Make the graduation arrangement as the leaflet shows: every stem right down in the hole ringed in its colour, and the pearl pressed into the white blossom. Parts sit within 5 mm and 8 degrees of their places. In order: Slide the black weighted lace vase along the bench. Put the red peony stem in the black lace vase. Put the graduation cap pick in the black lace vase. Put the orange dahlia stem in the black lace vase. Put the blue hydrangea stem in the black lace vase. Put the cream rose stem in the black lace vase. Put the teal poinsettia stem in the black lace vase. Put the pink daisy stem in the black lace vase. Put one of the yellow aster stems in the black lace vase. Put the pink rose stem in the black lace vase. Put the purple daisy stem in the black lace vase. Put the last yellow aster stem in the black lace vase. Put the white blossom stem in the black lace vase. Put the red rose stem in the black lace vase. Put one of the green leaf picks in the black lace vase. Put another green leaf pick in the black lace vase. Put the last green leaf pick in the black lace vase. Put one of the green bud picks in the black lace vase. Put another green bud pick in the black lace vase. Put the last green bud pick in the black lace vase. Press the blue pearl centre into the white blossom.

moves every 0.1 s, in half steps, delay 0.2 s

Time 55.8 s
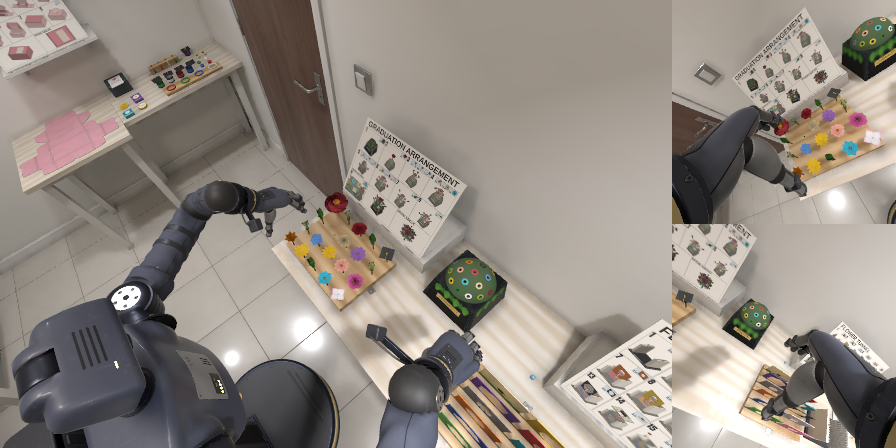C557 R527678278500600500577500564096t515488623i521606624m504606625r487607622l472604602e481622186 L439683369500600500424500435096t515512623i521394624m504394625r487393622l472396602e368685388

hold
B500500504
B500500514
B500500527
R498500503 L496500502 B500500540
R497498505 B500500551
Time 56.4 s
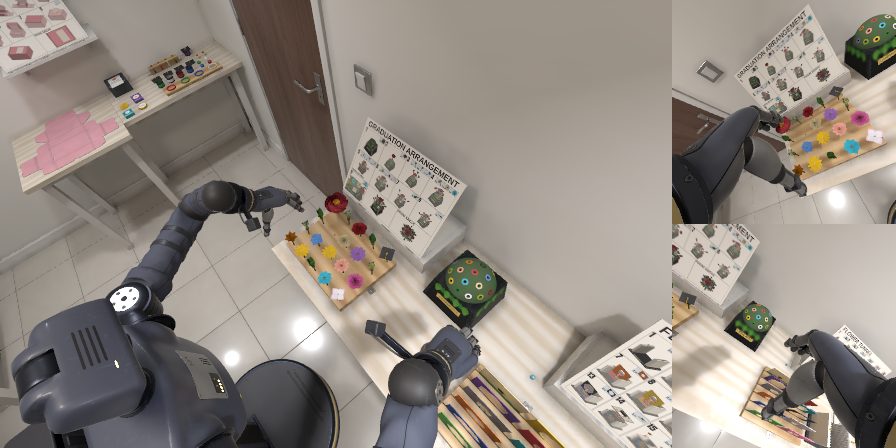C557 R527678282500600500575500566096t515488623i521606624m504606625r487607622l472604602e483622188 L436683371500600500425500433096t515512623i521394624m504394625r487393622l472396602e365685388

B500500560
R499500502 L497500501 B500500567
R499500502 L497500501 B500500571
B500500573
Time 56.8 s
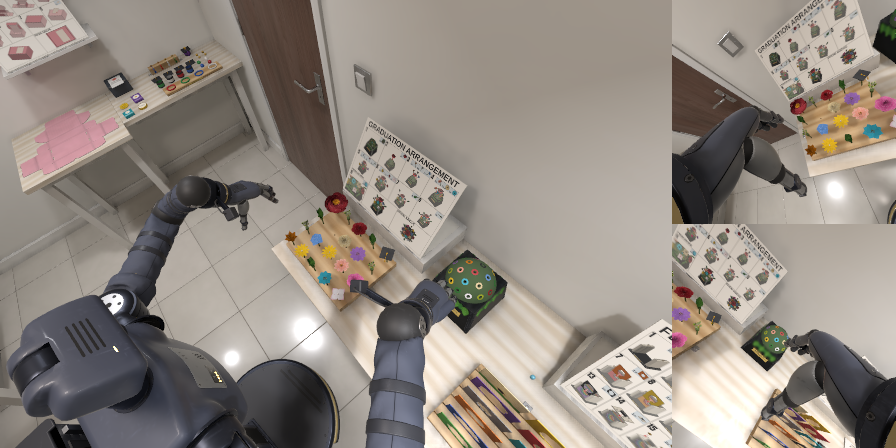C557 R520678307500600500563500578096t515488623i521606624m504606625r487607622l472604602e491622205 L415683379500600500438500422096t515512623i521394624m504394625r487393622l472396602e345685384

B500500572
B500500569
B500500563
B500500554
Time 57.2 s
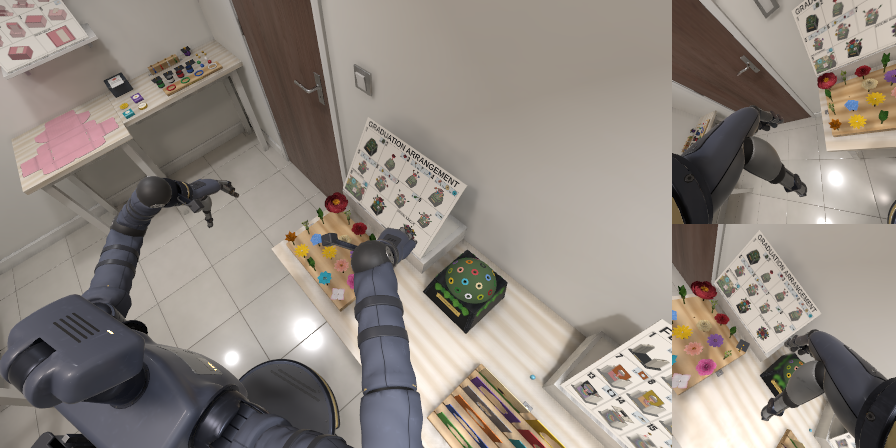C557 R504678337500600500544500590096t515488623i521606624m504606625r487607622l472604602e499622231 L385683384500600500456500410096t515512623i521394624m504394625r487393622l472396602e316685374

B500500544
R502500497 L503500499 B500500533
B500500520
R504500498 L504500498 B501500507
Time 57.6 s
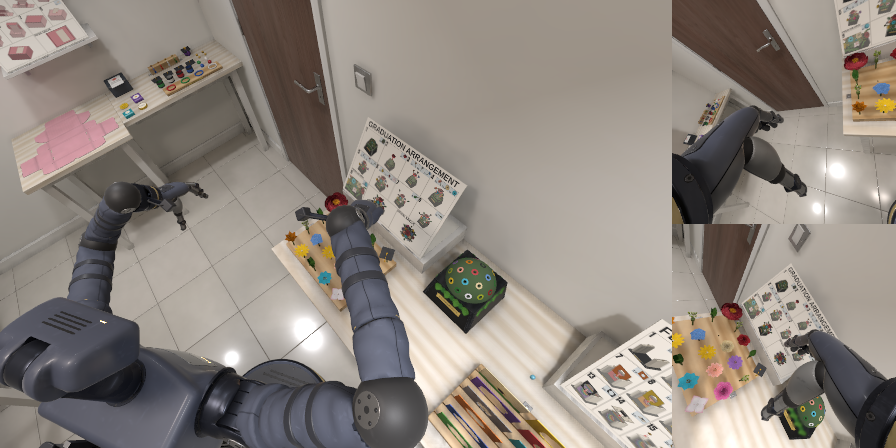C557 R489678356500600500529500596096t515488623i521606624m504606625r487607622l472604602e501622253 L365683384500600500471500404096t515512623i521394624m504394625r487393622l472396602e296685361

L506498499 B509500494
B522500483
R504504505 B535499473
R506508509 B546499466
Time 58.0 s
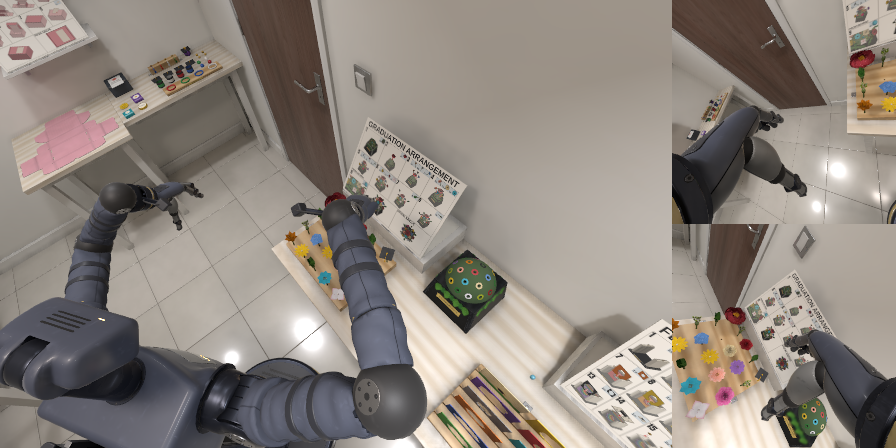C557 R488677358500600500528499596096t515488623i521606624m504606625r487607622l472604602e501622257 L364682385500600500472500404096t515512623i521394624m504394625r487393622l472396602e294685361

B554498461
L503502502 B558498458
B558498458
B554498462
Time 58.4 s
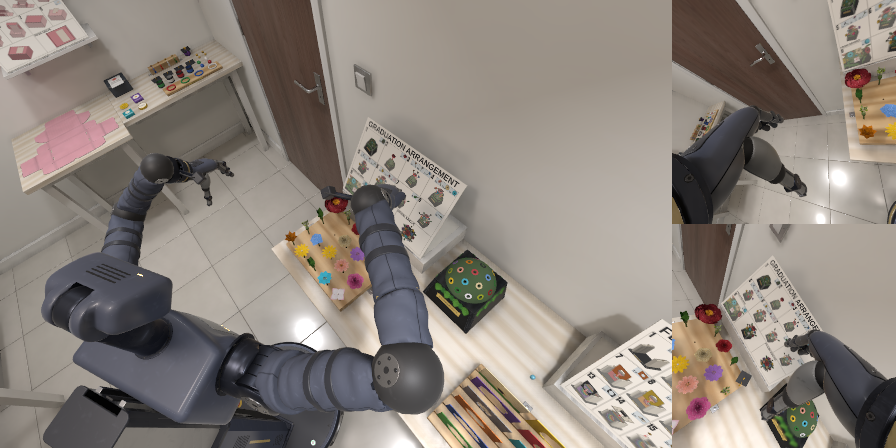C557 R507678367500600500539500592096t515488623i521606624m504606625r487607622l472604602e507622263 L386683407500600500462500408096t515512623i521394624m504394625r487393622l472396602e311685387

B546498467
B535499475
R496496495 B522499485
L493496493
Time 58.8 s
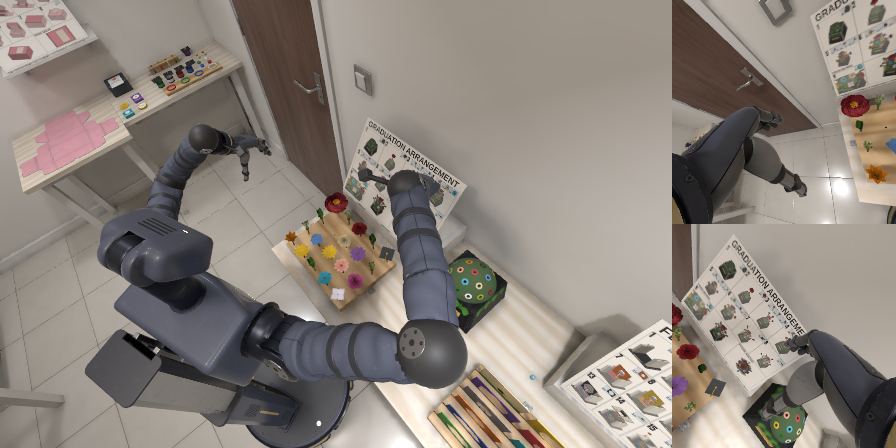C557 R527678373500600500549500587096t515488623i521606624m504606625r487607622l472604602e515622270 L411683427500600499452499412096t515512623i521394624m504394625r487393622l472396602e336685416

hold
hold
L498498499
hold
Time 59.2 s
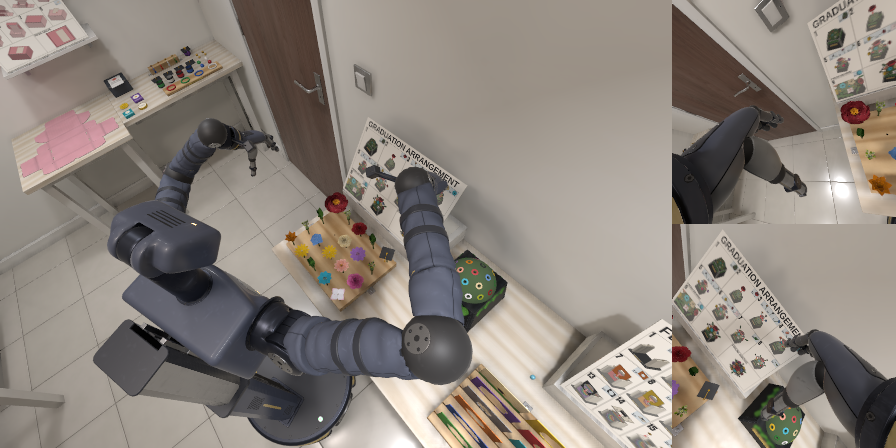C557 R529677373500600500550500587096t515488623i521606624m504606625r487607622l472604602e517622272 L414683429500600500450500413096t515512623i521394624m504394625r487393622l472396602e341685423

hold
hold
hold
hold
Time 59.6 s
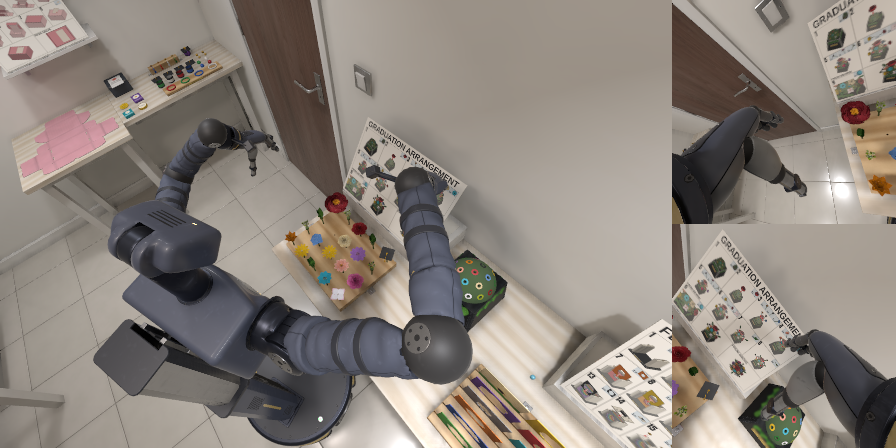C557 R529678374500600500550500587096t515488623i521606624m504606625r487607622l472604602e517622272 L415683429500600500450500413096t515512623i521394624m504394625r487393622l472396602e341685422

Rr500498500
Ri501500500m501500500r500475500l501490505
Ri502500500m502500500r501445484l504460505
Rr502440459l507437484
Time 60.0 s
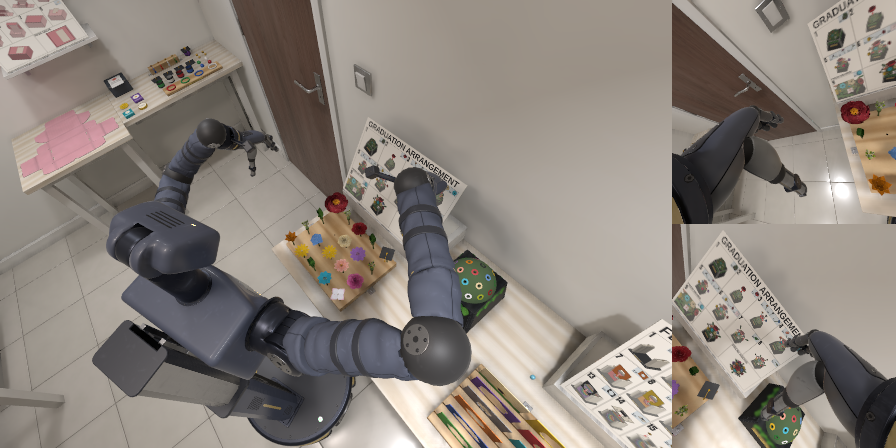C557 R529678373500600500550500587096t515488623i521606624m504606625r487605622l472604602e517622272 L415683429500600500450500413096t515512623i521394624m504394625r487393622l472396602e341685422

Ri502500500r502460446l506447458
Rl503474456
Rl501496471
hold
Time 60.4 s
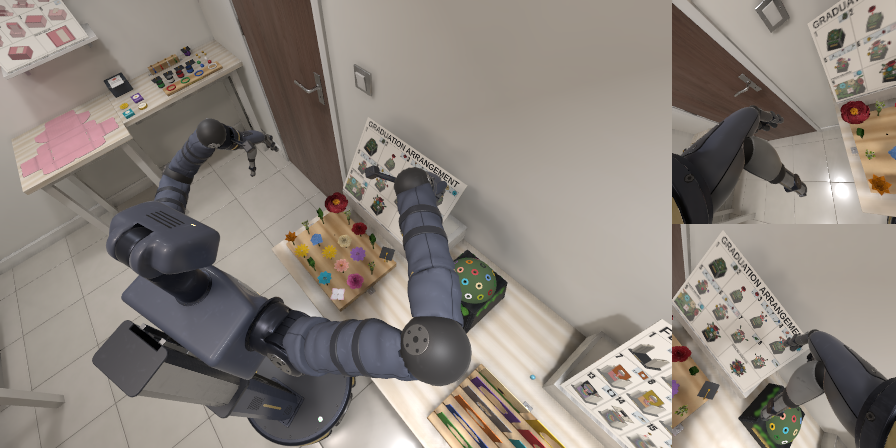C557 R529678373500600500550500587096t515488623i523605624m506606625r489540576l478538579e517622271 L415683429500600500450500413096t515512623i521394624m504394625r487393622l472396602e341685422

R501500498t500505501i500492501m500495500r500500498l500500495
R504498493503506499500t500512501i500485501m500488500
R508498488504512498500i500486501m500488500
R513504480506520499500t500513500i500489500m500488500
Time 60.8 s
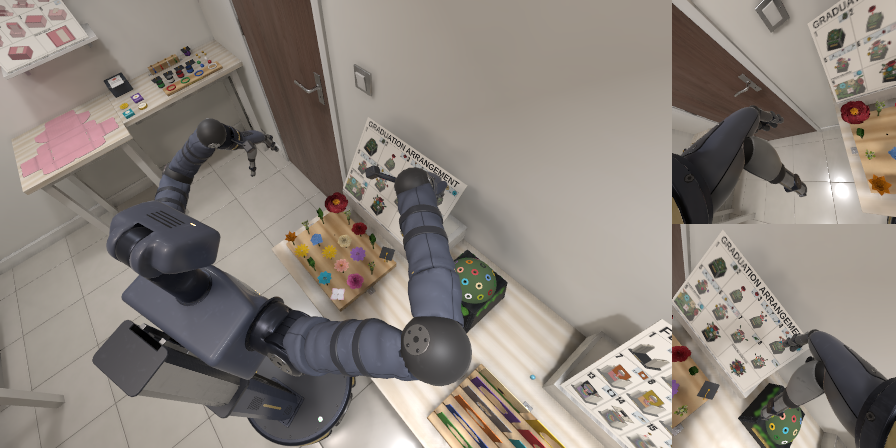C557 R529678373500600500551500586096t515490624i524601625m506604625r490540566l478539560e517622271 L415683429500600500450500413096t515512623i521394624m504394625r487393622l472396602e341685422

R518512473508528498500t500513500i500489500m500488500
R520516470509532497500t500514500i500489500m500488500
R524520468508536498500t500513500i500489500m500488500
R525522466510536499500t500512500i500488500m500488500
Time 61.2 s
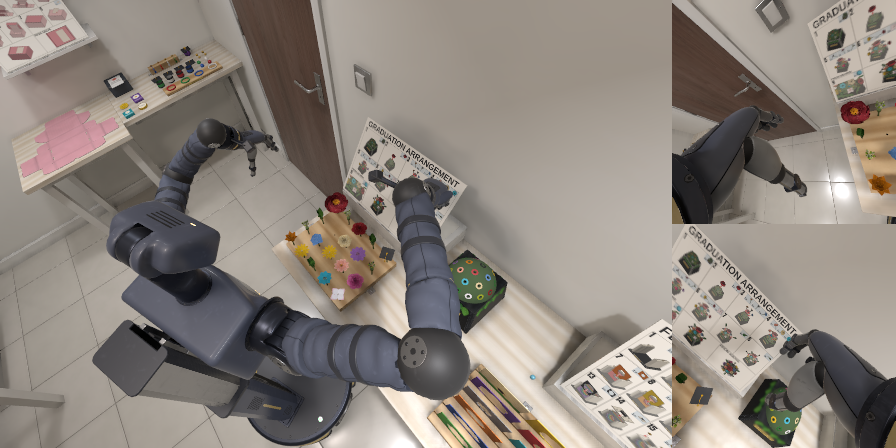C557 R533679369502600506565494576064t515507624i524584626m506588625r490540566l478539560e516622267 L415683429500600500450500413096t515512623i521394624m504394625r487393622l472396602e341685422

R525524466511536498500t500510500i500488500m500488500
R527528463510536499500t500509500i500494500m501489500
R529530459510536499500t500503500i500496500m501495500
R530532458510536499500t500502500m500496500
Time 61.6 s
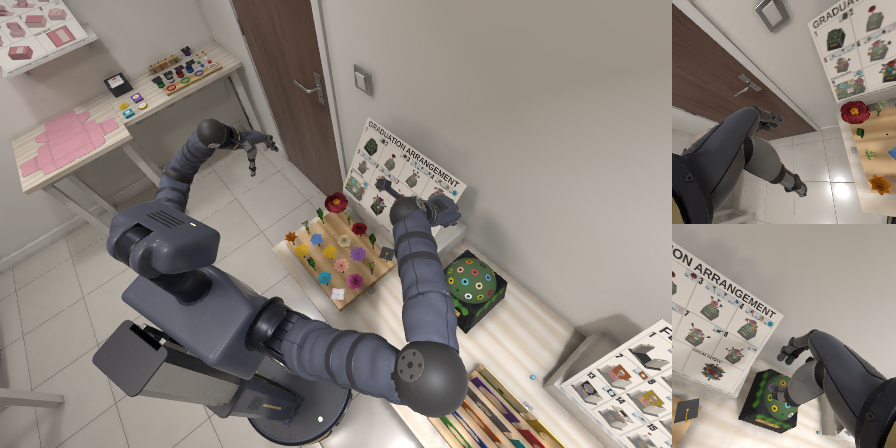C557 R538684361505599513583488554036t515521624i524570626m506573625r490540566l478539560e514622262 L415683429500600500450500413096t515512623i521394624m504394625r487393622l472396602e341685422

R532534456512536501500t500499500m500499500
R534536456512536501500t500507499i499495499m500495499r500500499l501501499
R537538452511536502500t500503500i500499500m500499500r501500500l501500500
R536540449511536502500t500507499i500497499m500497499l501500500
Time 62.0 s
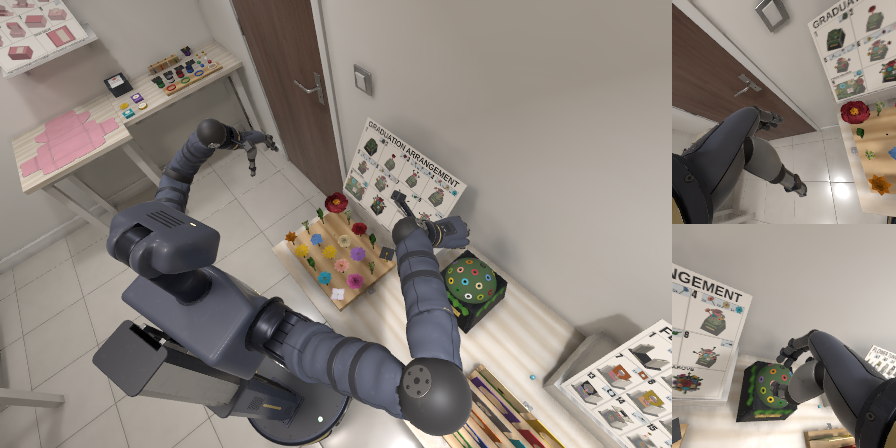C557 R545692352509598520595485528030t515523624i524568626m506568625r490540566l478539560e515626258 L415683429500600500450500413096t515512623i521394624m504394625r487393622l472396602e341685422

R536542449509536501500t500499500i500502500m500502500r500500501
R539544449508536503500e507522486
R540546447509536504500e506522487
R543546447509536504500e507524486
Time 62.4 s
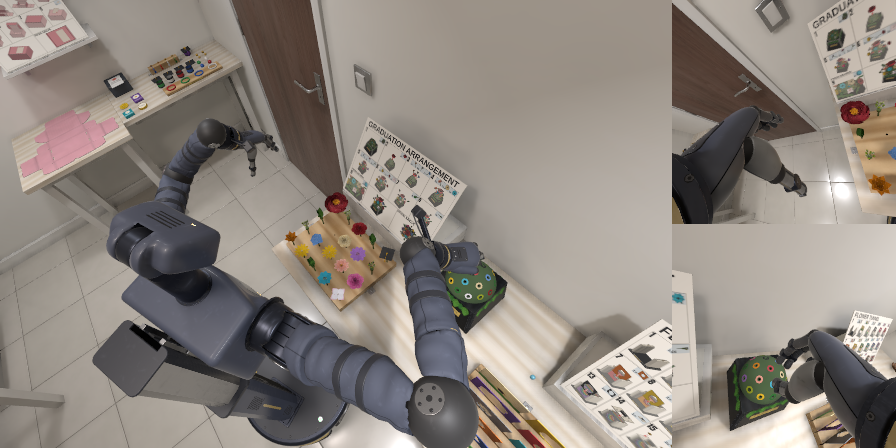C557 R554701341514596524599486500023t515528624i523566625m506566625r490540566l479539559e518632253 L415683429500600500450500413096t515512623i521394624m504394625r487393622l472396602e341685422

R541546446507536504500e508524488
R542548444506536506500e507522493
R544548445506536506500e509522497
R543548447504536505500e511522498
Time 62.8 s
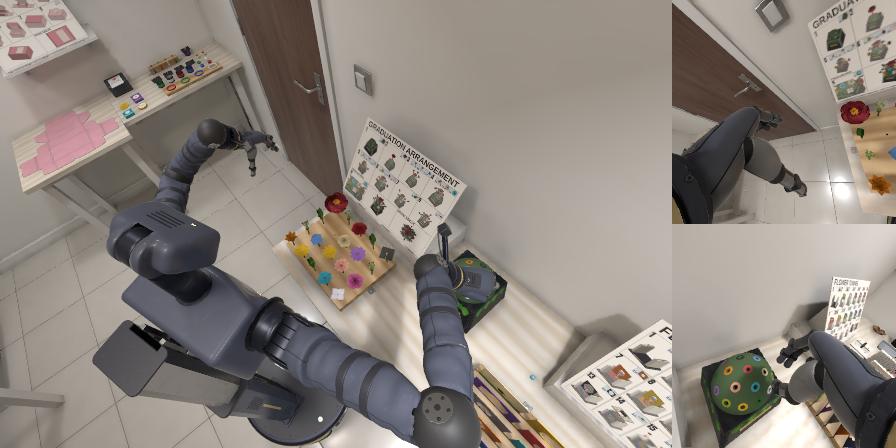C557 R563711329517595527595490472026t515526624i523567625m507568625r490540566l479539559e519638249 L415683429500600500450500413096t515512623i521394624m504394625r487393622l472396602e341685422

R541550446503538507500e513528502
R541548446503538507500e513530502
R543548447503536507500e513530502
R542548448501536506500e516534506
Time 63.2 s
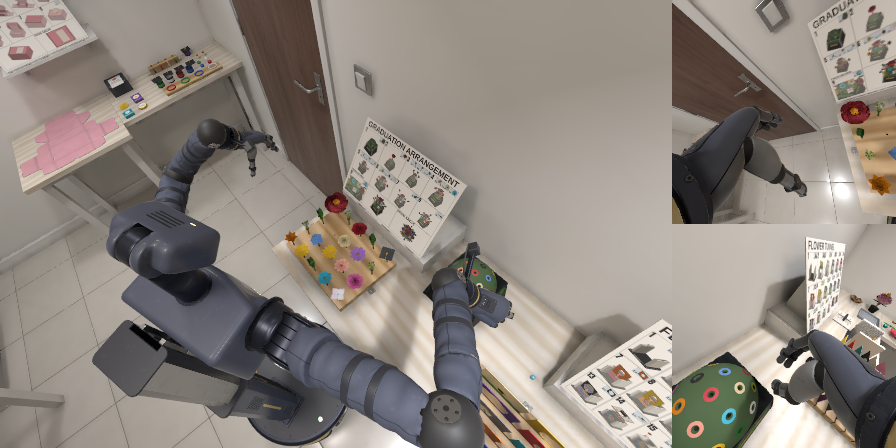C557 R573722317520595525584497446026t515526624i523567625m507568625r490540566l479539559e521643249 L415683429500600500450500413096t515512623i521394624m504394625r487393622l472396602e341685422

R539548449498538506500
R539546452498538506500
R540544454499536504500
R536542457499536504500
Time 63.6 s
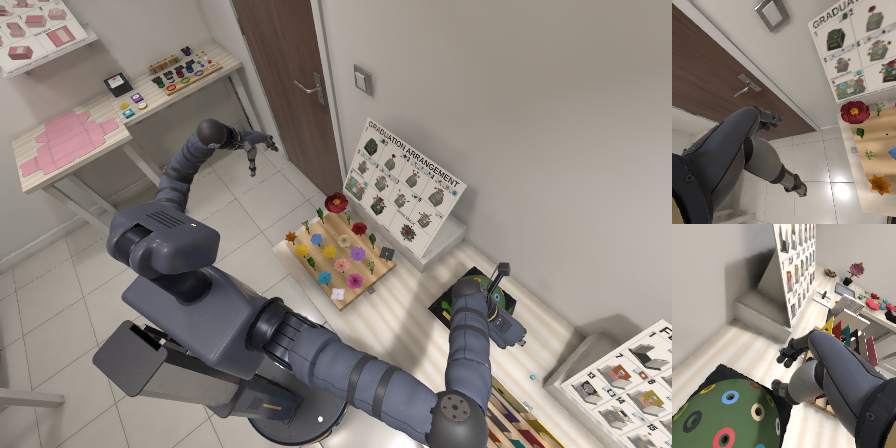C557 R582733305521596519565501424026t515526624i523567625m507568625r490540566l479539559e525651249 L415683429500600500450500413096t515512623i521394624m504394625r487393622l472396602e341685422

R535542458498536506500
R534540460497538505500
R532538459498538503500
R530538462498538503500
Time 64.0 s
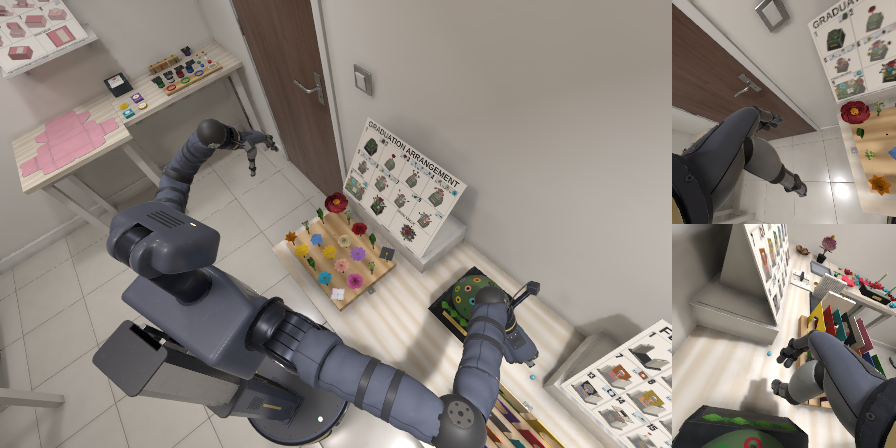C557 R591743295522597513541503409026t515526624i523567625m507568625r490540566l479539559e528666249 L415683429500600500450500413096t515512623i521394624m504394625r487393622l472396602e341685422

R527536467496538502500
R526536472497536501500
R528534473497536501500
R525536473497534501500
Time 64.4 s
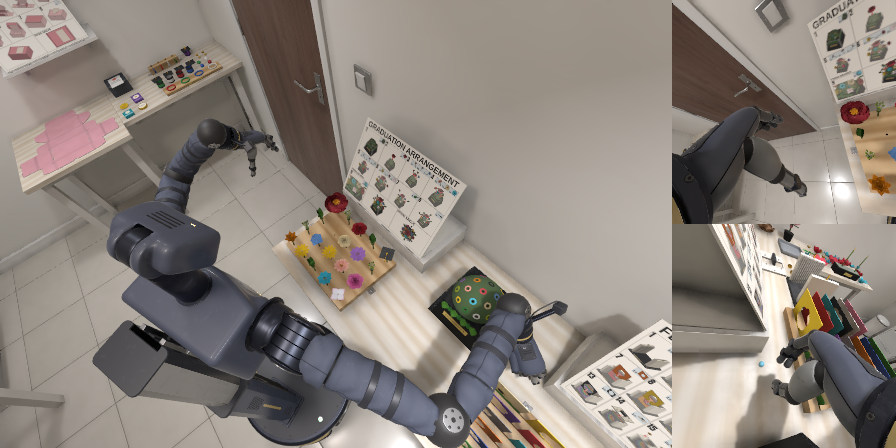C557 R597751286521598505513502401026t515526624i523567625m507568625r490540566l479539559e527692252 L415683429500600500450500413096t515512623i521394624m504394625r487393622l472396602e341685422

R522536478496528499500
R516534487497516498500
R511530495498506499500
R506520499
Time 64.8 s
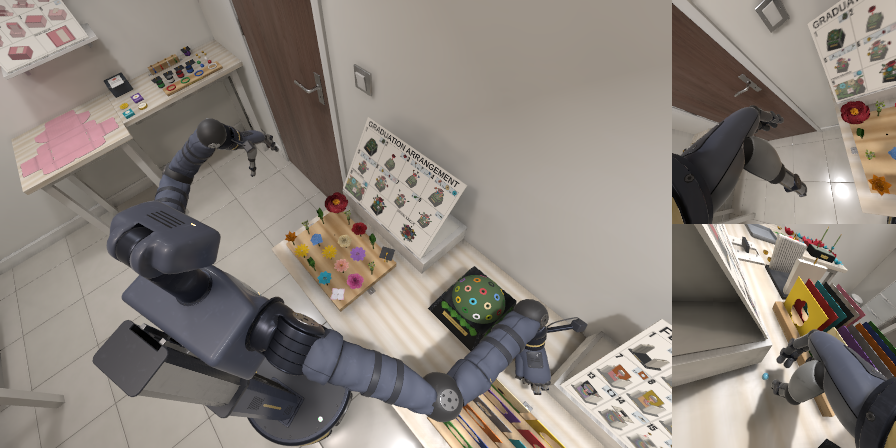C557 R602759281520598498490500401026t515526624i523567625m507568625r490540566l479539559e528703263 L415683429500600500450500413096t515512623i521394624m504394625r487393622l472396602e341685422

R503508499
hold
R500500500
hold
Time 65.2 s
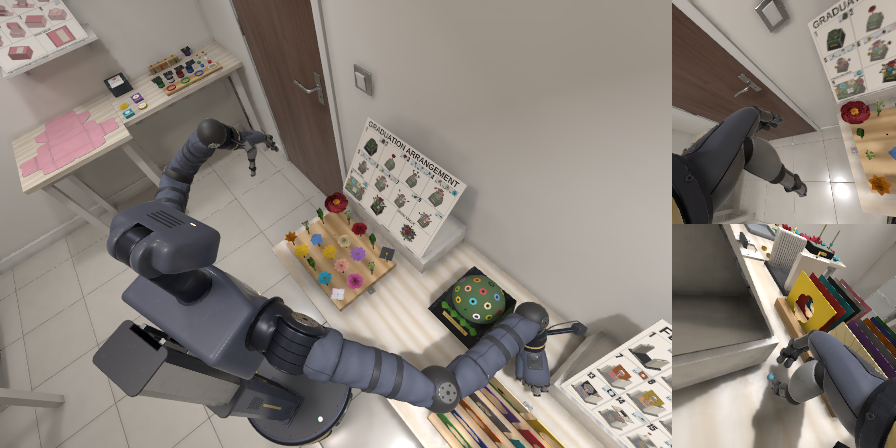C557 R603763280520598497488499401026t515526624i523567625m507568625r490540566l479539559e528705267 L415683429500600500450500413096t515512623i521394624m504394625r487393622l472396602e341685422

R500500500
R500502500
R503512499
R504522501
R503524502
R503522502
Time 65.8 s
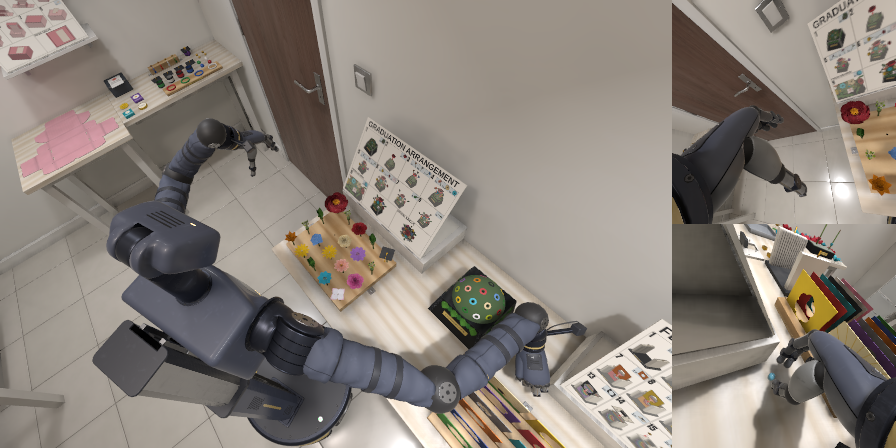C557 R603765280520598497488500401026t515526624i523567625m507568625r490540566l479539559e528706267 L415683429500600500450500413096t515512623i521394624m504394625r487393622l472396602e341685422

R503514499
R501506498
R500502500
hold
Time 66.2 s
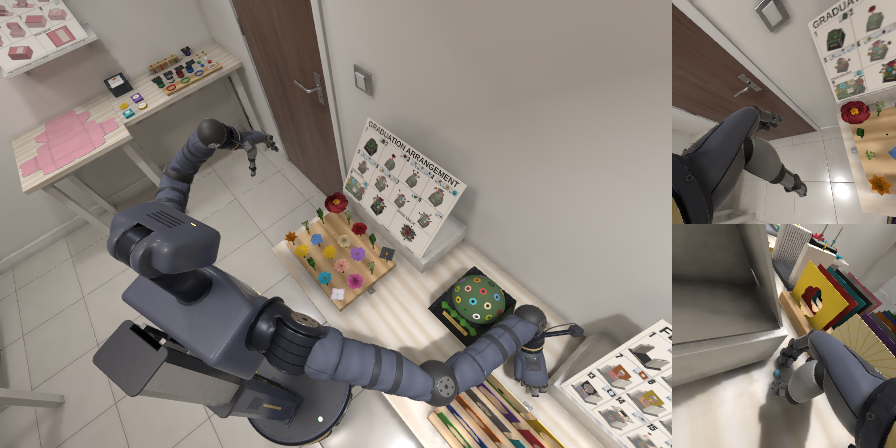C557 R604769280520598497488499401026t515526624i523567625m507568625r490540566l479539559e528708270 L415683429500600500450500413096t515512623i521394624m504394625r487393622l472396602e341685422

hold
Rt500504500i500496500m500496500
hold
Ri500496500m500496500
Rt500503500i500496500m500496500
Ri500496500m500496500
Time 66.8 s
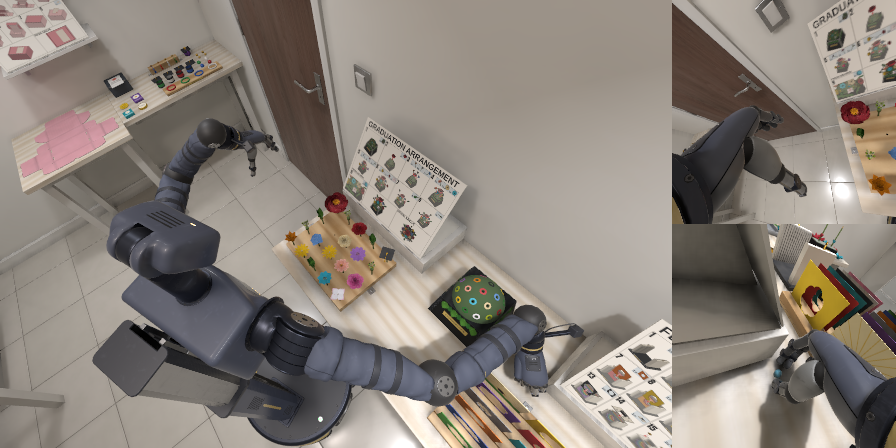C557 R604769280520598497488499401021t515529624i523564625m507565625r490540566l479539559e528708270 L415683429500600500450500413096t515512623i521394624m504394625r487393622l472396602e341685422

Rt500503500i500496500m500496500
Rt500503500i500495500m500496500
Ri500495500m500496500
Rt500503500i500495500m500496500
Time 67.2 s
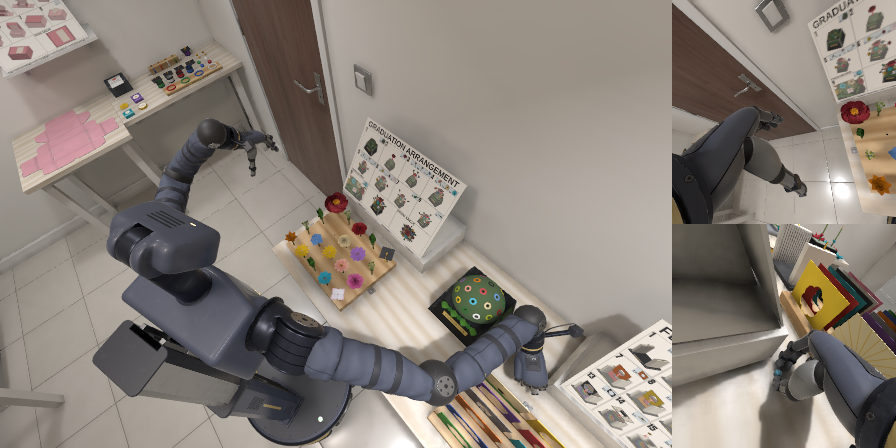C557 R604769280520598497488499401013t515532624i523559625m507560625r490540566l479539559e528708270 L415683429500600500450500413096t515512623i521394624m504394625r487393622l472396602e341685422

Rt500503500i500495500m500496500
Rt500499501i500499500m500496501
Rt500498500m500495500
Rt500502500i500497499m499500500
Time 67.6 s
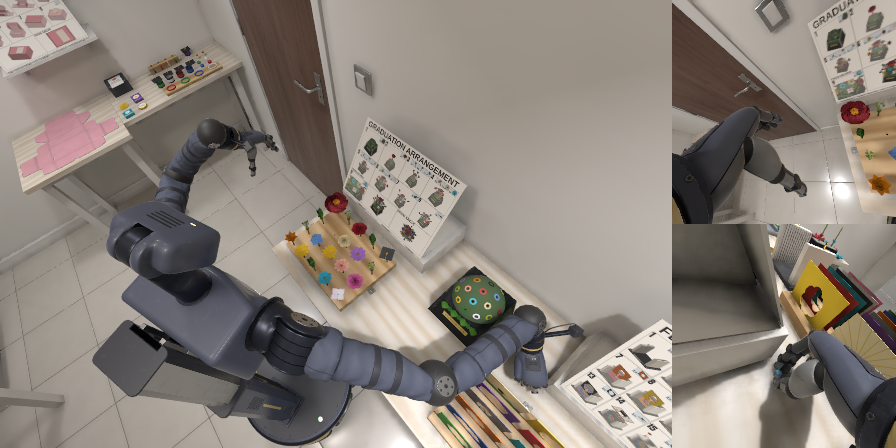C557 R604769280520598497488499401006t515534624i524555626m507555625r490540566l479539559e528708270 L415683429500600500450500413096t515512623i521394624m504394625r487393622l472396602e341685422

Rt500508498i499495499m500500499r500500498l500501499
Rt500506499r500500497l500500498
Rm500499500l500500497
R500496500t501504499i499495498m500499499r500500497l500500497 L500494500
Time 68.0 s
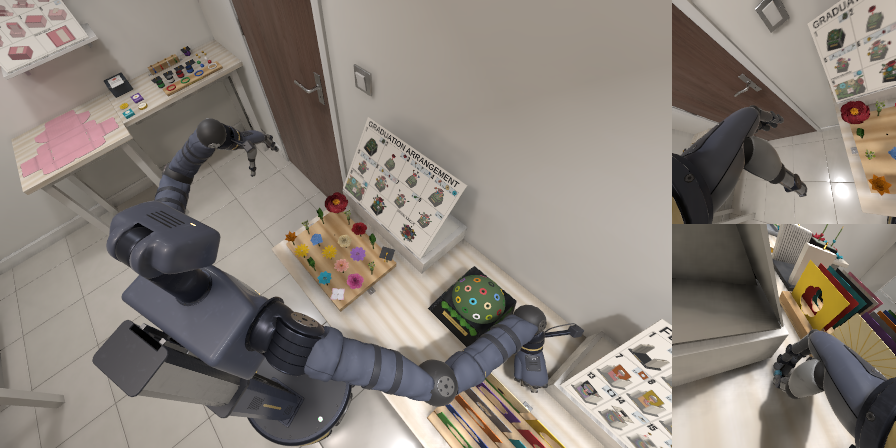C557 R604769280520598497488500401004t515535624i524554626m506553625r490540565l479539559e528708270 L415683429500600500450500413096t515512623i521394624m504394625r487393622l472396602e341685422

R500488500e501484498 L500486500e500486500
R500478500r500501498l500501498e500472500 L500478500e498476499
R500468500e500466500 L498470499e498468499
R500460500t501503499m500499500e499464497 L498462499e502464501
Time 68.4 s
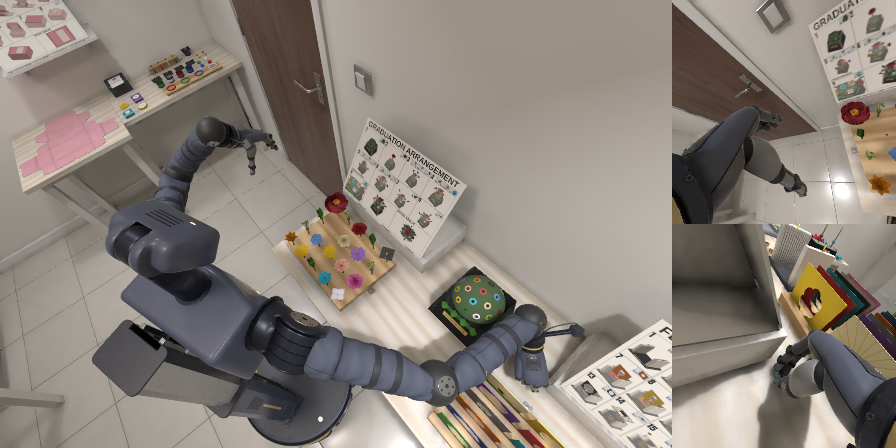C557 R604767281520598497488499401001t515536624i523551625m506553624r490540562l478539556e528707270 L415681429500600500450500413096t515512623i521394624m504394625r487393622l472396602e342684423

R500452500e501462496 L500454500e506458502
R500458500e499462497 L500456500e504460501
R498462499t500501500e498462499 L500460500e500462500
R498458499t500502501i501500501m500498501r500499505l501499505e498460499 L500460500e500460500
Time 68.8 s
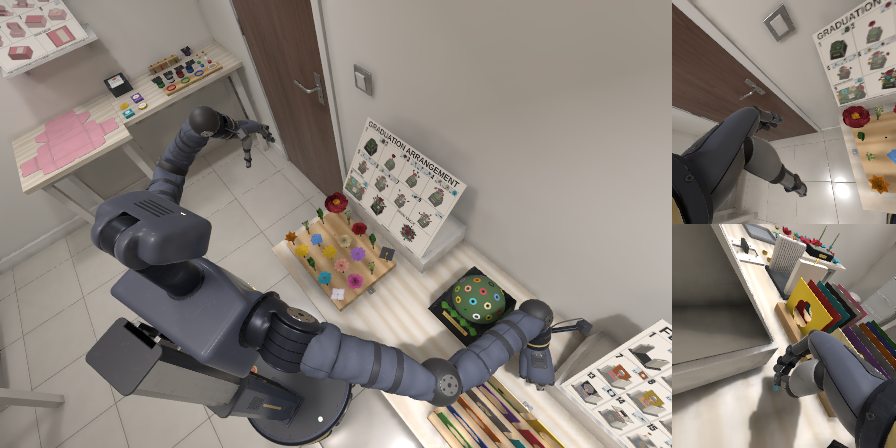C557 R604758281521598497488500401000t515538623i523550624m506552624r490541561l478540555e528698270 L415671429500600500450500413096t515512623i521394624m504394625r487393622l472396602e342675423

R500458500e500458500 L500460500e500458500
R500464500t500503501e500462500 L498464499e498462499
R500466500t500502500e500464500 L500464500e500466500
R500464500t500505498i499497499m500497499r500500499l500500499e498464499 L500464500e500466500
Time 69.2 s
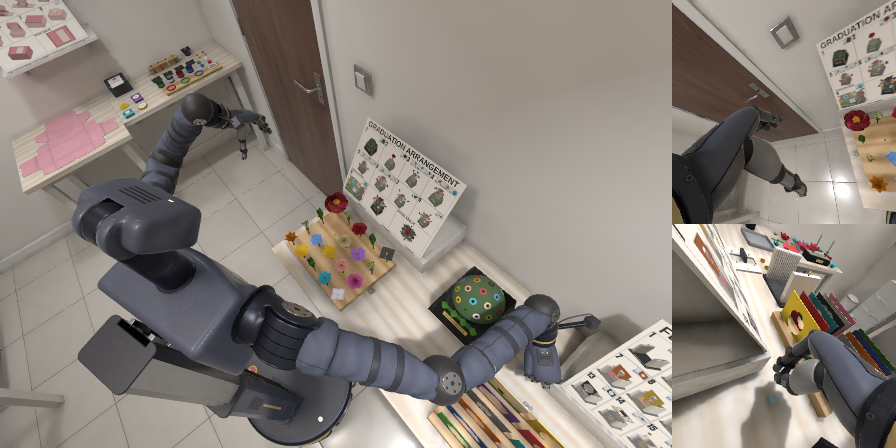C557 R604749281520598497488500401000t515539624i524550625m506551625r490540565l479539559e528689270 L415663429500600500450500413096t515512623i521394624m504394625r487393622l472396602e342666423

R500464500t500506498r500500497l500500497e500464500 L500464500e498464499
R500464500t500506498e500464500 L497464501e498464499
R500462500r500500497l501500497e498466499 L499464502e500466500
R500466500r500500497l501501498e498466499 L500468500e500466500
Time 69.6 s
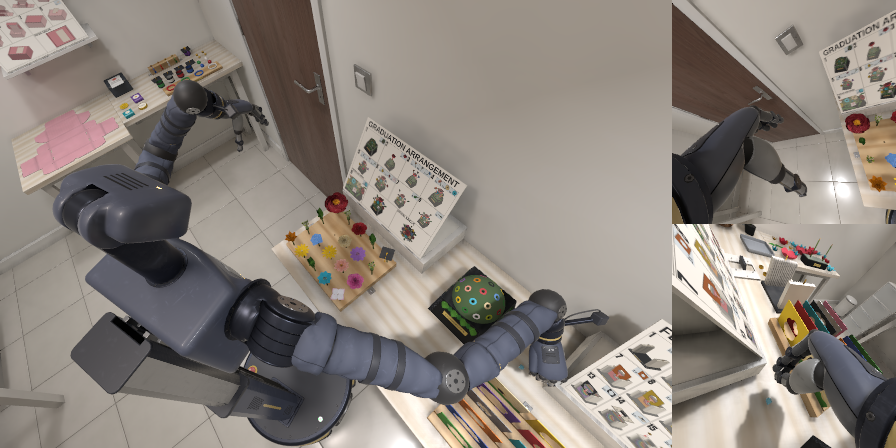C557 R604741281520598497488500401000t515541624i524550625m507550625r490540564l479539558e528681269 L415655429500600500450500413096t515512623i521394624m504394625r487393622l472396602e342658423

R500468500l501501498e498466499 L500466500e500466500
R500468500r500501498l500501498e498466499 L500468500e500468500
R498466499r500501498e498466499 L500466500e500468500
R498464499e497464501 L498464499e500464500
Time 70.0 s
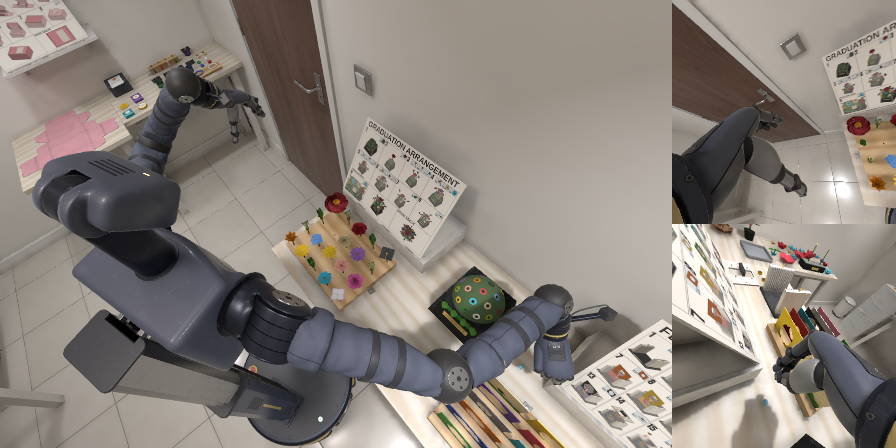C557 R605734281520598497488500401000t515541624i524550625m507550625r490540561l479540555e528674269 L415647429500600500450500413096t515512623i521394624m504394625r487393622l472396602e342651423

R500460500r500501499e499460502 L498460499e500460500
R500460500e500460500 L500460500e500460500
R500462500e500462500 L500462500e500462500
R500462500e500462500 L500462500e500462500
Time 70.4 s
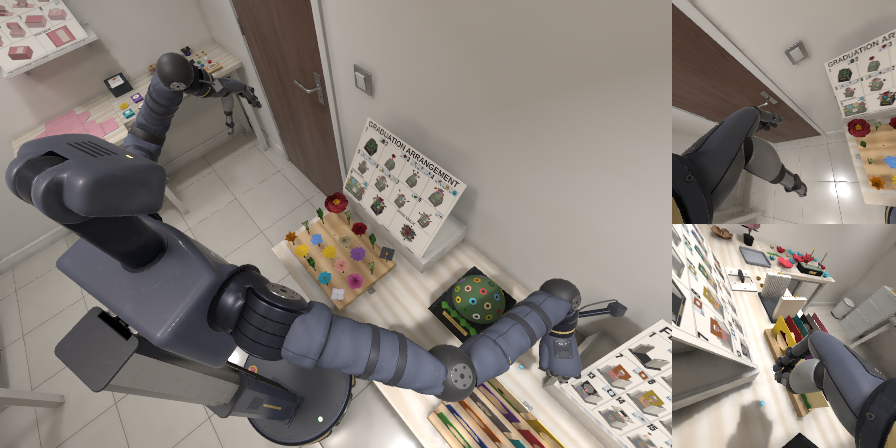C557 R604725281520598497488500401000t515541624i524550625m507550625r490541559l479540554e528666270 L415639429500600500450500413096t515512623i521394624m504394625r487393622l472396602e342643423

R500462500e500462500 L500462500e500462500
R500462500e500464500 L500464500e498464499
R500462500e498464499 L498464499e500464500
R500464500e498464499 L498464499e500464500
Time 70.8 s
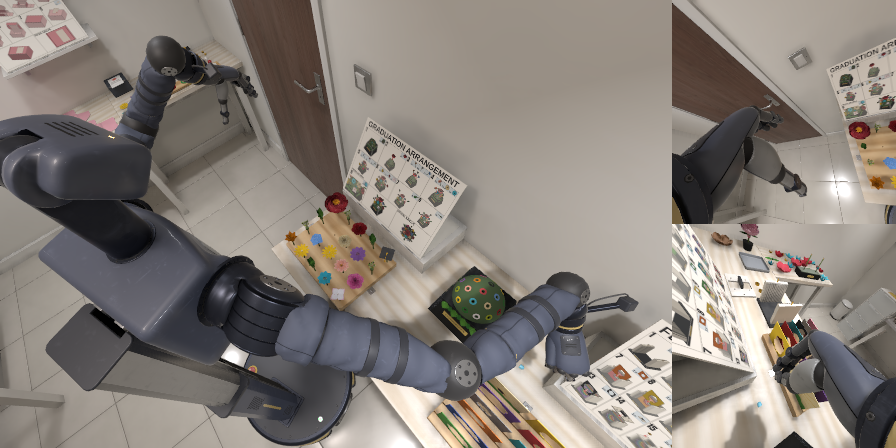C557 R604717281520598497488499401000t515541624i524550625m507550625r490541559l479540554e528657270 L415630429500600500450500413096t515512623i521394624m504394625r487393622l472396602e342634423

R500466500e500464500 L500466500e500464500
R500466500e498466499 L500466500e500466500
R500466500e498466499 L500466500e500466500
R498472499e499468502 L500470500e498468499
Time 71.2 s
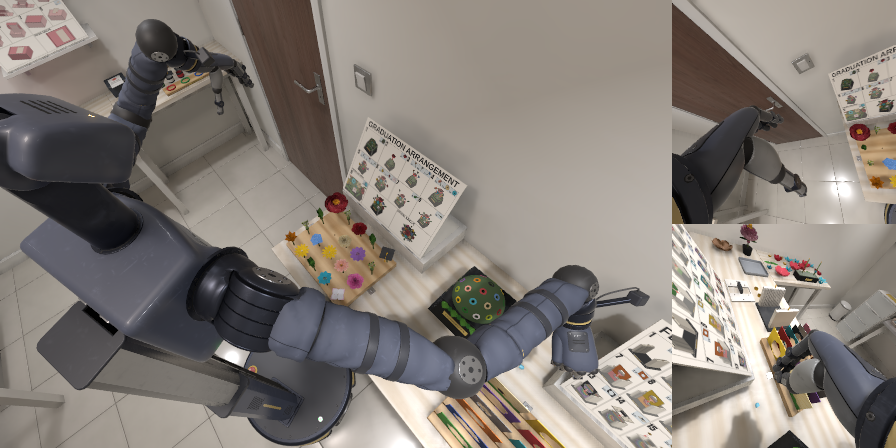C557 R604709281520598497488500401000t515541624i524550625m507550625r490541559l479540554e528649270 L415622429500600500450500413096t515512623i521394624m504394625r487393622l472396602e342626423

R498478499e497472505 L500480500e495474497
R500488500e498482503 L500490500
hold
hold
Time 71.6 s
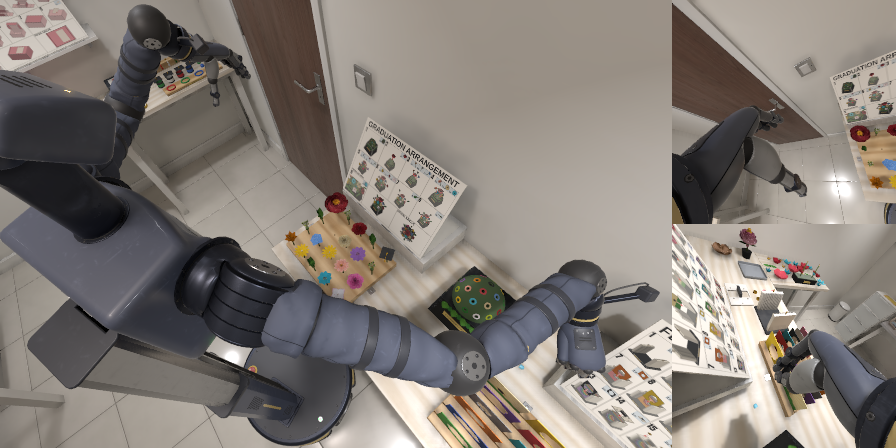C557 R604703280520598497488500401000t515541624i524550625m507550625r490541559l479540554e528642270 L415617429500600500450500413096t515512623i521394624m504394625r487393622l472396602e342619423

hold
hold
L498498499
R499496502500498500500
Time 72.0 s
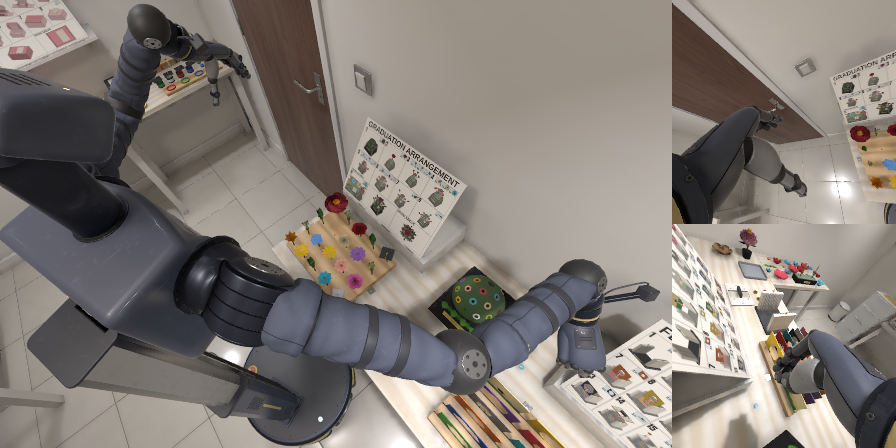C557 R605703281520598497488500401000t515541624i524550625m507550625r490541559l479540554e528641270 L415617429500600500450500413096t515512623i521394624m504394625r487393622l472396602e341619422

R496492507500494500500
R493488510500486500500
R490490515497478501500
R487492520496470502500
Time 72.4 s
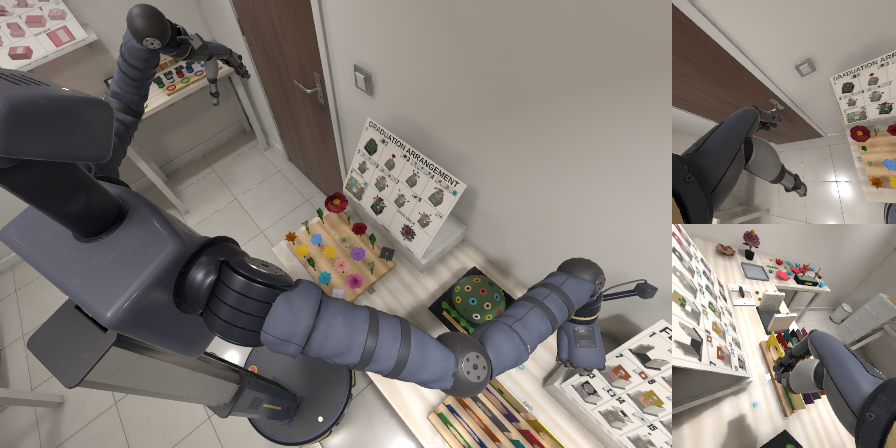C557 R604702282520598498492500400000t515541624i524550625m507550625r490541559l479540554e528641269 L415617429500600500450500413096t515512623i521394624m504394625r487393622l472396602e341619422

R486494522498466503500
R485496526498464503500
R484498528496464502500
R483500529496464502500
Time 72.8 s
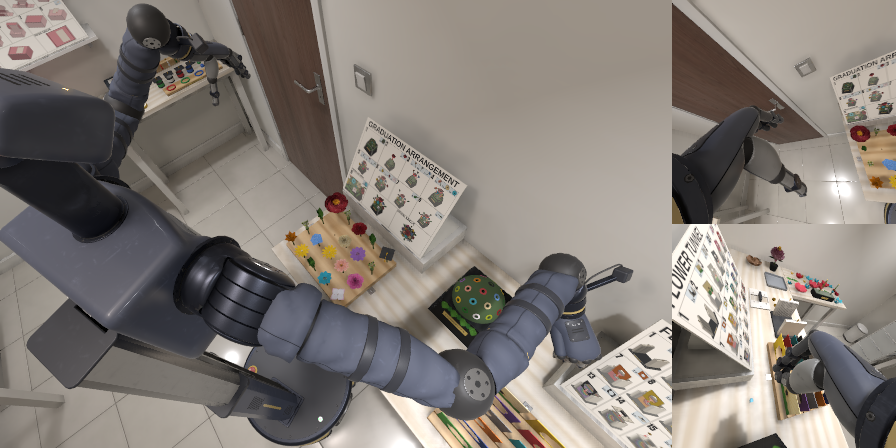C557 R601701286519598500515497401000t515541624i524550625m507550625r490541559l479540554e527639262 L415617429500600500450500413096t515512623i521394624m504394625r487393622l472396602e341619422

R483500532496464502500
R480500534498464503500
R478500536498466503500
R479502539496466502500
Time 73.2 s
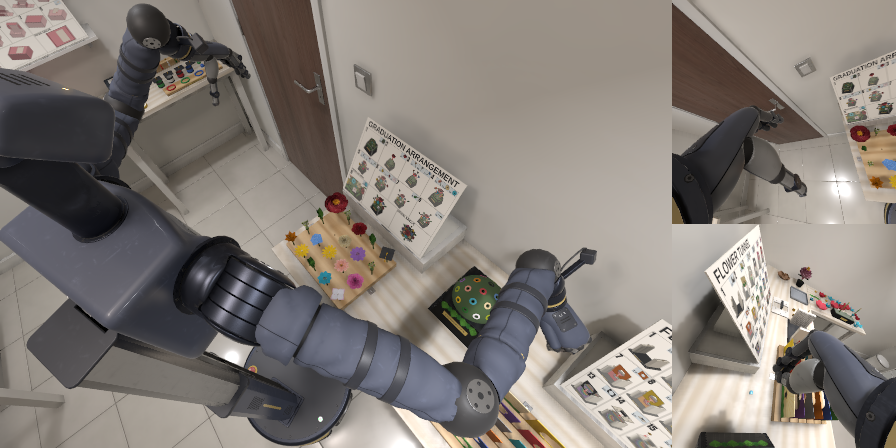C557 R597701293517598502542495410000t515541624i524550625m507550625r490541559l479540554e526636257 L415617429500600500450500413096t515512623i521394624m504394625r487393622l472396602e341619422

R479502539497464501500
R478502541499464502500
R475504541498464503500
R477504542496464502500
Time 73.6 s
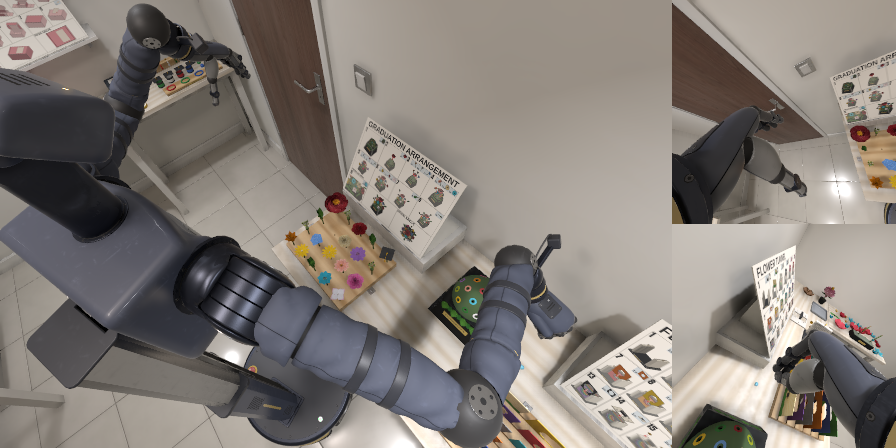C557 R592701302515599504565493425000t515541624i524550625m507550625r490541559l479540554e526634254 L415617429500600500450500413096t515512623i521394624m504394625r487393622l472396602e341619422

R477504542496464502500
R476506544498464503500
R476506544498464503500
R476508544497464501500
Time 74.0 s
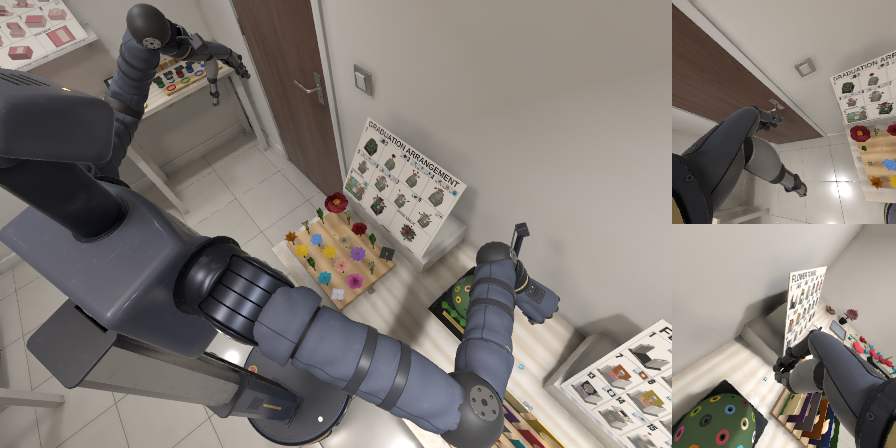C557 R587702312511599505584493446000t515541624i524550625m507550625r490541559l479540554e526633253 L415617429500600500450500413096t515512623i521394624m504394625r487393622l472396602e341619422

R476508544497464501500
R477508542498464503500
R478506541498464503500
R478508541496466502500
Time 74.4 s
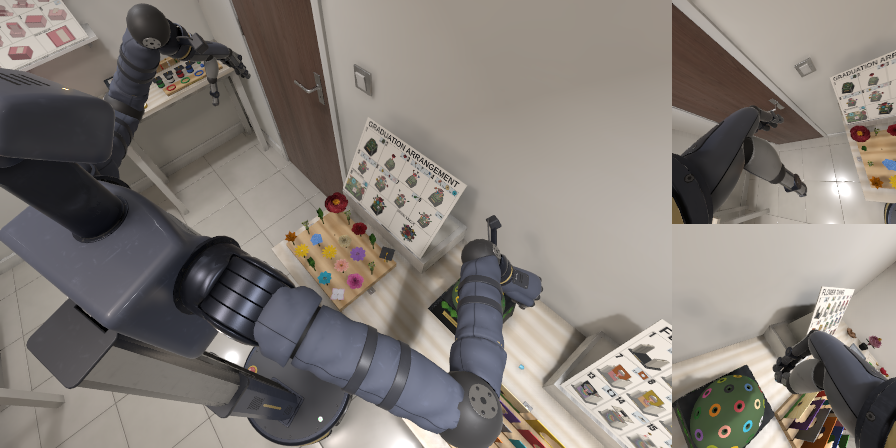C557 R581704321508600505596493471000t515541624i524550625m507550625r490541559l479540554e526633254 L415617429500600500450500413096t515512623i521394624m504394625r487393622l472396602e341619422

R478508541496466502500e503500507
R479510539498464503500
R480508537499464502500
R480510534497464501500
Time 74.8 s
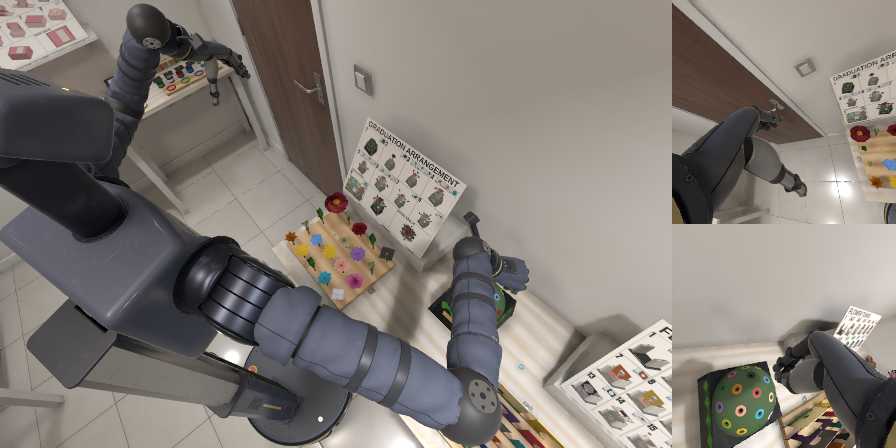C557 R577706331505600504600495498000t515541624i524550625m507550625r490541559l479540554e526634255 L415617429500600500450500413096t515512623i521394624m504394625r487393622l472396602e341619422

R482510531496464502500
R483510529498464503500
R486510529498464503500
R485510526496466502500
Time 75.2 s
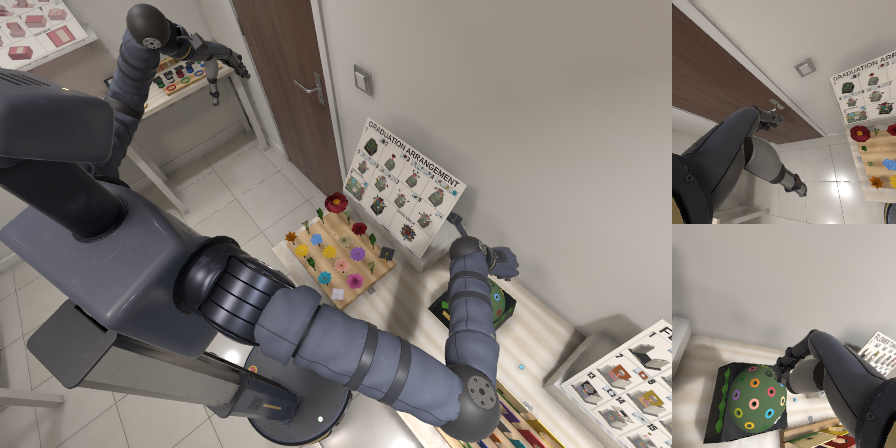C557 R572708338502600502596497526000t515541624i524550625m507550625r490541559l479540554e526635256 L415617429500600500450500413096t515512623i521394624m504394625r487393622l472396602e341619422

R486510524497468501500
R489512519499472502500
R492512516499478502500
R495510511500486500500
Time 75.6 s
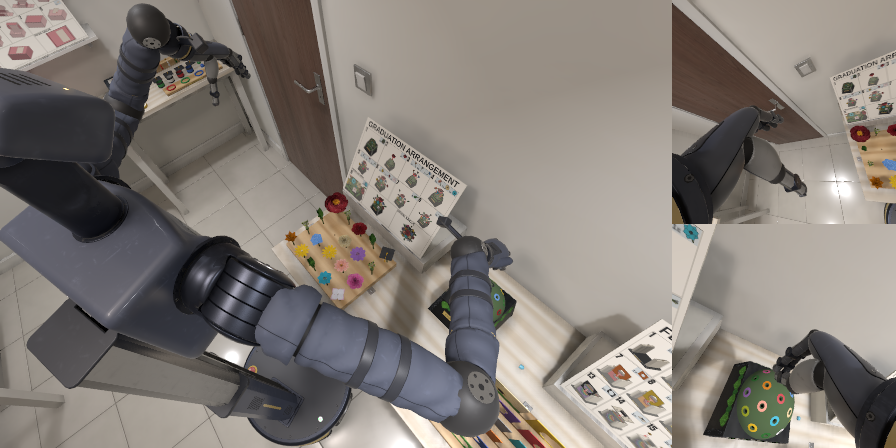C557 R569711344501600500586499550000t515541624i524550625m507550625r490541559l479540554e526636257 L415617429500600500450500413096t515512623i521394624m504394625r487393622l472396602e341619422

R497508505500492500500
R497506501
hold
hold
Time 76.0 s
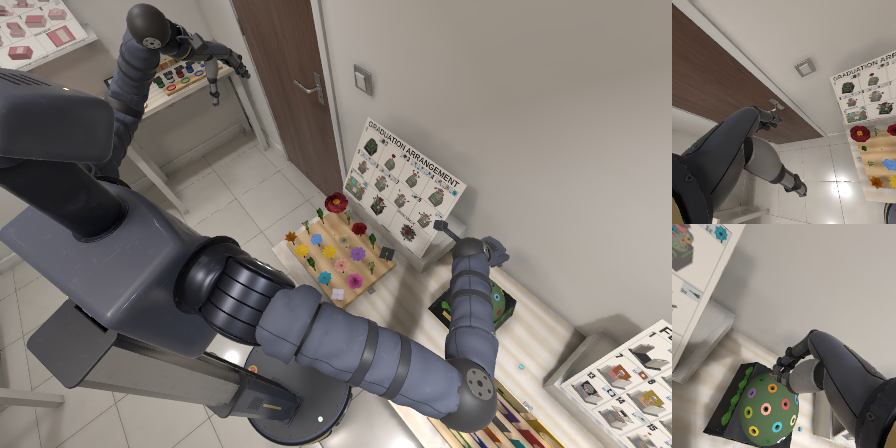C557 R568713346500600500581500559000t515541624i524550625m507550625r490541559l479540554e526637259 L415617429500600500450500413096t515512623i521394624m504394625r487393622l472396602e341619422

hold
Rt500504499i500501500
Rt498488503i503518503m500504500r499499502
Rt498463502i504546500m501539503r499502526l502497512
Rt503434490i499569487m503567494r496532552l500509539
Rt500438483i495562480m498573483r497579546l494548549
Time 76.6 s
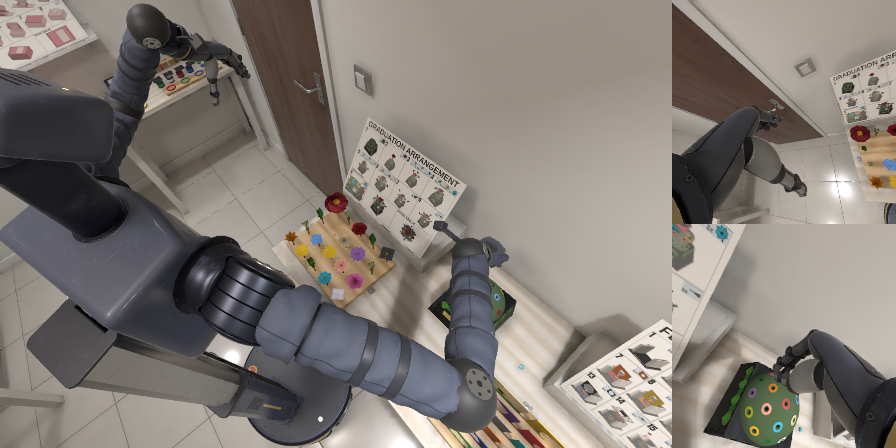C557 R568713346500600500581500558000t515540625i524553626m507550625r490541559l479540554e526637259 L415617429500600500450500413096t515512623i521394624m504394625r487393622l472396602e341619422

Rt500456480i495537482m496547480r497582523l488585521
Rt499480486i496514490m495519487r501556498l491577492
Ri498504496m498505494l495542478
Ri499502498r501511494l500511488
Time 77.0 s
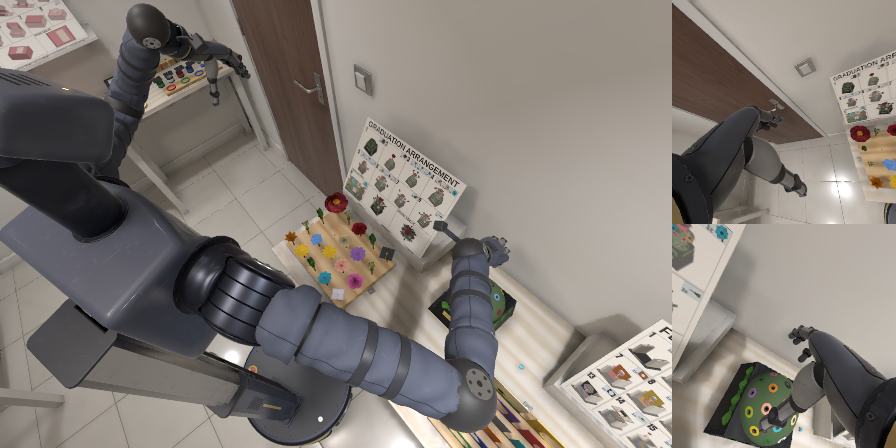C557 R568713346500600500581500558096t514472613i523625611m506625614r486605615l475582606e526637259 L415617429500600500450500413096t515512623i521394624m504394625r487393622l472396602e341619422

R502500494500502500500t500499499l500505494
R503504481500506500500l499503496
R506512466500512500500l499503496
R509526453500520500500
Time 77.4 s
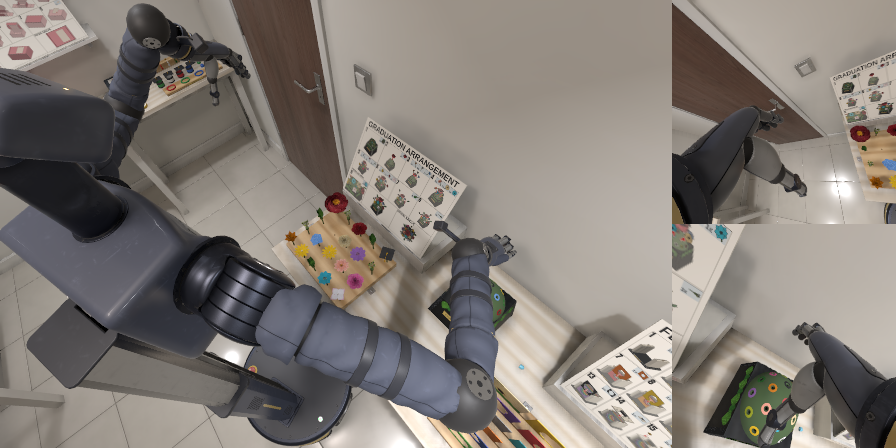C557 R568713345500600500582500558096t515464606i521629607m504630608r488629606l470622587e526637258 L415617429500600500450500413096t515512623i521394624m504394625r487393622l472396602e341619422

R511540452500526500500
R510552456500528500500
R505558467500524500500
R502554482500514500500
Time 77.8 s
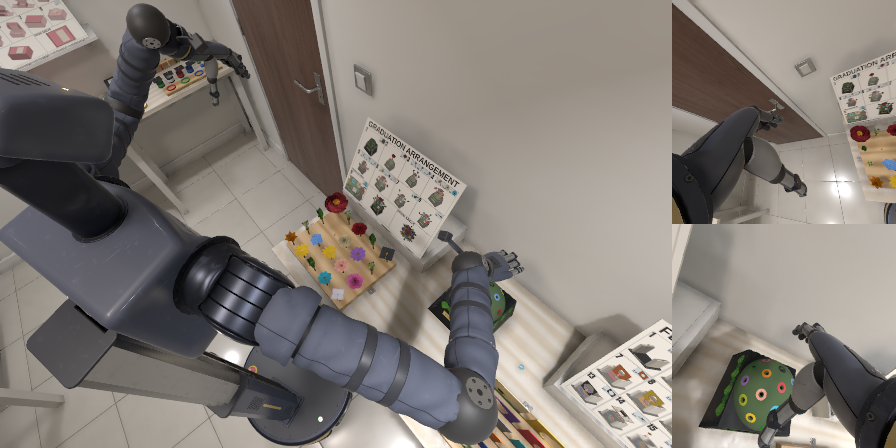C557 R570719336500600500589500546096t515463606i521630607m504630608r488631605l469625583e525637255 L415617429500600500450500413096t515512623i521394624m504394625r487393622l472396602e341619422

R502546494
R501542498
R500536500
R497530501
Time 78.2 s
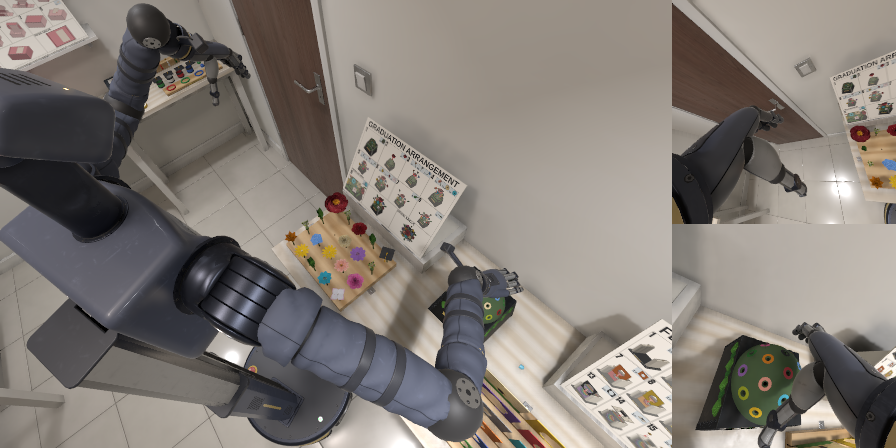C557 R571731331500600500594500535096t515463606i521630607m504630608r488631605l469625583e522644256 L415617429500600500450500413096t515512623i521394624m504394625r487393622l472396602e341619422

R499522502
R500512500
R500504500
hold
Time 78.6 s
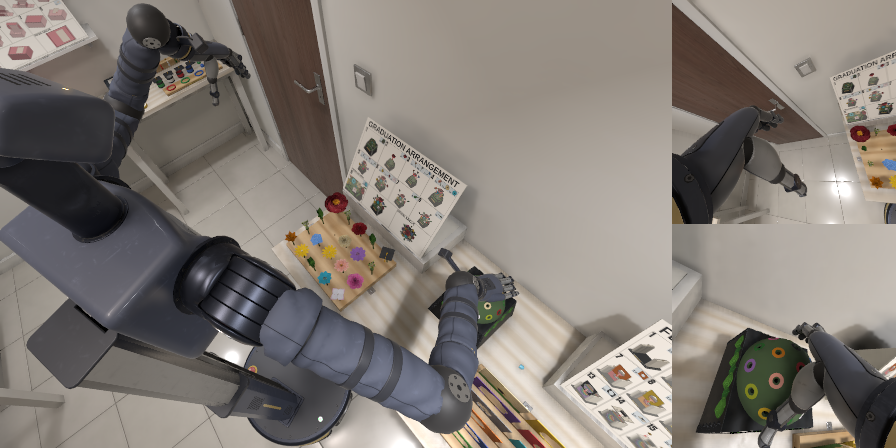C557 R571738331500600500594500535096t515463606i521630607m504630608r488631605l469625583e520649258 L415617429500600500450500413096t515512623i521394624m504394625r487393622l472396602e341619422

hold
Rt500503503i500496503m500497503r500497503l501498503
Rt500510509i500488510m500489510r500488510l503491511
Rt500512510i500488510m500489510r500488510
Rt500510508i500488509m500488509r500487509l502490510
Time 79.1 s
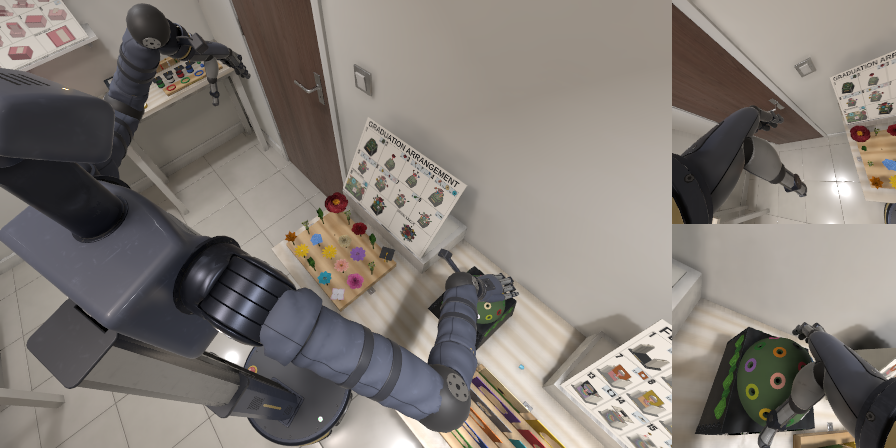C557 R571738331500600500594500535096t515464606i521629608m504630608r488630605l469625583e520649258 L415617429500600500450500413096t515512623i521394624m504394625r487393622l472396602e341619422

R501500498t500500501i500487508m500487508r500487508l500490508
Rt500499498i500494503m500498500r500495503l500494505
R498504499t500500498i500497500r500499500
R484506494r500499500
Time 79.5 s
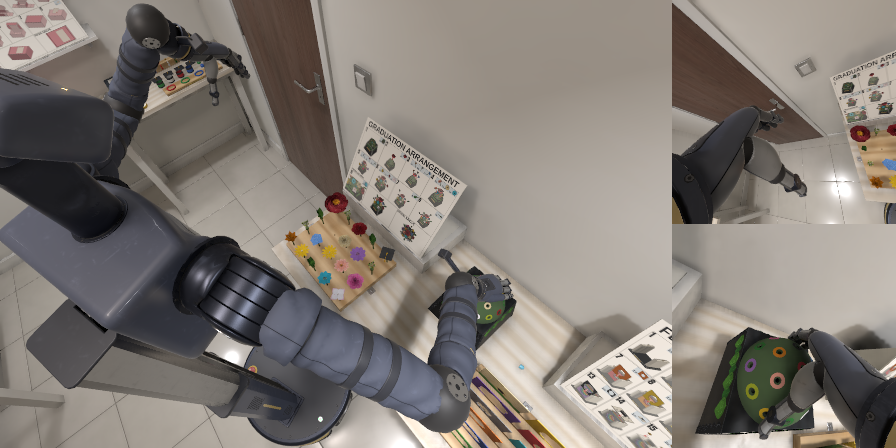C557 R571738332500600500594500535096t515472615i521617618m504618619r488616617l472613596e520649258 L414617429500600500450500413096t515512623i521394624m504394625r487393622l472396602e341619422

R471504490t500507504i500495502m500496502l500497502e501492491
R456502487t500505504r500498501
R443502484t500503502i499492504m500493503
R436504481t500502501m500495502
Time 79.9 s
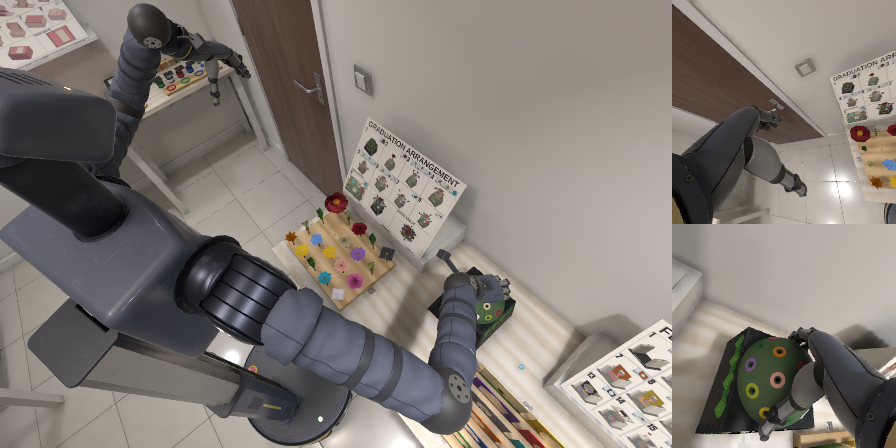C557 R569738331500600500594500535096t515472613i521618617m504620618r488617616l472609599e520648257 L415617429500600500450500413096t515512623i521394624m504394625r487393622l472396602e341619422

R433504482t501503501
R430504482t501503501i500493503r500497501
R431504481t501503502i500491504m500493502
R431504481t500502501
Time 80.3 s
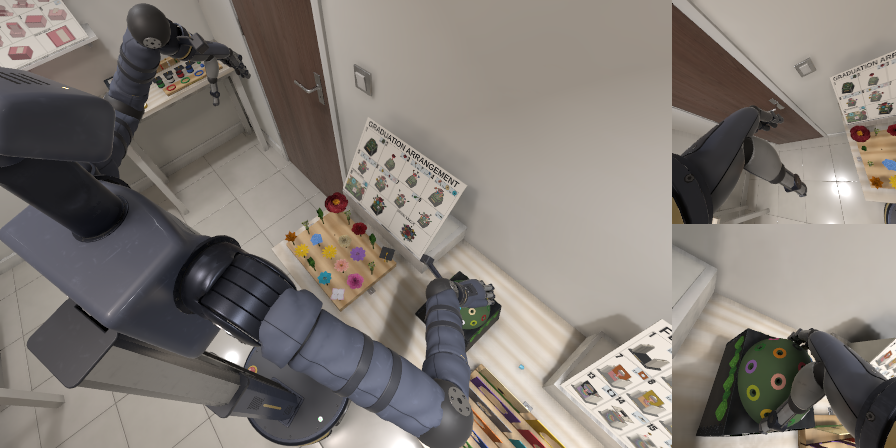C557 R558738328501600500594499535096t515476616i521617618m504619619r487616617l472607600e519646252 L415617429500600500450500413096t515512623i521394624m504394625r487393622l472396602e341619422

R428504481t499502501
R428506481
R428506481
R430504480e492500487
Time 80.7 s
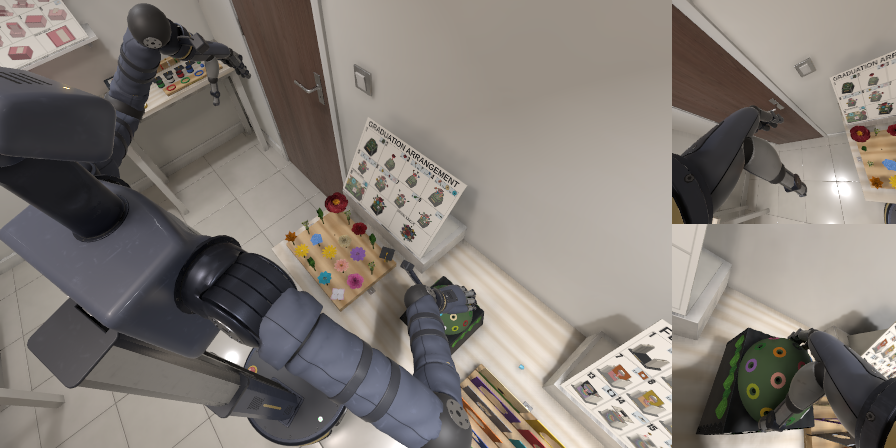C557 R545738324501600500594499535096t516477617i521617618m504619619r487617616l472607600e517645247 L415617429500600500450500413096t515512623i521394624m504394625r487393622l472396602e341619422

R430506480t499501500r501495502
R436506481
R439504483
R452506485
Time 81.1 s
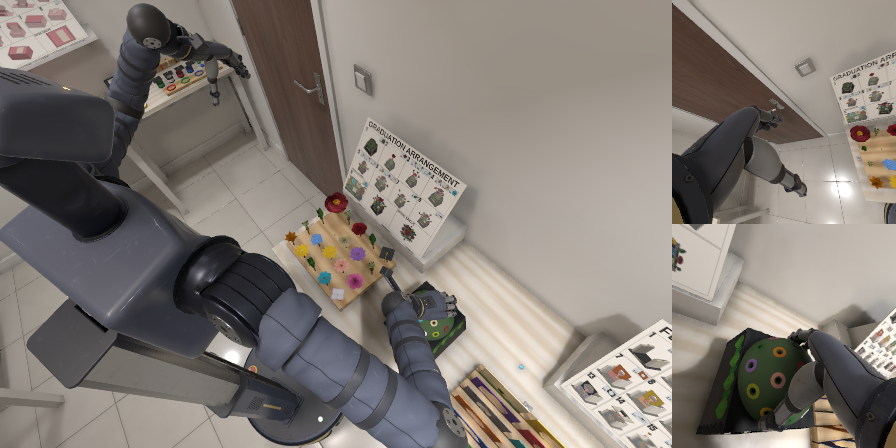C557 R531738320501600500594499535096t515477617i522617618m504619619r487617616l472607600e515645244 L415617429500600500450500413096t515512623i521394624m504394625r487393622l472396602e341619422

R463506490
R474504492
R482506495
R489506495t498501500
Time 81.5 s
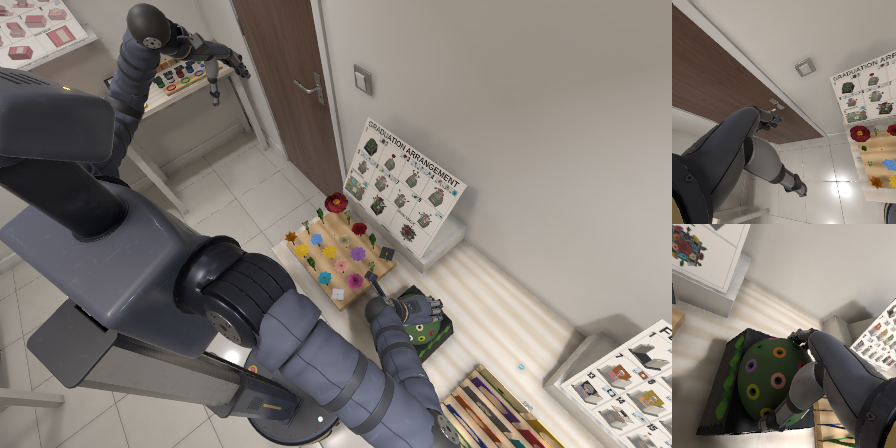C557 R522738318501600500594499535096t515477617i522617618m504619619r487616617l472607600e513646242 L415617429500600500450500413096t515512623i521394624m504394625r487393622l472396602e341619422

hold
hold
hold
Rt498500500i499495502m500496501r501497501
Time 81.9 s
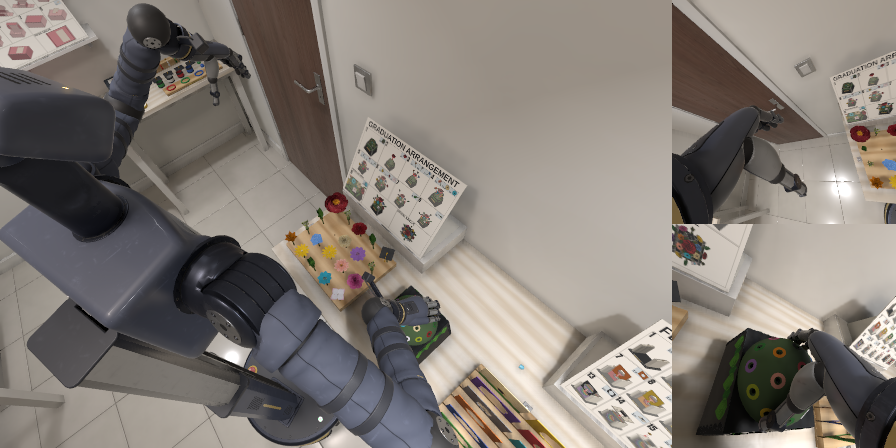C557 R521738318501600500594499535096t515477616i522617618m504619619r487616617l472607600e512646242 L415617429500600500450500413096t515512623i521394624m504394625r487393622l472396602e341619422

Rt500500501i500499500m500499500r500499500
Rt499499499i500501499m500501499r500501499l500501499
Rt500497498i500502498m500502498r500503498l500503498
Rt500496497i500503498m500503497r500503498l500505497
Rt500493496i500507494m500506495r500506495l500510492
Rt500491492i499509491m500506493r501511490l498514486
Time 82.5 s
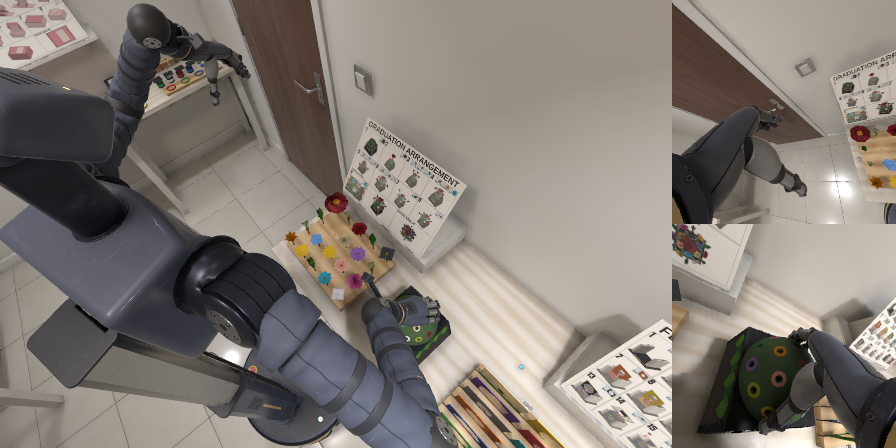C557 R521738317500600500594499535096t515474615i522620616m504622617r487619615l472609599e512646242 L415617429500600500450500413096t515512623i521394624m504394625r487393622l472396602e341619422

Ri499509491m500507492r501510490
Ri499504496m500504496r500506495
Rm500501499
R501492503
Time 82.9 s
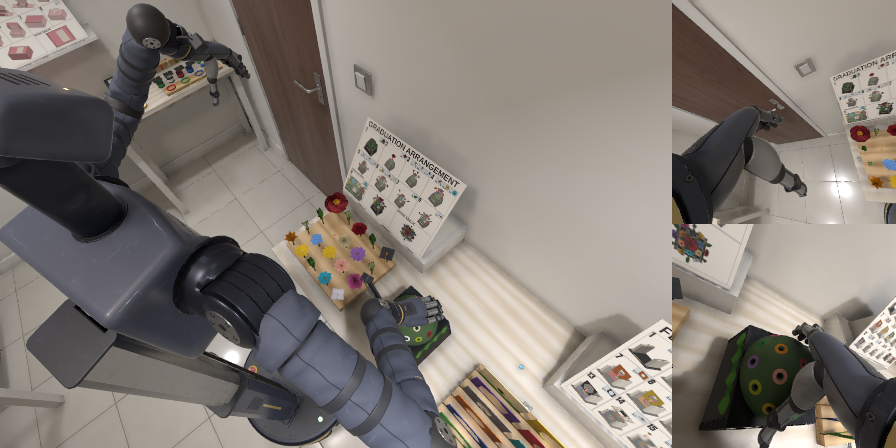C557 R520738317500600500594500535096t515465607i521630607m504630609r488630605l470623586e512647242 L415617429500600500450500413096t515512623i521394624m504394625r487393622l472396602e341619422

R499474502i500499501
R500454500l500500501
R501438498
R500436500l500501500
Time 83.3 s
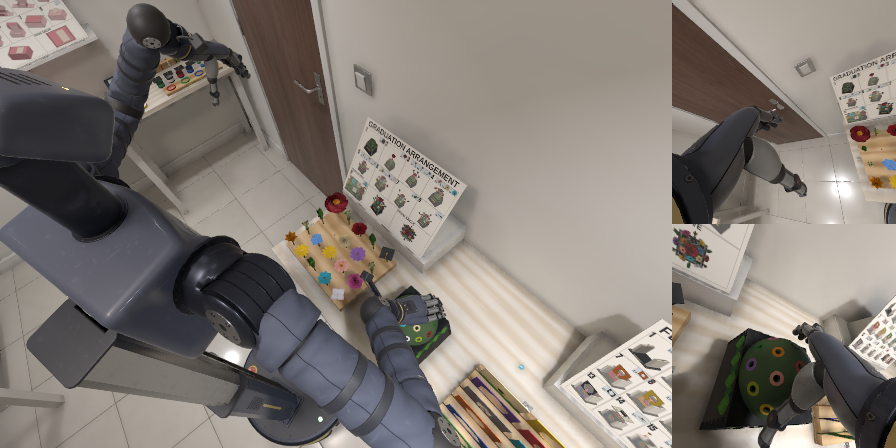C557 R520734317500600500594500535096t515464607i521629607m504630609r487630605l470624584e513645241 L415617429500600500450500413096t515512623i521394624m504394625r487393622l472396602e341619422

R500446500
R500464500
hold
R500498500
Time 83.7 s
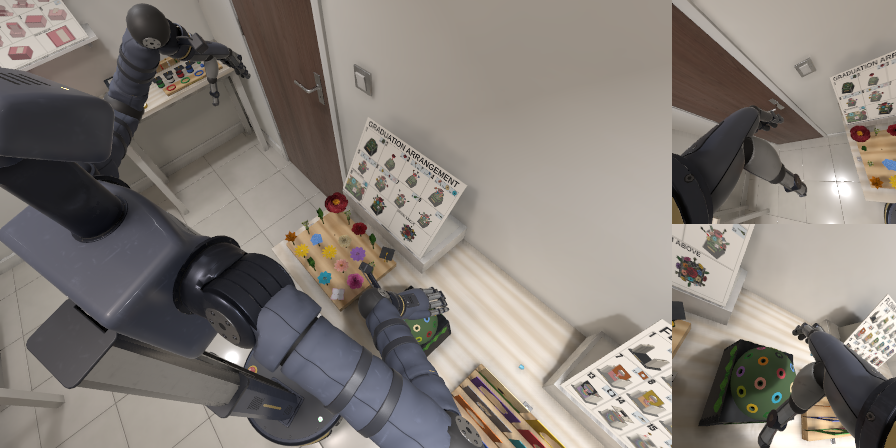C557 R520722317500600500594500535096t515464607i521629608m504630609r487630605l470623585e518635241 L415617429500600500450500413096t515512623i521394624m504394625r487393622l472396602e341619422

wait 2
Rt500501501i500499501
Rt500504505i501495506m500497503r500492504l500500499
Rt502511510i502487512m501490509r500458510l501484513
Rt501517513i503482513m502484512r501421490l505446518
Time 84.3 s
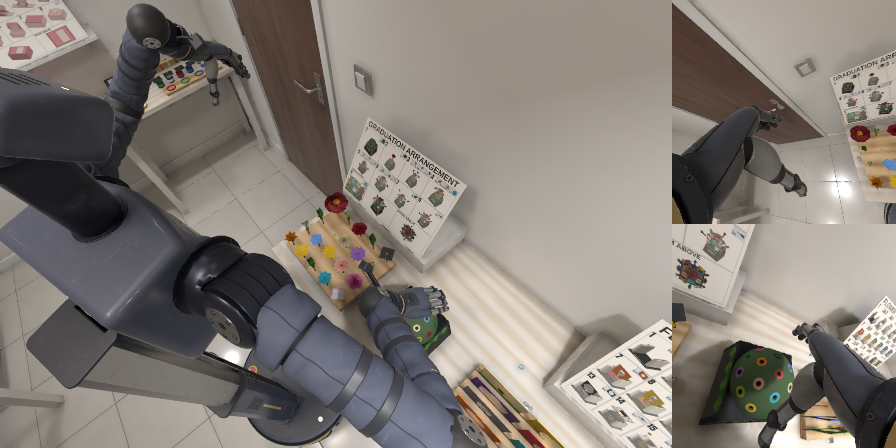C557 R520721317500600500594500535096t515465607i521629608m504630609r487630605l470623586e519633241 L415617429500600500450500413096t515512623i521394624m504394625r487393622l472396602e341619422

Rt501519511i502484510m502482512r502422462l508422492
Rt502514507i501487506m501485508r503452453l507433462
Rt499508503m500491505l504469457
Rm500496502r501498488l501494475
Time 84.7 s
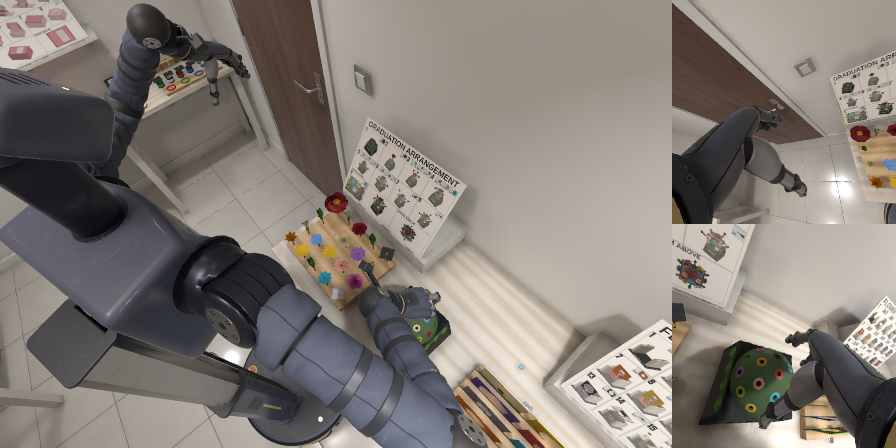C557 R520721317500600500594500535096t516483621i524611622m506612622r489546587l476554597e519633241 L415617429500600500450500413096t515512623i521394624m504394625r487393622l472396602e341619422

Rr501499497l501500495
Rr500500498l501500498
Rr500500499l501500498
Rl500501497
Rl500500498
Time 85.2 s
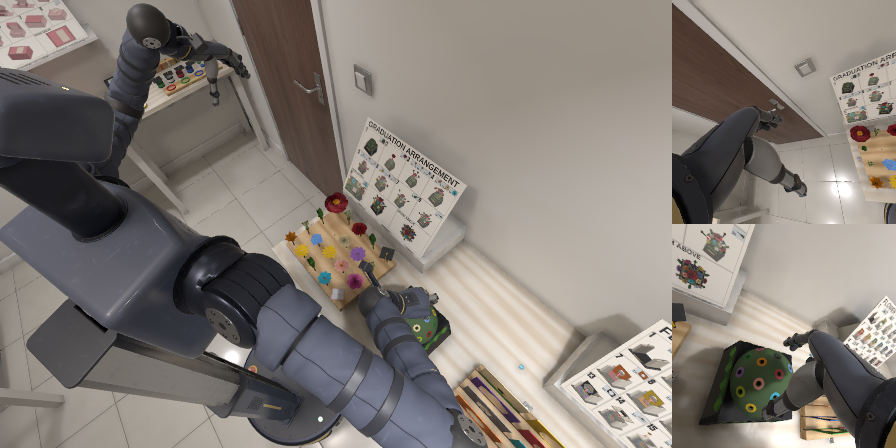C557 R520721317500600500594500535096t515488623i524606624m506606625r490540566l479539562e519633241 L415617429500600500450500413096t515512623i521394624m504394625r487393622l472396602e341619422

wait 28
R494494513500498500500
R486488529498494499500
R474490550497486498500e491548518
R463496569497480498500
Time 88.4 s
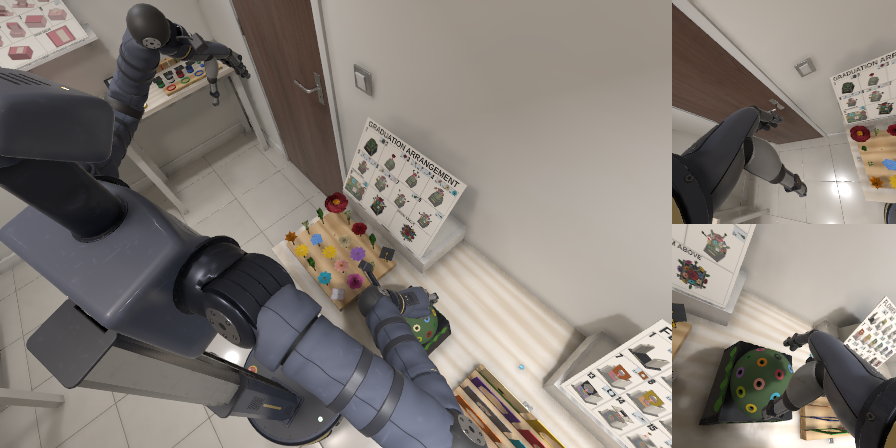C557 R519720319500600500593500536096t515488623i524606624m506606625r490540566l479539560e519634242 L415617429500600500450500413096t515512623i521394624m504394625r487393622l472396602e341619422

R459502583498478496500
R455506590498478496500
R452508593497480498500
R452508593497482498500
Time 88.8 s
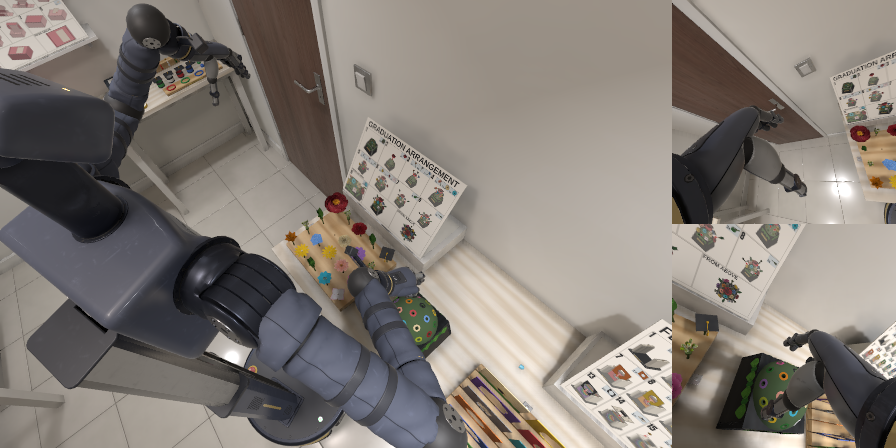C557 R512719333502600498588499548096t515488623i524606624m506606625r490540566l479539560e515649248 L415617429500600500450500413096t515512623i521394624m504394625r487393622l472396602e341619423

R452510593499482497500e473564580
R452512593499484497500e473552583
R453512592497484498500e470546585
R452512590498484499500e470538585
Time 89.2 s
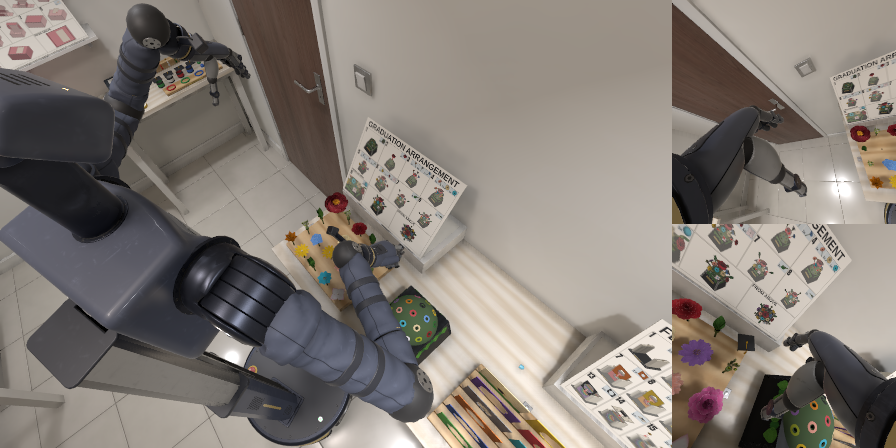C557 R502721354505600496580499560096t515488623i524606624m506606625r490540566l479539560e508666264 L415617429500600500450500413096t515512623i521394624m504394625r487393622l472396602e342619422

R453512592499484497500
R453514592499484497500
R453516592498484499500
R452516590498484499500
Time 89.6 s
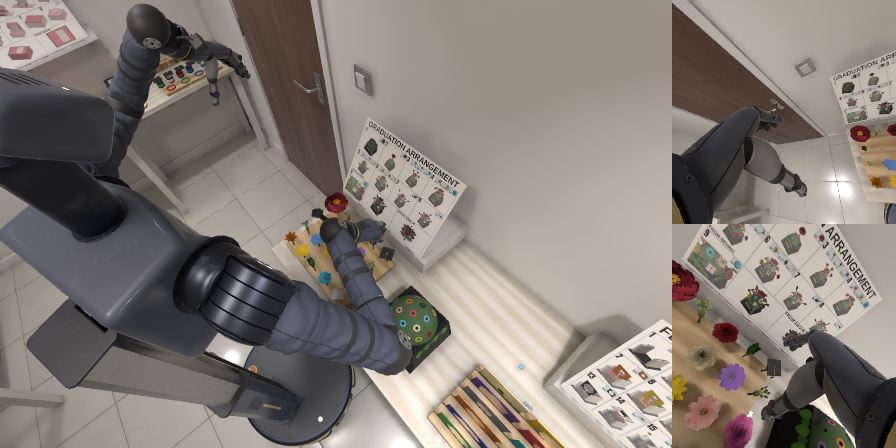C557 R492724374507600494572499570096t515488623i524606624m506606625r490540566l479539560e501675284 L415617429500600500450500413096t515512623i521394624m504394625r487393622l472396602e341619422

R455516590499484497500
R455516590499484497500e465498585
R455518590499484497500e465490585
R453520589499482497500
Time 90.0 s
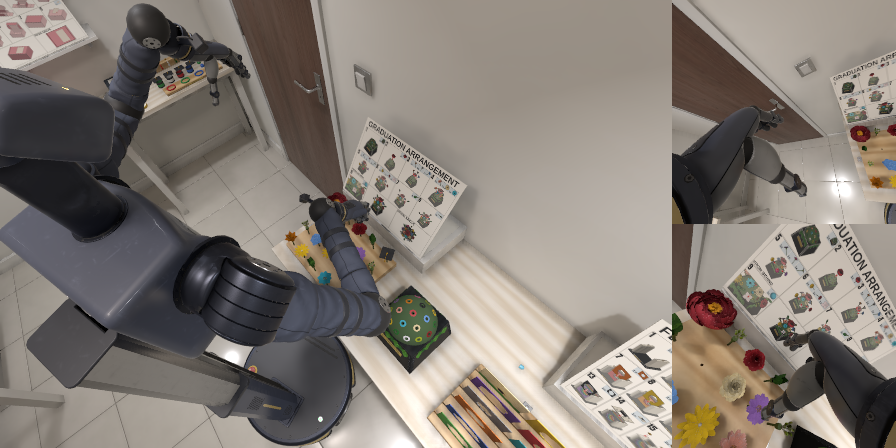C557 R482728395510599494562499578096t515488623i524606624m506606625r490540566l479539560e492679303 L415617429500600500450500413096t515512623i521394624m504394625r487393622l472396602e341619422

R453522589497480498500
R454522587497478498500
R457526582499478497500
R462530571499480497500e458466570
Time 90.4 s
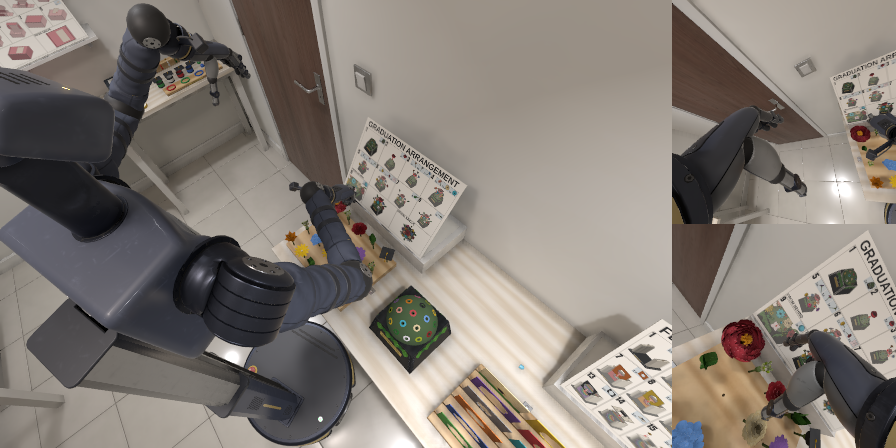C557 R471733415513599493551500586096t515488623i524606624m506606625r490540566l479539560e483676322 L415617429500600500450500413096t515512623i521394624m504394625r487393622l472396602e341619422

R476536544499486497500e475468553
R492540519500494500500e484480531
R501542503e489488517
R501534498e491490513
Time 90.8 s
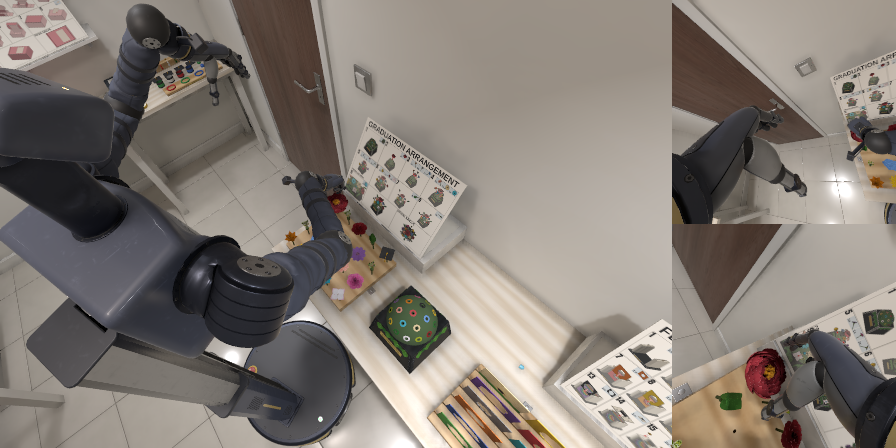C557 R463739430517598493538500593096t515488623i524606624m506606625r490540566l479539560e473669338 L414617429500600500450500413096t515512623i521394624m504394625r487393622l472396602e341619422

R501522498e494492508
R500510500e498494506
Re501496503
R500502500
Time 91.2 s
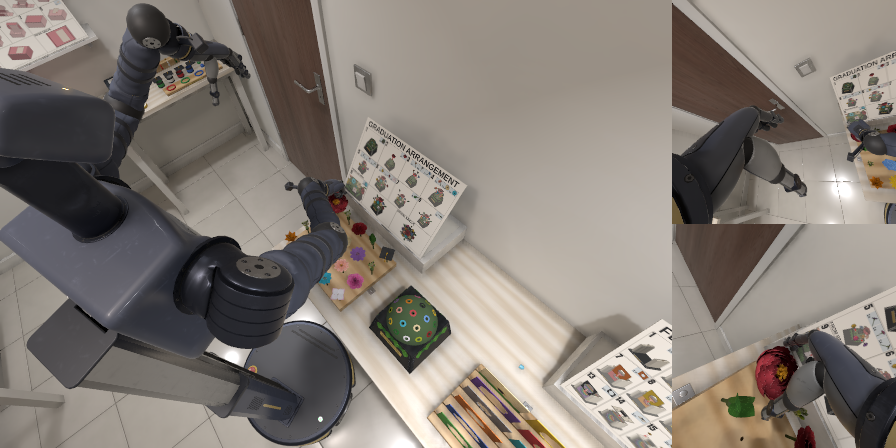C557 R464747431516598493537501593096t515488623i524606624m506606625r490540566l479539560e471666341 L415617429500600500450500413096t515512623i521394624m504394625r487393622l472396602e341619423

hold
hold
hold
hold
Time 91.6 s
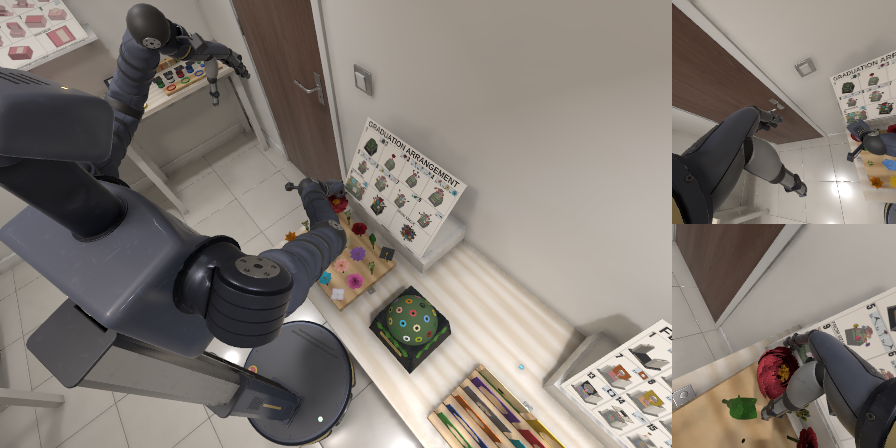C557 R463747431516598493537501593096t515488623i524606624m506606625r490540566l479539560e471666342 L415617429500600500450500413096t515512623i521394624m504394625r487393622l472396602e341619422

hold
Rt500510501i500491501m500495500
hold
Rt500509501i500492501m500495500
Rt500507500i500494500m500495500
Rt500507500i500494500m500495500
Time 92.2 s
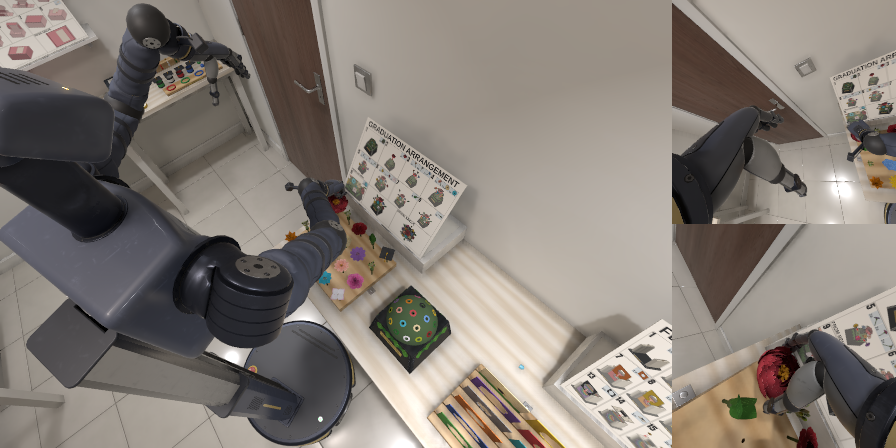C557 R463747431516598493537501593088t515497624i524597625m506602625r490540566l479539560e471666342 L415617429500600500450500413096t515512623i521394624m504394625r487393622l472396602e341619422

Rt500507500m500495500
Rt500501500i500501500m500495500
Rt500506501i500497501m500498501l500500499
Rt500508501i500496501r500500498l500500498
Rm500499500r500500497l501500497
Rm500498500
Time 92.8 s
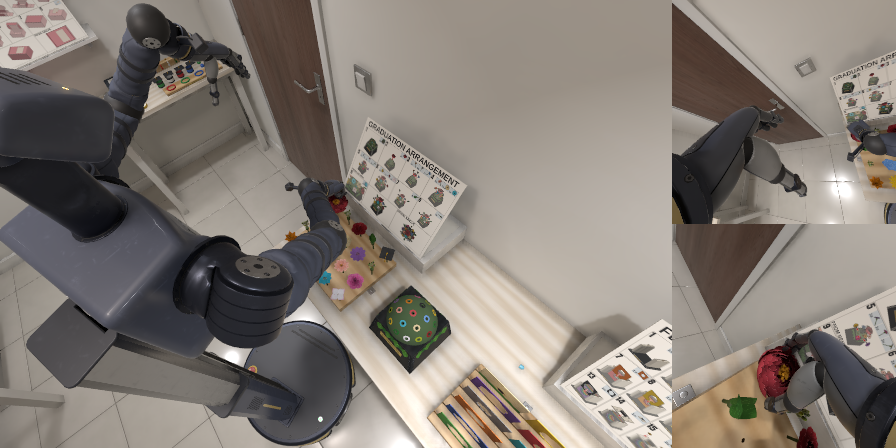C557 R463747431516598493537501593081t515500624i524594625m506598625r490540566l478539559e471666342 L415617429500600500450500413096t515512623i521394624m504394625r487393622l472396602e341619422

Rr500500497l501501498
hold
hold
R500484500r500501499l500500499e517496499
R500468500e535488502
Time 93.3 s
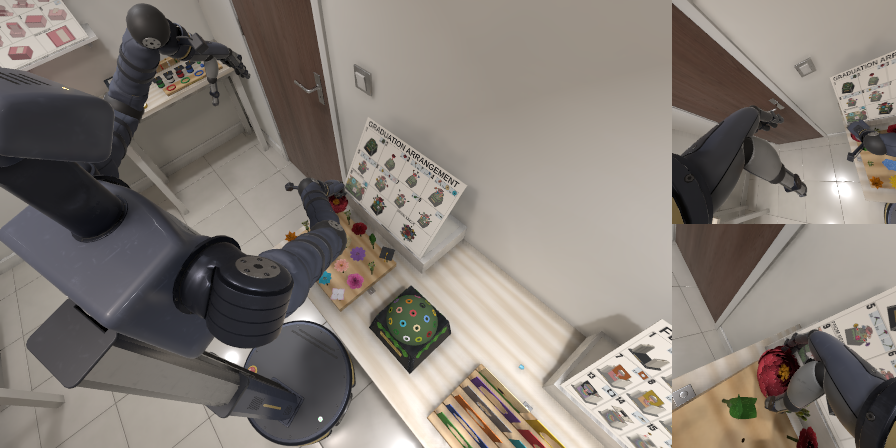C557 R463747431516598493537501593081t515501624i524594625m506598625r490540562l479540556e471666342 L415617429500600500450500413096t515512623i521394624m504394625r487393622l472396602e341619422

R500456500e541482503
R501450498e538482501
R500454500
R500466500500500500500
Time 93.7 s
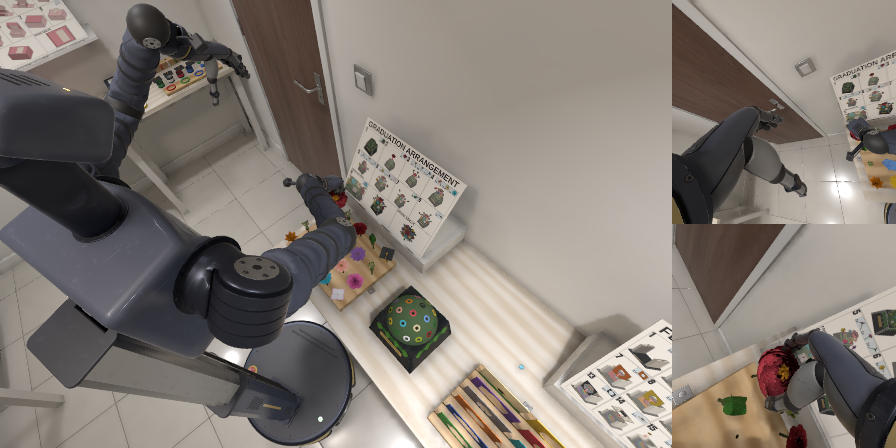C557 R463740431516598493537500593081t515501624i524594625m506598625r490541561l479540555e477663342 L415617429500600500450500413096t515512623i521394624m504394625r487393622l472396602e342619423

R500480500
hold
hold
hold
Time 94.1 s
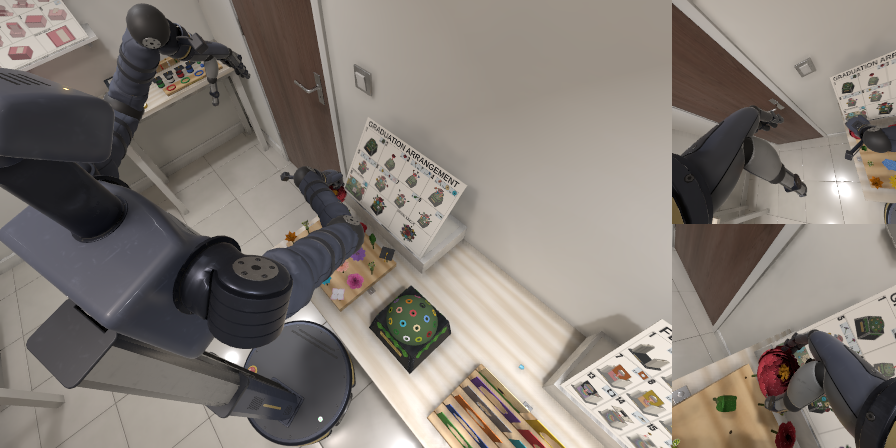C557 R463733431516598493537500593081t515501624i524594625m506598625r490541561l479540555e481662342 L415617429500600500450500413096t515512623i521394624m504394625r487393622l472396602e341619422

R501484498
R503464495499500502500
R511444483498500506500
R518430469497498512500
R529424452498496518500e584482457
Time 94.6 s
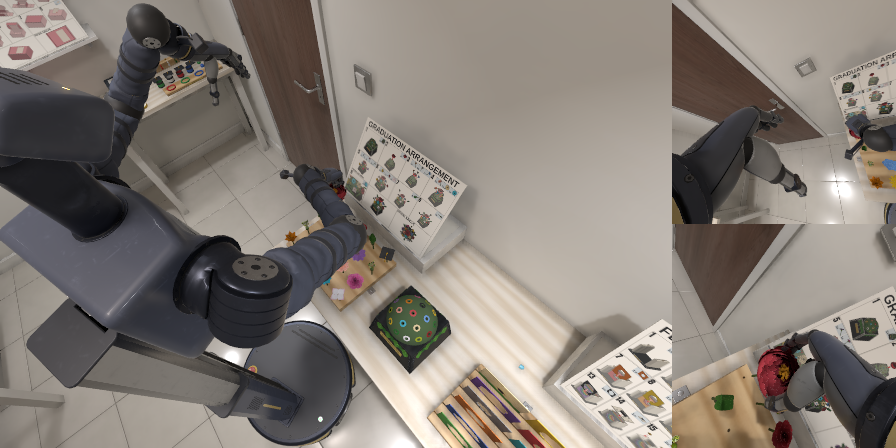C557 R464730431516599493537501593081t515501624i524594625m506598625r490541561l479540555e484661341 L415617429500600500450500413096t515512623i521394624m504394625r487393622l472396602e341619422

R537426438497492522500t501507500i499496500r500500499
R542434427495488526500
R545442422497486527500
R545448417498484528500
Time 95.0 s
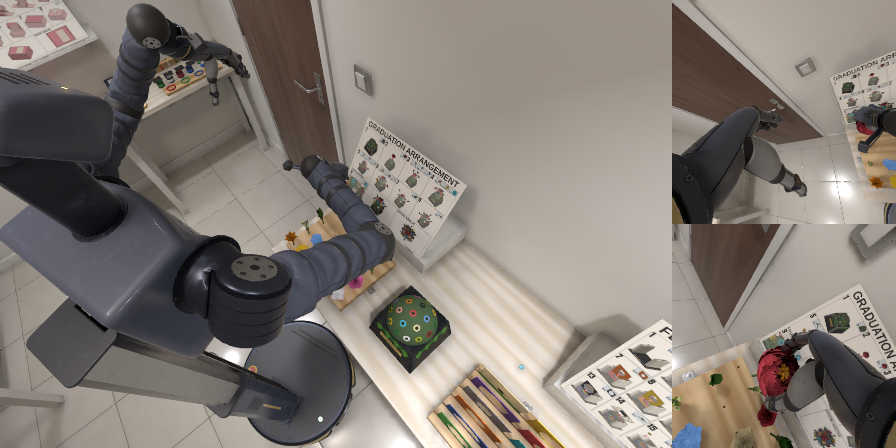C557 R469714421504600492534506594080t515501624i524594625m506598625r490541561l479540555e501658332 L415617429500600500450500413096t515512623i521394624m504394625r487393622l472396602e341619422

R547454416499482526500
R548460414500482522500e565462402
R547464411501484520500e558456399
R548466410503484517500e548454392
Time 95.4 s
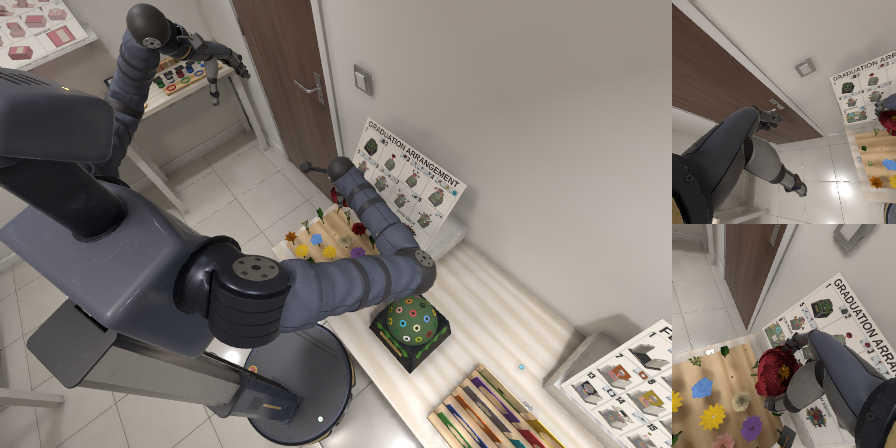C557 R478702403486599491520512597080t515501624i523594625m506598625r490541560l479540555e518653311 L415617429500600500450500413096t515512623i521394624m504394625r487393622l472396602e341619422

R548470410504484512500e538450393
R547474408503484509500
R548476407506486506500
R548478407506486502500
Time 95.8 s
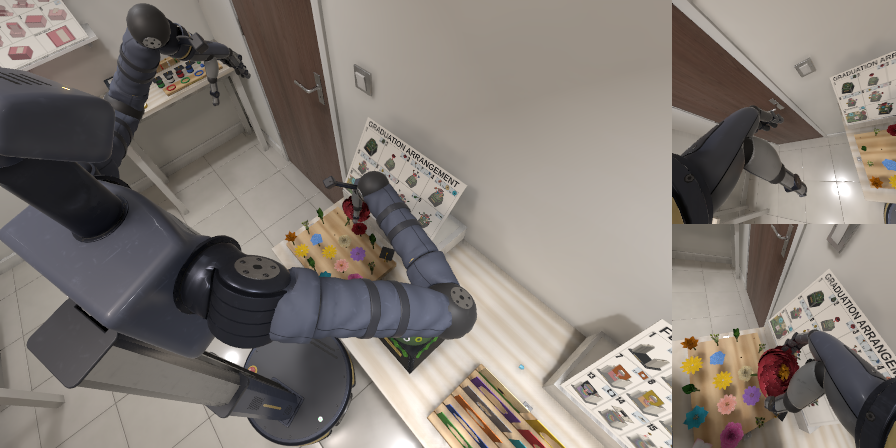C557 R488694383476597491507511599080t515501624i523594625m506598625r490541560l479540555e529643288 L415617429500600500450500413096t515512623i521394624m504394625r487393622l472396602e341619422

R548480407507484497500
R547484408507484493500
R545488407508484491500
R545490407509484487500
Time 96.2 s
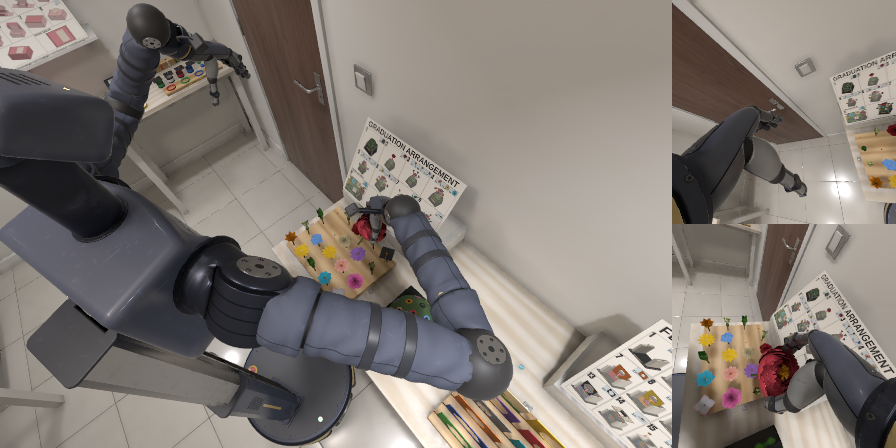C557 R499689362476597493495506600080t515501624i523594625m506598625r490541560l479540555e531628265 L415617429500600500450500413096t515512623i521394624m504394625r487393622l472396602e341619422

R546494406508482481500
R543500406508480477500
R541506410509478475500
R539512416508478474500
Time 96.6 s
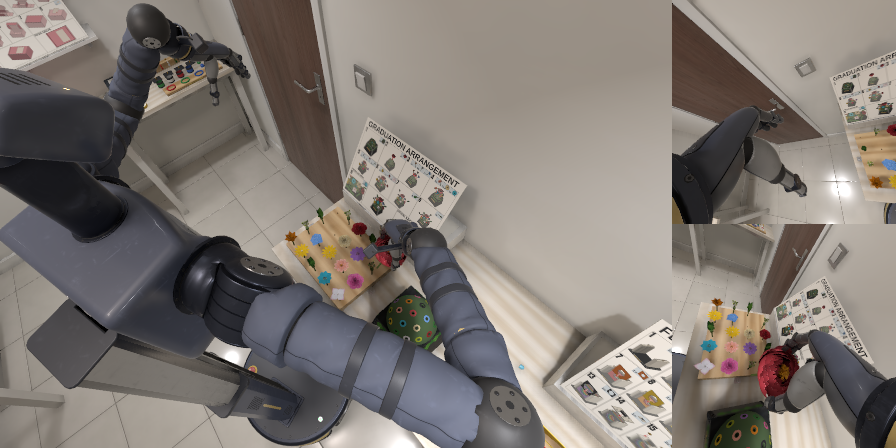C557 R509687342487599498483500599080t515501624i523594625m506598625r490541560l479540555e527607247 L415617429500600500450500413096t515512623i521394624m504394625r487393622l472396602e341619422

R536520421508478474500
R530532433507478476500
R524542449503482481500
R514542471502490489500
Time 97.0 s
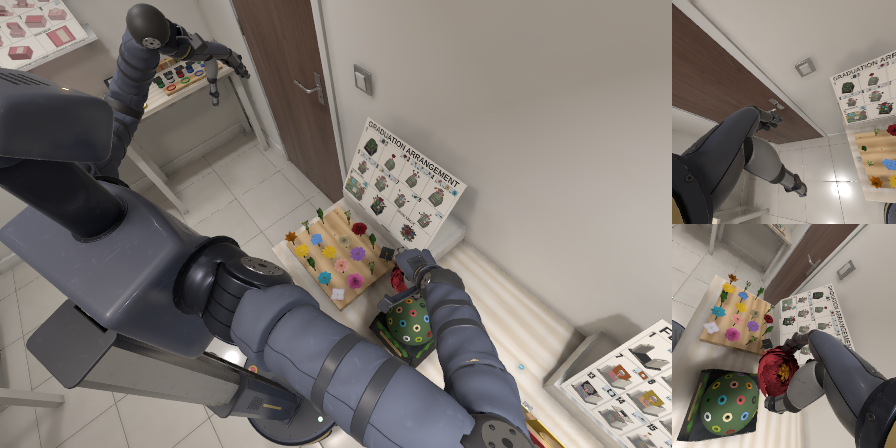C557 R519690323507600504467498594080t515501624i523594625m506598625r490541560l479540555e520592238 L415617429500600500450500413096t515512623i521394624m504394625r487393622l472396602e341619422

R505534489501496496500
R501522498
R500510500
R499504502
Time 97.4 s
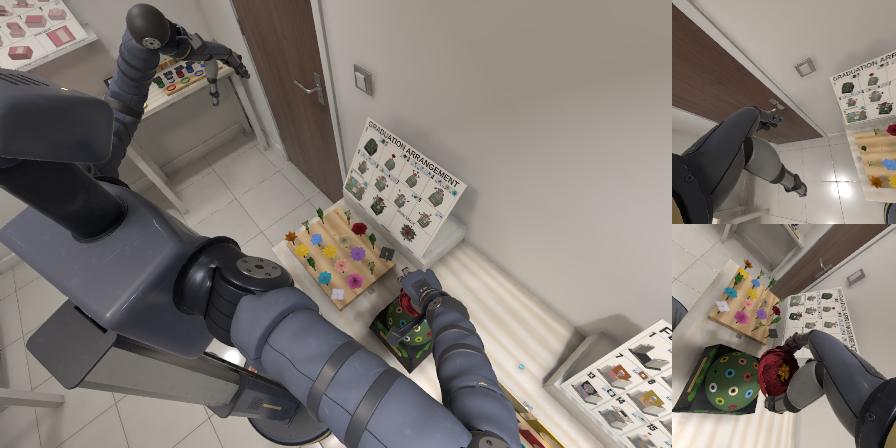C557 R522698315516598507459500591080t515501624i523594625m506598625r490541560l479540555e519595236 L415616429500600500450500413096t515512623i521394624m504394625r487393622l472396602e341619422

Rt499507501i500496501
hold
hold
R500504500499500497500
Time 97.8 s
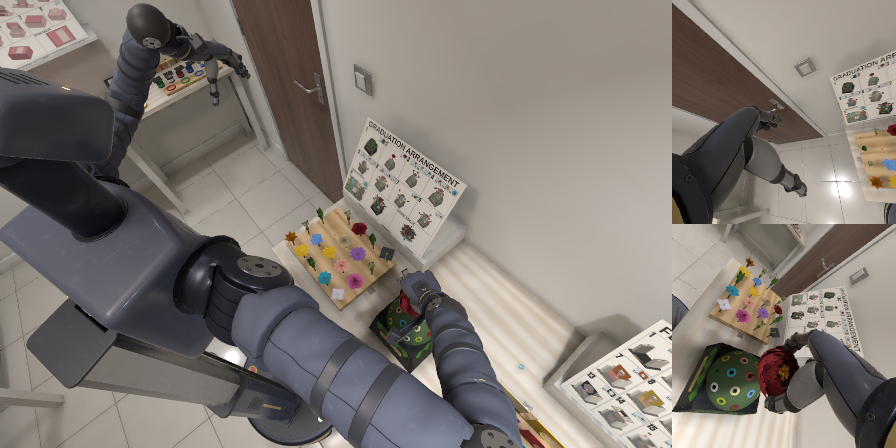C557 R522700316516598507459500591080t515501624i523594625m506598625r490541560l479540555e519596237 L415617429500600500450500413096t515512623i521394624m504394625r487393622l472396602e341619422

R499508502
R499512502
R500514500498500499500
R500518500
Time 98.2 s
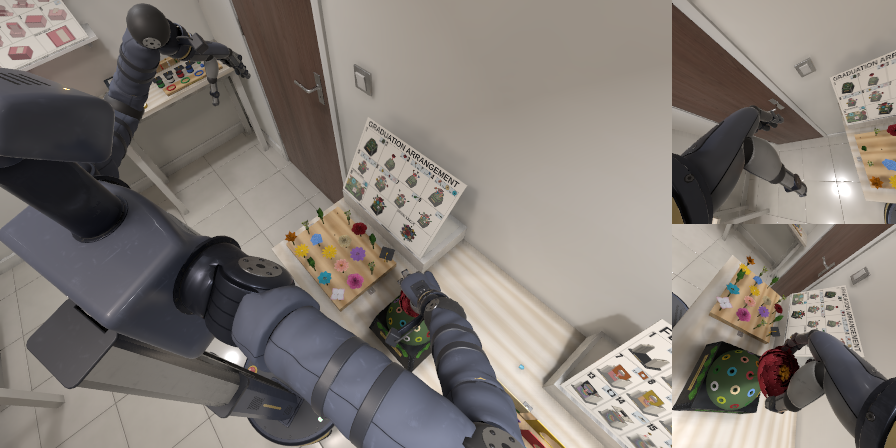C557 R522701316517598507459501591081t514501624i524594625m506598625r490541560l479540555e520596237 L415617429500600500450500413096t515512623i521394624m504394625r487393622l472396602e341619422

R498522499
R498524499t501507501
R500526500
R502526501
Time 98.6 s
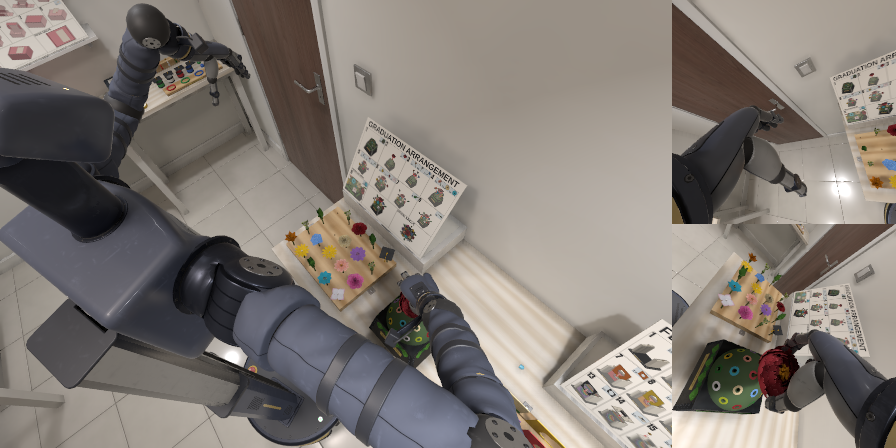C557 R522705316517598506459502591080t514501624i524594625m506598625r490541560l479540555e522598239 L415617429500600500450500413096t515512623i521394624m504394625r487393622l472396602e341619422

R501522498
R500514500
hold
hold
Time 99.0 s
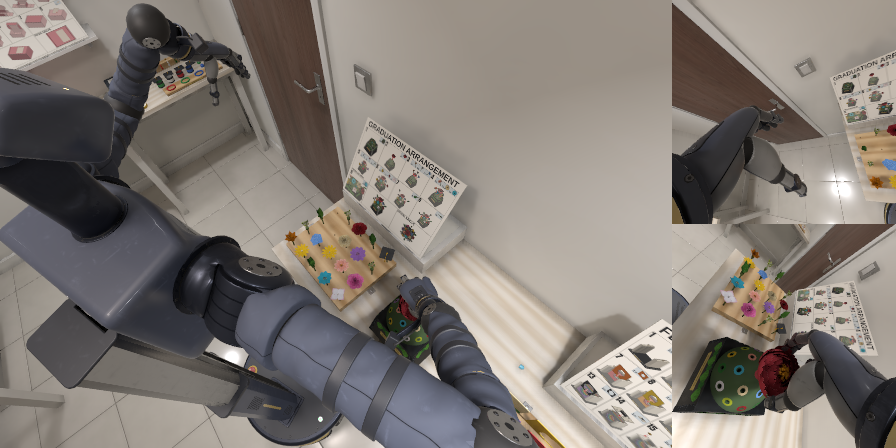C557 R522710316517598506459502591081t515501625i524594625m506598625r490541560l479540555e523602241 L415617429500600500450500413096t515512623i521394624m504394625r487393622l472396602e341619422

hold
R500500500
hold
Rt500504500i500498500m500499500
Rt501500500i500499500m500499500
Rt500498500i500502500m500502500
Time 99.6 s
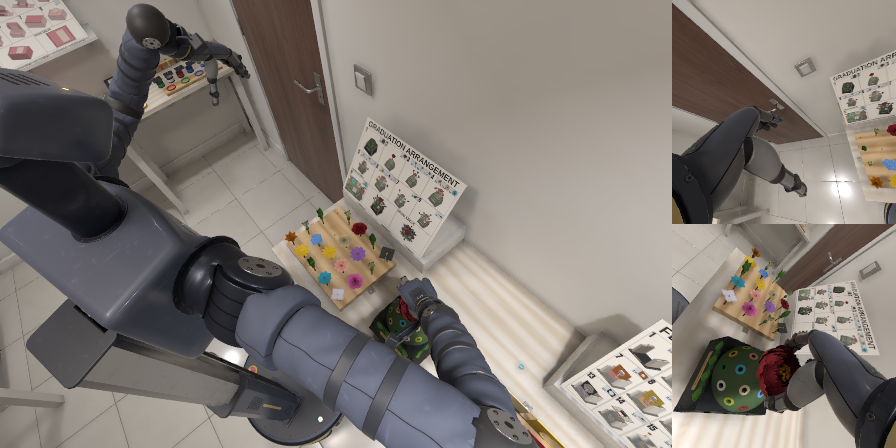C557 R522711316518598506459502591081t515500624i524593625m506598626r490541560l479540555e523602241 L415617429500600500450500413096t515512623i521394624m504394625r487393622l472396602e341619422

Rt500497500i500503500m500503500
Rt500497500i500504500m500505500
Rt500492500i500509500m500507500r500500501l500500501
Rt500491499i500509499r500500502l500500502
Ri500507499r500499503l500499503
Rr500499503
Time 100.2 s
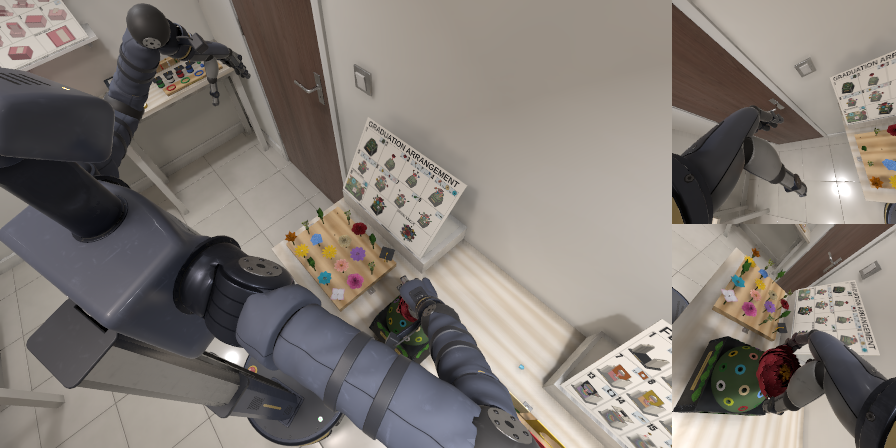C557 R522711316518598506459502591091t515495624i524599625m506603626r490541561l479540555e523602241 L415617429500600500450500413096t515512623i521394624m504394625r487393622l472396602e341619422

Rr500500502l500500502
Rr500500502
Rl500500501
R500492500r500500502
R500480500
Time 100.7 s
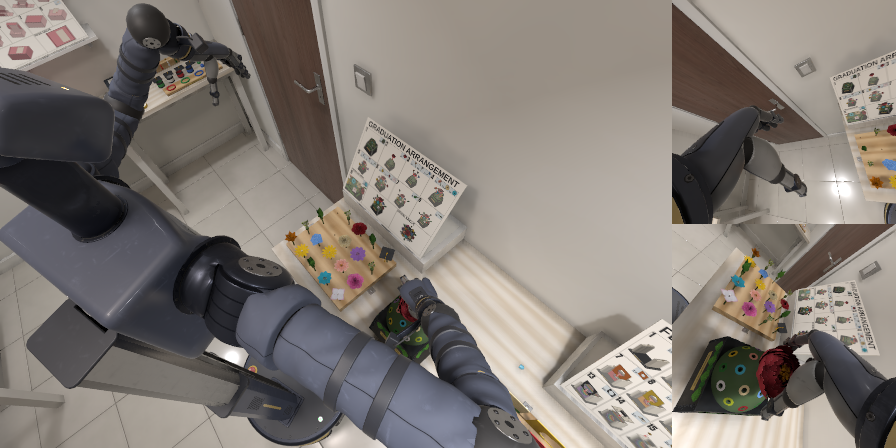C557 R522711316518598506459502591096t515488623i524606624m506606626r490540564l478539559e523602241 L415617429500600500450500413096t515512623i521394624m504394625r487393622l472396602e341619422

R500468500
R500460500
R498456499
R500454500
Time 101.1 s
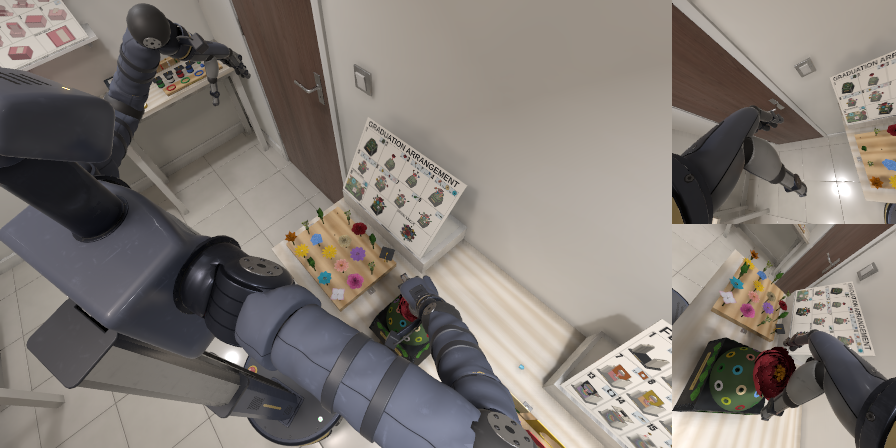C557 R522707316518598506459502591096t515488623i524606624m506606626r490540566l478539559e522599240 L415617429500600500450500413096t515512623i521394624m504394625r487393622l472396602e341619422

R500458500
R499464502
R500476500
R500490500
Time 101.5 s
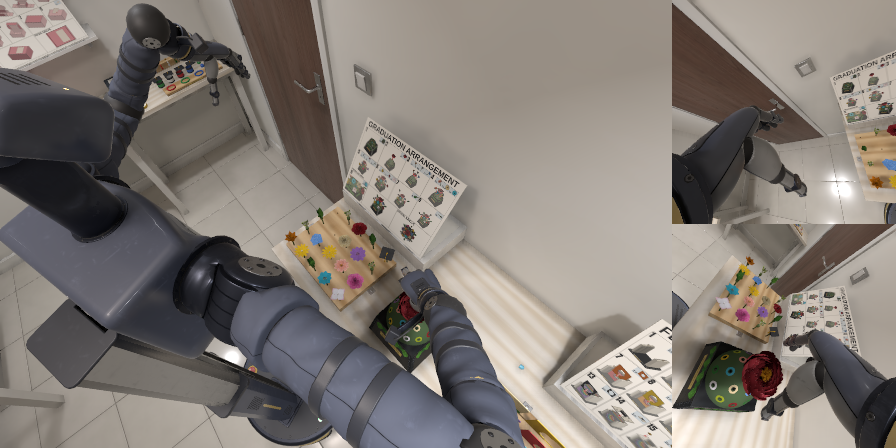C557 R522697316518598506459502591096t515488623i524606624m506606626r490540566l478539559e519593236 L415617429500600500450500413096t515512623i521394624m504394625r487393622l472396602e341619422

hold
hold
hold
Ri499500500m500499500
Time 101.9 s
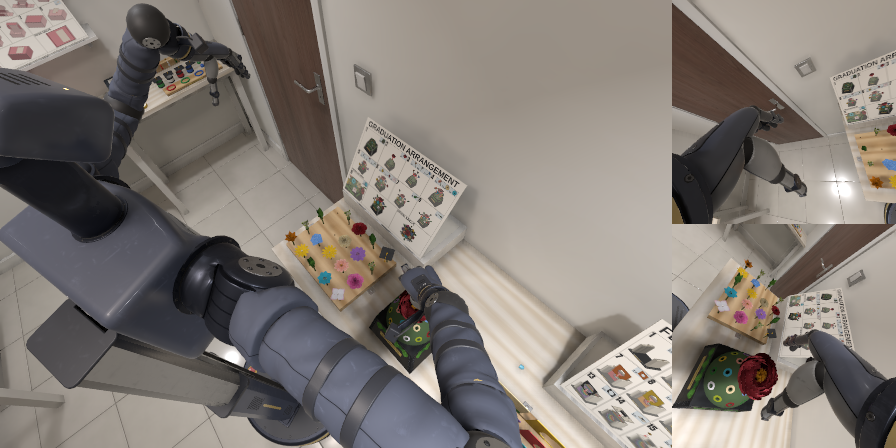C557 R522694316518598506459502591096t515488623i524606624m506606626r490540566l478539559e518591235 L415617429500600500450500413096t515512623i521394624m504394625r487393622l472396602e341619422

Ri497500500m499482499
Ri494500500m498455486
Ri493500500m499443462
Ri494500500m501459454
Rm501481467
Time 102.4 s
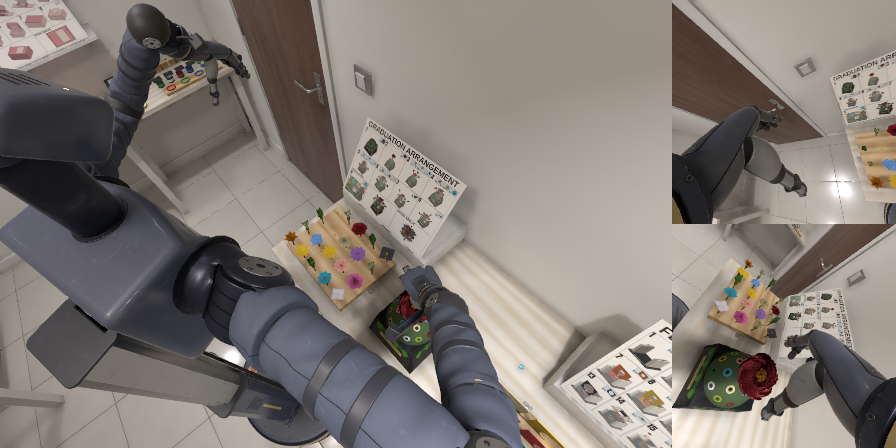C557 R522694316518598506459502591087t515488623i520606624m504574619r490540566l478539559e518591235 L415617429500600500450500413096t515512623i521394624m504394625r487393622l472396602e341619422

hold
Rm501498493
hold
hold
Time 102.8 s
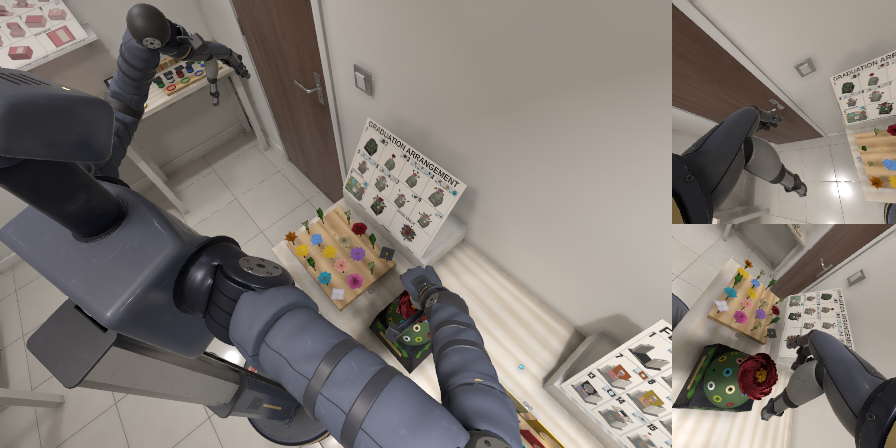C557 R522694316518598506459502591072t515488623i515606624m506544579r490540566l478539559e518591235 L415617429500600500450500413096t515512623i521394624m504394625r487393622l472396602e341619422

Rm500500499
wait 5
R498484503t500506501i500487502
R498470511501502503500t500511501i500482502
R494472527499508512500t500512501i500484501
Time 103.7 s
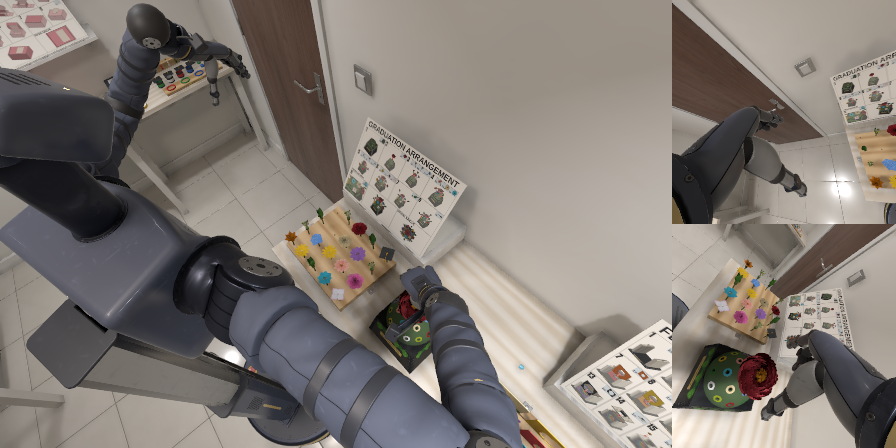C557 R522694316518598506459502591072t515488623i515606624m506544574r490540566l478539559e518591235 L415617429500600500450500413096t515512623i521394624m504394625r487393622l472396602e341619422

R492486545497516519500t500513500i500489500
R490508558494524523500t500512500i500496500
R490526565494526523500t500503500i500497500
R488544572496528521500t500504500i500494500m500500497r500500498l501501499
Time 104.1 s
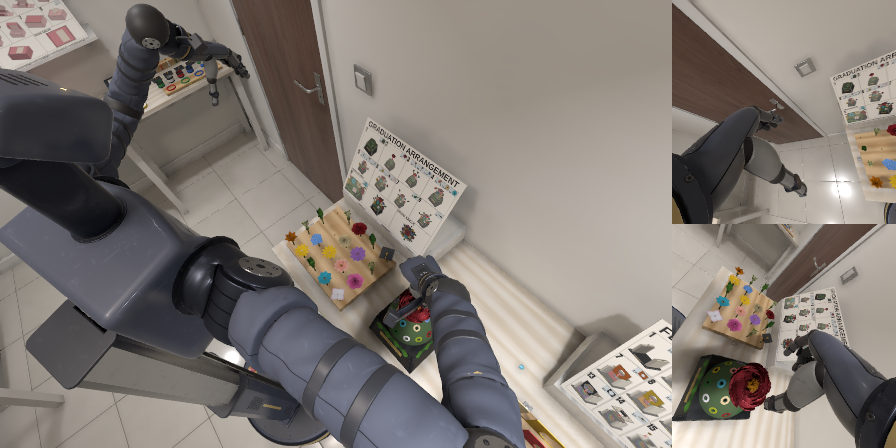C557 R521689321510599504465500594050t515501624i515587625m506544574r490540566l478539559e519591237 L414616429500600500450500413096t515512623i521394624m504394625r487393622l472396602e341619422

R487556578495528518500t500501500i500499500m500500499r499500500l501500500
R484562578493528514500t500506500i500497500m500500498r500500498l501500499
R482568577494528508500t500502500i500502500m500500502r500500501l500500501
R483570575498526503500l500500501
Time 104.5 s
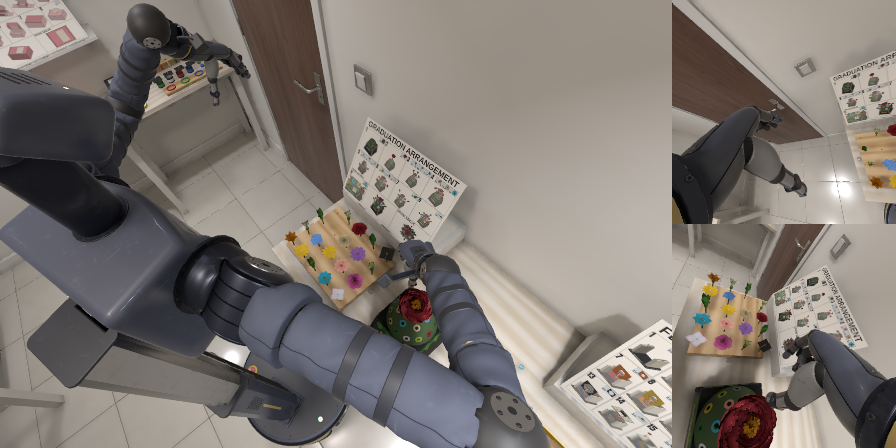C557 R518698337494600499485500599040t515507624i515582625m506544573r490540565l479539559e527608247 L415617429500600500450500413096t515512623i521394624m504394625r487393622l472396602e341619422

R483574573498524499500
R482576570499524494500
R482578567498526492500e477598559
R482580563499528490500
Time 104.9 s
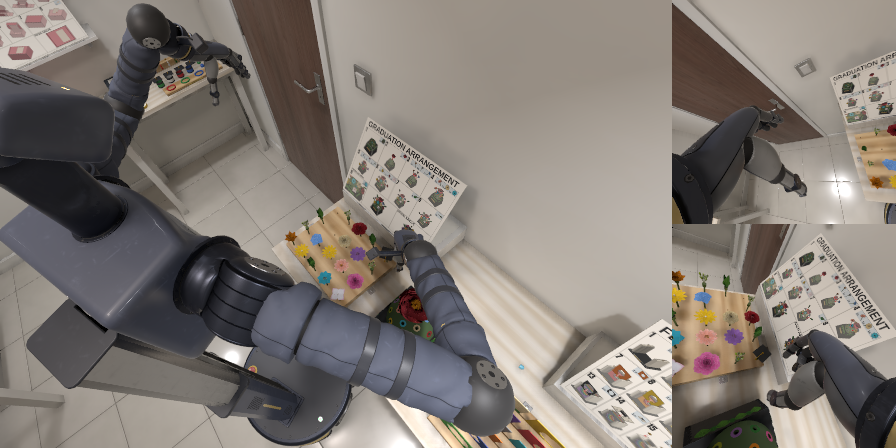C557 R514714354489599498505503600039t515510624i515583625m506544574r490540566l479539560e529631259 L415617429500600500450500413096t515512623i521394624m504394625r487393622l472396602e341619422

R483582561502528487500
R485582552502526487500
R487578542502524489500
R492566523502514494500
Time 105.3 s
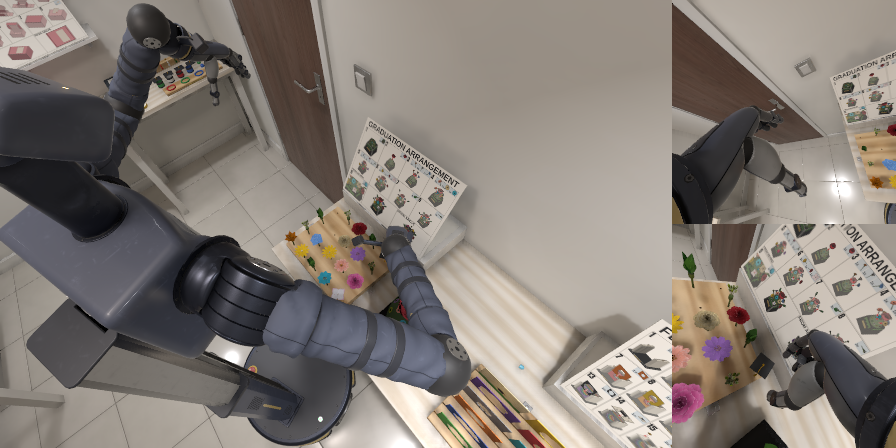C557 R511732369495600499525503597039t515510624i515583625m506544575r490540566l479539560e521653272 L415617429500600500450500413096t515512623i521394624m504394625r487393622l472396602e341619422

R497554508501506496500
R500544500
R499536497
R501524498
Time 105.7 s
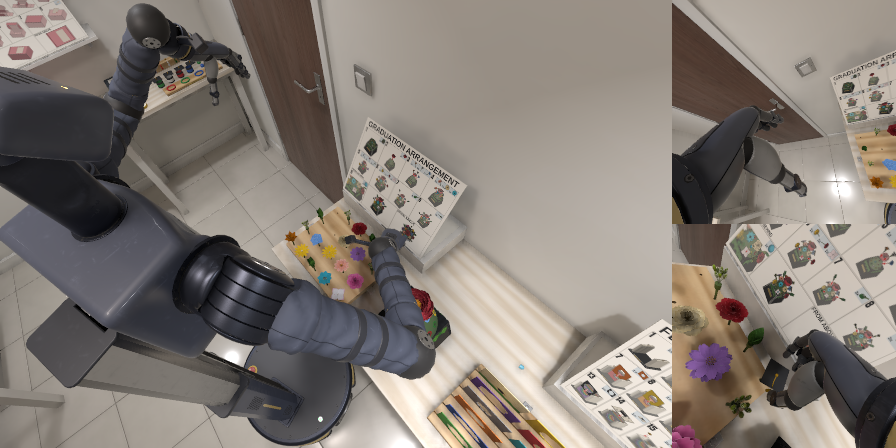C557 R509747375500600500537500593039t515510624i515583625m506544575r490540566l479539560e511666279 L415617429500600500450500413096t515512623i521394624m504394625r487393622l472396602e341619422

R500510500
R500502500
R500500500
hold
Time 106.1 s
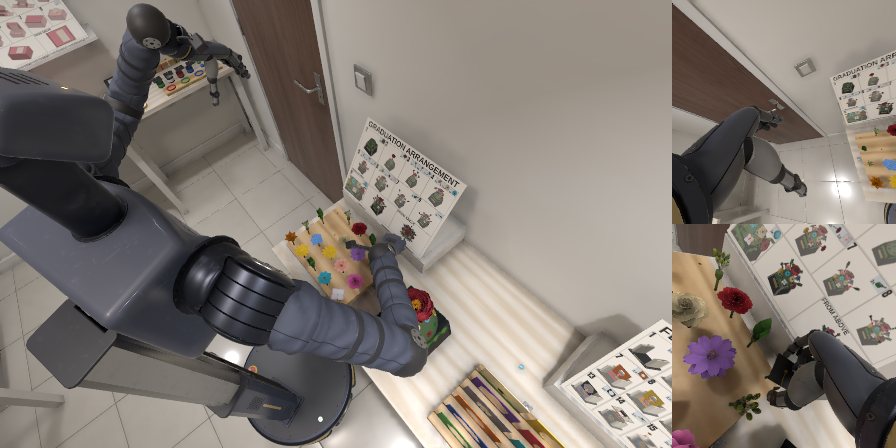C557 R509752375500600500537500593039t515510624i515583625m506544575r490540566l479539560e509669280 L415617429500600500450500413096t515512623i521394624m504394625r487393622l472396602e341619422

hold
Rt500505500i500495500
R500500500
Ri500495500
Rt500504500i500495500
Ri500495500
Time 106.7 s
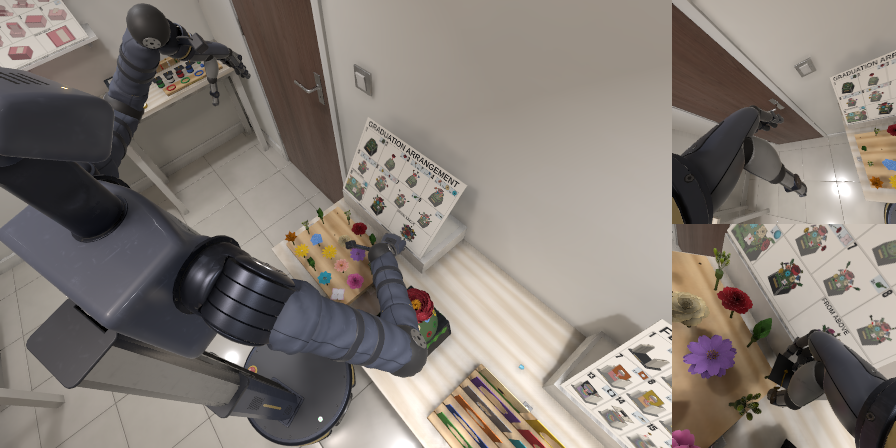C557 R509752375500600500537500593034t515513624i515580625m506544575r490540566l479539560e509669280 L415617429500600500450500413096t515512623i521394624m504394625r487393622l472396602e341619422

Rt500504500i500495500
Rt500504500i500495500
Rt500504500i500495500
Rt500504500i500495500
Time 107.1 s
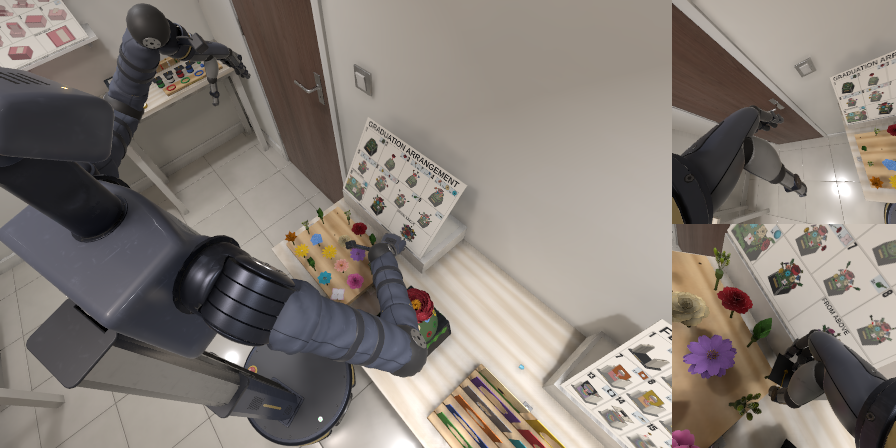C557 R509752375500600500537500593028t515517624i515574626m506544575r490540566l479539560e509669280 L415617429500600500450500413096t515512623i521394624m504394625r487393622l472396602e341619422

Rt500504500i500495500
Rt500504500i500495500
Rt500505500i500495500
Rt500505500i500494500
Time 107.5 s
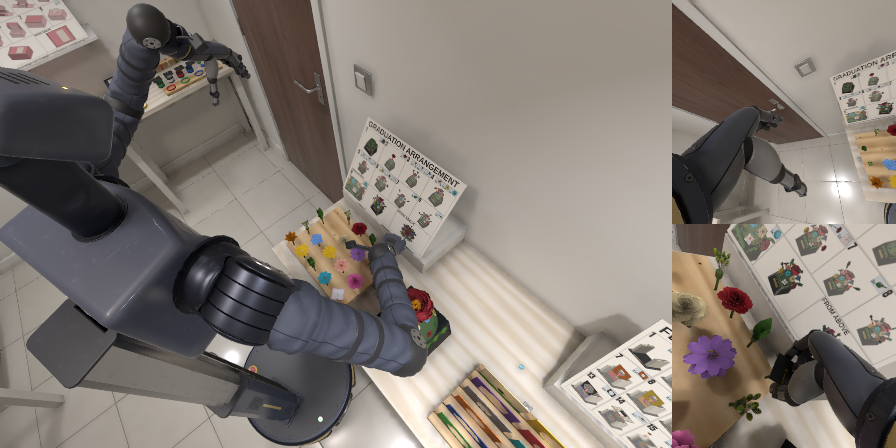C557 R509752375500600500537500593020t516521624i515569626m506544575r490540566l479539560e509669280 L415617429500600500450500413096t515512623i521394624m504394625r487393622l472396602e341619422

Rt500501499i500498499m500500499
Rr500500499l500500499
Rm500500498r500500498
hold
hold
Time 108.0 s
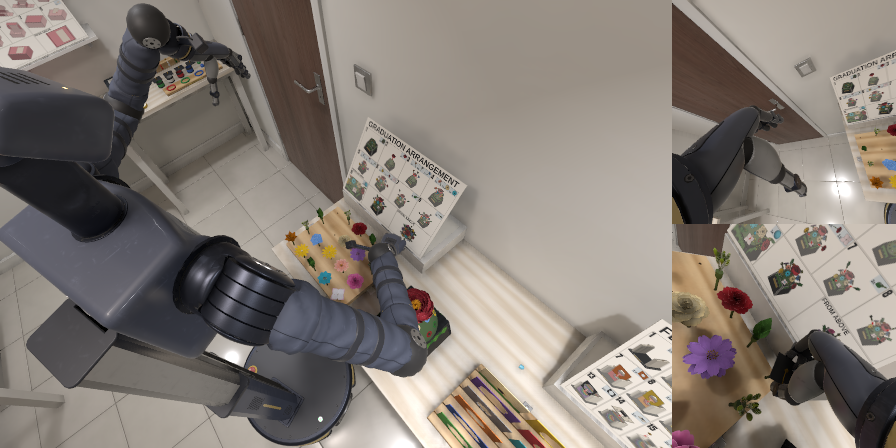C557 R509752375500600500537500593017t516523624i515565625m506544574r490540566l479539560e509669280 L415617429500600500450500413096t515512623i521394624m504394625r487393622l472396602e341619422

R500486500
R500470500l500500499
R500454500e523478491
R500448500
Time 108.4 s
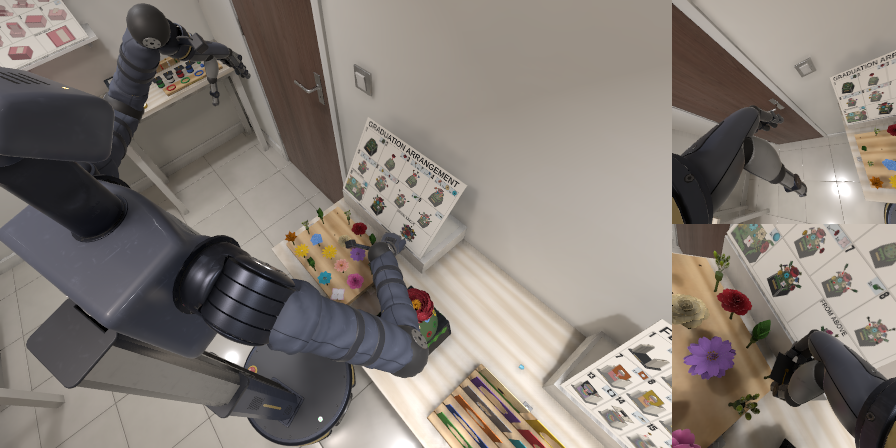C557 R509750375500600500537500593017t516523624i515565625m506544573r490540565l479539559e509668280 L415617429500600500450500413096t515512623i521394624m504394625r487393622l472396602e341619422

R500454500
R498466499
R500480500
hold
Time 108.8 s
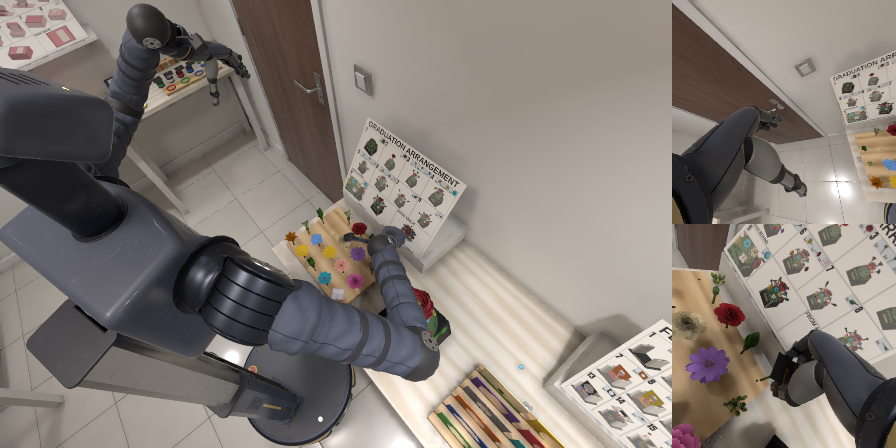C557 R509740375501600500537500593016t516523624i515565625m506544573r490540564l478539558e513664278 L415617429500600500450500413096t515512623i521394624m504394625r487393622l472396602e341619422

hold
hold
R504488493499498504500
R512472486497494508500
R525460473495488511500
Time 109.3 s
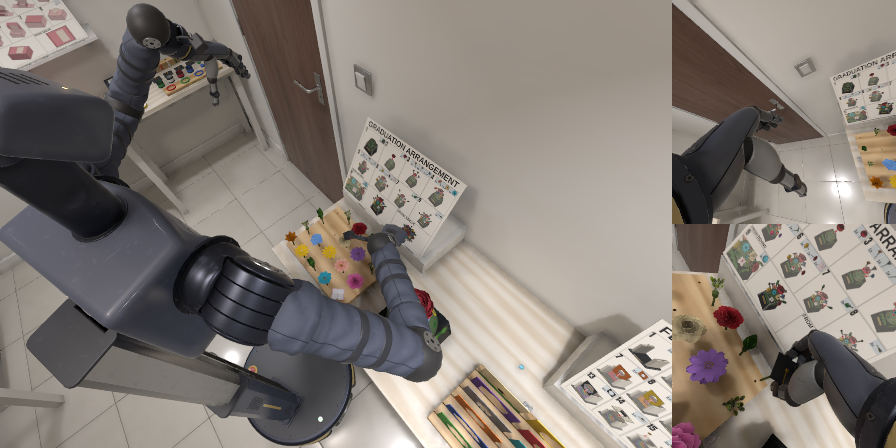C557 R509738375500600500537500593016t516523624i515565625m506544573r490540564l478539558e514663277 L415617429500600500450500413096t515512623i521394624m504394625r487393622l472396602e341619422

R537454459492484516500
R547448447488482521500
R554444440488482521500
R558446435491482521500
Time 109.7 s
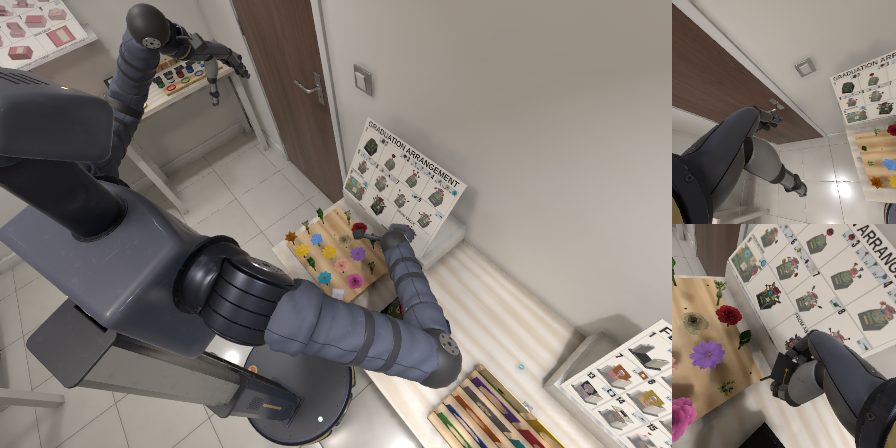C557 R514731369492600496529506595016t516523624i515565625m506544573r490540564l478539558e522652273 L415617429500600500450500413096t515512623i521394624m504394625r487393622l472396602e341619422

R556448434491482521500
R557450432489484519500
R557454432488482521500
R555458431489480524500
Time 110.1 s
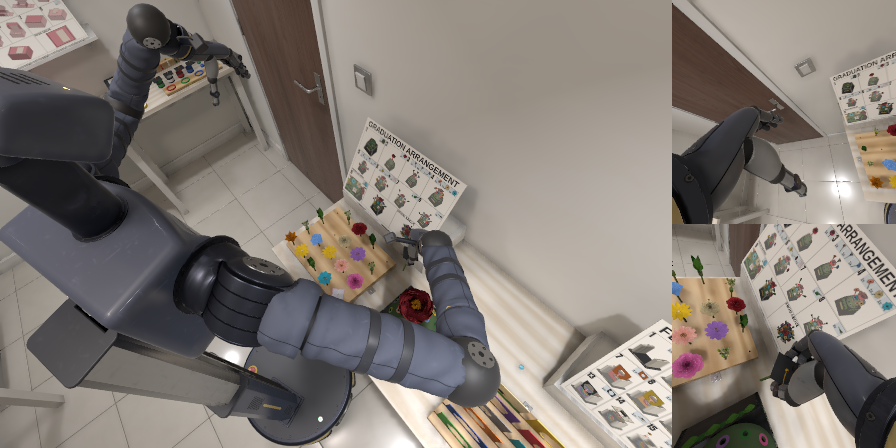C557 R525719354479597486514517598016t516523624i515565625m506544573r490540564l478539558e529635265 L415617429500600500450500413096t515512623i521394624m504394625r487393622l472396602e341619422

R553464432489480524500
R542476441488482521500
R528488454491484518500
R508506469494490513500
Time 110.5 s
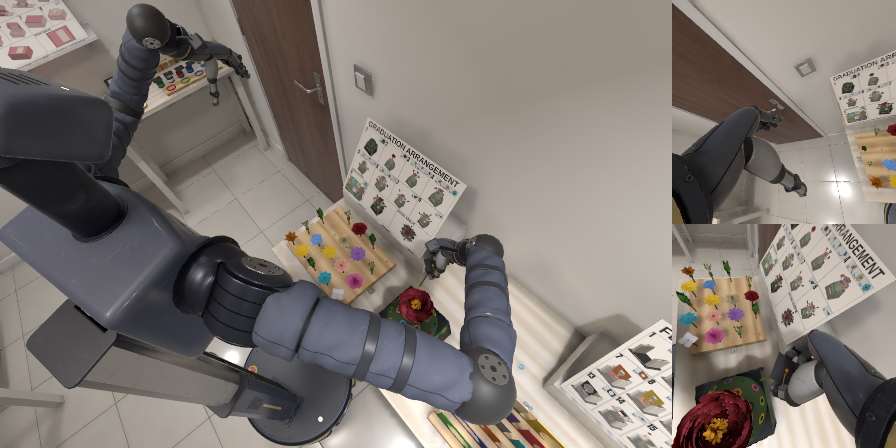C557 R537709339466591475497526597016t516523624i515565625m506544573r490540564l478539558e530628260 L415617429500600500450500413096t515512623i521394624m504394625r487393622l472396602e341619422

R495518482497496505500
R492516490
R496508495
R498504499
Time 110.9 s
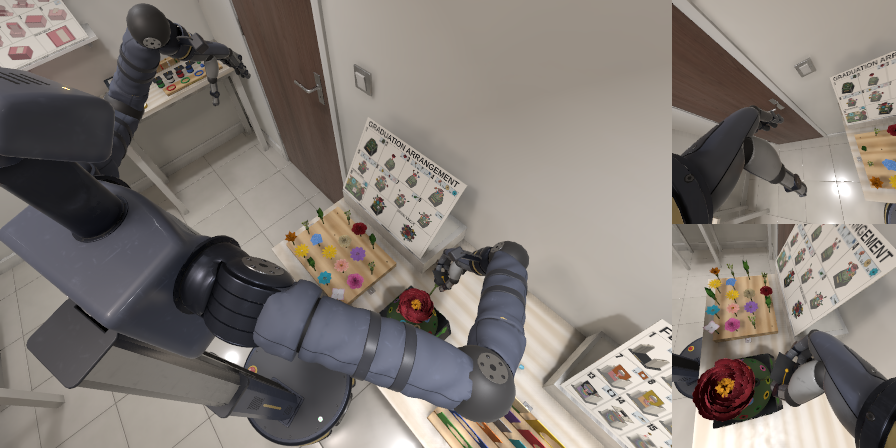C557 R540709331460586468486529595016t516523624i515565625m506544573r490540564l478539558e530629261 L415617429500600500450500413096t515512623i521394624m504394625r487393622l472396602e341619422

hold
hold
hold
R498504496503500499500
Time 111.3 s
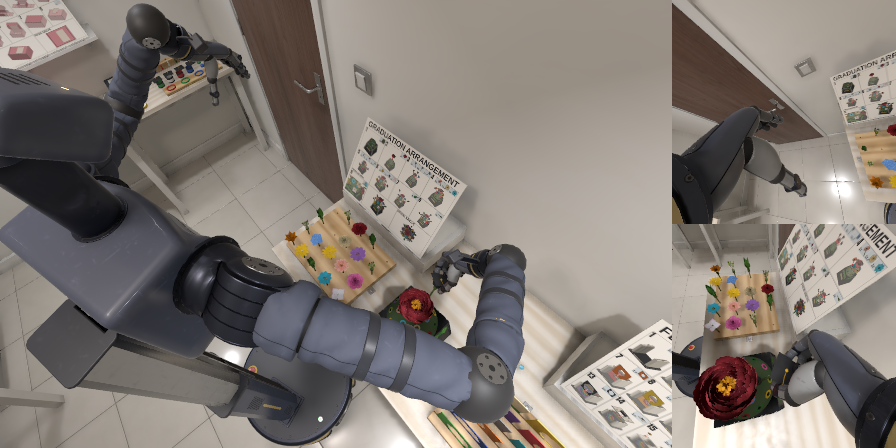C557 R539711330460586468486530595016t516523624i515565625m506544573r490540564l478539558e530629261 L415617429500600500450500413096t515512623i521394624m504394625r487393622l472396602e341619422

R494510494504502501500
R493512493503502499500
R493514493
R493516493
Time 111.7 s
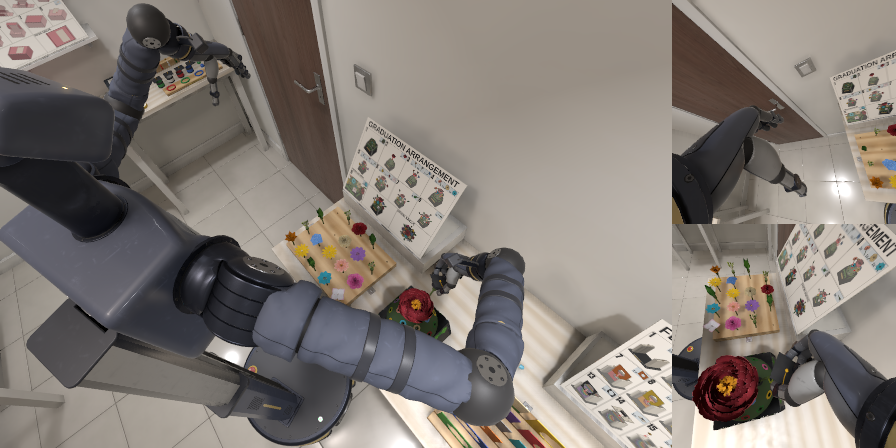C557 R538712330460586469487528595016t516523624i515565625m506544573r490540564l478539558e530629260 L415617429500600500450500413096t515512623i521394624m504394625r487393622l472396602e341619422

R493518493
R491520492
R488522492
R488524492
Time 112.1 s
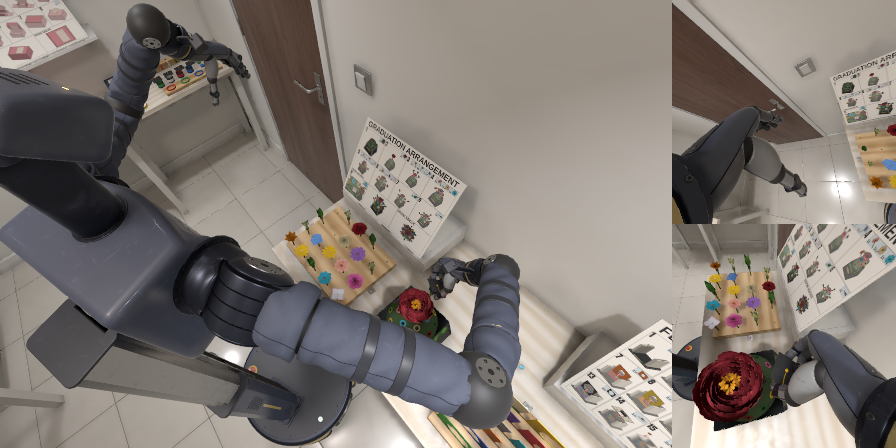C557 R537716328460587470487528595016t516523624i515565625m506544573r490540564l478539558e529629260 L415617429500600500450500413096t515512623i521394624m504394625r487393622l472396602e341619422

R489522491
R494512494
hold
hold
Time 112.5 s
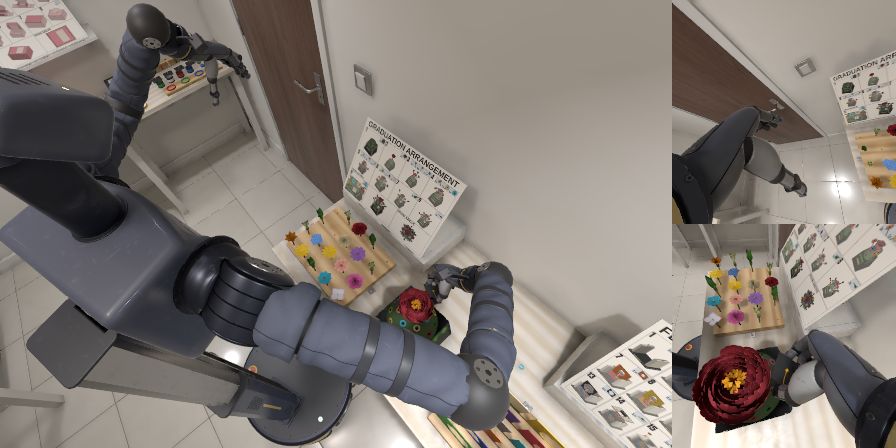C557 R535721326460587470487528595016t516523624i515565625m506544573r490540564l478539558e529631259 L415617429500600500450500413096t515512623i521394624m504394625r487393622l472396602e341619422

hold
R500500500t499497501i499504501l501500501
Rt499491501i499513501m500500501r500500501
Rt500487501i500518501m500500502r500500502l500500502
Rt500489500i500515500l500500501
hold
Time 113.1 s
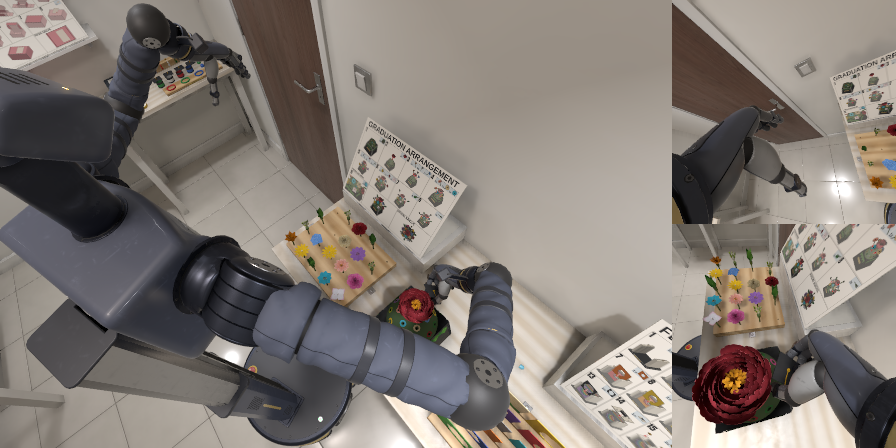C557 R534721326460587470487528595021t515521624i515569626m506544573r490540565l479539558e529631259 L415617429500600500450500413096t515512623i521394624m504394625r487393622l472396602e341619422

hold
hold
hold
hold
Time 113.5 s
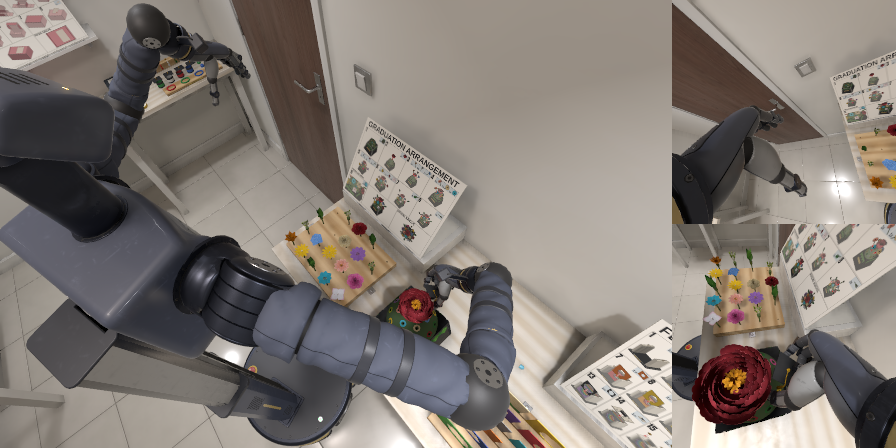C557 R535721326460587470487528595039t515510624i515584626m506544574r490540566l479539560e529631259 L415617429500600500450500413096t515512623i521394624m504394625r487393622l472396602e341619422

R506486506
R514474512
R519466515
R517462518
R504458529
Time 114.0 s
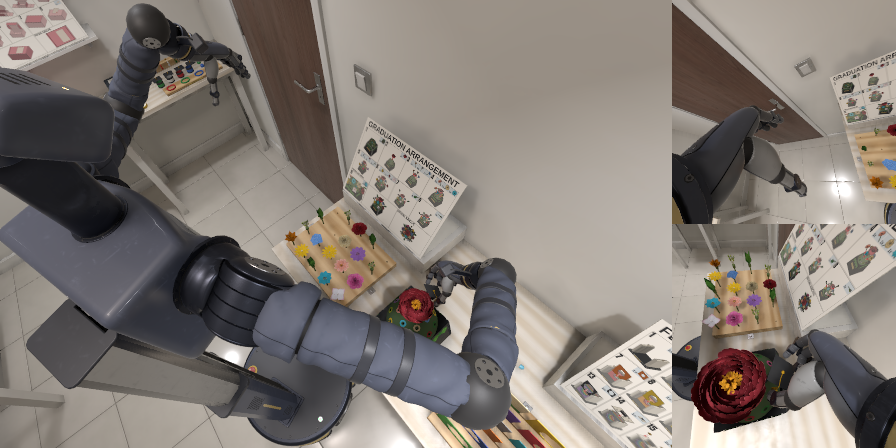C557 R537717328460587470487528595039t515510624i515584626m506544575r490540566l479539560e529630259 L415617429500600500450500413096t515512623i521394624m504394625r487393622l472396602e341619422

R488458543501502498500
R457470553504506493500
R428484558505510489500
R414498558506512487500e502496504
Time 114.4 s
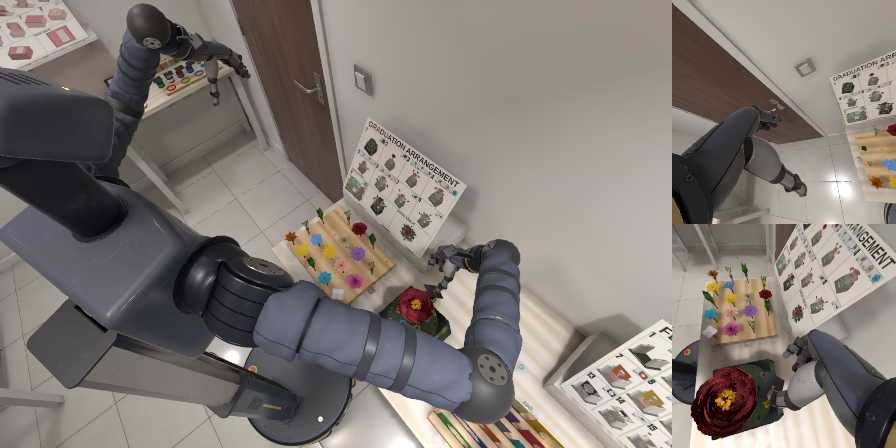C557 R536708336461587471489527596039t515510624i515584626m506544575r490540566l479539560e530629261 L415617429500600500450500413096t515512623i521394624m504394625r487393622l472396602e341619422

R409506557506510487500
R407512553507510490500
R408516552506510492500
R409518550504510491500
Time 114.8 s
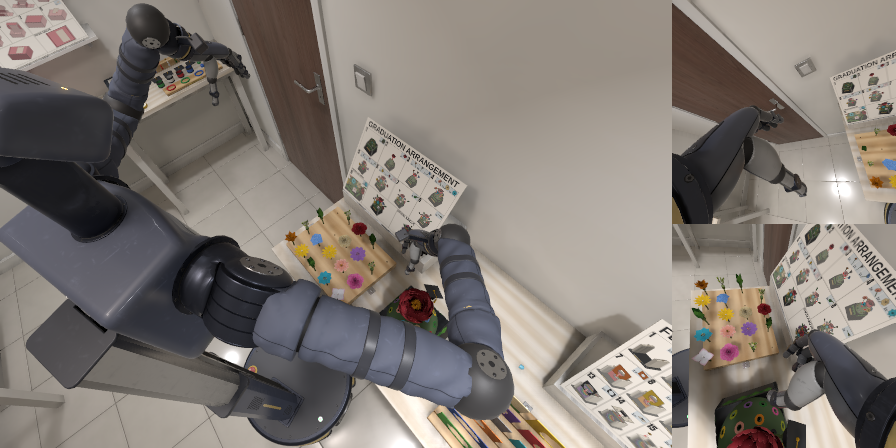C557 R517708349468592477499524597039t515510624i515584626m506544575r490540566l479539560e530629262 L415617429500600500450500413096t515512623i521394624m504394625r487393622l472396602e341619422

R407520549505510489500
R409522547506508492500
R409524547506508492500
R407526546504508491500
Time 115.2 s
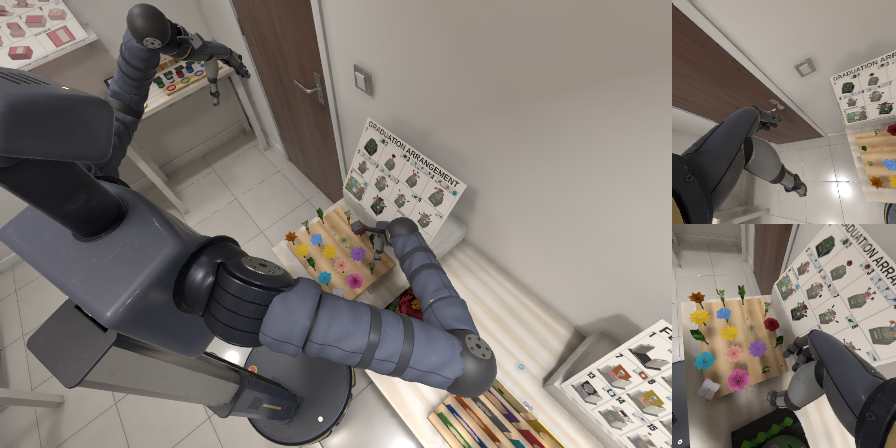C557 R497713360473595483507520598039t515510624i515584626m506544575r490540566l479539560e529638269 L415617429500600500450500413096t515512623i521394624m504394625r487393622l472396602e341619422

R408526544504508491500
R408528544504508491500e457570558
R408530544504508491500
R410530546505508489500
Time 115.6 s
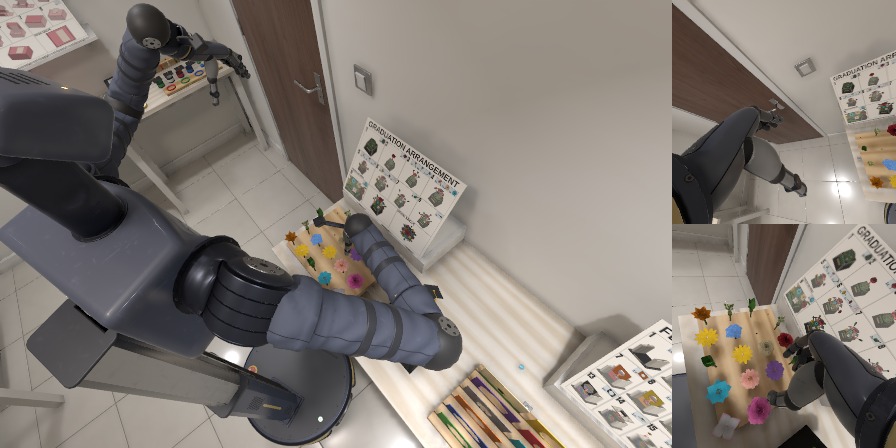C557 R476719371478597487514516598039t515510624i515584626m506544575r490540566l479539560e522654281 L415617429500600500450500413096t515512623i521394624m504394625r487393622l472396602e341619422

R409530543507508490500
R407532542506510492500
R407534542504510491500e419550557
R409538540505508489500e416542557
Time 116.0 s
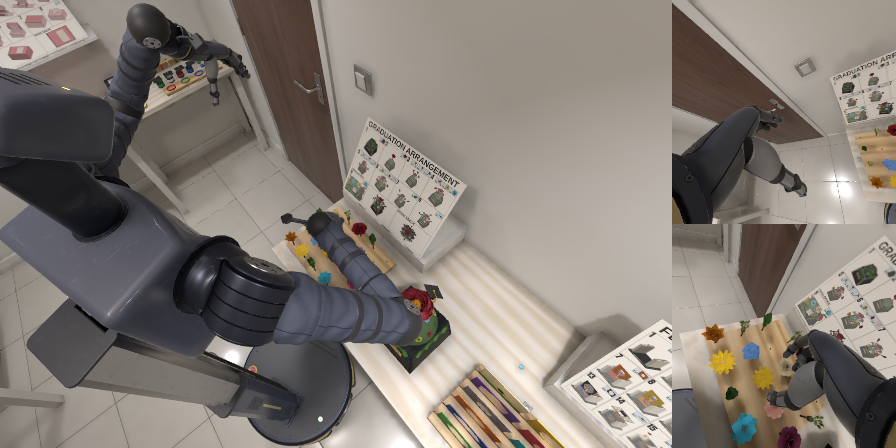C557 R456726381484598492522512597039t515510624i515584626m506544575r490540566l479539560e508669294 L415617429500600500450500413096t515512623i521394624m504394625r487393622l472396602e341619422

R412538542506510487500e410538553
R411542539506512487500e403534548
R413544536506510487500e401524544
R427546531505508489500e411516537
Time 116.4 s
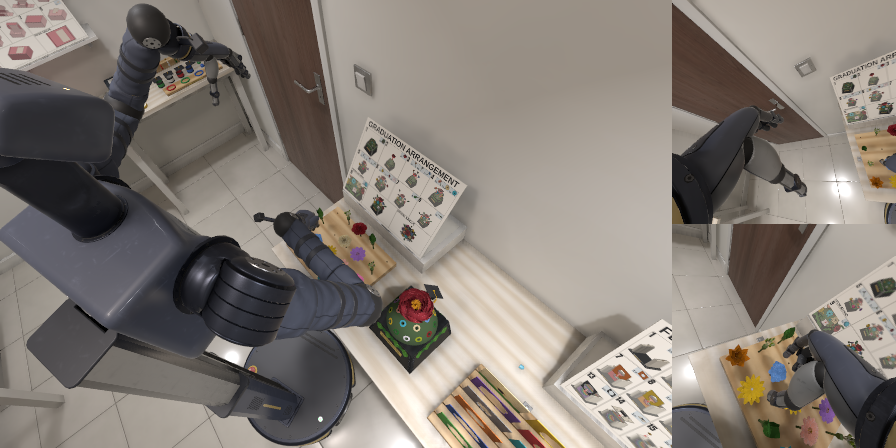C557 R436734391492600496530506595039t515510624i515584626m506544575r490540566l479539560e489679306 L415617429500600500450500413096t515512623i521394624m504394625r487393622l472396602e341619422

R444548523506508492500e426508528
R471550512
R493546503501502498500
R501540498
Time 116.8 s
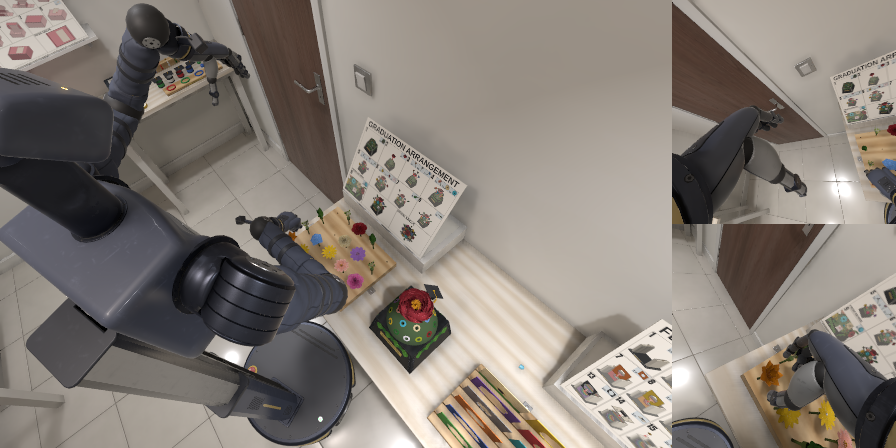C557 R422745397499600500536501593039t515510624i515584626m506544575r490540566l479539560e470683315 L414617429500600500450500413096t515512623i521394624m504394625r487393622l472396602e341619422

R501532498
R500520500
R500510500
hold
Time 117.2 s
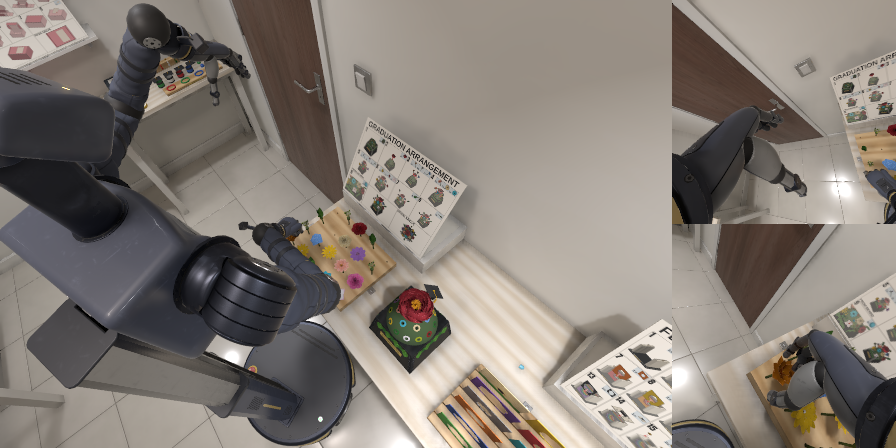C557 R422753397500600500537500593039t515510624i515584626m506544575r490540566l479539560e465683316 L415617429500600500450500413096t515512623i521394624m504394625r487393622l472396602e341619422

hold
hold
hold
Rt500505500i500497500
Rt500506500i500496500
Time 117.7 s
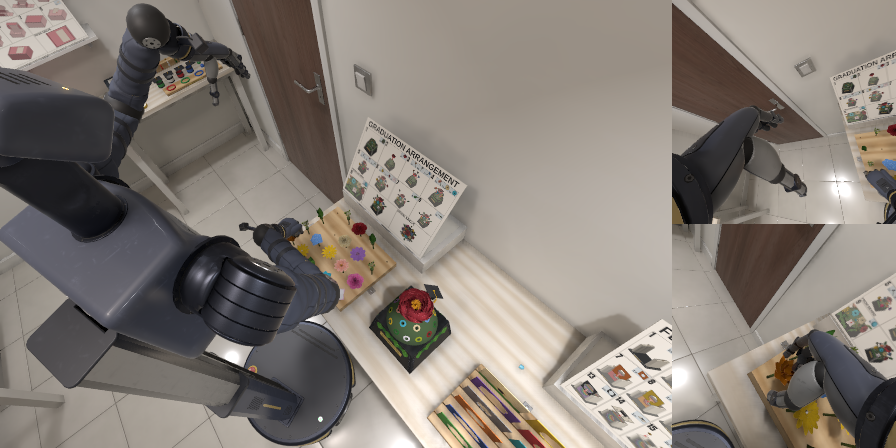C557 R422754397500600500537500593039t515510624i515584626m506544575r490540566l479539560e465684316 L415617429500600500450500413096t515512623i521394624m504394625r487393622l472396602e341619422

hold
Rt500504500i500495500
Rt500503500i500495500
Rt500503500i500495500
Rt500503500i500494500
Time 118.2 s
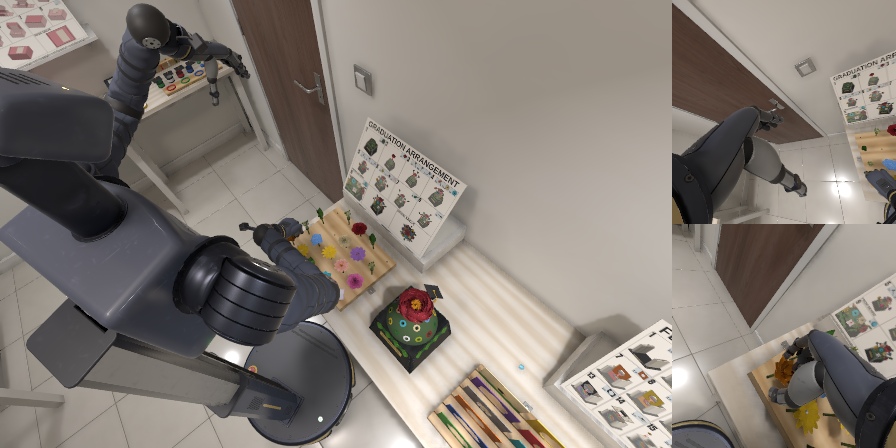C557 R422754398500600500537500593031t515515624i515580626m506544575r490540566l479539560e465684316 L415617429500600500450500413096t515512623i521394624m504394625r487393622l472396602e341619422

Rt500504500i500494500
Rt500504500i500494500
Rt500504500i500493500
Rt500504500i500493500
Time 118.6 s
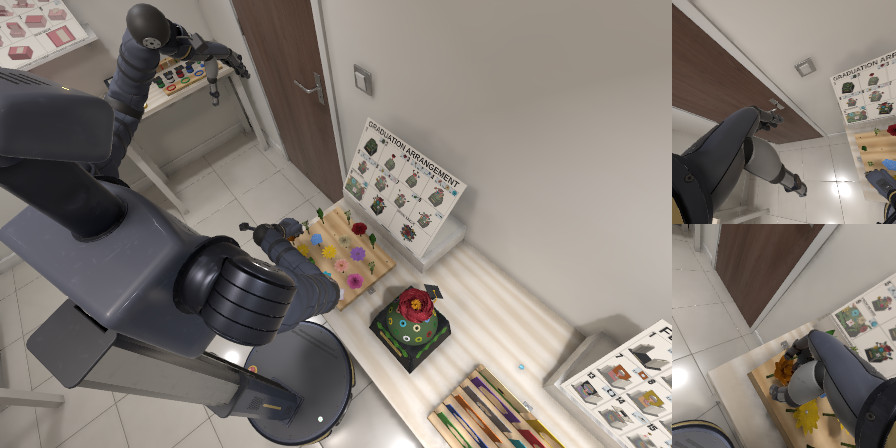C557 R422754398500600500537500593024t515519624i515573626m506544575r490540566l479539560e465684316 L415617429500600500450500413096t515512623i521394624m504394625r487393622l472396602e341619422

Rt500504500i500493500
Rt500504500i500493500
Rt500501500i500497499m500500499r500500499
Rl500500499
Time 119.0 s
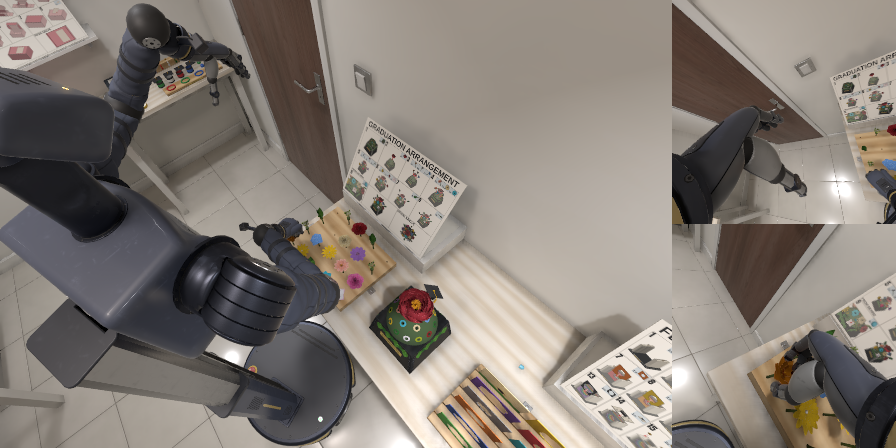C557 R422754398500600500537500593017t515523625i515566626m507544575r490540566l479539560e465684316 L415617429500600500450500413096t515512623i521394624m504394625r487393622l472396602e341619422

Rm500500498
Rr500500499
hold
hold
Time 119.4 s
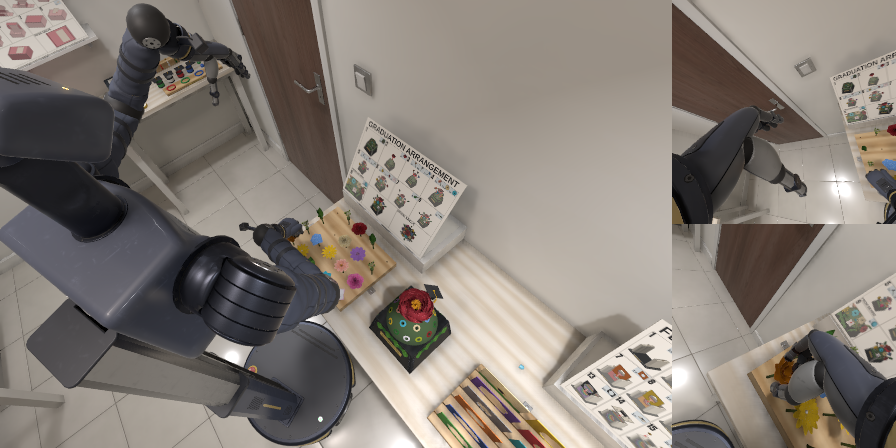C557 R422754398500600500537500593017t515522625i515564625m507544573r490540565l478539559e465684316 L415617429500600500450500413096t515512623i521394624m504394625r487393622l472396602e341619422

R500486500
R500470500
R500456500
R500448500e518496502
R501454498e517496504
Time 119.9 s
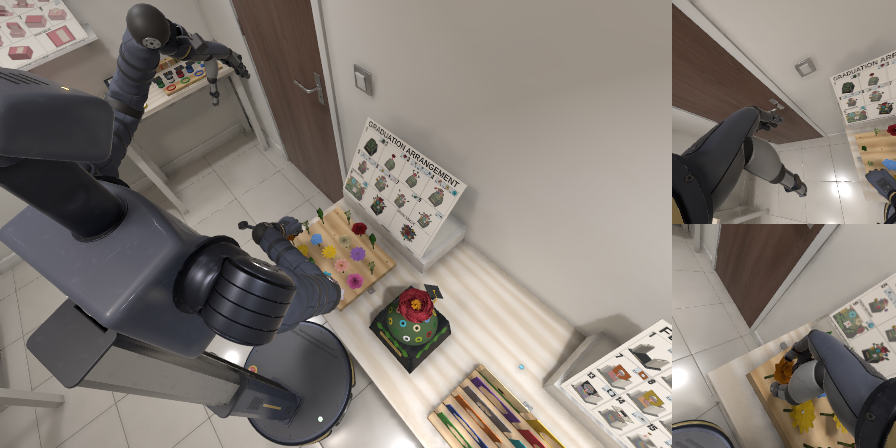C557 R422751398500600500537500593017t515522625i515564625m507544573r490540565l478539559e466684315 L415617429500600500450500413096t515512623i521394624m504394625r487393622l472396602e341619422

R501466498
R500480500
hold
hold
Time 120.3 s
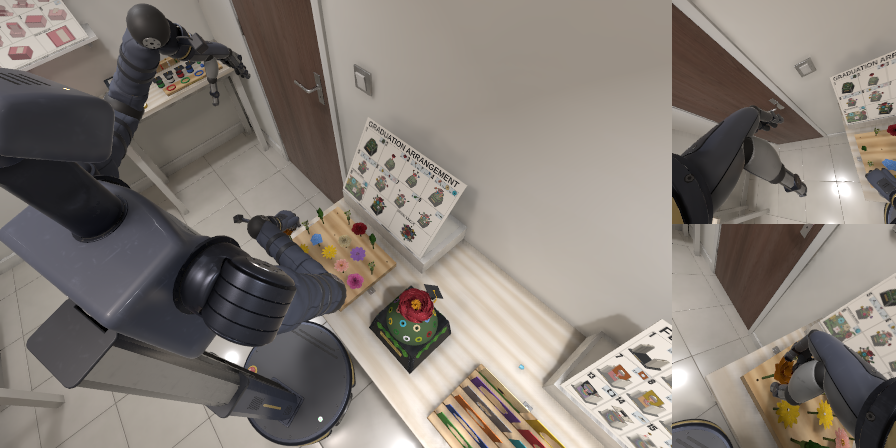C557 R422741397500600500537500593017t515522625i515564625m507544573r490540565l478539559e469683315 L415617429500600500450500413096t515512623i521394624m504394625r487393622l472396602e341619422

hold
R503484499
R511464495
R530448484498502499500
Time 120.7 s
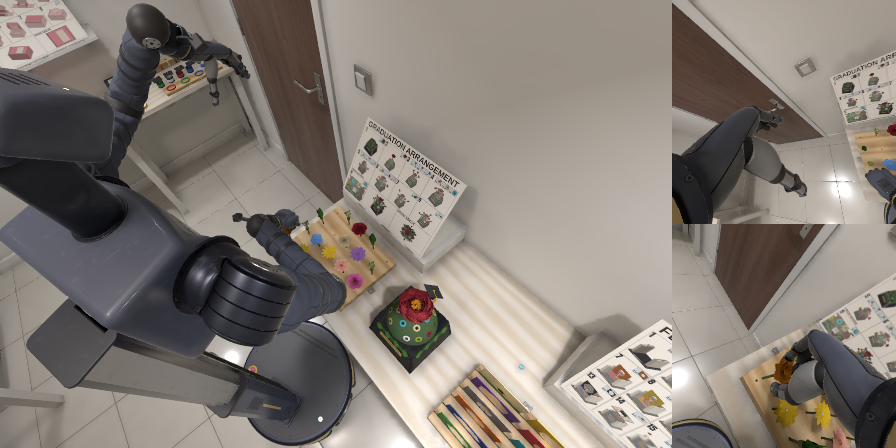C557 R422740397500600500537500593017t515522625i515564625m507544573r490540565l478539559e469683316 L415617429500600500450500413096t515512623i521394624m504394625r487393622l472396602e341619422

R549440473494504498500
R565442464488506497500e552490487
R578446458484508494500e558486486
R585452456484508494500e558486478
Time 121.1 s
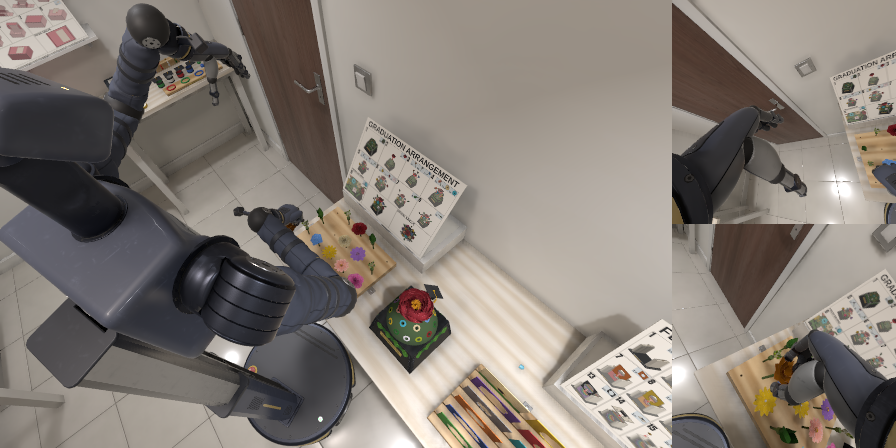C557 R430728393501600497539502592017t515522625i515564625m507544573r490540565l478539559e475682313 L415617429500600500450500413096t515512623i521394624m504394625r487393622l472396602e341619422

R587460452484508494500e558486471
R588464451486508496500e557484468
R591468450486508496500e558480464
R592472448487508494500e557476461
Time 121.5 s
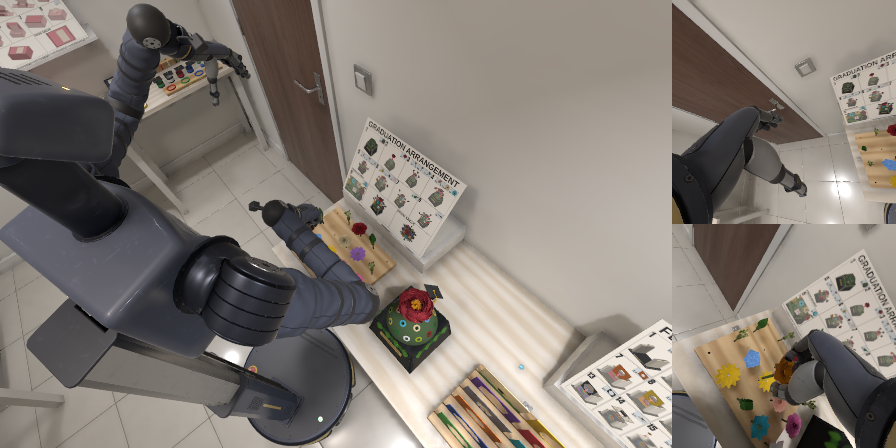C557 R449718382504599486545511589017t515522625i515564625m507544573r490540565l478539559e488679308 L415617429500600500450500413096t515512623i521394624m504394625r487393622l472396602e341619422

R592474448487508494500e557472458
R592476448486508496500e554470454
R591478450486508496500e553466453
R592482448486508496500e550462449
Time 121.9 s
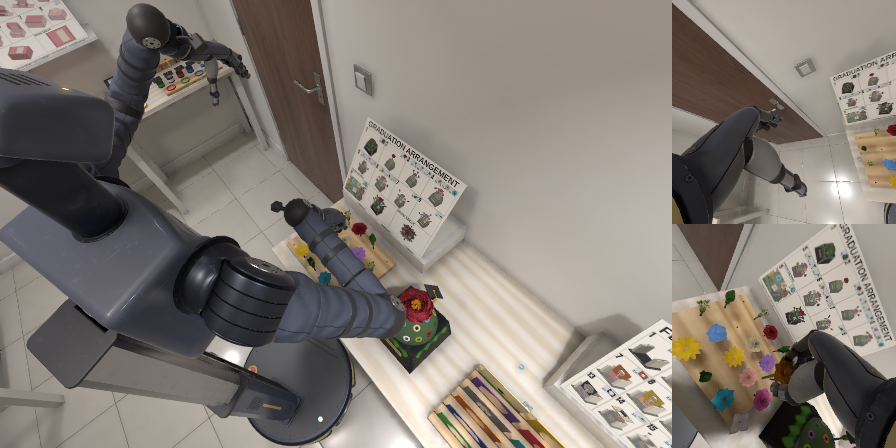C557 R469711370506597477550517585017t515522625i515564625m507544573r490540565l478539559e501674299 L415617429500600500450500413096t515512623i521394624m504394625r487393622l472396602e341619422

R592484448486508496500e549460448
R591486446486508496500e545458446
R591488446487508494500e541454446
R591492446484510494500e536452449
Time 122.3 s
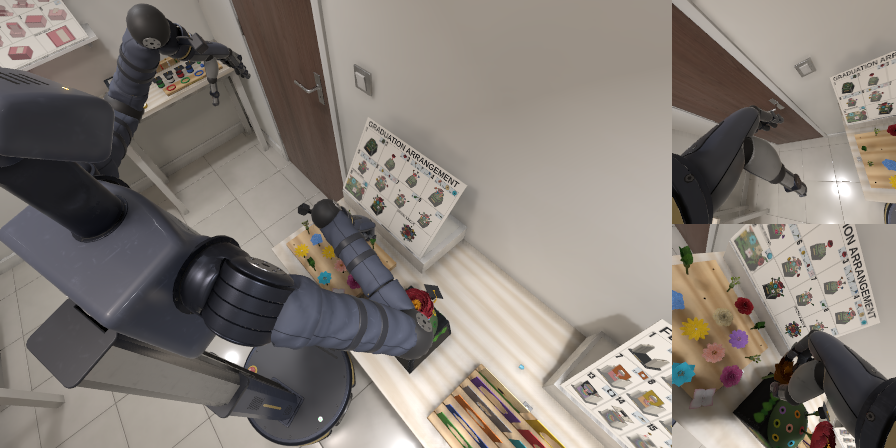C557 R490707358507594467556524579017t515522625i515564625m507544573r490540565l478539559e512666287 L415617429500600500450500413096t515512623i521394624m504394625r487393622l472396602e341619422

R590498444484510494500e531452453
R583506444484510494500
R572512449484510494500
R548520460489506495500
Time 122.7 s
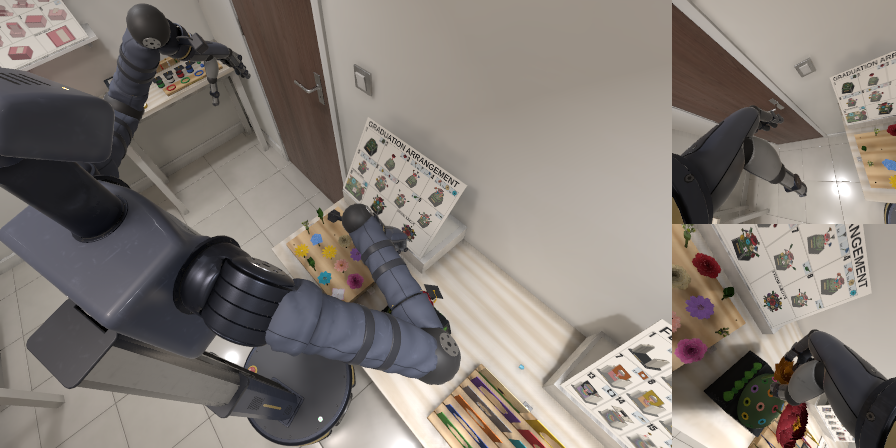C557 R510706345508589456563530572017t515522625i515564625m507544573r490540565l478539559e520655275 L415617429500600500450500413096t515512623i521394624m504394625r487393622l472396602e341619422

R523526472495502497500
R508522484
R503512492
R499504497
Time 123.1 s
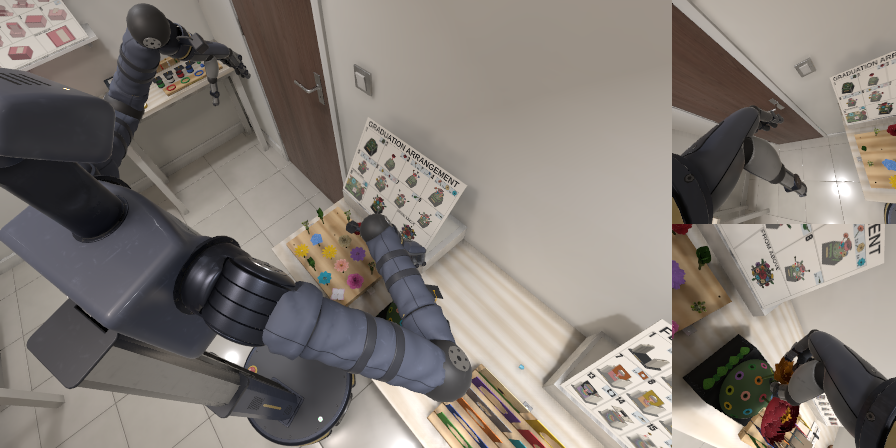C557 R519710337509586449566533567017t515522625i515564625m507544573r490540565l478539559e523650269 L415617429500600500450500413096t515512623i521394624m504394625r487393622l472396602e341619422

hold
hold
R499504497
R502510494
R502514489
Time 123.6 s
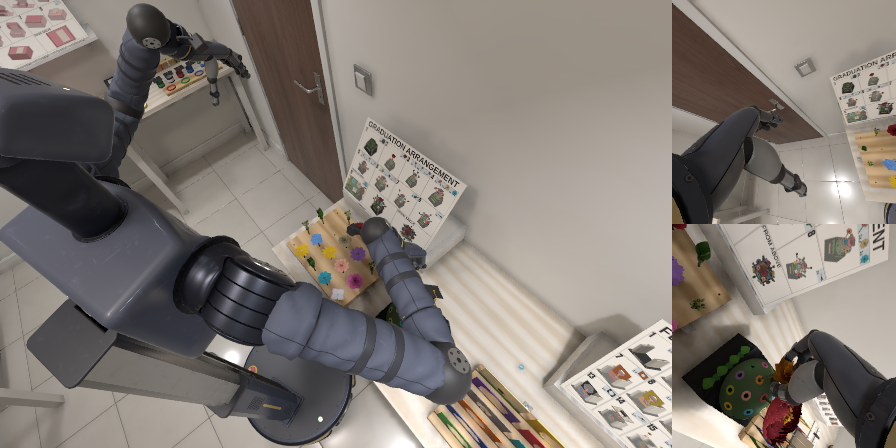C557 R519711337509586450566533567017t515522625i515564625m507544573r490540565l478539559e522650268 L415617429500600500450500413096t515512623i521394624m504394625r487393622l472396602e341619422

R501514491
R501516491
R502518489
R502520487
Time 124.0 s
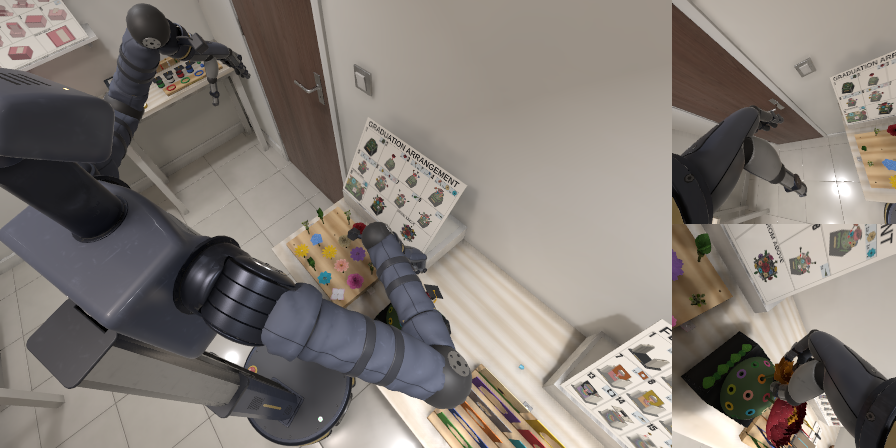C557 R519714335509586450566533567017t515522625i515564625m507544573r490540565l478539559e522650266 L415617429500600500450500413096t515512623i521394624m504394625r487393622l472396602e341619422

R502522487
R502524487
R501520488
R500512493
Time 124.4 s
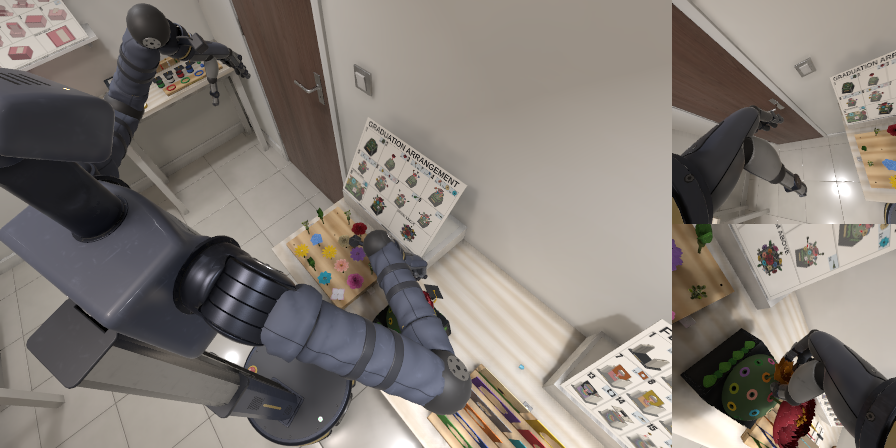C557 R520719332509586450566533567017t515522625i515564625m507544573r490540565l478539559e522650264 L415617429500600500450500413096t515512623i521394624m504394625r487393622l472396602e341619422

hold
hold
hold
hold
Rt500501500i500499500
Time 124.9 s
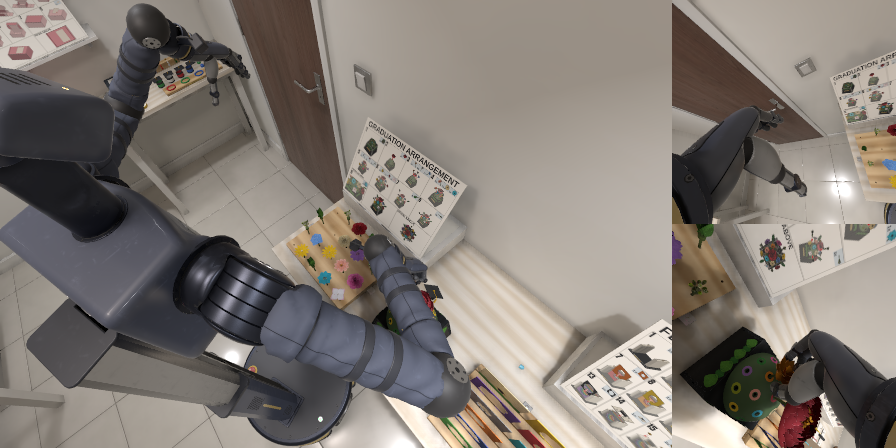C557 R520721331509586450566533567016t515523625i515563625m507544572r490540565l478539559e521650263 L415617429500600500450500413096t515512623i521394624m504394625r487393622l472396602e341619422

Rt500499500i500501500
Rt500497500i500503500
Rt500496500i500504500
Rt500495500i500505500
Rt500490500i500514500m500500501r500500501
Rt500489500i500517500m500500502l500500501
Rt500493500
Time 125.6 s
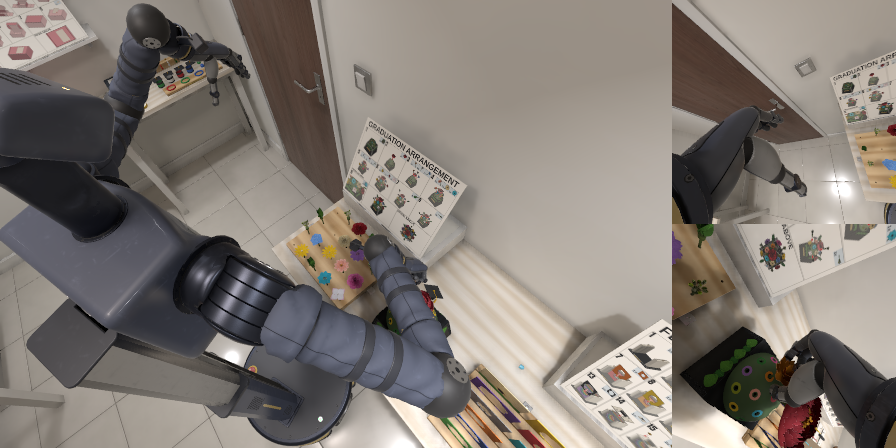C557 R520721331509586450566533567023t515518625i515568625m507544572r490540565l478539559e521650263 L415617429500600500450500413096t515512623i521394624m504394625r487393622l472396602e341619422

Rm499500503
R501502498499502502500
hold
R499502497500500500500
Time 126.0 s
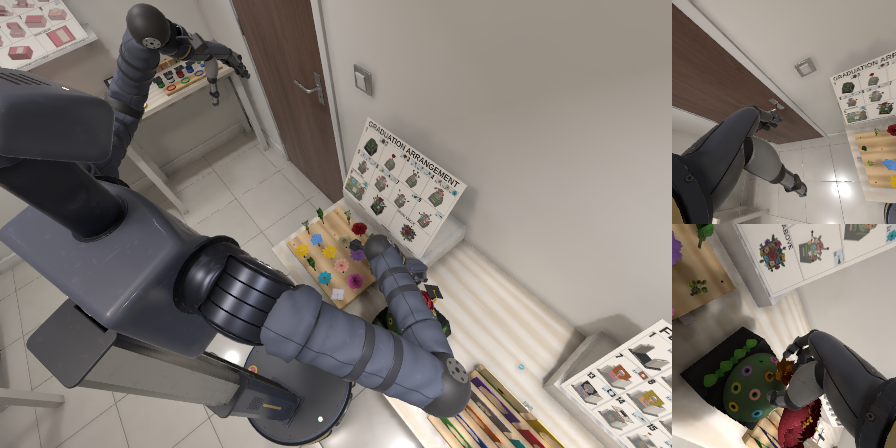C557 R520721331509586450566533567039t515509625i515584625m506544574r490540566l478539559e521650263 L415617429500600500450500413096t515512623i521394624m504394625r487393622l472396602e341619422

hold
hold
R498490506
R497476515
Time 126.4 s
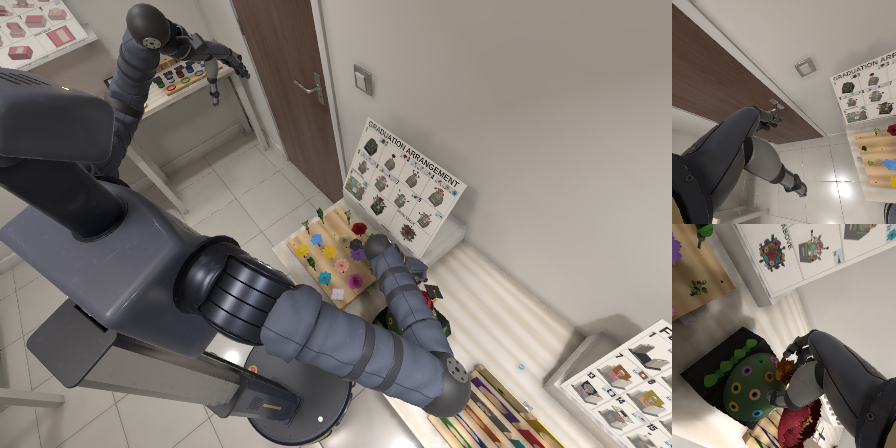C557 R520721331508586450566533567040t515509625i515584625m506544575r490540566l478539559e521650263 L415617429500600500450500413096t515512623i521394624m504394625r487393622l472396602e341619422

R498466525m501500500
R496462528m501500499
R488458536
R480456542501502498500m500500499
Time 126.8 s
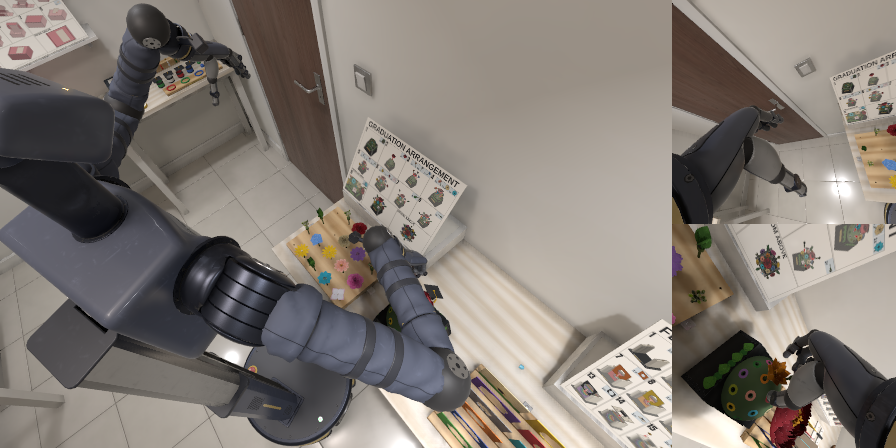C557 R519716335508586450566533567040t515509625i515584625m506544575r490540566l478539559e522650265 L415617429500600500450500413096t515512623i521394624m504394625r487393622l472396602e341619422

R459462554507510500500
R441472567513518499500e478544569
R427486569517522497500e467550574
R421500568518524495500e456554574
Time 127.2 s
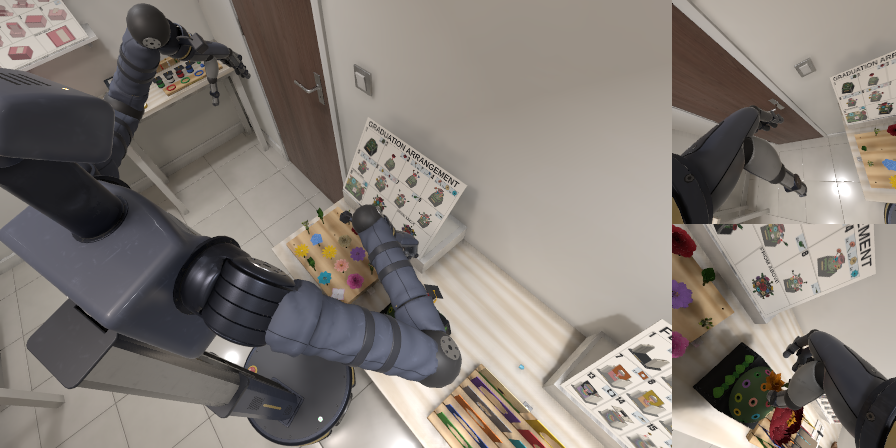C557 R512707345506588453570530565040t515509625i515584625m506544574r490540566l478539559e520655274 L415617429500600500450500413096t515512623i521394624m504394625r487393622l472396602e341619422

R419512564518524495500e448554571
R419518561517522497500
R420524559517522497500
R418528558517520497500
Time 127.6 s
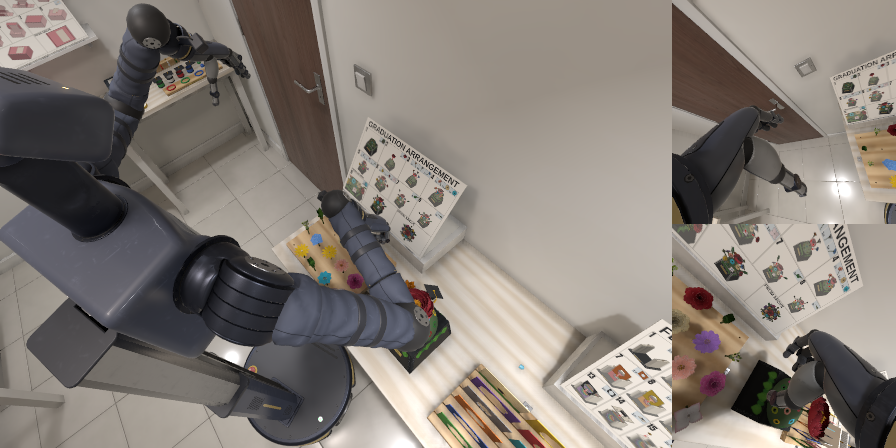C557 R495708361501593464582520554040t515509625i515584625m506544574r490540566l478539559e511667291 L415617429500600500450500413096t515512623i521394624m504394625r487393622l472396602e341619422

R417534556517520497500
R419538554517520497500
R420542552517520497500e430524544
R422546549518520498500e429520542
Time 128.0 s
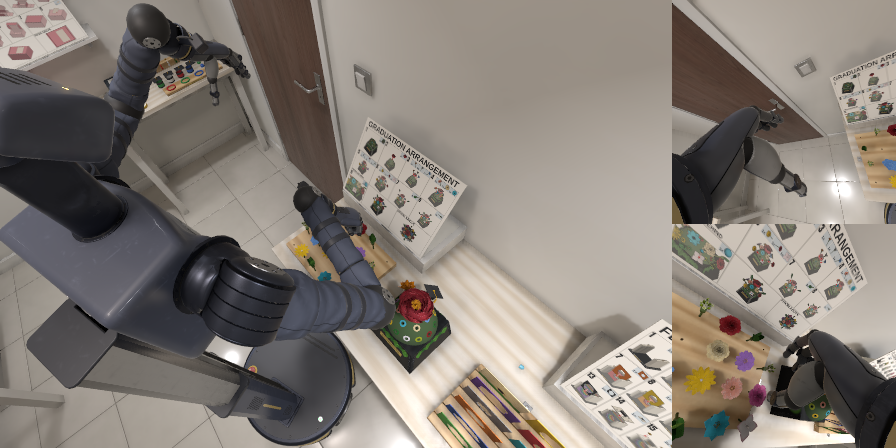C557 R477715374499597476590511542040t515509625i515584625m506544574r490540566l478539559e496676304 L415617429500600500450500413096t515512623i521394624m504394625r487393622l472396602e341619422

R425552548518522498500e423518536
R427558545518522498500e420514533
R432566541519522496500e422510527
R438572536517520497500e434502531
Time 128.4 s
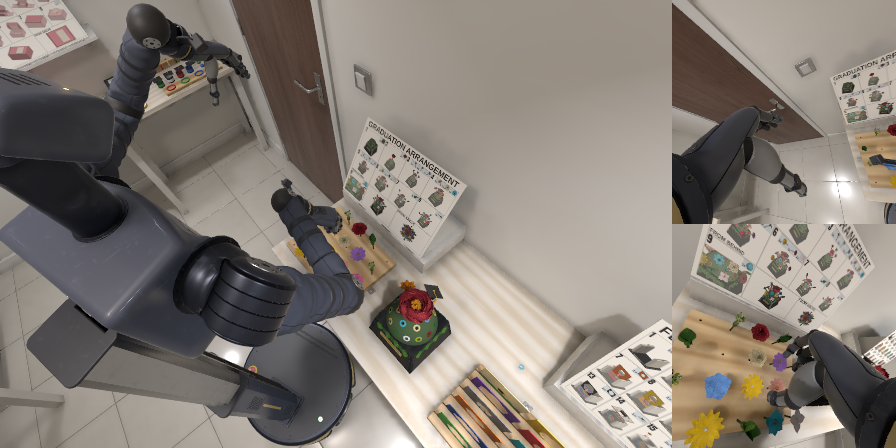C557 R459726386498599489596505527040t515509625i515584625m506544574r490540566l478539559e479681314 L415617429500600500450500413096t515512623i521394624m504394625r487393622l472396602e341619423

R455574525511514498500e460492536
R473572516e480486534
R489562509504502501500e492486526
R499550502e499490519
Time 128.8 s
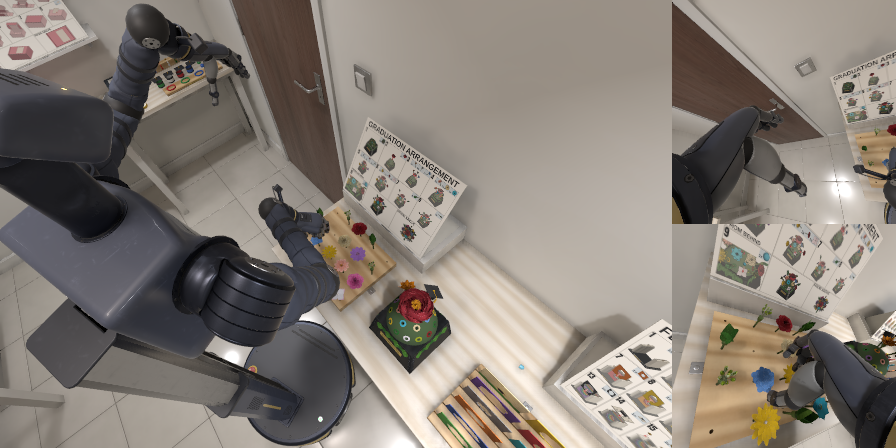C557 R448742394501600499599500515040t515509625i515584625m506544574r490540566l478539559e465681321 L414617429500600500450500413096t515512623i521394624m504394625r487393622l472396602e342619423

R501542498e501490517
R501536498e499492516
R500524500e500492514
R500512500e502494508
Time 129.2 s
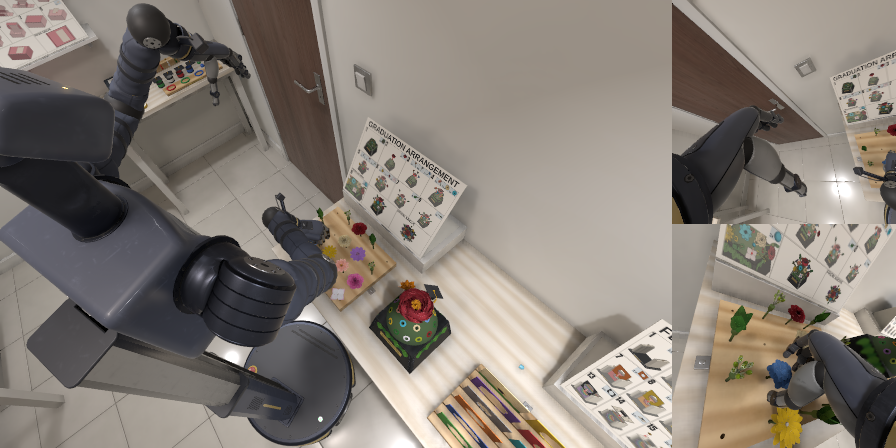C557 R447753394500600501599500515040t515509625i515584625m506544574r490540566l478539559e464678327 L415617429500600500450500413096t515512623i521394624m504394625r487393622l472396602e341619422

Re501498506
R500500500
hold
hold
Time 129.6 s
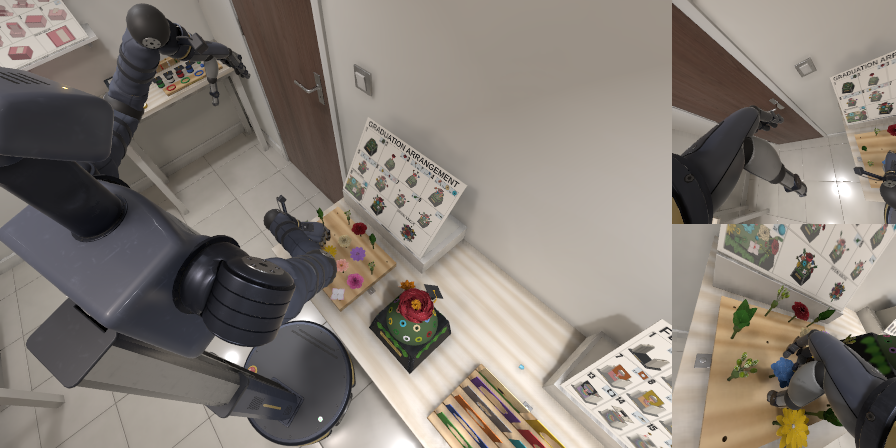C557 R447756395500600501599500515040t515509625i515584625m506544574r490540566l478539559e464677329 L415617429500600500450500413096t515512623i521394624m504394625r487393622l472396602e341619422

Rt500503500i500496500
Ri500495500
Rt500503500i500495500
Rt500503500i500495500
Rt500503500i500495500
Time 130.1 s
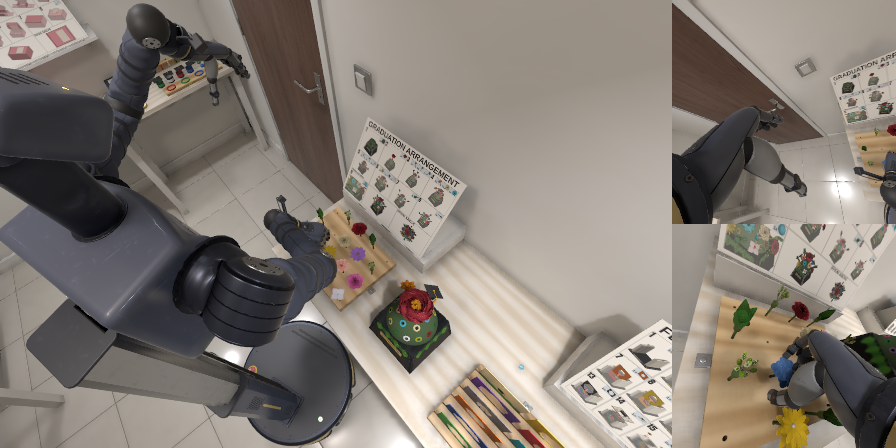C557 R447756395500600501599500515036t515512625i515580625m506544574r490540566l478539559e464677329 L415617429500600500450500413096t515512623i521394624m504394625r487393622l472396602e341619422

Rt500503500i500495500
Rt500504500i499495500
Rt500504500i499495500
Rt500505500i500495500
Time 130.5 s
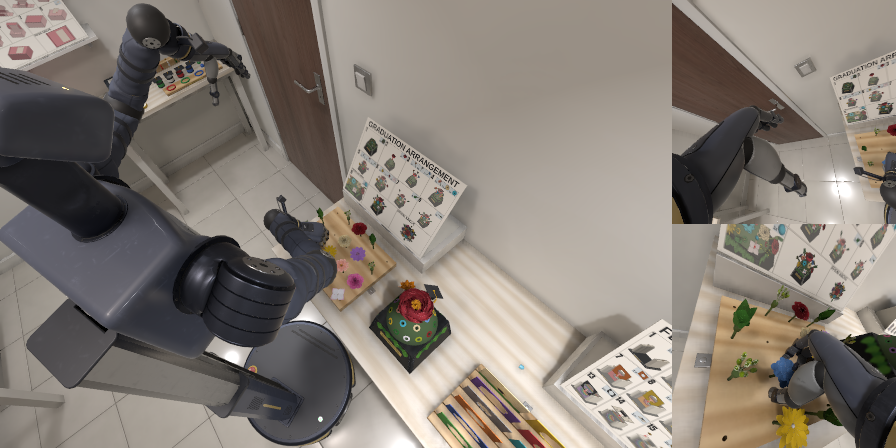C557 R447756395500600501599500515030t515515625i515574625m506544574r490540566l478539559e464677329 L415617429500600500450500413096t515512623i521394624m504394625r487393622l472396602e341619422

Rt500505500i500495500
Rt500505500i500495500
Rt500506500i500495500
Rt500506500i500495500
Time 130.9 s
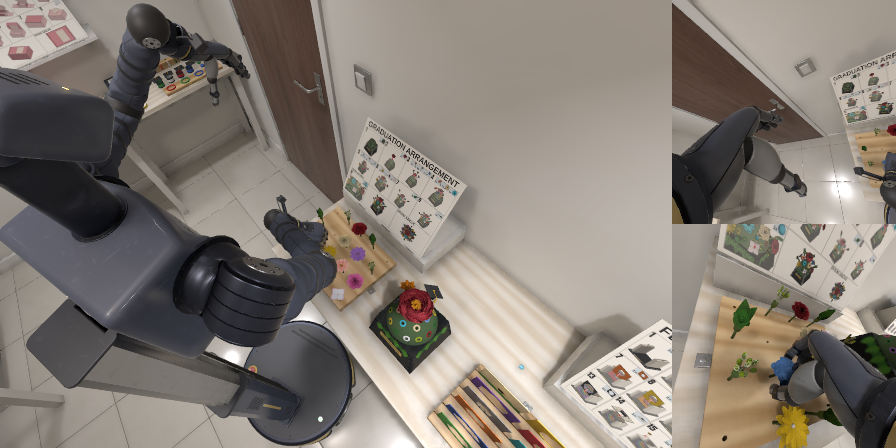C557 R447756395500600501599500515021t515520625i515569625m506544574r490540566l478539559e464677329 L415617429500600500450500413096t515512623i521394624m504394625r487393622l472396602e341619422

Rt500506500i500495500
Rt500502499i500498499
Rm500500499r500500499l501500499
hold
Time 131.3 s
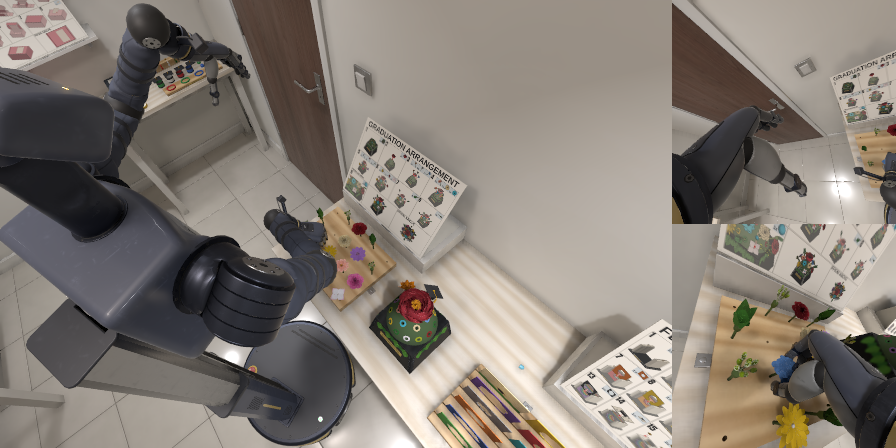C557 R447756395500600501599500515015t515524625i515565625m506544574r490540566l478539559e464677329 L415617429500600500450500413096t515512623i521394624m504394625r487393622l472396602e341619422

Ri500499500m500500499
hold
R500498500
R500486500e513494506
R500470500e527488513
R501456498e537482517
R501450498e536482514
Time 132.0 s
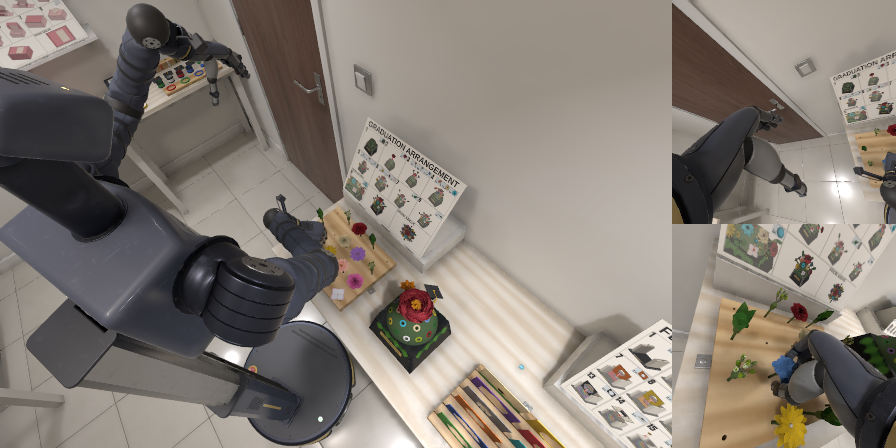C557 R447754395500600501599500515015t515524624i515565625m506544573r490540565l479539559e465677329 L415617429500600500450500413096t515512623i521394624m504394625r487393622l472396602e341619422

R500454500
R500464500
R500480500
hold
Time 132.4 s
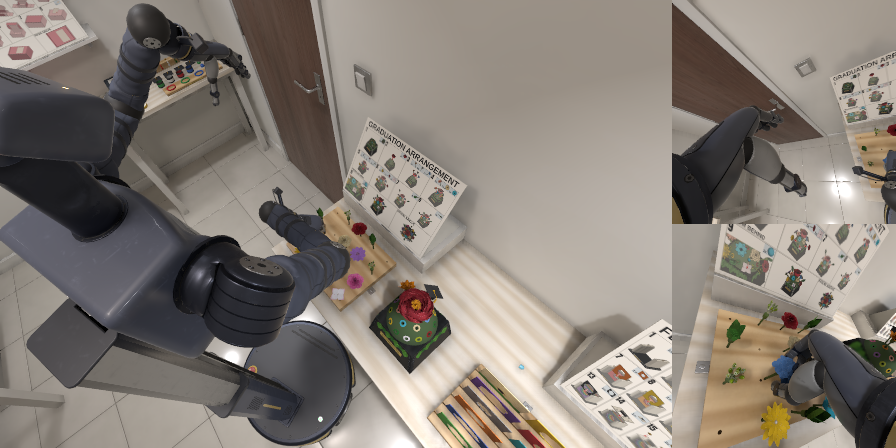C557 R447743394500600501599500515015t515524624i515565625m506544573r490540565l479539559e472673332 L415617429500600500450500413096t515512623i521394624m504394625r487393622l472396602e341619422

hold
R502490501495500504500
R503474499491500511500
R509456497486500517500
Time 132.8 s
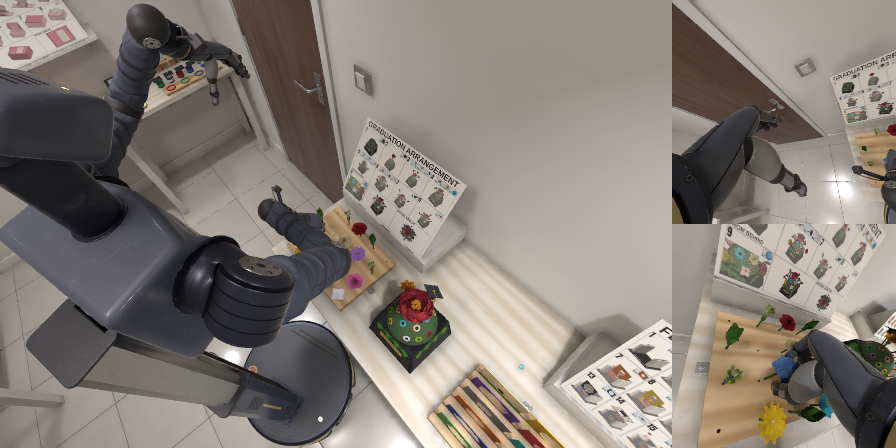C557 R447742394500600500599500515015t515524624i515565625m506544573r490540565l479539559e473673332 L415617429500600500450500413096t515512623i521394624m504394625r487393622l472396602e341619422

R516442494483500522500
R524434489481500528500e553482497
R533430483482498531500e563478492
R543428476482498534500e578468487
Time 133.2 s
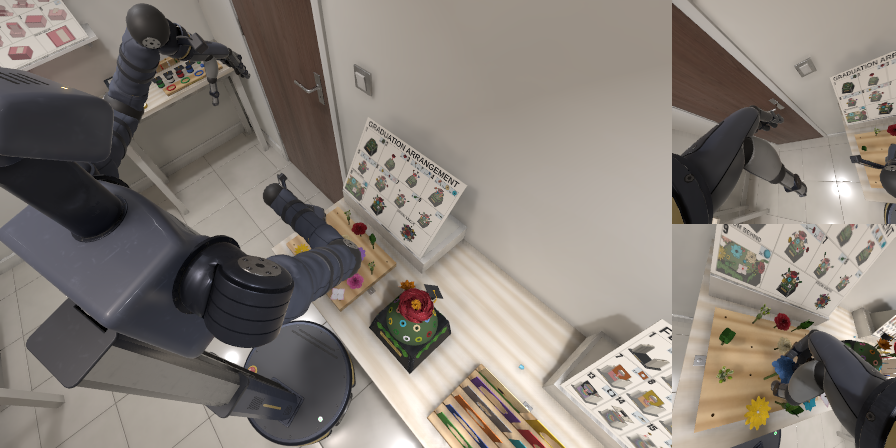C557 R449731393485598489598516514015t515524624i515565625m506544573r490540565l479539559e479671332 L415617429500600500450500413096t515512623i521394624m504394625r487393622l472396602e341619422

R550428468484498535500e575474473
R557428461486498536500e567486453
R564432454488498536500e567488443
R571438451493498536500e569482433
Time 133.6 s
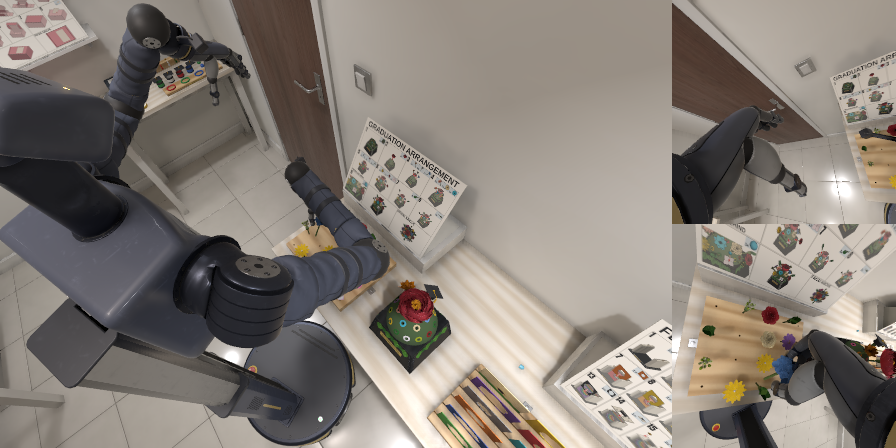C557 R457715387461589477590542512015t515524624i515565625m506544573r490540565l479539559e495666328 L415617429500600500450500413096t515512623i521394624m504394625r487393622l472396602e341619422

R574442446496498536500
R577446443499498533500
R579450439503500531500
R580454438507500529500
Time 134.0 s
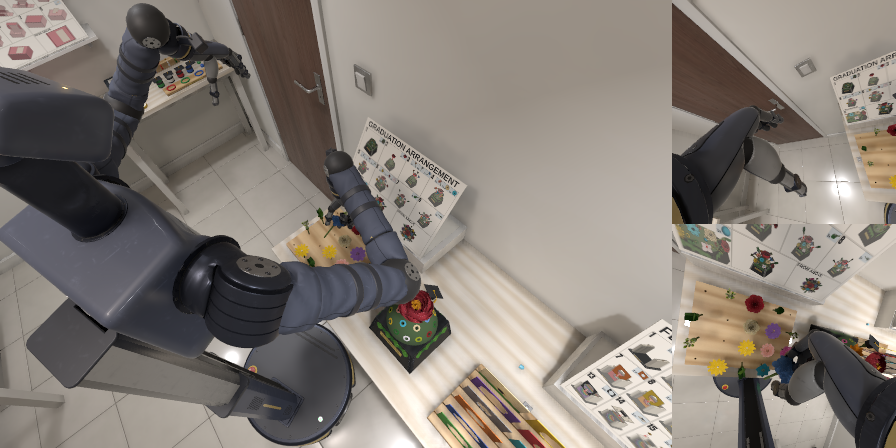C557 R472700375439575473575565511015t515524624i515565625m506544573r490540565l479539559e509662313 L415617429500600500450500413096t515512623i521394624m504394625r487393622l472396602e341619422

R580458438509500526500
R583462437511500524500
R584466436513500521500
R583468433515502517500
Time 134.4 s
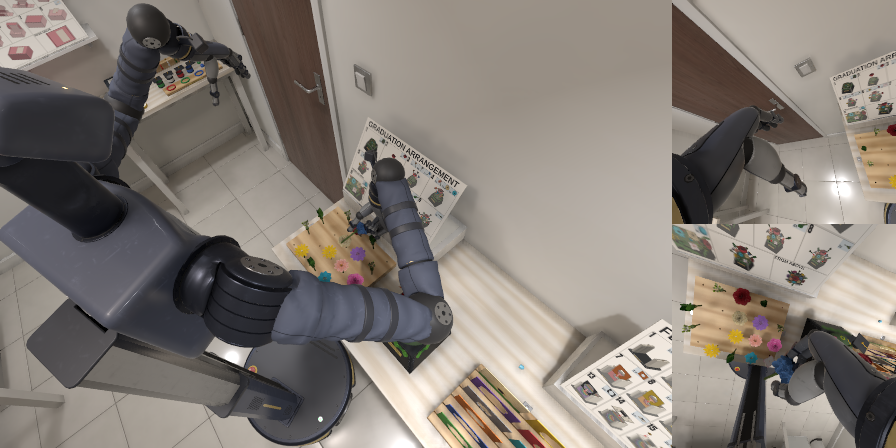C557 R490690361425562478560579516015t515524624i515565625m506544573r490540565l479539559e520656292 L415617429500600500450500413096t515512623i521394624m504394625r487393622l472396602e341619422

R581472432517502514500
R583476430519502511500
R583480430521502509500
R578486434521502504500
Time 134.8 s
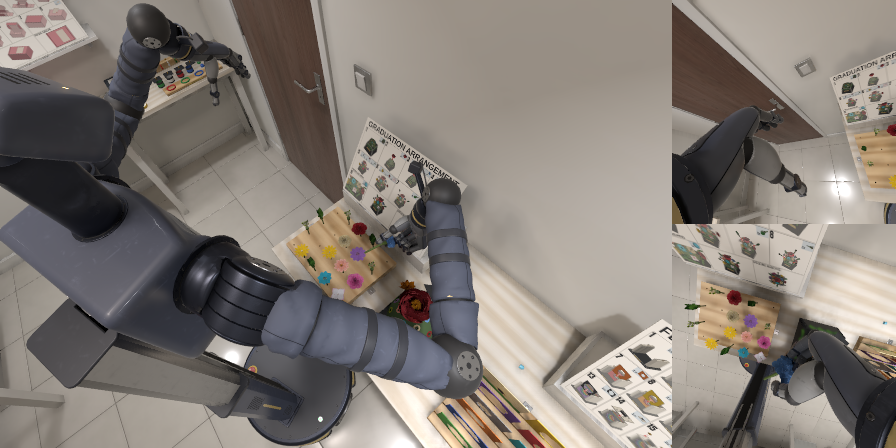C557 R508683347417554486550583526015t515524624i515565625m506544573r490540565l479539559e526645269 L415617429500600500450500413096t515512623i521394624m504394625r487393622l472396602e341619422

R571490437519502501500
R559494448516502498500e503400452
R542498466514500497500e500432471
R532500473511498495500e486500474
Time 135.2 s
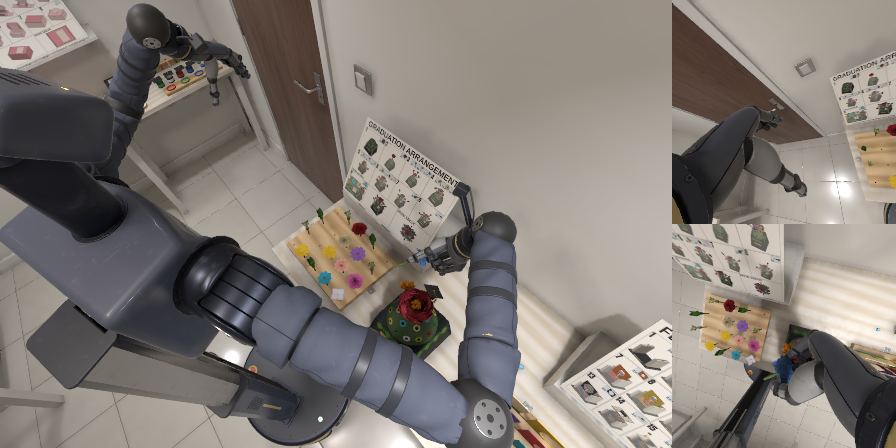C557 R525680332416554496548579537015t515524624i515565625m506544573r490540565l479539559e526627251 L415617429500600500450500413096t515512623i521394624m504394625r487393622l472396602e341619422

R532502471509500497500e476544472
R532504466509502497500
R543510457513500492500
R560518439520500484500
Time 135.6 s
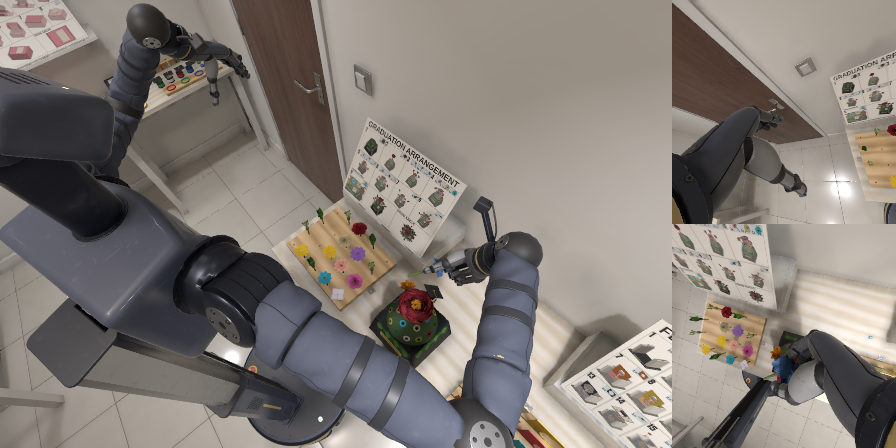C557 R532680326417556501551574544015t515524624i515565625m506544573r490540565l479539559e524623244 L415617429500600500450500413096t515512623i521394624m504394625r487393622l472396602e341619422

R561534430524498478500
R549552437523498472500
R527566453520496470500
R503578471517494468500e440548472
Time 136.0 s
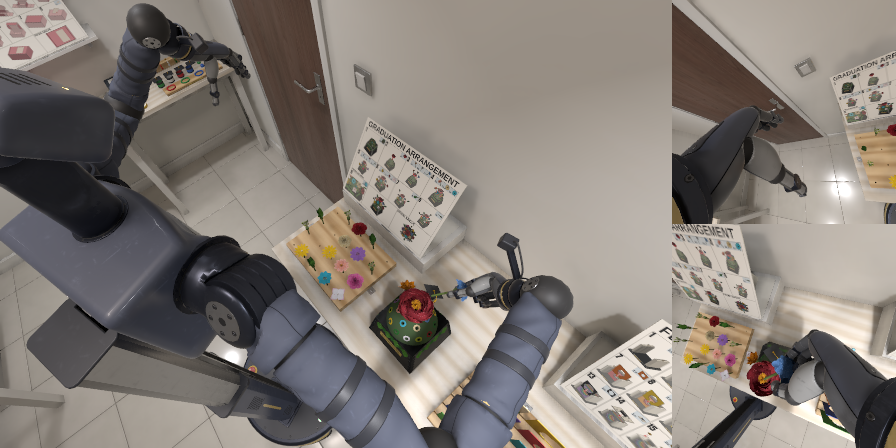C557 R545686313426566510559559555015t515524624i515565625m506544573r490540565l479539559e514636236 L415617429500600500450500413096t515512623i521394624m504394625r487393622l472396602e341619422

R484580487515494467500e437546475
R471578500512494467500e437544480
R469564506508496474500
R473546508506498484500
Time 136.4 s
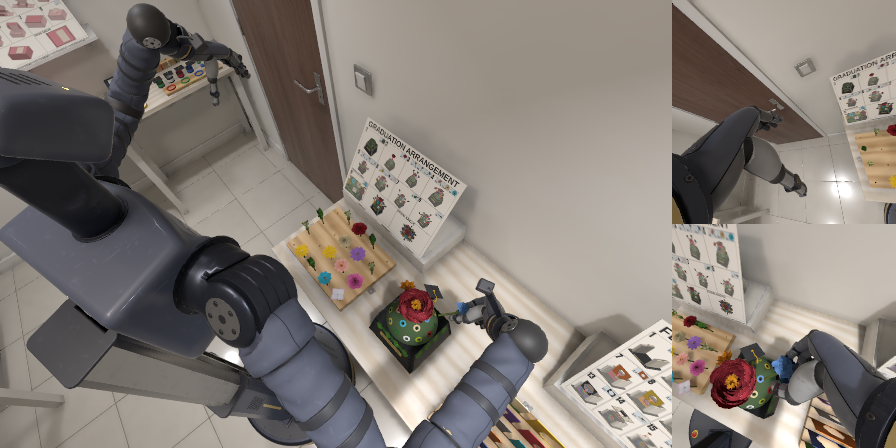C557 R546703307443581517569535564015t515524624i515565625m506544573r490540565l479539559e500648230 L415617429500600500450500413096t515512623i521394624m504394625r487393622l472396602e341619422

R481530507503498492500
R491518503
hold
R499502502
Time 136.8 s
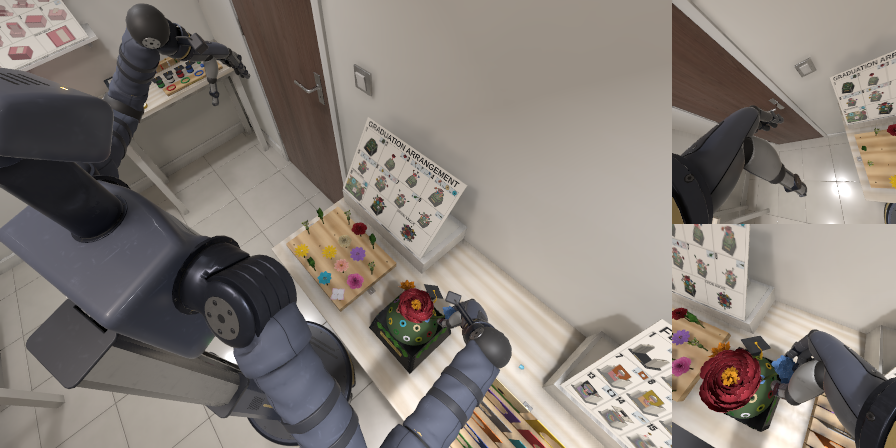C557 R541713309452586518570526566015t515524624i515565625m506544573r490540565l479539559e492654228 L415617429500600500450500413096t515512623i521394624m504394625r487393622l472396602e341619422

hold
hold
hold
R496504499498500499500
R492510502
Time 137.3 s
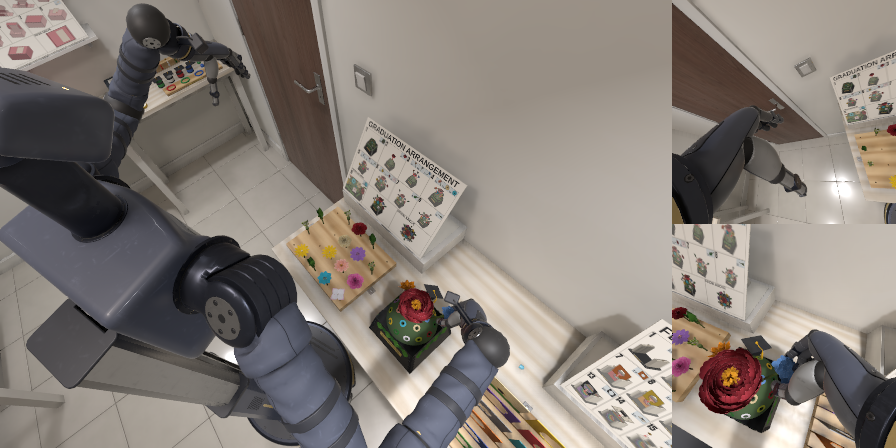C557 R541713309452586518570526566015t515524624i515565625m506544573r490540565l479539559e491654229 L415617429500600500450500413096t515512623i521394624m504394625r487393622l472396602e341619422

R491514503
R493514503
R492516502
R489518502
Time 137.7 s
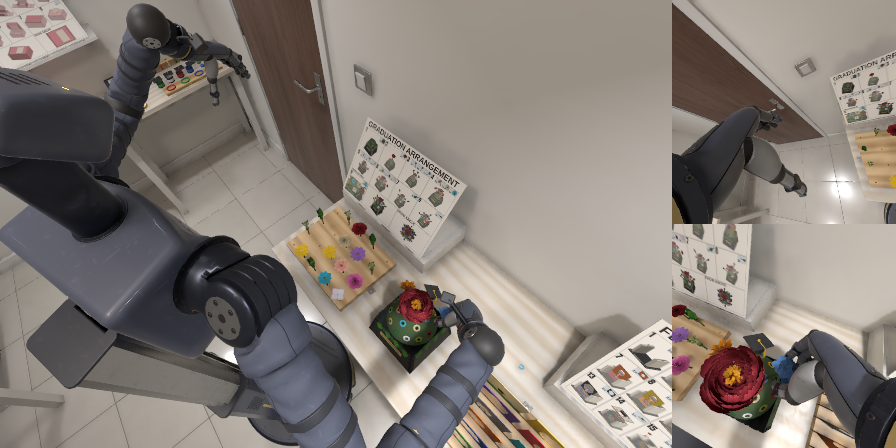C557 R539716310452586517571526566015t515524624i515565625m506544573r490540565l479539559e491655229 L415617429500600500450500413096t515512623i521394624m504394625r487393622l472396602e341619422

R488520504
R487522506
R487522506
R489520505
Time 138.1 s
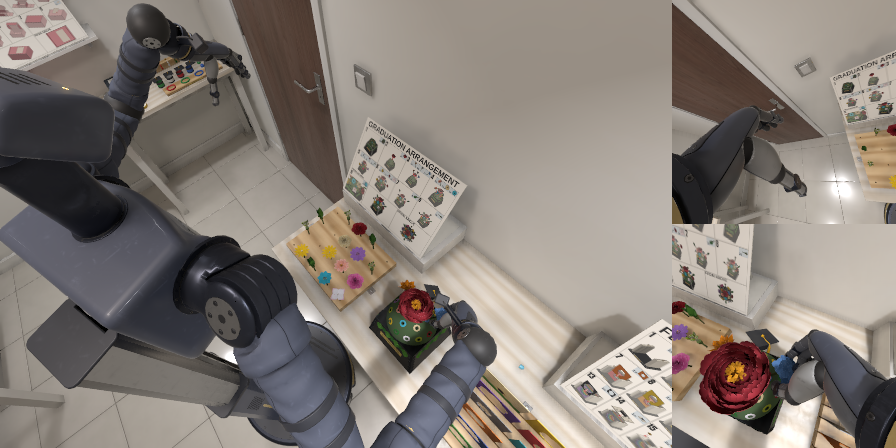C557 R537720310452586517571526566015t515524624i515565625m507544573r490540565l479539559e489656229 L415617429500600500450500413096t515512623i521394624m504394625r487393622l472396602e341619422

R493514503
hold
R496504499500500500500m500500501
hold
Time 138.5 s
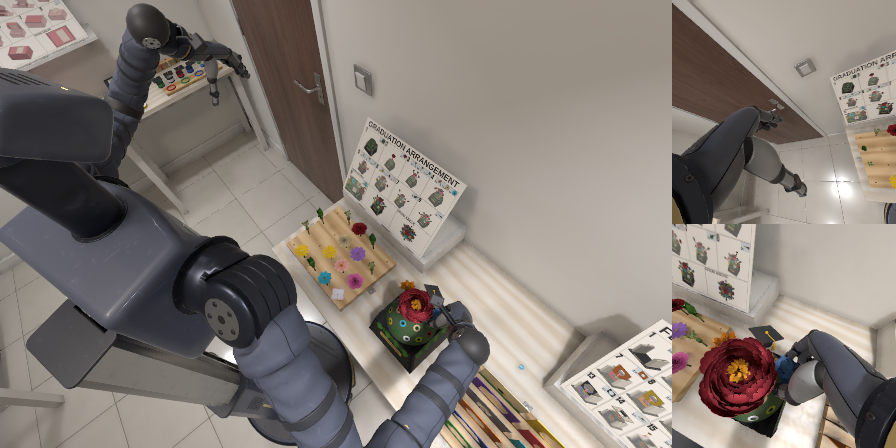C557 R536723311452586518571525566015t515524624i515564625m507544571r490540565l479539559e488658230 L415616429500600500450500413096t515512623i521394624m504394625r487393622l472396602e341619422

hold
Rt500498500i500505500
Rt500491501i500513501m500500502r500500501
Rt500487500i500518500l500500501
Rt500488500i500515500
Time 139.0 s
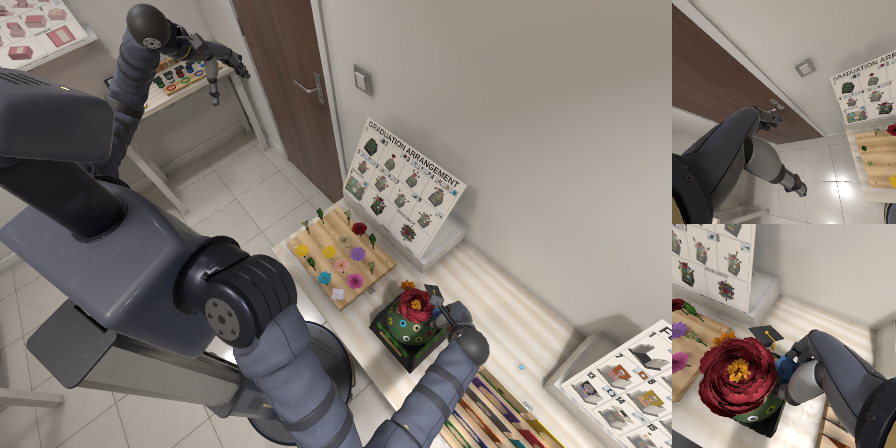C557 R536723311453586518571525566016t515524624i515565625m507544571r490540565l479539559e488658230 L415617429500600500450500413096t515512623i521394624m504394625r487393622l472396602e341619422

Rm499500503
hold
R496504499m499501504
Rm500501504
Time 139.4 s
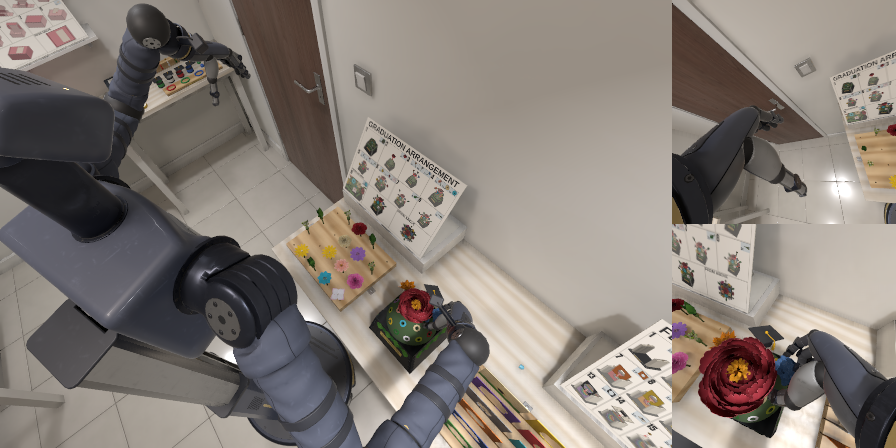C557 R536723311453586518571525566038t515511624i515583625m507544571r490540566l479539559e488658230 L415617429500600500450500413096t515512623i521394624m504394625r487393622l472396602e341619422

Rm500501505
hold
Rm500500505
Rm500500505
Rm500500505
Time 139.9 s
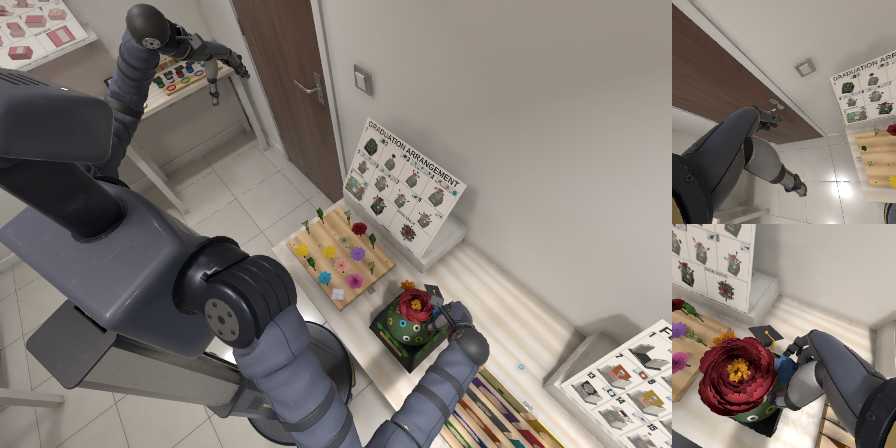C557 R536723311453586518571525566039t515510624i515584625m506543573r490540566l479539559e488658230 L415617429500600500450500413096t515512623i521394624m504394625r487393622l472396602e341619422

Rm500501505
R497504501t500498500i500502500m500501505
R504494498
R512480496m500501505
R521468494m500500501
R523460491m500500497
R519452493500498500500
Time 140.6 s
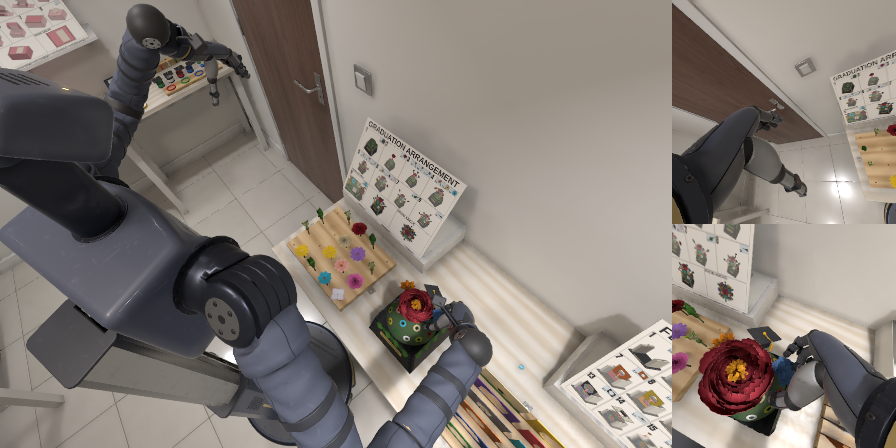C557 R537721310452586518571525566042t515508624i515585625m506544578r490540566l479539559e489657230 L415617429500600500450500413096t515512623i521394624m504394625r487393622l472396602e341619422

R513444499499496497500m500500497
R497436519500486493500
R478432541503476488500
R461444556503470485500
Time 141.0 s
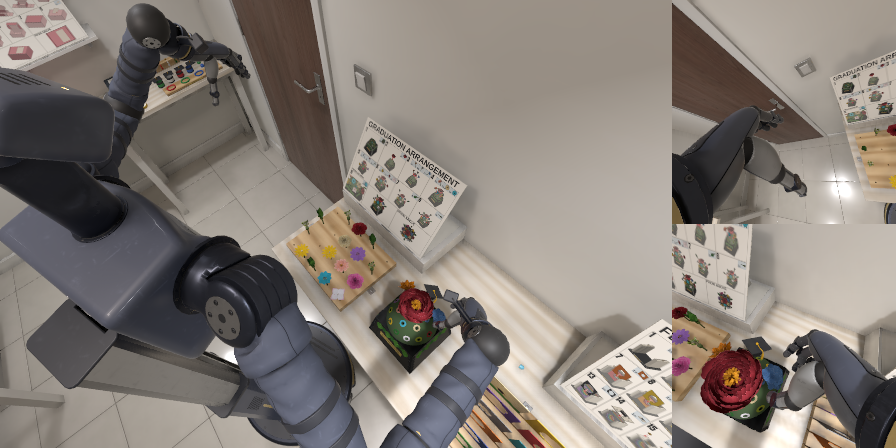C557 R541710309453587517570525567042t515508624i515585625m506544575r490540566l479539559e492653228 L415617429500600500450500413096t515512623i521394624m504394625r487393622l472396602e341619422

R448458567502468482500
R438470574504468483500
R432480580504470483500
R430490583503472485500
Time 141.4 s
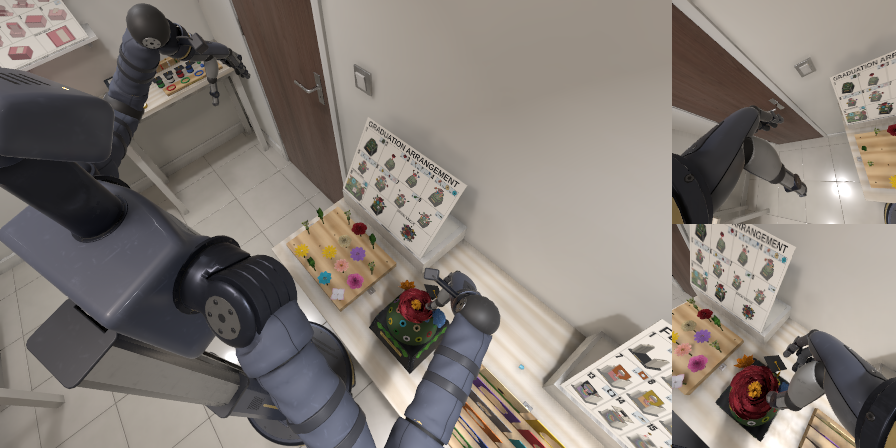C557 R534698321461592509557516581042t515508624i515585625m506544575r490540566l479539559e497650229 L415617429500600500450500413096t515512623i521394624m504394625r487393622l472396602e341619422

R430498583504472486500
R429504582504474486500
R429510582503476488500
R429516582503476488500
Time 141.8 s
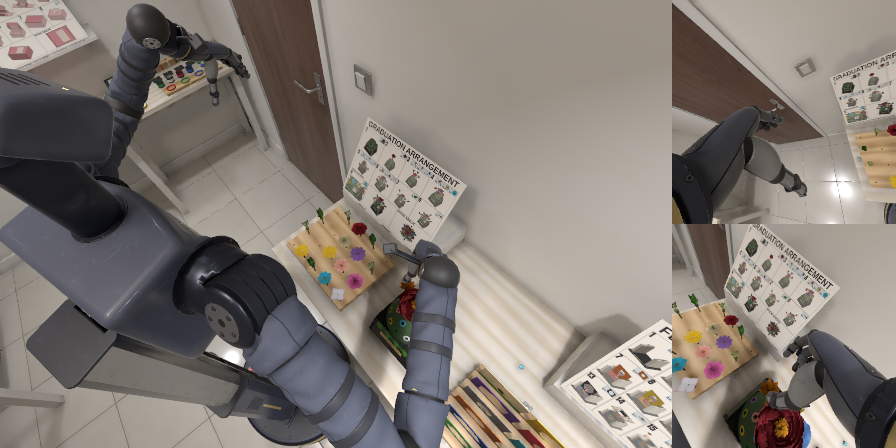C557 R519696339471596503538509592042t515508624i515585625m506544575r490540566l479539559e505650237 L415617429500600500450500413096t515512623i521394624m504394625r487393622l472396602e341619422

R428522579503476488500
R429530578503476488500
R431536579504476486500
R430540576504476486500
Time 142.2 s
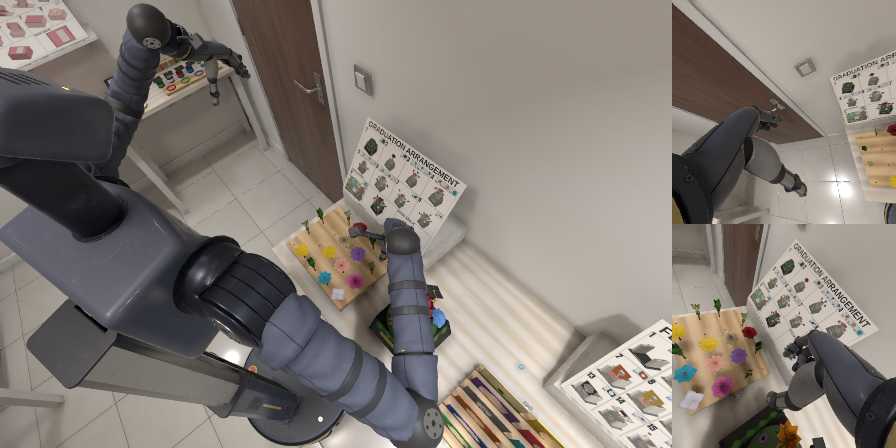C557 R503699356480598500521504598042t515508624i515585625m506544575r490540566l479539559e510659253 L415617429500600500450500413096t515512623i521394624m504394625r487393622l472396602e341619422

R433546571502476487500
R438554567502476487500
R441562564503476488500
R445572557504480491500
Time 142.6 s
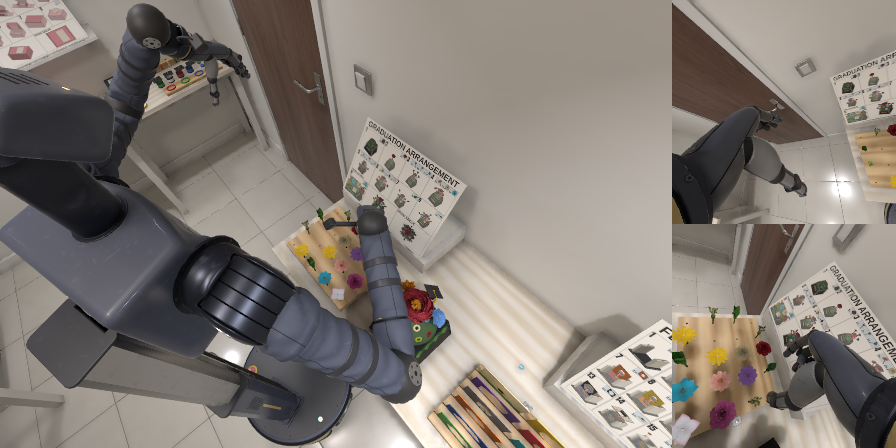C557 R489709373491600498502502600042t515508624i515585625m506544575r490540566l479539559e504671271 L415617429500600500450500413096t515512623i521394624m504394625r487393622l472396602e341619422

R451580552503486492500
R462588542503492495500
R472594532
R482590517
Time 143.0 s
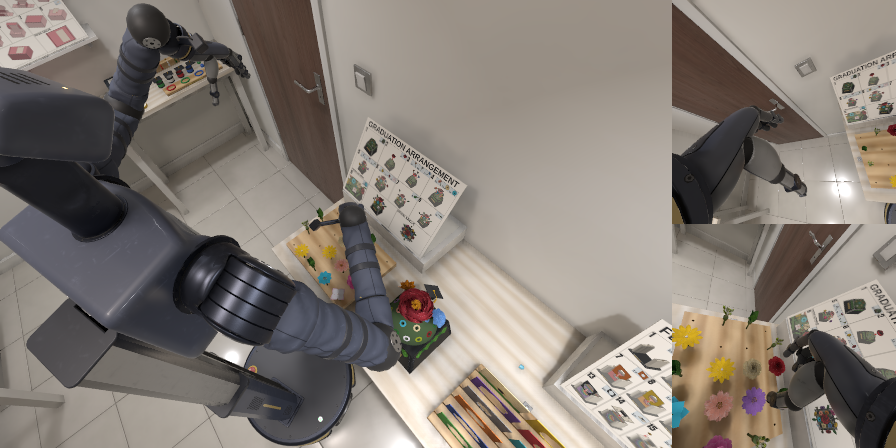C557 R477724387499600499487501599042t515508624i515585625m506544575r490540566l479539559e496678285 L415617429500600500450500413096t515512623i521394624m504394625r487393622l472396602e341619422

R490580508
R499566502
R501554498
R501542498
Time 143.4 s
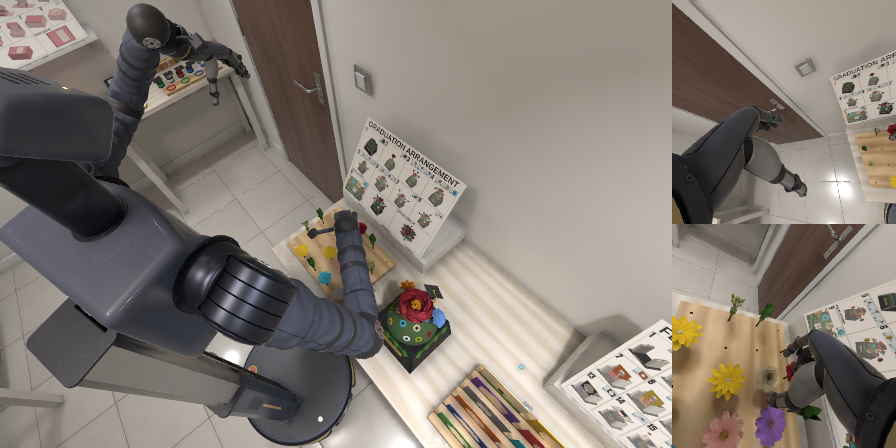C557 R472744392500600500485500599042t515508624i515585625m506544575r490540566l479539559e488682291 L415617429500600500450500413096t515512623i521394624m504394625r487393622l472396602e341619422

R501532498
R500520500
R500510500
hold
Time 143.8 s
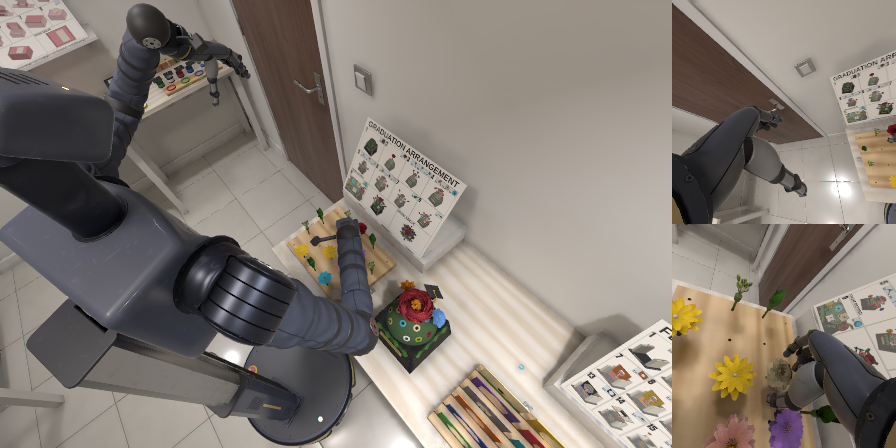C557 R472754392500600500485500599042t515508624i515585625m506544575r490540566l479539559e486683292 L415617429500600500450500413096t515512623i521394624m504394625r487393622l472396602e341619422

hold
hold
Rt500505500i500495500
hold
Ri500495500
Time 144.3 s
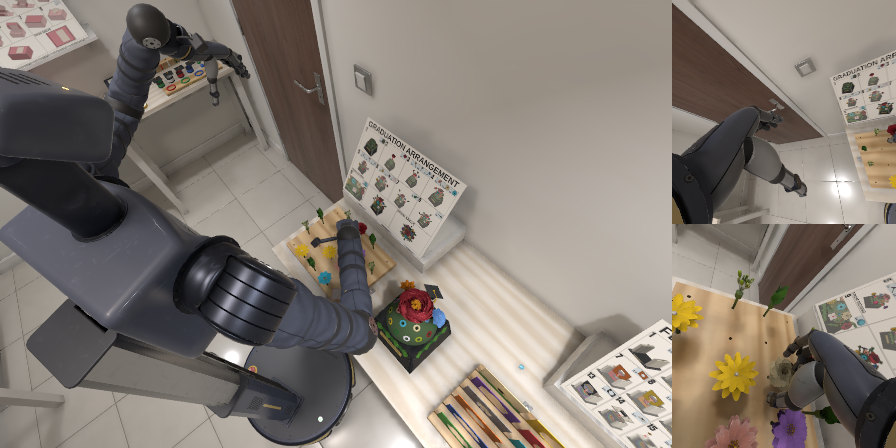C557 R472755392500600500486500599042t515508624i515585625m506544575r490540566l479539559e486683293 L415617429500600500450500413096t515512623i521394624m504394625r487393622l472396602e341619422

Rt500504500i500495500
Ri500495500
Rt500504500i500495500
Rt500504500i500495500
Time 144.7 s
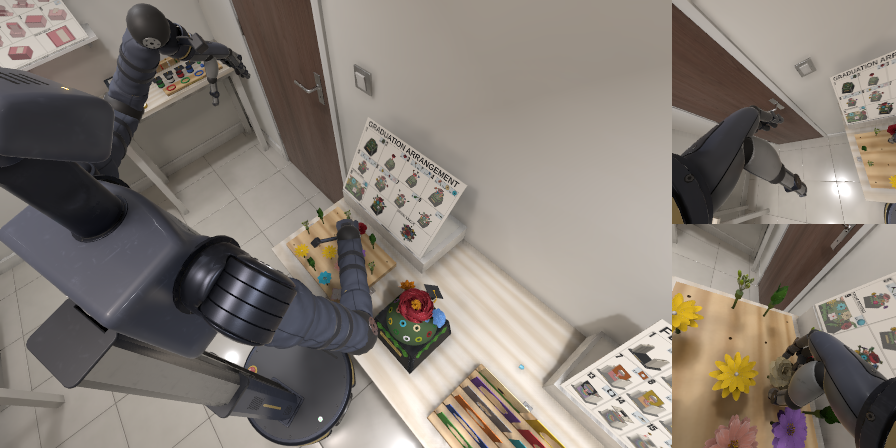C557 R472755392500600500486500599033t515513624i515579625m506544575r490540566l479539559e486683293 L415617429500600500450500413096t515512623i521394624m504394625r487393622l472396602e341619422

Rt500504500i500495500
Rt500504500i500495500
Rt500504500i500495500
Rt500504500i500495500
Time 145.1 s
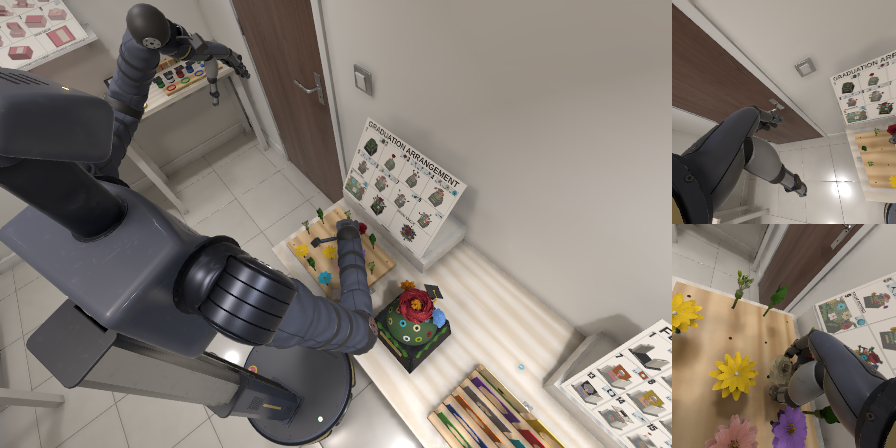C557 R472755392500600500486500599026t515518624i515573626m506544574r490540566l479539559e486683293 L415617429500600500450500413096t515512623i521394624m504394625r487393622l472396602e341619422

Rt500501500i500498500
Rm500500499r500500499l500500499
hold
Rm500500498
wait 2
R500486500
R500470500
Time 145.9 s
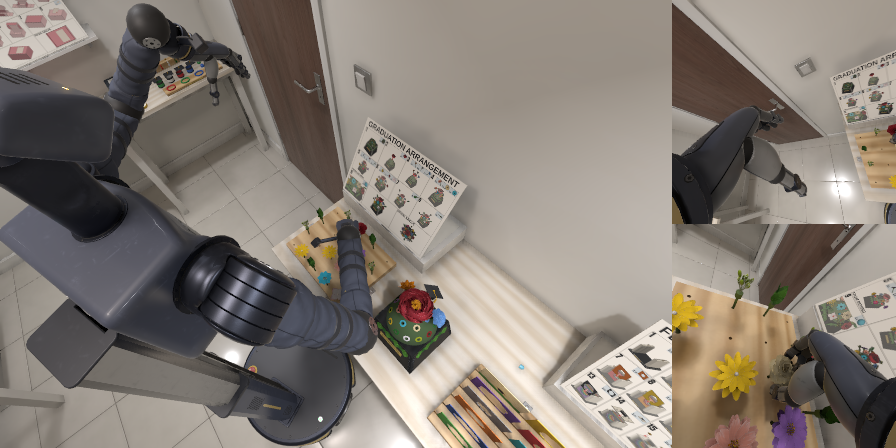C557 R472755392500600500486500599024t515519624i515571626m506544572r490540565l479539559e486683293 L415617429500600500450500413096t515512623i521394624m504394625r487393622l472396602e341619422

R500456500
R498450499
R501454498
R501466498
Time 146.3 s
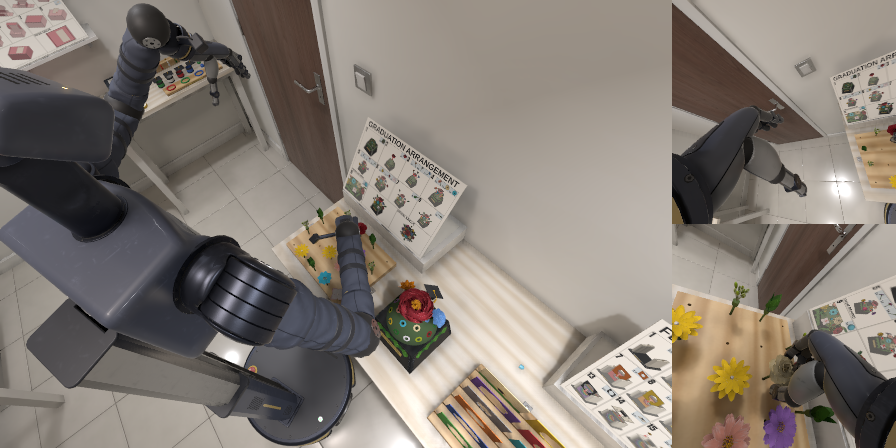C557 R472747392500600500486500599023t515519624i515570626m506544572r490540565l479539559e487683291 L415617429500600500450500413096t515512623i521394624m504394625r487393622l472396602e341619422

R500480500
hold
hold
hold
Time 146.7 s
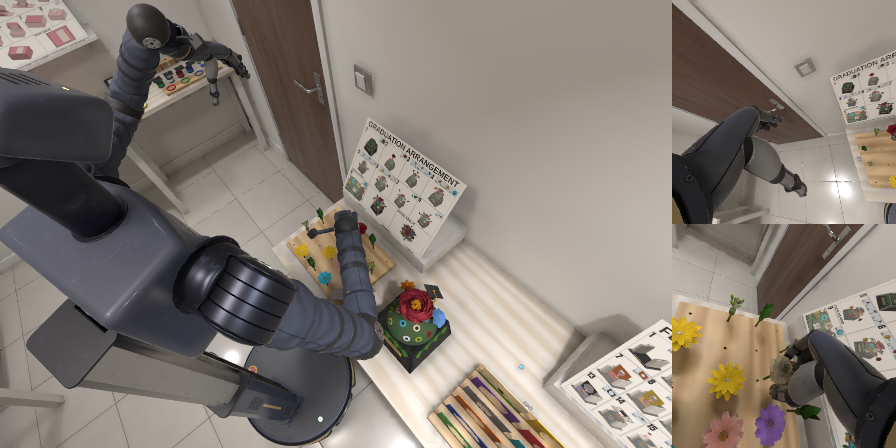C557 R472741392500600500486500599023t515519624i515570626m506544572r490540565l479539559e489682290 L415617429500600500450500413096t515512623i521394624m504394625r487393622l472396602e341619422

R498484499500498500500
R501464496
R507440490502494501500
R512420479502488504500
R517408463504480508500
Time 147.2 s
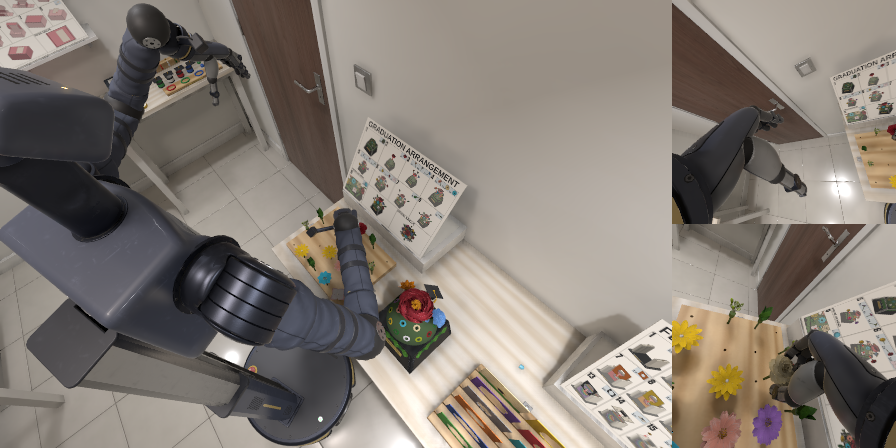C557 R472737391500600500485500599023t515519624i515570626m506544572r490540565l479539559e490682289 L415617429500600500450500413096t515512623i521394624m504394625r487393622l472396602e341619422

R522408452508474510500
R530412441510470514500
R534418434512466515500e569434433
R537426426513468516500e560428427
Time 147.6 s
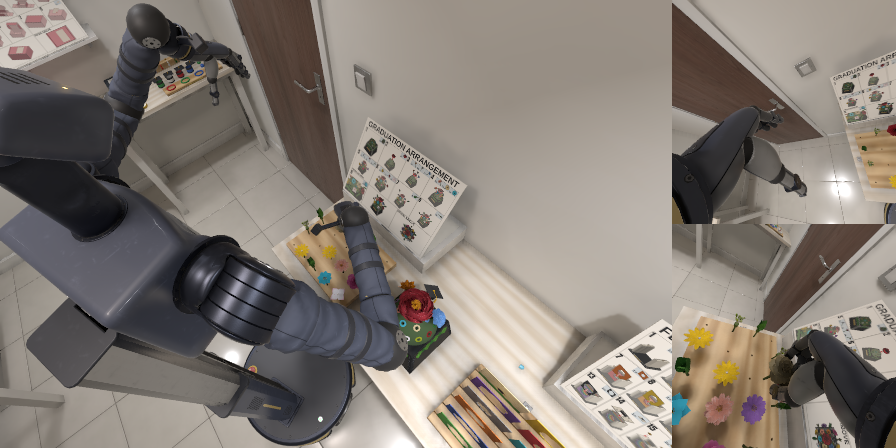C557 R475718384495600504471495596023t515519624i515570626m506544572r490540565l479539559e502674282 L415617429500600500450500413096t515512623i521394624m504394625r487393622l472396602e341619422

R538432422512470518500e552422422
R541438417512470518500e540420421
R542442415515472517500e527420420
R544448412517474514500e514422421
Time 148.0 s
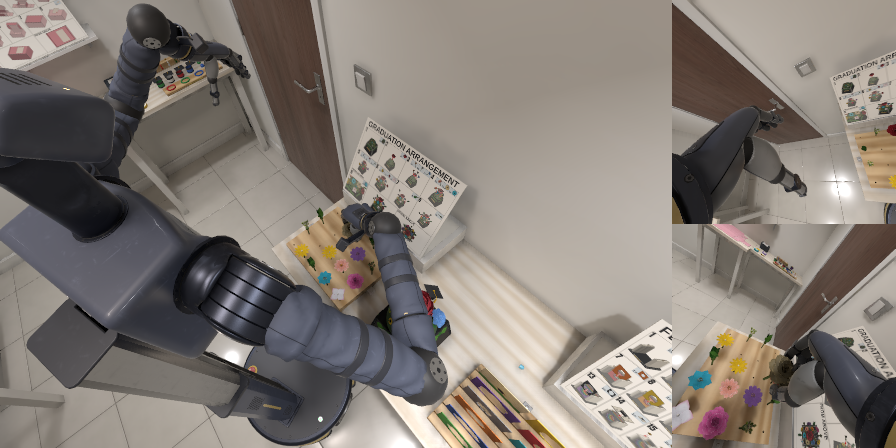C557 R483701368482598511450482585023t515519624i515570626m506544572r490540565l479539559e516658266 L415617429500600500450500413096t515512623i521394624m504394625r487393622l472396602e341619422

R545452410518474512500
R547456408518474509500
R548460407520474506500e484448437
R548466407522474503500e466482439
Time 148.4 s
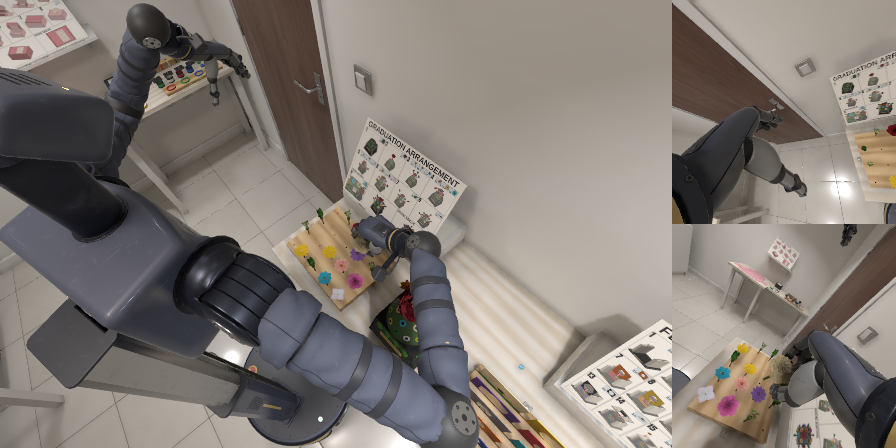C557 R492689349470593518437466570023t515519624i515570626m506544572r490540565l479539559e520641248 L415617429500600500450500413096t515512623i521394624m504394625r487393622l472396602e341619422

R547472404522474500500e454506446
R548478402523474494500e452514453
R547484404524474489500e457516464
R544490412522474486500e466512472
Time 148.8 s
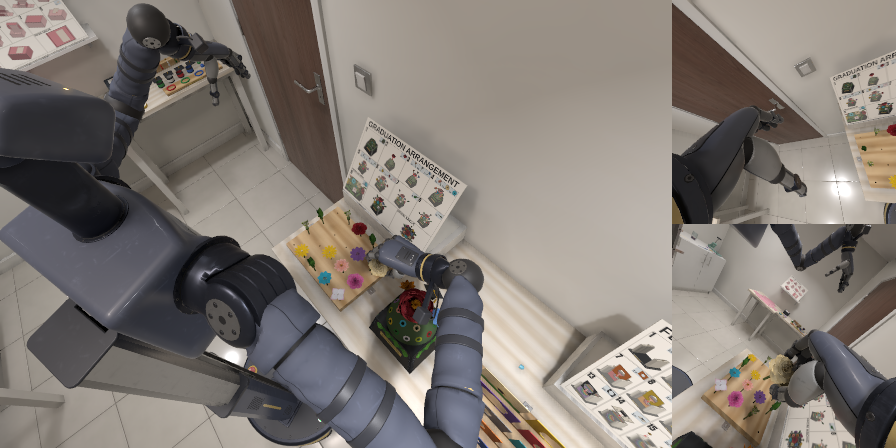C557 R501681329464589527426454549023t515519624i515570626m506544572r490540565l479539559e513635234 L415617429500600500450500413096t515512623i521394624m504394625r487393622l472396602e341619422

R542496420520474484500e473508479
R538502429521474483500e478508486
R534508434521476480500e480506487
R533514440519476479500e483504489
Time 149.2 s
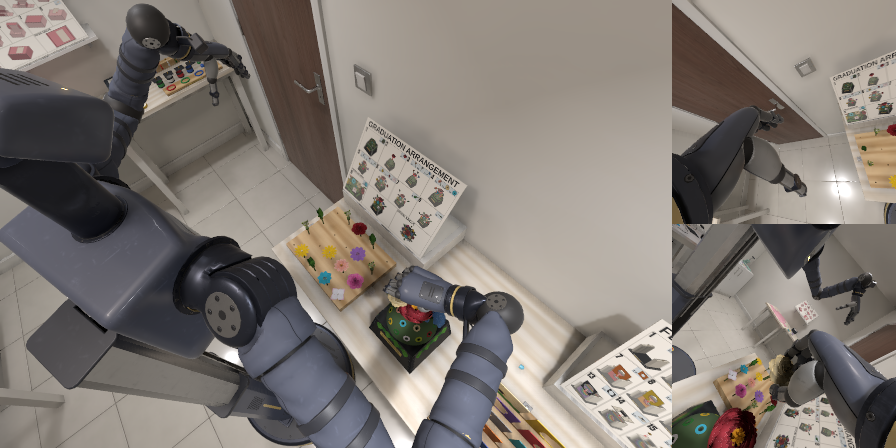C557 R511678310467587537414456525023t515519624i515570626m506544572r490540565l479539559e504638227 L415616429500600500450500413096t515512623i521394624m504394625r487393622l472396602e341619422

R530520443518478476500e487504491
R531530446515480474500
R530542451512482472500
R528566466510488471500
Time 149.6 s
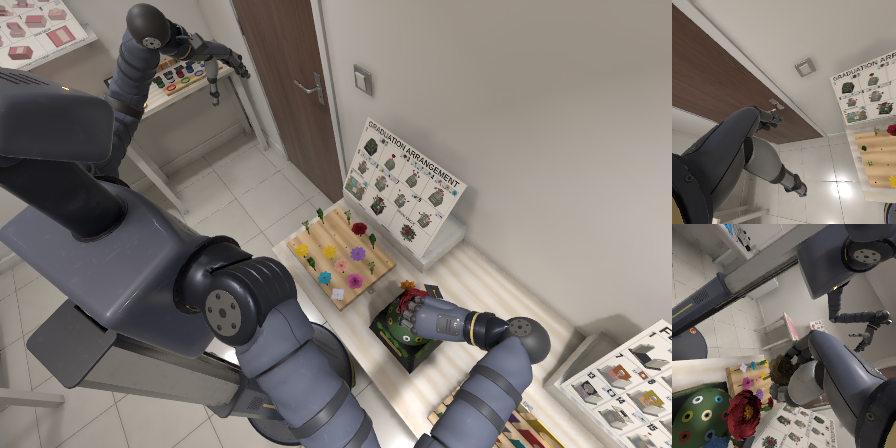C557 R518680297473585545405469502023t515519624i515570626m506544572r490540565l479539559e499640225 L415617429500600500450500413096t515512623i521394624m504394625r487393622l472396602e341619422

R523590484506494473500
R513596509503498481500e495522511
R504590527502500487500e505522518
R500568529
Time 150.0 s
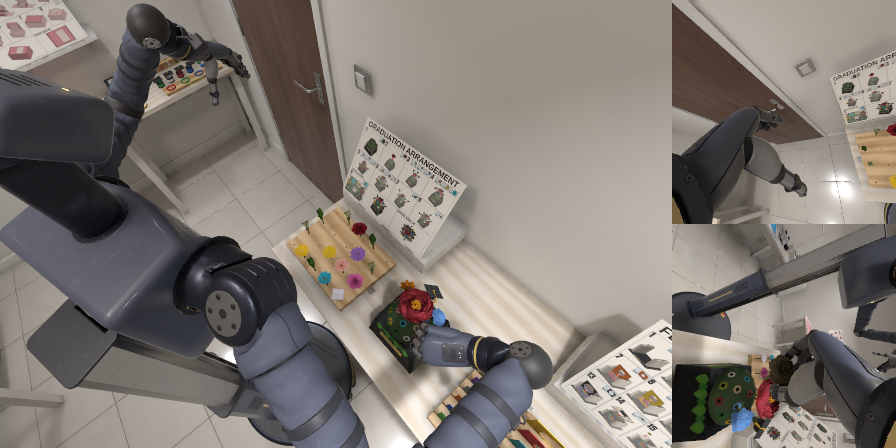C557 R524695289487585550401490491023t515519624i515570626m506544572r490540565l479539559e495644224 L415617429500600500450500413096t515512623i521394624m504394625r487393622l472396602e342619423

R496546524
R497526515
R498512506
R499504502
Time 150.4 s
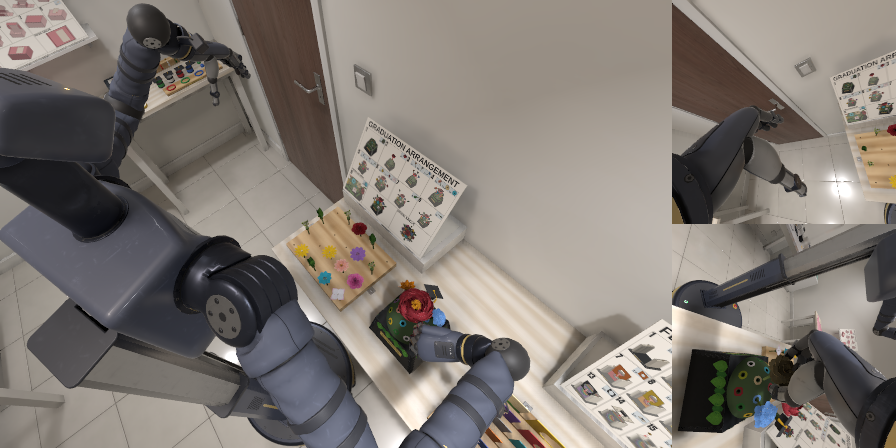C557 R525710295491586551401495491023t515519624i515570626m506544572r490540565l479539559e497649228 L415617429500600500450500413096t515512623i521394624m504394625r487393622l472396602e341619422

hold
Rt501501500
hold
hold
R498504503499498502500t500501500
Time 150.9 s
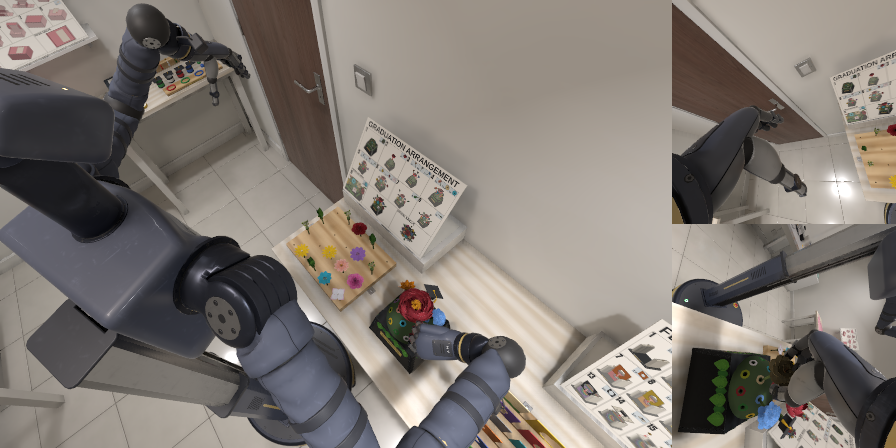C557 R525712296492586551400495491023t515519624i515570626m506544572r490540565l479539559e497649229 L415617429500600500450500413096t515512623i521394624m504394625r487393622l472396602e341619422

R498510506496498502500
R499512509
R501514510
R498516511
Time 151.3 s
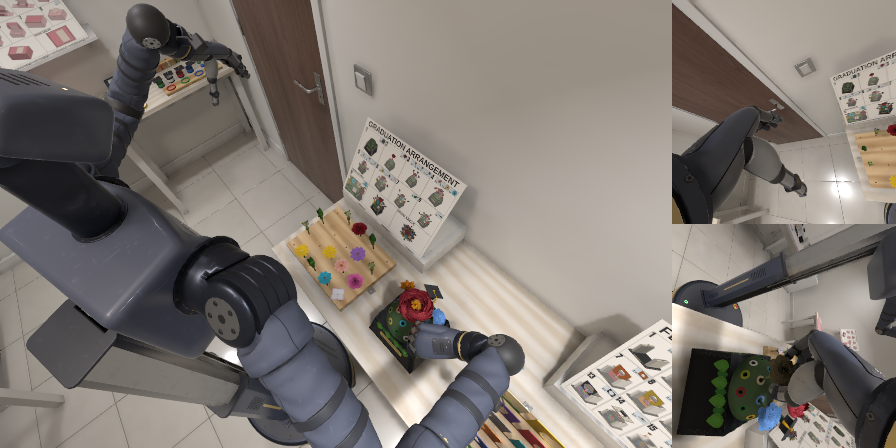C557 R525713297490586550401494490024t516519625i515570626m506544572r490540565l479539559e498650230 L415617429500600500450500413096t515512623i521394624m504394625r487393622l472396602e341619423

R498518511
R498520511
R497522512
R498524513t499501500
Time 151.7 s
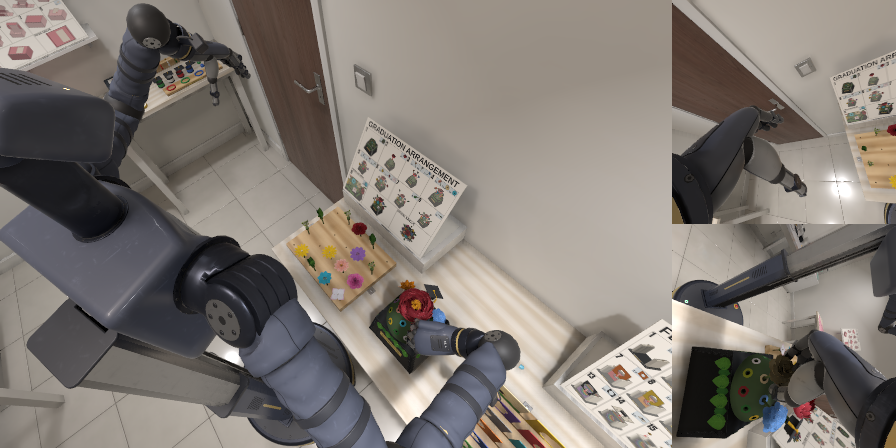C557 R524717299490586549401494490024t516519625i515570626m506544572r490540565l479539559e499652232 L415617429500600500450500413096t515512623i521394624m504394625r487393622l472396602e341619423

R498522511
R497512508
Rt500503500i500498500
R500500500r500500499
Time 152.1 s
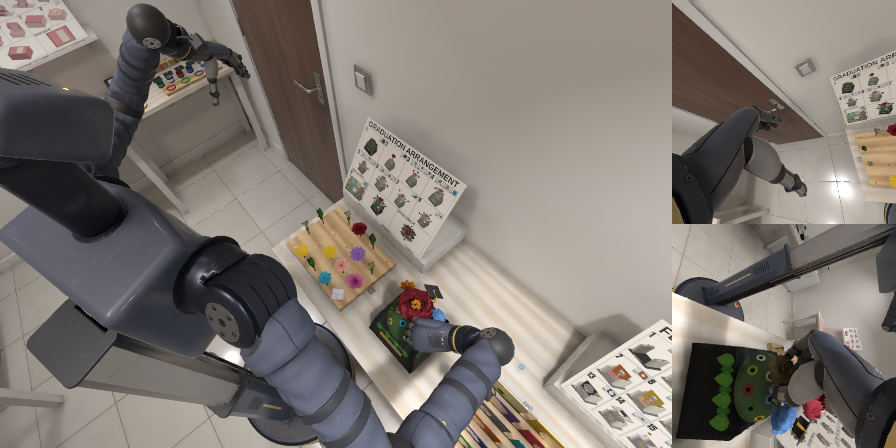C557 R524722302490586549401494490023t515519625i515570626m506544572r490540565l479539559e499654235 L415617429500600500450500413096t515512623i521394624m504394625r487393622l472396602e341619422

Ri500498500
hold
Rt500498500i499502500r499500500
Rt500492500i499511500m500500501r500500501l500500501
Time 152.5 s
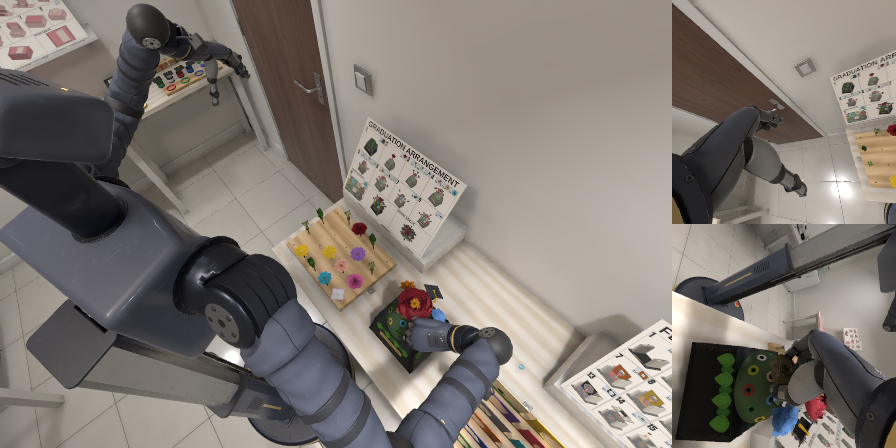C557 R524722302490586549401494490021t515521625i515569626m506544572r490540564l479539558e499655235 L415617429500600500450500413096t515512623i521394624m504394625r487393622l472396602e341619422

Rt500488500i500516500m500500502r500500502
Rt500489500i500514500
Rm500500502r500500502
hold
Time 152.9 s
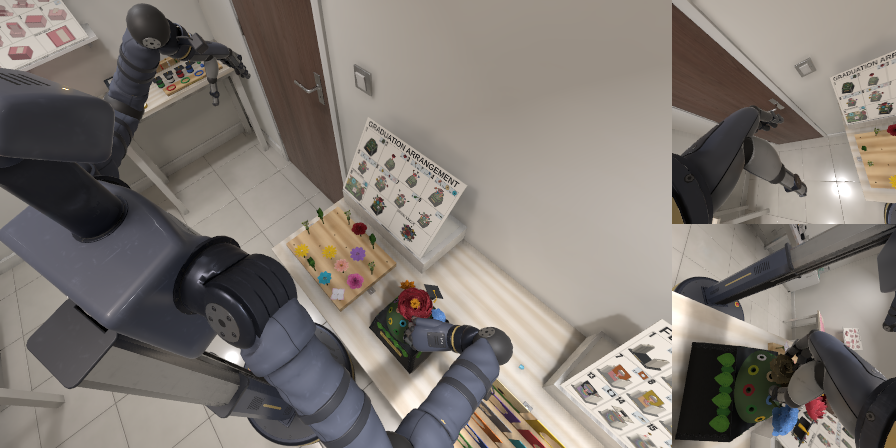C557 R524722302490586549401494491031t515515625i515578626m506543573r490540565l479539559e499655235 L415617429500600500450500413096t515512623i521394624m504394625r487393622l472396602e341619422

hold
hold
Rr499501500
hold
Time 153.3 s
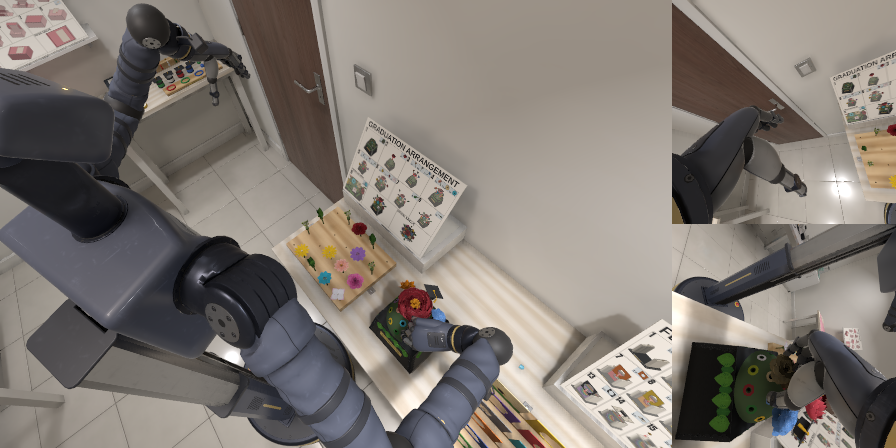C557 R524722302490586549401494490042t515508625i515585626m506543574r490540566l478539559e499655235 L415617429500600500450500413096t515512623i521394624m504394625r487393622l472396602e341619422

hold
R501488491
R504474483
R504464476
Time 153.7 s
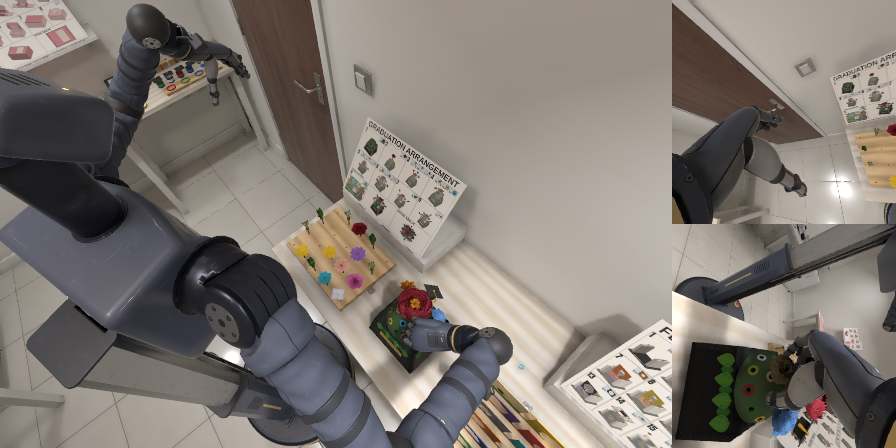C557 R524722302490586549401494491042t515508625i515586626m506543574r489541566l478539560e499655235 L415617429500600500450500413096t515512623i521394624m504394625r487393622l472396602e341619422

R502458475r501500500
R499450480
R492440490497500501500e497470476
R471430512488504499500e498468477
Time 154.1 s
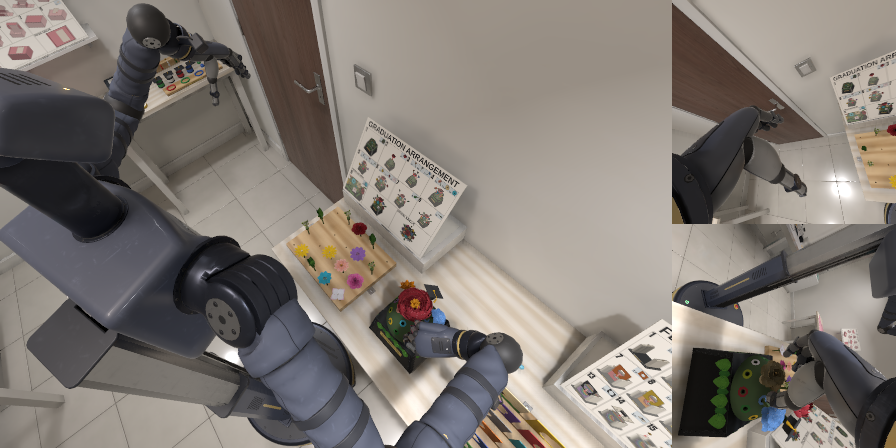C557 R525714297491586549401494491042t515508625i515586626m506543575r490541566l478539559e498651231 L415617429500600500450500413096t515512623i521394624m504394625r487393622l472396602e341619422

R447428532481506499500
R430444552479508498500
R421464565479508498500
R416482572481506499500
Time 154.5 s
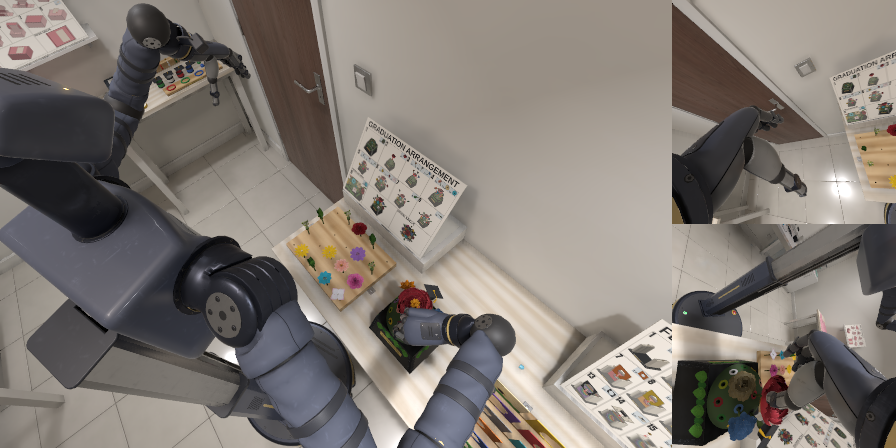C557 R516699300493591541400495495042t515508625i515586626m506543575r490541566l479539559e497645226 L415617429500600500450500413096t515512623i521394624m504394625r487393622l472396602e341619422

R417494574484506499500e546492533
R420506574486506500500e554494545
R421516572486506500500e551512560
R421524572487506498500e534540571
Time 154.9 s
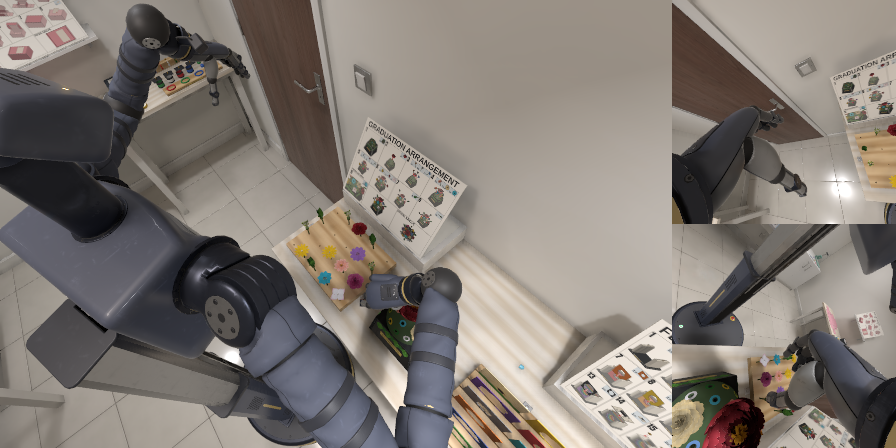C557 R498696316496596527400496500042t515508625i515586626m506543575r490541566l479539559e504643230 L415617429500600500450500413096t515512623i521394624m504394625r487393622l472396602e341619422

R422530573487506498500e512568580
R424538572487506501500e490588587
R426546571487506501500e475592589
R428554568487506498500e463584588
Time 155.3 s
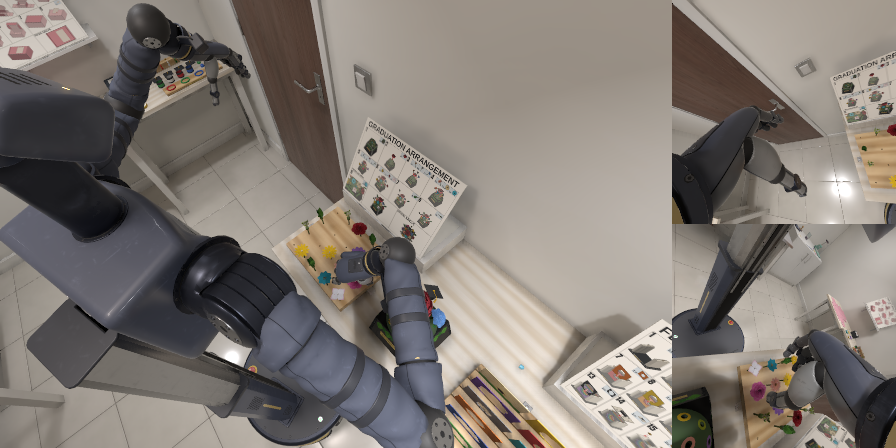C557 R481702331498599515400497505042t515508625i515586626m506543575r490541566l479539559e512651246 L415616429500600500450500413096t515512623i521394624m504394625r487393622l472396602e341619423

R433560564487504498500e456572584
R440570558488504499500
R447578551491504499500
R455586542494502498500
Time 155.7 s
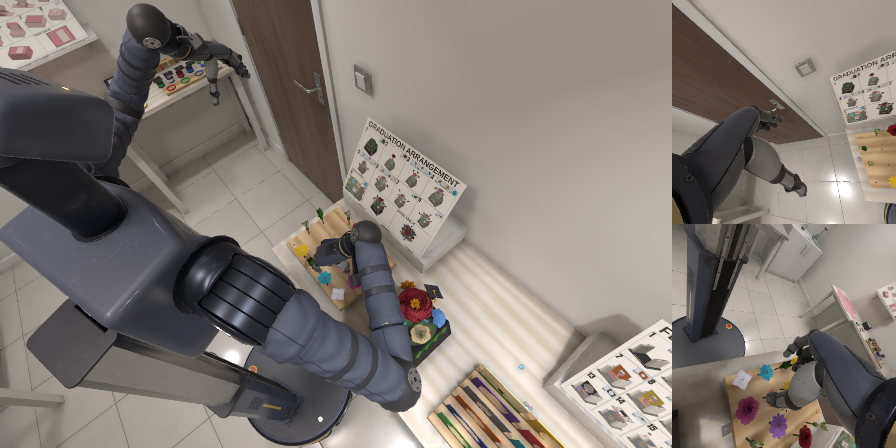C557 R466715346499600504400499509042t515508625i515586626m506543575r490541566l479539559e504670266 L415617429500600500450500413096t515512623i521394624m504394625r487393622l472396602e341619423

R463592533
R473594523500502500500
R484592513
R494576506
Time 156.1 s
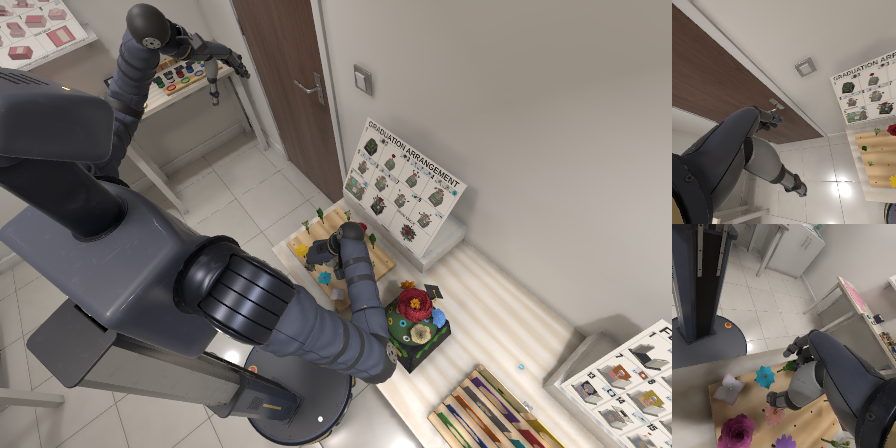C557 R456735354500600500401500511042t515508625i515586626m506543575r490541566l479539559e495679278 L415617429500600500450500413096t515512623i521394624m504394625r487393622l472396602e341619422

R497558501
R500546500
R500536500
R500522500
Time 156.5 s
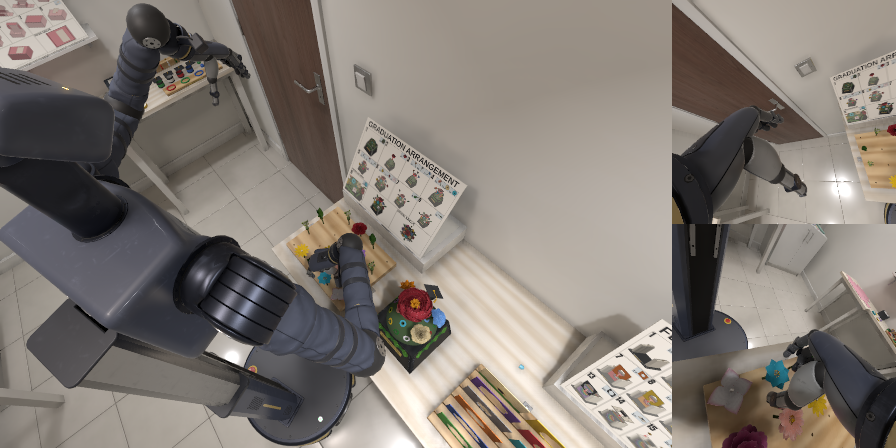C557 R455751356500600500401500511042t515508625i515586626m506543575r490541566l479539559e489682282 L415617429500600500450500413096t515512623i521394624m504394625r487393622l472396602e341619422

R500510500
R500504500
hold
hold
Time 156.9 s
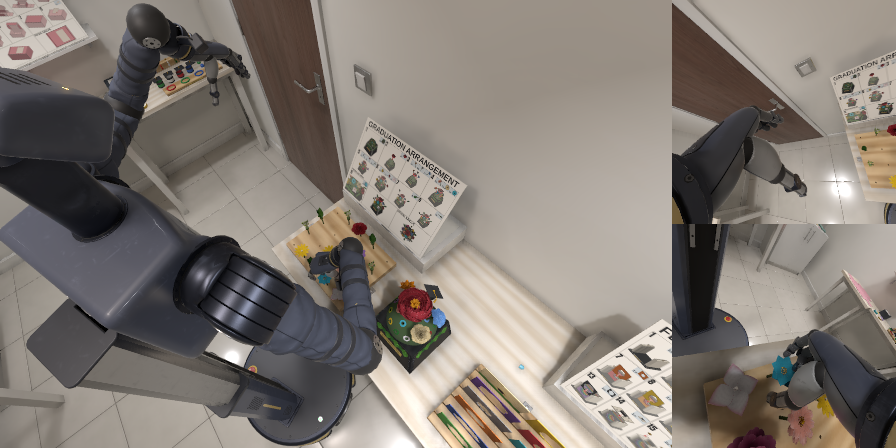C557 R455755356500600500401500511042t515508625i515586626m506543575r490541566l479539559e487683283 L415617429500600500450500413096t515512623i521394624m504394625r487393622l472396602e341619422

Rt500503500i500498500
Rt500504500
Ri500497500
Rt500503500
Rt500503500i500497500
Rt500503500i500497500
Rt500503500i500496500
Rt500504500i500495500
Ri500494500
Rt500504500i500494500
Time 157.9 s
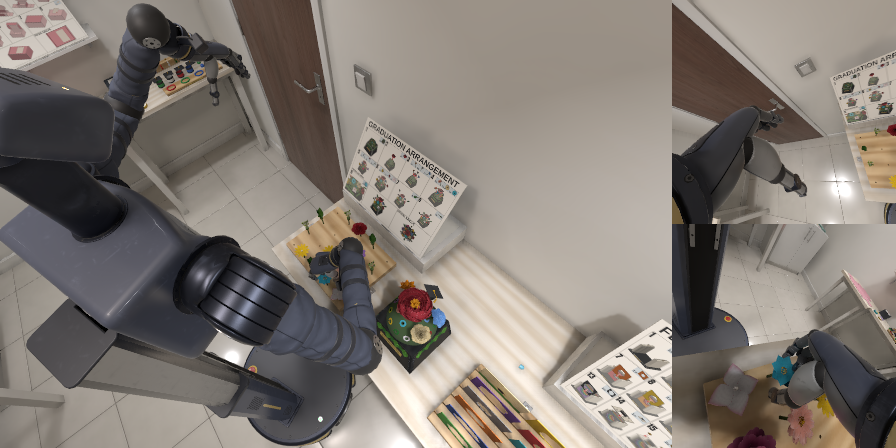C557 R455755356500600500401500511032t515514625i515579626m506543575r490541566l479539559e487683283 L415617429500600500450500413096t515512623i521394624m504394625r487393622l472396602e341619422

Rt500504500i500493500
Rt500504500i500493500
Rt500505500i500493500
Rt500500499i500497499
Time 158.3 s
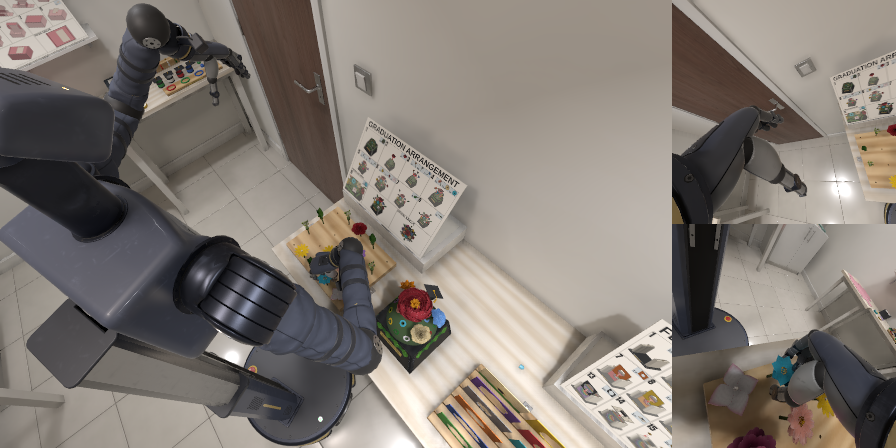C557 R455755356500600500401500511024t515519625i515572626m506543575r490541566l479539559e487683283 L415617429500600500450500413096t515512623i521394624m504394625r487393622l472396602e341619422

Rt500501500i500497499m500500499r500500499
Rm500500498l500500499
Rr500500498
hold
Ri500499500
R500498500
R500486500
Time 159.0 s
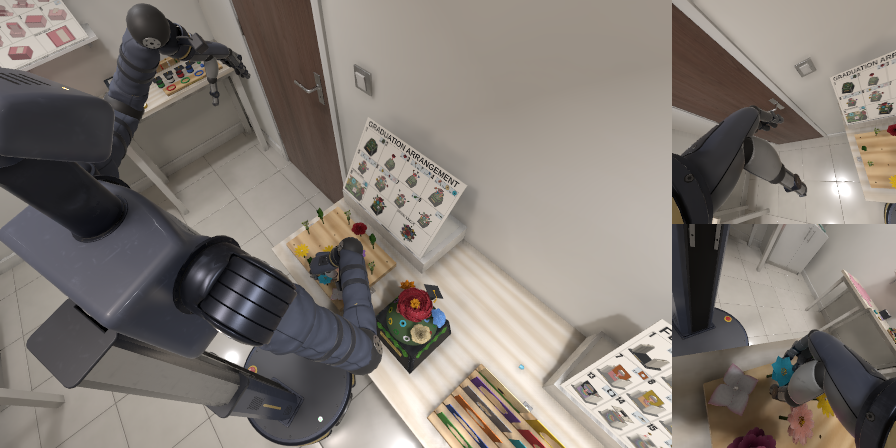C557 R455755356500600500401500511022t515519625i515568625m506544573r491541565l478539559e487683283 L415617429500600500450500413096t515512623i521394624m504394625r487393622l472396602e341619422

R501470498
R501458498
R498450499e507496490
R498454499
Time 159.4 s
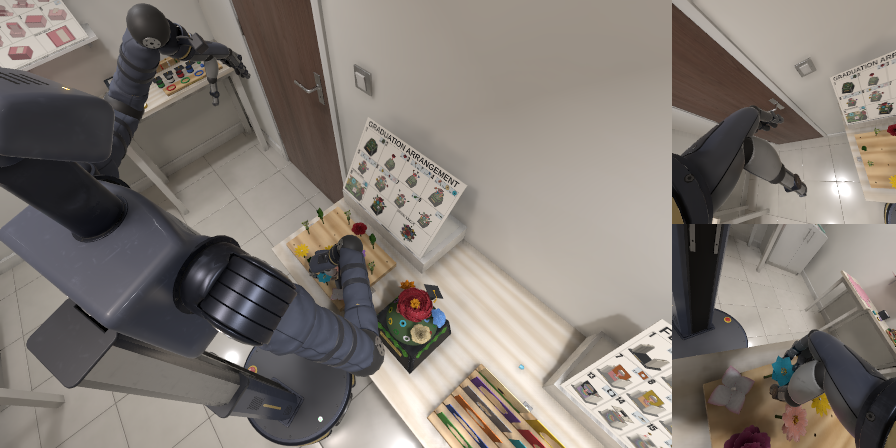C557 R455750356500600500401500512022t515519625i515569626m506544573r491541564l478539559e488682282 L415617429500600500450500413096t515512623i521394624m504394625r487393622l472396602e341619422

R500466500
R502480501
hold
hold
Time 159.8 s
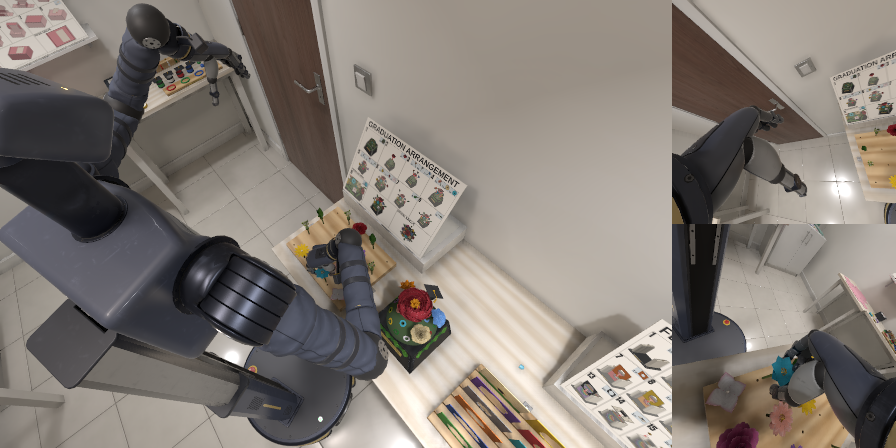C557 R455741356500600500401500512022t515519625i515569626m506544573r491541564l478539559e490681280 L415617429500600500450500413096t515512623i521394624m504394625r487393622l472396602e341619422

hold
R502486494501502498500
R508468488504504498500
R519456474508512496500
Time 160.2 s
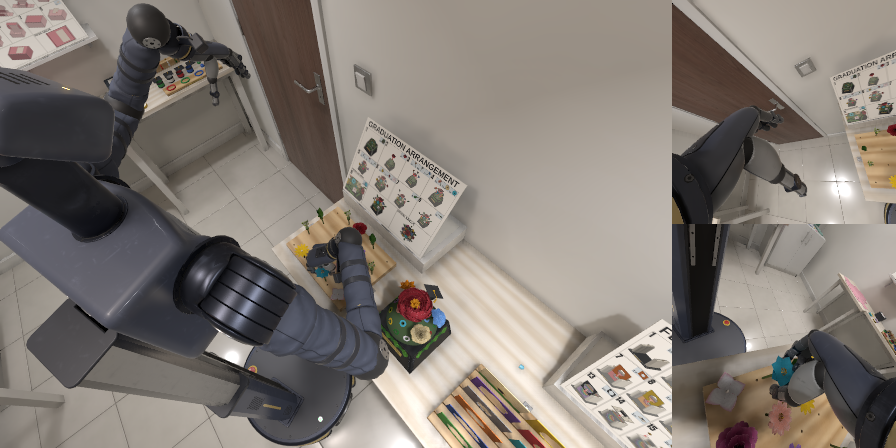C557 R455741356500600500401500512022t515519625i515569626m506544573r491541564l478539559e491681280 L415617429500600500450500413096t515512623i521394624m504394625r487393622l472396602e341619422

R531450461513522494500
R541448446516526494500
R548448436517528492500e522448387
R554450430517528492500e520432383
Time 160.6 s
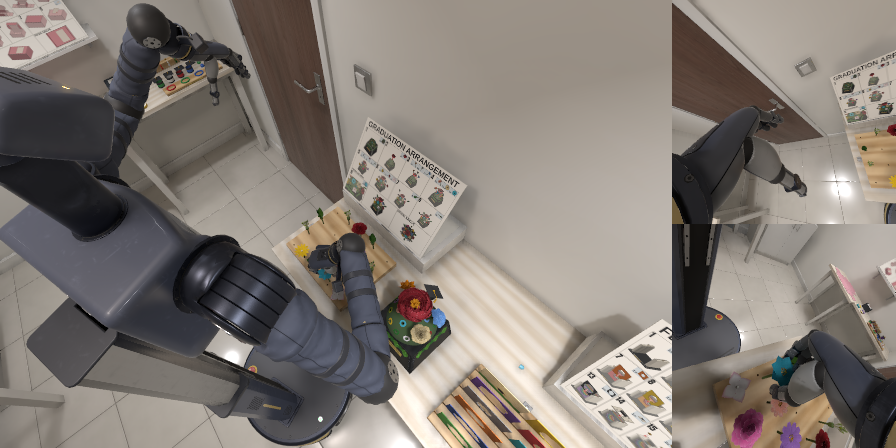C557 R460731349504600508403502524022t515519625i515569626m506544573r491541564l478539559e494677269 L415617429500600500450500413096t515512623i521394624m504394625r487393622l472396602e341619422

R558452428514528493500e520414386
R559456429514526493500e519398392
R560460427516526491500e525376404
R557464432514524493500e510382416
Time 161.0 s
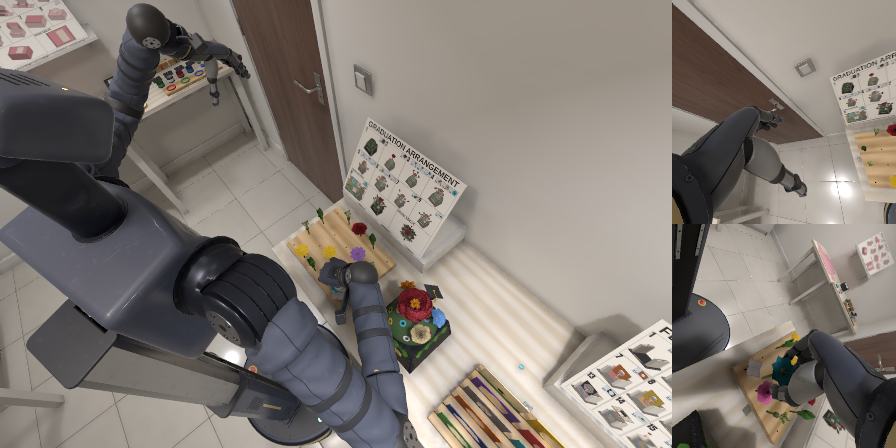C557 R472719334513598518410503544022t515519625i515569626m506544573r491541564l478539559e499662244 L415616429500600500450500413096t515512623i521394624m504394625r487393622l472396602e341619422

R554468440514522493500e461420421
R557474439514524493500e406456414
R563476431516526491500e365480417
R565480431517530489500e349496435
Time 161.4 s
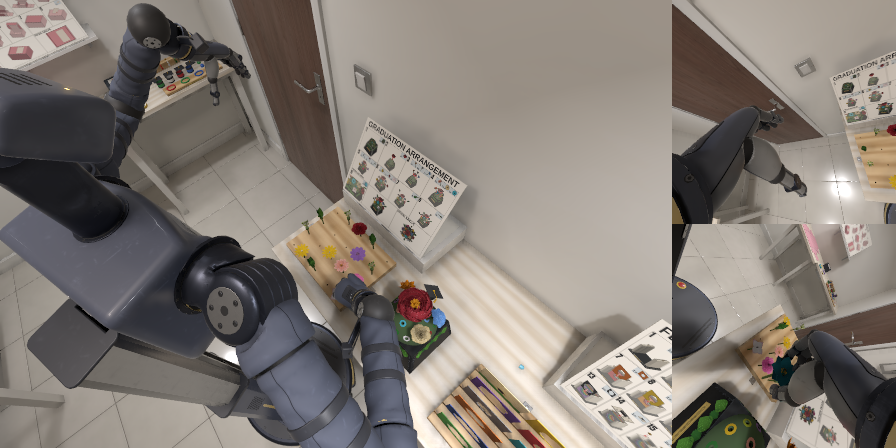C557 R485711320521594526420501560022t515519625i515569626m506544573r491541564l478539559e499639224 L415617429500600500450500413096t515512623i521394624m504394625r487393622l472396602e341619422

R562486436515532488500e348514461
R556498448514528490500e369532487
R550510464513524492500e400540506
R537518484509516494500e436544517
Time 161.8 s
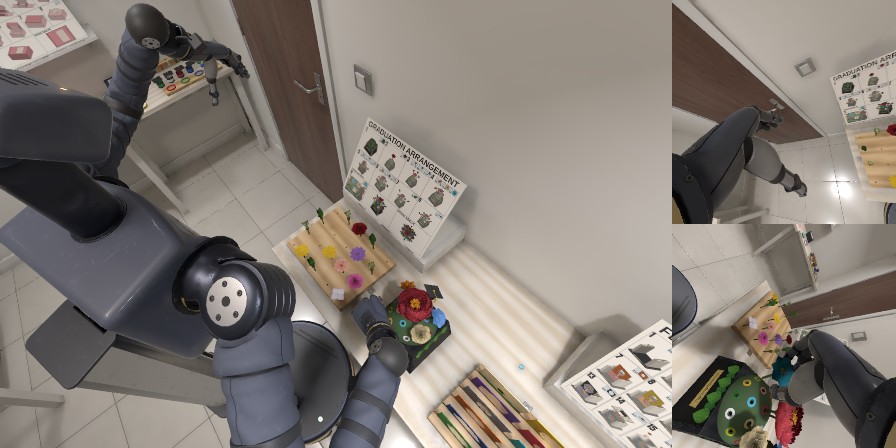C557 R499707306534589531435498576022t515519625i515569626m506543573r491541564l478539559e468638210 L414616429500600500450500413096t515512623i521394624m504394625r487393622l472396602e341619422

R523524498504508498500e463548523
R514520504e478540522
R505512503e486526517
R501504503e492514509
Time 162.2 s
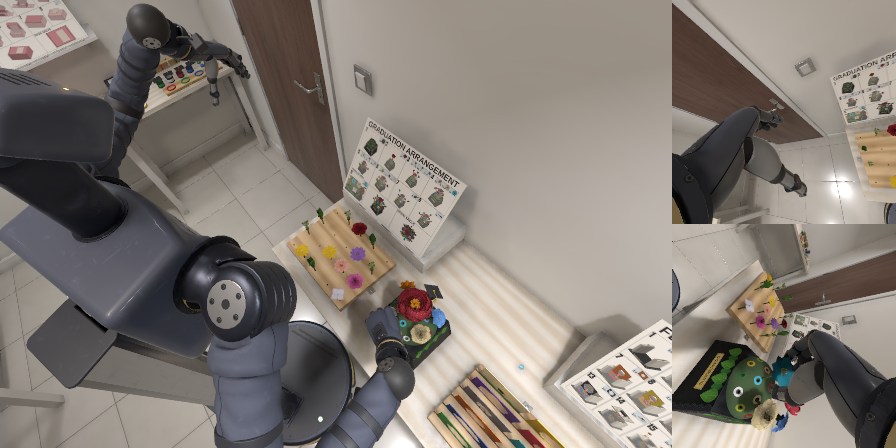C557 R506711303540586533443495582022t515519625i515569626m506544573r491541564l478539559e452647213 L415617429500600500450500413096t515512623i521394624m504394625r487393622l472396602e341619422

hold
hold
hold
R504506501501500498500e493510507
R506514502e488522514
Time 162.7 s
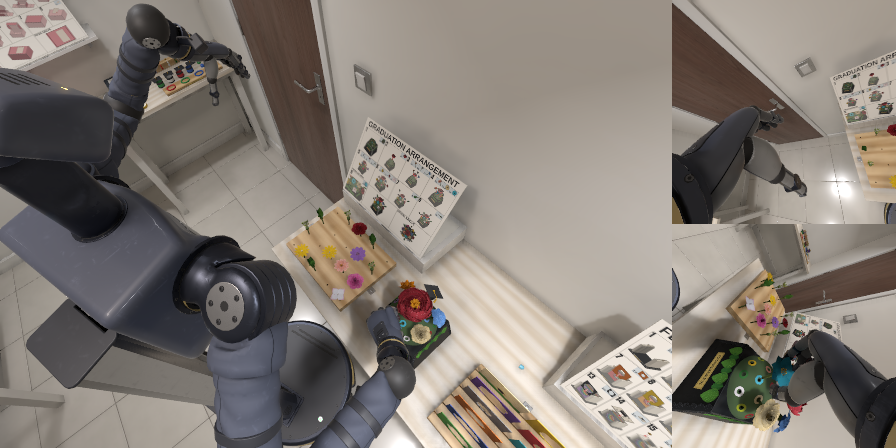C557 R506712304540586533443495582022t515519625i515569626m506544573r491541564l478539559e451651216 L415617429500600500450500413096t515512623i521394624m504394625r487393622l472396602e341619422

R506516502e489524517
R507514504e493522517
R507516507e501518513
R509520508
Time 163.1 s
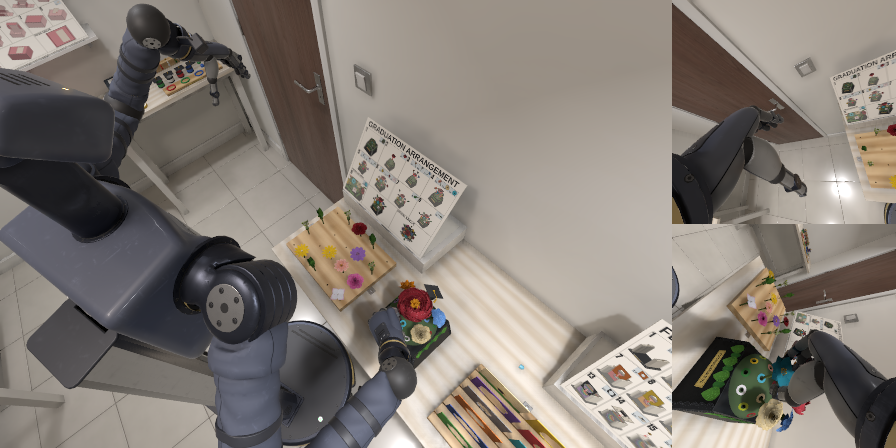C557 R507714304540585533442495582022t515519625i515569626m506544573r491541564l478539559e449655218 L415617429500600500450500413096t515512623i521394624m504394625r487393622l472396602e341619422

R512522508
R511524509m500500499
R509524508
R509520508
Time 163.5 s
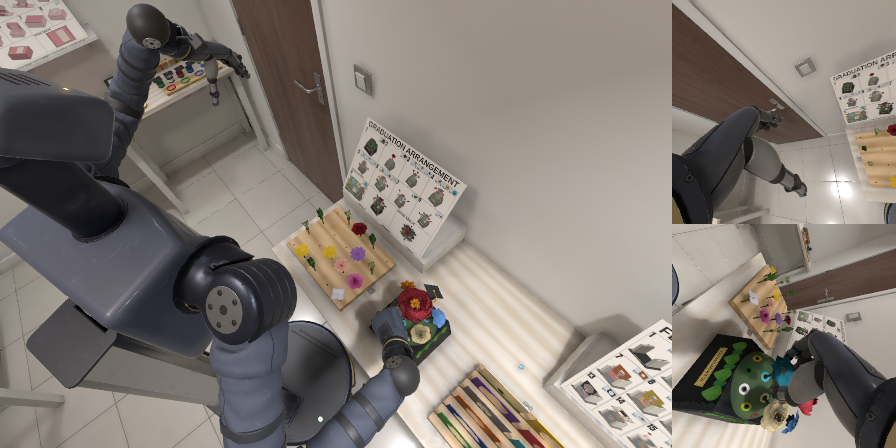C557 R510718306540585533442495582022t515519625i515569626m506543573r491541564l478539559e450659221 L415617429500600500450500413096t515512623i521394624m504394625r487393622l472396602e341619422

R505512503
R502504501t500502500i500497500
Rl501500500
Rt500502500
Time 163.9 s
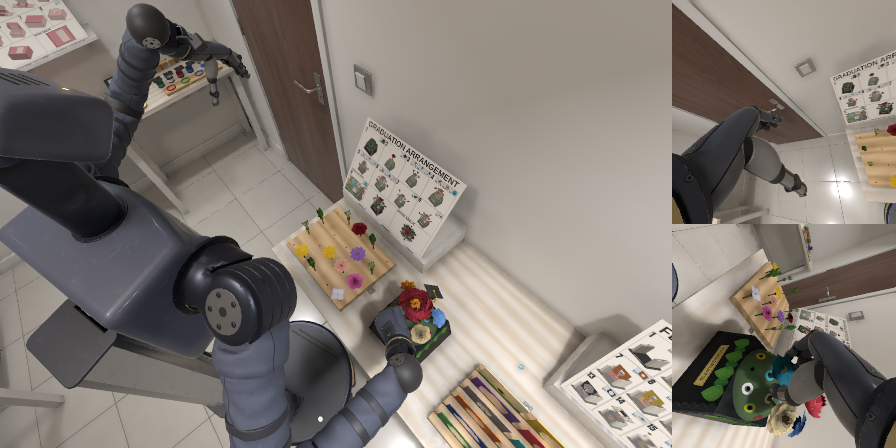C557 R511722307540585533442495582021t515520625i515568625m506544572r491541564l478539558e452661223 L414617429500600500450500413096t515512623i521394624m504394625r487393622l472396602e341619422

hold
R503504499t500501500i500499500l499500500 L502500501
Rt500499500i500501500
Rt500497500i500503500
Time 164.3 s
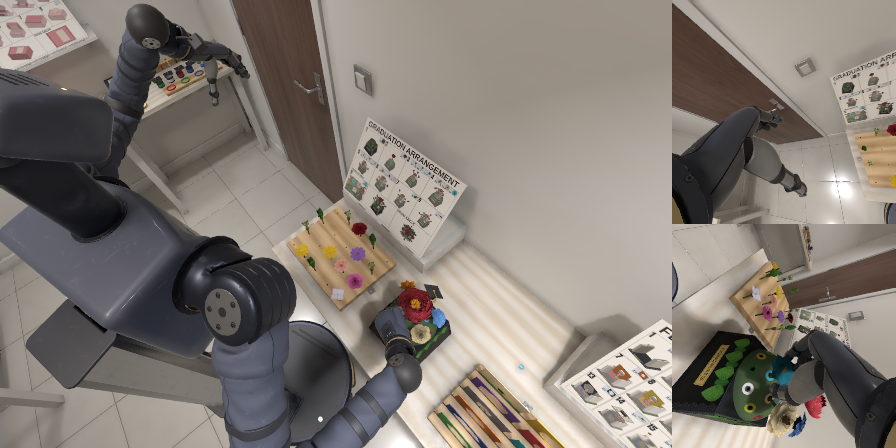C557 R511722307541585534442495582020t515520625i515567626m506543572r491541564l479539558e452661223 L414617429500600500450500413096t515512623i521394624m504394625r487393622l472396602e341619422

Rt500496500i500504500
Rt500495500i500505500
Rt500489500i500514500m500500501r500500501l501500502
Rt500489500i500515500m500500502r500500502
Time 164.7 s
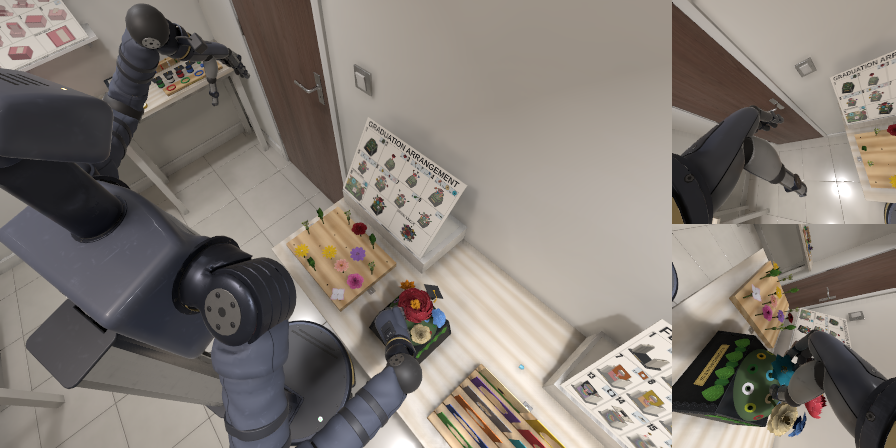C557 R511722307541585534442495582023t515518625i515569626m506543572r491541564l478539557e452661223 L414617429500600500450500413096t515512623i521394624m504394625r487393622l472396602e341619422

Rt501493500l501500503
Rr499500502l501500503
Rr499500500l501500503
hold
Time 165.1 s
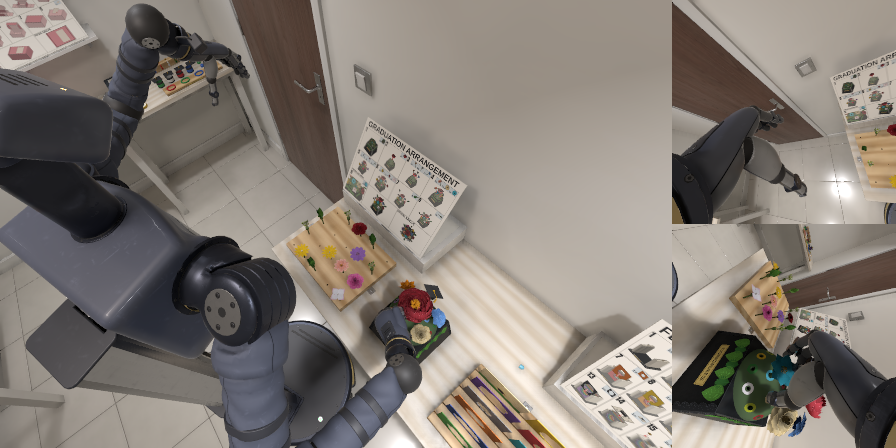C557 R511722307541585534442495582042t515507625i515585626m506543573r491540566l478539558e452661223 L414616429500600500450500413096t515512623i521394624m504394625r487393622l472396602e341619422

hold
R503506502499500502500
hold
Rl501501501
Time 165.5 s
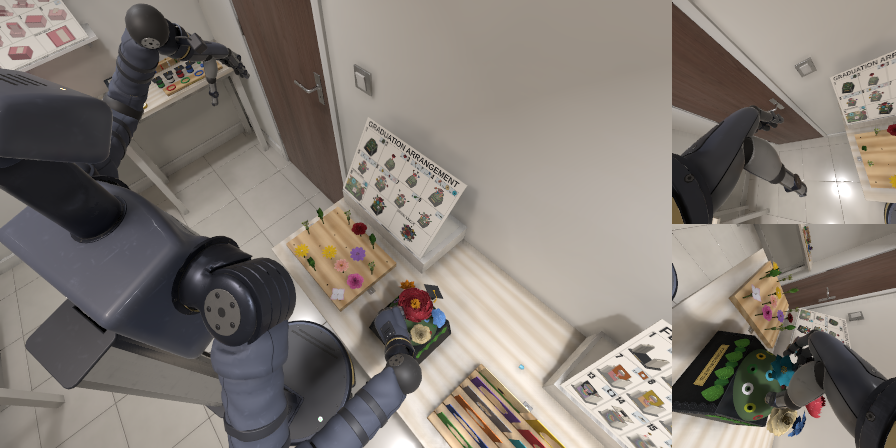C557 R511722307541585534442495582043t516507625i515586626m506543574r490540566l479539560e452661223 L414616429500600500450500413096t515512623i521394624m504394625r487393622l472396602e341619422

R503502499
R499492494
R492480490
R483468486l500500499
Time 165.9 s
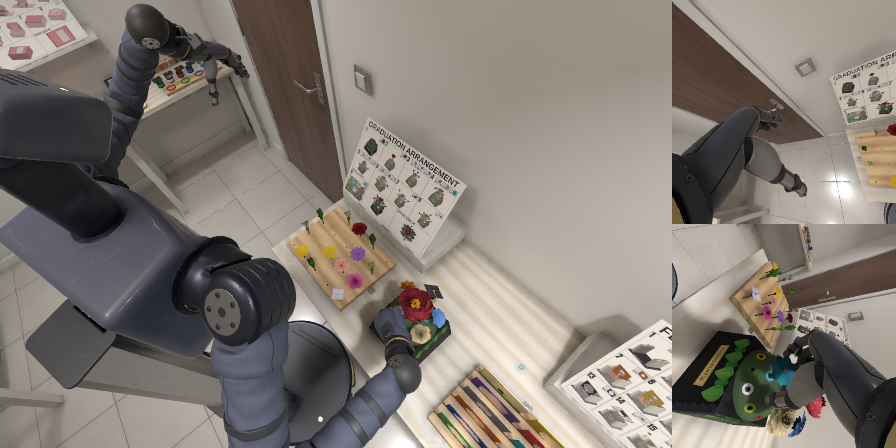C557 R511722307541585534442495582043t516507625i515586626m506543574r490541566l479539560e451661223 L414617429500600500450500413096t515512623i521394624m504394625r487393622l472396602e341619422

R477462484
R469458489500498500500e469480489
R461458498497494501500e460496502
R456470523491486503500e494508506
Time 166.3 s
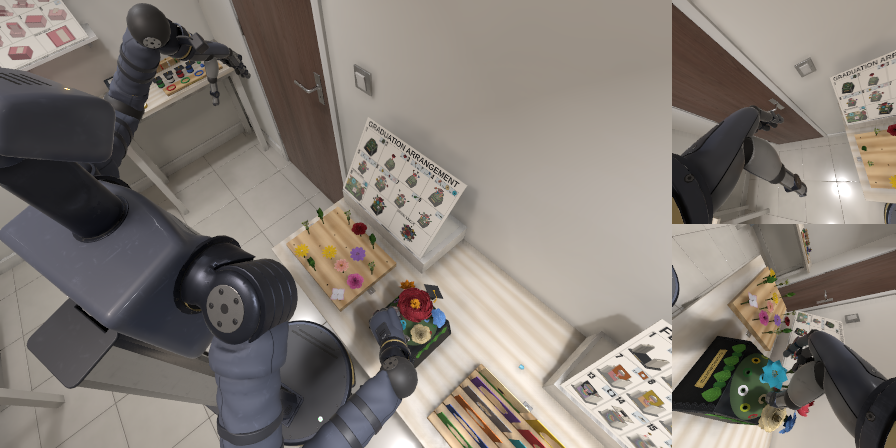C557 R507715304540585533442495581043t516507625i515586626m506543574r490540566l479540560e448656219 L415616429500600500450500413096t515512623i521394624m504394625r487393622l472396602e341619422

R452488547484478509500e542516506
R452506564482472509500e573528517
R454518573482470509500e582542535
R455526578483472511500e595546549
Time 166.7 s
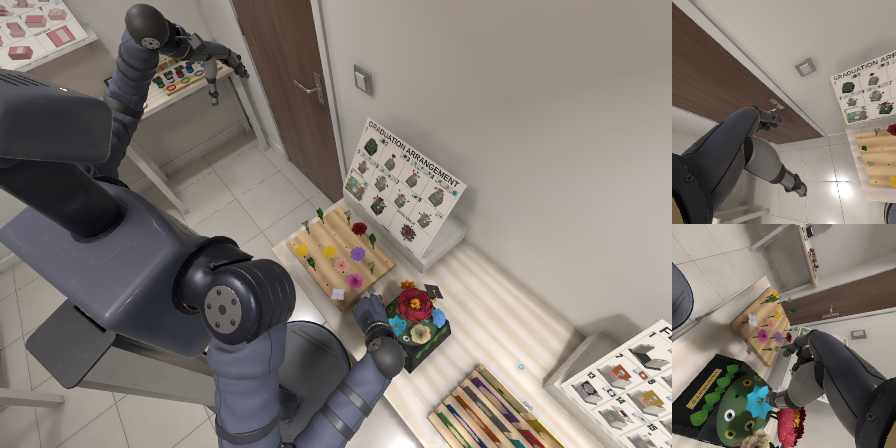C557 R496710311533589531432500573043t516507625i515586626m506543574r490540566l479540560e448657220 L414616429500600500450500413096t515512623i521394624m504394625r487393622l472396602e341619423

R456534581484472509500
R458538585484474509500
R460542586484476509500
R462544583486474507500e544554604
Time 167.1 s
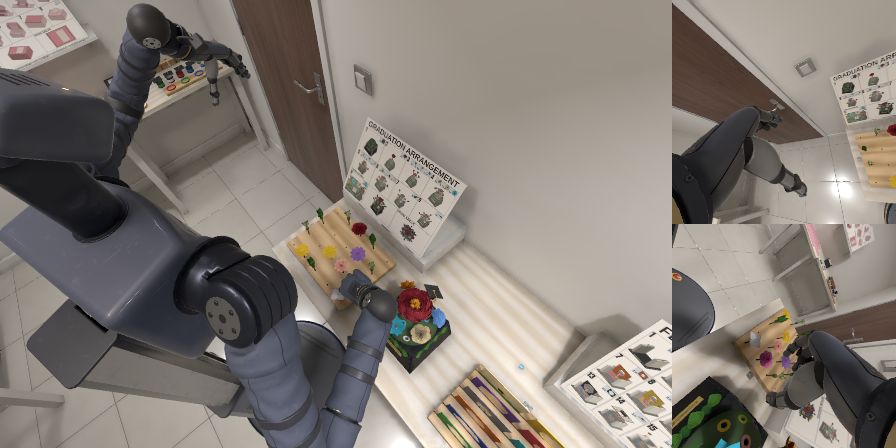C557 R486717328521595525418503557043t516507625i515586626m506543574r490540566l479540560e467667231 L415617429500600500450500413096t515512623i521394624m504394625r487393622l472396602e341619422

R463546581486474507500e531548609
R465550582484474509500e524542615
R467554582484474509500e517534619
R469554575484472509500
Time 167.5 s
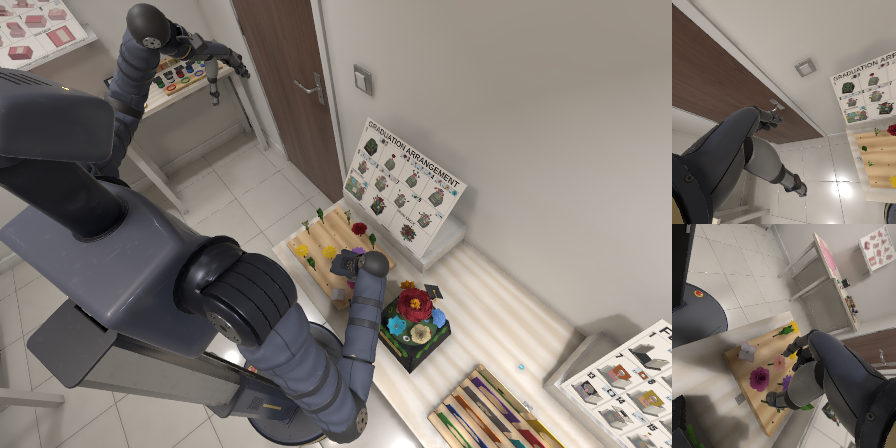C557 R477727347512598516408505539043t516507625i515586626m506543574r490540566l479540560e478679254 L415617429500600500450500413096t515512623i521394624m504394625r487393622l472396602e341619422

R472554570484472509500
R478556558486476507500
R483556544488480507500
R490552522494488506500
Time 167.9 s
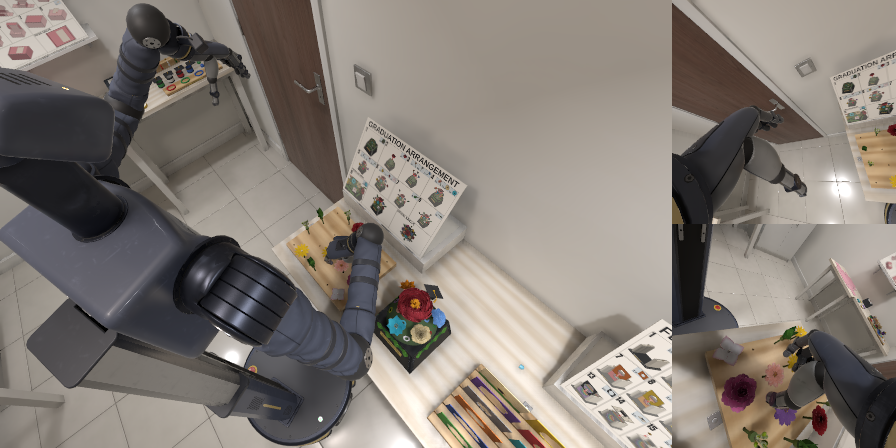C557 R471740363503600504402502518043t516507625i515586626m506543574r490540566l479540560e482685280 L415617429500600500450500413096t515512623i521394624m504394625r487393622l472396602e341619422

R496546507
R498538499
R501530498
R501520498
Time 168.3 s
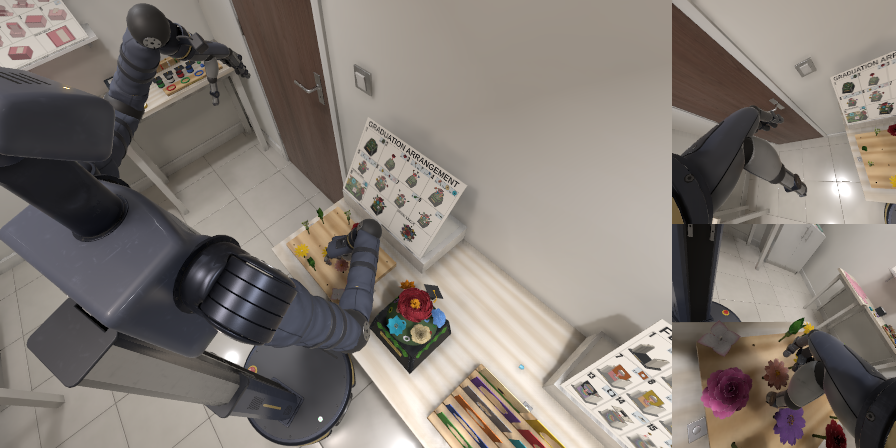C557 R469751367499600500401499511043t516507625i515586626m506543574r490540566l479540560e481685294 L415617429500600500450500413096t515512623i521394624m504394625r487393622l472396602e341619422

R502510501
hold
hold
R498500499
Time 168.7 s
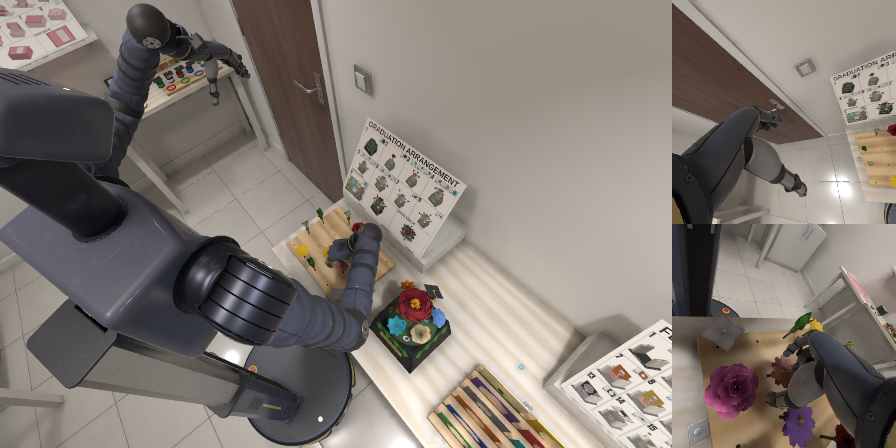C557 R469755367500600500401500511043t516507625i515586626m506543574r490540566l479540560e481685295 L415617429500600500450500413096t515512623i521394624m504394625r487393622l472396602e341619422

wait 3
Rt500503500i500497500
hold
hold
Rt500502500i500496500
Rt500502500
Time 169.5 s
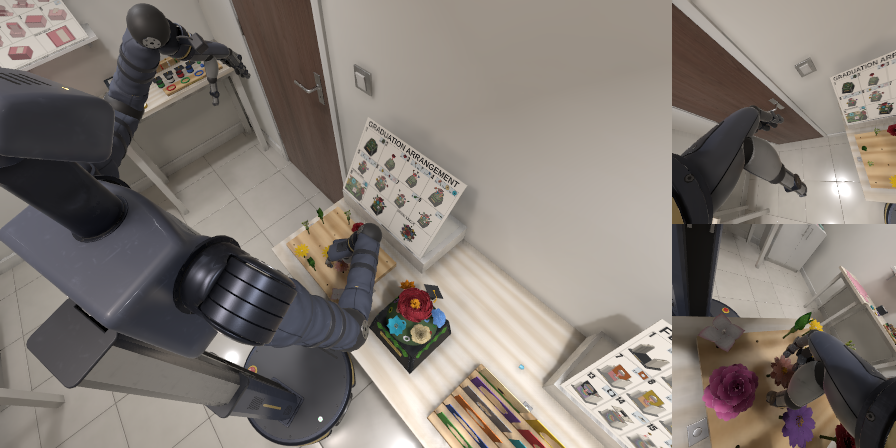C557 R469755367500600500401500511039t516510625i515583626m506543574r490540566l479540560e480685295 L415617429500600500450500413096t515512623i521394624m504394625r487393622l472396602e341619422

Rt500503500i500496500
Ri500495500
Rt500503500i500495500
Rt500503500i500494500
Rt500504500i500494500
Rt500504500i500493500
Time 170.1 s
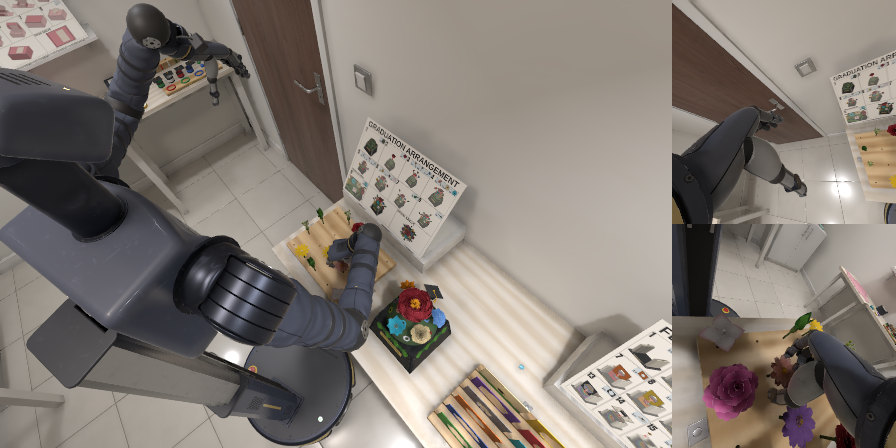C557 R469755367500600500401500511032t515513625i515576626m506543574r490540566l479540560e480685295 L415617429500600500450500413096t515512623i521394624m504394625r487393622l472396602e341619422

Rt500505500i500493500
Rt500505500i500493500
Rt500505500i500493500
Rt500502499i500497499
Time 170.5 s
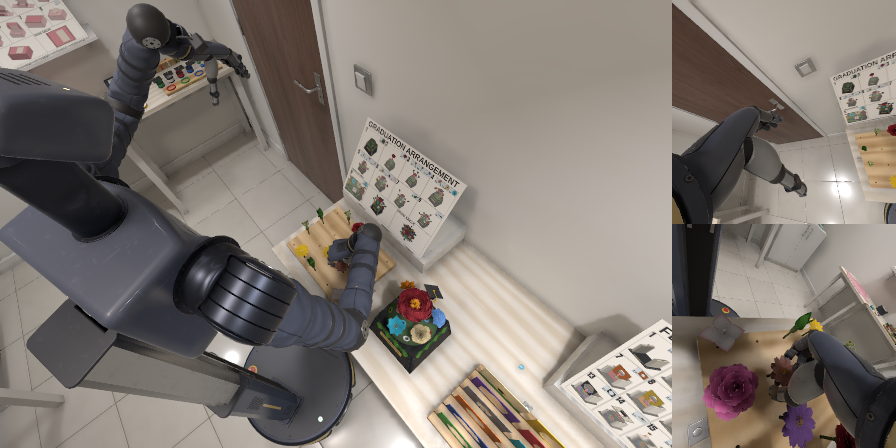C557 R469755367500600500401500511023t516518625i515569626m506543574r490540566l479540560e480685295 L415617429500600500450500413096t515512623i521394624m504394625r487393622l472396602e341619422

Rm500500499r500500499l500500499
hold
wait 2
R500484500
R500468500
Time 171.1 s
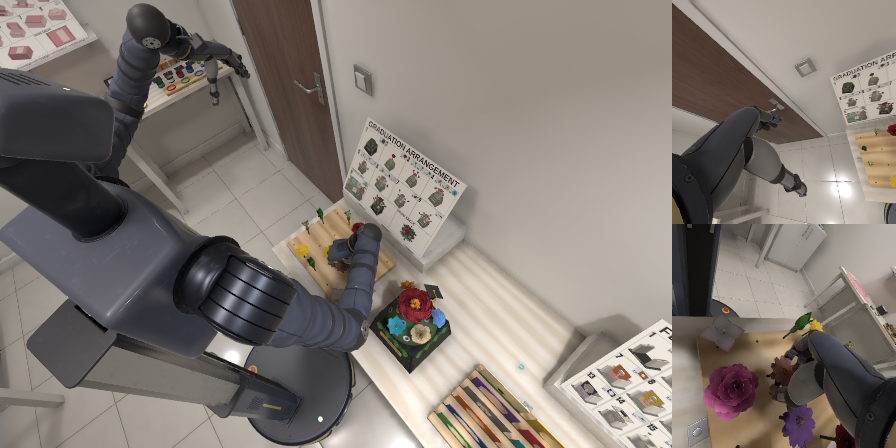C557 R469755367500600500401500511022t516518624i515567625m506543573r490540565l478540559e480685295 L415617429500600500450500413096t515512623i521394624m504394625r487393622l472396602e341619422

R500456500
R501450498
R501456498
R500466500
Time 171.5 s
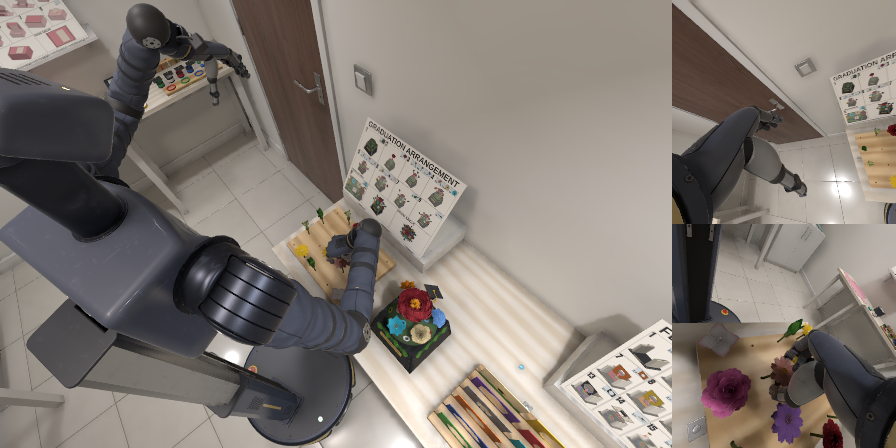C557 R469748367500600501401500511022t516518624i515567625m506543573r490540565l478540559e482685293 L415617429500600500450500413096t515512623i521394624m504394625r487393622l472396602e341619422

R500482500
R500494500
hold
hold
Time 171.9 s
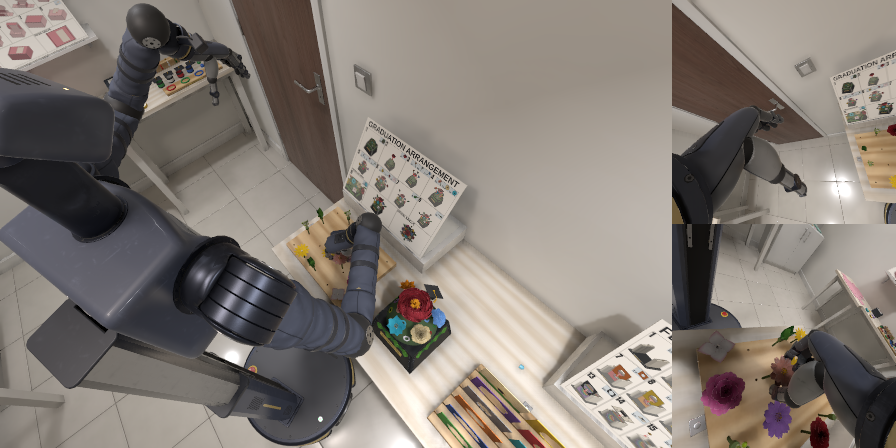C557 R469741367500600500401500511022t516518624i515567625m506543573r490540565l478540559e483684292 L415617429500600500450500413096t515512623i521394624m504394625r487393622l472396602e341619422

R502484497498498499500e497500501
R506466492498496496500
R513450477492490490500
R523438462488482485500
R532432452488478482500e552478487
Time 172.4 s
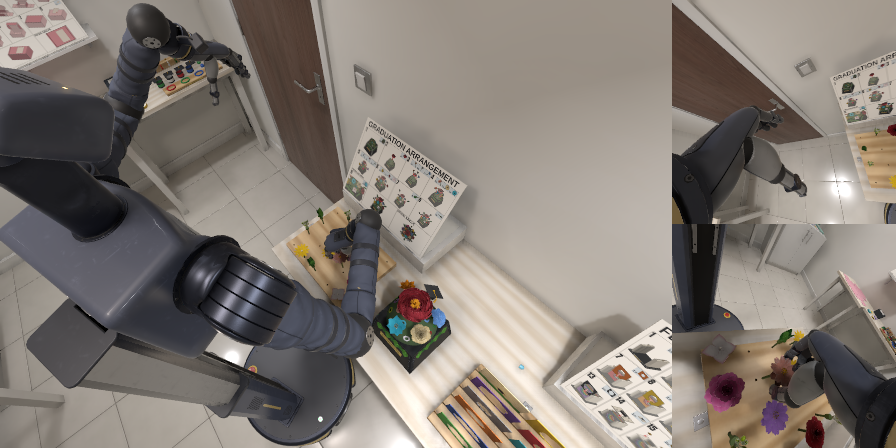C557 R470736366502600499400502509022t516518624i515567625m506543573r490540565l478540559e483684291 L415617429500600500450500413096t515512623i521394624m504394625r487393622l472396602e341619422

R540434440486476481500e578462480
R545438432484478480500e596444475
R548444428483478482500e599430474
R550450425485478483500e593422473
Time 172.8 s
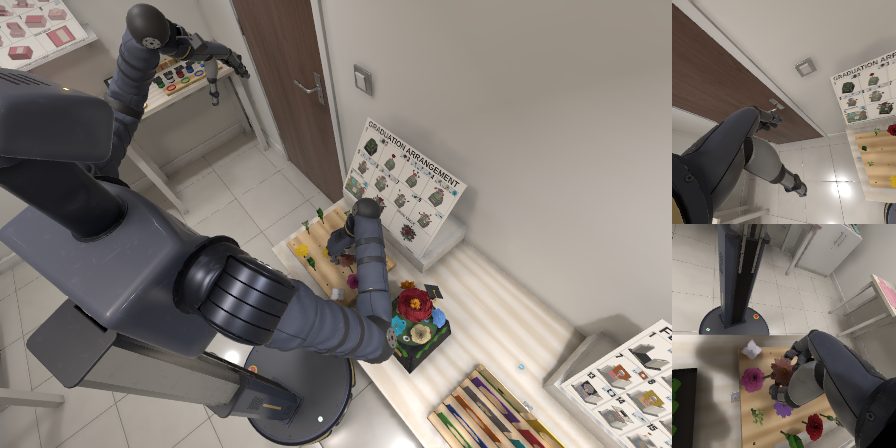C557 R478722354517598491402517491022t516518624i515567625m506543573r490540565l478540559e495679287 L414617429500600500450500413096t515512623i521394624m504394625r487393622l472396602e341619422

R553456425485478483500e584418472
R552464426483476482500e573416477
R552474429483476479500e562418483
R550492439486478481500e542438484
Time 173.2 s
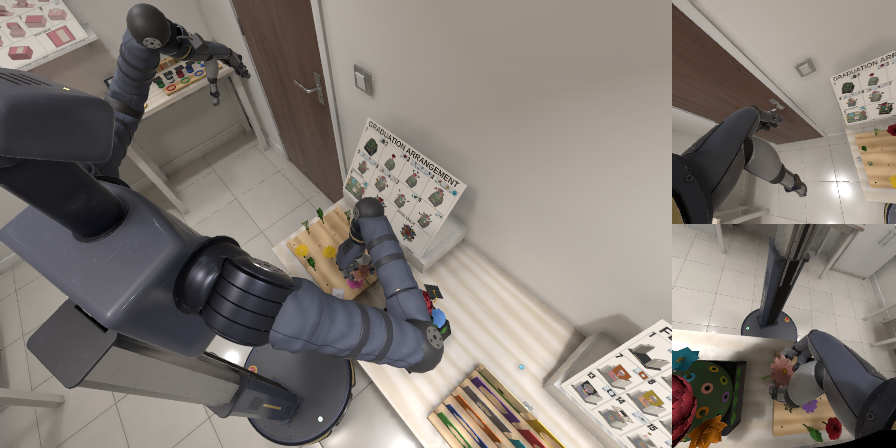C557 R490711337533593485408529472022t516518624i515567625m506543573r490540565l478540559e515663281 L415617429500600500450500413096t515512623i521394624m504394625r487393622l472396602e341619422

R543508454488482485500e520466484
R530518472491490492500
R521522487
R511518495
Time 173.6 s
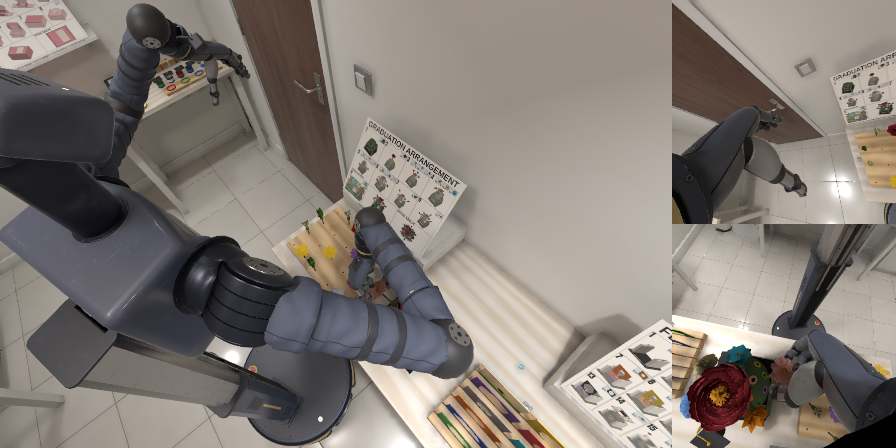C557 R500710325548586483418536456022t516518624i515567625m506543573r490540565l478540559e525649277 L415616429500600500450500413096t515512623i521394624m504394625r487393622l472396602e341619422

R504508498
R501502498
hold
R500500500
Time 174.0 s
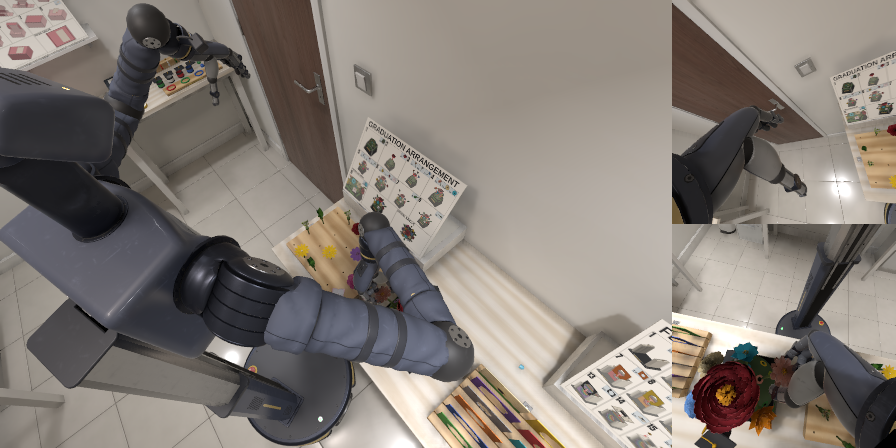C557 R502713324548586482418536455022t516518624i515567625m506543573r490540565l478540559e525649276 L415617429500600500450500413096t515512623i521394624m504394625r487393622l472396602e341619422

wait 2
R504504498503500502500
R511508495506498506500
R512510493
R509512494
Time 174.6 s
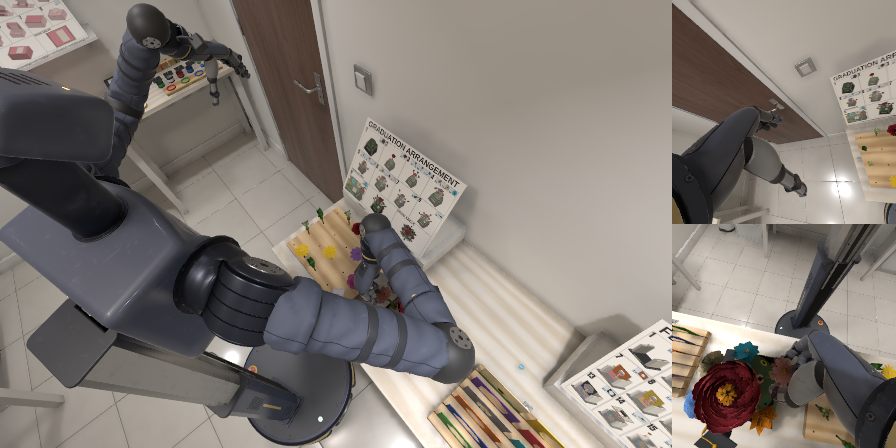C557 R503714323547587483418536455022t516518624i515567625m506543573r490540565l478540559e525648275 L415617429500600500450500413096t515512623i521394624m504394625r487393622l472396602e341619422

R508516496
R509520497
R512522496
R513524494
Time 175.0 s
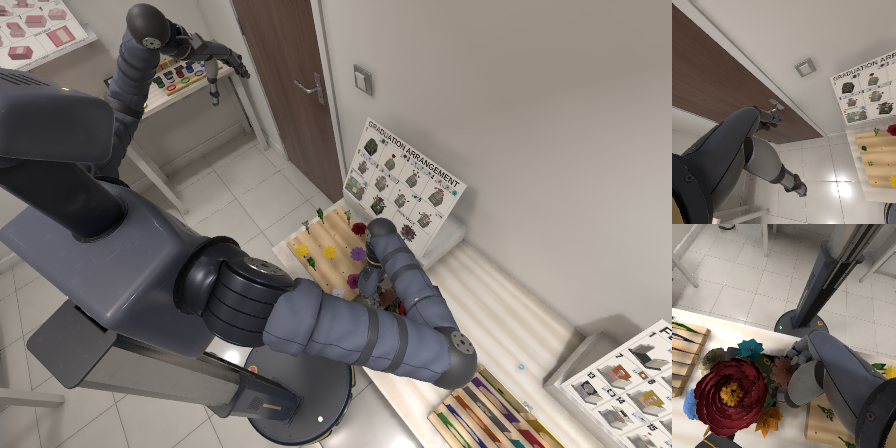C557 R505717322546587484418535455022t516518624i515567625m506543573r490540565l478540559e525648273 L415617429500600500450500413096t515512623i521394624m504394625r487393622l472396602e341619422

R513526494
R512524496502500501500
R507512497
Rm500500499r500500499l501500499
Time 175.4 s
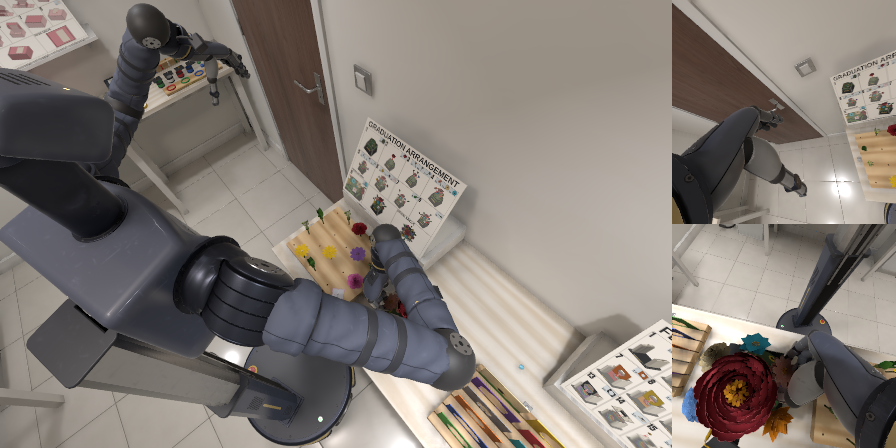C557 R508723321546588484418535455022t516518624i515566625m506543573r490540565l478540559e524648272 L415617429500600500450500413096t515512623i521394624m504394625r487393622l472396602e341619422

R500500500i500499500
Rt500503500i500498500m500500502r500500501l500500501
Rt499499500i499509500
Rt499490500i499519500
Rt500485500i500522499
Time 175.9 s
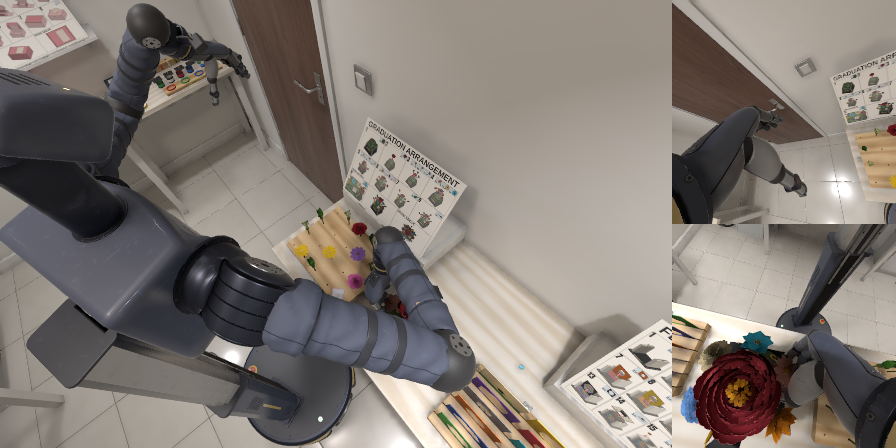C557 R509724321545588485418535455019t516520624i515565625m507543573r490540565l479539559e524648272 L415617429500600500450500413096t515512623i521394624m504394625r487393622l472396602e341619422

Rt500489500i500513500
Rt500495500
hold
R497498501t500501500i500499500
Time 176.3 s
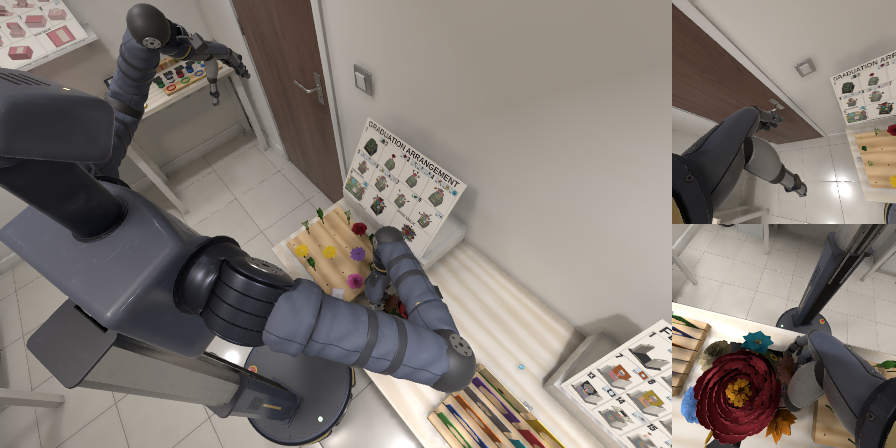C557 R509724321545588485418535455043t515508624i515586625m507543575r490540566l478540560e524648272 L415617429500600500450500413096t515512623i521394624m504394625r487393622l472396602e341619422

R491486503
R484474506
R481470507
R481472507
R489482505
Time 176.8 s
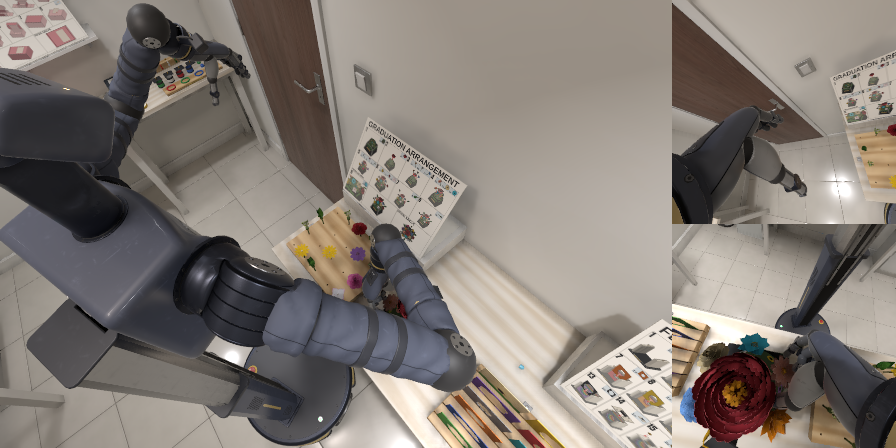C557 R507721322545588485418535455041t515508624i515585625m507543575r490540566l478540560e525648272 L415617429500600500450500413096t515512623i521394624m504394625r487393622l472396602e341619422

R497494501
hold
hold
R490494508500504500500t500497500i500502500
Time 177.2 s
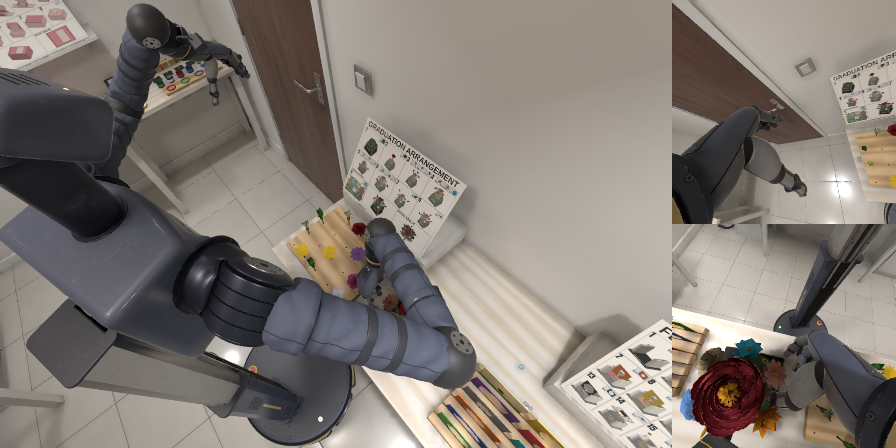C557 R504717323545588485418535455041t515509624i515585625m507543575r490540566l478540560e525648273 L415617429500600500450500413096t515512623i521394624m504394625r487393622l472396602e341619422

R479488517503508502500
R471492529506516506500i500502500
R466502540509524508500
R460512550512530511500
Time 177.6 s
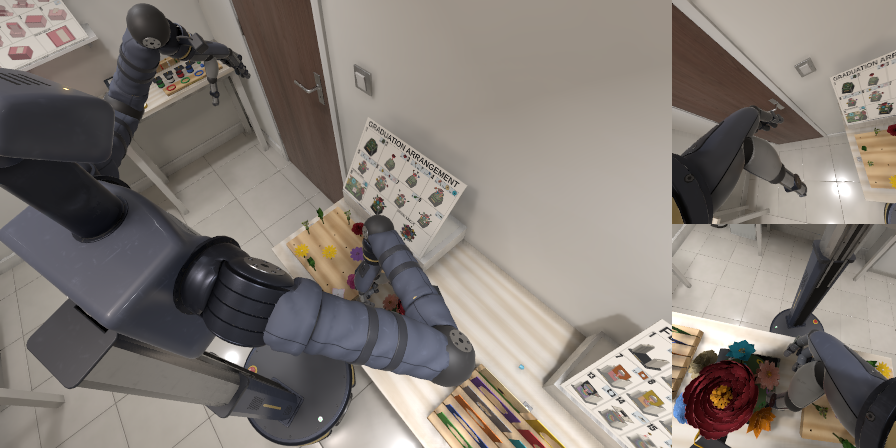C557 R501715325543589484415534460044t515506624i515587625m507543575r490540566l478540560e525649274 L415617429500600500450500413096t515512623i521394624m504394625r487393622l472396602e341619422

R455520557512532511500
R451526563512534511500
R447530568514534512500
R444534573514532512500
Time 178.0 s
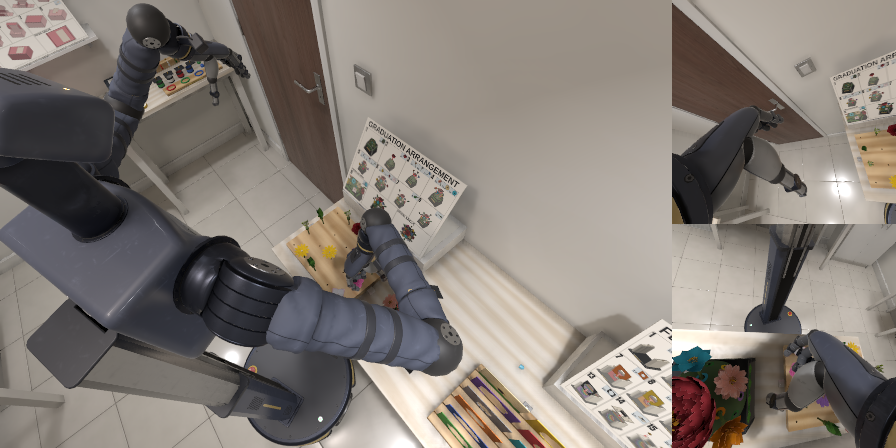C557 R492719337533593483406530484045t515506624i515587625m507543575r490540566l478540560e522654278 L415617429500600500450500413096t515512623i521394624m504394625r487393622l472396602e341619422

R442538577514532512500
R442542577515534510500
R443542575515534510500
R447544573515532510500
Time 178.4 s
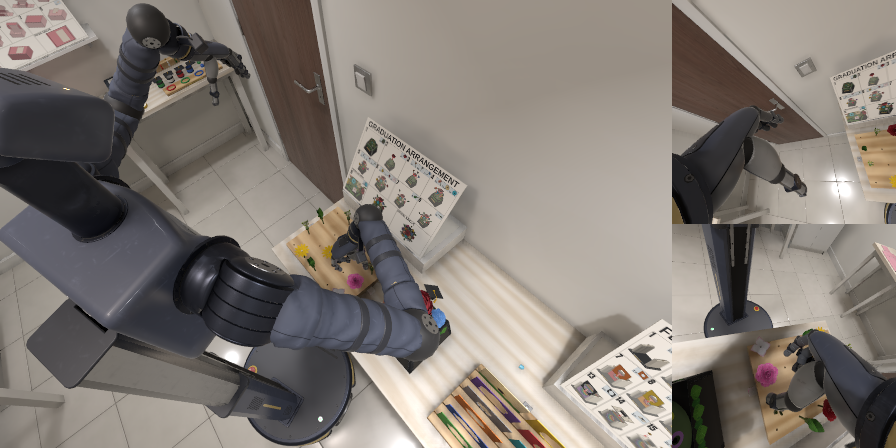C557 R479727354520597485403522511045t515506624i515587625m507543575r490540566l478540560e515663286 L415617429500600500450500413096t515512623i521394624m504394625r487393622l472396602e341619422

R449544569515532510500
R453542563514532512500
R459540554514532512500
R466540547513532509500
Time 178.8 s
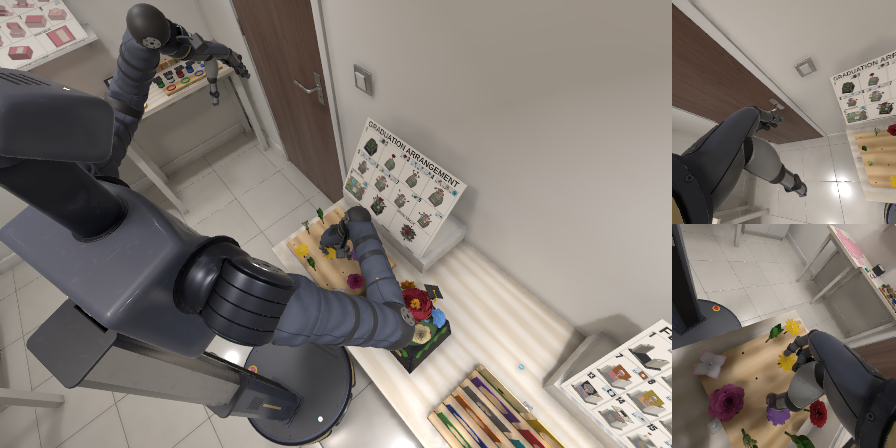C557 R466737370509599491408512537045t515506624i515587625m507543575r490540566l478540560e505672292 L415617429500600500450500413096t515512623i521394624m504394625r487393622l472396602e341619422

R473540537512528508500
R483542522509518504500
R492546509506510502500
R498544503
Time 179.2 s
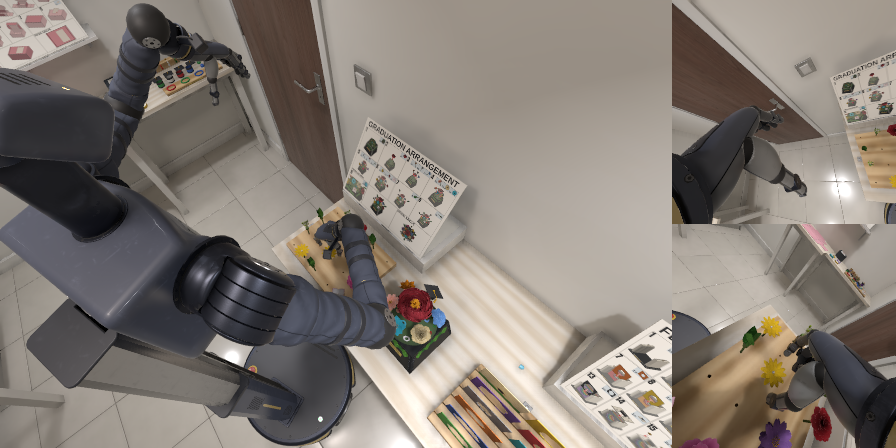C557 R459746380500600498418502557045t515506624i515587625m507543575r490540566l478540560e496678294 L415617429500600500450500413096t515512623i521394624m504394625r487393622l472396602e341619422

R500538500
R500524500
R500510500
R500502500
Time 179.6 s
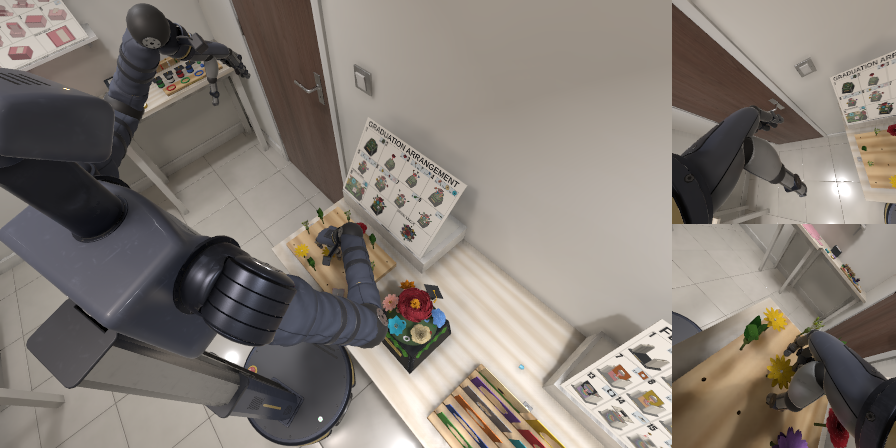C557 R458755381500600500420500559045t515506624i515587625m507543575r490540566l478540560e491681295 L415617429500600500450500413096t515512623i521394624m504394625r487393622l472396602e341619422

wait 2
Rt500506500i500495500
hold
Ri500495500
Rt500505500i500495500
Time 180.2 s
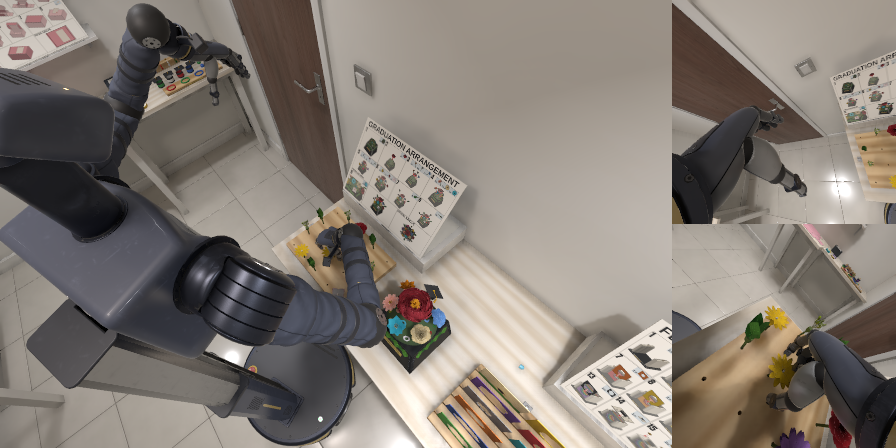C557 R458755381500600500420500559044t515506624i515587625m507543575r490540566l478540560e491681296 L415617429500600500450500413096t515512623i521394624m504394625r487393622l472396602e341619422

Ri500495500
Rt500504500i500495500
Rt500503500i500495500
Rt500504500i500495500
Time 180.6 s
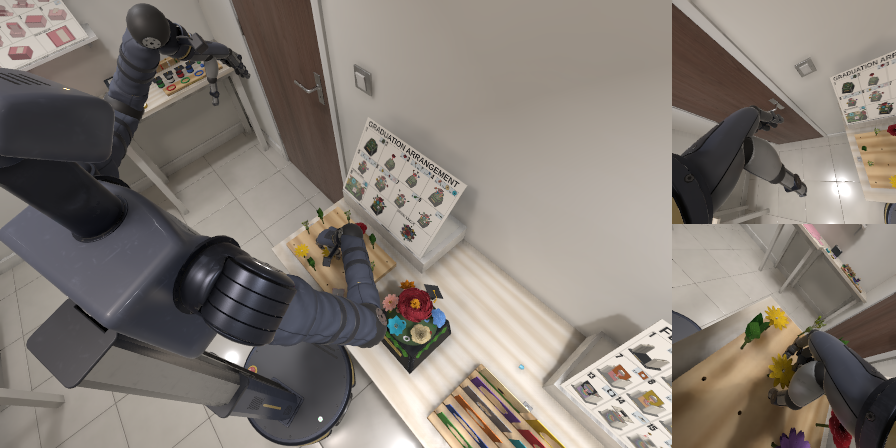C557 R458755381500600500420500559033t515513624i515580625m507543575r490540566l478540560e491681296 L415617429500600500450500413096t515512623i521394624m504394625r487393622l472396602e341619422

Ri500495500
Rt500504500i500495500
Rt501500500i500499500
Rm500500499l501500499
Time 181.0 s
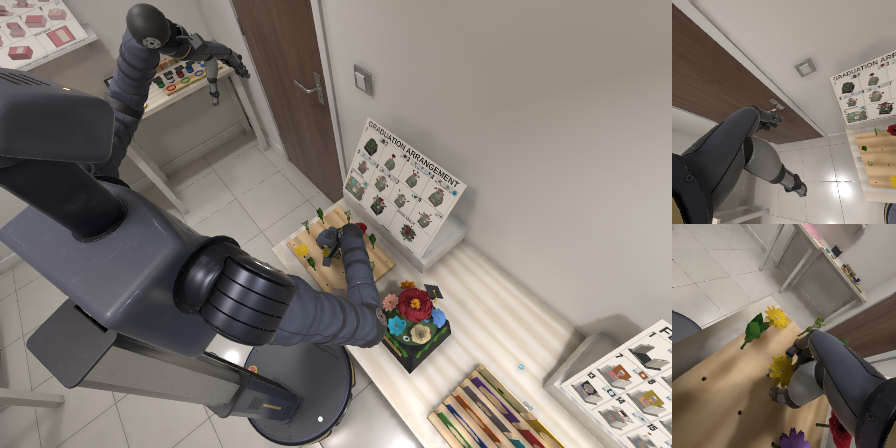C557 R458755381500600500420500559027t515517624i515574625m507543575r490540566l478540560e491681296 L415617429500600500450500413096t515512623i521394624m504394625r487393622l472396602e341619422

Rm500500498r500500499
Rt499502500i500498500
Rl500500499
hold
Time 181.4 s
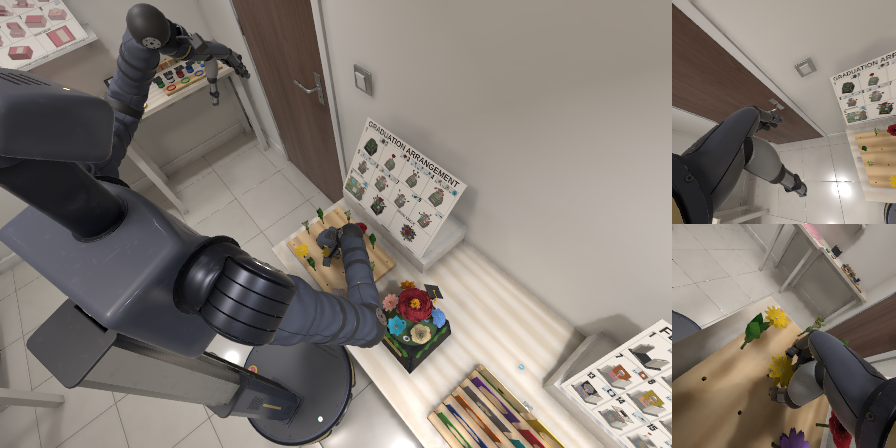C557 R458755381500600500420500559027t516517624i515574625m507543574r490540566l479540559e491681296 L415617429500600500450500413096t515512623i521394624m504394625r487393622l472396602e341619422

hold
R500486500
R500470500
R500456500
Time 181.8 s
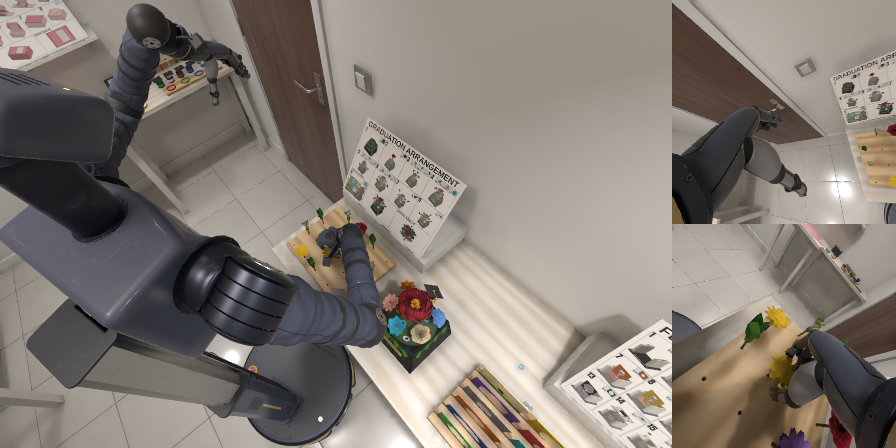C557 R458755381500600500420500559026t515517624i515573626m507543573r490540565l478540558e491681296 L415617429500600500450500413096t515512623i521394624m504394625r487393622l472396602e341619422

R501450498
R501454498
R500464500
R500482500
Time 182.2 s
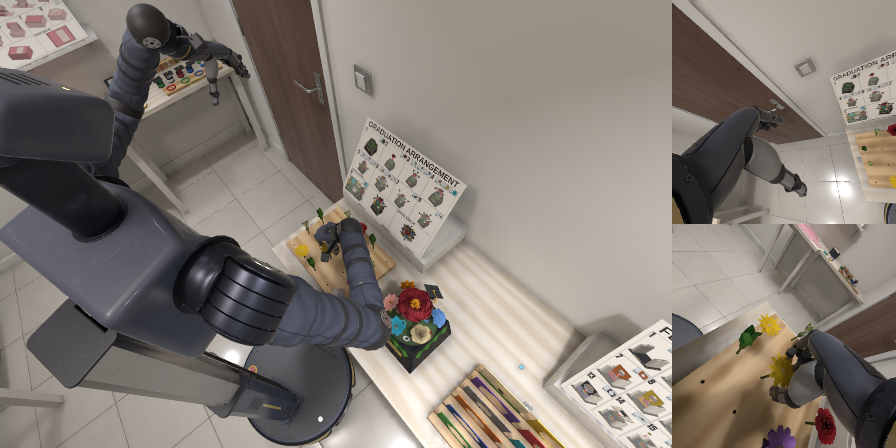C557 R458746381500600500420500559026t514517624i515573626m507543573r490540565l478540558e494679294 L415617429500600500450500413096t515512623i521394624m504394625r487393622l472396602e341619422

hold
R500500500
hold
R498496499
R500484500
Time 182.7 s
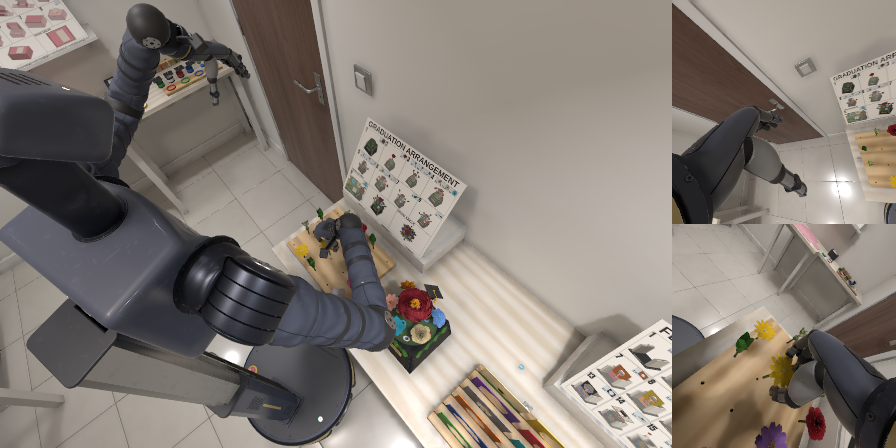C557 R459742381500600500420500559026t514517624i515573626m507543573r490540565l478540558e495678293 L415617429500600500450500413096t515512623i521394624m504394625r487393622l472396602e341619422

R504468498499502502500
R514444497494508501500
R523426494492516502500
R534426492488524504500
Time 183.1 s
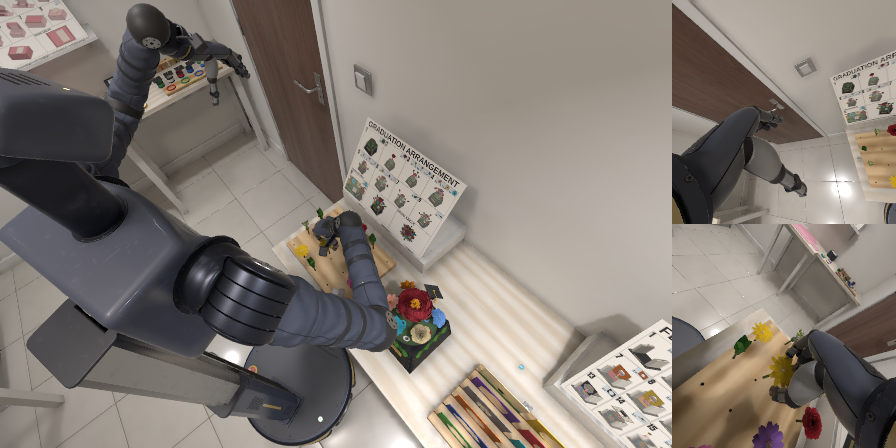C557 R459738381500600500420500560026t514517624i515573626m507543573r490540565l478540558e497678293 L415617429500600500450500413096t515512623i521394624m504394625r487393622l472396602e341619422

R544434488482528505500
R547444488479530506500
R549454487479532506500
R552458487481532507500
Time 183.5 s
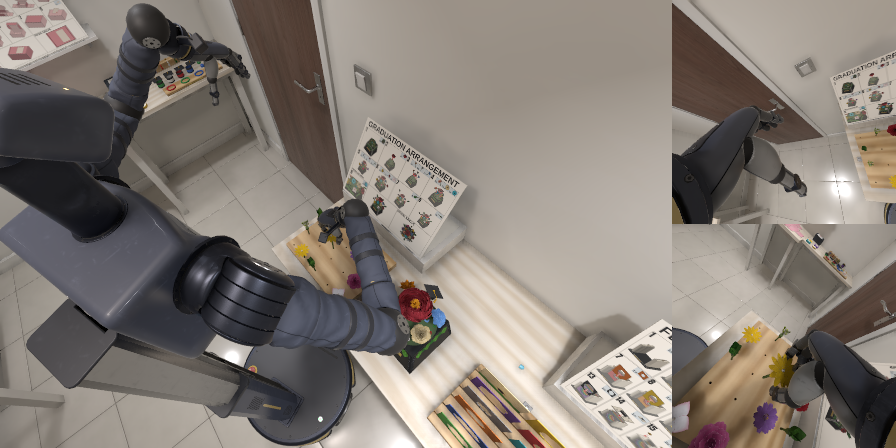C557 R466722378496599491431504572026t514517624i515573626m507543573r490540565l478540558e503674290 L415617429500600500450500413096t515512623i521394624m504394625r487393622l472396602e341619422

R556460484482530505500
R560464482481530504500t501501500
R564468480479532506500
R567470479481532507500
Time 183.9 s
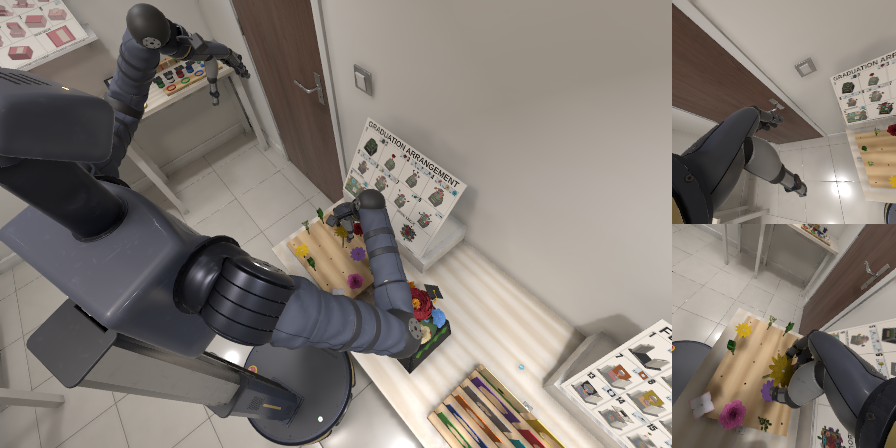C557 R477712375488597478450513586026t514517624i515573626m507543573r490540565l478540558e508670288 L415617429500600500450500413096t515512623i521394624m504394625r487393622l472396602e341619422

R569472479482530505500
R573474477481530504500
R574478475481532504500
R575480473482532505500
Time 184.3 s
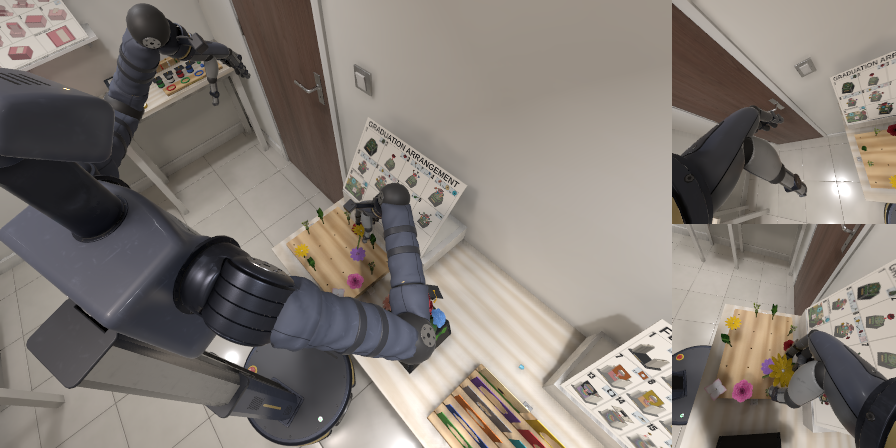C557 R491705370477592469471524593027t515517624i515573626m507543573r490540565l478540558e514665284 L415617429500600500450500413096t515512623i521394624m504394625r487393622l472396602e341619422

R577482472481530507500
R578484473479530506500
R578488473481530504500
R579490471482530505500
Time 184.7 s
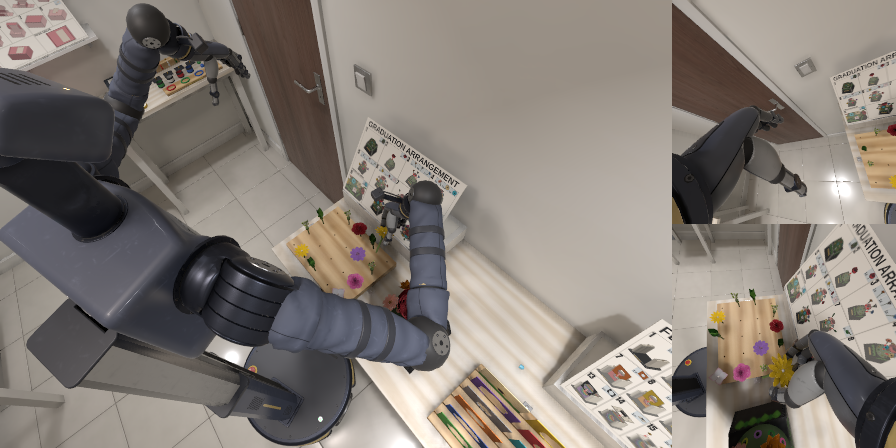C557 R508700363465586463493537593027t515517624i515573626m507543573r490540565l478540558e518659281 L415617429500600500450500413096t515512623i521394624m504394625r487393622l472396602e341619422

R578492470482532505500
R576494469481532504500
R574496468481530504500
R574500468481530504500
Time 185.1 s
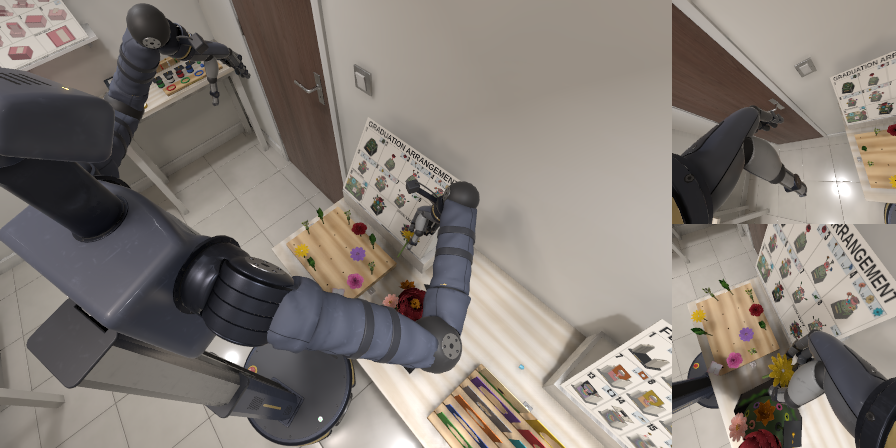C557 R525698357452579461513550586027t515517624i515573626m507543573r490540565l478540558e522654279 L415617429500600500450500413096t515512623i521394624m504394625r487393622l472396602e341619422

R572502468481530504500
R569504469482530505500
R567506468482532505500
R563508467481532504500
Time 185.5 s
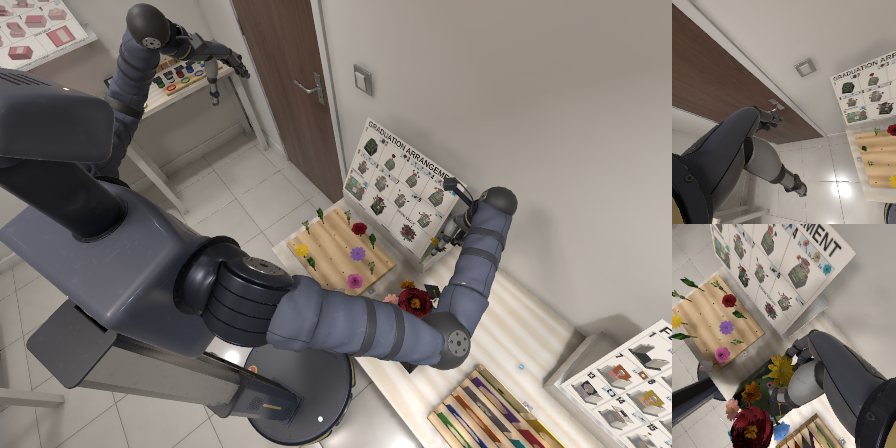C557 R541697350440571463529563572027t515517624i515573626m507543573r490540565l478540558e525650281 L415617429500600500450500413096t515512623i521394624m504394625r487393622l472396602e341619422

R558510467481530504500
R554512469481530504500
R550514468481530504500
R548518467481530504500
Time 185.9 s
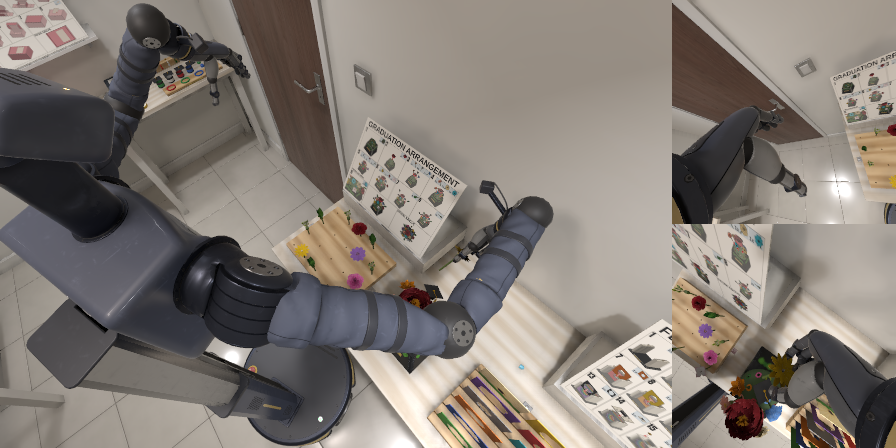C557 R555698342428563470542573553027t515517624i515573626m507543573r490540565l478540558e527647285 L415617429500600500450500413096t515512623i521394624m504394625r487393622l472396602e341619422

R544522467482530502500
R539528463483526503500
R535534458486524503500
R517546456489518502500
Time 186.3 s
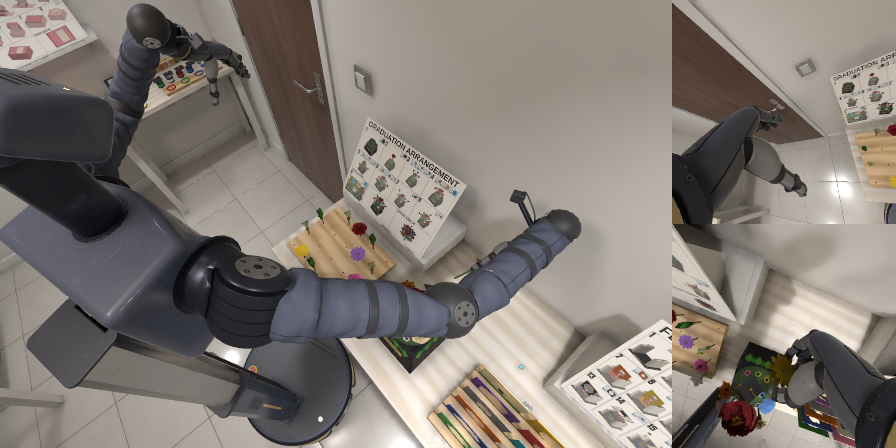C557 R565702336420556479549581531027t515517624i515573626m507543573r490540565l478540558e528643292 L415617429500600500450500413096t515512623i521394624m504394625r487393622l472396602e341619422

R491564453493508500500
R464572457498502499500
R447564465
R443548477
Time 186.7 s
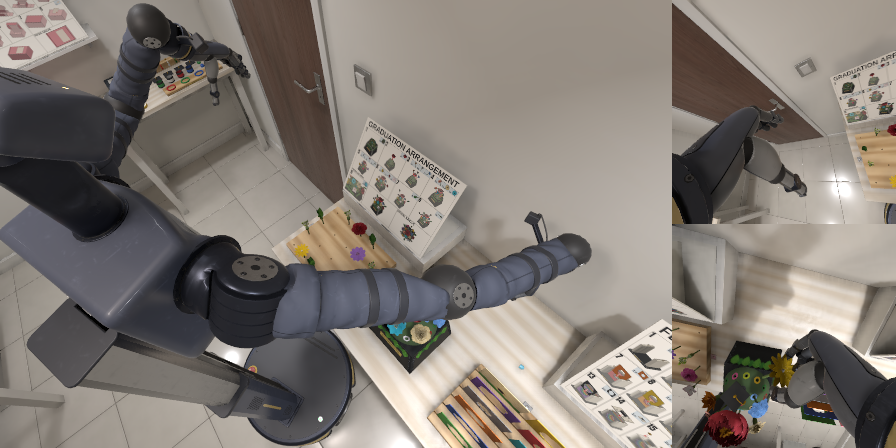C557 R568713326416553486550585517027t515517624i515573626m507543573r490540565l478540558e528643297 L415617430500600500450500413096t515512623i521394624m504394625r487393622l472396602e341619422

R453532488
R470518494
R486508500
R494504501
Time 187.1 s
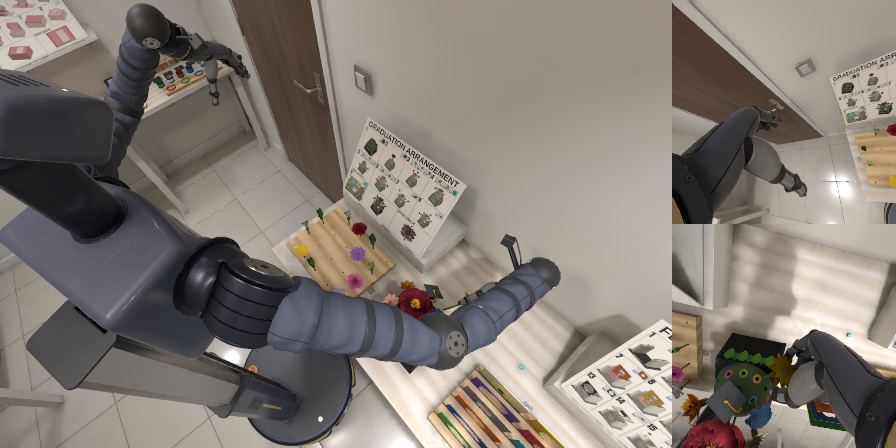C557 R557724320416553486551584518027t515517624i515573626m507543573r490540565l478540558e523652280 L415616429500600500450500413096t515512623i521394624m504394625r487393622l472396602e341619422

hold
hold
hold
hold
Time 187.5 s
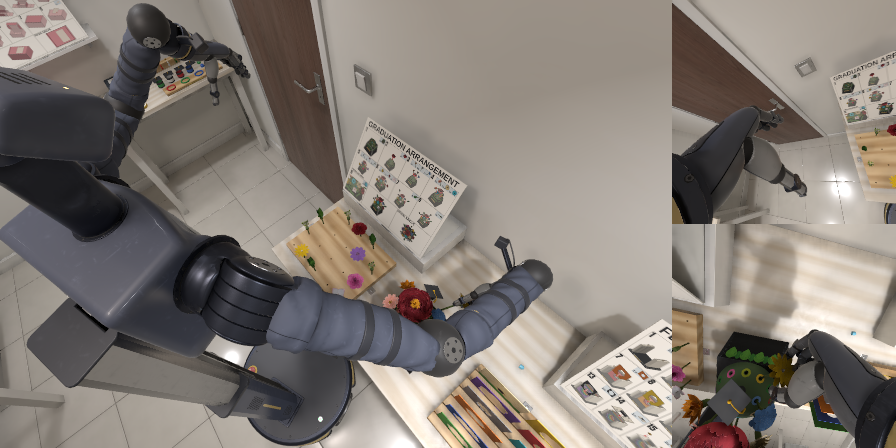C557 R555726321416553486551584517027t515517624i515573626m507543573r490540565l478540558e522653278 L415617429500600500450500413096t515512623i521394624m504394625r487393622l472396602e341619422

R492504502498498499500
R487508501
R487508498
R485508497
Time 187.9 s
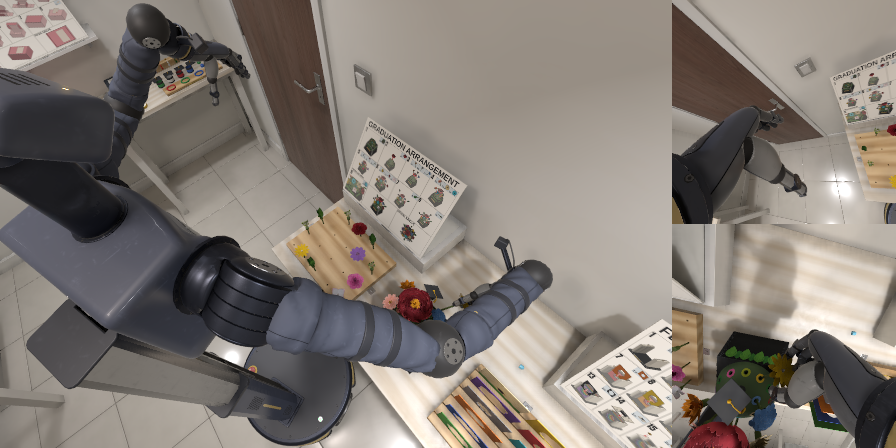C557 R554726320417553485551584517027t515517624i515573626m507543573r490540565l478540558e522654277 L415617429500600500450500413096t515512623i521394624m504394625r487393622l472396602e341619422

R483510496
R482512498
R479514496
R476514496
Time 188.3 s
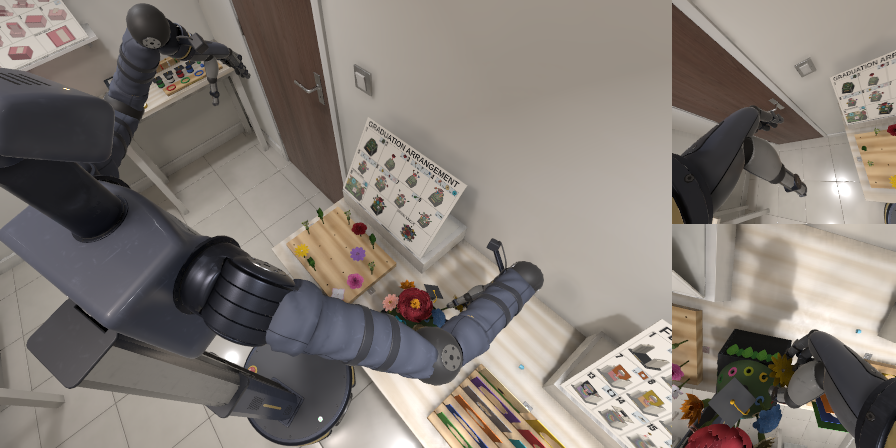C557 R551728320417553485551584517027t515517624i515573626m507543573r490540565l478540558e521655275 L415617429500600500450500413096t515512623i521394624m504394625r487393622l472396602e341619422

R476514496t499502500
R479514496
R488508497
R496502499499500502500t500502500i500498500
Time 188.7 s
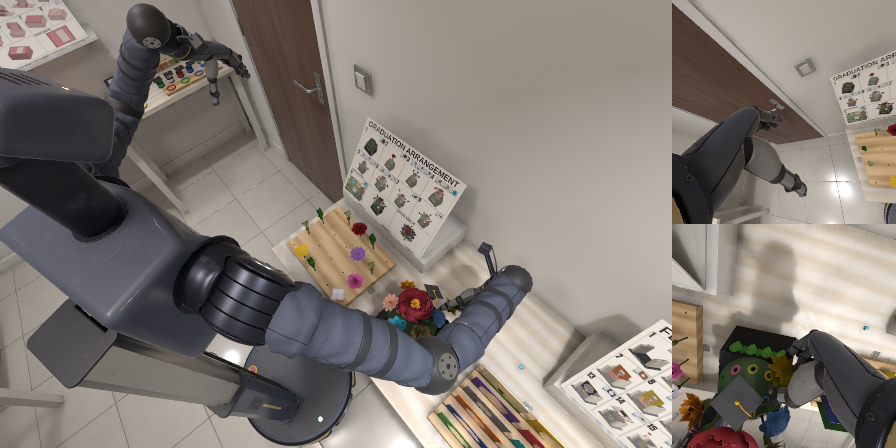C557 R546731319417553485551584517026t515517624i515573626m507543573r490540565l478540558e519656271 L415617429500600500450500413096t515512623i521394624m504394625r487393622l472396602e341619422

hold
Ri500498500
hold
Rt501498500i500503500
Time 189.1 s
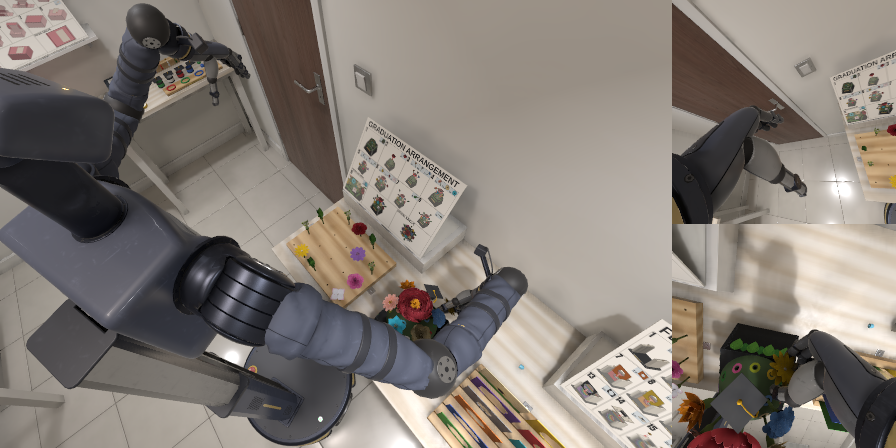C557 R545732319416553485550585517024t515519624i515572626m507543573r490540565l478540558e518657270 L415617429500600500450500413096t515512623i521394624m504394625r487393622l472396602e341619422

Rt501492500i500510500m500500501r500500501l500500501
Rt500488500i500515500m500500502
Rt500489500i500513500
Rr500500501
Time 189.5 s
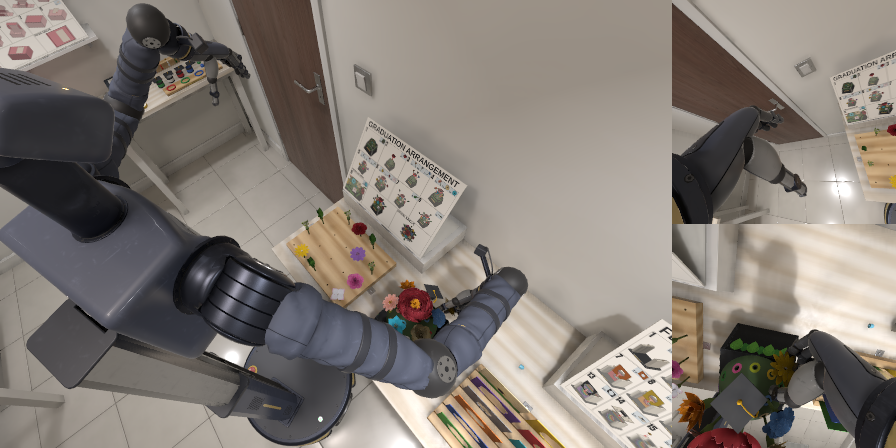C557 R545732319416553485550585517030t515515624i515577626m507543573r490540565l478540559e518657270 L415617429500600500450500413096t515512623i521394624m504394625r487393622l472396602e341619422

hold
hold
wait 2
R513494502
R526486505
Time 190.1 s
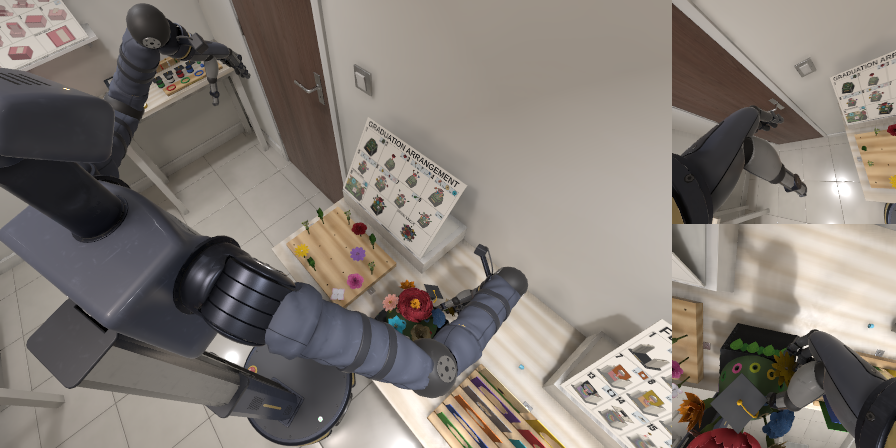C557 R545732319416553485550585517044t515506624i515587626m507543575r490540566l478540559e518657271 L415617429500600500450500413096t515512623i521394624m504394625r487393622l472396602e341619422

R534480506
R536476507
R528460509501500496500
R515444510501500488500
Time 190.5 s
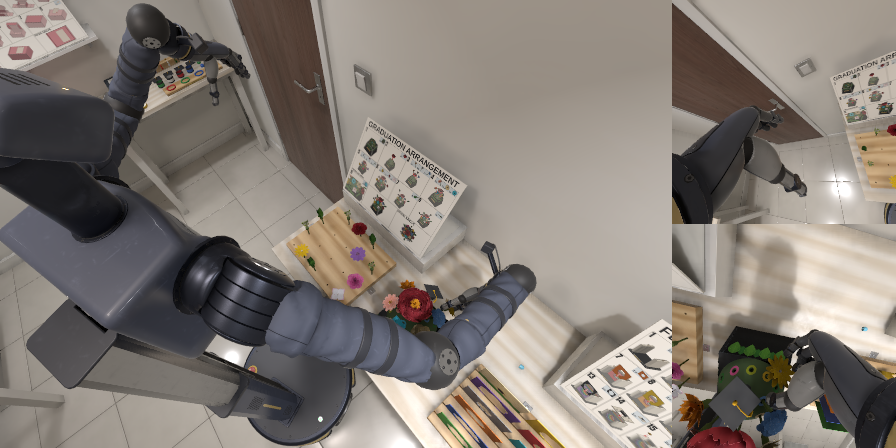C557 R550730320416553485550585517044t515506624i515587626m507543575r490540566l478540559e520656274 L415617429500600500450500413096t515512623i521394624m504394625r487393622l472396602e341619422

R493434514502502479500
R470434521504502472500e504462421
R449440526505502467500
R434448531505504467500
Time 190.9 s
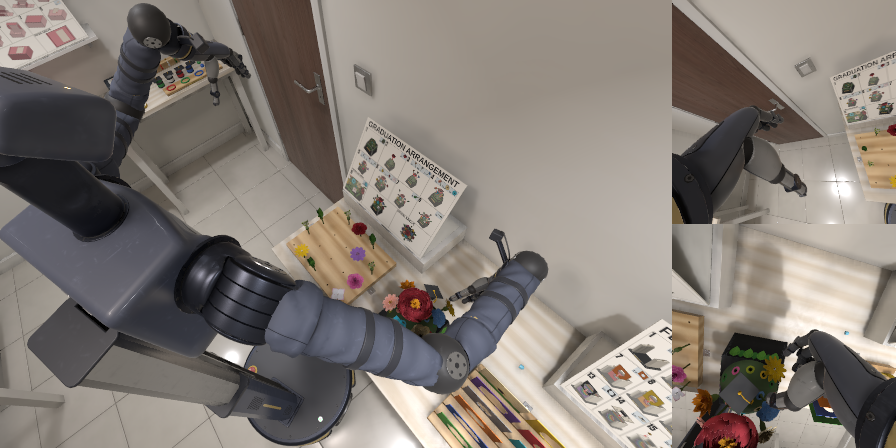C557 R553719323421560486558580517044t515506624i515587626m507543575r490540566l478540559e522651269 L415617429500600500450500413096t515512623i521394624m504394625r487393622l472396602e341619422

R419460535505504467500
R407470539505504467500
R400480539505504467500
R399490536505502467500
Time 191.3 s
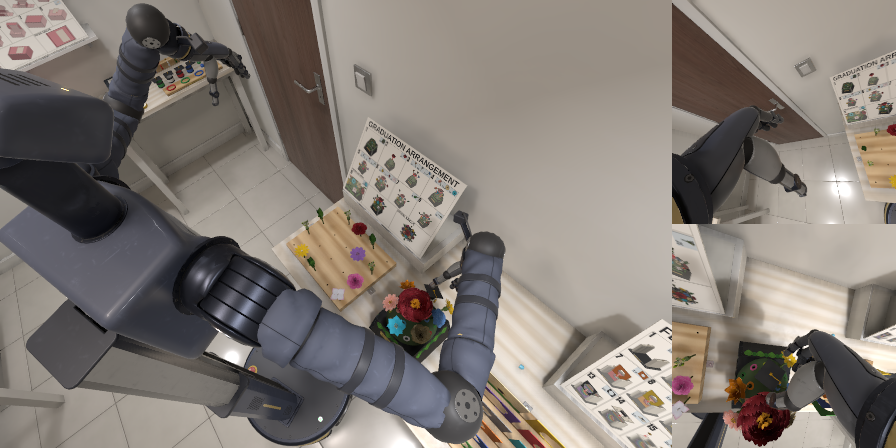C557 R540708329440579489577561518044t515506624i515587626m507543575r490540566l478540559e522642254 L415617429500600500450500413096t515512623i521394624m504394625r487393622l472396602e341619422

R399500536506502470500
R399510536506504470500
R400520534506504470500
R403530534504504469500
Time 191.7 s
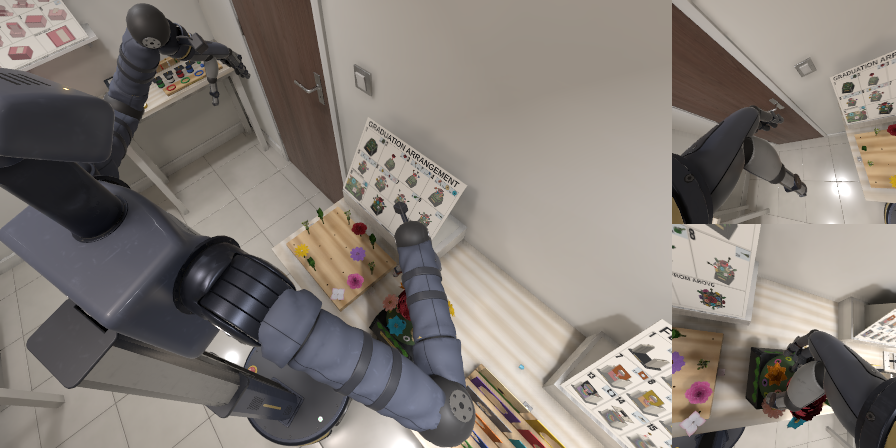C557 R518706338462592494590539518044t515506624i515587626m507543575r490540566l478540559e519648255 L415617429500600500450500413096t515512623i521394624m504394625r487393622l472396602e341619422

R409542533504504469500
R414552532506502470500
R423566526502502475500
R433576521503502481500e442548536
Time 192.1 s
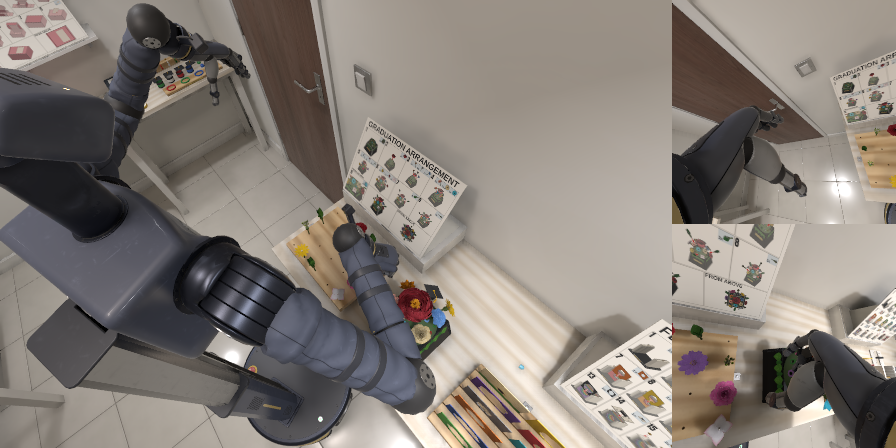C557 R498713345485599498598515516044t515506624i515588626m507543575r490540566l478540559e508667266 L415617429500600500450500413096t515512623i521394624m504394625r487393622l472396602e341619423

R451586516502500489500e453534524
R466592511501500496500e460526514
R479588506e468518508
R490576501e478512504
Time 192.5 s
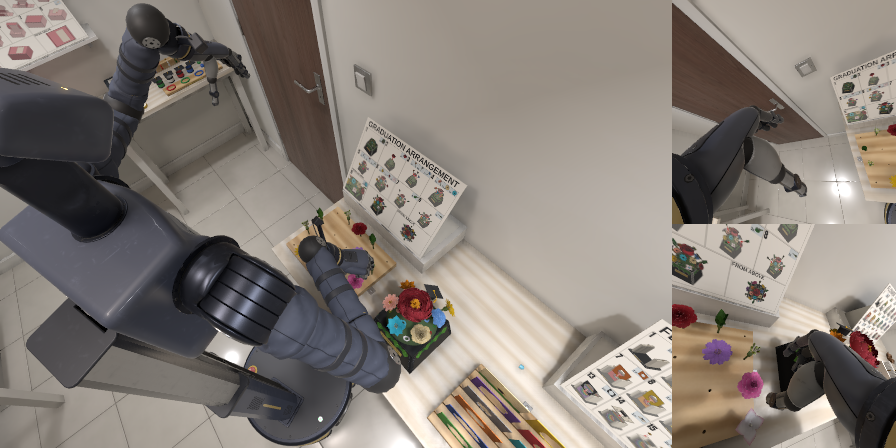C557 R484729351500600500599501515044t515506624i515588626m507543575r490540566l478540559e495678274 L414617429500600500450500413096t515512623i521394624m504394625r487393622l472396602e341619422

R496560499e486508503
R498550499
R500542500
R501534498
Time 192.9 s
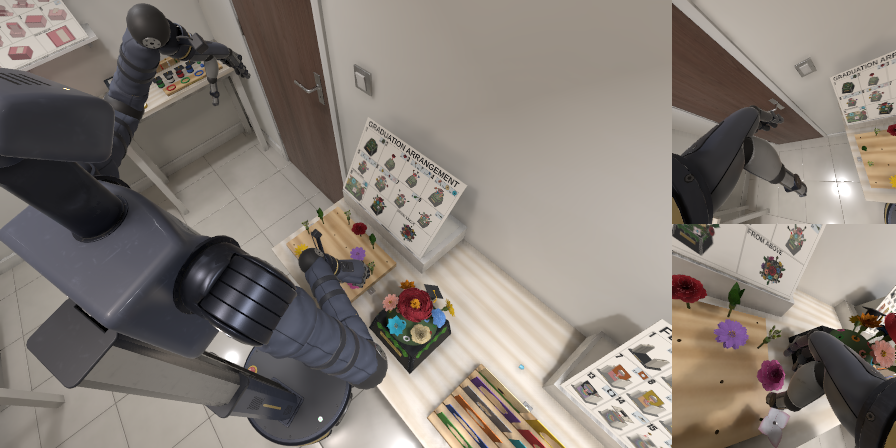C557 R481747351500600500599500515044t515506624i515588626m507543575r490540566l478540559e489682276 L415617429500600500450500413096t515512623i521394624m504394625r487393622l472396602e341619422

R500522500
R500510500
R502504501
hold
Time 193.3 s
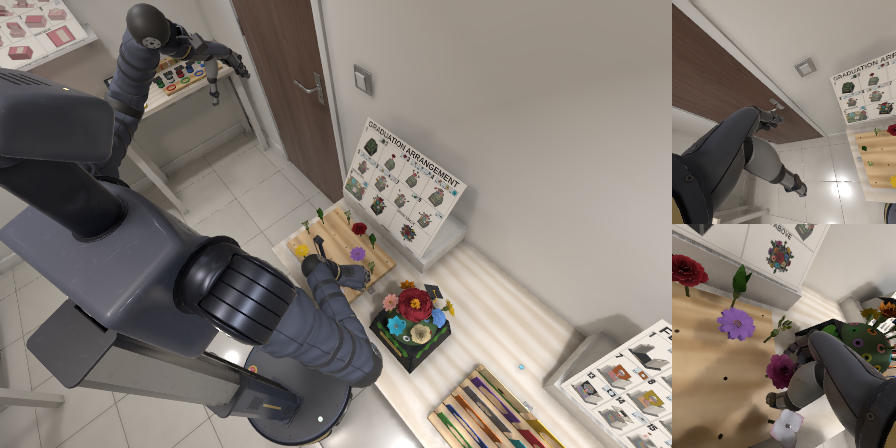C557 R481754351500600500599500515044t515506624i515588626m507543575r490540566l478540559e487683277 L415617429500600500450500413096t515512623i521394624m504394625r487393622l472396602e341619422

hold
hold
Rt500506500i500497500
hold
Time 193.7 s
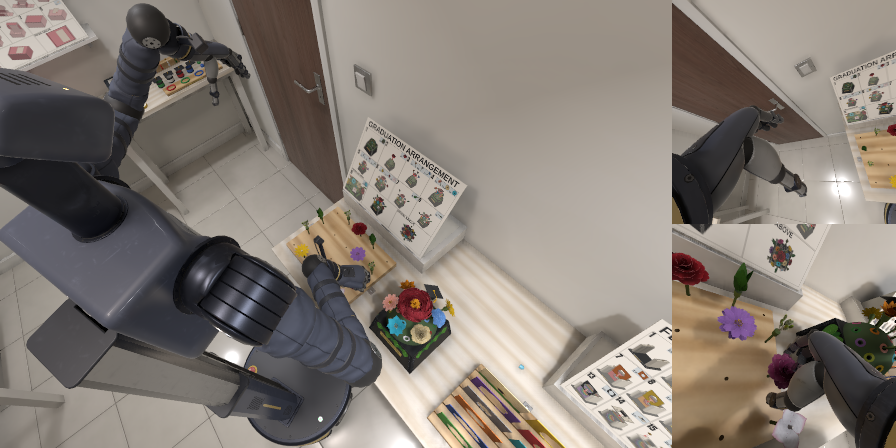C557 R481755352500600500599500515044t515506624i515588626m507543575r490540566l478540559e487683277 L415617429500600500450500413096t515512623i521394624m504394625r487393622l472396602e341619422

Ri500497500
Rt500504500i500496500
Rt500503500i500496500
Rt500503500i500496500
Rt500503500i500496500
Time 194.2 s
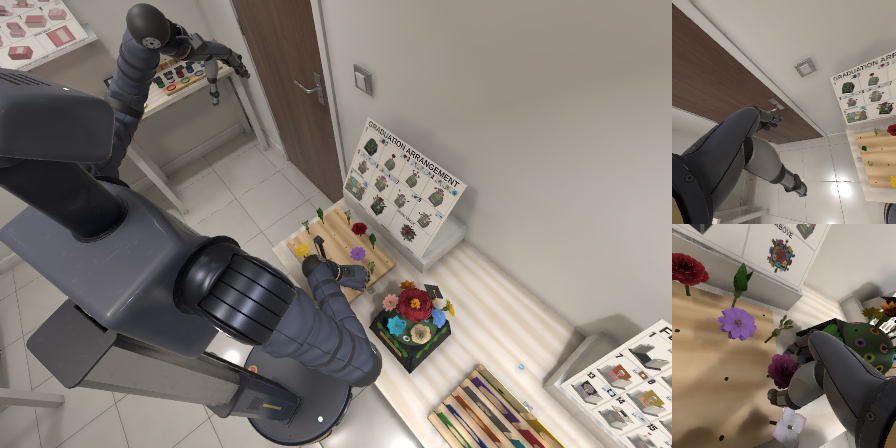C557 R481755352500600500599500515037t515512624i515584626m507543575r490540566l478540559e487683277 L415617429500600500450500413096t515512623i521394624m504394625r487393622l472396602e341619423

Rt500503500i500495500
Rt500503500i500495500
Rt500504500i500494500
Rt500501500i500498500
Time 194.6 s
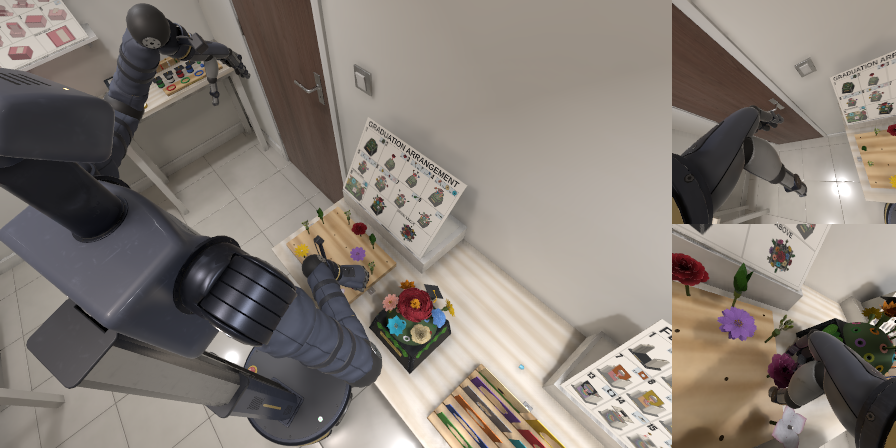C557 R481755352500600500599500515031t515516624i515579626m507543575r490540566l478540559e487683277 L415617429500600500450500413096t515512623i521394624m504394625r487393622l472396602e341619423

Rm500500499r500500499
Rm500500498l501500499
Rr500500498
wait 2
R498486499
R498468499
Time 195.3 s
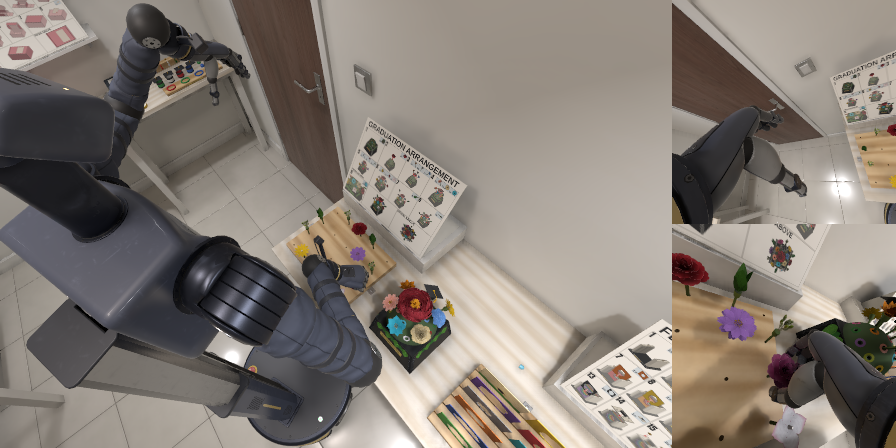C557 R481755352500600500599500515029t515516624i515577626m507543573r490540564l479540558e487683277 L415617429500600500450500413096t515512623i521394624m504394625r487393622l472396602e341619423

R501456498
R500450500e517492497
R500454500e516492501
R500466500
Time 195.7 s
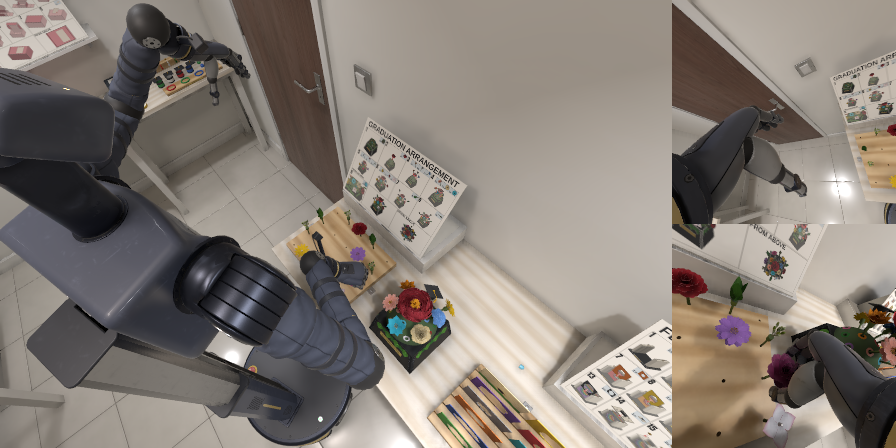C557 R481747351500600500599500515029t515516624i515577626m507543573r490540564l479540558e488682276 L415617429500600500450500413096t515512623i521394624m504394625r487393622l472396602e341619423

R500482500
hold
hold
hold
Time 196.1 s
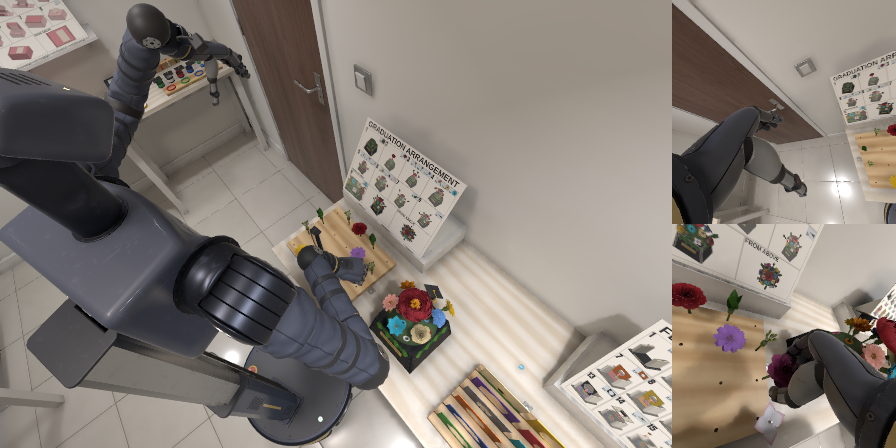C557 R481741351500600500599500515029t515516624i515577626m507543573r490540564l479540558e491681276 L415617429500600500450500413096t515512623i521394624m504394625r487393622l472396602e341619422

R506492502498496503500
R513482502496492507500
R525478502489486512500
R531480504486482517500
R540480505485478519500
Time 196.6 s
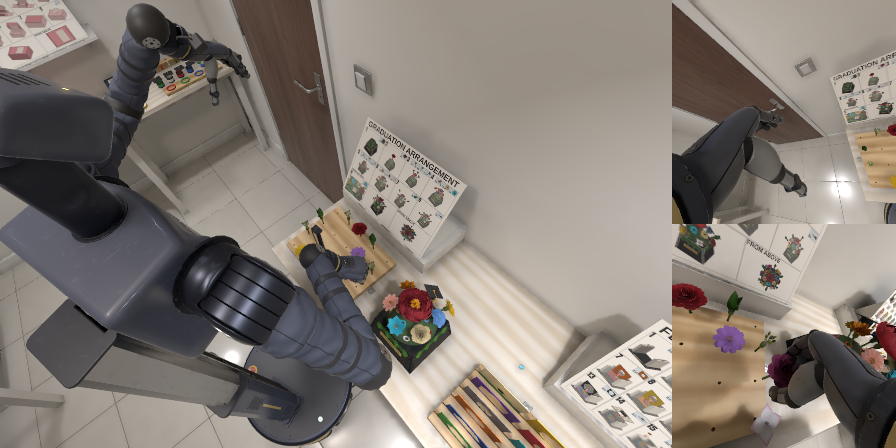C557 R482739351498600498598503518029t515516624i515577626m507543573r490540564l479540558e493680275 L414617429500600500450500413096t515512623i521394624m504394625r487393622l472396602e341619422

R544480506484476521500
R552480506483474522500
R556480506483474522500
R559480505482476519500
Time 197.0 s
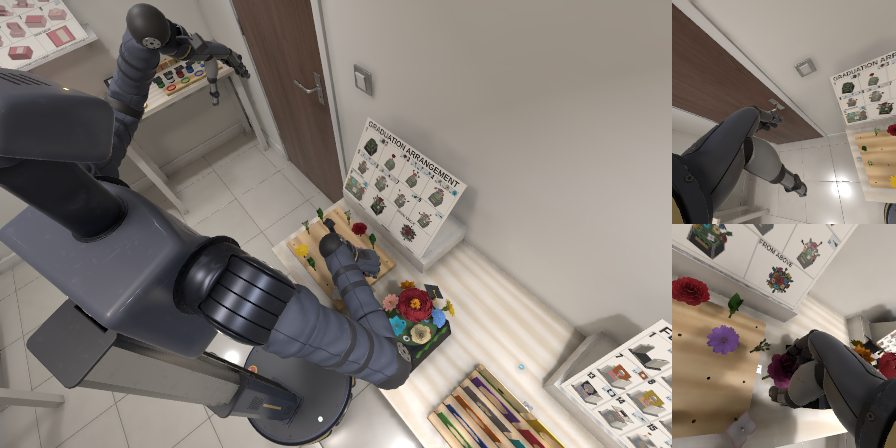C557 R490735352485598485593519532029t515516624i515577626m507543573r490540564l479540558e502674275 L415617429500600500450500413096t515512623i521394624m504394625r487393622l472396602e341619422

R562480505482476519500
R563482506483476522500
R562484505483476522500
R563484503484474521500e531468525
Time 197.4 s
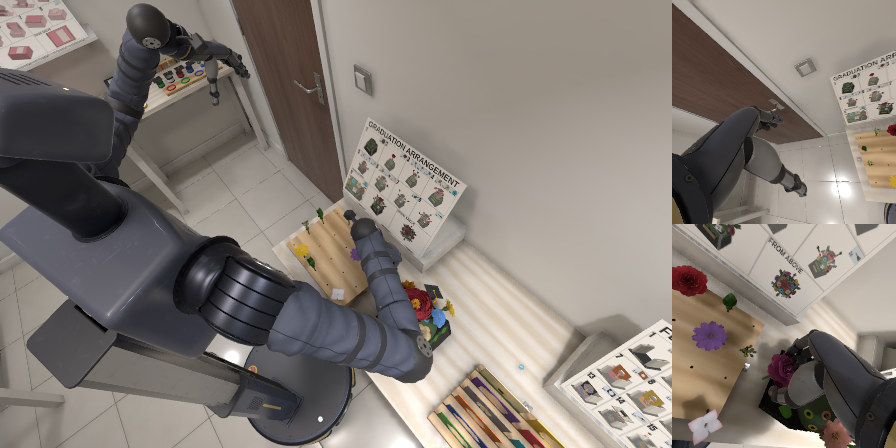C557 R502730352474591468581539545029t515516624i515577626m507543573r490540564l479540558e512666278 L415617429500600500450500413096t515512623i521394624m504394625r487393622l472396602e341619422

R563486503484474521500
R560488504484476521500
R555488503484476521500
R552490501484474521500
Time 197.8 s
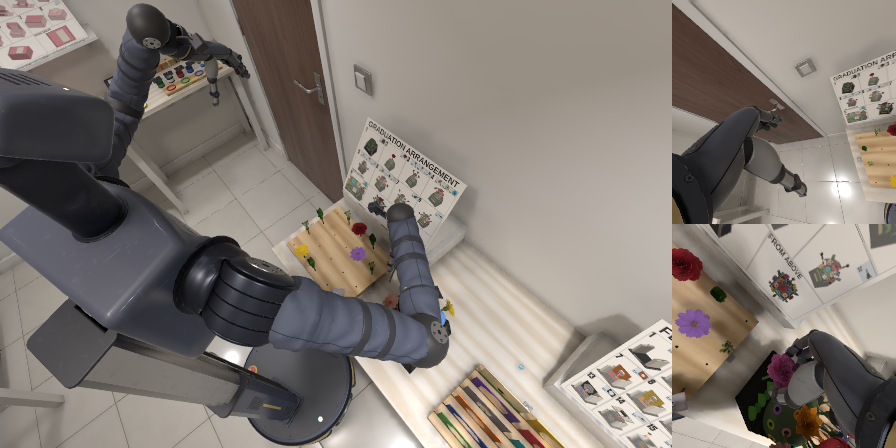C557 R516727353467581451563557553029t515516624i515577626m507543573r490540564l479540558e518660283 L415617429500600500450500413096t515512623i521394624m504394625r487393622l472396602e341619422

R549492499482474519500
R543496497482474519500
R535498497484476521500
R531500494485478519500
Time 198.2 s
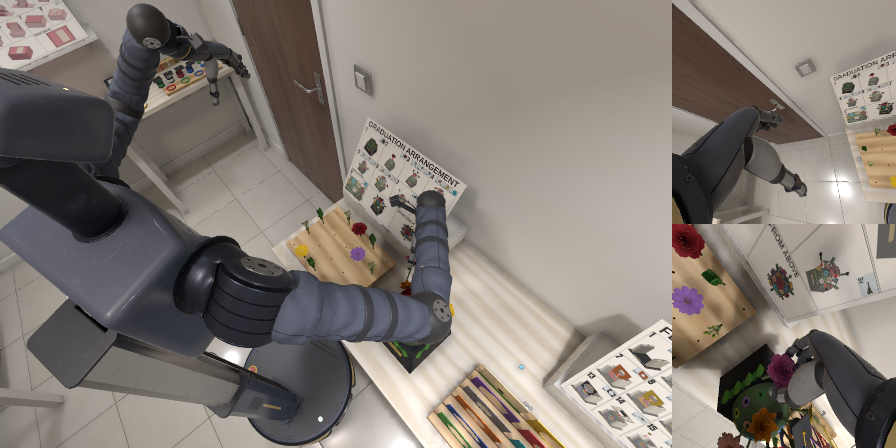C557 R528724352466568435542573554029t515516624i515577626m507543573r490540564l479540558e520656293 L415617429500600500450500413096t515512623i521394624m504394625r487393622l472396602e341619422

R523504491487480516500
R510508485492488509500
R499510480496494502500
R496510481
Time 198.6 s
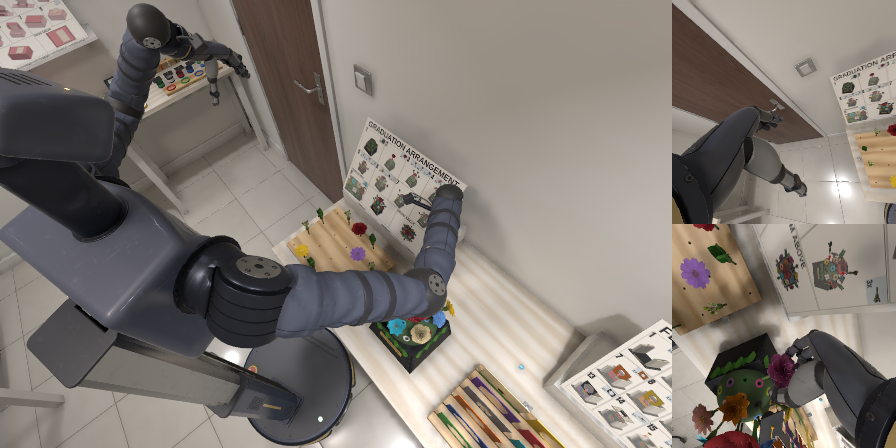C557 R535724350469555422521584550029t515516624i515577626m507543573r490540564l479540558e519654305 L415617429500600500450500413096t515512623i521394624m504394625r487393622l472396602e341619423

R497506491
R499502497
hold
hold
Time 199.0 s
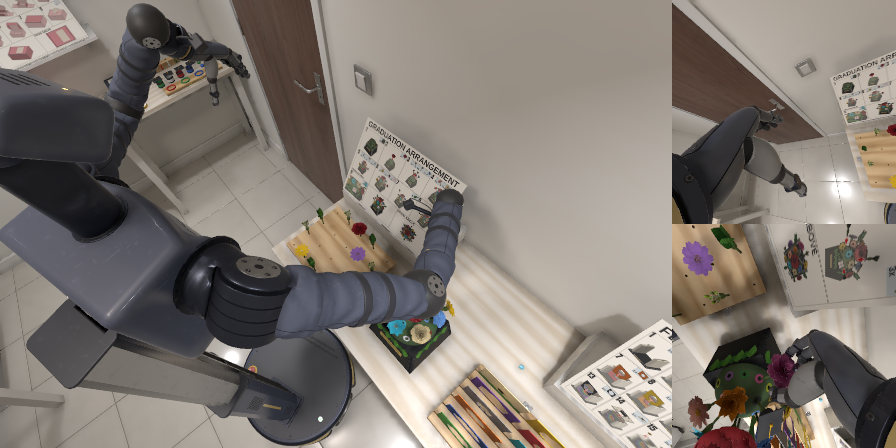C557 R535725347470553420519585549029t515516624i515577626m507543573r490540564l479540558e519655303 L415616429500600500450500413096t515512623i521394624m504394625r487393622l472396602e341619422

hold
R494502494503500499500
R489504491505498496500
R492508487
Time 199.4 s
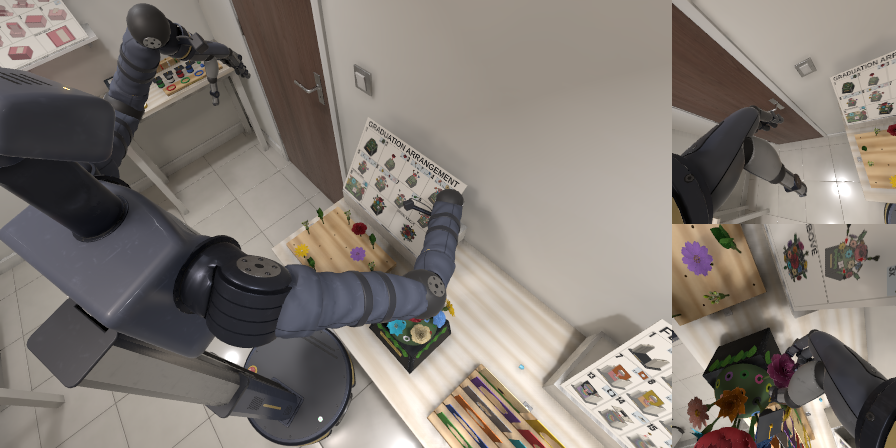C557 R535726347470553420519585549029t515516624i515577626m507543573r490540564l479540558e519655303 L415617429500600500450500413096t515512623i521394624m504394625r487393622l472396602e341619422

R494508487
R494510487
R494510484
R493512481
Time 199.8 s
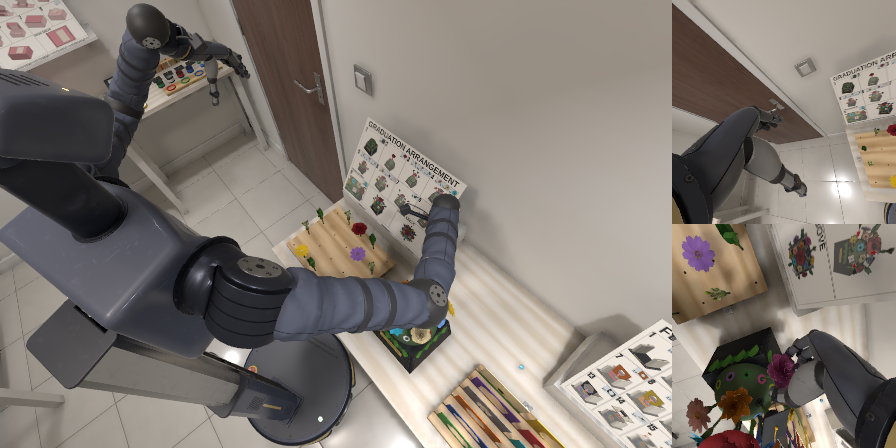C557 R533727345472555421520583552029t515516624i515577626m507543573r490540564l479540558e520656298 L415617429500600500450500413096t515512623i521394624m504394625r487393622l472396602e341619423

R493516478
R491516477
R492512480
R496506488t500502500i500498500
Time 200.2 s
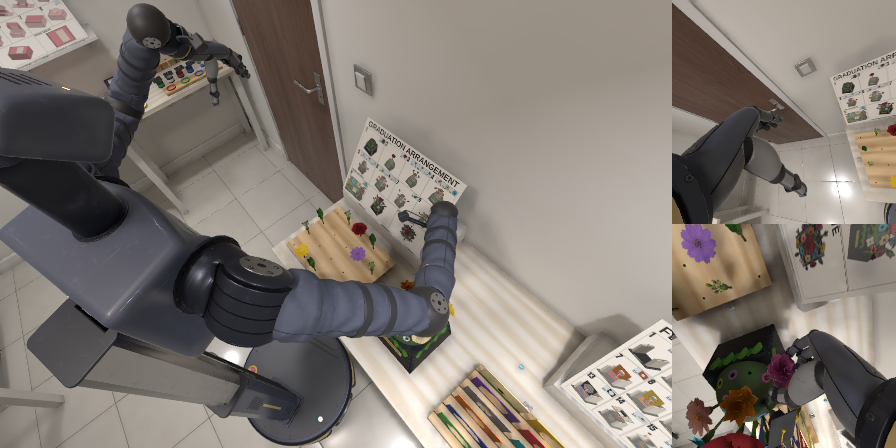C557 R532730341472555421520583551029t515516624i515577626m507543573r490540564l479540558e519657295 L415617429500600500450500413096t515512623i521394624m504394625r487393622l472396602e341619422

Ri500497500
hold
Rt500502500
hold
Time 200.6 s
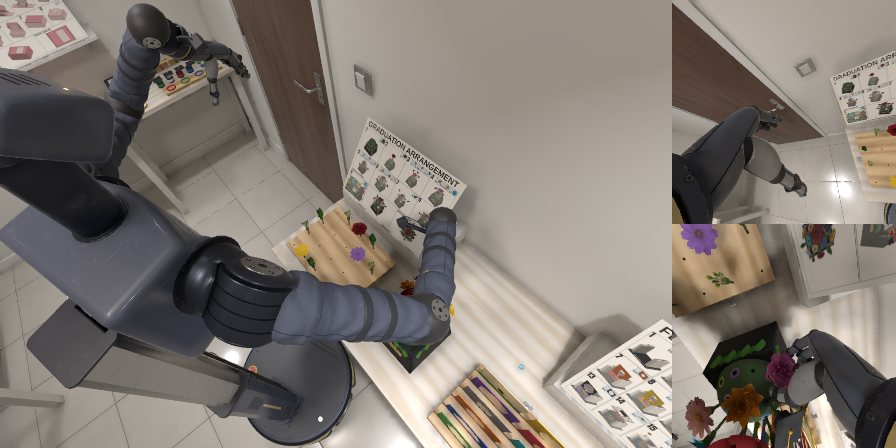C557 R531732338472555421520583552028t515517624i515575626m507543572r490540564l479540558e519658292 L415617429500600500450500413096t515512623i521394624m504394625r487393622l472396602e341619422

Rt500501500i500499500
Rt500499500i500501500
Rt500497500i500503500
Rt500496500i500504500
Rt500495500i500505500
Rt500489500i500512500m500500501r500500501l500500501
Rt500492500m500500502
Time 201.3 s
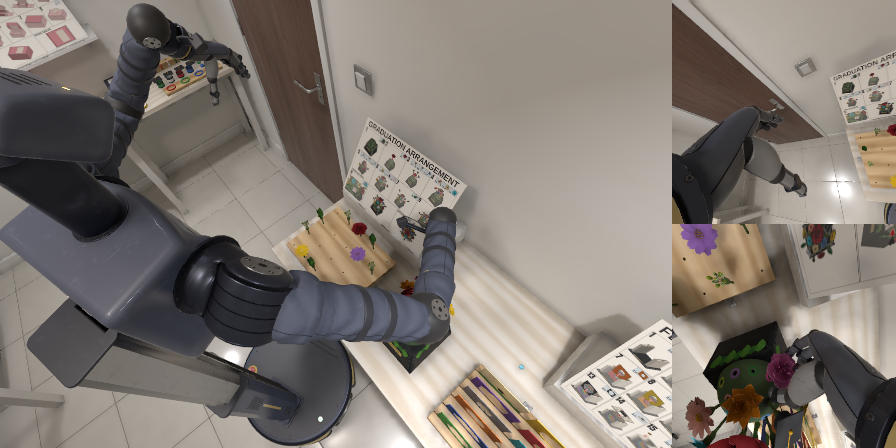C557 R531732338472555421520583551032t515514625i515578626m507543572r490540564l479540558e519658292 L415617429500600500450500413096t515512623i521394624m504394625r487393622l472396602e341619422

Ri500507500m499500503
Rm499500504r500500501
hold
R498502496m500501504
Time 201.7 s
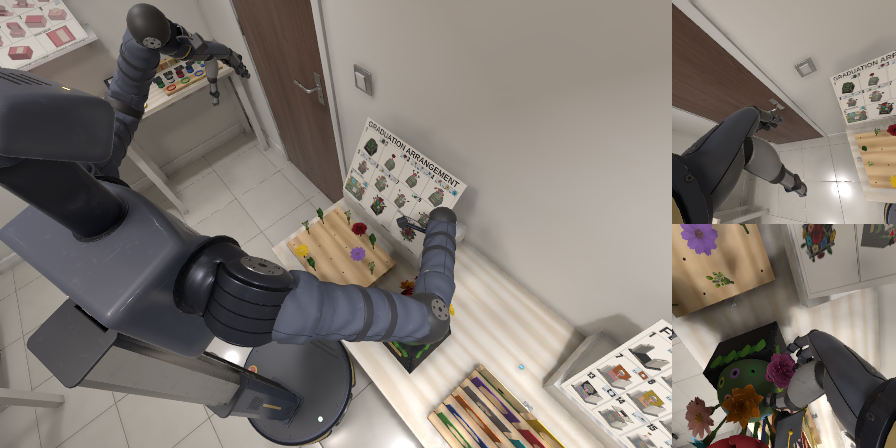C557 R531732338472555421520583551045t514506625i515589626m506543572r490540565l479540559e519658292 L415617429500600500450500413096t515512623i521394624m504394625r487393622l472396602e341619422

hold
hold
hold
R502496508
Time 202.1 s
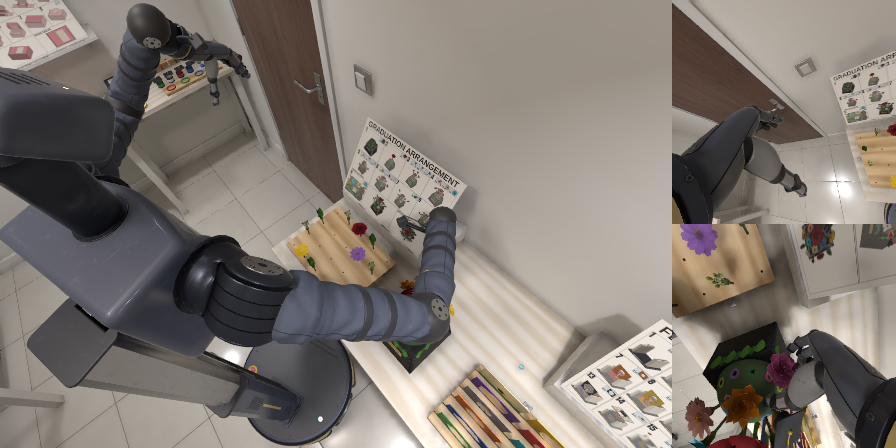C557 R531732338472555421520583552046t515505624i515589626m506543574r490540566l479539559e519658292 L415617429500600500450500413096t515512623i521394624m504394625r487393622l472396602e341619422

R507488522
R512480532
R514476540m500500498
R509476544504498501500
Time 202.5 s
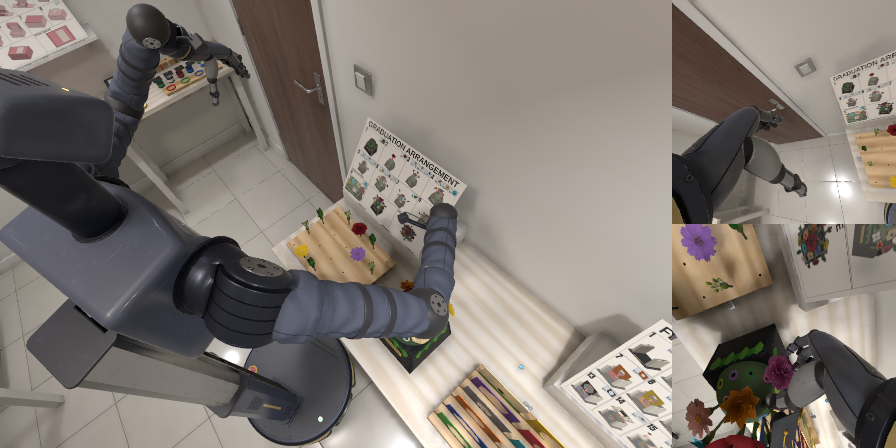C557 R532730341472555421520584551046t515505624i515589626m506544576r490540566l479540559e519657295 L415617429500600500450500413096t515512623i521394624m504394625r487393622l472396602e341619422

R500476543510494499500
R484480538521490497500
R471484533528488497500
R456488531533486498500
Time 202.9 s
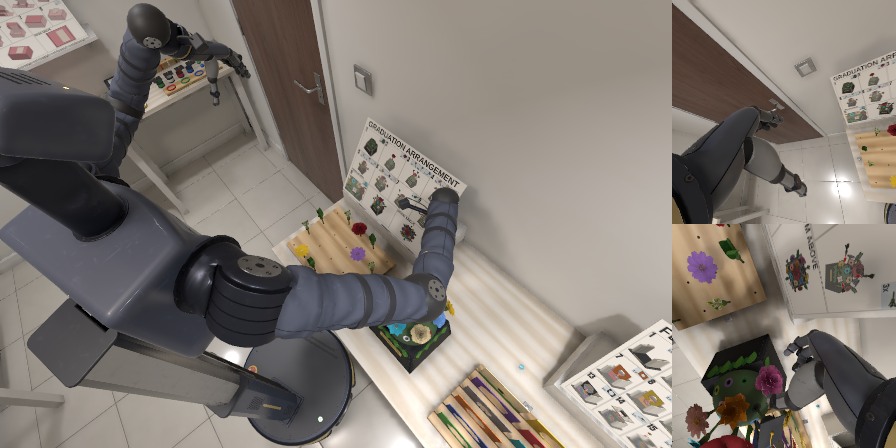C557 R533725351475560424518580557046t515505624i515589626m506544575r490540566l479540559e519656301 L415617430500600500450500413096t515512623i521394624m504394625r487393622l472396602e341619423

R447492532534484496500
R440498532533484498500
R435502533534486499500e496508466
R430506533534486499500
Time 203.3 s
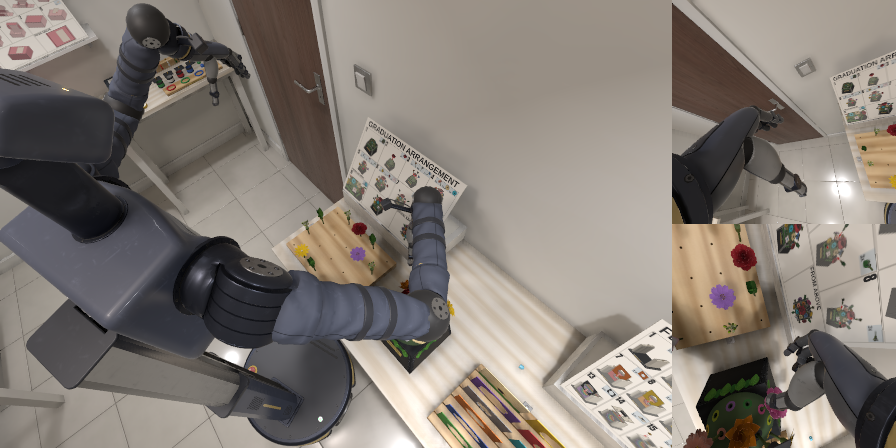C557 R523724359485577439512563577046t515505624i515589626m506544574r490540566l479539559e519657293 L415616429500600500450500413096t515512623i521394624m504394625r487393622l472396602e341619422

R428510532533486498500
R428514529533486498500
R427518526533484498500
R430524523533484498500
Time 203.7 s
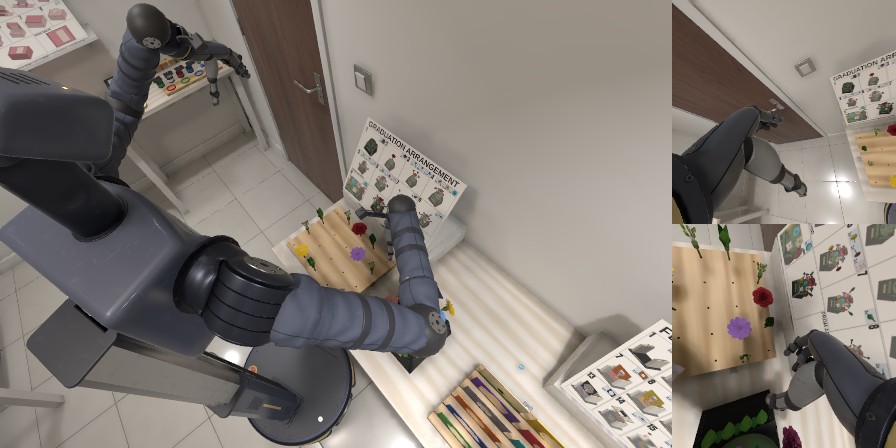C557 R508726367492591459504541591046t515505624i515589626m506544574r490540566l479539559e517660287 L415617429500600500450500413096t515512623i521394624m504394625r487393622l472396602e341619422

R434530523535484497500
R439538519535484497500
R445546514533486498500
R455560513524490499500
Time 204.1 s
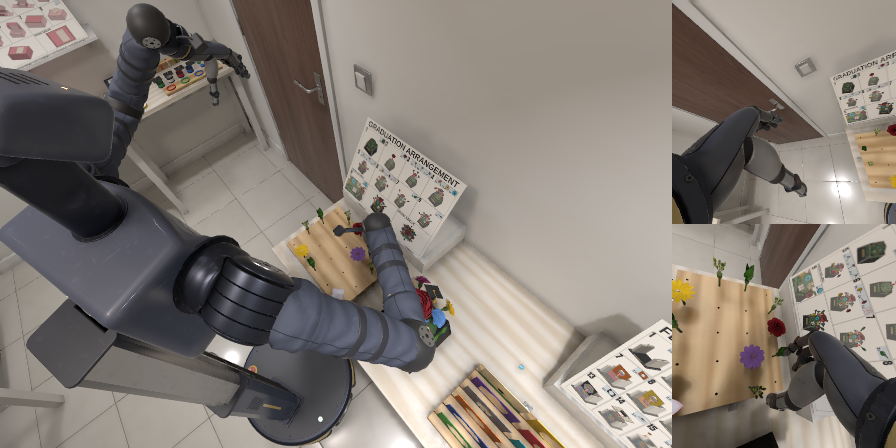C557 R493732374498599483492516598046t515505625i515589626m506544574r490540566l479540559e512666282 L415617429500600500450500413096t515512623i521394624m504394625r487393622l472396602e341619422

R466570511516494498500
R481566507508496498500
R494554501
R500542500
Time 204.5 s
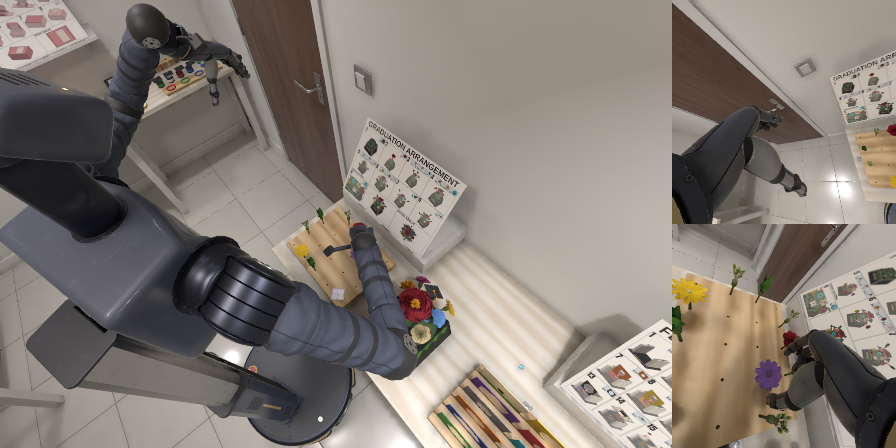C557 R484745377500600499486501599046t515505625i515589626m506544574r490540566l479540559e504672279 L415617429500600500450500413096t515512623i521394624m504394625r487393622l472396602e341619422

R500532500
R501520498
R500510500
hold
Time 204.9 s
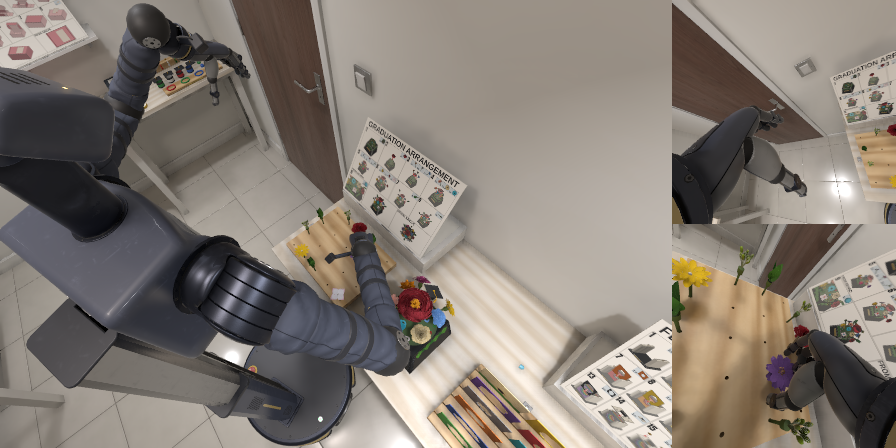C557 R484754377500600500485500599046t515505625i515589626m506544574r490540566l479539559e501675281 L415617429500600500450500413096t515512623i521394624m504394625r487393622l472396602e341619422

hold
hold
Rt500504500i500498500
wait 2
Rt500504500i500498500
hold
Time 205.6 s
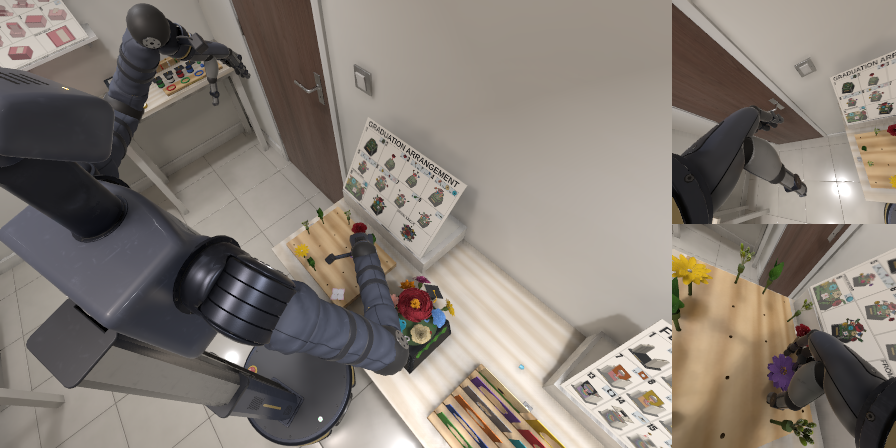C557 R484755377500600500485500599042t515508625i515587626m506544574r490540566l479540559e501675282 L415617429500600500450500413096t515512623i521394624m504394625r487393622l472396602e341619422

Rt500503500
Rt500503500i500498500
Rt500503500
Rt500503500
Rt500503500i500498500
Rt500503500
Rt500503500i500498500
Rt500503500i500497500
Rt500503500
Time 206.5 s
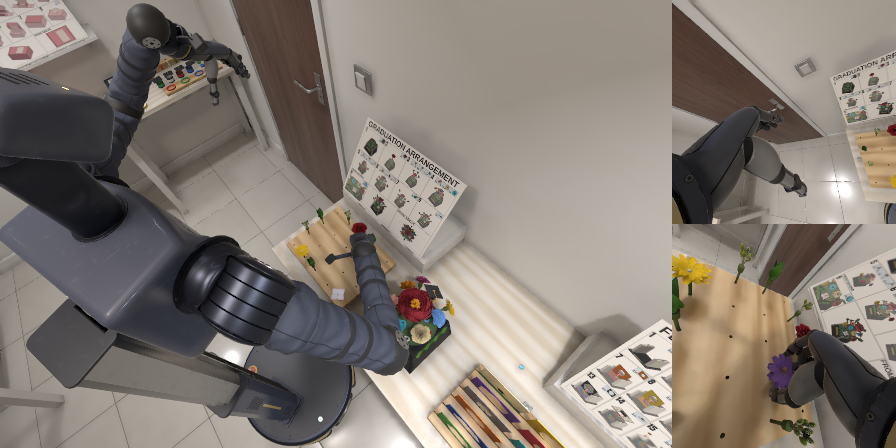C557 R484755377500600500485500599033t514516624i515583626m506544574r490540566l479540559e501675281 L415617429500600500450500413096t515512623i521394624m504394625r487393622l472396602e341619422

Rt500504500i500496500
Ri500495500
Rt500504500i500494500
Rt500504500i500494500
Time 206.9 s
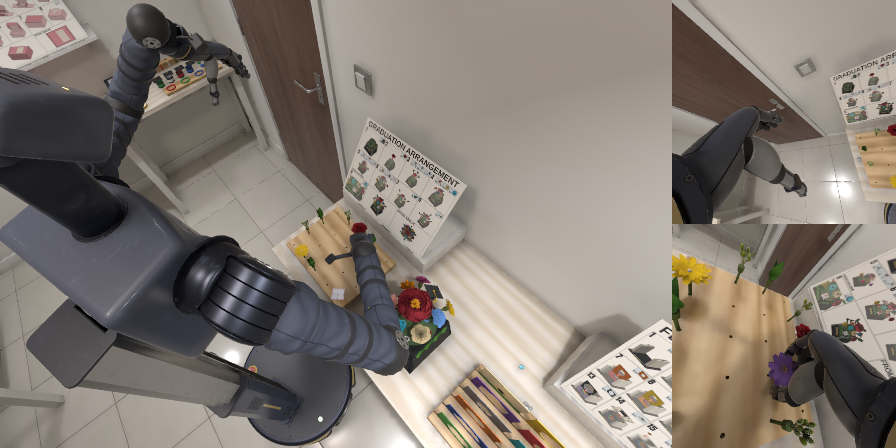C557 R484755377500600500485500599027t514520625i515579626m506544574r490540566l479540559e501675282 L415617429500600500450500413096t515512623i521394624m504394625r487393622l472396602e341619422

Rt500501500
Ri500497499m500500499r500500499
Ri500498499l500500499
Rm500500499
Rm500500499
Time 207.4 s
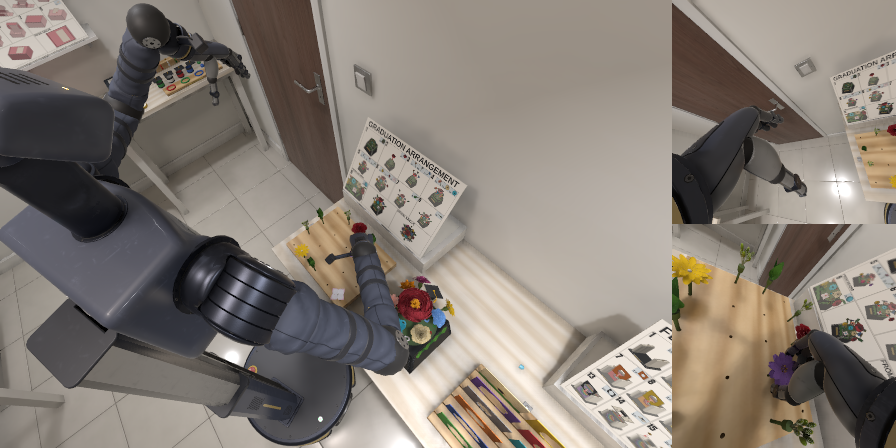C557 R484755377500600500485500599024t514521625i515575626m506544574r490540566l479539559e501675282 L415617429500600500450500413096t515512623i521394624m504394625r487393622l472396602e341619422

Rr500501499
hold
R500492500
R500478500t501501499
R501464498
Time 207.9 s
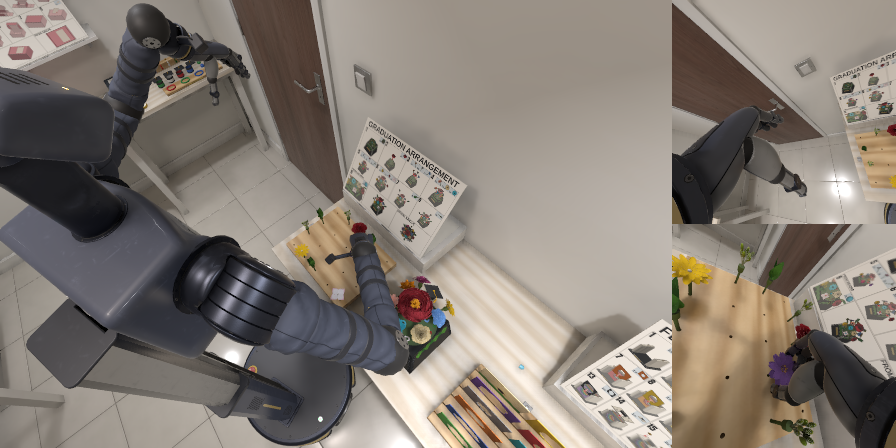C557 R484755377500600500485500599024t514521625i515574625m506544573r490541564l478540558e501675282 L415617429500600500450500413096t515512623i521394624m504394625r487393622l472396602e341619422

R501452498
R500452500t500501500
R498458499
R500472500
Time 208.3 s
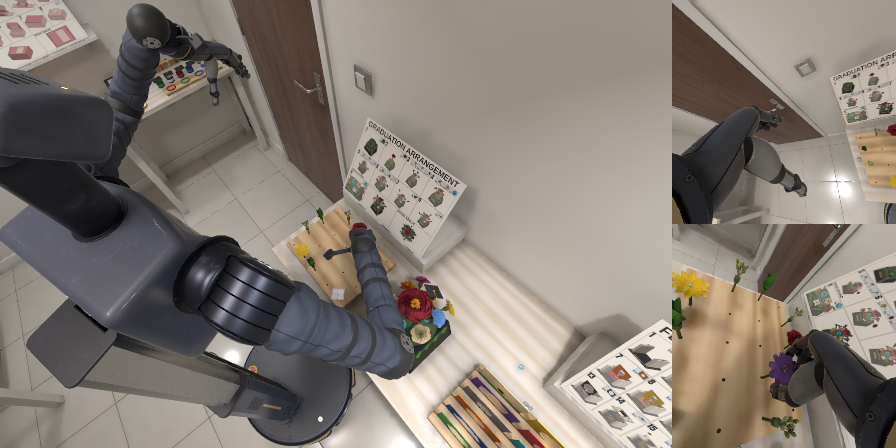C557 R484746377501600500485500599023t515521624i515574625m506544573r490541564l478540558e503674279 L415617429500600500450500413096t515512623i521394624m504394625r487393622l472396602e341619422

hold
R500498500
hold
hold
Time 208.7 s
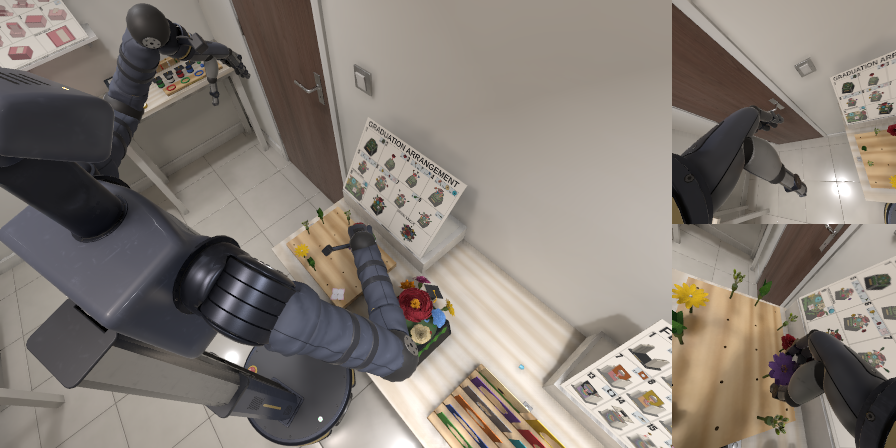C557 R484741377500600500485500599023t515521624i515574625m506544573r490541564l478540558e505672278 L415617429500600500450500413096t515512623i521394624m504394625r487393622l472396602e341619422

R500484500
R499466497
R504450491492496497500
R506442484483490493500
R507446483477486492500
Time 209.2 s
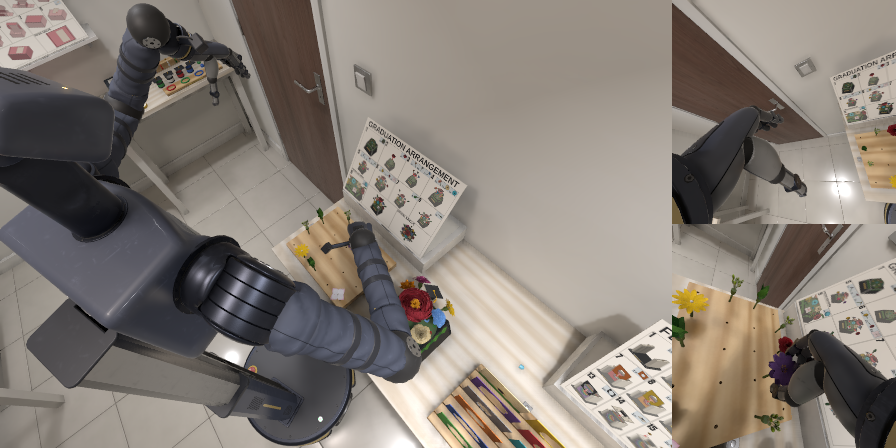C557 R484736377501600499485501599023t515521624i515574625m506544573r490541564l478540558e506671278 L415617429500600500450500413096t515512623i521394624m504394625r487393622l472396602e341619422

R508460481472484491500
R509468479469482489500
R509474475469482489500
R510478471471482490500
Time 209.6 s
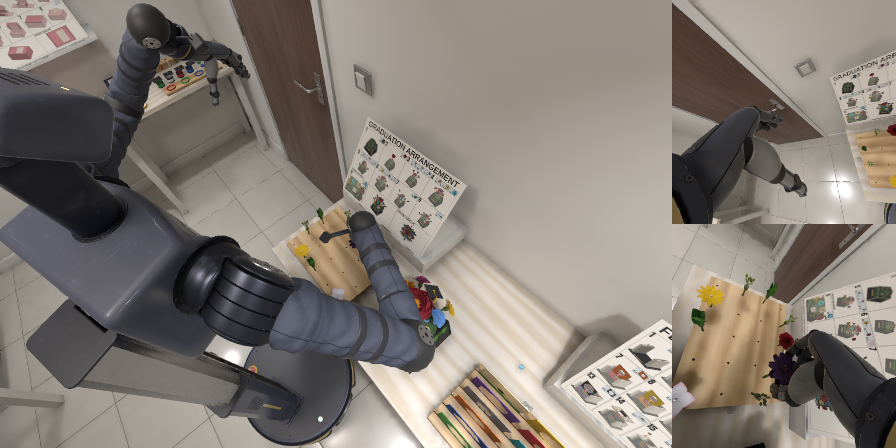C557 R486726372509598481475520595023t515521624i515574625m506544573r490541564l478540558e512666282 L415617429500600500450500413096t515512623i521394624m504394625r487393622l472396602e341619422

R511482469470482487500
R514486468470482487500
R514492468469482489500
R515496467471484490500
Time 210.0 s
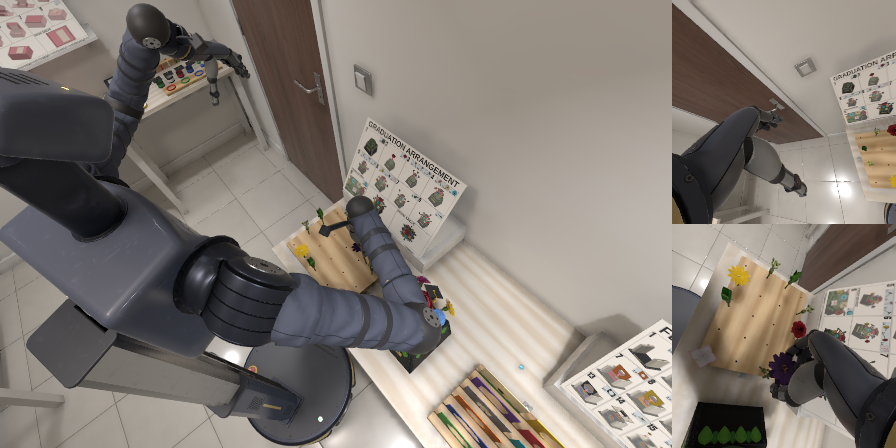C557 R489721365522590462465543583023t515521624i515574625m506544573r490541564l478540558e516662289 L415617429500600500450500413096t515512623i521394624m504394625r487393622l472396602e341619422

R515498467472484488500
R513502466470482487500
R515506467470482487500
R515508467472484488500
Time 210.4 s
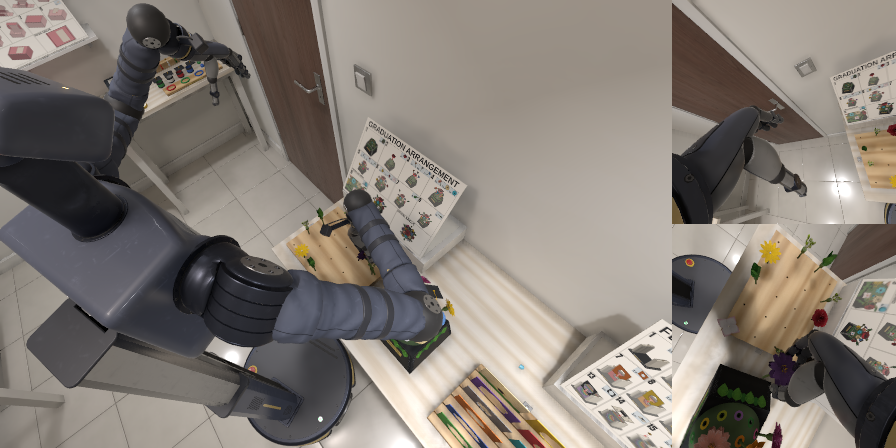C557 R493719356535577447460564566023t515521624i515574625m506544573r490541564l478540558e517660294 L415617429500600500450500413096t515512623i521394624m504394625r487393622l472396602e341619422

R516510469472484488500
R518516469473484489500
R519518467477486492500
R517518471486492496500
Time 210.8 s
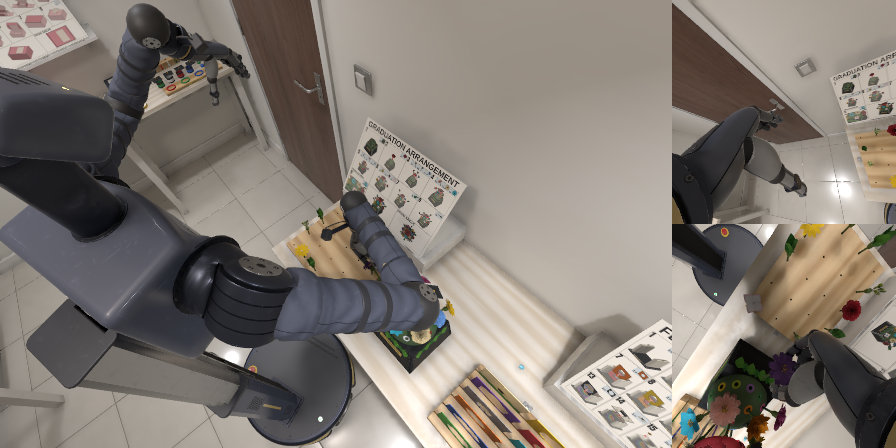C557 R497721349549560437459580545023t515521624i515574625m506544573r490541564l478540558e516660299 L415617429500600500450500413096t515512623i521394624m504394625r487393622l472396602e341619422

R516516477
R513512484
R507506493
R502502497
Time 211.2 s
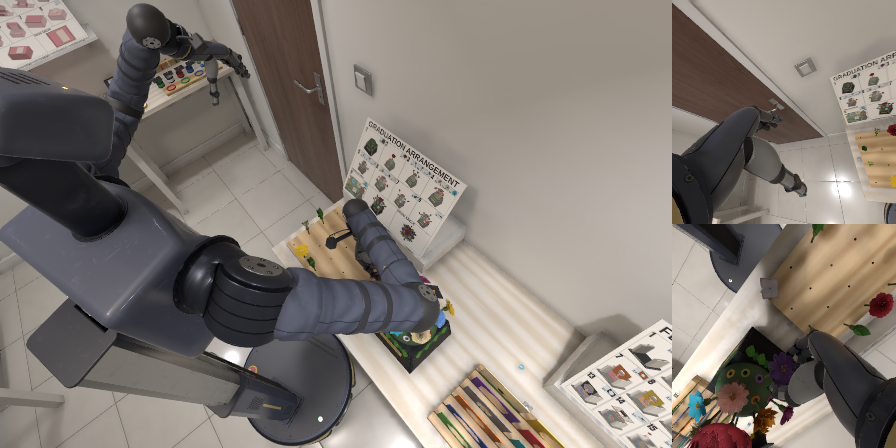C557 R501724343554553434460584535023t515521624i515574625m506544573r490541564l478540558e516660298 L415617429500600500450500413096t515512623i521394624m504394625r487393622l472396602e341619422

hold
hold
hold
R502504494499498497500
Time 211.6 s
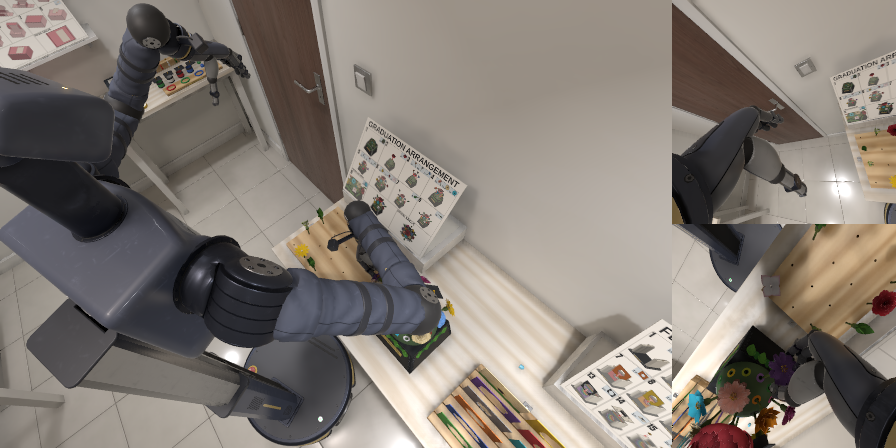C557 R501725342553553434460584536023t515521624i515574625m506544573r490541564l478540558e517660297 L415617429500600500450500413096t515512623i521394624m504394625r487393622l472396602e341619422

R504510491498498496500
R507510490
R508510488
R510510485
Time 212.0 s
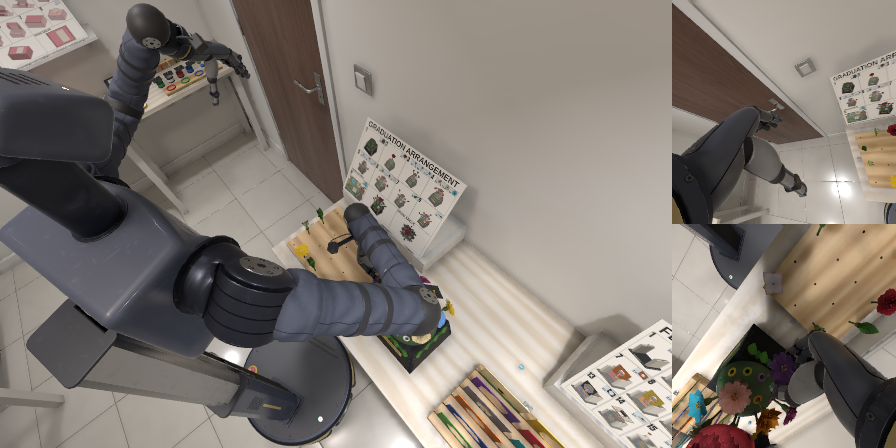C557 R502726341555552434461585534023t515521624i515574625m506544573r490541564l478540558e517660296 L415617429500600500450500413096t515512623i521394624m504394625r487393622l472396602e341619422

R512512486
R514514486
R515516481
R515516481
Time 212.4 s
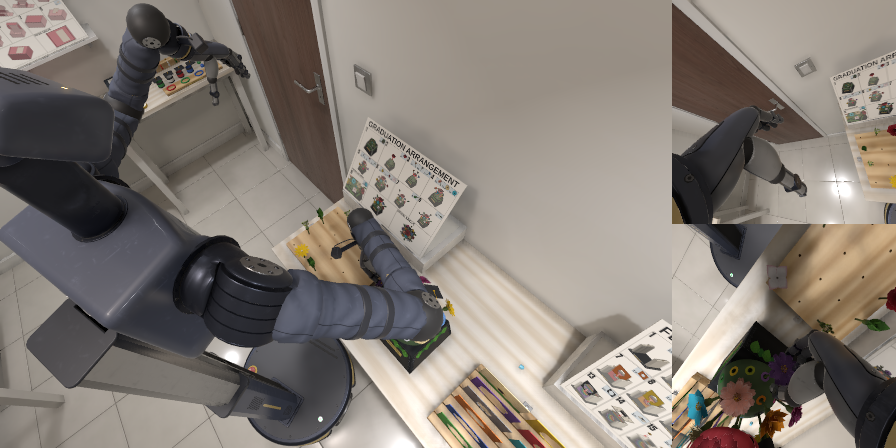C557 R504729338555552434461585534023t515521624i515574625m506544573r490541564l478540558e517660294 L415617429500600500450500413096t515512623i521394624m504394625r487393622l472396602e341619422

R514512483
R509506489
R502502497
Ri500499500
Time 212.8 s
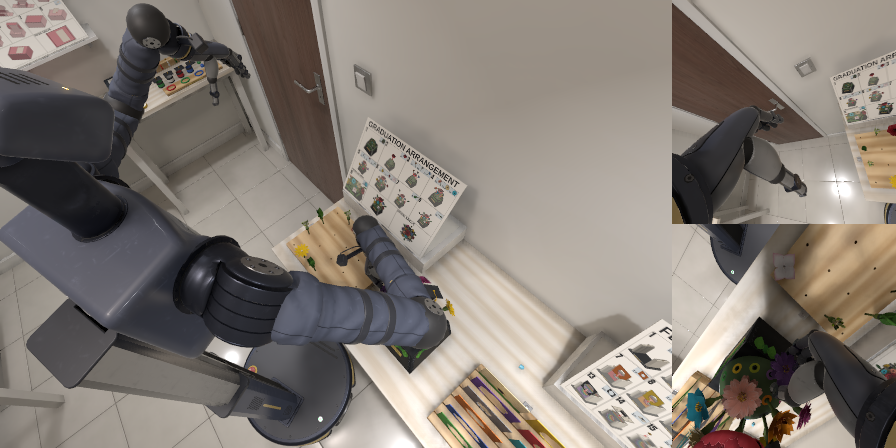C557 R508732334555552434461585534023t515521624i515574625m506544573r490541564l478540558e518659290 L415617429500600500450500413096t515512623i521394624m504394625r487393622l472396602e341619422

Rt500504500i500496500m500500502r500500502l501500501
hold
Rt500504500i500496500
Rt500499500i500499500
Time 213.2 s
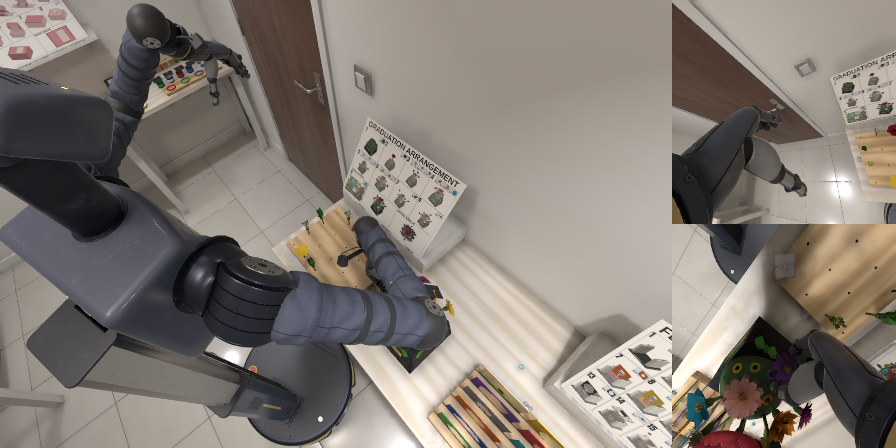C557 R508732334555552434461585534020t515523624i515572625m506544573r490541565l479539559e518659290 L415617429500600500450500413096t515512623i521394624m504394625r487393622l472396602e341619422

Rt500499500i500501500
Rm500500499r500500499
Rt500499500i500502500
Rt500497500i500503500
Rt500496500i500504500
Rt500489500i500509500
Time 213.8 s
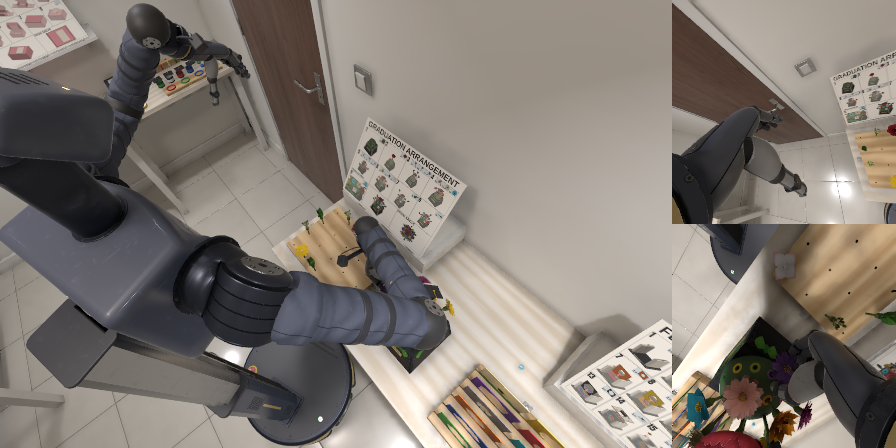C557 R508732334555552434461585534021t515523624i515573625m506544574r490541565l479539559e518659290 L415617429500600500450500413096t515512623i521394624m504394625r487393622l472396602e341619422

Rt500486500i500512500m500500501r500500501
Rt500488500
Ri500506500
Rt500497500
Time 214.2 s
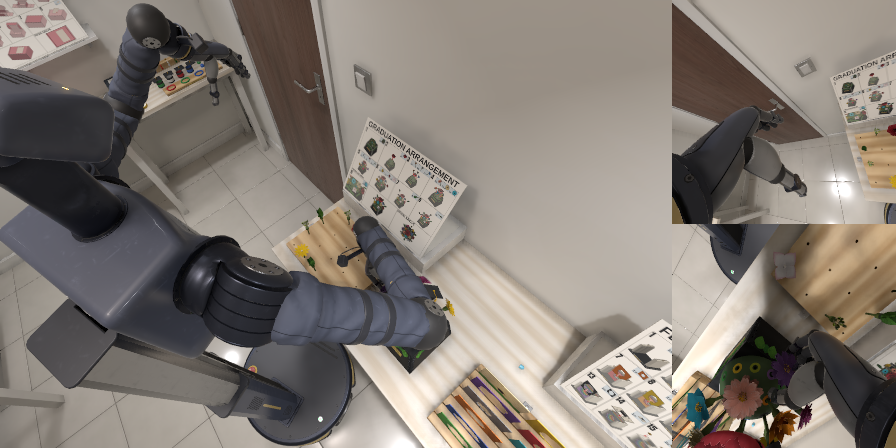C557 R508732334555552434461585534038t515511624i515584625m506544574r490541566l479539559e518659290 L415617429500600500450500413096t515512623i521394624m504394625r487393622l472396602e341619422

hold
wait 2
R491494511
R482486519
R477480528
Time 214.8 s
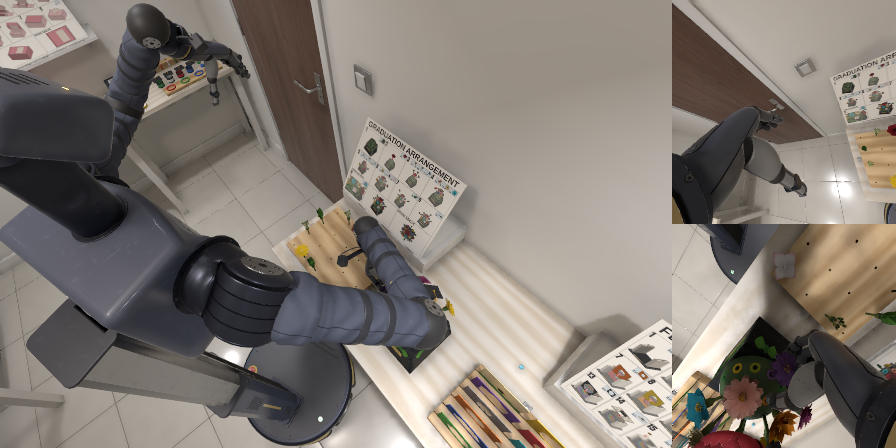C557 R508732334555552434461585534045t515506624i515587625m506544574r490541566l479540559e518659290 L415617429500600500450500413096t515512623i521394624m504394625r487393622l472396602e341619422

R475478531
R466478537504498505500
R457480539508496510500e493502529
R445486543513492516500
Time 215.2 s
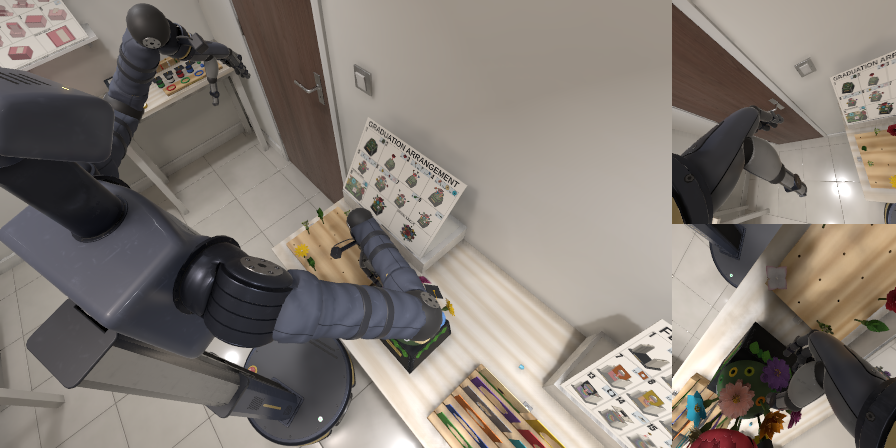C557 R503728340555552434461585534045t515506624i515587625m506544574r490541566l479539559e516661295 L415617429500600500450500413096t515512623i521394624m504394625r487393622l472396602e341619422

R435494543518488524500
R427500545518488527500
R423504547519488525500
R420508548521488526500
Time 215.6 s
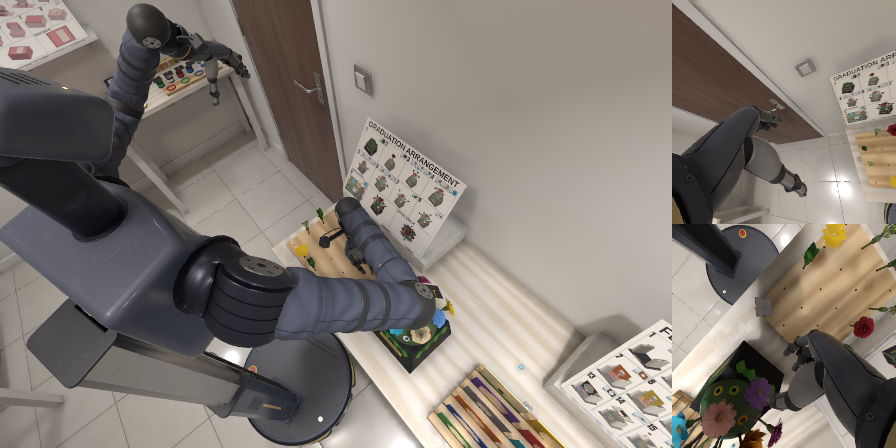C557 R491726349551564443448576539045t515506624i515587625m506544574r490541566l479539559e514662300 L415617429500600500450500413096t515512623i521394624m504394625r487393622l472396602e341619422

R417510548521488526500
R417514548519490525500
R417518548519490525500
R417522546521488526500
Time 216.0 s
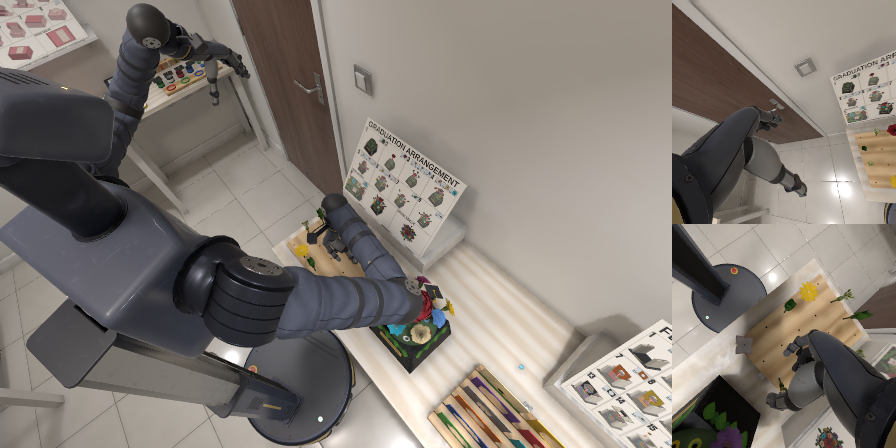C557 R473728361542581459431558544045t515506624i515587625m506544574r490541566l479539559e509666304 L415617429500600500450500413096t515512623i521394624m504394625r487393622l472396602e341619422

R420524545521488526500
R422528542521488526500
R427530538520488528500
R436532534520488528500
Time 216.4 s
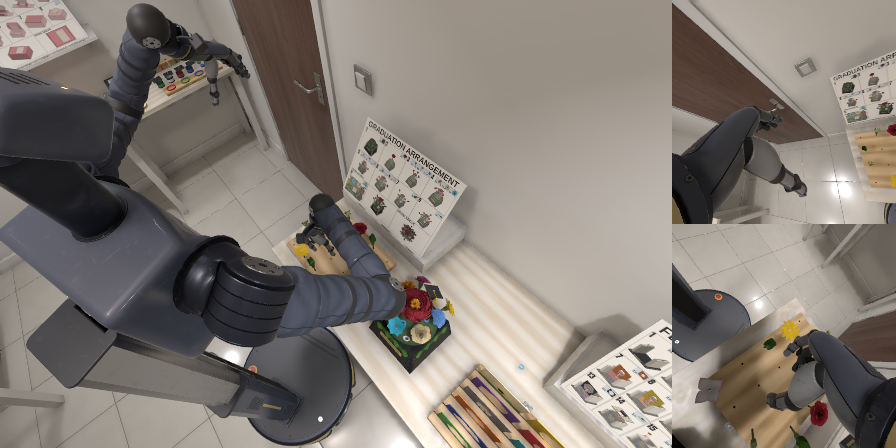C557 R454733372528593475418536545045t515506624i515587625m506544574r490541566l479540559e501672308 L415617429500600500450500413096t515512623i521394624m504394625r487393622l472396602e341619422

R445534528521488526500
R456538523521490523500
R466544518516492520500
R481546511511496512500
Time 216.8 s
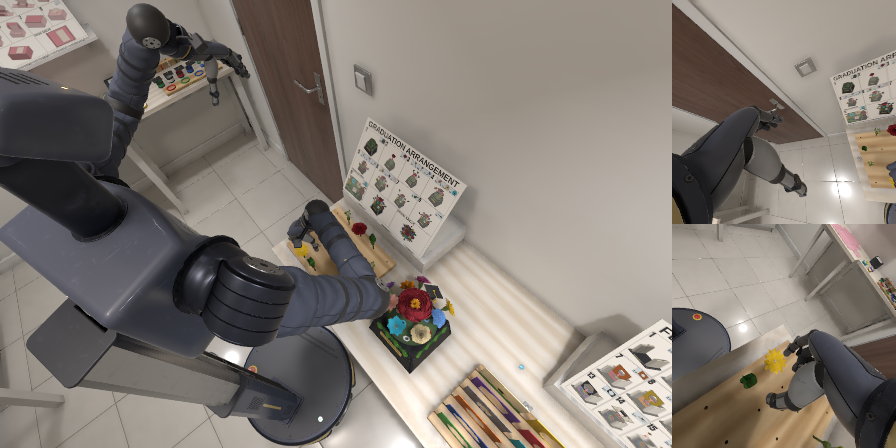C557 R438740381509599492409512540045t515506624i515587625m506544574r490541566l479540559e493676309 L415617429500600500450500413096t515512623i521394624m504394625r487393622l472396602e341619422

R494546501
R498540499
R500532500
R501518498
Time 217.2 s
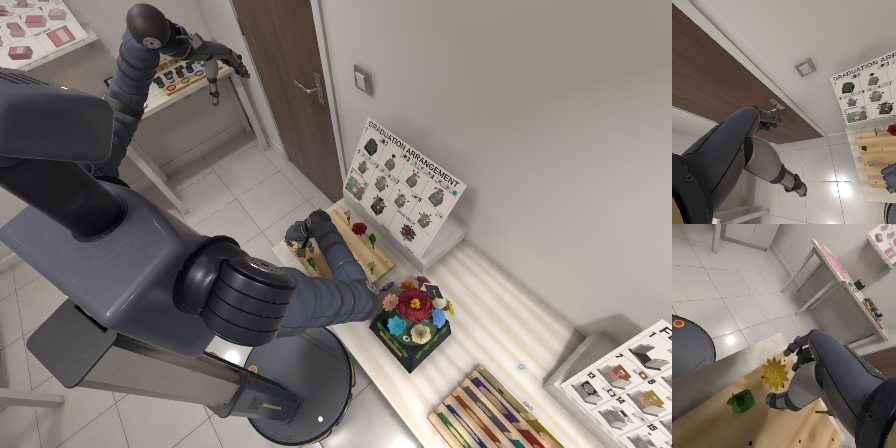C557 R433750384500600500407500537045t515506624i515587625m506544574r490541566l479540559e488679309 L415617429500600500450500413096t515512623i521394624m504394625r487393622l472396602e341619422

R501508498
R500504500
hold
hold
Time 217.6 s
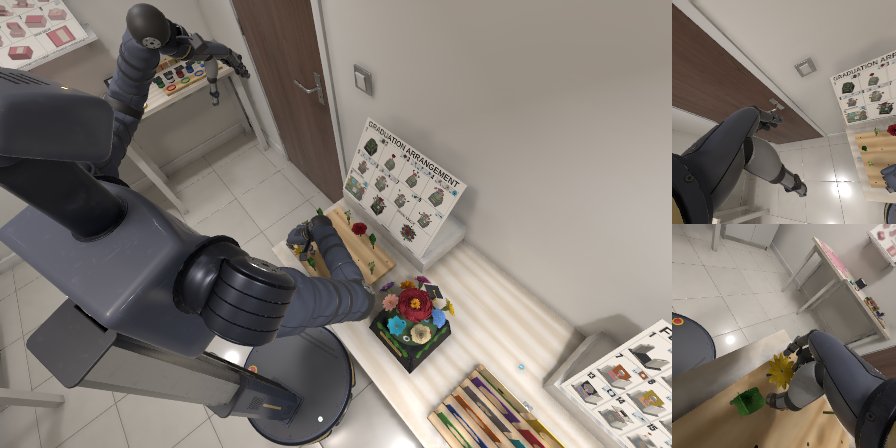C557 R433755384500600500407500537045t515506624i515587625m506544574r490541566l479540559e486680310 L415617429500600500450500413096t515512623i521394624m504394625r487393622l472396602e341619422

hold
Rt500505500i500495500
hold
Rt500505500
Rt500504500i500495500
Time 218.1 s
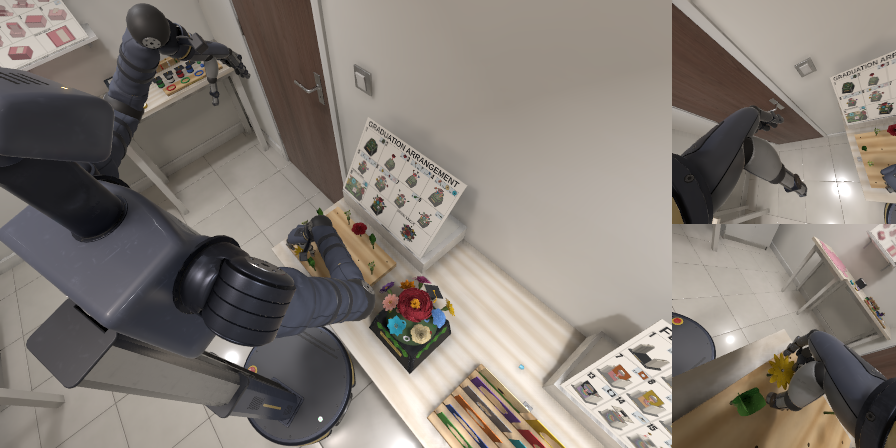C557 R433755384500600500407500537042t515508624i515585625m506544574r490541566l479540559e485680310 L415617429500600500450500413096t515512623i521394624m504394625r487393622l472396602e341619422

Rt500504500i500495500
Ri500495500
Rt500503500i500495500
Rt500504500i499495500
Ri499495500
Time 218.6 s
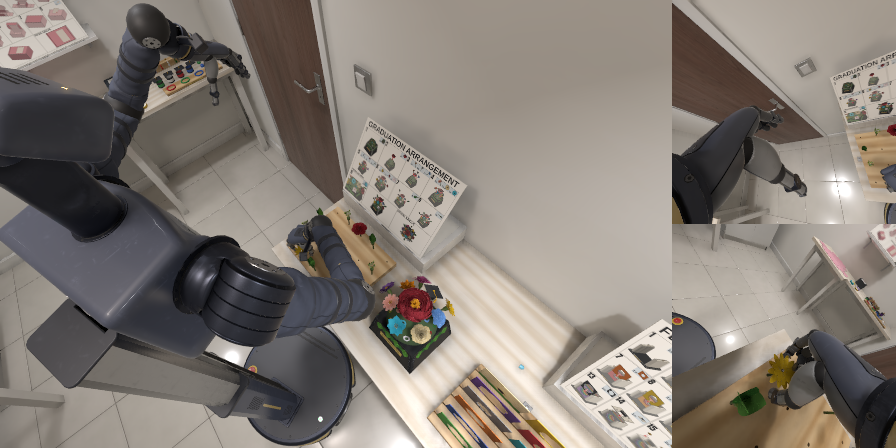C557 R433755384500600500407500537033t515514624i515578626m506544574r490541566l479540559e485680310 L415617429500600500450500413096t515512623i521394624m504394625r487393622l472396602e341619422

Rt500504500i500495500
Rt501500500i500499500
Rt500501500i500498500m500500499r500500499
Rl500500499
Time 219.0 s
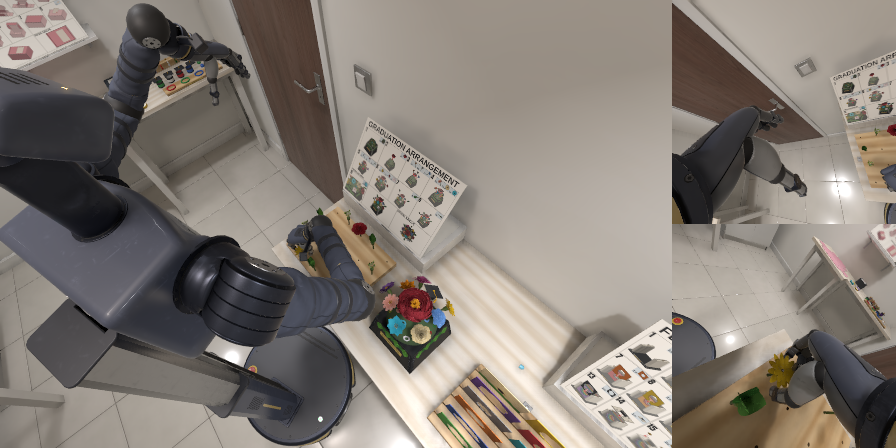C557 R433755384500600500407500537027t515517624i515574626m506544574r490541566l479540559e485680310 L415617429500600500450500413096t515512623i521394624m504394625r487393622l472396602e341619422

hold
Rm500500499r500500499
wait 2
R501486498
R501470498
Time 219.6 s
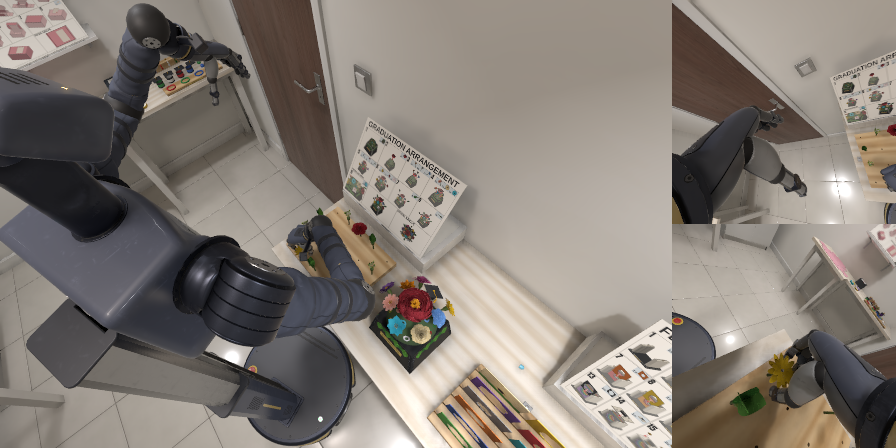C557 R433755384500600500407500537027t515516624i515573626m506544573r490540565l479540558e485680310 L415617429500600500450500413096t515512623i521394624m504394625r487393622l472396602e341619422

R500456500
R500448500
R500454500
R500464500
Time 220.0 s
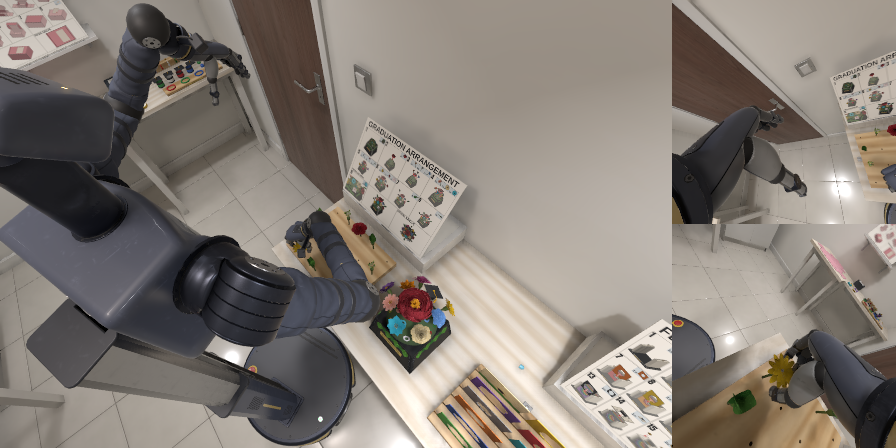C557 R433748384500600500407500537027t515516624i515573626m506543573r490540565l479540558e488679309 L415617429500600500450500413096t515512623i521394624m504394625r487393622l472396602e341619422

R502480501
hold
hold
R499484497
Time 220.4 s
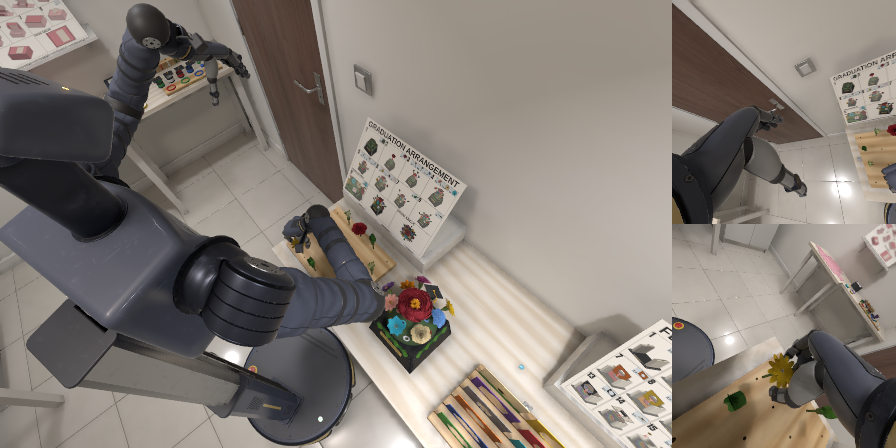C557 R433741384500600500407500537027t515516624i515573626m506543573r490540565l479540558e491678308 L415617429500600500450500413096t515512623i521394624m504394625r487393622l472396602e341619422

R501466496
R506444487500498500500
R514430476498498499500
R523426458498496492500
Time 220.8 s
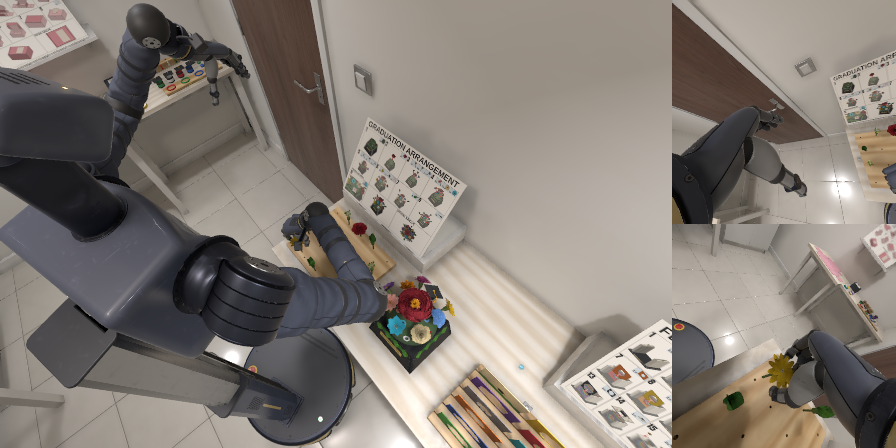C557 R433736383500600500407500537027t515516624i515573626m506543573r490540565l479540558e492677308 L415617429500600500450500413096t515512623i521394624m504394625r487393622l472396602e341619422

R532430442497492483500
R537442431495488475500
R539456427497484469500
R542466422495484468500
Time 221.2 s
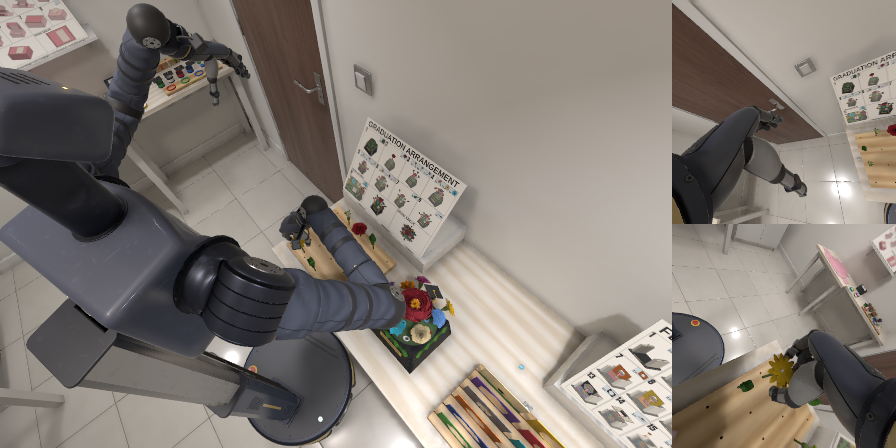C557 R439720373509600499406509533027t515516624i515573626m506543573r490540565l479540558e501673303 L415617429500600500450500413096t515512623i521394624m504394625r487393622l472396602e341619422

R545474417495484468500
R549484412495484468500
R552490412495484468500
R552496412495486468500
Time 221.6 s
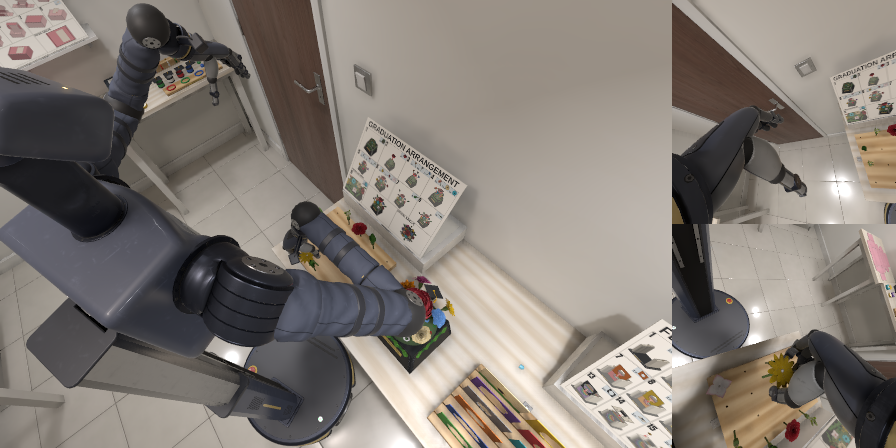C557 R450713355533594500408532521027t515516624i515573626m506543573r490540565l479540558e510667297 L415617429500600500450500413096t515512623i521394624m504394625r487393622l472396602e341619422

R553502413495486468500
R555508414495484468500
R554512418495484468500
R554516423495484468500
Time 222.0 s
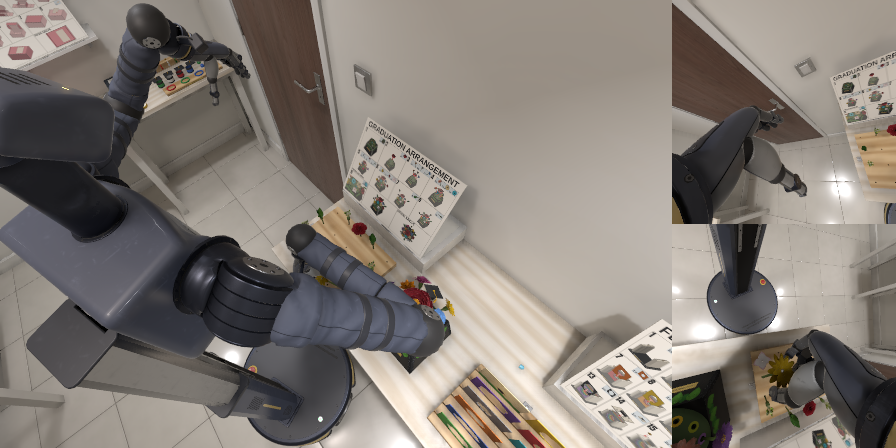C557 R463712336555584502417554510027t515516624i515573626m506543573r490540565l479540558e517661287 L415617429500600500450500413096t515512623i521394624m504394625r487393622l472396602e341619422

R553522427495484468500
R549526437498484467500
R547532447497486469500
R548538460496488473500
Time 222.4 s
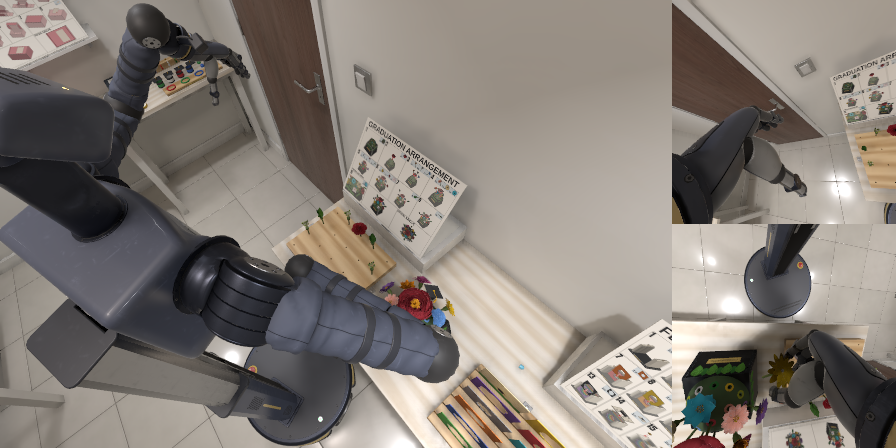C557 R475715319573568508432573498027t515516624i515573626m506543573r490540565l479540558e520656276 L415617429500600500450500413096t515512623i521394624m504394625r487393622l472396602e341619422

R545540472497490479500
R536532486498494489500
R526522498
R515512503
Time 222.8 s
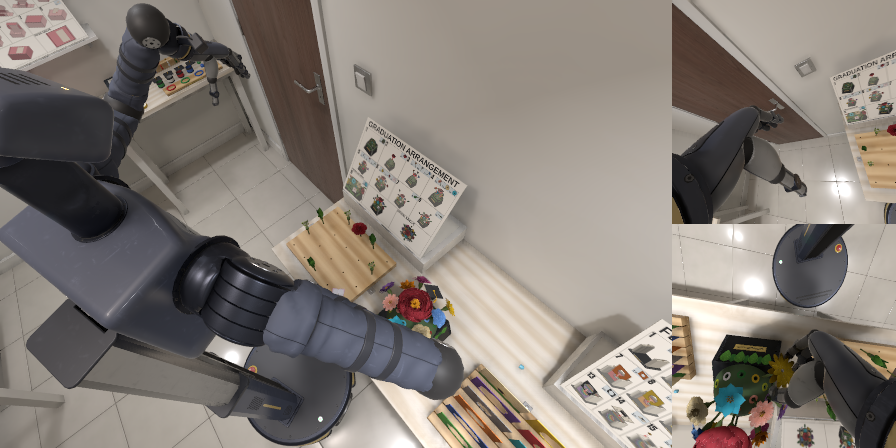C557 R486723311583554513447584491027t515516624i515573626m506543573r490540565l479540558e521654270 L415617429500600500450500413096t515512623i521394624m504394625r487393622l472396602e341619422

R508504503
hold
R500500500
hold
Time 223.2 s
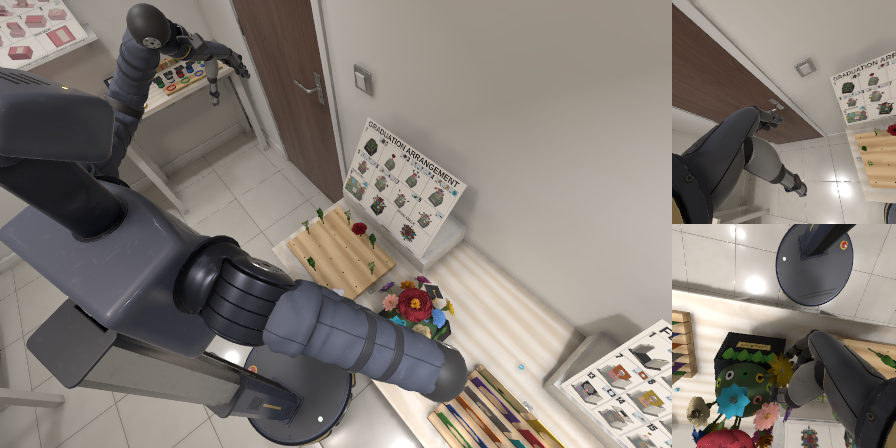C557 R489725311584553514448585491027t515516624i515573626m506543573r490540565l479540558e521652269 L415617429500600500450500413096t515512623i521394624m504394625r487393622l472396602e341619422

hold
R506504499503498499500
R511508498503496499500
R514510497503496499500
R514510500
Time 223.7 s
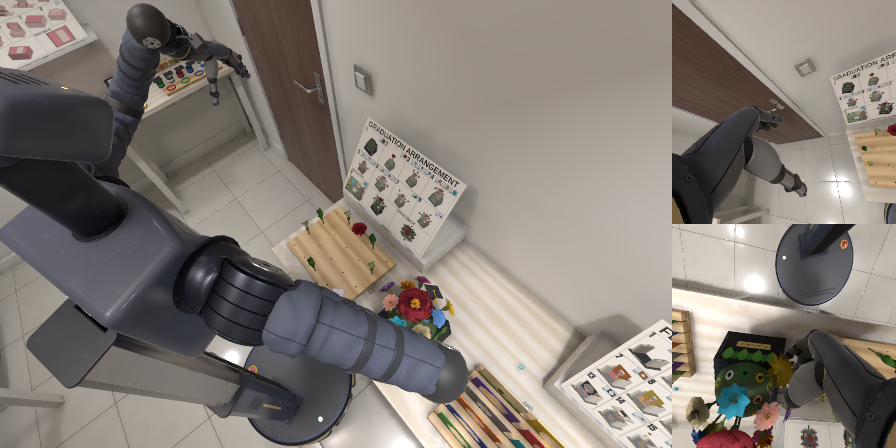C557 R490726311583553515448585491027t515516624i515573626m506543573r490540565l479540558e522651268 L415617429500600500450500413096t515512623i521394624m504394625r487393622l472396602e341619422

R516510501
R518512505
R521514504
R524516504
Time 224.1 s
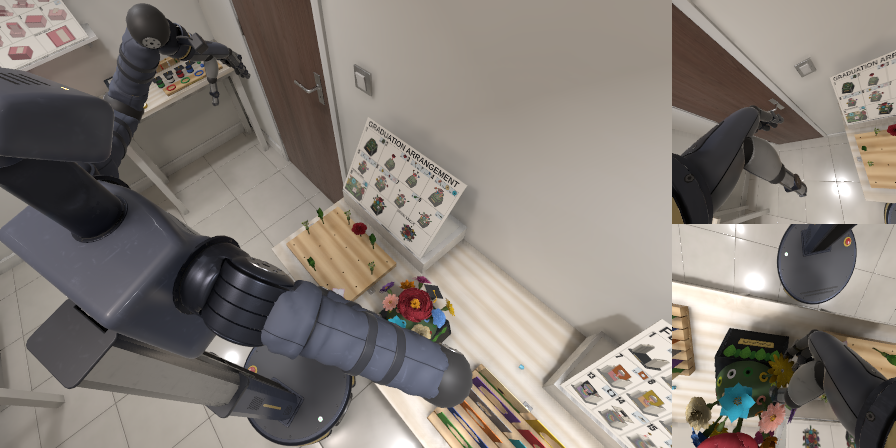C557 R493728312583553517448585492027t515516624i515573626m506543573r490540565l479540558e522650267 L415617429500600500450500413096t515512623i521394624m504394625r487393622l472396602e341619422

R524516504
R522514503t501501500
hold
R504502501t500502500i500497500
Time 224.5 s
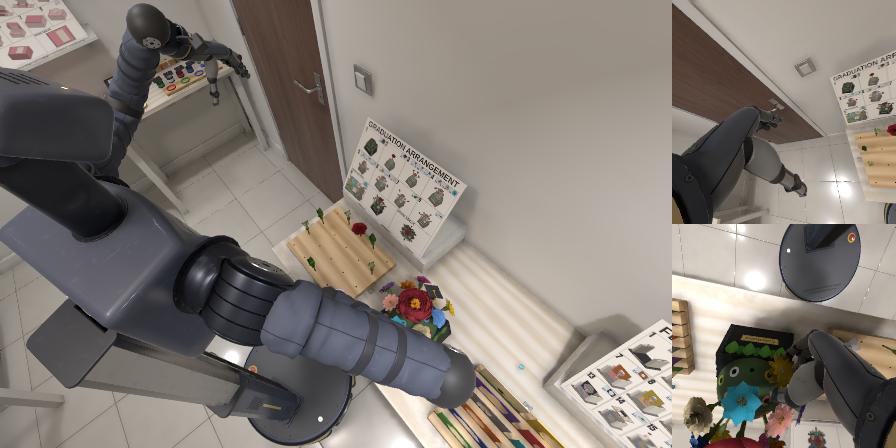C557 R498732312583553516448585491027t515516624i515573626m506543573r490540565l479540558e523648266 L415617429500600500450500413096t515512623i521394624m504394625r487393622l472396602e341619422

hold
Rt499505500i500494500m500500502r500500501l500500501
Rt500501500i500499500
Rt500498500i500504500
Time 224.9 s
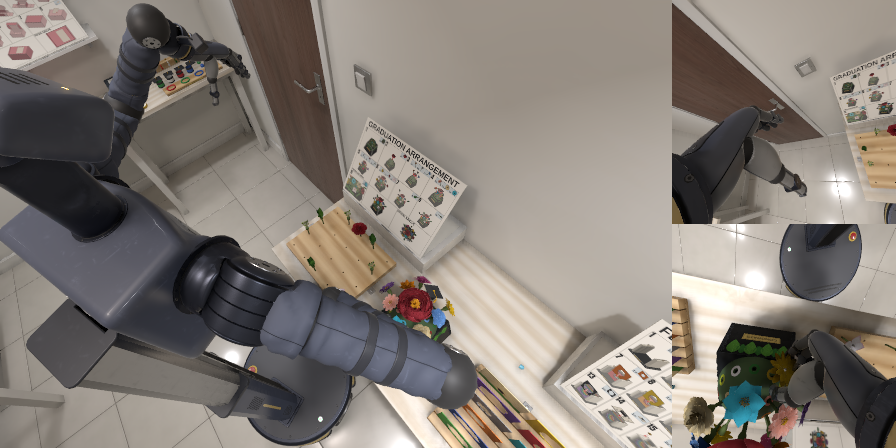C557 R499732313583553517448585492025t515518624i515571626m506543573r490540565l479540558e524647266 L415617429500600500450500413096t515512623i521394624m504394625r487393622l472396602e341619422

Rt500492500i500511500
Rt500489500i500515500
Rt500490500i500513500
Ri500507499
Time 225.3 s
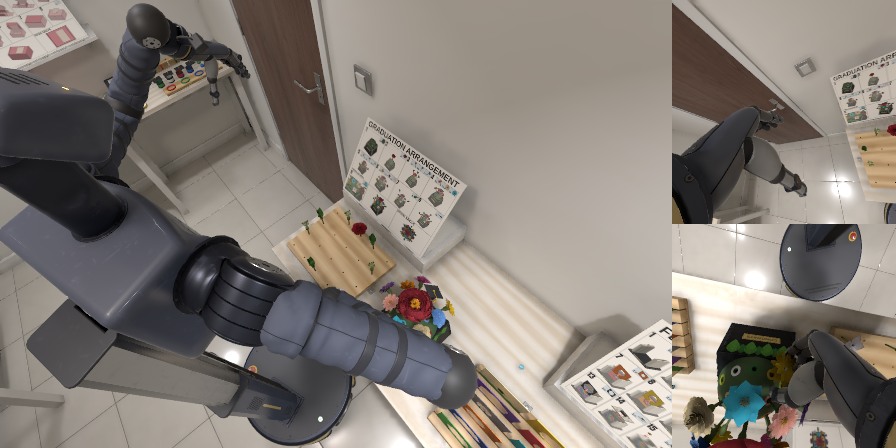C557 R500732313583553517448585492031t515514625i515577626m506543574r490540566l479539559e524647266 L415617429500600500450500413096t515512623i521394624m504394625r487393622l472396602e341619422

Ri500503499
hold
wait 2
R485492497
R472484496
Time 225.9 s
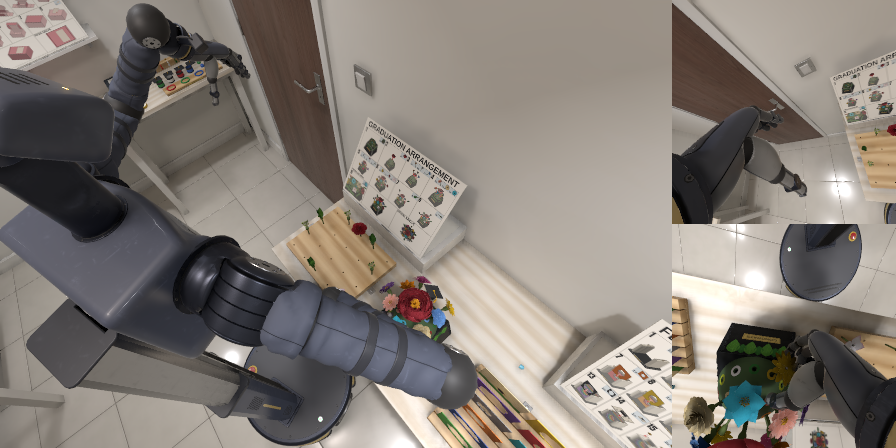C557 R500732313583553517448585492045t515506625i515588625m506543574r490540566l479539559e524647266 L415617429500600500450500413096t515512623i521394624m504394625r487393622l472396602e341619422

R463480494
R458478494500502500500e494516513
R464484500504510505500
R473492508508518510500
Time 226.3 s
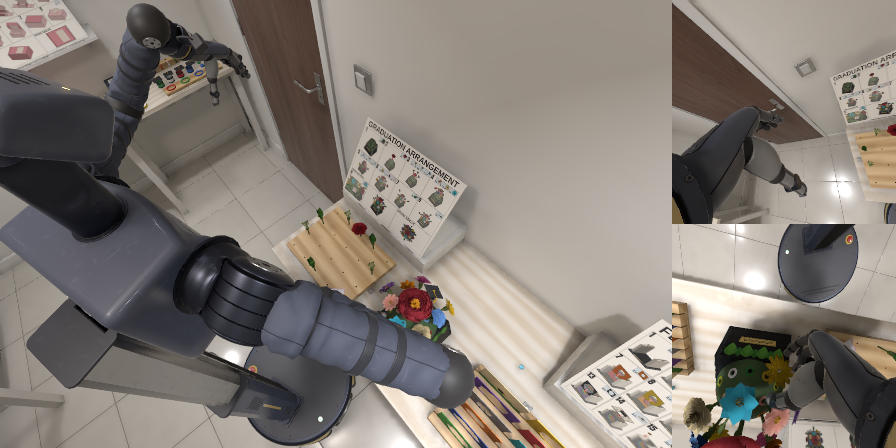C557 R494729312583553517448585492045t515506625i515588625m506543574r490540566l479539559e523649266 L415617429500600500450500413096t515512623i521394624m504394625r487393622l472396602e341619422

R481498511511526512500
R484500513514530514500
R484502516513530516500
R486502517513530516500
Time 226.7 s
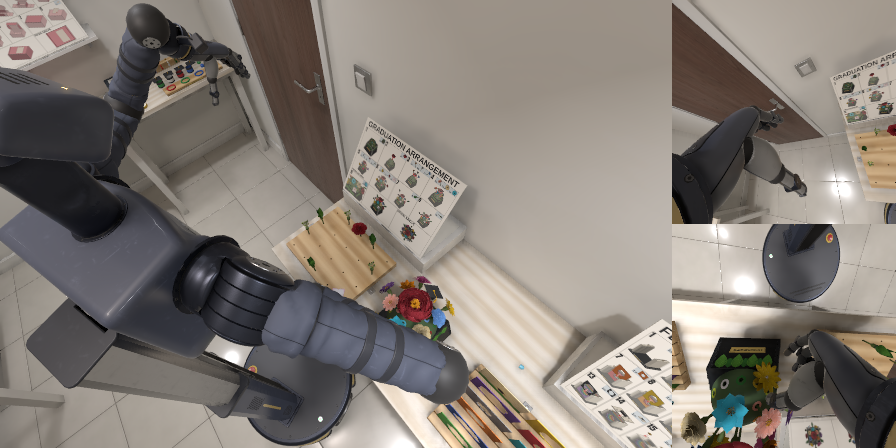C557 R488727313581557509442582503045t515506625i515588625m506543574r490540566l479539559e522651268 L415617429500600500450500413096t515512623i521394624m504394625r487393622l472396602e341619422

R485504519515532517500
R484506521516532516500
R486508522514530514500
R486508522513530516500
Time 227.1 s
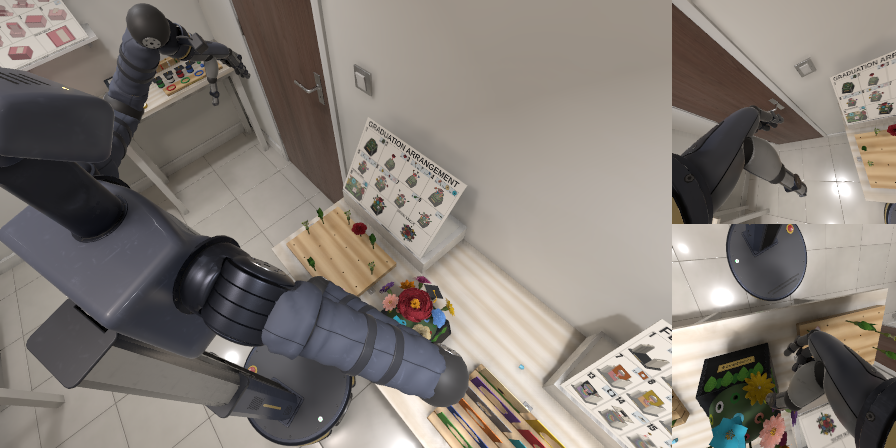C557 R484728316574567497436572527045t515506625i515588625m506543574r490540566l479539559e521651267 L415617429500600500450500413096t515512623i521394624m504394625r487393622l472396602e341619422

R484508523515530517500
R483508525516530516500
R484510523514530514500
R484512523513530516500
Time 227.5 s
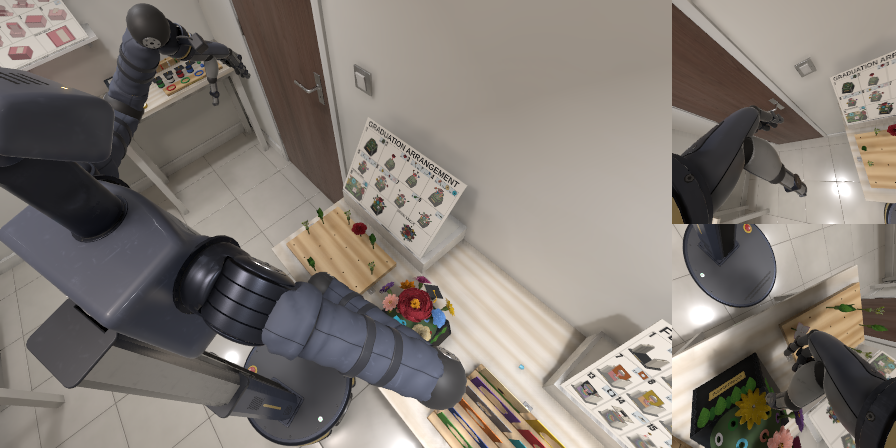C557 R480730321564576488437560549045t515506625i515588625m506543574r490540566l479539559e520652266 L415617429500600500450500413096t515512623i521394624m504394625r487393622l472396602e341619422

R485512526515530517500
R486512524515530517500
R487512523516532516500
R486512522516532516500
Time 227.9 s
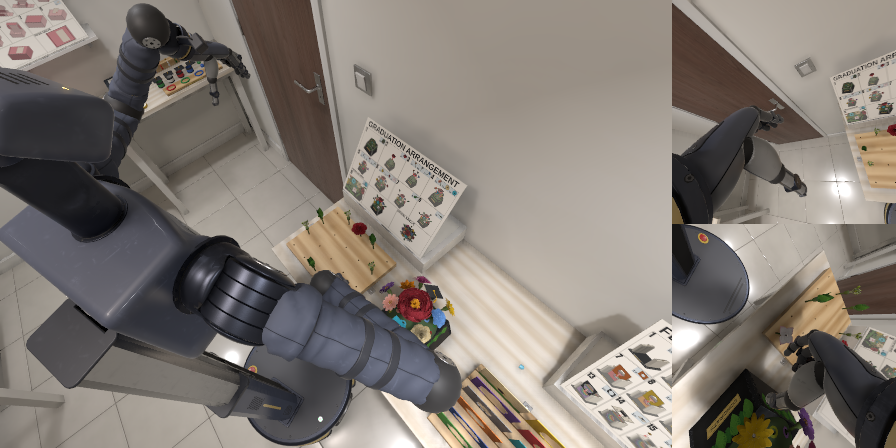C557 R476733326550585483445546569045t515506625i515588625m506543574r490540566l479539559e519654265 L415617429500600500450500413096t515512623i521394624m504394625r487393622l472396602e341619422

R487514523516530516500
R487514523513530516500
R488514521513530516500e488512492
R491514521516530516500e488510489
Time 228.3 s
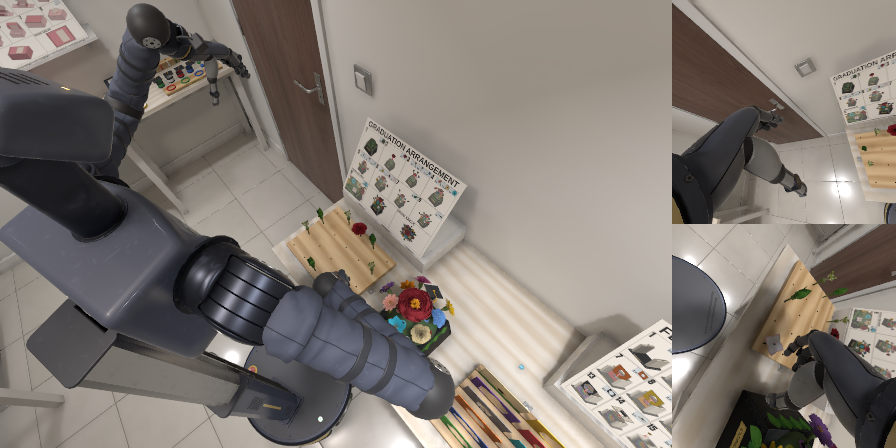C557 R473737331536592483459531586045t515506625i515588625m506543574r490540566l479539559e516657262 L415617429500600500450500413096t515512623i521394624m504394625r487393622l472396602e341619422

R491514518516530516500
R490516515513532516500
R491516513513532516500
R494516513514530514500
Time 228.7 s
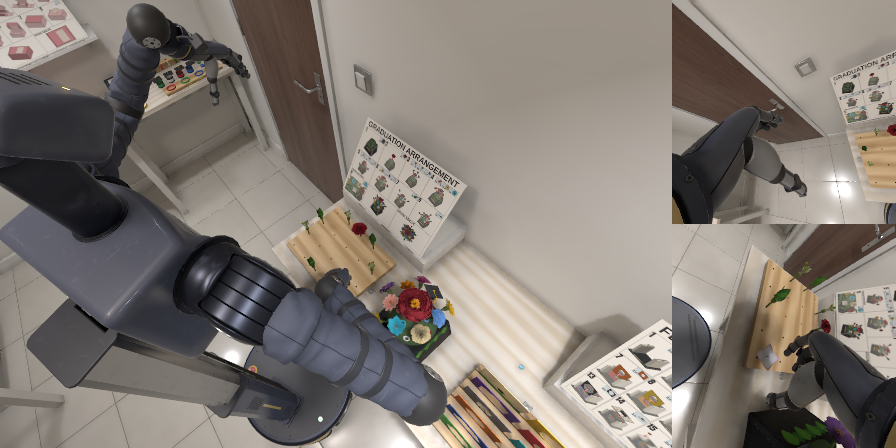C557 R470740336520597487478517596045t515506625i515588625m506543574r490540566l479539559e513660260 L415617429500600500450500413096t515512623i521394624m504394625r487393622l472396602e341619422

R494516513516528516500
R495518511514528514500
R494526508511522509500
R497536505506512506500
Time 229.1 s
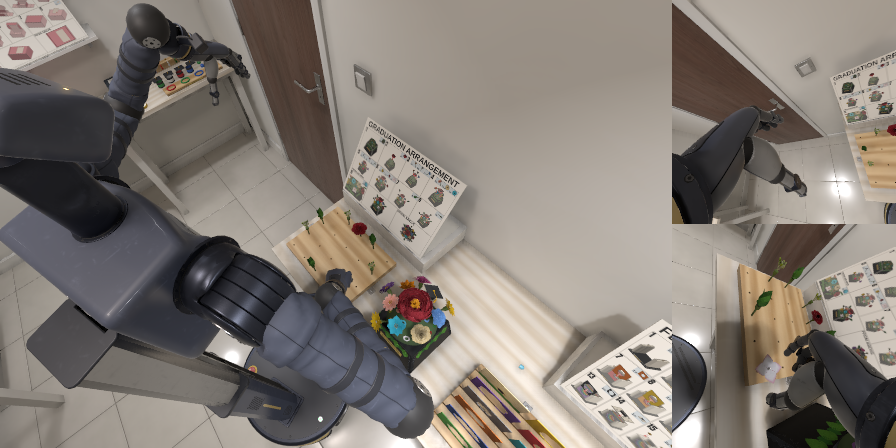C557 R468744340506600495500505600045t515506625i515588625m506543574r490540566l479539559e507663255 L415617429500600500450500413096t515512623i521394624m504394625r487393622l472396602e341619422

R499540502
R500540500
R500528500
R500514500
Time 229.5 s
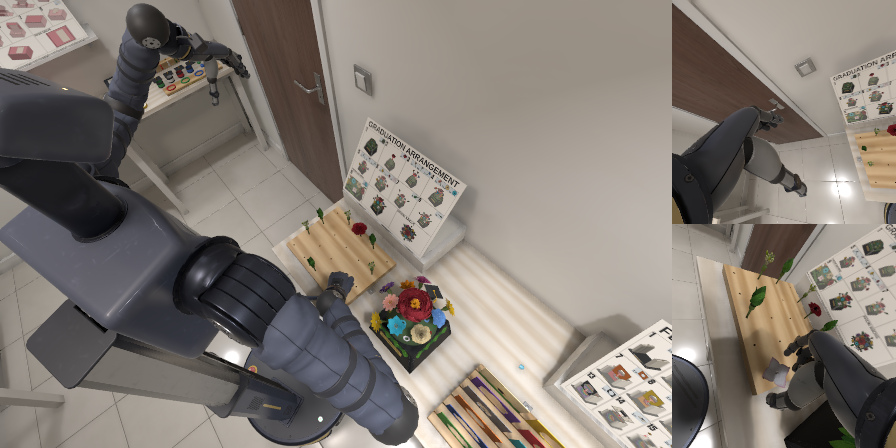C557 R467751341500600499511501599045t515506625i515588625m506543574r490540566l479539559e501667254 L415617429500600500450500413096t515512623i521394624m504394625r487393622l472396602e341619422

hold
hold
hold
R500500500500502500500t500504500i500494500
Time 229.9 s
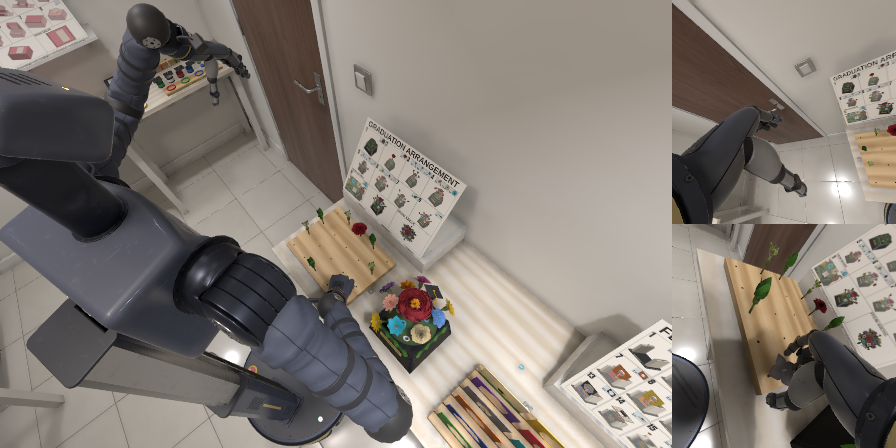C557 R467755341500600500511501599045t515506625i515588625m506543574r490540566l479539559e499669254 L415617429500600500450500413096t515512623i521394624m504394625r487393622l472396602e341619422

hold
Rt500504500i500494500
Rt500503500i500494500
Rt500503500i500495500
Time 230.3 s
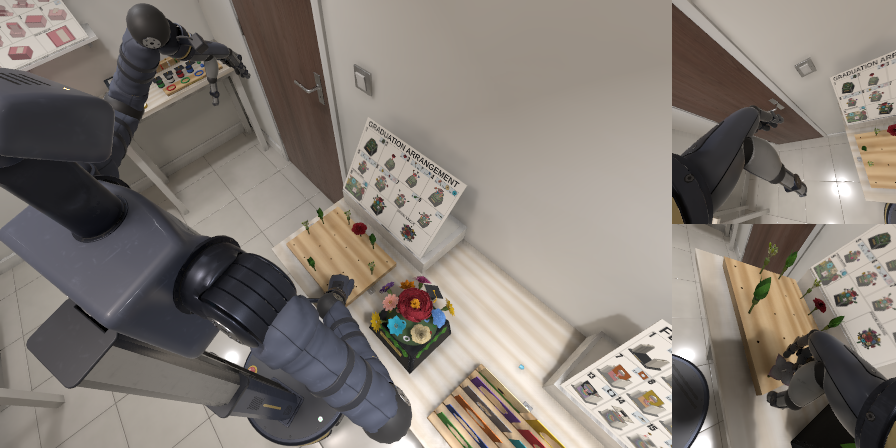C557 R467755341500600500512500599039t515509625i515583625m506543574r490540566l479539559e499669254 L415617429500600500450500413096t515512623i521394624m504394625r487393622l472396602e341619422

Rt500503500i500495500
Rt500503500i500495500
Rt500504500i500495500
Rt500504500i500495500
Rt500504500i500496500
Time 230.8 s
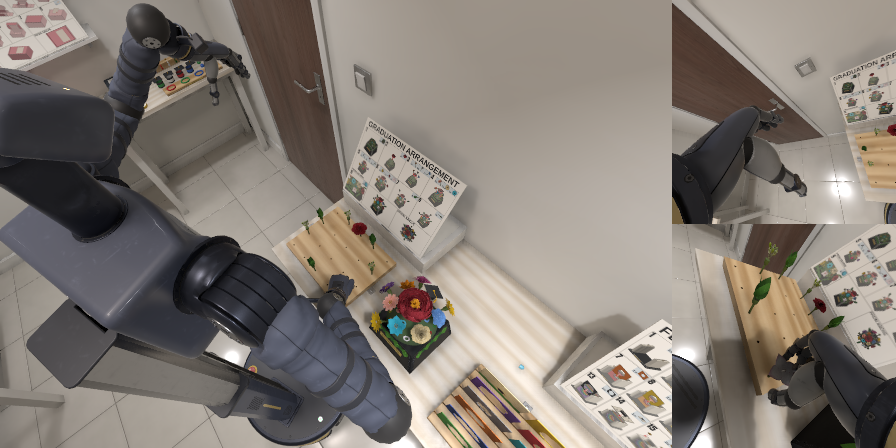C557 R467755341500600500512500599032t515513625i515576625m506543574r490540566l479539559e499669254 L415617429500600500450500413096t515512623i521394624m504394625r487393622l472396602e341619422

Rt500504500i500496500
Rt500505500i500496500
Rt500505500i500496500
Rt500505500i500496500
Rt500505500i500496500
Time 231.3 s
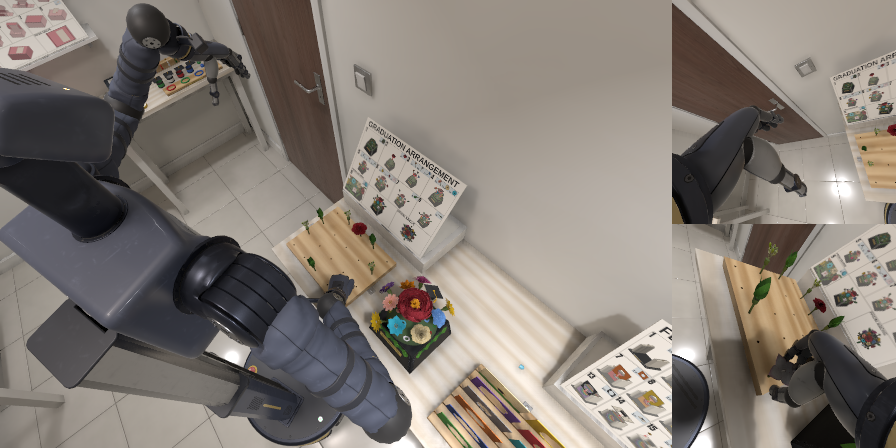C557 R467755341500600500512500599024t515518625i515570625m506543574r490540566l479539559e499669254 L415617429500600500450500413096t515512623i521394624m504394625r487393622l472396602e341619422

Rt500505500i500495500
Rt500505500i500495500
Rt500505500i500495500
Rt500502500i500499500
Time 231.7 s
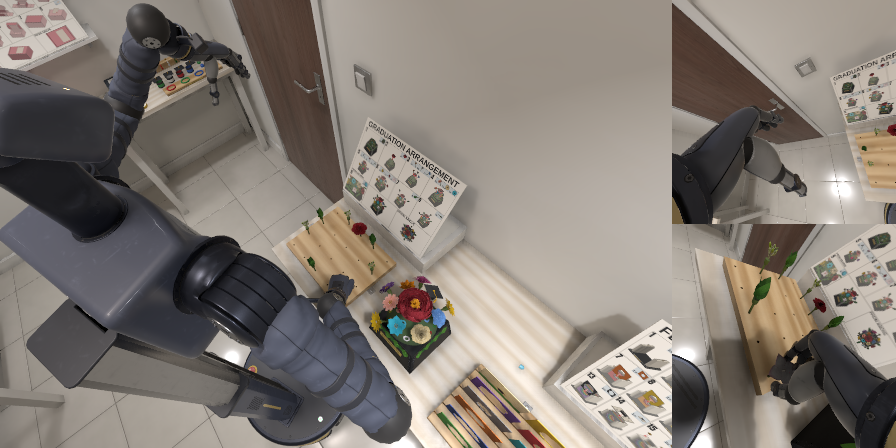C557 R467755341500600500512500599015t515524625i515566625m506543574r490540566l479539559e499669254 L415617429500600500450500413096t515512623i521394624m504394625r487393622l472396602e341619422

Rt500501499m500500499r500500499
Ri500499499m500500498l500500499
hold
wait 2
R500486500
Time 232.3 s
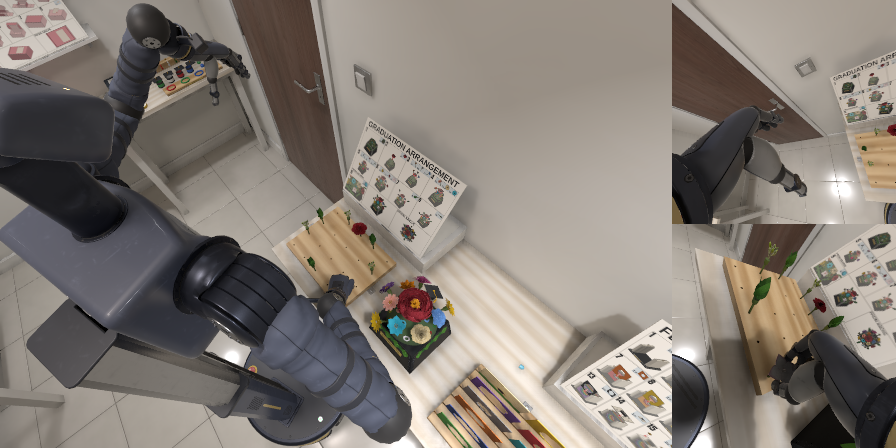C557 R467755341500600500512500599013t515526624i515564625m506544573r490540565l478540558e499669254 L415617429500600500450500413096t515512623i521394624m504394625r487393622l472396602e341619422

R500470500
R500456500e524480497
R498448499
R500454500
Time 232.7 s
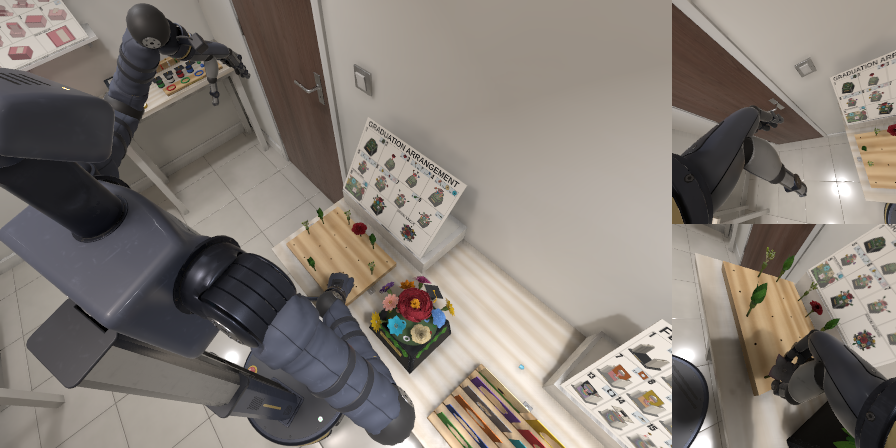C557 R467751341500600500512500599013t515526624i515564625m506543573r490540565l478539558e500668254 L415617429500600500450500413096t515512623i521394624m504394625r487393622l472396602e341619422

R500466500
R500480500
hold
hold
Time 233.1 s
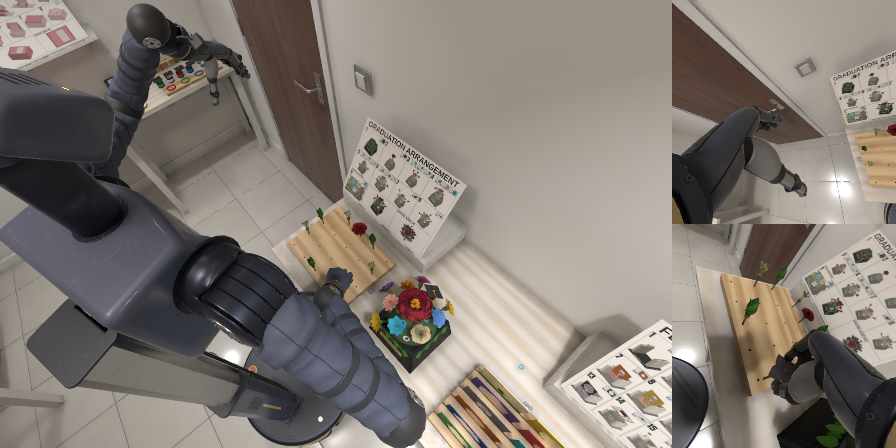C557 R467742341500600500512500599013t515526624i515564625m506543573r490540565l478539558e504664253 L415617429500600500450500413096t515512623i521394624m504394625r487393622l472396602e341619422

hold
R502486497503500499500
R505468489506500499500
R510454471514504497500
R515448452523506494500
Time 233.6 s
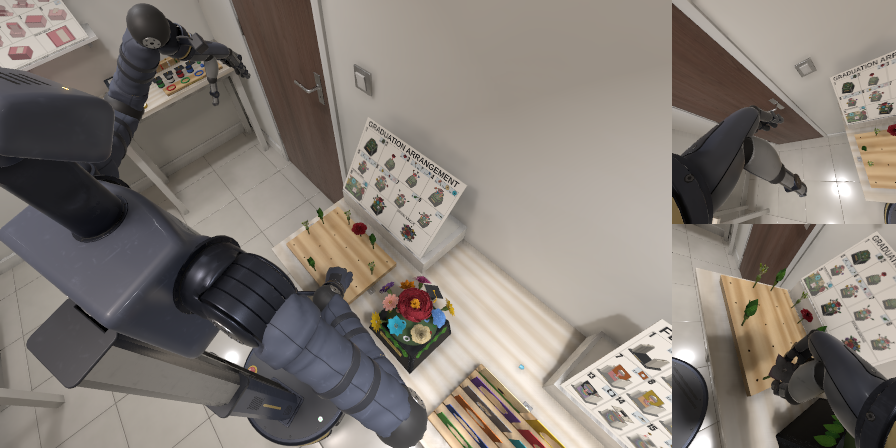C557 R467740341500600500512500599013t515526624i515564625m506543573r490540565l478539558e505663252 L415617429500600500450500413096t515512623i521394624m504394625r487393622l472396602e341619422

R520448434529506493500e502428422
R525452423532508492500e500416423
R528458418532508492500
R529464416529506493500
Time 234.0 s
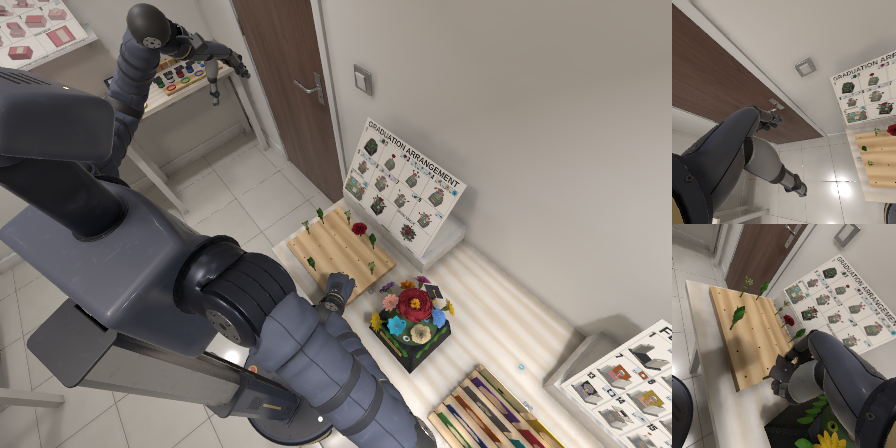C557 R470729332504599516515484598013t515526624i515564625m506543573r490540565l478539558e506651239 L415617429500600500450500413096t515512623i521394624m504394625r487393622l472396602e341619422

R533470414529506493500e525420481
R537474409532506492500e541434511
R539476406532506492500e539452521
R543478406532508492500e525472517
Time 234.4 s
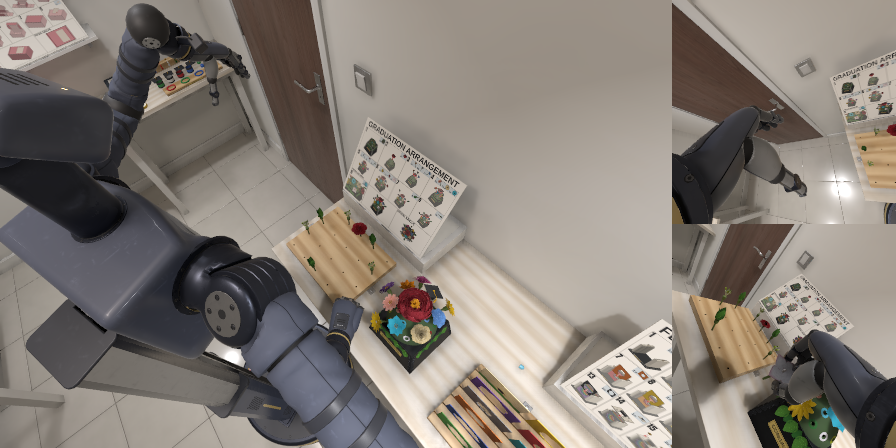C557 R478720314511592537518461590013t515526624i515564625m506543573r490540565l478539558e509632229 L414617429500600500450500413096t515512623i521394624m504394625r487393622l472396602e341619422

R546484406532508492500e507492504
R548490407534508492500e495508497
R548496414534508492500
R550502425534508492500
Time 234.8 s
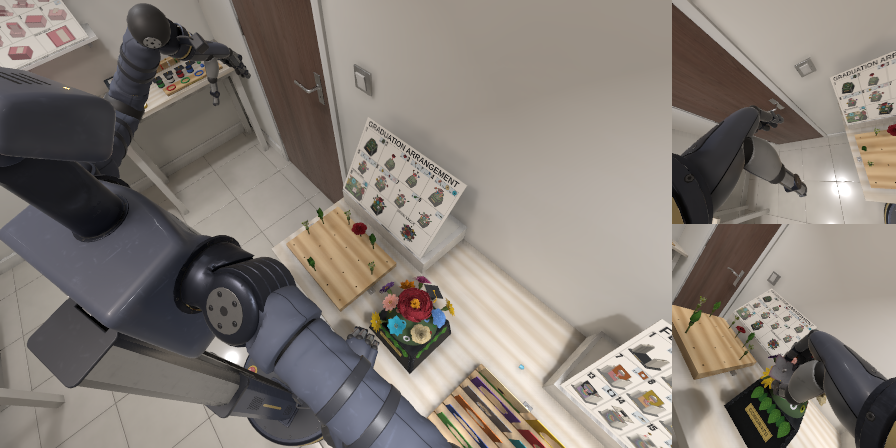C557 R487715294518580557520440577013t515526624i515564625m506543573r490540565l478539558e515625232 L415617429500600500450500413096t515512623i521394624m504394625r487393622l472396602e341619422

R556516441533508493500
R563528463532508492500
R558538493522506493500
R547544527
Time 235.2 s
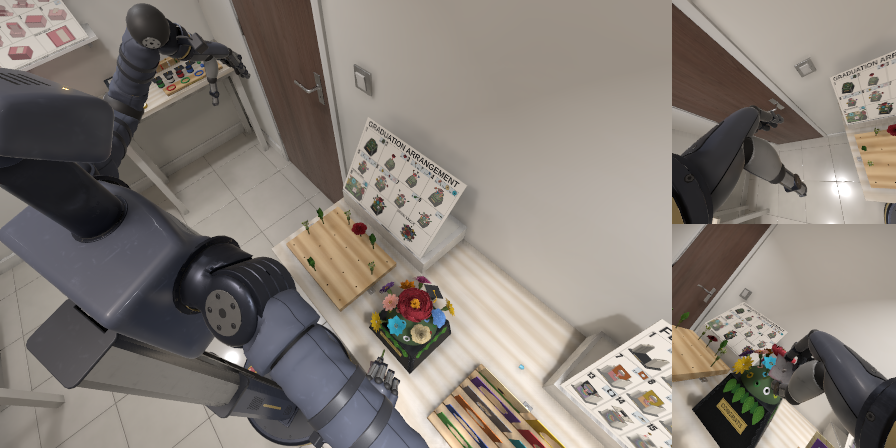C557 R499715278526561575520421558013t515526624i515564625m506543573r490540565l478539558e509632229 L415617429500600500450500413096t515512623i521394624m504394625r487393622l472396602e341619422

R534538539
R518526534
R508516520
R503508509
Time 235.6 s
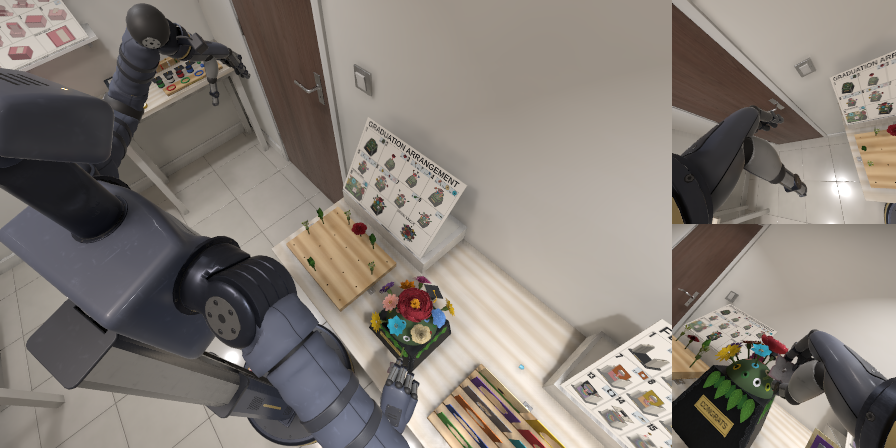C557 R509723282529553580518415549013t515526624i515564625m506543573r490540565l478539558e504642230 L415617429500600500450500413096t515512623i521394624m504394625r487393622l472396602e341619422

hold
R500500500
hold
hold
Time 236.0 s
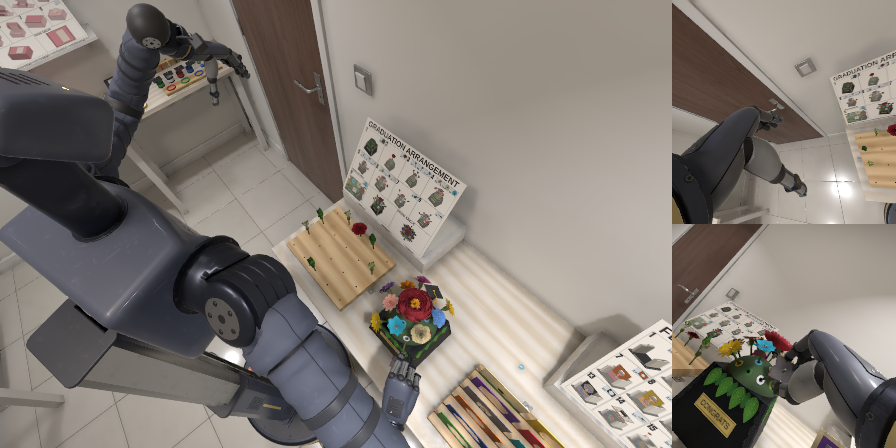C557 R511725285530553579518415550013t515526624i515564625m506543573r490540565l478539558e503644230 L415617429500600500450500413096t515512623i521394624m504394625r487393622l472396602e341619422

R503504507
R505508511502500501500
R504508512
R506508513
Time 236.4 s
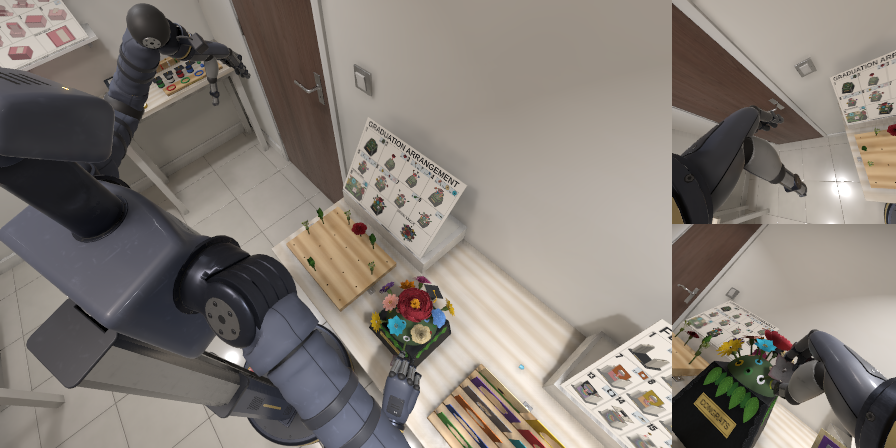C557 R511726286530553580519415550013t515526624i515564625m506543573r490540565l478539558e503644231 L415617429500600500450500413096t515512623i521394624m504394625r487393622l472396602e341619422

R507510514
R508512517
R506514521
R507516522
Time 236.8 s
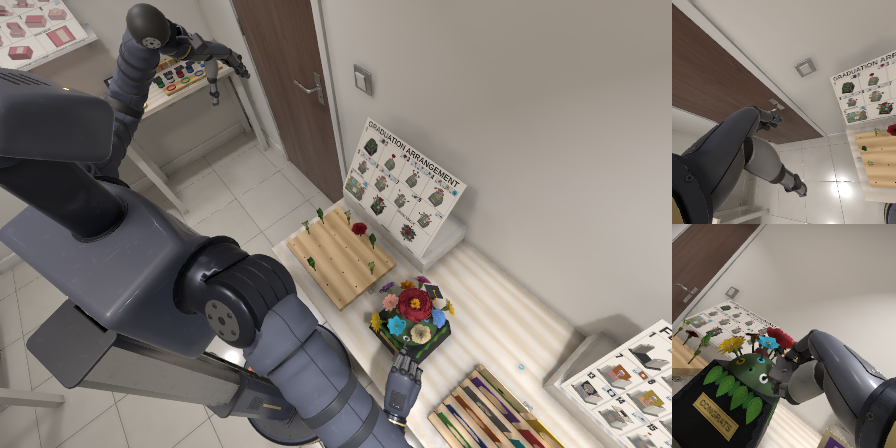C557 R513728289529553580519415549013t515526624i515564625m506543573r490540565l478539558e503647232 L415617429500600500450500413096t515512623i521394624m504394625r487393622l472396602e341619422

R507514522e503516514
R508512520e508514517
R505508511
hold
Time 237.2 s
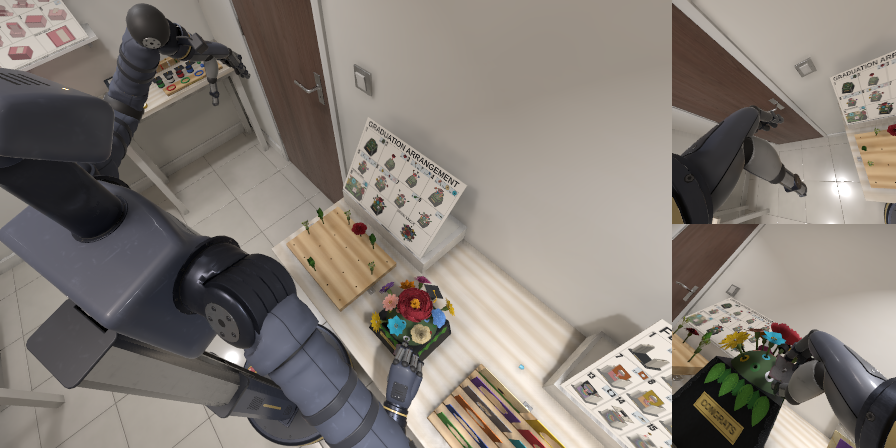C557 R514731294529552580519415549013t515526624i515564625m506543573r490540565l478539558e502650234 L415617429500600500450500413096t515512623i521394624m504394625r487393622l472396602e341619422

Rr500500499
Rt500504501i500497501m500500502r500500501l500500501
R500500500
Rt500504500i500496500
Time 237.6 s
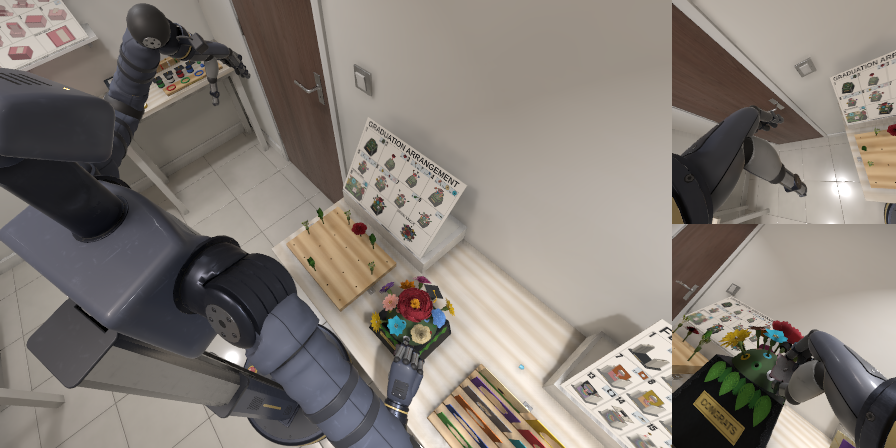C557 R515732294529553580519415549012t515526624i515563625m506543573r490540564l478539558e503651235 L415617429500600500450500413096t515512623i521394624m504394625r487393622l472396602e341619422

Rt500492499i500512499
Rt500481499i500523498
Rt500474499i500529498
Rt500485500i500515500
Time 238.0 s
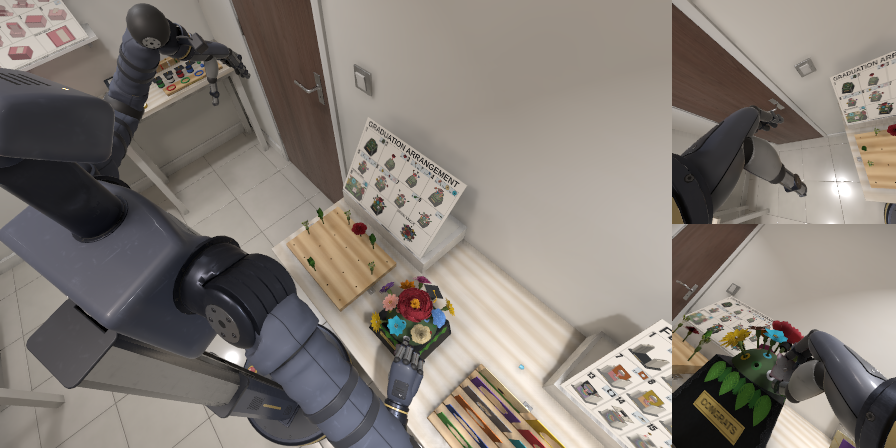C557 R515732294529553580519415549015t515525624i515567626m506544575r490540566l478539559e503651235 L415617429500600500450500413096t515512623i521394624m504394625r487393622l472396602e341619423

Rt500496500i500503500
Ri500497501
R497496493
R492488480
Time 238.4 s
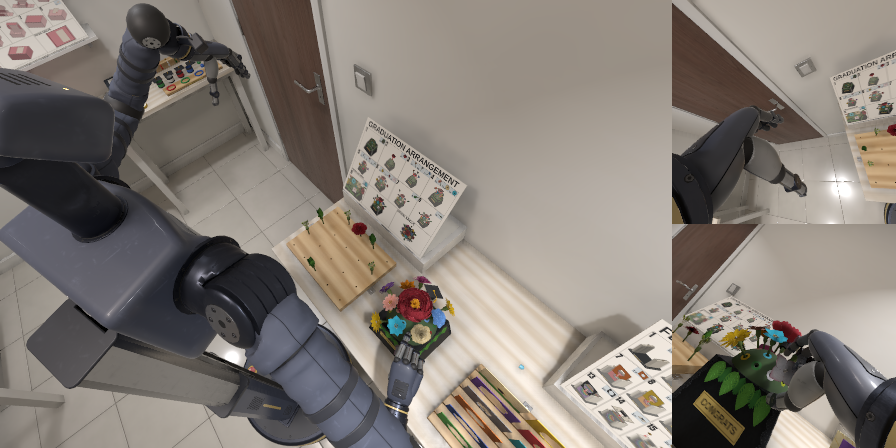C557 R515732294529553580519415549044t515507624i515587625m506544575r490540566l478539559e503651235 L415617429500600500450500413096t515512623i521394624m504394625r487393622l472396602e341619423

R490482472
R489482469
R491486477
R495494489
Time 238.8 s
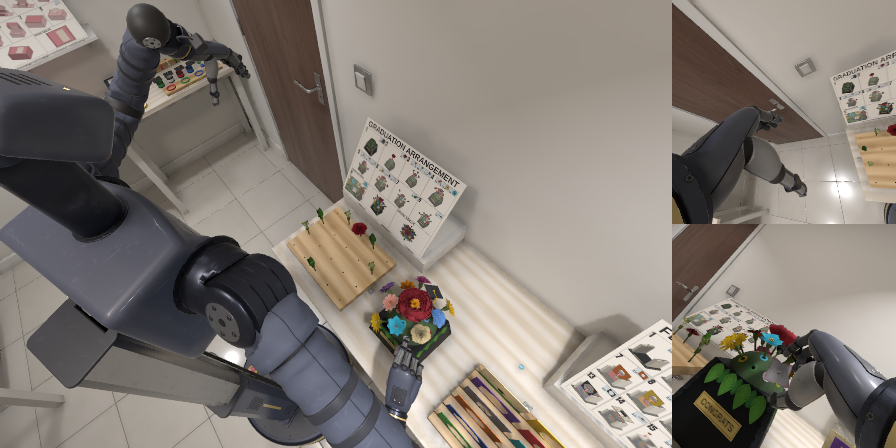C557 R513729290529553580519415549042t515508624i515586625m506544575r490540566l478539559e503649234 L415617429500600500450500413096t515512623i521394624m504394625r487393622l472396602e341619422

hold
hold
hold
R494492487t500497500i500503500
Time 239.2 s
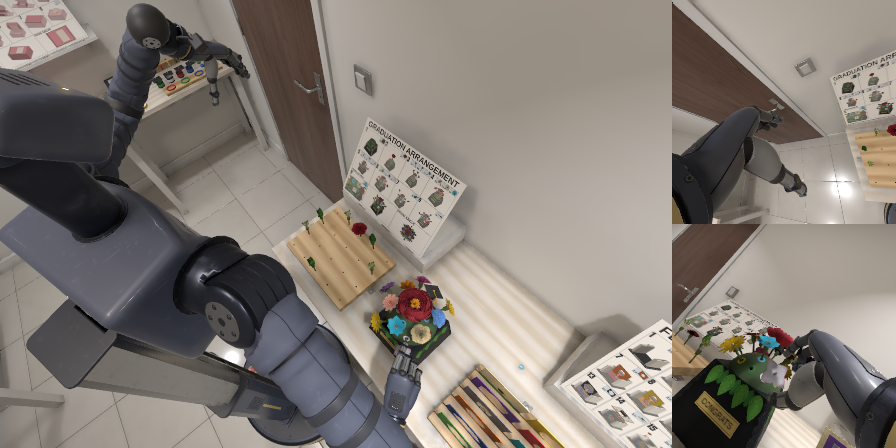C557 R512728288529553580519415549042t515508624i515586625m506544575r490540566l478539559e504647233 L415617429500600500450500413096t515512623i521394624m504394625r487393622l472396602e341619422

R487480472
R474462459i500502500
R461448462499502502500
R454446501493508507500
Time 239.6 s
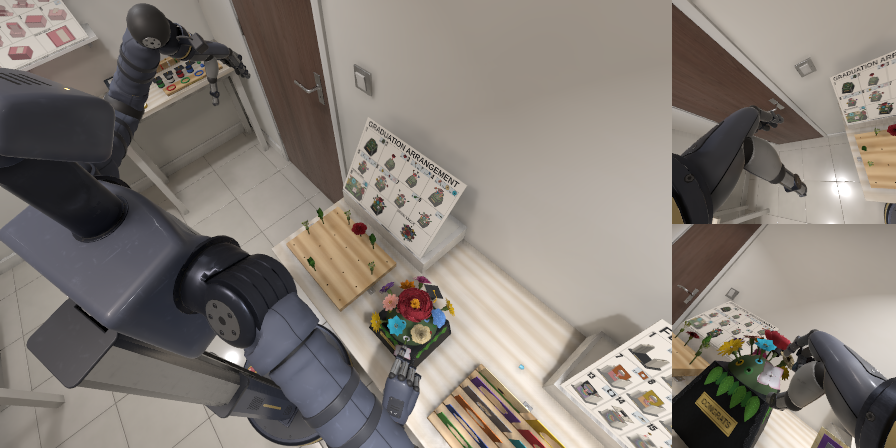C557 R510725284529553580519415549045t515506624i515588625m506544575r490540566l478539559e504645232 L415617429500600500450500413096t515512623i521394624m504394625r487393622l472396602e341619422

R453450548484516513500
R462464583481520518500
R470478600479520520500
R475486606481518518500
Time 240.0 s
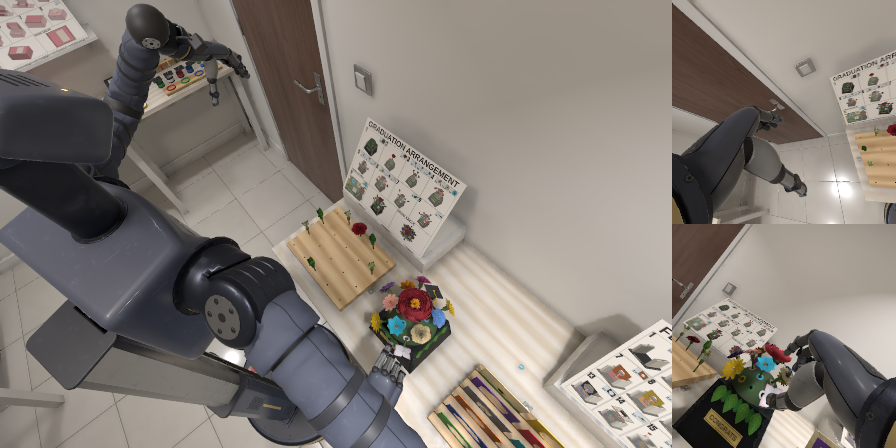C557 R500714287532562572530422555046t515505624i515588625m506544575r490540566l478539559e509634230 L415616429500600500450500413096t515512623i521394624m504394625r487393622l472396602e341619422

R478492605482518519500
R480498607483516518500
R483500609484514516500
R485504610486514514500
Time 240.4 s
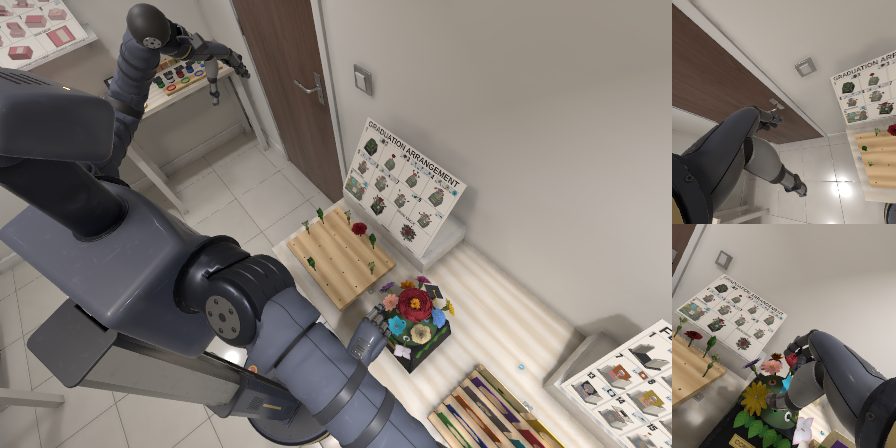C557 R495712310531576557549436559046t515505624i515588625m506544575r490540566l478539559e512634233 L415617429500600500450500413096t515512623i521394624m504394625r487393622l472396602e341619422

R485508610486514514500
R487510609486514514500e462594542
R490512609484514513500e462596561
R490514609484514513500e459596576
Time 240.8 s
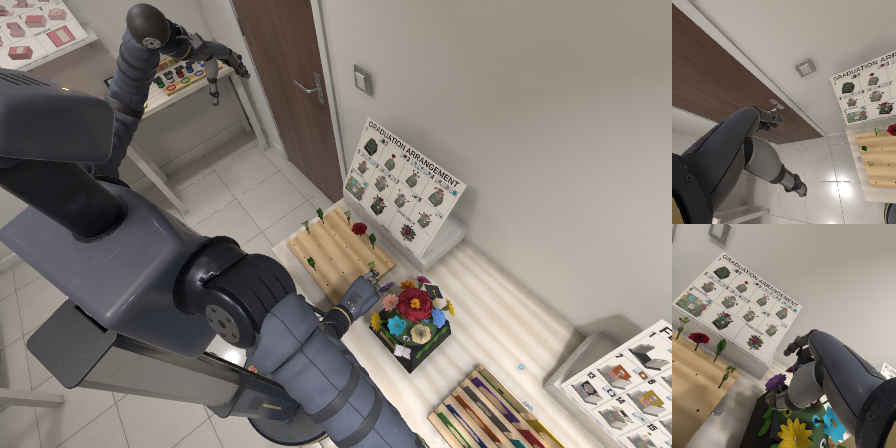C557 R492714334528585544562449559046t515505624i515588625m506544575r490540566l478539559e505649236 L415617429500600500450500413096t515512623i521394624m504394625r487393622l472396602e341619422

R490518606486514514500e457590589
R490522606486514514500e458580602
R491524607484514513500e458568614
R492528605483514515500e457556618
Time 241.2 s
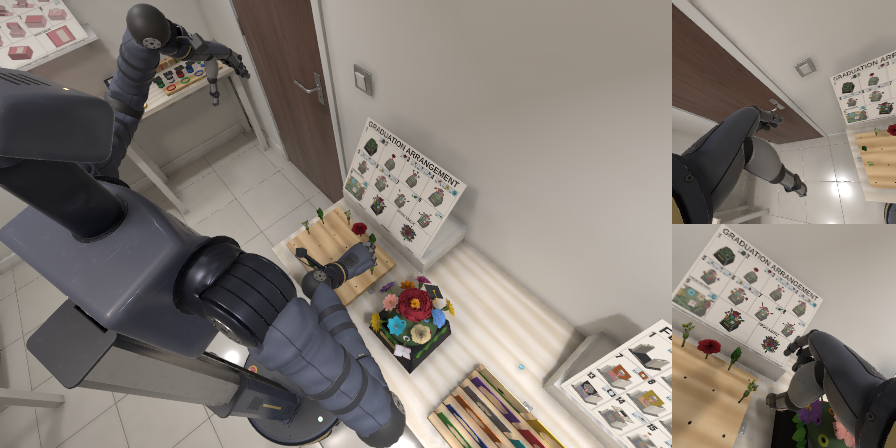C557 R489718358522592531574463557046t515505624i515588625m506544575r490540566l478539559e496670252 L415617429500600500450500413096t515512623i521394624m504394625r487393622l472396602e341619422

R493532604484516516500e458542621
R495538602484516516500e456528624
R494544599482518517500e456514624
R494554592481518518500
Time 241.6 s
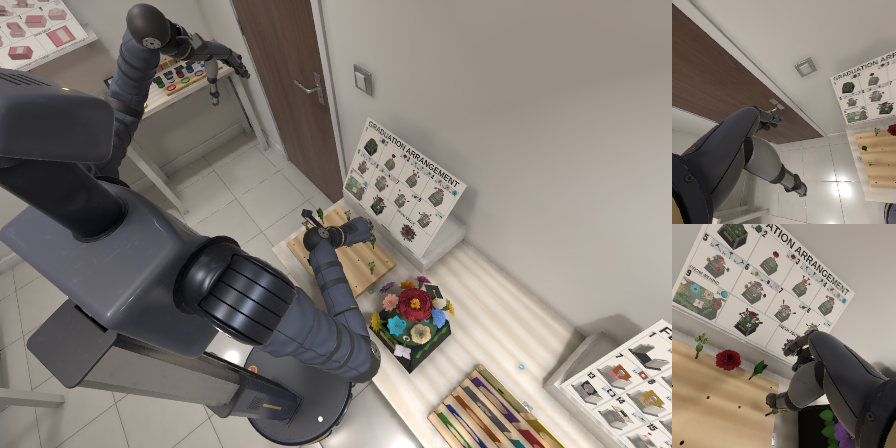C557 R488725381514598517583479551046t515505624i515588625m506544575r490540566l478539559e486683279 L415617429500600500450500413096t515512623i521394624m504394625r487393622l472396602e341619423

R496562582483516518500
R498568557488512511500
R501566532494508506500
R501560510
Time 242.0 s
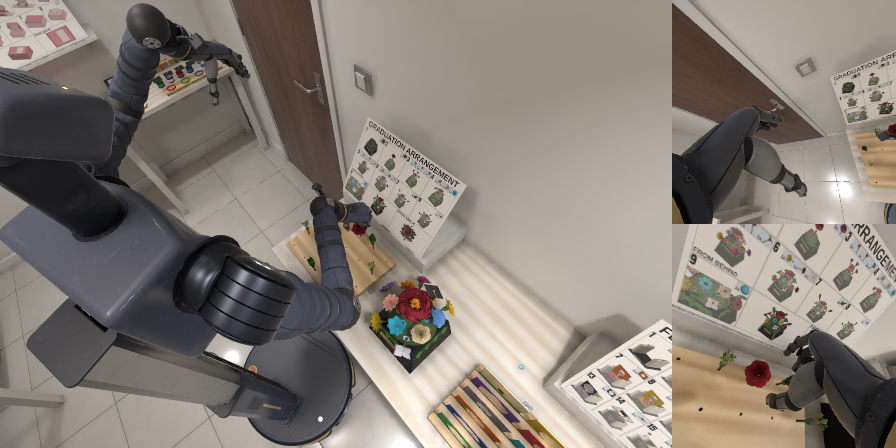C557 R486738400502600502591498542046t515505624i515588625m506544575r490540566l478539559e477684306 L415617429500600500450500413096t515512623i521394624m504394625r487393622l472396602e341619422

R500550500
R502542497
R501532498500500500500
R500520500
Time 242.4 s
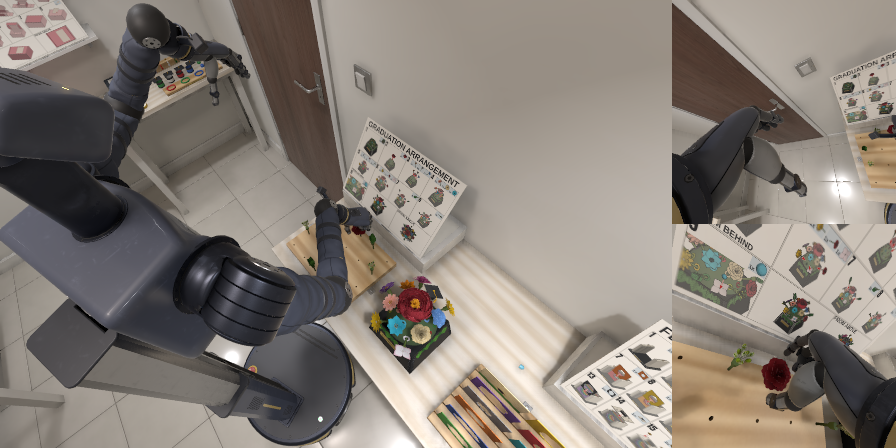C557 R486751403500600500592500540046t515505624i515588625m506544575r490540566l478539559e472683314 L415617429500600500450500413096t515512623i521394624m504394625r487393622l472396602e341619422

R500510500
R501504498
hold
hold
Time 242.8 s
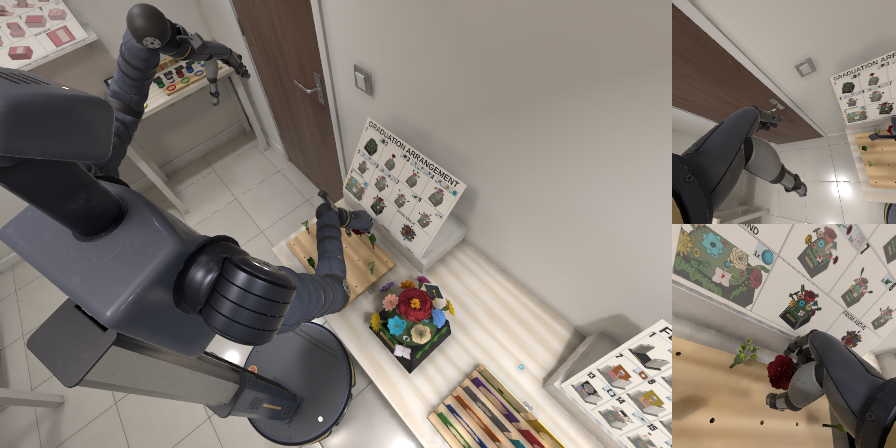C557 R486755403500600500592500540046t515505624i515588625m506544575r490540566l478539559e471683315 L415617429500600500450500413096t515512623i521394624m504394625r487393622l472396602e341619422

hold
Rt500504500i500496500
Rt500505500
Ri500495500
R500500500t500504500i500495500
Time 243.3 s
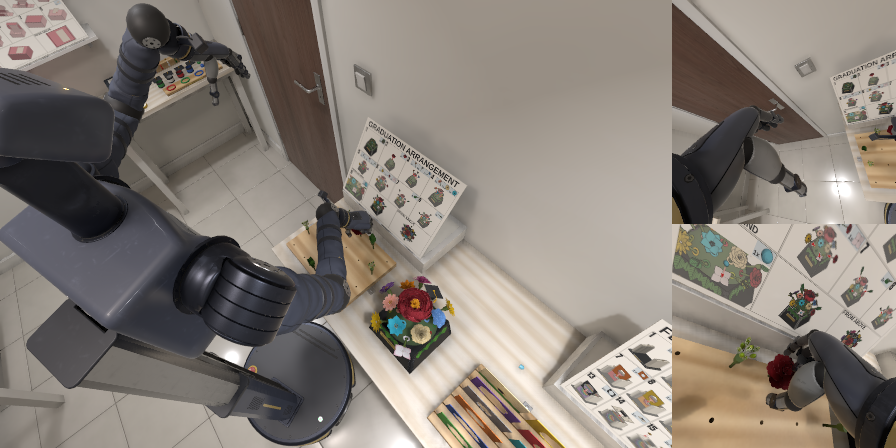C557 R486755402500600500592500540045t515506624i515588625m506544575r490540566l478539559e471683315 L415617429500600500450500413096t515512623i521394624m504394625r487393622l472396602e341619422

Rt500504500i500495500
Rt500504500i500495500
Rt500503500i500495500
Rt500503500i500495500
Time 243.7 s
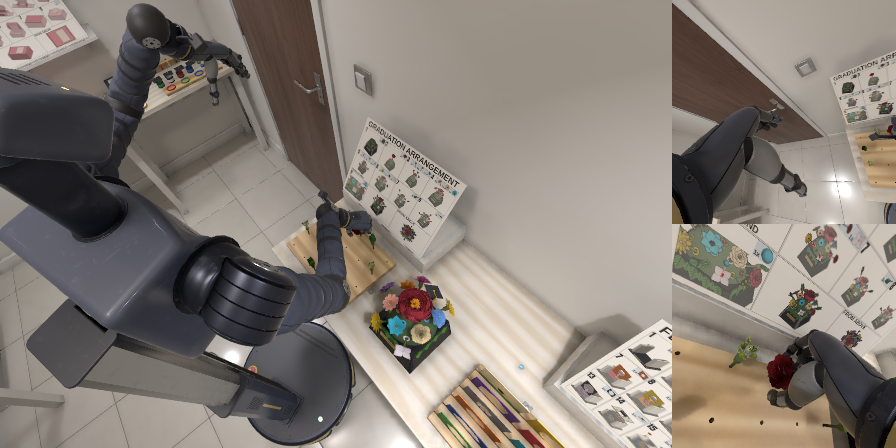C557 R486755402500600500592500540036t515511624i515581626m506544575r490540566l478539559e471683315 L415617429500600500450500413096t515512623i521394624m504394625r487393622l472396602e341619422

Rt500504500i500495500
Rt500504500i500495500
Rt500504500i500495500
Rt500501500i500499500m500500499
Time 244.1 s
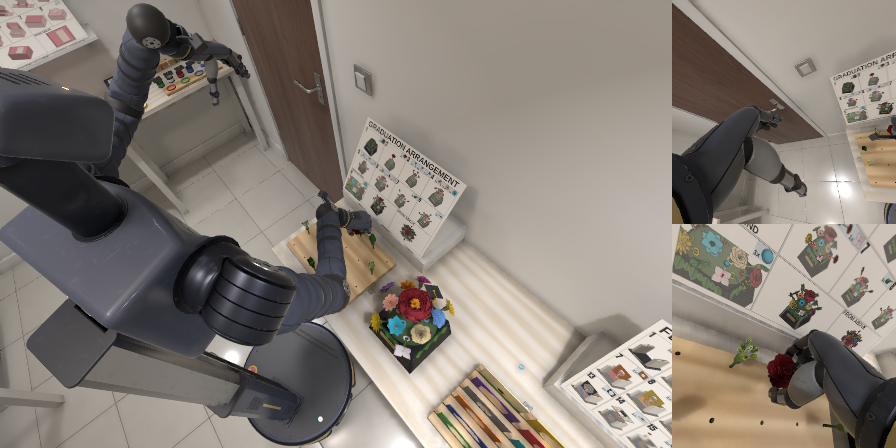C557 R486755403500600500592500540030t515515624i515575626m506543575r490540566l478539559e471683315 L415617429500600500450500413096t515512623i521394624m504394625r487393622l472396602e341619422

Rr500500499l501500499
Rm500500498
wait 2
R500486500
R500470500
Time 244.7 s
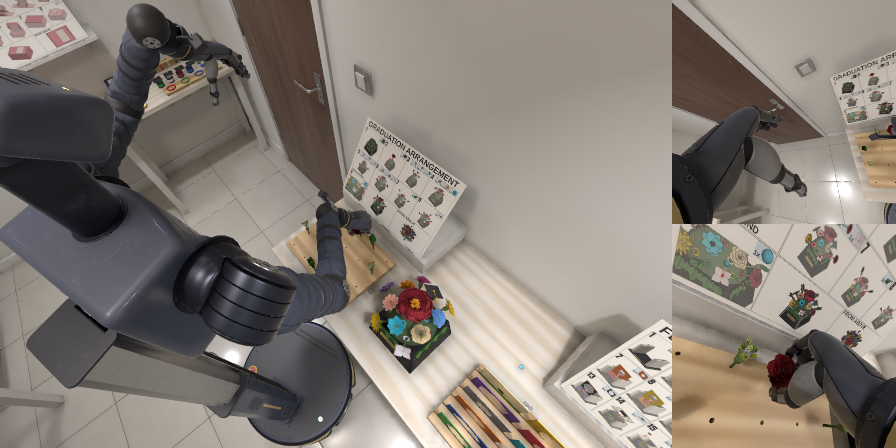C557 R486755403500600500592500540028t515516624i515575626m506543573r490540565l479539558e471683315 L415617429500600500450500413096t515512623i521394624m504394625r487393622l472396602e341619422

R501456498e517500489
R501448498
R500454500
R500466500
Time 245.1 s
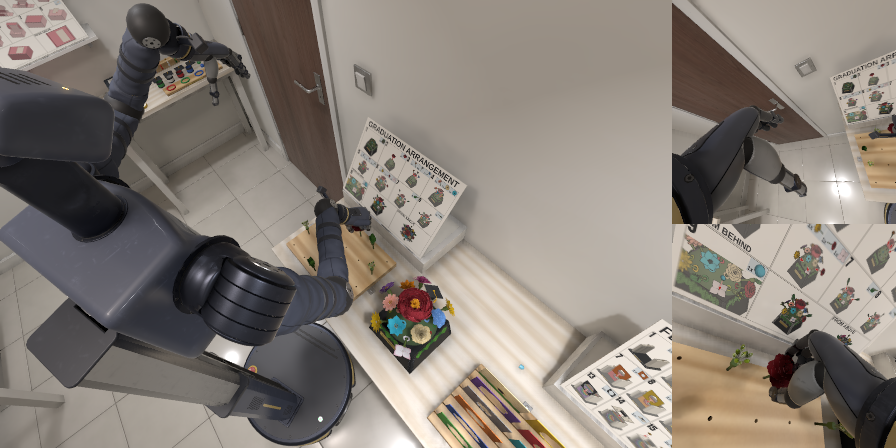C557 R486747402500600500592500540028t515516624i515575626m506543572r490540565l479539558e473683313 L415617429500600500450500413096t515512623i521394624m504394625r487393622l472396602e341619422

R500480500
hold
hold
hold
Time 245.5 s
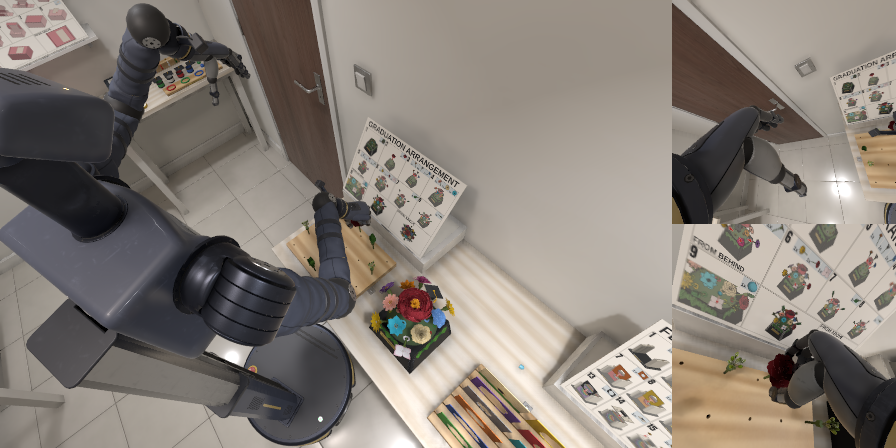C557 R486741402500600500592500540028t515516624i515575626m506543572r490540565l479539558e474683312 L415617429500600500450500413096t515512623i521394624m504394625r487393622l472396602e341619422

R500484500
R501464498
R503442495
R505424489
R511410481e528496487
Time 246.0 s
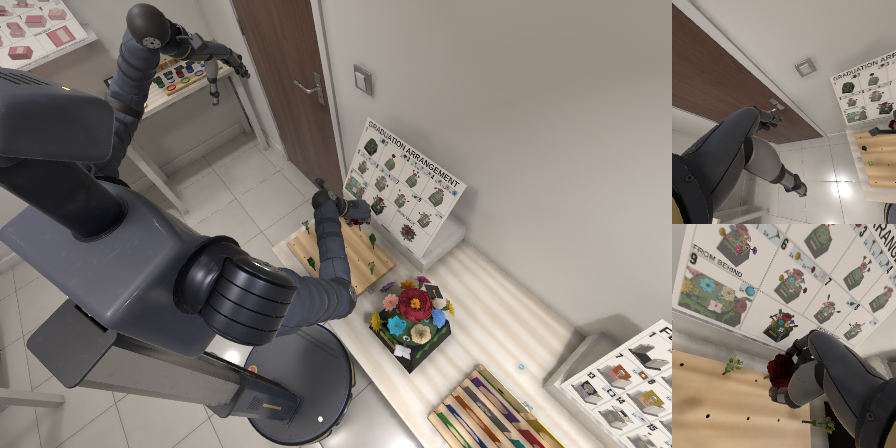C557 R486737402500600500592500540028t515516624i515575626m506543572r490540565l479539558e475683312 L415617429500600500450500413096t515512623i521394624m504394625r487393622l472396602e341619422

R516404472
R524404463
R528408454
R531416446
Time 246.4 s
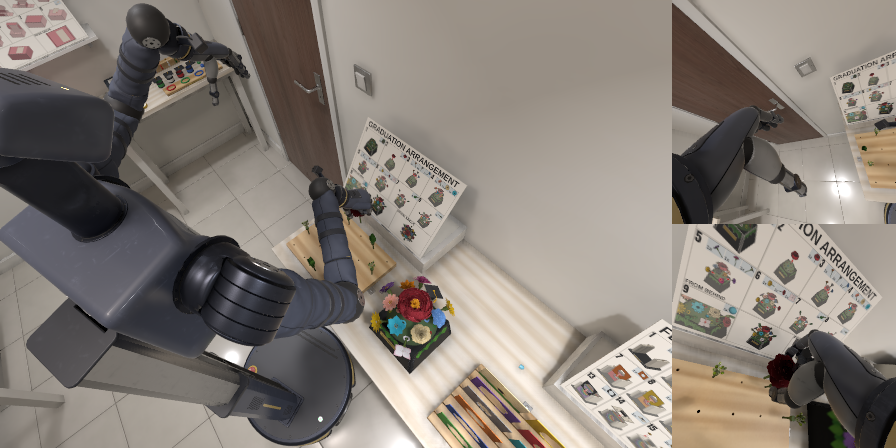C557 R488718398500600500592500540028t515516624i515575626m506543572r490540565l479539558e480682309 L415617429500600500450500413096t515512623i521394624m504394625r487393622l472396602e341619422

R535422440500500500500e541490467
R541428431502502504500
R544436426506502509500
R548444421510504514500
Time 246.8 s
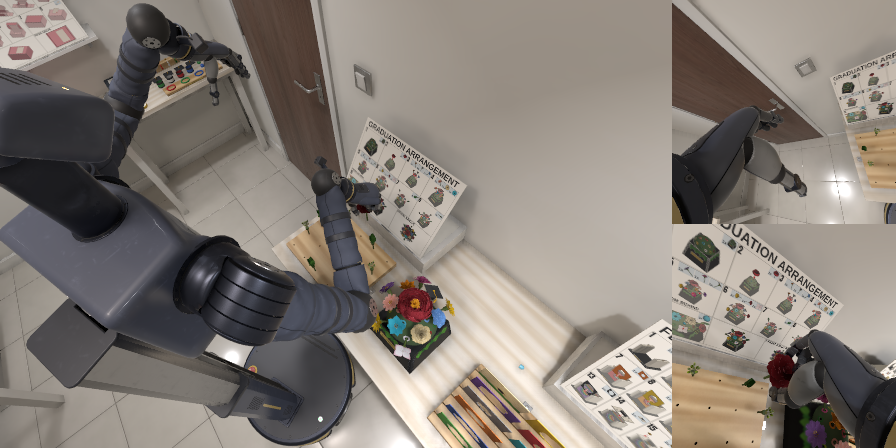C557 R495699387500600501592499540028t515516624i515575626m506543572r490540565l479539558e487681303 L415617429500600500450500413096t515512623i521394624m504394625r487393622l472396602e341619422

R551450416513506516500
R550456413517506518500
R552460412517506518500
R554468408517506518500
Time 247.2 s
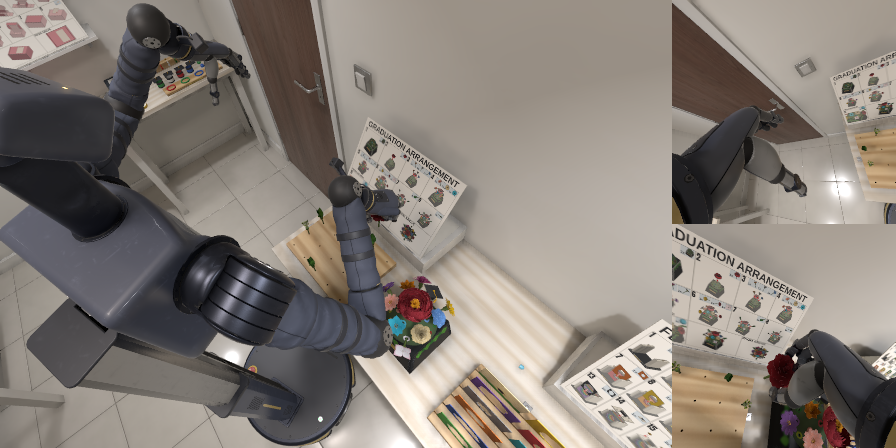C557 R505686370491599509593505537028t515516624i515575626m506543572r490540565l479539558e494680288 L415617429500600500450500413096t515512623i521394624m504394625r487393622l472396602e341619422

R554474408518506519500
R555480407518506519500
R555484407518506519500
R553490406518506519500
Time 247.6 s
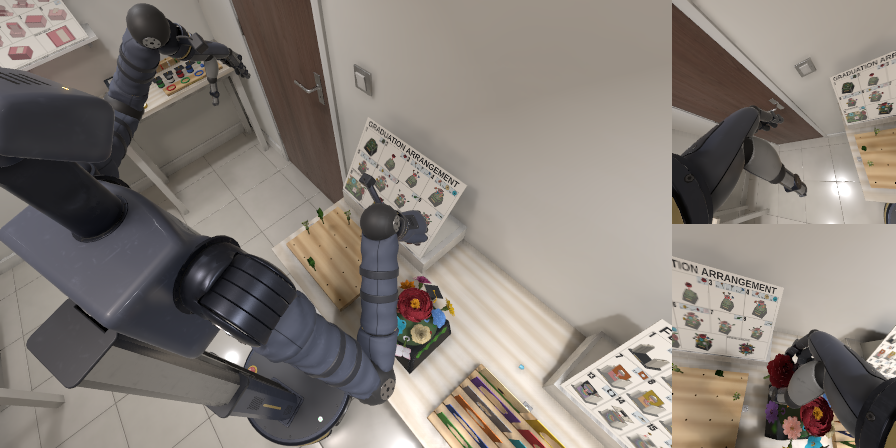C557 R516678350477594524593514534028t515516624i515575626m506543572r490540565l479539558e492678266 L415617429500600500450500413096t515512623i521394624m504394625r487393622l472396602e341619422

R554496404518506519500
R556504405518508519500
R554510404520508521500
R552516405519506522500
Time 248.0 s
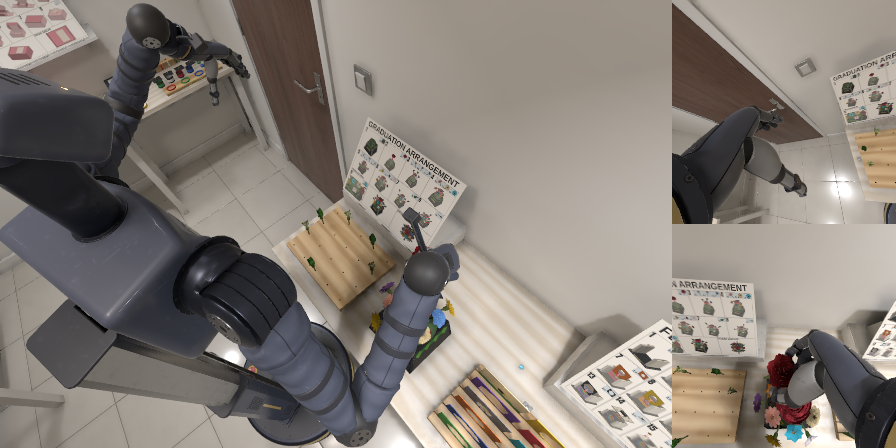C557 R527676329465585538591523533028t515516624i515575626m506543572r490540565l479539558e482677251 L415617429500600500450500413096t515512623i521394624m504394625r487393622l472396602e341619422

R553524406521506523500
R552534407521508523500
R547542411521508523500
R541554417518506519500
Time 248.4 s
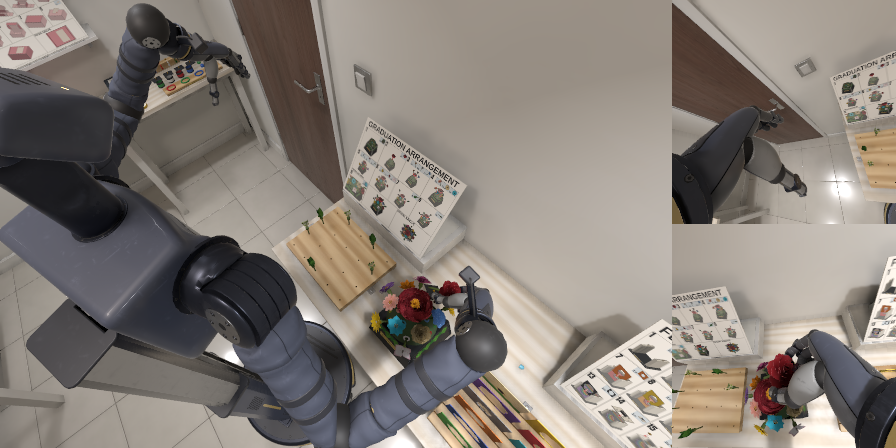C557 R539678309453571553588533533028t515516624i515575626m506543572r490540565l479539558e476676246 L415617429500600500450500413096t515512623i521394624m504394625r487393622l472396602e341619422

R535566422514506514500
R525578437508504510500
R515588455
R503598478
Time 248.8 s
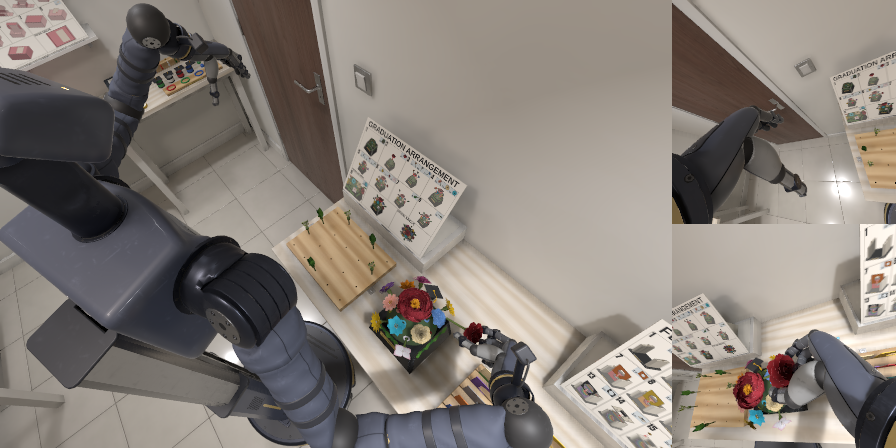C557 R548690290447555565584541534028t515516624i515575626m506543572r490540565l479539558e476675244 L415617429500600500450500413096t515512623i521394624m504394625r487393622l472396602e341619422

R491602496
R479594513
R476580522
R476556525
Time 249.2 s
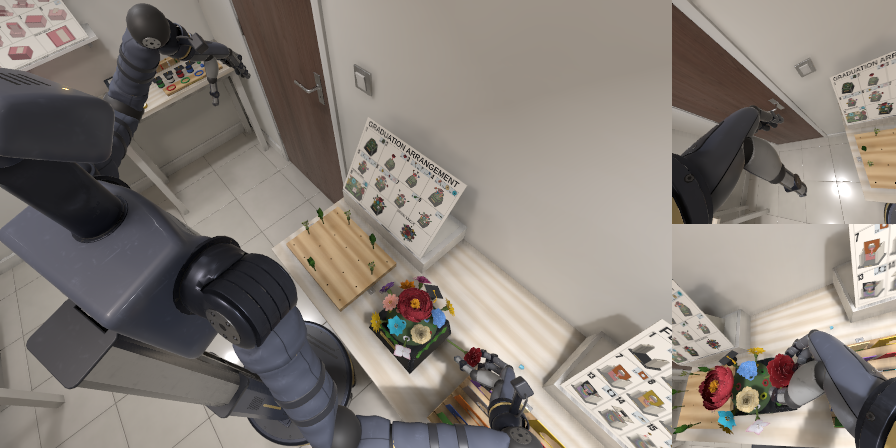C557 R549711284446553566584543535028t515516624i515575626m506543572r490540565l479539558e475676246 L415617429500600500450500413096t515512623i521394624m504394625r487393622l472396602e341619422

R481534521
R488518514
R494508508
hold
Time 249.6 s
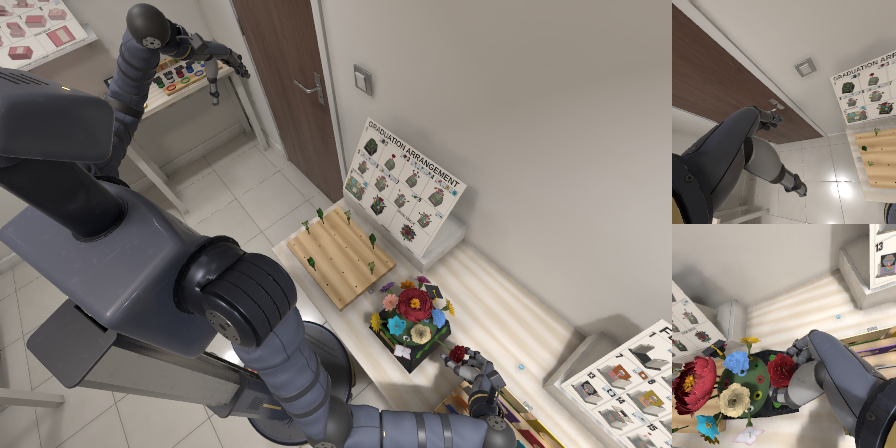C557 R544724289446553565584543534028t515516624i515575626m506543572r490540565l479539558e471680250 L415617429500600500450500413096t515512623i521394624m504394625r487393622l472396602e341619422

hold
hold
R497502505502500501500
R494508508503500502500
R492510509
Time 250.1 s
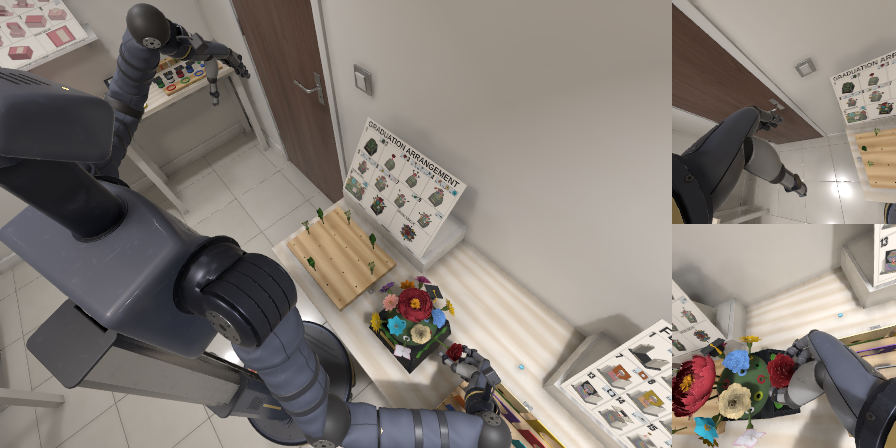C557 R543725290446553565584542534028t515516624i515575626m506543572r490540565l479539558e470680251 L415617429500600500450500413096t515512623i521394624m504394625r487393622l472396602e341619422

R491508511
R489510512
R488512514
R487512516
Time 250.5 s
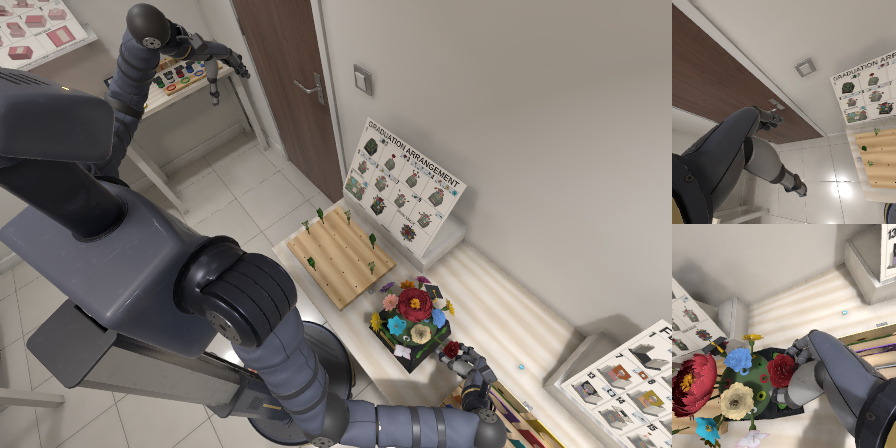C557 R542727292446552566583543535028t515516624i515575626m506543572r490540565l479539558e469681252 L415617429500600500450500413096t515512623i521394624m504394625r487393622l472396602e341619422

R486514517
R486514517
R487512516
R492508509t500502500i500497500
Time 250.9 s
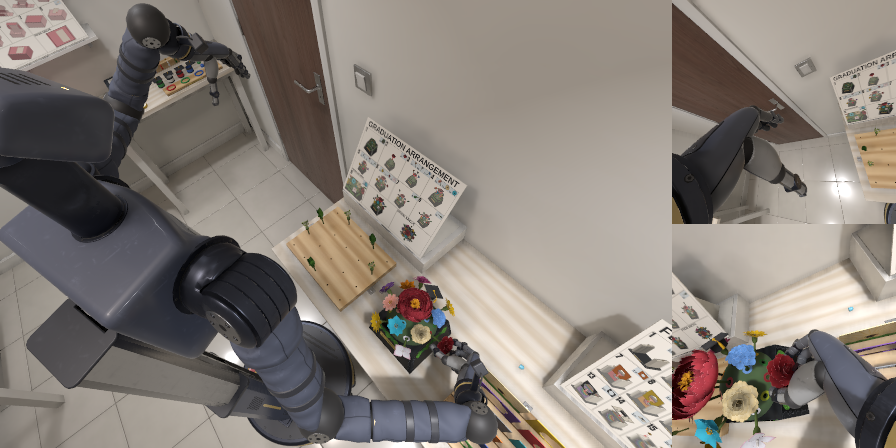C557 R539730296446552566583543535028t515516624i515575626m506543572r490540565l479539558e467682254 L415617429500600500450500413096t515512623i521394624m504394625r487393622l472396602e341619422

hold
hold
Rt500502500i500497500
Ri500498500
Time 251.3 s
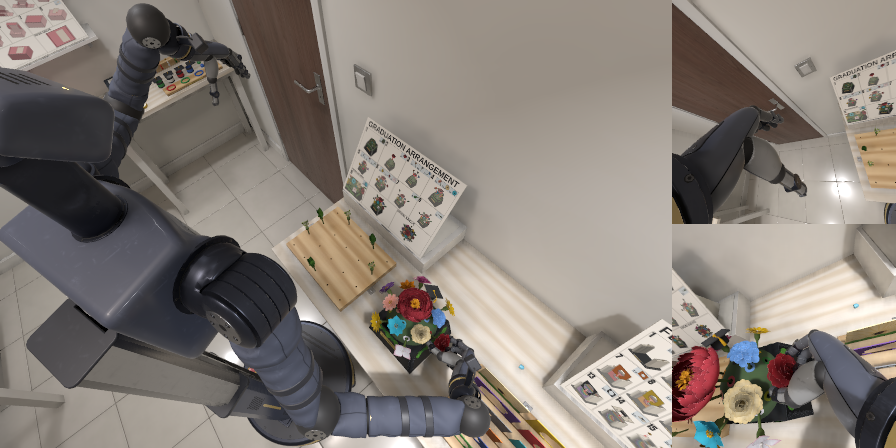C557 R537732298446552566583543535026t515517624i515573626m506543572r490540565l479539558e465683255 L415617429500600500450500413096t515512623i521394624m504394625r487393622l472396602e341619422

Rt500501500i500499500
Rt500499500i500501500
Rt500497500i500503500
Rt500496500i500504500
Rt500495500i500505500
Rt500489500i500513500m500500501r500500501l500500501
Rt500491500m500500502
Rt500494500m500500503
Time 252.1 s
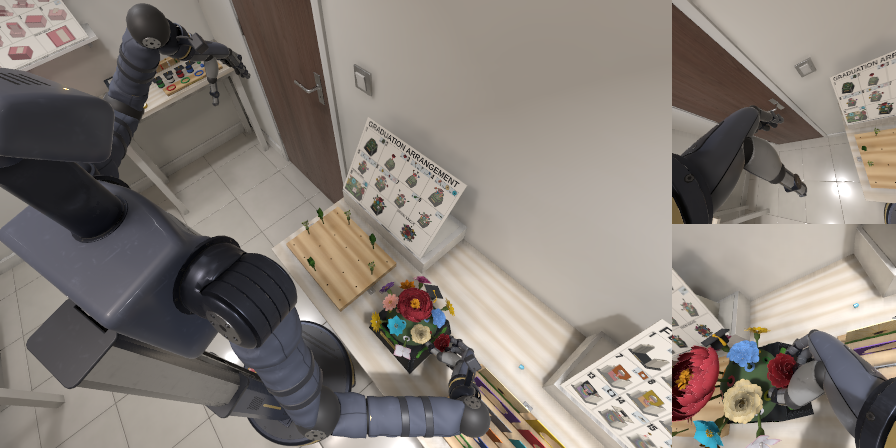C557 R537732298446552566583543535032t515514625i515577626m506543572r490540565l479539558e465683255 L415617429500600500450500413096t515512623i521394624m504394625r487393622l472396602e341619422

hold
R500498500m500501503
R507494490
R515486481
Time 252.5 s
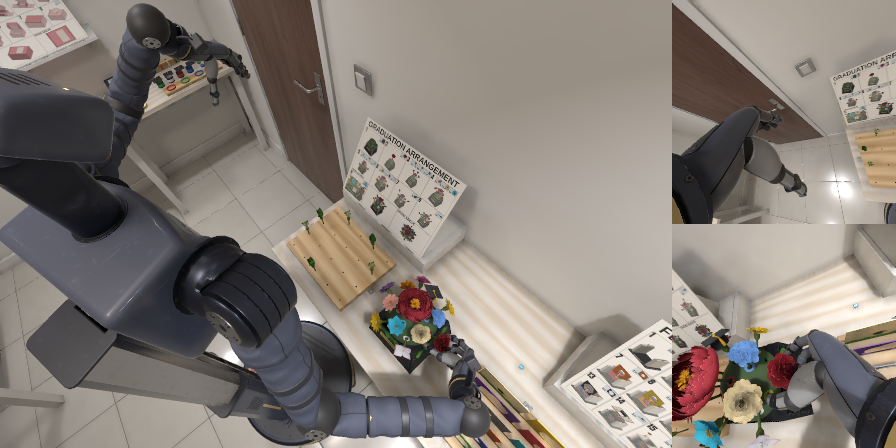C557 R537732297446552566583543535046t515505625i515588626m506543573r490540566l479539559e465683255 L415617429500600500450500413096t515512623i521394624m504394625r487393622l472396602e341619422

R523480472
R528476468m500499499
R529476467
R527476467
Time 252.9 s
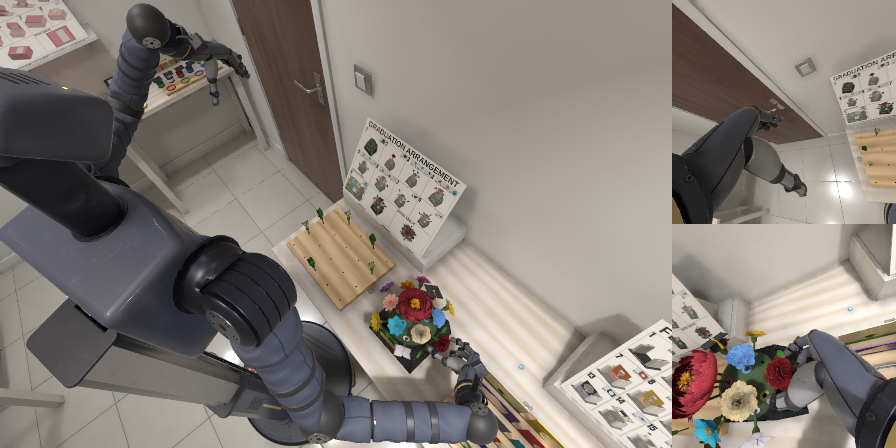C557 R540729294446552566583543535046t515505625i515588626m506544576r490540566l479539559e468682253 L415617429500600500450500413096t515512623i521394624m504394625r487393622l472396602e341619422

R523478472
R520484477
R512490486
hold
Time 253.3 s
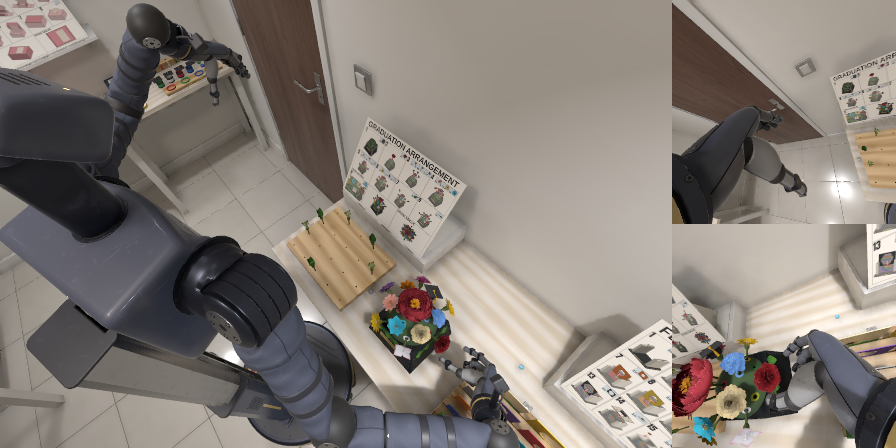C557 R546724287446552566583543535046t515505625i515588626m506543575r490540566l479539559e474679249 L415617429500600500450500413096t515512623i521394624m504394625r487393622l472396602e341619422

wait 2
Ri500501500
Rt500496500i502506500m499501511
Rt500490500i505512500m498510532
Rt500485499i506515499m499539547
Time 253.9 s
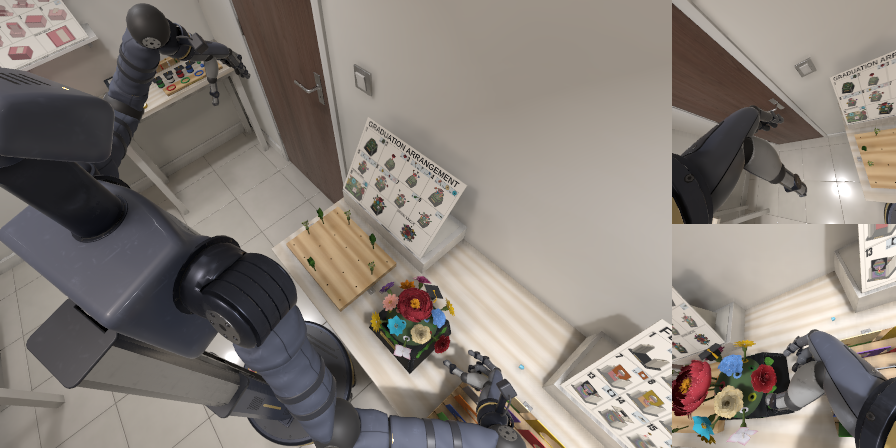C557 R548723285446552566583543535046t515505625i515588626m506543575r490540566l479539559e475678249 L415617429500600500450500413096t515512623i521394624m504394625r487393622l472396602e341619422

Rt500487498i506509499m501560538
Ri504506498m502546520
Rm502527502
Rm500511500
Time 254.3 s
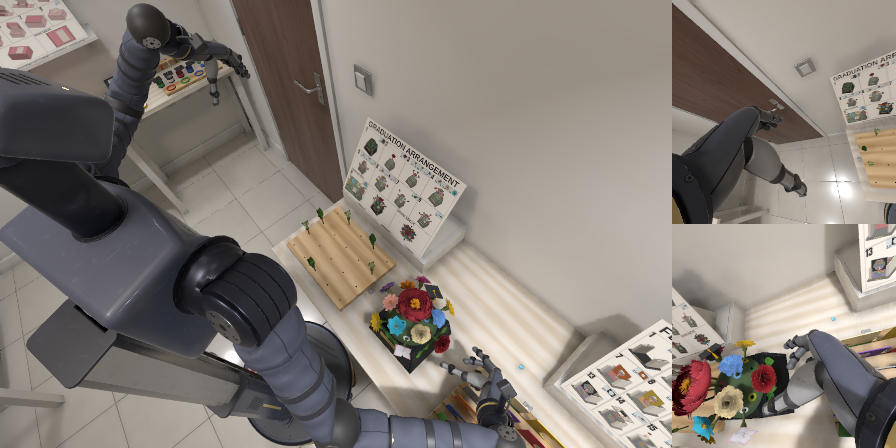C557 R548723285446552566583543535083t515491624i521603625m505576622r490540566l479539559e475678249 L415617429500600500450500413096t515512623i521394624m504394625r487393622l472396602e341619422

Ri501501500
hold
hold
hold
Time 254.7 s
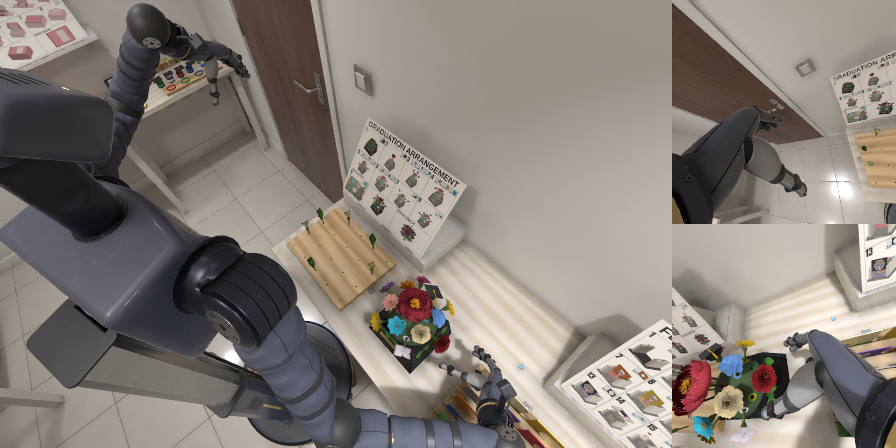C557 R547723285446552566583543535096t515488623i523606624m506605626r490540566l479539559e475678249 L415617429500600500450500413096t515512623i521394624m504394625r487393622l472396602e341619422

hold
hold
R501484498t500514502i500489501m500492500e503502502
R504466498497498498500t500518502i500485501m500489500
R498448513488500492500i500487500m500489499
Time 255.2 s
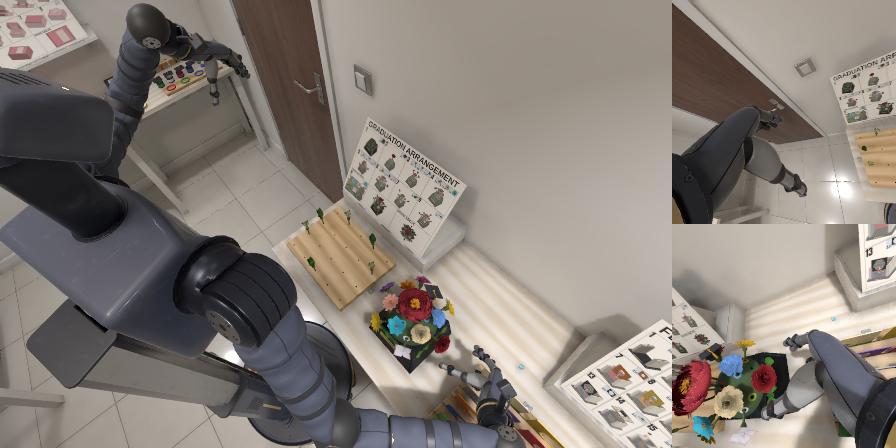C557 R547722285446552566583543535096t515488623i524605624m506606626r490540566l479539559e475678249 L415617429500600500450500413096t515512623i521394624m504394625r487393622l472396602e341619422

R488436533483500486500t500512500i500489500m500489500
R473436559479500481500t500511500i500488500m500488500
R465444578476500479500t500513500i500487500m500488500
R458454588476500482500t500512500i500488500m500488500
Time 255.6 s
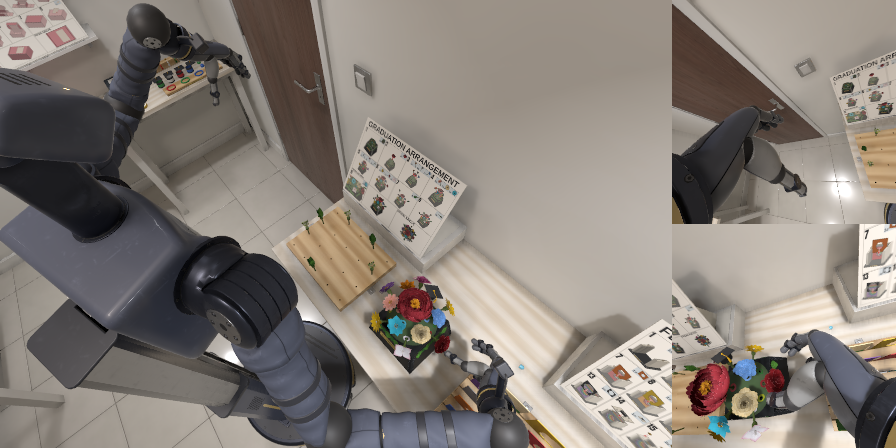C557 R546711290450562560587539531067t515508625i524588625m506591625r490540566l479539559e472678247 L415617429500600500450500413096t515512623i521394624m504394625r487393622l472396602e341619422

R455464593479500481500i500495500m500488500
R454474594481500482500t500502500i500495500m500495500e480518530
R453478596481500485500t500501500m500495500e489518538
R451484595481500485500i500498500m501500500e495518540
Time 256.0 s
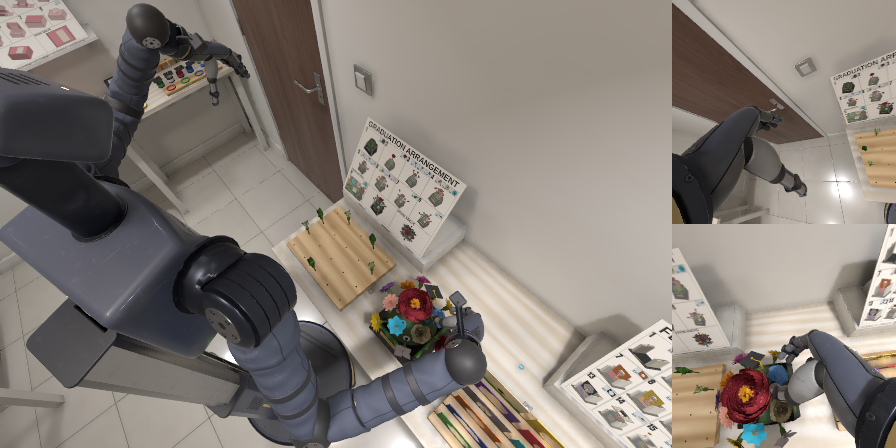C557 R537702309461579547592531524040t515521625i524575625m506576625r490540566l479539559e464681249 L415617429500600500450500413096t515512623i521394624m504394625r487393622l472396602e341619422

R450490597483500486500i500499500m500499500r500500499l500500499
R450496597483500486500t500502500i500499500m500499500r499500500l500499500
R453500596483500486500t500501500m500498500e524506535
R451504595483500486500m500498500r500500501l500500501e529506539
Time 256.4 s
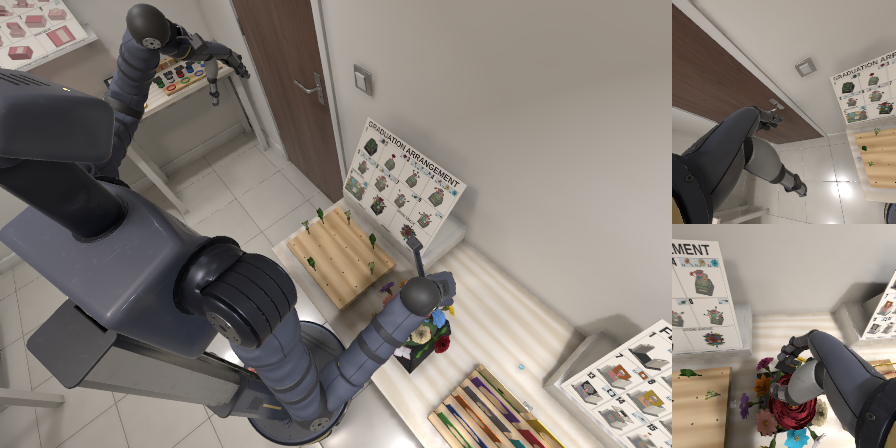C557 R527699330471589535595523520038t515521625i524573625m506575625r490540565l479539559e462685258 L415617429500600500450500413096t515512623i521394624m504394625r487393622l472396602e341619423

R451510592483500486500e517512562
R451516595483500486500e522510568
R451520595481500485500e529504568
R451528592482500483500e519504573
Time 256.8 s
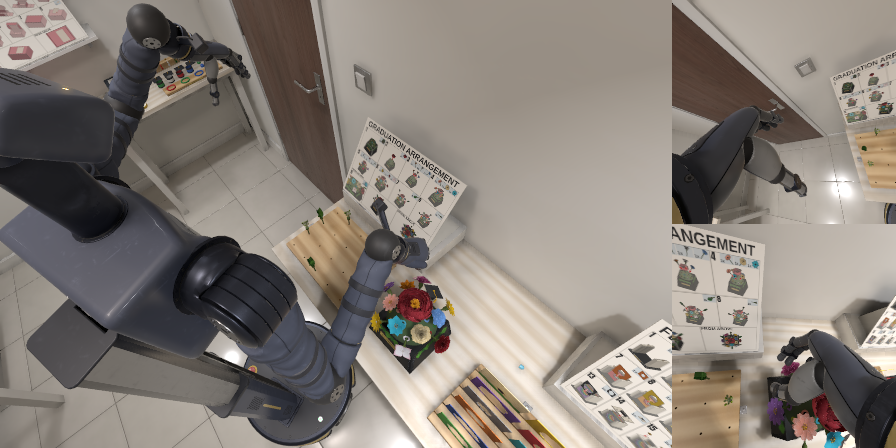C557 R517701351481595523597515517036t515522625i524572625m506573625r490540566l478539560e467687270 L415617429500600500450500413096t515512623i521394624m504394625r487393622l472396602e341619422

R452536590482500483500e521500574
R452544586483500486500e529494572
R458554580484500487500e520490571
R463566569487498491500e497494563
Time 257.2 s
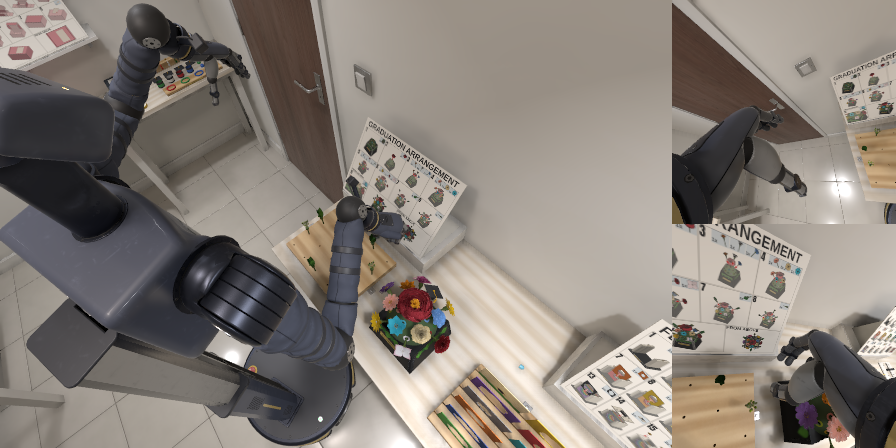C557 R506708371493599509599505515036t515522625i524572625m506573625r490540566l478539560e472688286 L415617429500600500450500413096t515512623i521394624m504394625r487393622l472396602e341619422

R467576560492498494500e483496551
R473584547e498494535
R482586531e516492523
R493578514e519494511
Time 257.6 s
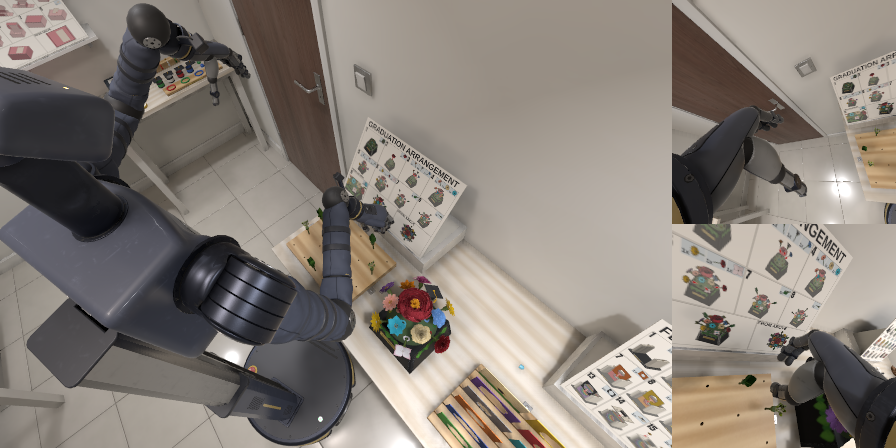C557 R499724386500600499599500515036t515522625i524572625m506573625r490540566l478539560e473686300 L415617429500600500450500413096t515512623i521394624m504394625r487393622l472396602e341619422

R498564503e508498503
R500552500e497500501
R498548499e493500503
R498546499e492500504
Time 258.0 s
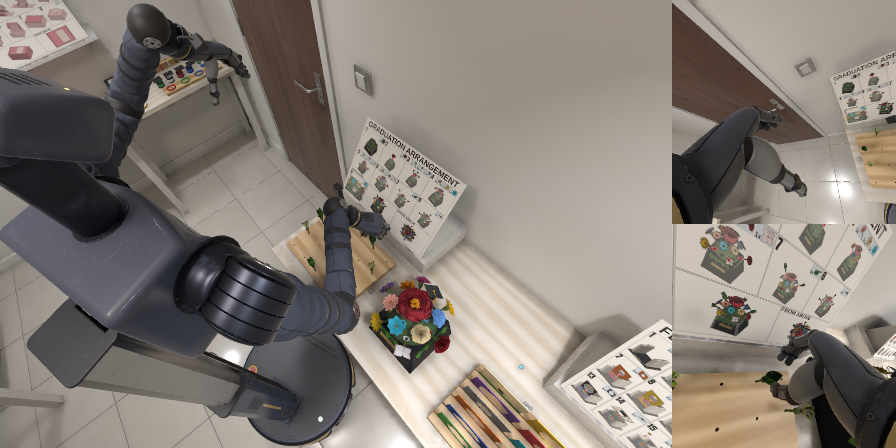C557 R497740389500600500599500515036t515522625i524572625m506573625r490540566l478539560e476685304 L415617429500600500450500413096t515512623i521394624m504394625r487393622l472396602e341619422

R498546499e494502506
R500540500
R501530498
R500518500
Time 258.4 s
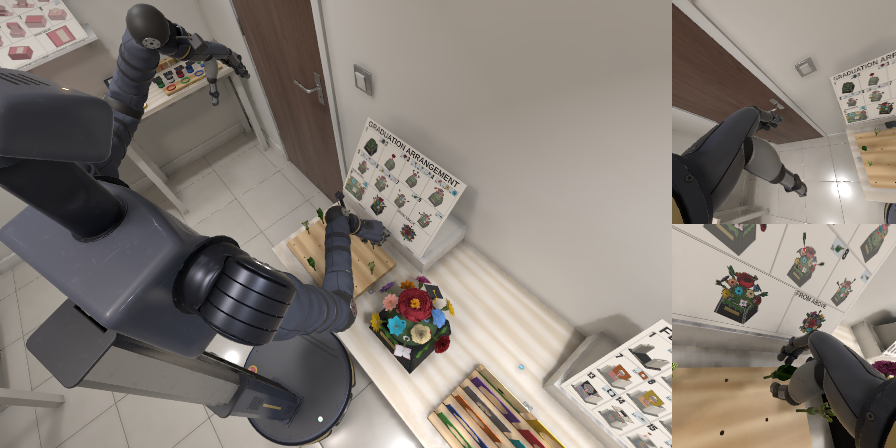C557 R497751389500600500599500515036t515522625i524572625m506573625r490540566l478539560e474685305 L414617429500600500450500413096t515512623i521394624m504394625r487393622l472396602e341619422

R500510500
hold
hold
hold
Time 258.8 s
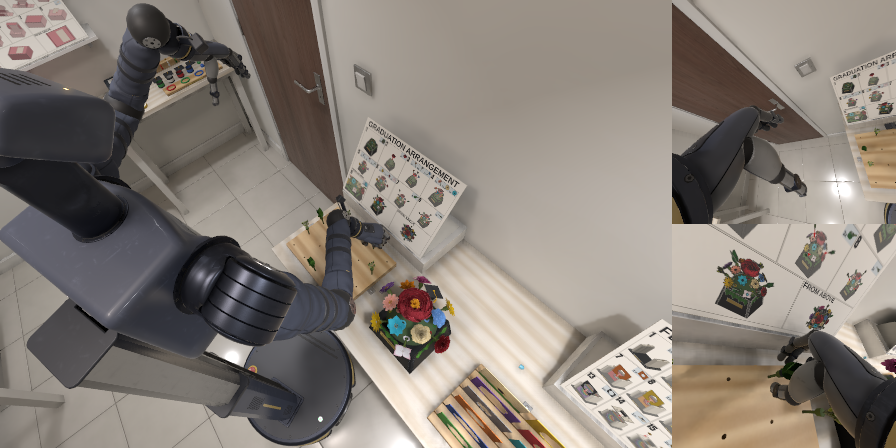C557 R497754389500600500599500515036t515522625i524572625m506573625r490540566l478539560e474685306 L415617429500600500450500413096t515512623i521394624m504394625r487393622l472396602e341619423

hold
Rt500506500i500495500m500495500
hold
Ri500495500m500495500
Rt500506500i500495500m500495500
Rt500505500i500495500m500495500
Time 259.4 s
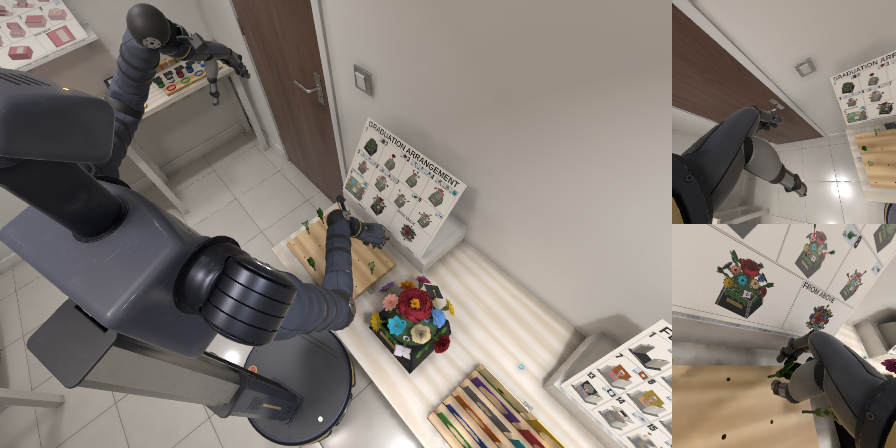C557 R497754389500600500599500515027t515527625i524568625m506568625r490540566l478539560e474685306 L415617429500600500450500413096t515512623i521394624m504394625r487393622l472396602e341619423

Rt500505500i500495500m500495500
Rt500505500i500495500m500495500
Rt500505500i500495500m500495500
Rt500505500i500495500m500495500
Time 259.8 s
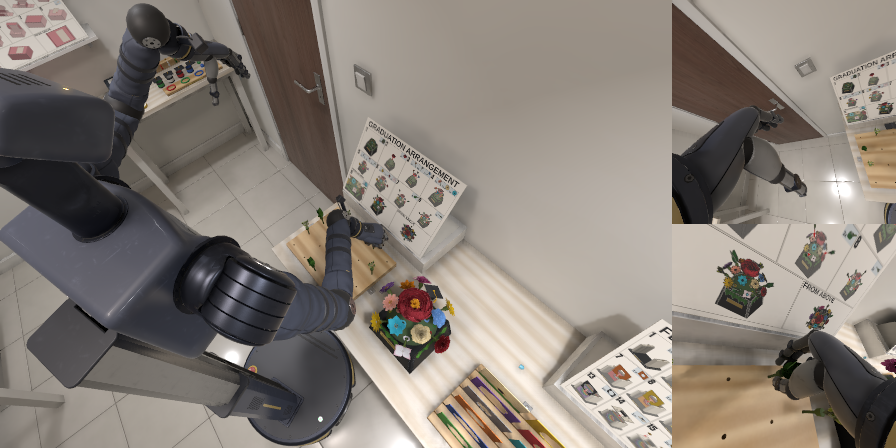C557 R497754389500600500599500515016t515532625i524562625m506563625r490540566l478539560e474685306 L415617429500600500450500413096t515512623i521394624m504394625r487393622l472396602e341619423

Rt500506500i500494500m500494500
Rt500506500i500494500m500494500
Rt500501499m500500499
Rt500505498i499499499m500498498r500500499l500500499
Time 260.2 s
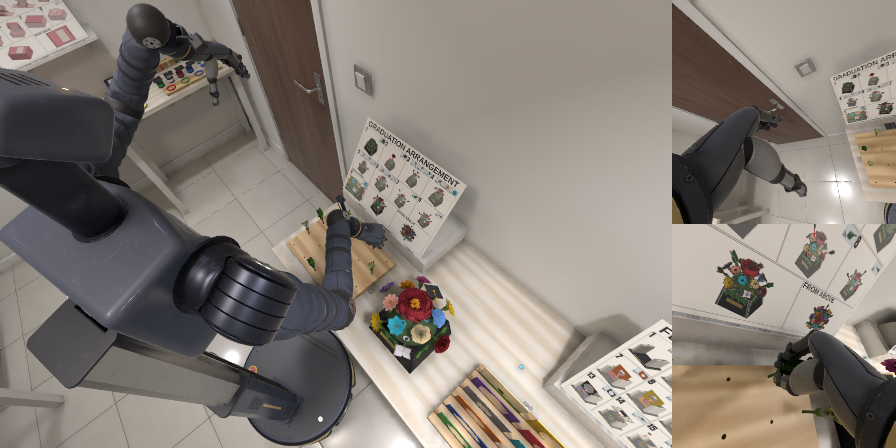C557 R497754389500600500599500515006t515536625i524557626m506558626r490540566l478539560e474685306 L415617429500600500450500413096t515512623i521394624m504394625r487393622l472396602e341619423

Rr500500498l500500498
Rt501506498r500500497
Rl501500498
hold
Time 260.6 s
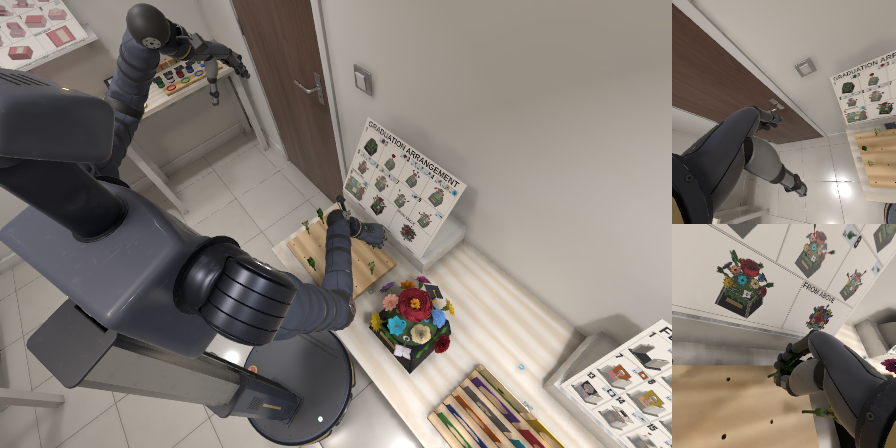C557 R497754389500600500599500515006t515536625i524556626m506558625r490540565l478539559e474685306 L415617429500600500450500413096t515512623i521394624m504394625r487393622l472396602e341619423

R498492499
R498478499
R500464500
R500452500
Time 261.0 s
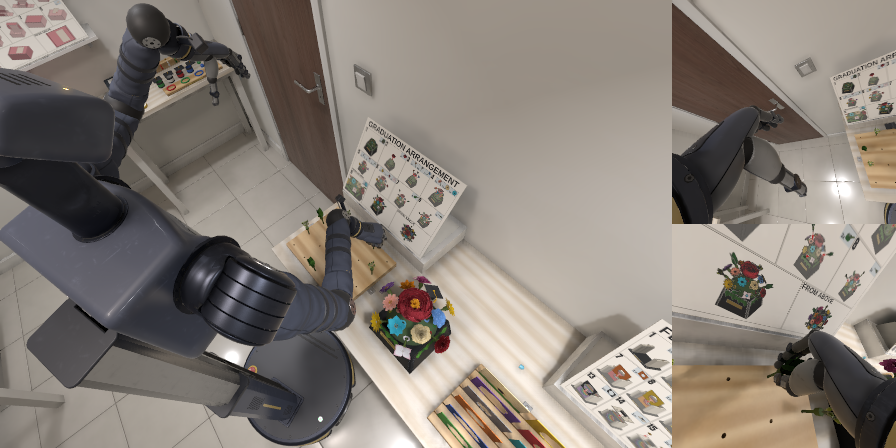C557 R497753389500600500599500515005t515537625i524557626m506558625r490540563l479539557e474685306 L415617429500600500450500413096t515512623i521394624m504394625r487393622l472396602e341619423

R500450500
R501458498
R500474500
R502490501
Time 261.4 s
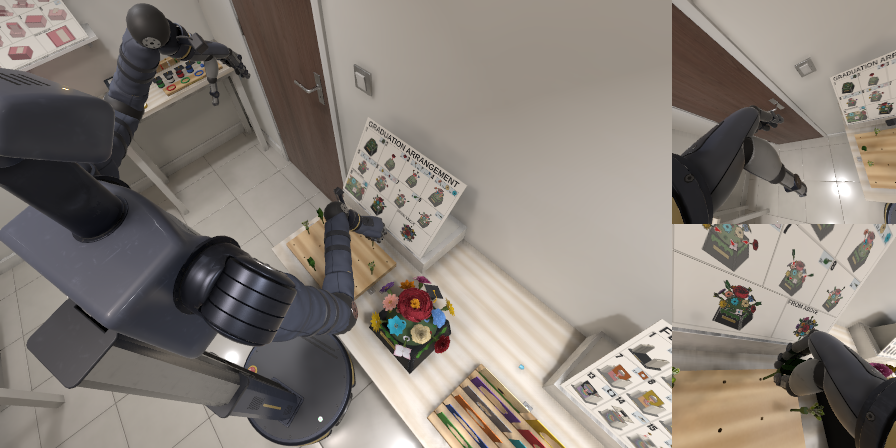C557 R497743389500600500599500515005t515537625i524557626m506558625r490540563l479539557e475685304 L415617429500600500450500413096t515512623i521394624m504394625r487393622l472396602e341619423

hold
R500500500
hold
R500490500
R501474498
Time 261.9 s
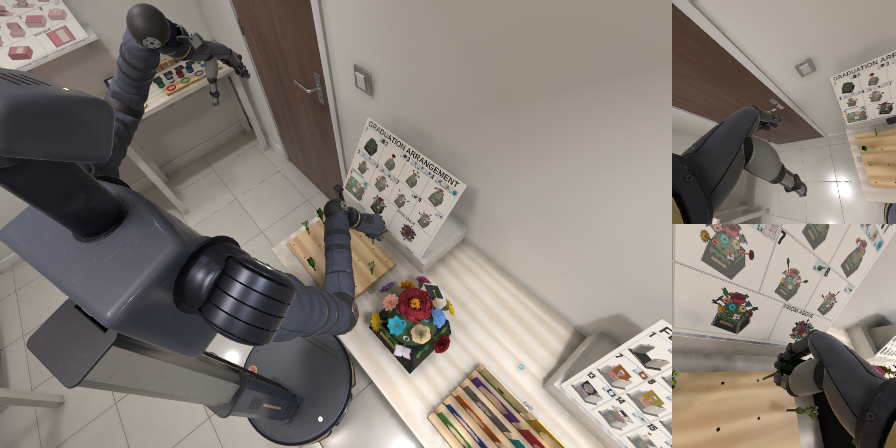C557 R497741389500600500599500515005t515537625i524557626m506558625r490540563l479539557e475685304 L415617429500600500450500413096t515512623i521394624m504394625r487393622l472396602e341619423

R507452493502500501500e517496489
R517430485503500507500e527494482
R529416474504500512500e533494472
R543414461507498519500e541494460
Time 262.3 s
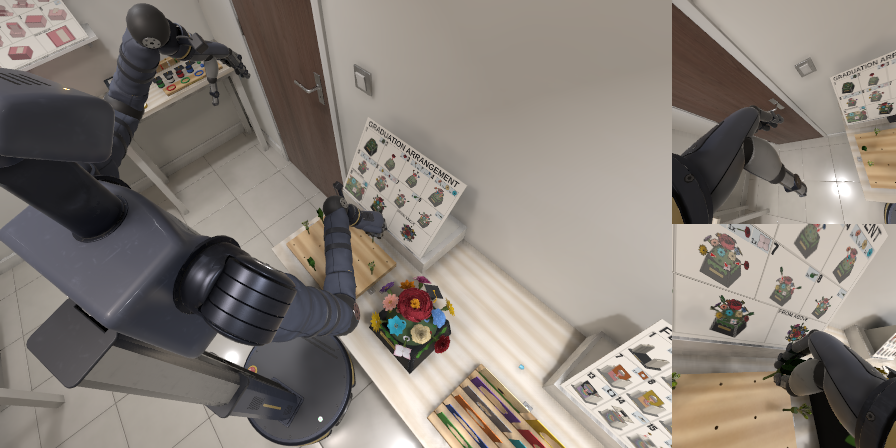C557 R498735388499600501599501515005t515537625i524557626m506558625r490540563l479539557e477685303 L415617429500600500450500413096t515512623i521394624m504394625r487393622l472396602e341619423

R555420450509498523500e546490449
R563430441509498523500
R569440436509496523500
R572450432509496523500
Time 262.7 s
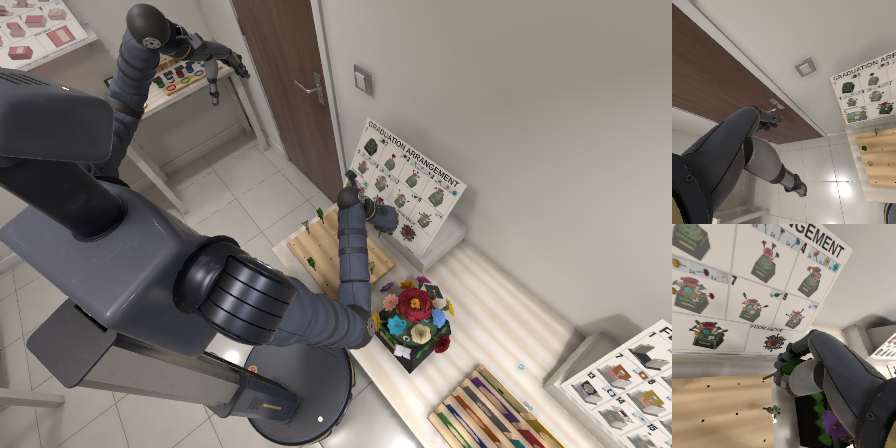C557 R506716380486599506598512516005t515537625i524557626m506558625r490540563l479539557e485683294 L415617429500600500450500413096t515512623i521394624m504394625r487393622l472396602e341619422

R574456429510498521500
R578462427510498521500
R578468427507498522500
R577474424507498522500
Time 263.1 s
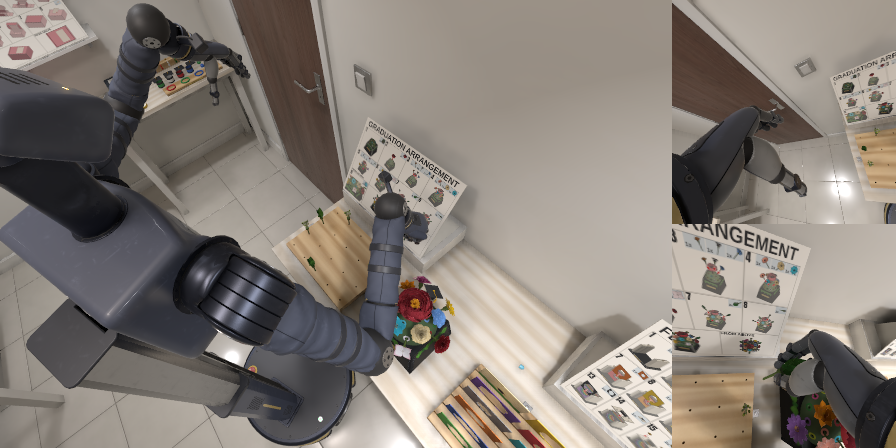C557 R521704365470594513594527520005t515537625i524557626m506558625r490540563l479539557e494679280 L415617429500600500450500413096t515512623i521394624m504394625r487393622l472396602e341619422

R576480421508498520500
R578486420508498520500
R578490420508498520500
R576494418510500521500
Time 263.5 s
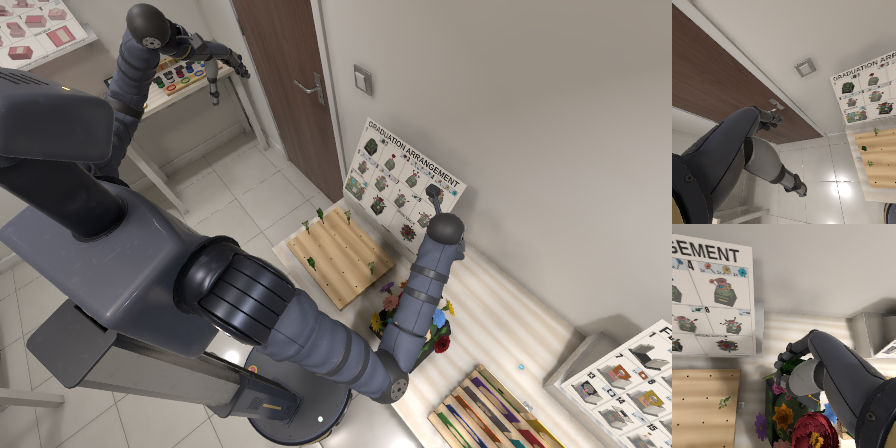C557 R538698348455587518588541524005t515537625i524557626m506558625r490540563l479539557e500674268 L415617429500600500450500413096t515512623i521394624m504394625r487393622l472396602e341619422

R574502417509500523500t499504499i500498499r500501499
R573508416509498523500
R571514415511496524500
R568522413509496526500
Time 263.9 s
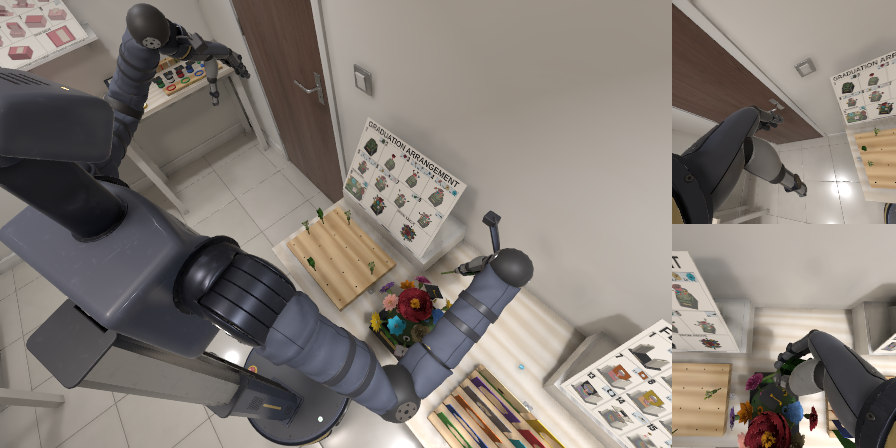C557 R554696330441577524580553528005t515537625i524557626m506558625r490540563l479539557e504668261 L415617429500600500450500413096t515512623i521394624m504394625r487393622l472396602e341619422

R555534417509498526500
R541546424509498523500
R518558433507498519500
R481572453503500509500
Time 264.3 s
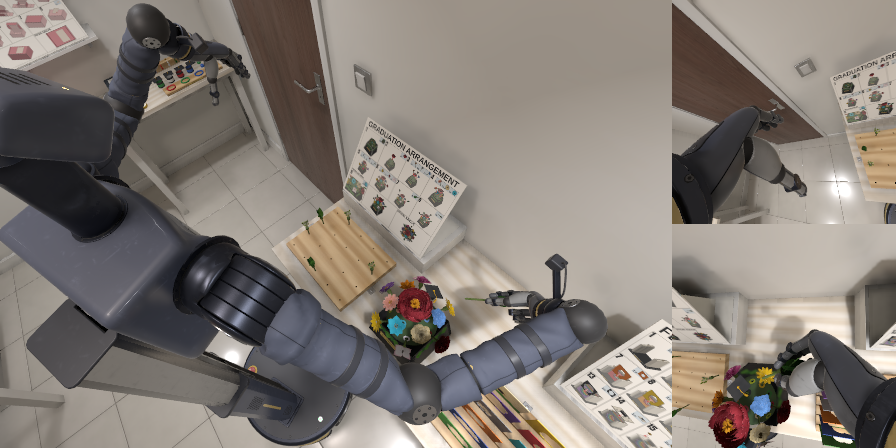C557 R568701311426561528567565535005t514537625i524556625m506558625r490541562l479539557e513660261 L415617429500600500450500413096t515512623i521394624m504394625r487393622l472396602e341619422

R451580477
R435570497
R437552511t501504499
R452536514
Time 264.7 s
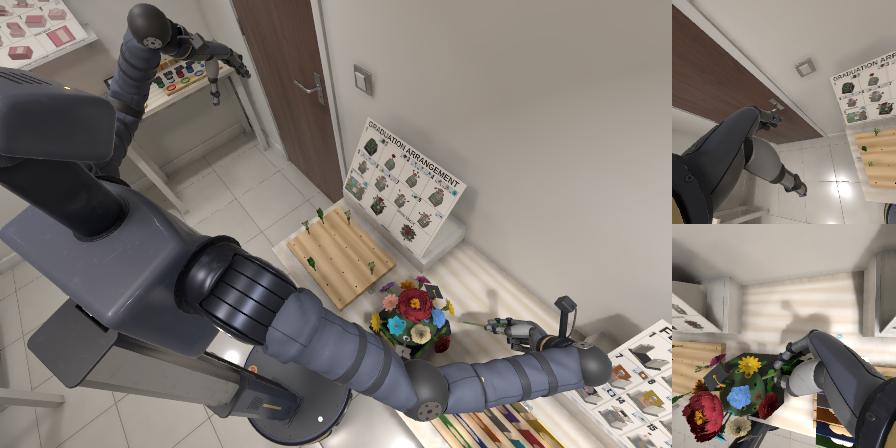C557 R566716301421553530561569539005t514537625i524556625m506558625r490541562l479539557e512661261 L415617429500600500450500413096t515512623i521394624m504394625r487393622l472396602e341619422

R471522512
R484512506
R492506502501500503500
hold
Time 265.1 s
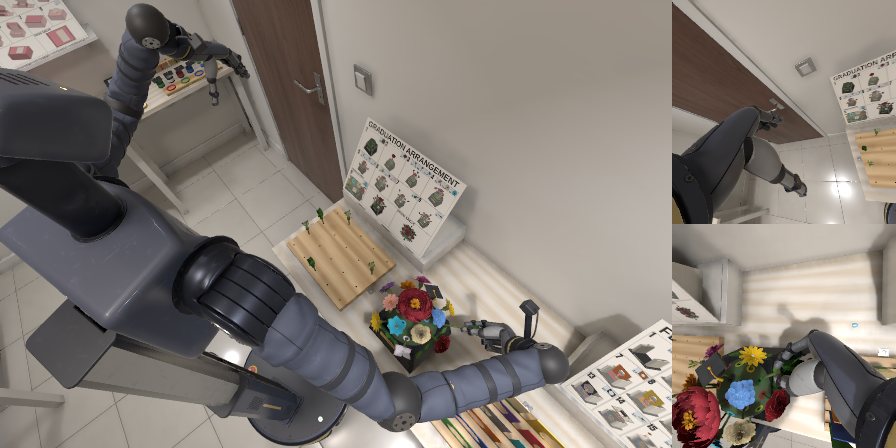C557 R555724304421554530562569538005t515537625i524556625m506558625r490541562l479539557e503668258 L414617429500600500450500413096t515512623i521394624m504394625r487393622l472396602e341619422

hold
R494502501498498499500
R488506504
R487508506
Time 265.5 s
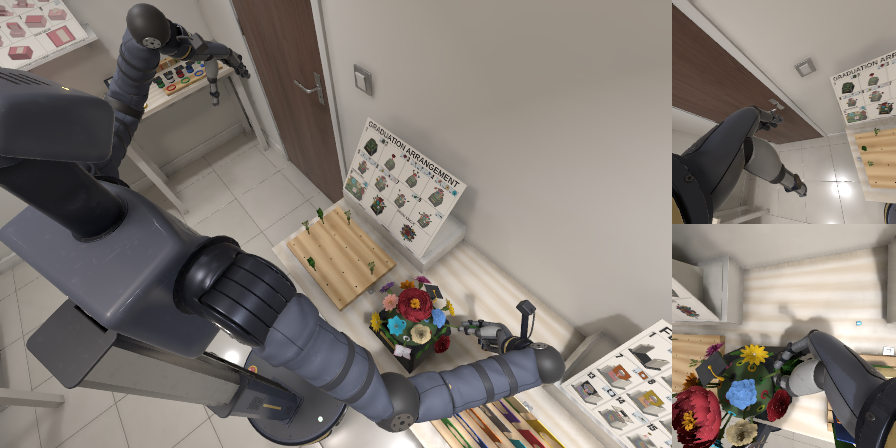C557 R554725304421553530561570538005t515537625i524556625m506558625r490541562l479539557e502668258 L415617429500600500450500413096t515512623i521394624m504394625r487393622l472396602e341619422

R488508504
R485510504
R484512506
R481514507
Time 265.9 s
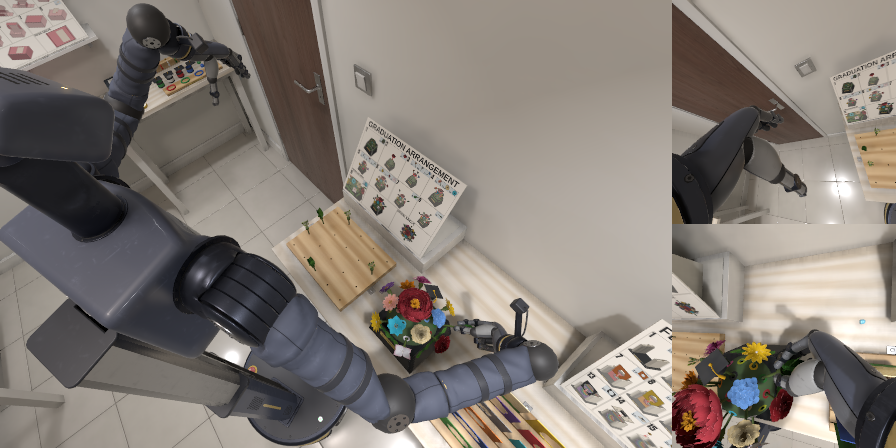C557 R551726305421553529561570538005t515537625i524556625m506558625r490541562l479539557e500670258 L415617429500600500450500413096t515512623i521394624m504394625r487393622l472396602e341619422

R478514507
R477514509
R481512507
R488508504
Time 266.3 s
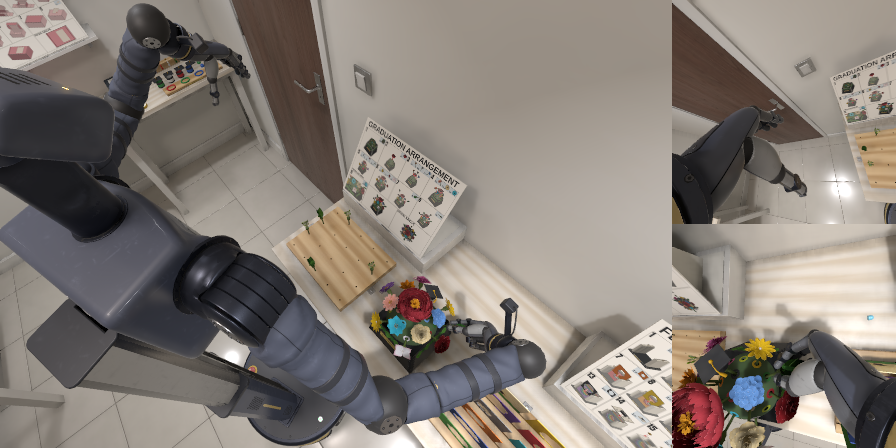C557 R547729306421553529561570538005t515537625i524556625m506558625r490541562l479539557e497672257 L415617429500600500450500413096t515512623i521394624m504394625r487393622l472396602e341619422

hold
hold
hold
Rt500503499m500499500
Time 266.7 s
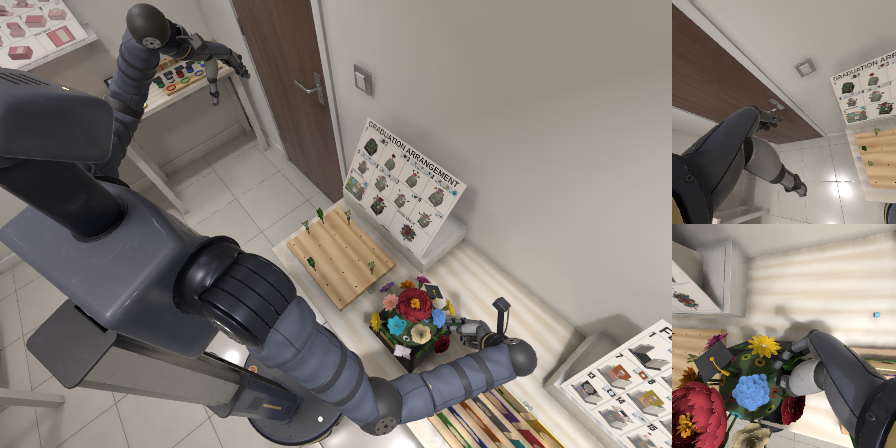C557 R545731307421553529561570538005t515537625i524556625m506557625r490541562l479539557e495673257 L415617429500600500450500413096t515512623i521394624m504394625r487393622l472396602e341619422

Rt500501500i500499500
Rt500499500i500501500m500501500
Rt500498500i500502500m500502500
Rt500497500i500504500m500504500
Rt500495500i500505500m500505500
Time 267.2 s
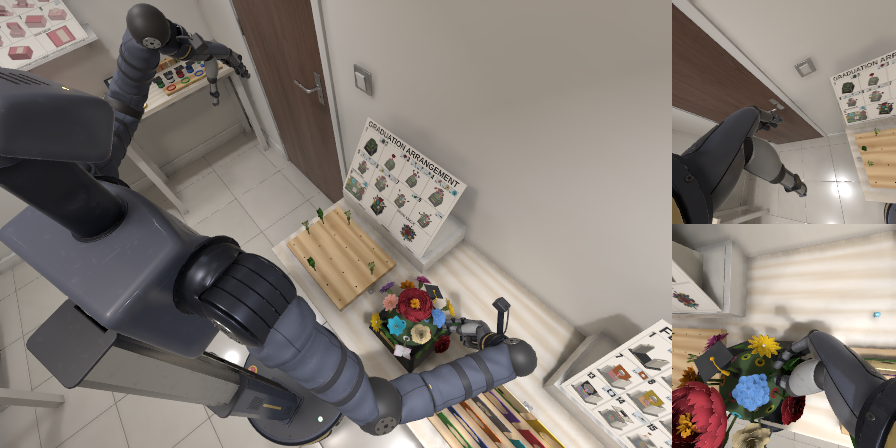C557 R545731307421553529561570538006t515536625i524556625m506557625r490541562l479539557e495673257 L415617429500600500450500413096t515512623i521394624m504394625r487393622l472396602e341619422

Rt500488500i500512500m500512500r500500502l500500501
Rt500488500i500513500m500511500l500500502
hold
Rr500500502
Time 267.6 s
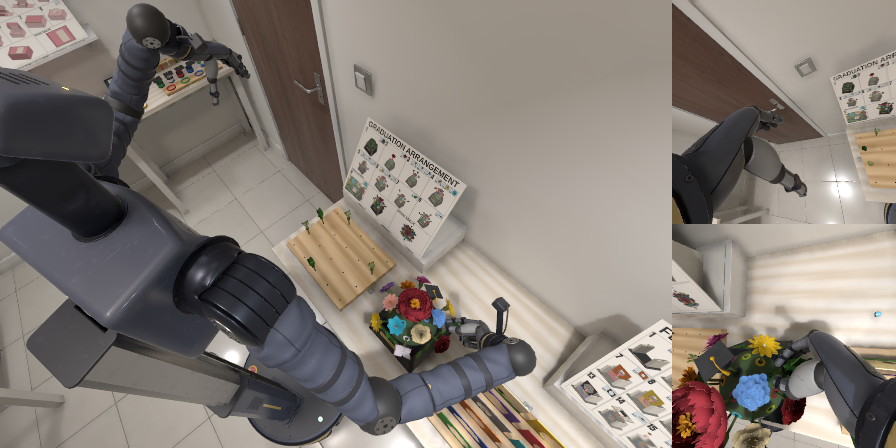C557 R544731307421553529561570538018t515531625i524562625m506564625r490541563l479539557e495673257 L415617429500600500450500413096t515512623i521394624m504394625r487393622l472396602e341619422

Rl500500501
Rm500501500r500499501
hold
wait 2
R512494496
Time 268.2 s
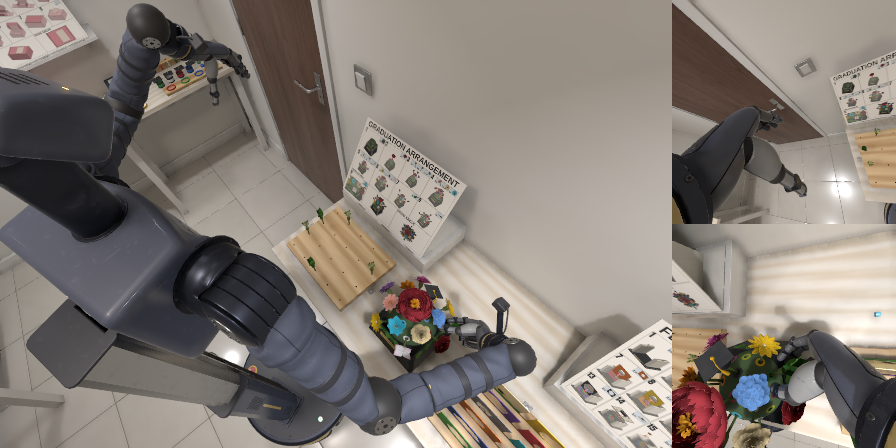C557 R544731307421553529561570538036t515521625i524572625m506572625r490540566l479539560e495673257 L415617429500600500450500413096t515512623i521394624m504394625r487393622l472396602e341619422

R526486491
R535480487
R538478487
R539476485
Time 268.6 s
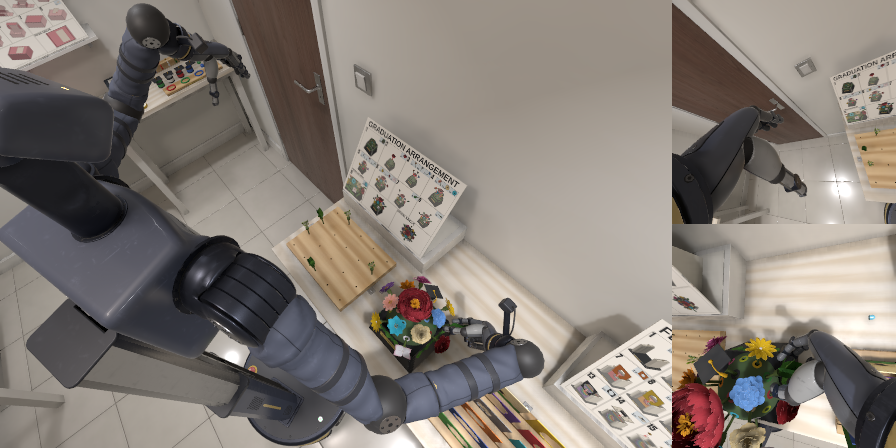C557 R548729306421553529561570538036t515521625i524572625m506573625r490540566l479539560e497672258 L415617429500600500450500413096t515512623i521394624m504394625r487393622l472396602e341619422

R539476485
R540474483
R544470484
R554458483
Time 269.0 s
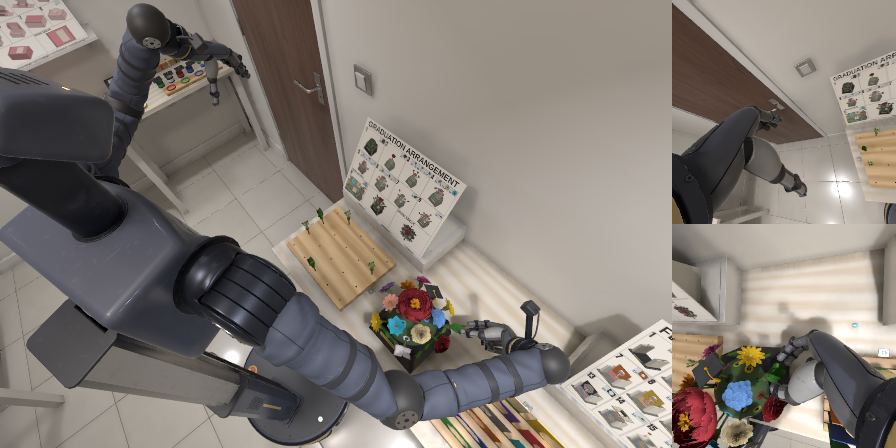C557 R557724303421553529561570538036t515521625i524572625m506573625r490540566l479539560e504667259 L415617429500600500450500413096t515512623i521394624m504394625r487393622l472396602e341619422

R559444484498498499500
R533426501501494496500
R497418522503490492500
R460432536506484487500
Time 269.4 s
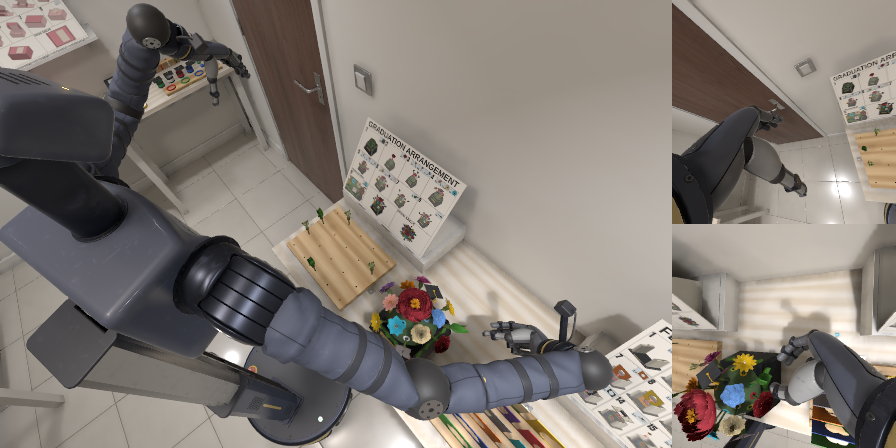C557 R569713299421554528561569539036t515521625i524572625m506573625r490540566l479539560e515659263 L415617429500600500450500413096t515512623i521394624m504394625r487393622l472396602e341619422

R432452544508476481500
R420466548509472479500
R419474549511472481500
R414482551511472481500
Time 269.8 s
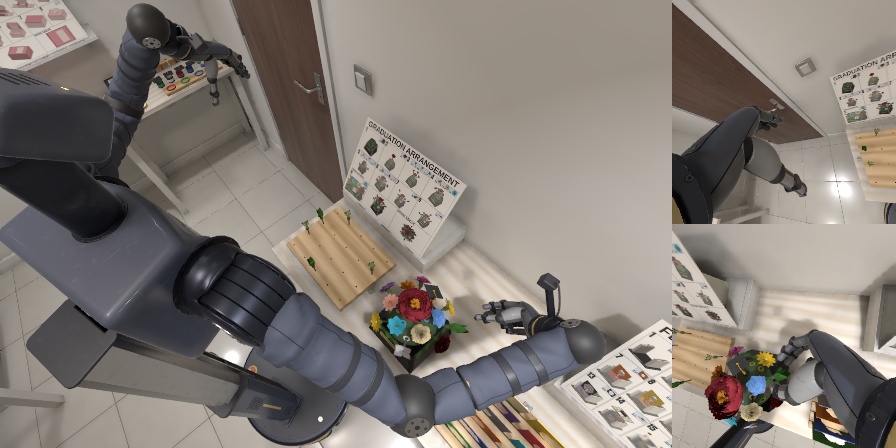C557 R559700307424563519562560551036t515521625i524572625m506573625r490540566l479539560e509662257 L414617429500600500450500413096t515512623i521394624m504394625r487393622l472396602e341619422

R407486553509472479500
R404490554509472482500
R402492553509474482500
R402496553509476482500
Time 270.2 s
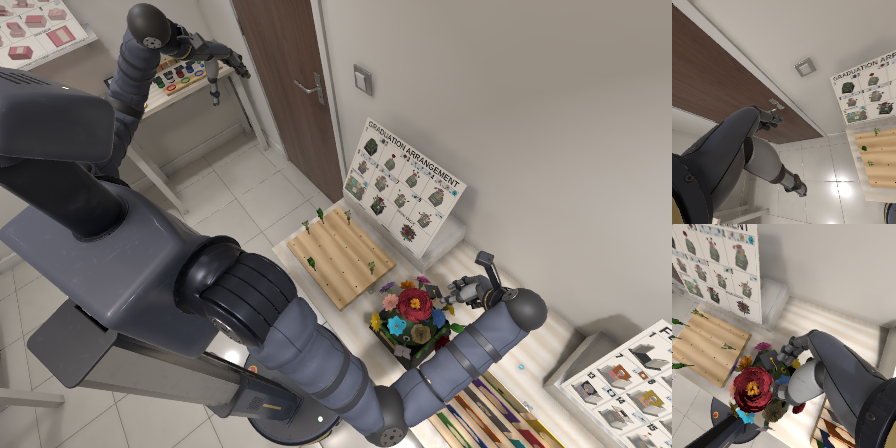C557 R539696319433574508558546567036t515521625i524572625m506573625r490540566l479539560e497669253 L415617429500600500450500413096t515512623i521394624m504394625r487393622l472396602e341619422

R402500553508476484500
R402502553508476484500
R404504551508476484500
R404508551508478484500
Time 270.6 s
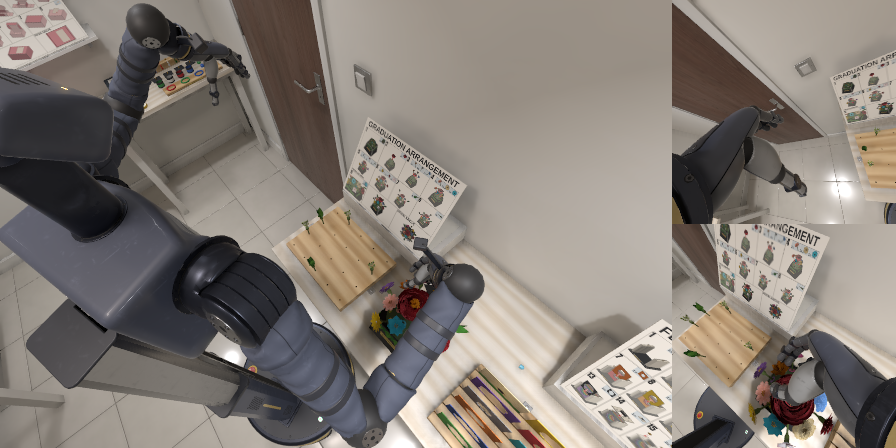C557 R518696330443582500549534580036t515521625i524572625m506573625r490540566l479539560e488675252 L415617429500600500450500413096t515512623i521394624m504394625r487393622l472396602e341619422

R404512551508478484500
R405514549507476483500
R403518548507476483500e468520519
R405522549509478482500
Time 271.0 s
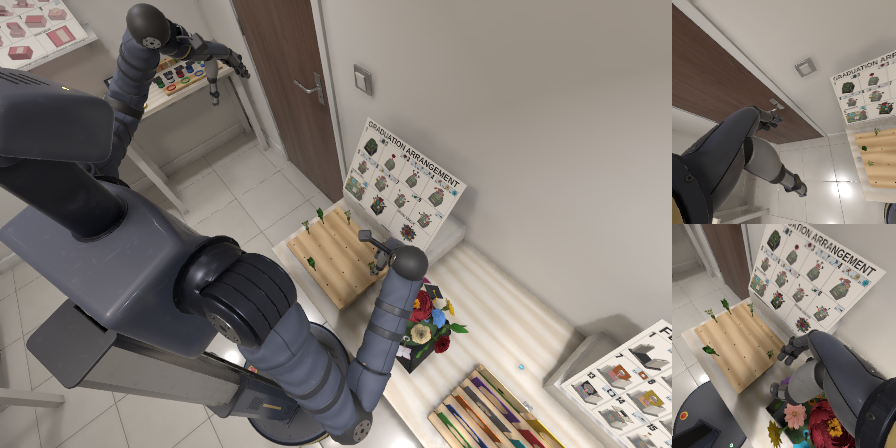C557 R497699342455589496537523590036t515521625i524572625m506573625r490540566l479539560e481678253 L415617429500600500450500413096t515512623i521394624m504394625r487393622l472396602e341619422

R406524548509476482500
R407528546508474481500
R407534546508474481500
R410542546509474482500
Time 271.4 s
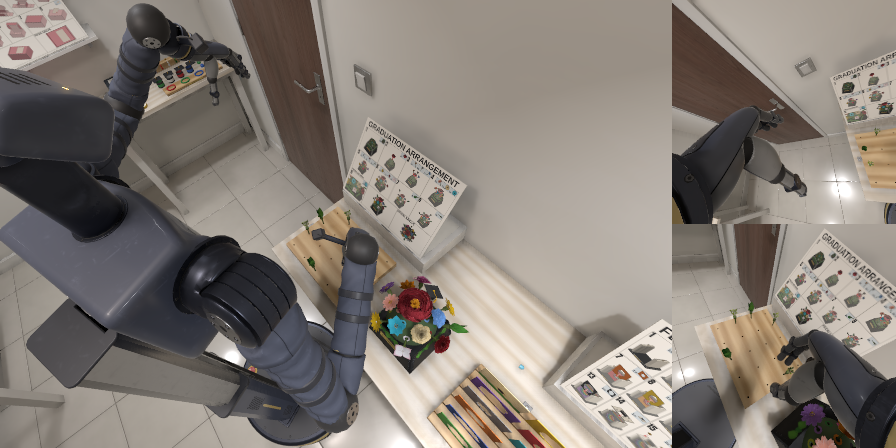C557 R476704352469595494522514596036t515521625i524572625m506573625r490540566l479539560e474682258 L415617429500600500450500413096t515512623i521394624m504394625r487393622l472396602e341619422

R414548543511474481500
R420556538510472478500
R426564532510472478500e467510514
R438576528509476482500e469506511
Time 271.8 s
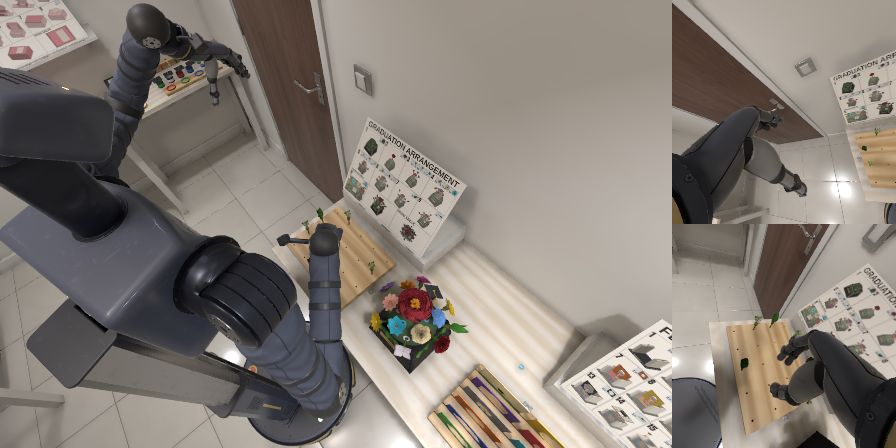C557 R457714363485599495503505600036t515521625i524572625m506573625r490540566l479539560e467686263 L415617429500600500450500413096t515512623i521394624m504394625r487393622l472396602e341619422

R450586522506482487500
R470582513506488492500
R487574506
R497562501501498498500
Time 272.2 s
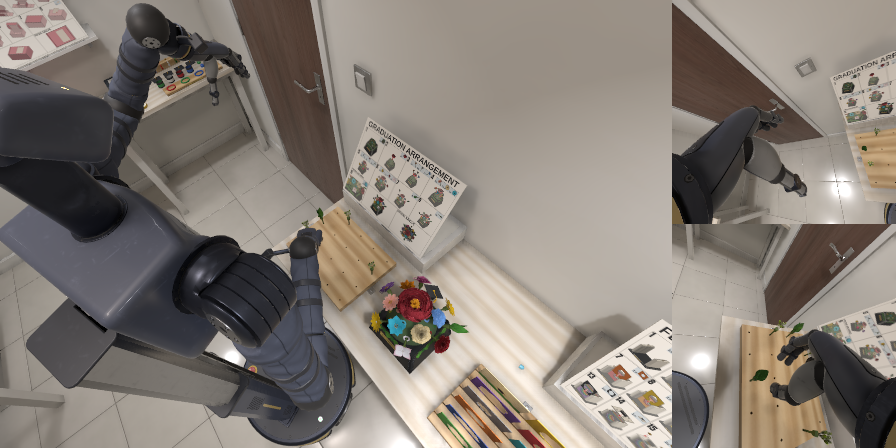C557 R444731369499600499487501599036t515521625i524572625m506573625r490540566l479539560e461687267 L414617429500600500450500413096t515512623i521394624m504394625r487393622l472396602e341619422

R501554498500500500500
R501548498
R501546498
R501544498
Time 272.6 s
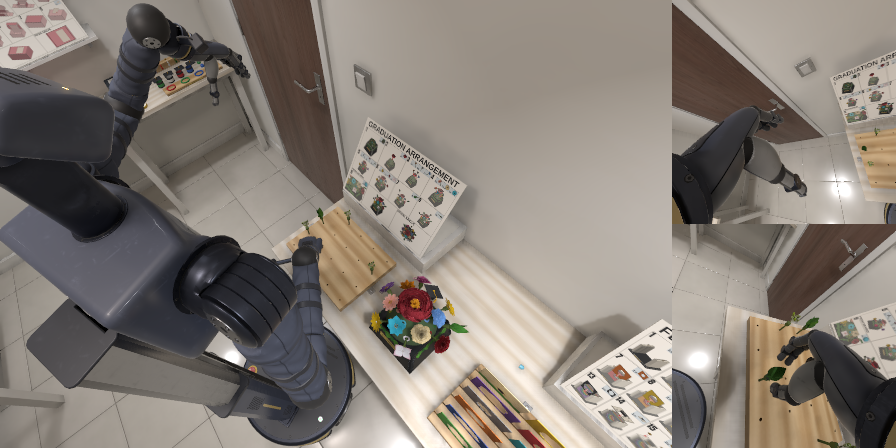C557 R444744369500600500485500599036t515521625i524572625m506573625r490540566l479539560e460688267 L415617429500600500450500413096t515512623i521394624m504394625r487393622l472396602e341619422

R503538499e512502508
R502524501e519500508
R502510501e518500505
R501504498
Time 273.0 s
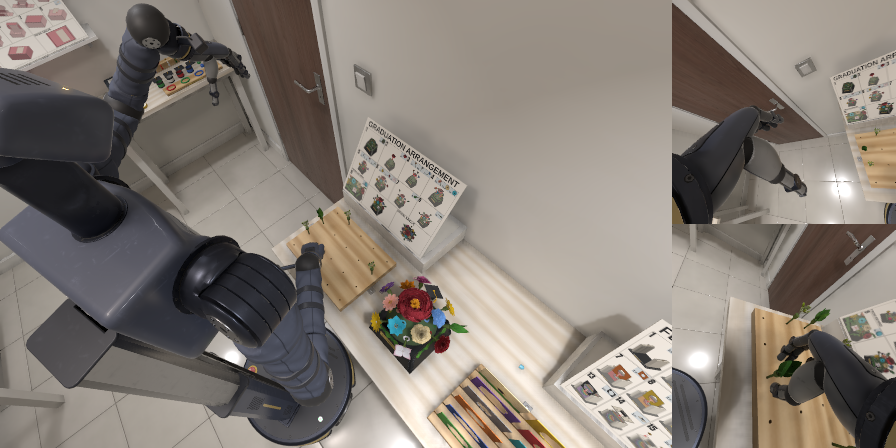C557 R444753369500600500485500599036t515521625i524572625m506573625r490540566l479539560e461688269 L414617429500600500450500413096t515512623i521394624m504394625r487393622l472396602e341619422

hold
R498500499
hold
Rt500506500i500497501m500496500
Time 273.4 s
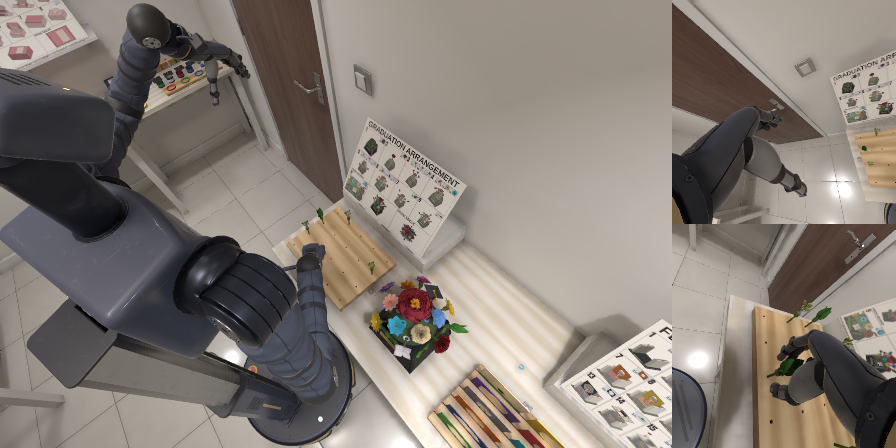C557 R444754369500600500485500599036t515521625i524572625m506573625r490540566l479539560e463688269 L415617429500600500450500413096t515512623i521394624m504394625r487393622l472396602e341619423

Ri500496500m500495500
Rt500506500i500495500m500495500
Rt500506500i500494500m500495500
Rt500505500m500495500
Rt500505500i500495500m500495500
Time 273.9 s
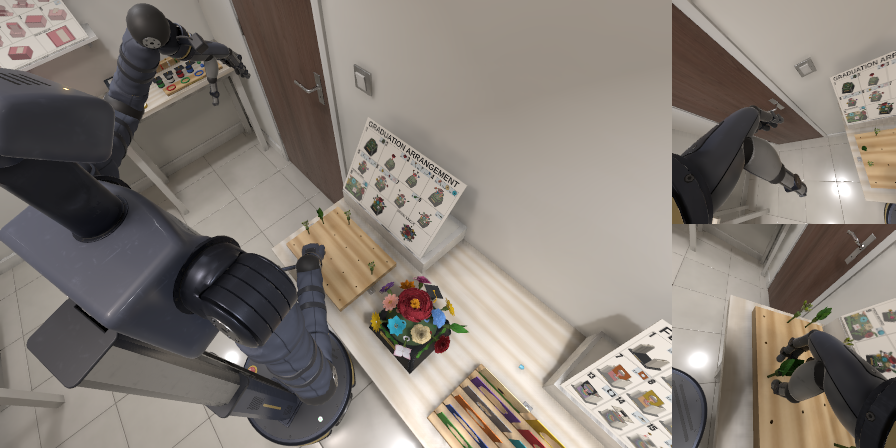C557 R444754369500600500485500599027t515527625i524569625m506568625r490540566l479539560e463688269 L415617429500600500450500413096t515512623i521394624m504394625r487393622l472396602e341619423

Rt500505500i500494500m500495500
Rt500505500i500494500m500495500
Rt500505500i500494500m500495500
Rt500506500i499494500m500495500
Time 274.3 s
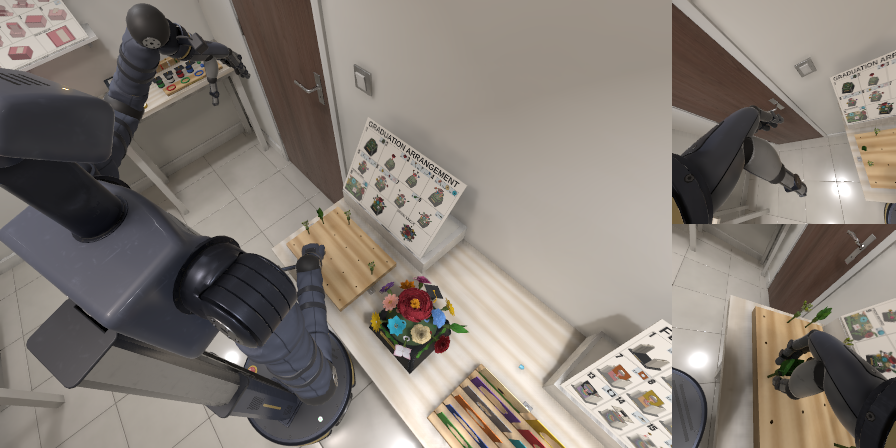C557 R444754369500600500485500599015t515533625i524562626m506562625r490540566l479539560e463688269 L415617429500600500450500413096t515512623i521394624m504394625r487393622l472396602e341619423

Rt500502500i499494500m500495500
Rt500501499i499499499m500494500
Rt500506498i499496498m500499499
Rt501508498m500500499r500500499l500500499
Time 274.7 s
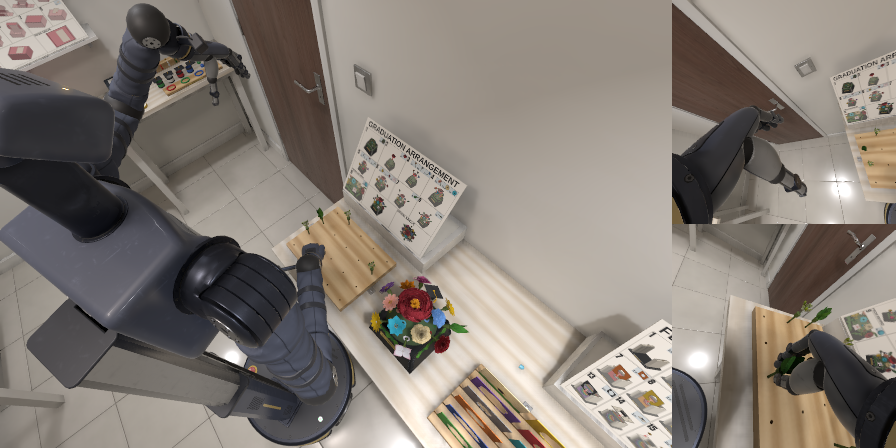C557 R444754369500600500485500599006t515536625i524557627m506557626r490540566l479539560e463688269 L415617429500600500450500413096t515512623i521394624m504394625r487393622l472396602e341619423

Rr500500498l500500498
hold
Rm500498499r500501498l500500498
R500496500
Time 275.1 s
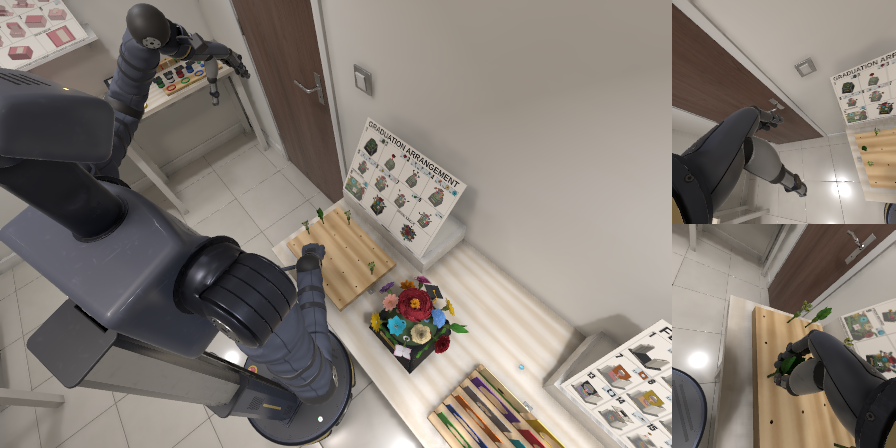C557 R444754369500600500485500599005t515537625i524557626m506556625r490540565l478539559e463688269 L415617429500600500450500413096t515512623i521394624m504394625r487393622l472396602e341619423

R500484500
R500472500
R500458500
R500450500
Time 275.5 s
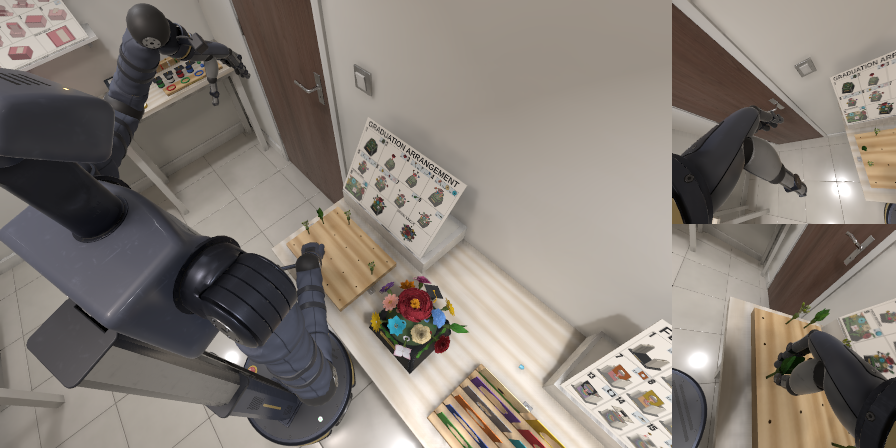C557 R444752369500600500485500599005t515537625i524557626m507556625r490541563l478539557e463688269 L415617429500600500450500413096t515512623i521394624m504394625r487393622l472396602e341619423

R500454500
R498464499
R500480500
R500494500
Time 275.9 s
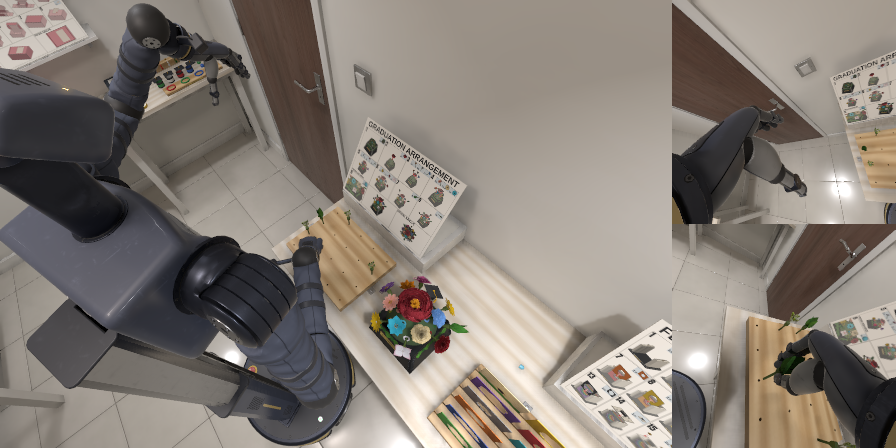C557 R444742369500600500485500599005t515537625i524557626m507556625r490541563l478539557e464687268 L415617429500600500450500413096t515512623i521394624m504394625r487393622l472396602e341619423

hold
hold
R507486500497498501500
R515474503492494502500
R527468506484490502500
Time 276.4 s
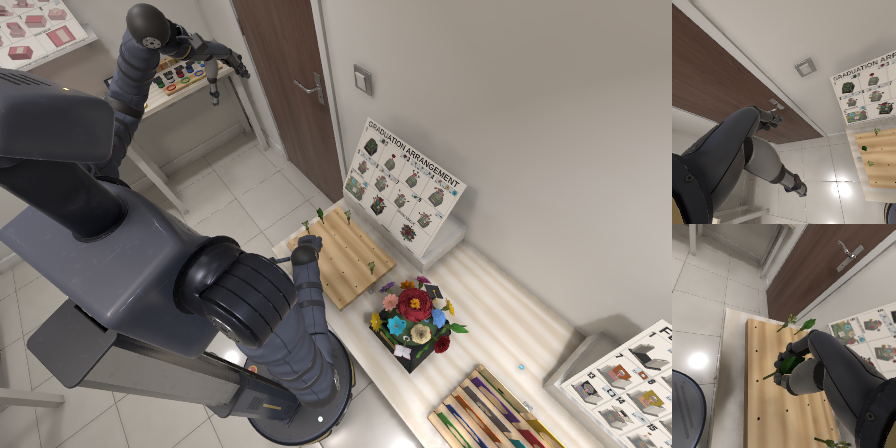C557 R444740369500600500485500599005t515537625i524557626m507556625r490541563l478539557e464687267 L415617429500600500450500413096t515512623i521394624m504394625r487393622l472396602e341619423

R540468505476488503500
R552466506471486504500
R559468505469482503500
R566468505468482505500
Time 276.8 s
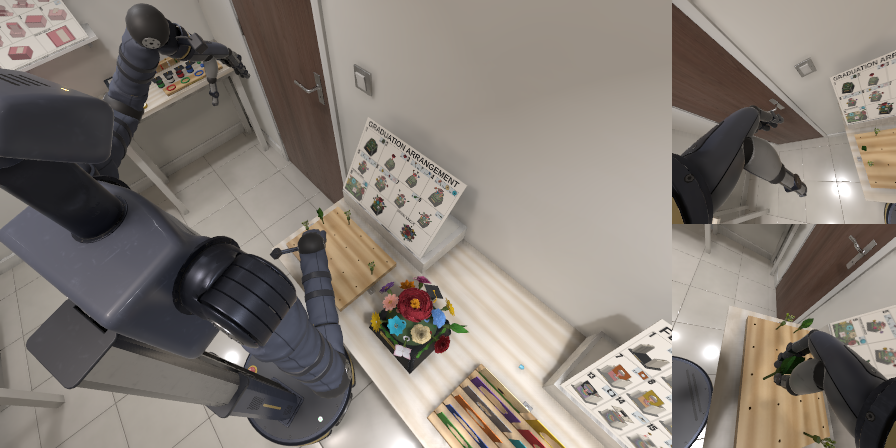C557 R449734369499599489479511597005t515537625i524557626m507556625r490541563l478539557e472687274 L415617429500600500450500413096t515512623i521394624m504394625r487393622l472396602e341619423

R574470504468482505500
R581470501468482505500
R585472499468482505500
R588476498468484505500
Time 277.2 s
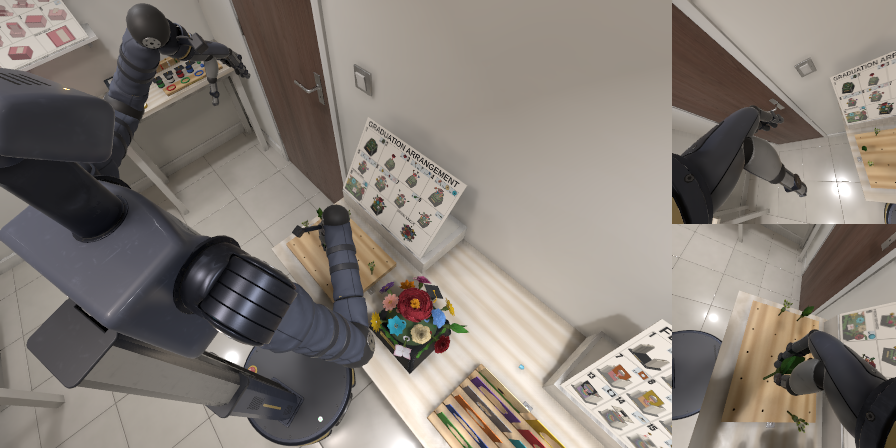C557 R464727369499594465465532588005t515537625i524557626m507556625r490541563l478539557e485684288 L415617429500600500450500413096t515512623i521394624m504394625r487393622l472396602e341619423

R589480497468484505500
R587484493471482504500
R583488491471482504500e542458549
R579492486469482503500e547448548
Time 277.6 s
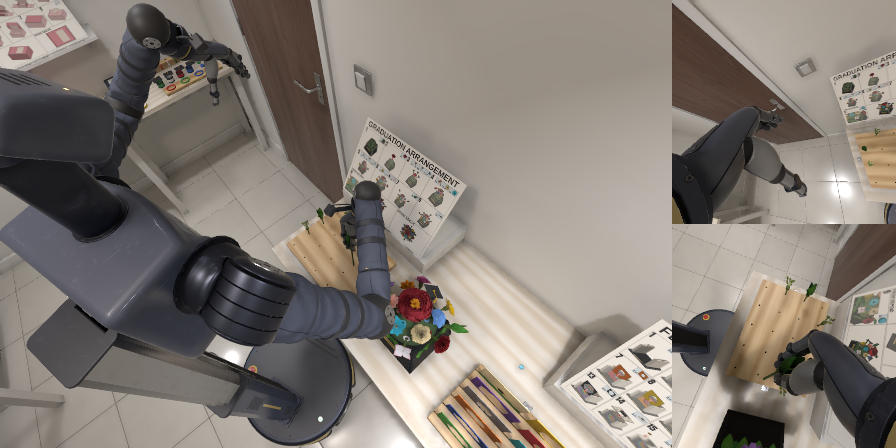C557 R483721368501582443453551572005t515537625i524557626m507556625r490541563l478539557e496677301 L415617429500600500450500413096t515512623i521394624m504394625r487393622l472396602e341619423

R576496483469482503500e548442547
R572502476469482503500e539446543
R567508468471484504500e523460537
R559518458479488503500e514480512
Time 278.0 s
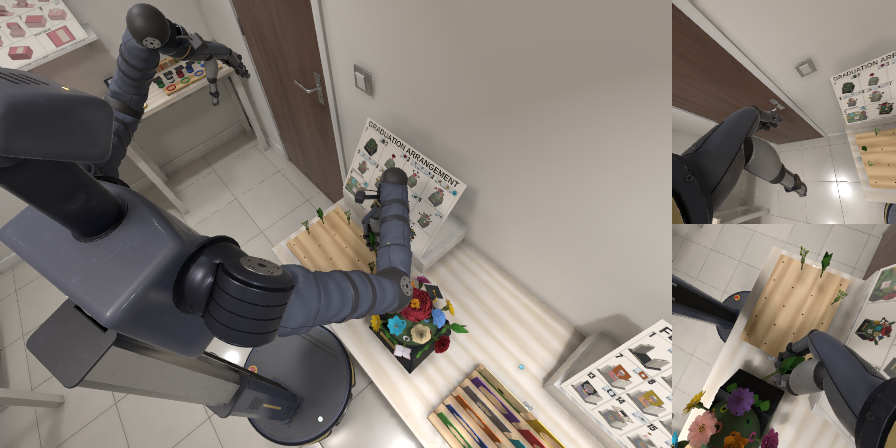C557 R501719364508567426442563551005t515537625i524557626m507556625r490541563l478539557e507666311 L415617429500600500450500413096t515512623i521394624m504394625r487393622l472396602e341619422

R546526449487492501500
R528524454
R512518467
R503512481
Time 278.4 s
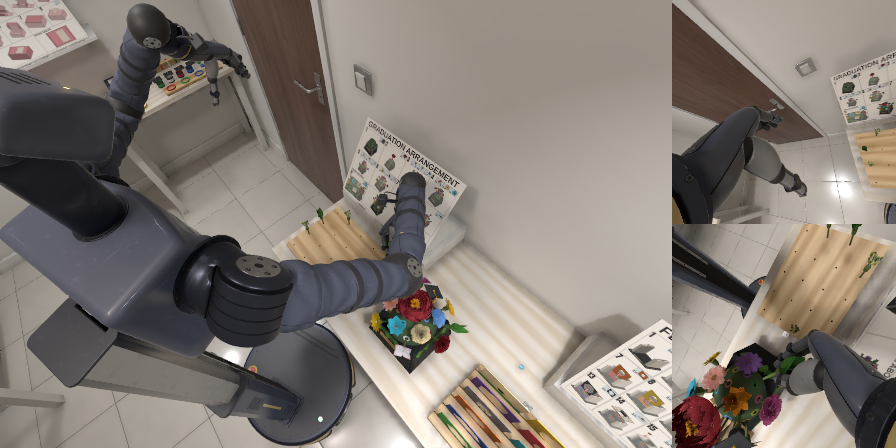C557 R515722355513553416436569534005t515537625i524557626m507556625r490541563l478539557e511660314 L415617430500600500450500413096t515512623i521394624m504394625r487393622l472396602e341619422

R501506491
hold
hold
R498500499
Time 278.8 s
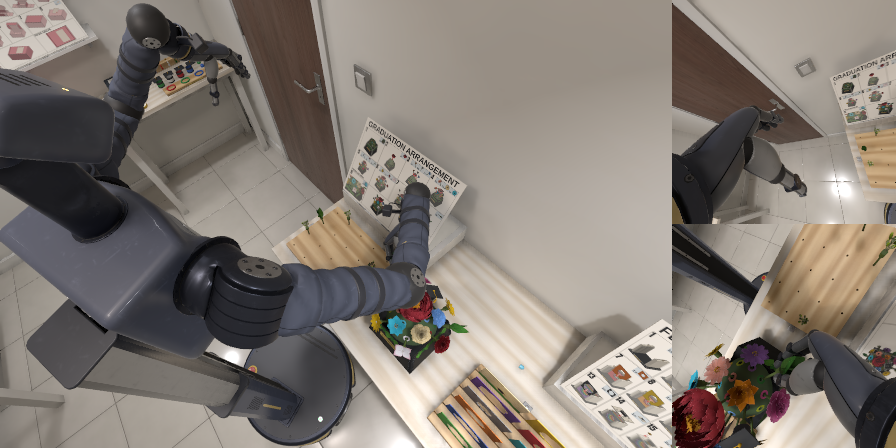C557 R516725349514553416436569534005t515537625i524557626m507556625r490541563l478539557e511661310 L415616429500600500450500413096t515512623i521394624m504394625r487393622l472396602e341619423

hold
hold
R502504494
R501506488498500499500
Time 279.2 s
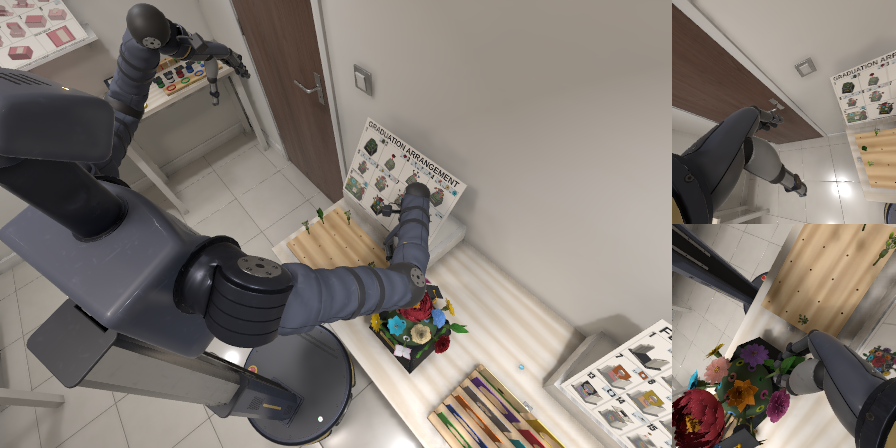C557 R516725349514553416436569534005t515537625i524557626m507556625r490541563l478539557e511661310 L415617429500600500450500413096t515512623i521394624m504394625r487393622l472396602e341619423

R500508486
R502508487
R503510485
R502512482
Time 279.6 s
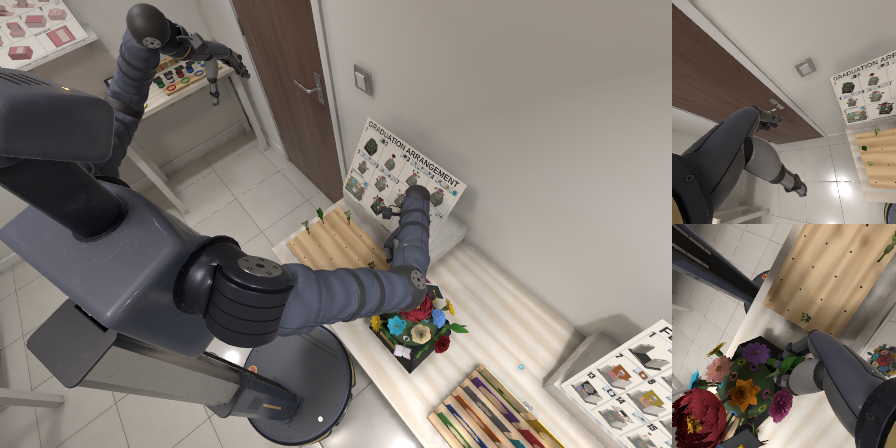C557 R516726347514553416436570533005t515537625i524557626m507556625r490541563l478539557e512662309 L415617429500600500450500413096t515512623i521394624m504394625r487393622l472396602e341619422

R504514479
R506514477
R503514478
R502514479
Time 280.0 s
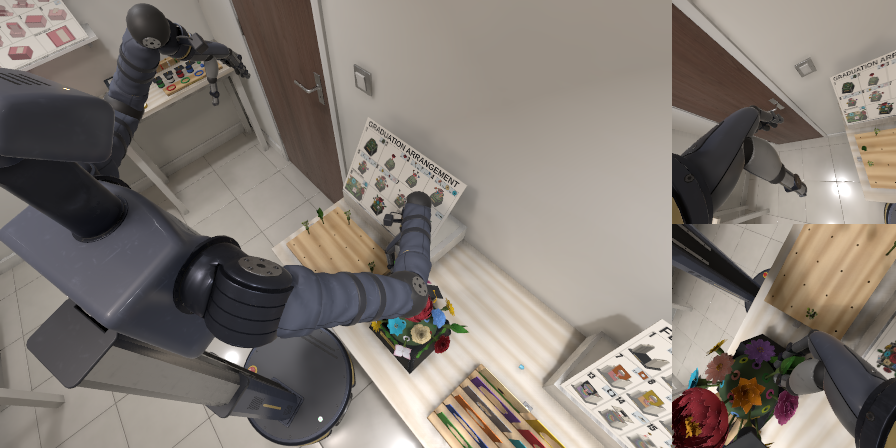C557 R517729343514553416436570533005t515537625i524557626m507556625r490541563l478539557e512663305 L415617429500600500450500413096t515512623i521394624m504394625r487393622l472396602e341619422

R502508487
hold
hold
hold
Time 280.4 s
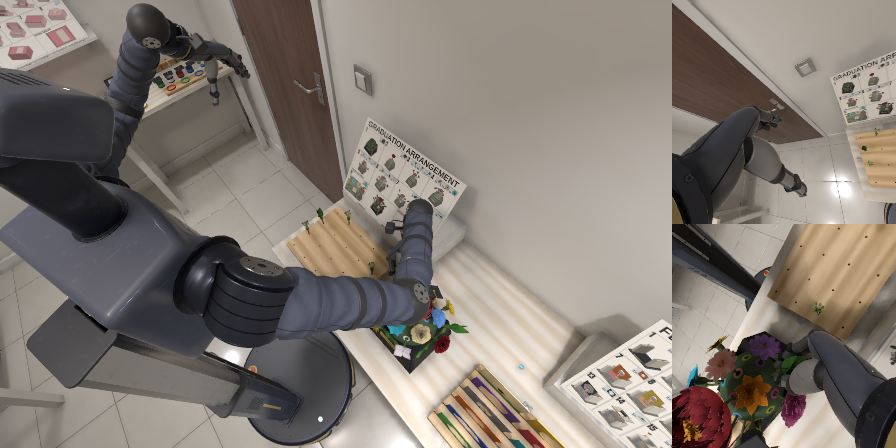C557 R518731340514553416436570533004t514537625i524557626m506556625r490541563l478539557e512663302 L415617429500600500450500413096t515512623i521394624m504394625r487393622l472396602e341619422

Rt501505499i500498500m500499500
Rt500502500i500499500
Rt500499500i500501500m500501500
Rt500498500i500502500m500502500
Rt500497500i500504500m500504500
Rt500496500i500505500m500505500
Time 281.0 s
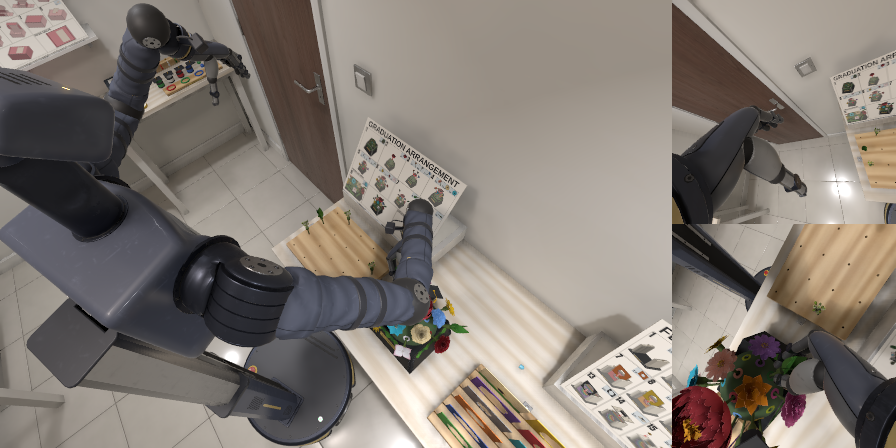C557 R518731340514553416436570533006t514536625i524557626m506556625r490541563l478539557e512663302 L415617429500600500450500413096t515512623i521394624m504394625r487393622l472396602e341619422

Rt501489499i500511499m500512500r500500501l500500501
Rt501487499i500512499m500513500r500500502l500500502
hold
Ri500505500
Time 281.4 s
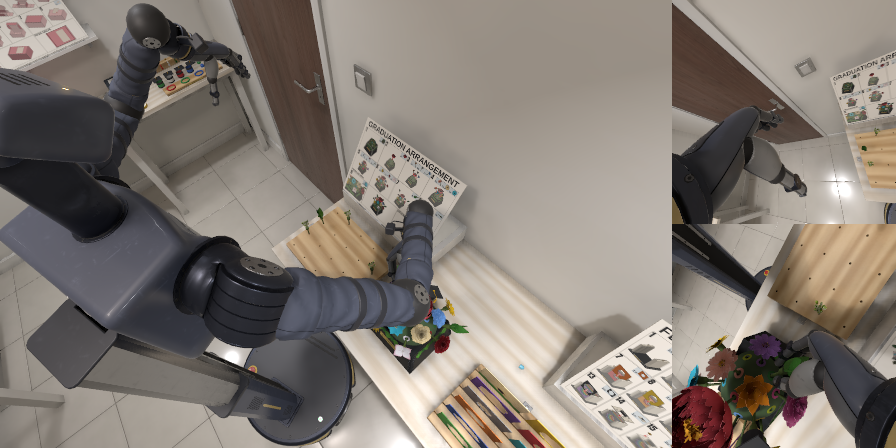C557 R518731339514553416436570533016t514531625i524563626m506562625r490541563l478539557e512663302 L415617429500600500450500413096t515512623i521394624m504394625r487393622l472396602e341619423

Rr500499501l501500501
hold
hold
R500500500
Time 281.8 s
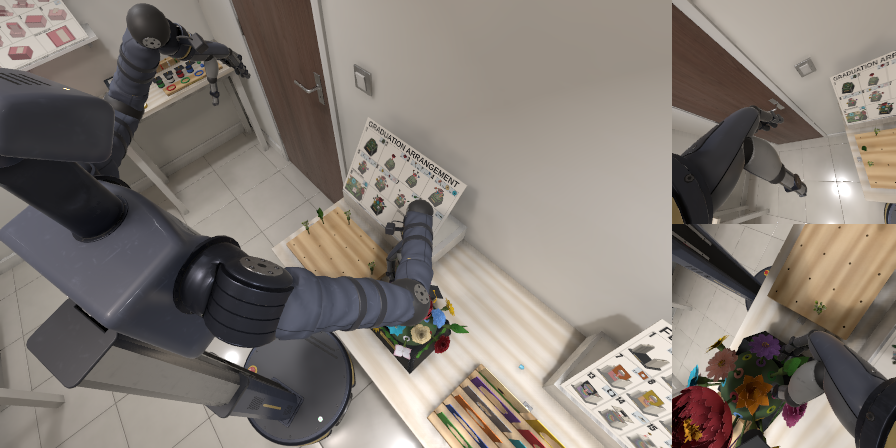C557 R518731339514553416436570533037t515521624i524572625m507572625r491540565l479539559e512663302 L415617429500600500450500413096t515512623i521394624m504394625r487393622l472396602e341619423

Rt500501500
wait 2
R498492513
R495486526
R494480534
R492478540
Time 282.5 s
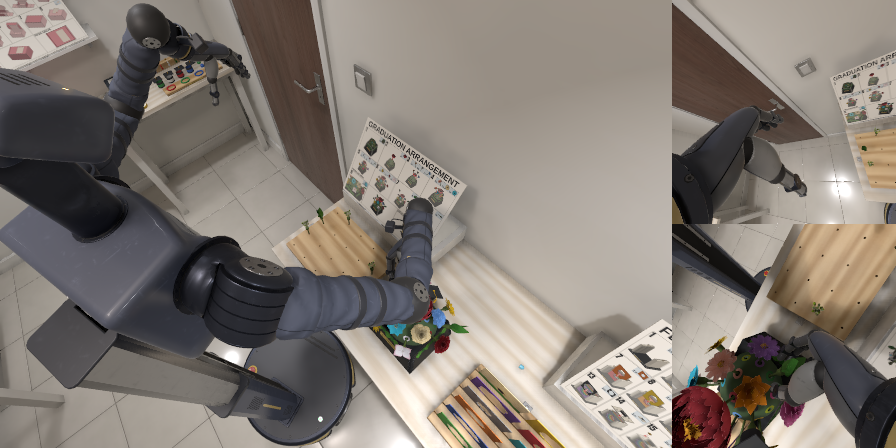C557 R518730341514553416436570533036t515522624i524572625m507572625r491540566l479539559e512663303 L415616429500600500450500413096t515512623i521394624m504394625r487393622l472396602e341619423

R492476540
R491478539
R491478539502500501500
R486480543504500501500
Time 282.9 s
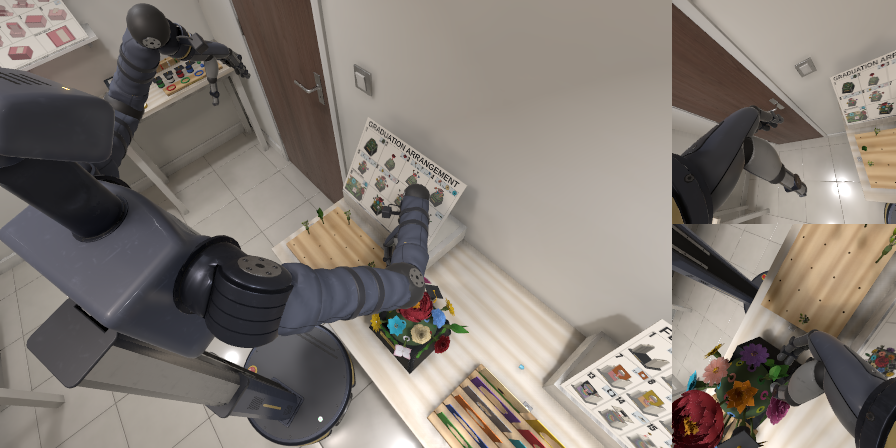C557 R516725350514553416436570533036t515522624i524572625m507572625r491540566l479539559e511662310 L415617429500600500450500413096t515512623i521394624m504394625r487393622l472396602e341619422

R472488549516500501500
R455494557527502503500
R440498561531504504500
R431502567531504504500
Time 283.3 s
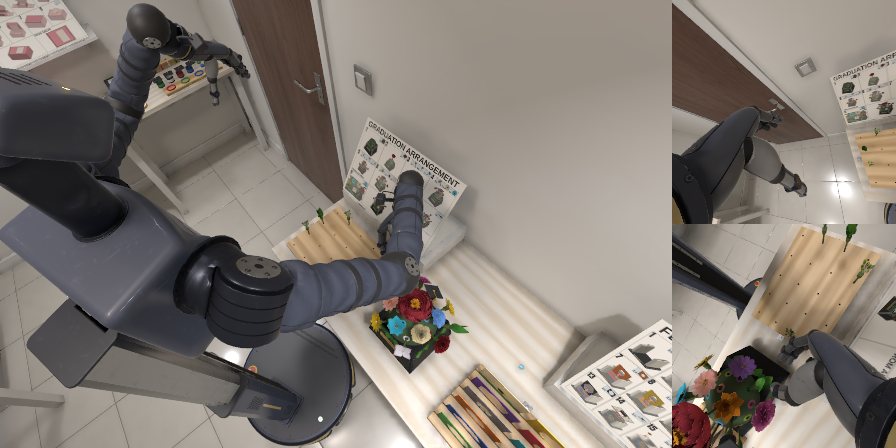C557 R511722361513560421436566539036t515522624i524572625m507572625r491540566l479539559e509661316 L415617429500600500450500413096t515512623i521394624m504394625r487393622l472396602e341619422

R427506567531502504500
R427508567531502504500
R426510568528504504500
R426512568527504503500
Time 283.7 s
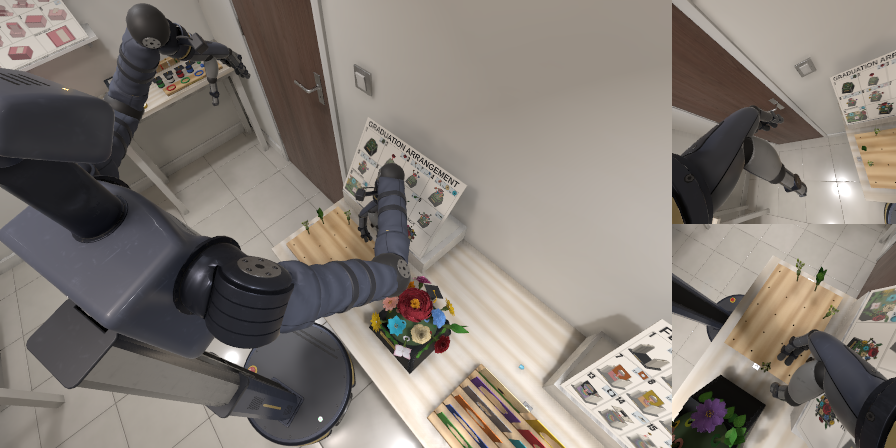C557 R496723376510577437435553555036t515522624i524572625m507572625r491540566l479539559e505664318 L415617429500600500450500413096t515512623i521394624m504394625r487393622l472396602e341619422

R427512567528502502500
R425512566528502504500
R426514564528502504500
R426518564529504503500
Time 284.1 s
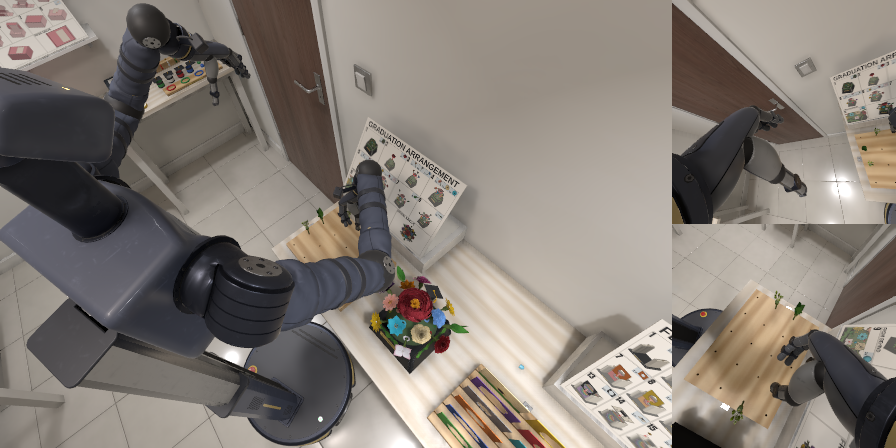C557 R479726392507589454435539566036t515522624i524572625m507572625r491540566l479539559e497668322 L415617429500600500450500413096t515512623i521394624m504394625r487393622l472396602e341619423

R426520564531504504500
R427520562531502504500e462512511
R432524556534502503500
R441526549534504503500
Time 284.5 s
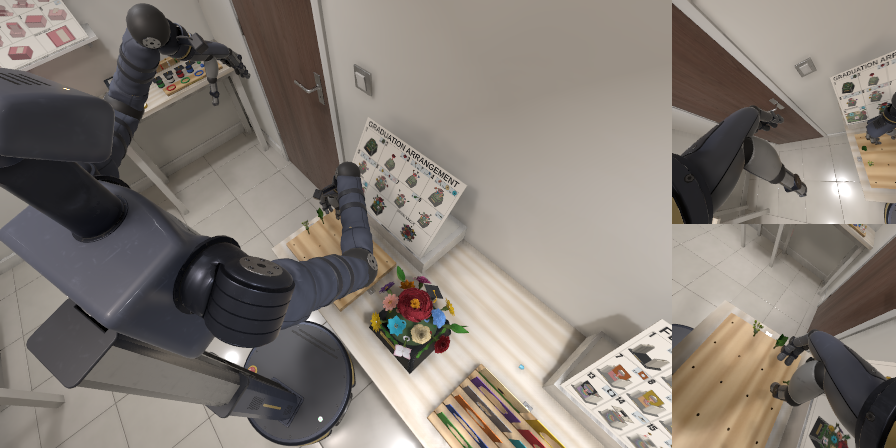C557 R463731408503597475436521574036t515522624i524572625m507572625r491540566l479539559e488672325 L415617429500600500450500413096t515512623i521394624m504394625r487393622l472396602e341619423

R455530535529504503500
R470538523521502502500
R486544510
R496546502504500501500
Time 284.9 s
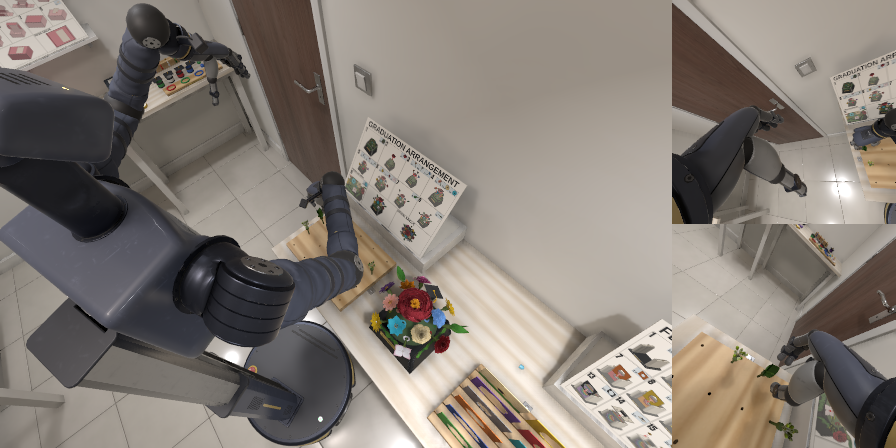C557 R450737419500600497438503578036t515522624i524572625m507572625r491540566l479539559e479675326 L414617429500600500450500413096t515512623i521394624m504394625r487393622l472396602e341619422

R501548498
R501546498
R501542498500500500500
R500534500e492492516
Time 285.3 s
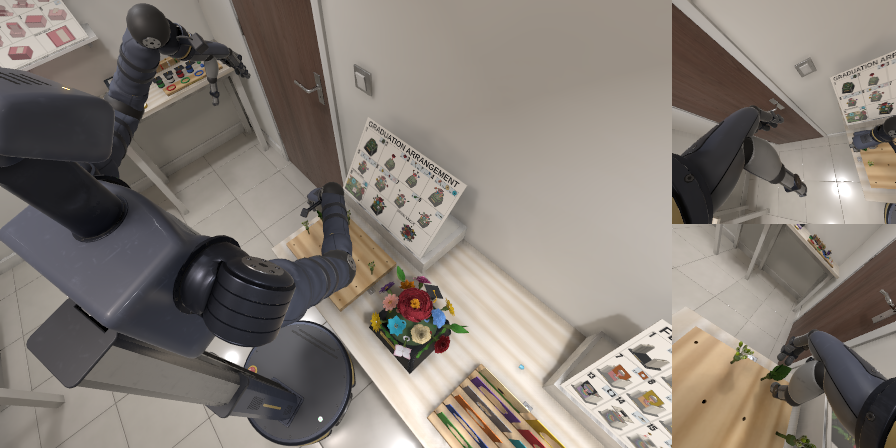C557 R449747420500600500438500578036t515522624i524572625m507572625r491540566l479539559e475676327 L415617429500600500450500413096t515512623i521394624m504394625r487393622l472396602e341619422

R500522500e500492514
R502512501e504494508
hold
hold
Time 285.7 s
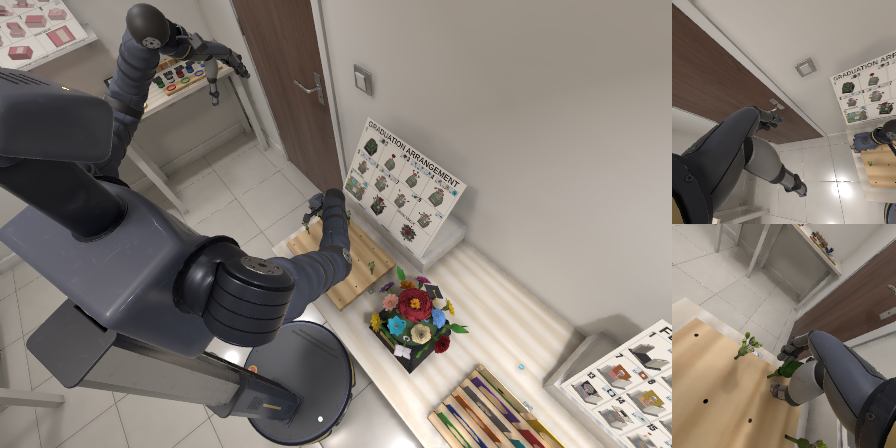C557 R449754420500600500438500578036t515522624i524572625m507572625r491540566l479539559e473674330 L415617429500600500450500413096t515512623i521394624m504394625r487393622l472396602e341619422

R499500497
hold
hold
hold
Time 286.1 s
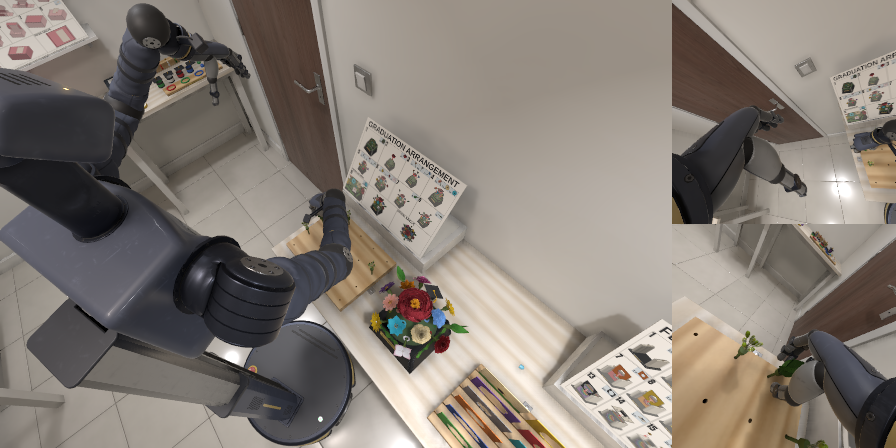C557 R449754420500600500438500578036t515522624i524572625m507572625r491540566l479539559e473674331 L415617429500600500450500413096t515512623i521394624m504394625r487393622l472396602e341619423

Rt500505500i500496500m500495500
hold
Ri500496500
Rt500504500i500496500m500495500
Rt500504500i500496500m500495500
Rt500504500i500496500
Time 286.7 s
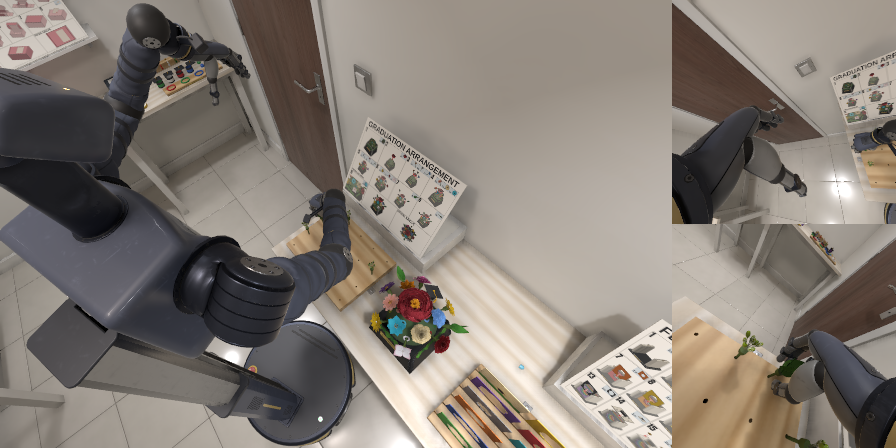C557 R449754420500600500438500578027t515526624i524569625m506568625r491540566l479539559e473674331 L415617429500600500450500413096t515512623i521394624m504394625r487393622l472396602e341619423

Rt500504500i500496500m500495500
Rt500504500i500496500m500495500
Rt500504500i500496500m500495500
Rt500504500i500496500m500495500
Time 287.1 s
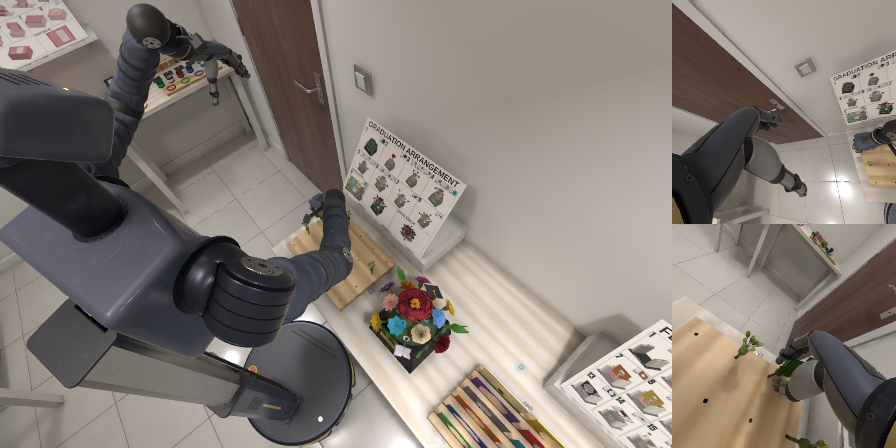C557 R449754420500600500438500578018t515530624i524564625m506563625r491540566l479539559e473674331 L415617429500600500450500413096t515512623i521394624m504394625r487393622l472396602e341619423

Rt500504500i500496500m500495500
Rt500504500i500495500m500495500
Rt500504500i500495500m500495500
Rt500501500i499498500m500499500
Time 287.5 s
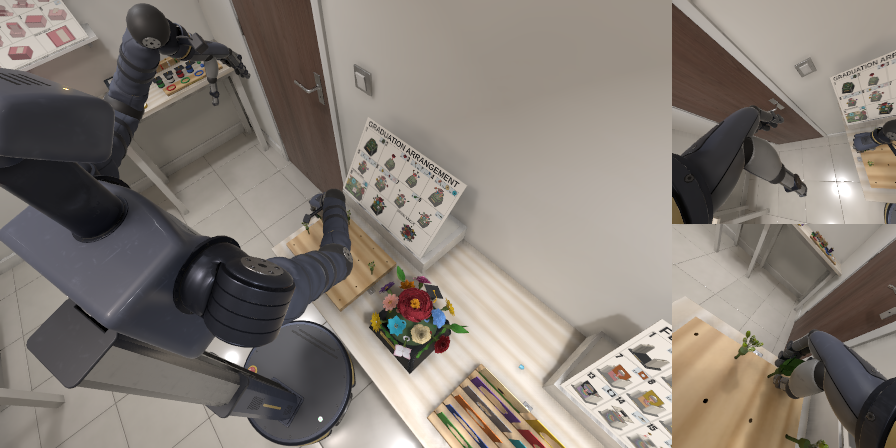C557 R449754420500600500438500578008t515535624i524559625m507556625r491540566l479539559e473674331 L415617429500600500450500413096t515512623i521394624m504394625r487393622l472396602e341619423

Rt500504499m500499499l500500499
Ri499500499r499500498l500500498
hold
Rr500501498
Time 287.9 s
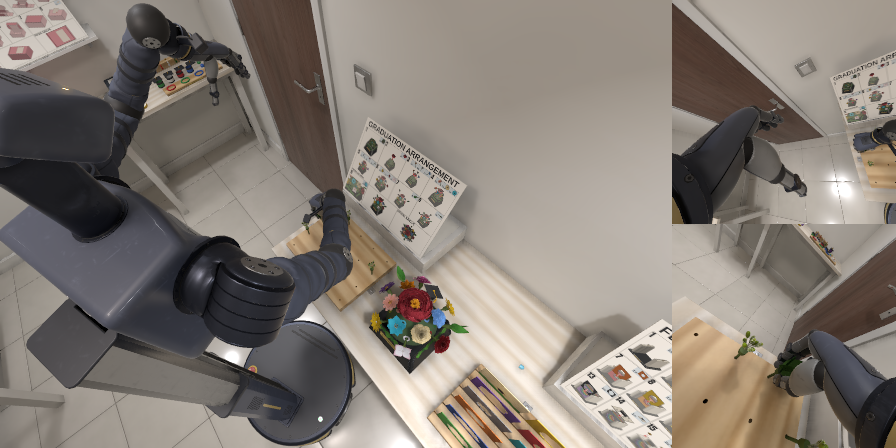C557 R449754420500600500438500578006t515535625i524557626m507554626r491540566l479539559e473674331 L415617429500600500450500413096t515512623i521394624m504394625r487393622l472396602e341619423

hold
hold
R500486500
R500470500
R500456500
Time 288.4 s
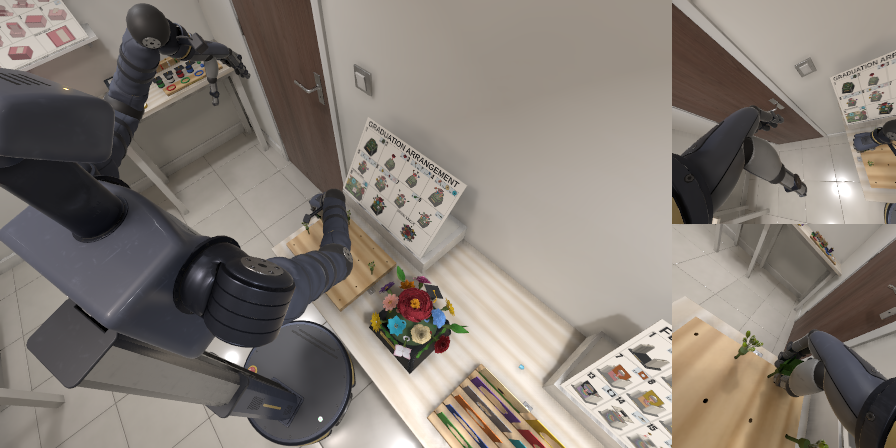C557 R449754420500600500438500578006t515536625i524558625m507555625r490541563l479539557e473674331 L415617429500600500450500413096t515512623i521394624m504394625r487393622l472396602e341619423

R500448500
R501452498
R500464500
R500482500
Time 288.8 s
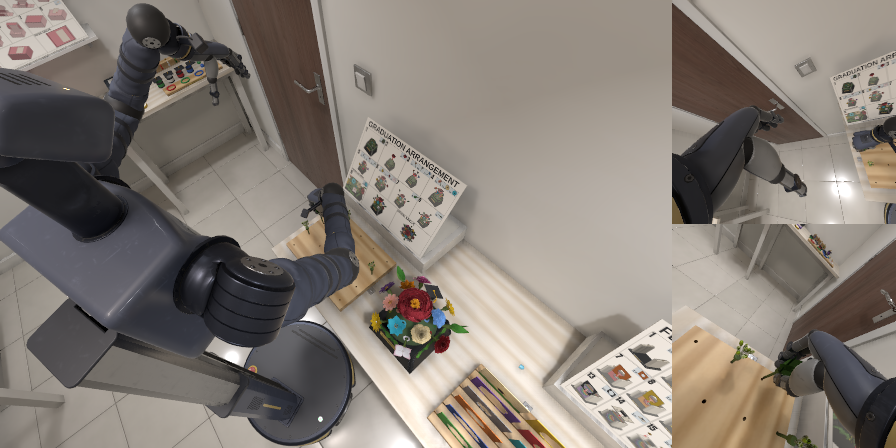C557 R449745420500600500438500578006t515536625i524558625m507555625r490541563l479539557e478675328 L415617429500600500450500413096t515512623i521394624m504394625r487393622l472396602e341619423

hold
hold
hold
R501486496498498499500
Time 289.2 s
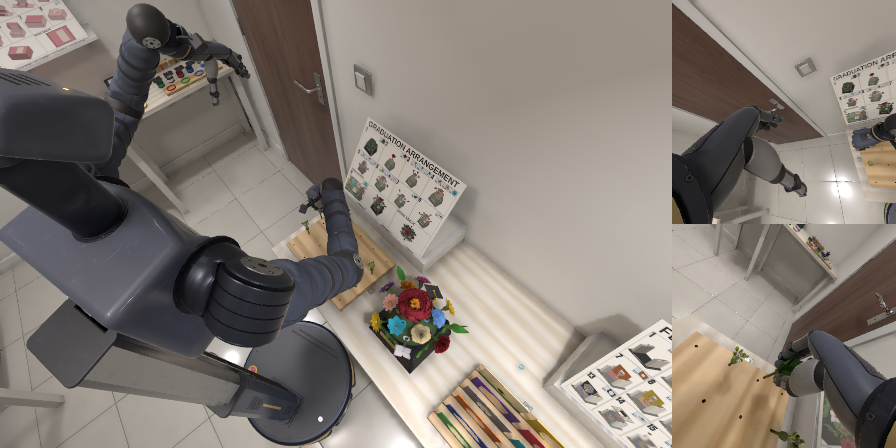C557 R449741420500600500438500578006t515536625i524558625m507555625r490541563l479539557e480675327 L415617429500600500450500413096t515512623i521394624m504394625r487393622l472396602e341619423

R501472488498492496500
R503466478496484492500
R503466466493478488500
R503468459493472486500
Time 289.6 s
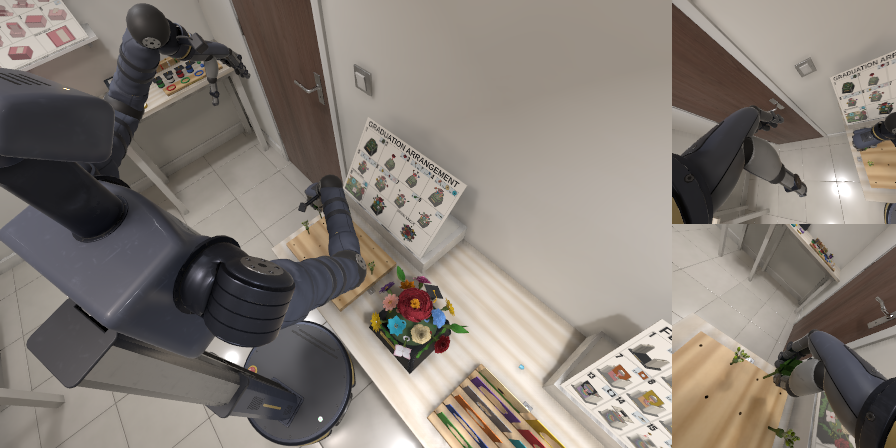C557 R450737418502600499434502575006t515536625i524558625m507555625r490541563l479539557e481674326 L415617429500600500450500413096t515512623i521394624m504394625r487393622l472396602e341619423

R504472455492470483500
R505476453491470482500
R504478450489468483500
R506478444491468484500
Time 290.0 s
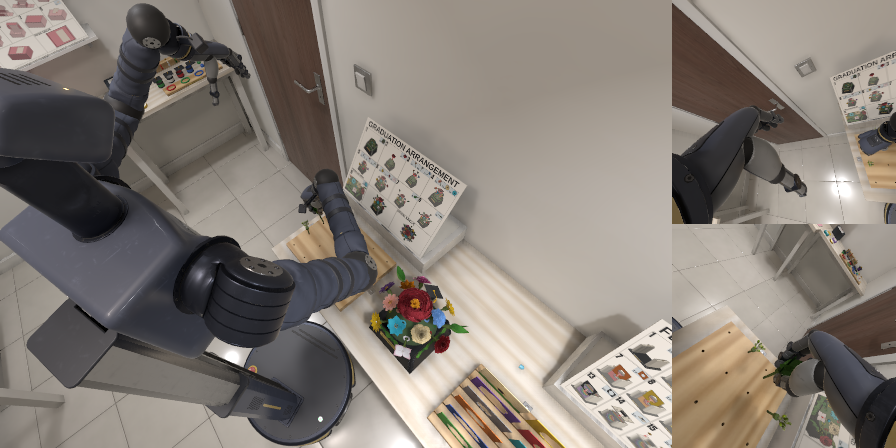C557 R451730408515599496421515560006t515536625i524558625m507555625r490541563l479539557e487673324 L415617429500600500450500413096t515512623i521394624m504394625r487393622l472396602e341619423

R507480440491470484500
R507480435489470483500
R509482432491468482500
R509482429491468482500
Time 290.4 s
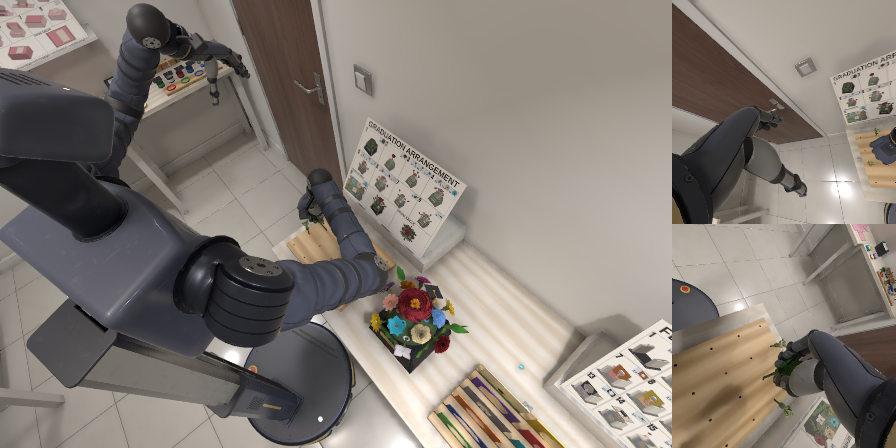C557 R453725396529596494412529538006t515536625i524558625m507555625r490541563l479539557e494671321 L415617429500600500450500413096t515512623i521394624m504394625r487393622l472396602e341619423

R510482427489468483500
R512484424489470483500
R512486421489470483500
R513486420489470483500
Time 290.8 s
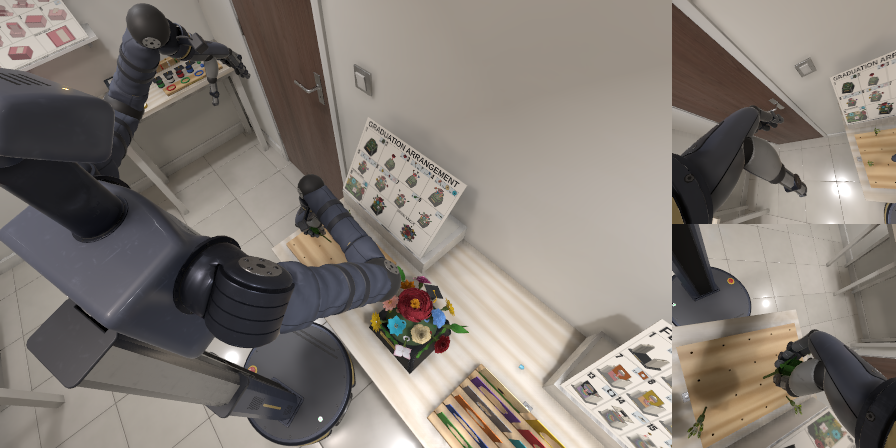C557 R455720380543590497411542514006t515536625i524558625m507555625r490541563l479539557e500669317 L415617429500600500450500413096t515512623i521394624m504394625r487393622l472396602e341619423

R514486418492468483500
R514488418492468483500
R515490416489470483500
R515492416489470483500
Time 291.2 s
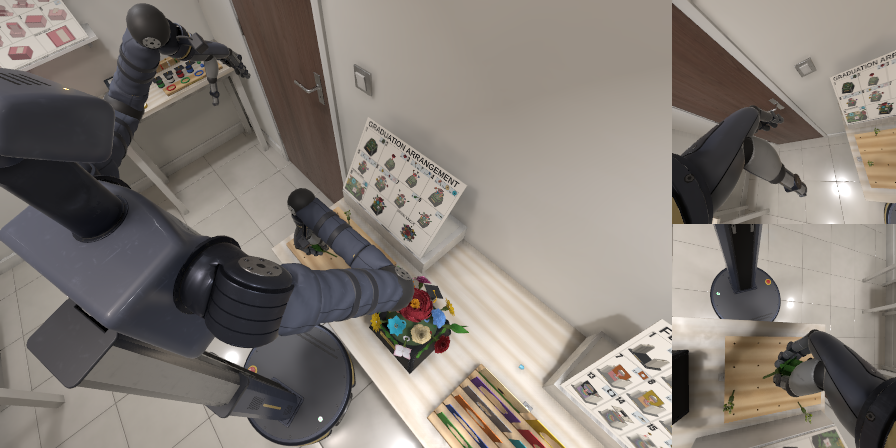C557 R459717362554584504417554490006t515536625i524558625m507555625r490541563l479539557e506667311 L415617429500600500450500413096t515512623i521394624m504394625r487393622l472396602e341619423

R515492416491470482500
R518492418491470482500
R520494420489470483500
R520494420489470483500
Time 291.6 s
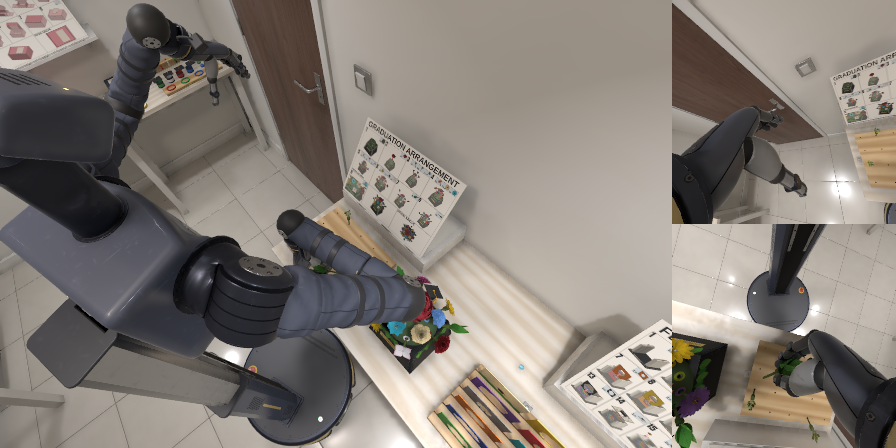C557 R462715344563577512430563468006t515536625i524558625m507555625r490541563l479539557e511664304 L415617429500600500450500413096t515512623i521394624m504394625r487393622l472396602e341619423

R520496420491470482500
R520498422491470482500
R521498425492470483500
R522500428492470483500
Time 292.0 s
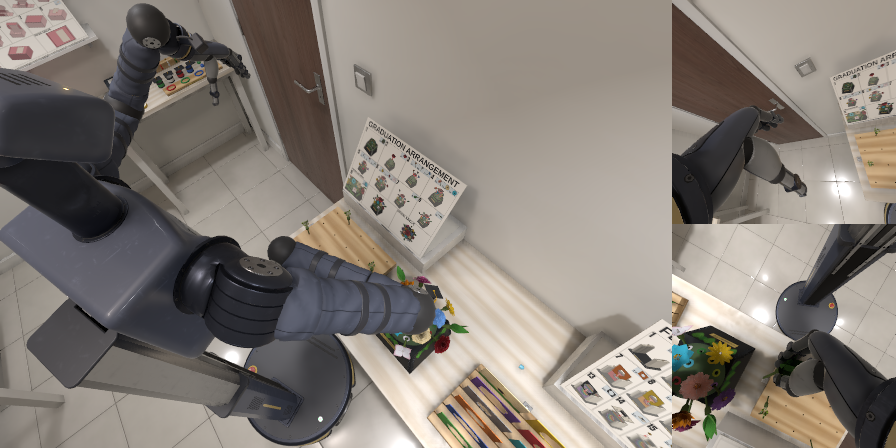C557 R467713326569569523448568448006t515536625i524558625m507555625r490541563l479539557e514662298 L415617429500600500450500413096t515512623i521394624m504394625r487393622l472396602e341619423

R524502432491470482500
R523502436489470483500
R524504439491470484500
R527506441492470483500e510488492
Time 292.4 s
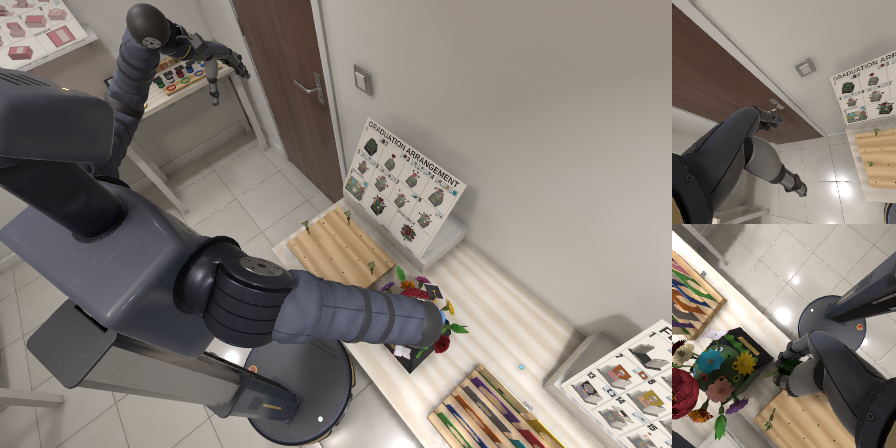C557 R472713311570562536472570434006t515536625i524558625m507555625r490541563l479539557e517661291 L415617429500600500450500413096t515512623i521394624m504394625r487393622l472396602e341619423

R532508442492470483500e512482518
R542514441492470483500e517478492
R552522443491474484500e518474440
R563534460494484491500e523462415
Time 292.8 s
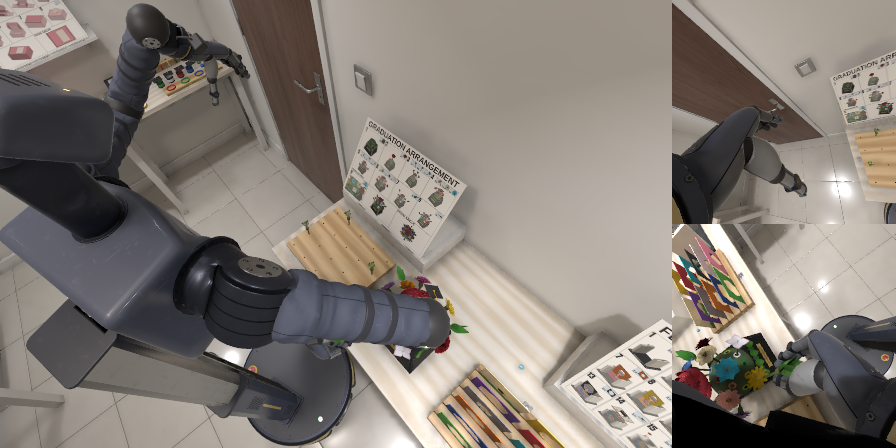C557 R479715299568555549498568427006t515536625i524558625m507555625r490541563l479539557e519658290 L415617429500600500450500413096t515512623i521394624m504394625r487393622l472396602e341619423

R566540484e523454419
R552532506e514466447
R532522517e506482480
R516514516
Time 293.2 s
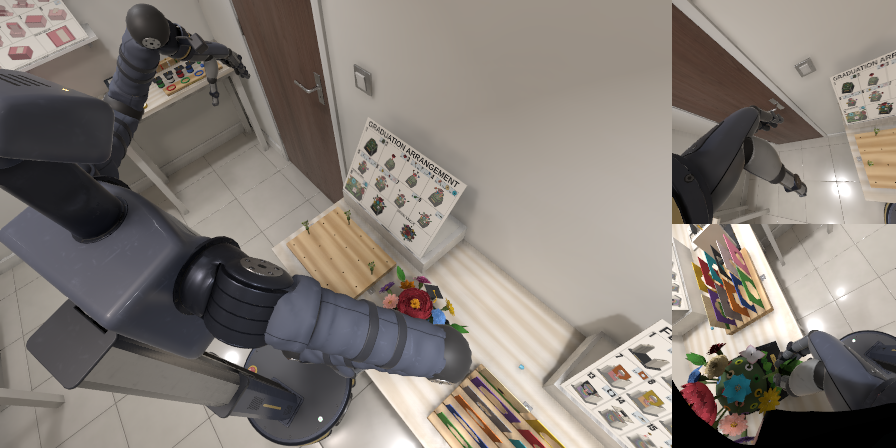C557 R492722292566553554509565425006t515536625i524558625m507555625r490541563l479539557e524650275 L415616429500600500450500413096t515512623i521394624m504394625r487393622l472396602e341619423

R506506509
hold
hold
hold
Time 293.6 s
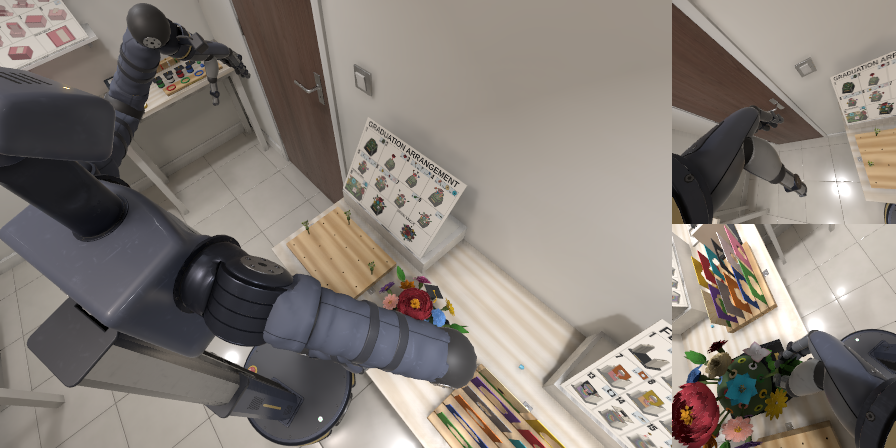C557 R495725295566553554509565425006t515536625i524558625m507555625r490541563l479539557e525648272 L415617430500600500450500413096t515512623i521394624m504394625r487393622l472396602e341619423

hold
R505504503500498500500
R510506507502496501500e502492487
R512508508e499494483
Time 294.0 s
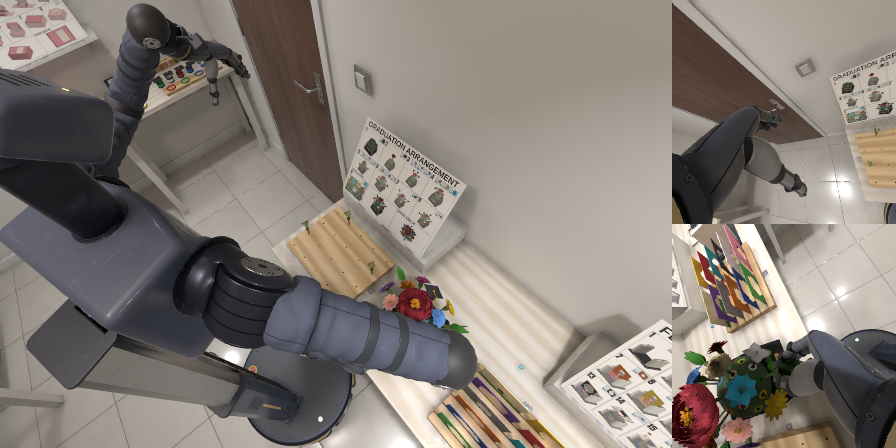C557 R496725294565553554509565425006t515536625i524558625m507555625r490541563l479539557e525648272 L415617429500600500450500413096t515512623i521394624m504394625r487393622l472396602e341619422

R510510507e498498489
R513510509
R514510512
R514512514
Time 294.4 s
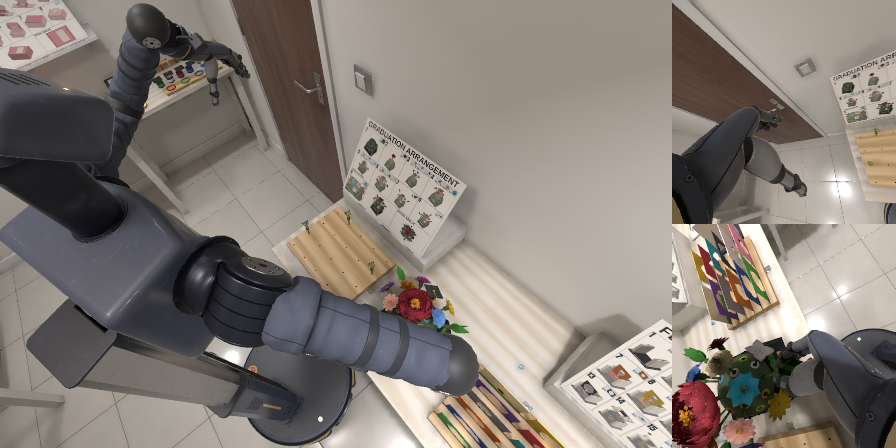C557 R498727296564553555510566425006t515536625i524558625m507555625r490541563l479539557e525647270 L415616429500600500450500413096t515512623i521394624m504394625r487393622l472396602e341619422

R516516516
R517514514
R516512513
R510508507
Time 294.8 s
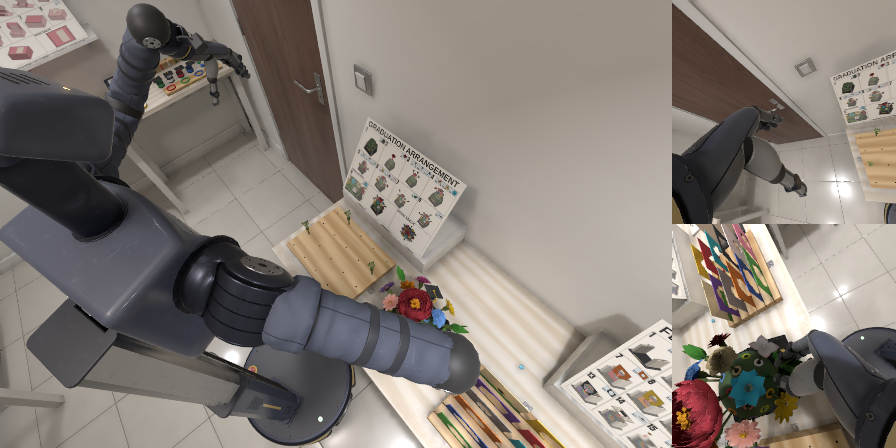C557 R502730299564553555510566425006t515536625i524558625m507555625r490541563l479539557e525646271 L415617429500600500450500413096t515512623i521394624m504394625r487393622l472396602e341619422

hold
hold
hold
Rt500501500i500499500
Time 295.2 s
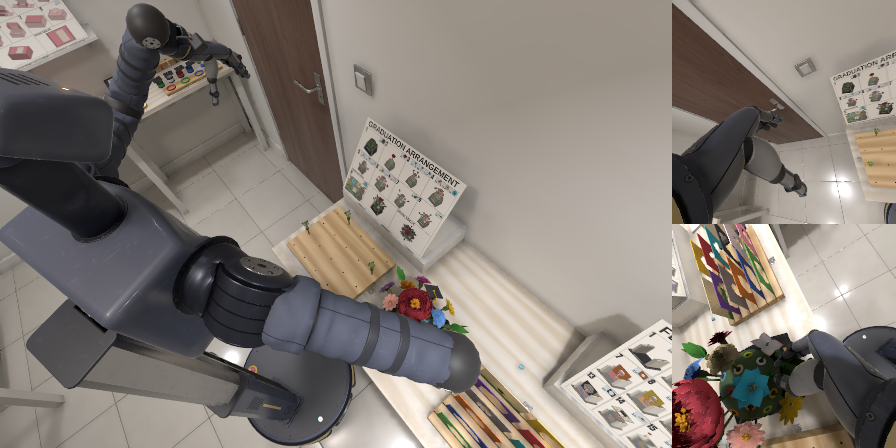C557 R503731301564553555510566425005t515536625i524558625m507554625r490541563l479539557e526646271 L415617429500600500450500413096t515512623i521394624m504394625r487393622l472396602e341619422

Rt499500500i500499500m500499500
Rt500498500i500502500m500502500
Rt500497500i500503500m500503500
R502500501t500496500i500505500m500505500
Rt500493500i500508500m500511500r500500501l500500501
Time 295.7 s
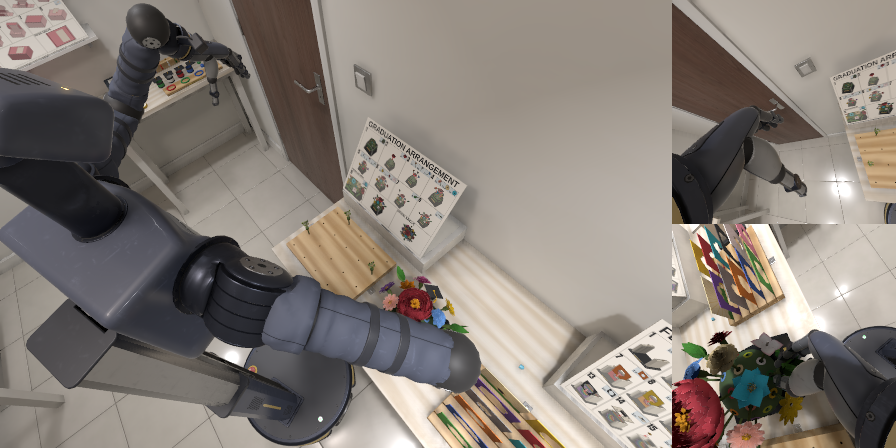C557 R503731301564553555510566425007t515535625i524559625m507555625r490541563l479539557e526646271 L415617429500600500450500413096t515512623i521394624m504394625r487393622l472396602e341619422

Rt500488500i500513500m500516500r500500502
Ri500509500m500513500l500500502
hold
Rr500500501
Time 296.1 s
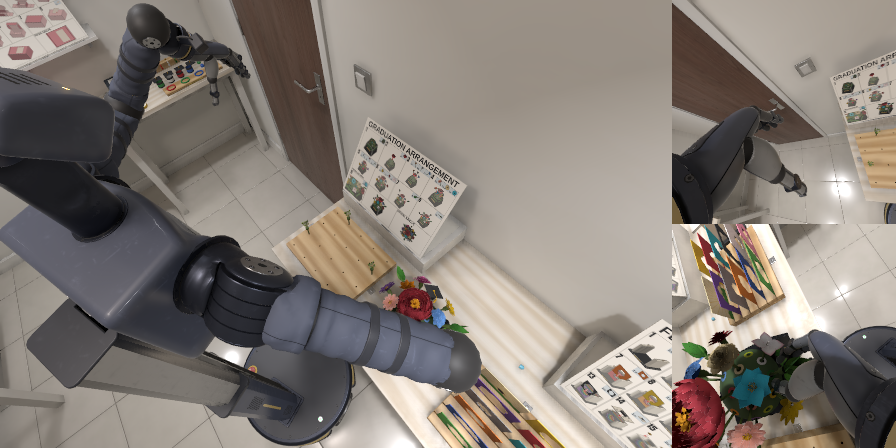C557 R504731301564553555510566425028t515526625i524570625m507568625r490541564l479539558e526646271 L415617429500600500450500413096t515512623i521394624m504394625r487393622l472396602e341619422

hold
hold
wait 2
R489494491
R479486484
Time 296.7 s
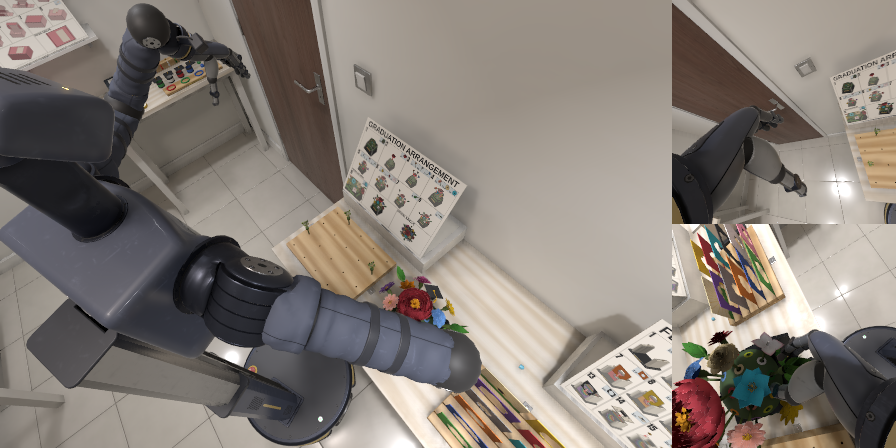C557 R503731301564553555510566425036t515521625i524572625m507573625r490541566l479539559e526646271 L415617429500600500450500413096t515512623i521394624m504394625r487393622l472396602e341619422

R472480477
R469478475
R467476473
R469476475501500498500
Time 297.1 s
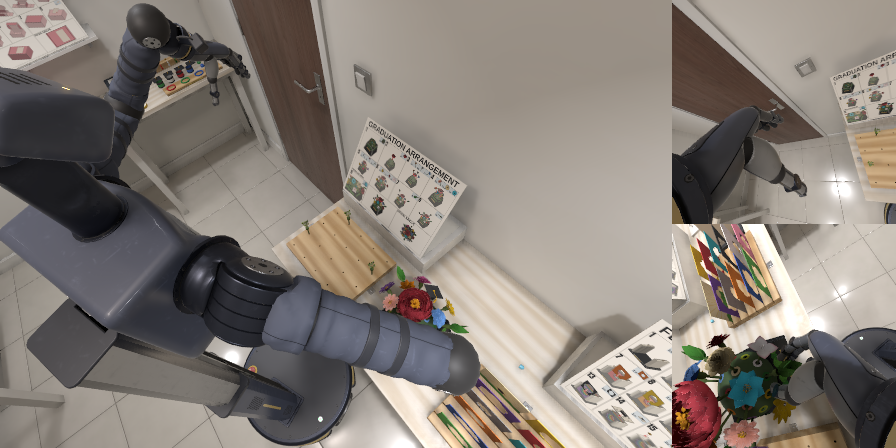C557 R500729298564553555510566425036t515521625i524572625m507573625r490541566l479539559e525646270 L415617429500600500450500413096t515512623i521394624m504394625r487393622l472396602e341619422

R471480476503502499500
R474482481507506500500
R478486486515514503500
R481488489521520504500
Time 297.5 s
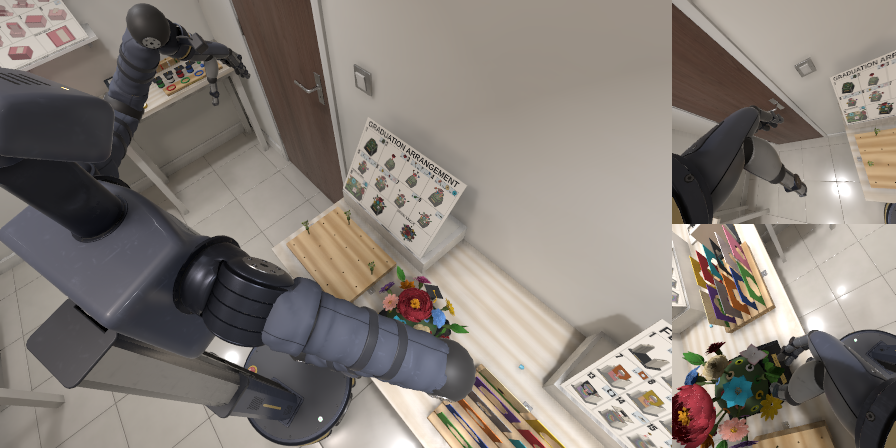C557 R493723292565553555509566426036t515521625i524572625m507573625r490541566l479539559e523648268 L415617429500600500450500413096t515512623i521394624m504394625r487393622l472396602e341619422

R482488495524522507500
R482488502526524508500
R484490509526526508500
R487492513524526507500
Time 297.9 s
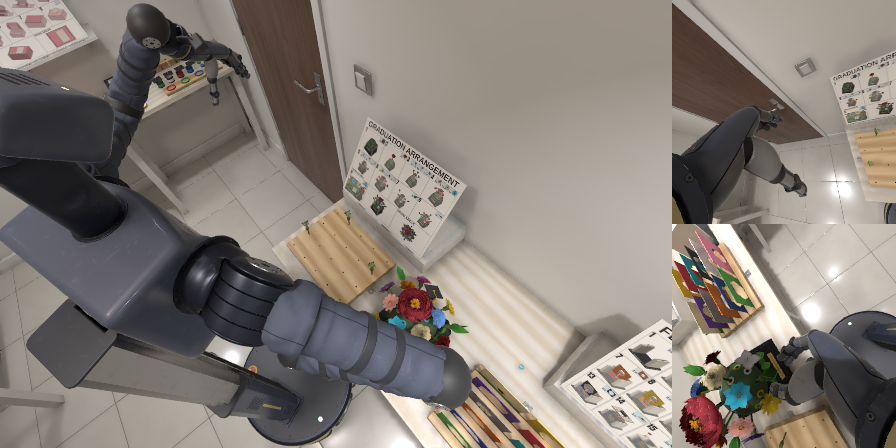C557 R488720289570547553498577436036t515521625i524572625m507573625r490541566l479539559e522650265 L415617429500600500450500413096t515512623i521394624m504394625r487393622l472396602e341619422

R488492518524526507500
R490492522526526508500
R493494524526526508500
R494494527525526509500
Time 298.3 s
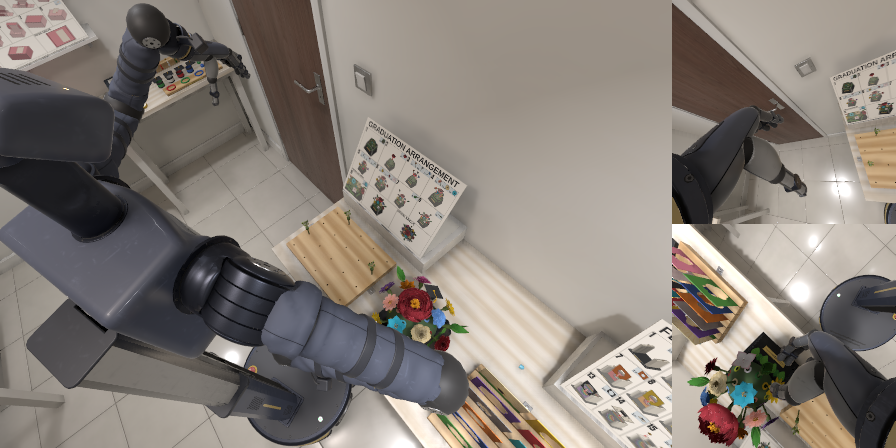C557 R486718292578541547482587454036t515521625i524572625m507573625r490541566l479539559e521651264 L415617429500600500450500413096t515512623i521394624m504394625r487393622l472396602e341619422

R494496530524526511500
R497498529522526510500
R499498531523526508500
R499498533522526510500e502502511
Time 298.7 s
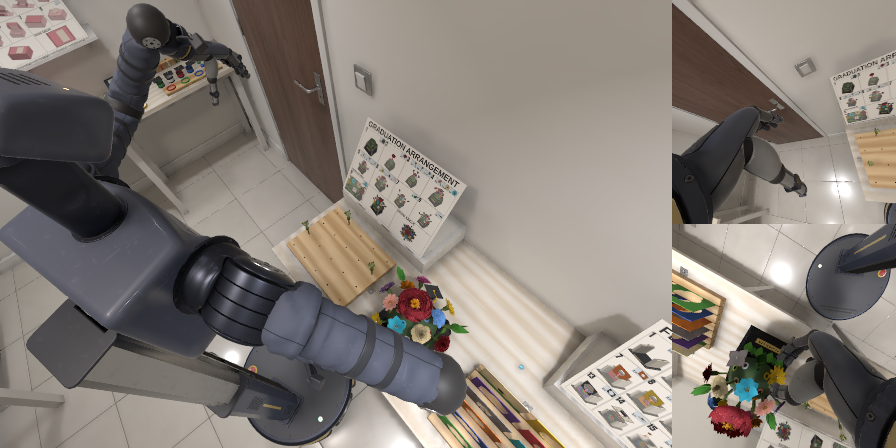C557 R484717298584539537468592477036t515521625i524572625m507573625r490541566l479539559e520652264 L415617429500600500450500413096t515512623i521394624m504394625r487393622l472396602e341619422

R501498534522526510500
R501498534522528510500
R500500536523528513500
R502500537523528513500
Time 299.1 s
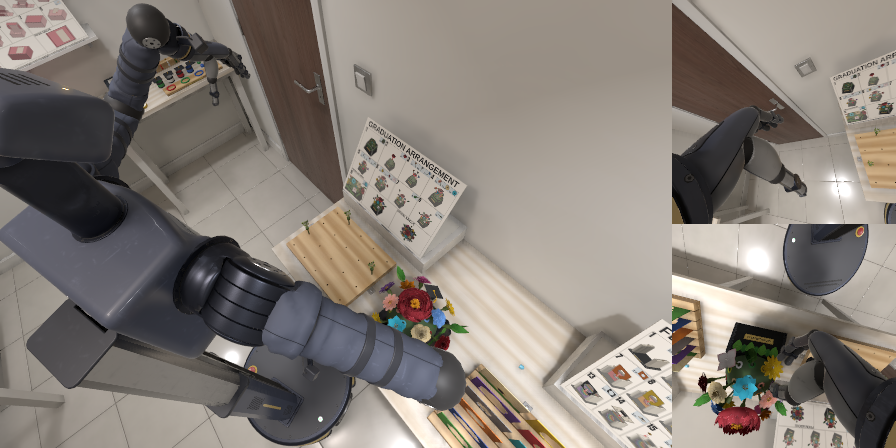C557 R485716305588539526459591501036t515521625i524572625m507573625r490541566l479539559e520652266 L415617429500600500450500413096t515512623i521394624m504394625r487393622l472396602e341619422

R503500535521528512500
R503500535521528512500
R504502537521528512500
R504502537519528511500
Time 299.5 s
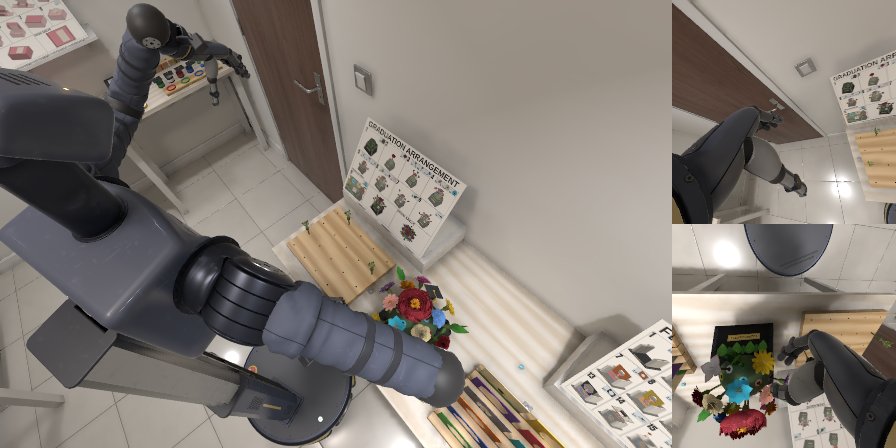C557 R485716312589544513454585526036t515521625i524572625m507573625r490541566l479539559e520653267 L415617429500600500450500413096t515512623i521394624m504394625r487393622l472396602e341619422

R504502537519528511500
R504502537521528512500
R506502535520528513500
R507502536520528513500
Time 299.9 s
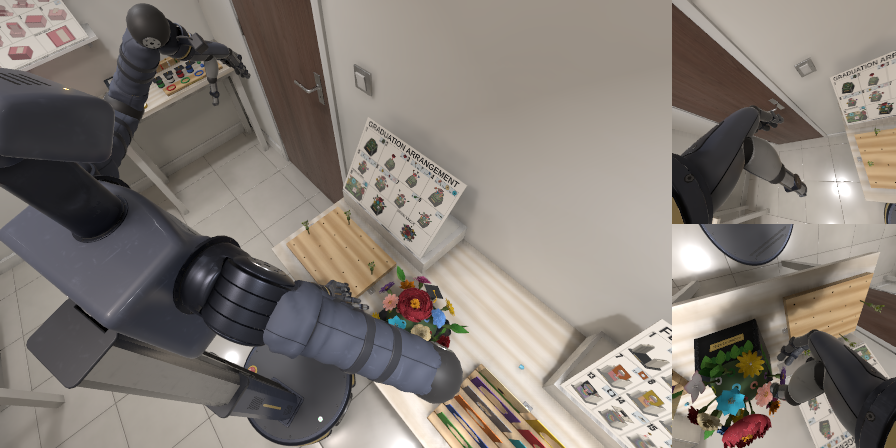C557 R486717320586551501455575548036t515521625i524572625m507573625r490541566l479539559e520654269 L415617429500600500450500413096t515512623i521394624m504394625r487393622l472396602e341619422

R507504536520528513500
R506504535518528512500
R506504535518528512500e499504512
R507504536520530513500
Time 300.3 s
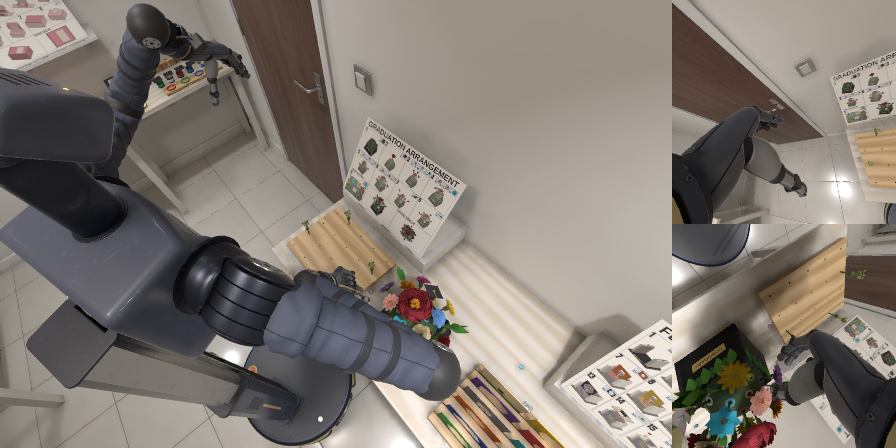C557 R487718328580560491461562568036t515521625i524572625m507573625r490541566l479539559e519655269 L415617429500600500450500413096t515512623i521394624m504394625r487393622l472396602e341619422

R507506536520530513500
R507508533517528514500
R507506533517528514500
R509506533517530514500
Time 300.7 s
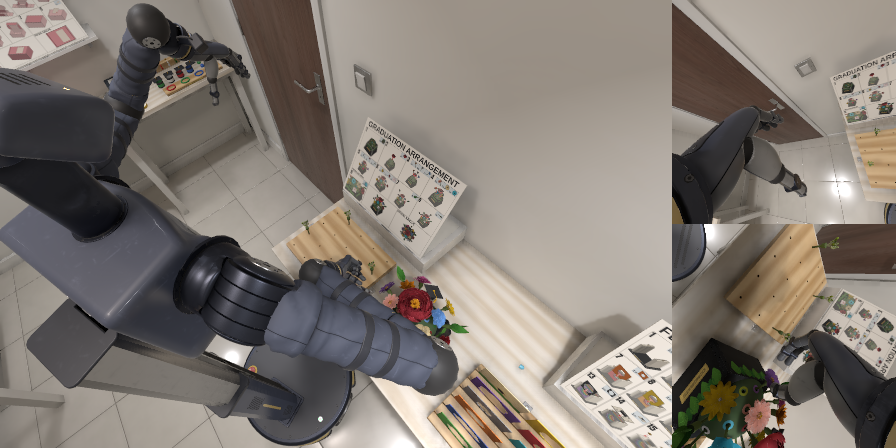C557 R488720335570569483474548584036t515521625i524572625m507573625r490541566l479539559e519656271 L415617429500600500450500413096t515512623i521394624m504394625r487393622l472396602e341619422

R509508533517530514500
R508508532518530512500
R508508532518530512500
R509510530517530514500
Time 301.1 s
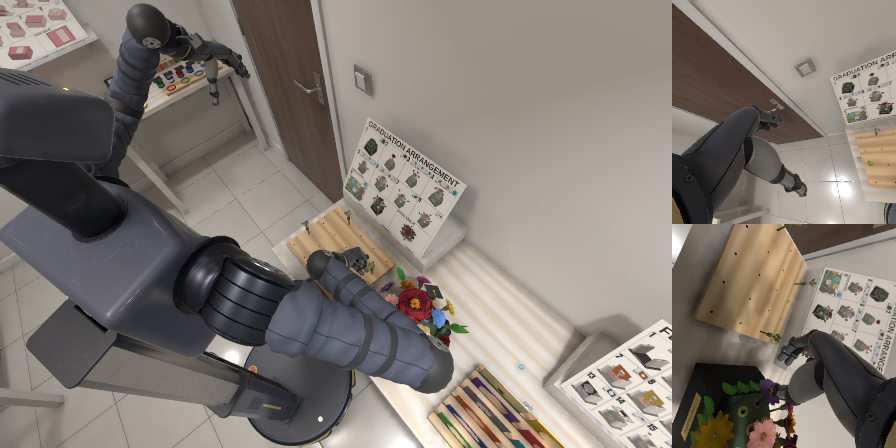C557 R490722343558579478490534594036t515521625i524572625m507573625r490541566l479539559e517659272 L415617429500600500450500413096t515512623i521394624m504394625r487393622l472396602e341619422

R509512530517530514500
R507512529516530513500
R508512527516530513500
R508512527518530512500e491510503
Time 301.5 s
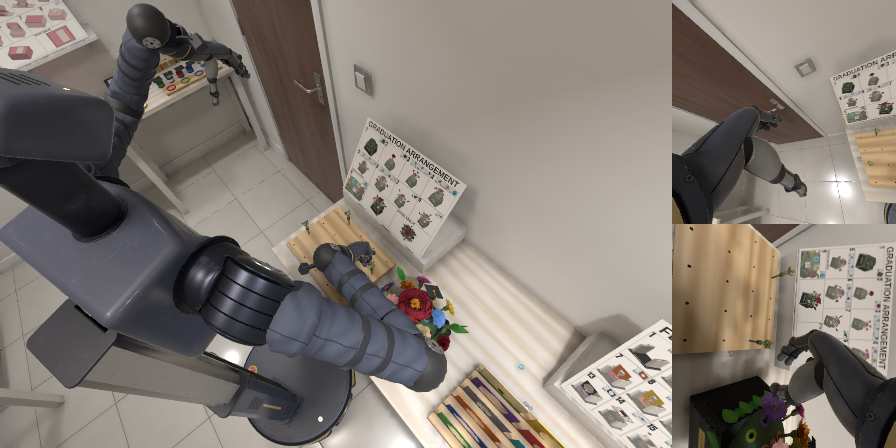C557 R491724349544587477510521597036t515521625i524572625m507573625r490541566l479539559e515662273 L415617429500600500450500413096t515512623i521394624m504394625r487393622l472396602e341619422

R508514524518530512500
R509516523516530513500
R507518522516530513500
R507516522516532513500
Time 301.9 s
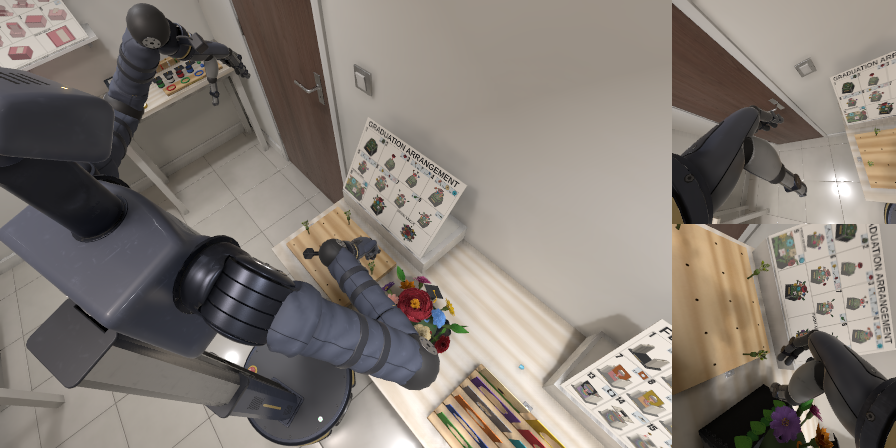C557 R492728356529593480531510594036t515521625i524572625m507573625r490541566l479539559e512664274 L415617429500600500450500413096t515512623i521394624m504394625r487393622l472396602e341619422

R505518518516532513500
R504522515516530513500
R506522513517530511500
R506522509515532510500
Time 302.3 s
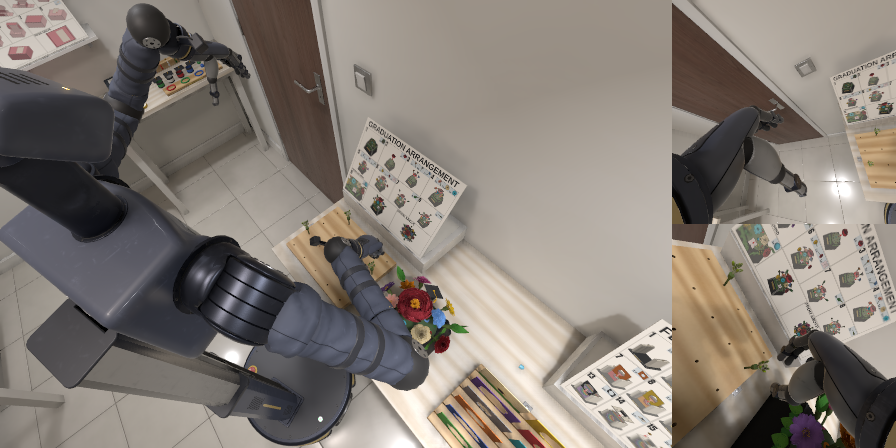C557 R493732360515598486553504585036t515521625i524572625m507573625r490541566l479539559e508669274 L415617429500600500450500413096t515512623i521394624m504394625r487393622l472396602e341619422

R504524505514530512500
R502524504514528512500e483512496
R502526501510520507500
R502532501505512503500
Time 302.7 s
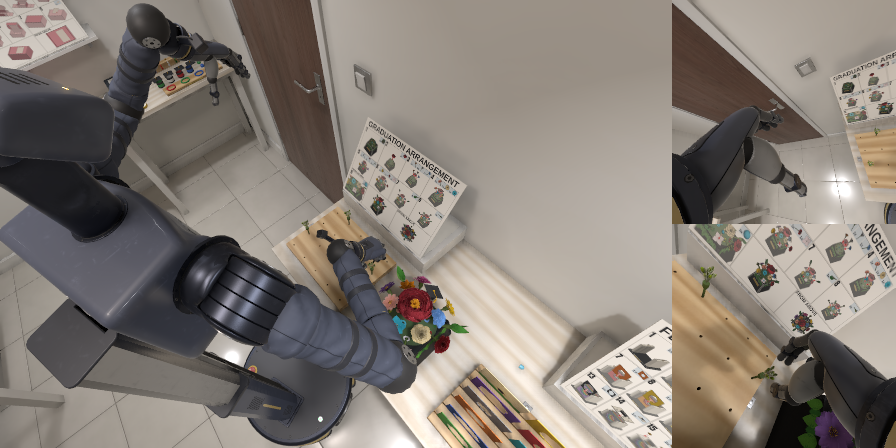C557 R494737363504600495571501570036t515521625i524572625m507573625r490541566l479539559e503673273 L415617429500600500450500413096t515512623i521394624m504394625r487393622l472396602e341619422

R500540500
R500546500
R498546499
R498542499
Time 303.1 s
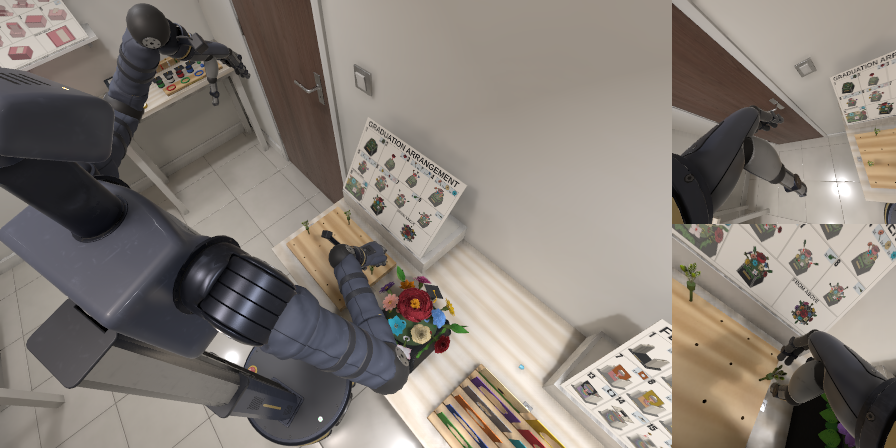C557 R494745364500600500578501562036t515521625i524572625m507573625r490541566l479539559e499675273 L415617429500600500450500413096t515512623i521394624m504394625r487393622l472396602e341619422

R501530498
R500516500
hold
hold
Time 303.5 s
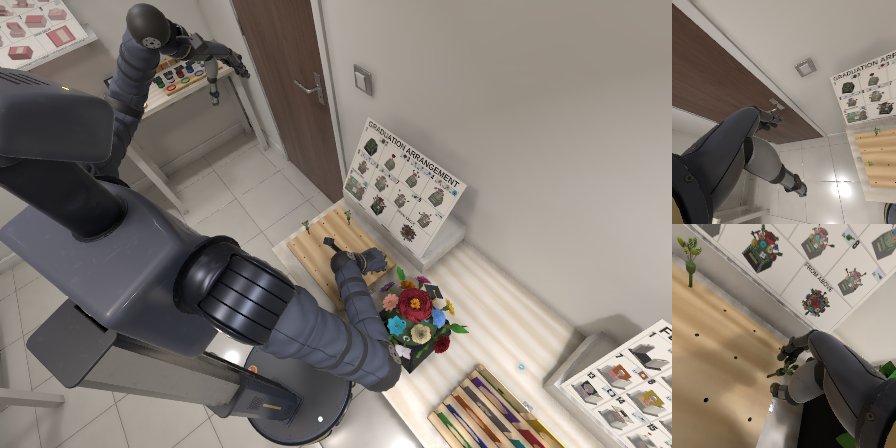C557 R494754363500600499578501562036t515521625i524572625m507573625r490541566l479539559e496677275 L415617429500600500450500413096t515512623i521394624m504394625r487393622l472396602e341619422

hold
Rt500507500i500495500m500495500
hold
Rt500507499i500495500m500495500
Rt500506499i500495500m500495500
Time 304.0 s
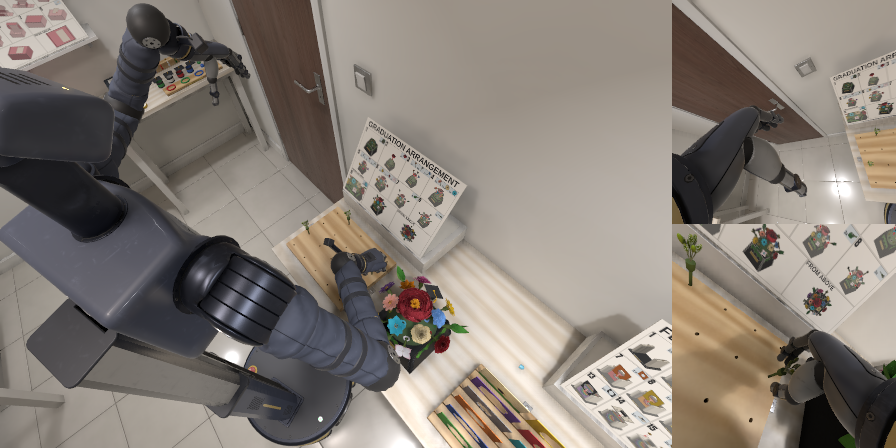C557 R494754363500600499578500562031t515524625i524570625m507570625r490541566l479539559e496678275 L415617429500600500450500413096t515512623i521394624m504394625r487393622l472396602e341619422

Rt500505500i500495500m500495500
Rt500503500i500495500m500495500
Rt500503500i500495500m500495500
Rt500504500i500495500m500495500
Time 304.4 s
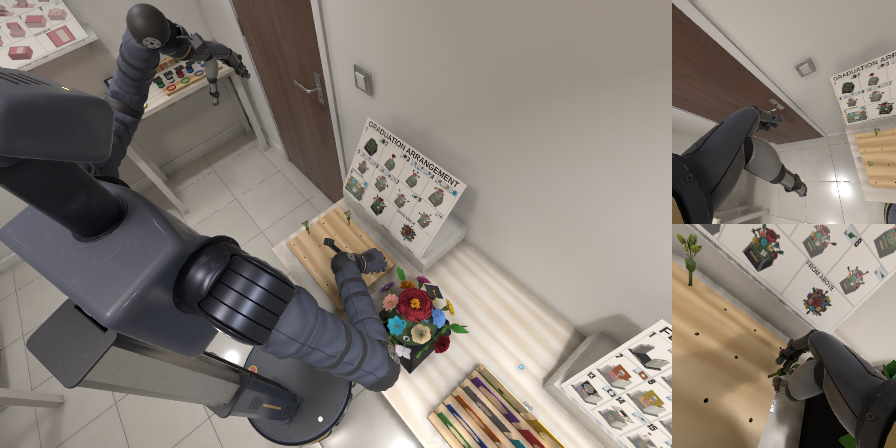C557 R494754363500600500578500562018t515531624i524564625m507564625r490541566l479539559e496678275 L415617429500600500450500413096t515512623i521394624m504394625r487393622l472396602e341619422

Rt500504500i500495500m500495500
Rt500504500i500494500m500495500
Ri500494500m500497500
Rt500499500i500494500m500500499
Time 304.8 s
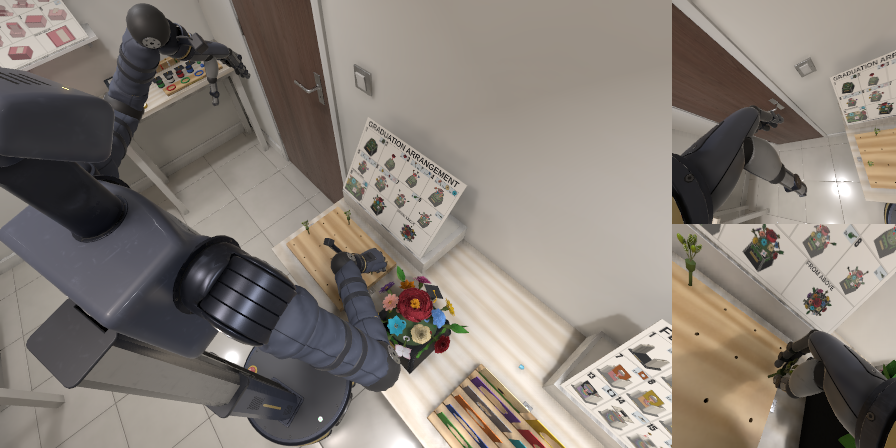C557 R494754363500600500578500562009t515535625i524558626m507559626r490541566l479539559e496678275 L415617429500600500450500413096t515512623i521394624m504394625r487393622l472396602e341619422

Rt500503499i499499499m499497499
Rt500504499r500500499l500500499
Rt500506498r500500498l500500498
Rt500505499r500500497
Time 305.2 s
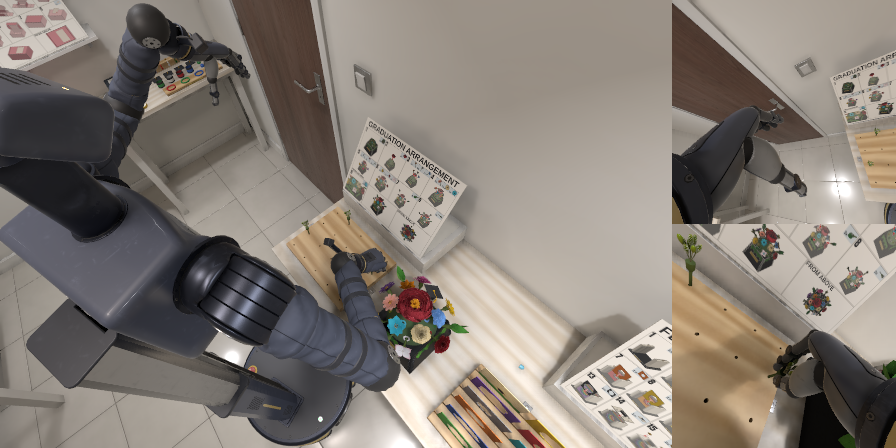C557 R494754363500600500578500562006t515534625i524553625m506558625r490541566l479539559e496678275 L415617429500600500450500413096t515512623i521394624m504394625r487393622l472396602e341619422

Ri500499500l501500498
R500492500i500498500
R500478500
R501464498
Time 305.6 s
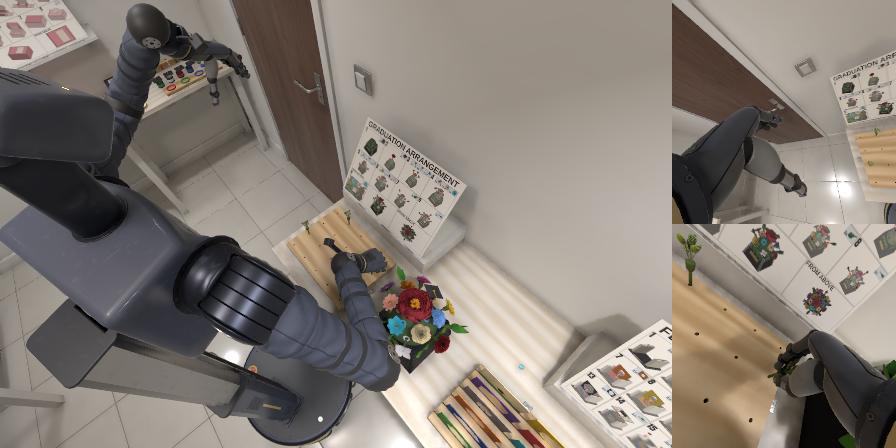C557 R494754363500600499578500562006t515536625i523554625m506558626r491541563l479539557e496678275 L415617429500600500450500413096t515512623i521394624m504394625r487393622l472396602e341619422

R500452500e521486494
R500450500
R500458500
R498474499
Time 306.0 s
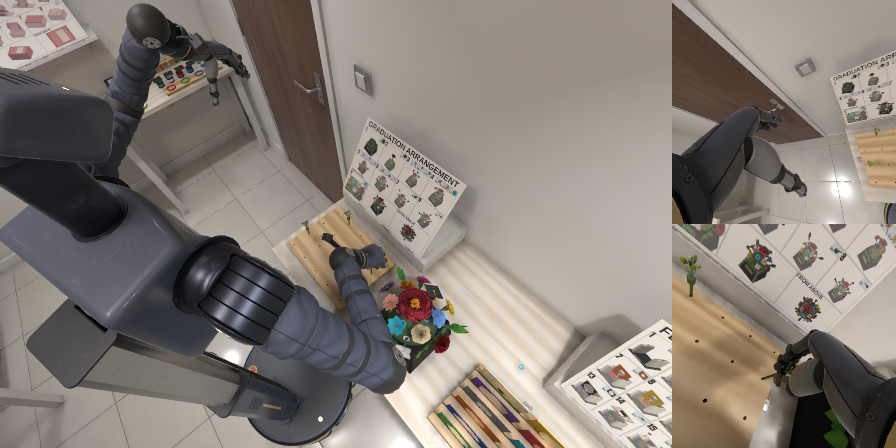C557 R494745364500600500578500562005t515536625i524554625m506558626r491541563l479539557e499676273 L415617429500600500450500413096t515512623i521394624m504394625r487393622l472396602e341619422

hold
hold
R502500501
hold
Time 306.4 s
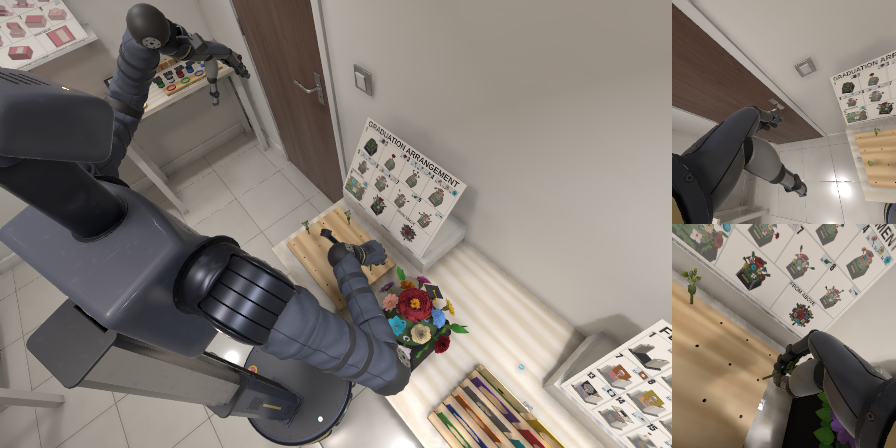C557 R494741363500600500578500562005t515536625i524554625m506558626r491541563l479539557e500674273 L415617429500600500450500413096t515512623i521394624m504394625r487393622l472396602e341619422

R503490499
R506476499499502502500
R517462499494506506500
R532450502485508512500
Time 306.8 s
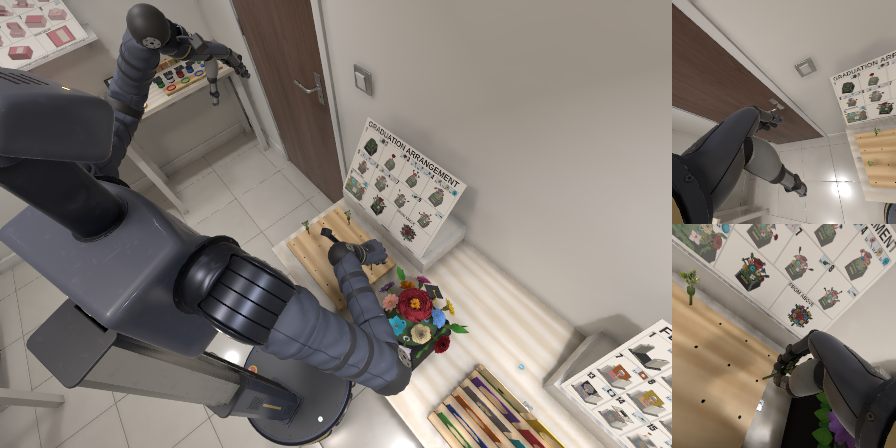C557 R495739363500600499578501562005t515536625i524554625m506558626r491541563l479539557e501674273 L415617429500600500450500413096t515512623i521394624m504394625r487393622l472396602e341619422

R551446503477512516500
R564450502473514518500
R573456498472514520500e541470537
R580458495472514520500
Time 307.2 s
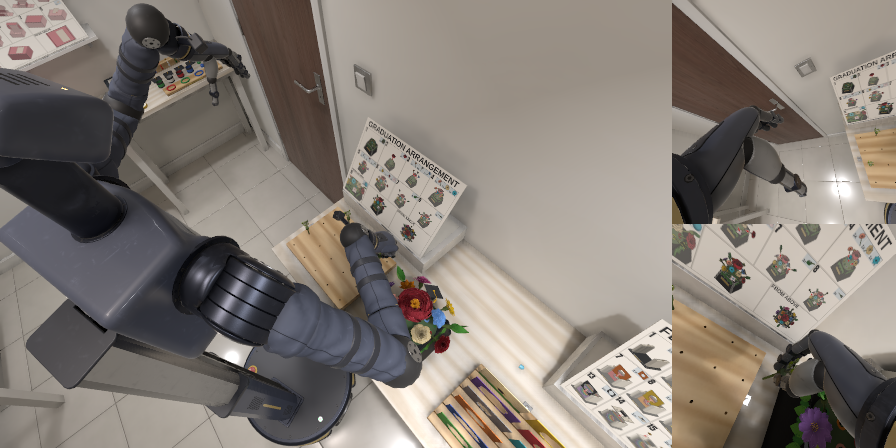C557 R503728363490599487582516555005t515536625i524554625m506558626r491541563l479539557e506671276 L415617429500600500450500413096t515512623i521394624m504394625r487393622l472396602e341619422

R585462494472516520500
R589466492472516520500
R593472490472514520500
R592478489473514518500
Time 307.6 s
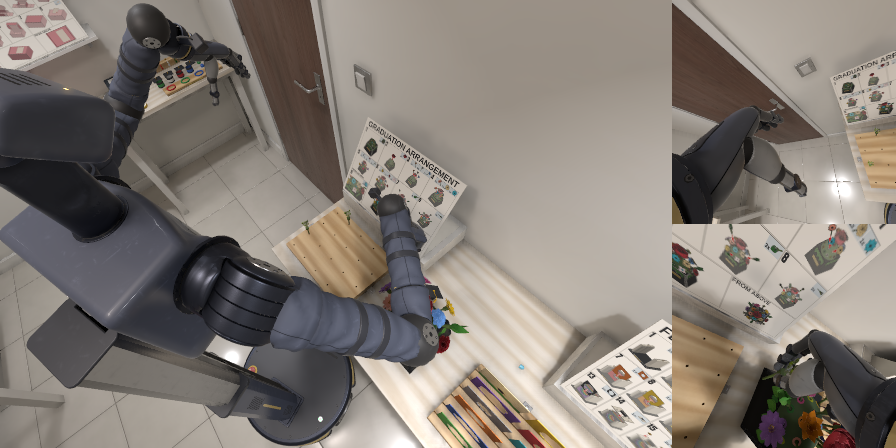C557 R520719361472591469583539539005t515536625i524554625m506558626r491541563l479539557e514664284 L415617429500600500450500413096t515512623i521394624m504394625r487393622l472396602e341619423

R588484487472514517500
R584488482472514517500
R578494477473516518500
R567502475473516518500
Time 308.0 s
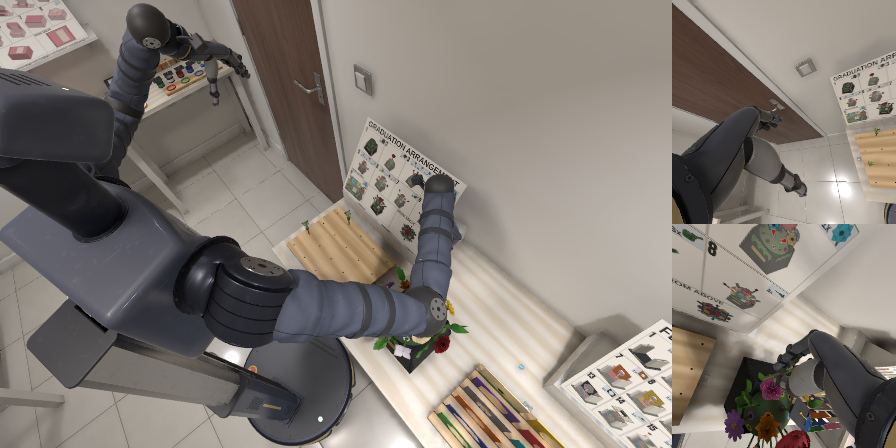C557 R540714358455577455579558520005t515536625i524554625m506558626r491541563l479539557e519658295 L415617429500600500450500413096t515512623i521394624m504394625r487393622l472396602e341619423

R553510471476512515500
R539518463478510512500
R528526458481510511500
R503534452488506507500
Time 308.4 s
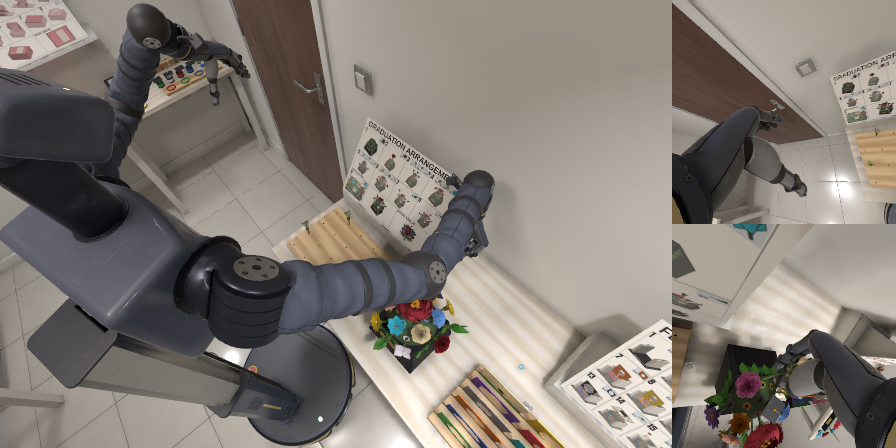C557 R553714351439560448571571499005t515536625i524554625m506558626r491541563l479539557e520651311 L415617429500600500450500413096t515512623i521394624m504394625r487393622l472396602e341619423

R479542445494502501500
R471538450
R474526466
R484514484
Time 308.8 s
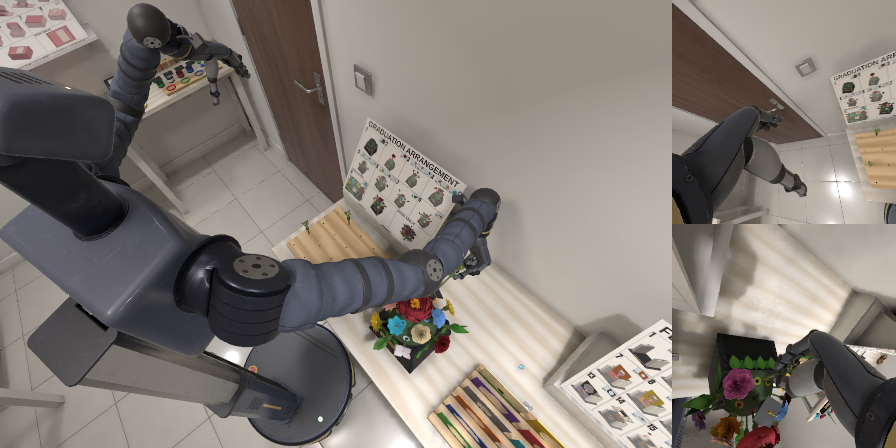C557 R552722341435553446567573491005t515536625i524554625m506558626r491541563l479539557e519652312 L415617430500600500450500413096t515512623i521394624m504394625r487393622l472396602e341619422

R491506496
hold
hold
hold
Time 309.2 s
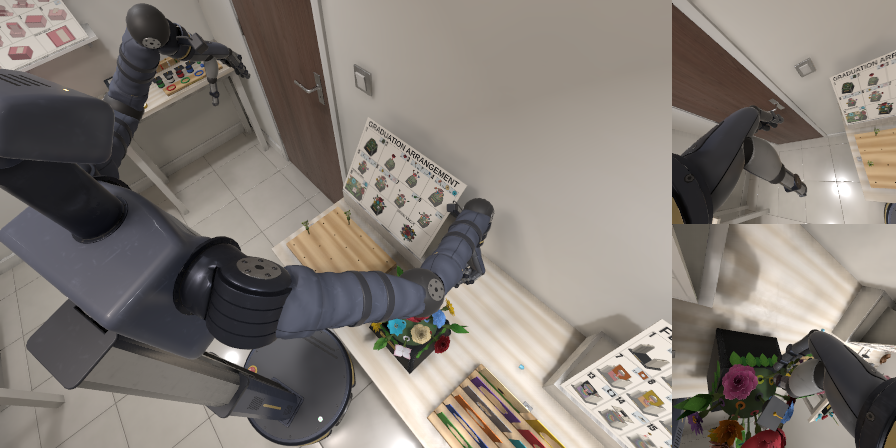C557 R549725338435553446567573491005t515536625i524554625m506558626r491541563l479539557e519656304 L415617429500600500450500413096t515512623i521394624m504394625r487393622l472396602e341619423

R499500497
hold
R496504495
R493506493501500498500
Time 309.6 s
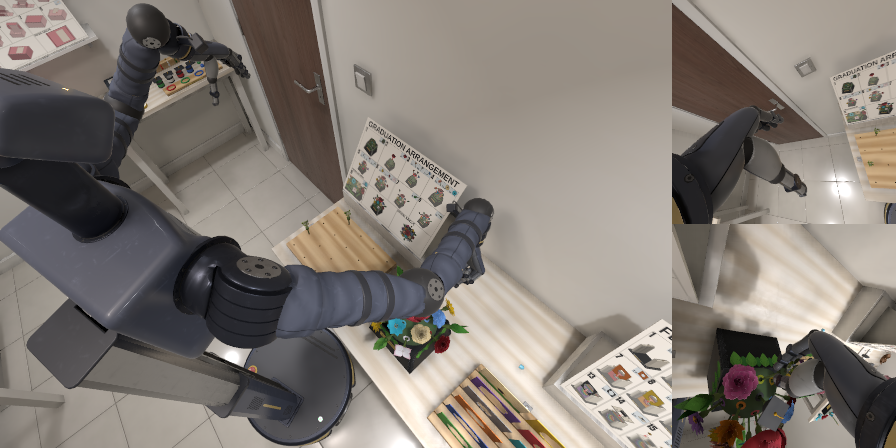C557 R548725337435553446567573491005t515536625i524554625m506558626r491541563l479539557e519656304 L415617429500600500450500413096t515512623i521394624m504394625r487393622l472396602e341619423

R488508492
R489508491501500498500
R488510489
R486510488
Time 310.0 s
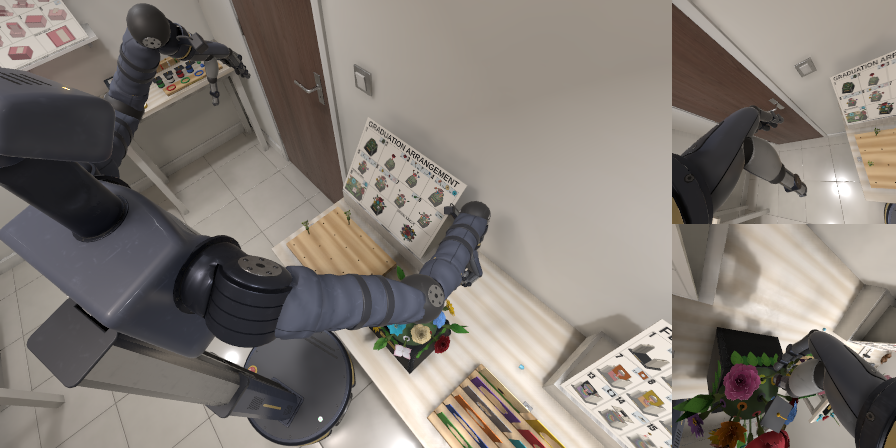C557 R547726336435554446568573491005t515536625i524554625m506558626r491541563l479539557e518657301 L415617429500600500450500413096t515512623i521394624m504394625r487393622l472396602e341619423

R484512487
R483514486
R483516486e499504480
R484514484
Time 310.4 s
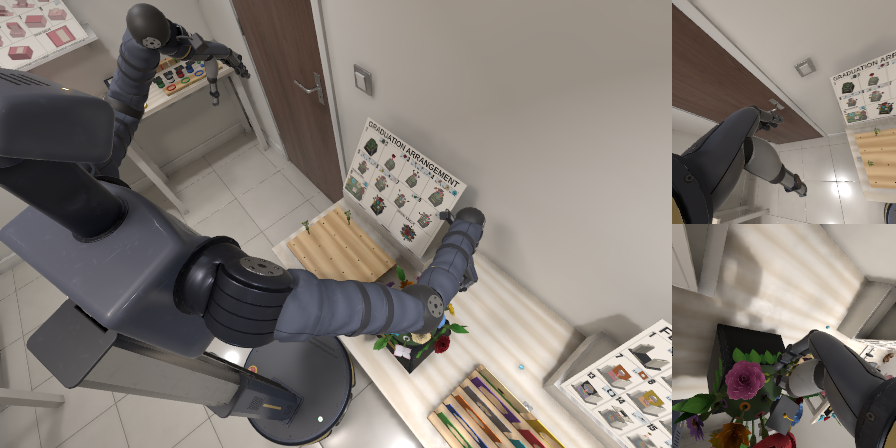C557 R544729333436554446568573491005t515536625i524554625m506558626r491541563l479539557e518659297 L415617429500600500450500413096t515512623i521394624m504394625r487393622l472396602e341619423

R489508491
R494504494
hold
hold
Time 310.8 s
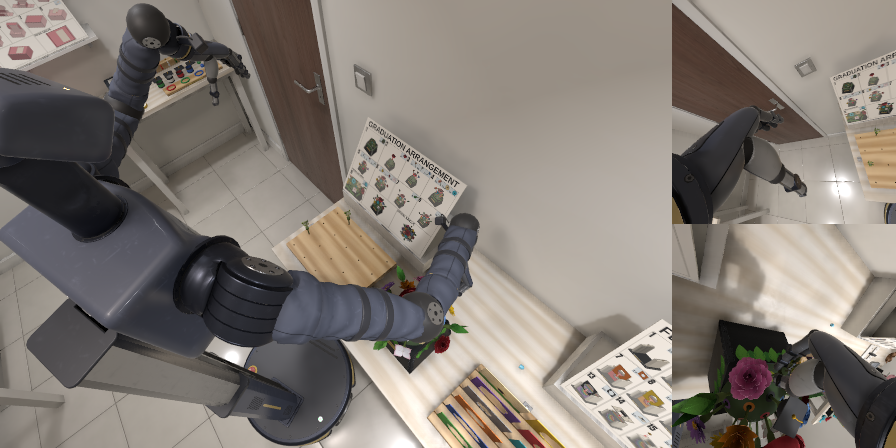C557 R541731331436554446568572491005t515536625i523553625m506557626r491541563l479539557e517660293 L415617429500600500450500413096t515512623i521394624m504394625r487393622l472396602e341619422

Rt499502499i500500499
Rt500501500i500500499m500499500
Rt500499500i500501500m500501500
Rt500497500i500503501m500503500
Rt500496500i500504501m500505500
Rt500494500i501509500m500507500r500500501
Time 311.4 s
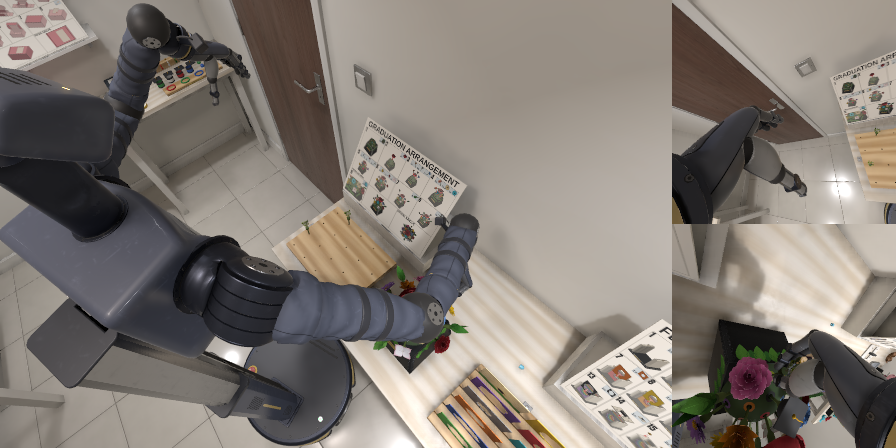C557 R541731331435554446568573491006t515535625i524554625m506557626r491541563l479539557e517660293 L415617429500600500450500413096t515512623i521394624m504394625r487393622l472396602e341619422

Rt500487500i500514500m500513500r500500502l500500502
Rt500490500i500514500
Rr499500502
Rl500500501
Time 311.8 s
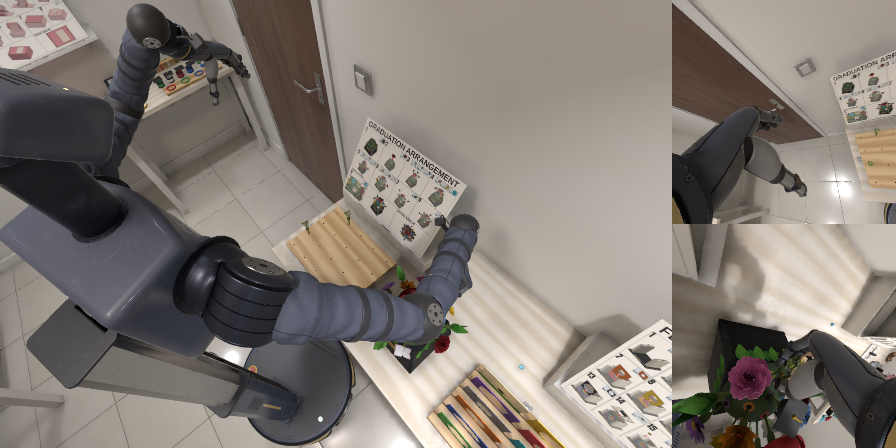C557 R541731331435554446568573491021t515528625i524563625m506565626r491541563l479539557e517660293 L415617429500600500450500413096t515512623i521394624m504394625r487393622l472396602e341619423

Rr500500501l500500501
hold
R500500500
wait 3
R511492509
R522486517
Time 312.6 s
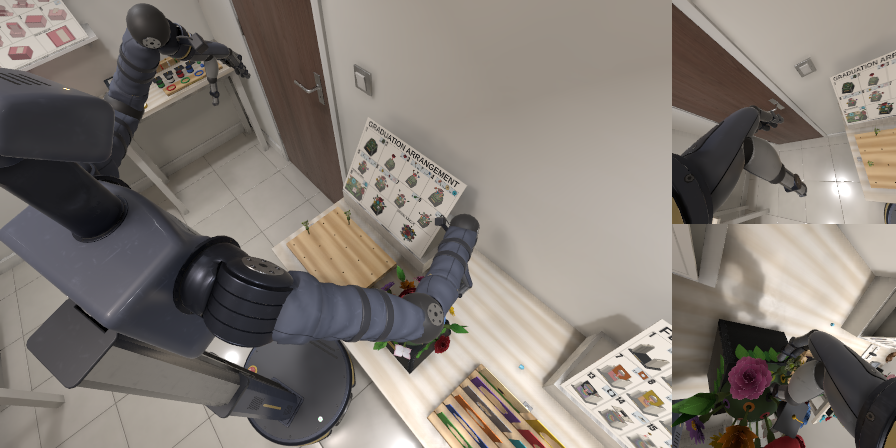C557 R541731331435554446568573491036t515521625i524572625m506572626r490541566l479539559e517660293 L415617429500600500450500413096t515512623i521394624m504394625r487393622l472396602e341619422

R528480523
R528478526
R530476527
R530478527500498500500
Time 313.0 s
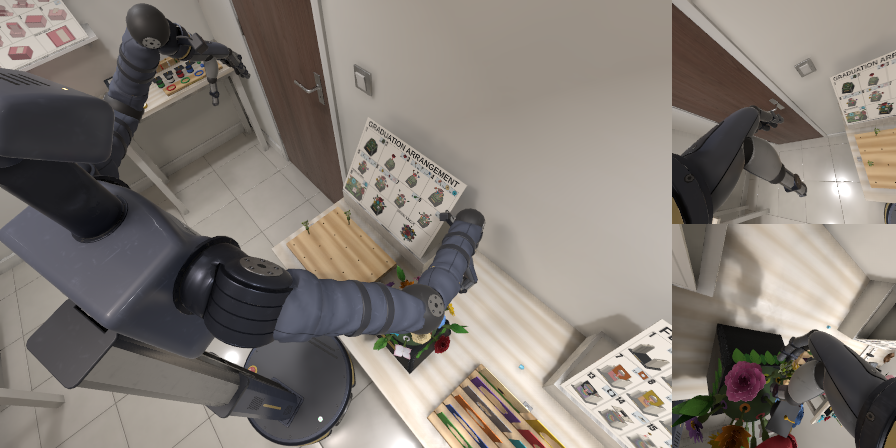C557 R545729334435554446568573491036t515521625i524572625m506572626r490541566l479539559e518658298 L415617429500600500450500413096t515512623i521394624m504394625r487393622l472396602e341619422

R515482532506494499500
R499486538511488498500
R478492543518480495500
R462496547521476494500
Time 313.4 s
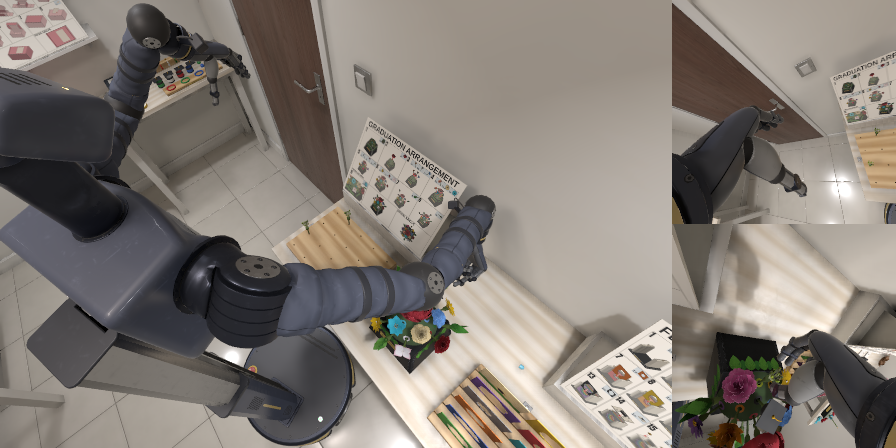C557 R550724341436555446568573494036t515521625i524572625m506572626r490541566l479539559e519654307 L415617429500600500450500413096t515512623i521394624m504394625r487393622l472396602e341619422

R453500548523474494500
R447502554525474495500
R440506558524474497500
R433506564524474497500
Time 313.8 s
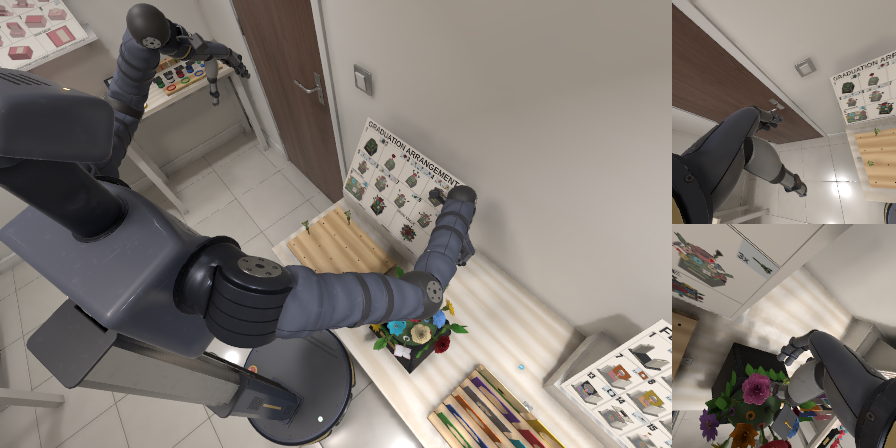C557 R544723351449566445570569517036t515521625i524572625m506572626r490541566l479539559e518657302 L415617429500600500450500413096t515512623i521394624m504394625r487393622l472396602e341619422

R428508568525474495500e484516502
R425508570523474494500e483516508
R423508569523474494500
R422510571525474495500
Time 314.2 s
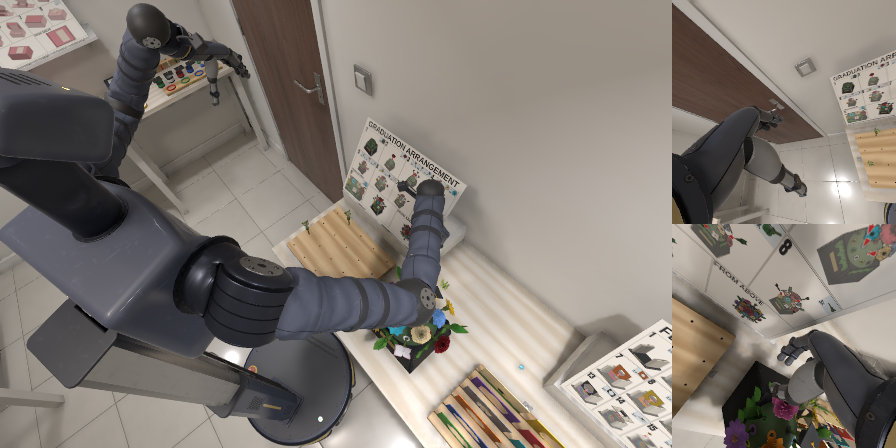C557 R530725365463578449567561543036t515521625i524572625m506572626r490541566l479539559e514662301 L415617429500600500450500413096t515512623i521394624m504394625r487393622l472396602e341619422

R420512569524474497500
R420514569522474496500
R420514569523474494500
R421514568525474495500
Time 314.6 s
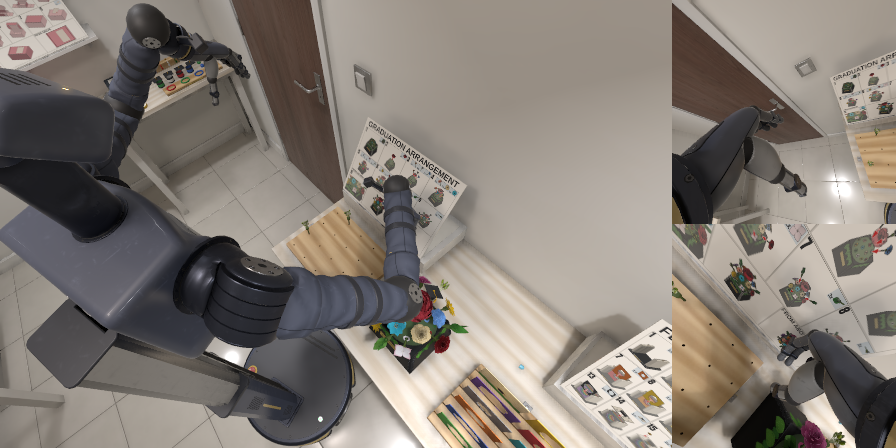C557 R513728382476587458558548566036t515521625i524572625m506572626r490541566l479539559e509666305 L415617429500600500450500413096t515512623i521394624m504394625r487393622l472396602e341619423

R425514563525474495500
R428516561525472495500
R433516557525472495500e473510518
R437516552525474495500e478508514
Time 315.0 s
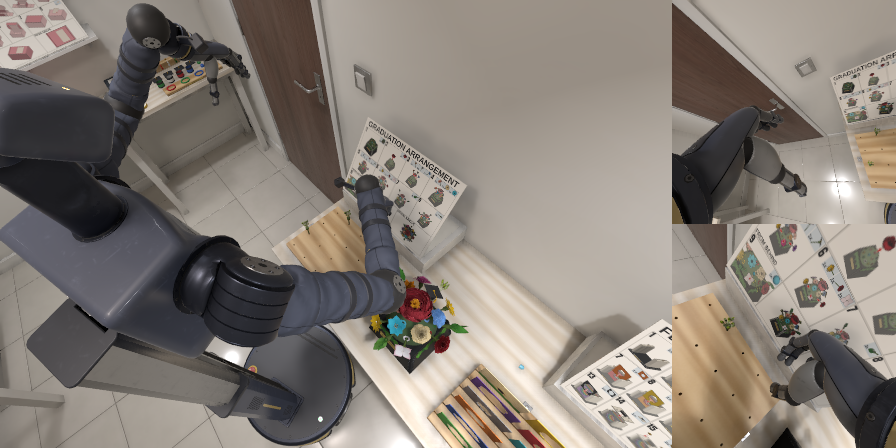C557 R496731397487595470544532584036t515521625i524572625m506572626r490541566l479539559e501671311 L415617429500600500450500413096t515512623i521394624m504394625r487393622l472396602e341619423

R443516546525474495500
R449518541525474495500
R456522533522476496500
R465526527519480496500
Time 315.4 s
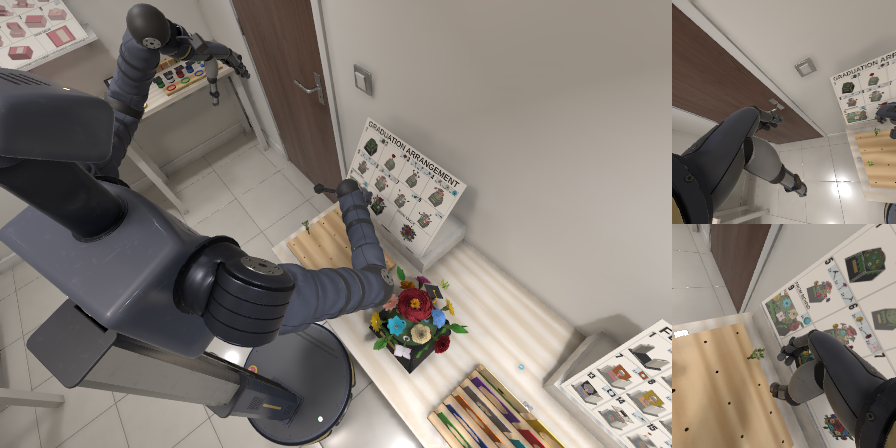C557 R482735410496599487525514596036t515521625i524572625m506573626r490541566l479539559e495673315 L415617429500600500450500413096t515512623i521394624m504394625r487393622l472396602e341619422

R480536516
R495544504503496499500
R500546500
R500546500
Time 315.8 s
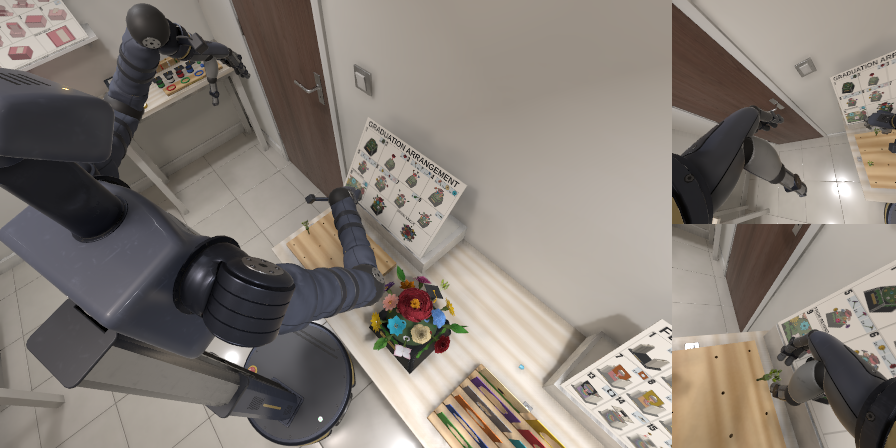C557 R475741417500600499512501599036t515521625i524572625m506572626r490541566l479539559e491675317 L415617429500600500450500413096t515512623i521394624m504394625r487393622l472396602e341619422

R500540500
R500532500
R501520498
R498510499
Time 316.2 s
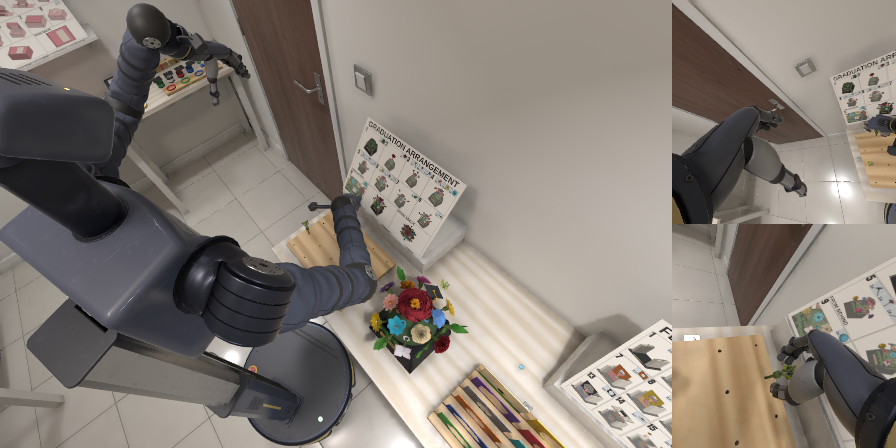C557 R475751417500600499511501599036t515521625i524572625m506572626r490541566l479539559e487676319 L415617429500600500450500413096t515512623i521394624m504394625r487393622l472396602e341619423

hold
hold
hold
Rt500506500i500495500m500494500
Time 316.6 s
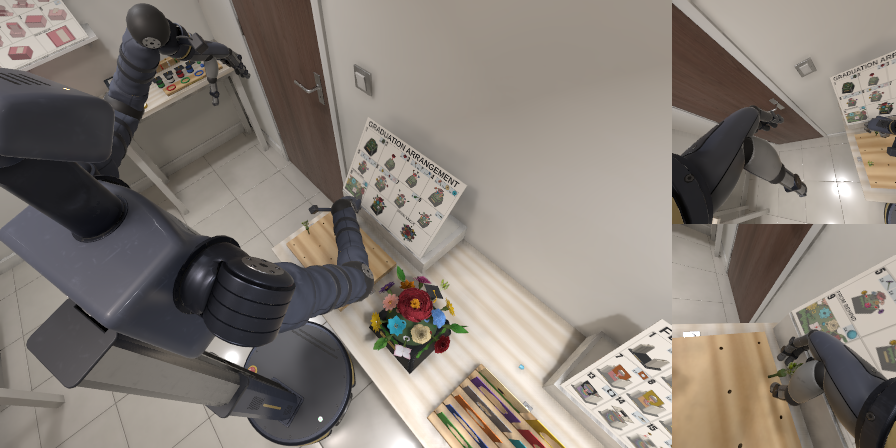C557 R475754417500600499511501599036t515521625i524572625m506572626r490541566l479539559e485676319 L415617429500600500450500413096t515512623i521394624m504394625r487393622l472396602e341619422

hold
Rt500506500i500495500m500494500
Rt500505500i500494500m500494500
Rt500505500i500495500m500494500
Rt500505500i500494500m500494500
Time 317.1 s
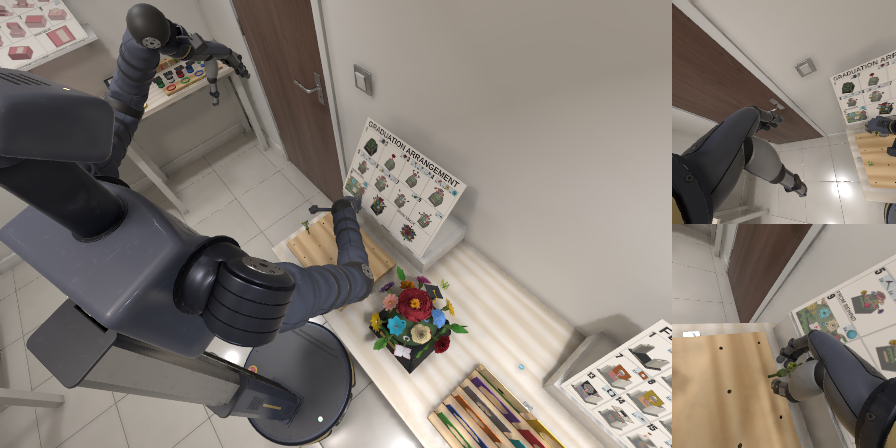C557 R475754417500600499511501599024t515527625i524567625m506566626r490541566l479539559e485676319 L415617429500600500450500413096t515512623i521394624m504394625r487393622l472396602e341619422

Rt500505500i500494500m500494500
Rt500505500i500494500m500494500
Rt500505500i500494500m500494500
Rt500506499i500494499m500494499
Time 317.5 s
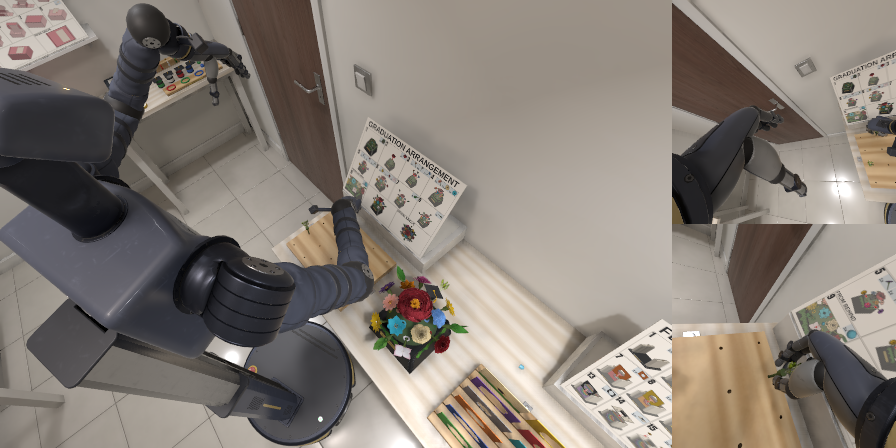C557 R475754417500600499511501599011t515533625i524560626m506559626r490541566l479539559e485676319 L415617429500600500450500413096t515512623i521394624m504394625r487393622l472396602e341619422

Rt500500499i500494500m500499499
Rt500504498i500499499m500496498
Rt499505499r500500499l500500499
Rm500497499r500500498l500500498
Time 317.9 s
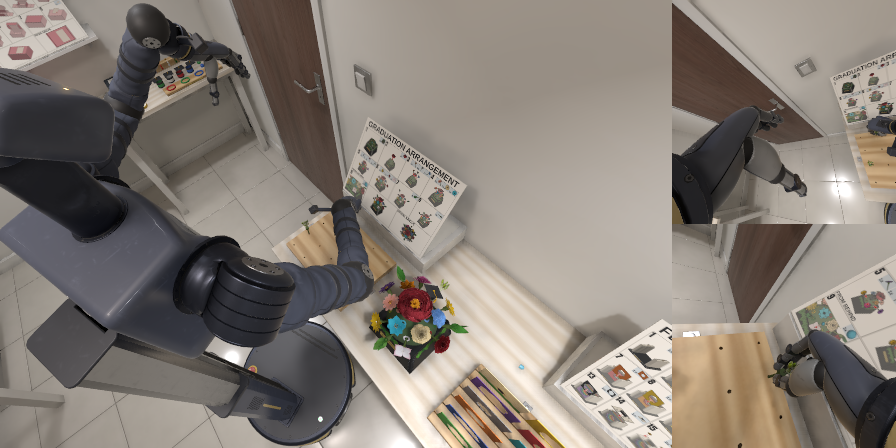C557 R475754417500600499511501599006t516534625i524553626m506557626r490541566l479539559e485676319 L415617429500600500450500413096t515512623i521394624m504394625r487393622l472396602e341619422

hold
R500492500r500500498l500501498
R500478500
R501464498
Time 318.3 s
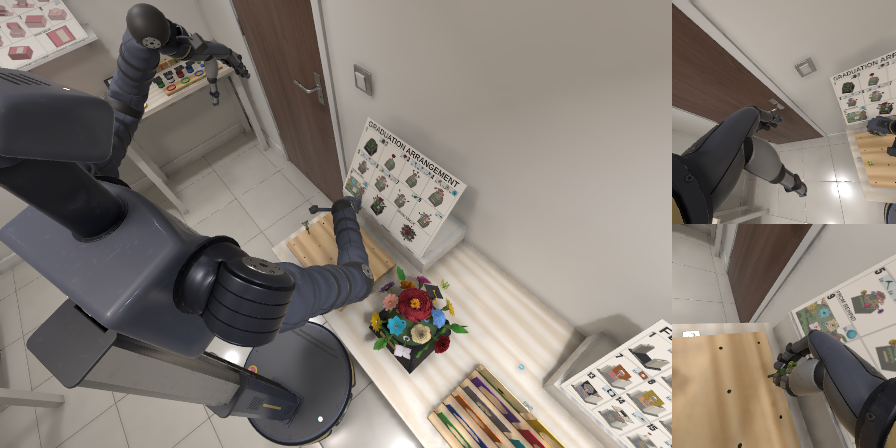C557 R475754417500600499511501599005t516536625i524554625m506557626r490541564l478539558e485676319 L415617429500600500450500413096t515512623i521394624m504394625r487393622l472396602e341619422

R501452498
R500450500
R500458500
R500472500
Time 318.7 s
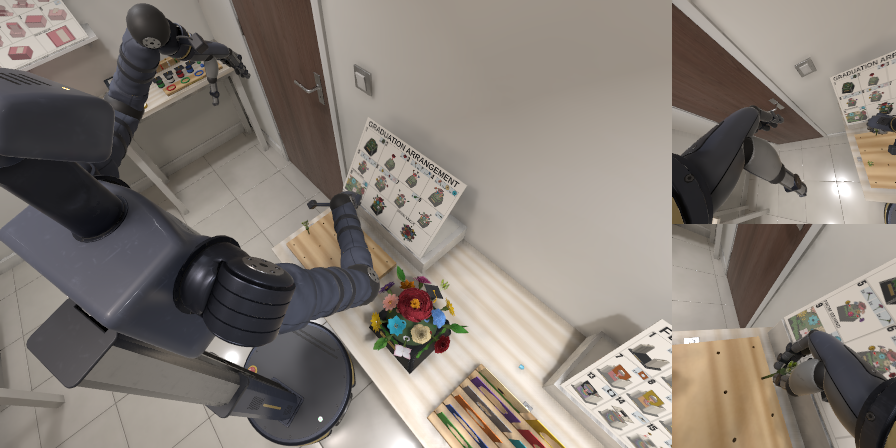C557 R475745417500600500511500599005t516536625i524554625m506557627r490541563l478540557e488676317 L415617429500600500450500413096t515512623i521394624m504394625r487393622l472396602e341619422

hold
hold
hold
R499486494498498499500e511494498
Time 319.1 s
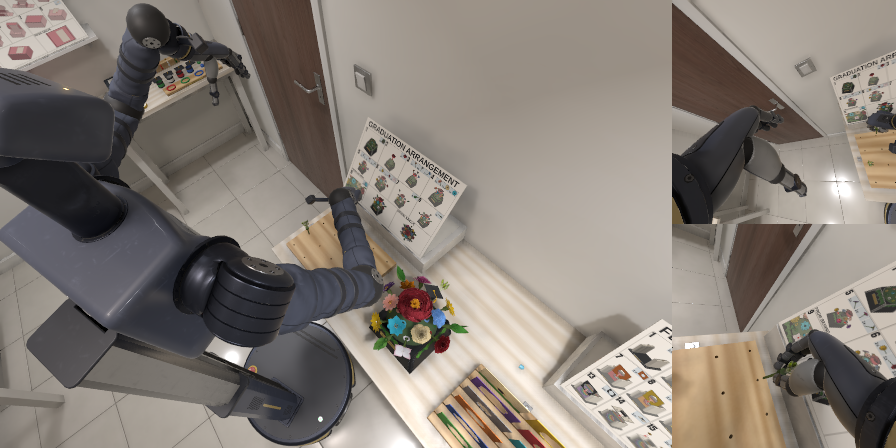C557 R475741417500600499511501599005t516536625i524554625m506557627r490541563l478540557e490675316 L415617429500600500450500413096t515512623i521394624m504394625r487393622l472396602e341619422

R497474486496496495500e519492496
R498470474491490489500
R497468462484484484500
R494468451482482481500
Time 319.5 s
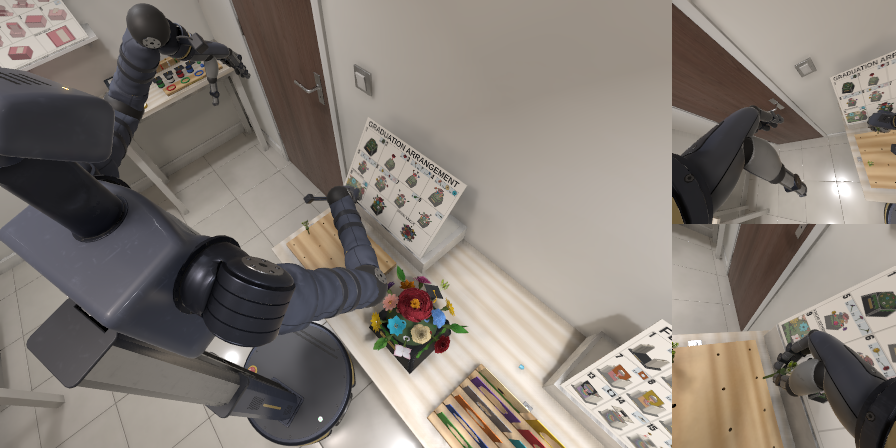C557 R475737415503600497509503600005t516536625i524555625m506557627r490541563l478540557e493674316 L415617429500600500450500413096t515512623i521394624m504394625r487393622l472396602e341619422

R494470441480480479500
R495472432480480479500
R494472426480480479500
R495474417478480478500
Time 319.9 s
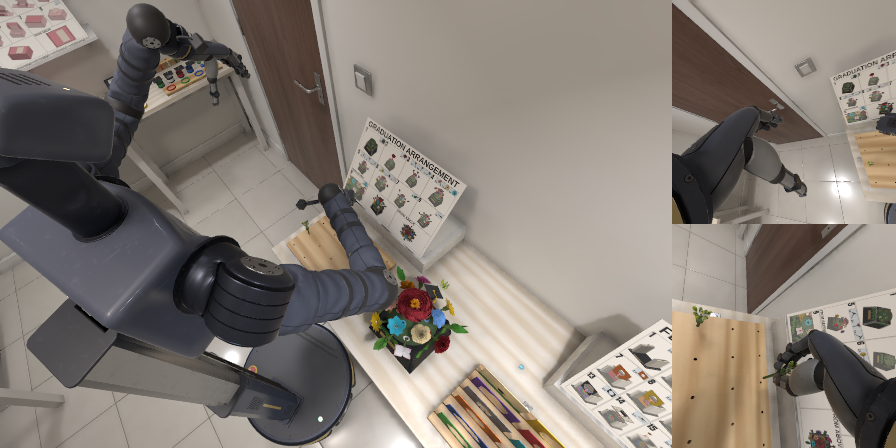C557 R474730402519597485496516599005t516536625i524555625m506557627r490541563l478540557e498672313 L415617429500600500450500413096t515512623i521394624m504394625r487393622l472396602e341619423

R498476412478480478500
R499478408478480478500
R500480406478480478500
R501484405477480480500e525486473
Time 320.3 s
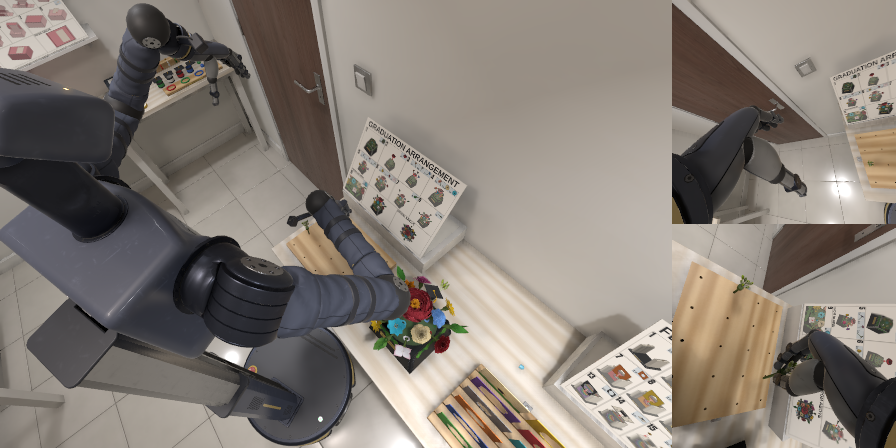C557 R474724383537590476485532594005t516536625i524555625m506557627r490541563l478540557e504670307 L415617429500600500450500413096t515512623i521394624m504394625r487393622l472396602e341619423

R502486403477480480500e525486473
R505488405478480478500
R509492407478480478500
R512496410478480478500
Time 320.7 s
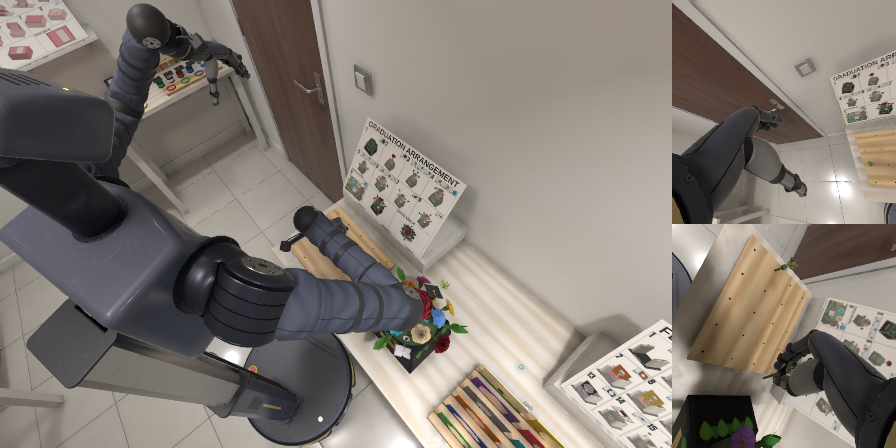C557 R475720362555578470477549584005t516536625i524555625m506557627r490541563l478540557e509667300 L415617429500600500450500413096t515512623i521394624m504394625r487393622l472396602e341619423

R516502415478480478500
R521508418478480478500
R529512421480482479500
R537518433487488487500
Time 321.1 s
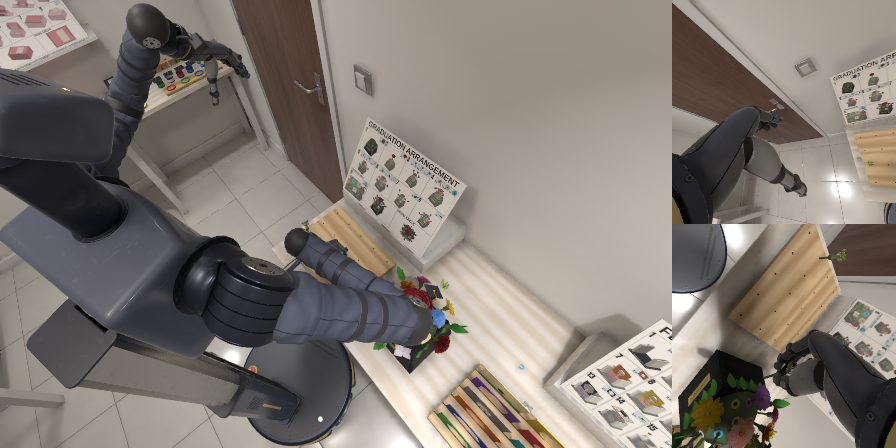C557 R478719342571563469474565571005t516536625i524555625m506557627r490541563l478540557e513665293 L415617429500600500450500413096t515512623i521394624m504394625r487393622l472396602e341619423

R544524448493494493500
R538522468
R527518484
R515510496
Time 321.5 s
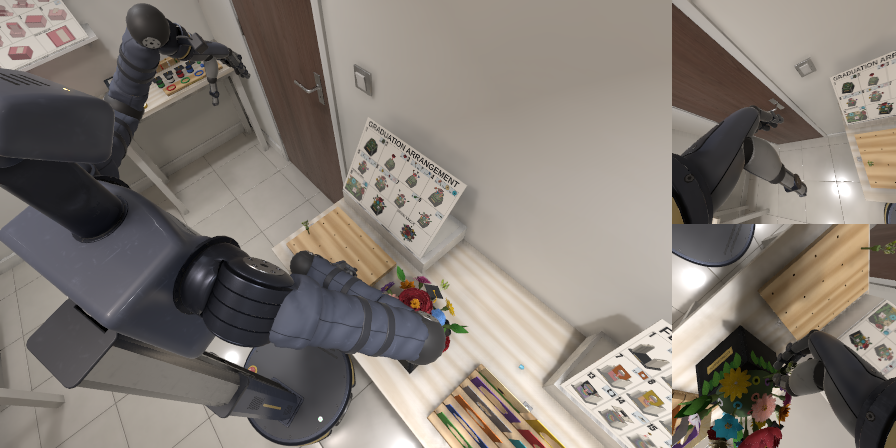C557 R487723329579553470475574563005t516536625i524555625m506557627r490541563l478540557e517661284 L415617429500600500450500413096t515512623i521394624m504394625r487393622l472396602e341619423

R507506497
R503502499
hold
hold
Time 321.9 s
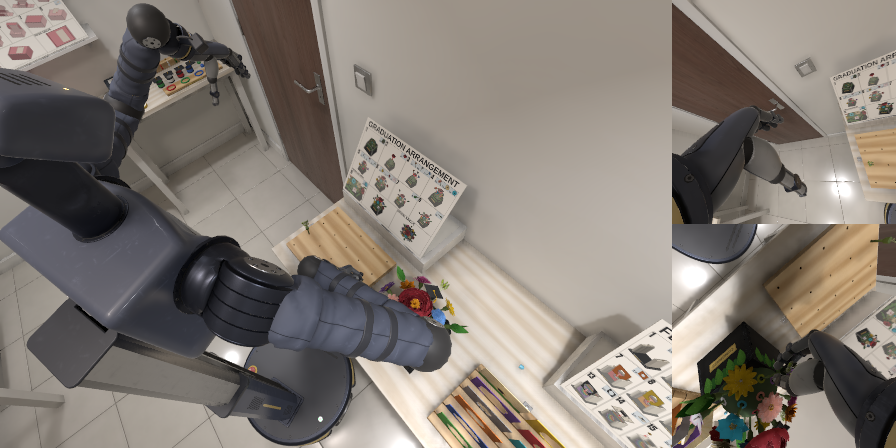C557 R490725327579553470475574563005t516536625i524555625m506557627r490541563l478540557e518659281 L415617429500600500450500413096t515512623i521394624m504394625r487393622l472396602e341619423

hold
R504504498
R508508498
R512508496
R512508496
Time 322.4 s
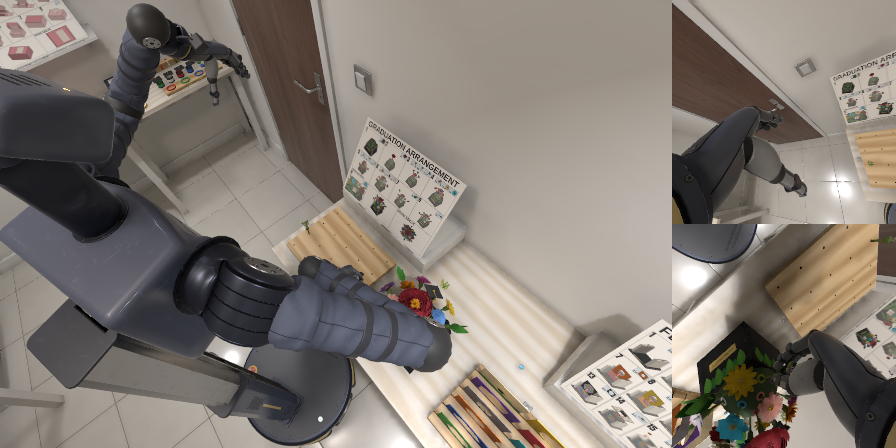C557 R491725327579553470475573563005t516536625i524555625m506557627r490541563l478540557e519659280 L415617429500600500450500413096t515512623i521394624m504394625r487393622l472396602e341619423

R512508496e508488496
R512508493e508488496
R508504496
hold
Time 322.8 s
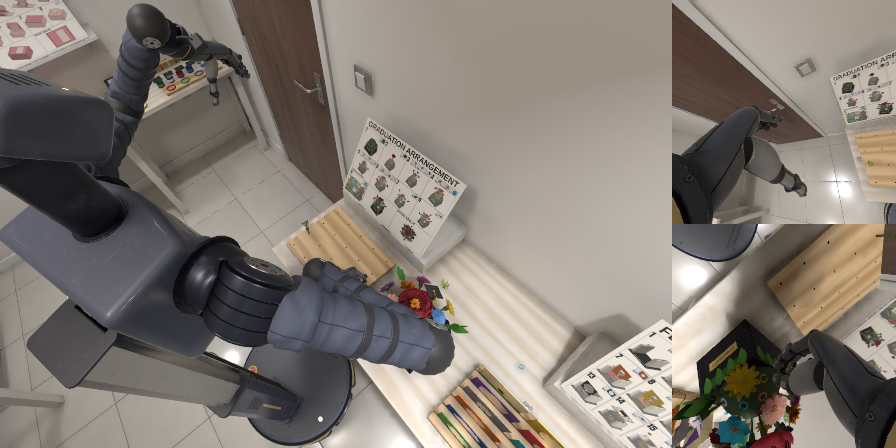C557 R493727327579553470475573563005t516536625i524555625m506557627r490541563l478540557e520657279 L415616429500600500450500413096t515512623i521394624m504394625r487393622l472396602e341619422

hold
hold
R507504497
R513510494
R516512494
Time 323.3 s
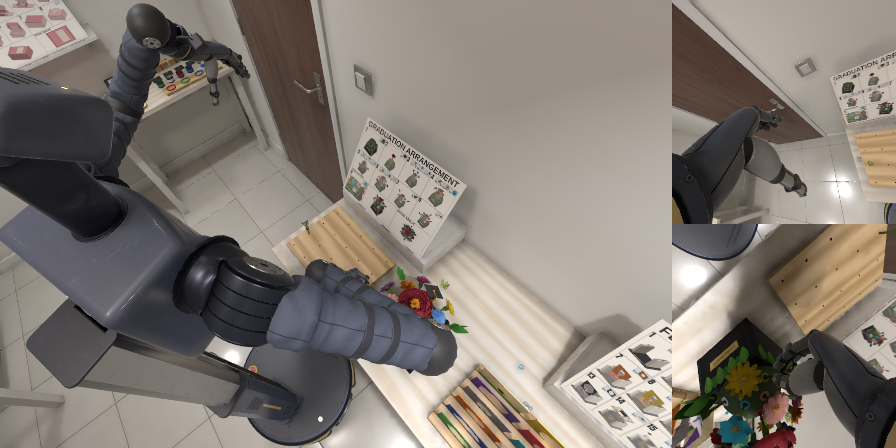C557 R494727326579553470475573563005t516536625i524555625m506557627r490541563l478540557e520656279 L415617429500600500450500413096t515512623i521394624m504394625r487393622l472396602e341619422

R516512494
R516510494
R515508496
R509506497
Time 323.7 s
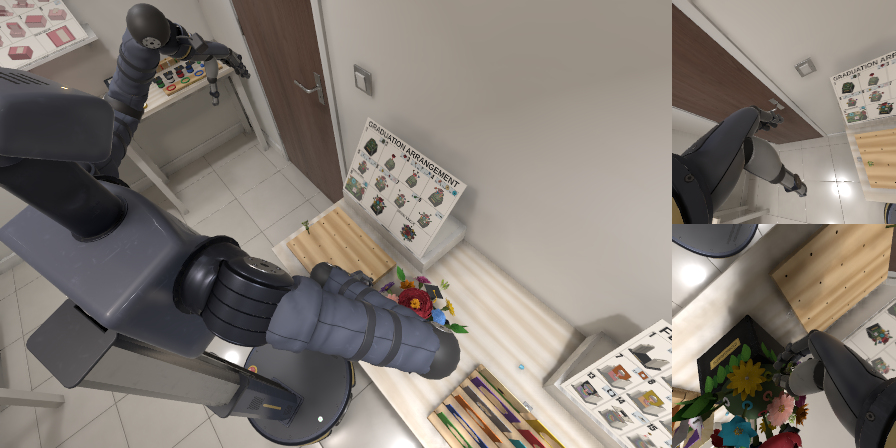C557 R497730325579553470475574563005t516536625i524555625m506557627r490541563l478540557e521655277 L415617429500600500450500413096t515512623i521394624m504394625r487393622l472396602e341619422

hold
hold
hold
Rt499502499i499499500
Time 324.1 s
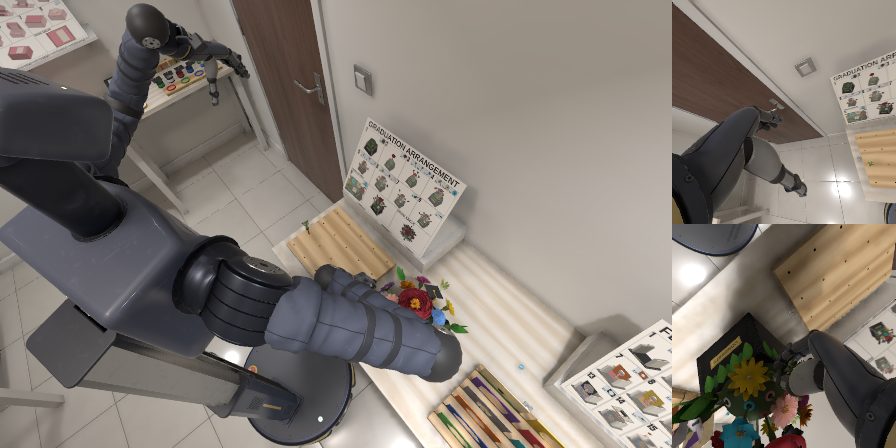C557 R499731324579553470475573563005t515536625i524555625m506556626r490541563l478540557e521654276 L414617429500600500450500413096t515512623i521394624m504394625r487393622l472396602e341619422

Rt500501500i500499500m500499500
Rt500499500i500501500m500501500
Rt500498500i501503500m500503500
Rt500497500i500504500m500504500
Rt500496500i500505500m500505500
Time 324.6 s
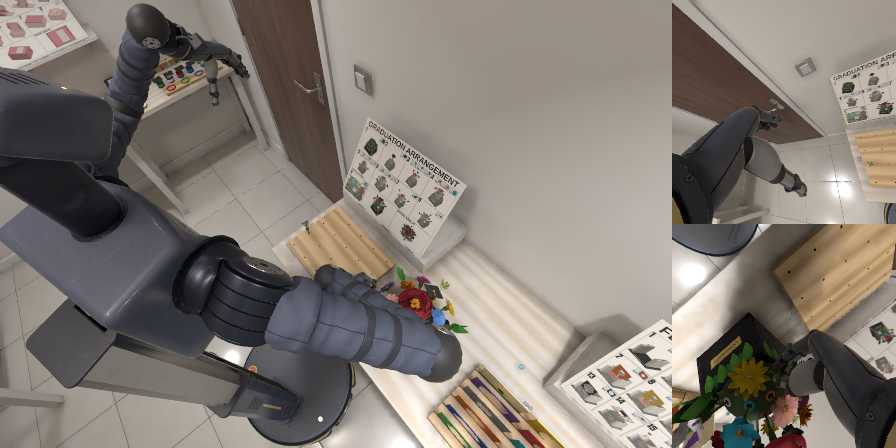C557 R499731324579553470475573563006t515535625i524555625m506556626r490541563l478540557e521654276 L414617429500600500450500413096t515512623i521394624m504394625r487393622l472396602e341619422

Rt500490499i500512500m500511499r500500501l500500501
Rt500488499i500513500m500513499r500500502
Rl500500502
Rt500495500i500506500m500505500r500500502
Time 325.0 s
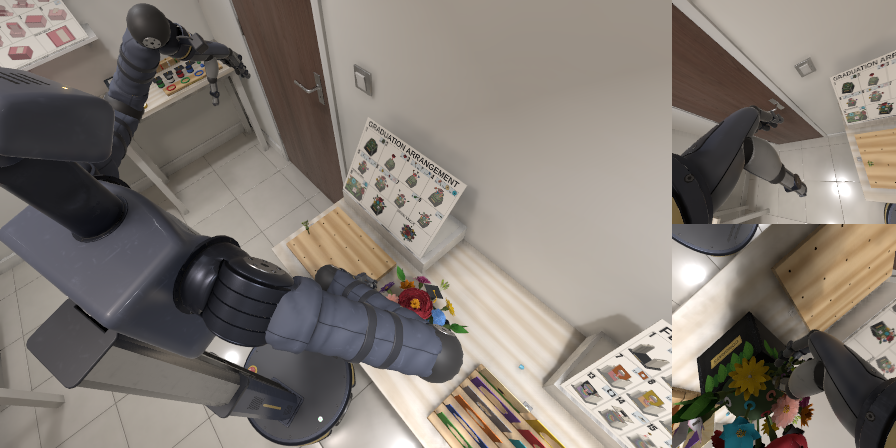C557 R500731324579553470475573563017t515531625i524561625m506563626r490541563l478540557e521654276 L415617429500600500450500413096t515512623i521394624m504394625r487393622l472396602e341619422

hold
Rl501499501
hold
hold
R487492506
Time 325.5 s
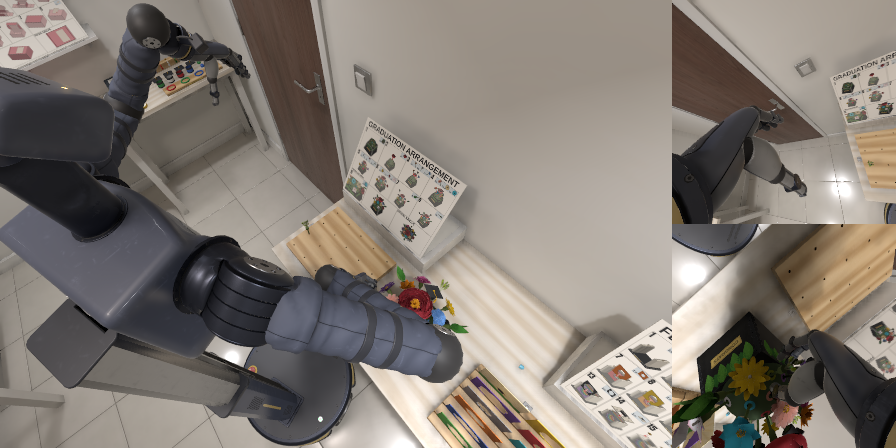C557 R500731324579553470475573563037t515521624i524572625m506573625r490541566l479539559e521654276 L415617429500600500450500413096t515512623i521394624m504394625r487393622l472396602e341619422

R474484509
R467480514
R462478513
R461476515
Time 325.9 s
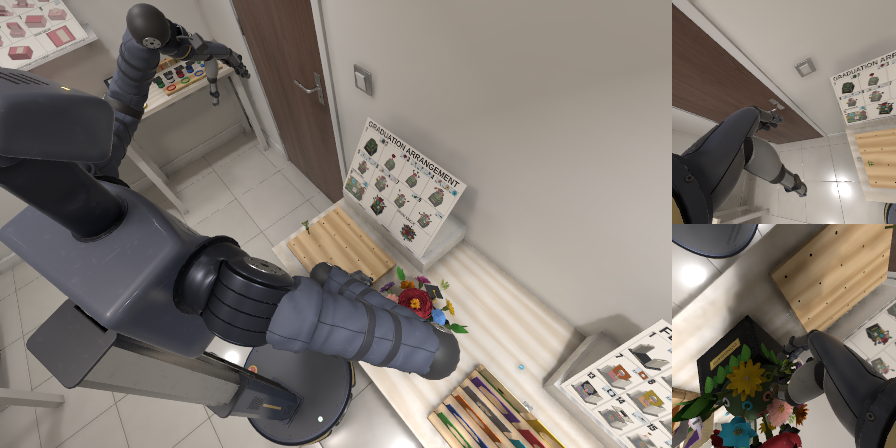C557 R496729325579553470475573563037t515521624i524573625m506573625r491540566l479539559e521655277 L415617429500600500450500413096t515512623i521394624m504394625r487393622l472396602e341619422

R460478517
R461482522505504503500
R463486531509510508500
R463492541512516511500
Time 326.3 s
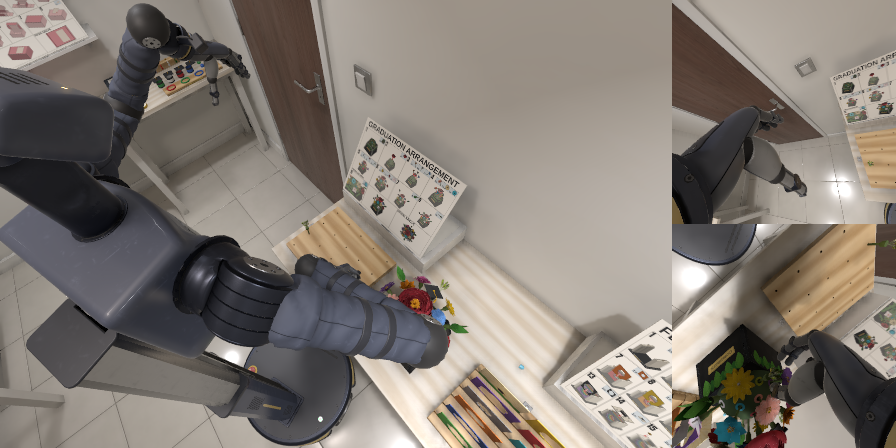C557 R487724329579554470475573564037t515521624i524573625m506573625r491541566l479539559e517660282 L415617429500600500450500413096t515512623i521394624m504394625r487393622l472396602e341619422

R462498549517520514500e483520529
R461502558521524516500e480520530
R460504564521524516500e475524531
R456506569519524518500
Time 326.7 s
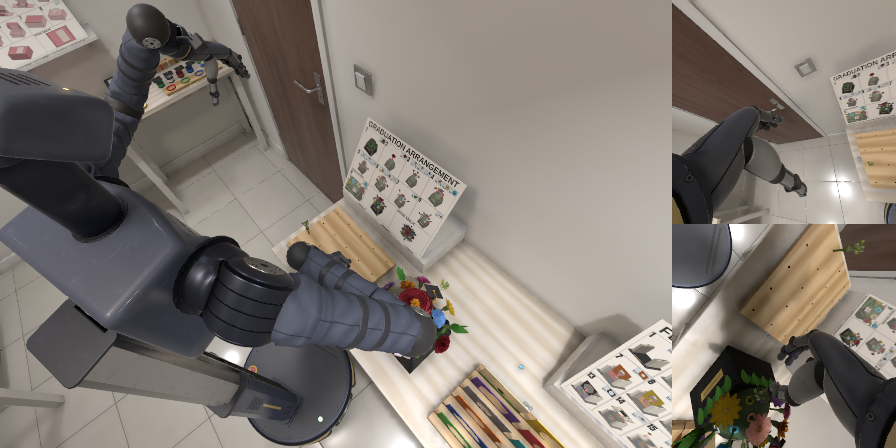C557 R478723339569564467478563575037t515521624i524573625m506573625r491541566l479539559e514665288 L415617429500600500450500413096t515512623i521394624m504394625r487393622l472396602e341619422

R454506573522524517500
R452508576522524517500
R451510580522524517500
R449512584522524517500
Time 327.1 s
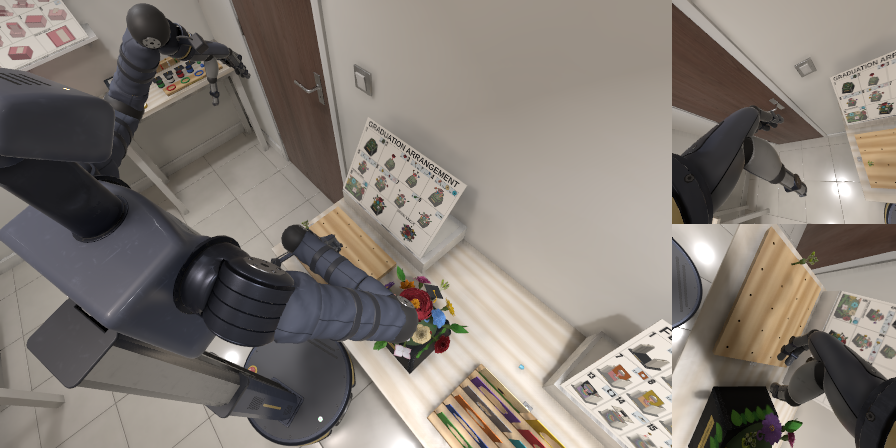C557 R468725355553578466486547587037t515521624i524573625m506573625r491541566l479539559e506670296 L415617429500600500450500413096t515512623i521394624m504394625r487393622l472396602e341619423

R449512584522524517500
R450514582521524516500e452516540
R451516580522524517500e453514538
R454516580522524517500
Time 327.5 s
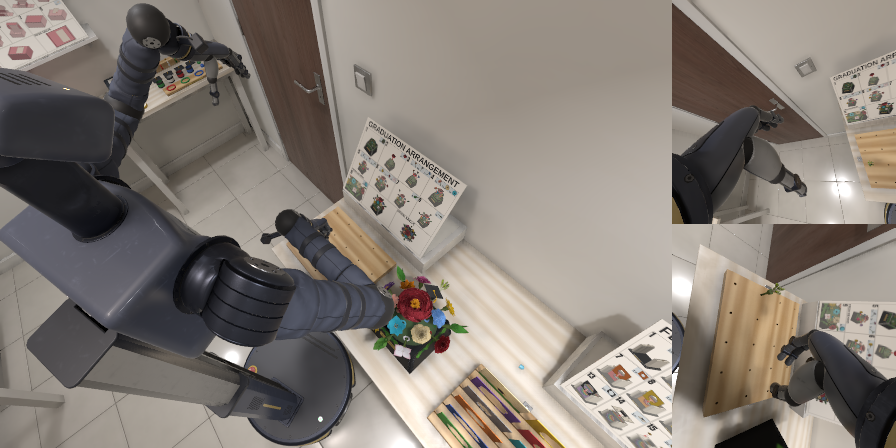C557 R456728374536589471498532595037t515521624i524573625m506573625r491541566l479539559e495676304 L415617429500600500450500413096t515512623i521394624m504394625r487393622l472396602e341619423

R456516574522524517500
R459516569523524516500
R462518564523524516500
R467518557522524517500
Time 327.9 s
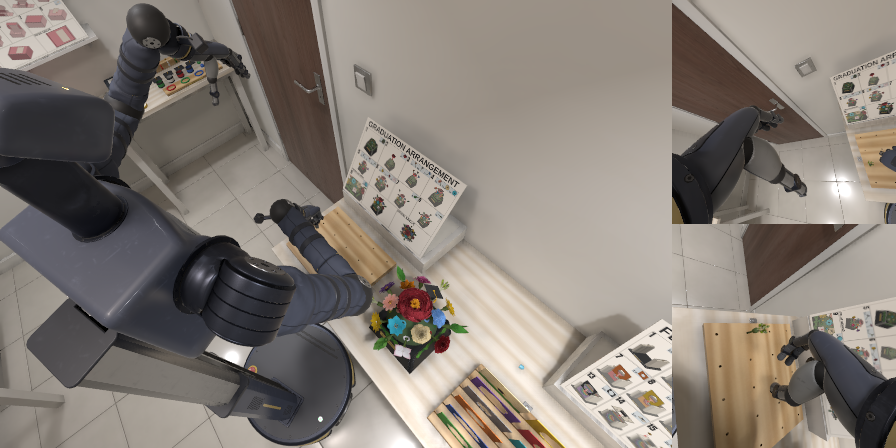C557 R445732392520596480514517598037t515521624i524573625m506573625r491541566l479539559e484680313 L415617429500600500450500413096t515512623i521394624m504394625r487393622l472396602e341619423

R472520549522524517500
R477524542519522515500
R481526533517518511500
R488534518512510508500
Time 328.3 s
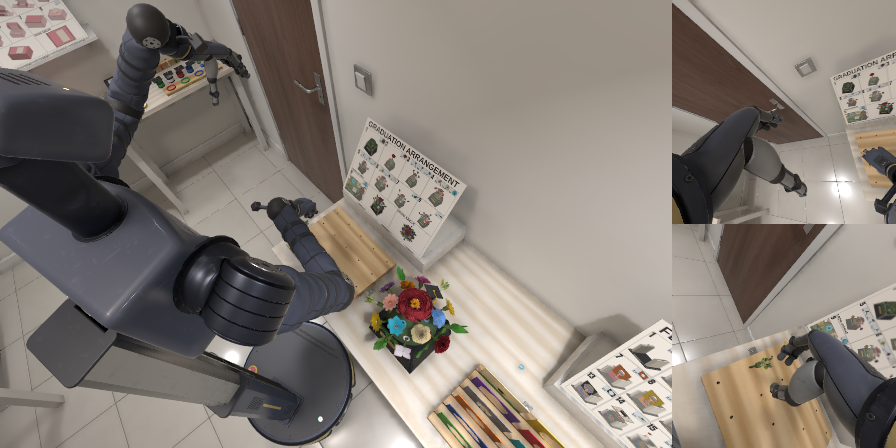C557 R438737405505600494531505595037t515521624i524573625m506573625r491541566l479539559e474682316 L415617429500600500450500413096t515512623i521394624m504394625r487393622l472396602e341619423

R497544505e492500502
R500546500e494498506
R502546501
R501542498
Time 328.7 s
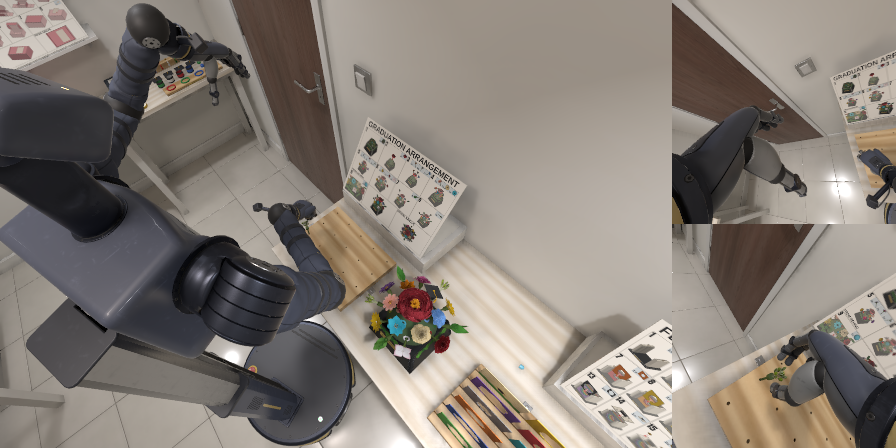C557 R435745409500600500537500593037t515521624i524573625m506573625r491541566l479539559e468682317 L414617429500600500450500413096t515512623i521394624m504394625r487393622l472396602e341619422

R499532497
R498520499
R500510500
hold
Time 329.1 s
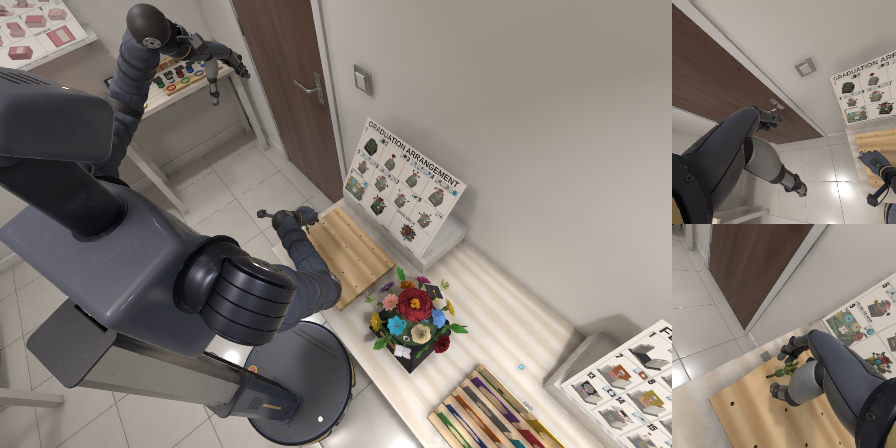C557 R435753408500600500536500593037t515521624i524573625m506573625r491541566l479539559e466683318 L415617429500600500450500413096t515512623i521394624m504394625r487393622l472396602e341619422

hold
R500500500
hold
Rt500504500i499497500m500496500
Rt500505500m500495500
Rt500505500i500496500m500495500
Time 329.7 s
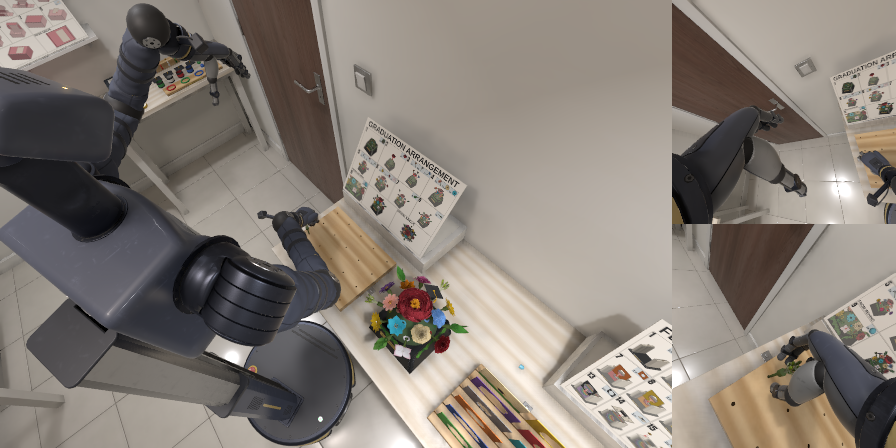C557 R435754409500600500536500593037t515521624i524573625m506573625r491541566l479539559e465683318 L415617429500600500450500413096t515512623i521394624m504394625r487393622l472396602e341619422

Rt500504500i500497500m500495500
Rt500504500i500497500m500495500
Rt500504500i500497500m500495500
Rt500504500i500497501m500495500
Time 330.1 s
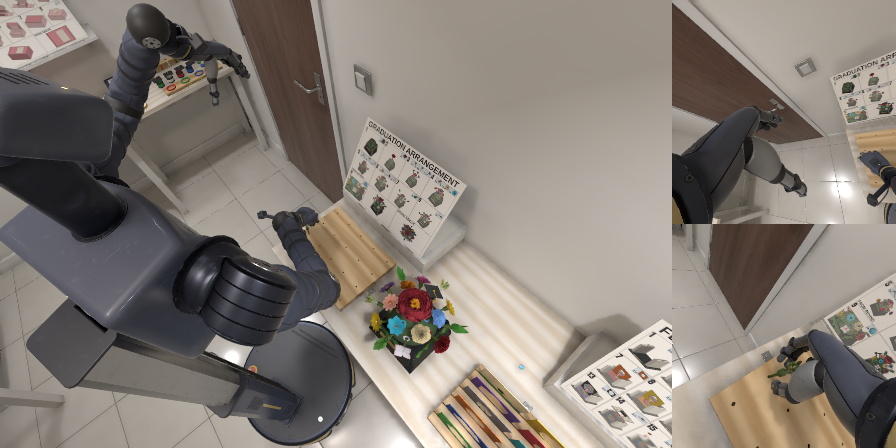C557 R435754409500600500536500593027t515526624i524569625m506567625r491541566l479539559e465683318 L415617429500600500450500413096t515512623i521394624m504394625r487393622l472396602e341619422

Rt500504500i500497501m500495500
Rt500504500i500496500m500495500
Rt500504500i500494500m500495500
Rt500504500i500494500m500495500
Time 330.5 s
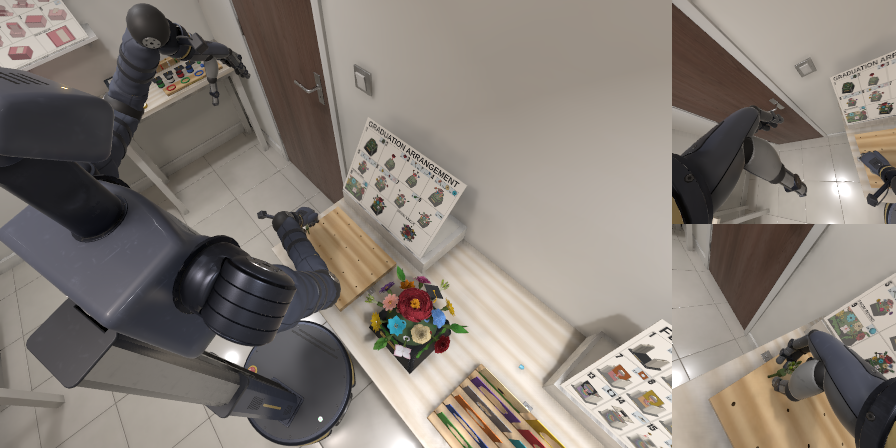C557 R435754409500600500536500593017t515531624i524565626m506561625r491541566l479539559e465683318 L415617429500600500450500413096t515512623i521394624m504394625r487393622l472396602e341619422

Rt499504500i500495500m500495500
Rt499500500i500494500m500500499
Ri500494499
Ri500494499
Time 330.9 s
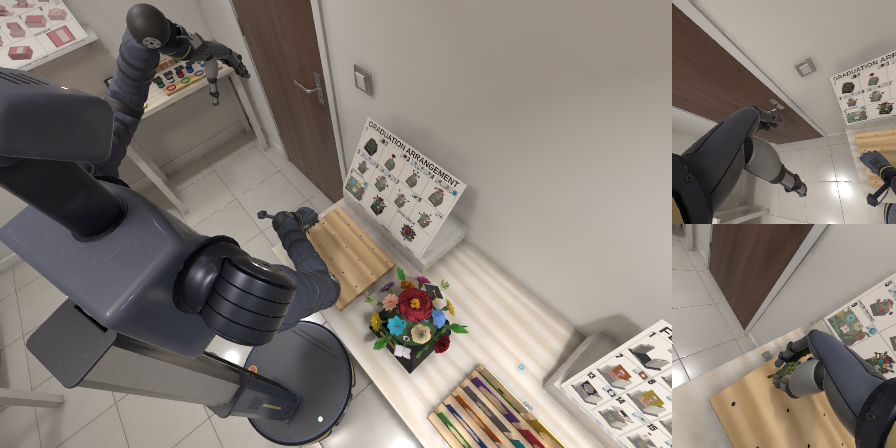C557 R435754409500600500536500593009t516534625i524559626m506556626r491541566l479539559e465683318 L415617429500600500450500413096t515512623i521394624m504394625r487393622l472396602e341619422

Rt500505499i500499499m500497499
Rr500500499l500500499
R500498500r499500498l500500498
R500486500i499499500
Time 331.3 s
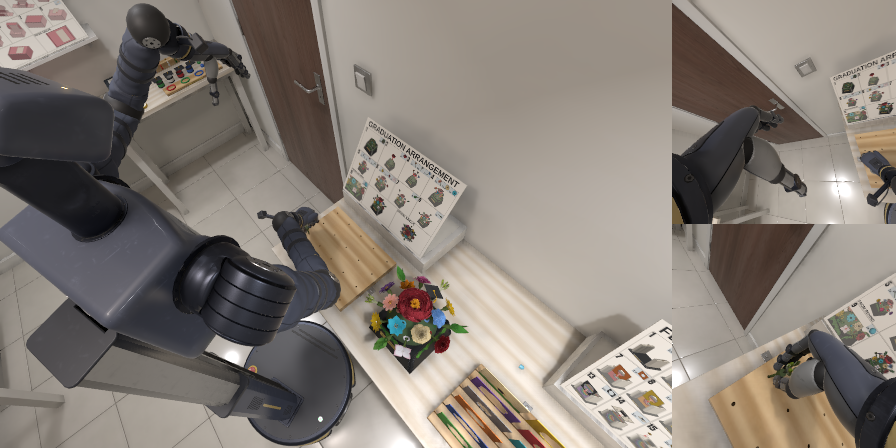C557 R435754409500600500536500593007t515534625i524553625m506557625r491541566l479539559e465683318 L415617429500600500450500413096t515512623i521394624m504394625r487393622l472396602e341619422

R500470500i499499500r500500498l500501498
R501456498
R501450498
R500454500
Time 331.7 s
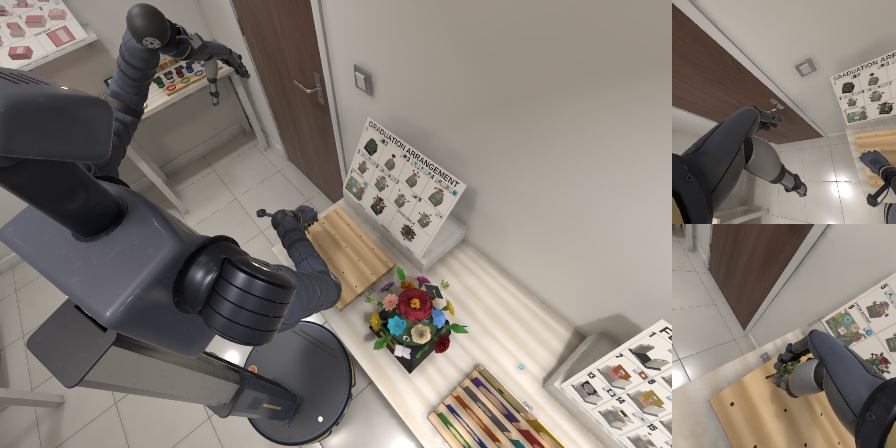C557 R435751409500600500536500593006t515535625i523554625m506557625r490540564l479539557e466683317 L415617429500600500450500413096t515512623i521394624m504394625r487393622l472396602e341619422

R500464500
R500482500
hold
R500500500
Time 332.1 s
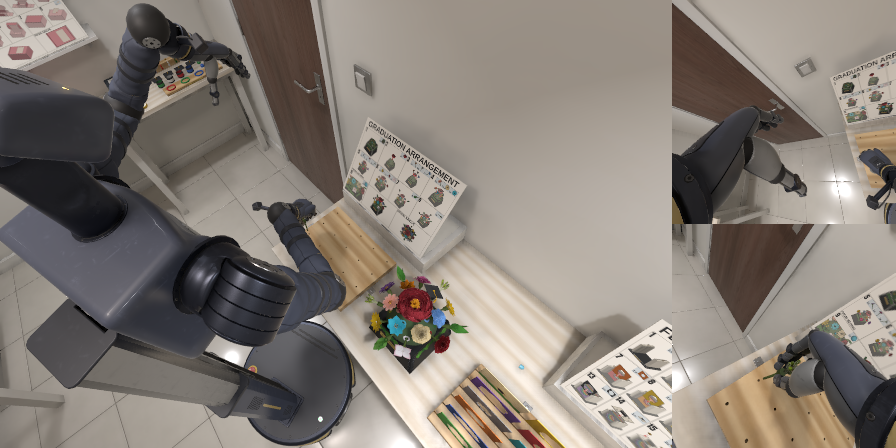C557 R435741408500600500537500593006t515535625i523554625m506557625r490540563l479540557e469683316 L415617429500600500450500413096t515512623i521394624m504394625r487393622l472396602e341619422

hold
R500496500
R501484498e509498504
R503466495501502503500e516498498
R510444485502508508500e522502486
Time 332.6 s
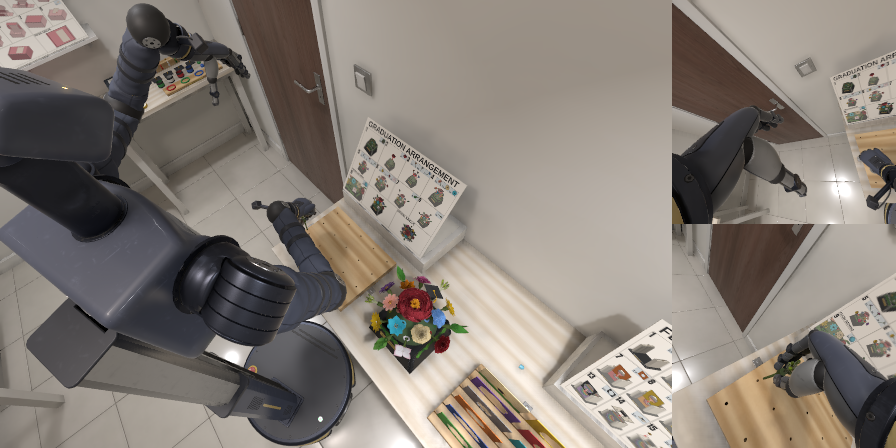C557 R435740409500600500536500593006t515535625i523554625m506557625r490540563l479540557e469683316 L415617429500600500450500413096t515512623i521394624m504394625r487393622l472396602e341619422

R518430473501514513500e525504473
R524430461501518520500e527508460
R529438452502524526500e526508450
R533450450502526526500
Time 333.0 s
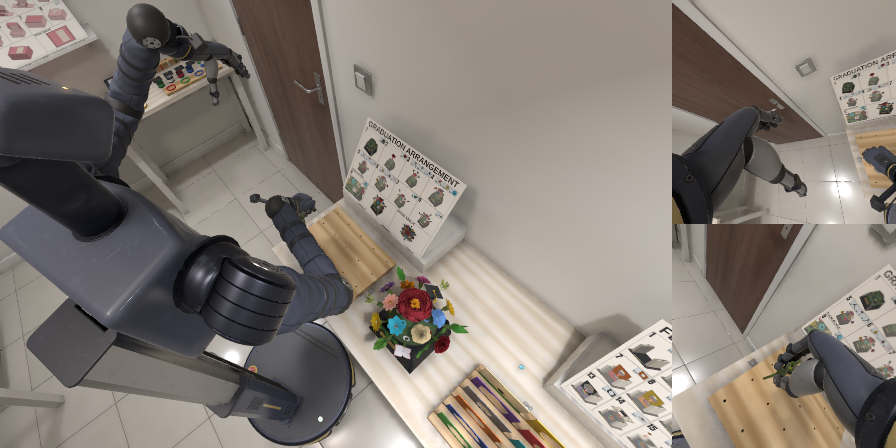C557 R437729405494600501542501591006t515535625i523554625m506557625r490540563l479540557e473683313 L415617429500600500450500413096t515512623i521394624m504394625r487393622l472396602e341619422

R533458450501526527500
R534462446499526526500
R536464442499526526500
R537468441499526526500
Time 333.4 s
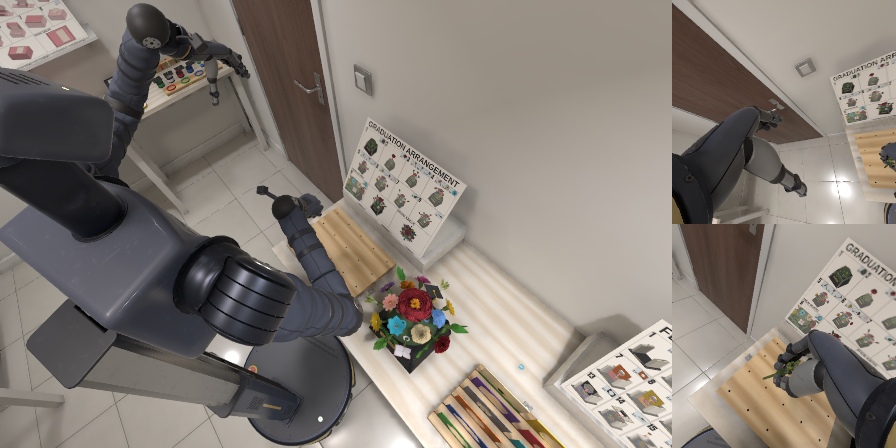C557 R443717395475597506557509582006t515535625i523554625m506557625r490540563l479540557e478685301 L415617429500600500450500413096t515512623i521394624m504394625r487393622l472396602e341619422

R538472436498526528500
R540474433498526528500e520492427
R541476431497524527500
R545478429495524526500
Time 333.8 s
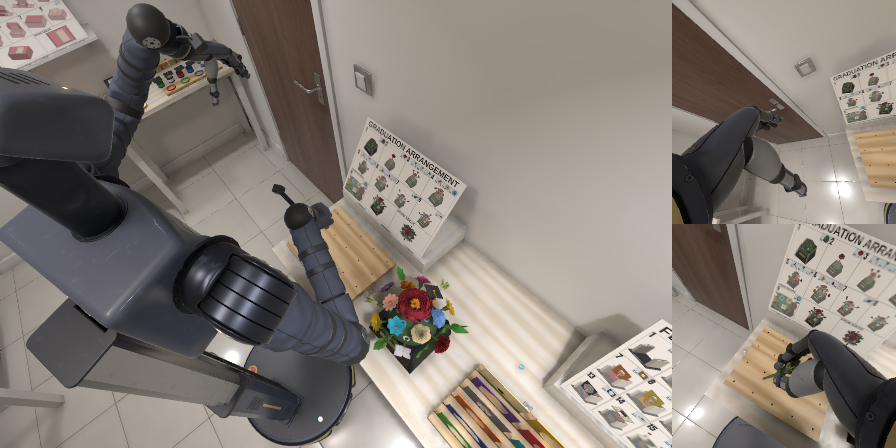C557 R451709382458590513569523569006t515535625i523554625m506557625r490540563l479540557e481685286 L415617429500600500450500413096t515512623i521394624m504394625r487393622l472396602e341619422

R547478426495526526500
R547480423495526526500
R547482418495526526500
R549484415496526524500
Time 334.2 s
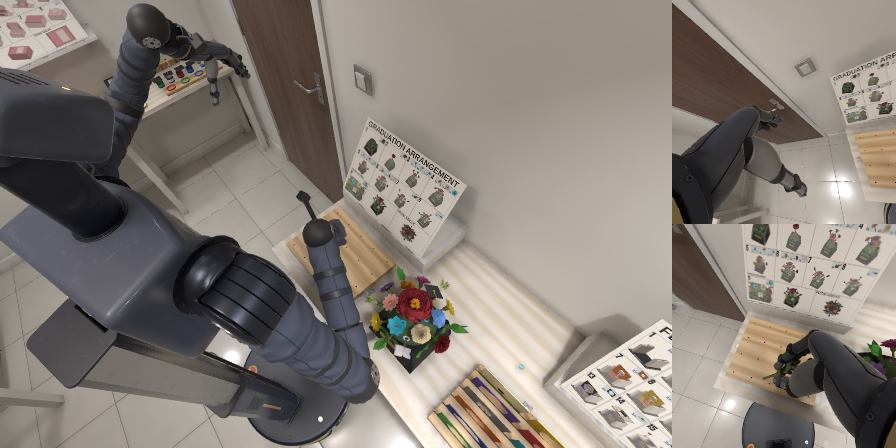C557 R460703366444580521575539553006t515535625i523554625m506557625r490540563l479540557e485681267 L415617429500600500450500413096t515512623i521394624m504394625r487393622l472396602e341619422

R550486413494528523500
R553488410494528523500
R554490408493528522500
R555492407494530520500
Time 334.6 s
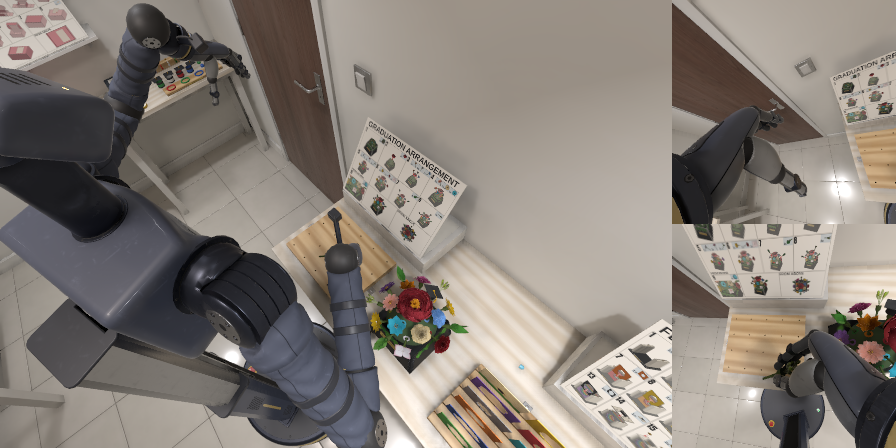C557 R471699347435569532576555536006t515535625i523554625m506557625r490540563l479540557e487670244 L415617429500600500450500413096t515512623i521394624m504394625r487393622l472396602e341619422

R557494408493530517500
R557496408493530514500
R558498406493530514500e411468450
R558500406494530513500e384506476
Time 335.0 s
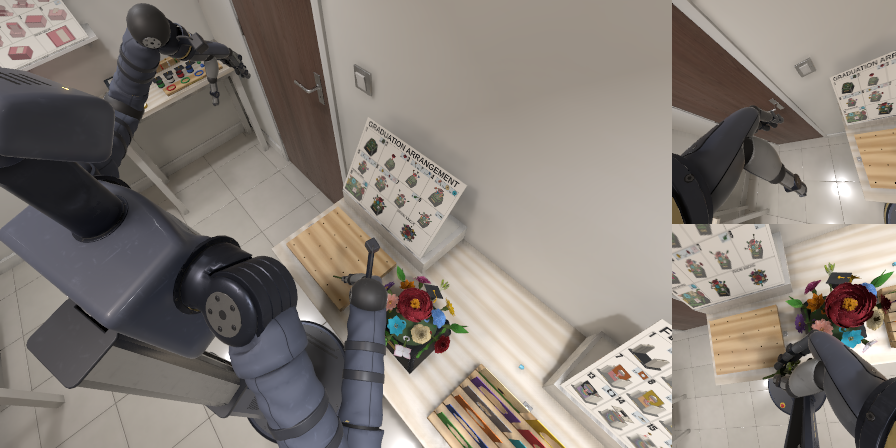C557 R483697327433560544572568516006t515535625i523554625m506557625r490540563l479540557e481653222 L415617429500600500450500413096t515512623i521394624m504394625r487393622l472396602e341619422

R557502408496530509500e386528498
R557506408496532509500e398538516
R555508410497534508500e422530520
R554512411497534505500e448510509
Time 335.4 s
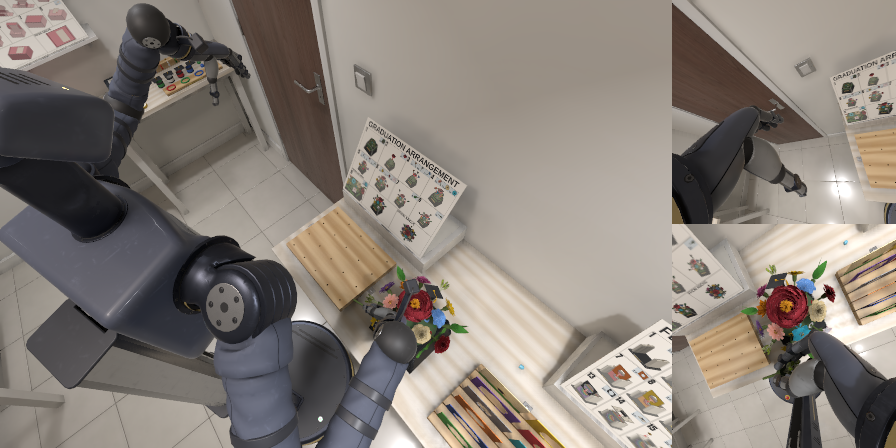C557 R496696307440556556566575497006t515535625i523554625m506557625r490540563l479540557e458651216 L415617429500600500450500413096t515512623i521394624m504394625r487393622l472396602e341619422

R556518412498534503500
R555520417501536503500
R553524425502538501500
R557532430503534495500
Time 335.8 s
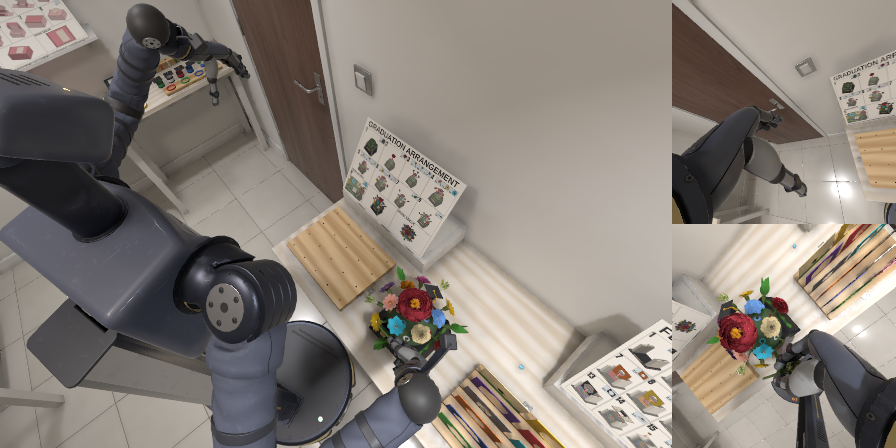C557 R509698287454555570560577479006t515535625i523554625m506557625r490540563l479540557e445654218 L415617429500600500450500413096t515512623i521394624m504394625r487393622l472396602e341619423

R558544438505530489500
R554562466506520480500
R543578500507508476500
R524574535503502481500
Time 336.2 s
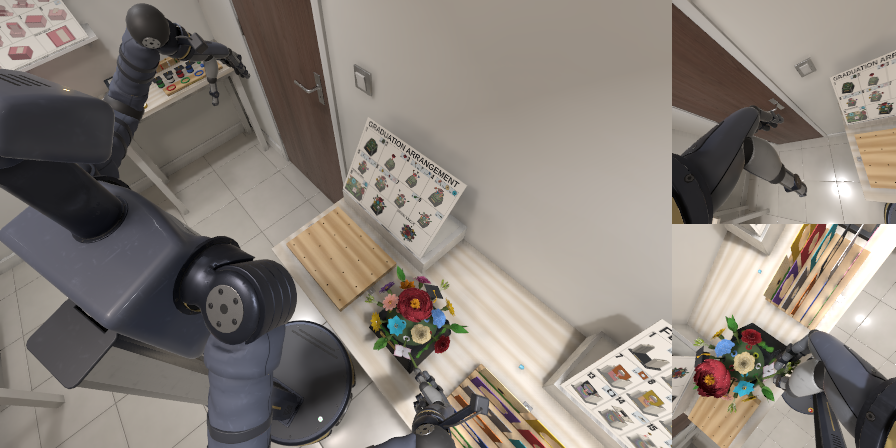C557 R522705271475553581555577466006t515535625i523554625m506557625r490540563l479540557e442656220 L414617429500600500450500413096t515512623i521394624m504394625r487393622l472396602e341619423

R506562557
R495542554499500494500
R493524539
R496512521
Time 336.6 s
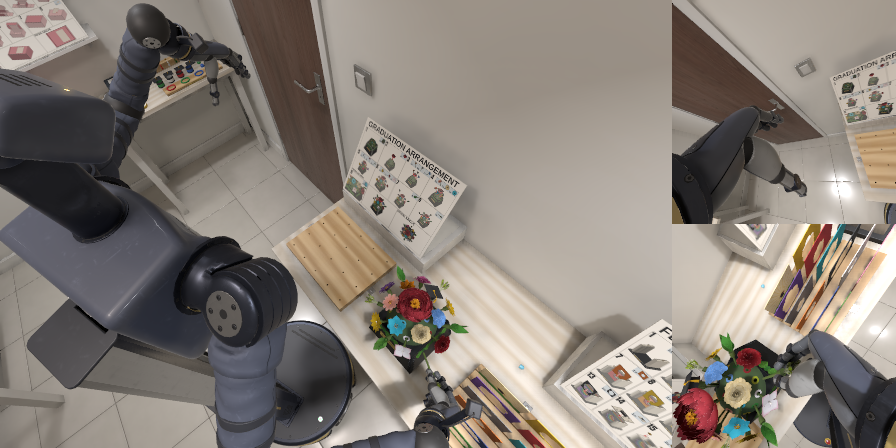C557 R529721276485553584563570467006t515535625i523554625m506557625r490540563l479540557e441666229 L415617429500600500450500413096t515512623i521394624m504394625r487393622l472396602e341619423

R499506509
R499504504
hold
hold
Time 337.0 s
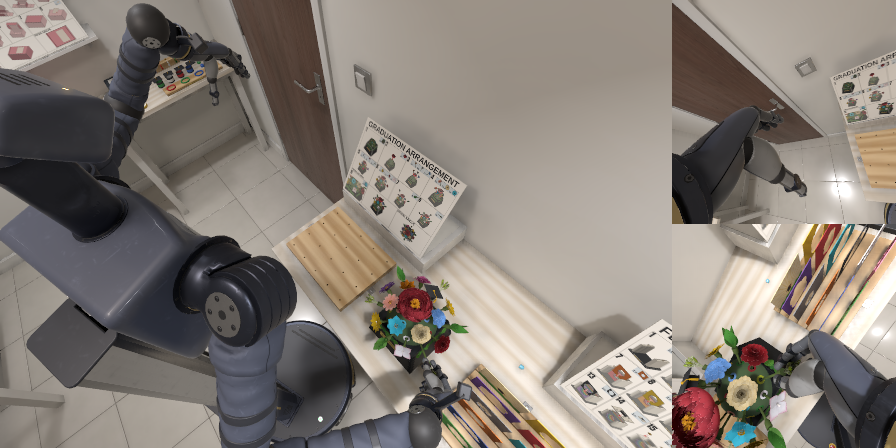C557 R528725282486553583564569467006t515535625i523554625m506557625r490540563l479540557e440669232 L414617429500600500450500413096t515512623i521394624m504394625r487393622l472396602e341619423

hold
R498502506500502500500
R498504511
R497508512500502500500e498500503
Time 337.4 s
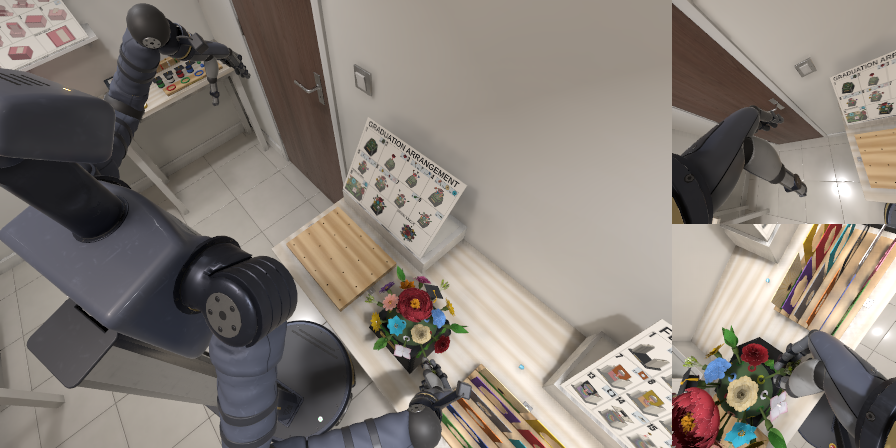C557 R528725282486553583564569466006t515535625i523554625m506557625r490540563l479540557e440669232 L415617429500600500450500413096t515512623i521394624m504394625r487393622l472396602e341619423

R496510514e502496497
R497510515e504496493
R498510518e506496494
R497512519e508498496
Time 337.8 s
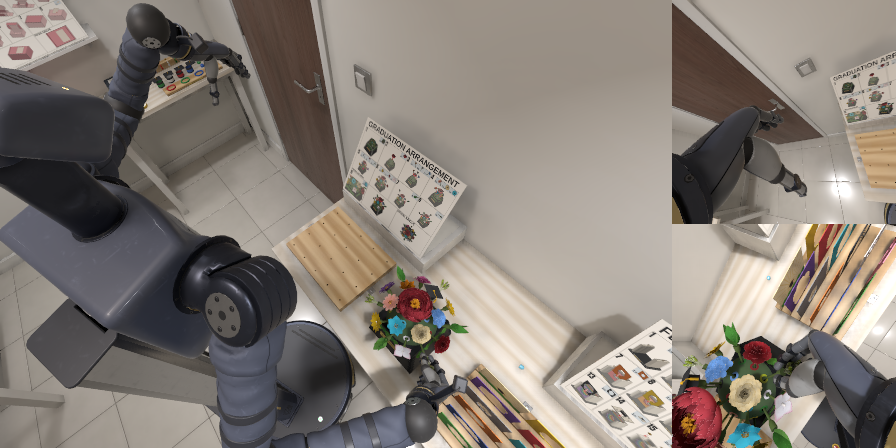C557 R527727286487553584564569466006t515535625i523554625m506557625r490540563l479540557e440669232 L415617429500600500450500413096t515512623i521394624m504394625r487393622l472396602e341619422

R496514521e507498497
R496514521e508500498
R497514519e508500498
R498508513e506500499
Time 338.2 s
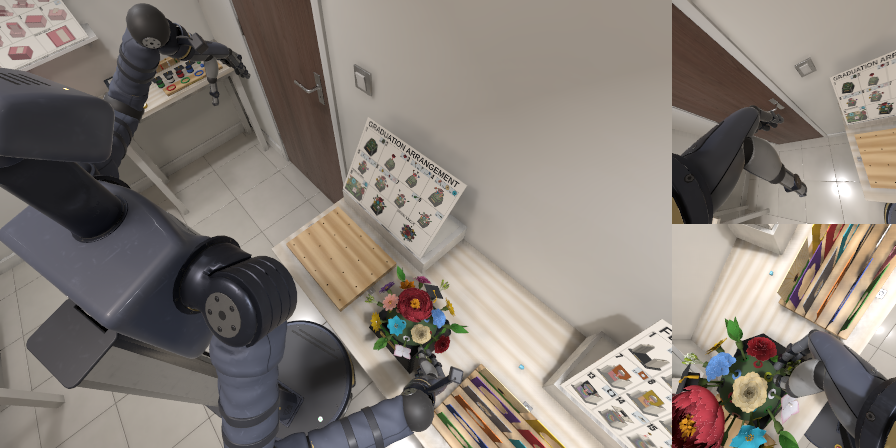C557 R526730290487553584564569466006t515535625i523554625m506557625r490540563l479540557e442668232 L415616429500600500450500413096t515512623i521394624m504394625r487393622l472396602e341619422

hold
hold
R500500500
Rt499502499
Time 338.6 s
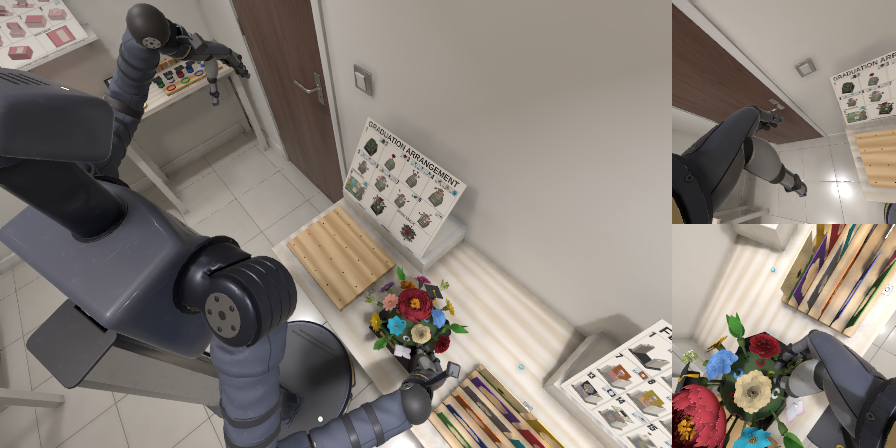C557 R526731292487553584564569466005t515535625i523554625m506556625r490540563l479540557e443668231 L415617429500600500450500413096t515512623i521394624m504394625r487393622l472396602e341619422

Rt500501500i500499500m500499500
Rt500499500i500501500m500501500
Rt500498500i500503500m500502500
Rt500497500i500504500m500504500
Rt500495500i500505500m500505500
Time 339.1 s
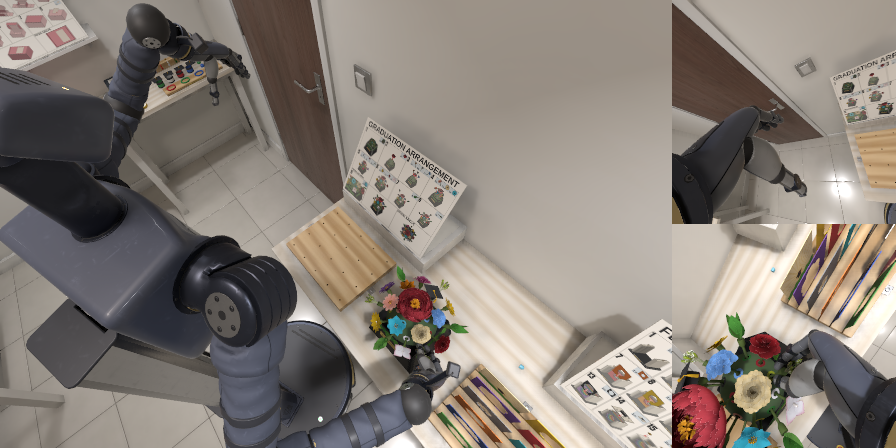C557 R526731292487553584564569466006t515534625i523554625m506556625r490540563l479540557e443668231 L415617429500600500450500413096t515512623i521394624m504394625r487393622l472396602e341619422

Rt500489500i500513500m500512500r500500501l500500501
Rt500489500i500514500m500512500r500500502l500500502
Rm500510500
Rr500500502
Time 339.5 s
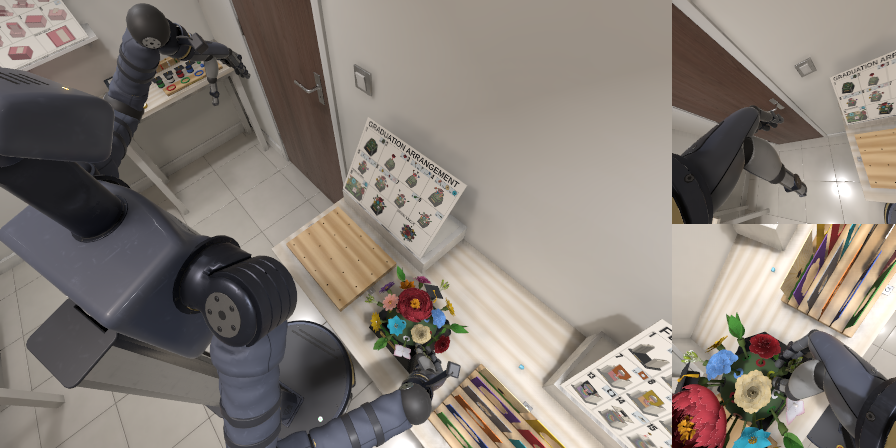C557 R526731292487553584564569466018t515529625i523561625m506563625r490540563l479540557e443668231 L415617429500600500450500413096t515512623i521394624m504394625r487393622l472396602e341619422

Rl500499501
hold
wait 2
R502492487e505484482
R504484472e507476471
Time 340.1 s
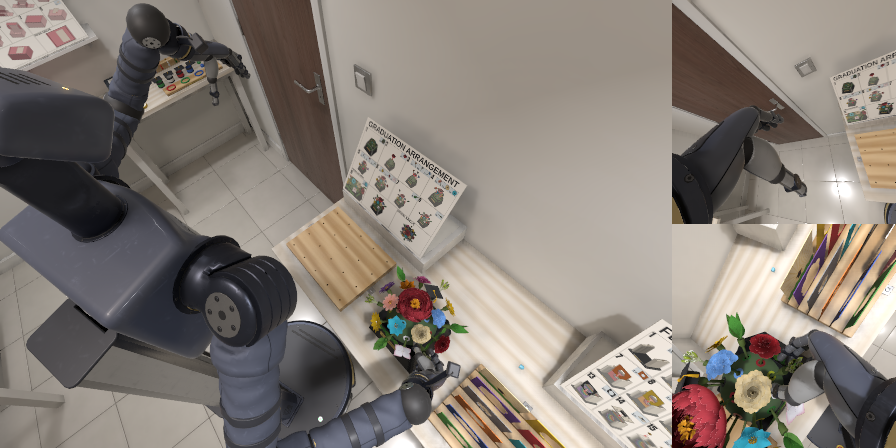C557 R526731292487553584564569466037t515521625i523572625m506572625r490540566l478539559e443668231 L415617429500600500450500413096t515512623i521394624m504394625r487393622l472396602e341619422

R506480463e503476473
R507478461
R508478460
R509478461
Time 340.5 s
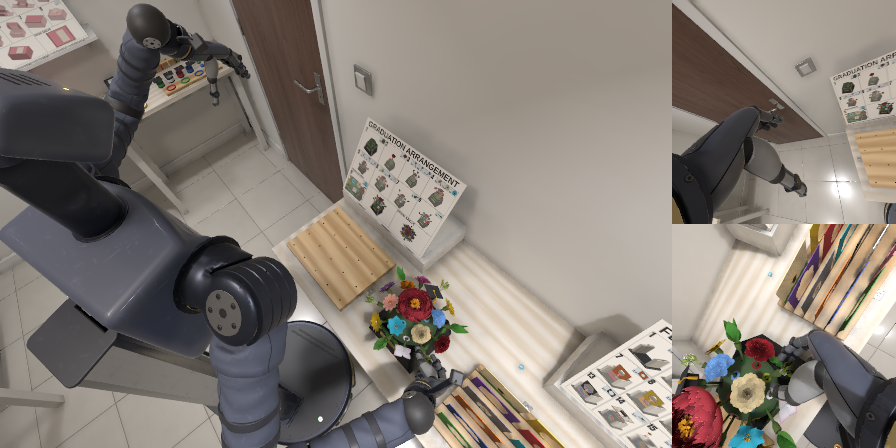C557 R527728287487553584564569466037t515521625i523572625m506573625r490540566l478539559e444664227 L415617429500600500450500413096t515512623i521394624m504394625r487393622l472396602e341619423

R517482468495496497500
R527488477488492492500
R543494490482488491500
R556500499477484487500
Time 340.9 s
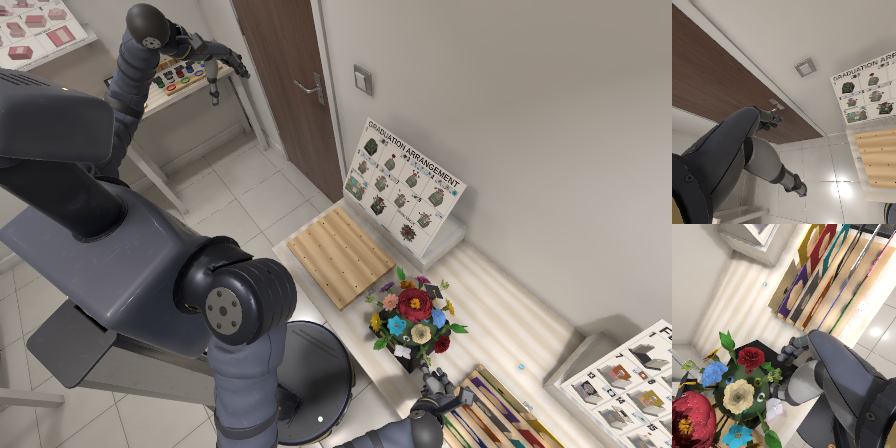C557 R529724279487555583565568465037t515521625i523572625m506573625r490540566l478539559e445660223 L415617429500600500450500413096t515512623i521394624m504394625r487393622l472396602e341619423

R566506505474482485500
R573510510471480486500
R578514513471480486500
R584514515472482484500
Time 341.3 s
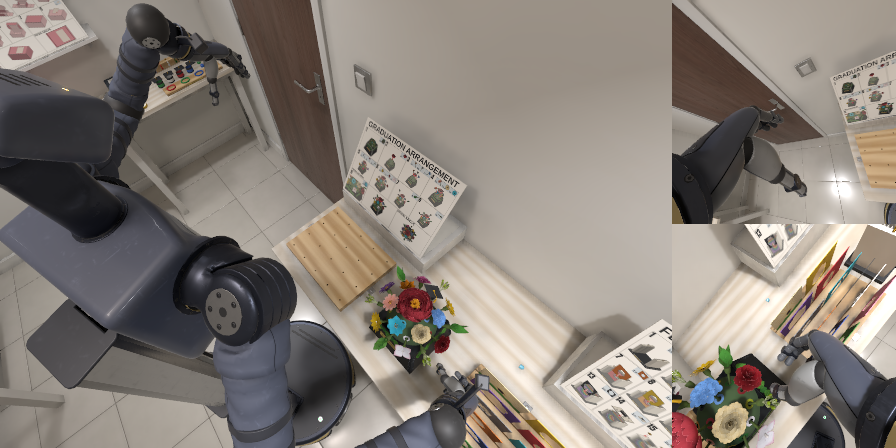C557 R541724277484569571575555463037t515521625i523572625m506573625r490540566l478539559e457660222 L415617429500600500450500413096t515512623i521394624m504394625r487393622l472396602e341619423

R587516517472482484500
R590518519472482484500
R590520519472482484500
R589522521472482484500
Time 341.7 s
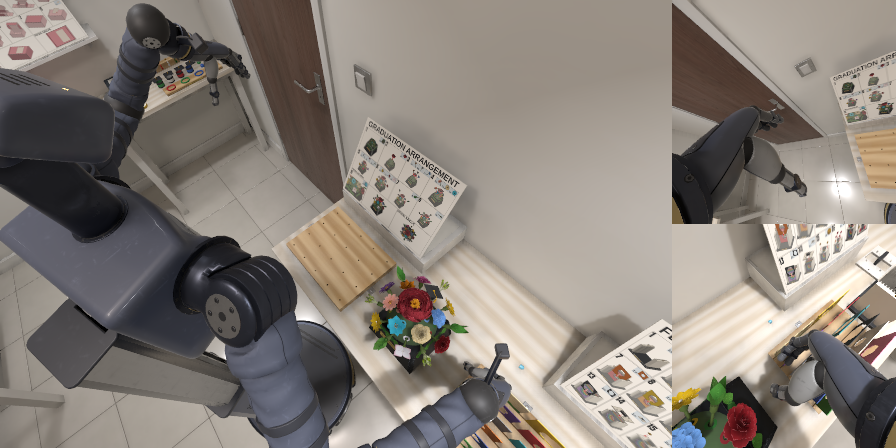C557 R559728280483584551586539466037t515521625i523572625m506573625r490540566l478539559e476661227 L415617429500600500450500413096t515512623i521394624m504394625r487393622l472396602e341619422

R584524522472482484500
R579524522472482484500
R573524520472482484500
R564526519474482485500
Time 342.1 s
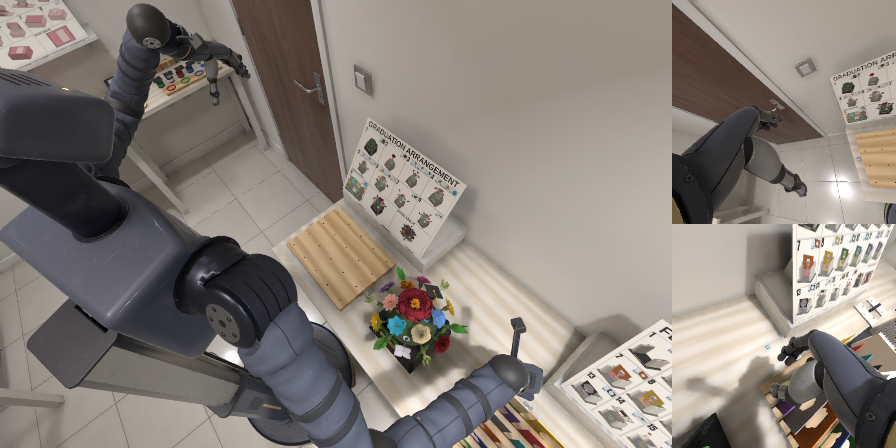C557 R579734283487594530594522472037t515521625i523572625m506573625r490540566l478539559e494661237 L415617429500600500450500413096t515512623i521394624m504394625r487393622l472396602e341619423

R552524515476484486500
R542522513477486487500
R528520512483488489500
R516518508490492493500
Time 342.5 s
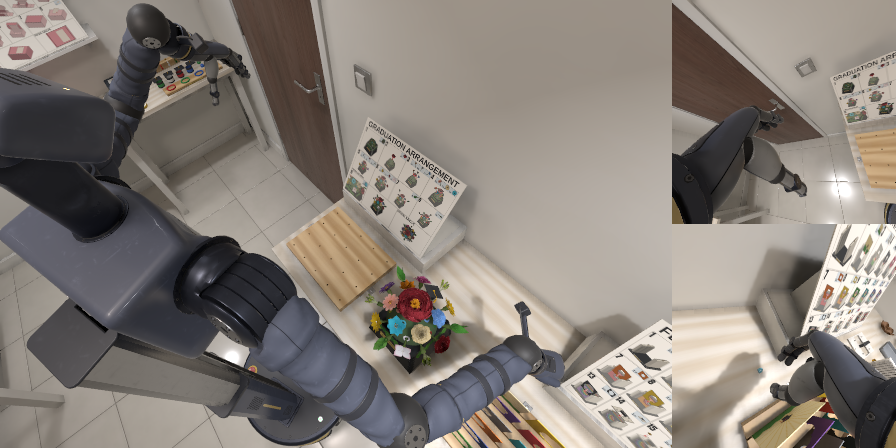C557 R595739286495599509598507483037t515521625i523572625m506573625r490540566l478539559e505662251 L415617429500600500450500413096t515512623i521394624m504394625r487393622l472396602e341619422

R508514503
R502508501
hold
hold
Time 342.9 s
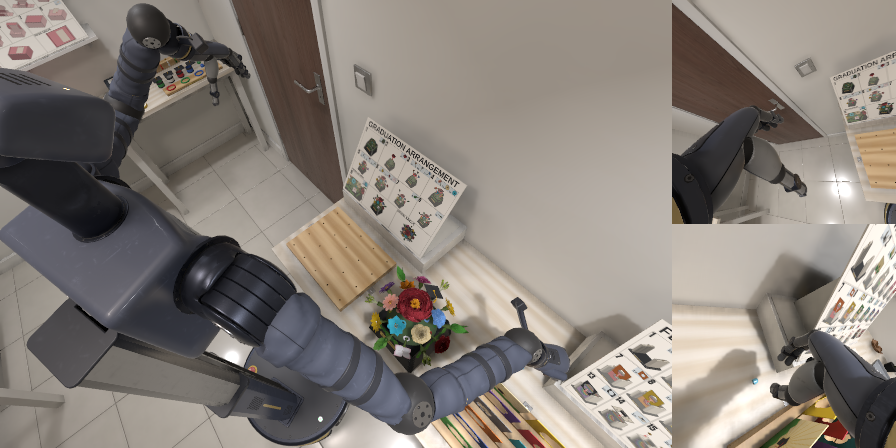C557 R600743287499600500599501489037t515521625i523572625m506573625r490540566l478539559e508663258 L415617429500600500450500413096t515512623i521394624m504394625r487393622l472396602e341619423

R500500500498500499500
hold
hold
R498502499
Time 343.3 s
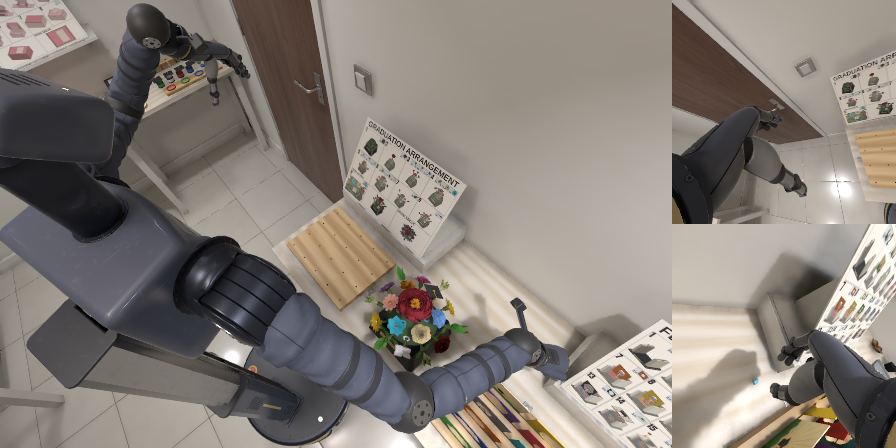C557 R600743287500600500599500489037t515521625i523572625m506573625r490540566l478539559e508664258 L415617429500600500450500413096t515512623i521394624m504394625r487393622l472396602e341619423

R498510499e501506498 L500508500e500508500
R500524500e502520497 L500524500e500524500
R502538501e501536498 L500540500e498540499
R500548500e499546504 L500550500e498548499
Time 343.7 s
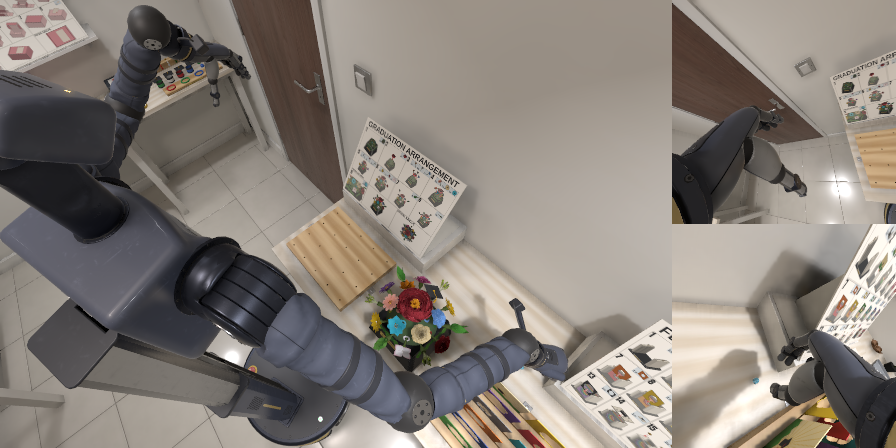C557 R599745287500600500599500488037t515521625i523572625m506573625r490540566l478539559e508664258 L415618429500600500450500413096t515512623i521394624m504394625r487393622l472396602e341619422

R500552500e500546507 L500552500e497548498
R500548500e499544504 L499546502e497544498
R500540500e500542500 L497540501e500542500
R500536500e499540497 L498538499e502540501
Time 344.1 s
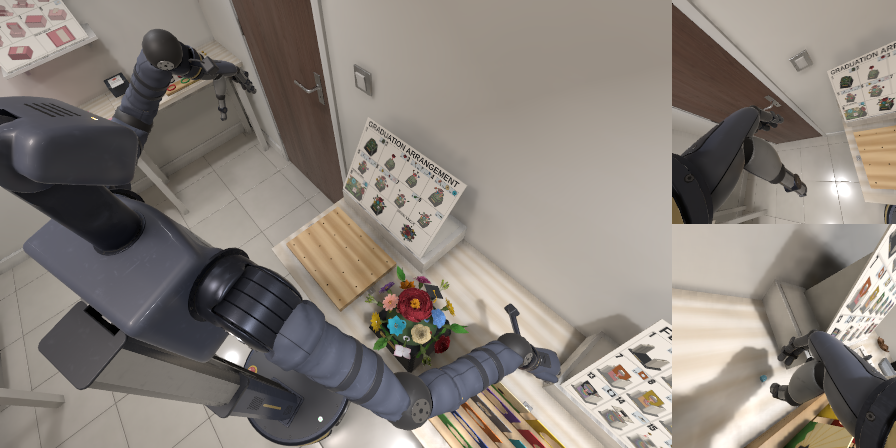C557 R600756287500600499599500489037t515521625i523572625m506573625r490540566l478539559e508674259 L415629429500600500450500413096t515512623i521394624m504394625r487393622l472396602e341629422

R500528500e499536490 L501530498e506534502
R500514500e499522490 L500514500e506518502
L500502500
hold
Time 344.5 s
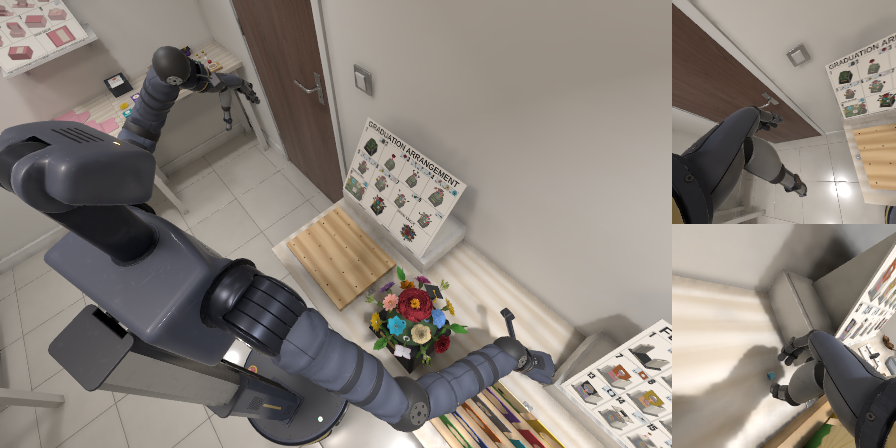C557 R600763287500600500599500488037t515521625i523572625m506573625r490540566l478539559e508683258 L415637429500600500450500413096t515512623i521394624m504394625r487393622l472396602e341638422

hold
hold
R499514502t500504500i500498500m500498500
R498526503t500506500i500496500m500495500
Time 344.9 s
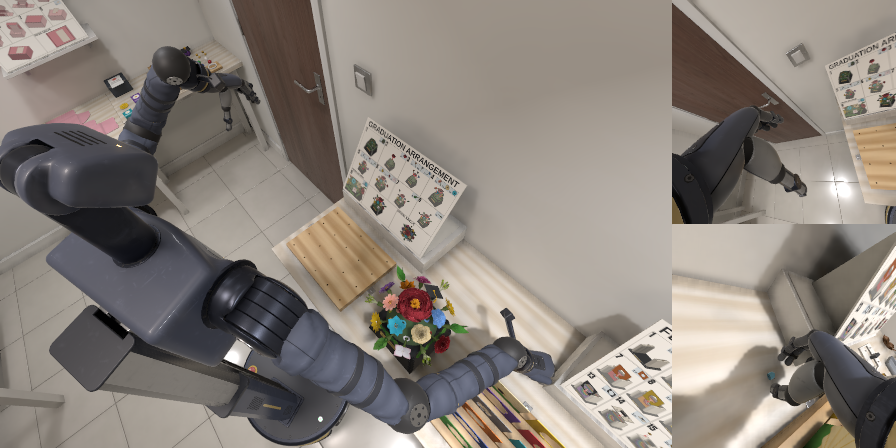C557 R600763287500600500599500488037t515521625i523572625m506573625r490540566l478539559e508683258 L415636429500600500450500413096t515512623i521394624m504394625r487393622l472396602e342639423

R496528502i500496500
R499522502t501504499i500499500m500499500r500500499
R500514500t500501500i500499500m500499500r500500501
R500508500
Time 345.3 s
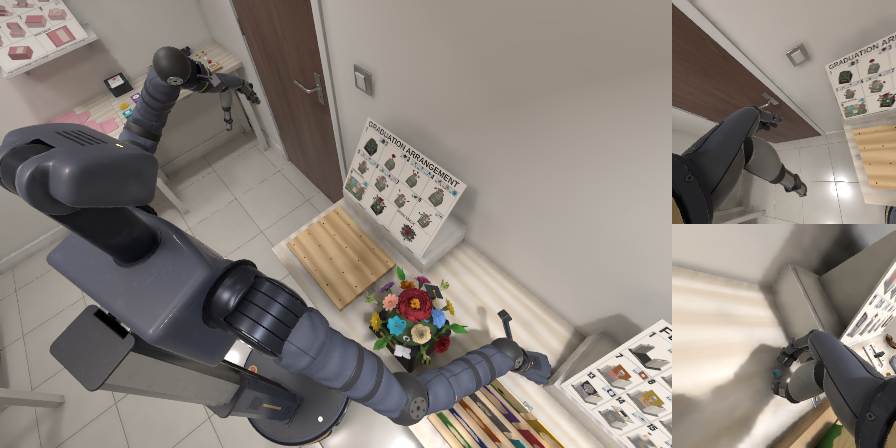C557 R599768288500600500599500488027t515526625i523568625m506568625r490540566l478539559e508685261 L415637429500600500450500413096t515512623i521394624m504394625r487393622l472396602e341639423

Rt500499500
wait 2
Rt500505500i500496500m500495500
hold
Ri500496500m500495500
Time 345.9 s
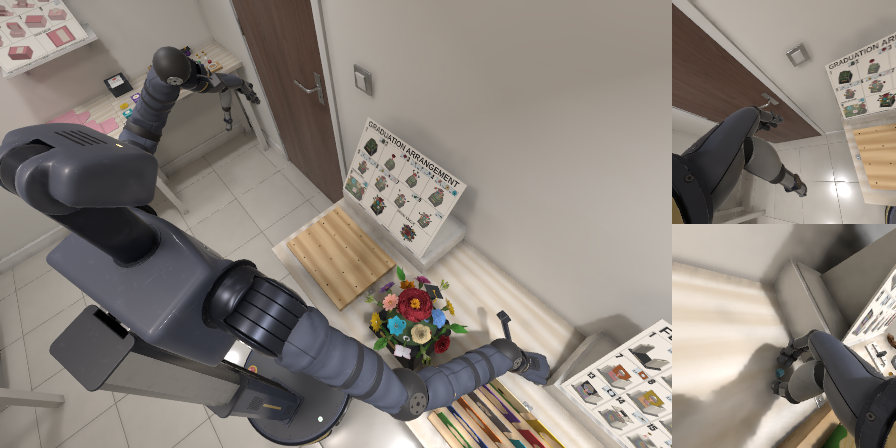C557 R599770288500600500599500488027t515526624i523568625m506568625r490540567l478539559e508685263 L415637429500600500450500413096t515512623i521394624m504394625r487393622l472396602e341639423

Rt500504500i500495500m500495500
Rt500504500m500495500
Rt500504500i500495500m500495500
Rt500504500i500495500m500495500
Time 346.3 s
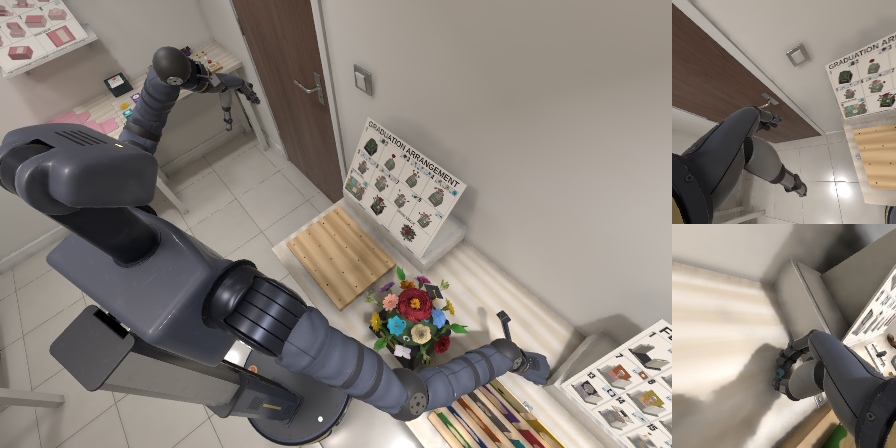C557 R599770288500600500599500488016t515532624i523563625m506562625r490540567l478539559e508686263 L415637429500600500450500413096t515512623i521394624m504394625r487393622l472396602e341639423

Rt499500500i500495500m500499500
Ri500495500
Rt500500499i500495500
Ri500494500
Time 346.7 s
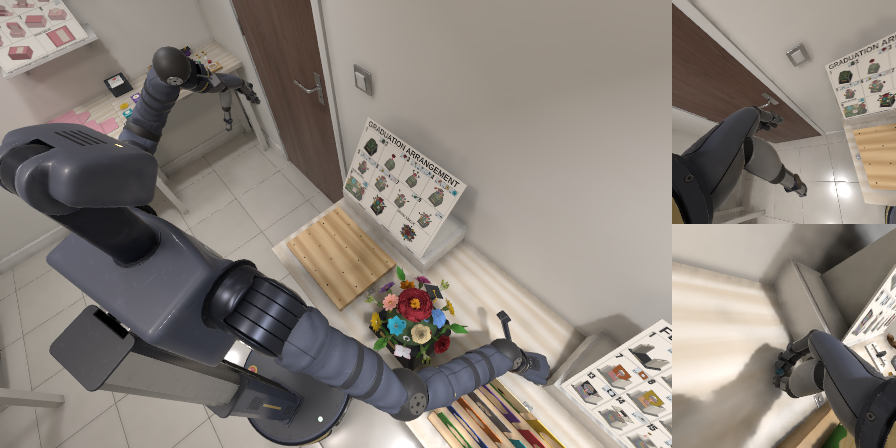C557 R599770288500600500599500488009t515534625i523557626m506558626r490540567l478539559e508685263 L415637429500600500450500413096t515512623i521394624m504394625r487393622l472396602e341639423

Rt501506499i500499499m500497499r500500499
Rt501507499i500500499m500496499r500500497l501500498
R498496499t500506499 L500496500
R498484499r500500497l501500497e500482500 L500484500e500484500
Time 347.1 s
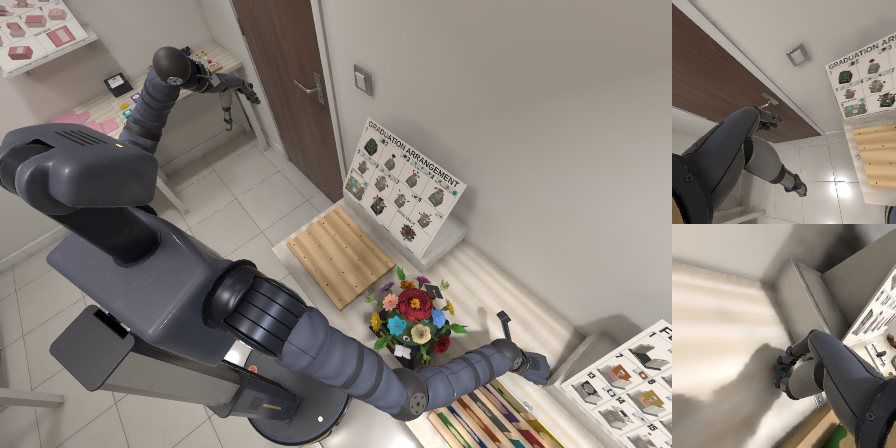C557 R599770288500600500599500488006t515534624i524552626m506558626r490540566l478539559e508685263 L415637429500600500450500413096t515512623i521394624m504394625r487393622l472396602e341639423

R501468498t499503499m500496498r500500497e501464503 L498468499e498466499
R502454501i500499500l500501498e501456498 L498454499e500456500
R498448499r499501498e498458489 L498448499e503452502
R498454499e497460493 L500454500e503456502
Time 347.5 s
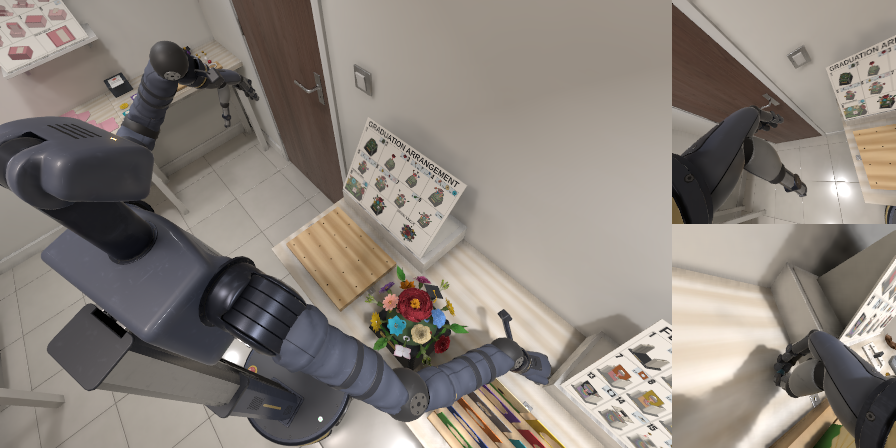C557 R599766288500600500599500488004t516537624i524553625m506558626r491540563l479539556e508682262 L415633429500600500450500413096t515512623i521394624m504394625r487393622l472396602e342635423

R500460500e500460500 L500460500e502462501
R502462501e501460503 L500462500e500462500
R502462501e501462503 L500464500e498462499
R499472502e500464507 L500474500e494468498
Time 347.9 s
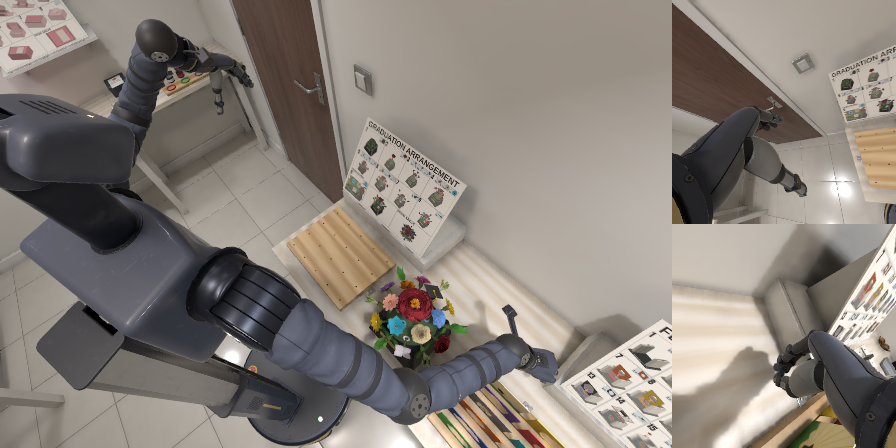C557 R599756287500600500599500489004t516536624i524552625m507558626r490541561l479540555e508672261 L415622429500600500450500413096t515512623i521394624m504394625r487393622l472396602e342625423

R498488499e501478510 L500488500
hold
hold
hold
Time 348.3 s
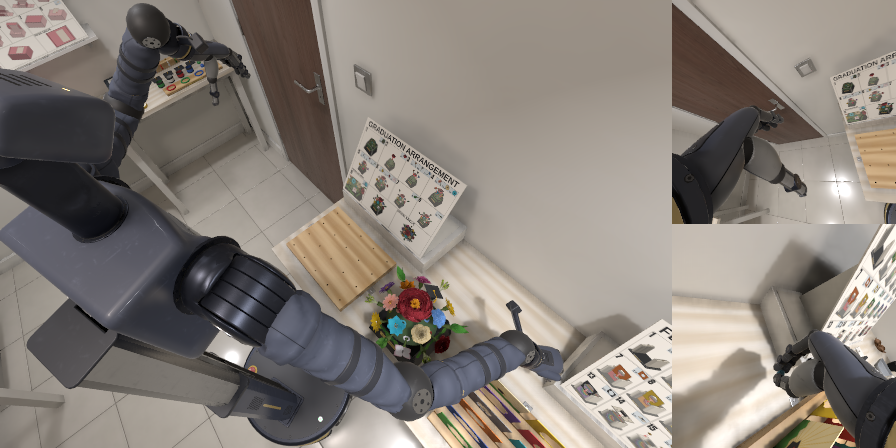C557 R599750287500600500599500488004t516536624i524552625m507558626r490541561l479540555e508665263 L415616429500600500450500413096t515512623i521394624m504394625r487393622l472396602e341618423

hold
R496484499
R489466498501498503500
R475450491501490506500
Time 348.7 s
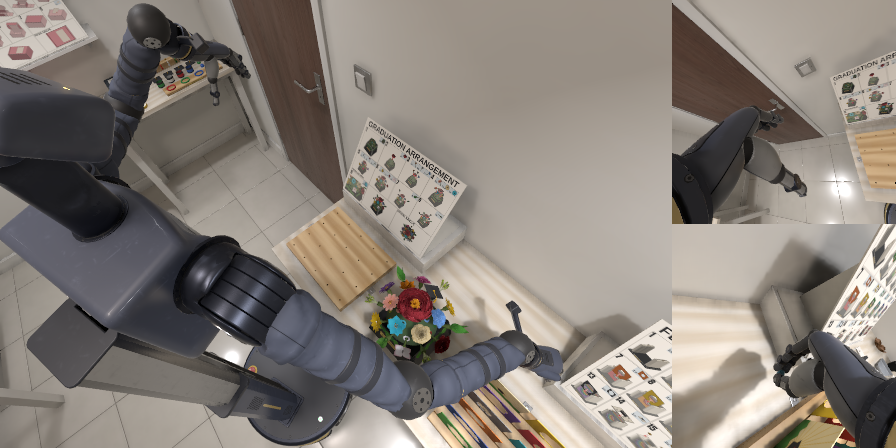C557 R599750288500600500599500488004t516536624i524552625m507558626r490541561l479540555e508665263 L415617429500600500450500413096t515512623i521394624m504394625r487393622l472396602e341618423

R459442485503482507500
R446448483504472505500t499505499r500500499l500500499
R441458485508466503500m500496498r500501499
R438464485512464501500r500501498
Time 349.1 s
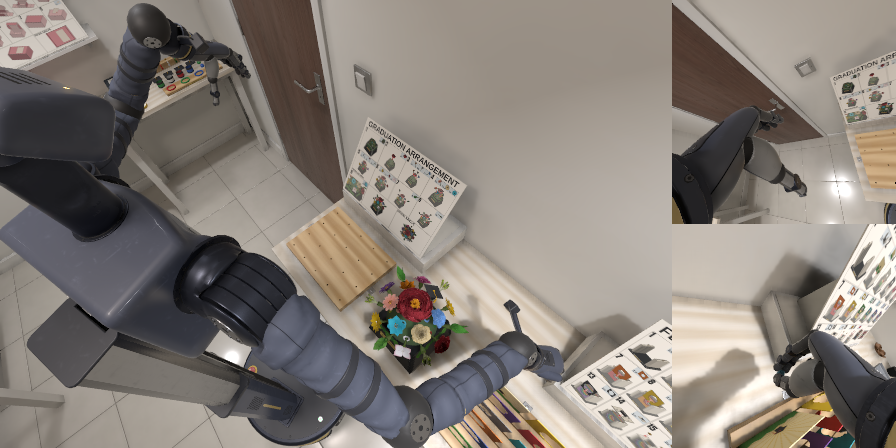C557 R594740286497600500600503496004t516536624i524552625m507558626r490541561l479540555e506661249 L415617429500600500450500413096t515512623i521394624m504394625r487393622l472396602e341618423

R436466484512464501500 L499500502
R433470482514464500500
R430472482516466498500
R426474482517468497500e472434445
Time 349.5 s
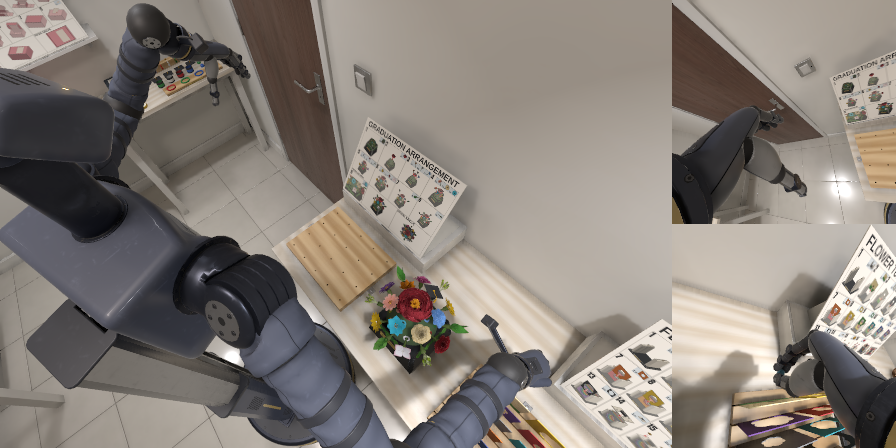C557 R580732282496600506597503522004t516537624i524552625m507558626r490542559l478540554e499649231 L415617429500600500450500413096t515512623i521394624m504394625r487393622l472396602e341618423

R426476482518468495500e476432453
R441482485516474494500e488440468
R458488487512484493500e481470478
R466490489509488494500e451514480
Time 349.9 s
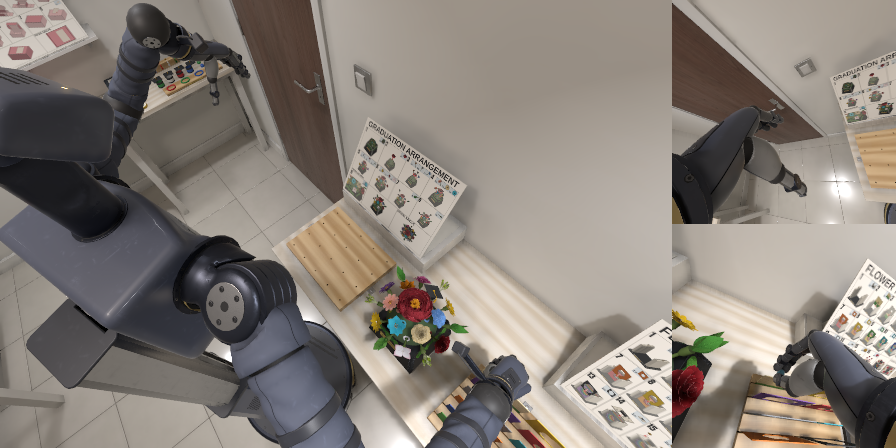C557 R564726279496599516589496546004t516537624i524552625m507558626r490542559l478540554e493635218 L415617429500600500450500413096t515512623i521394624m504394625r487393622l472396602e341618422

R462492492512486493500e413558483
R449488490515480488500
R437486487518474483500
R432488486519474479500
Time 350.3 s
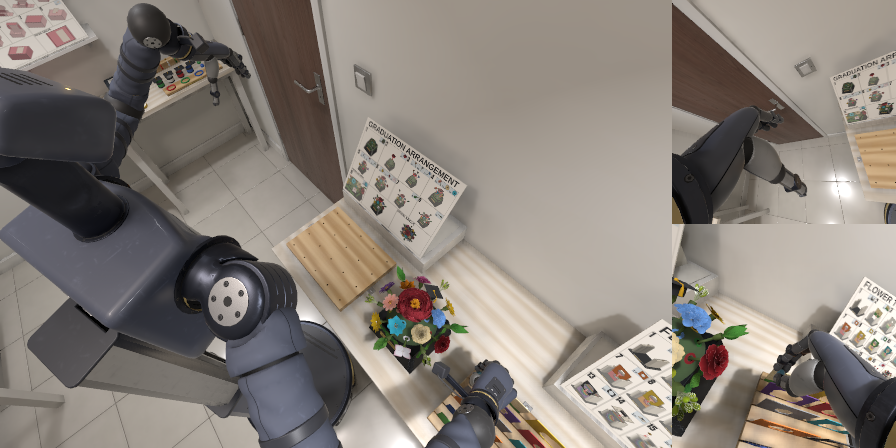C557 R555723277499597524582487555004t516537624i524552625m507558626r490542559l478540554e482636214 L415617429500600500450500413096t515512623i521394624m504394625r487393622l472396602e341618422

R437490490519474479500
R443494491517476478500
R449496490517478475500
R450498488517478475500e451526527
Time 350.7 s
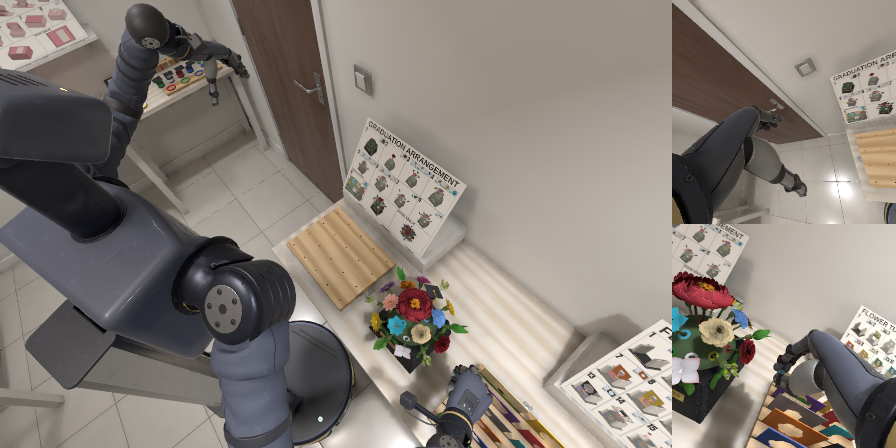C557 R541720275507592538567467567004t516537624i524552625m507558626r490542559l478540554e454654218 L414616429500600500450500413096t515512623i521394624m504394625r487393622l472396602e341618423

R452498489516478477500e466516518
R454498493514478476500e472518520
R456500494513478473500e477520523
R460502495513478473500
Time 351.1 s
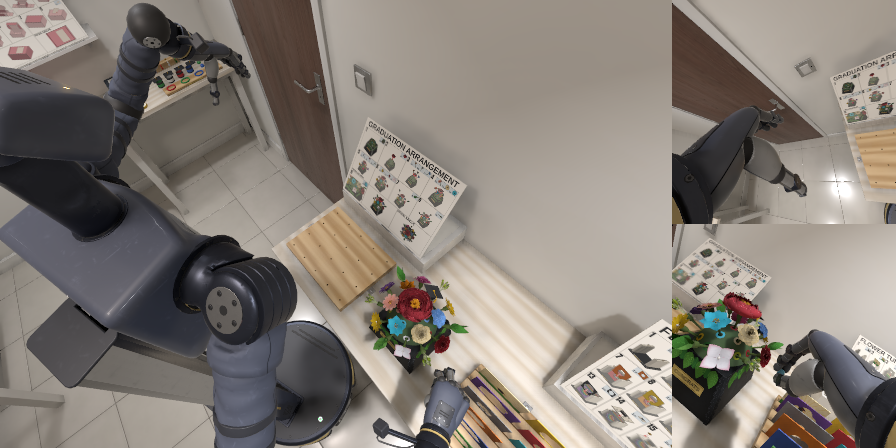C557 R530719273517584551547448571004t516537624i524552625m507558626r490542559l478540554e442661224 L415617429500600500450500413096t515512623i521394624m504394625r487393622l472396602e341618422

R463502497513478473500
R465502498512478474500
R467504499511478473500
R468504501512478472500
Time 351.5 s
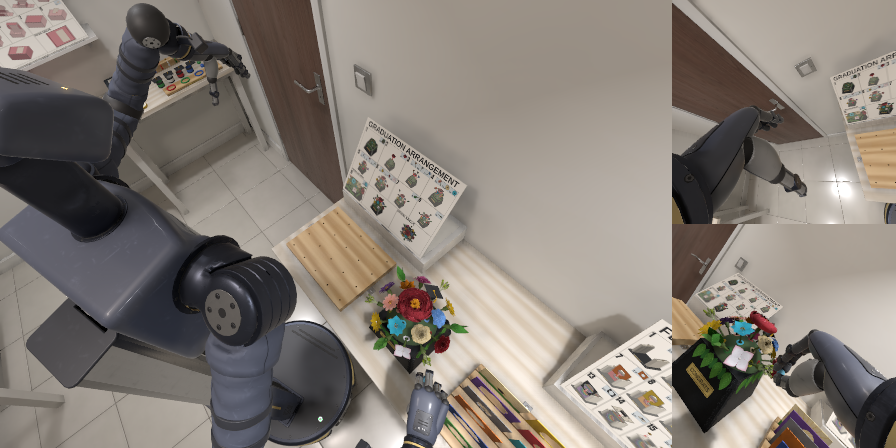C557 R521718273525574563522433570004t516537624i524552625m507558626r490542559l478540554e438665229 L415617429500600500450500413096t515512623i521394624m504394625r487393622l472396602e341618422

R470506502511478473500
R473506504511480473500
R474508509509480472500 L500500500
R474514517508482474500
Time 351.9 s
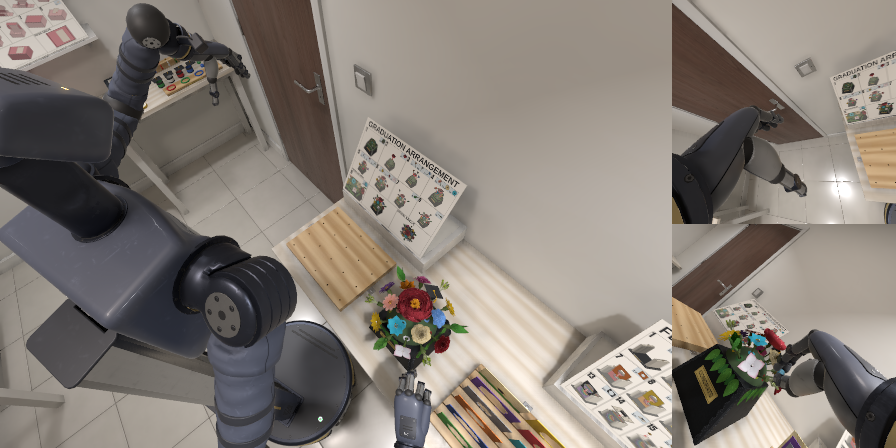C557 R514719273528563573496425566004t516537624i524552625m507558626r490542559l478540554e439668232 L415617429500600500450500413096t515512623i521394624m504394625r487393622l472396602e341618422

R478520526507484476500
R489522534504490483500
R501522534
R506516523
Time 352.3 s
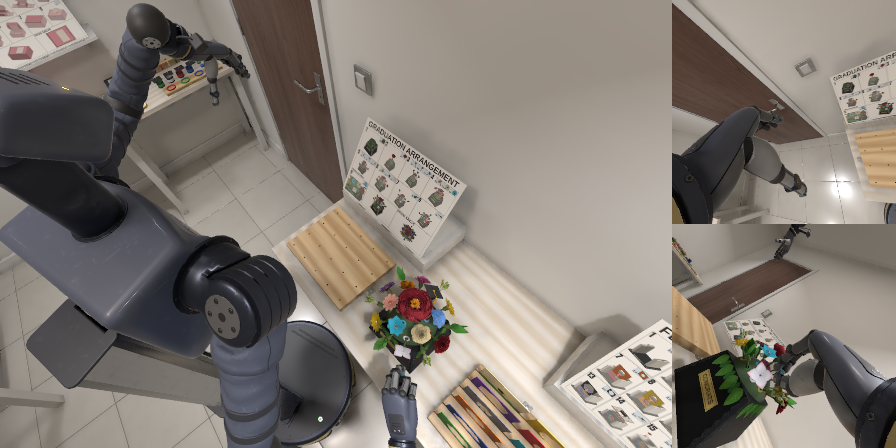C557 R509721277530551580471424559004t516537624i524552625m507558626r490542559l478540554e442672236 L415617429500600500450500413096t515512623i521394624m504394625r487393622l472396602e341618422

R505506511
hold
R500500500
hold
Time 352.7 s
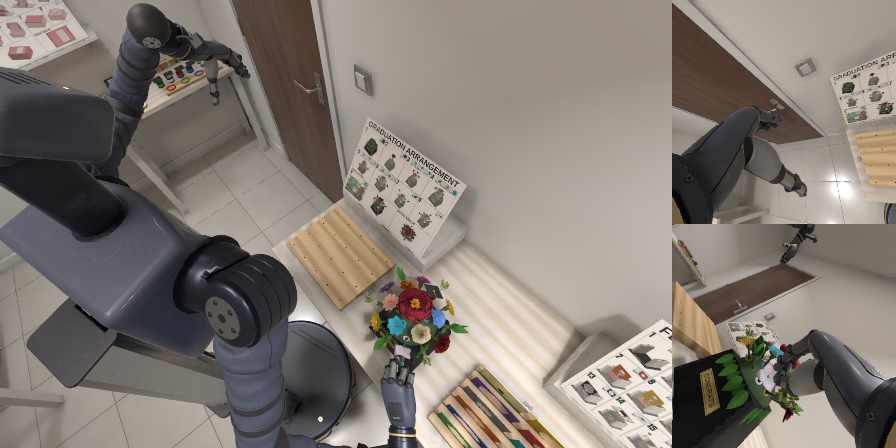C557 R510725282530550581469425558004t516537624i524552625m507558626r490542559l478540554e443674239 L415617429500600500450500413096t515512623i521394624m504394625r487393622l472396602e341618422

hold
R501508510
R502514518e507506504
R504514519e508506506
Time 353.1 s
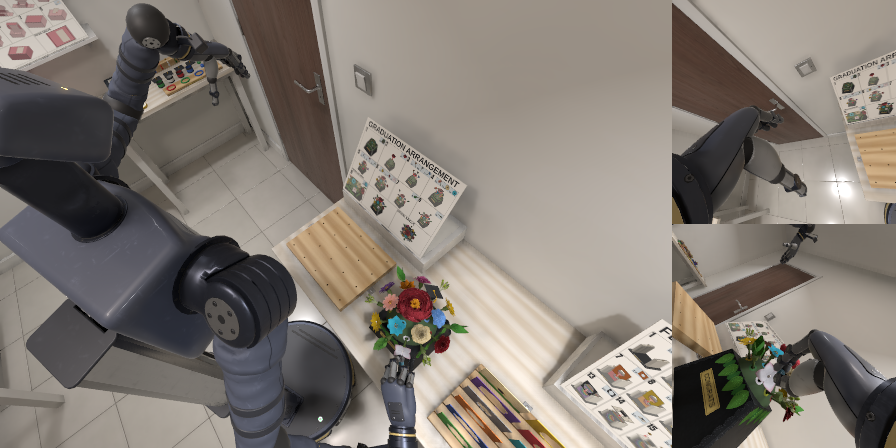C557 R509725282530550581469425558004t516537624i524552625m507558626r490542559l478540554e443674239 L415617429500600500450500413096t515512623i521394624m504394625r487393622l472396602e341618422

R504512515e507506507
R504508512
R503506509
R502506508
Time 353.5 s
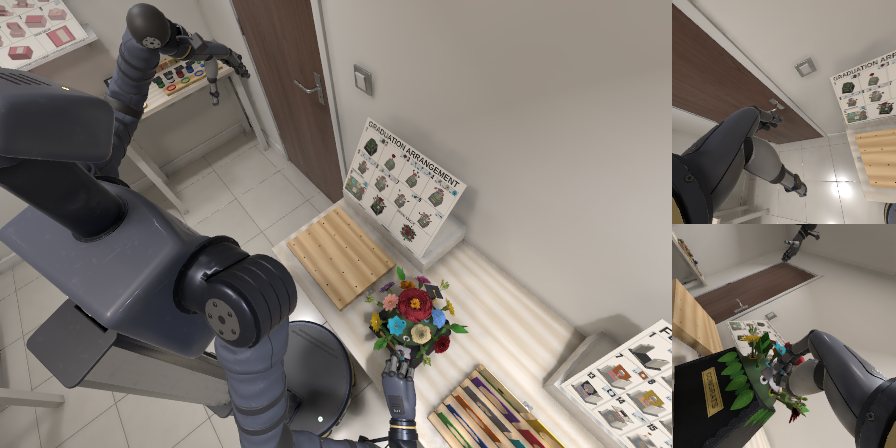C557 R510728286530550581469425558004t516537624i524552625m507558626r490542559l478540554e445676240 L415617429500600500450500413096t515512623i521394624m504394625r487393622l472396602e341618422

R502504508t500505498m499497499l501501499
R503504507
R503504507
hold
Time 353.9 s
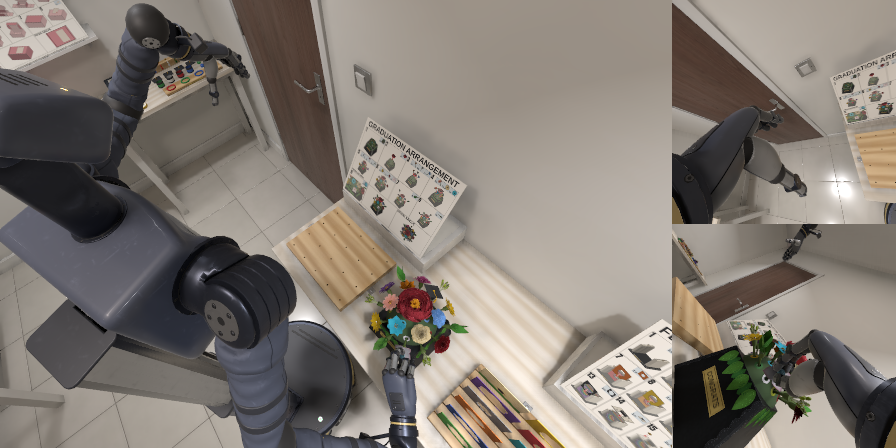C557 R511728288530550581469425558003t516537624i524552625m507557625r490542559l478540554e445676241 L414616429500600500450500413096t515512623i521394624m504394625r487393622l472396602e341618422

hold
Ri499499499m500495498
Rt499504499m500496499
hold
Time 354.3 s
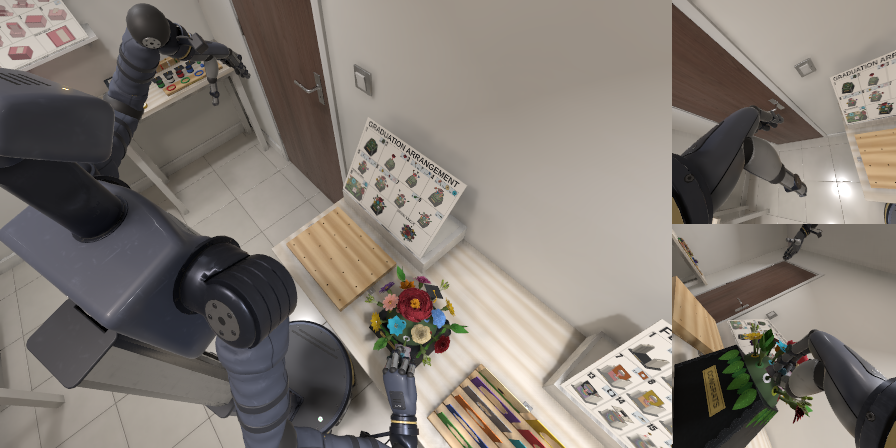C557 R511729288530550581469425558003t516538624i524552625m506558626r490542559l479541553e446677242 L415617429500600500450500413096t515512623i521394624m504394625r487393622l472396602e341618422

hold
hold
R498496496
R497494491
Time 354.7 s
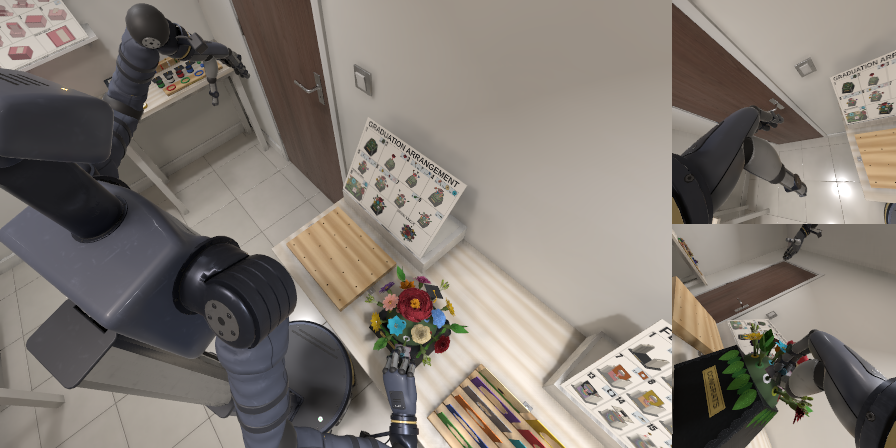C557 R511729288530550581469425558003t516537624i523552624m506558626r490542559l479541553e446677242 L414616429500600500450500413096t515512623i521394624m504394625r487393622l472396602e341618423

Rt499504499m500495497
R498498496
hold
R500500500i500500501m500496499
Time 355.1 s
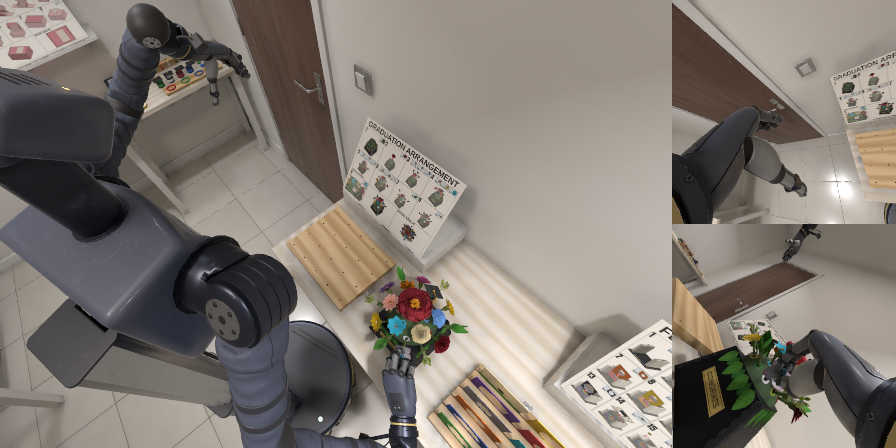C557 R510728287530550581469425558003t516537624i523552624m506558626r490542559l479541553e445676241 L415617429500600500450500413096t515512623i521394624m504394625r487393622l472396602e341618423

R500500500
R499496494
R497494491
R497496493i500500499m500495497
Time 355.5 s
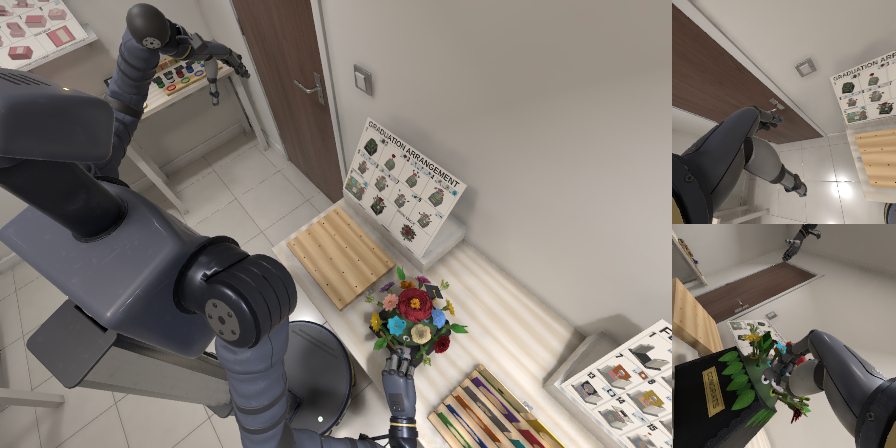C557 R510728287530550581469425558003t515537624i523553625m506558626r490542559l479541553e445676241 L415617429500600500450500413096t515512623i521394624m504394625r487393622l472396602e341618422

hold
hold
R500500500
hold
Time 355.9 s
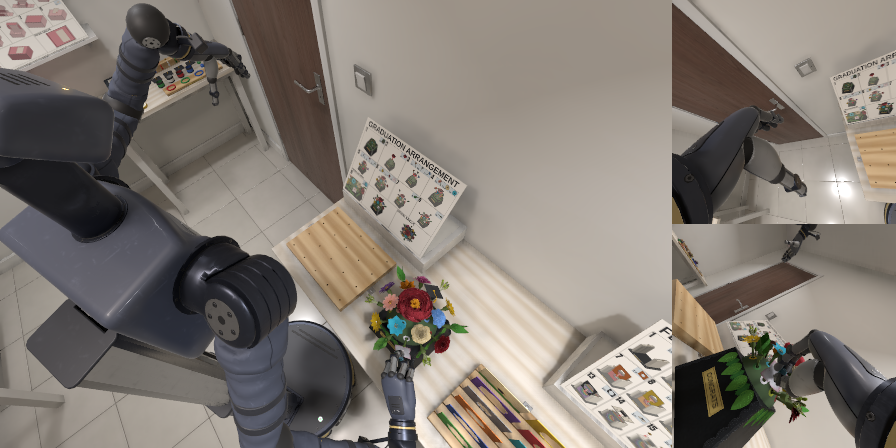C557 R510727286530550581469425558003t515537624i523552625m507558626r490542559l479541553e444676240 L415616429500600500450500413096t515512623i521394624m504394625r487393622l472396602e341618422

R502502504
R503506509
R503506509
R503506509
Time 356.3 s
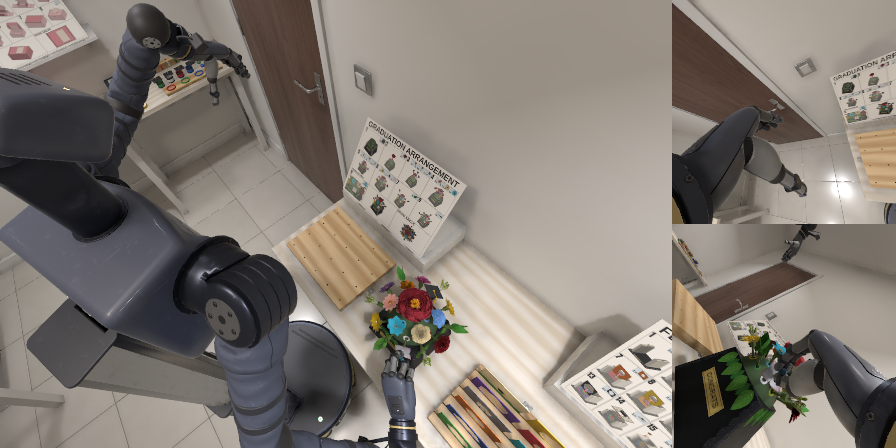C557 R510727286530550581469425558003t515537624i523553625m507558625r490542559l479541553e445676240 L415617429500600500450500413096t515512623i521394624m504394625r487393622l472396602e341618422

R503506509t498504499m499496499
R503504507
R502502504
hold
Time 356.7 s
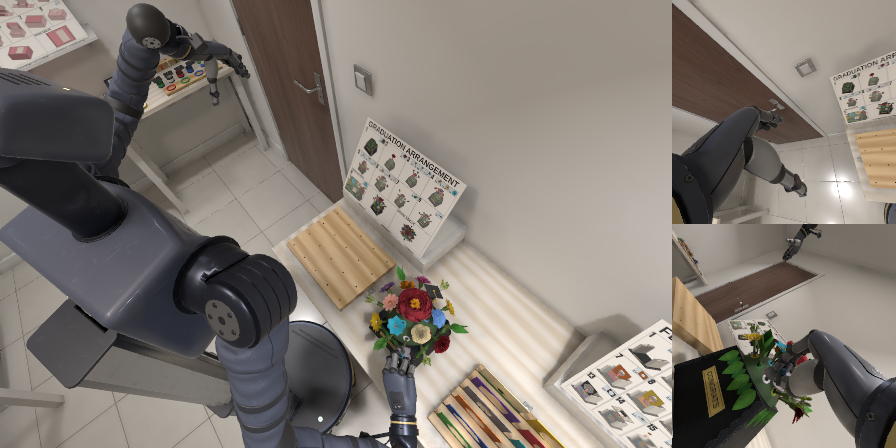C557 R511729288530550581469425558004t515537624i523553625m507558625r490542559l479541553e446677242 L415617429500600500450500413096t515512623i521394624m504394625r487393622l472396602e341618422

hold
hold
R498498499
R498496496
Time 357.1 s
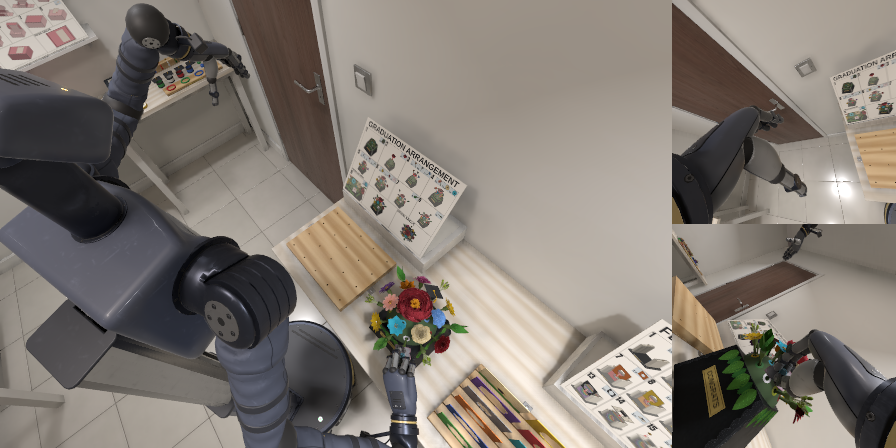C557 R511729288530550581469425558003t515537624i523553625m506558626r490542559l479541553e446677242 L414616429500600500450500413096t515512623i521394624m504394625r487393622l472396602e341618422

R497496493
R497496491
hold
hold
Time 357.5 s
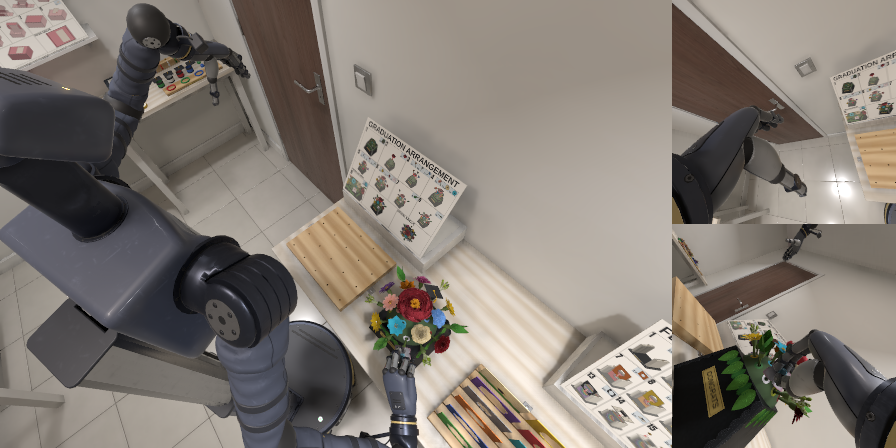C557 R511728288530550581469425558004t515537624i523553625m506558626r490542559l479541553e445677241 L415617429500600500450500413096t515512623i521394624m504394625r487393622l472396602e341618422

hold
R499496494
R497494491
R496496492
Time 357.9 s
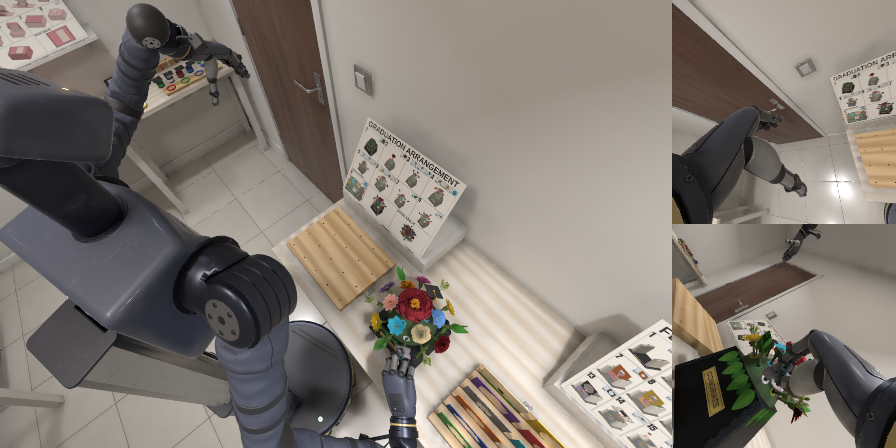C557 R510728287530550581469425558004t515537624i523553625m506558626r490542559l479541553e445676241 L415617429500600500450500413096t515512623i521394624m504394625r487393622l472396602e341618422

hold
hold
hold
R502502504
R504504508
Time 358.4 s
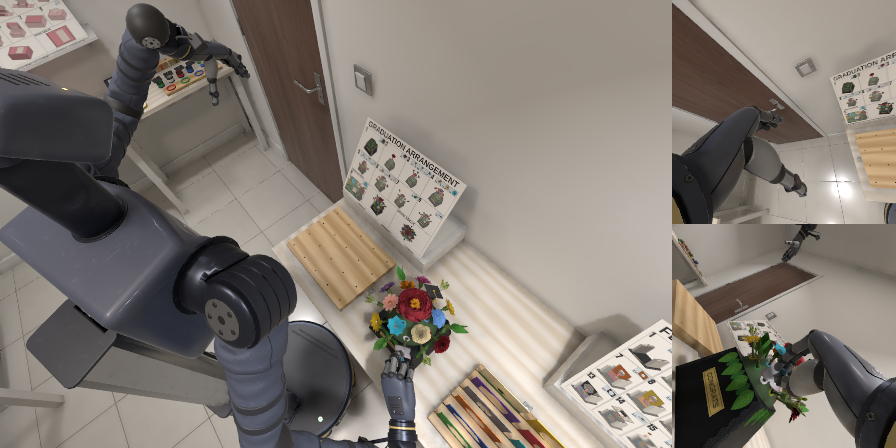C557 R510727286530550581469425558004t515537624i523553625m506558626r490542559l479541553e444676240 L414616429500600500450500413096t515512623i521394624m504394625r487393622l472396602e341618422

R503504509
R502504508
R503504507
R503506507
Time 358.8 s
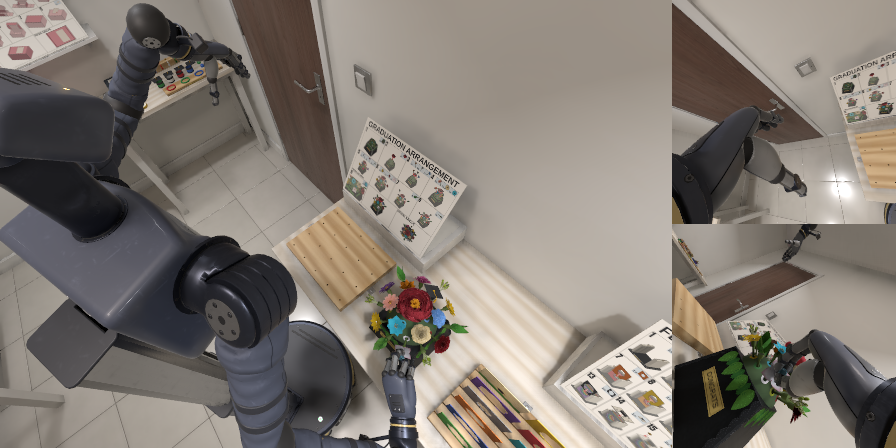C557 R510728287530550581469425558004t515537624i523553625m506558626r490542559l479541553e445676241 L415617429500600500450500413096t515512623i521394624m504394625r487393622l472396602e341618422

R503506507
R503504507
hold
hold
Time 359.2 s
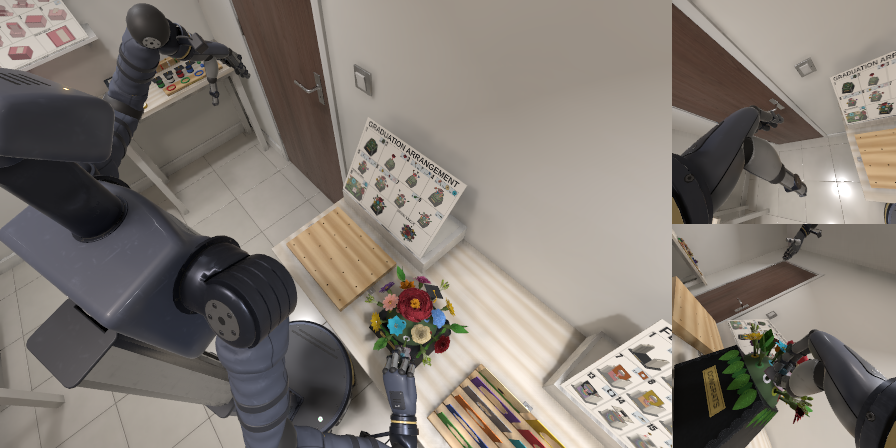C557 R511729288530550581469425558004t515537624i523553625m506558626r490542559l479541553e446677242 L415617429500600500450500413096t515512623i521394624m504394625r487393622l472396602e341618422

hold
R500500500
R498498496
R497494493
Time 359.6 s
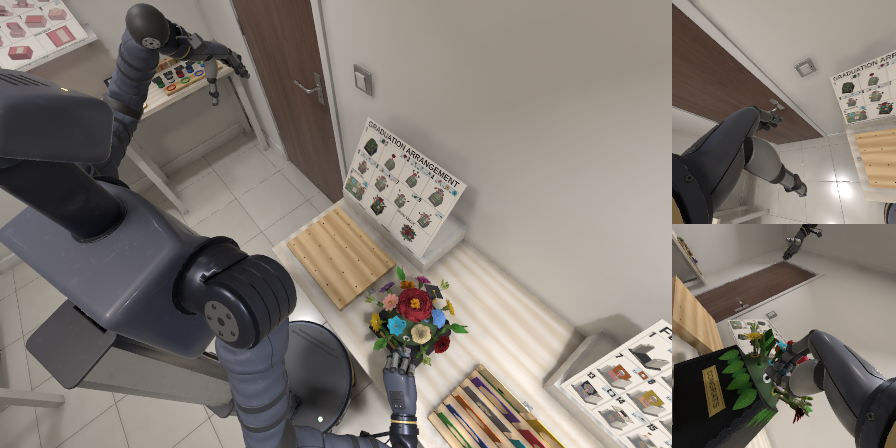C557 R511729288530550581469425558003t515537624i523553625m506558626r490542559l479541553e446677242 L414616429500600500450500413096t515512623i521394624m504394625r487393622l472396602e341618422

R496494492
R497496493
hold
hold
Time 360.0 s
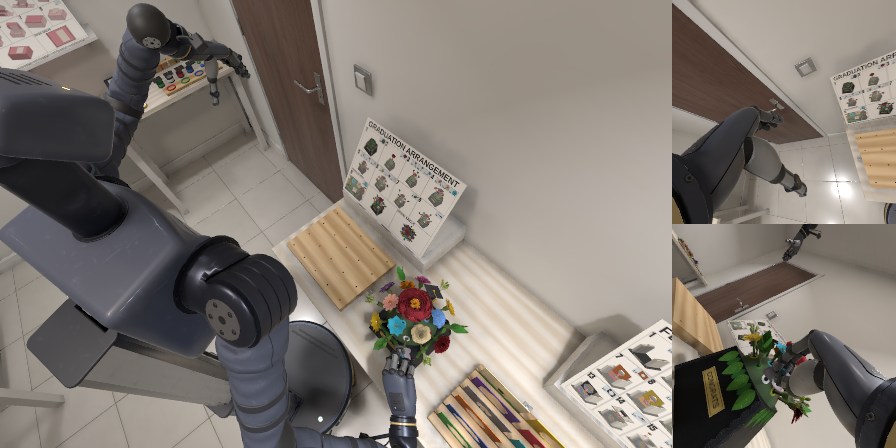C557 R510728287530550581469425558004t514537624i523553625m506558626r490542559l479541553e445677241 L415617429500600500450500413096t515512623i521394624m504394625r487393622l472396602e341618423

hold
R499498494
R495494489
R496494492
hold
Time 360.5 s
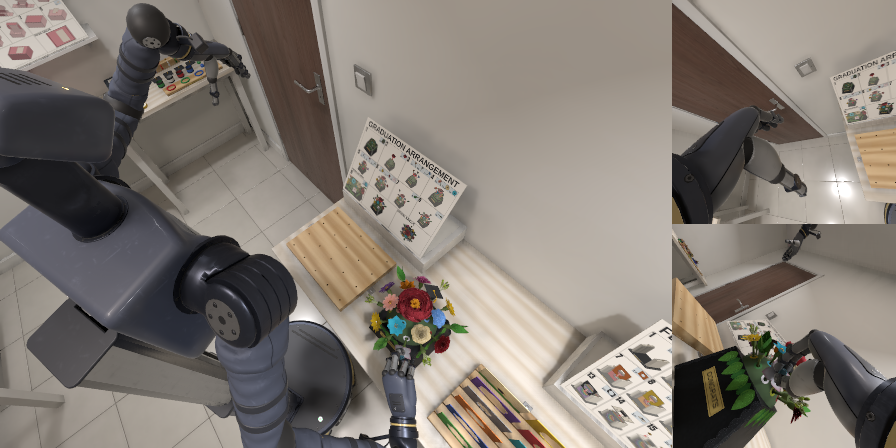C557 R510728287530550581469425558004t514537624i523553625m506558626r490542559l479541553e445676241 L415617429500600500450500413096t515512623i521394624m504394625r487393622l472396602e341618423

hold
hold
R496492488t500505499i500499500m500495498
R489482476e489484481
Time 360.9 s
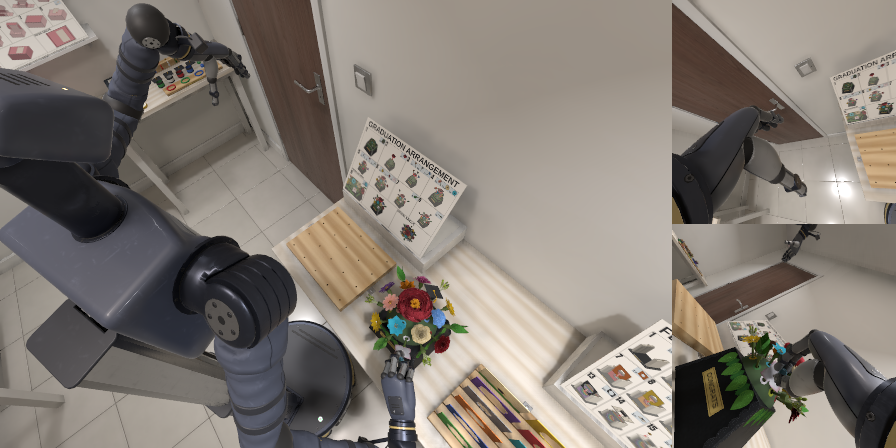C557 R510727286530550581469425558004t514537624i523553625m506558626r490542559l479541553e444676240 L415617429500600500450500413096t515512623i521394624m504394625r487393622l472396602e341618422

R485464476497500501500
R482448488493498500500
R476442515481494504500
R468440544471494507500
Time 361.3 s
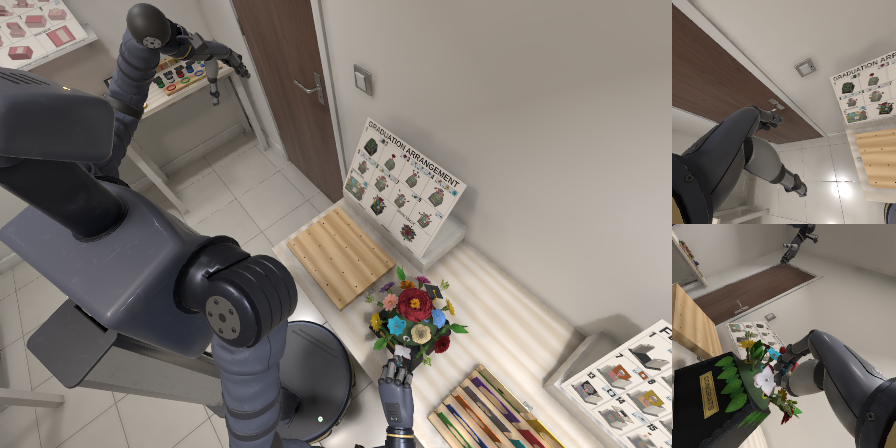C557 R508721281530552580469426560003t515537624i523552625m506558626r490542559l479541553e441673237 L415616429500600500450500413096t515512623i521394624m504394625r487393622l472396602e341618422

R462448568467494507500
R460462586467492507500e466466480
R461476594468492508500
R461484599470494509500
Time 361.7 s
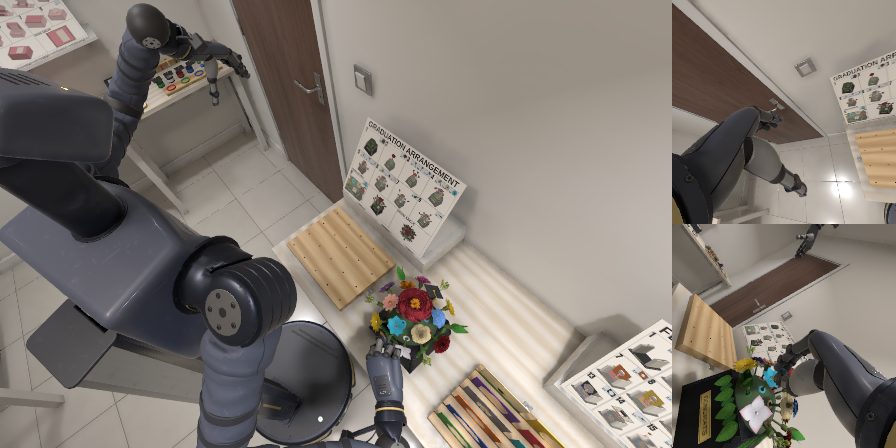C557 R500710292523570567469440573003t515537625i523552625m506558626r490542559l479541553e429665232 L414617429500600500450500413096t515512623i521394624m504394625r487393622l472396602e341618422

R461492602471494507500
R463500603474494507500e544510491
R463508605474494507500e582512482
R462514604475494505500e594526500
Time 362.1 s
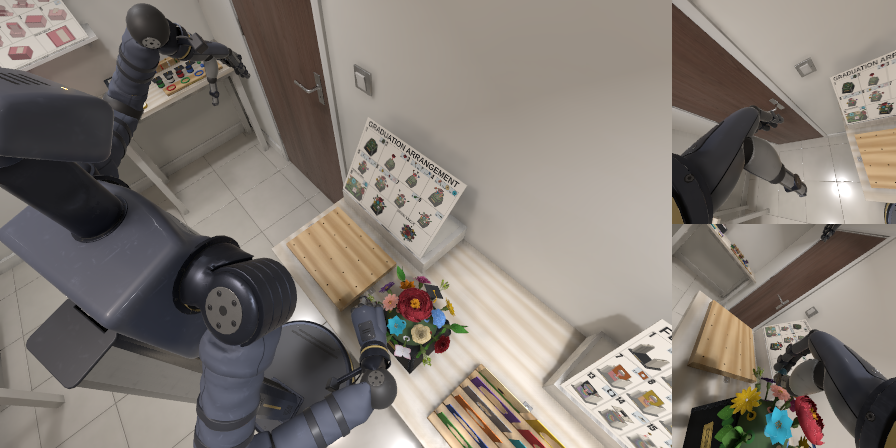C557 R491708314515585550468456584003t515537625i523552625m506558626r490542559l479541553e429662229 L415617429500600500450500413096t515512623i521394624m504394625r487393622l472396602e341618422

R464518601477494506500e570554542
R467524600477494506500e546574579
R467530600475494505500e538574598
R467536600472494506500e553562598
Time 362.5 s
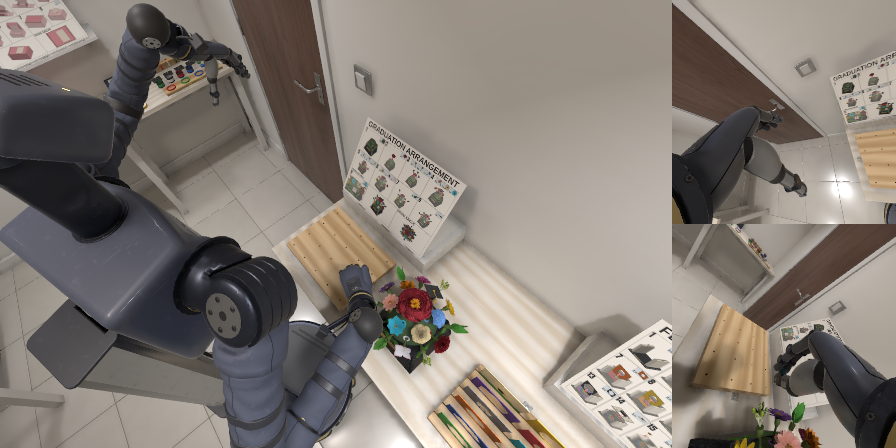C557 R483712336509594534466471589003t515537625i523552625m506558626r490542559l479541553e446669231 L415616429500600500450500413096t515512623i521394624m504394625r487393622l472396602e341618422

R467544596474494507500e556552600
R472552589475494505500e557540598
R473560583477496506500e547530596
R476570575479496506500e545518588
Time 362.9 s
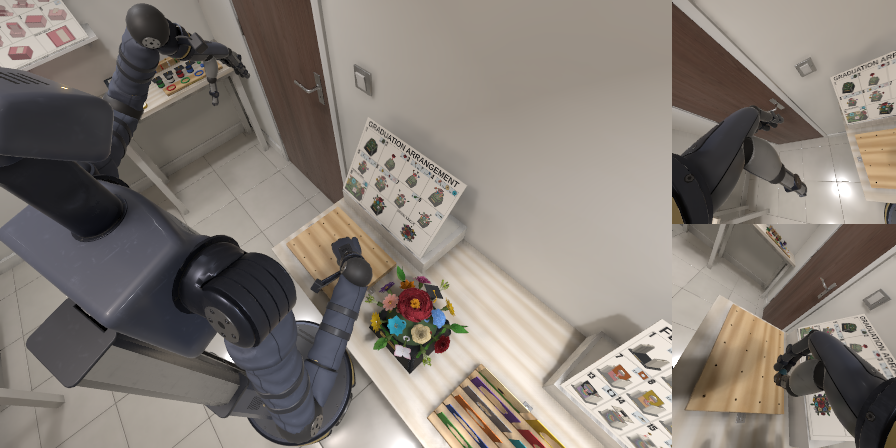C557 R475721357503599514462488592003t515537625i523552625m506558626r490542559l479541553e456683253 L414617429500600500450500413096t515512623i521394624m504394625r487393622l472396602e341618422

R477580567486496503500e532512572
R481586554494498501500e528506555
R487590537499500502500e515502539
R493590522e513500528
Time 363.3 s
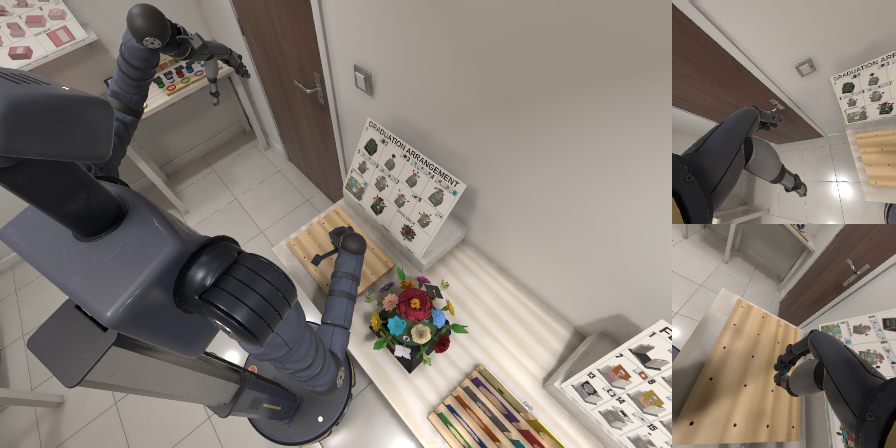C557 R470738373500600500460500592003t515537625i523552625m506558626r490542559l479541553e466688273 L415617429500600500450500413096t515512623i521394624m504394625r487393622l472396602e341618422

R493576510e518498517
R499560502e512498511
R501546498
R501536498
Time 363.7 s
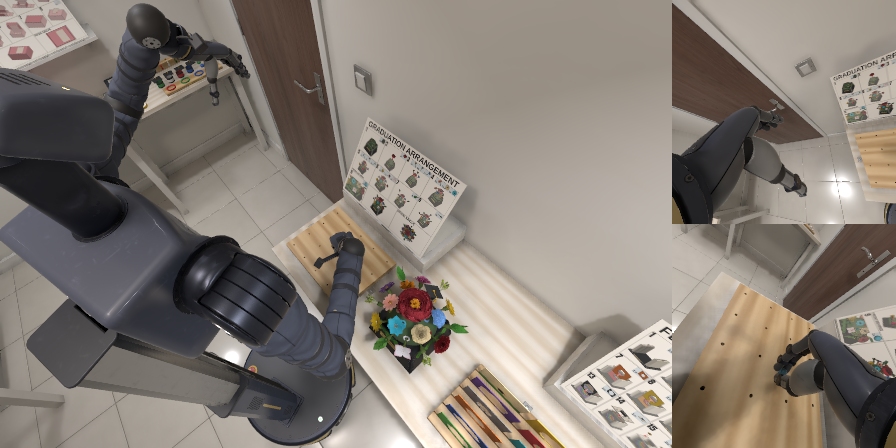C557 R468756378500600499460501592003t515537625i523552625m506558626r490542559l479541553e471688281 L415617429500600500450500413096t515512623i521394624m504394625r487393622l472396602e341618422

R498522499
R498510499
hold
hold
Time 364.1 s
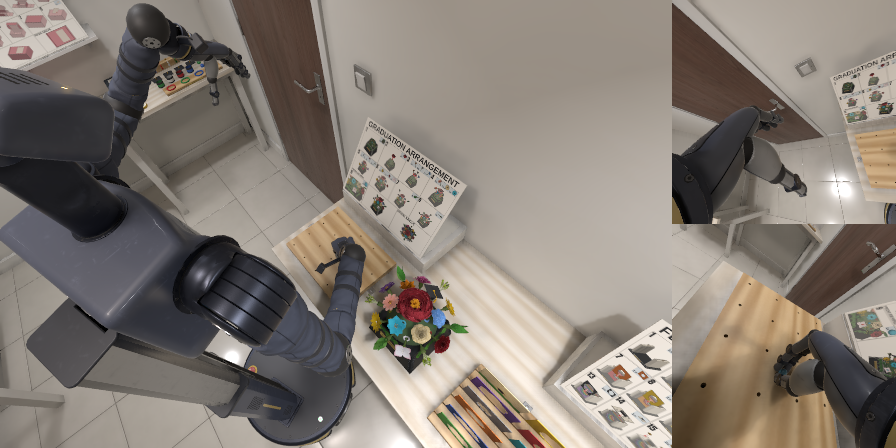C557 R468762377500600500460500592003t515537625i523552625m506558626r490542559l479541553e471688283 L415617429500600500450500413096t515512623i521394624m504394625r487393622l472396602e341618422

hold
Rt500503499m500497499
Rt500501500m500499500
Rt500498500i500502500m500502500
Rt500497500i500503500m500503500
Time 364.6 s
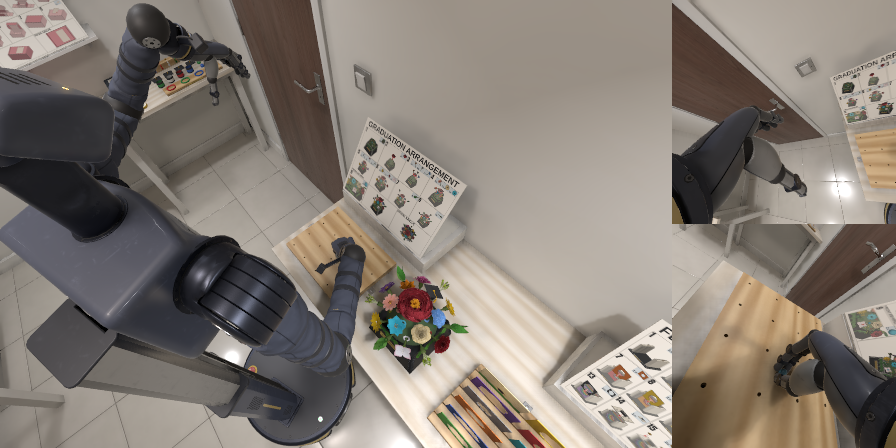C557 R468763377500600500460500592003t515537625i523552625m506558626r490542559l479541553e471688283 L415617429500600500450500413096t515512623i521394624m504394625r487393622l472396602e341618422

Rt500496499i500505500m500504499
Rt500492500i500510501m500507500r500500502l500499501
Rt500492500i500511501m500507500r500500503l500498503
Ri500509500r500501503
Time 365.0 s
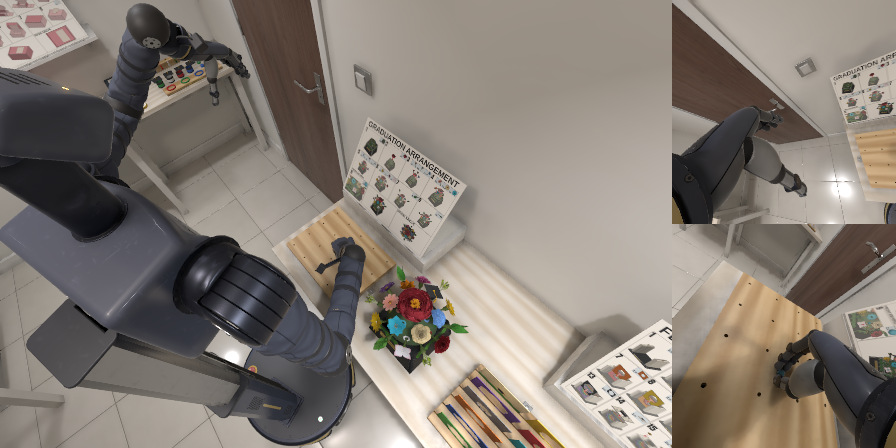C557 R468763377500600500460500592010t515534624i523556625m506561626r490542559l479541553e471688283 L415617429500600500450500413096t515512623i521394624m504394625r487393622l472396602e341618422

Rm500502499r500500502l501498503
Rr500500502l501499502
Ri500501500r500500502
Rr500500502l500500501
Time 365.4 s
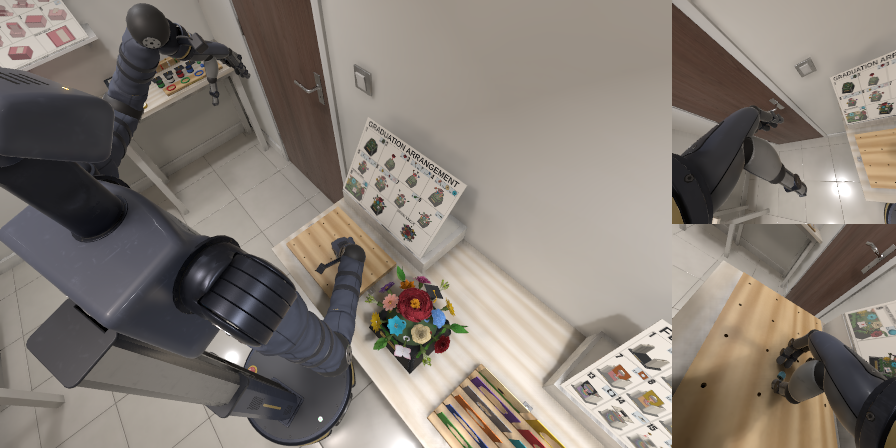C557 R468763377500600500460500592025t515527624i523566625m506567625r490542562l479538557e471688283 L415617429500600500450500413096t515512623i521394624m504394625r487393622l472396602e341618422

Rl500500501
Rr500499501
Rr500499501l500501501
hold
Rr500499501l500501501
R500494500
R500484500
R501478498
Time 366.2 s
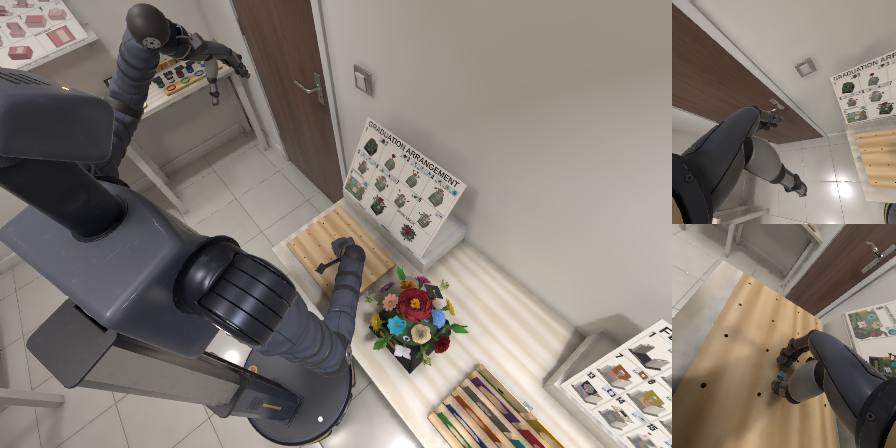C557 R468763377500600500460500592026t515526624i523567625m506567625r490541565l478539559e471688283 L415617429500600500450500413096t515512623i521394624m504394625r487393622l472396602e341618422

R501476498
R500482500
R500492500
hold
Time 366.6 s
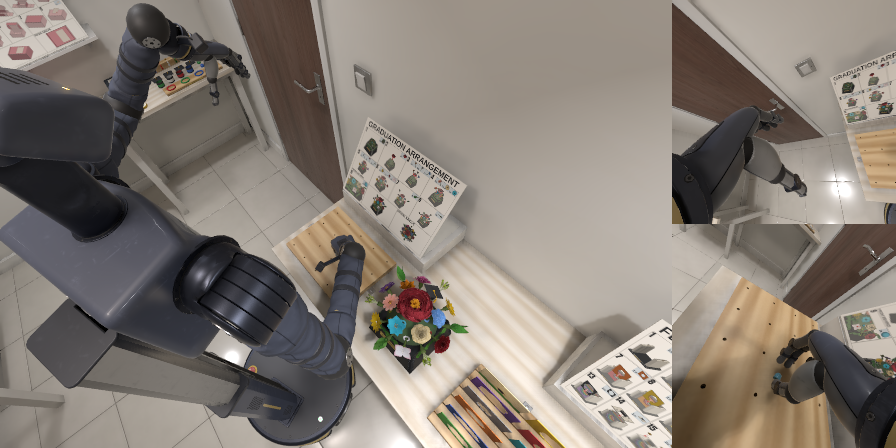C557 R469758377500600500460500592026t515526624i523567625m506567625r490540566l478539560e471688281 L415617429500600500450500413096t515512623i521394624m504394625r487393622l472396602e341618422

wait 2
Rt500499500i500503501m500499500
Rt500491502i499512503m500493496
Rt500477502i497525502m499479477
Rt500469500i495529500m500477461
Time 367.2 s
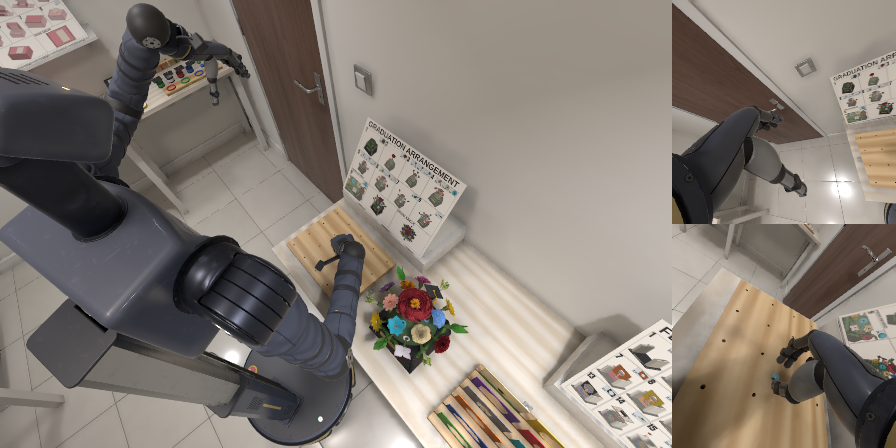C557 R469757377500600500460500592026t515526624i523567625m506567625r490540566l478539560e471688281 L415617429500600500450500413096t515512623i521394624m504394625r487393622l472396602e341618422

Rt500471497i495527496m500486458
Rt500481496i494516496m501497472
Rm501500487
Ri498503499
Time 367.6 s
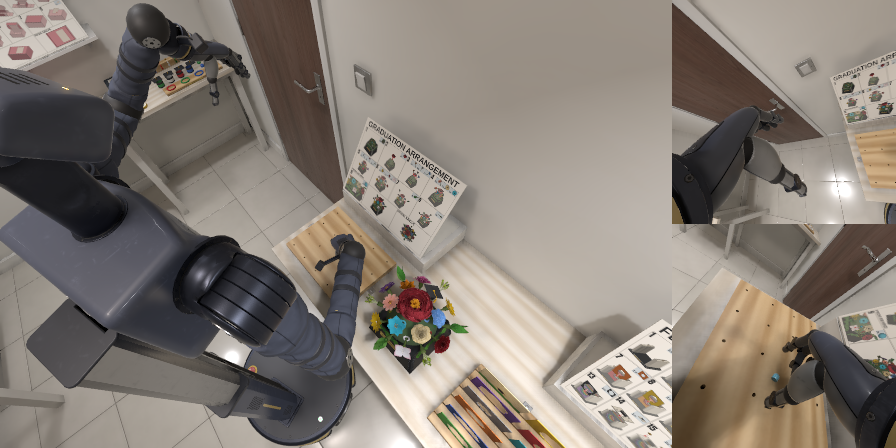C557 R469757377500600500460500592059t515497626i519599626m506543588r490540566l478539560e471688281 L415617429500600500450500413096t515512623i521394624m504394625r487393622l472396602e341618422

hold
Rm500500499
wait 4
R500498500494500501500t501511502i500495502
R501496503488502504500t501517502i500489502
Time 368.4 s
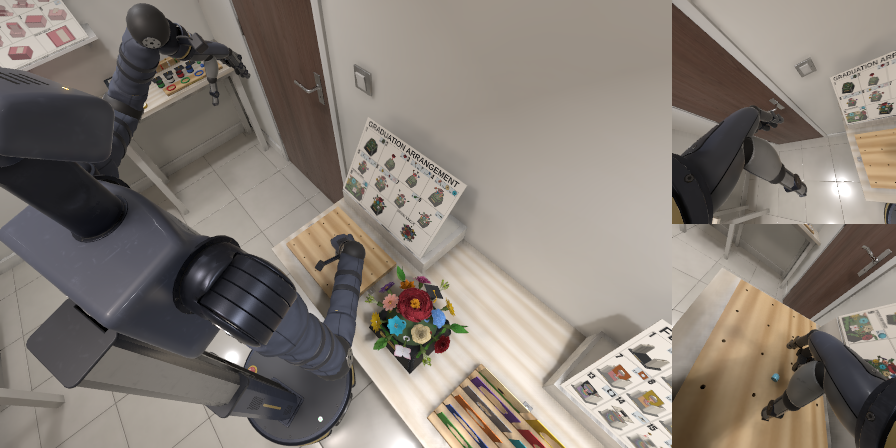C557 R469757377500600500460500592072t515488623i515605624m506544574r490540566l478539560e471688281 L415617429500600500450500413096t515512623i521394624m504394625r487393622l472396602e341618422

R502496504481504507500t500516501i500489501
R504496505474504509500t500512500i500488500
R501494506469506511500t500511500i500490500e527494549
R500494507465508510500t500514500i500489500
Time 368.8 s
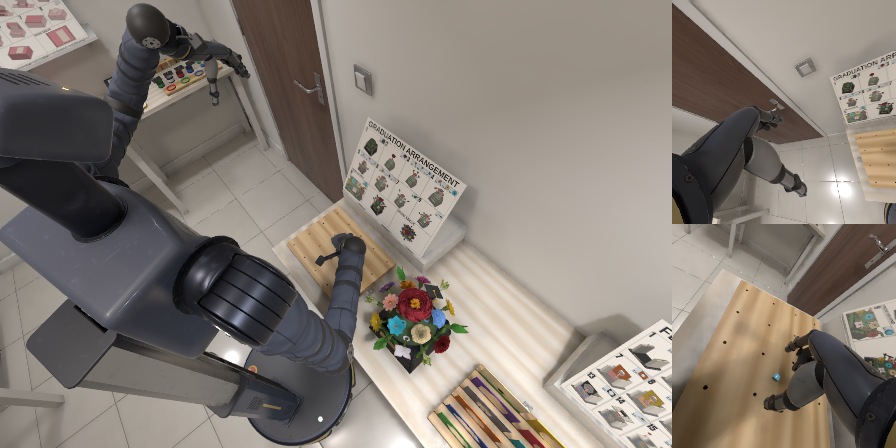C557 R469757377497600492461507592052t516502625i515595626m506544574r490540566l478539560e472688284 L415617429500600500450500413096t515512623i521394624m504394625r487393622l472396602e341618422

R503494507464510507500t500514500i500488500e523488559
R501494506463510504500t500510500i500489500e529482558
R502496504464512500500t500509500i500488500
R501496506465512498500t500507500i500488500
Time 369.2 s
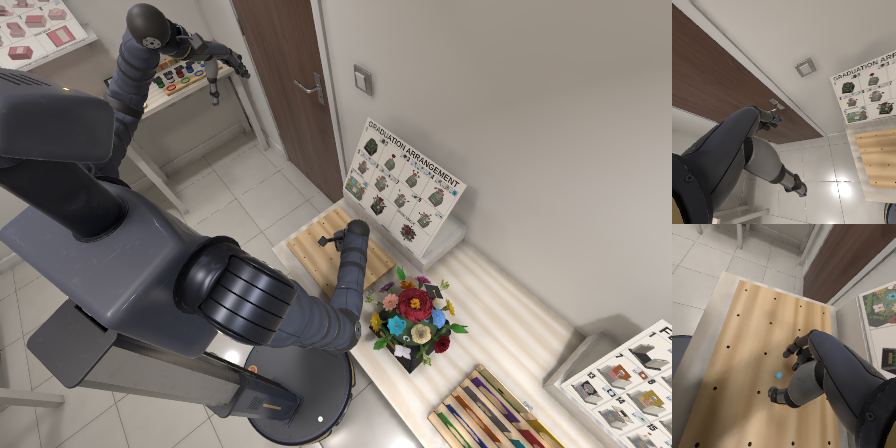C557 R468755378488594467465527590031t515517625i515582626m506544574r490540566l478539560e477686296 L415617429500600500450500413096t515512623i521394624m504394625r487393622l472396602e341618423

R501494506464514496500t500502499i500495499m500500499l501500499
R501494506467514492500t500501500i500497500m499500500l501500500
R499498504469514489500t500502499i500497499m499500500
R501498503468516486500t500506499i500493499m500500498r500500498l500500498
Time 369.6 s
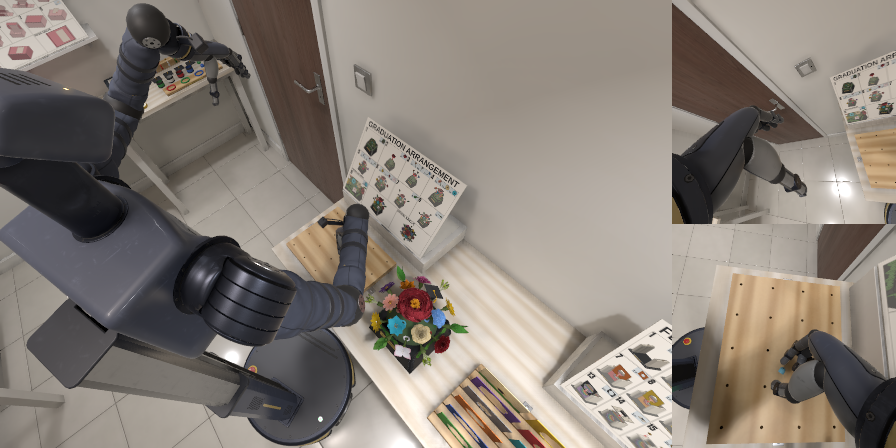C557 R469754378484581444475552582016t515526625i515568626m506544574r490540566l479539559e479683309 L415617429500600500450500413096t515512623i521394624m504394625r487393622l472396602e341618423

R502498504469516484500t500501500i500499500m501500500r500500501l500500501
R501498506473516482500t500503499i500497499m501500499r500500499l500500499
R501498503476518479500t500497501i500502501m500500502r500500501l500500501
R501500503477518477500t500502500i500497500m499500500r500500499
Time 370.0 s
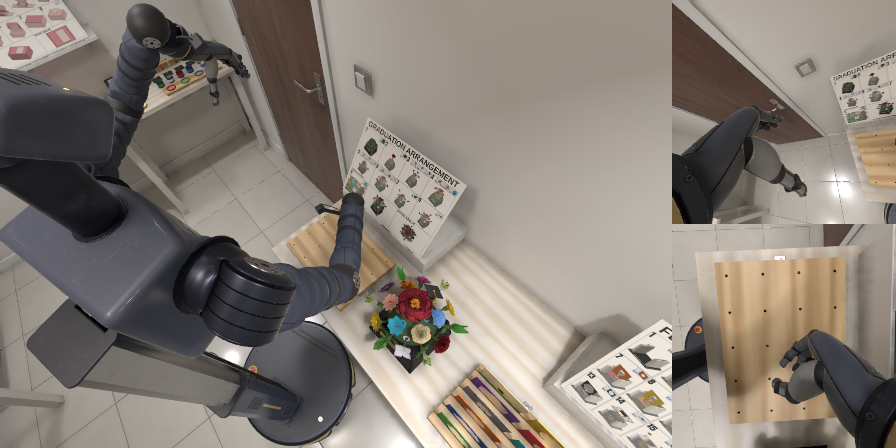C557 R469753378484567428490572569010t515529624i516564625m506544573r490540565l479539558e477678322 L415617429500600500450500413096t515512623i521394624m504394625r487393622l472396602e341618423

R501500503481518475500t500503500i500497500m500500497r500500497l500500498e493474543
R501500503483518472500t500499500i500501500m500500501r500500501l500500501e498472539
R503504502486520471500i499503500e496474536
R502504501488520471500m500500502r500500502e492478533
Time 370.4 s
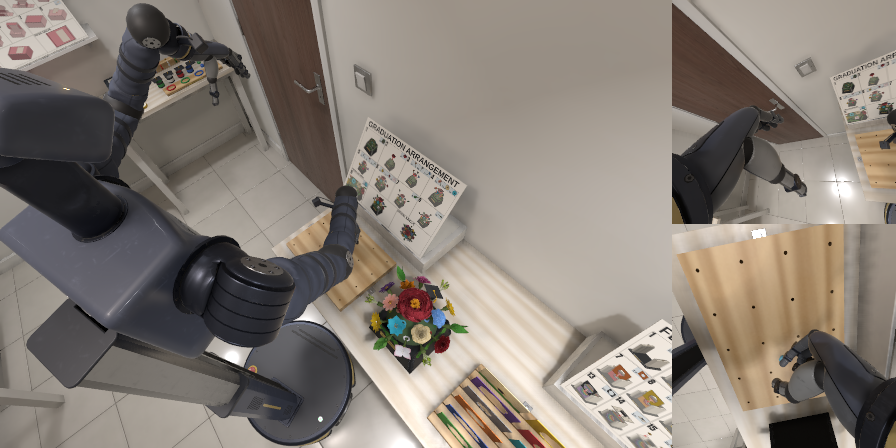C557 R469752378483556419512583555010t515529624i516564625m506543573r490540565l479539559e474673331 L415617429500600500450500413096t515512623i521394624m504394625r487393622l472396602e341618422

R502504501492518468500m500500501
R502504501495518468500e487482523
R500504500498520467500
R502504501502518468500e494488513
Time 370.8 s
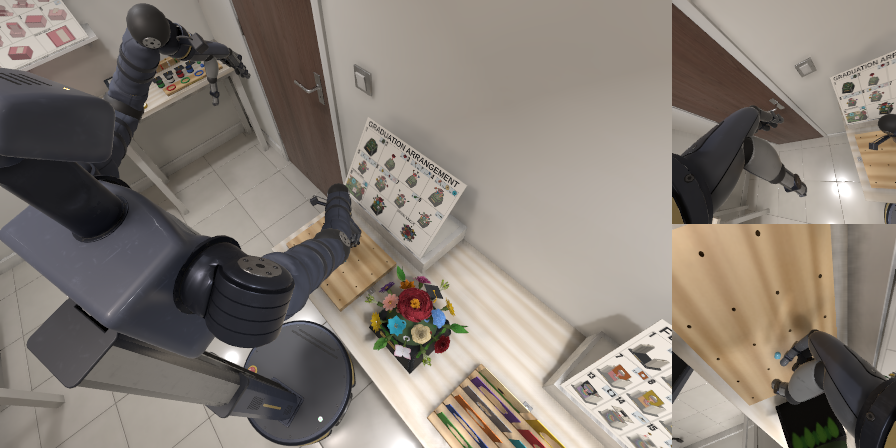C557 R470753379483552416539582543013t515527624i515566625m506543574r490540566l478539560e472668339 L415617429500600500450500413096t515512623i521394624m504394625r487393622l472396602e341618422

R500504500504518469500
R503504499507518468500e501496506
R499504497509518468500
R499504497511516469500
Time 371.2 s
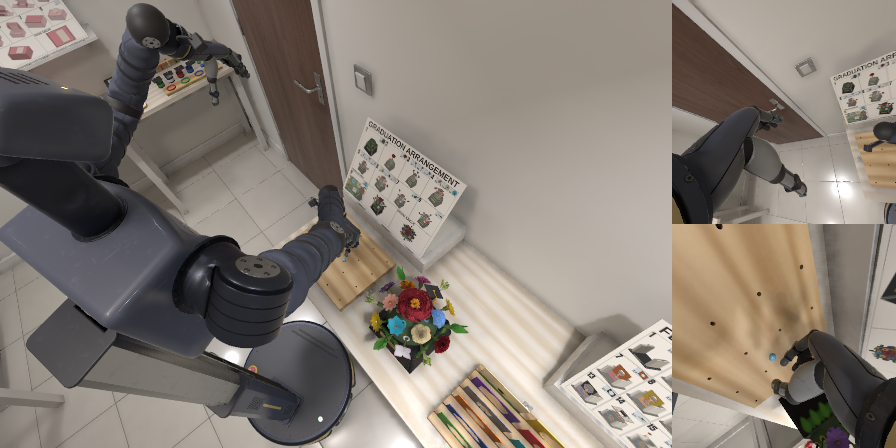C557 R470754379484556419564569536013t515527624i515566625m506543575r490540566l478539560e470666342 L415617429500600500450500413096t515512623i521394624m504394625r487393622l472396602e341618422

R498506496513516470500
R498504499516516469500
R499504497517514471500
R498504496519514472500e504508491
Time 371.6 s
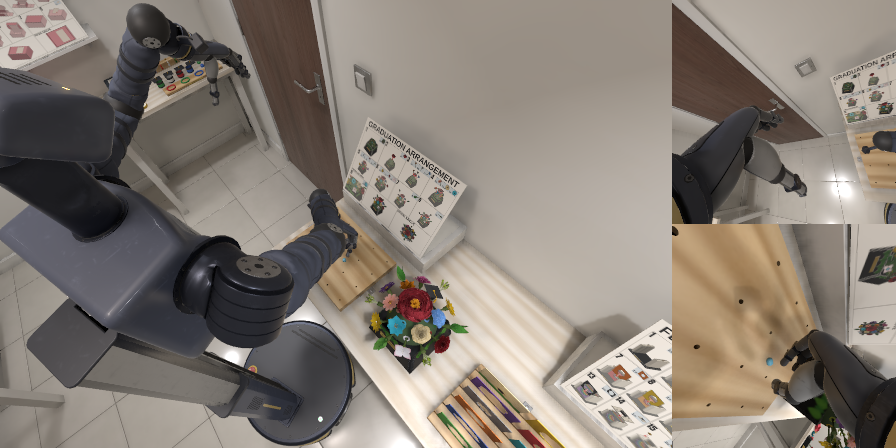C557 R470756379489566426582548531013t515527624i515566625m506543575r490540566l478539560e470667340 L415617429500600500450500413096t515512623i521394624m504394625r487393622l472396602e341618422

R498504496521514473500
R498504499522514474500
R499504497522512474500
R498504496520510477500
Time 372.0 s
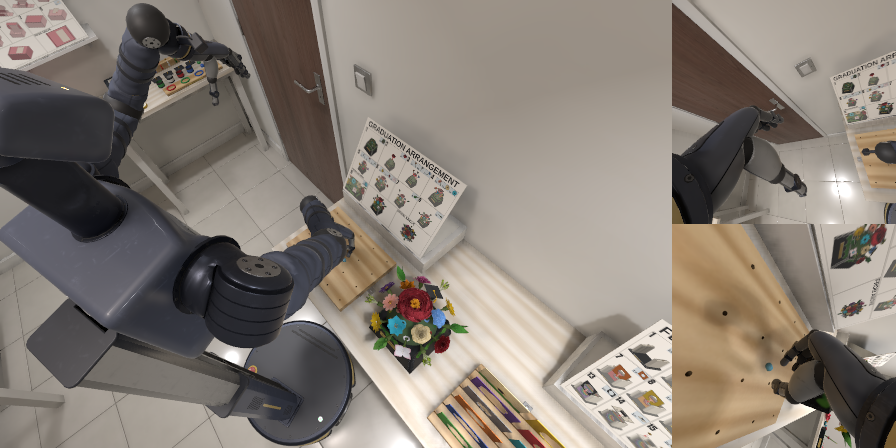C557 R470757379498578437594524526013t515527624i515566625m506543575r490540566l478539560e471669338 L415617429500600500450500413096t515512623i521394624m504394625r487393622l472396602e341618422

R498504496516508484500
R499502497511504488500
R501502498507502493500
hold
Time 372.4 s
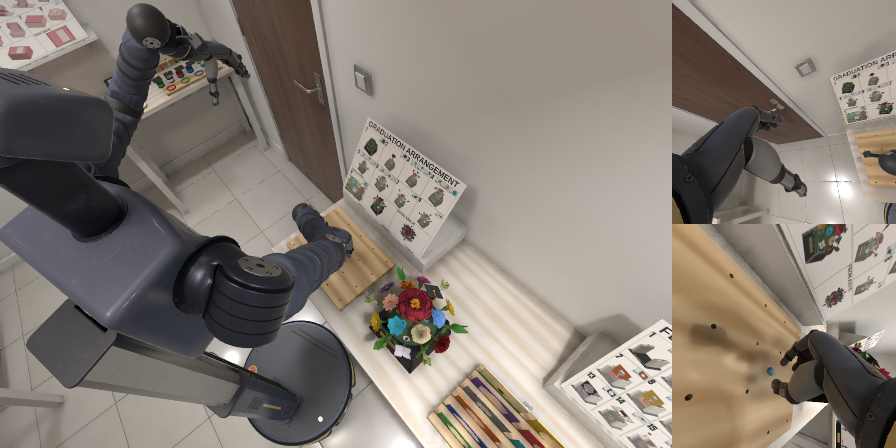C557 R470758379507586450598504520013t515527624i515566625m506543575r490540566l478539560e469672335 L414617429500600500450500413096t515512623i521394624m504394625r487393622l472396602e341618422

R500500500
hold
hold
R500508500499500497500
R500518500501500496500
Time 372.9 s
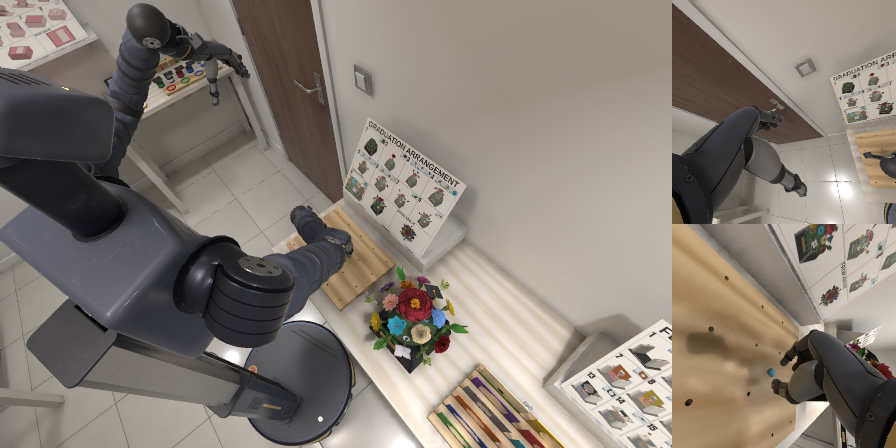C557 R470759379509587452598500520013t515527624i515566625m506543575r490540566l478539560e469672335 L415617429500600500450500413096t515512623i521394624m504394625r487393622l472396602e341618422

R499518497502500494500
R499514497
R498510499501500498500
R500506500501500498500
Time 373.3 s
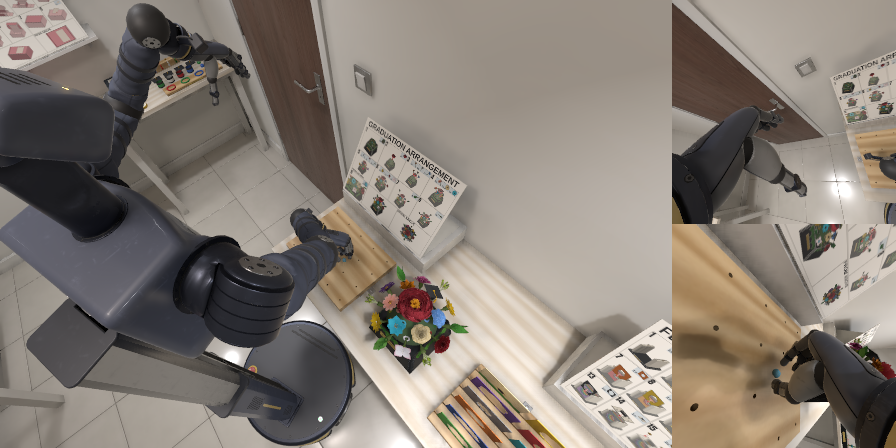C557 R470762378512587453598497520013t515527624i515566625m506543575r490540566l478539560e465672336 L414617429500600500450500413096t515512623i521394624m504394625r487393622l472396602e341618422

hold
R501502498t500501500
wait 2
Rt501504500i500496500
hold
Rt501504500i500496500
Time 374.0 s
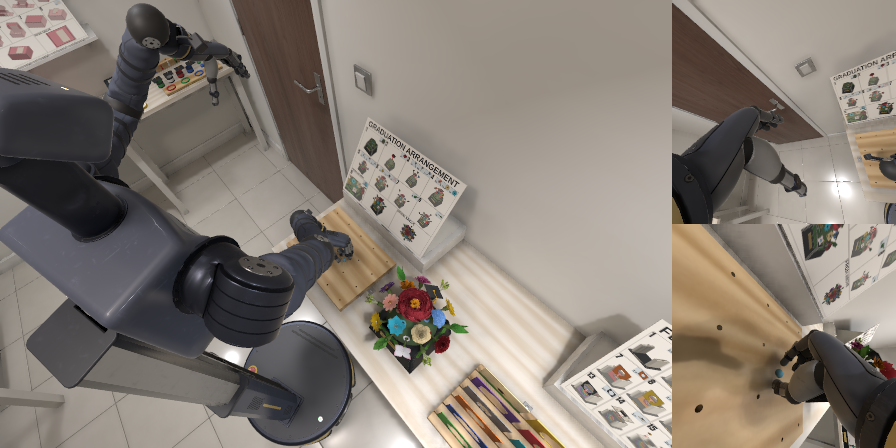C557 R470763379513587453598496519013t514527624i515566625m506543575r490540566l478539560e463672336 L414617429500600500450500413096t515512623i521394624m504394625r487393622l472396602e341618422

Rt501504500i500496500
Rt501504500i500496500
Rt501504500i500496500
Rt501505500i500495500
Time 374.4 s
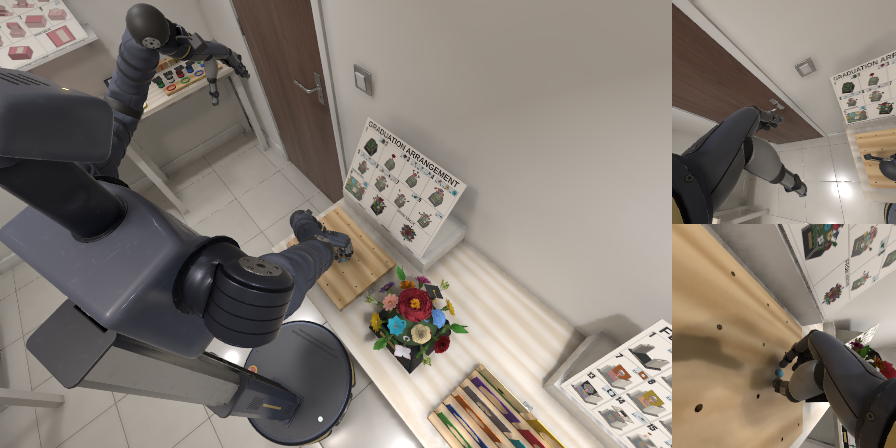C557 R470763379513587453598496519008t514530624i515562625m506543575r490540566l478539560e463672336 L414617429500600500450500413096t515512623i521394624m504394625r487393622l472396602e341618422

Rt501505500i500495500
Rt501505500i500495500
Rt502503499i501497499m500500499l500500499
Rt502506498i501494498m500500497r500500497l501500497
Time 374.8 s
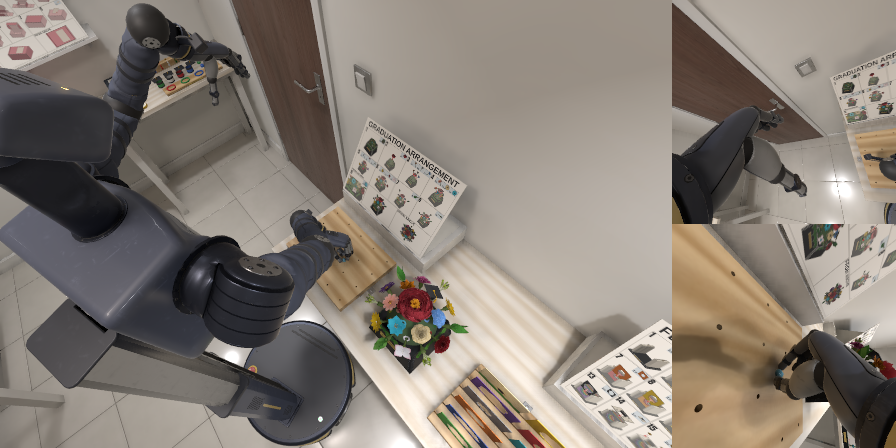C557 R470763379513587453598496519003t514533625i516558626m506543575r490540566l478539560e463672336 L414617429500600500450500413096t515512623i521394624m504394625r487393622l472396602e341618422

hold
Rt502509498i501492498m500500497r500500497
Rt502508498m500500497r500500497l500500498
hold
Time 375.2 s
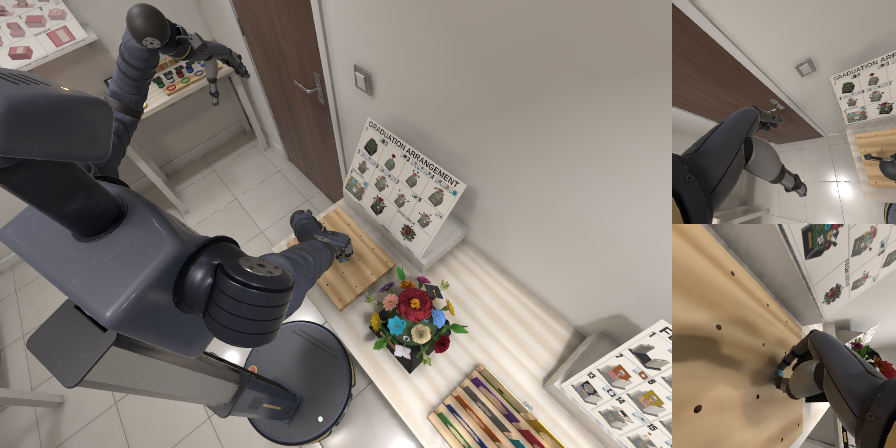C557 R470763379513587453598496519002t514534624i516557626m506543572r490540564l479539558e463672336 L415617429500600500450500413096t515512623i521394624m504394625r487393622l472396602e341618422

Rm500500497r500501497l500500498
hold
R500498500m500500497l500501498
R501490498503500499500
R501484498511498502500t501507499i501494498l500501499
R501488496517498507500t501506499
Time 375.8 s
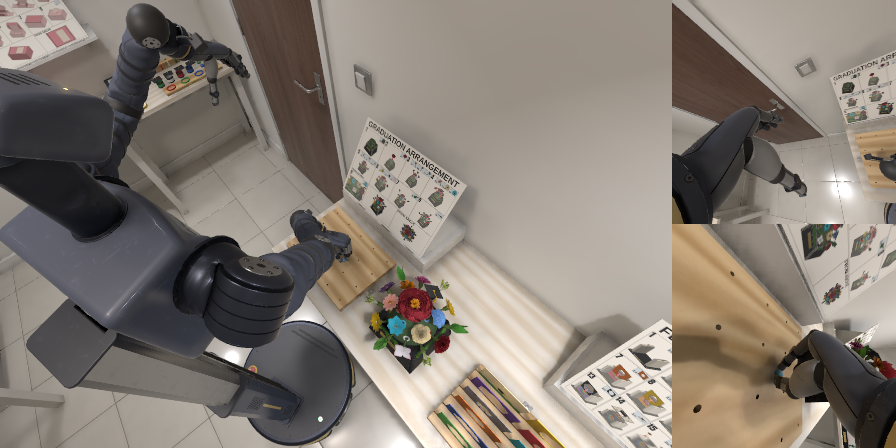C557 R470762378513588453598496519001t514534624i516556626m507544567r490541560l479540554e463672336 L414617429500600500450500413096t515512623i521394624m504394625r487393622l472396602e341618422

R502492494523498508500m500500501l500500501
R503492495531496508500r500500501e564506458
R502494494532496509500e563504456
R503496492534496511500
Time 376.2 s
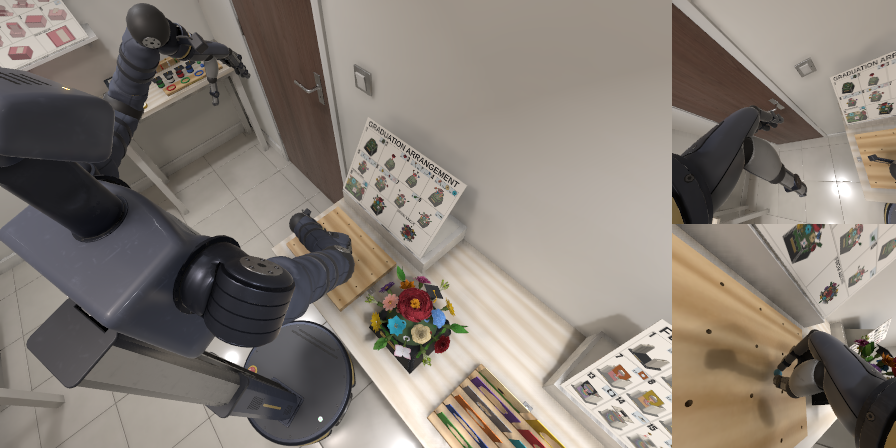C557 R470760378510594468598497521001t514534625i516556626m507544567r490541560l478540554e474674329 L415617429500600500450500413096t515512623i521394624m504394625r487393622l472396602e341618422

R502496494534496511500
R502496494534496511500
R503498492534498511500
R503500492534496511500
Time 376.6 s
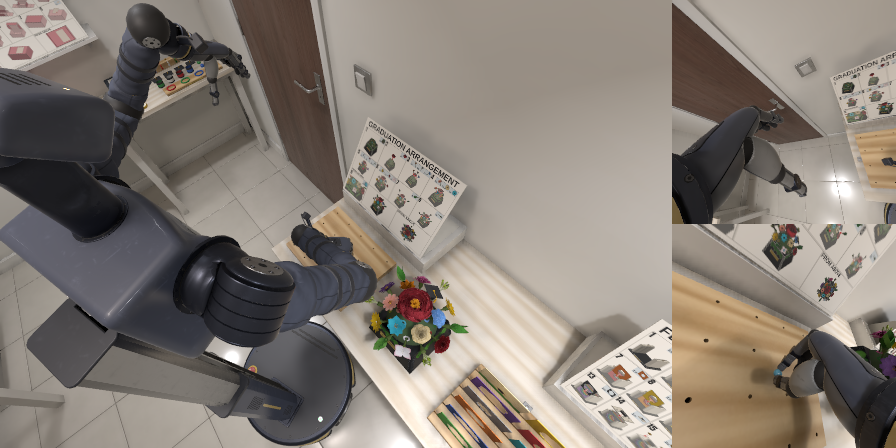C557 R470759378503600493597498523001t514534625i516556626m507544567r490541560l478540555e487676319 L415617429500600500450500413096t515512623i521394624m504394625r487393622l472396602e341618422

R502500494534496511500
R503500492534496511500
R503502492536496512500e524496461
R502504494537496510500
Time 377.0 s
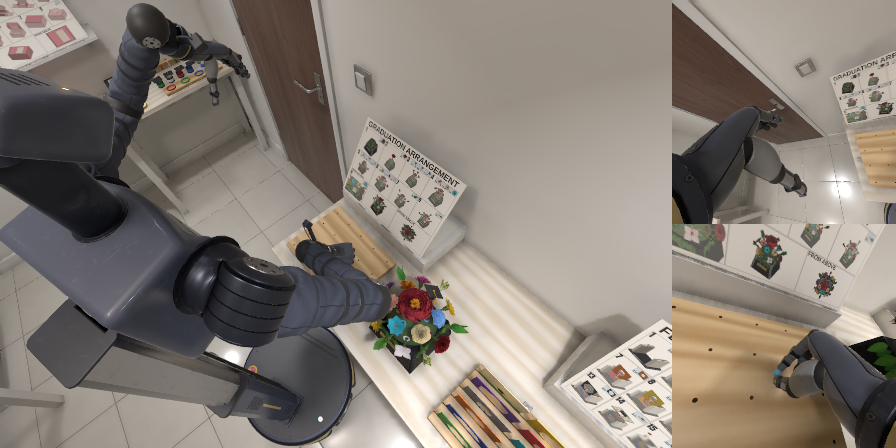C557 R471759377495598519597500526001t514534625i516556626m507544567r490541560l478540555e494676308 L415617429500600500450500413096t515512623i521394624m504394625r487393622l472396602e341618422

R503504495535496509500
R504504493534496511500
R502506494534496511500e498510453
R502508494534496511500t500507498i501494498e487516448
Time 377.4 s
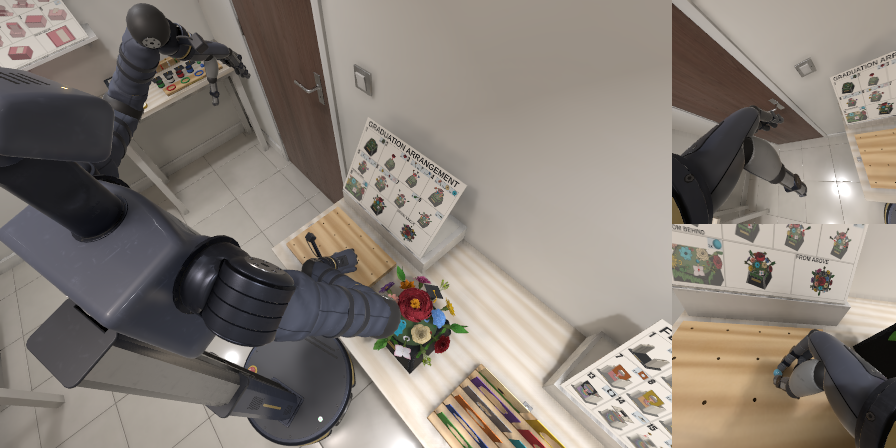C557 R471759377487589545596500529001t514534625i516556626m507544567r490541560l478540555e498676299 L415617429500600500450500413096t515512623i521394624m504394625r487393622l472396602e341618422

R502508494532498509500r500500499e482516452
R502508497531498508500i501493498m500500499l501500499e470520451
R500508500524498507500t501507498e454524446
R499512497514498504500r499501499e448524448
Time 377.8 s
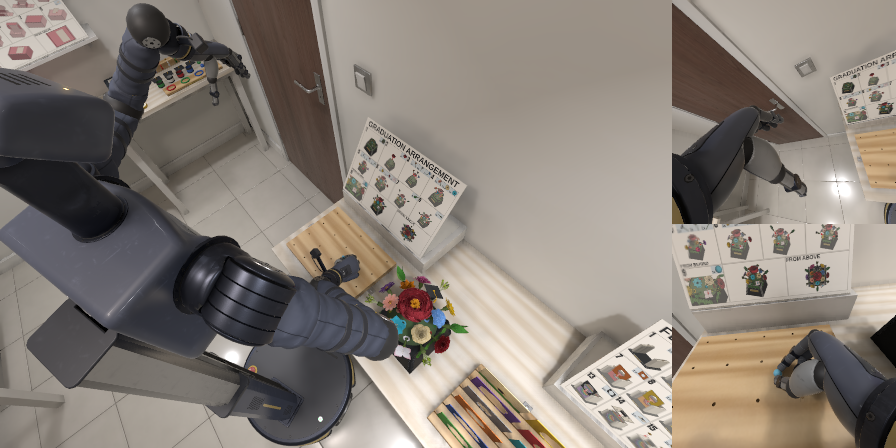C557 R471760377479574564595499531000t513535625i516556626m507544567r490541560l478540555e496678289 L415617429500600500450500413096t515512623i521394624m504394625r487393622l472396602e341618422

R503514495e455518463
R502510497e472510481
R501506498e487504494
hold
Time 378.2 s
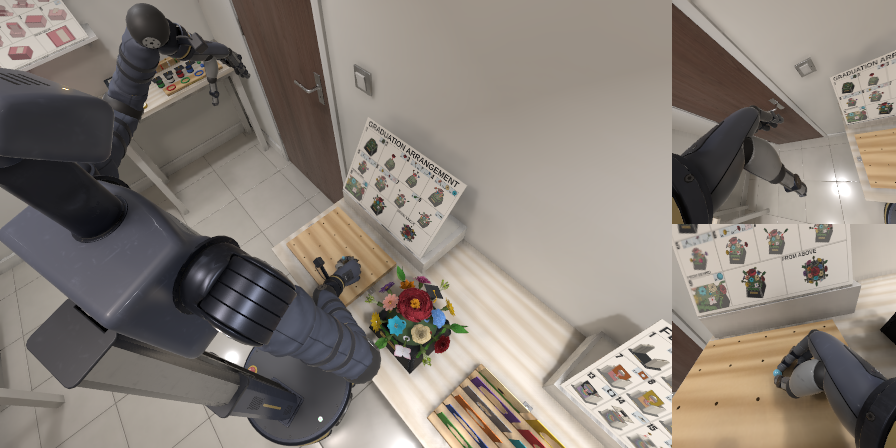C557 R471763377476567570595499532000t513535624i516555626m507544567r490542559l479540554e486683279 L414616429500600500450500413096t515512623i521394624m504394625r487393622l472396602e341618423

Rt501505499i501494498
Rt501503499
Rt501503499i500498499
R500498500498500499500t500502501i500499501m500500508r500498507l500499506
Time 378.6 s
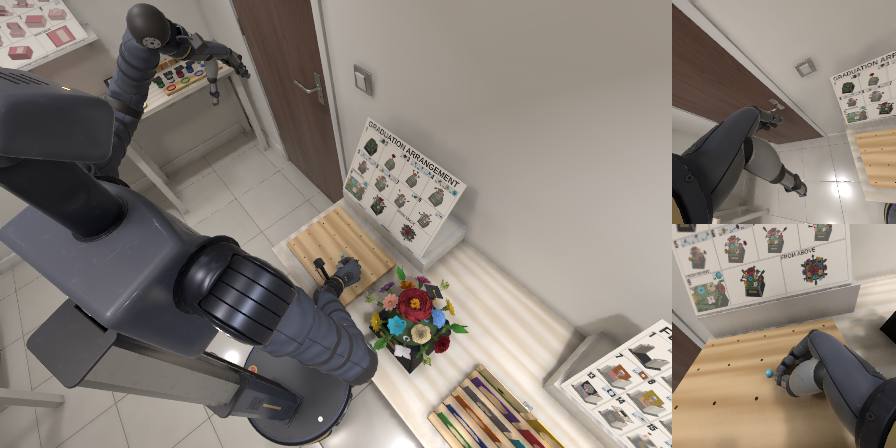C557 R471763377477567570595499532000t514539624i517551625m507544567r490542559l479540554e485684278 L415617429500600500450500413096t515512623i521394624m504394625r487393622l472396602e341618422

R500492500494500498500t500502501e497502493
R501486503487500494500e493502486
R501480503481500492500i501497499r500500502e495500489
R498476503478500493500t501507498i501493498m500500498r500501499l501500499e506498499
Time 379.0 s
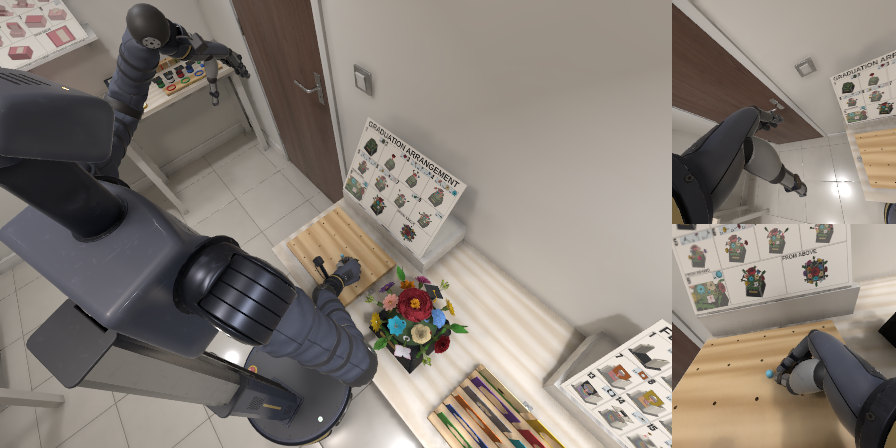C557 R471762377477570568595499532000t514539625i516552626m507543573r490540565l478539559e485684277 L415617429500600500450500413096t515512623i521394624m504394625r487393622l472396602e341618422

R498476503477502492500i501493498m500500497r500500497l501500497
R499478504478500493500t501505499i500498500m500500497r500500497
R501484503484500494500t501506498i500498499r500500498
R500492500491500496500t501508498i501496499
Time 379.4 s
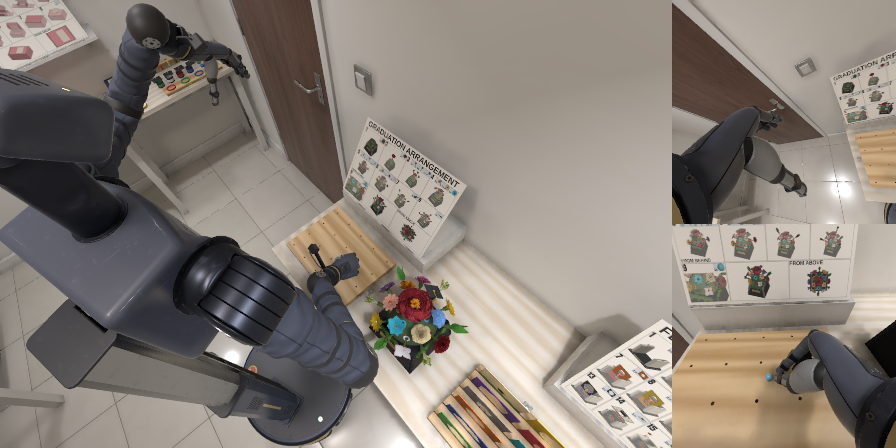C557 R471757377482581555595499532000t514539625i517550625m507544572r490540564l479539558e485683277 L415617429500600500450500413096t515512623i521394624m504394625r487393622l472396602e341619422

Rt501508498i501493498m500500498r500501498l500501499
Rm500500497l500501498
R500500500t501507498m500500497r500501498
Rt501506498i501495498
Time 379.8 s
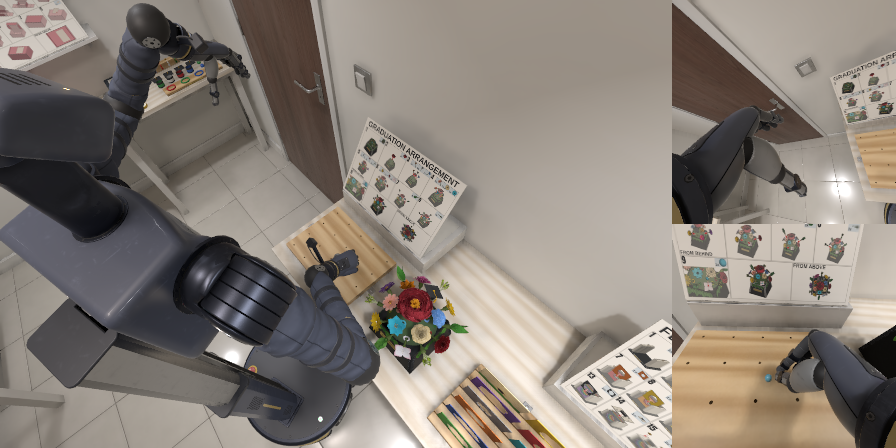C557 R471756377484585550595499532000t514541625i517551626m507544570r490540562l479540556e486683278 L415617429500600500450500413096t515512623i521394624m504394625r487393622l472396602e341618423

Rt501505498i500496499m499500500
Ri500497499m500500501r500500501l500500501
Rt501499500i500506501m500499506
Rt501482503i499525504m499504527r500500502
Rt499464502i504546502m498525548r500500502l501500501
Rt501460500i504548499m500550549r500499503l501499503
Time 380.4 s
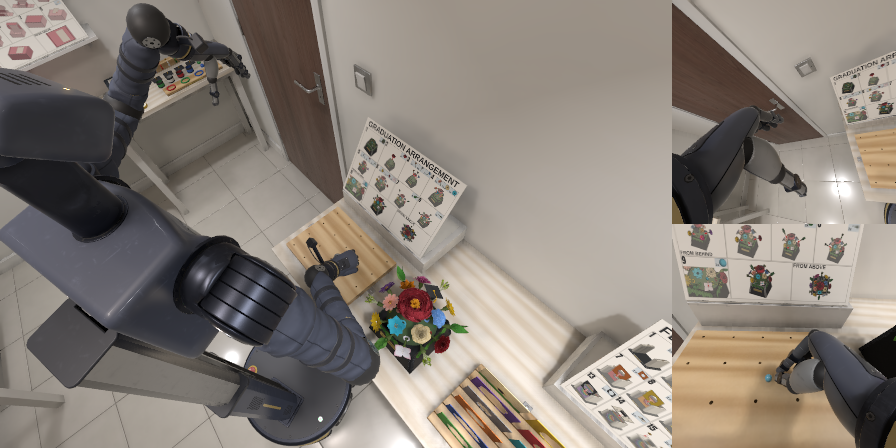C557 R471756377484585550595499532000t514539625i517550625m506543570r490541561l478540556e486683278 L415617429500600500450500413096t515512623i521394624m504394625r487393622l472396602e341618423

Rt501469497i506529497m501559530r500499503
Rt501478496i505514497r500500502
Ri503507498m501520500r500500502l500500501
Rr500500501l500500501
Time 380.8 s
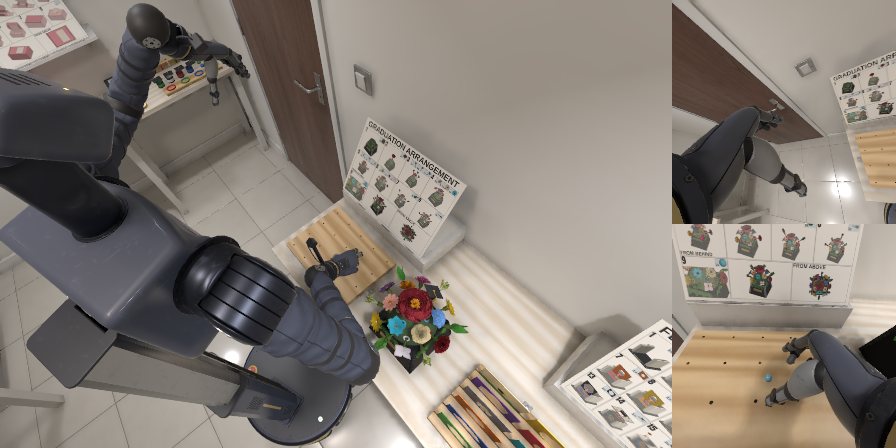C557 R471756377484585550595499532077t515500626i521598626m505586625r490540565l479539558e486683278 L415617429500600500450500413096t515512623i521394624m504394625r487393622l472396602e341618423

hold
R500496500t500508501i500494501m500494500
R501488503496500499500t500516501i500488501m500487500
R499480504491498496500t500516501i500487500
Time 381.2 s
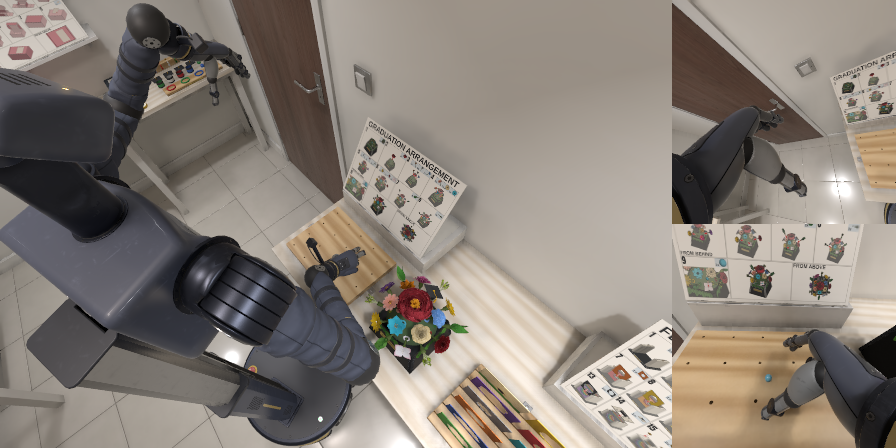C557 R471756377484585550595499532096t515488623i524605625m506606625r490540566l479539559e486683278 L415617429500600500450500413096t515512623i521394624m504394625r487393622l472396602e341618423

R497476508481498492500t500513500i500490499m500488500
R495480511475496491500t500513500i500489500m500488500
R492486516471496490500t500515500i500487500m500488500
R491492518467496488500t500514500i500487500m500488500
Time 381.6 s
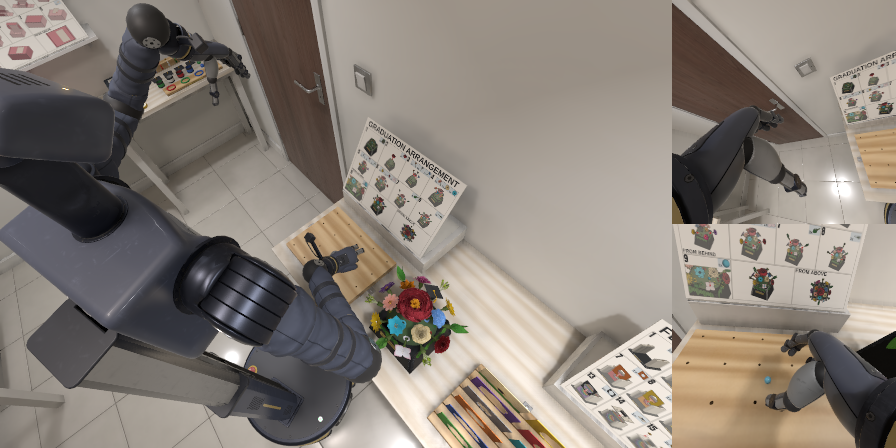C557 R471752377486589543594499533072t515505624i523591625m506592625r490540566l479539560e487683280 L415617429500600500450500413096t515512623i521394624m504394625r487393622l472396602e341618423

R492500519467494488500t500511500i500488500m500488500e488502562
R492506519467494488500t500509500i500488500m500488500
R493512514471496490500t500498500i500499500m500499500
R493516510477496492500t500504499i500498499m500498499r500500498l500500498
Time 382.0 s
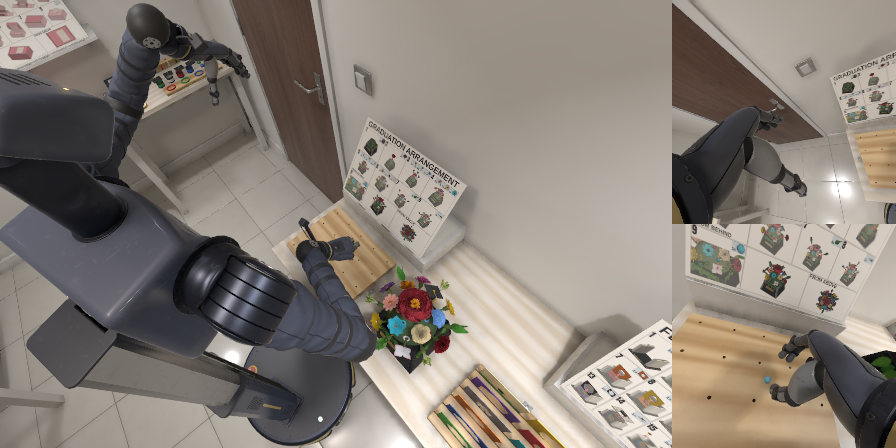C557 R469751380493598521593499537041t515521624i523576625m506577625r490540566l479539560e485684291 L415616429500600500450500413096t515512623i521394624m504394625r487393622l472396602e341618423

R497516508483498493500t500502500i500497500m500496500r499500500l501500500
R498516503489498495500t500503500i500497500m500497500r500500499l501500500
R499512502t500503500i500497500m500498500r500501498l500500499
R500506500t500501500i500499500m500498500r500500501l500500501
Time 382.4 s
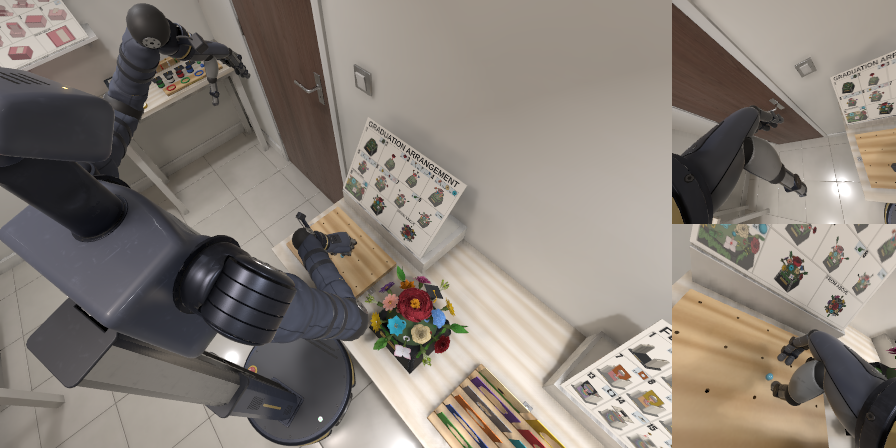C557 R469754382499600502592500539032t515525624i523571625m506572625r490540565l479539559e480684301 L415617429500600500450500413096t515512623i521394624m504394625r487393622l472396602e341618422

R500502500t500503500i500499500m500498500r500500501l499500500
Rt500499500l500500501
Rt500503500i500499500
Rt500499500
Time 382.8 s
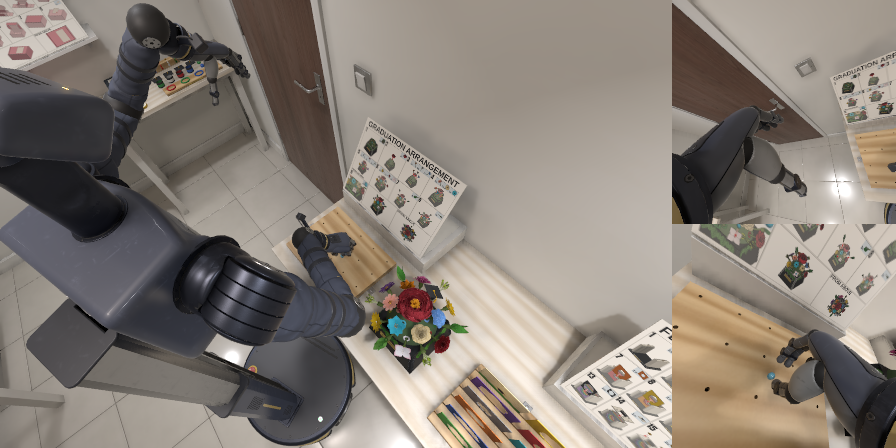C557 R468756382500600500592500540026t515527624i523568625m506568625r490540566l479539559e479684302 L415617429500600500450500413096t515512623i521394624m504394625r487393622l472396602e341618422

R500502500
R500514500
R500522500
R500524500
R500522500
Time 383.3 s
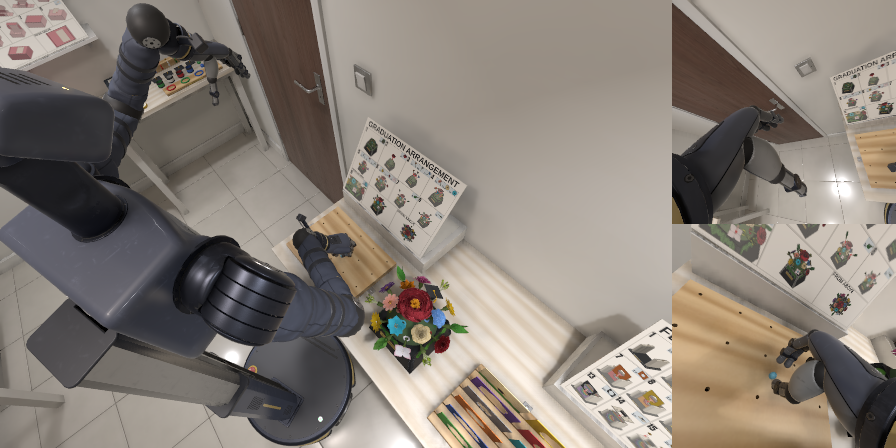C557 R468758382500600500592500540026t515527624i523567625m506568625r490540566l478539559e479684302 L415617429500600500450500413096t515512623i521394624m504394625r487393622l472396602e341618422

R501516498
R500508500
hold
hold
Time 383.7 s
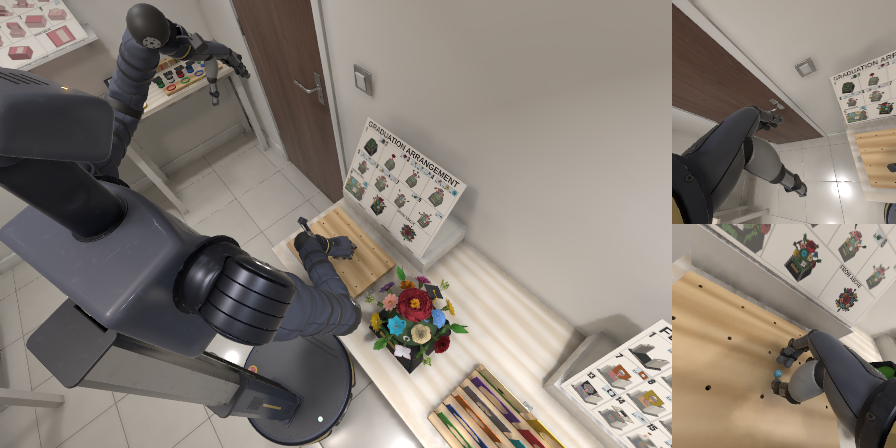C557 R469762382500600500592500540026t515527624i523567625m506568625r490540566l478539559e477685303 L415617429500600500450500413096t515512623i521394624m504394625r487393622l472396602e341618422

hold
Rt500504500i500496500m500496500
hold
Rt500504500i500496500m500496500
Rt500504500i500496500m500496500
Ri500496500m500496500
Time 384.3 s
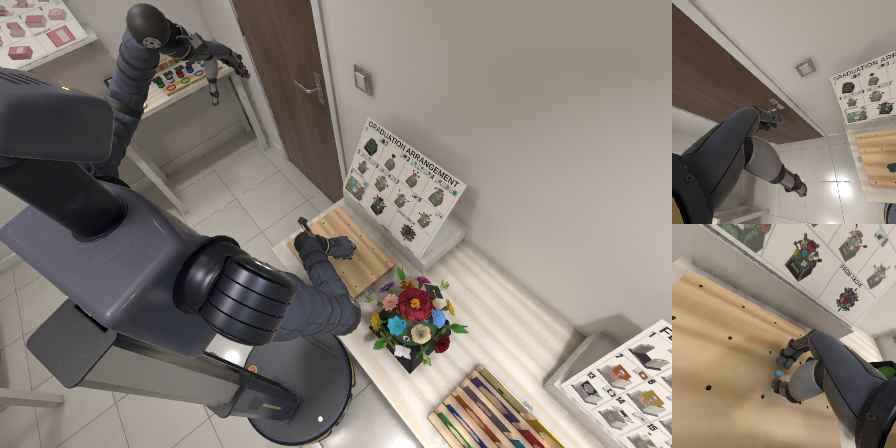C557 R468763382500600500592500540021t515529624i523564625m506565625r490540566l478539559e477685303 L415617429500600500450500413096t515512623i521394624m504394625r487393622l472396602e341618422

Rt500504500i500496500m500496500
Rt500504500i500495500m500496500
Rt500504500i500495500m500496500
Rt500504500i500495500m500496500
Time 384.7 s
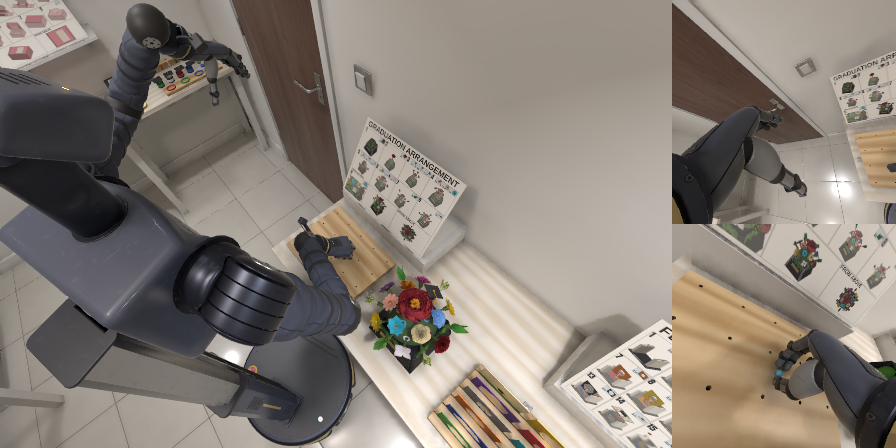C557 R468763382500600500592500540012t515533624i523560625m506561625r490540566l478539559e477685303 L415617429500600500450500413096t515512623i521394624m504394625r487393622l472396602e341618422

Rt500502500i500495500m500495500
Rt500501500i500499500m500499500
Rt500505498i499498499m500499499r500500499l501500499
Rt500507498r500500497l501500497
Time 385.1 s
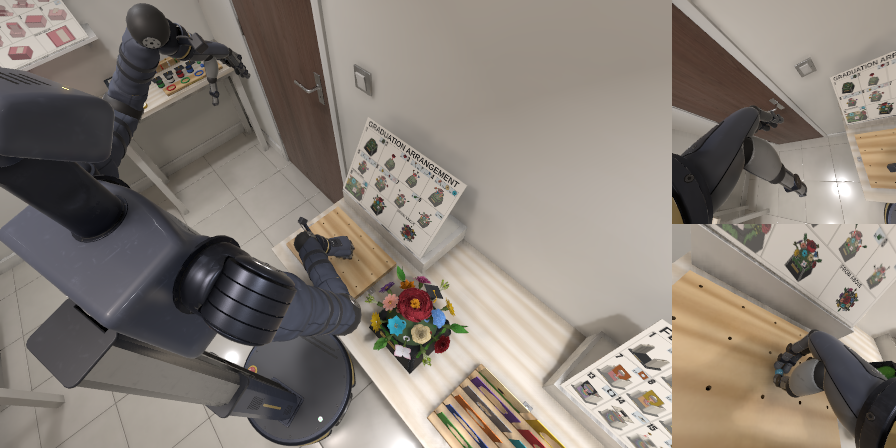C557 R468762382500600500592500540006t515536625i524555626m506557626r490540566l478539559e477685303 L415617429500600500450500413096t515512623i521394624m504394625r487393622l472396602e341618422

Rt501508498i499496499m500497499
Rm500496499r500500497
R500496500r500500497l500500498
R500490500
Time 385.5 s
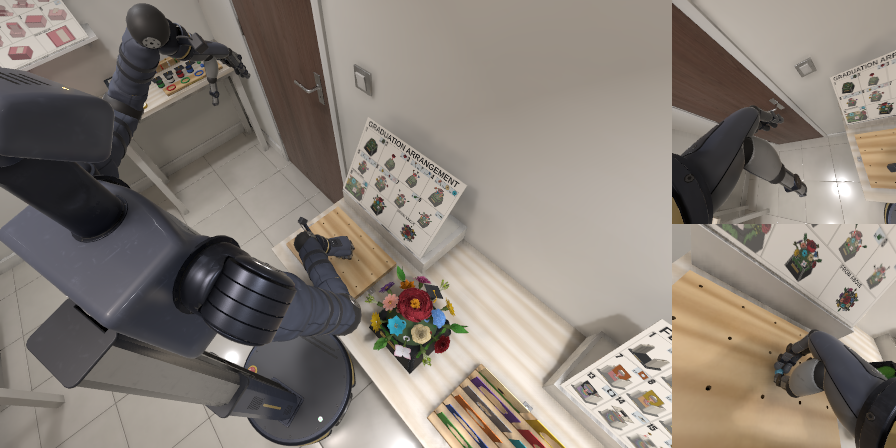C557 R468762382500600500592500540004t515537624i523555626m506557625r490540564l479539557e477685303 L415617429500600500450500413096t515512623i521394624m504394625r487393622l472396602e341618422

R500484500r500501498l500501498
R501482498
R501488498
Rr500501498l500501499
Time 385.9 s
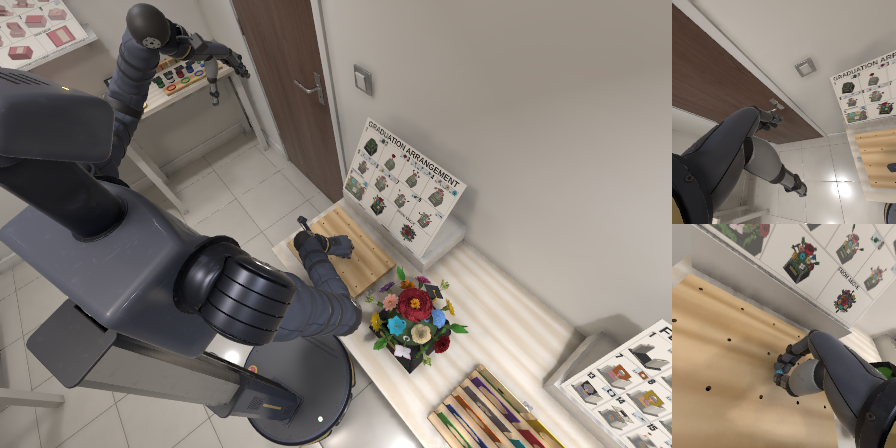C557 R468760382500600500592500540004t515537625i524554626m507556626r490540561l479540555e478685303 L415617429500600500450500413096t515512623i521394624m504394625r487393622l472396602e341618422

hold
hold
R500484500e511496502
R501464496e519496493
R503446481503496495500e528496473
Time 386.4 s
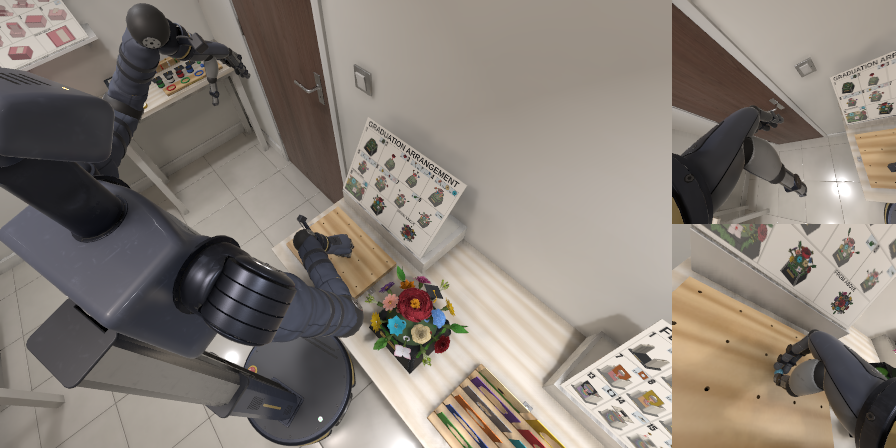C557 R469759382500600500592500540004t515537625i524554626m507556626r490542559l478541553e478685302 L415617429500600500450500413096t515512623i521394624m504394625r487393622l472396602e341618422

R505434460508492491500e537494452
R508430441514488486500e548490431
R512434424518484483500e553484417
R513440415518482483500e554474411
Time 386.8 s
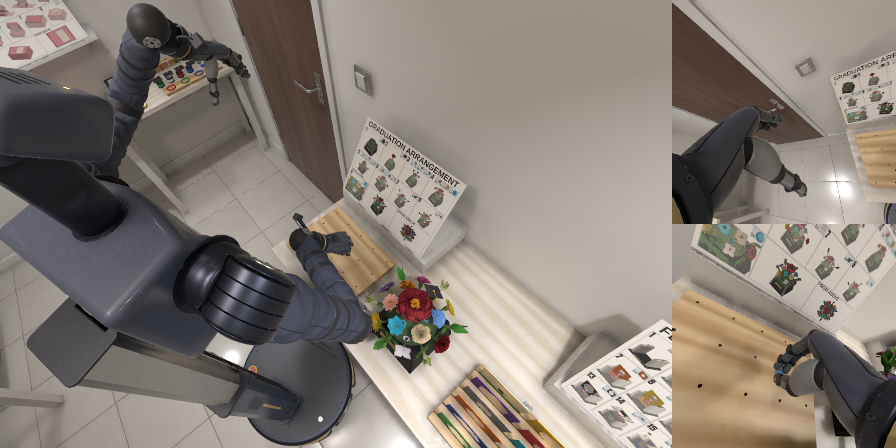C557 R469748378503600504590495543004t515537625i524554626m507556626r490542559l478541553e484683297 L415617430500600500450500413096t515512623i521394624m504394625r487393622l472396602e341618422

R513446408518482483500e553466410
R515454405518484483500e550460411
R515458405517484482500e545452415
R517462403516484484500e543446418
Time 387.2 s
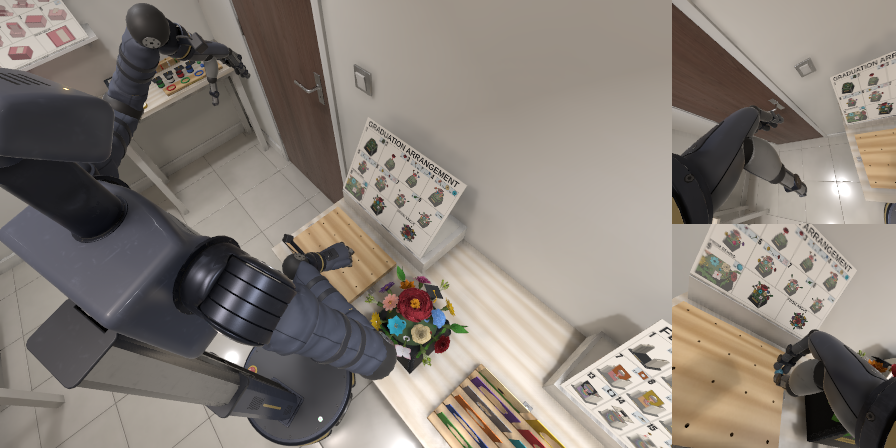C557 R472734361515597519582478552004t515537625i524554626m507556626r490542559l478541553e496678277 L415616429500600500450500413096t515512623i521394624m504394625r487393622l472396602e341618422

R518464401517486485500e542440422
R520468401517486485500
R522470399514486486500
R522472399514486486500
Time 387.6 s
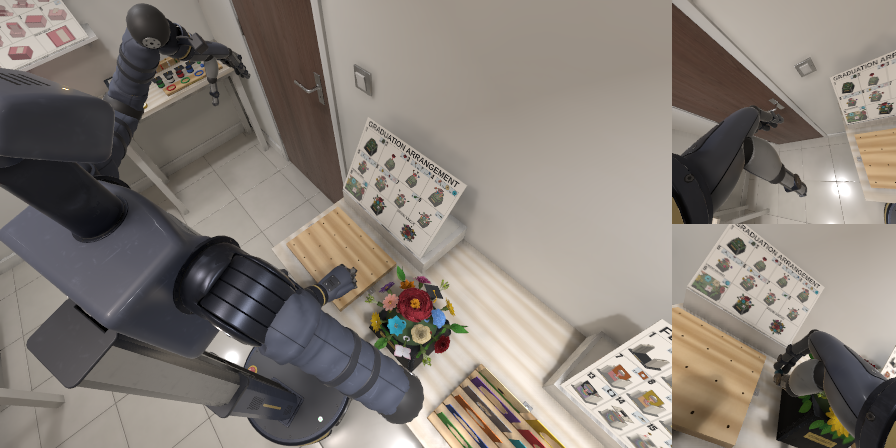C557 R476724340523592533572461557004t515537625i524554626m507556626r490542559l478541553e506666259 L415617429500600500450500413096t515512623i521394624m504394625r487393622l472396602e341619422

R522476399517486485500
R524478398517484485500
R525480397516484484500
R527484398516484484500
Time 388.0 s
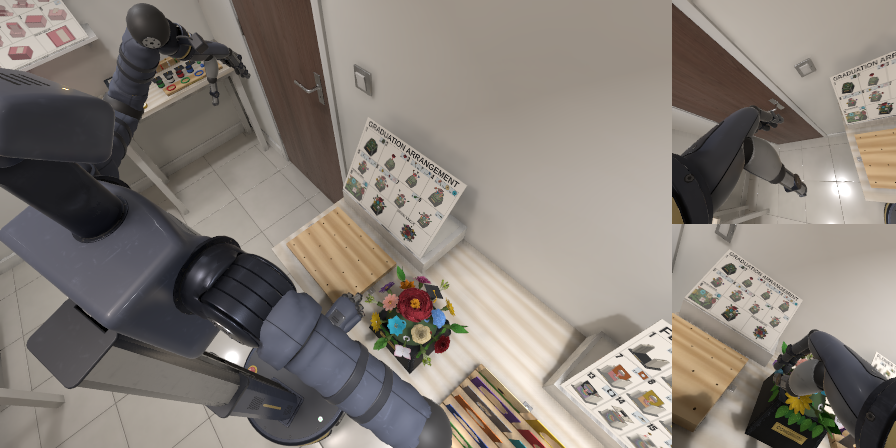C557 R481718318529584546561447559004t515537625i524554626m507556626r490542559l478541553e512651246 L415617429500600500450500413096t515512623i521394624m504394625r487393622l472396602e341618422

R530486397518484483500
R533490400519482482500
R537494402521482480500
R538500410521482480500e493506496
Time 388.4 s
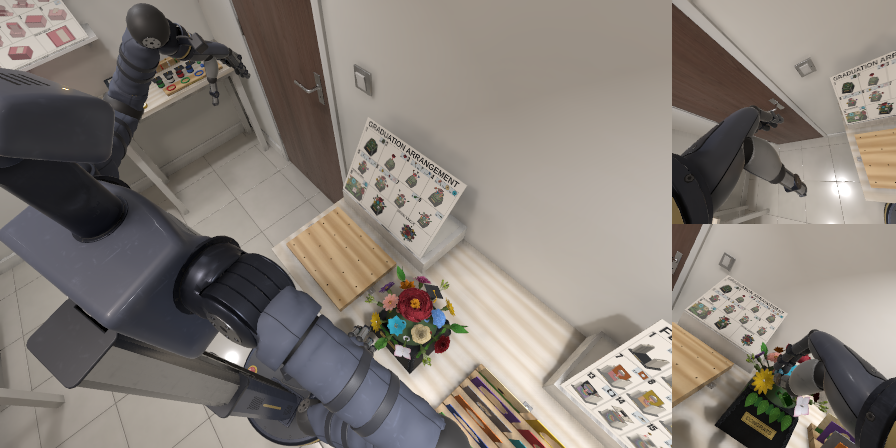C557 R487713296532573560546433558004t515537625i524554626m507556626r490542559l478541553e515639240 L415617429500600500450500413096t515512623i521394624m504394625r487393622l472396602e341618422

R542510422521480480500
R554526447519482482500e479526491
R561542473514488486500e472532488
R554548509507494493500e478532497
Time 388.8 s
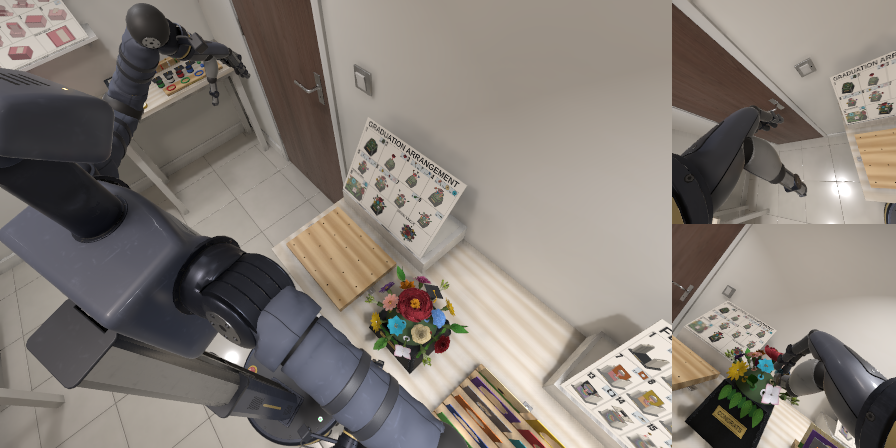C557 R496712277532558575526418551004t515537625i524554626m507556626r490542559l478541553e514639239 L415616429500600500450500413096t515512623i521394624m504394625r487393622l472396602e341618422

R540546541
R526534544
R514520533
R507510519
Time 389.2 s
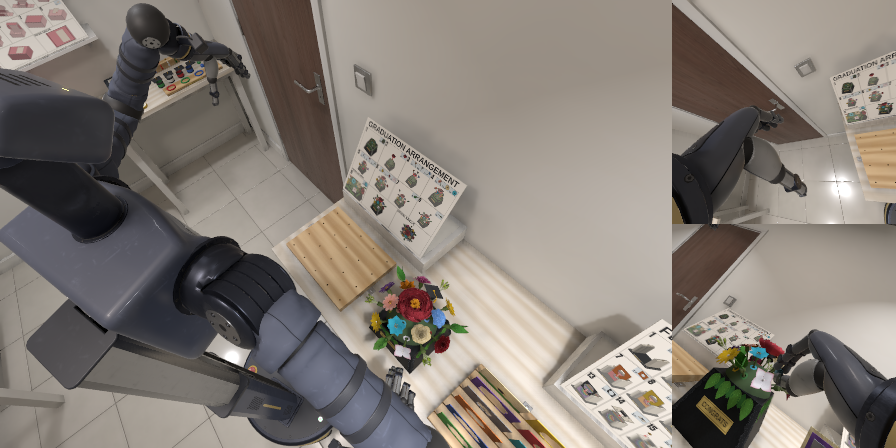C557 R507722277530550582517413547004t515537625i524554626m507556626r490542559l478541553e510646238 L415616429500600500450500413096t515512623i521394624m504394625r487393622l472396602e341618422

R503506507
R502502501
hold
hold
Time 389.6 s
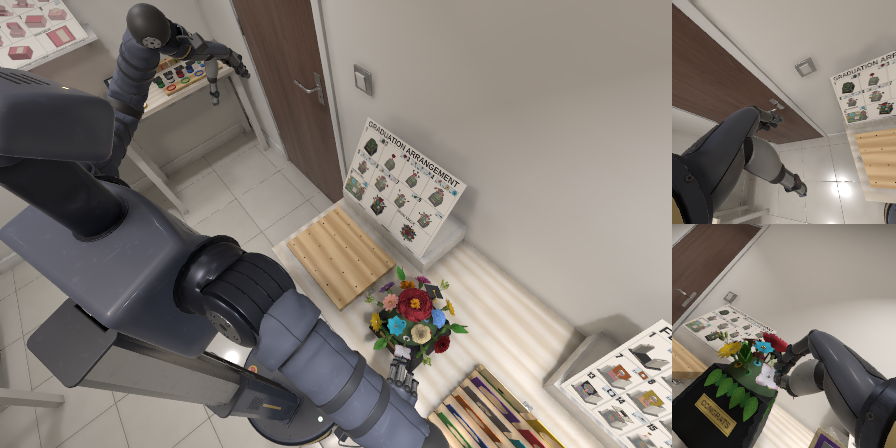C557 R509725282530550581518414547004t515537625i524554626m507556626r490542559l478541553e510648240 L415617429500600500450500413096t515512623i521394624m504394625r487393622l472396602e341618422

hold
R502506511
R504512519
R504514519
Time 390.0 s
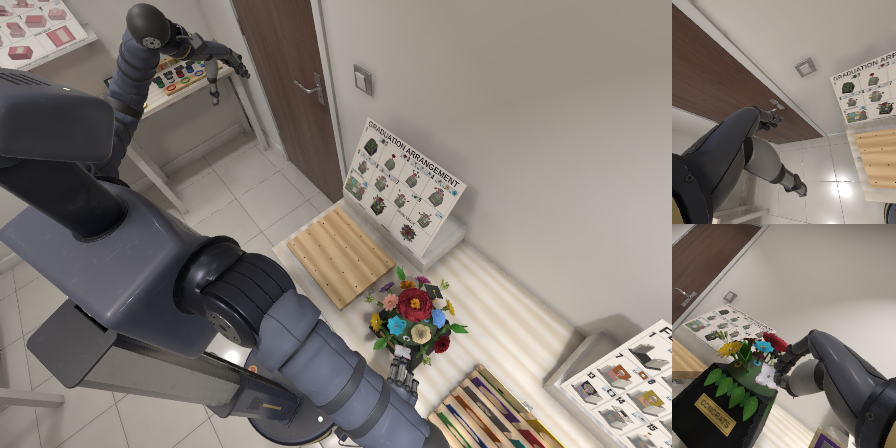C557 R510725283530550581518414547004t515537625i524554626m507556626r490542559l478541553e510648240 L415617429500600500450500413096t515512623i521394624m504394625r487393622l472396602e341618422

R504512515
R504508512
R503506509
R503504507
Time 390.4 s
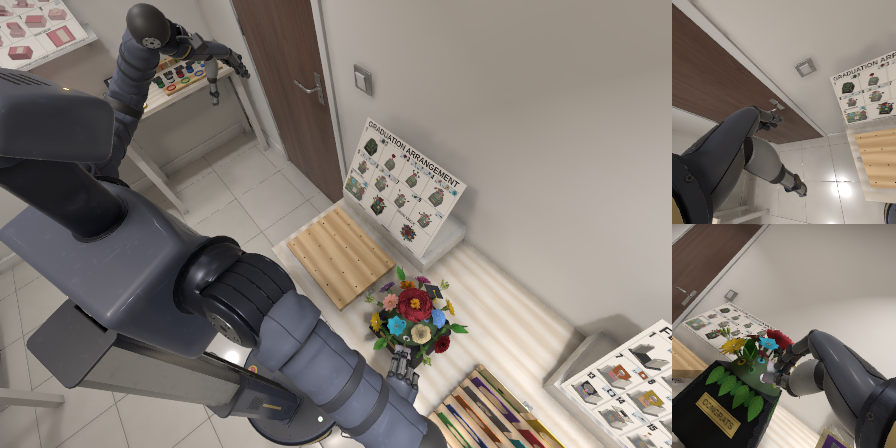C557 R511728287530550581518414547004t515537625i524554626m507556626r490542559l478541553e509650241 L415617429500600500450500413096t515512623i521394624m504394625r487393622l472396602e341618422

R503504507
hold
R501502503
hold
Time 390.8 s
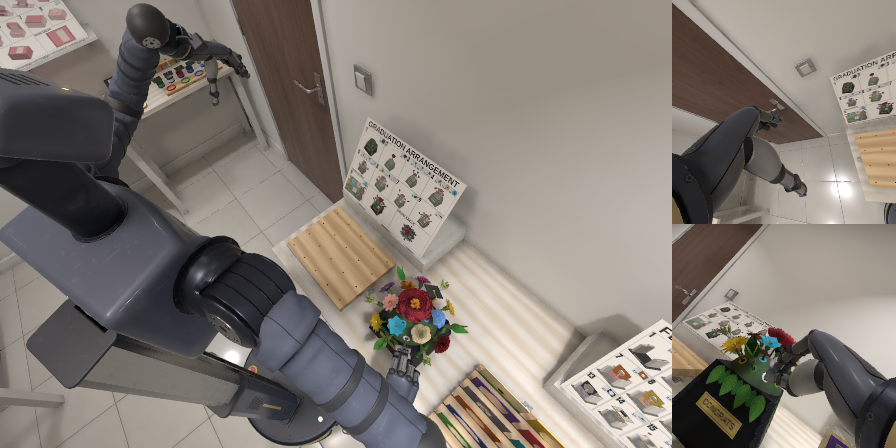C557 R511729288530550581518414547004t515537625i524554626m506556626r490542559l478541553e509651242 L415616429500600500450500413096t515512623i521394624m504394625r487393622l472396602e341618422

hold
R499496497
R497494493
R497496493
hold
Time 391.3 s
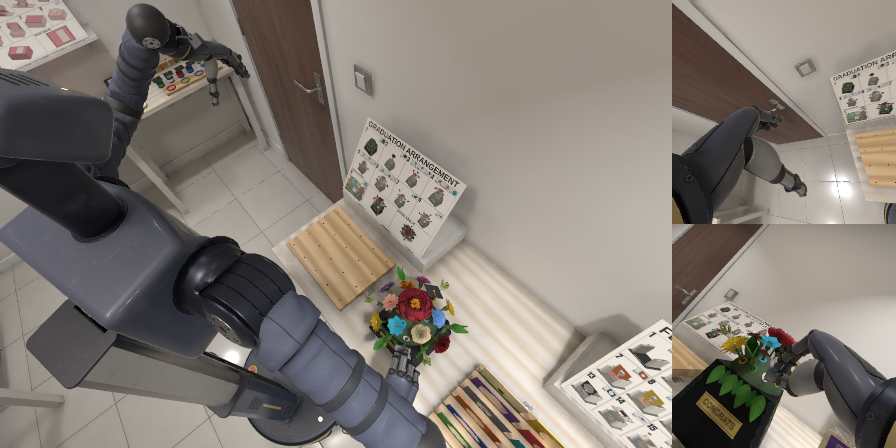C557 R511728288530550581518414547004t515537625i524554626m506556626r490542559l478541553e509650241 L415617429500600500450500413096t515512623i521394624m504394625r487393622l472396602e341618422

hold
hold
R503504507
R505506511t500505499m499496498
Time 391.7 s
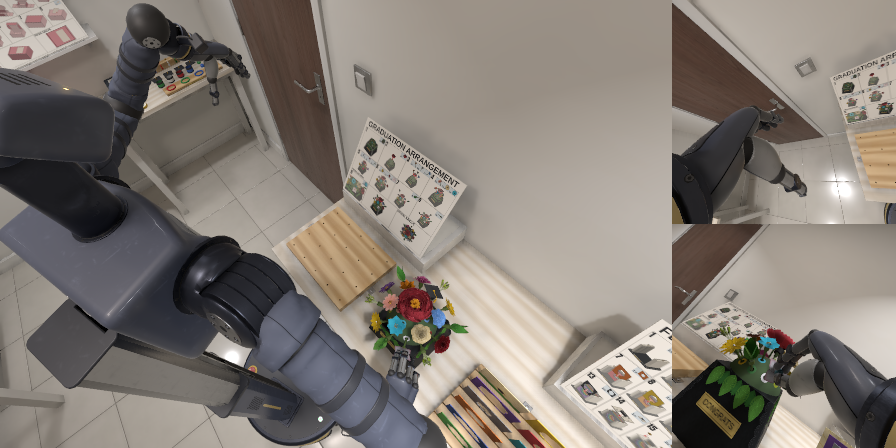C557 R511728287530550581518414547004t515537625i524554626m506556626r490542559l478541553e509650241 L415617429500600500450500413096t515512623i521394624m504394625r487393622l472396602e341618423

R503504507
hold
hold
hold
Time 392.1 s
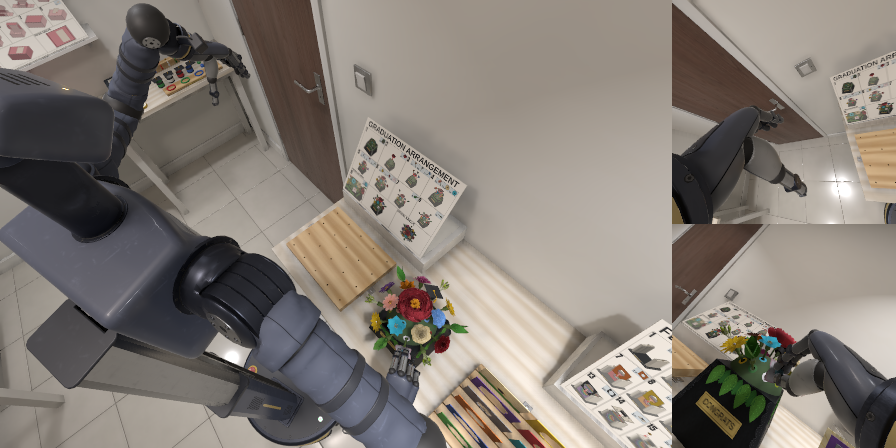C557 R511729288530550581518414547004t515536625i524554626m506556625r490542559l478541553e509651242 L415616429500600500450500413096t515512623i521394624m504394625r487393622l472396602e341618422

Rt501505499i500498499m500498499
R501500503t500502500i500499500m500499500
Rt500499500i500501500m500501500
Rt500498500i500502500m500502500
Rt500497500i500504500m500504500
Rt500496500i500505500m500505500
Rt500491499i499512500m500511500r500499503l500500502
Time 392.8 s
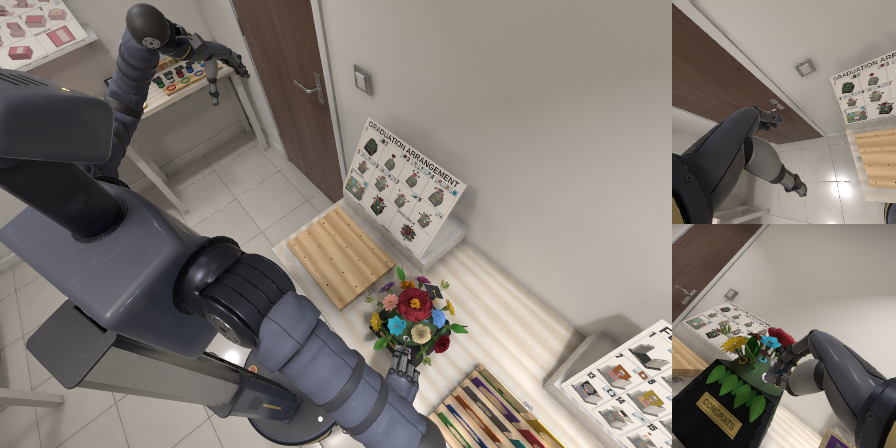C557 R511729288530550581518414547006t515535625i524555626m506557625r490542559l478541553e509651242 L415616429500600500450500413096t515512623i521394624m504394625r487393622l472396602e341618422

Rt500491499i500509500m500507500r500498503l500500503
Rt500492499r500498504l500498505
Rt500498500m501500500r500499503l501498503
Rt500501500l501499503
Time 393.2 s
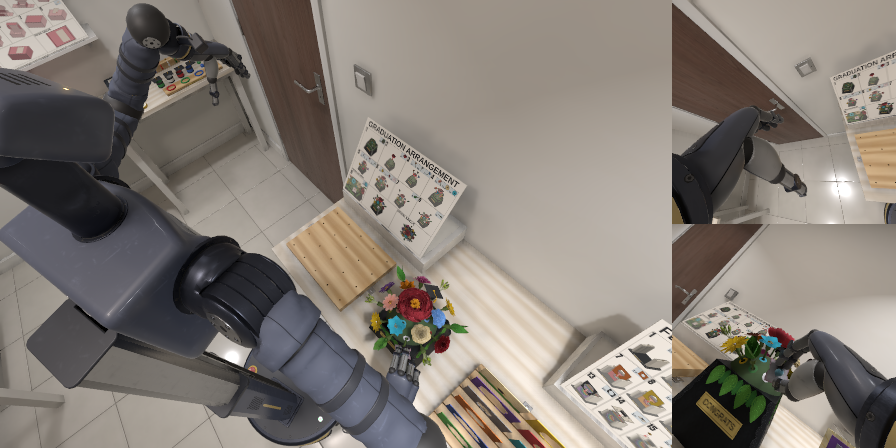C557 R511729288530550581518414547023t515528624i523565626m506566625r490540561l478541555e509651242 L415617429500600500450500413096t515512623i521394624m504394625r487393622l472396602e341618423

R495494489t500502500r500500502
R491486477t500502500l500500501
R487478462r500500502
R483472453r500501501
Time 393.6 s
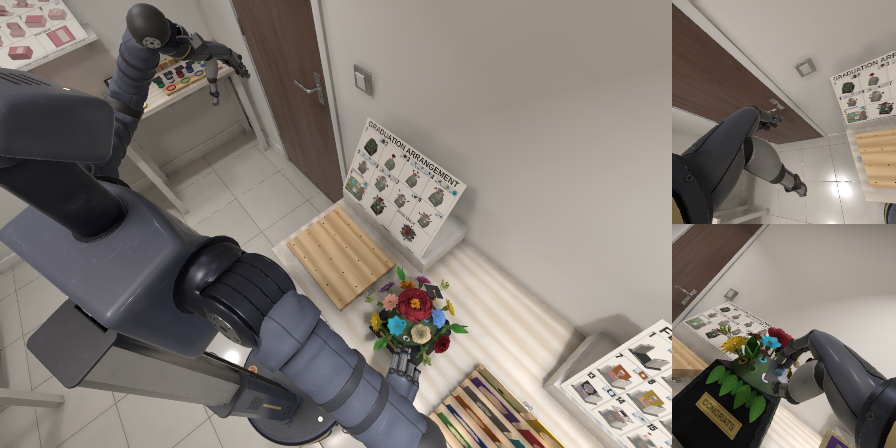C557 R511728288530550581518414547026t515526624i524567626m507566625r490539564l479539559e509650241 L415617429500600500450500413096t515512623i521394624m504394625r487393622l472396602e341618423

R481468449
R481468449
R482470452
R483472453
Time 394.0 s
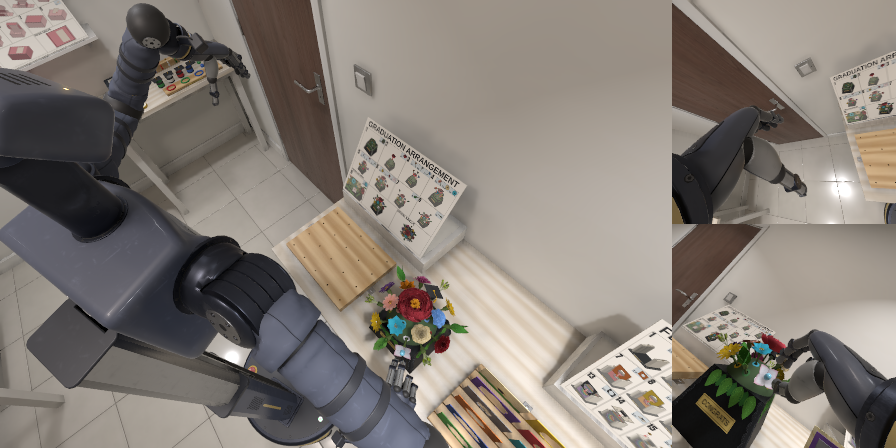C557 R507722278530551581518414547024t515527624i524567626m507566625r490540566l479539559e509646238 L415617429500600500450500413096t515512623i521394624m504394625r487393622l472396602e341618422

R487476462e493486481
R489482473e490486479
R494490487e493494488
R498498496e496500495
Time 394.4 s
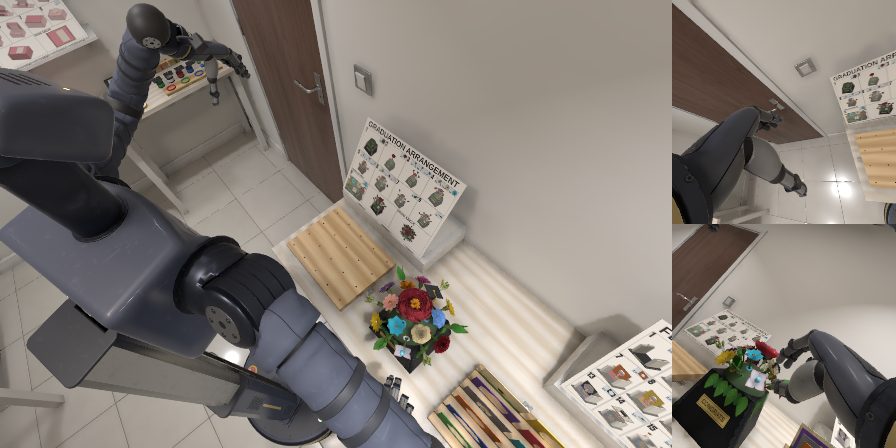C557 R504716268530550581518414547024t515527624i524567626m507566625r490540566l479539559e509642235 L415617429500600500450500413096t515512623i521394624m504394625r487393622l472396602e341619423

hold
hold
hold
hold
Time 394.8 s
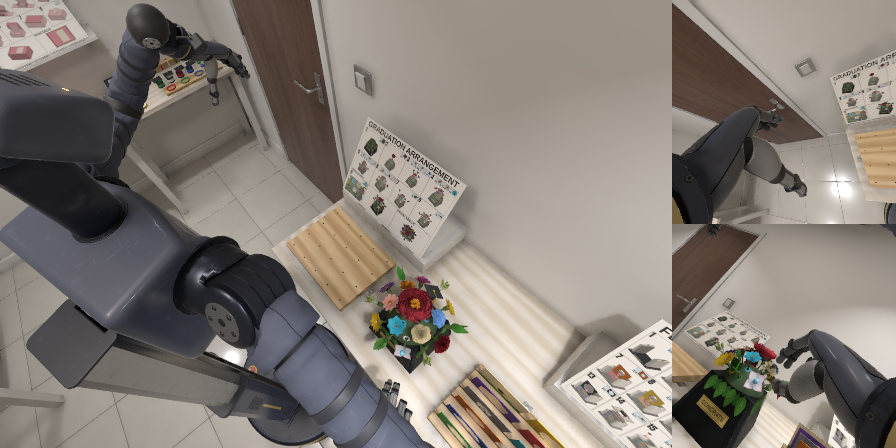C557 R503715266530550581518414547024t515527624i524567626m507566625r490540566l479539559e508641233 L415617429500600500450500413096t515512623i521394624m504394625r487393622l472396602e341619423

hold
hold
hold
hold
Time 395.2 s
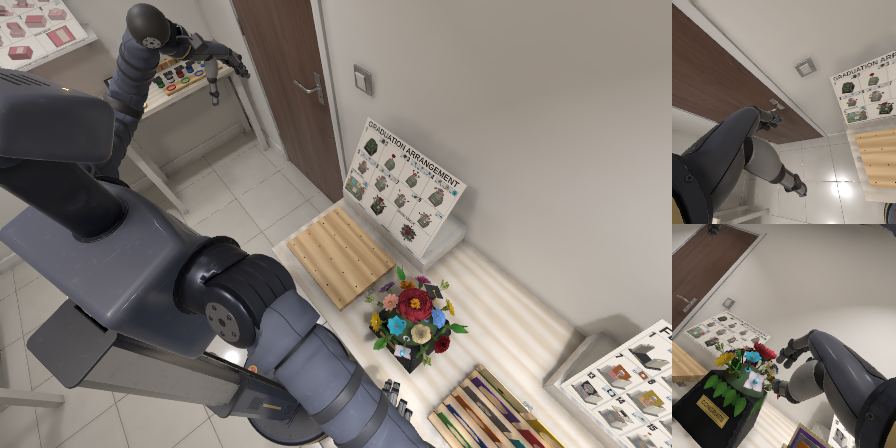C557 R503715266530550581518414547024t515527624i524567626m507566625r490540566l479539559e508641233 L415617429500600500450500413096t515512623i521394624m504394625r487393622l472396602e341618423

hold
hold
hold
hold
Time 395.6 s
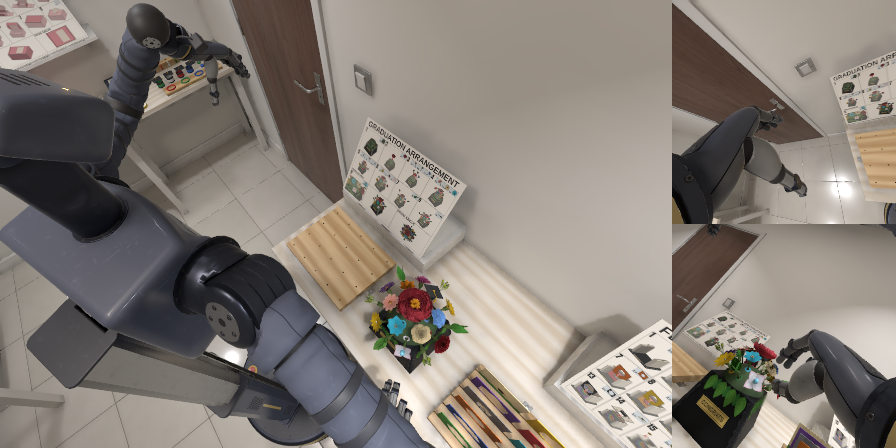C557 R503715266530550581518414547024t515527624i524567626m507566625r490540566l479539559e508641233 L415617429500600500450500413096t515512623i521394624m504394625r487393622l472396602e341618423

done
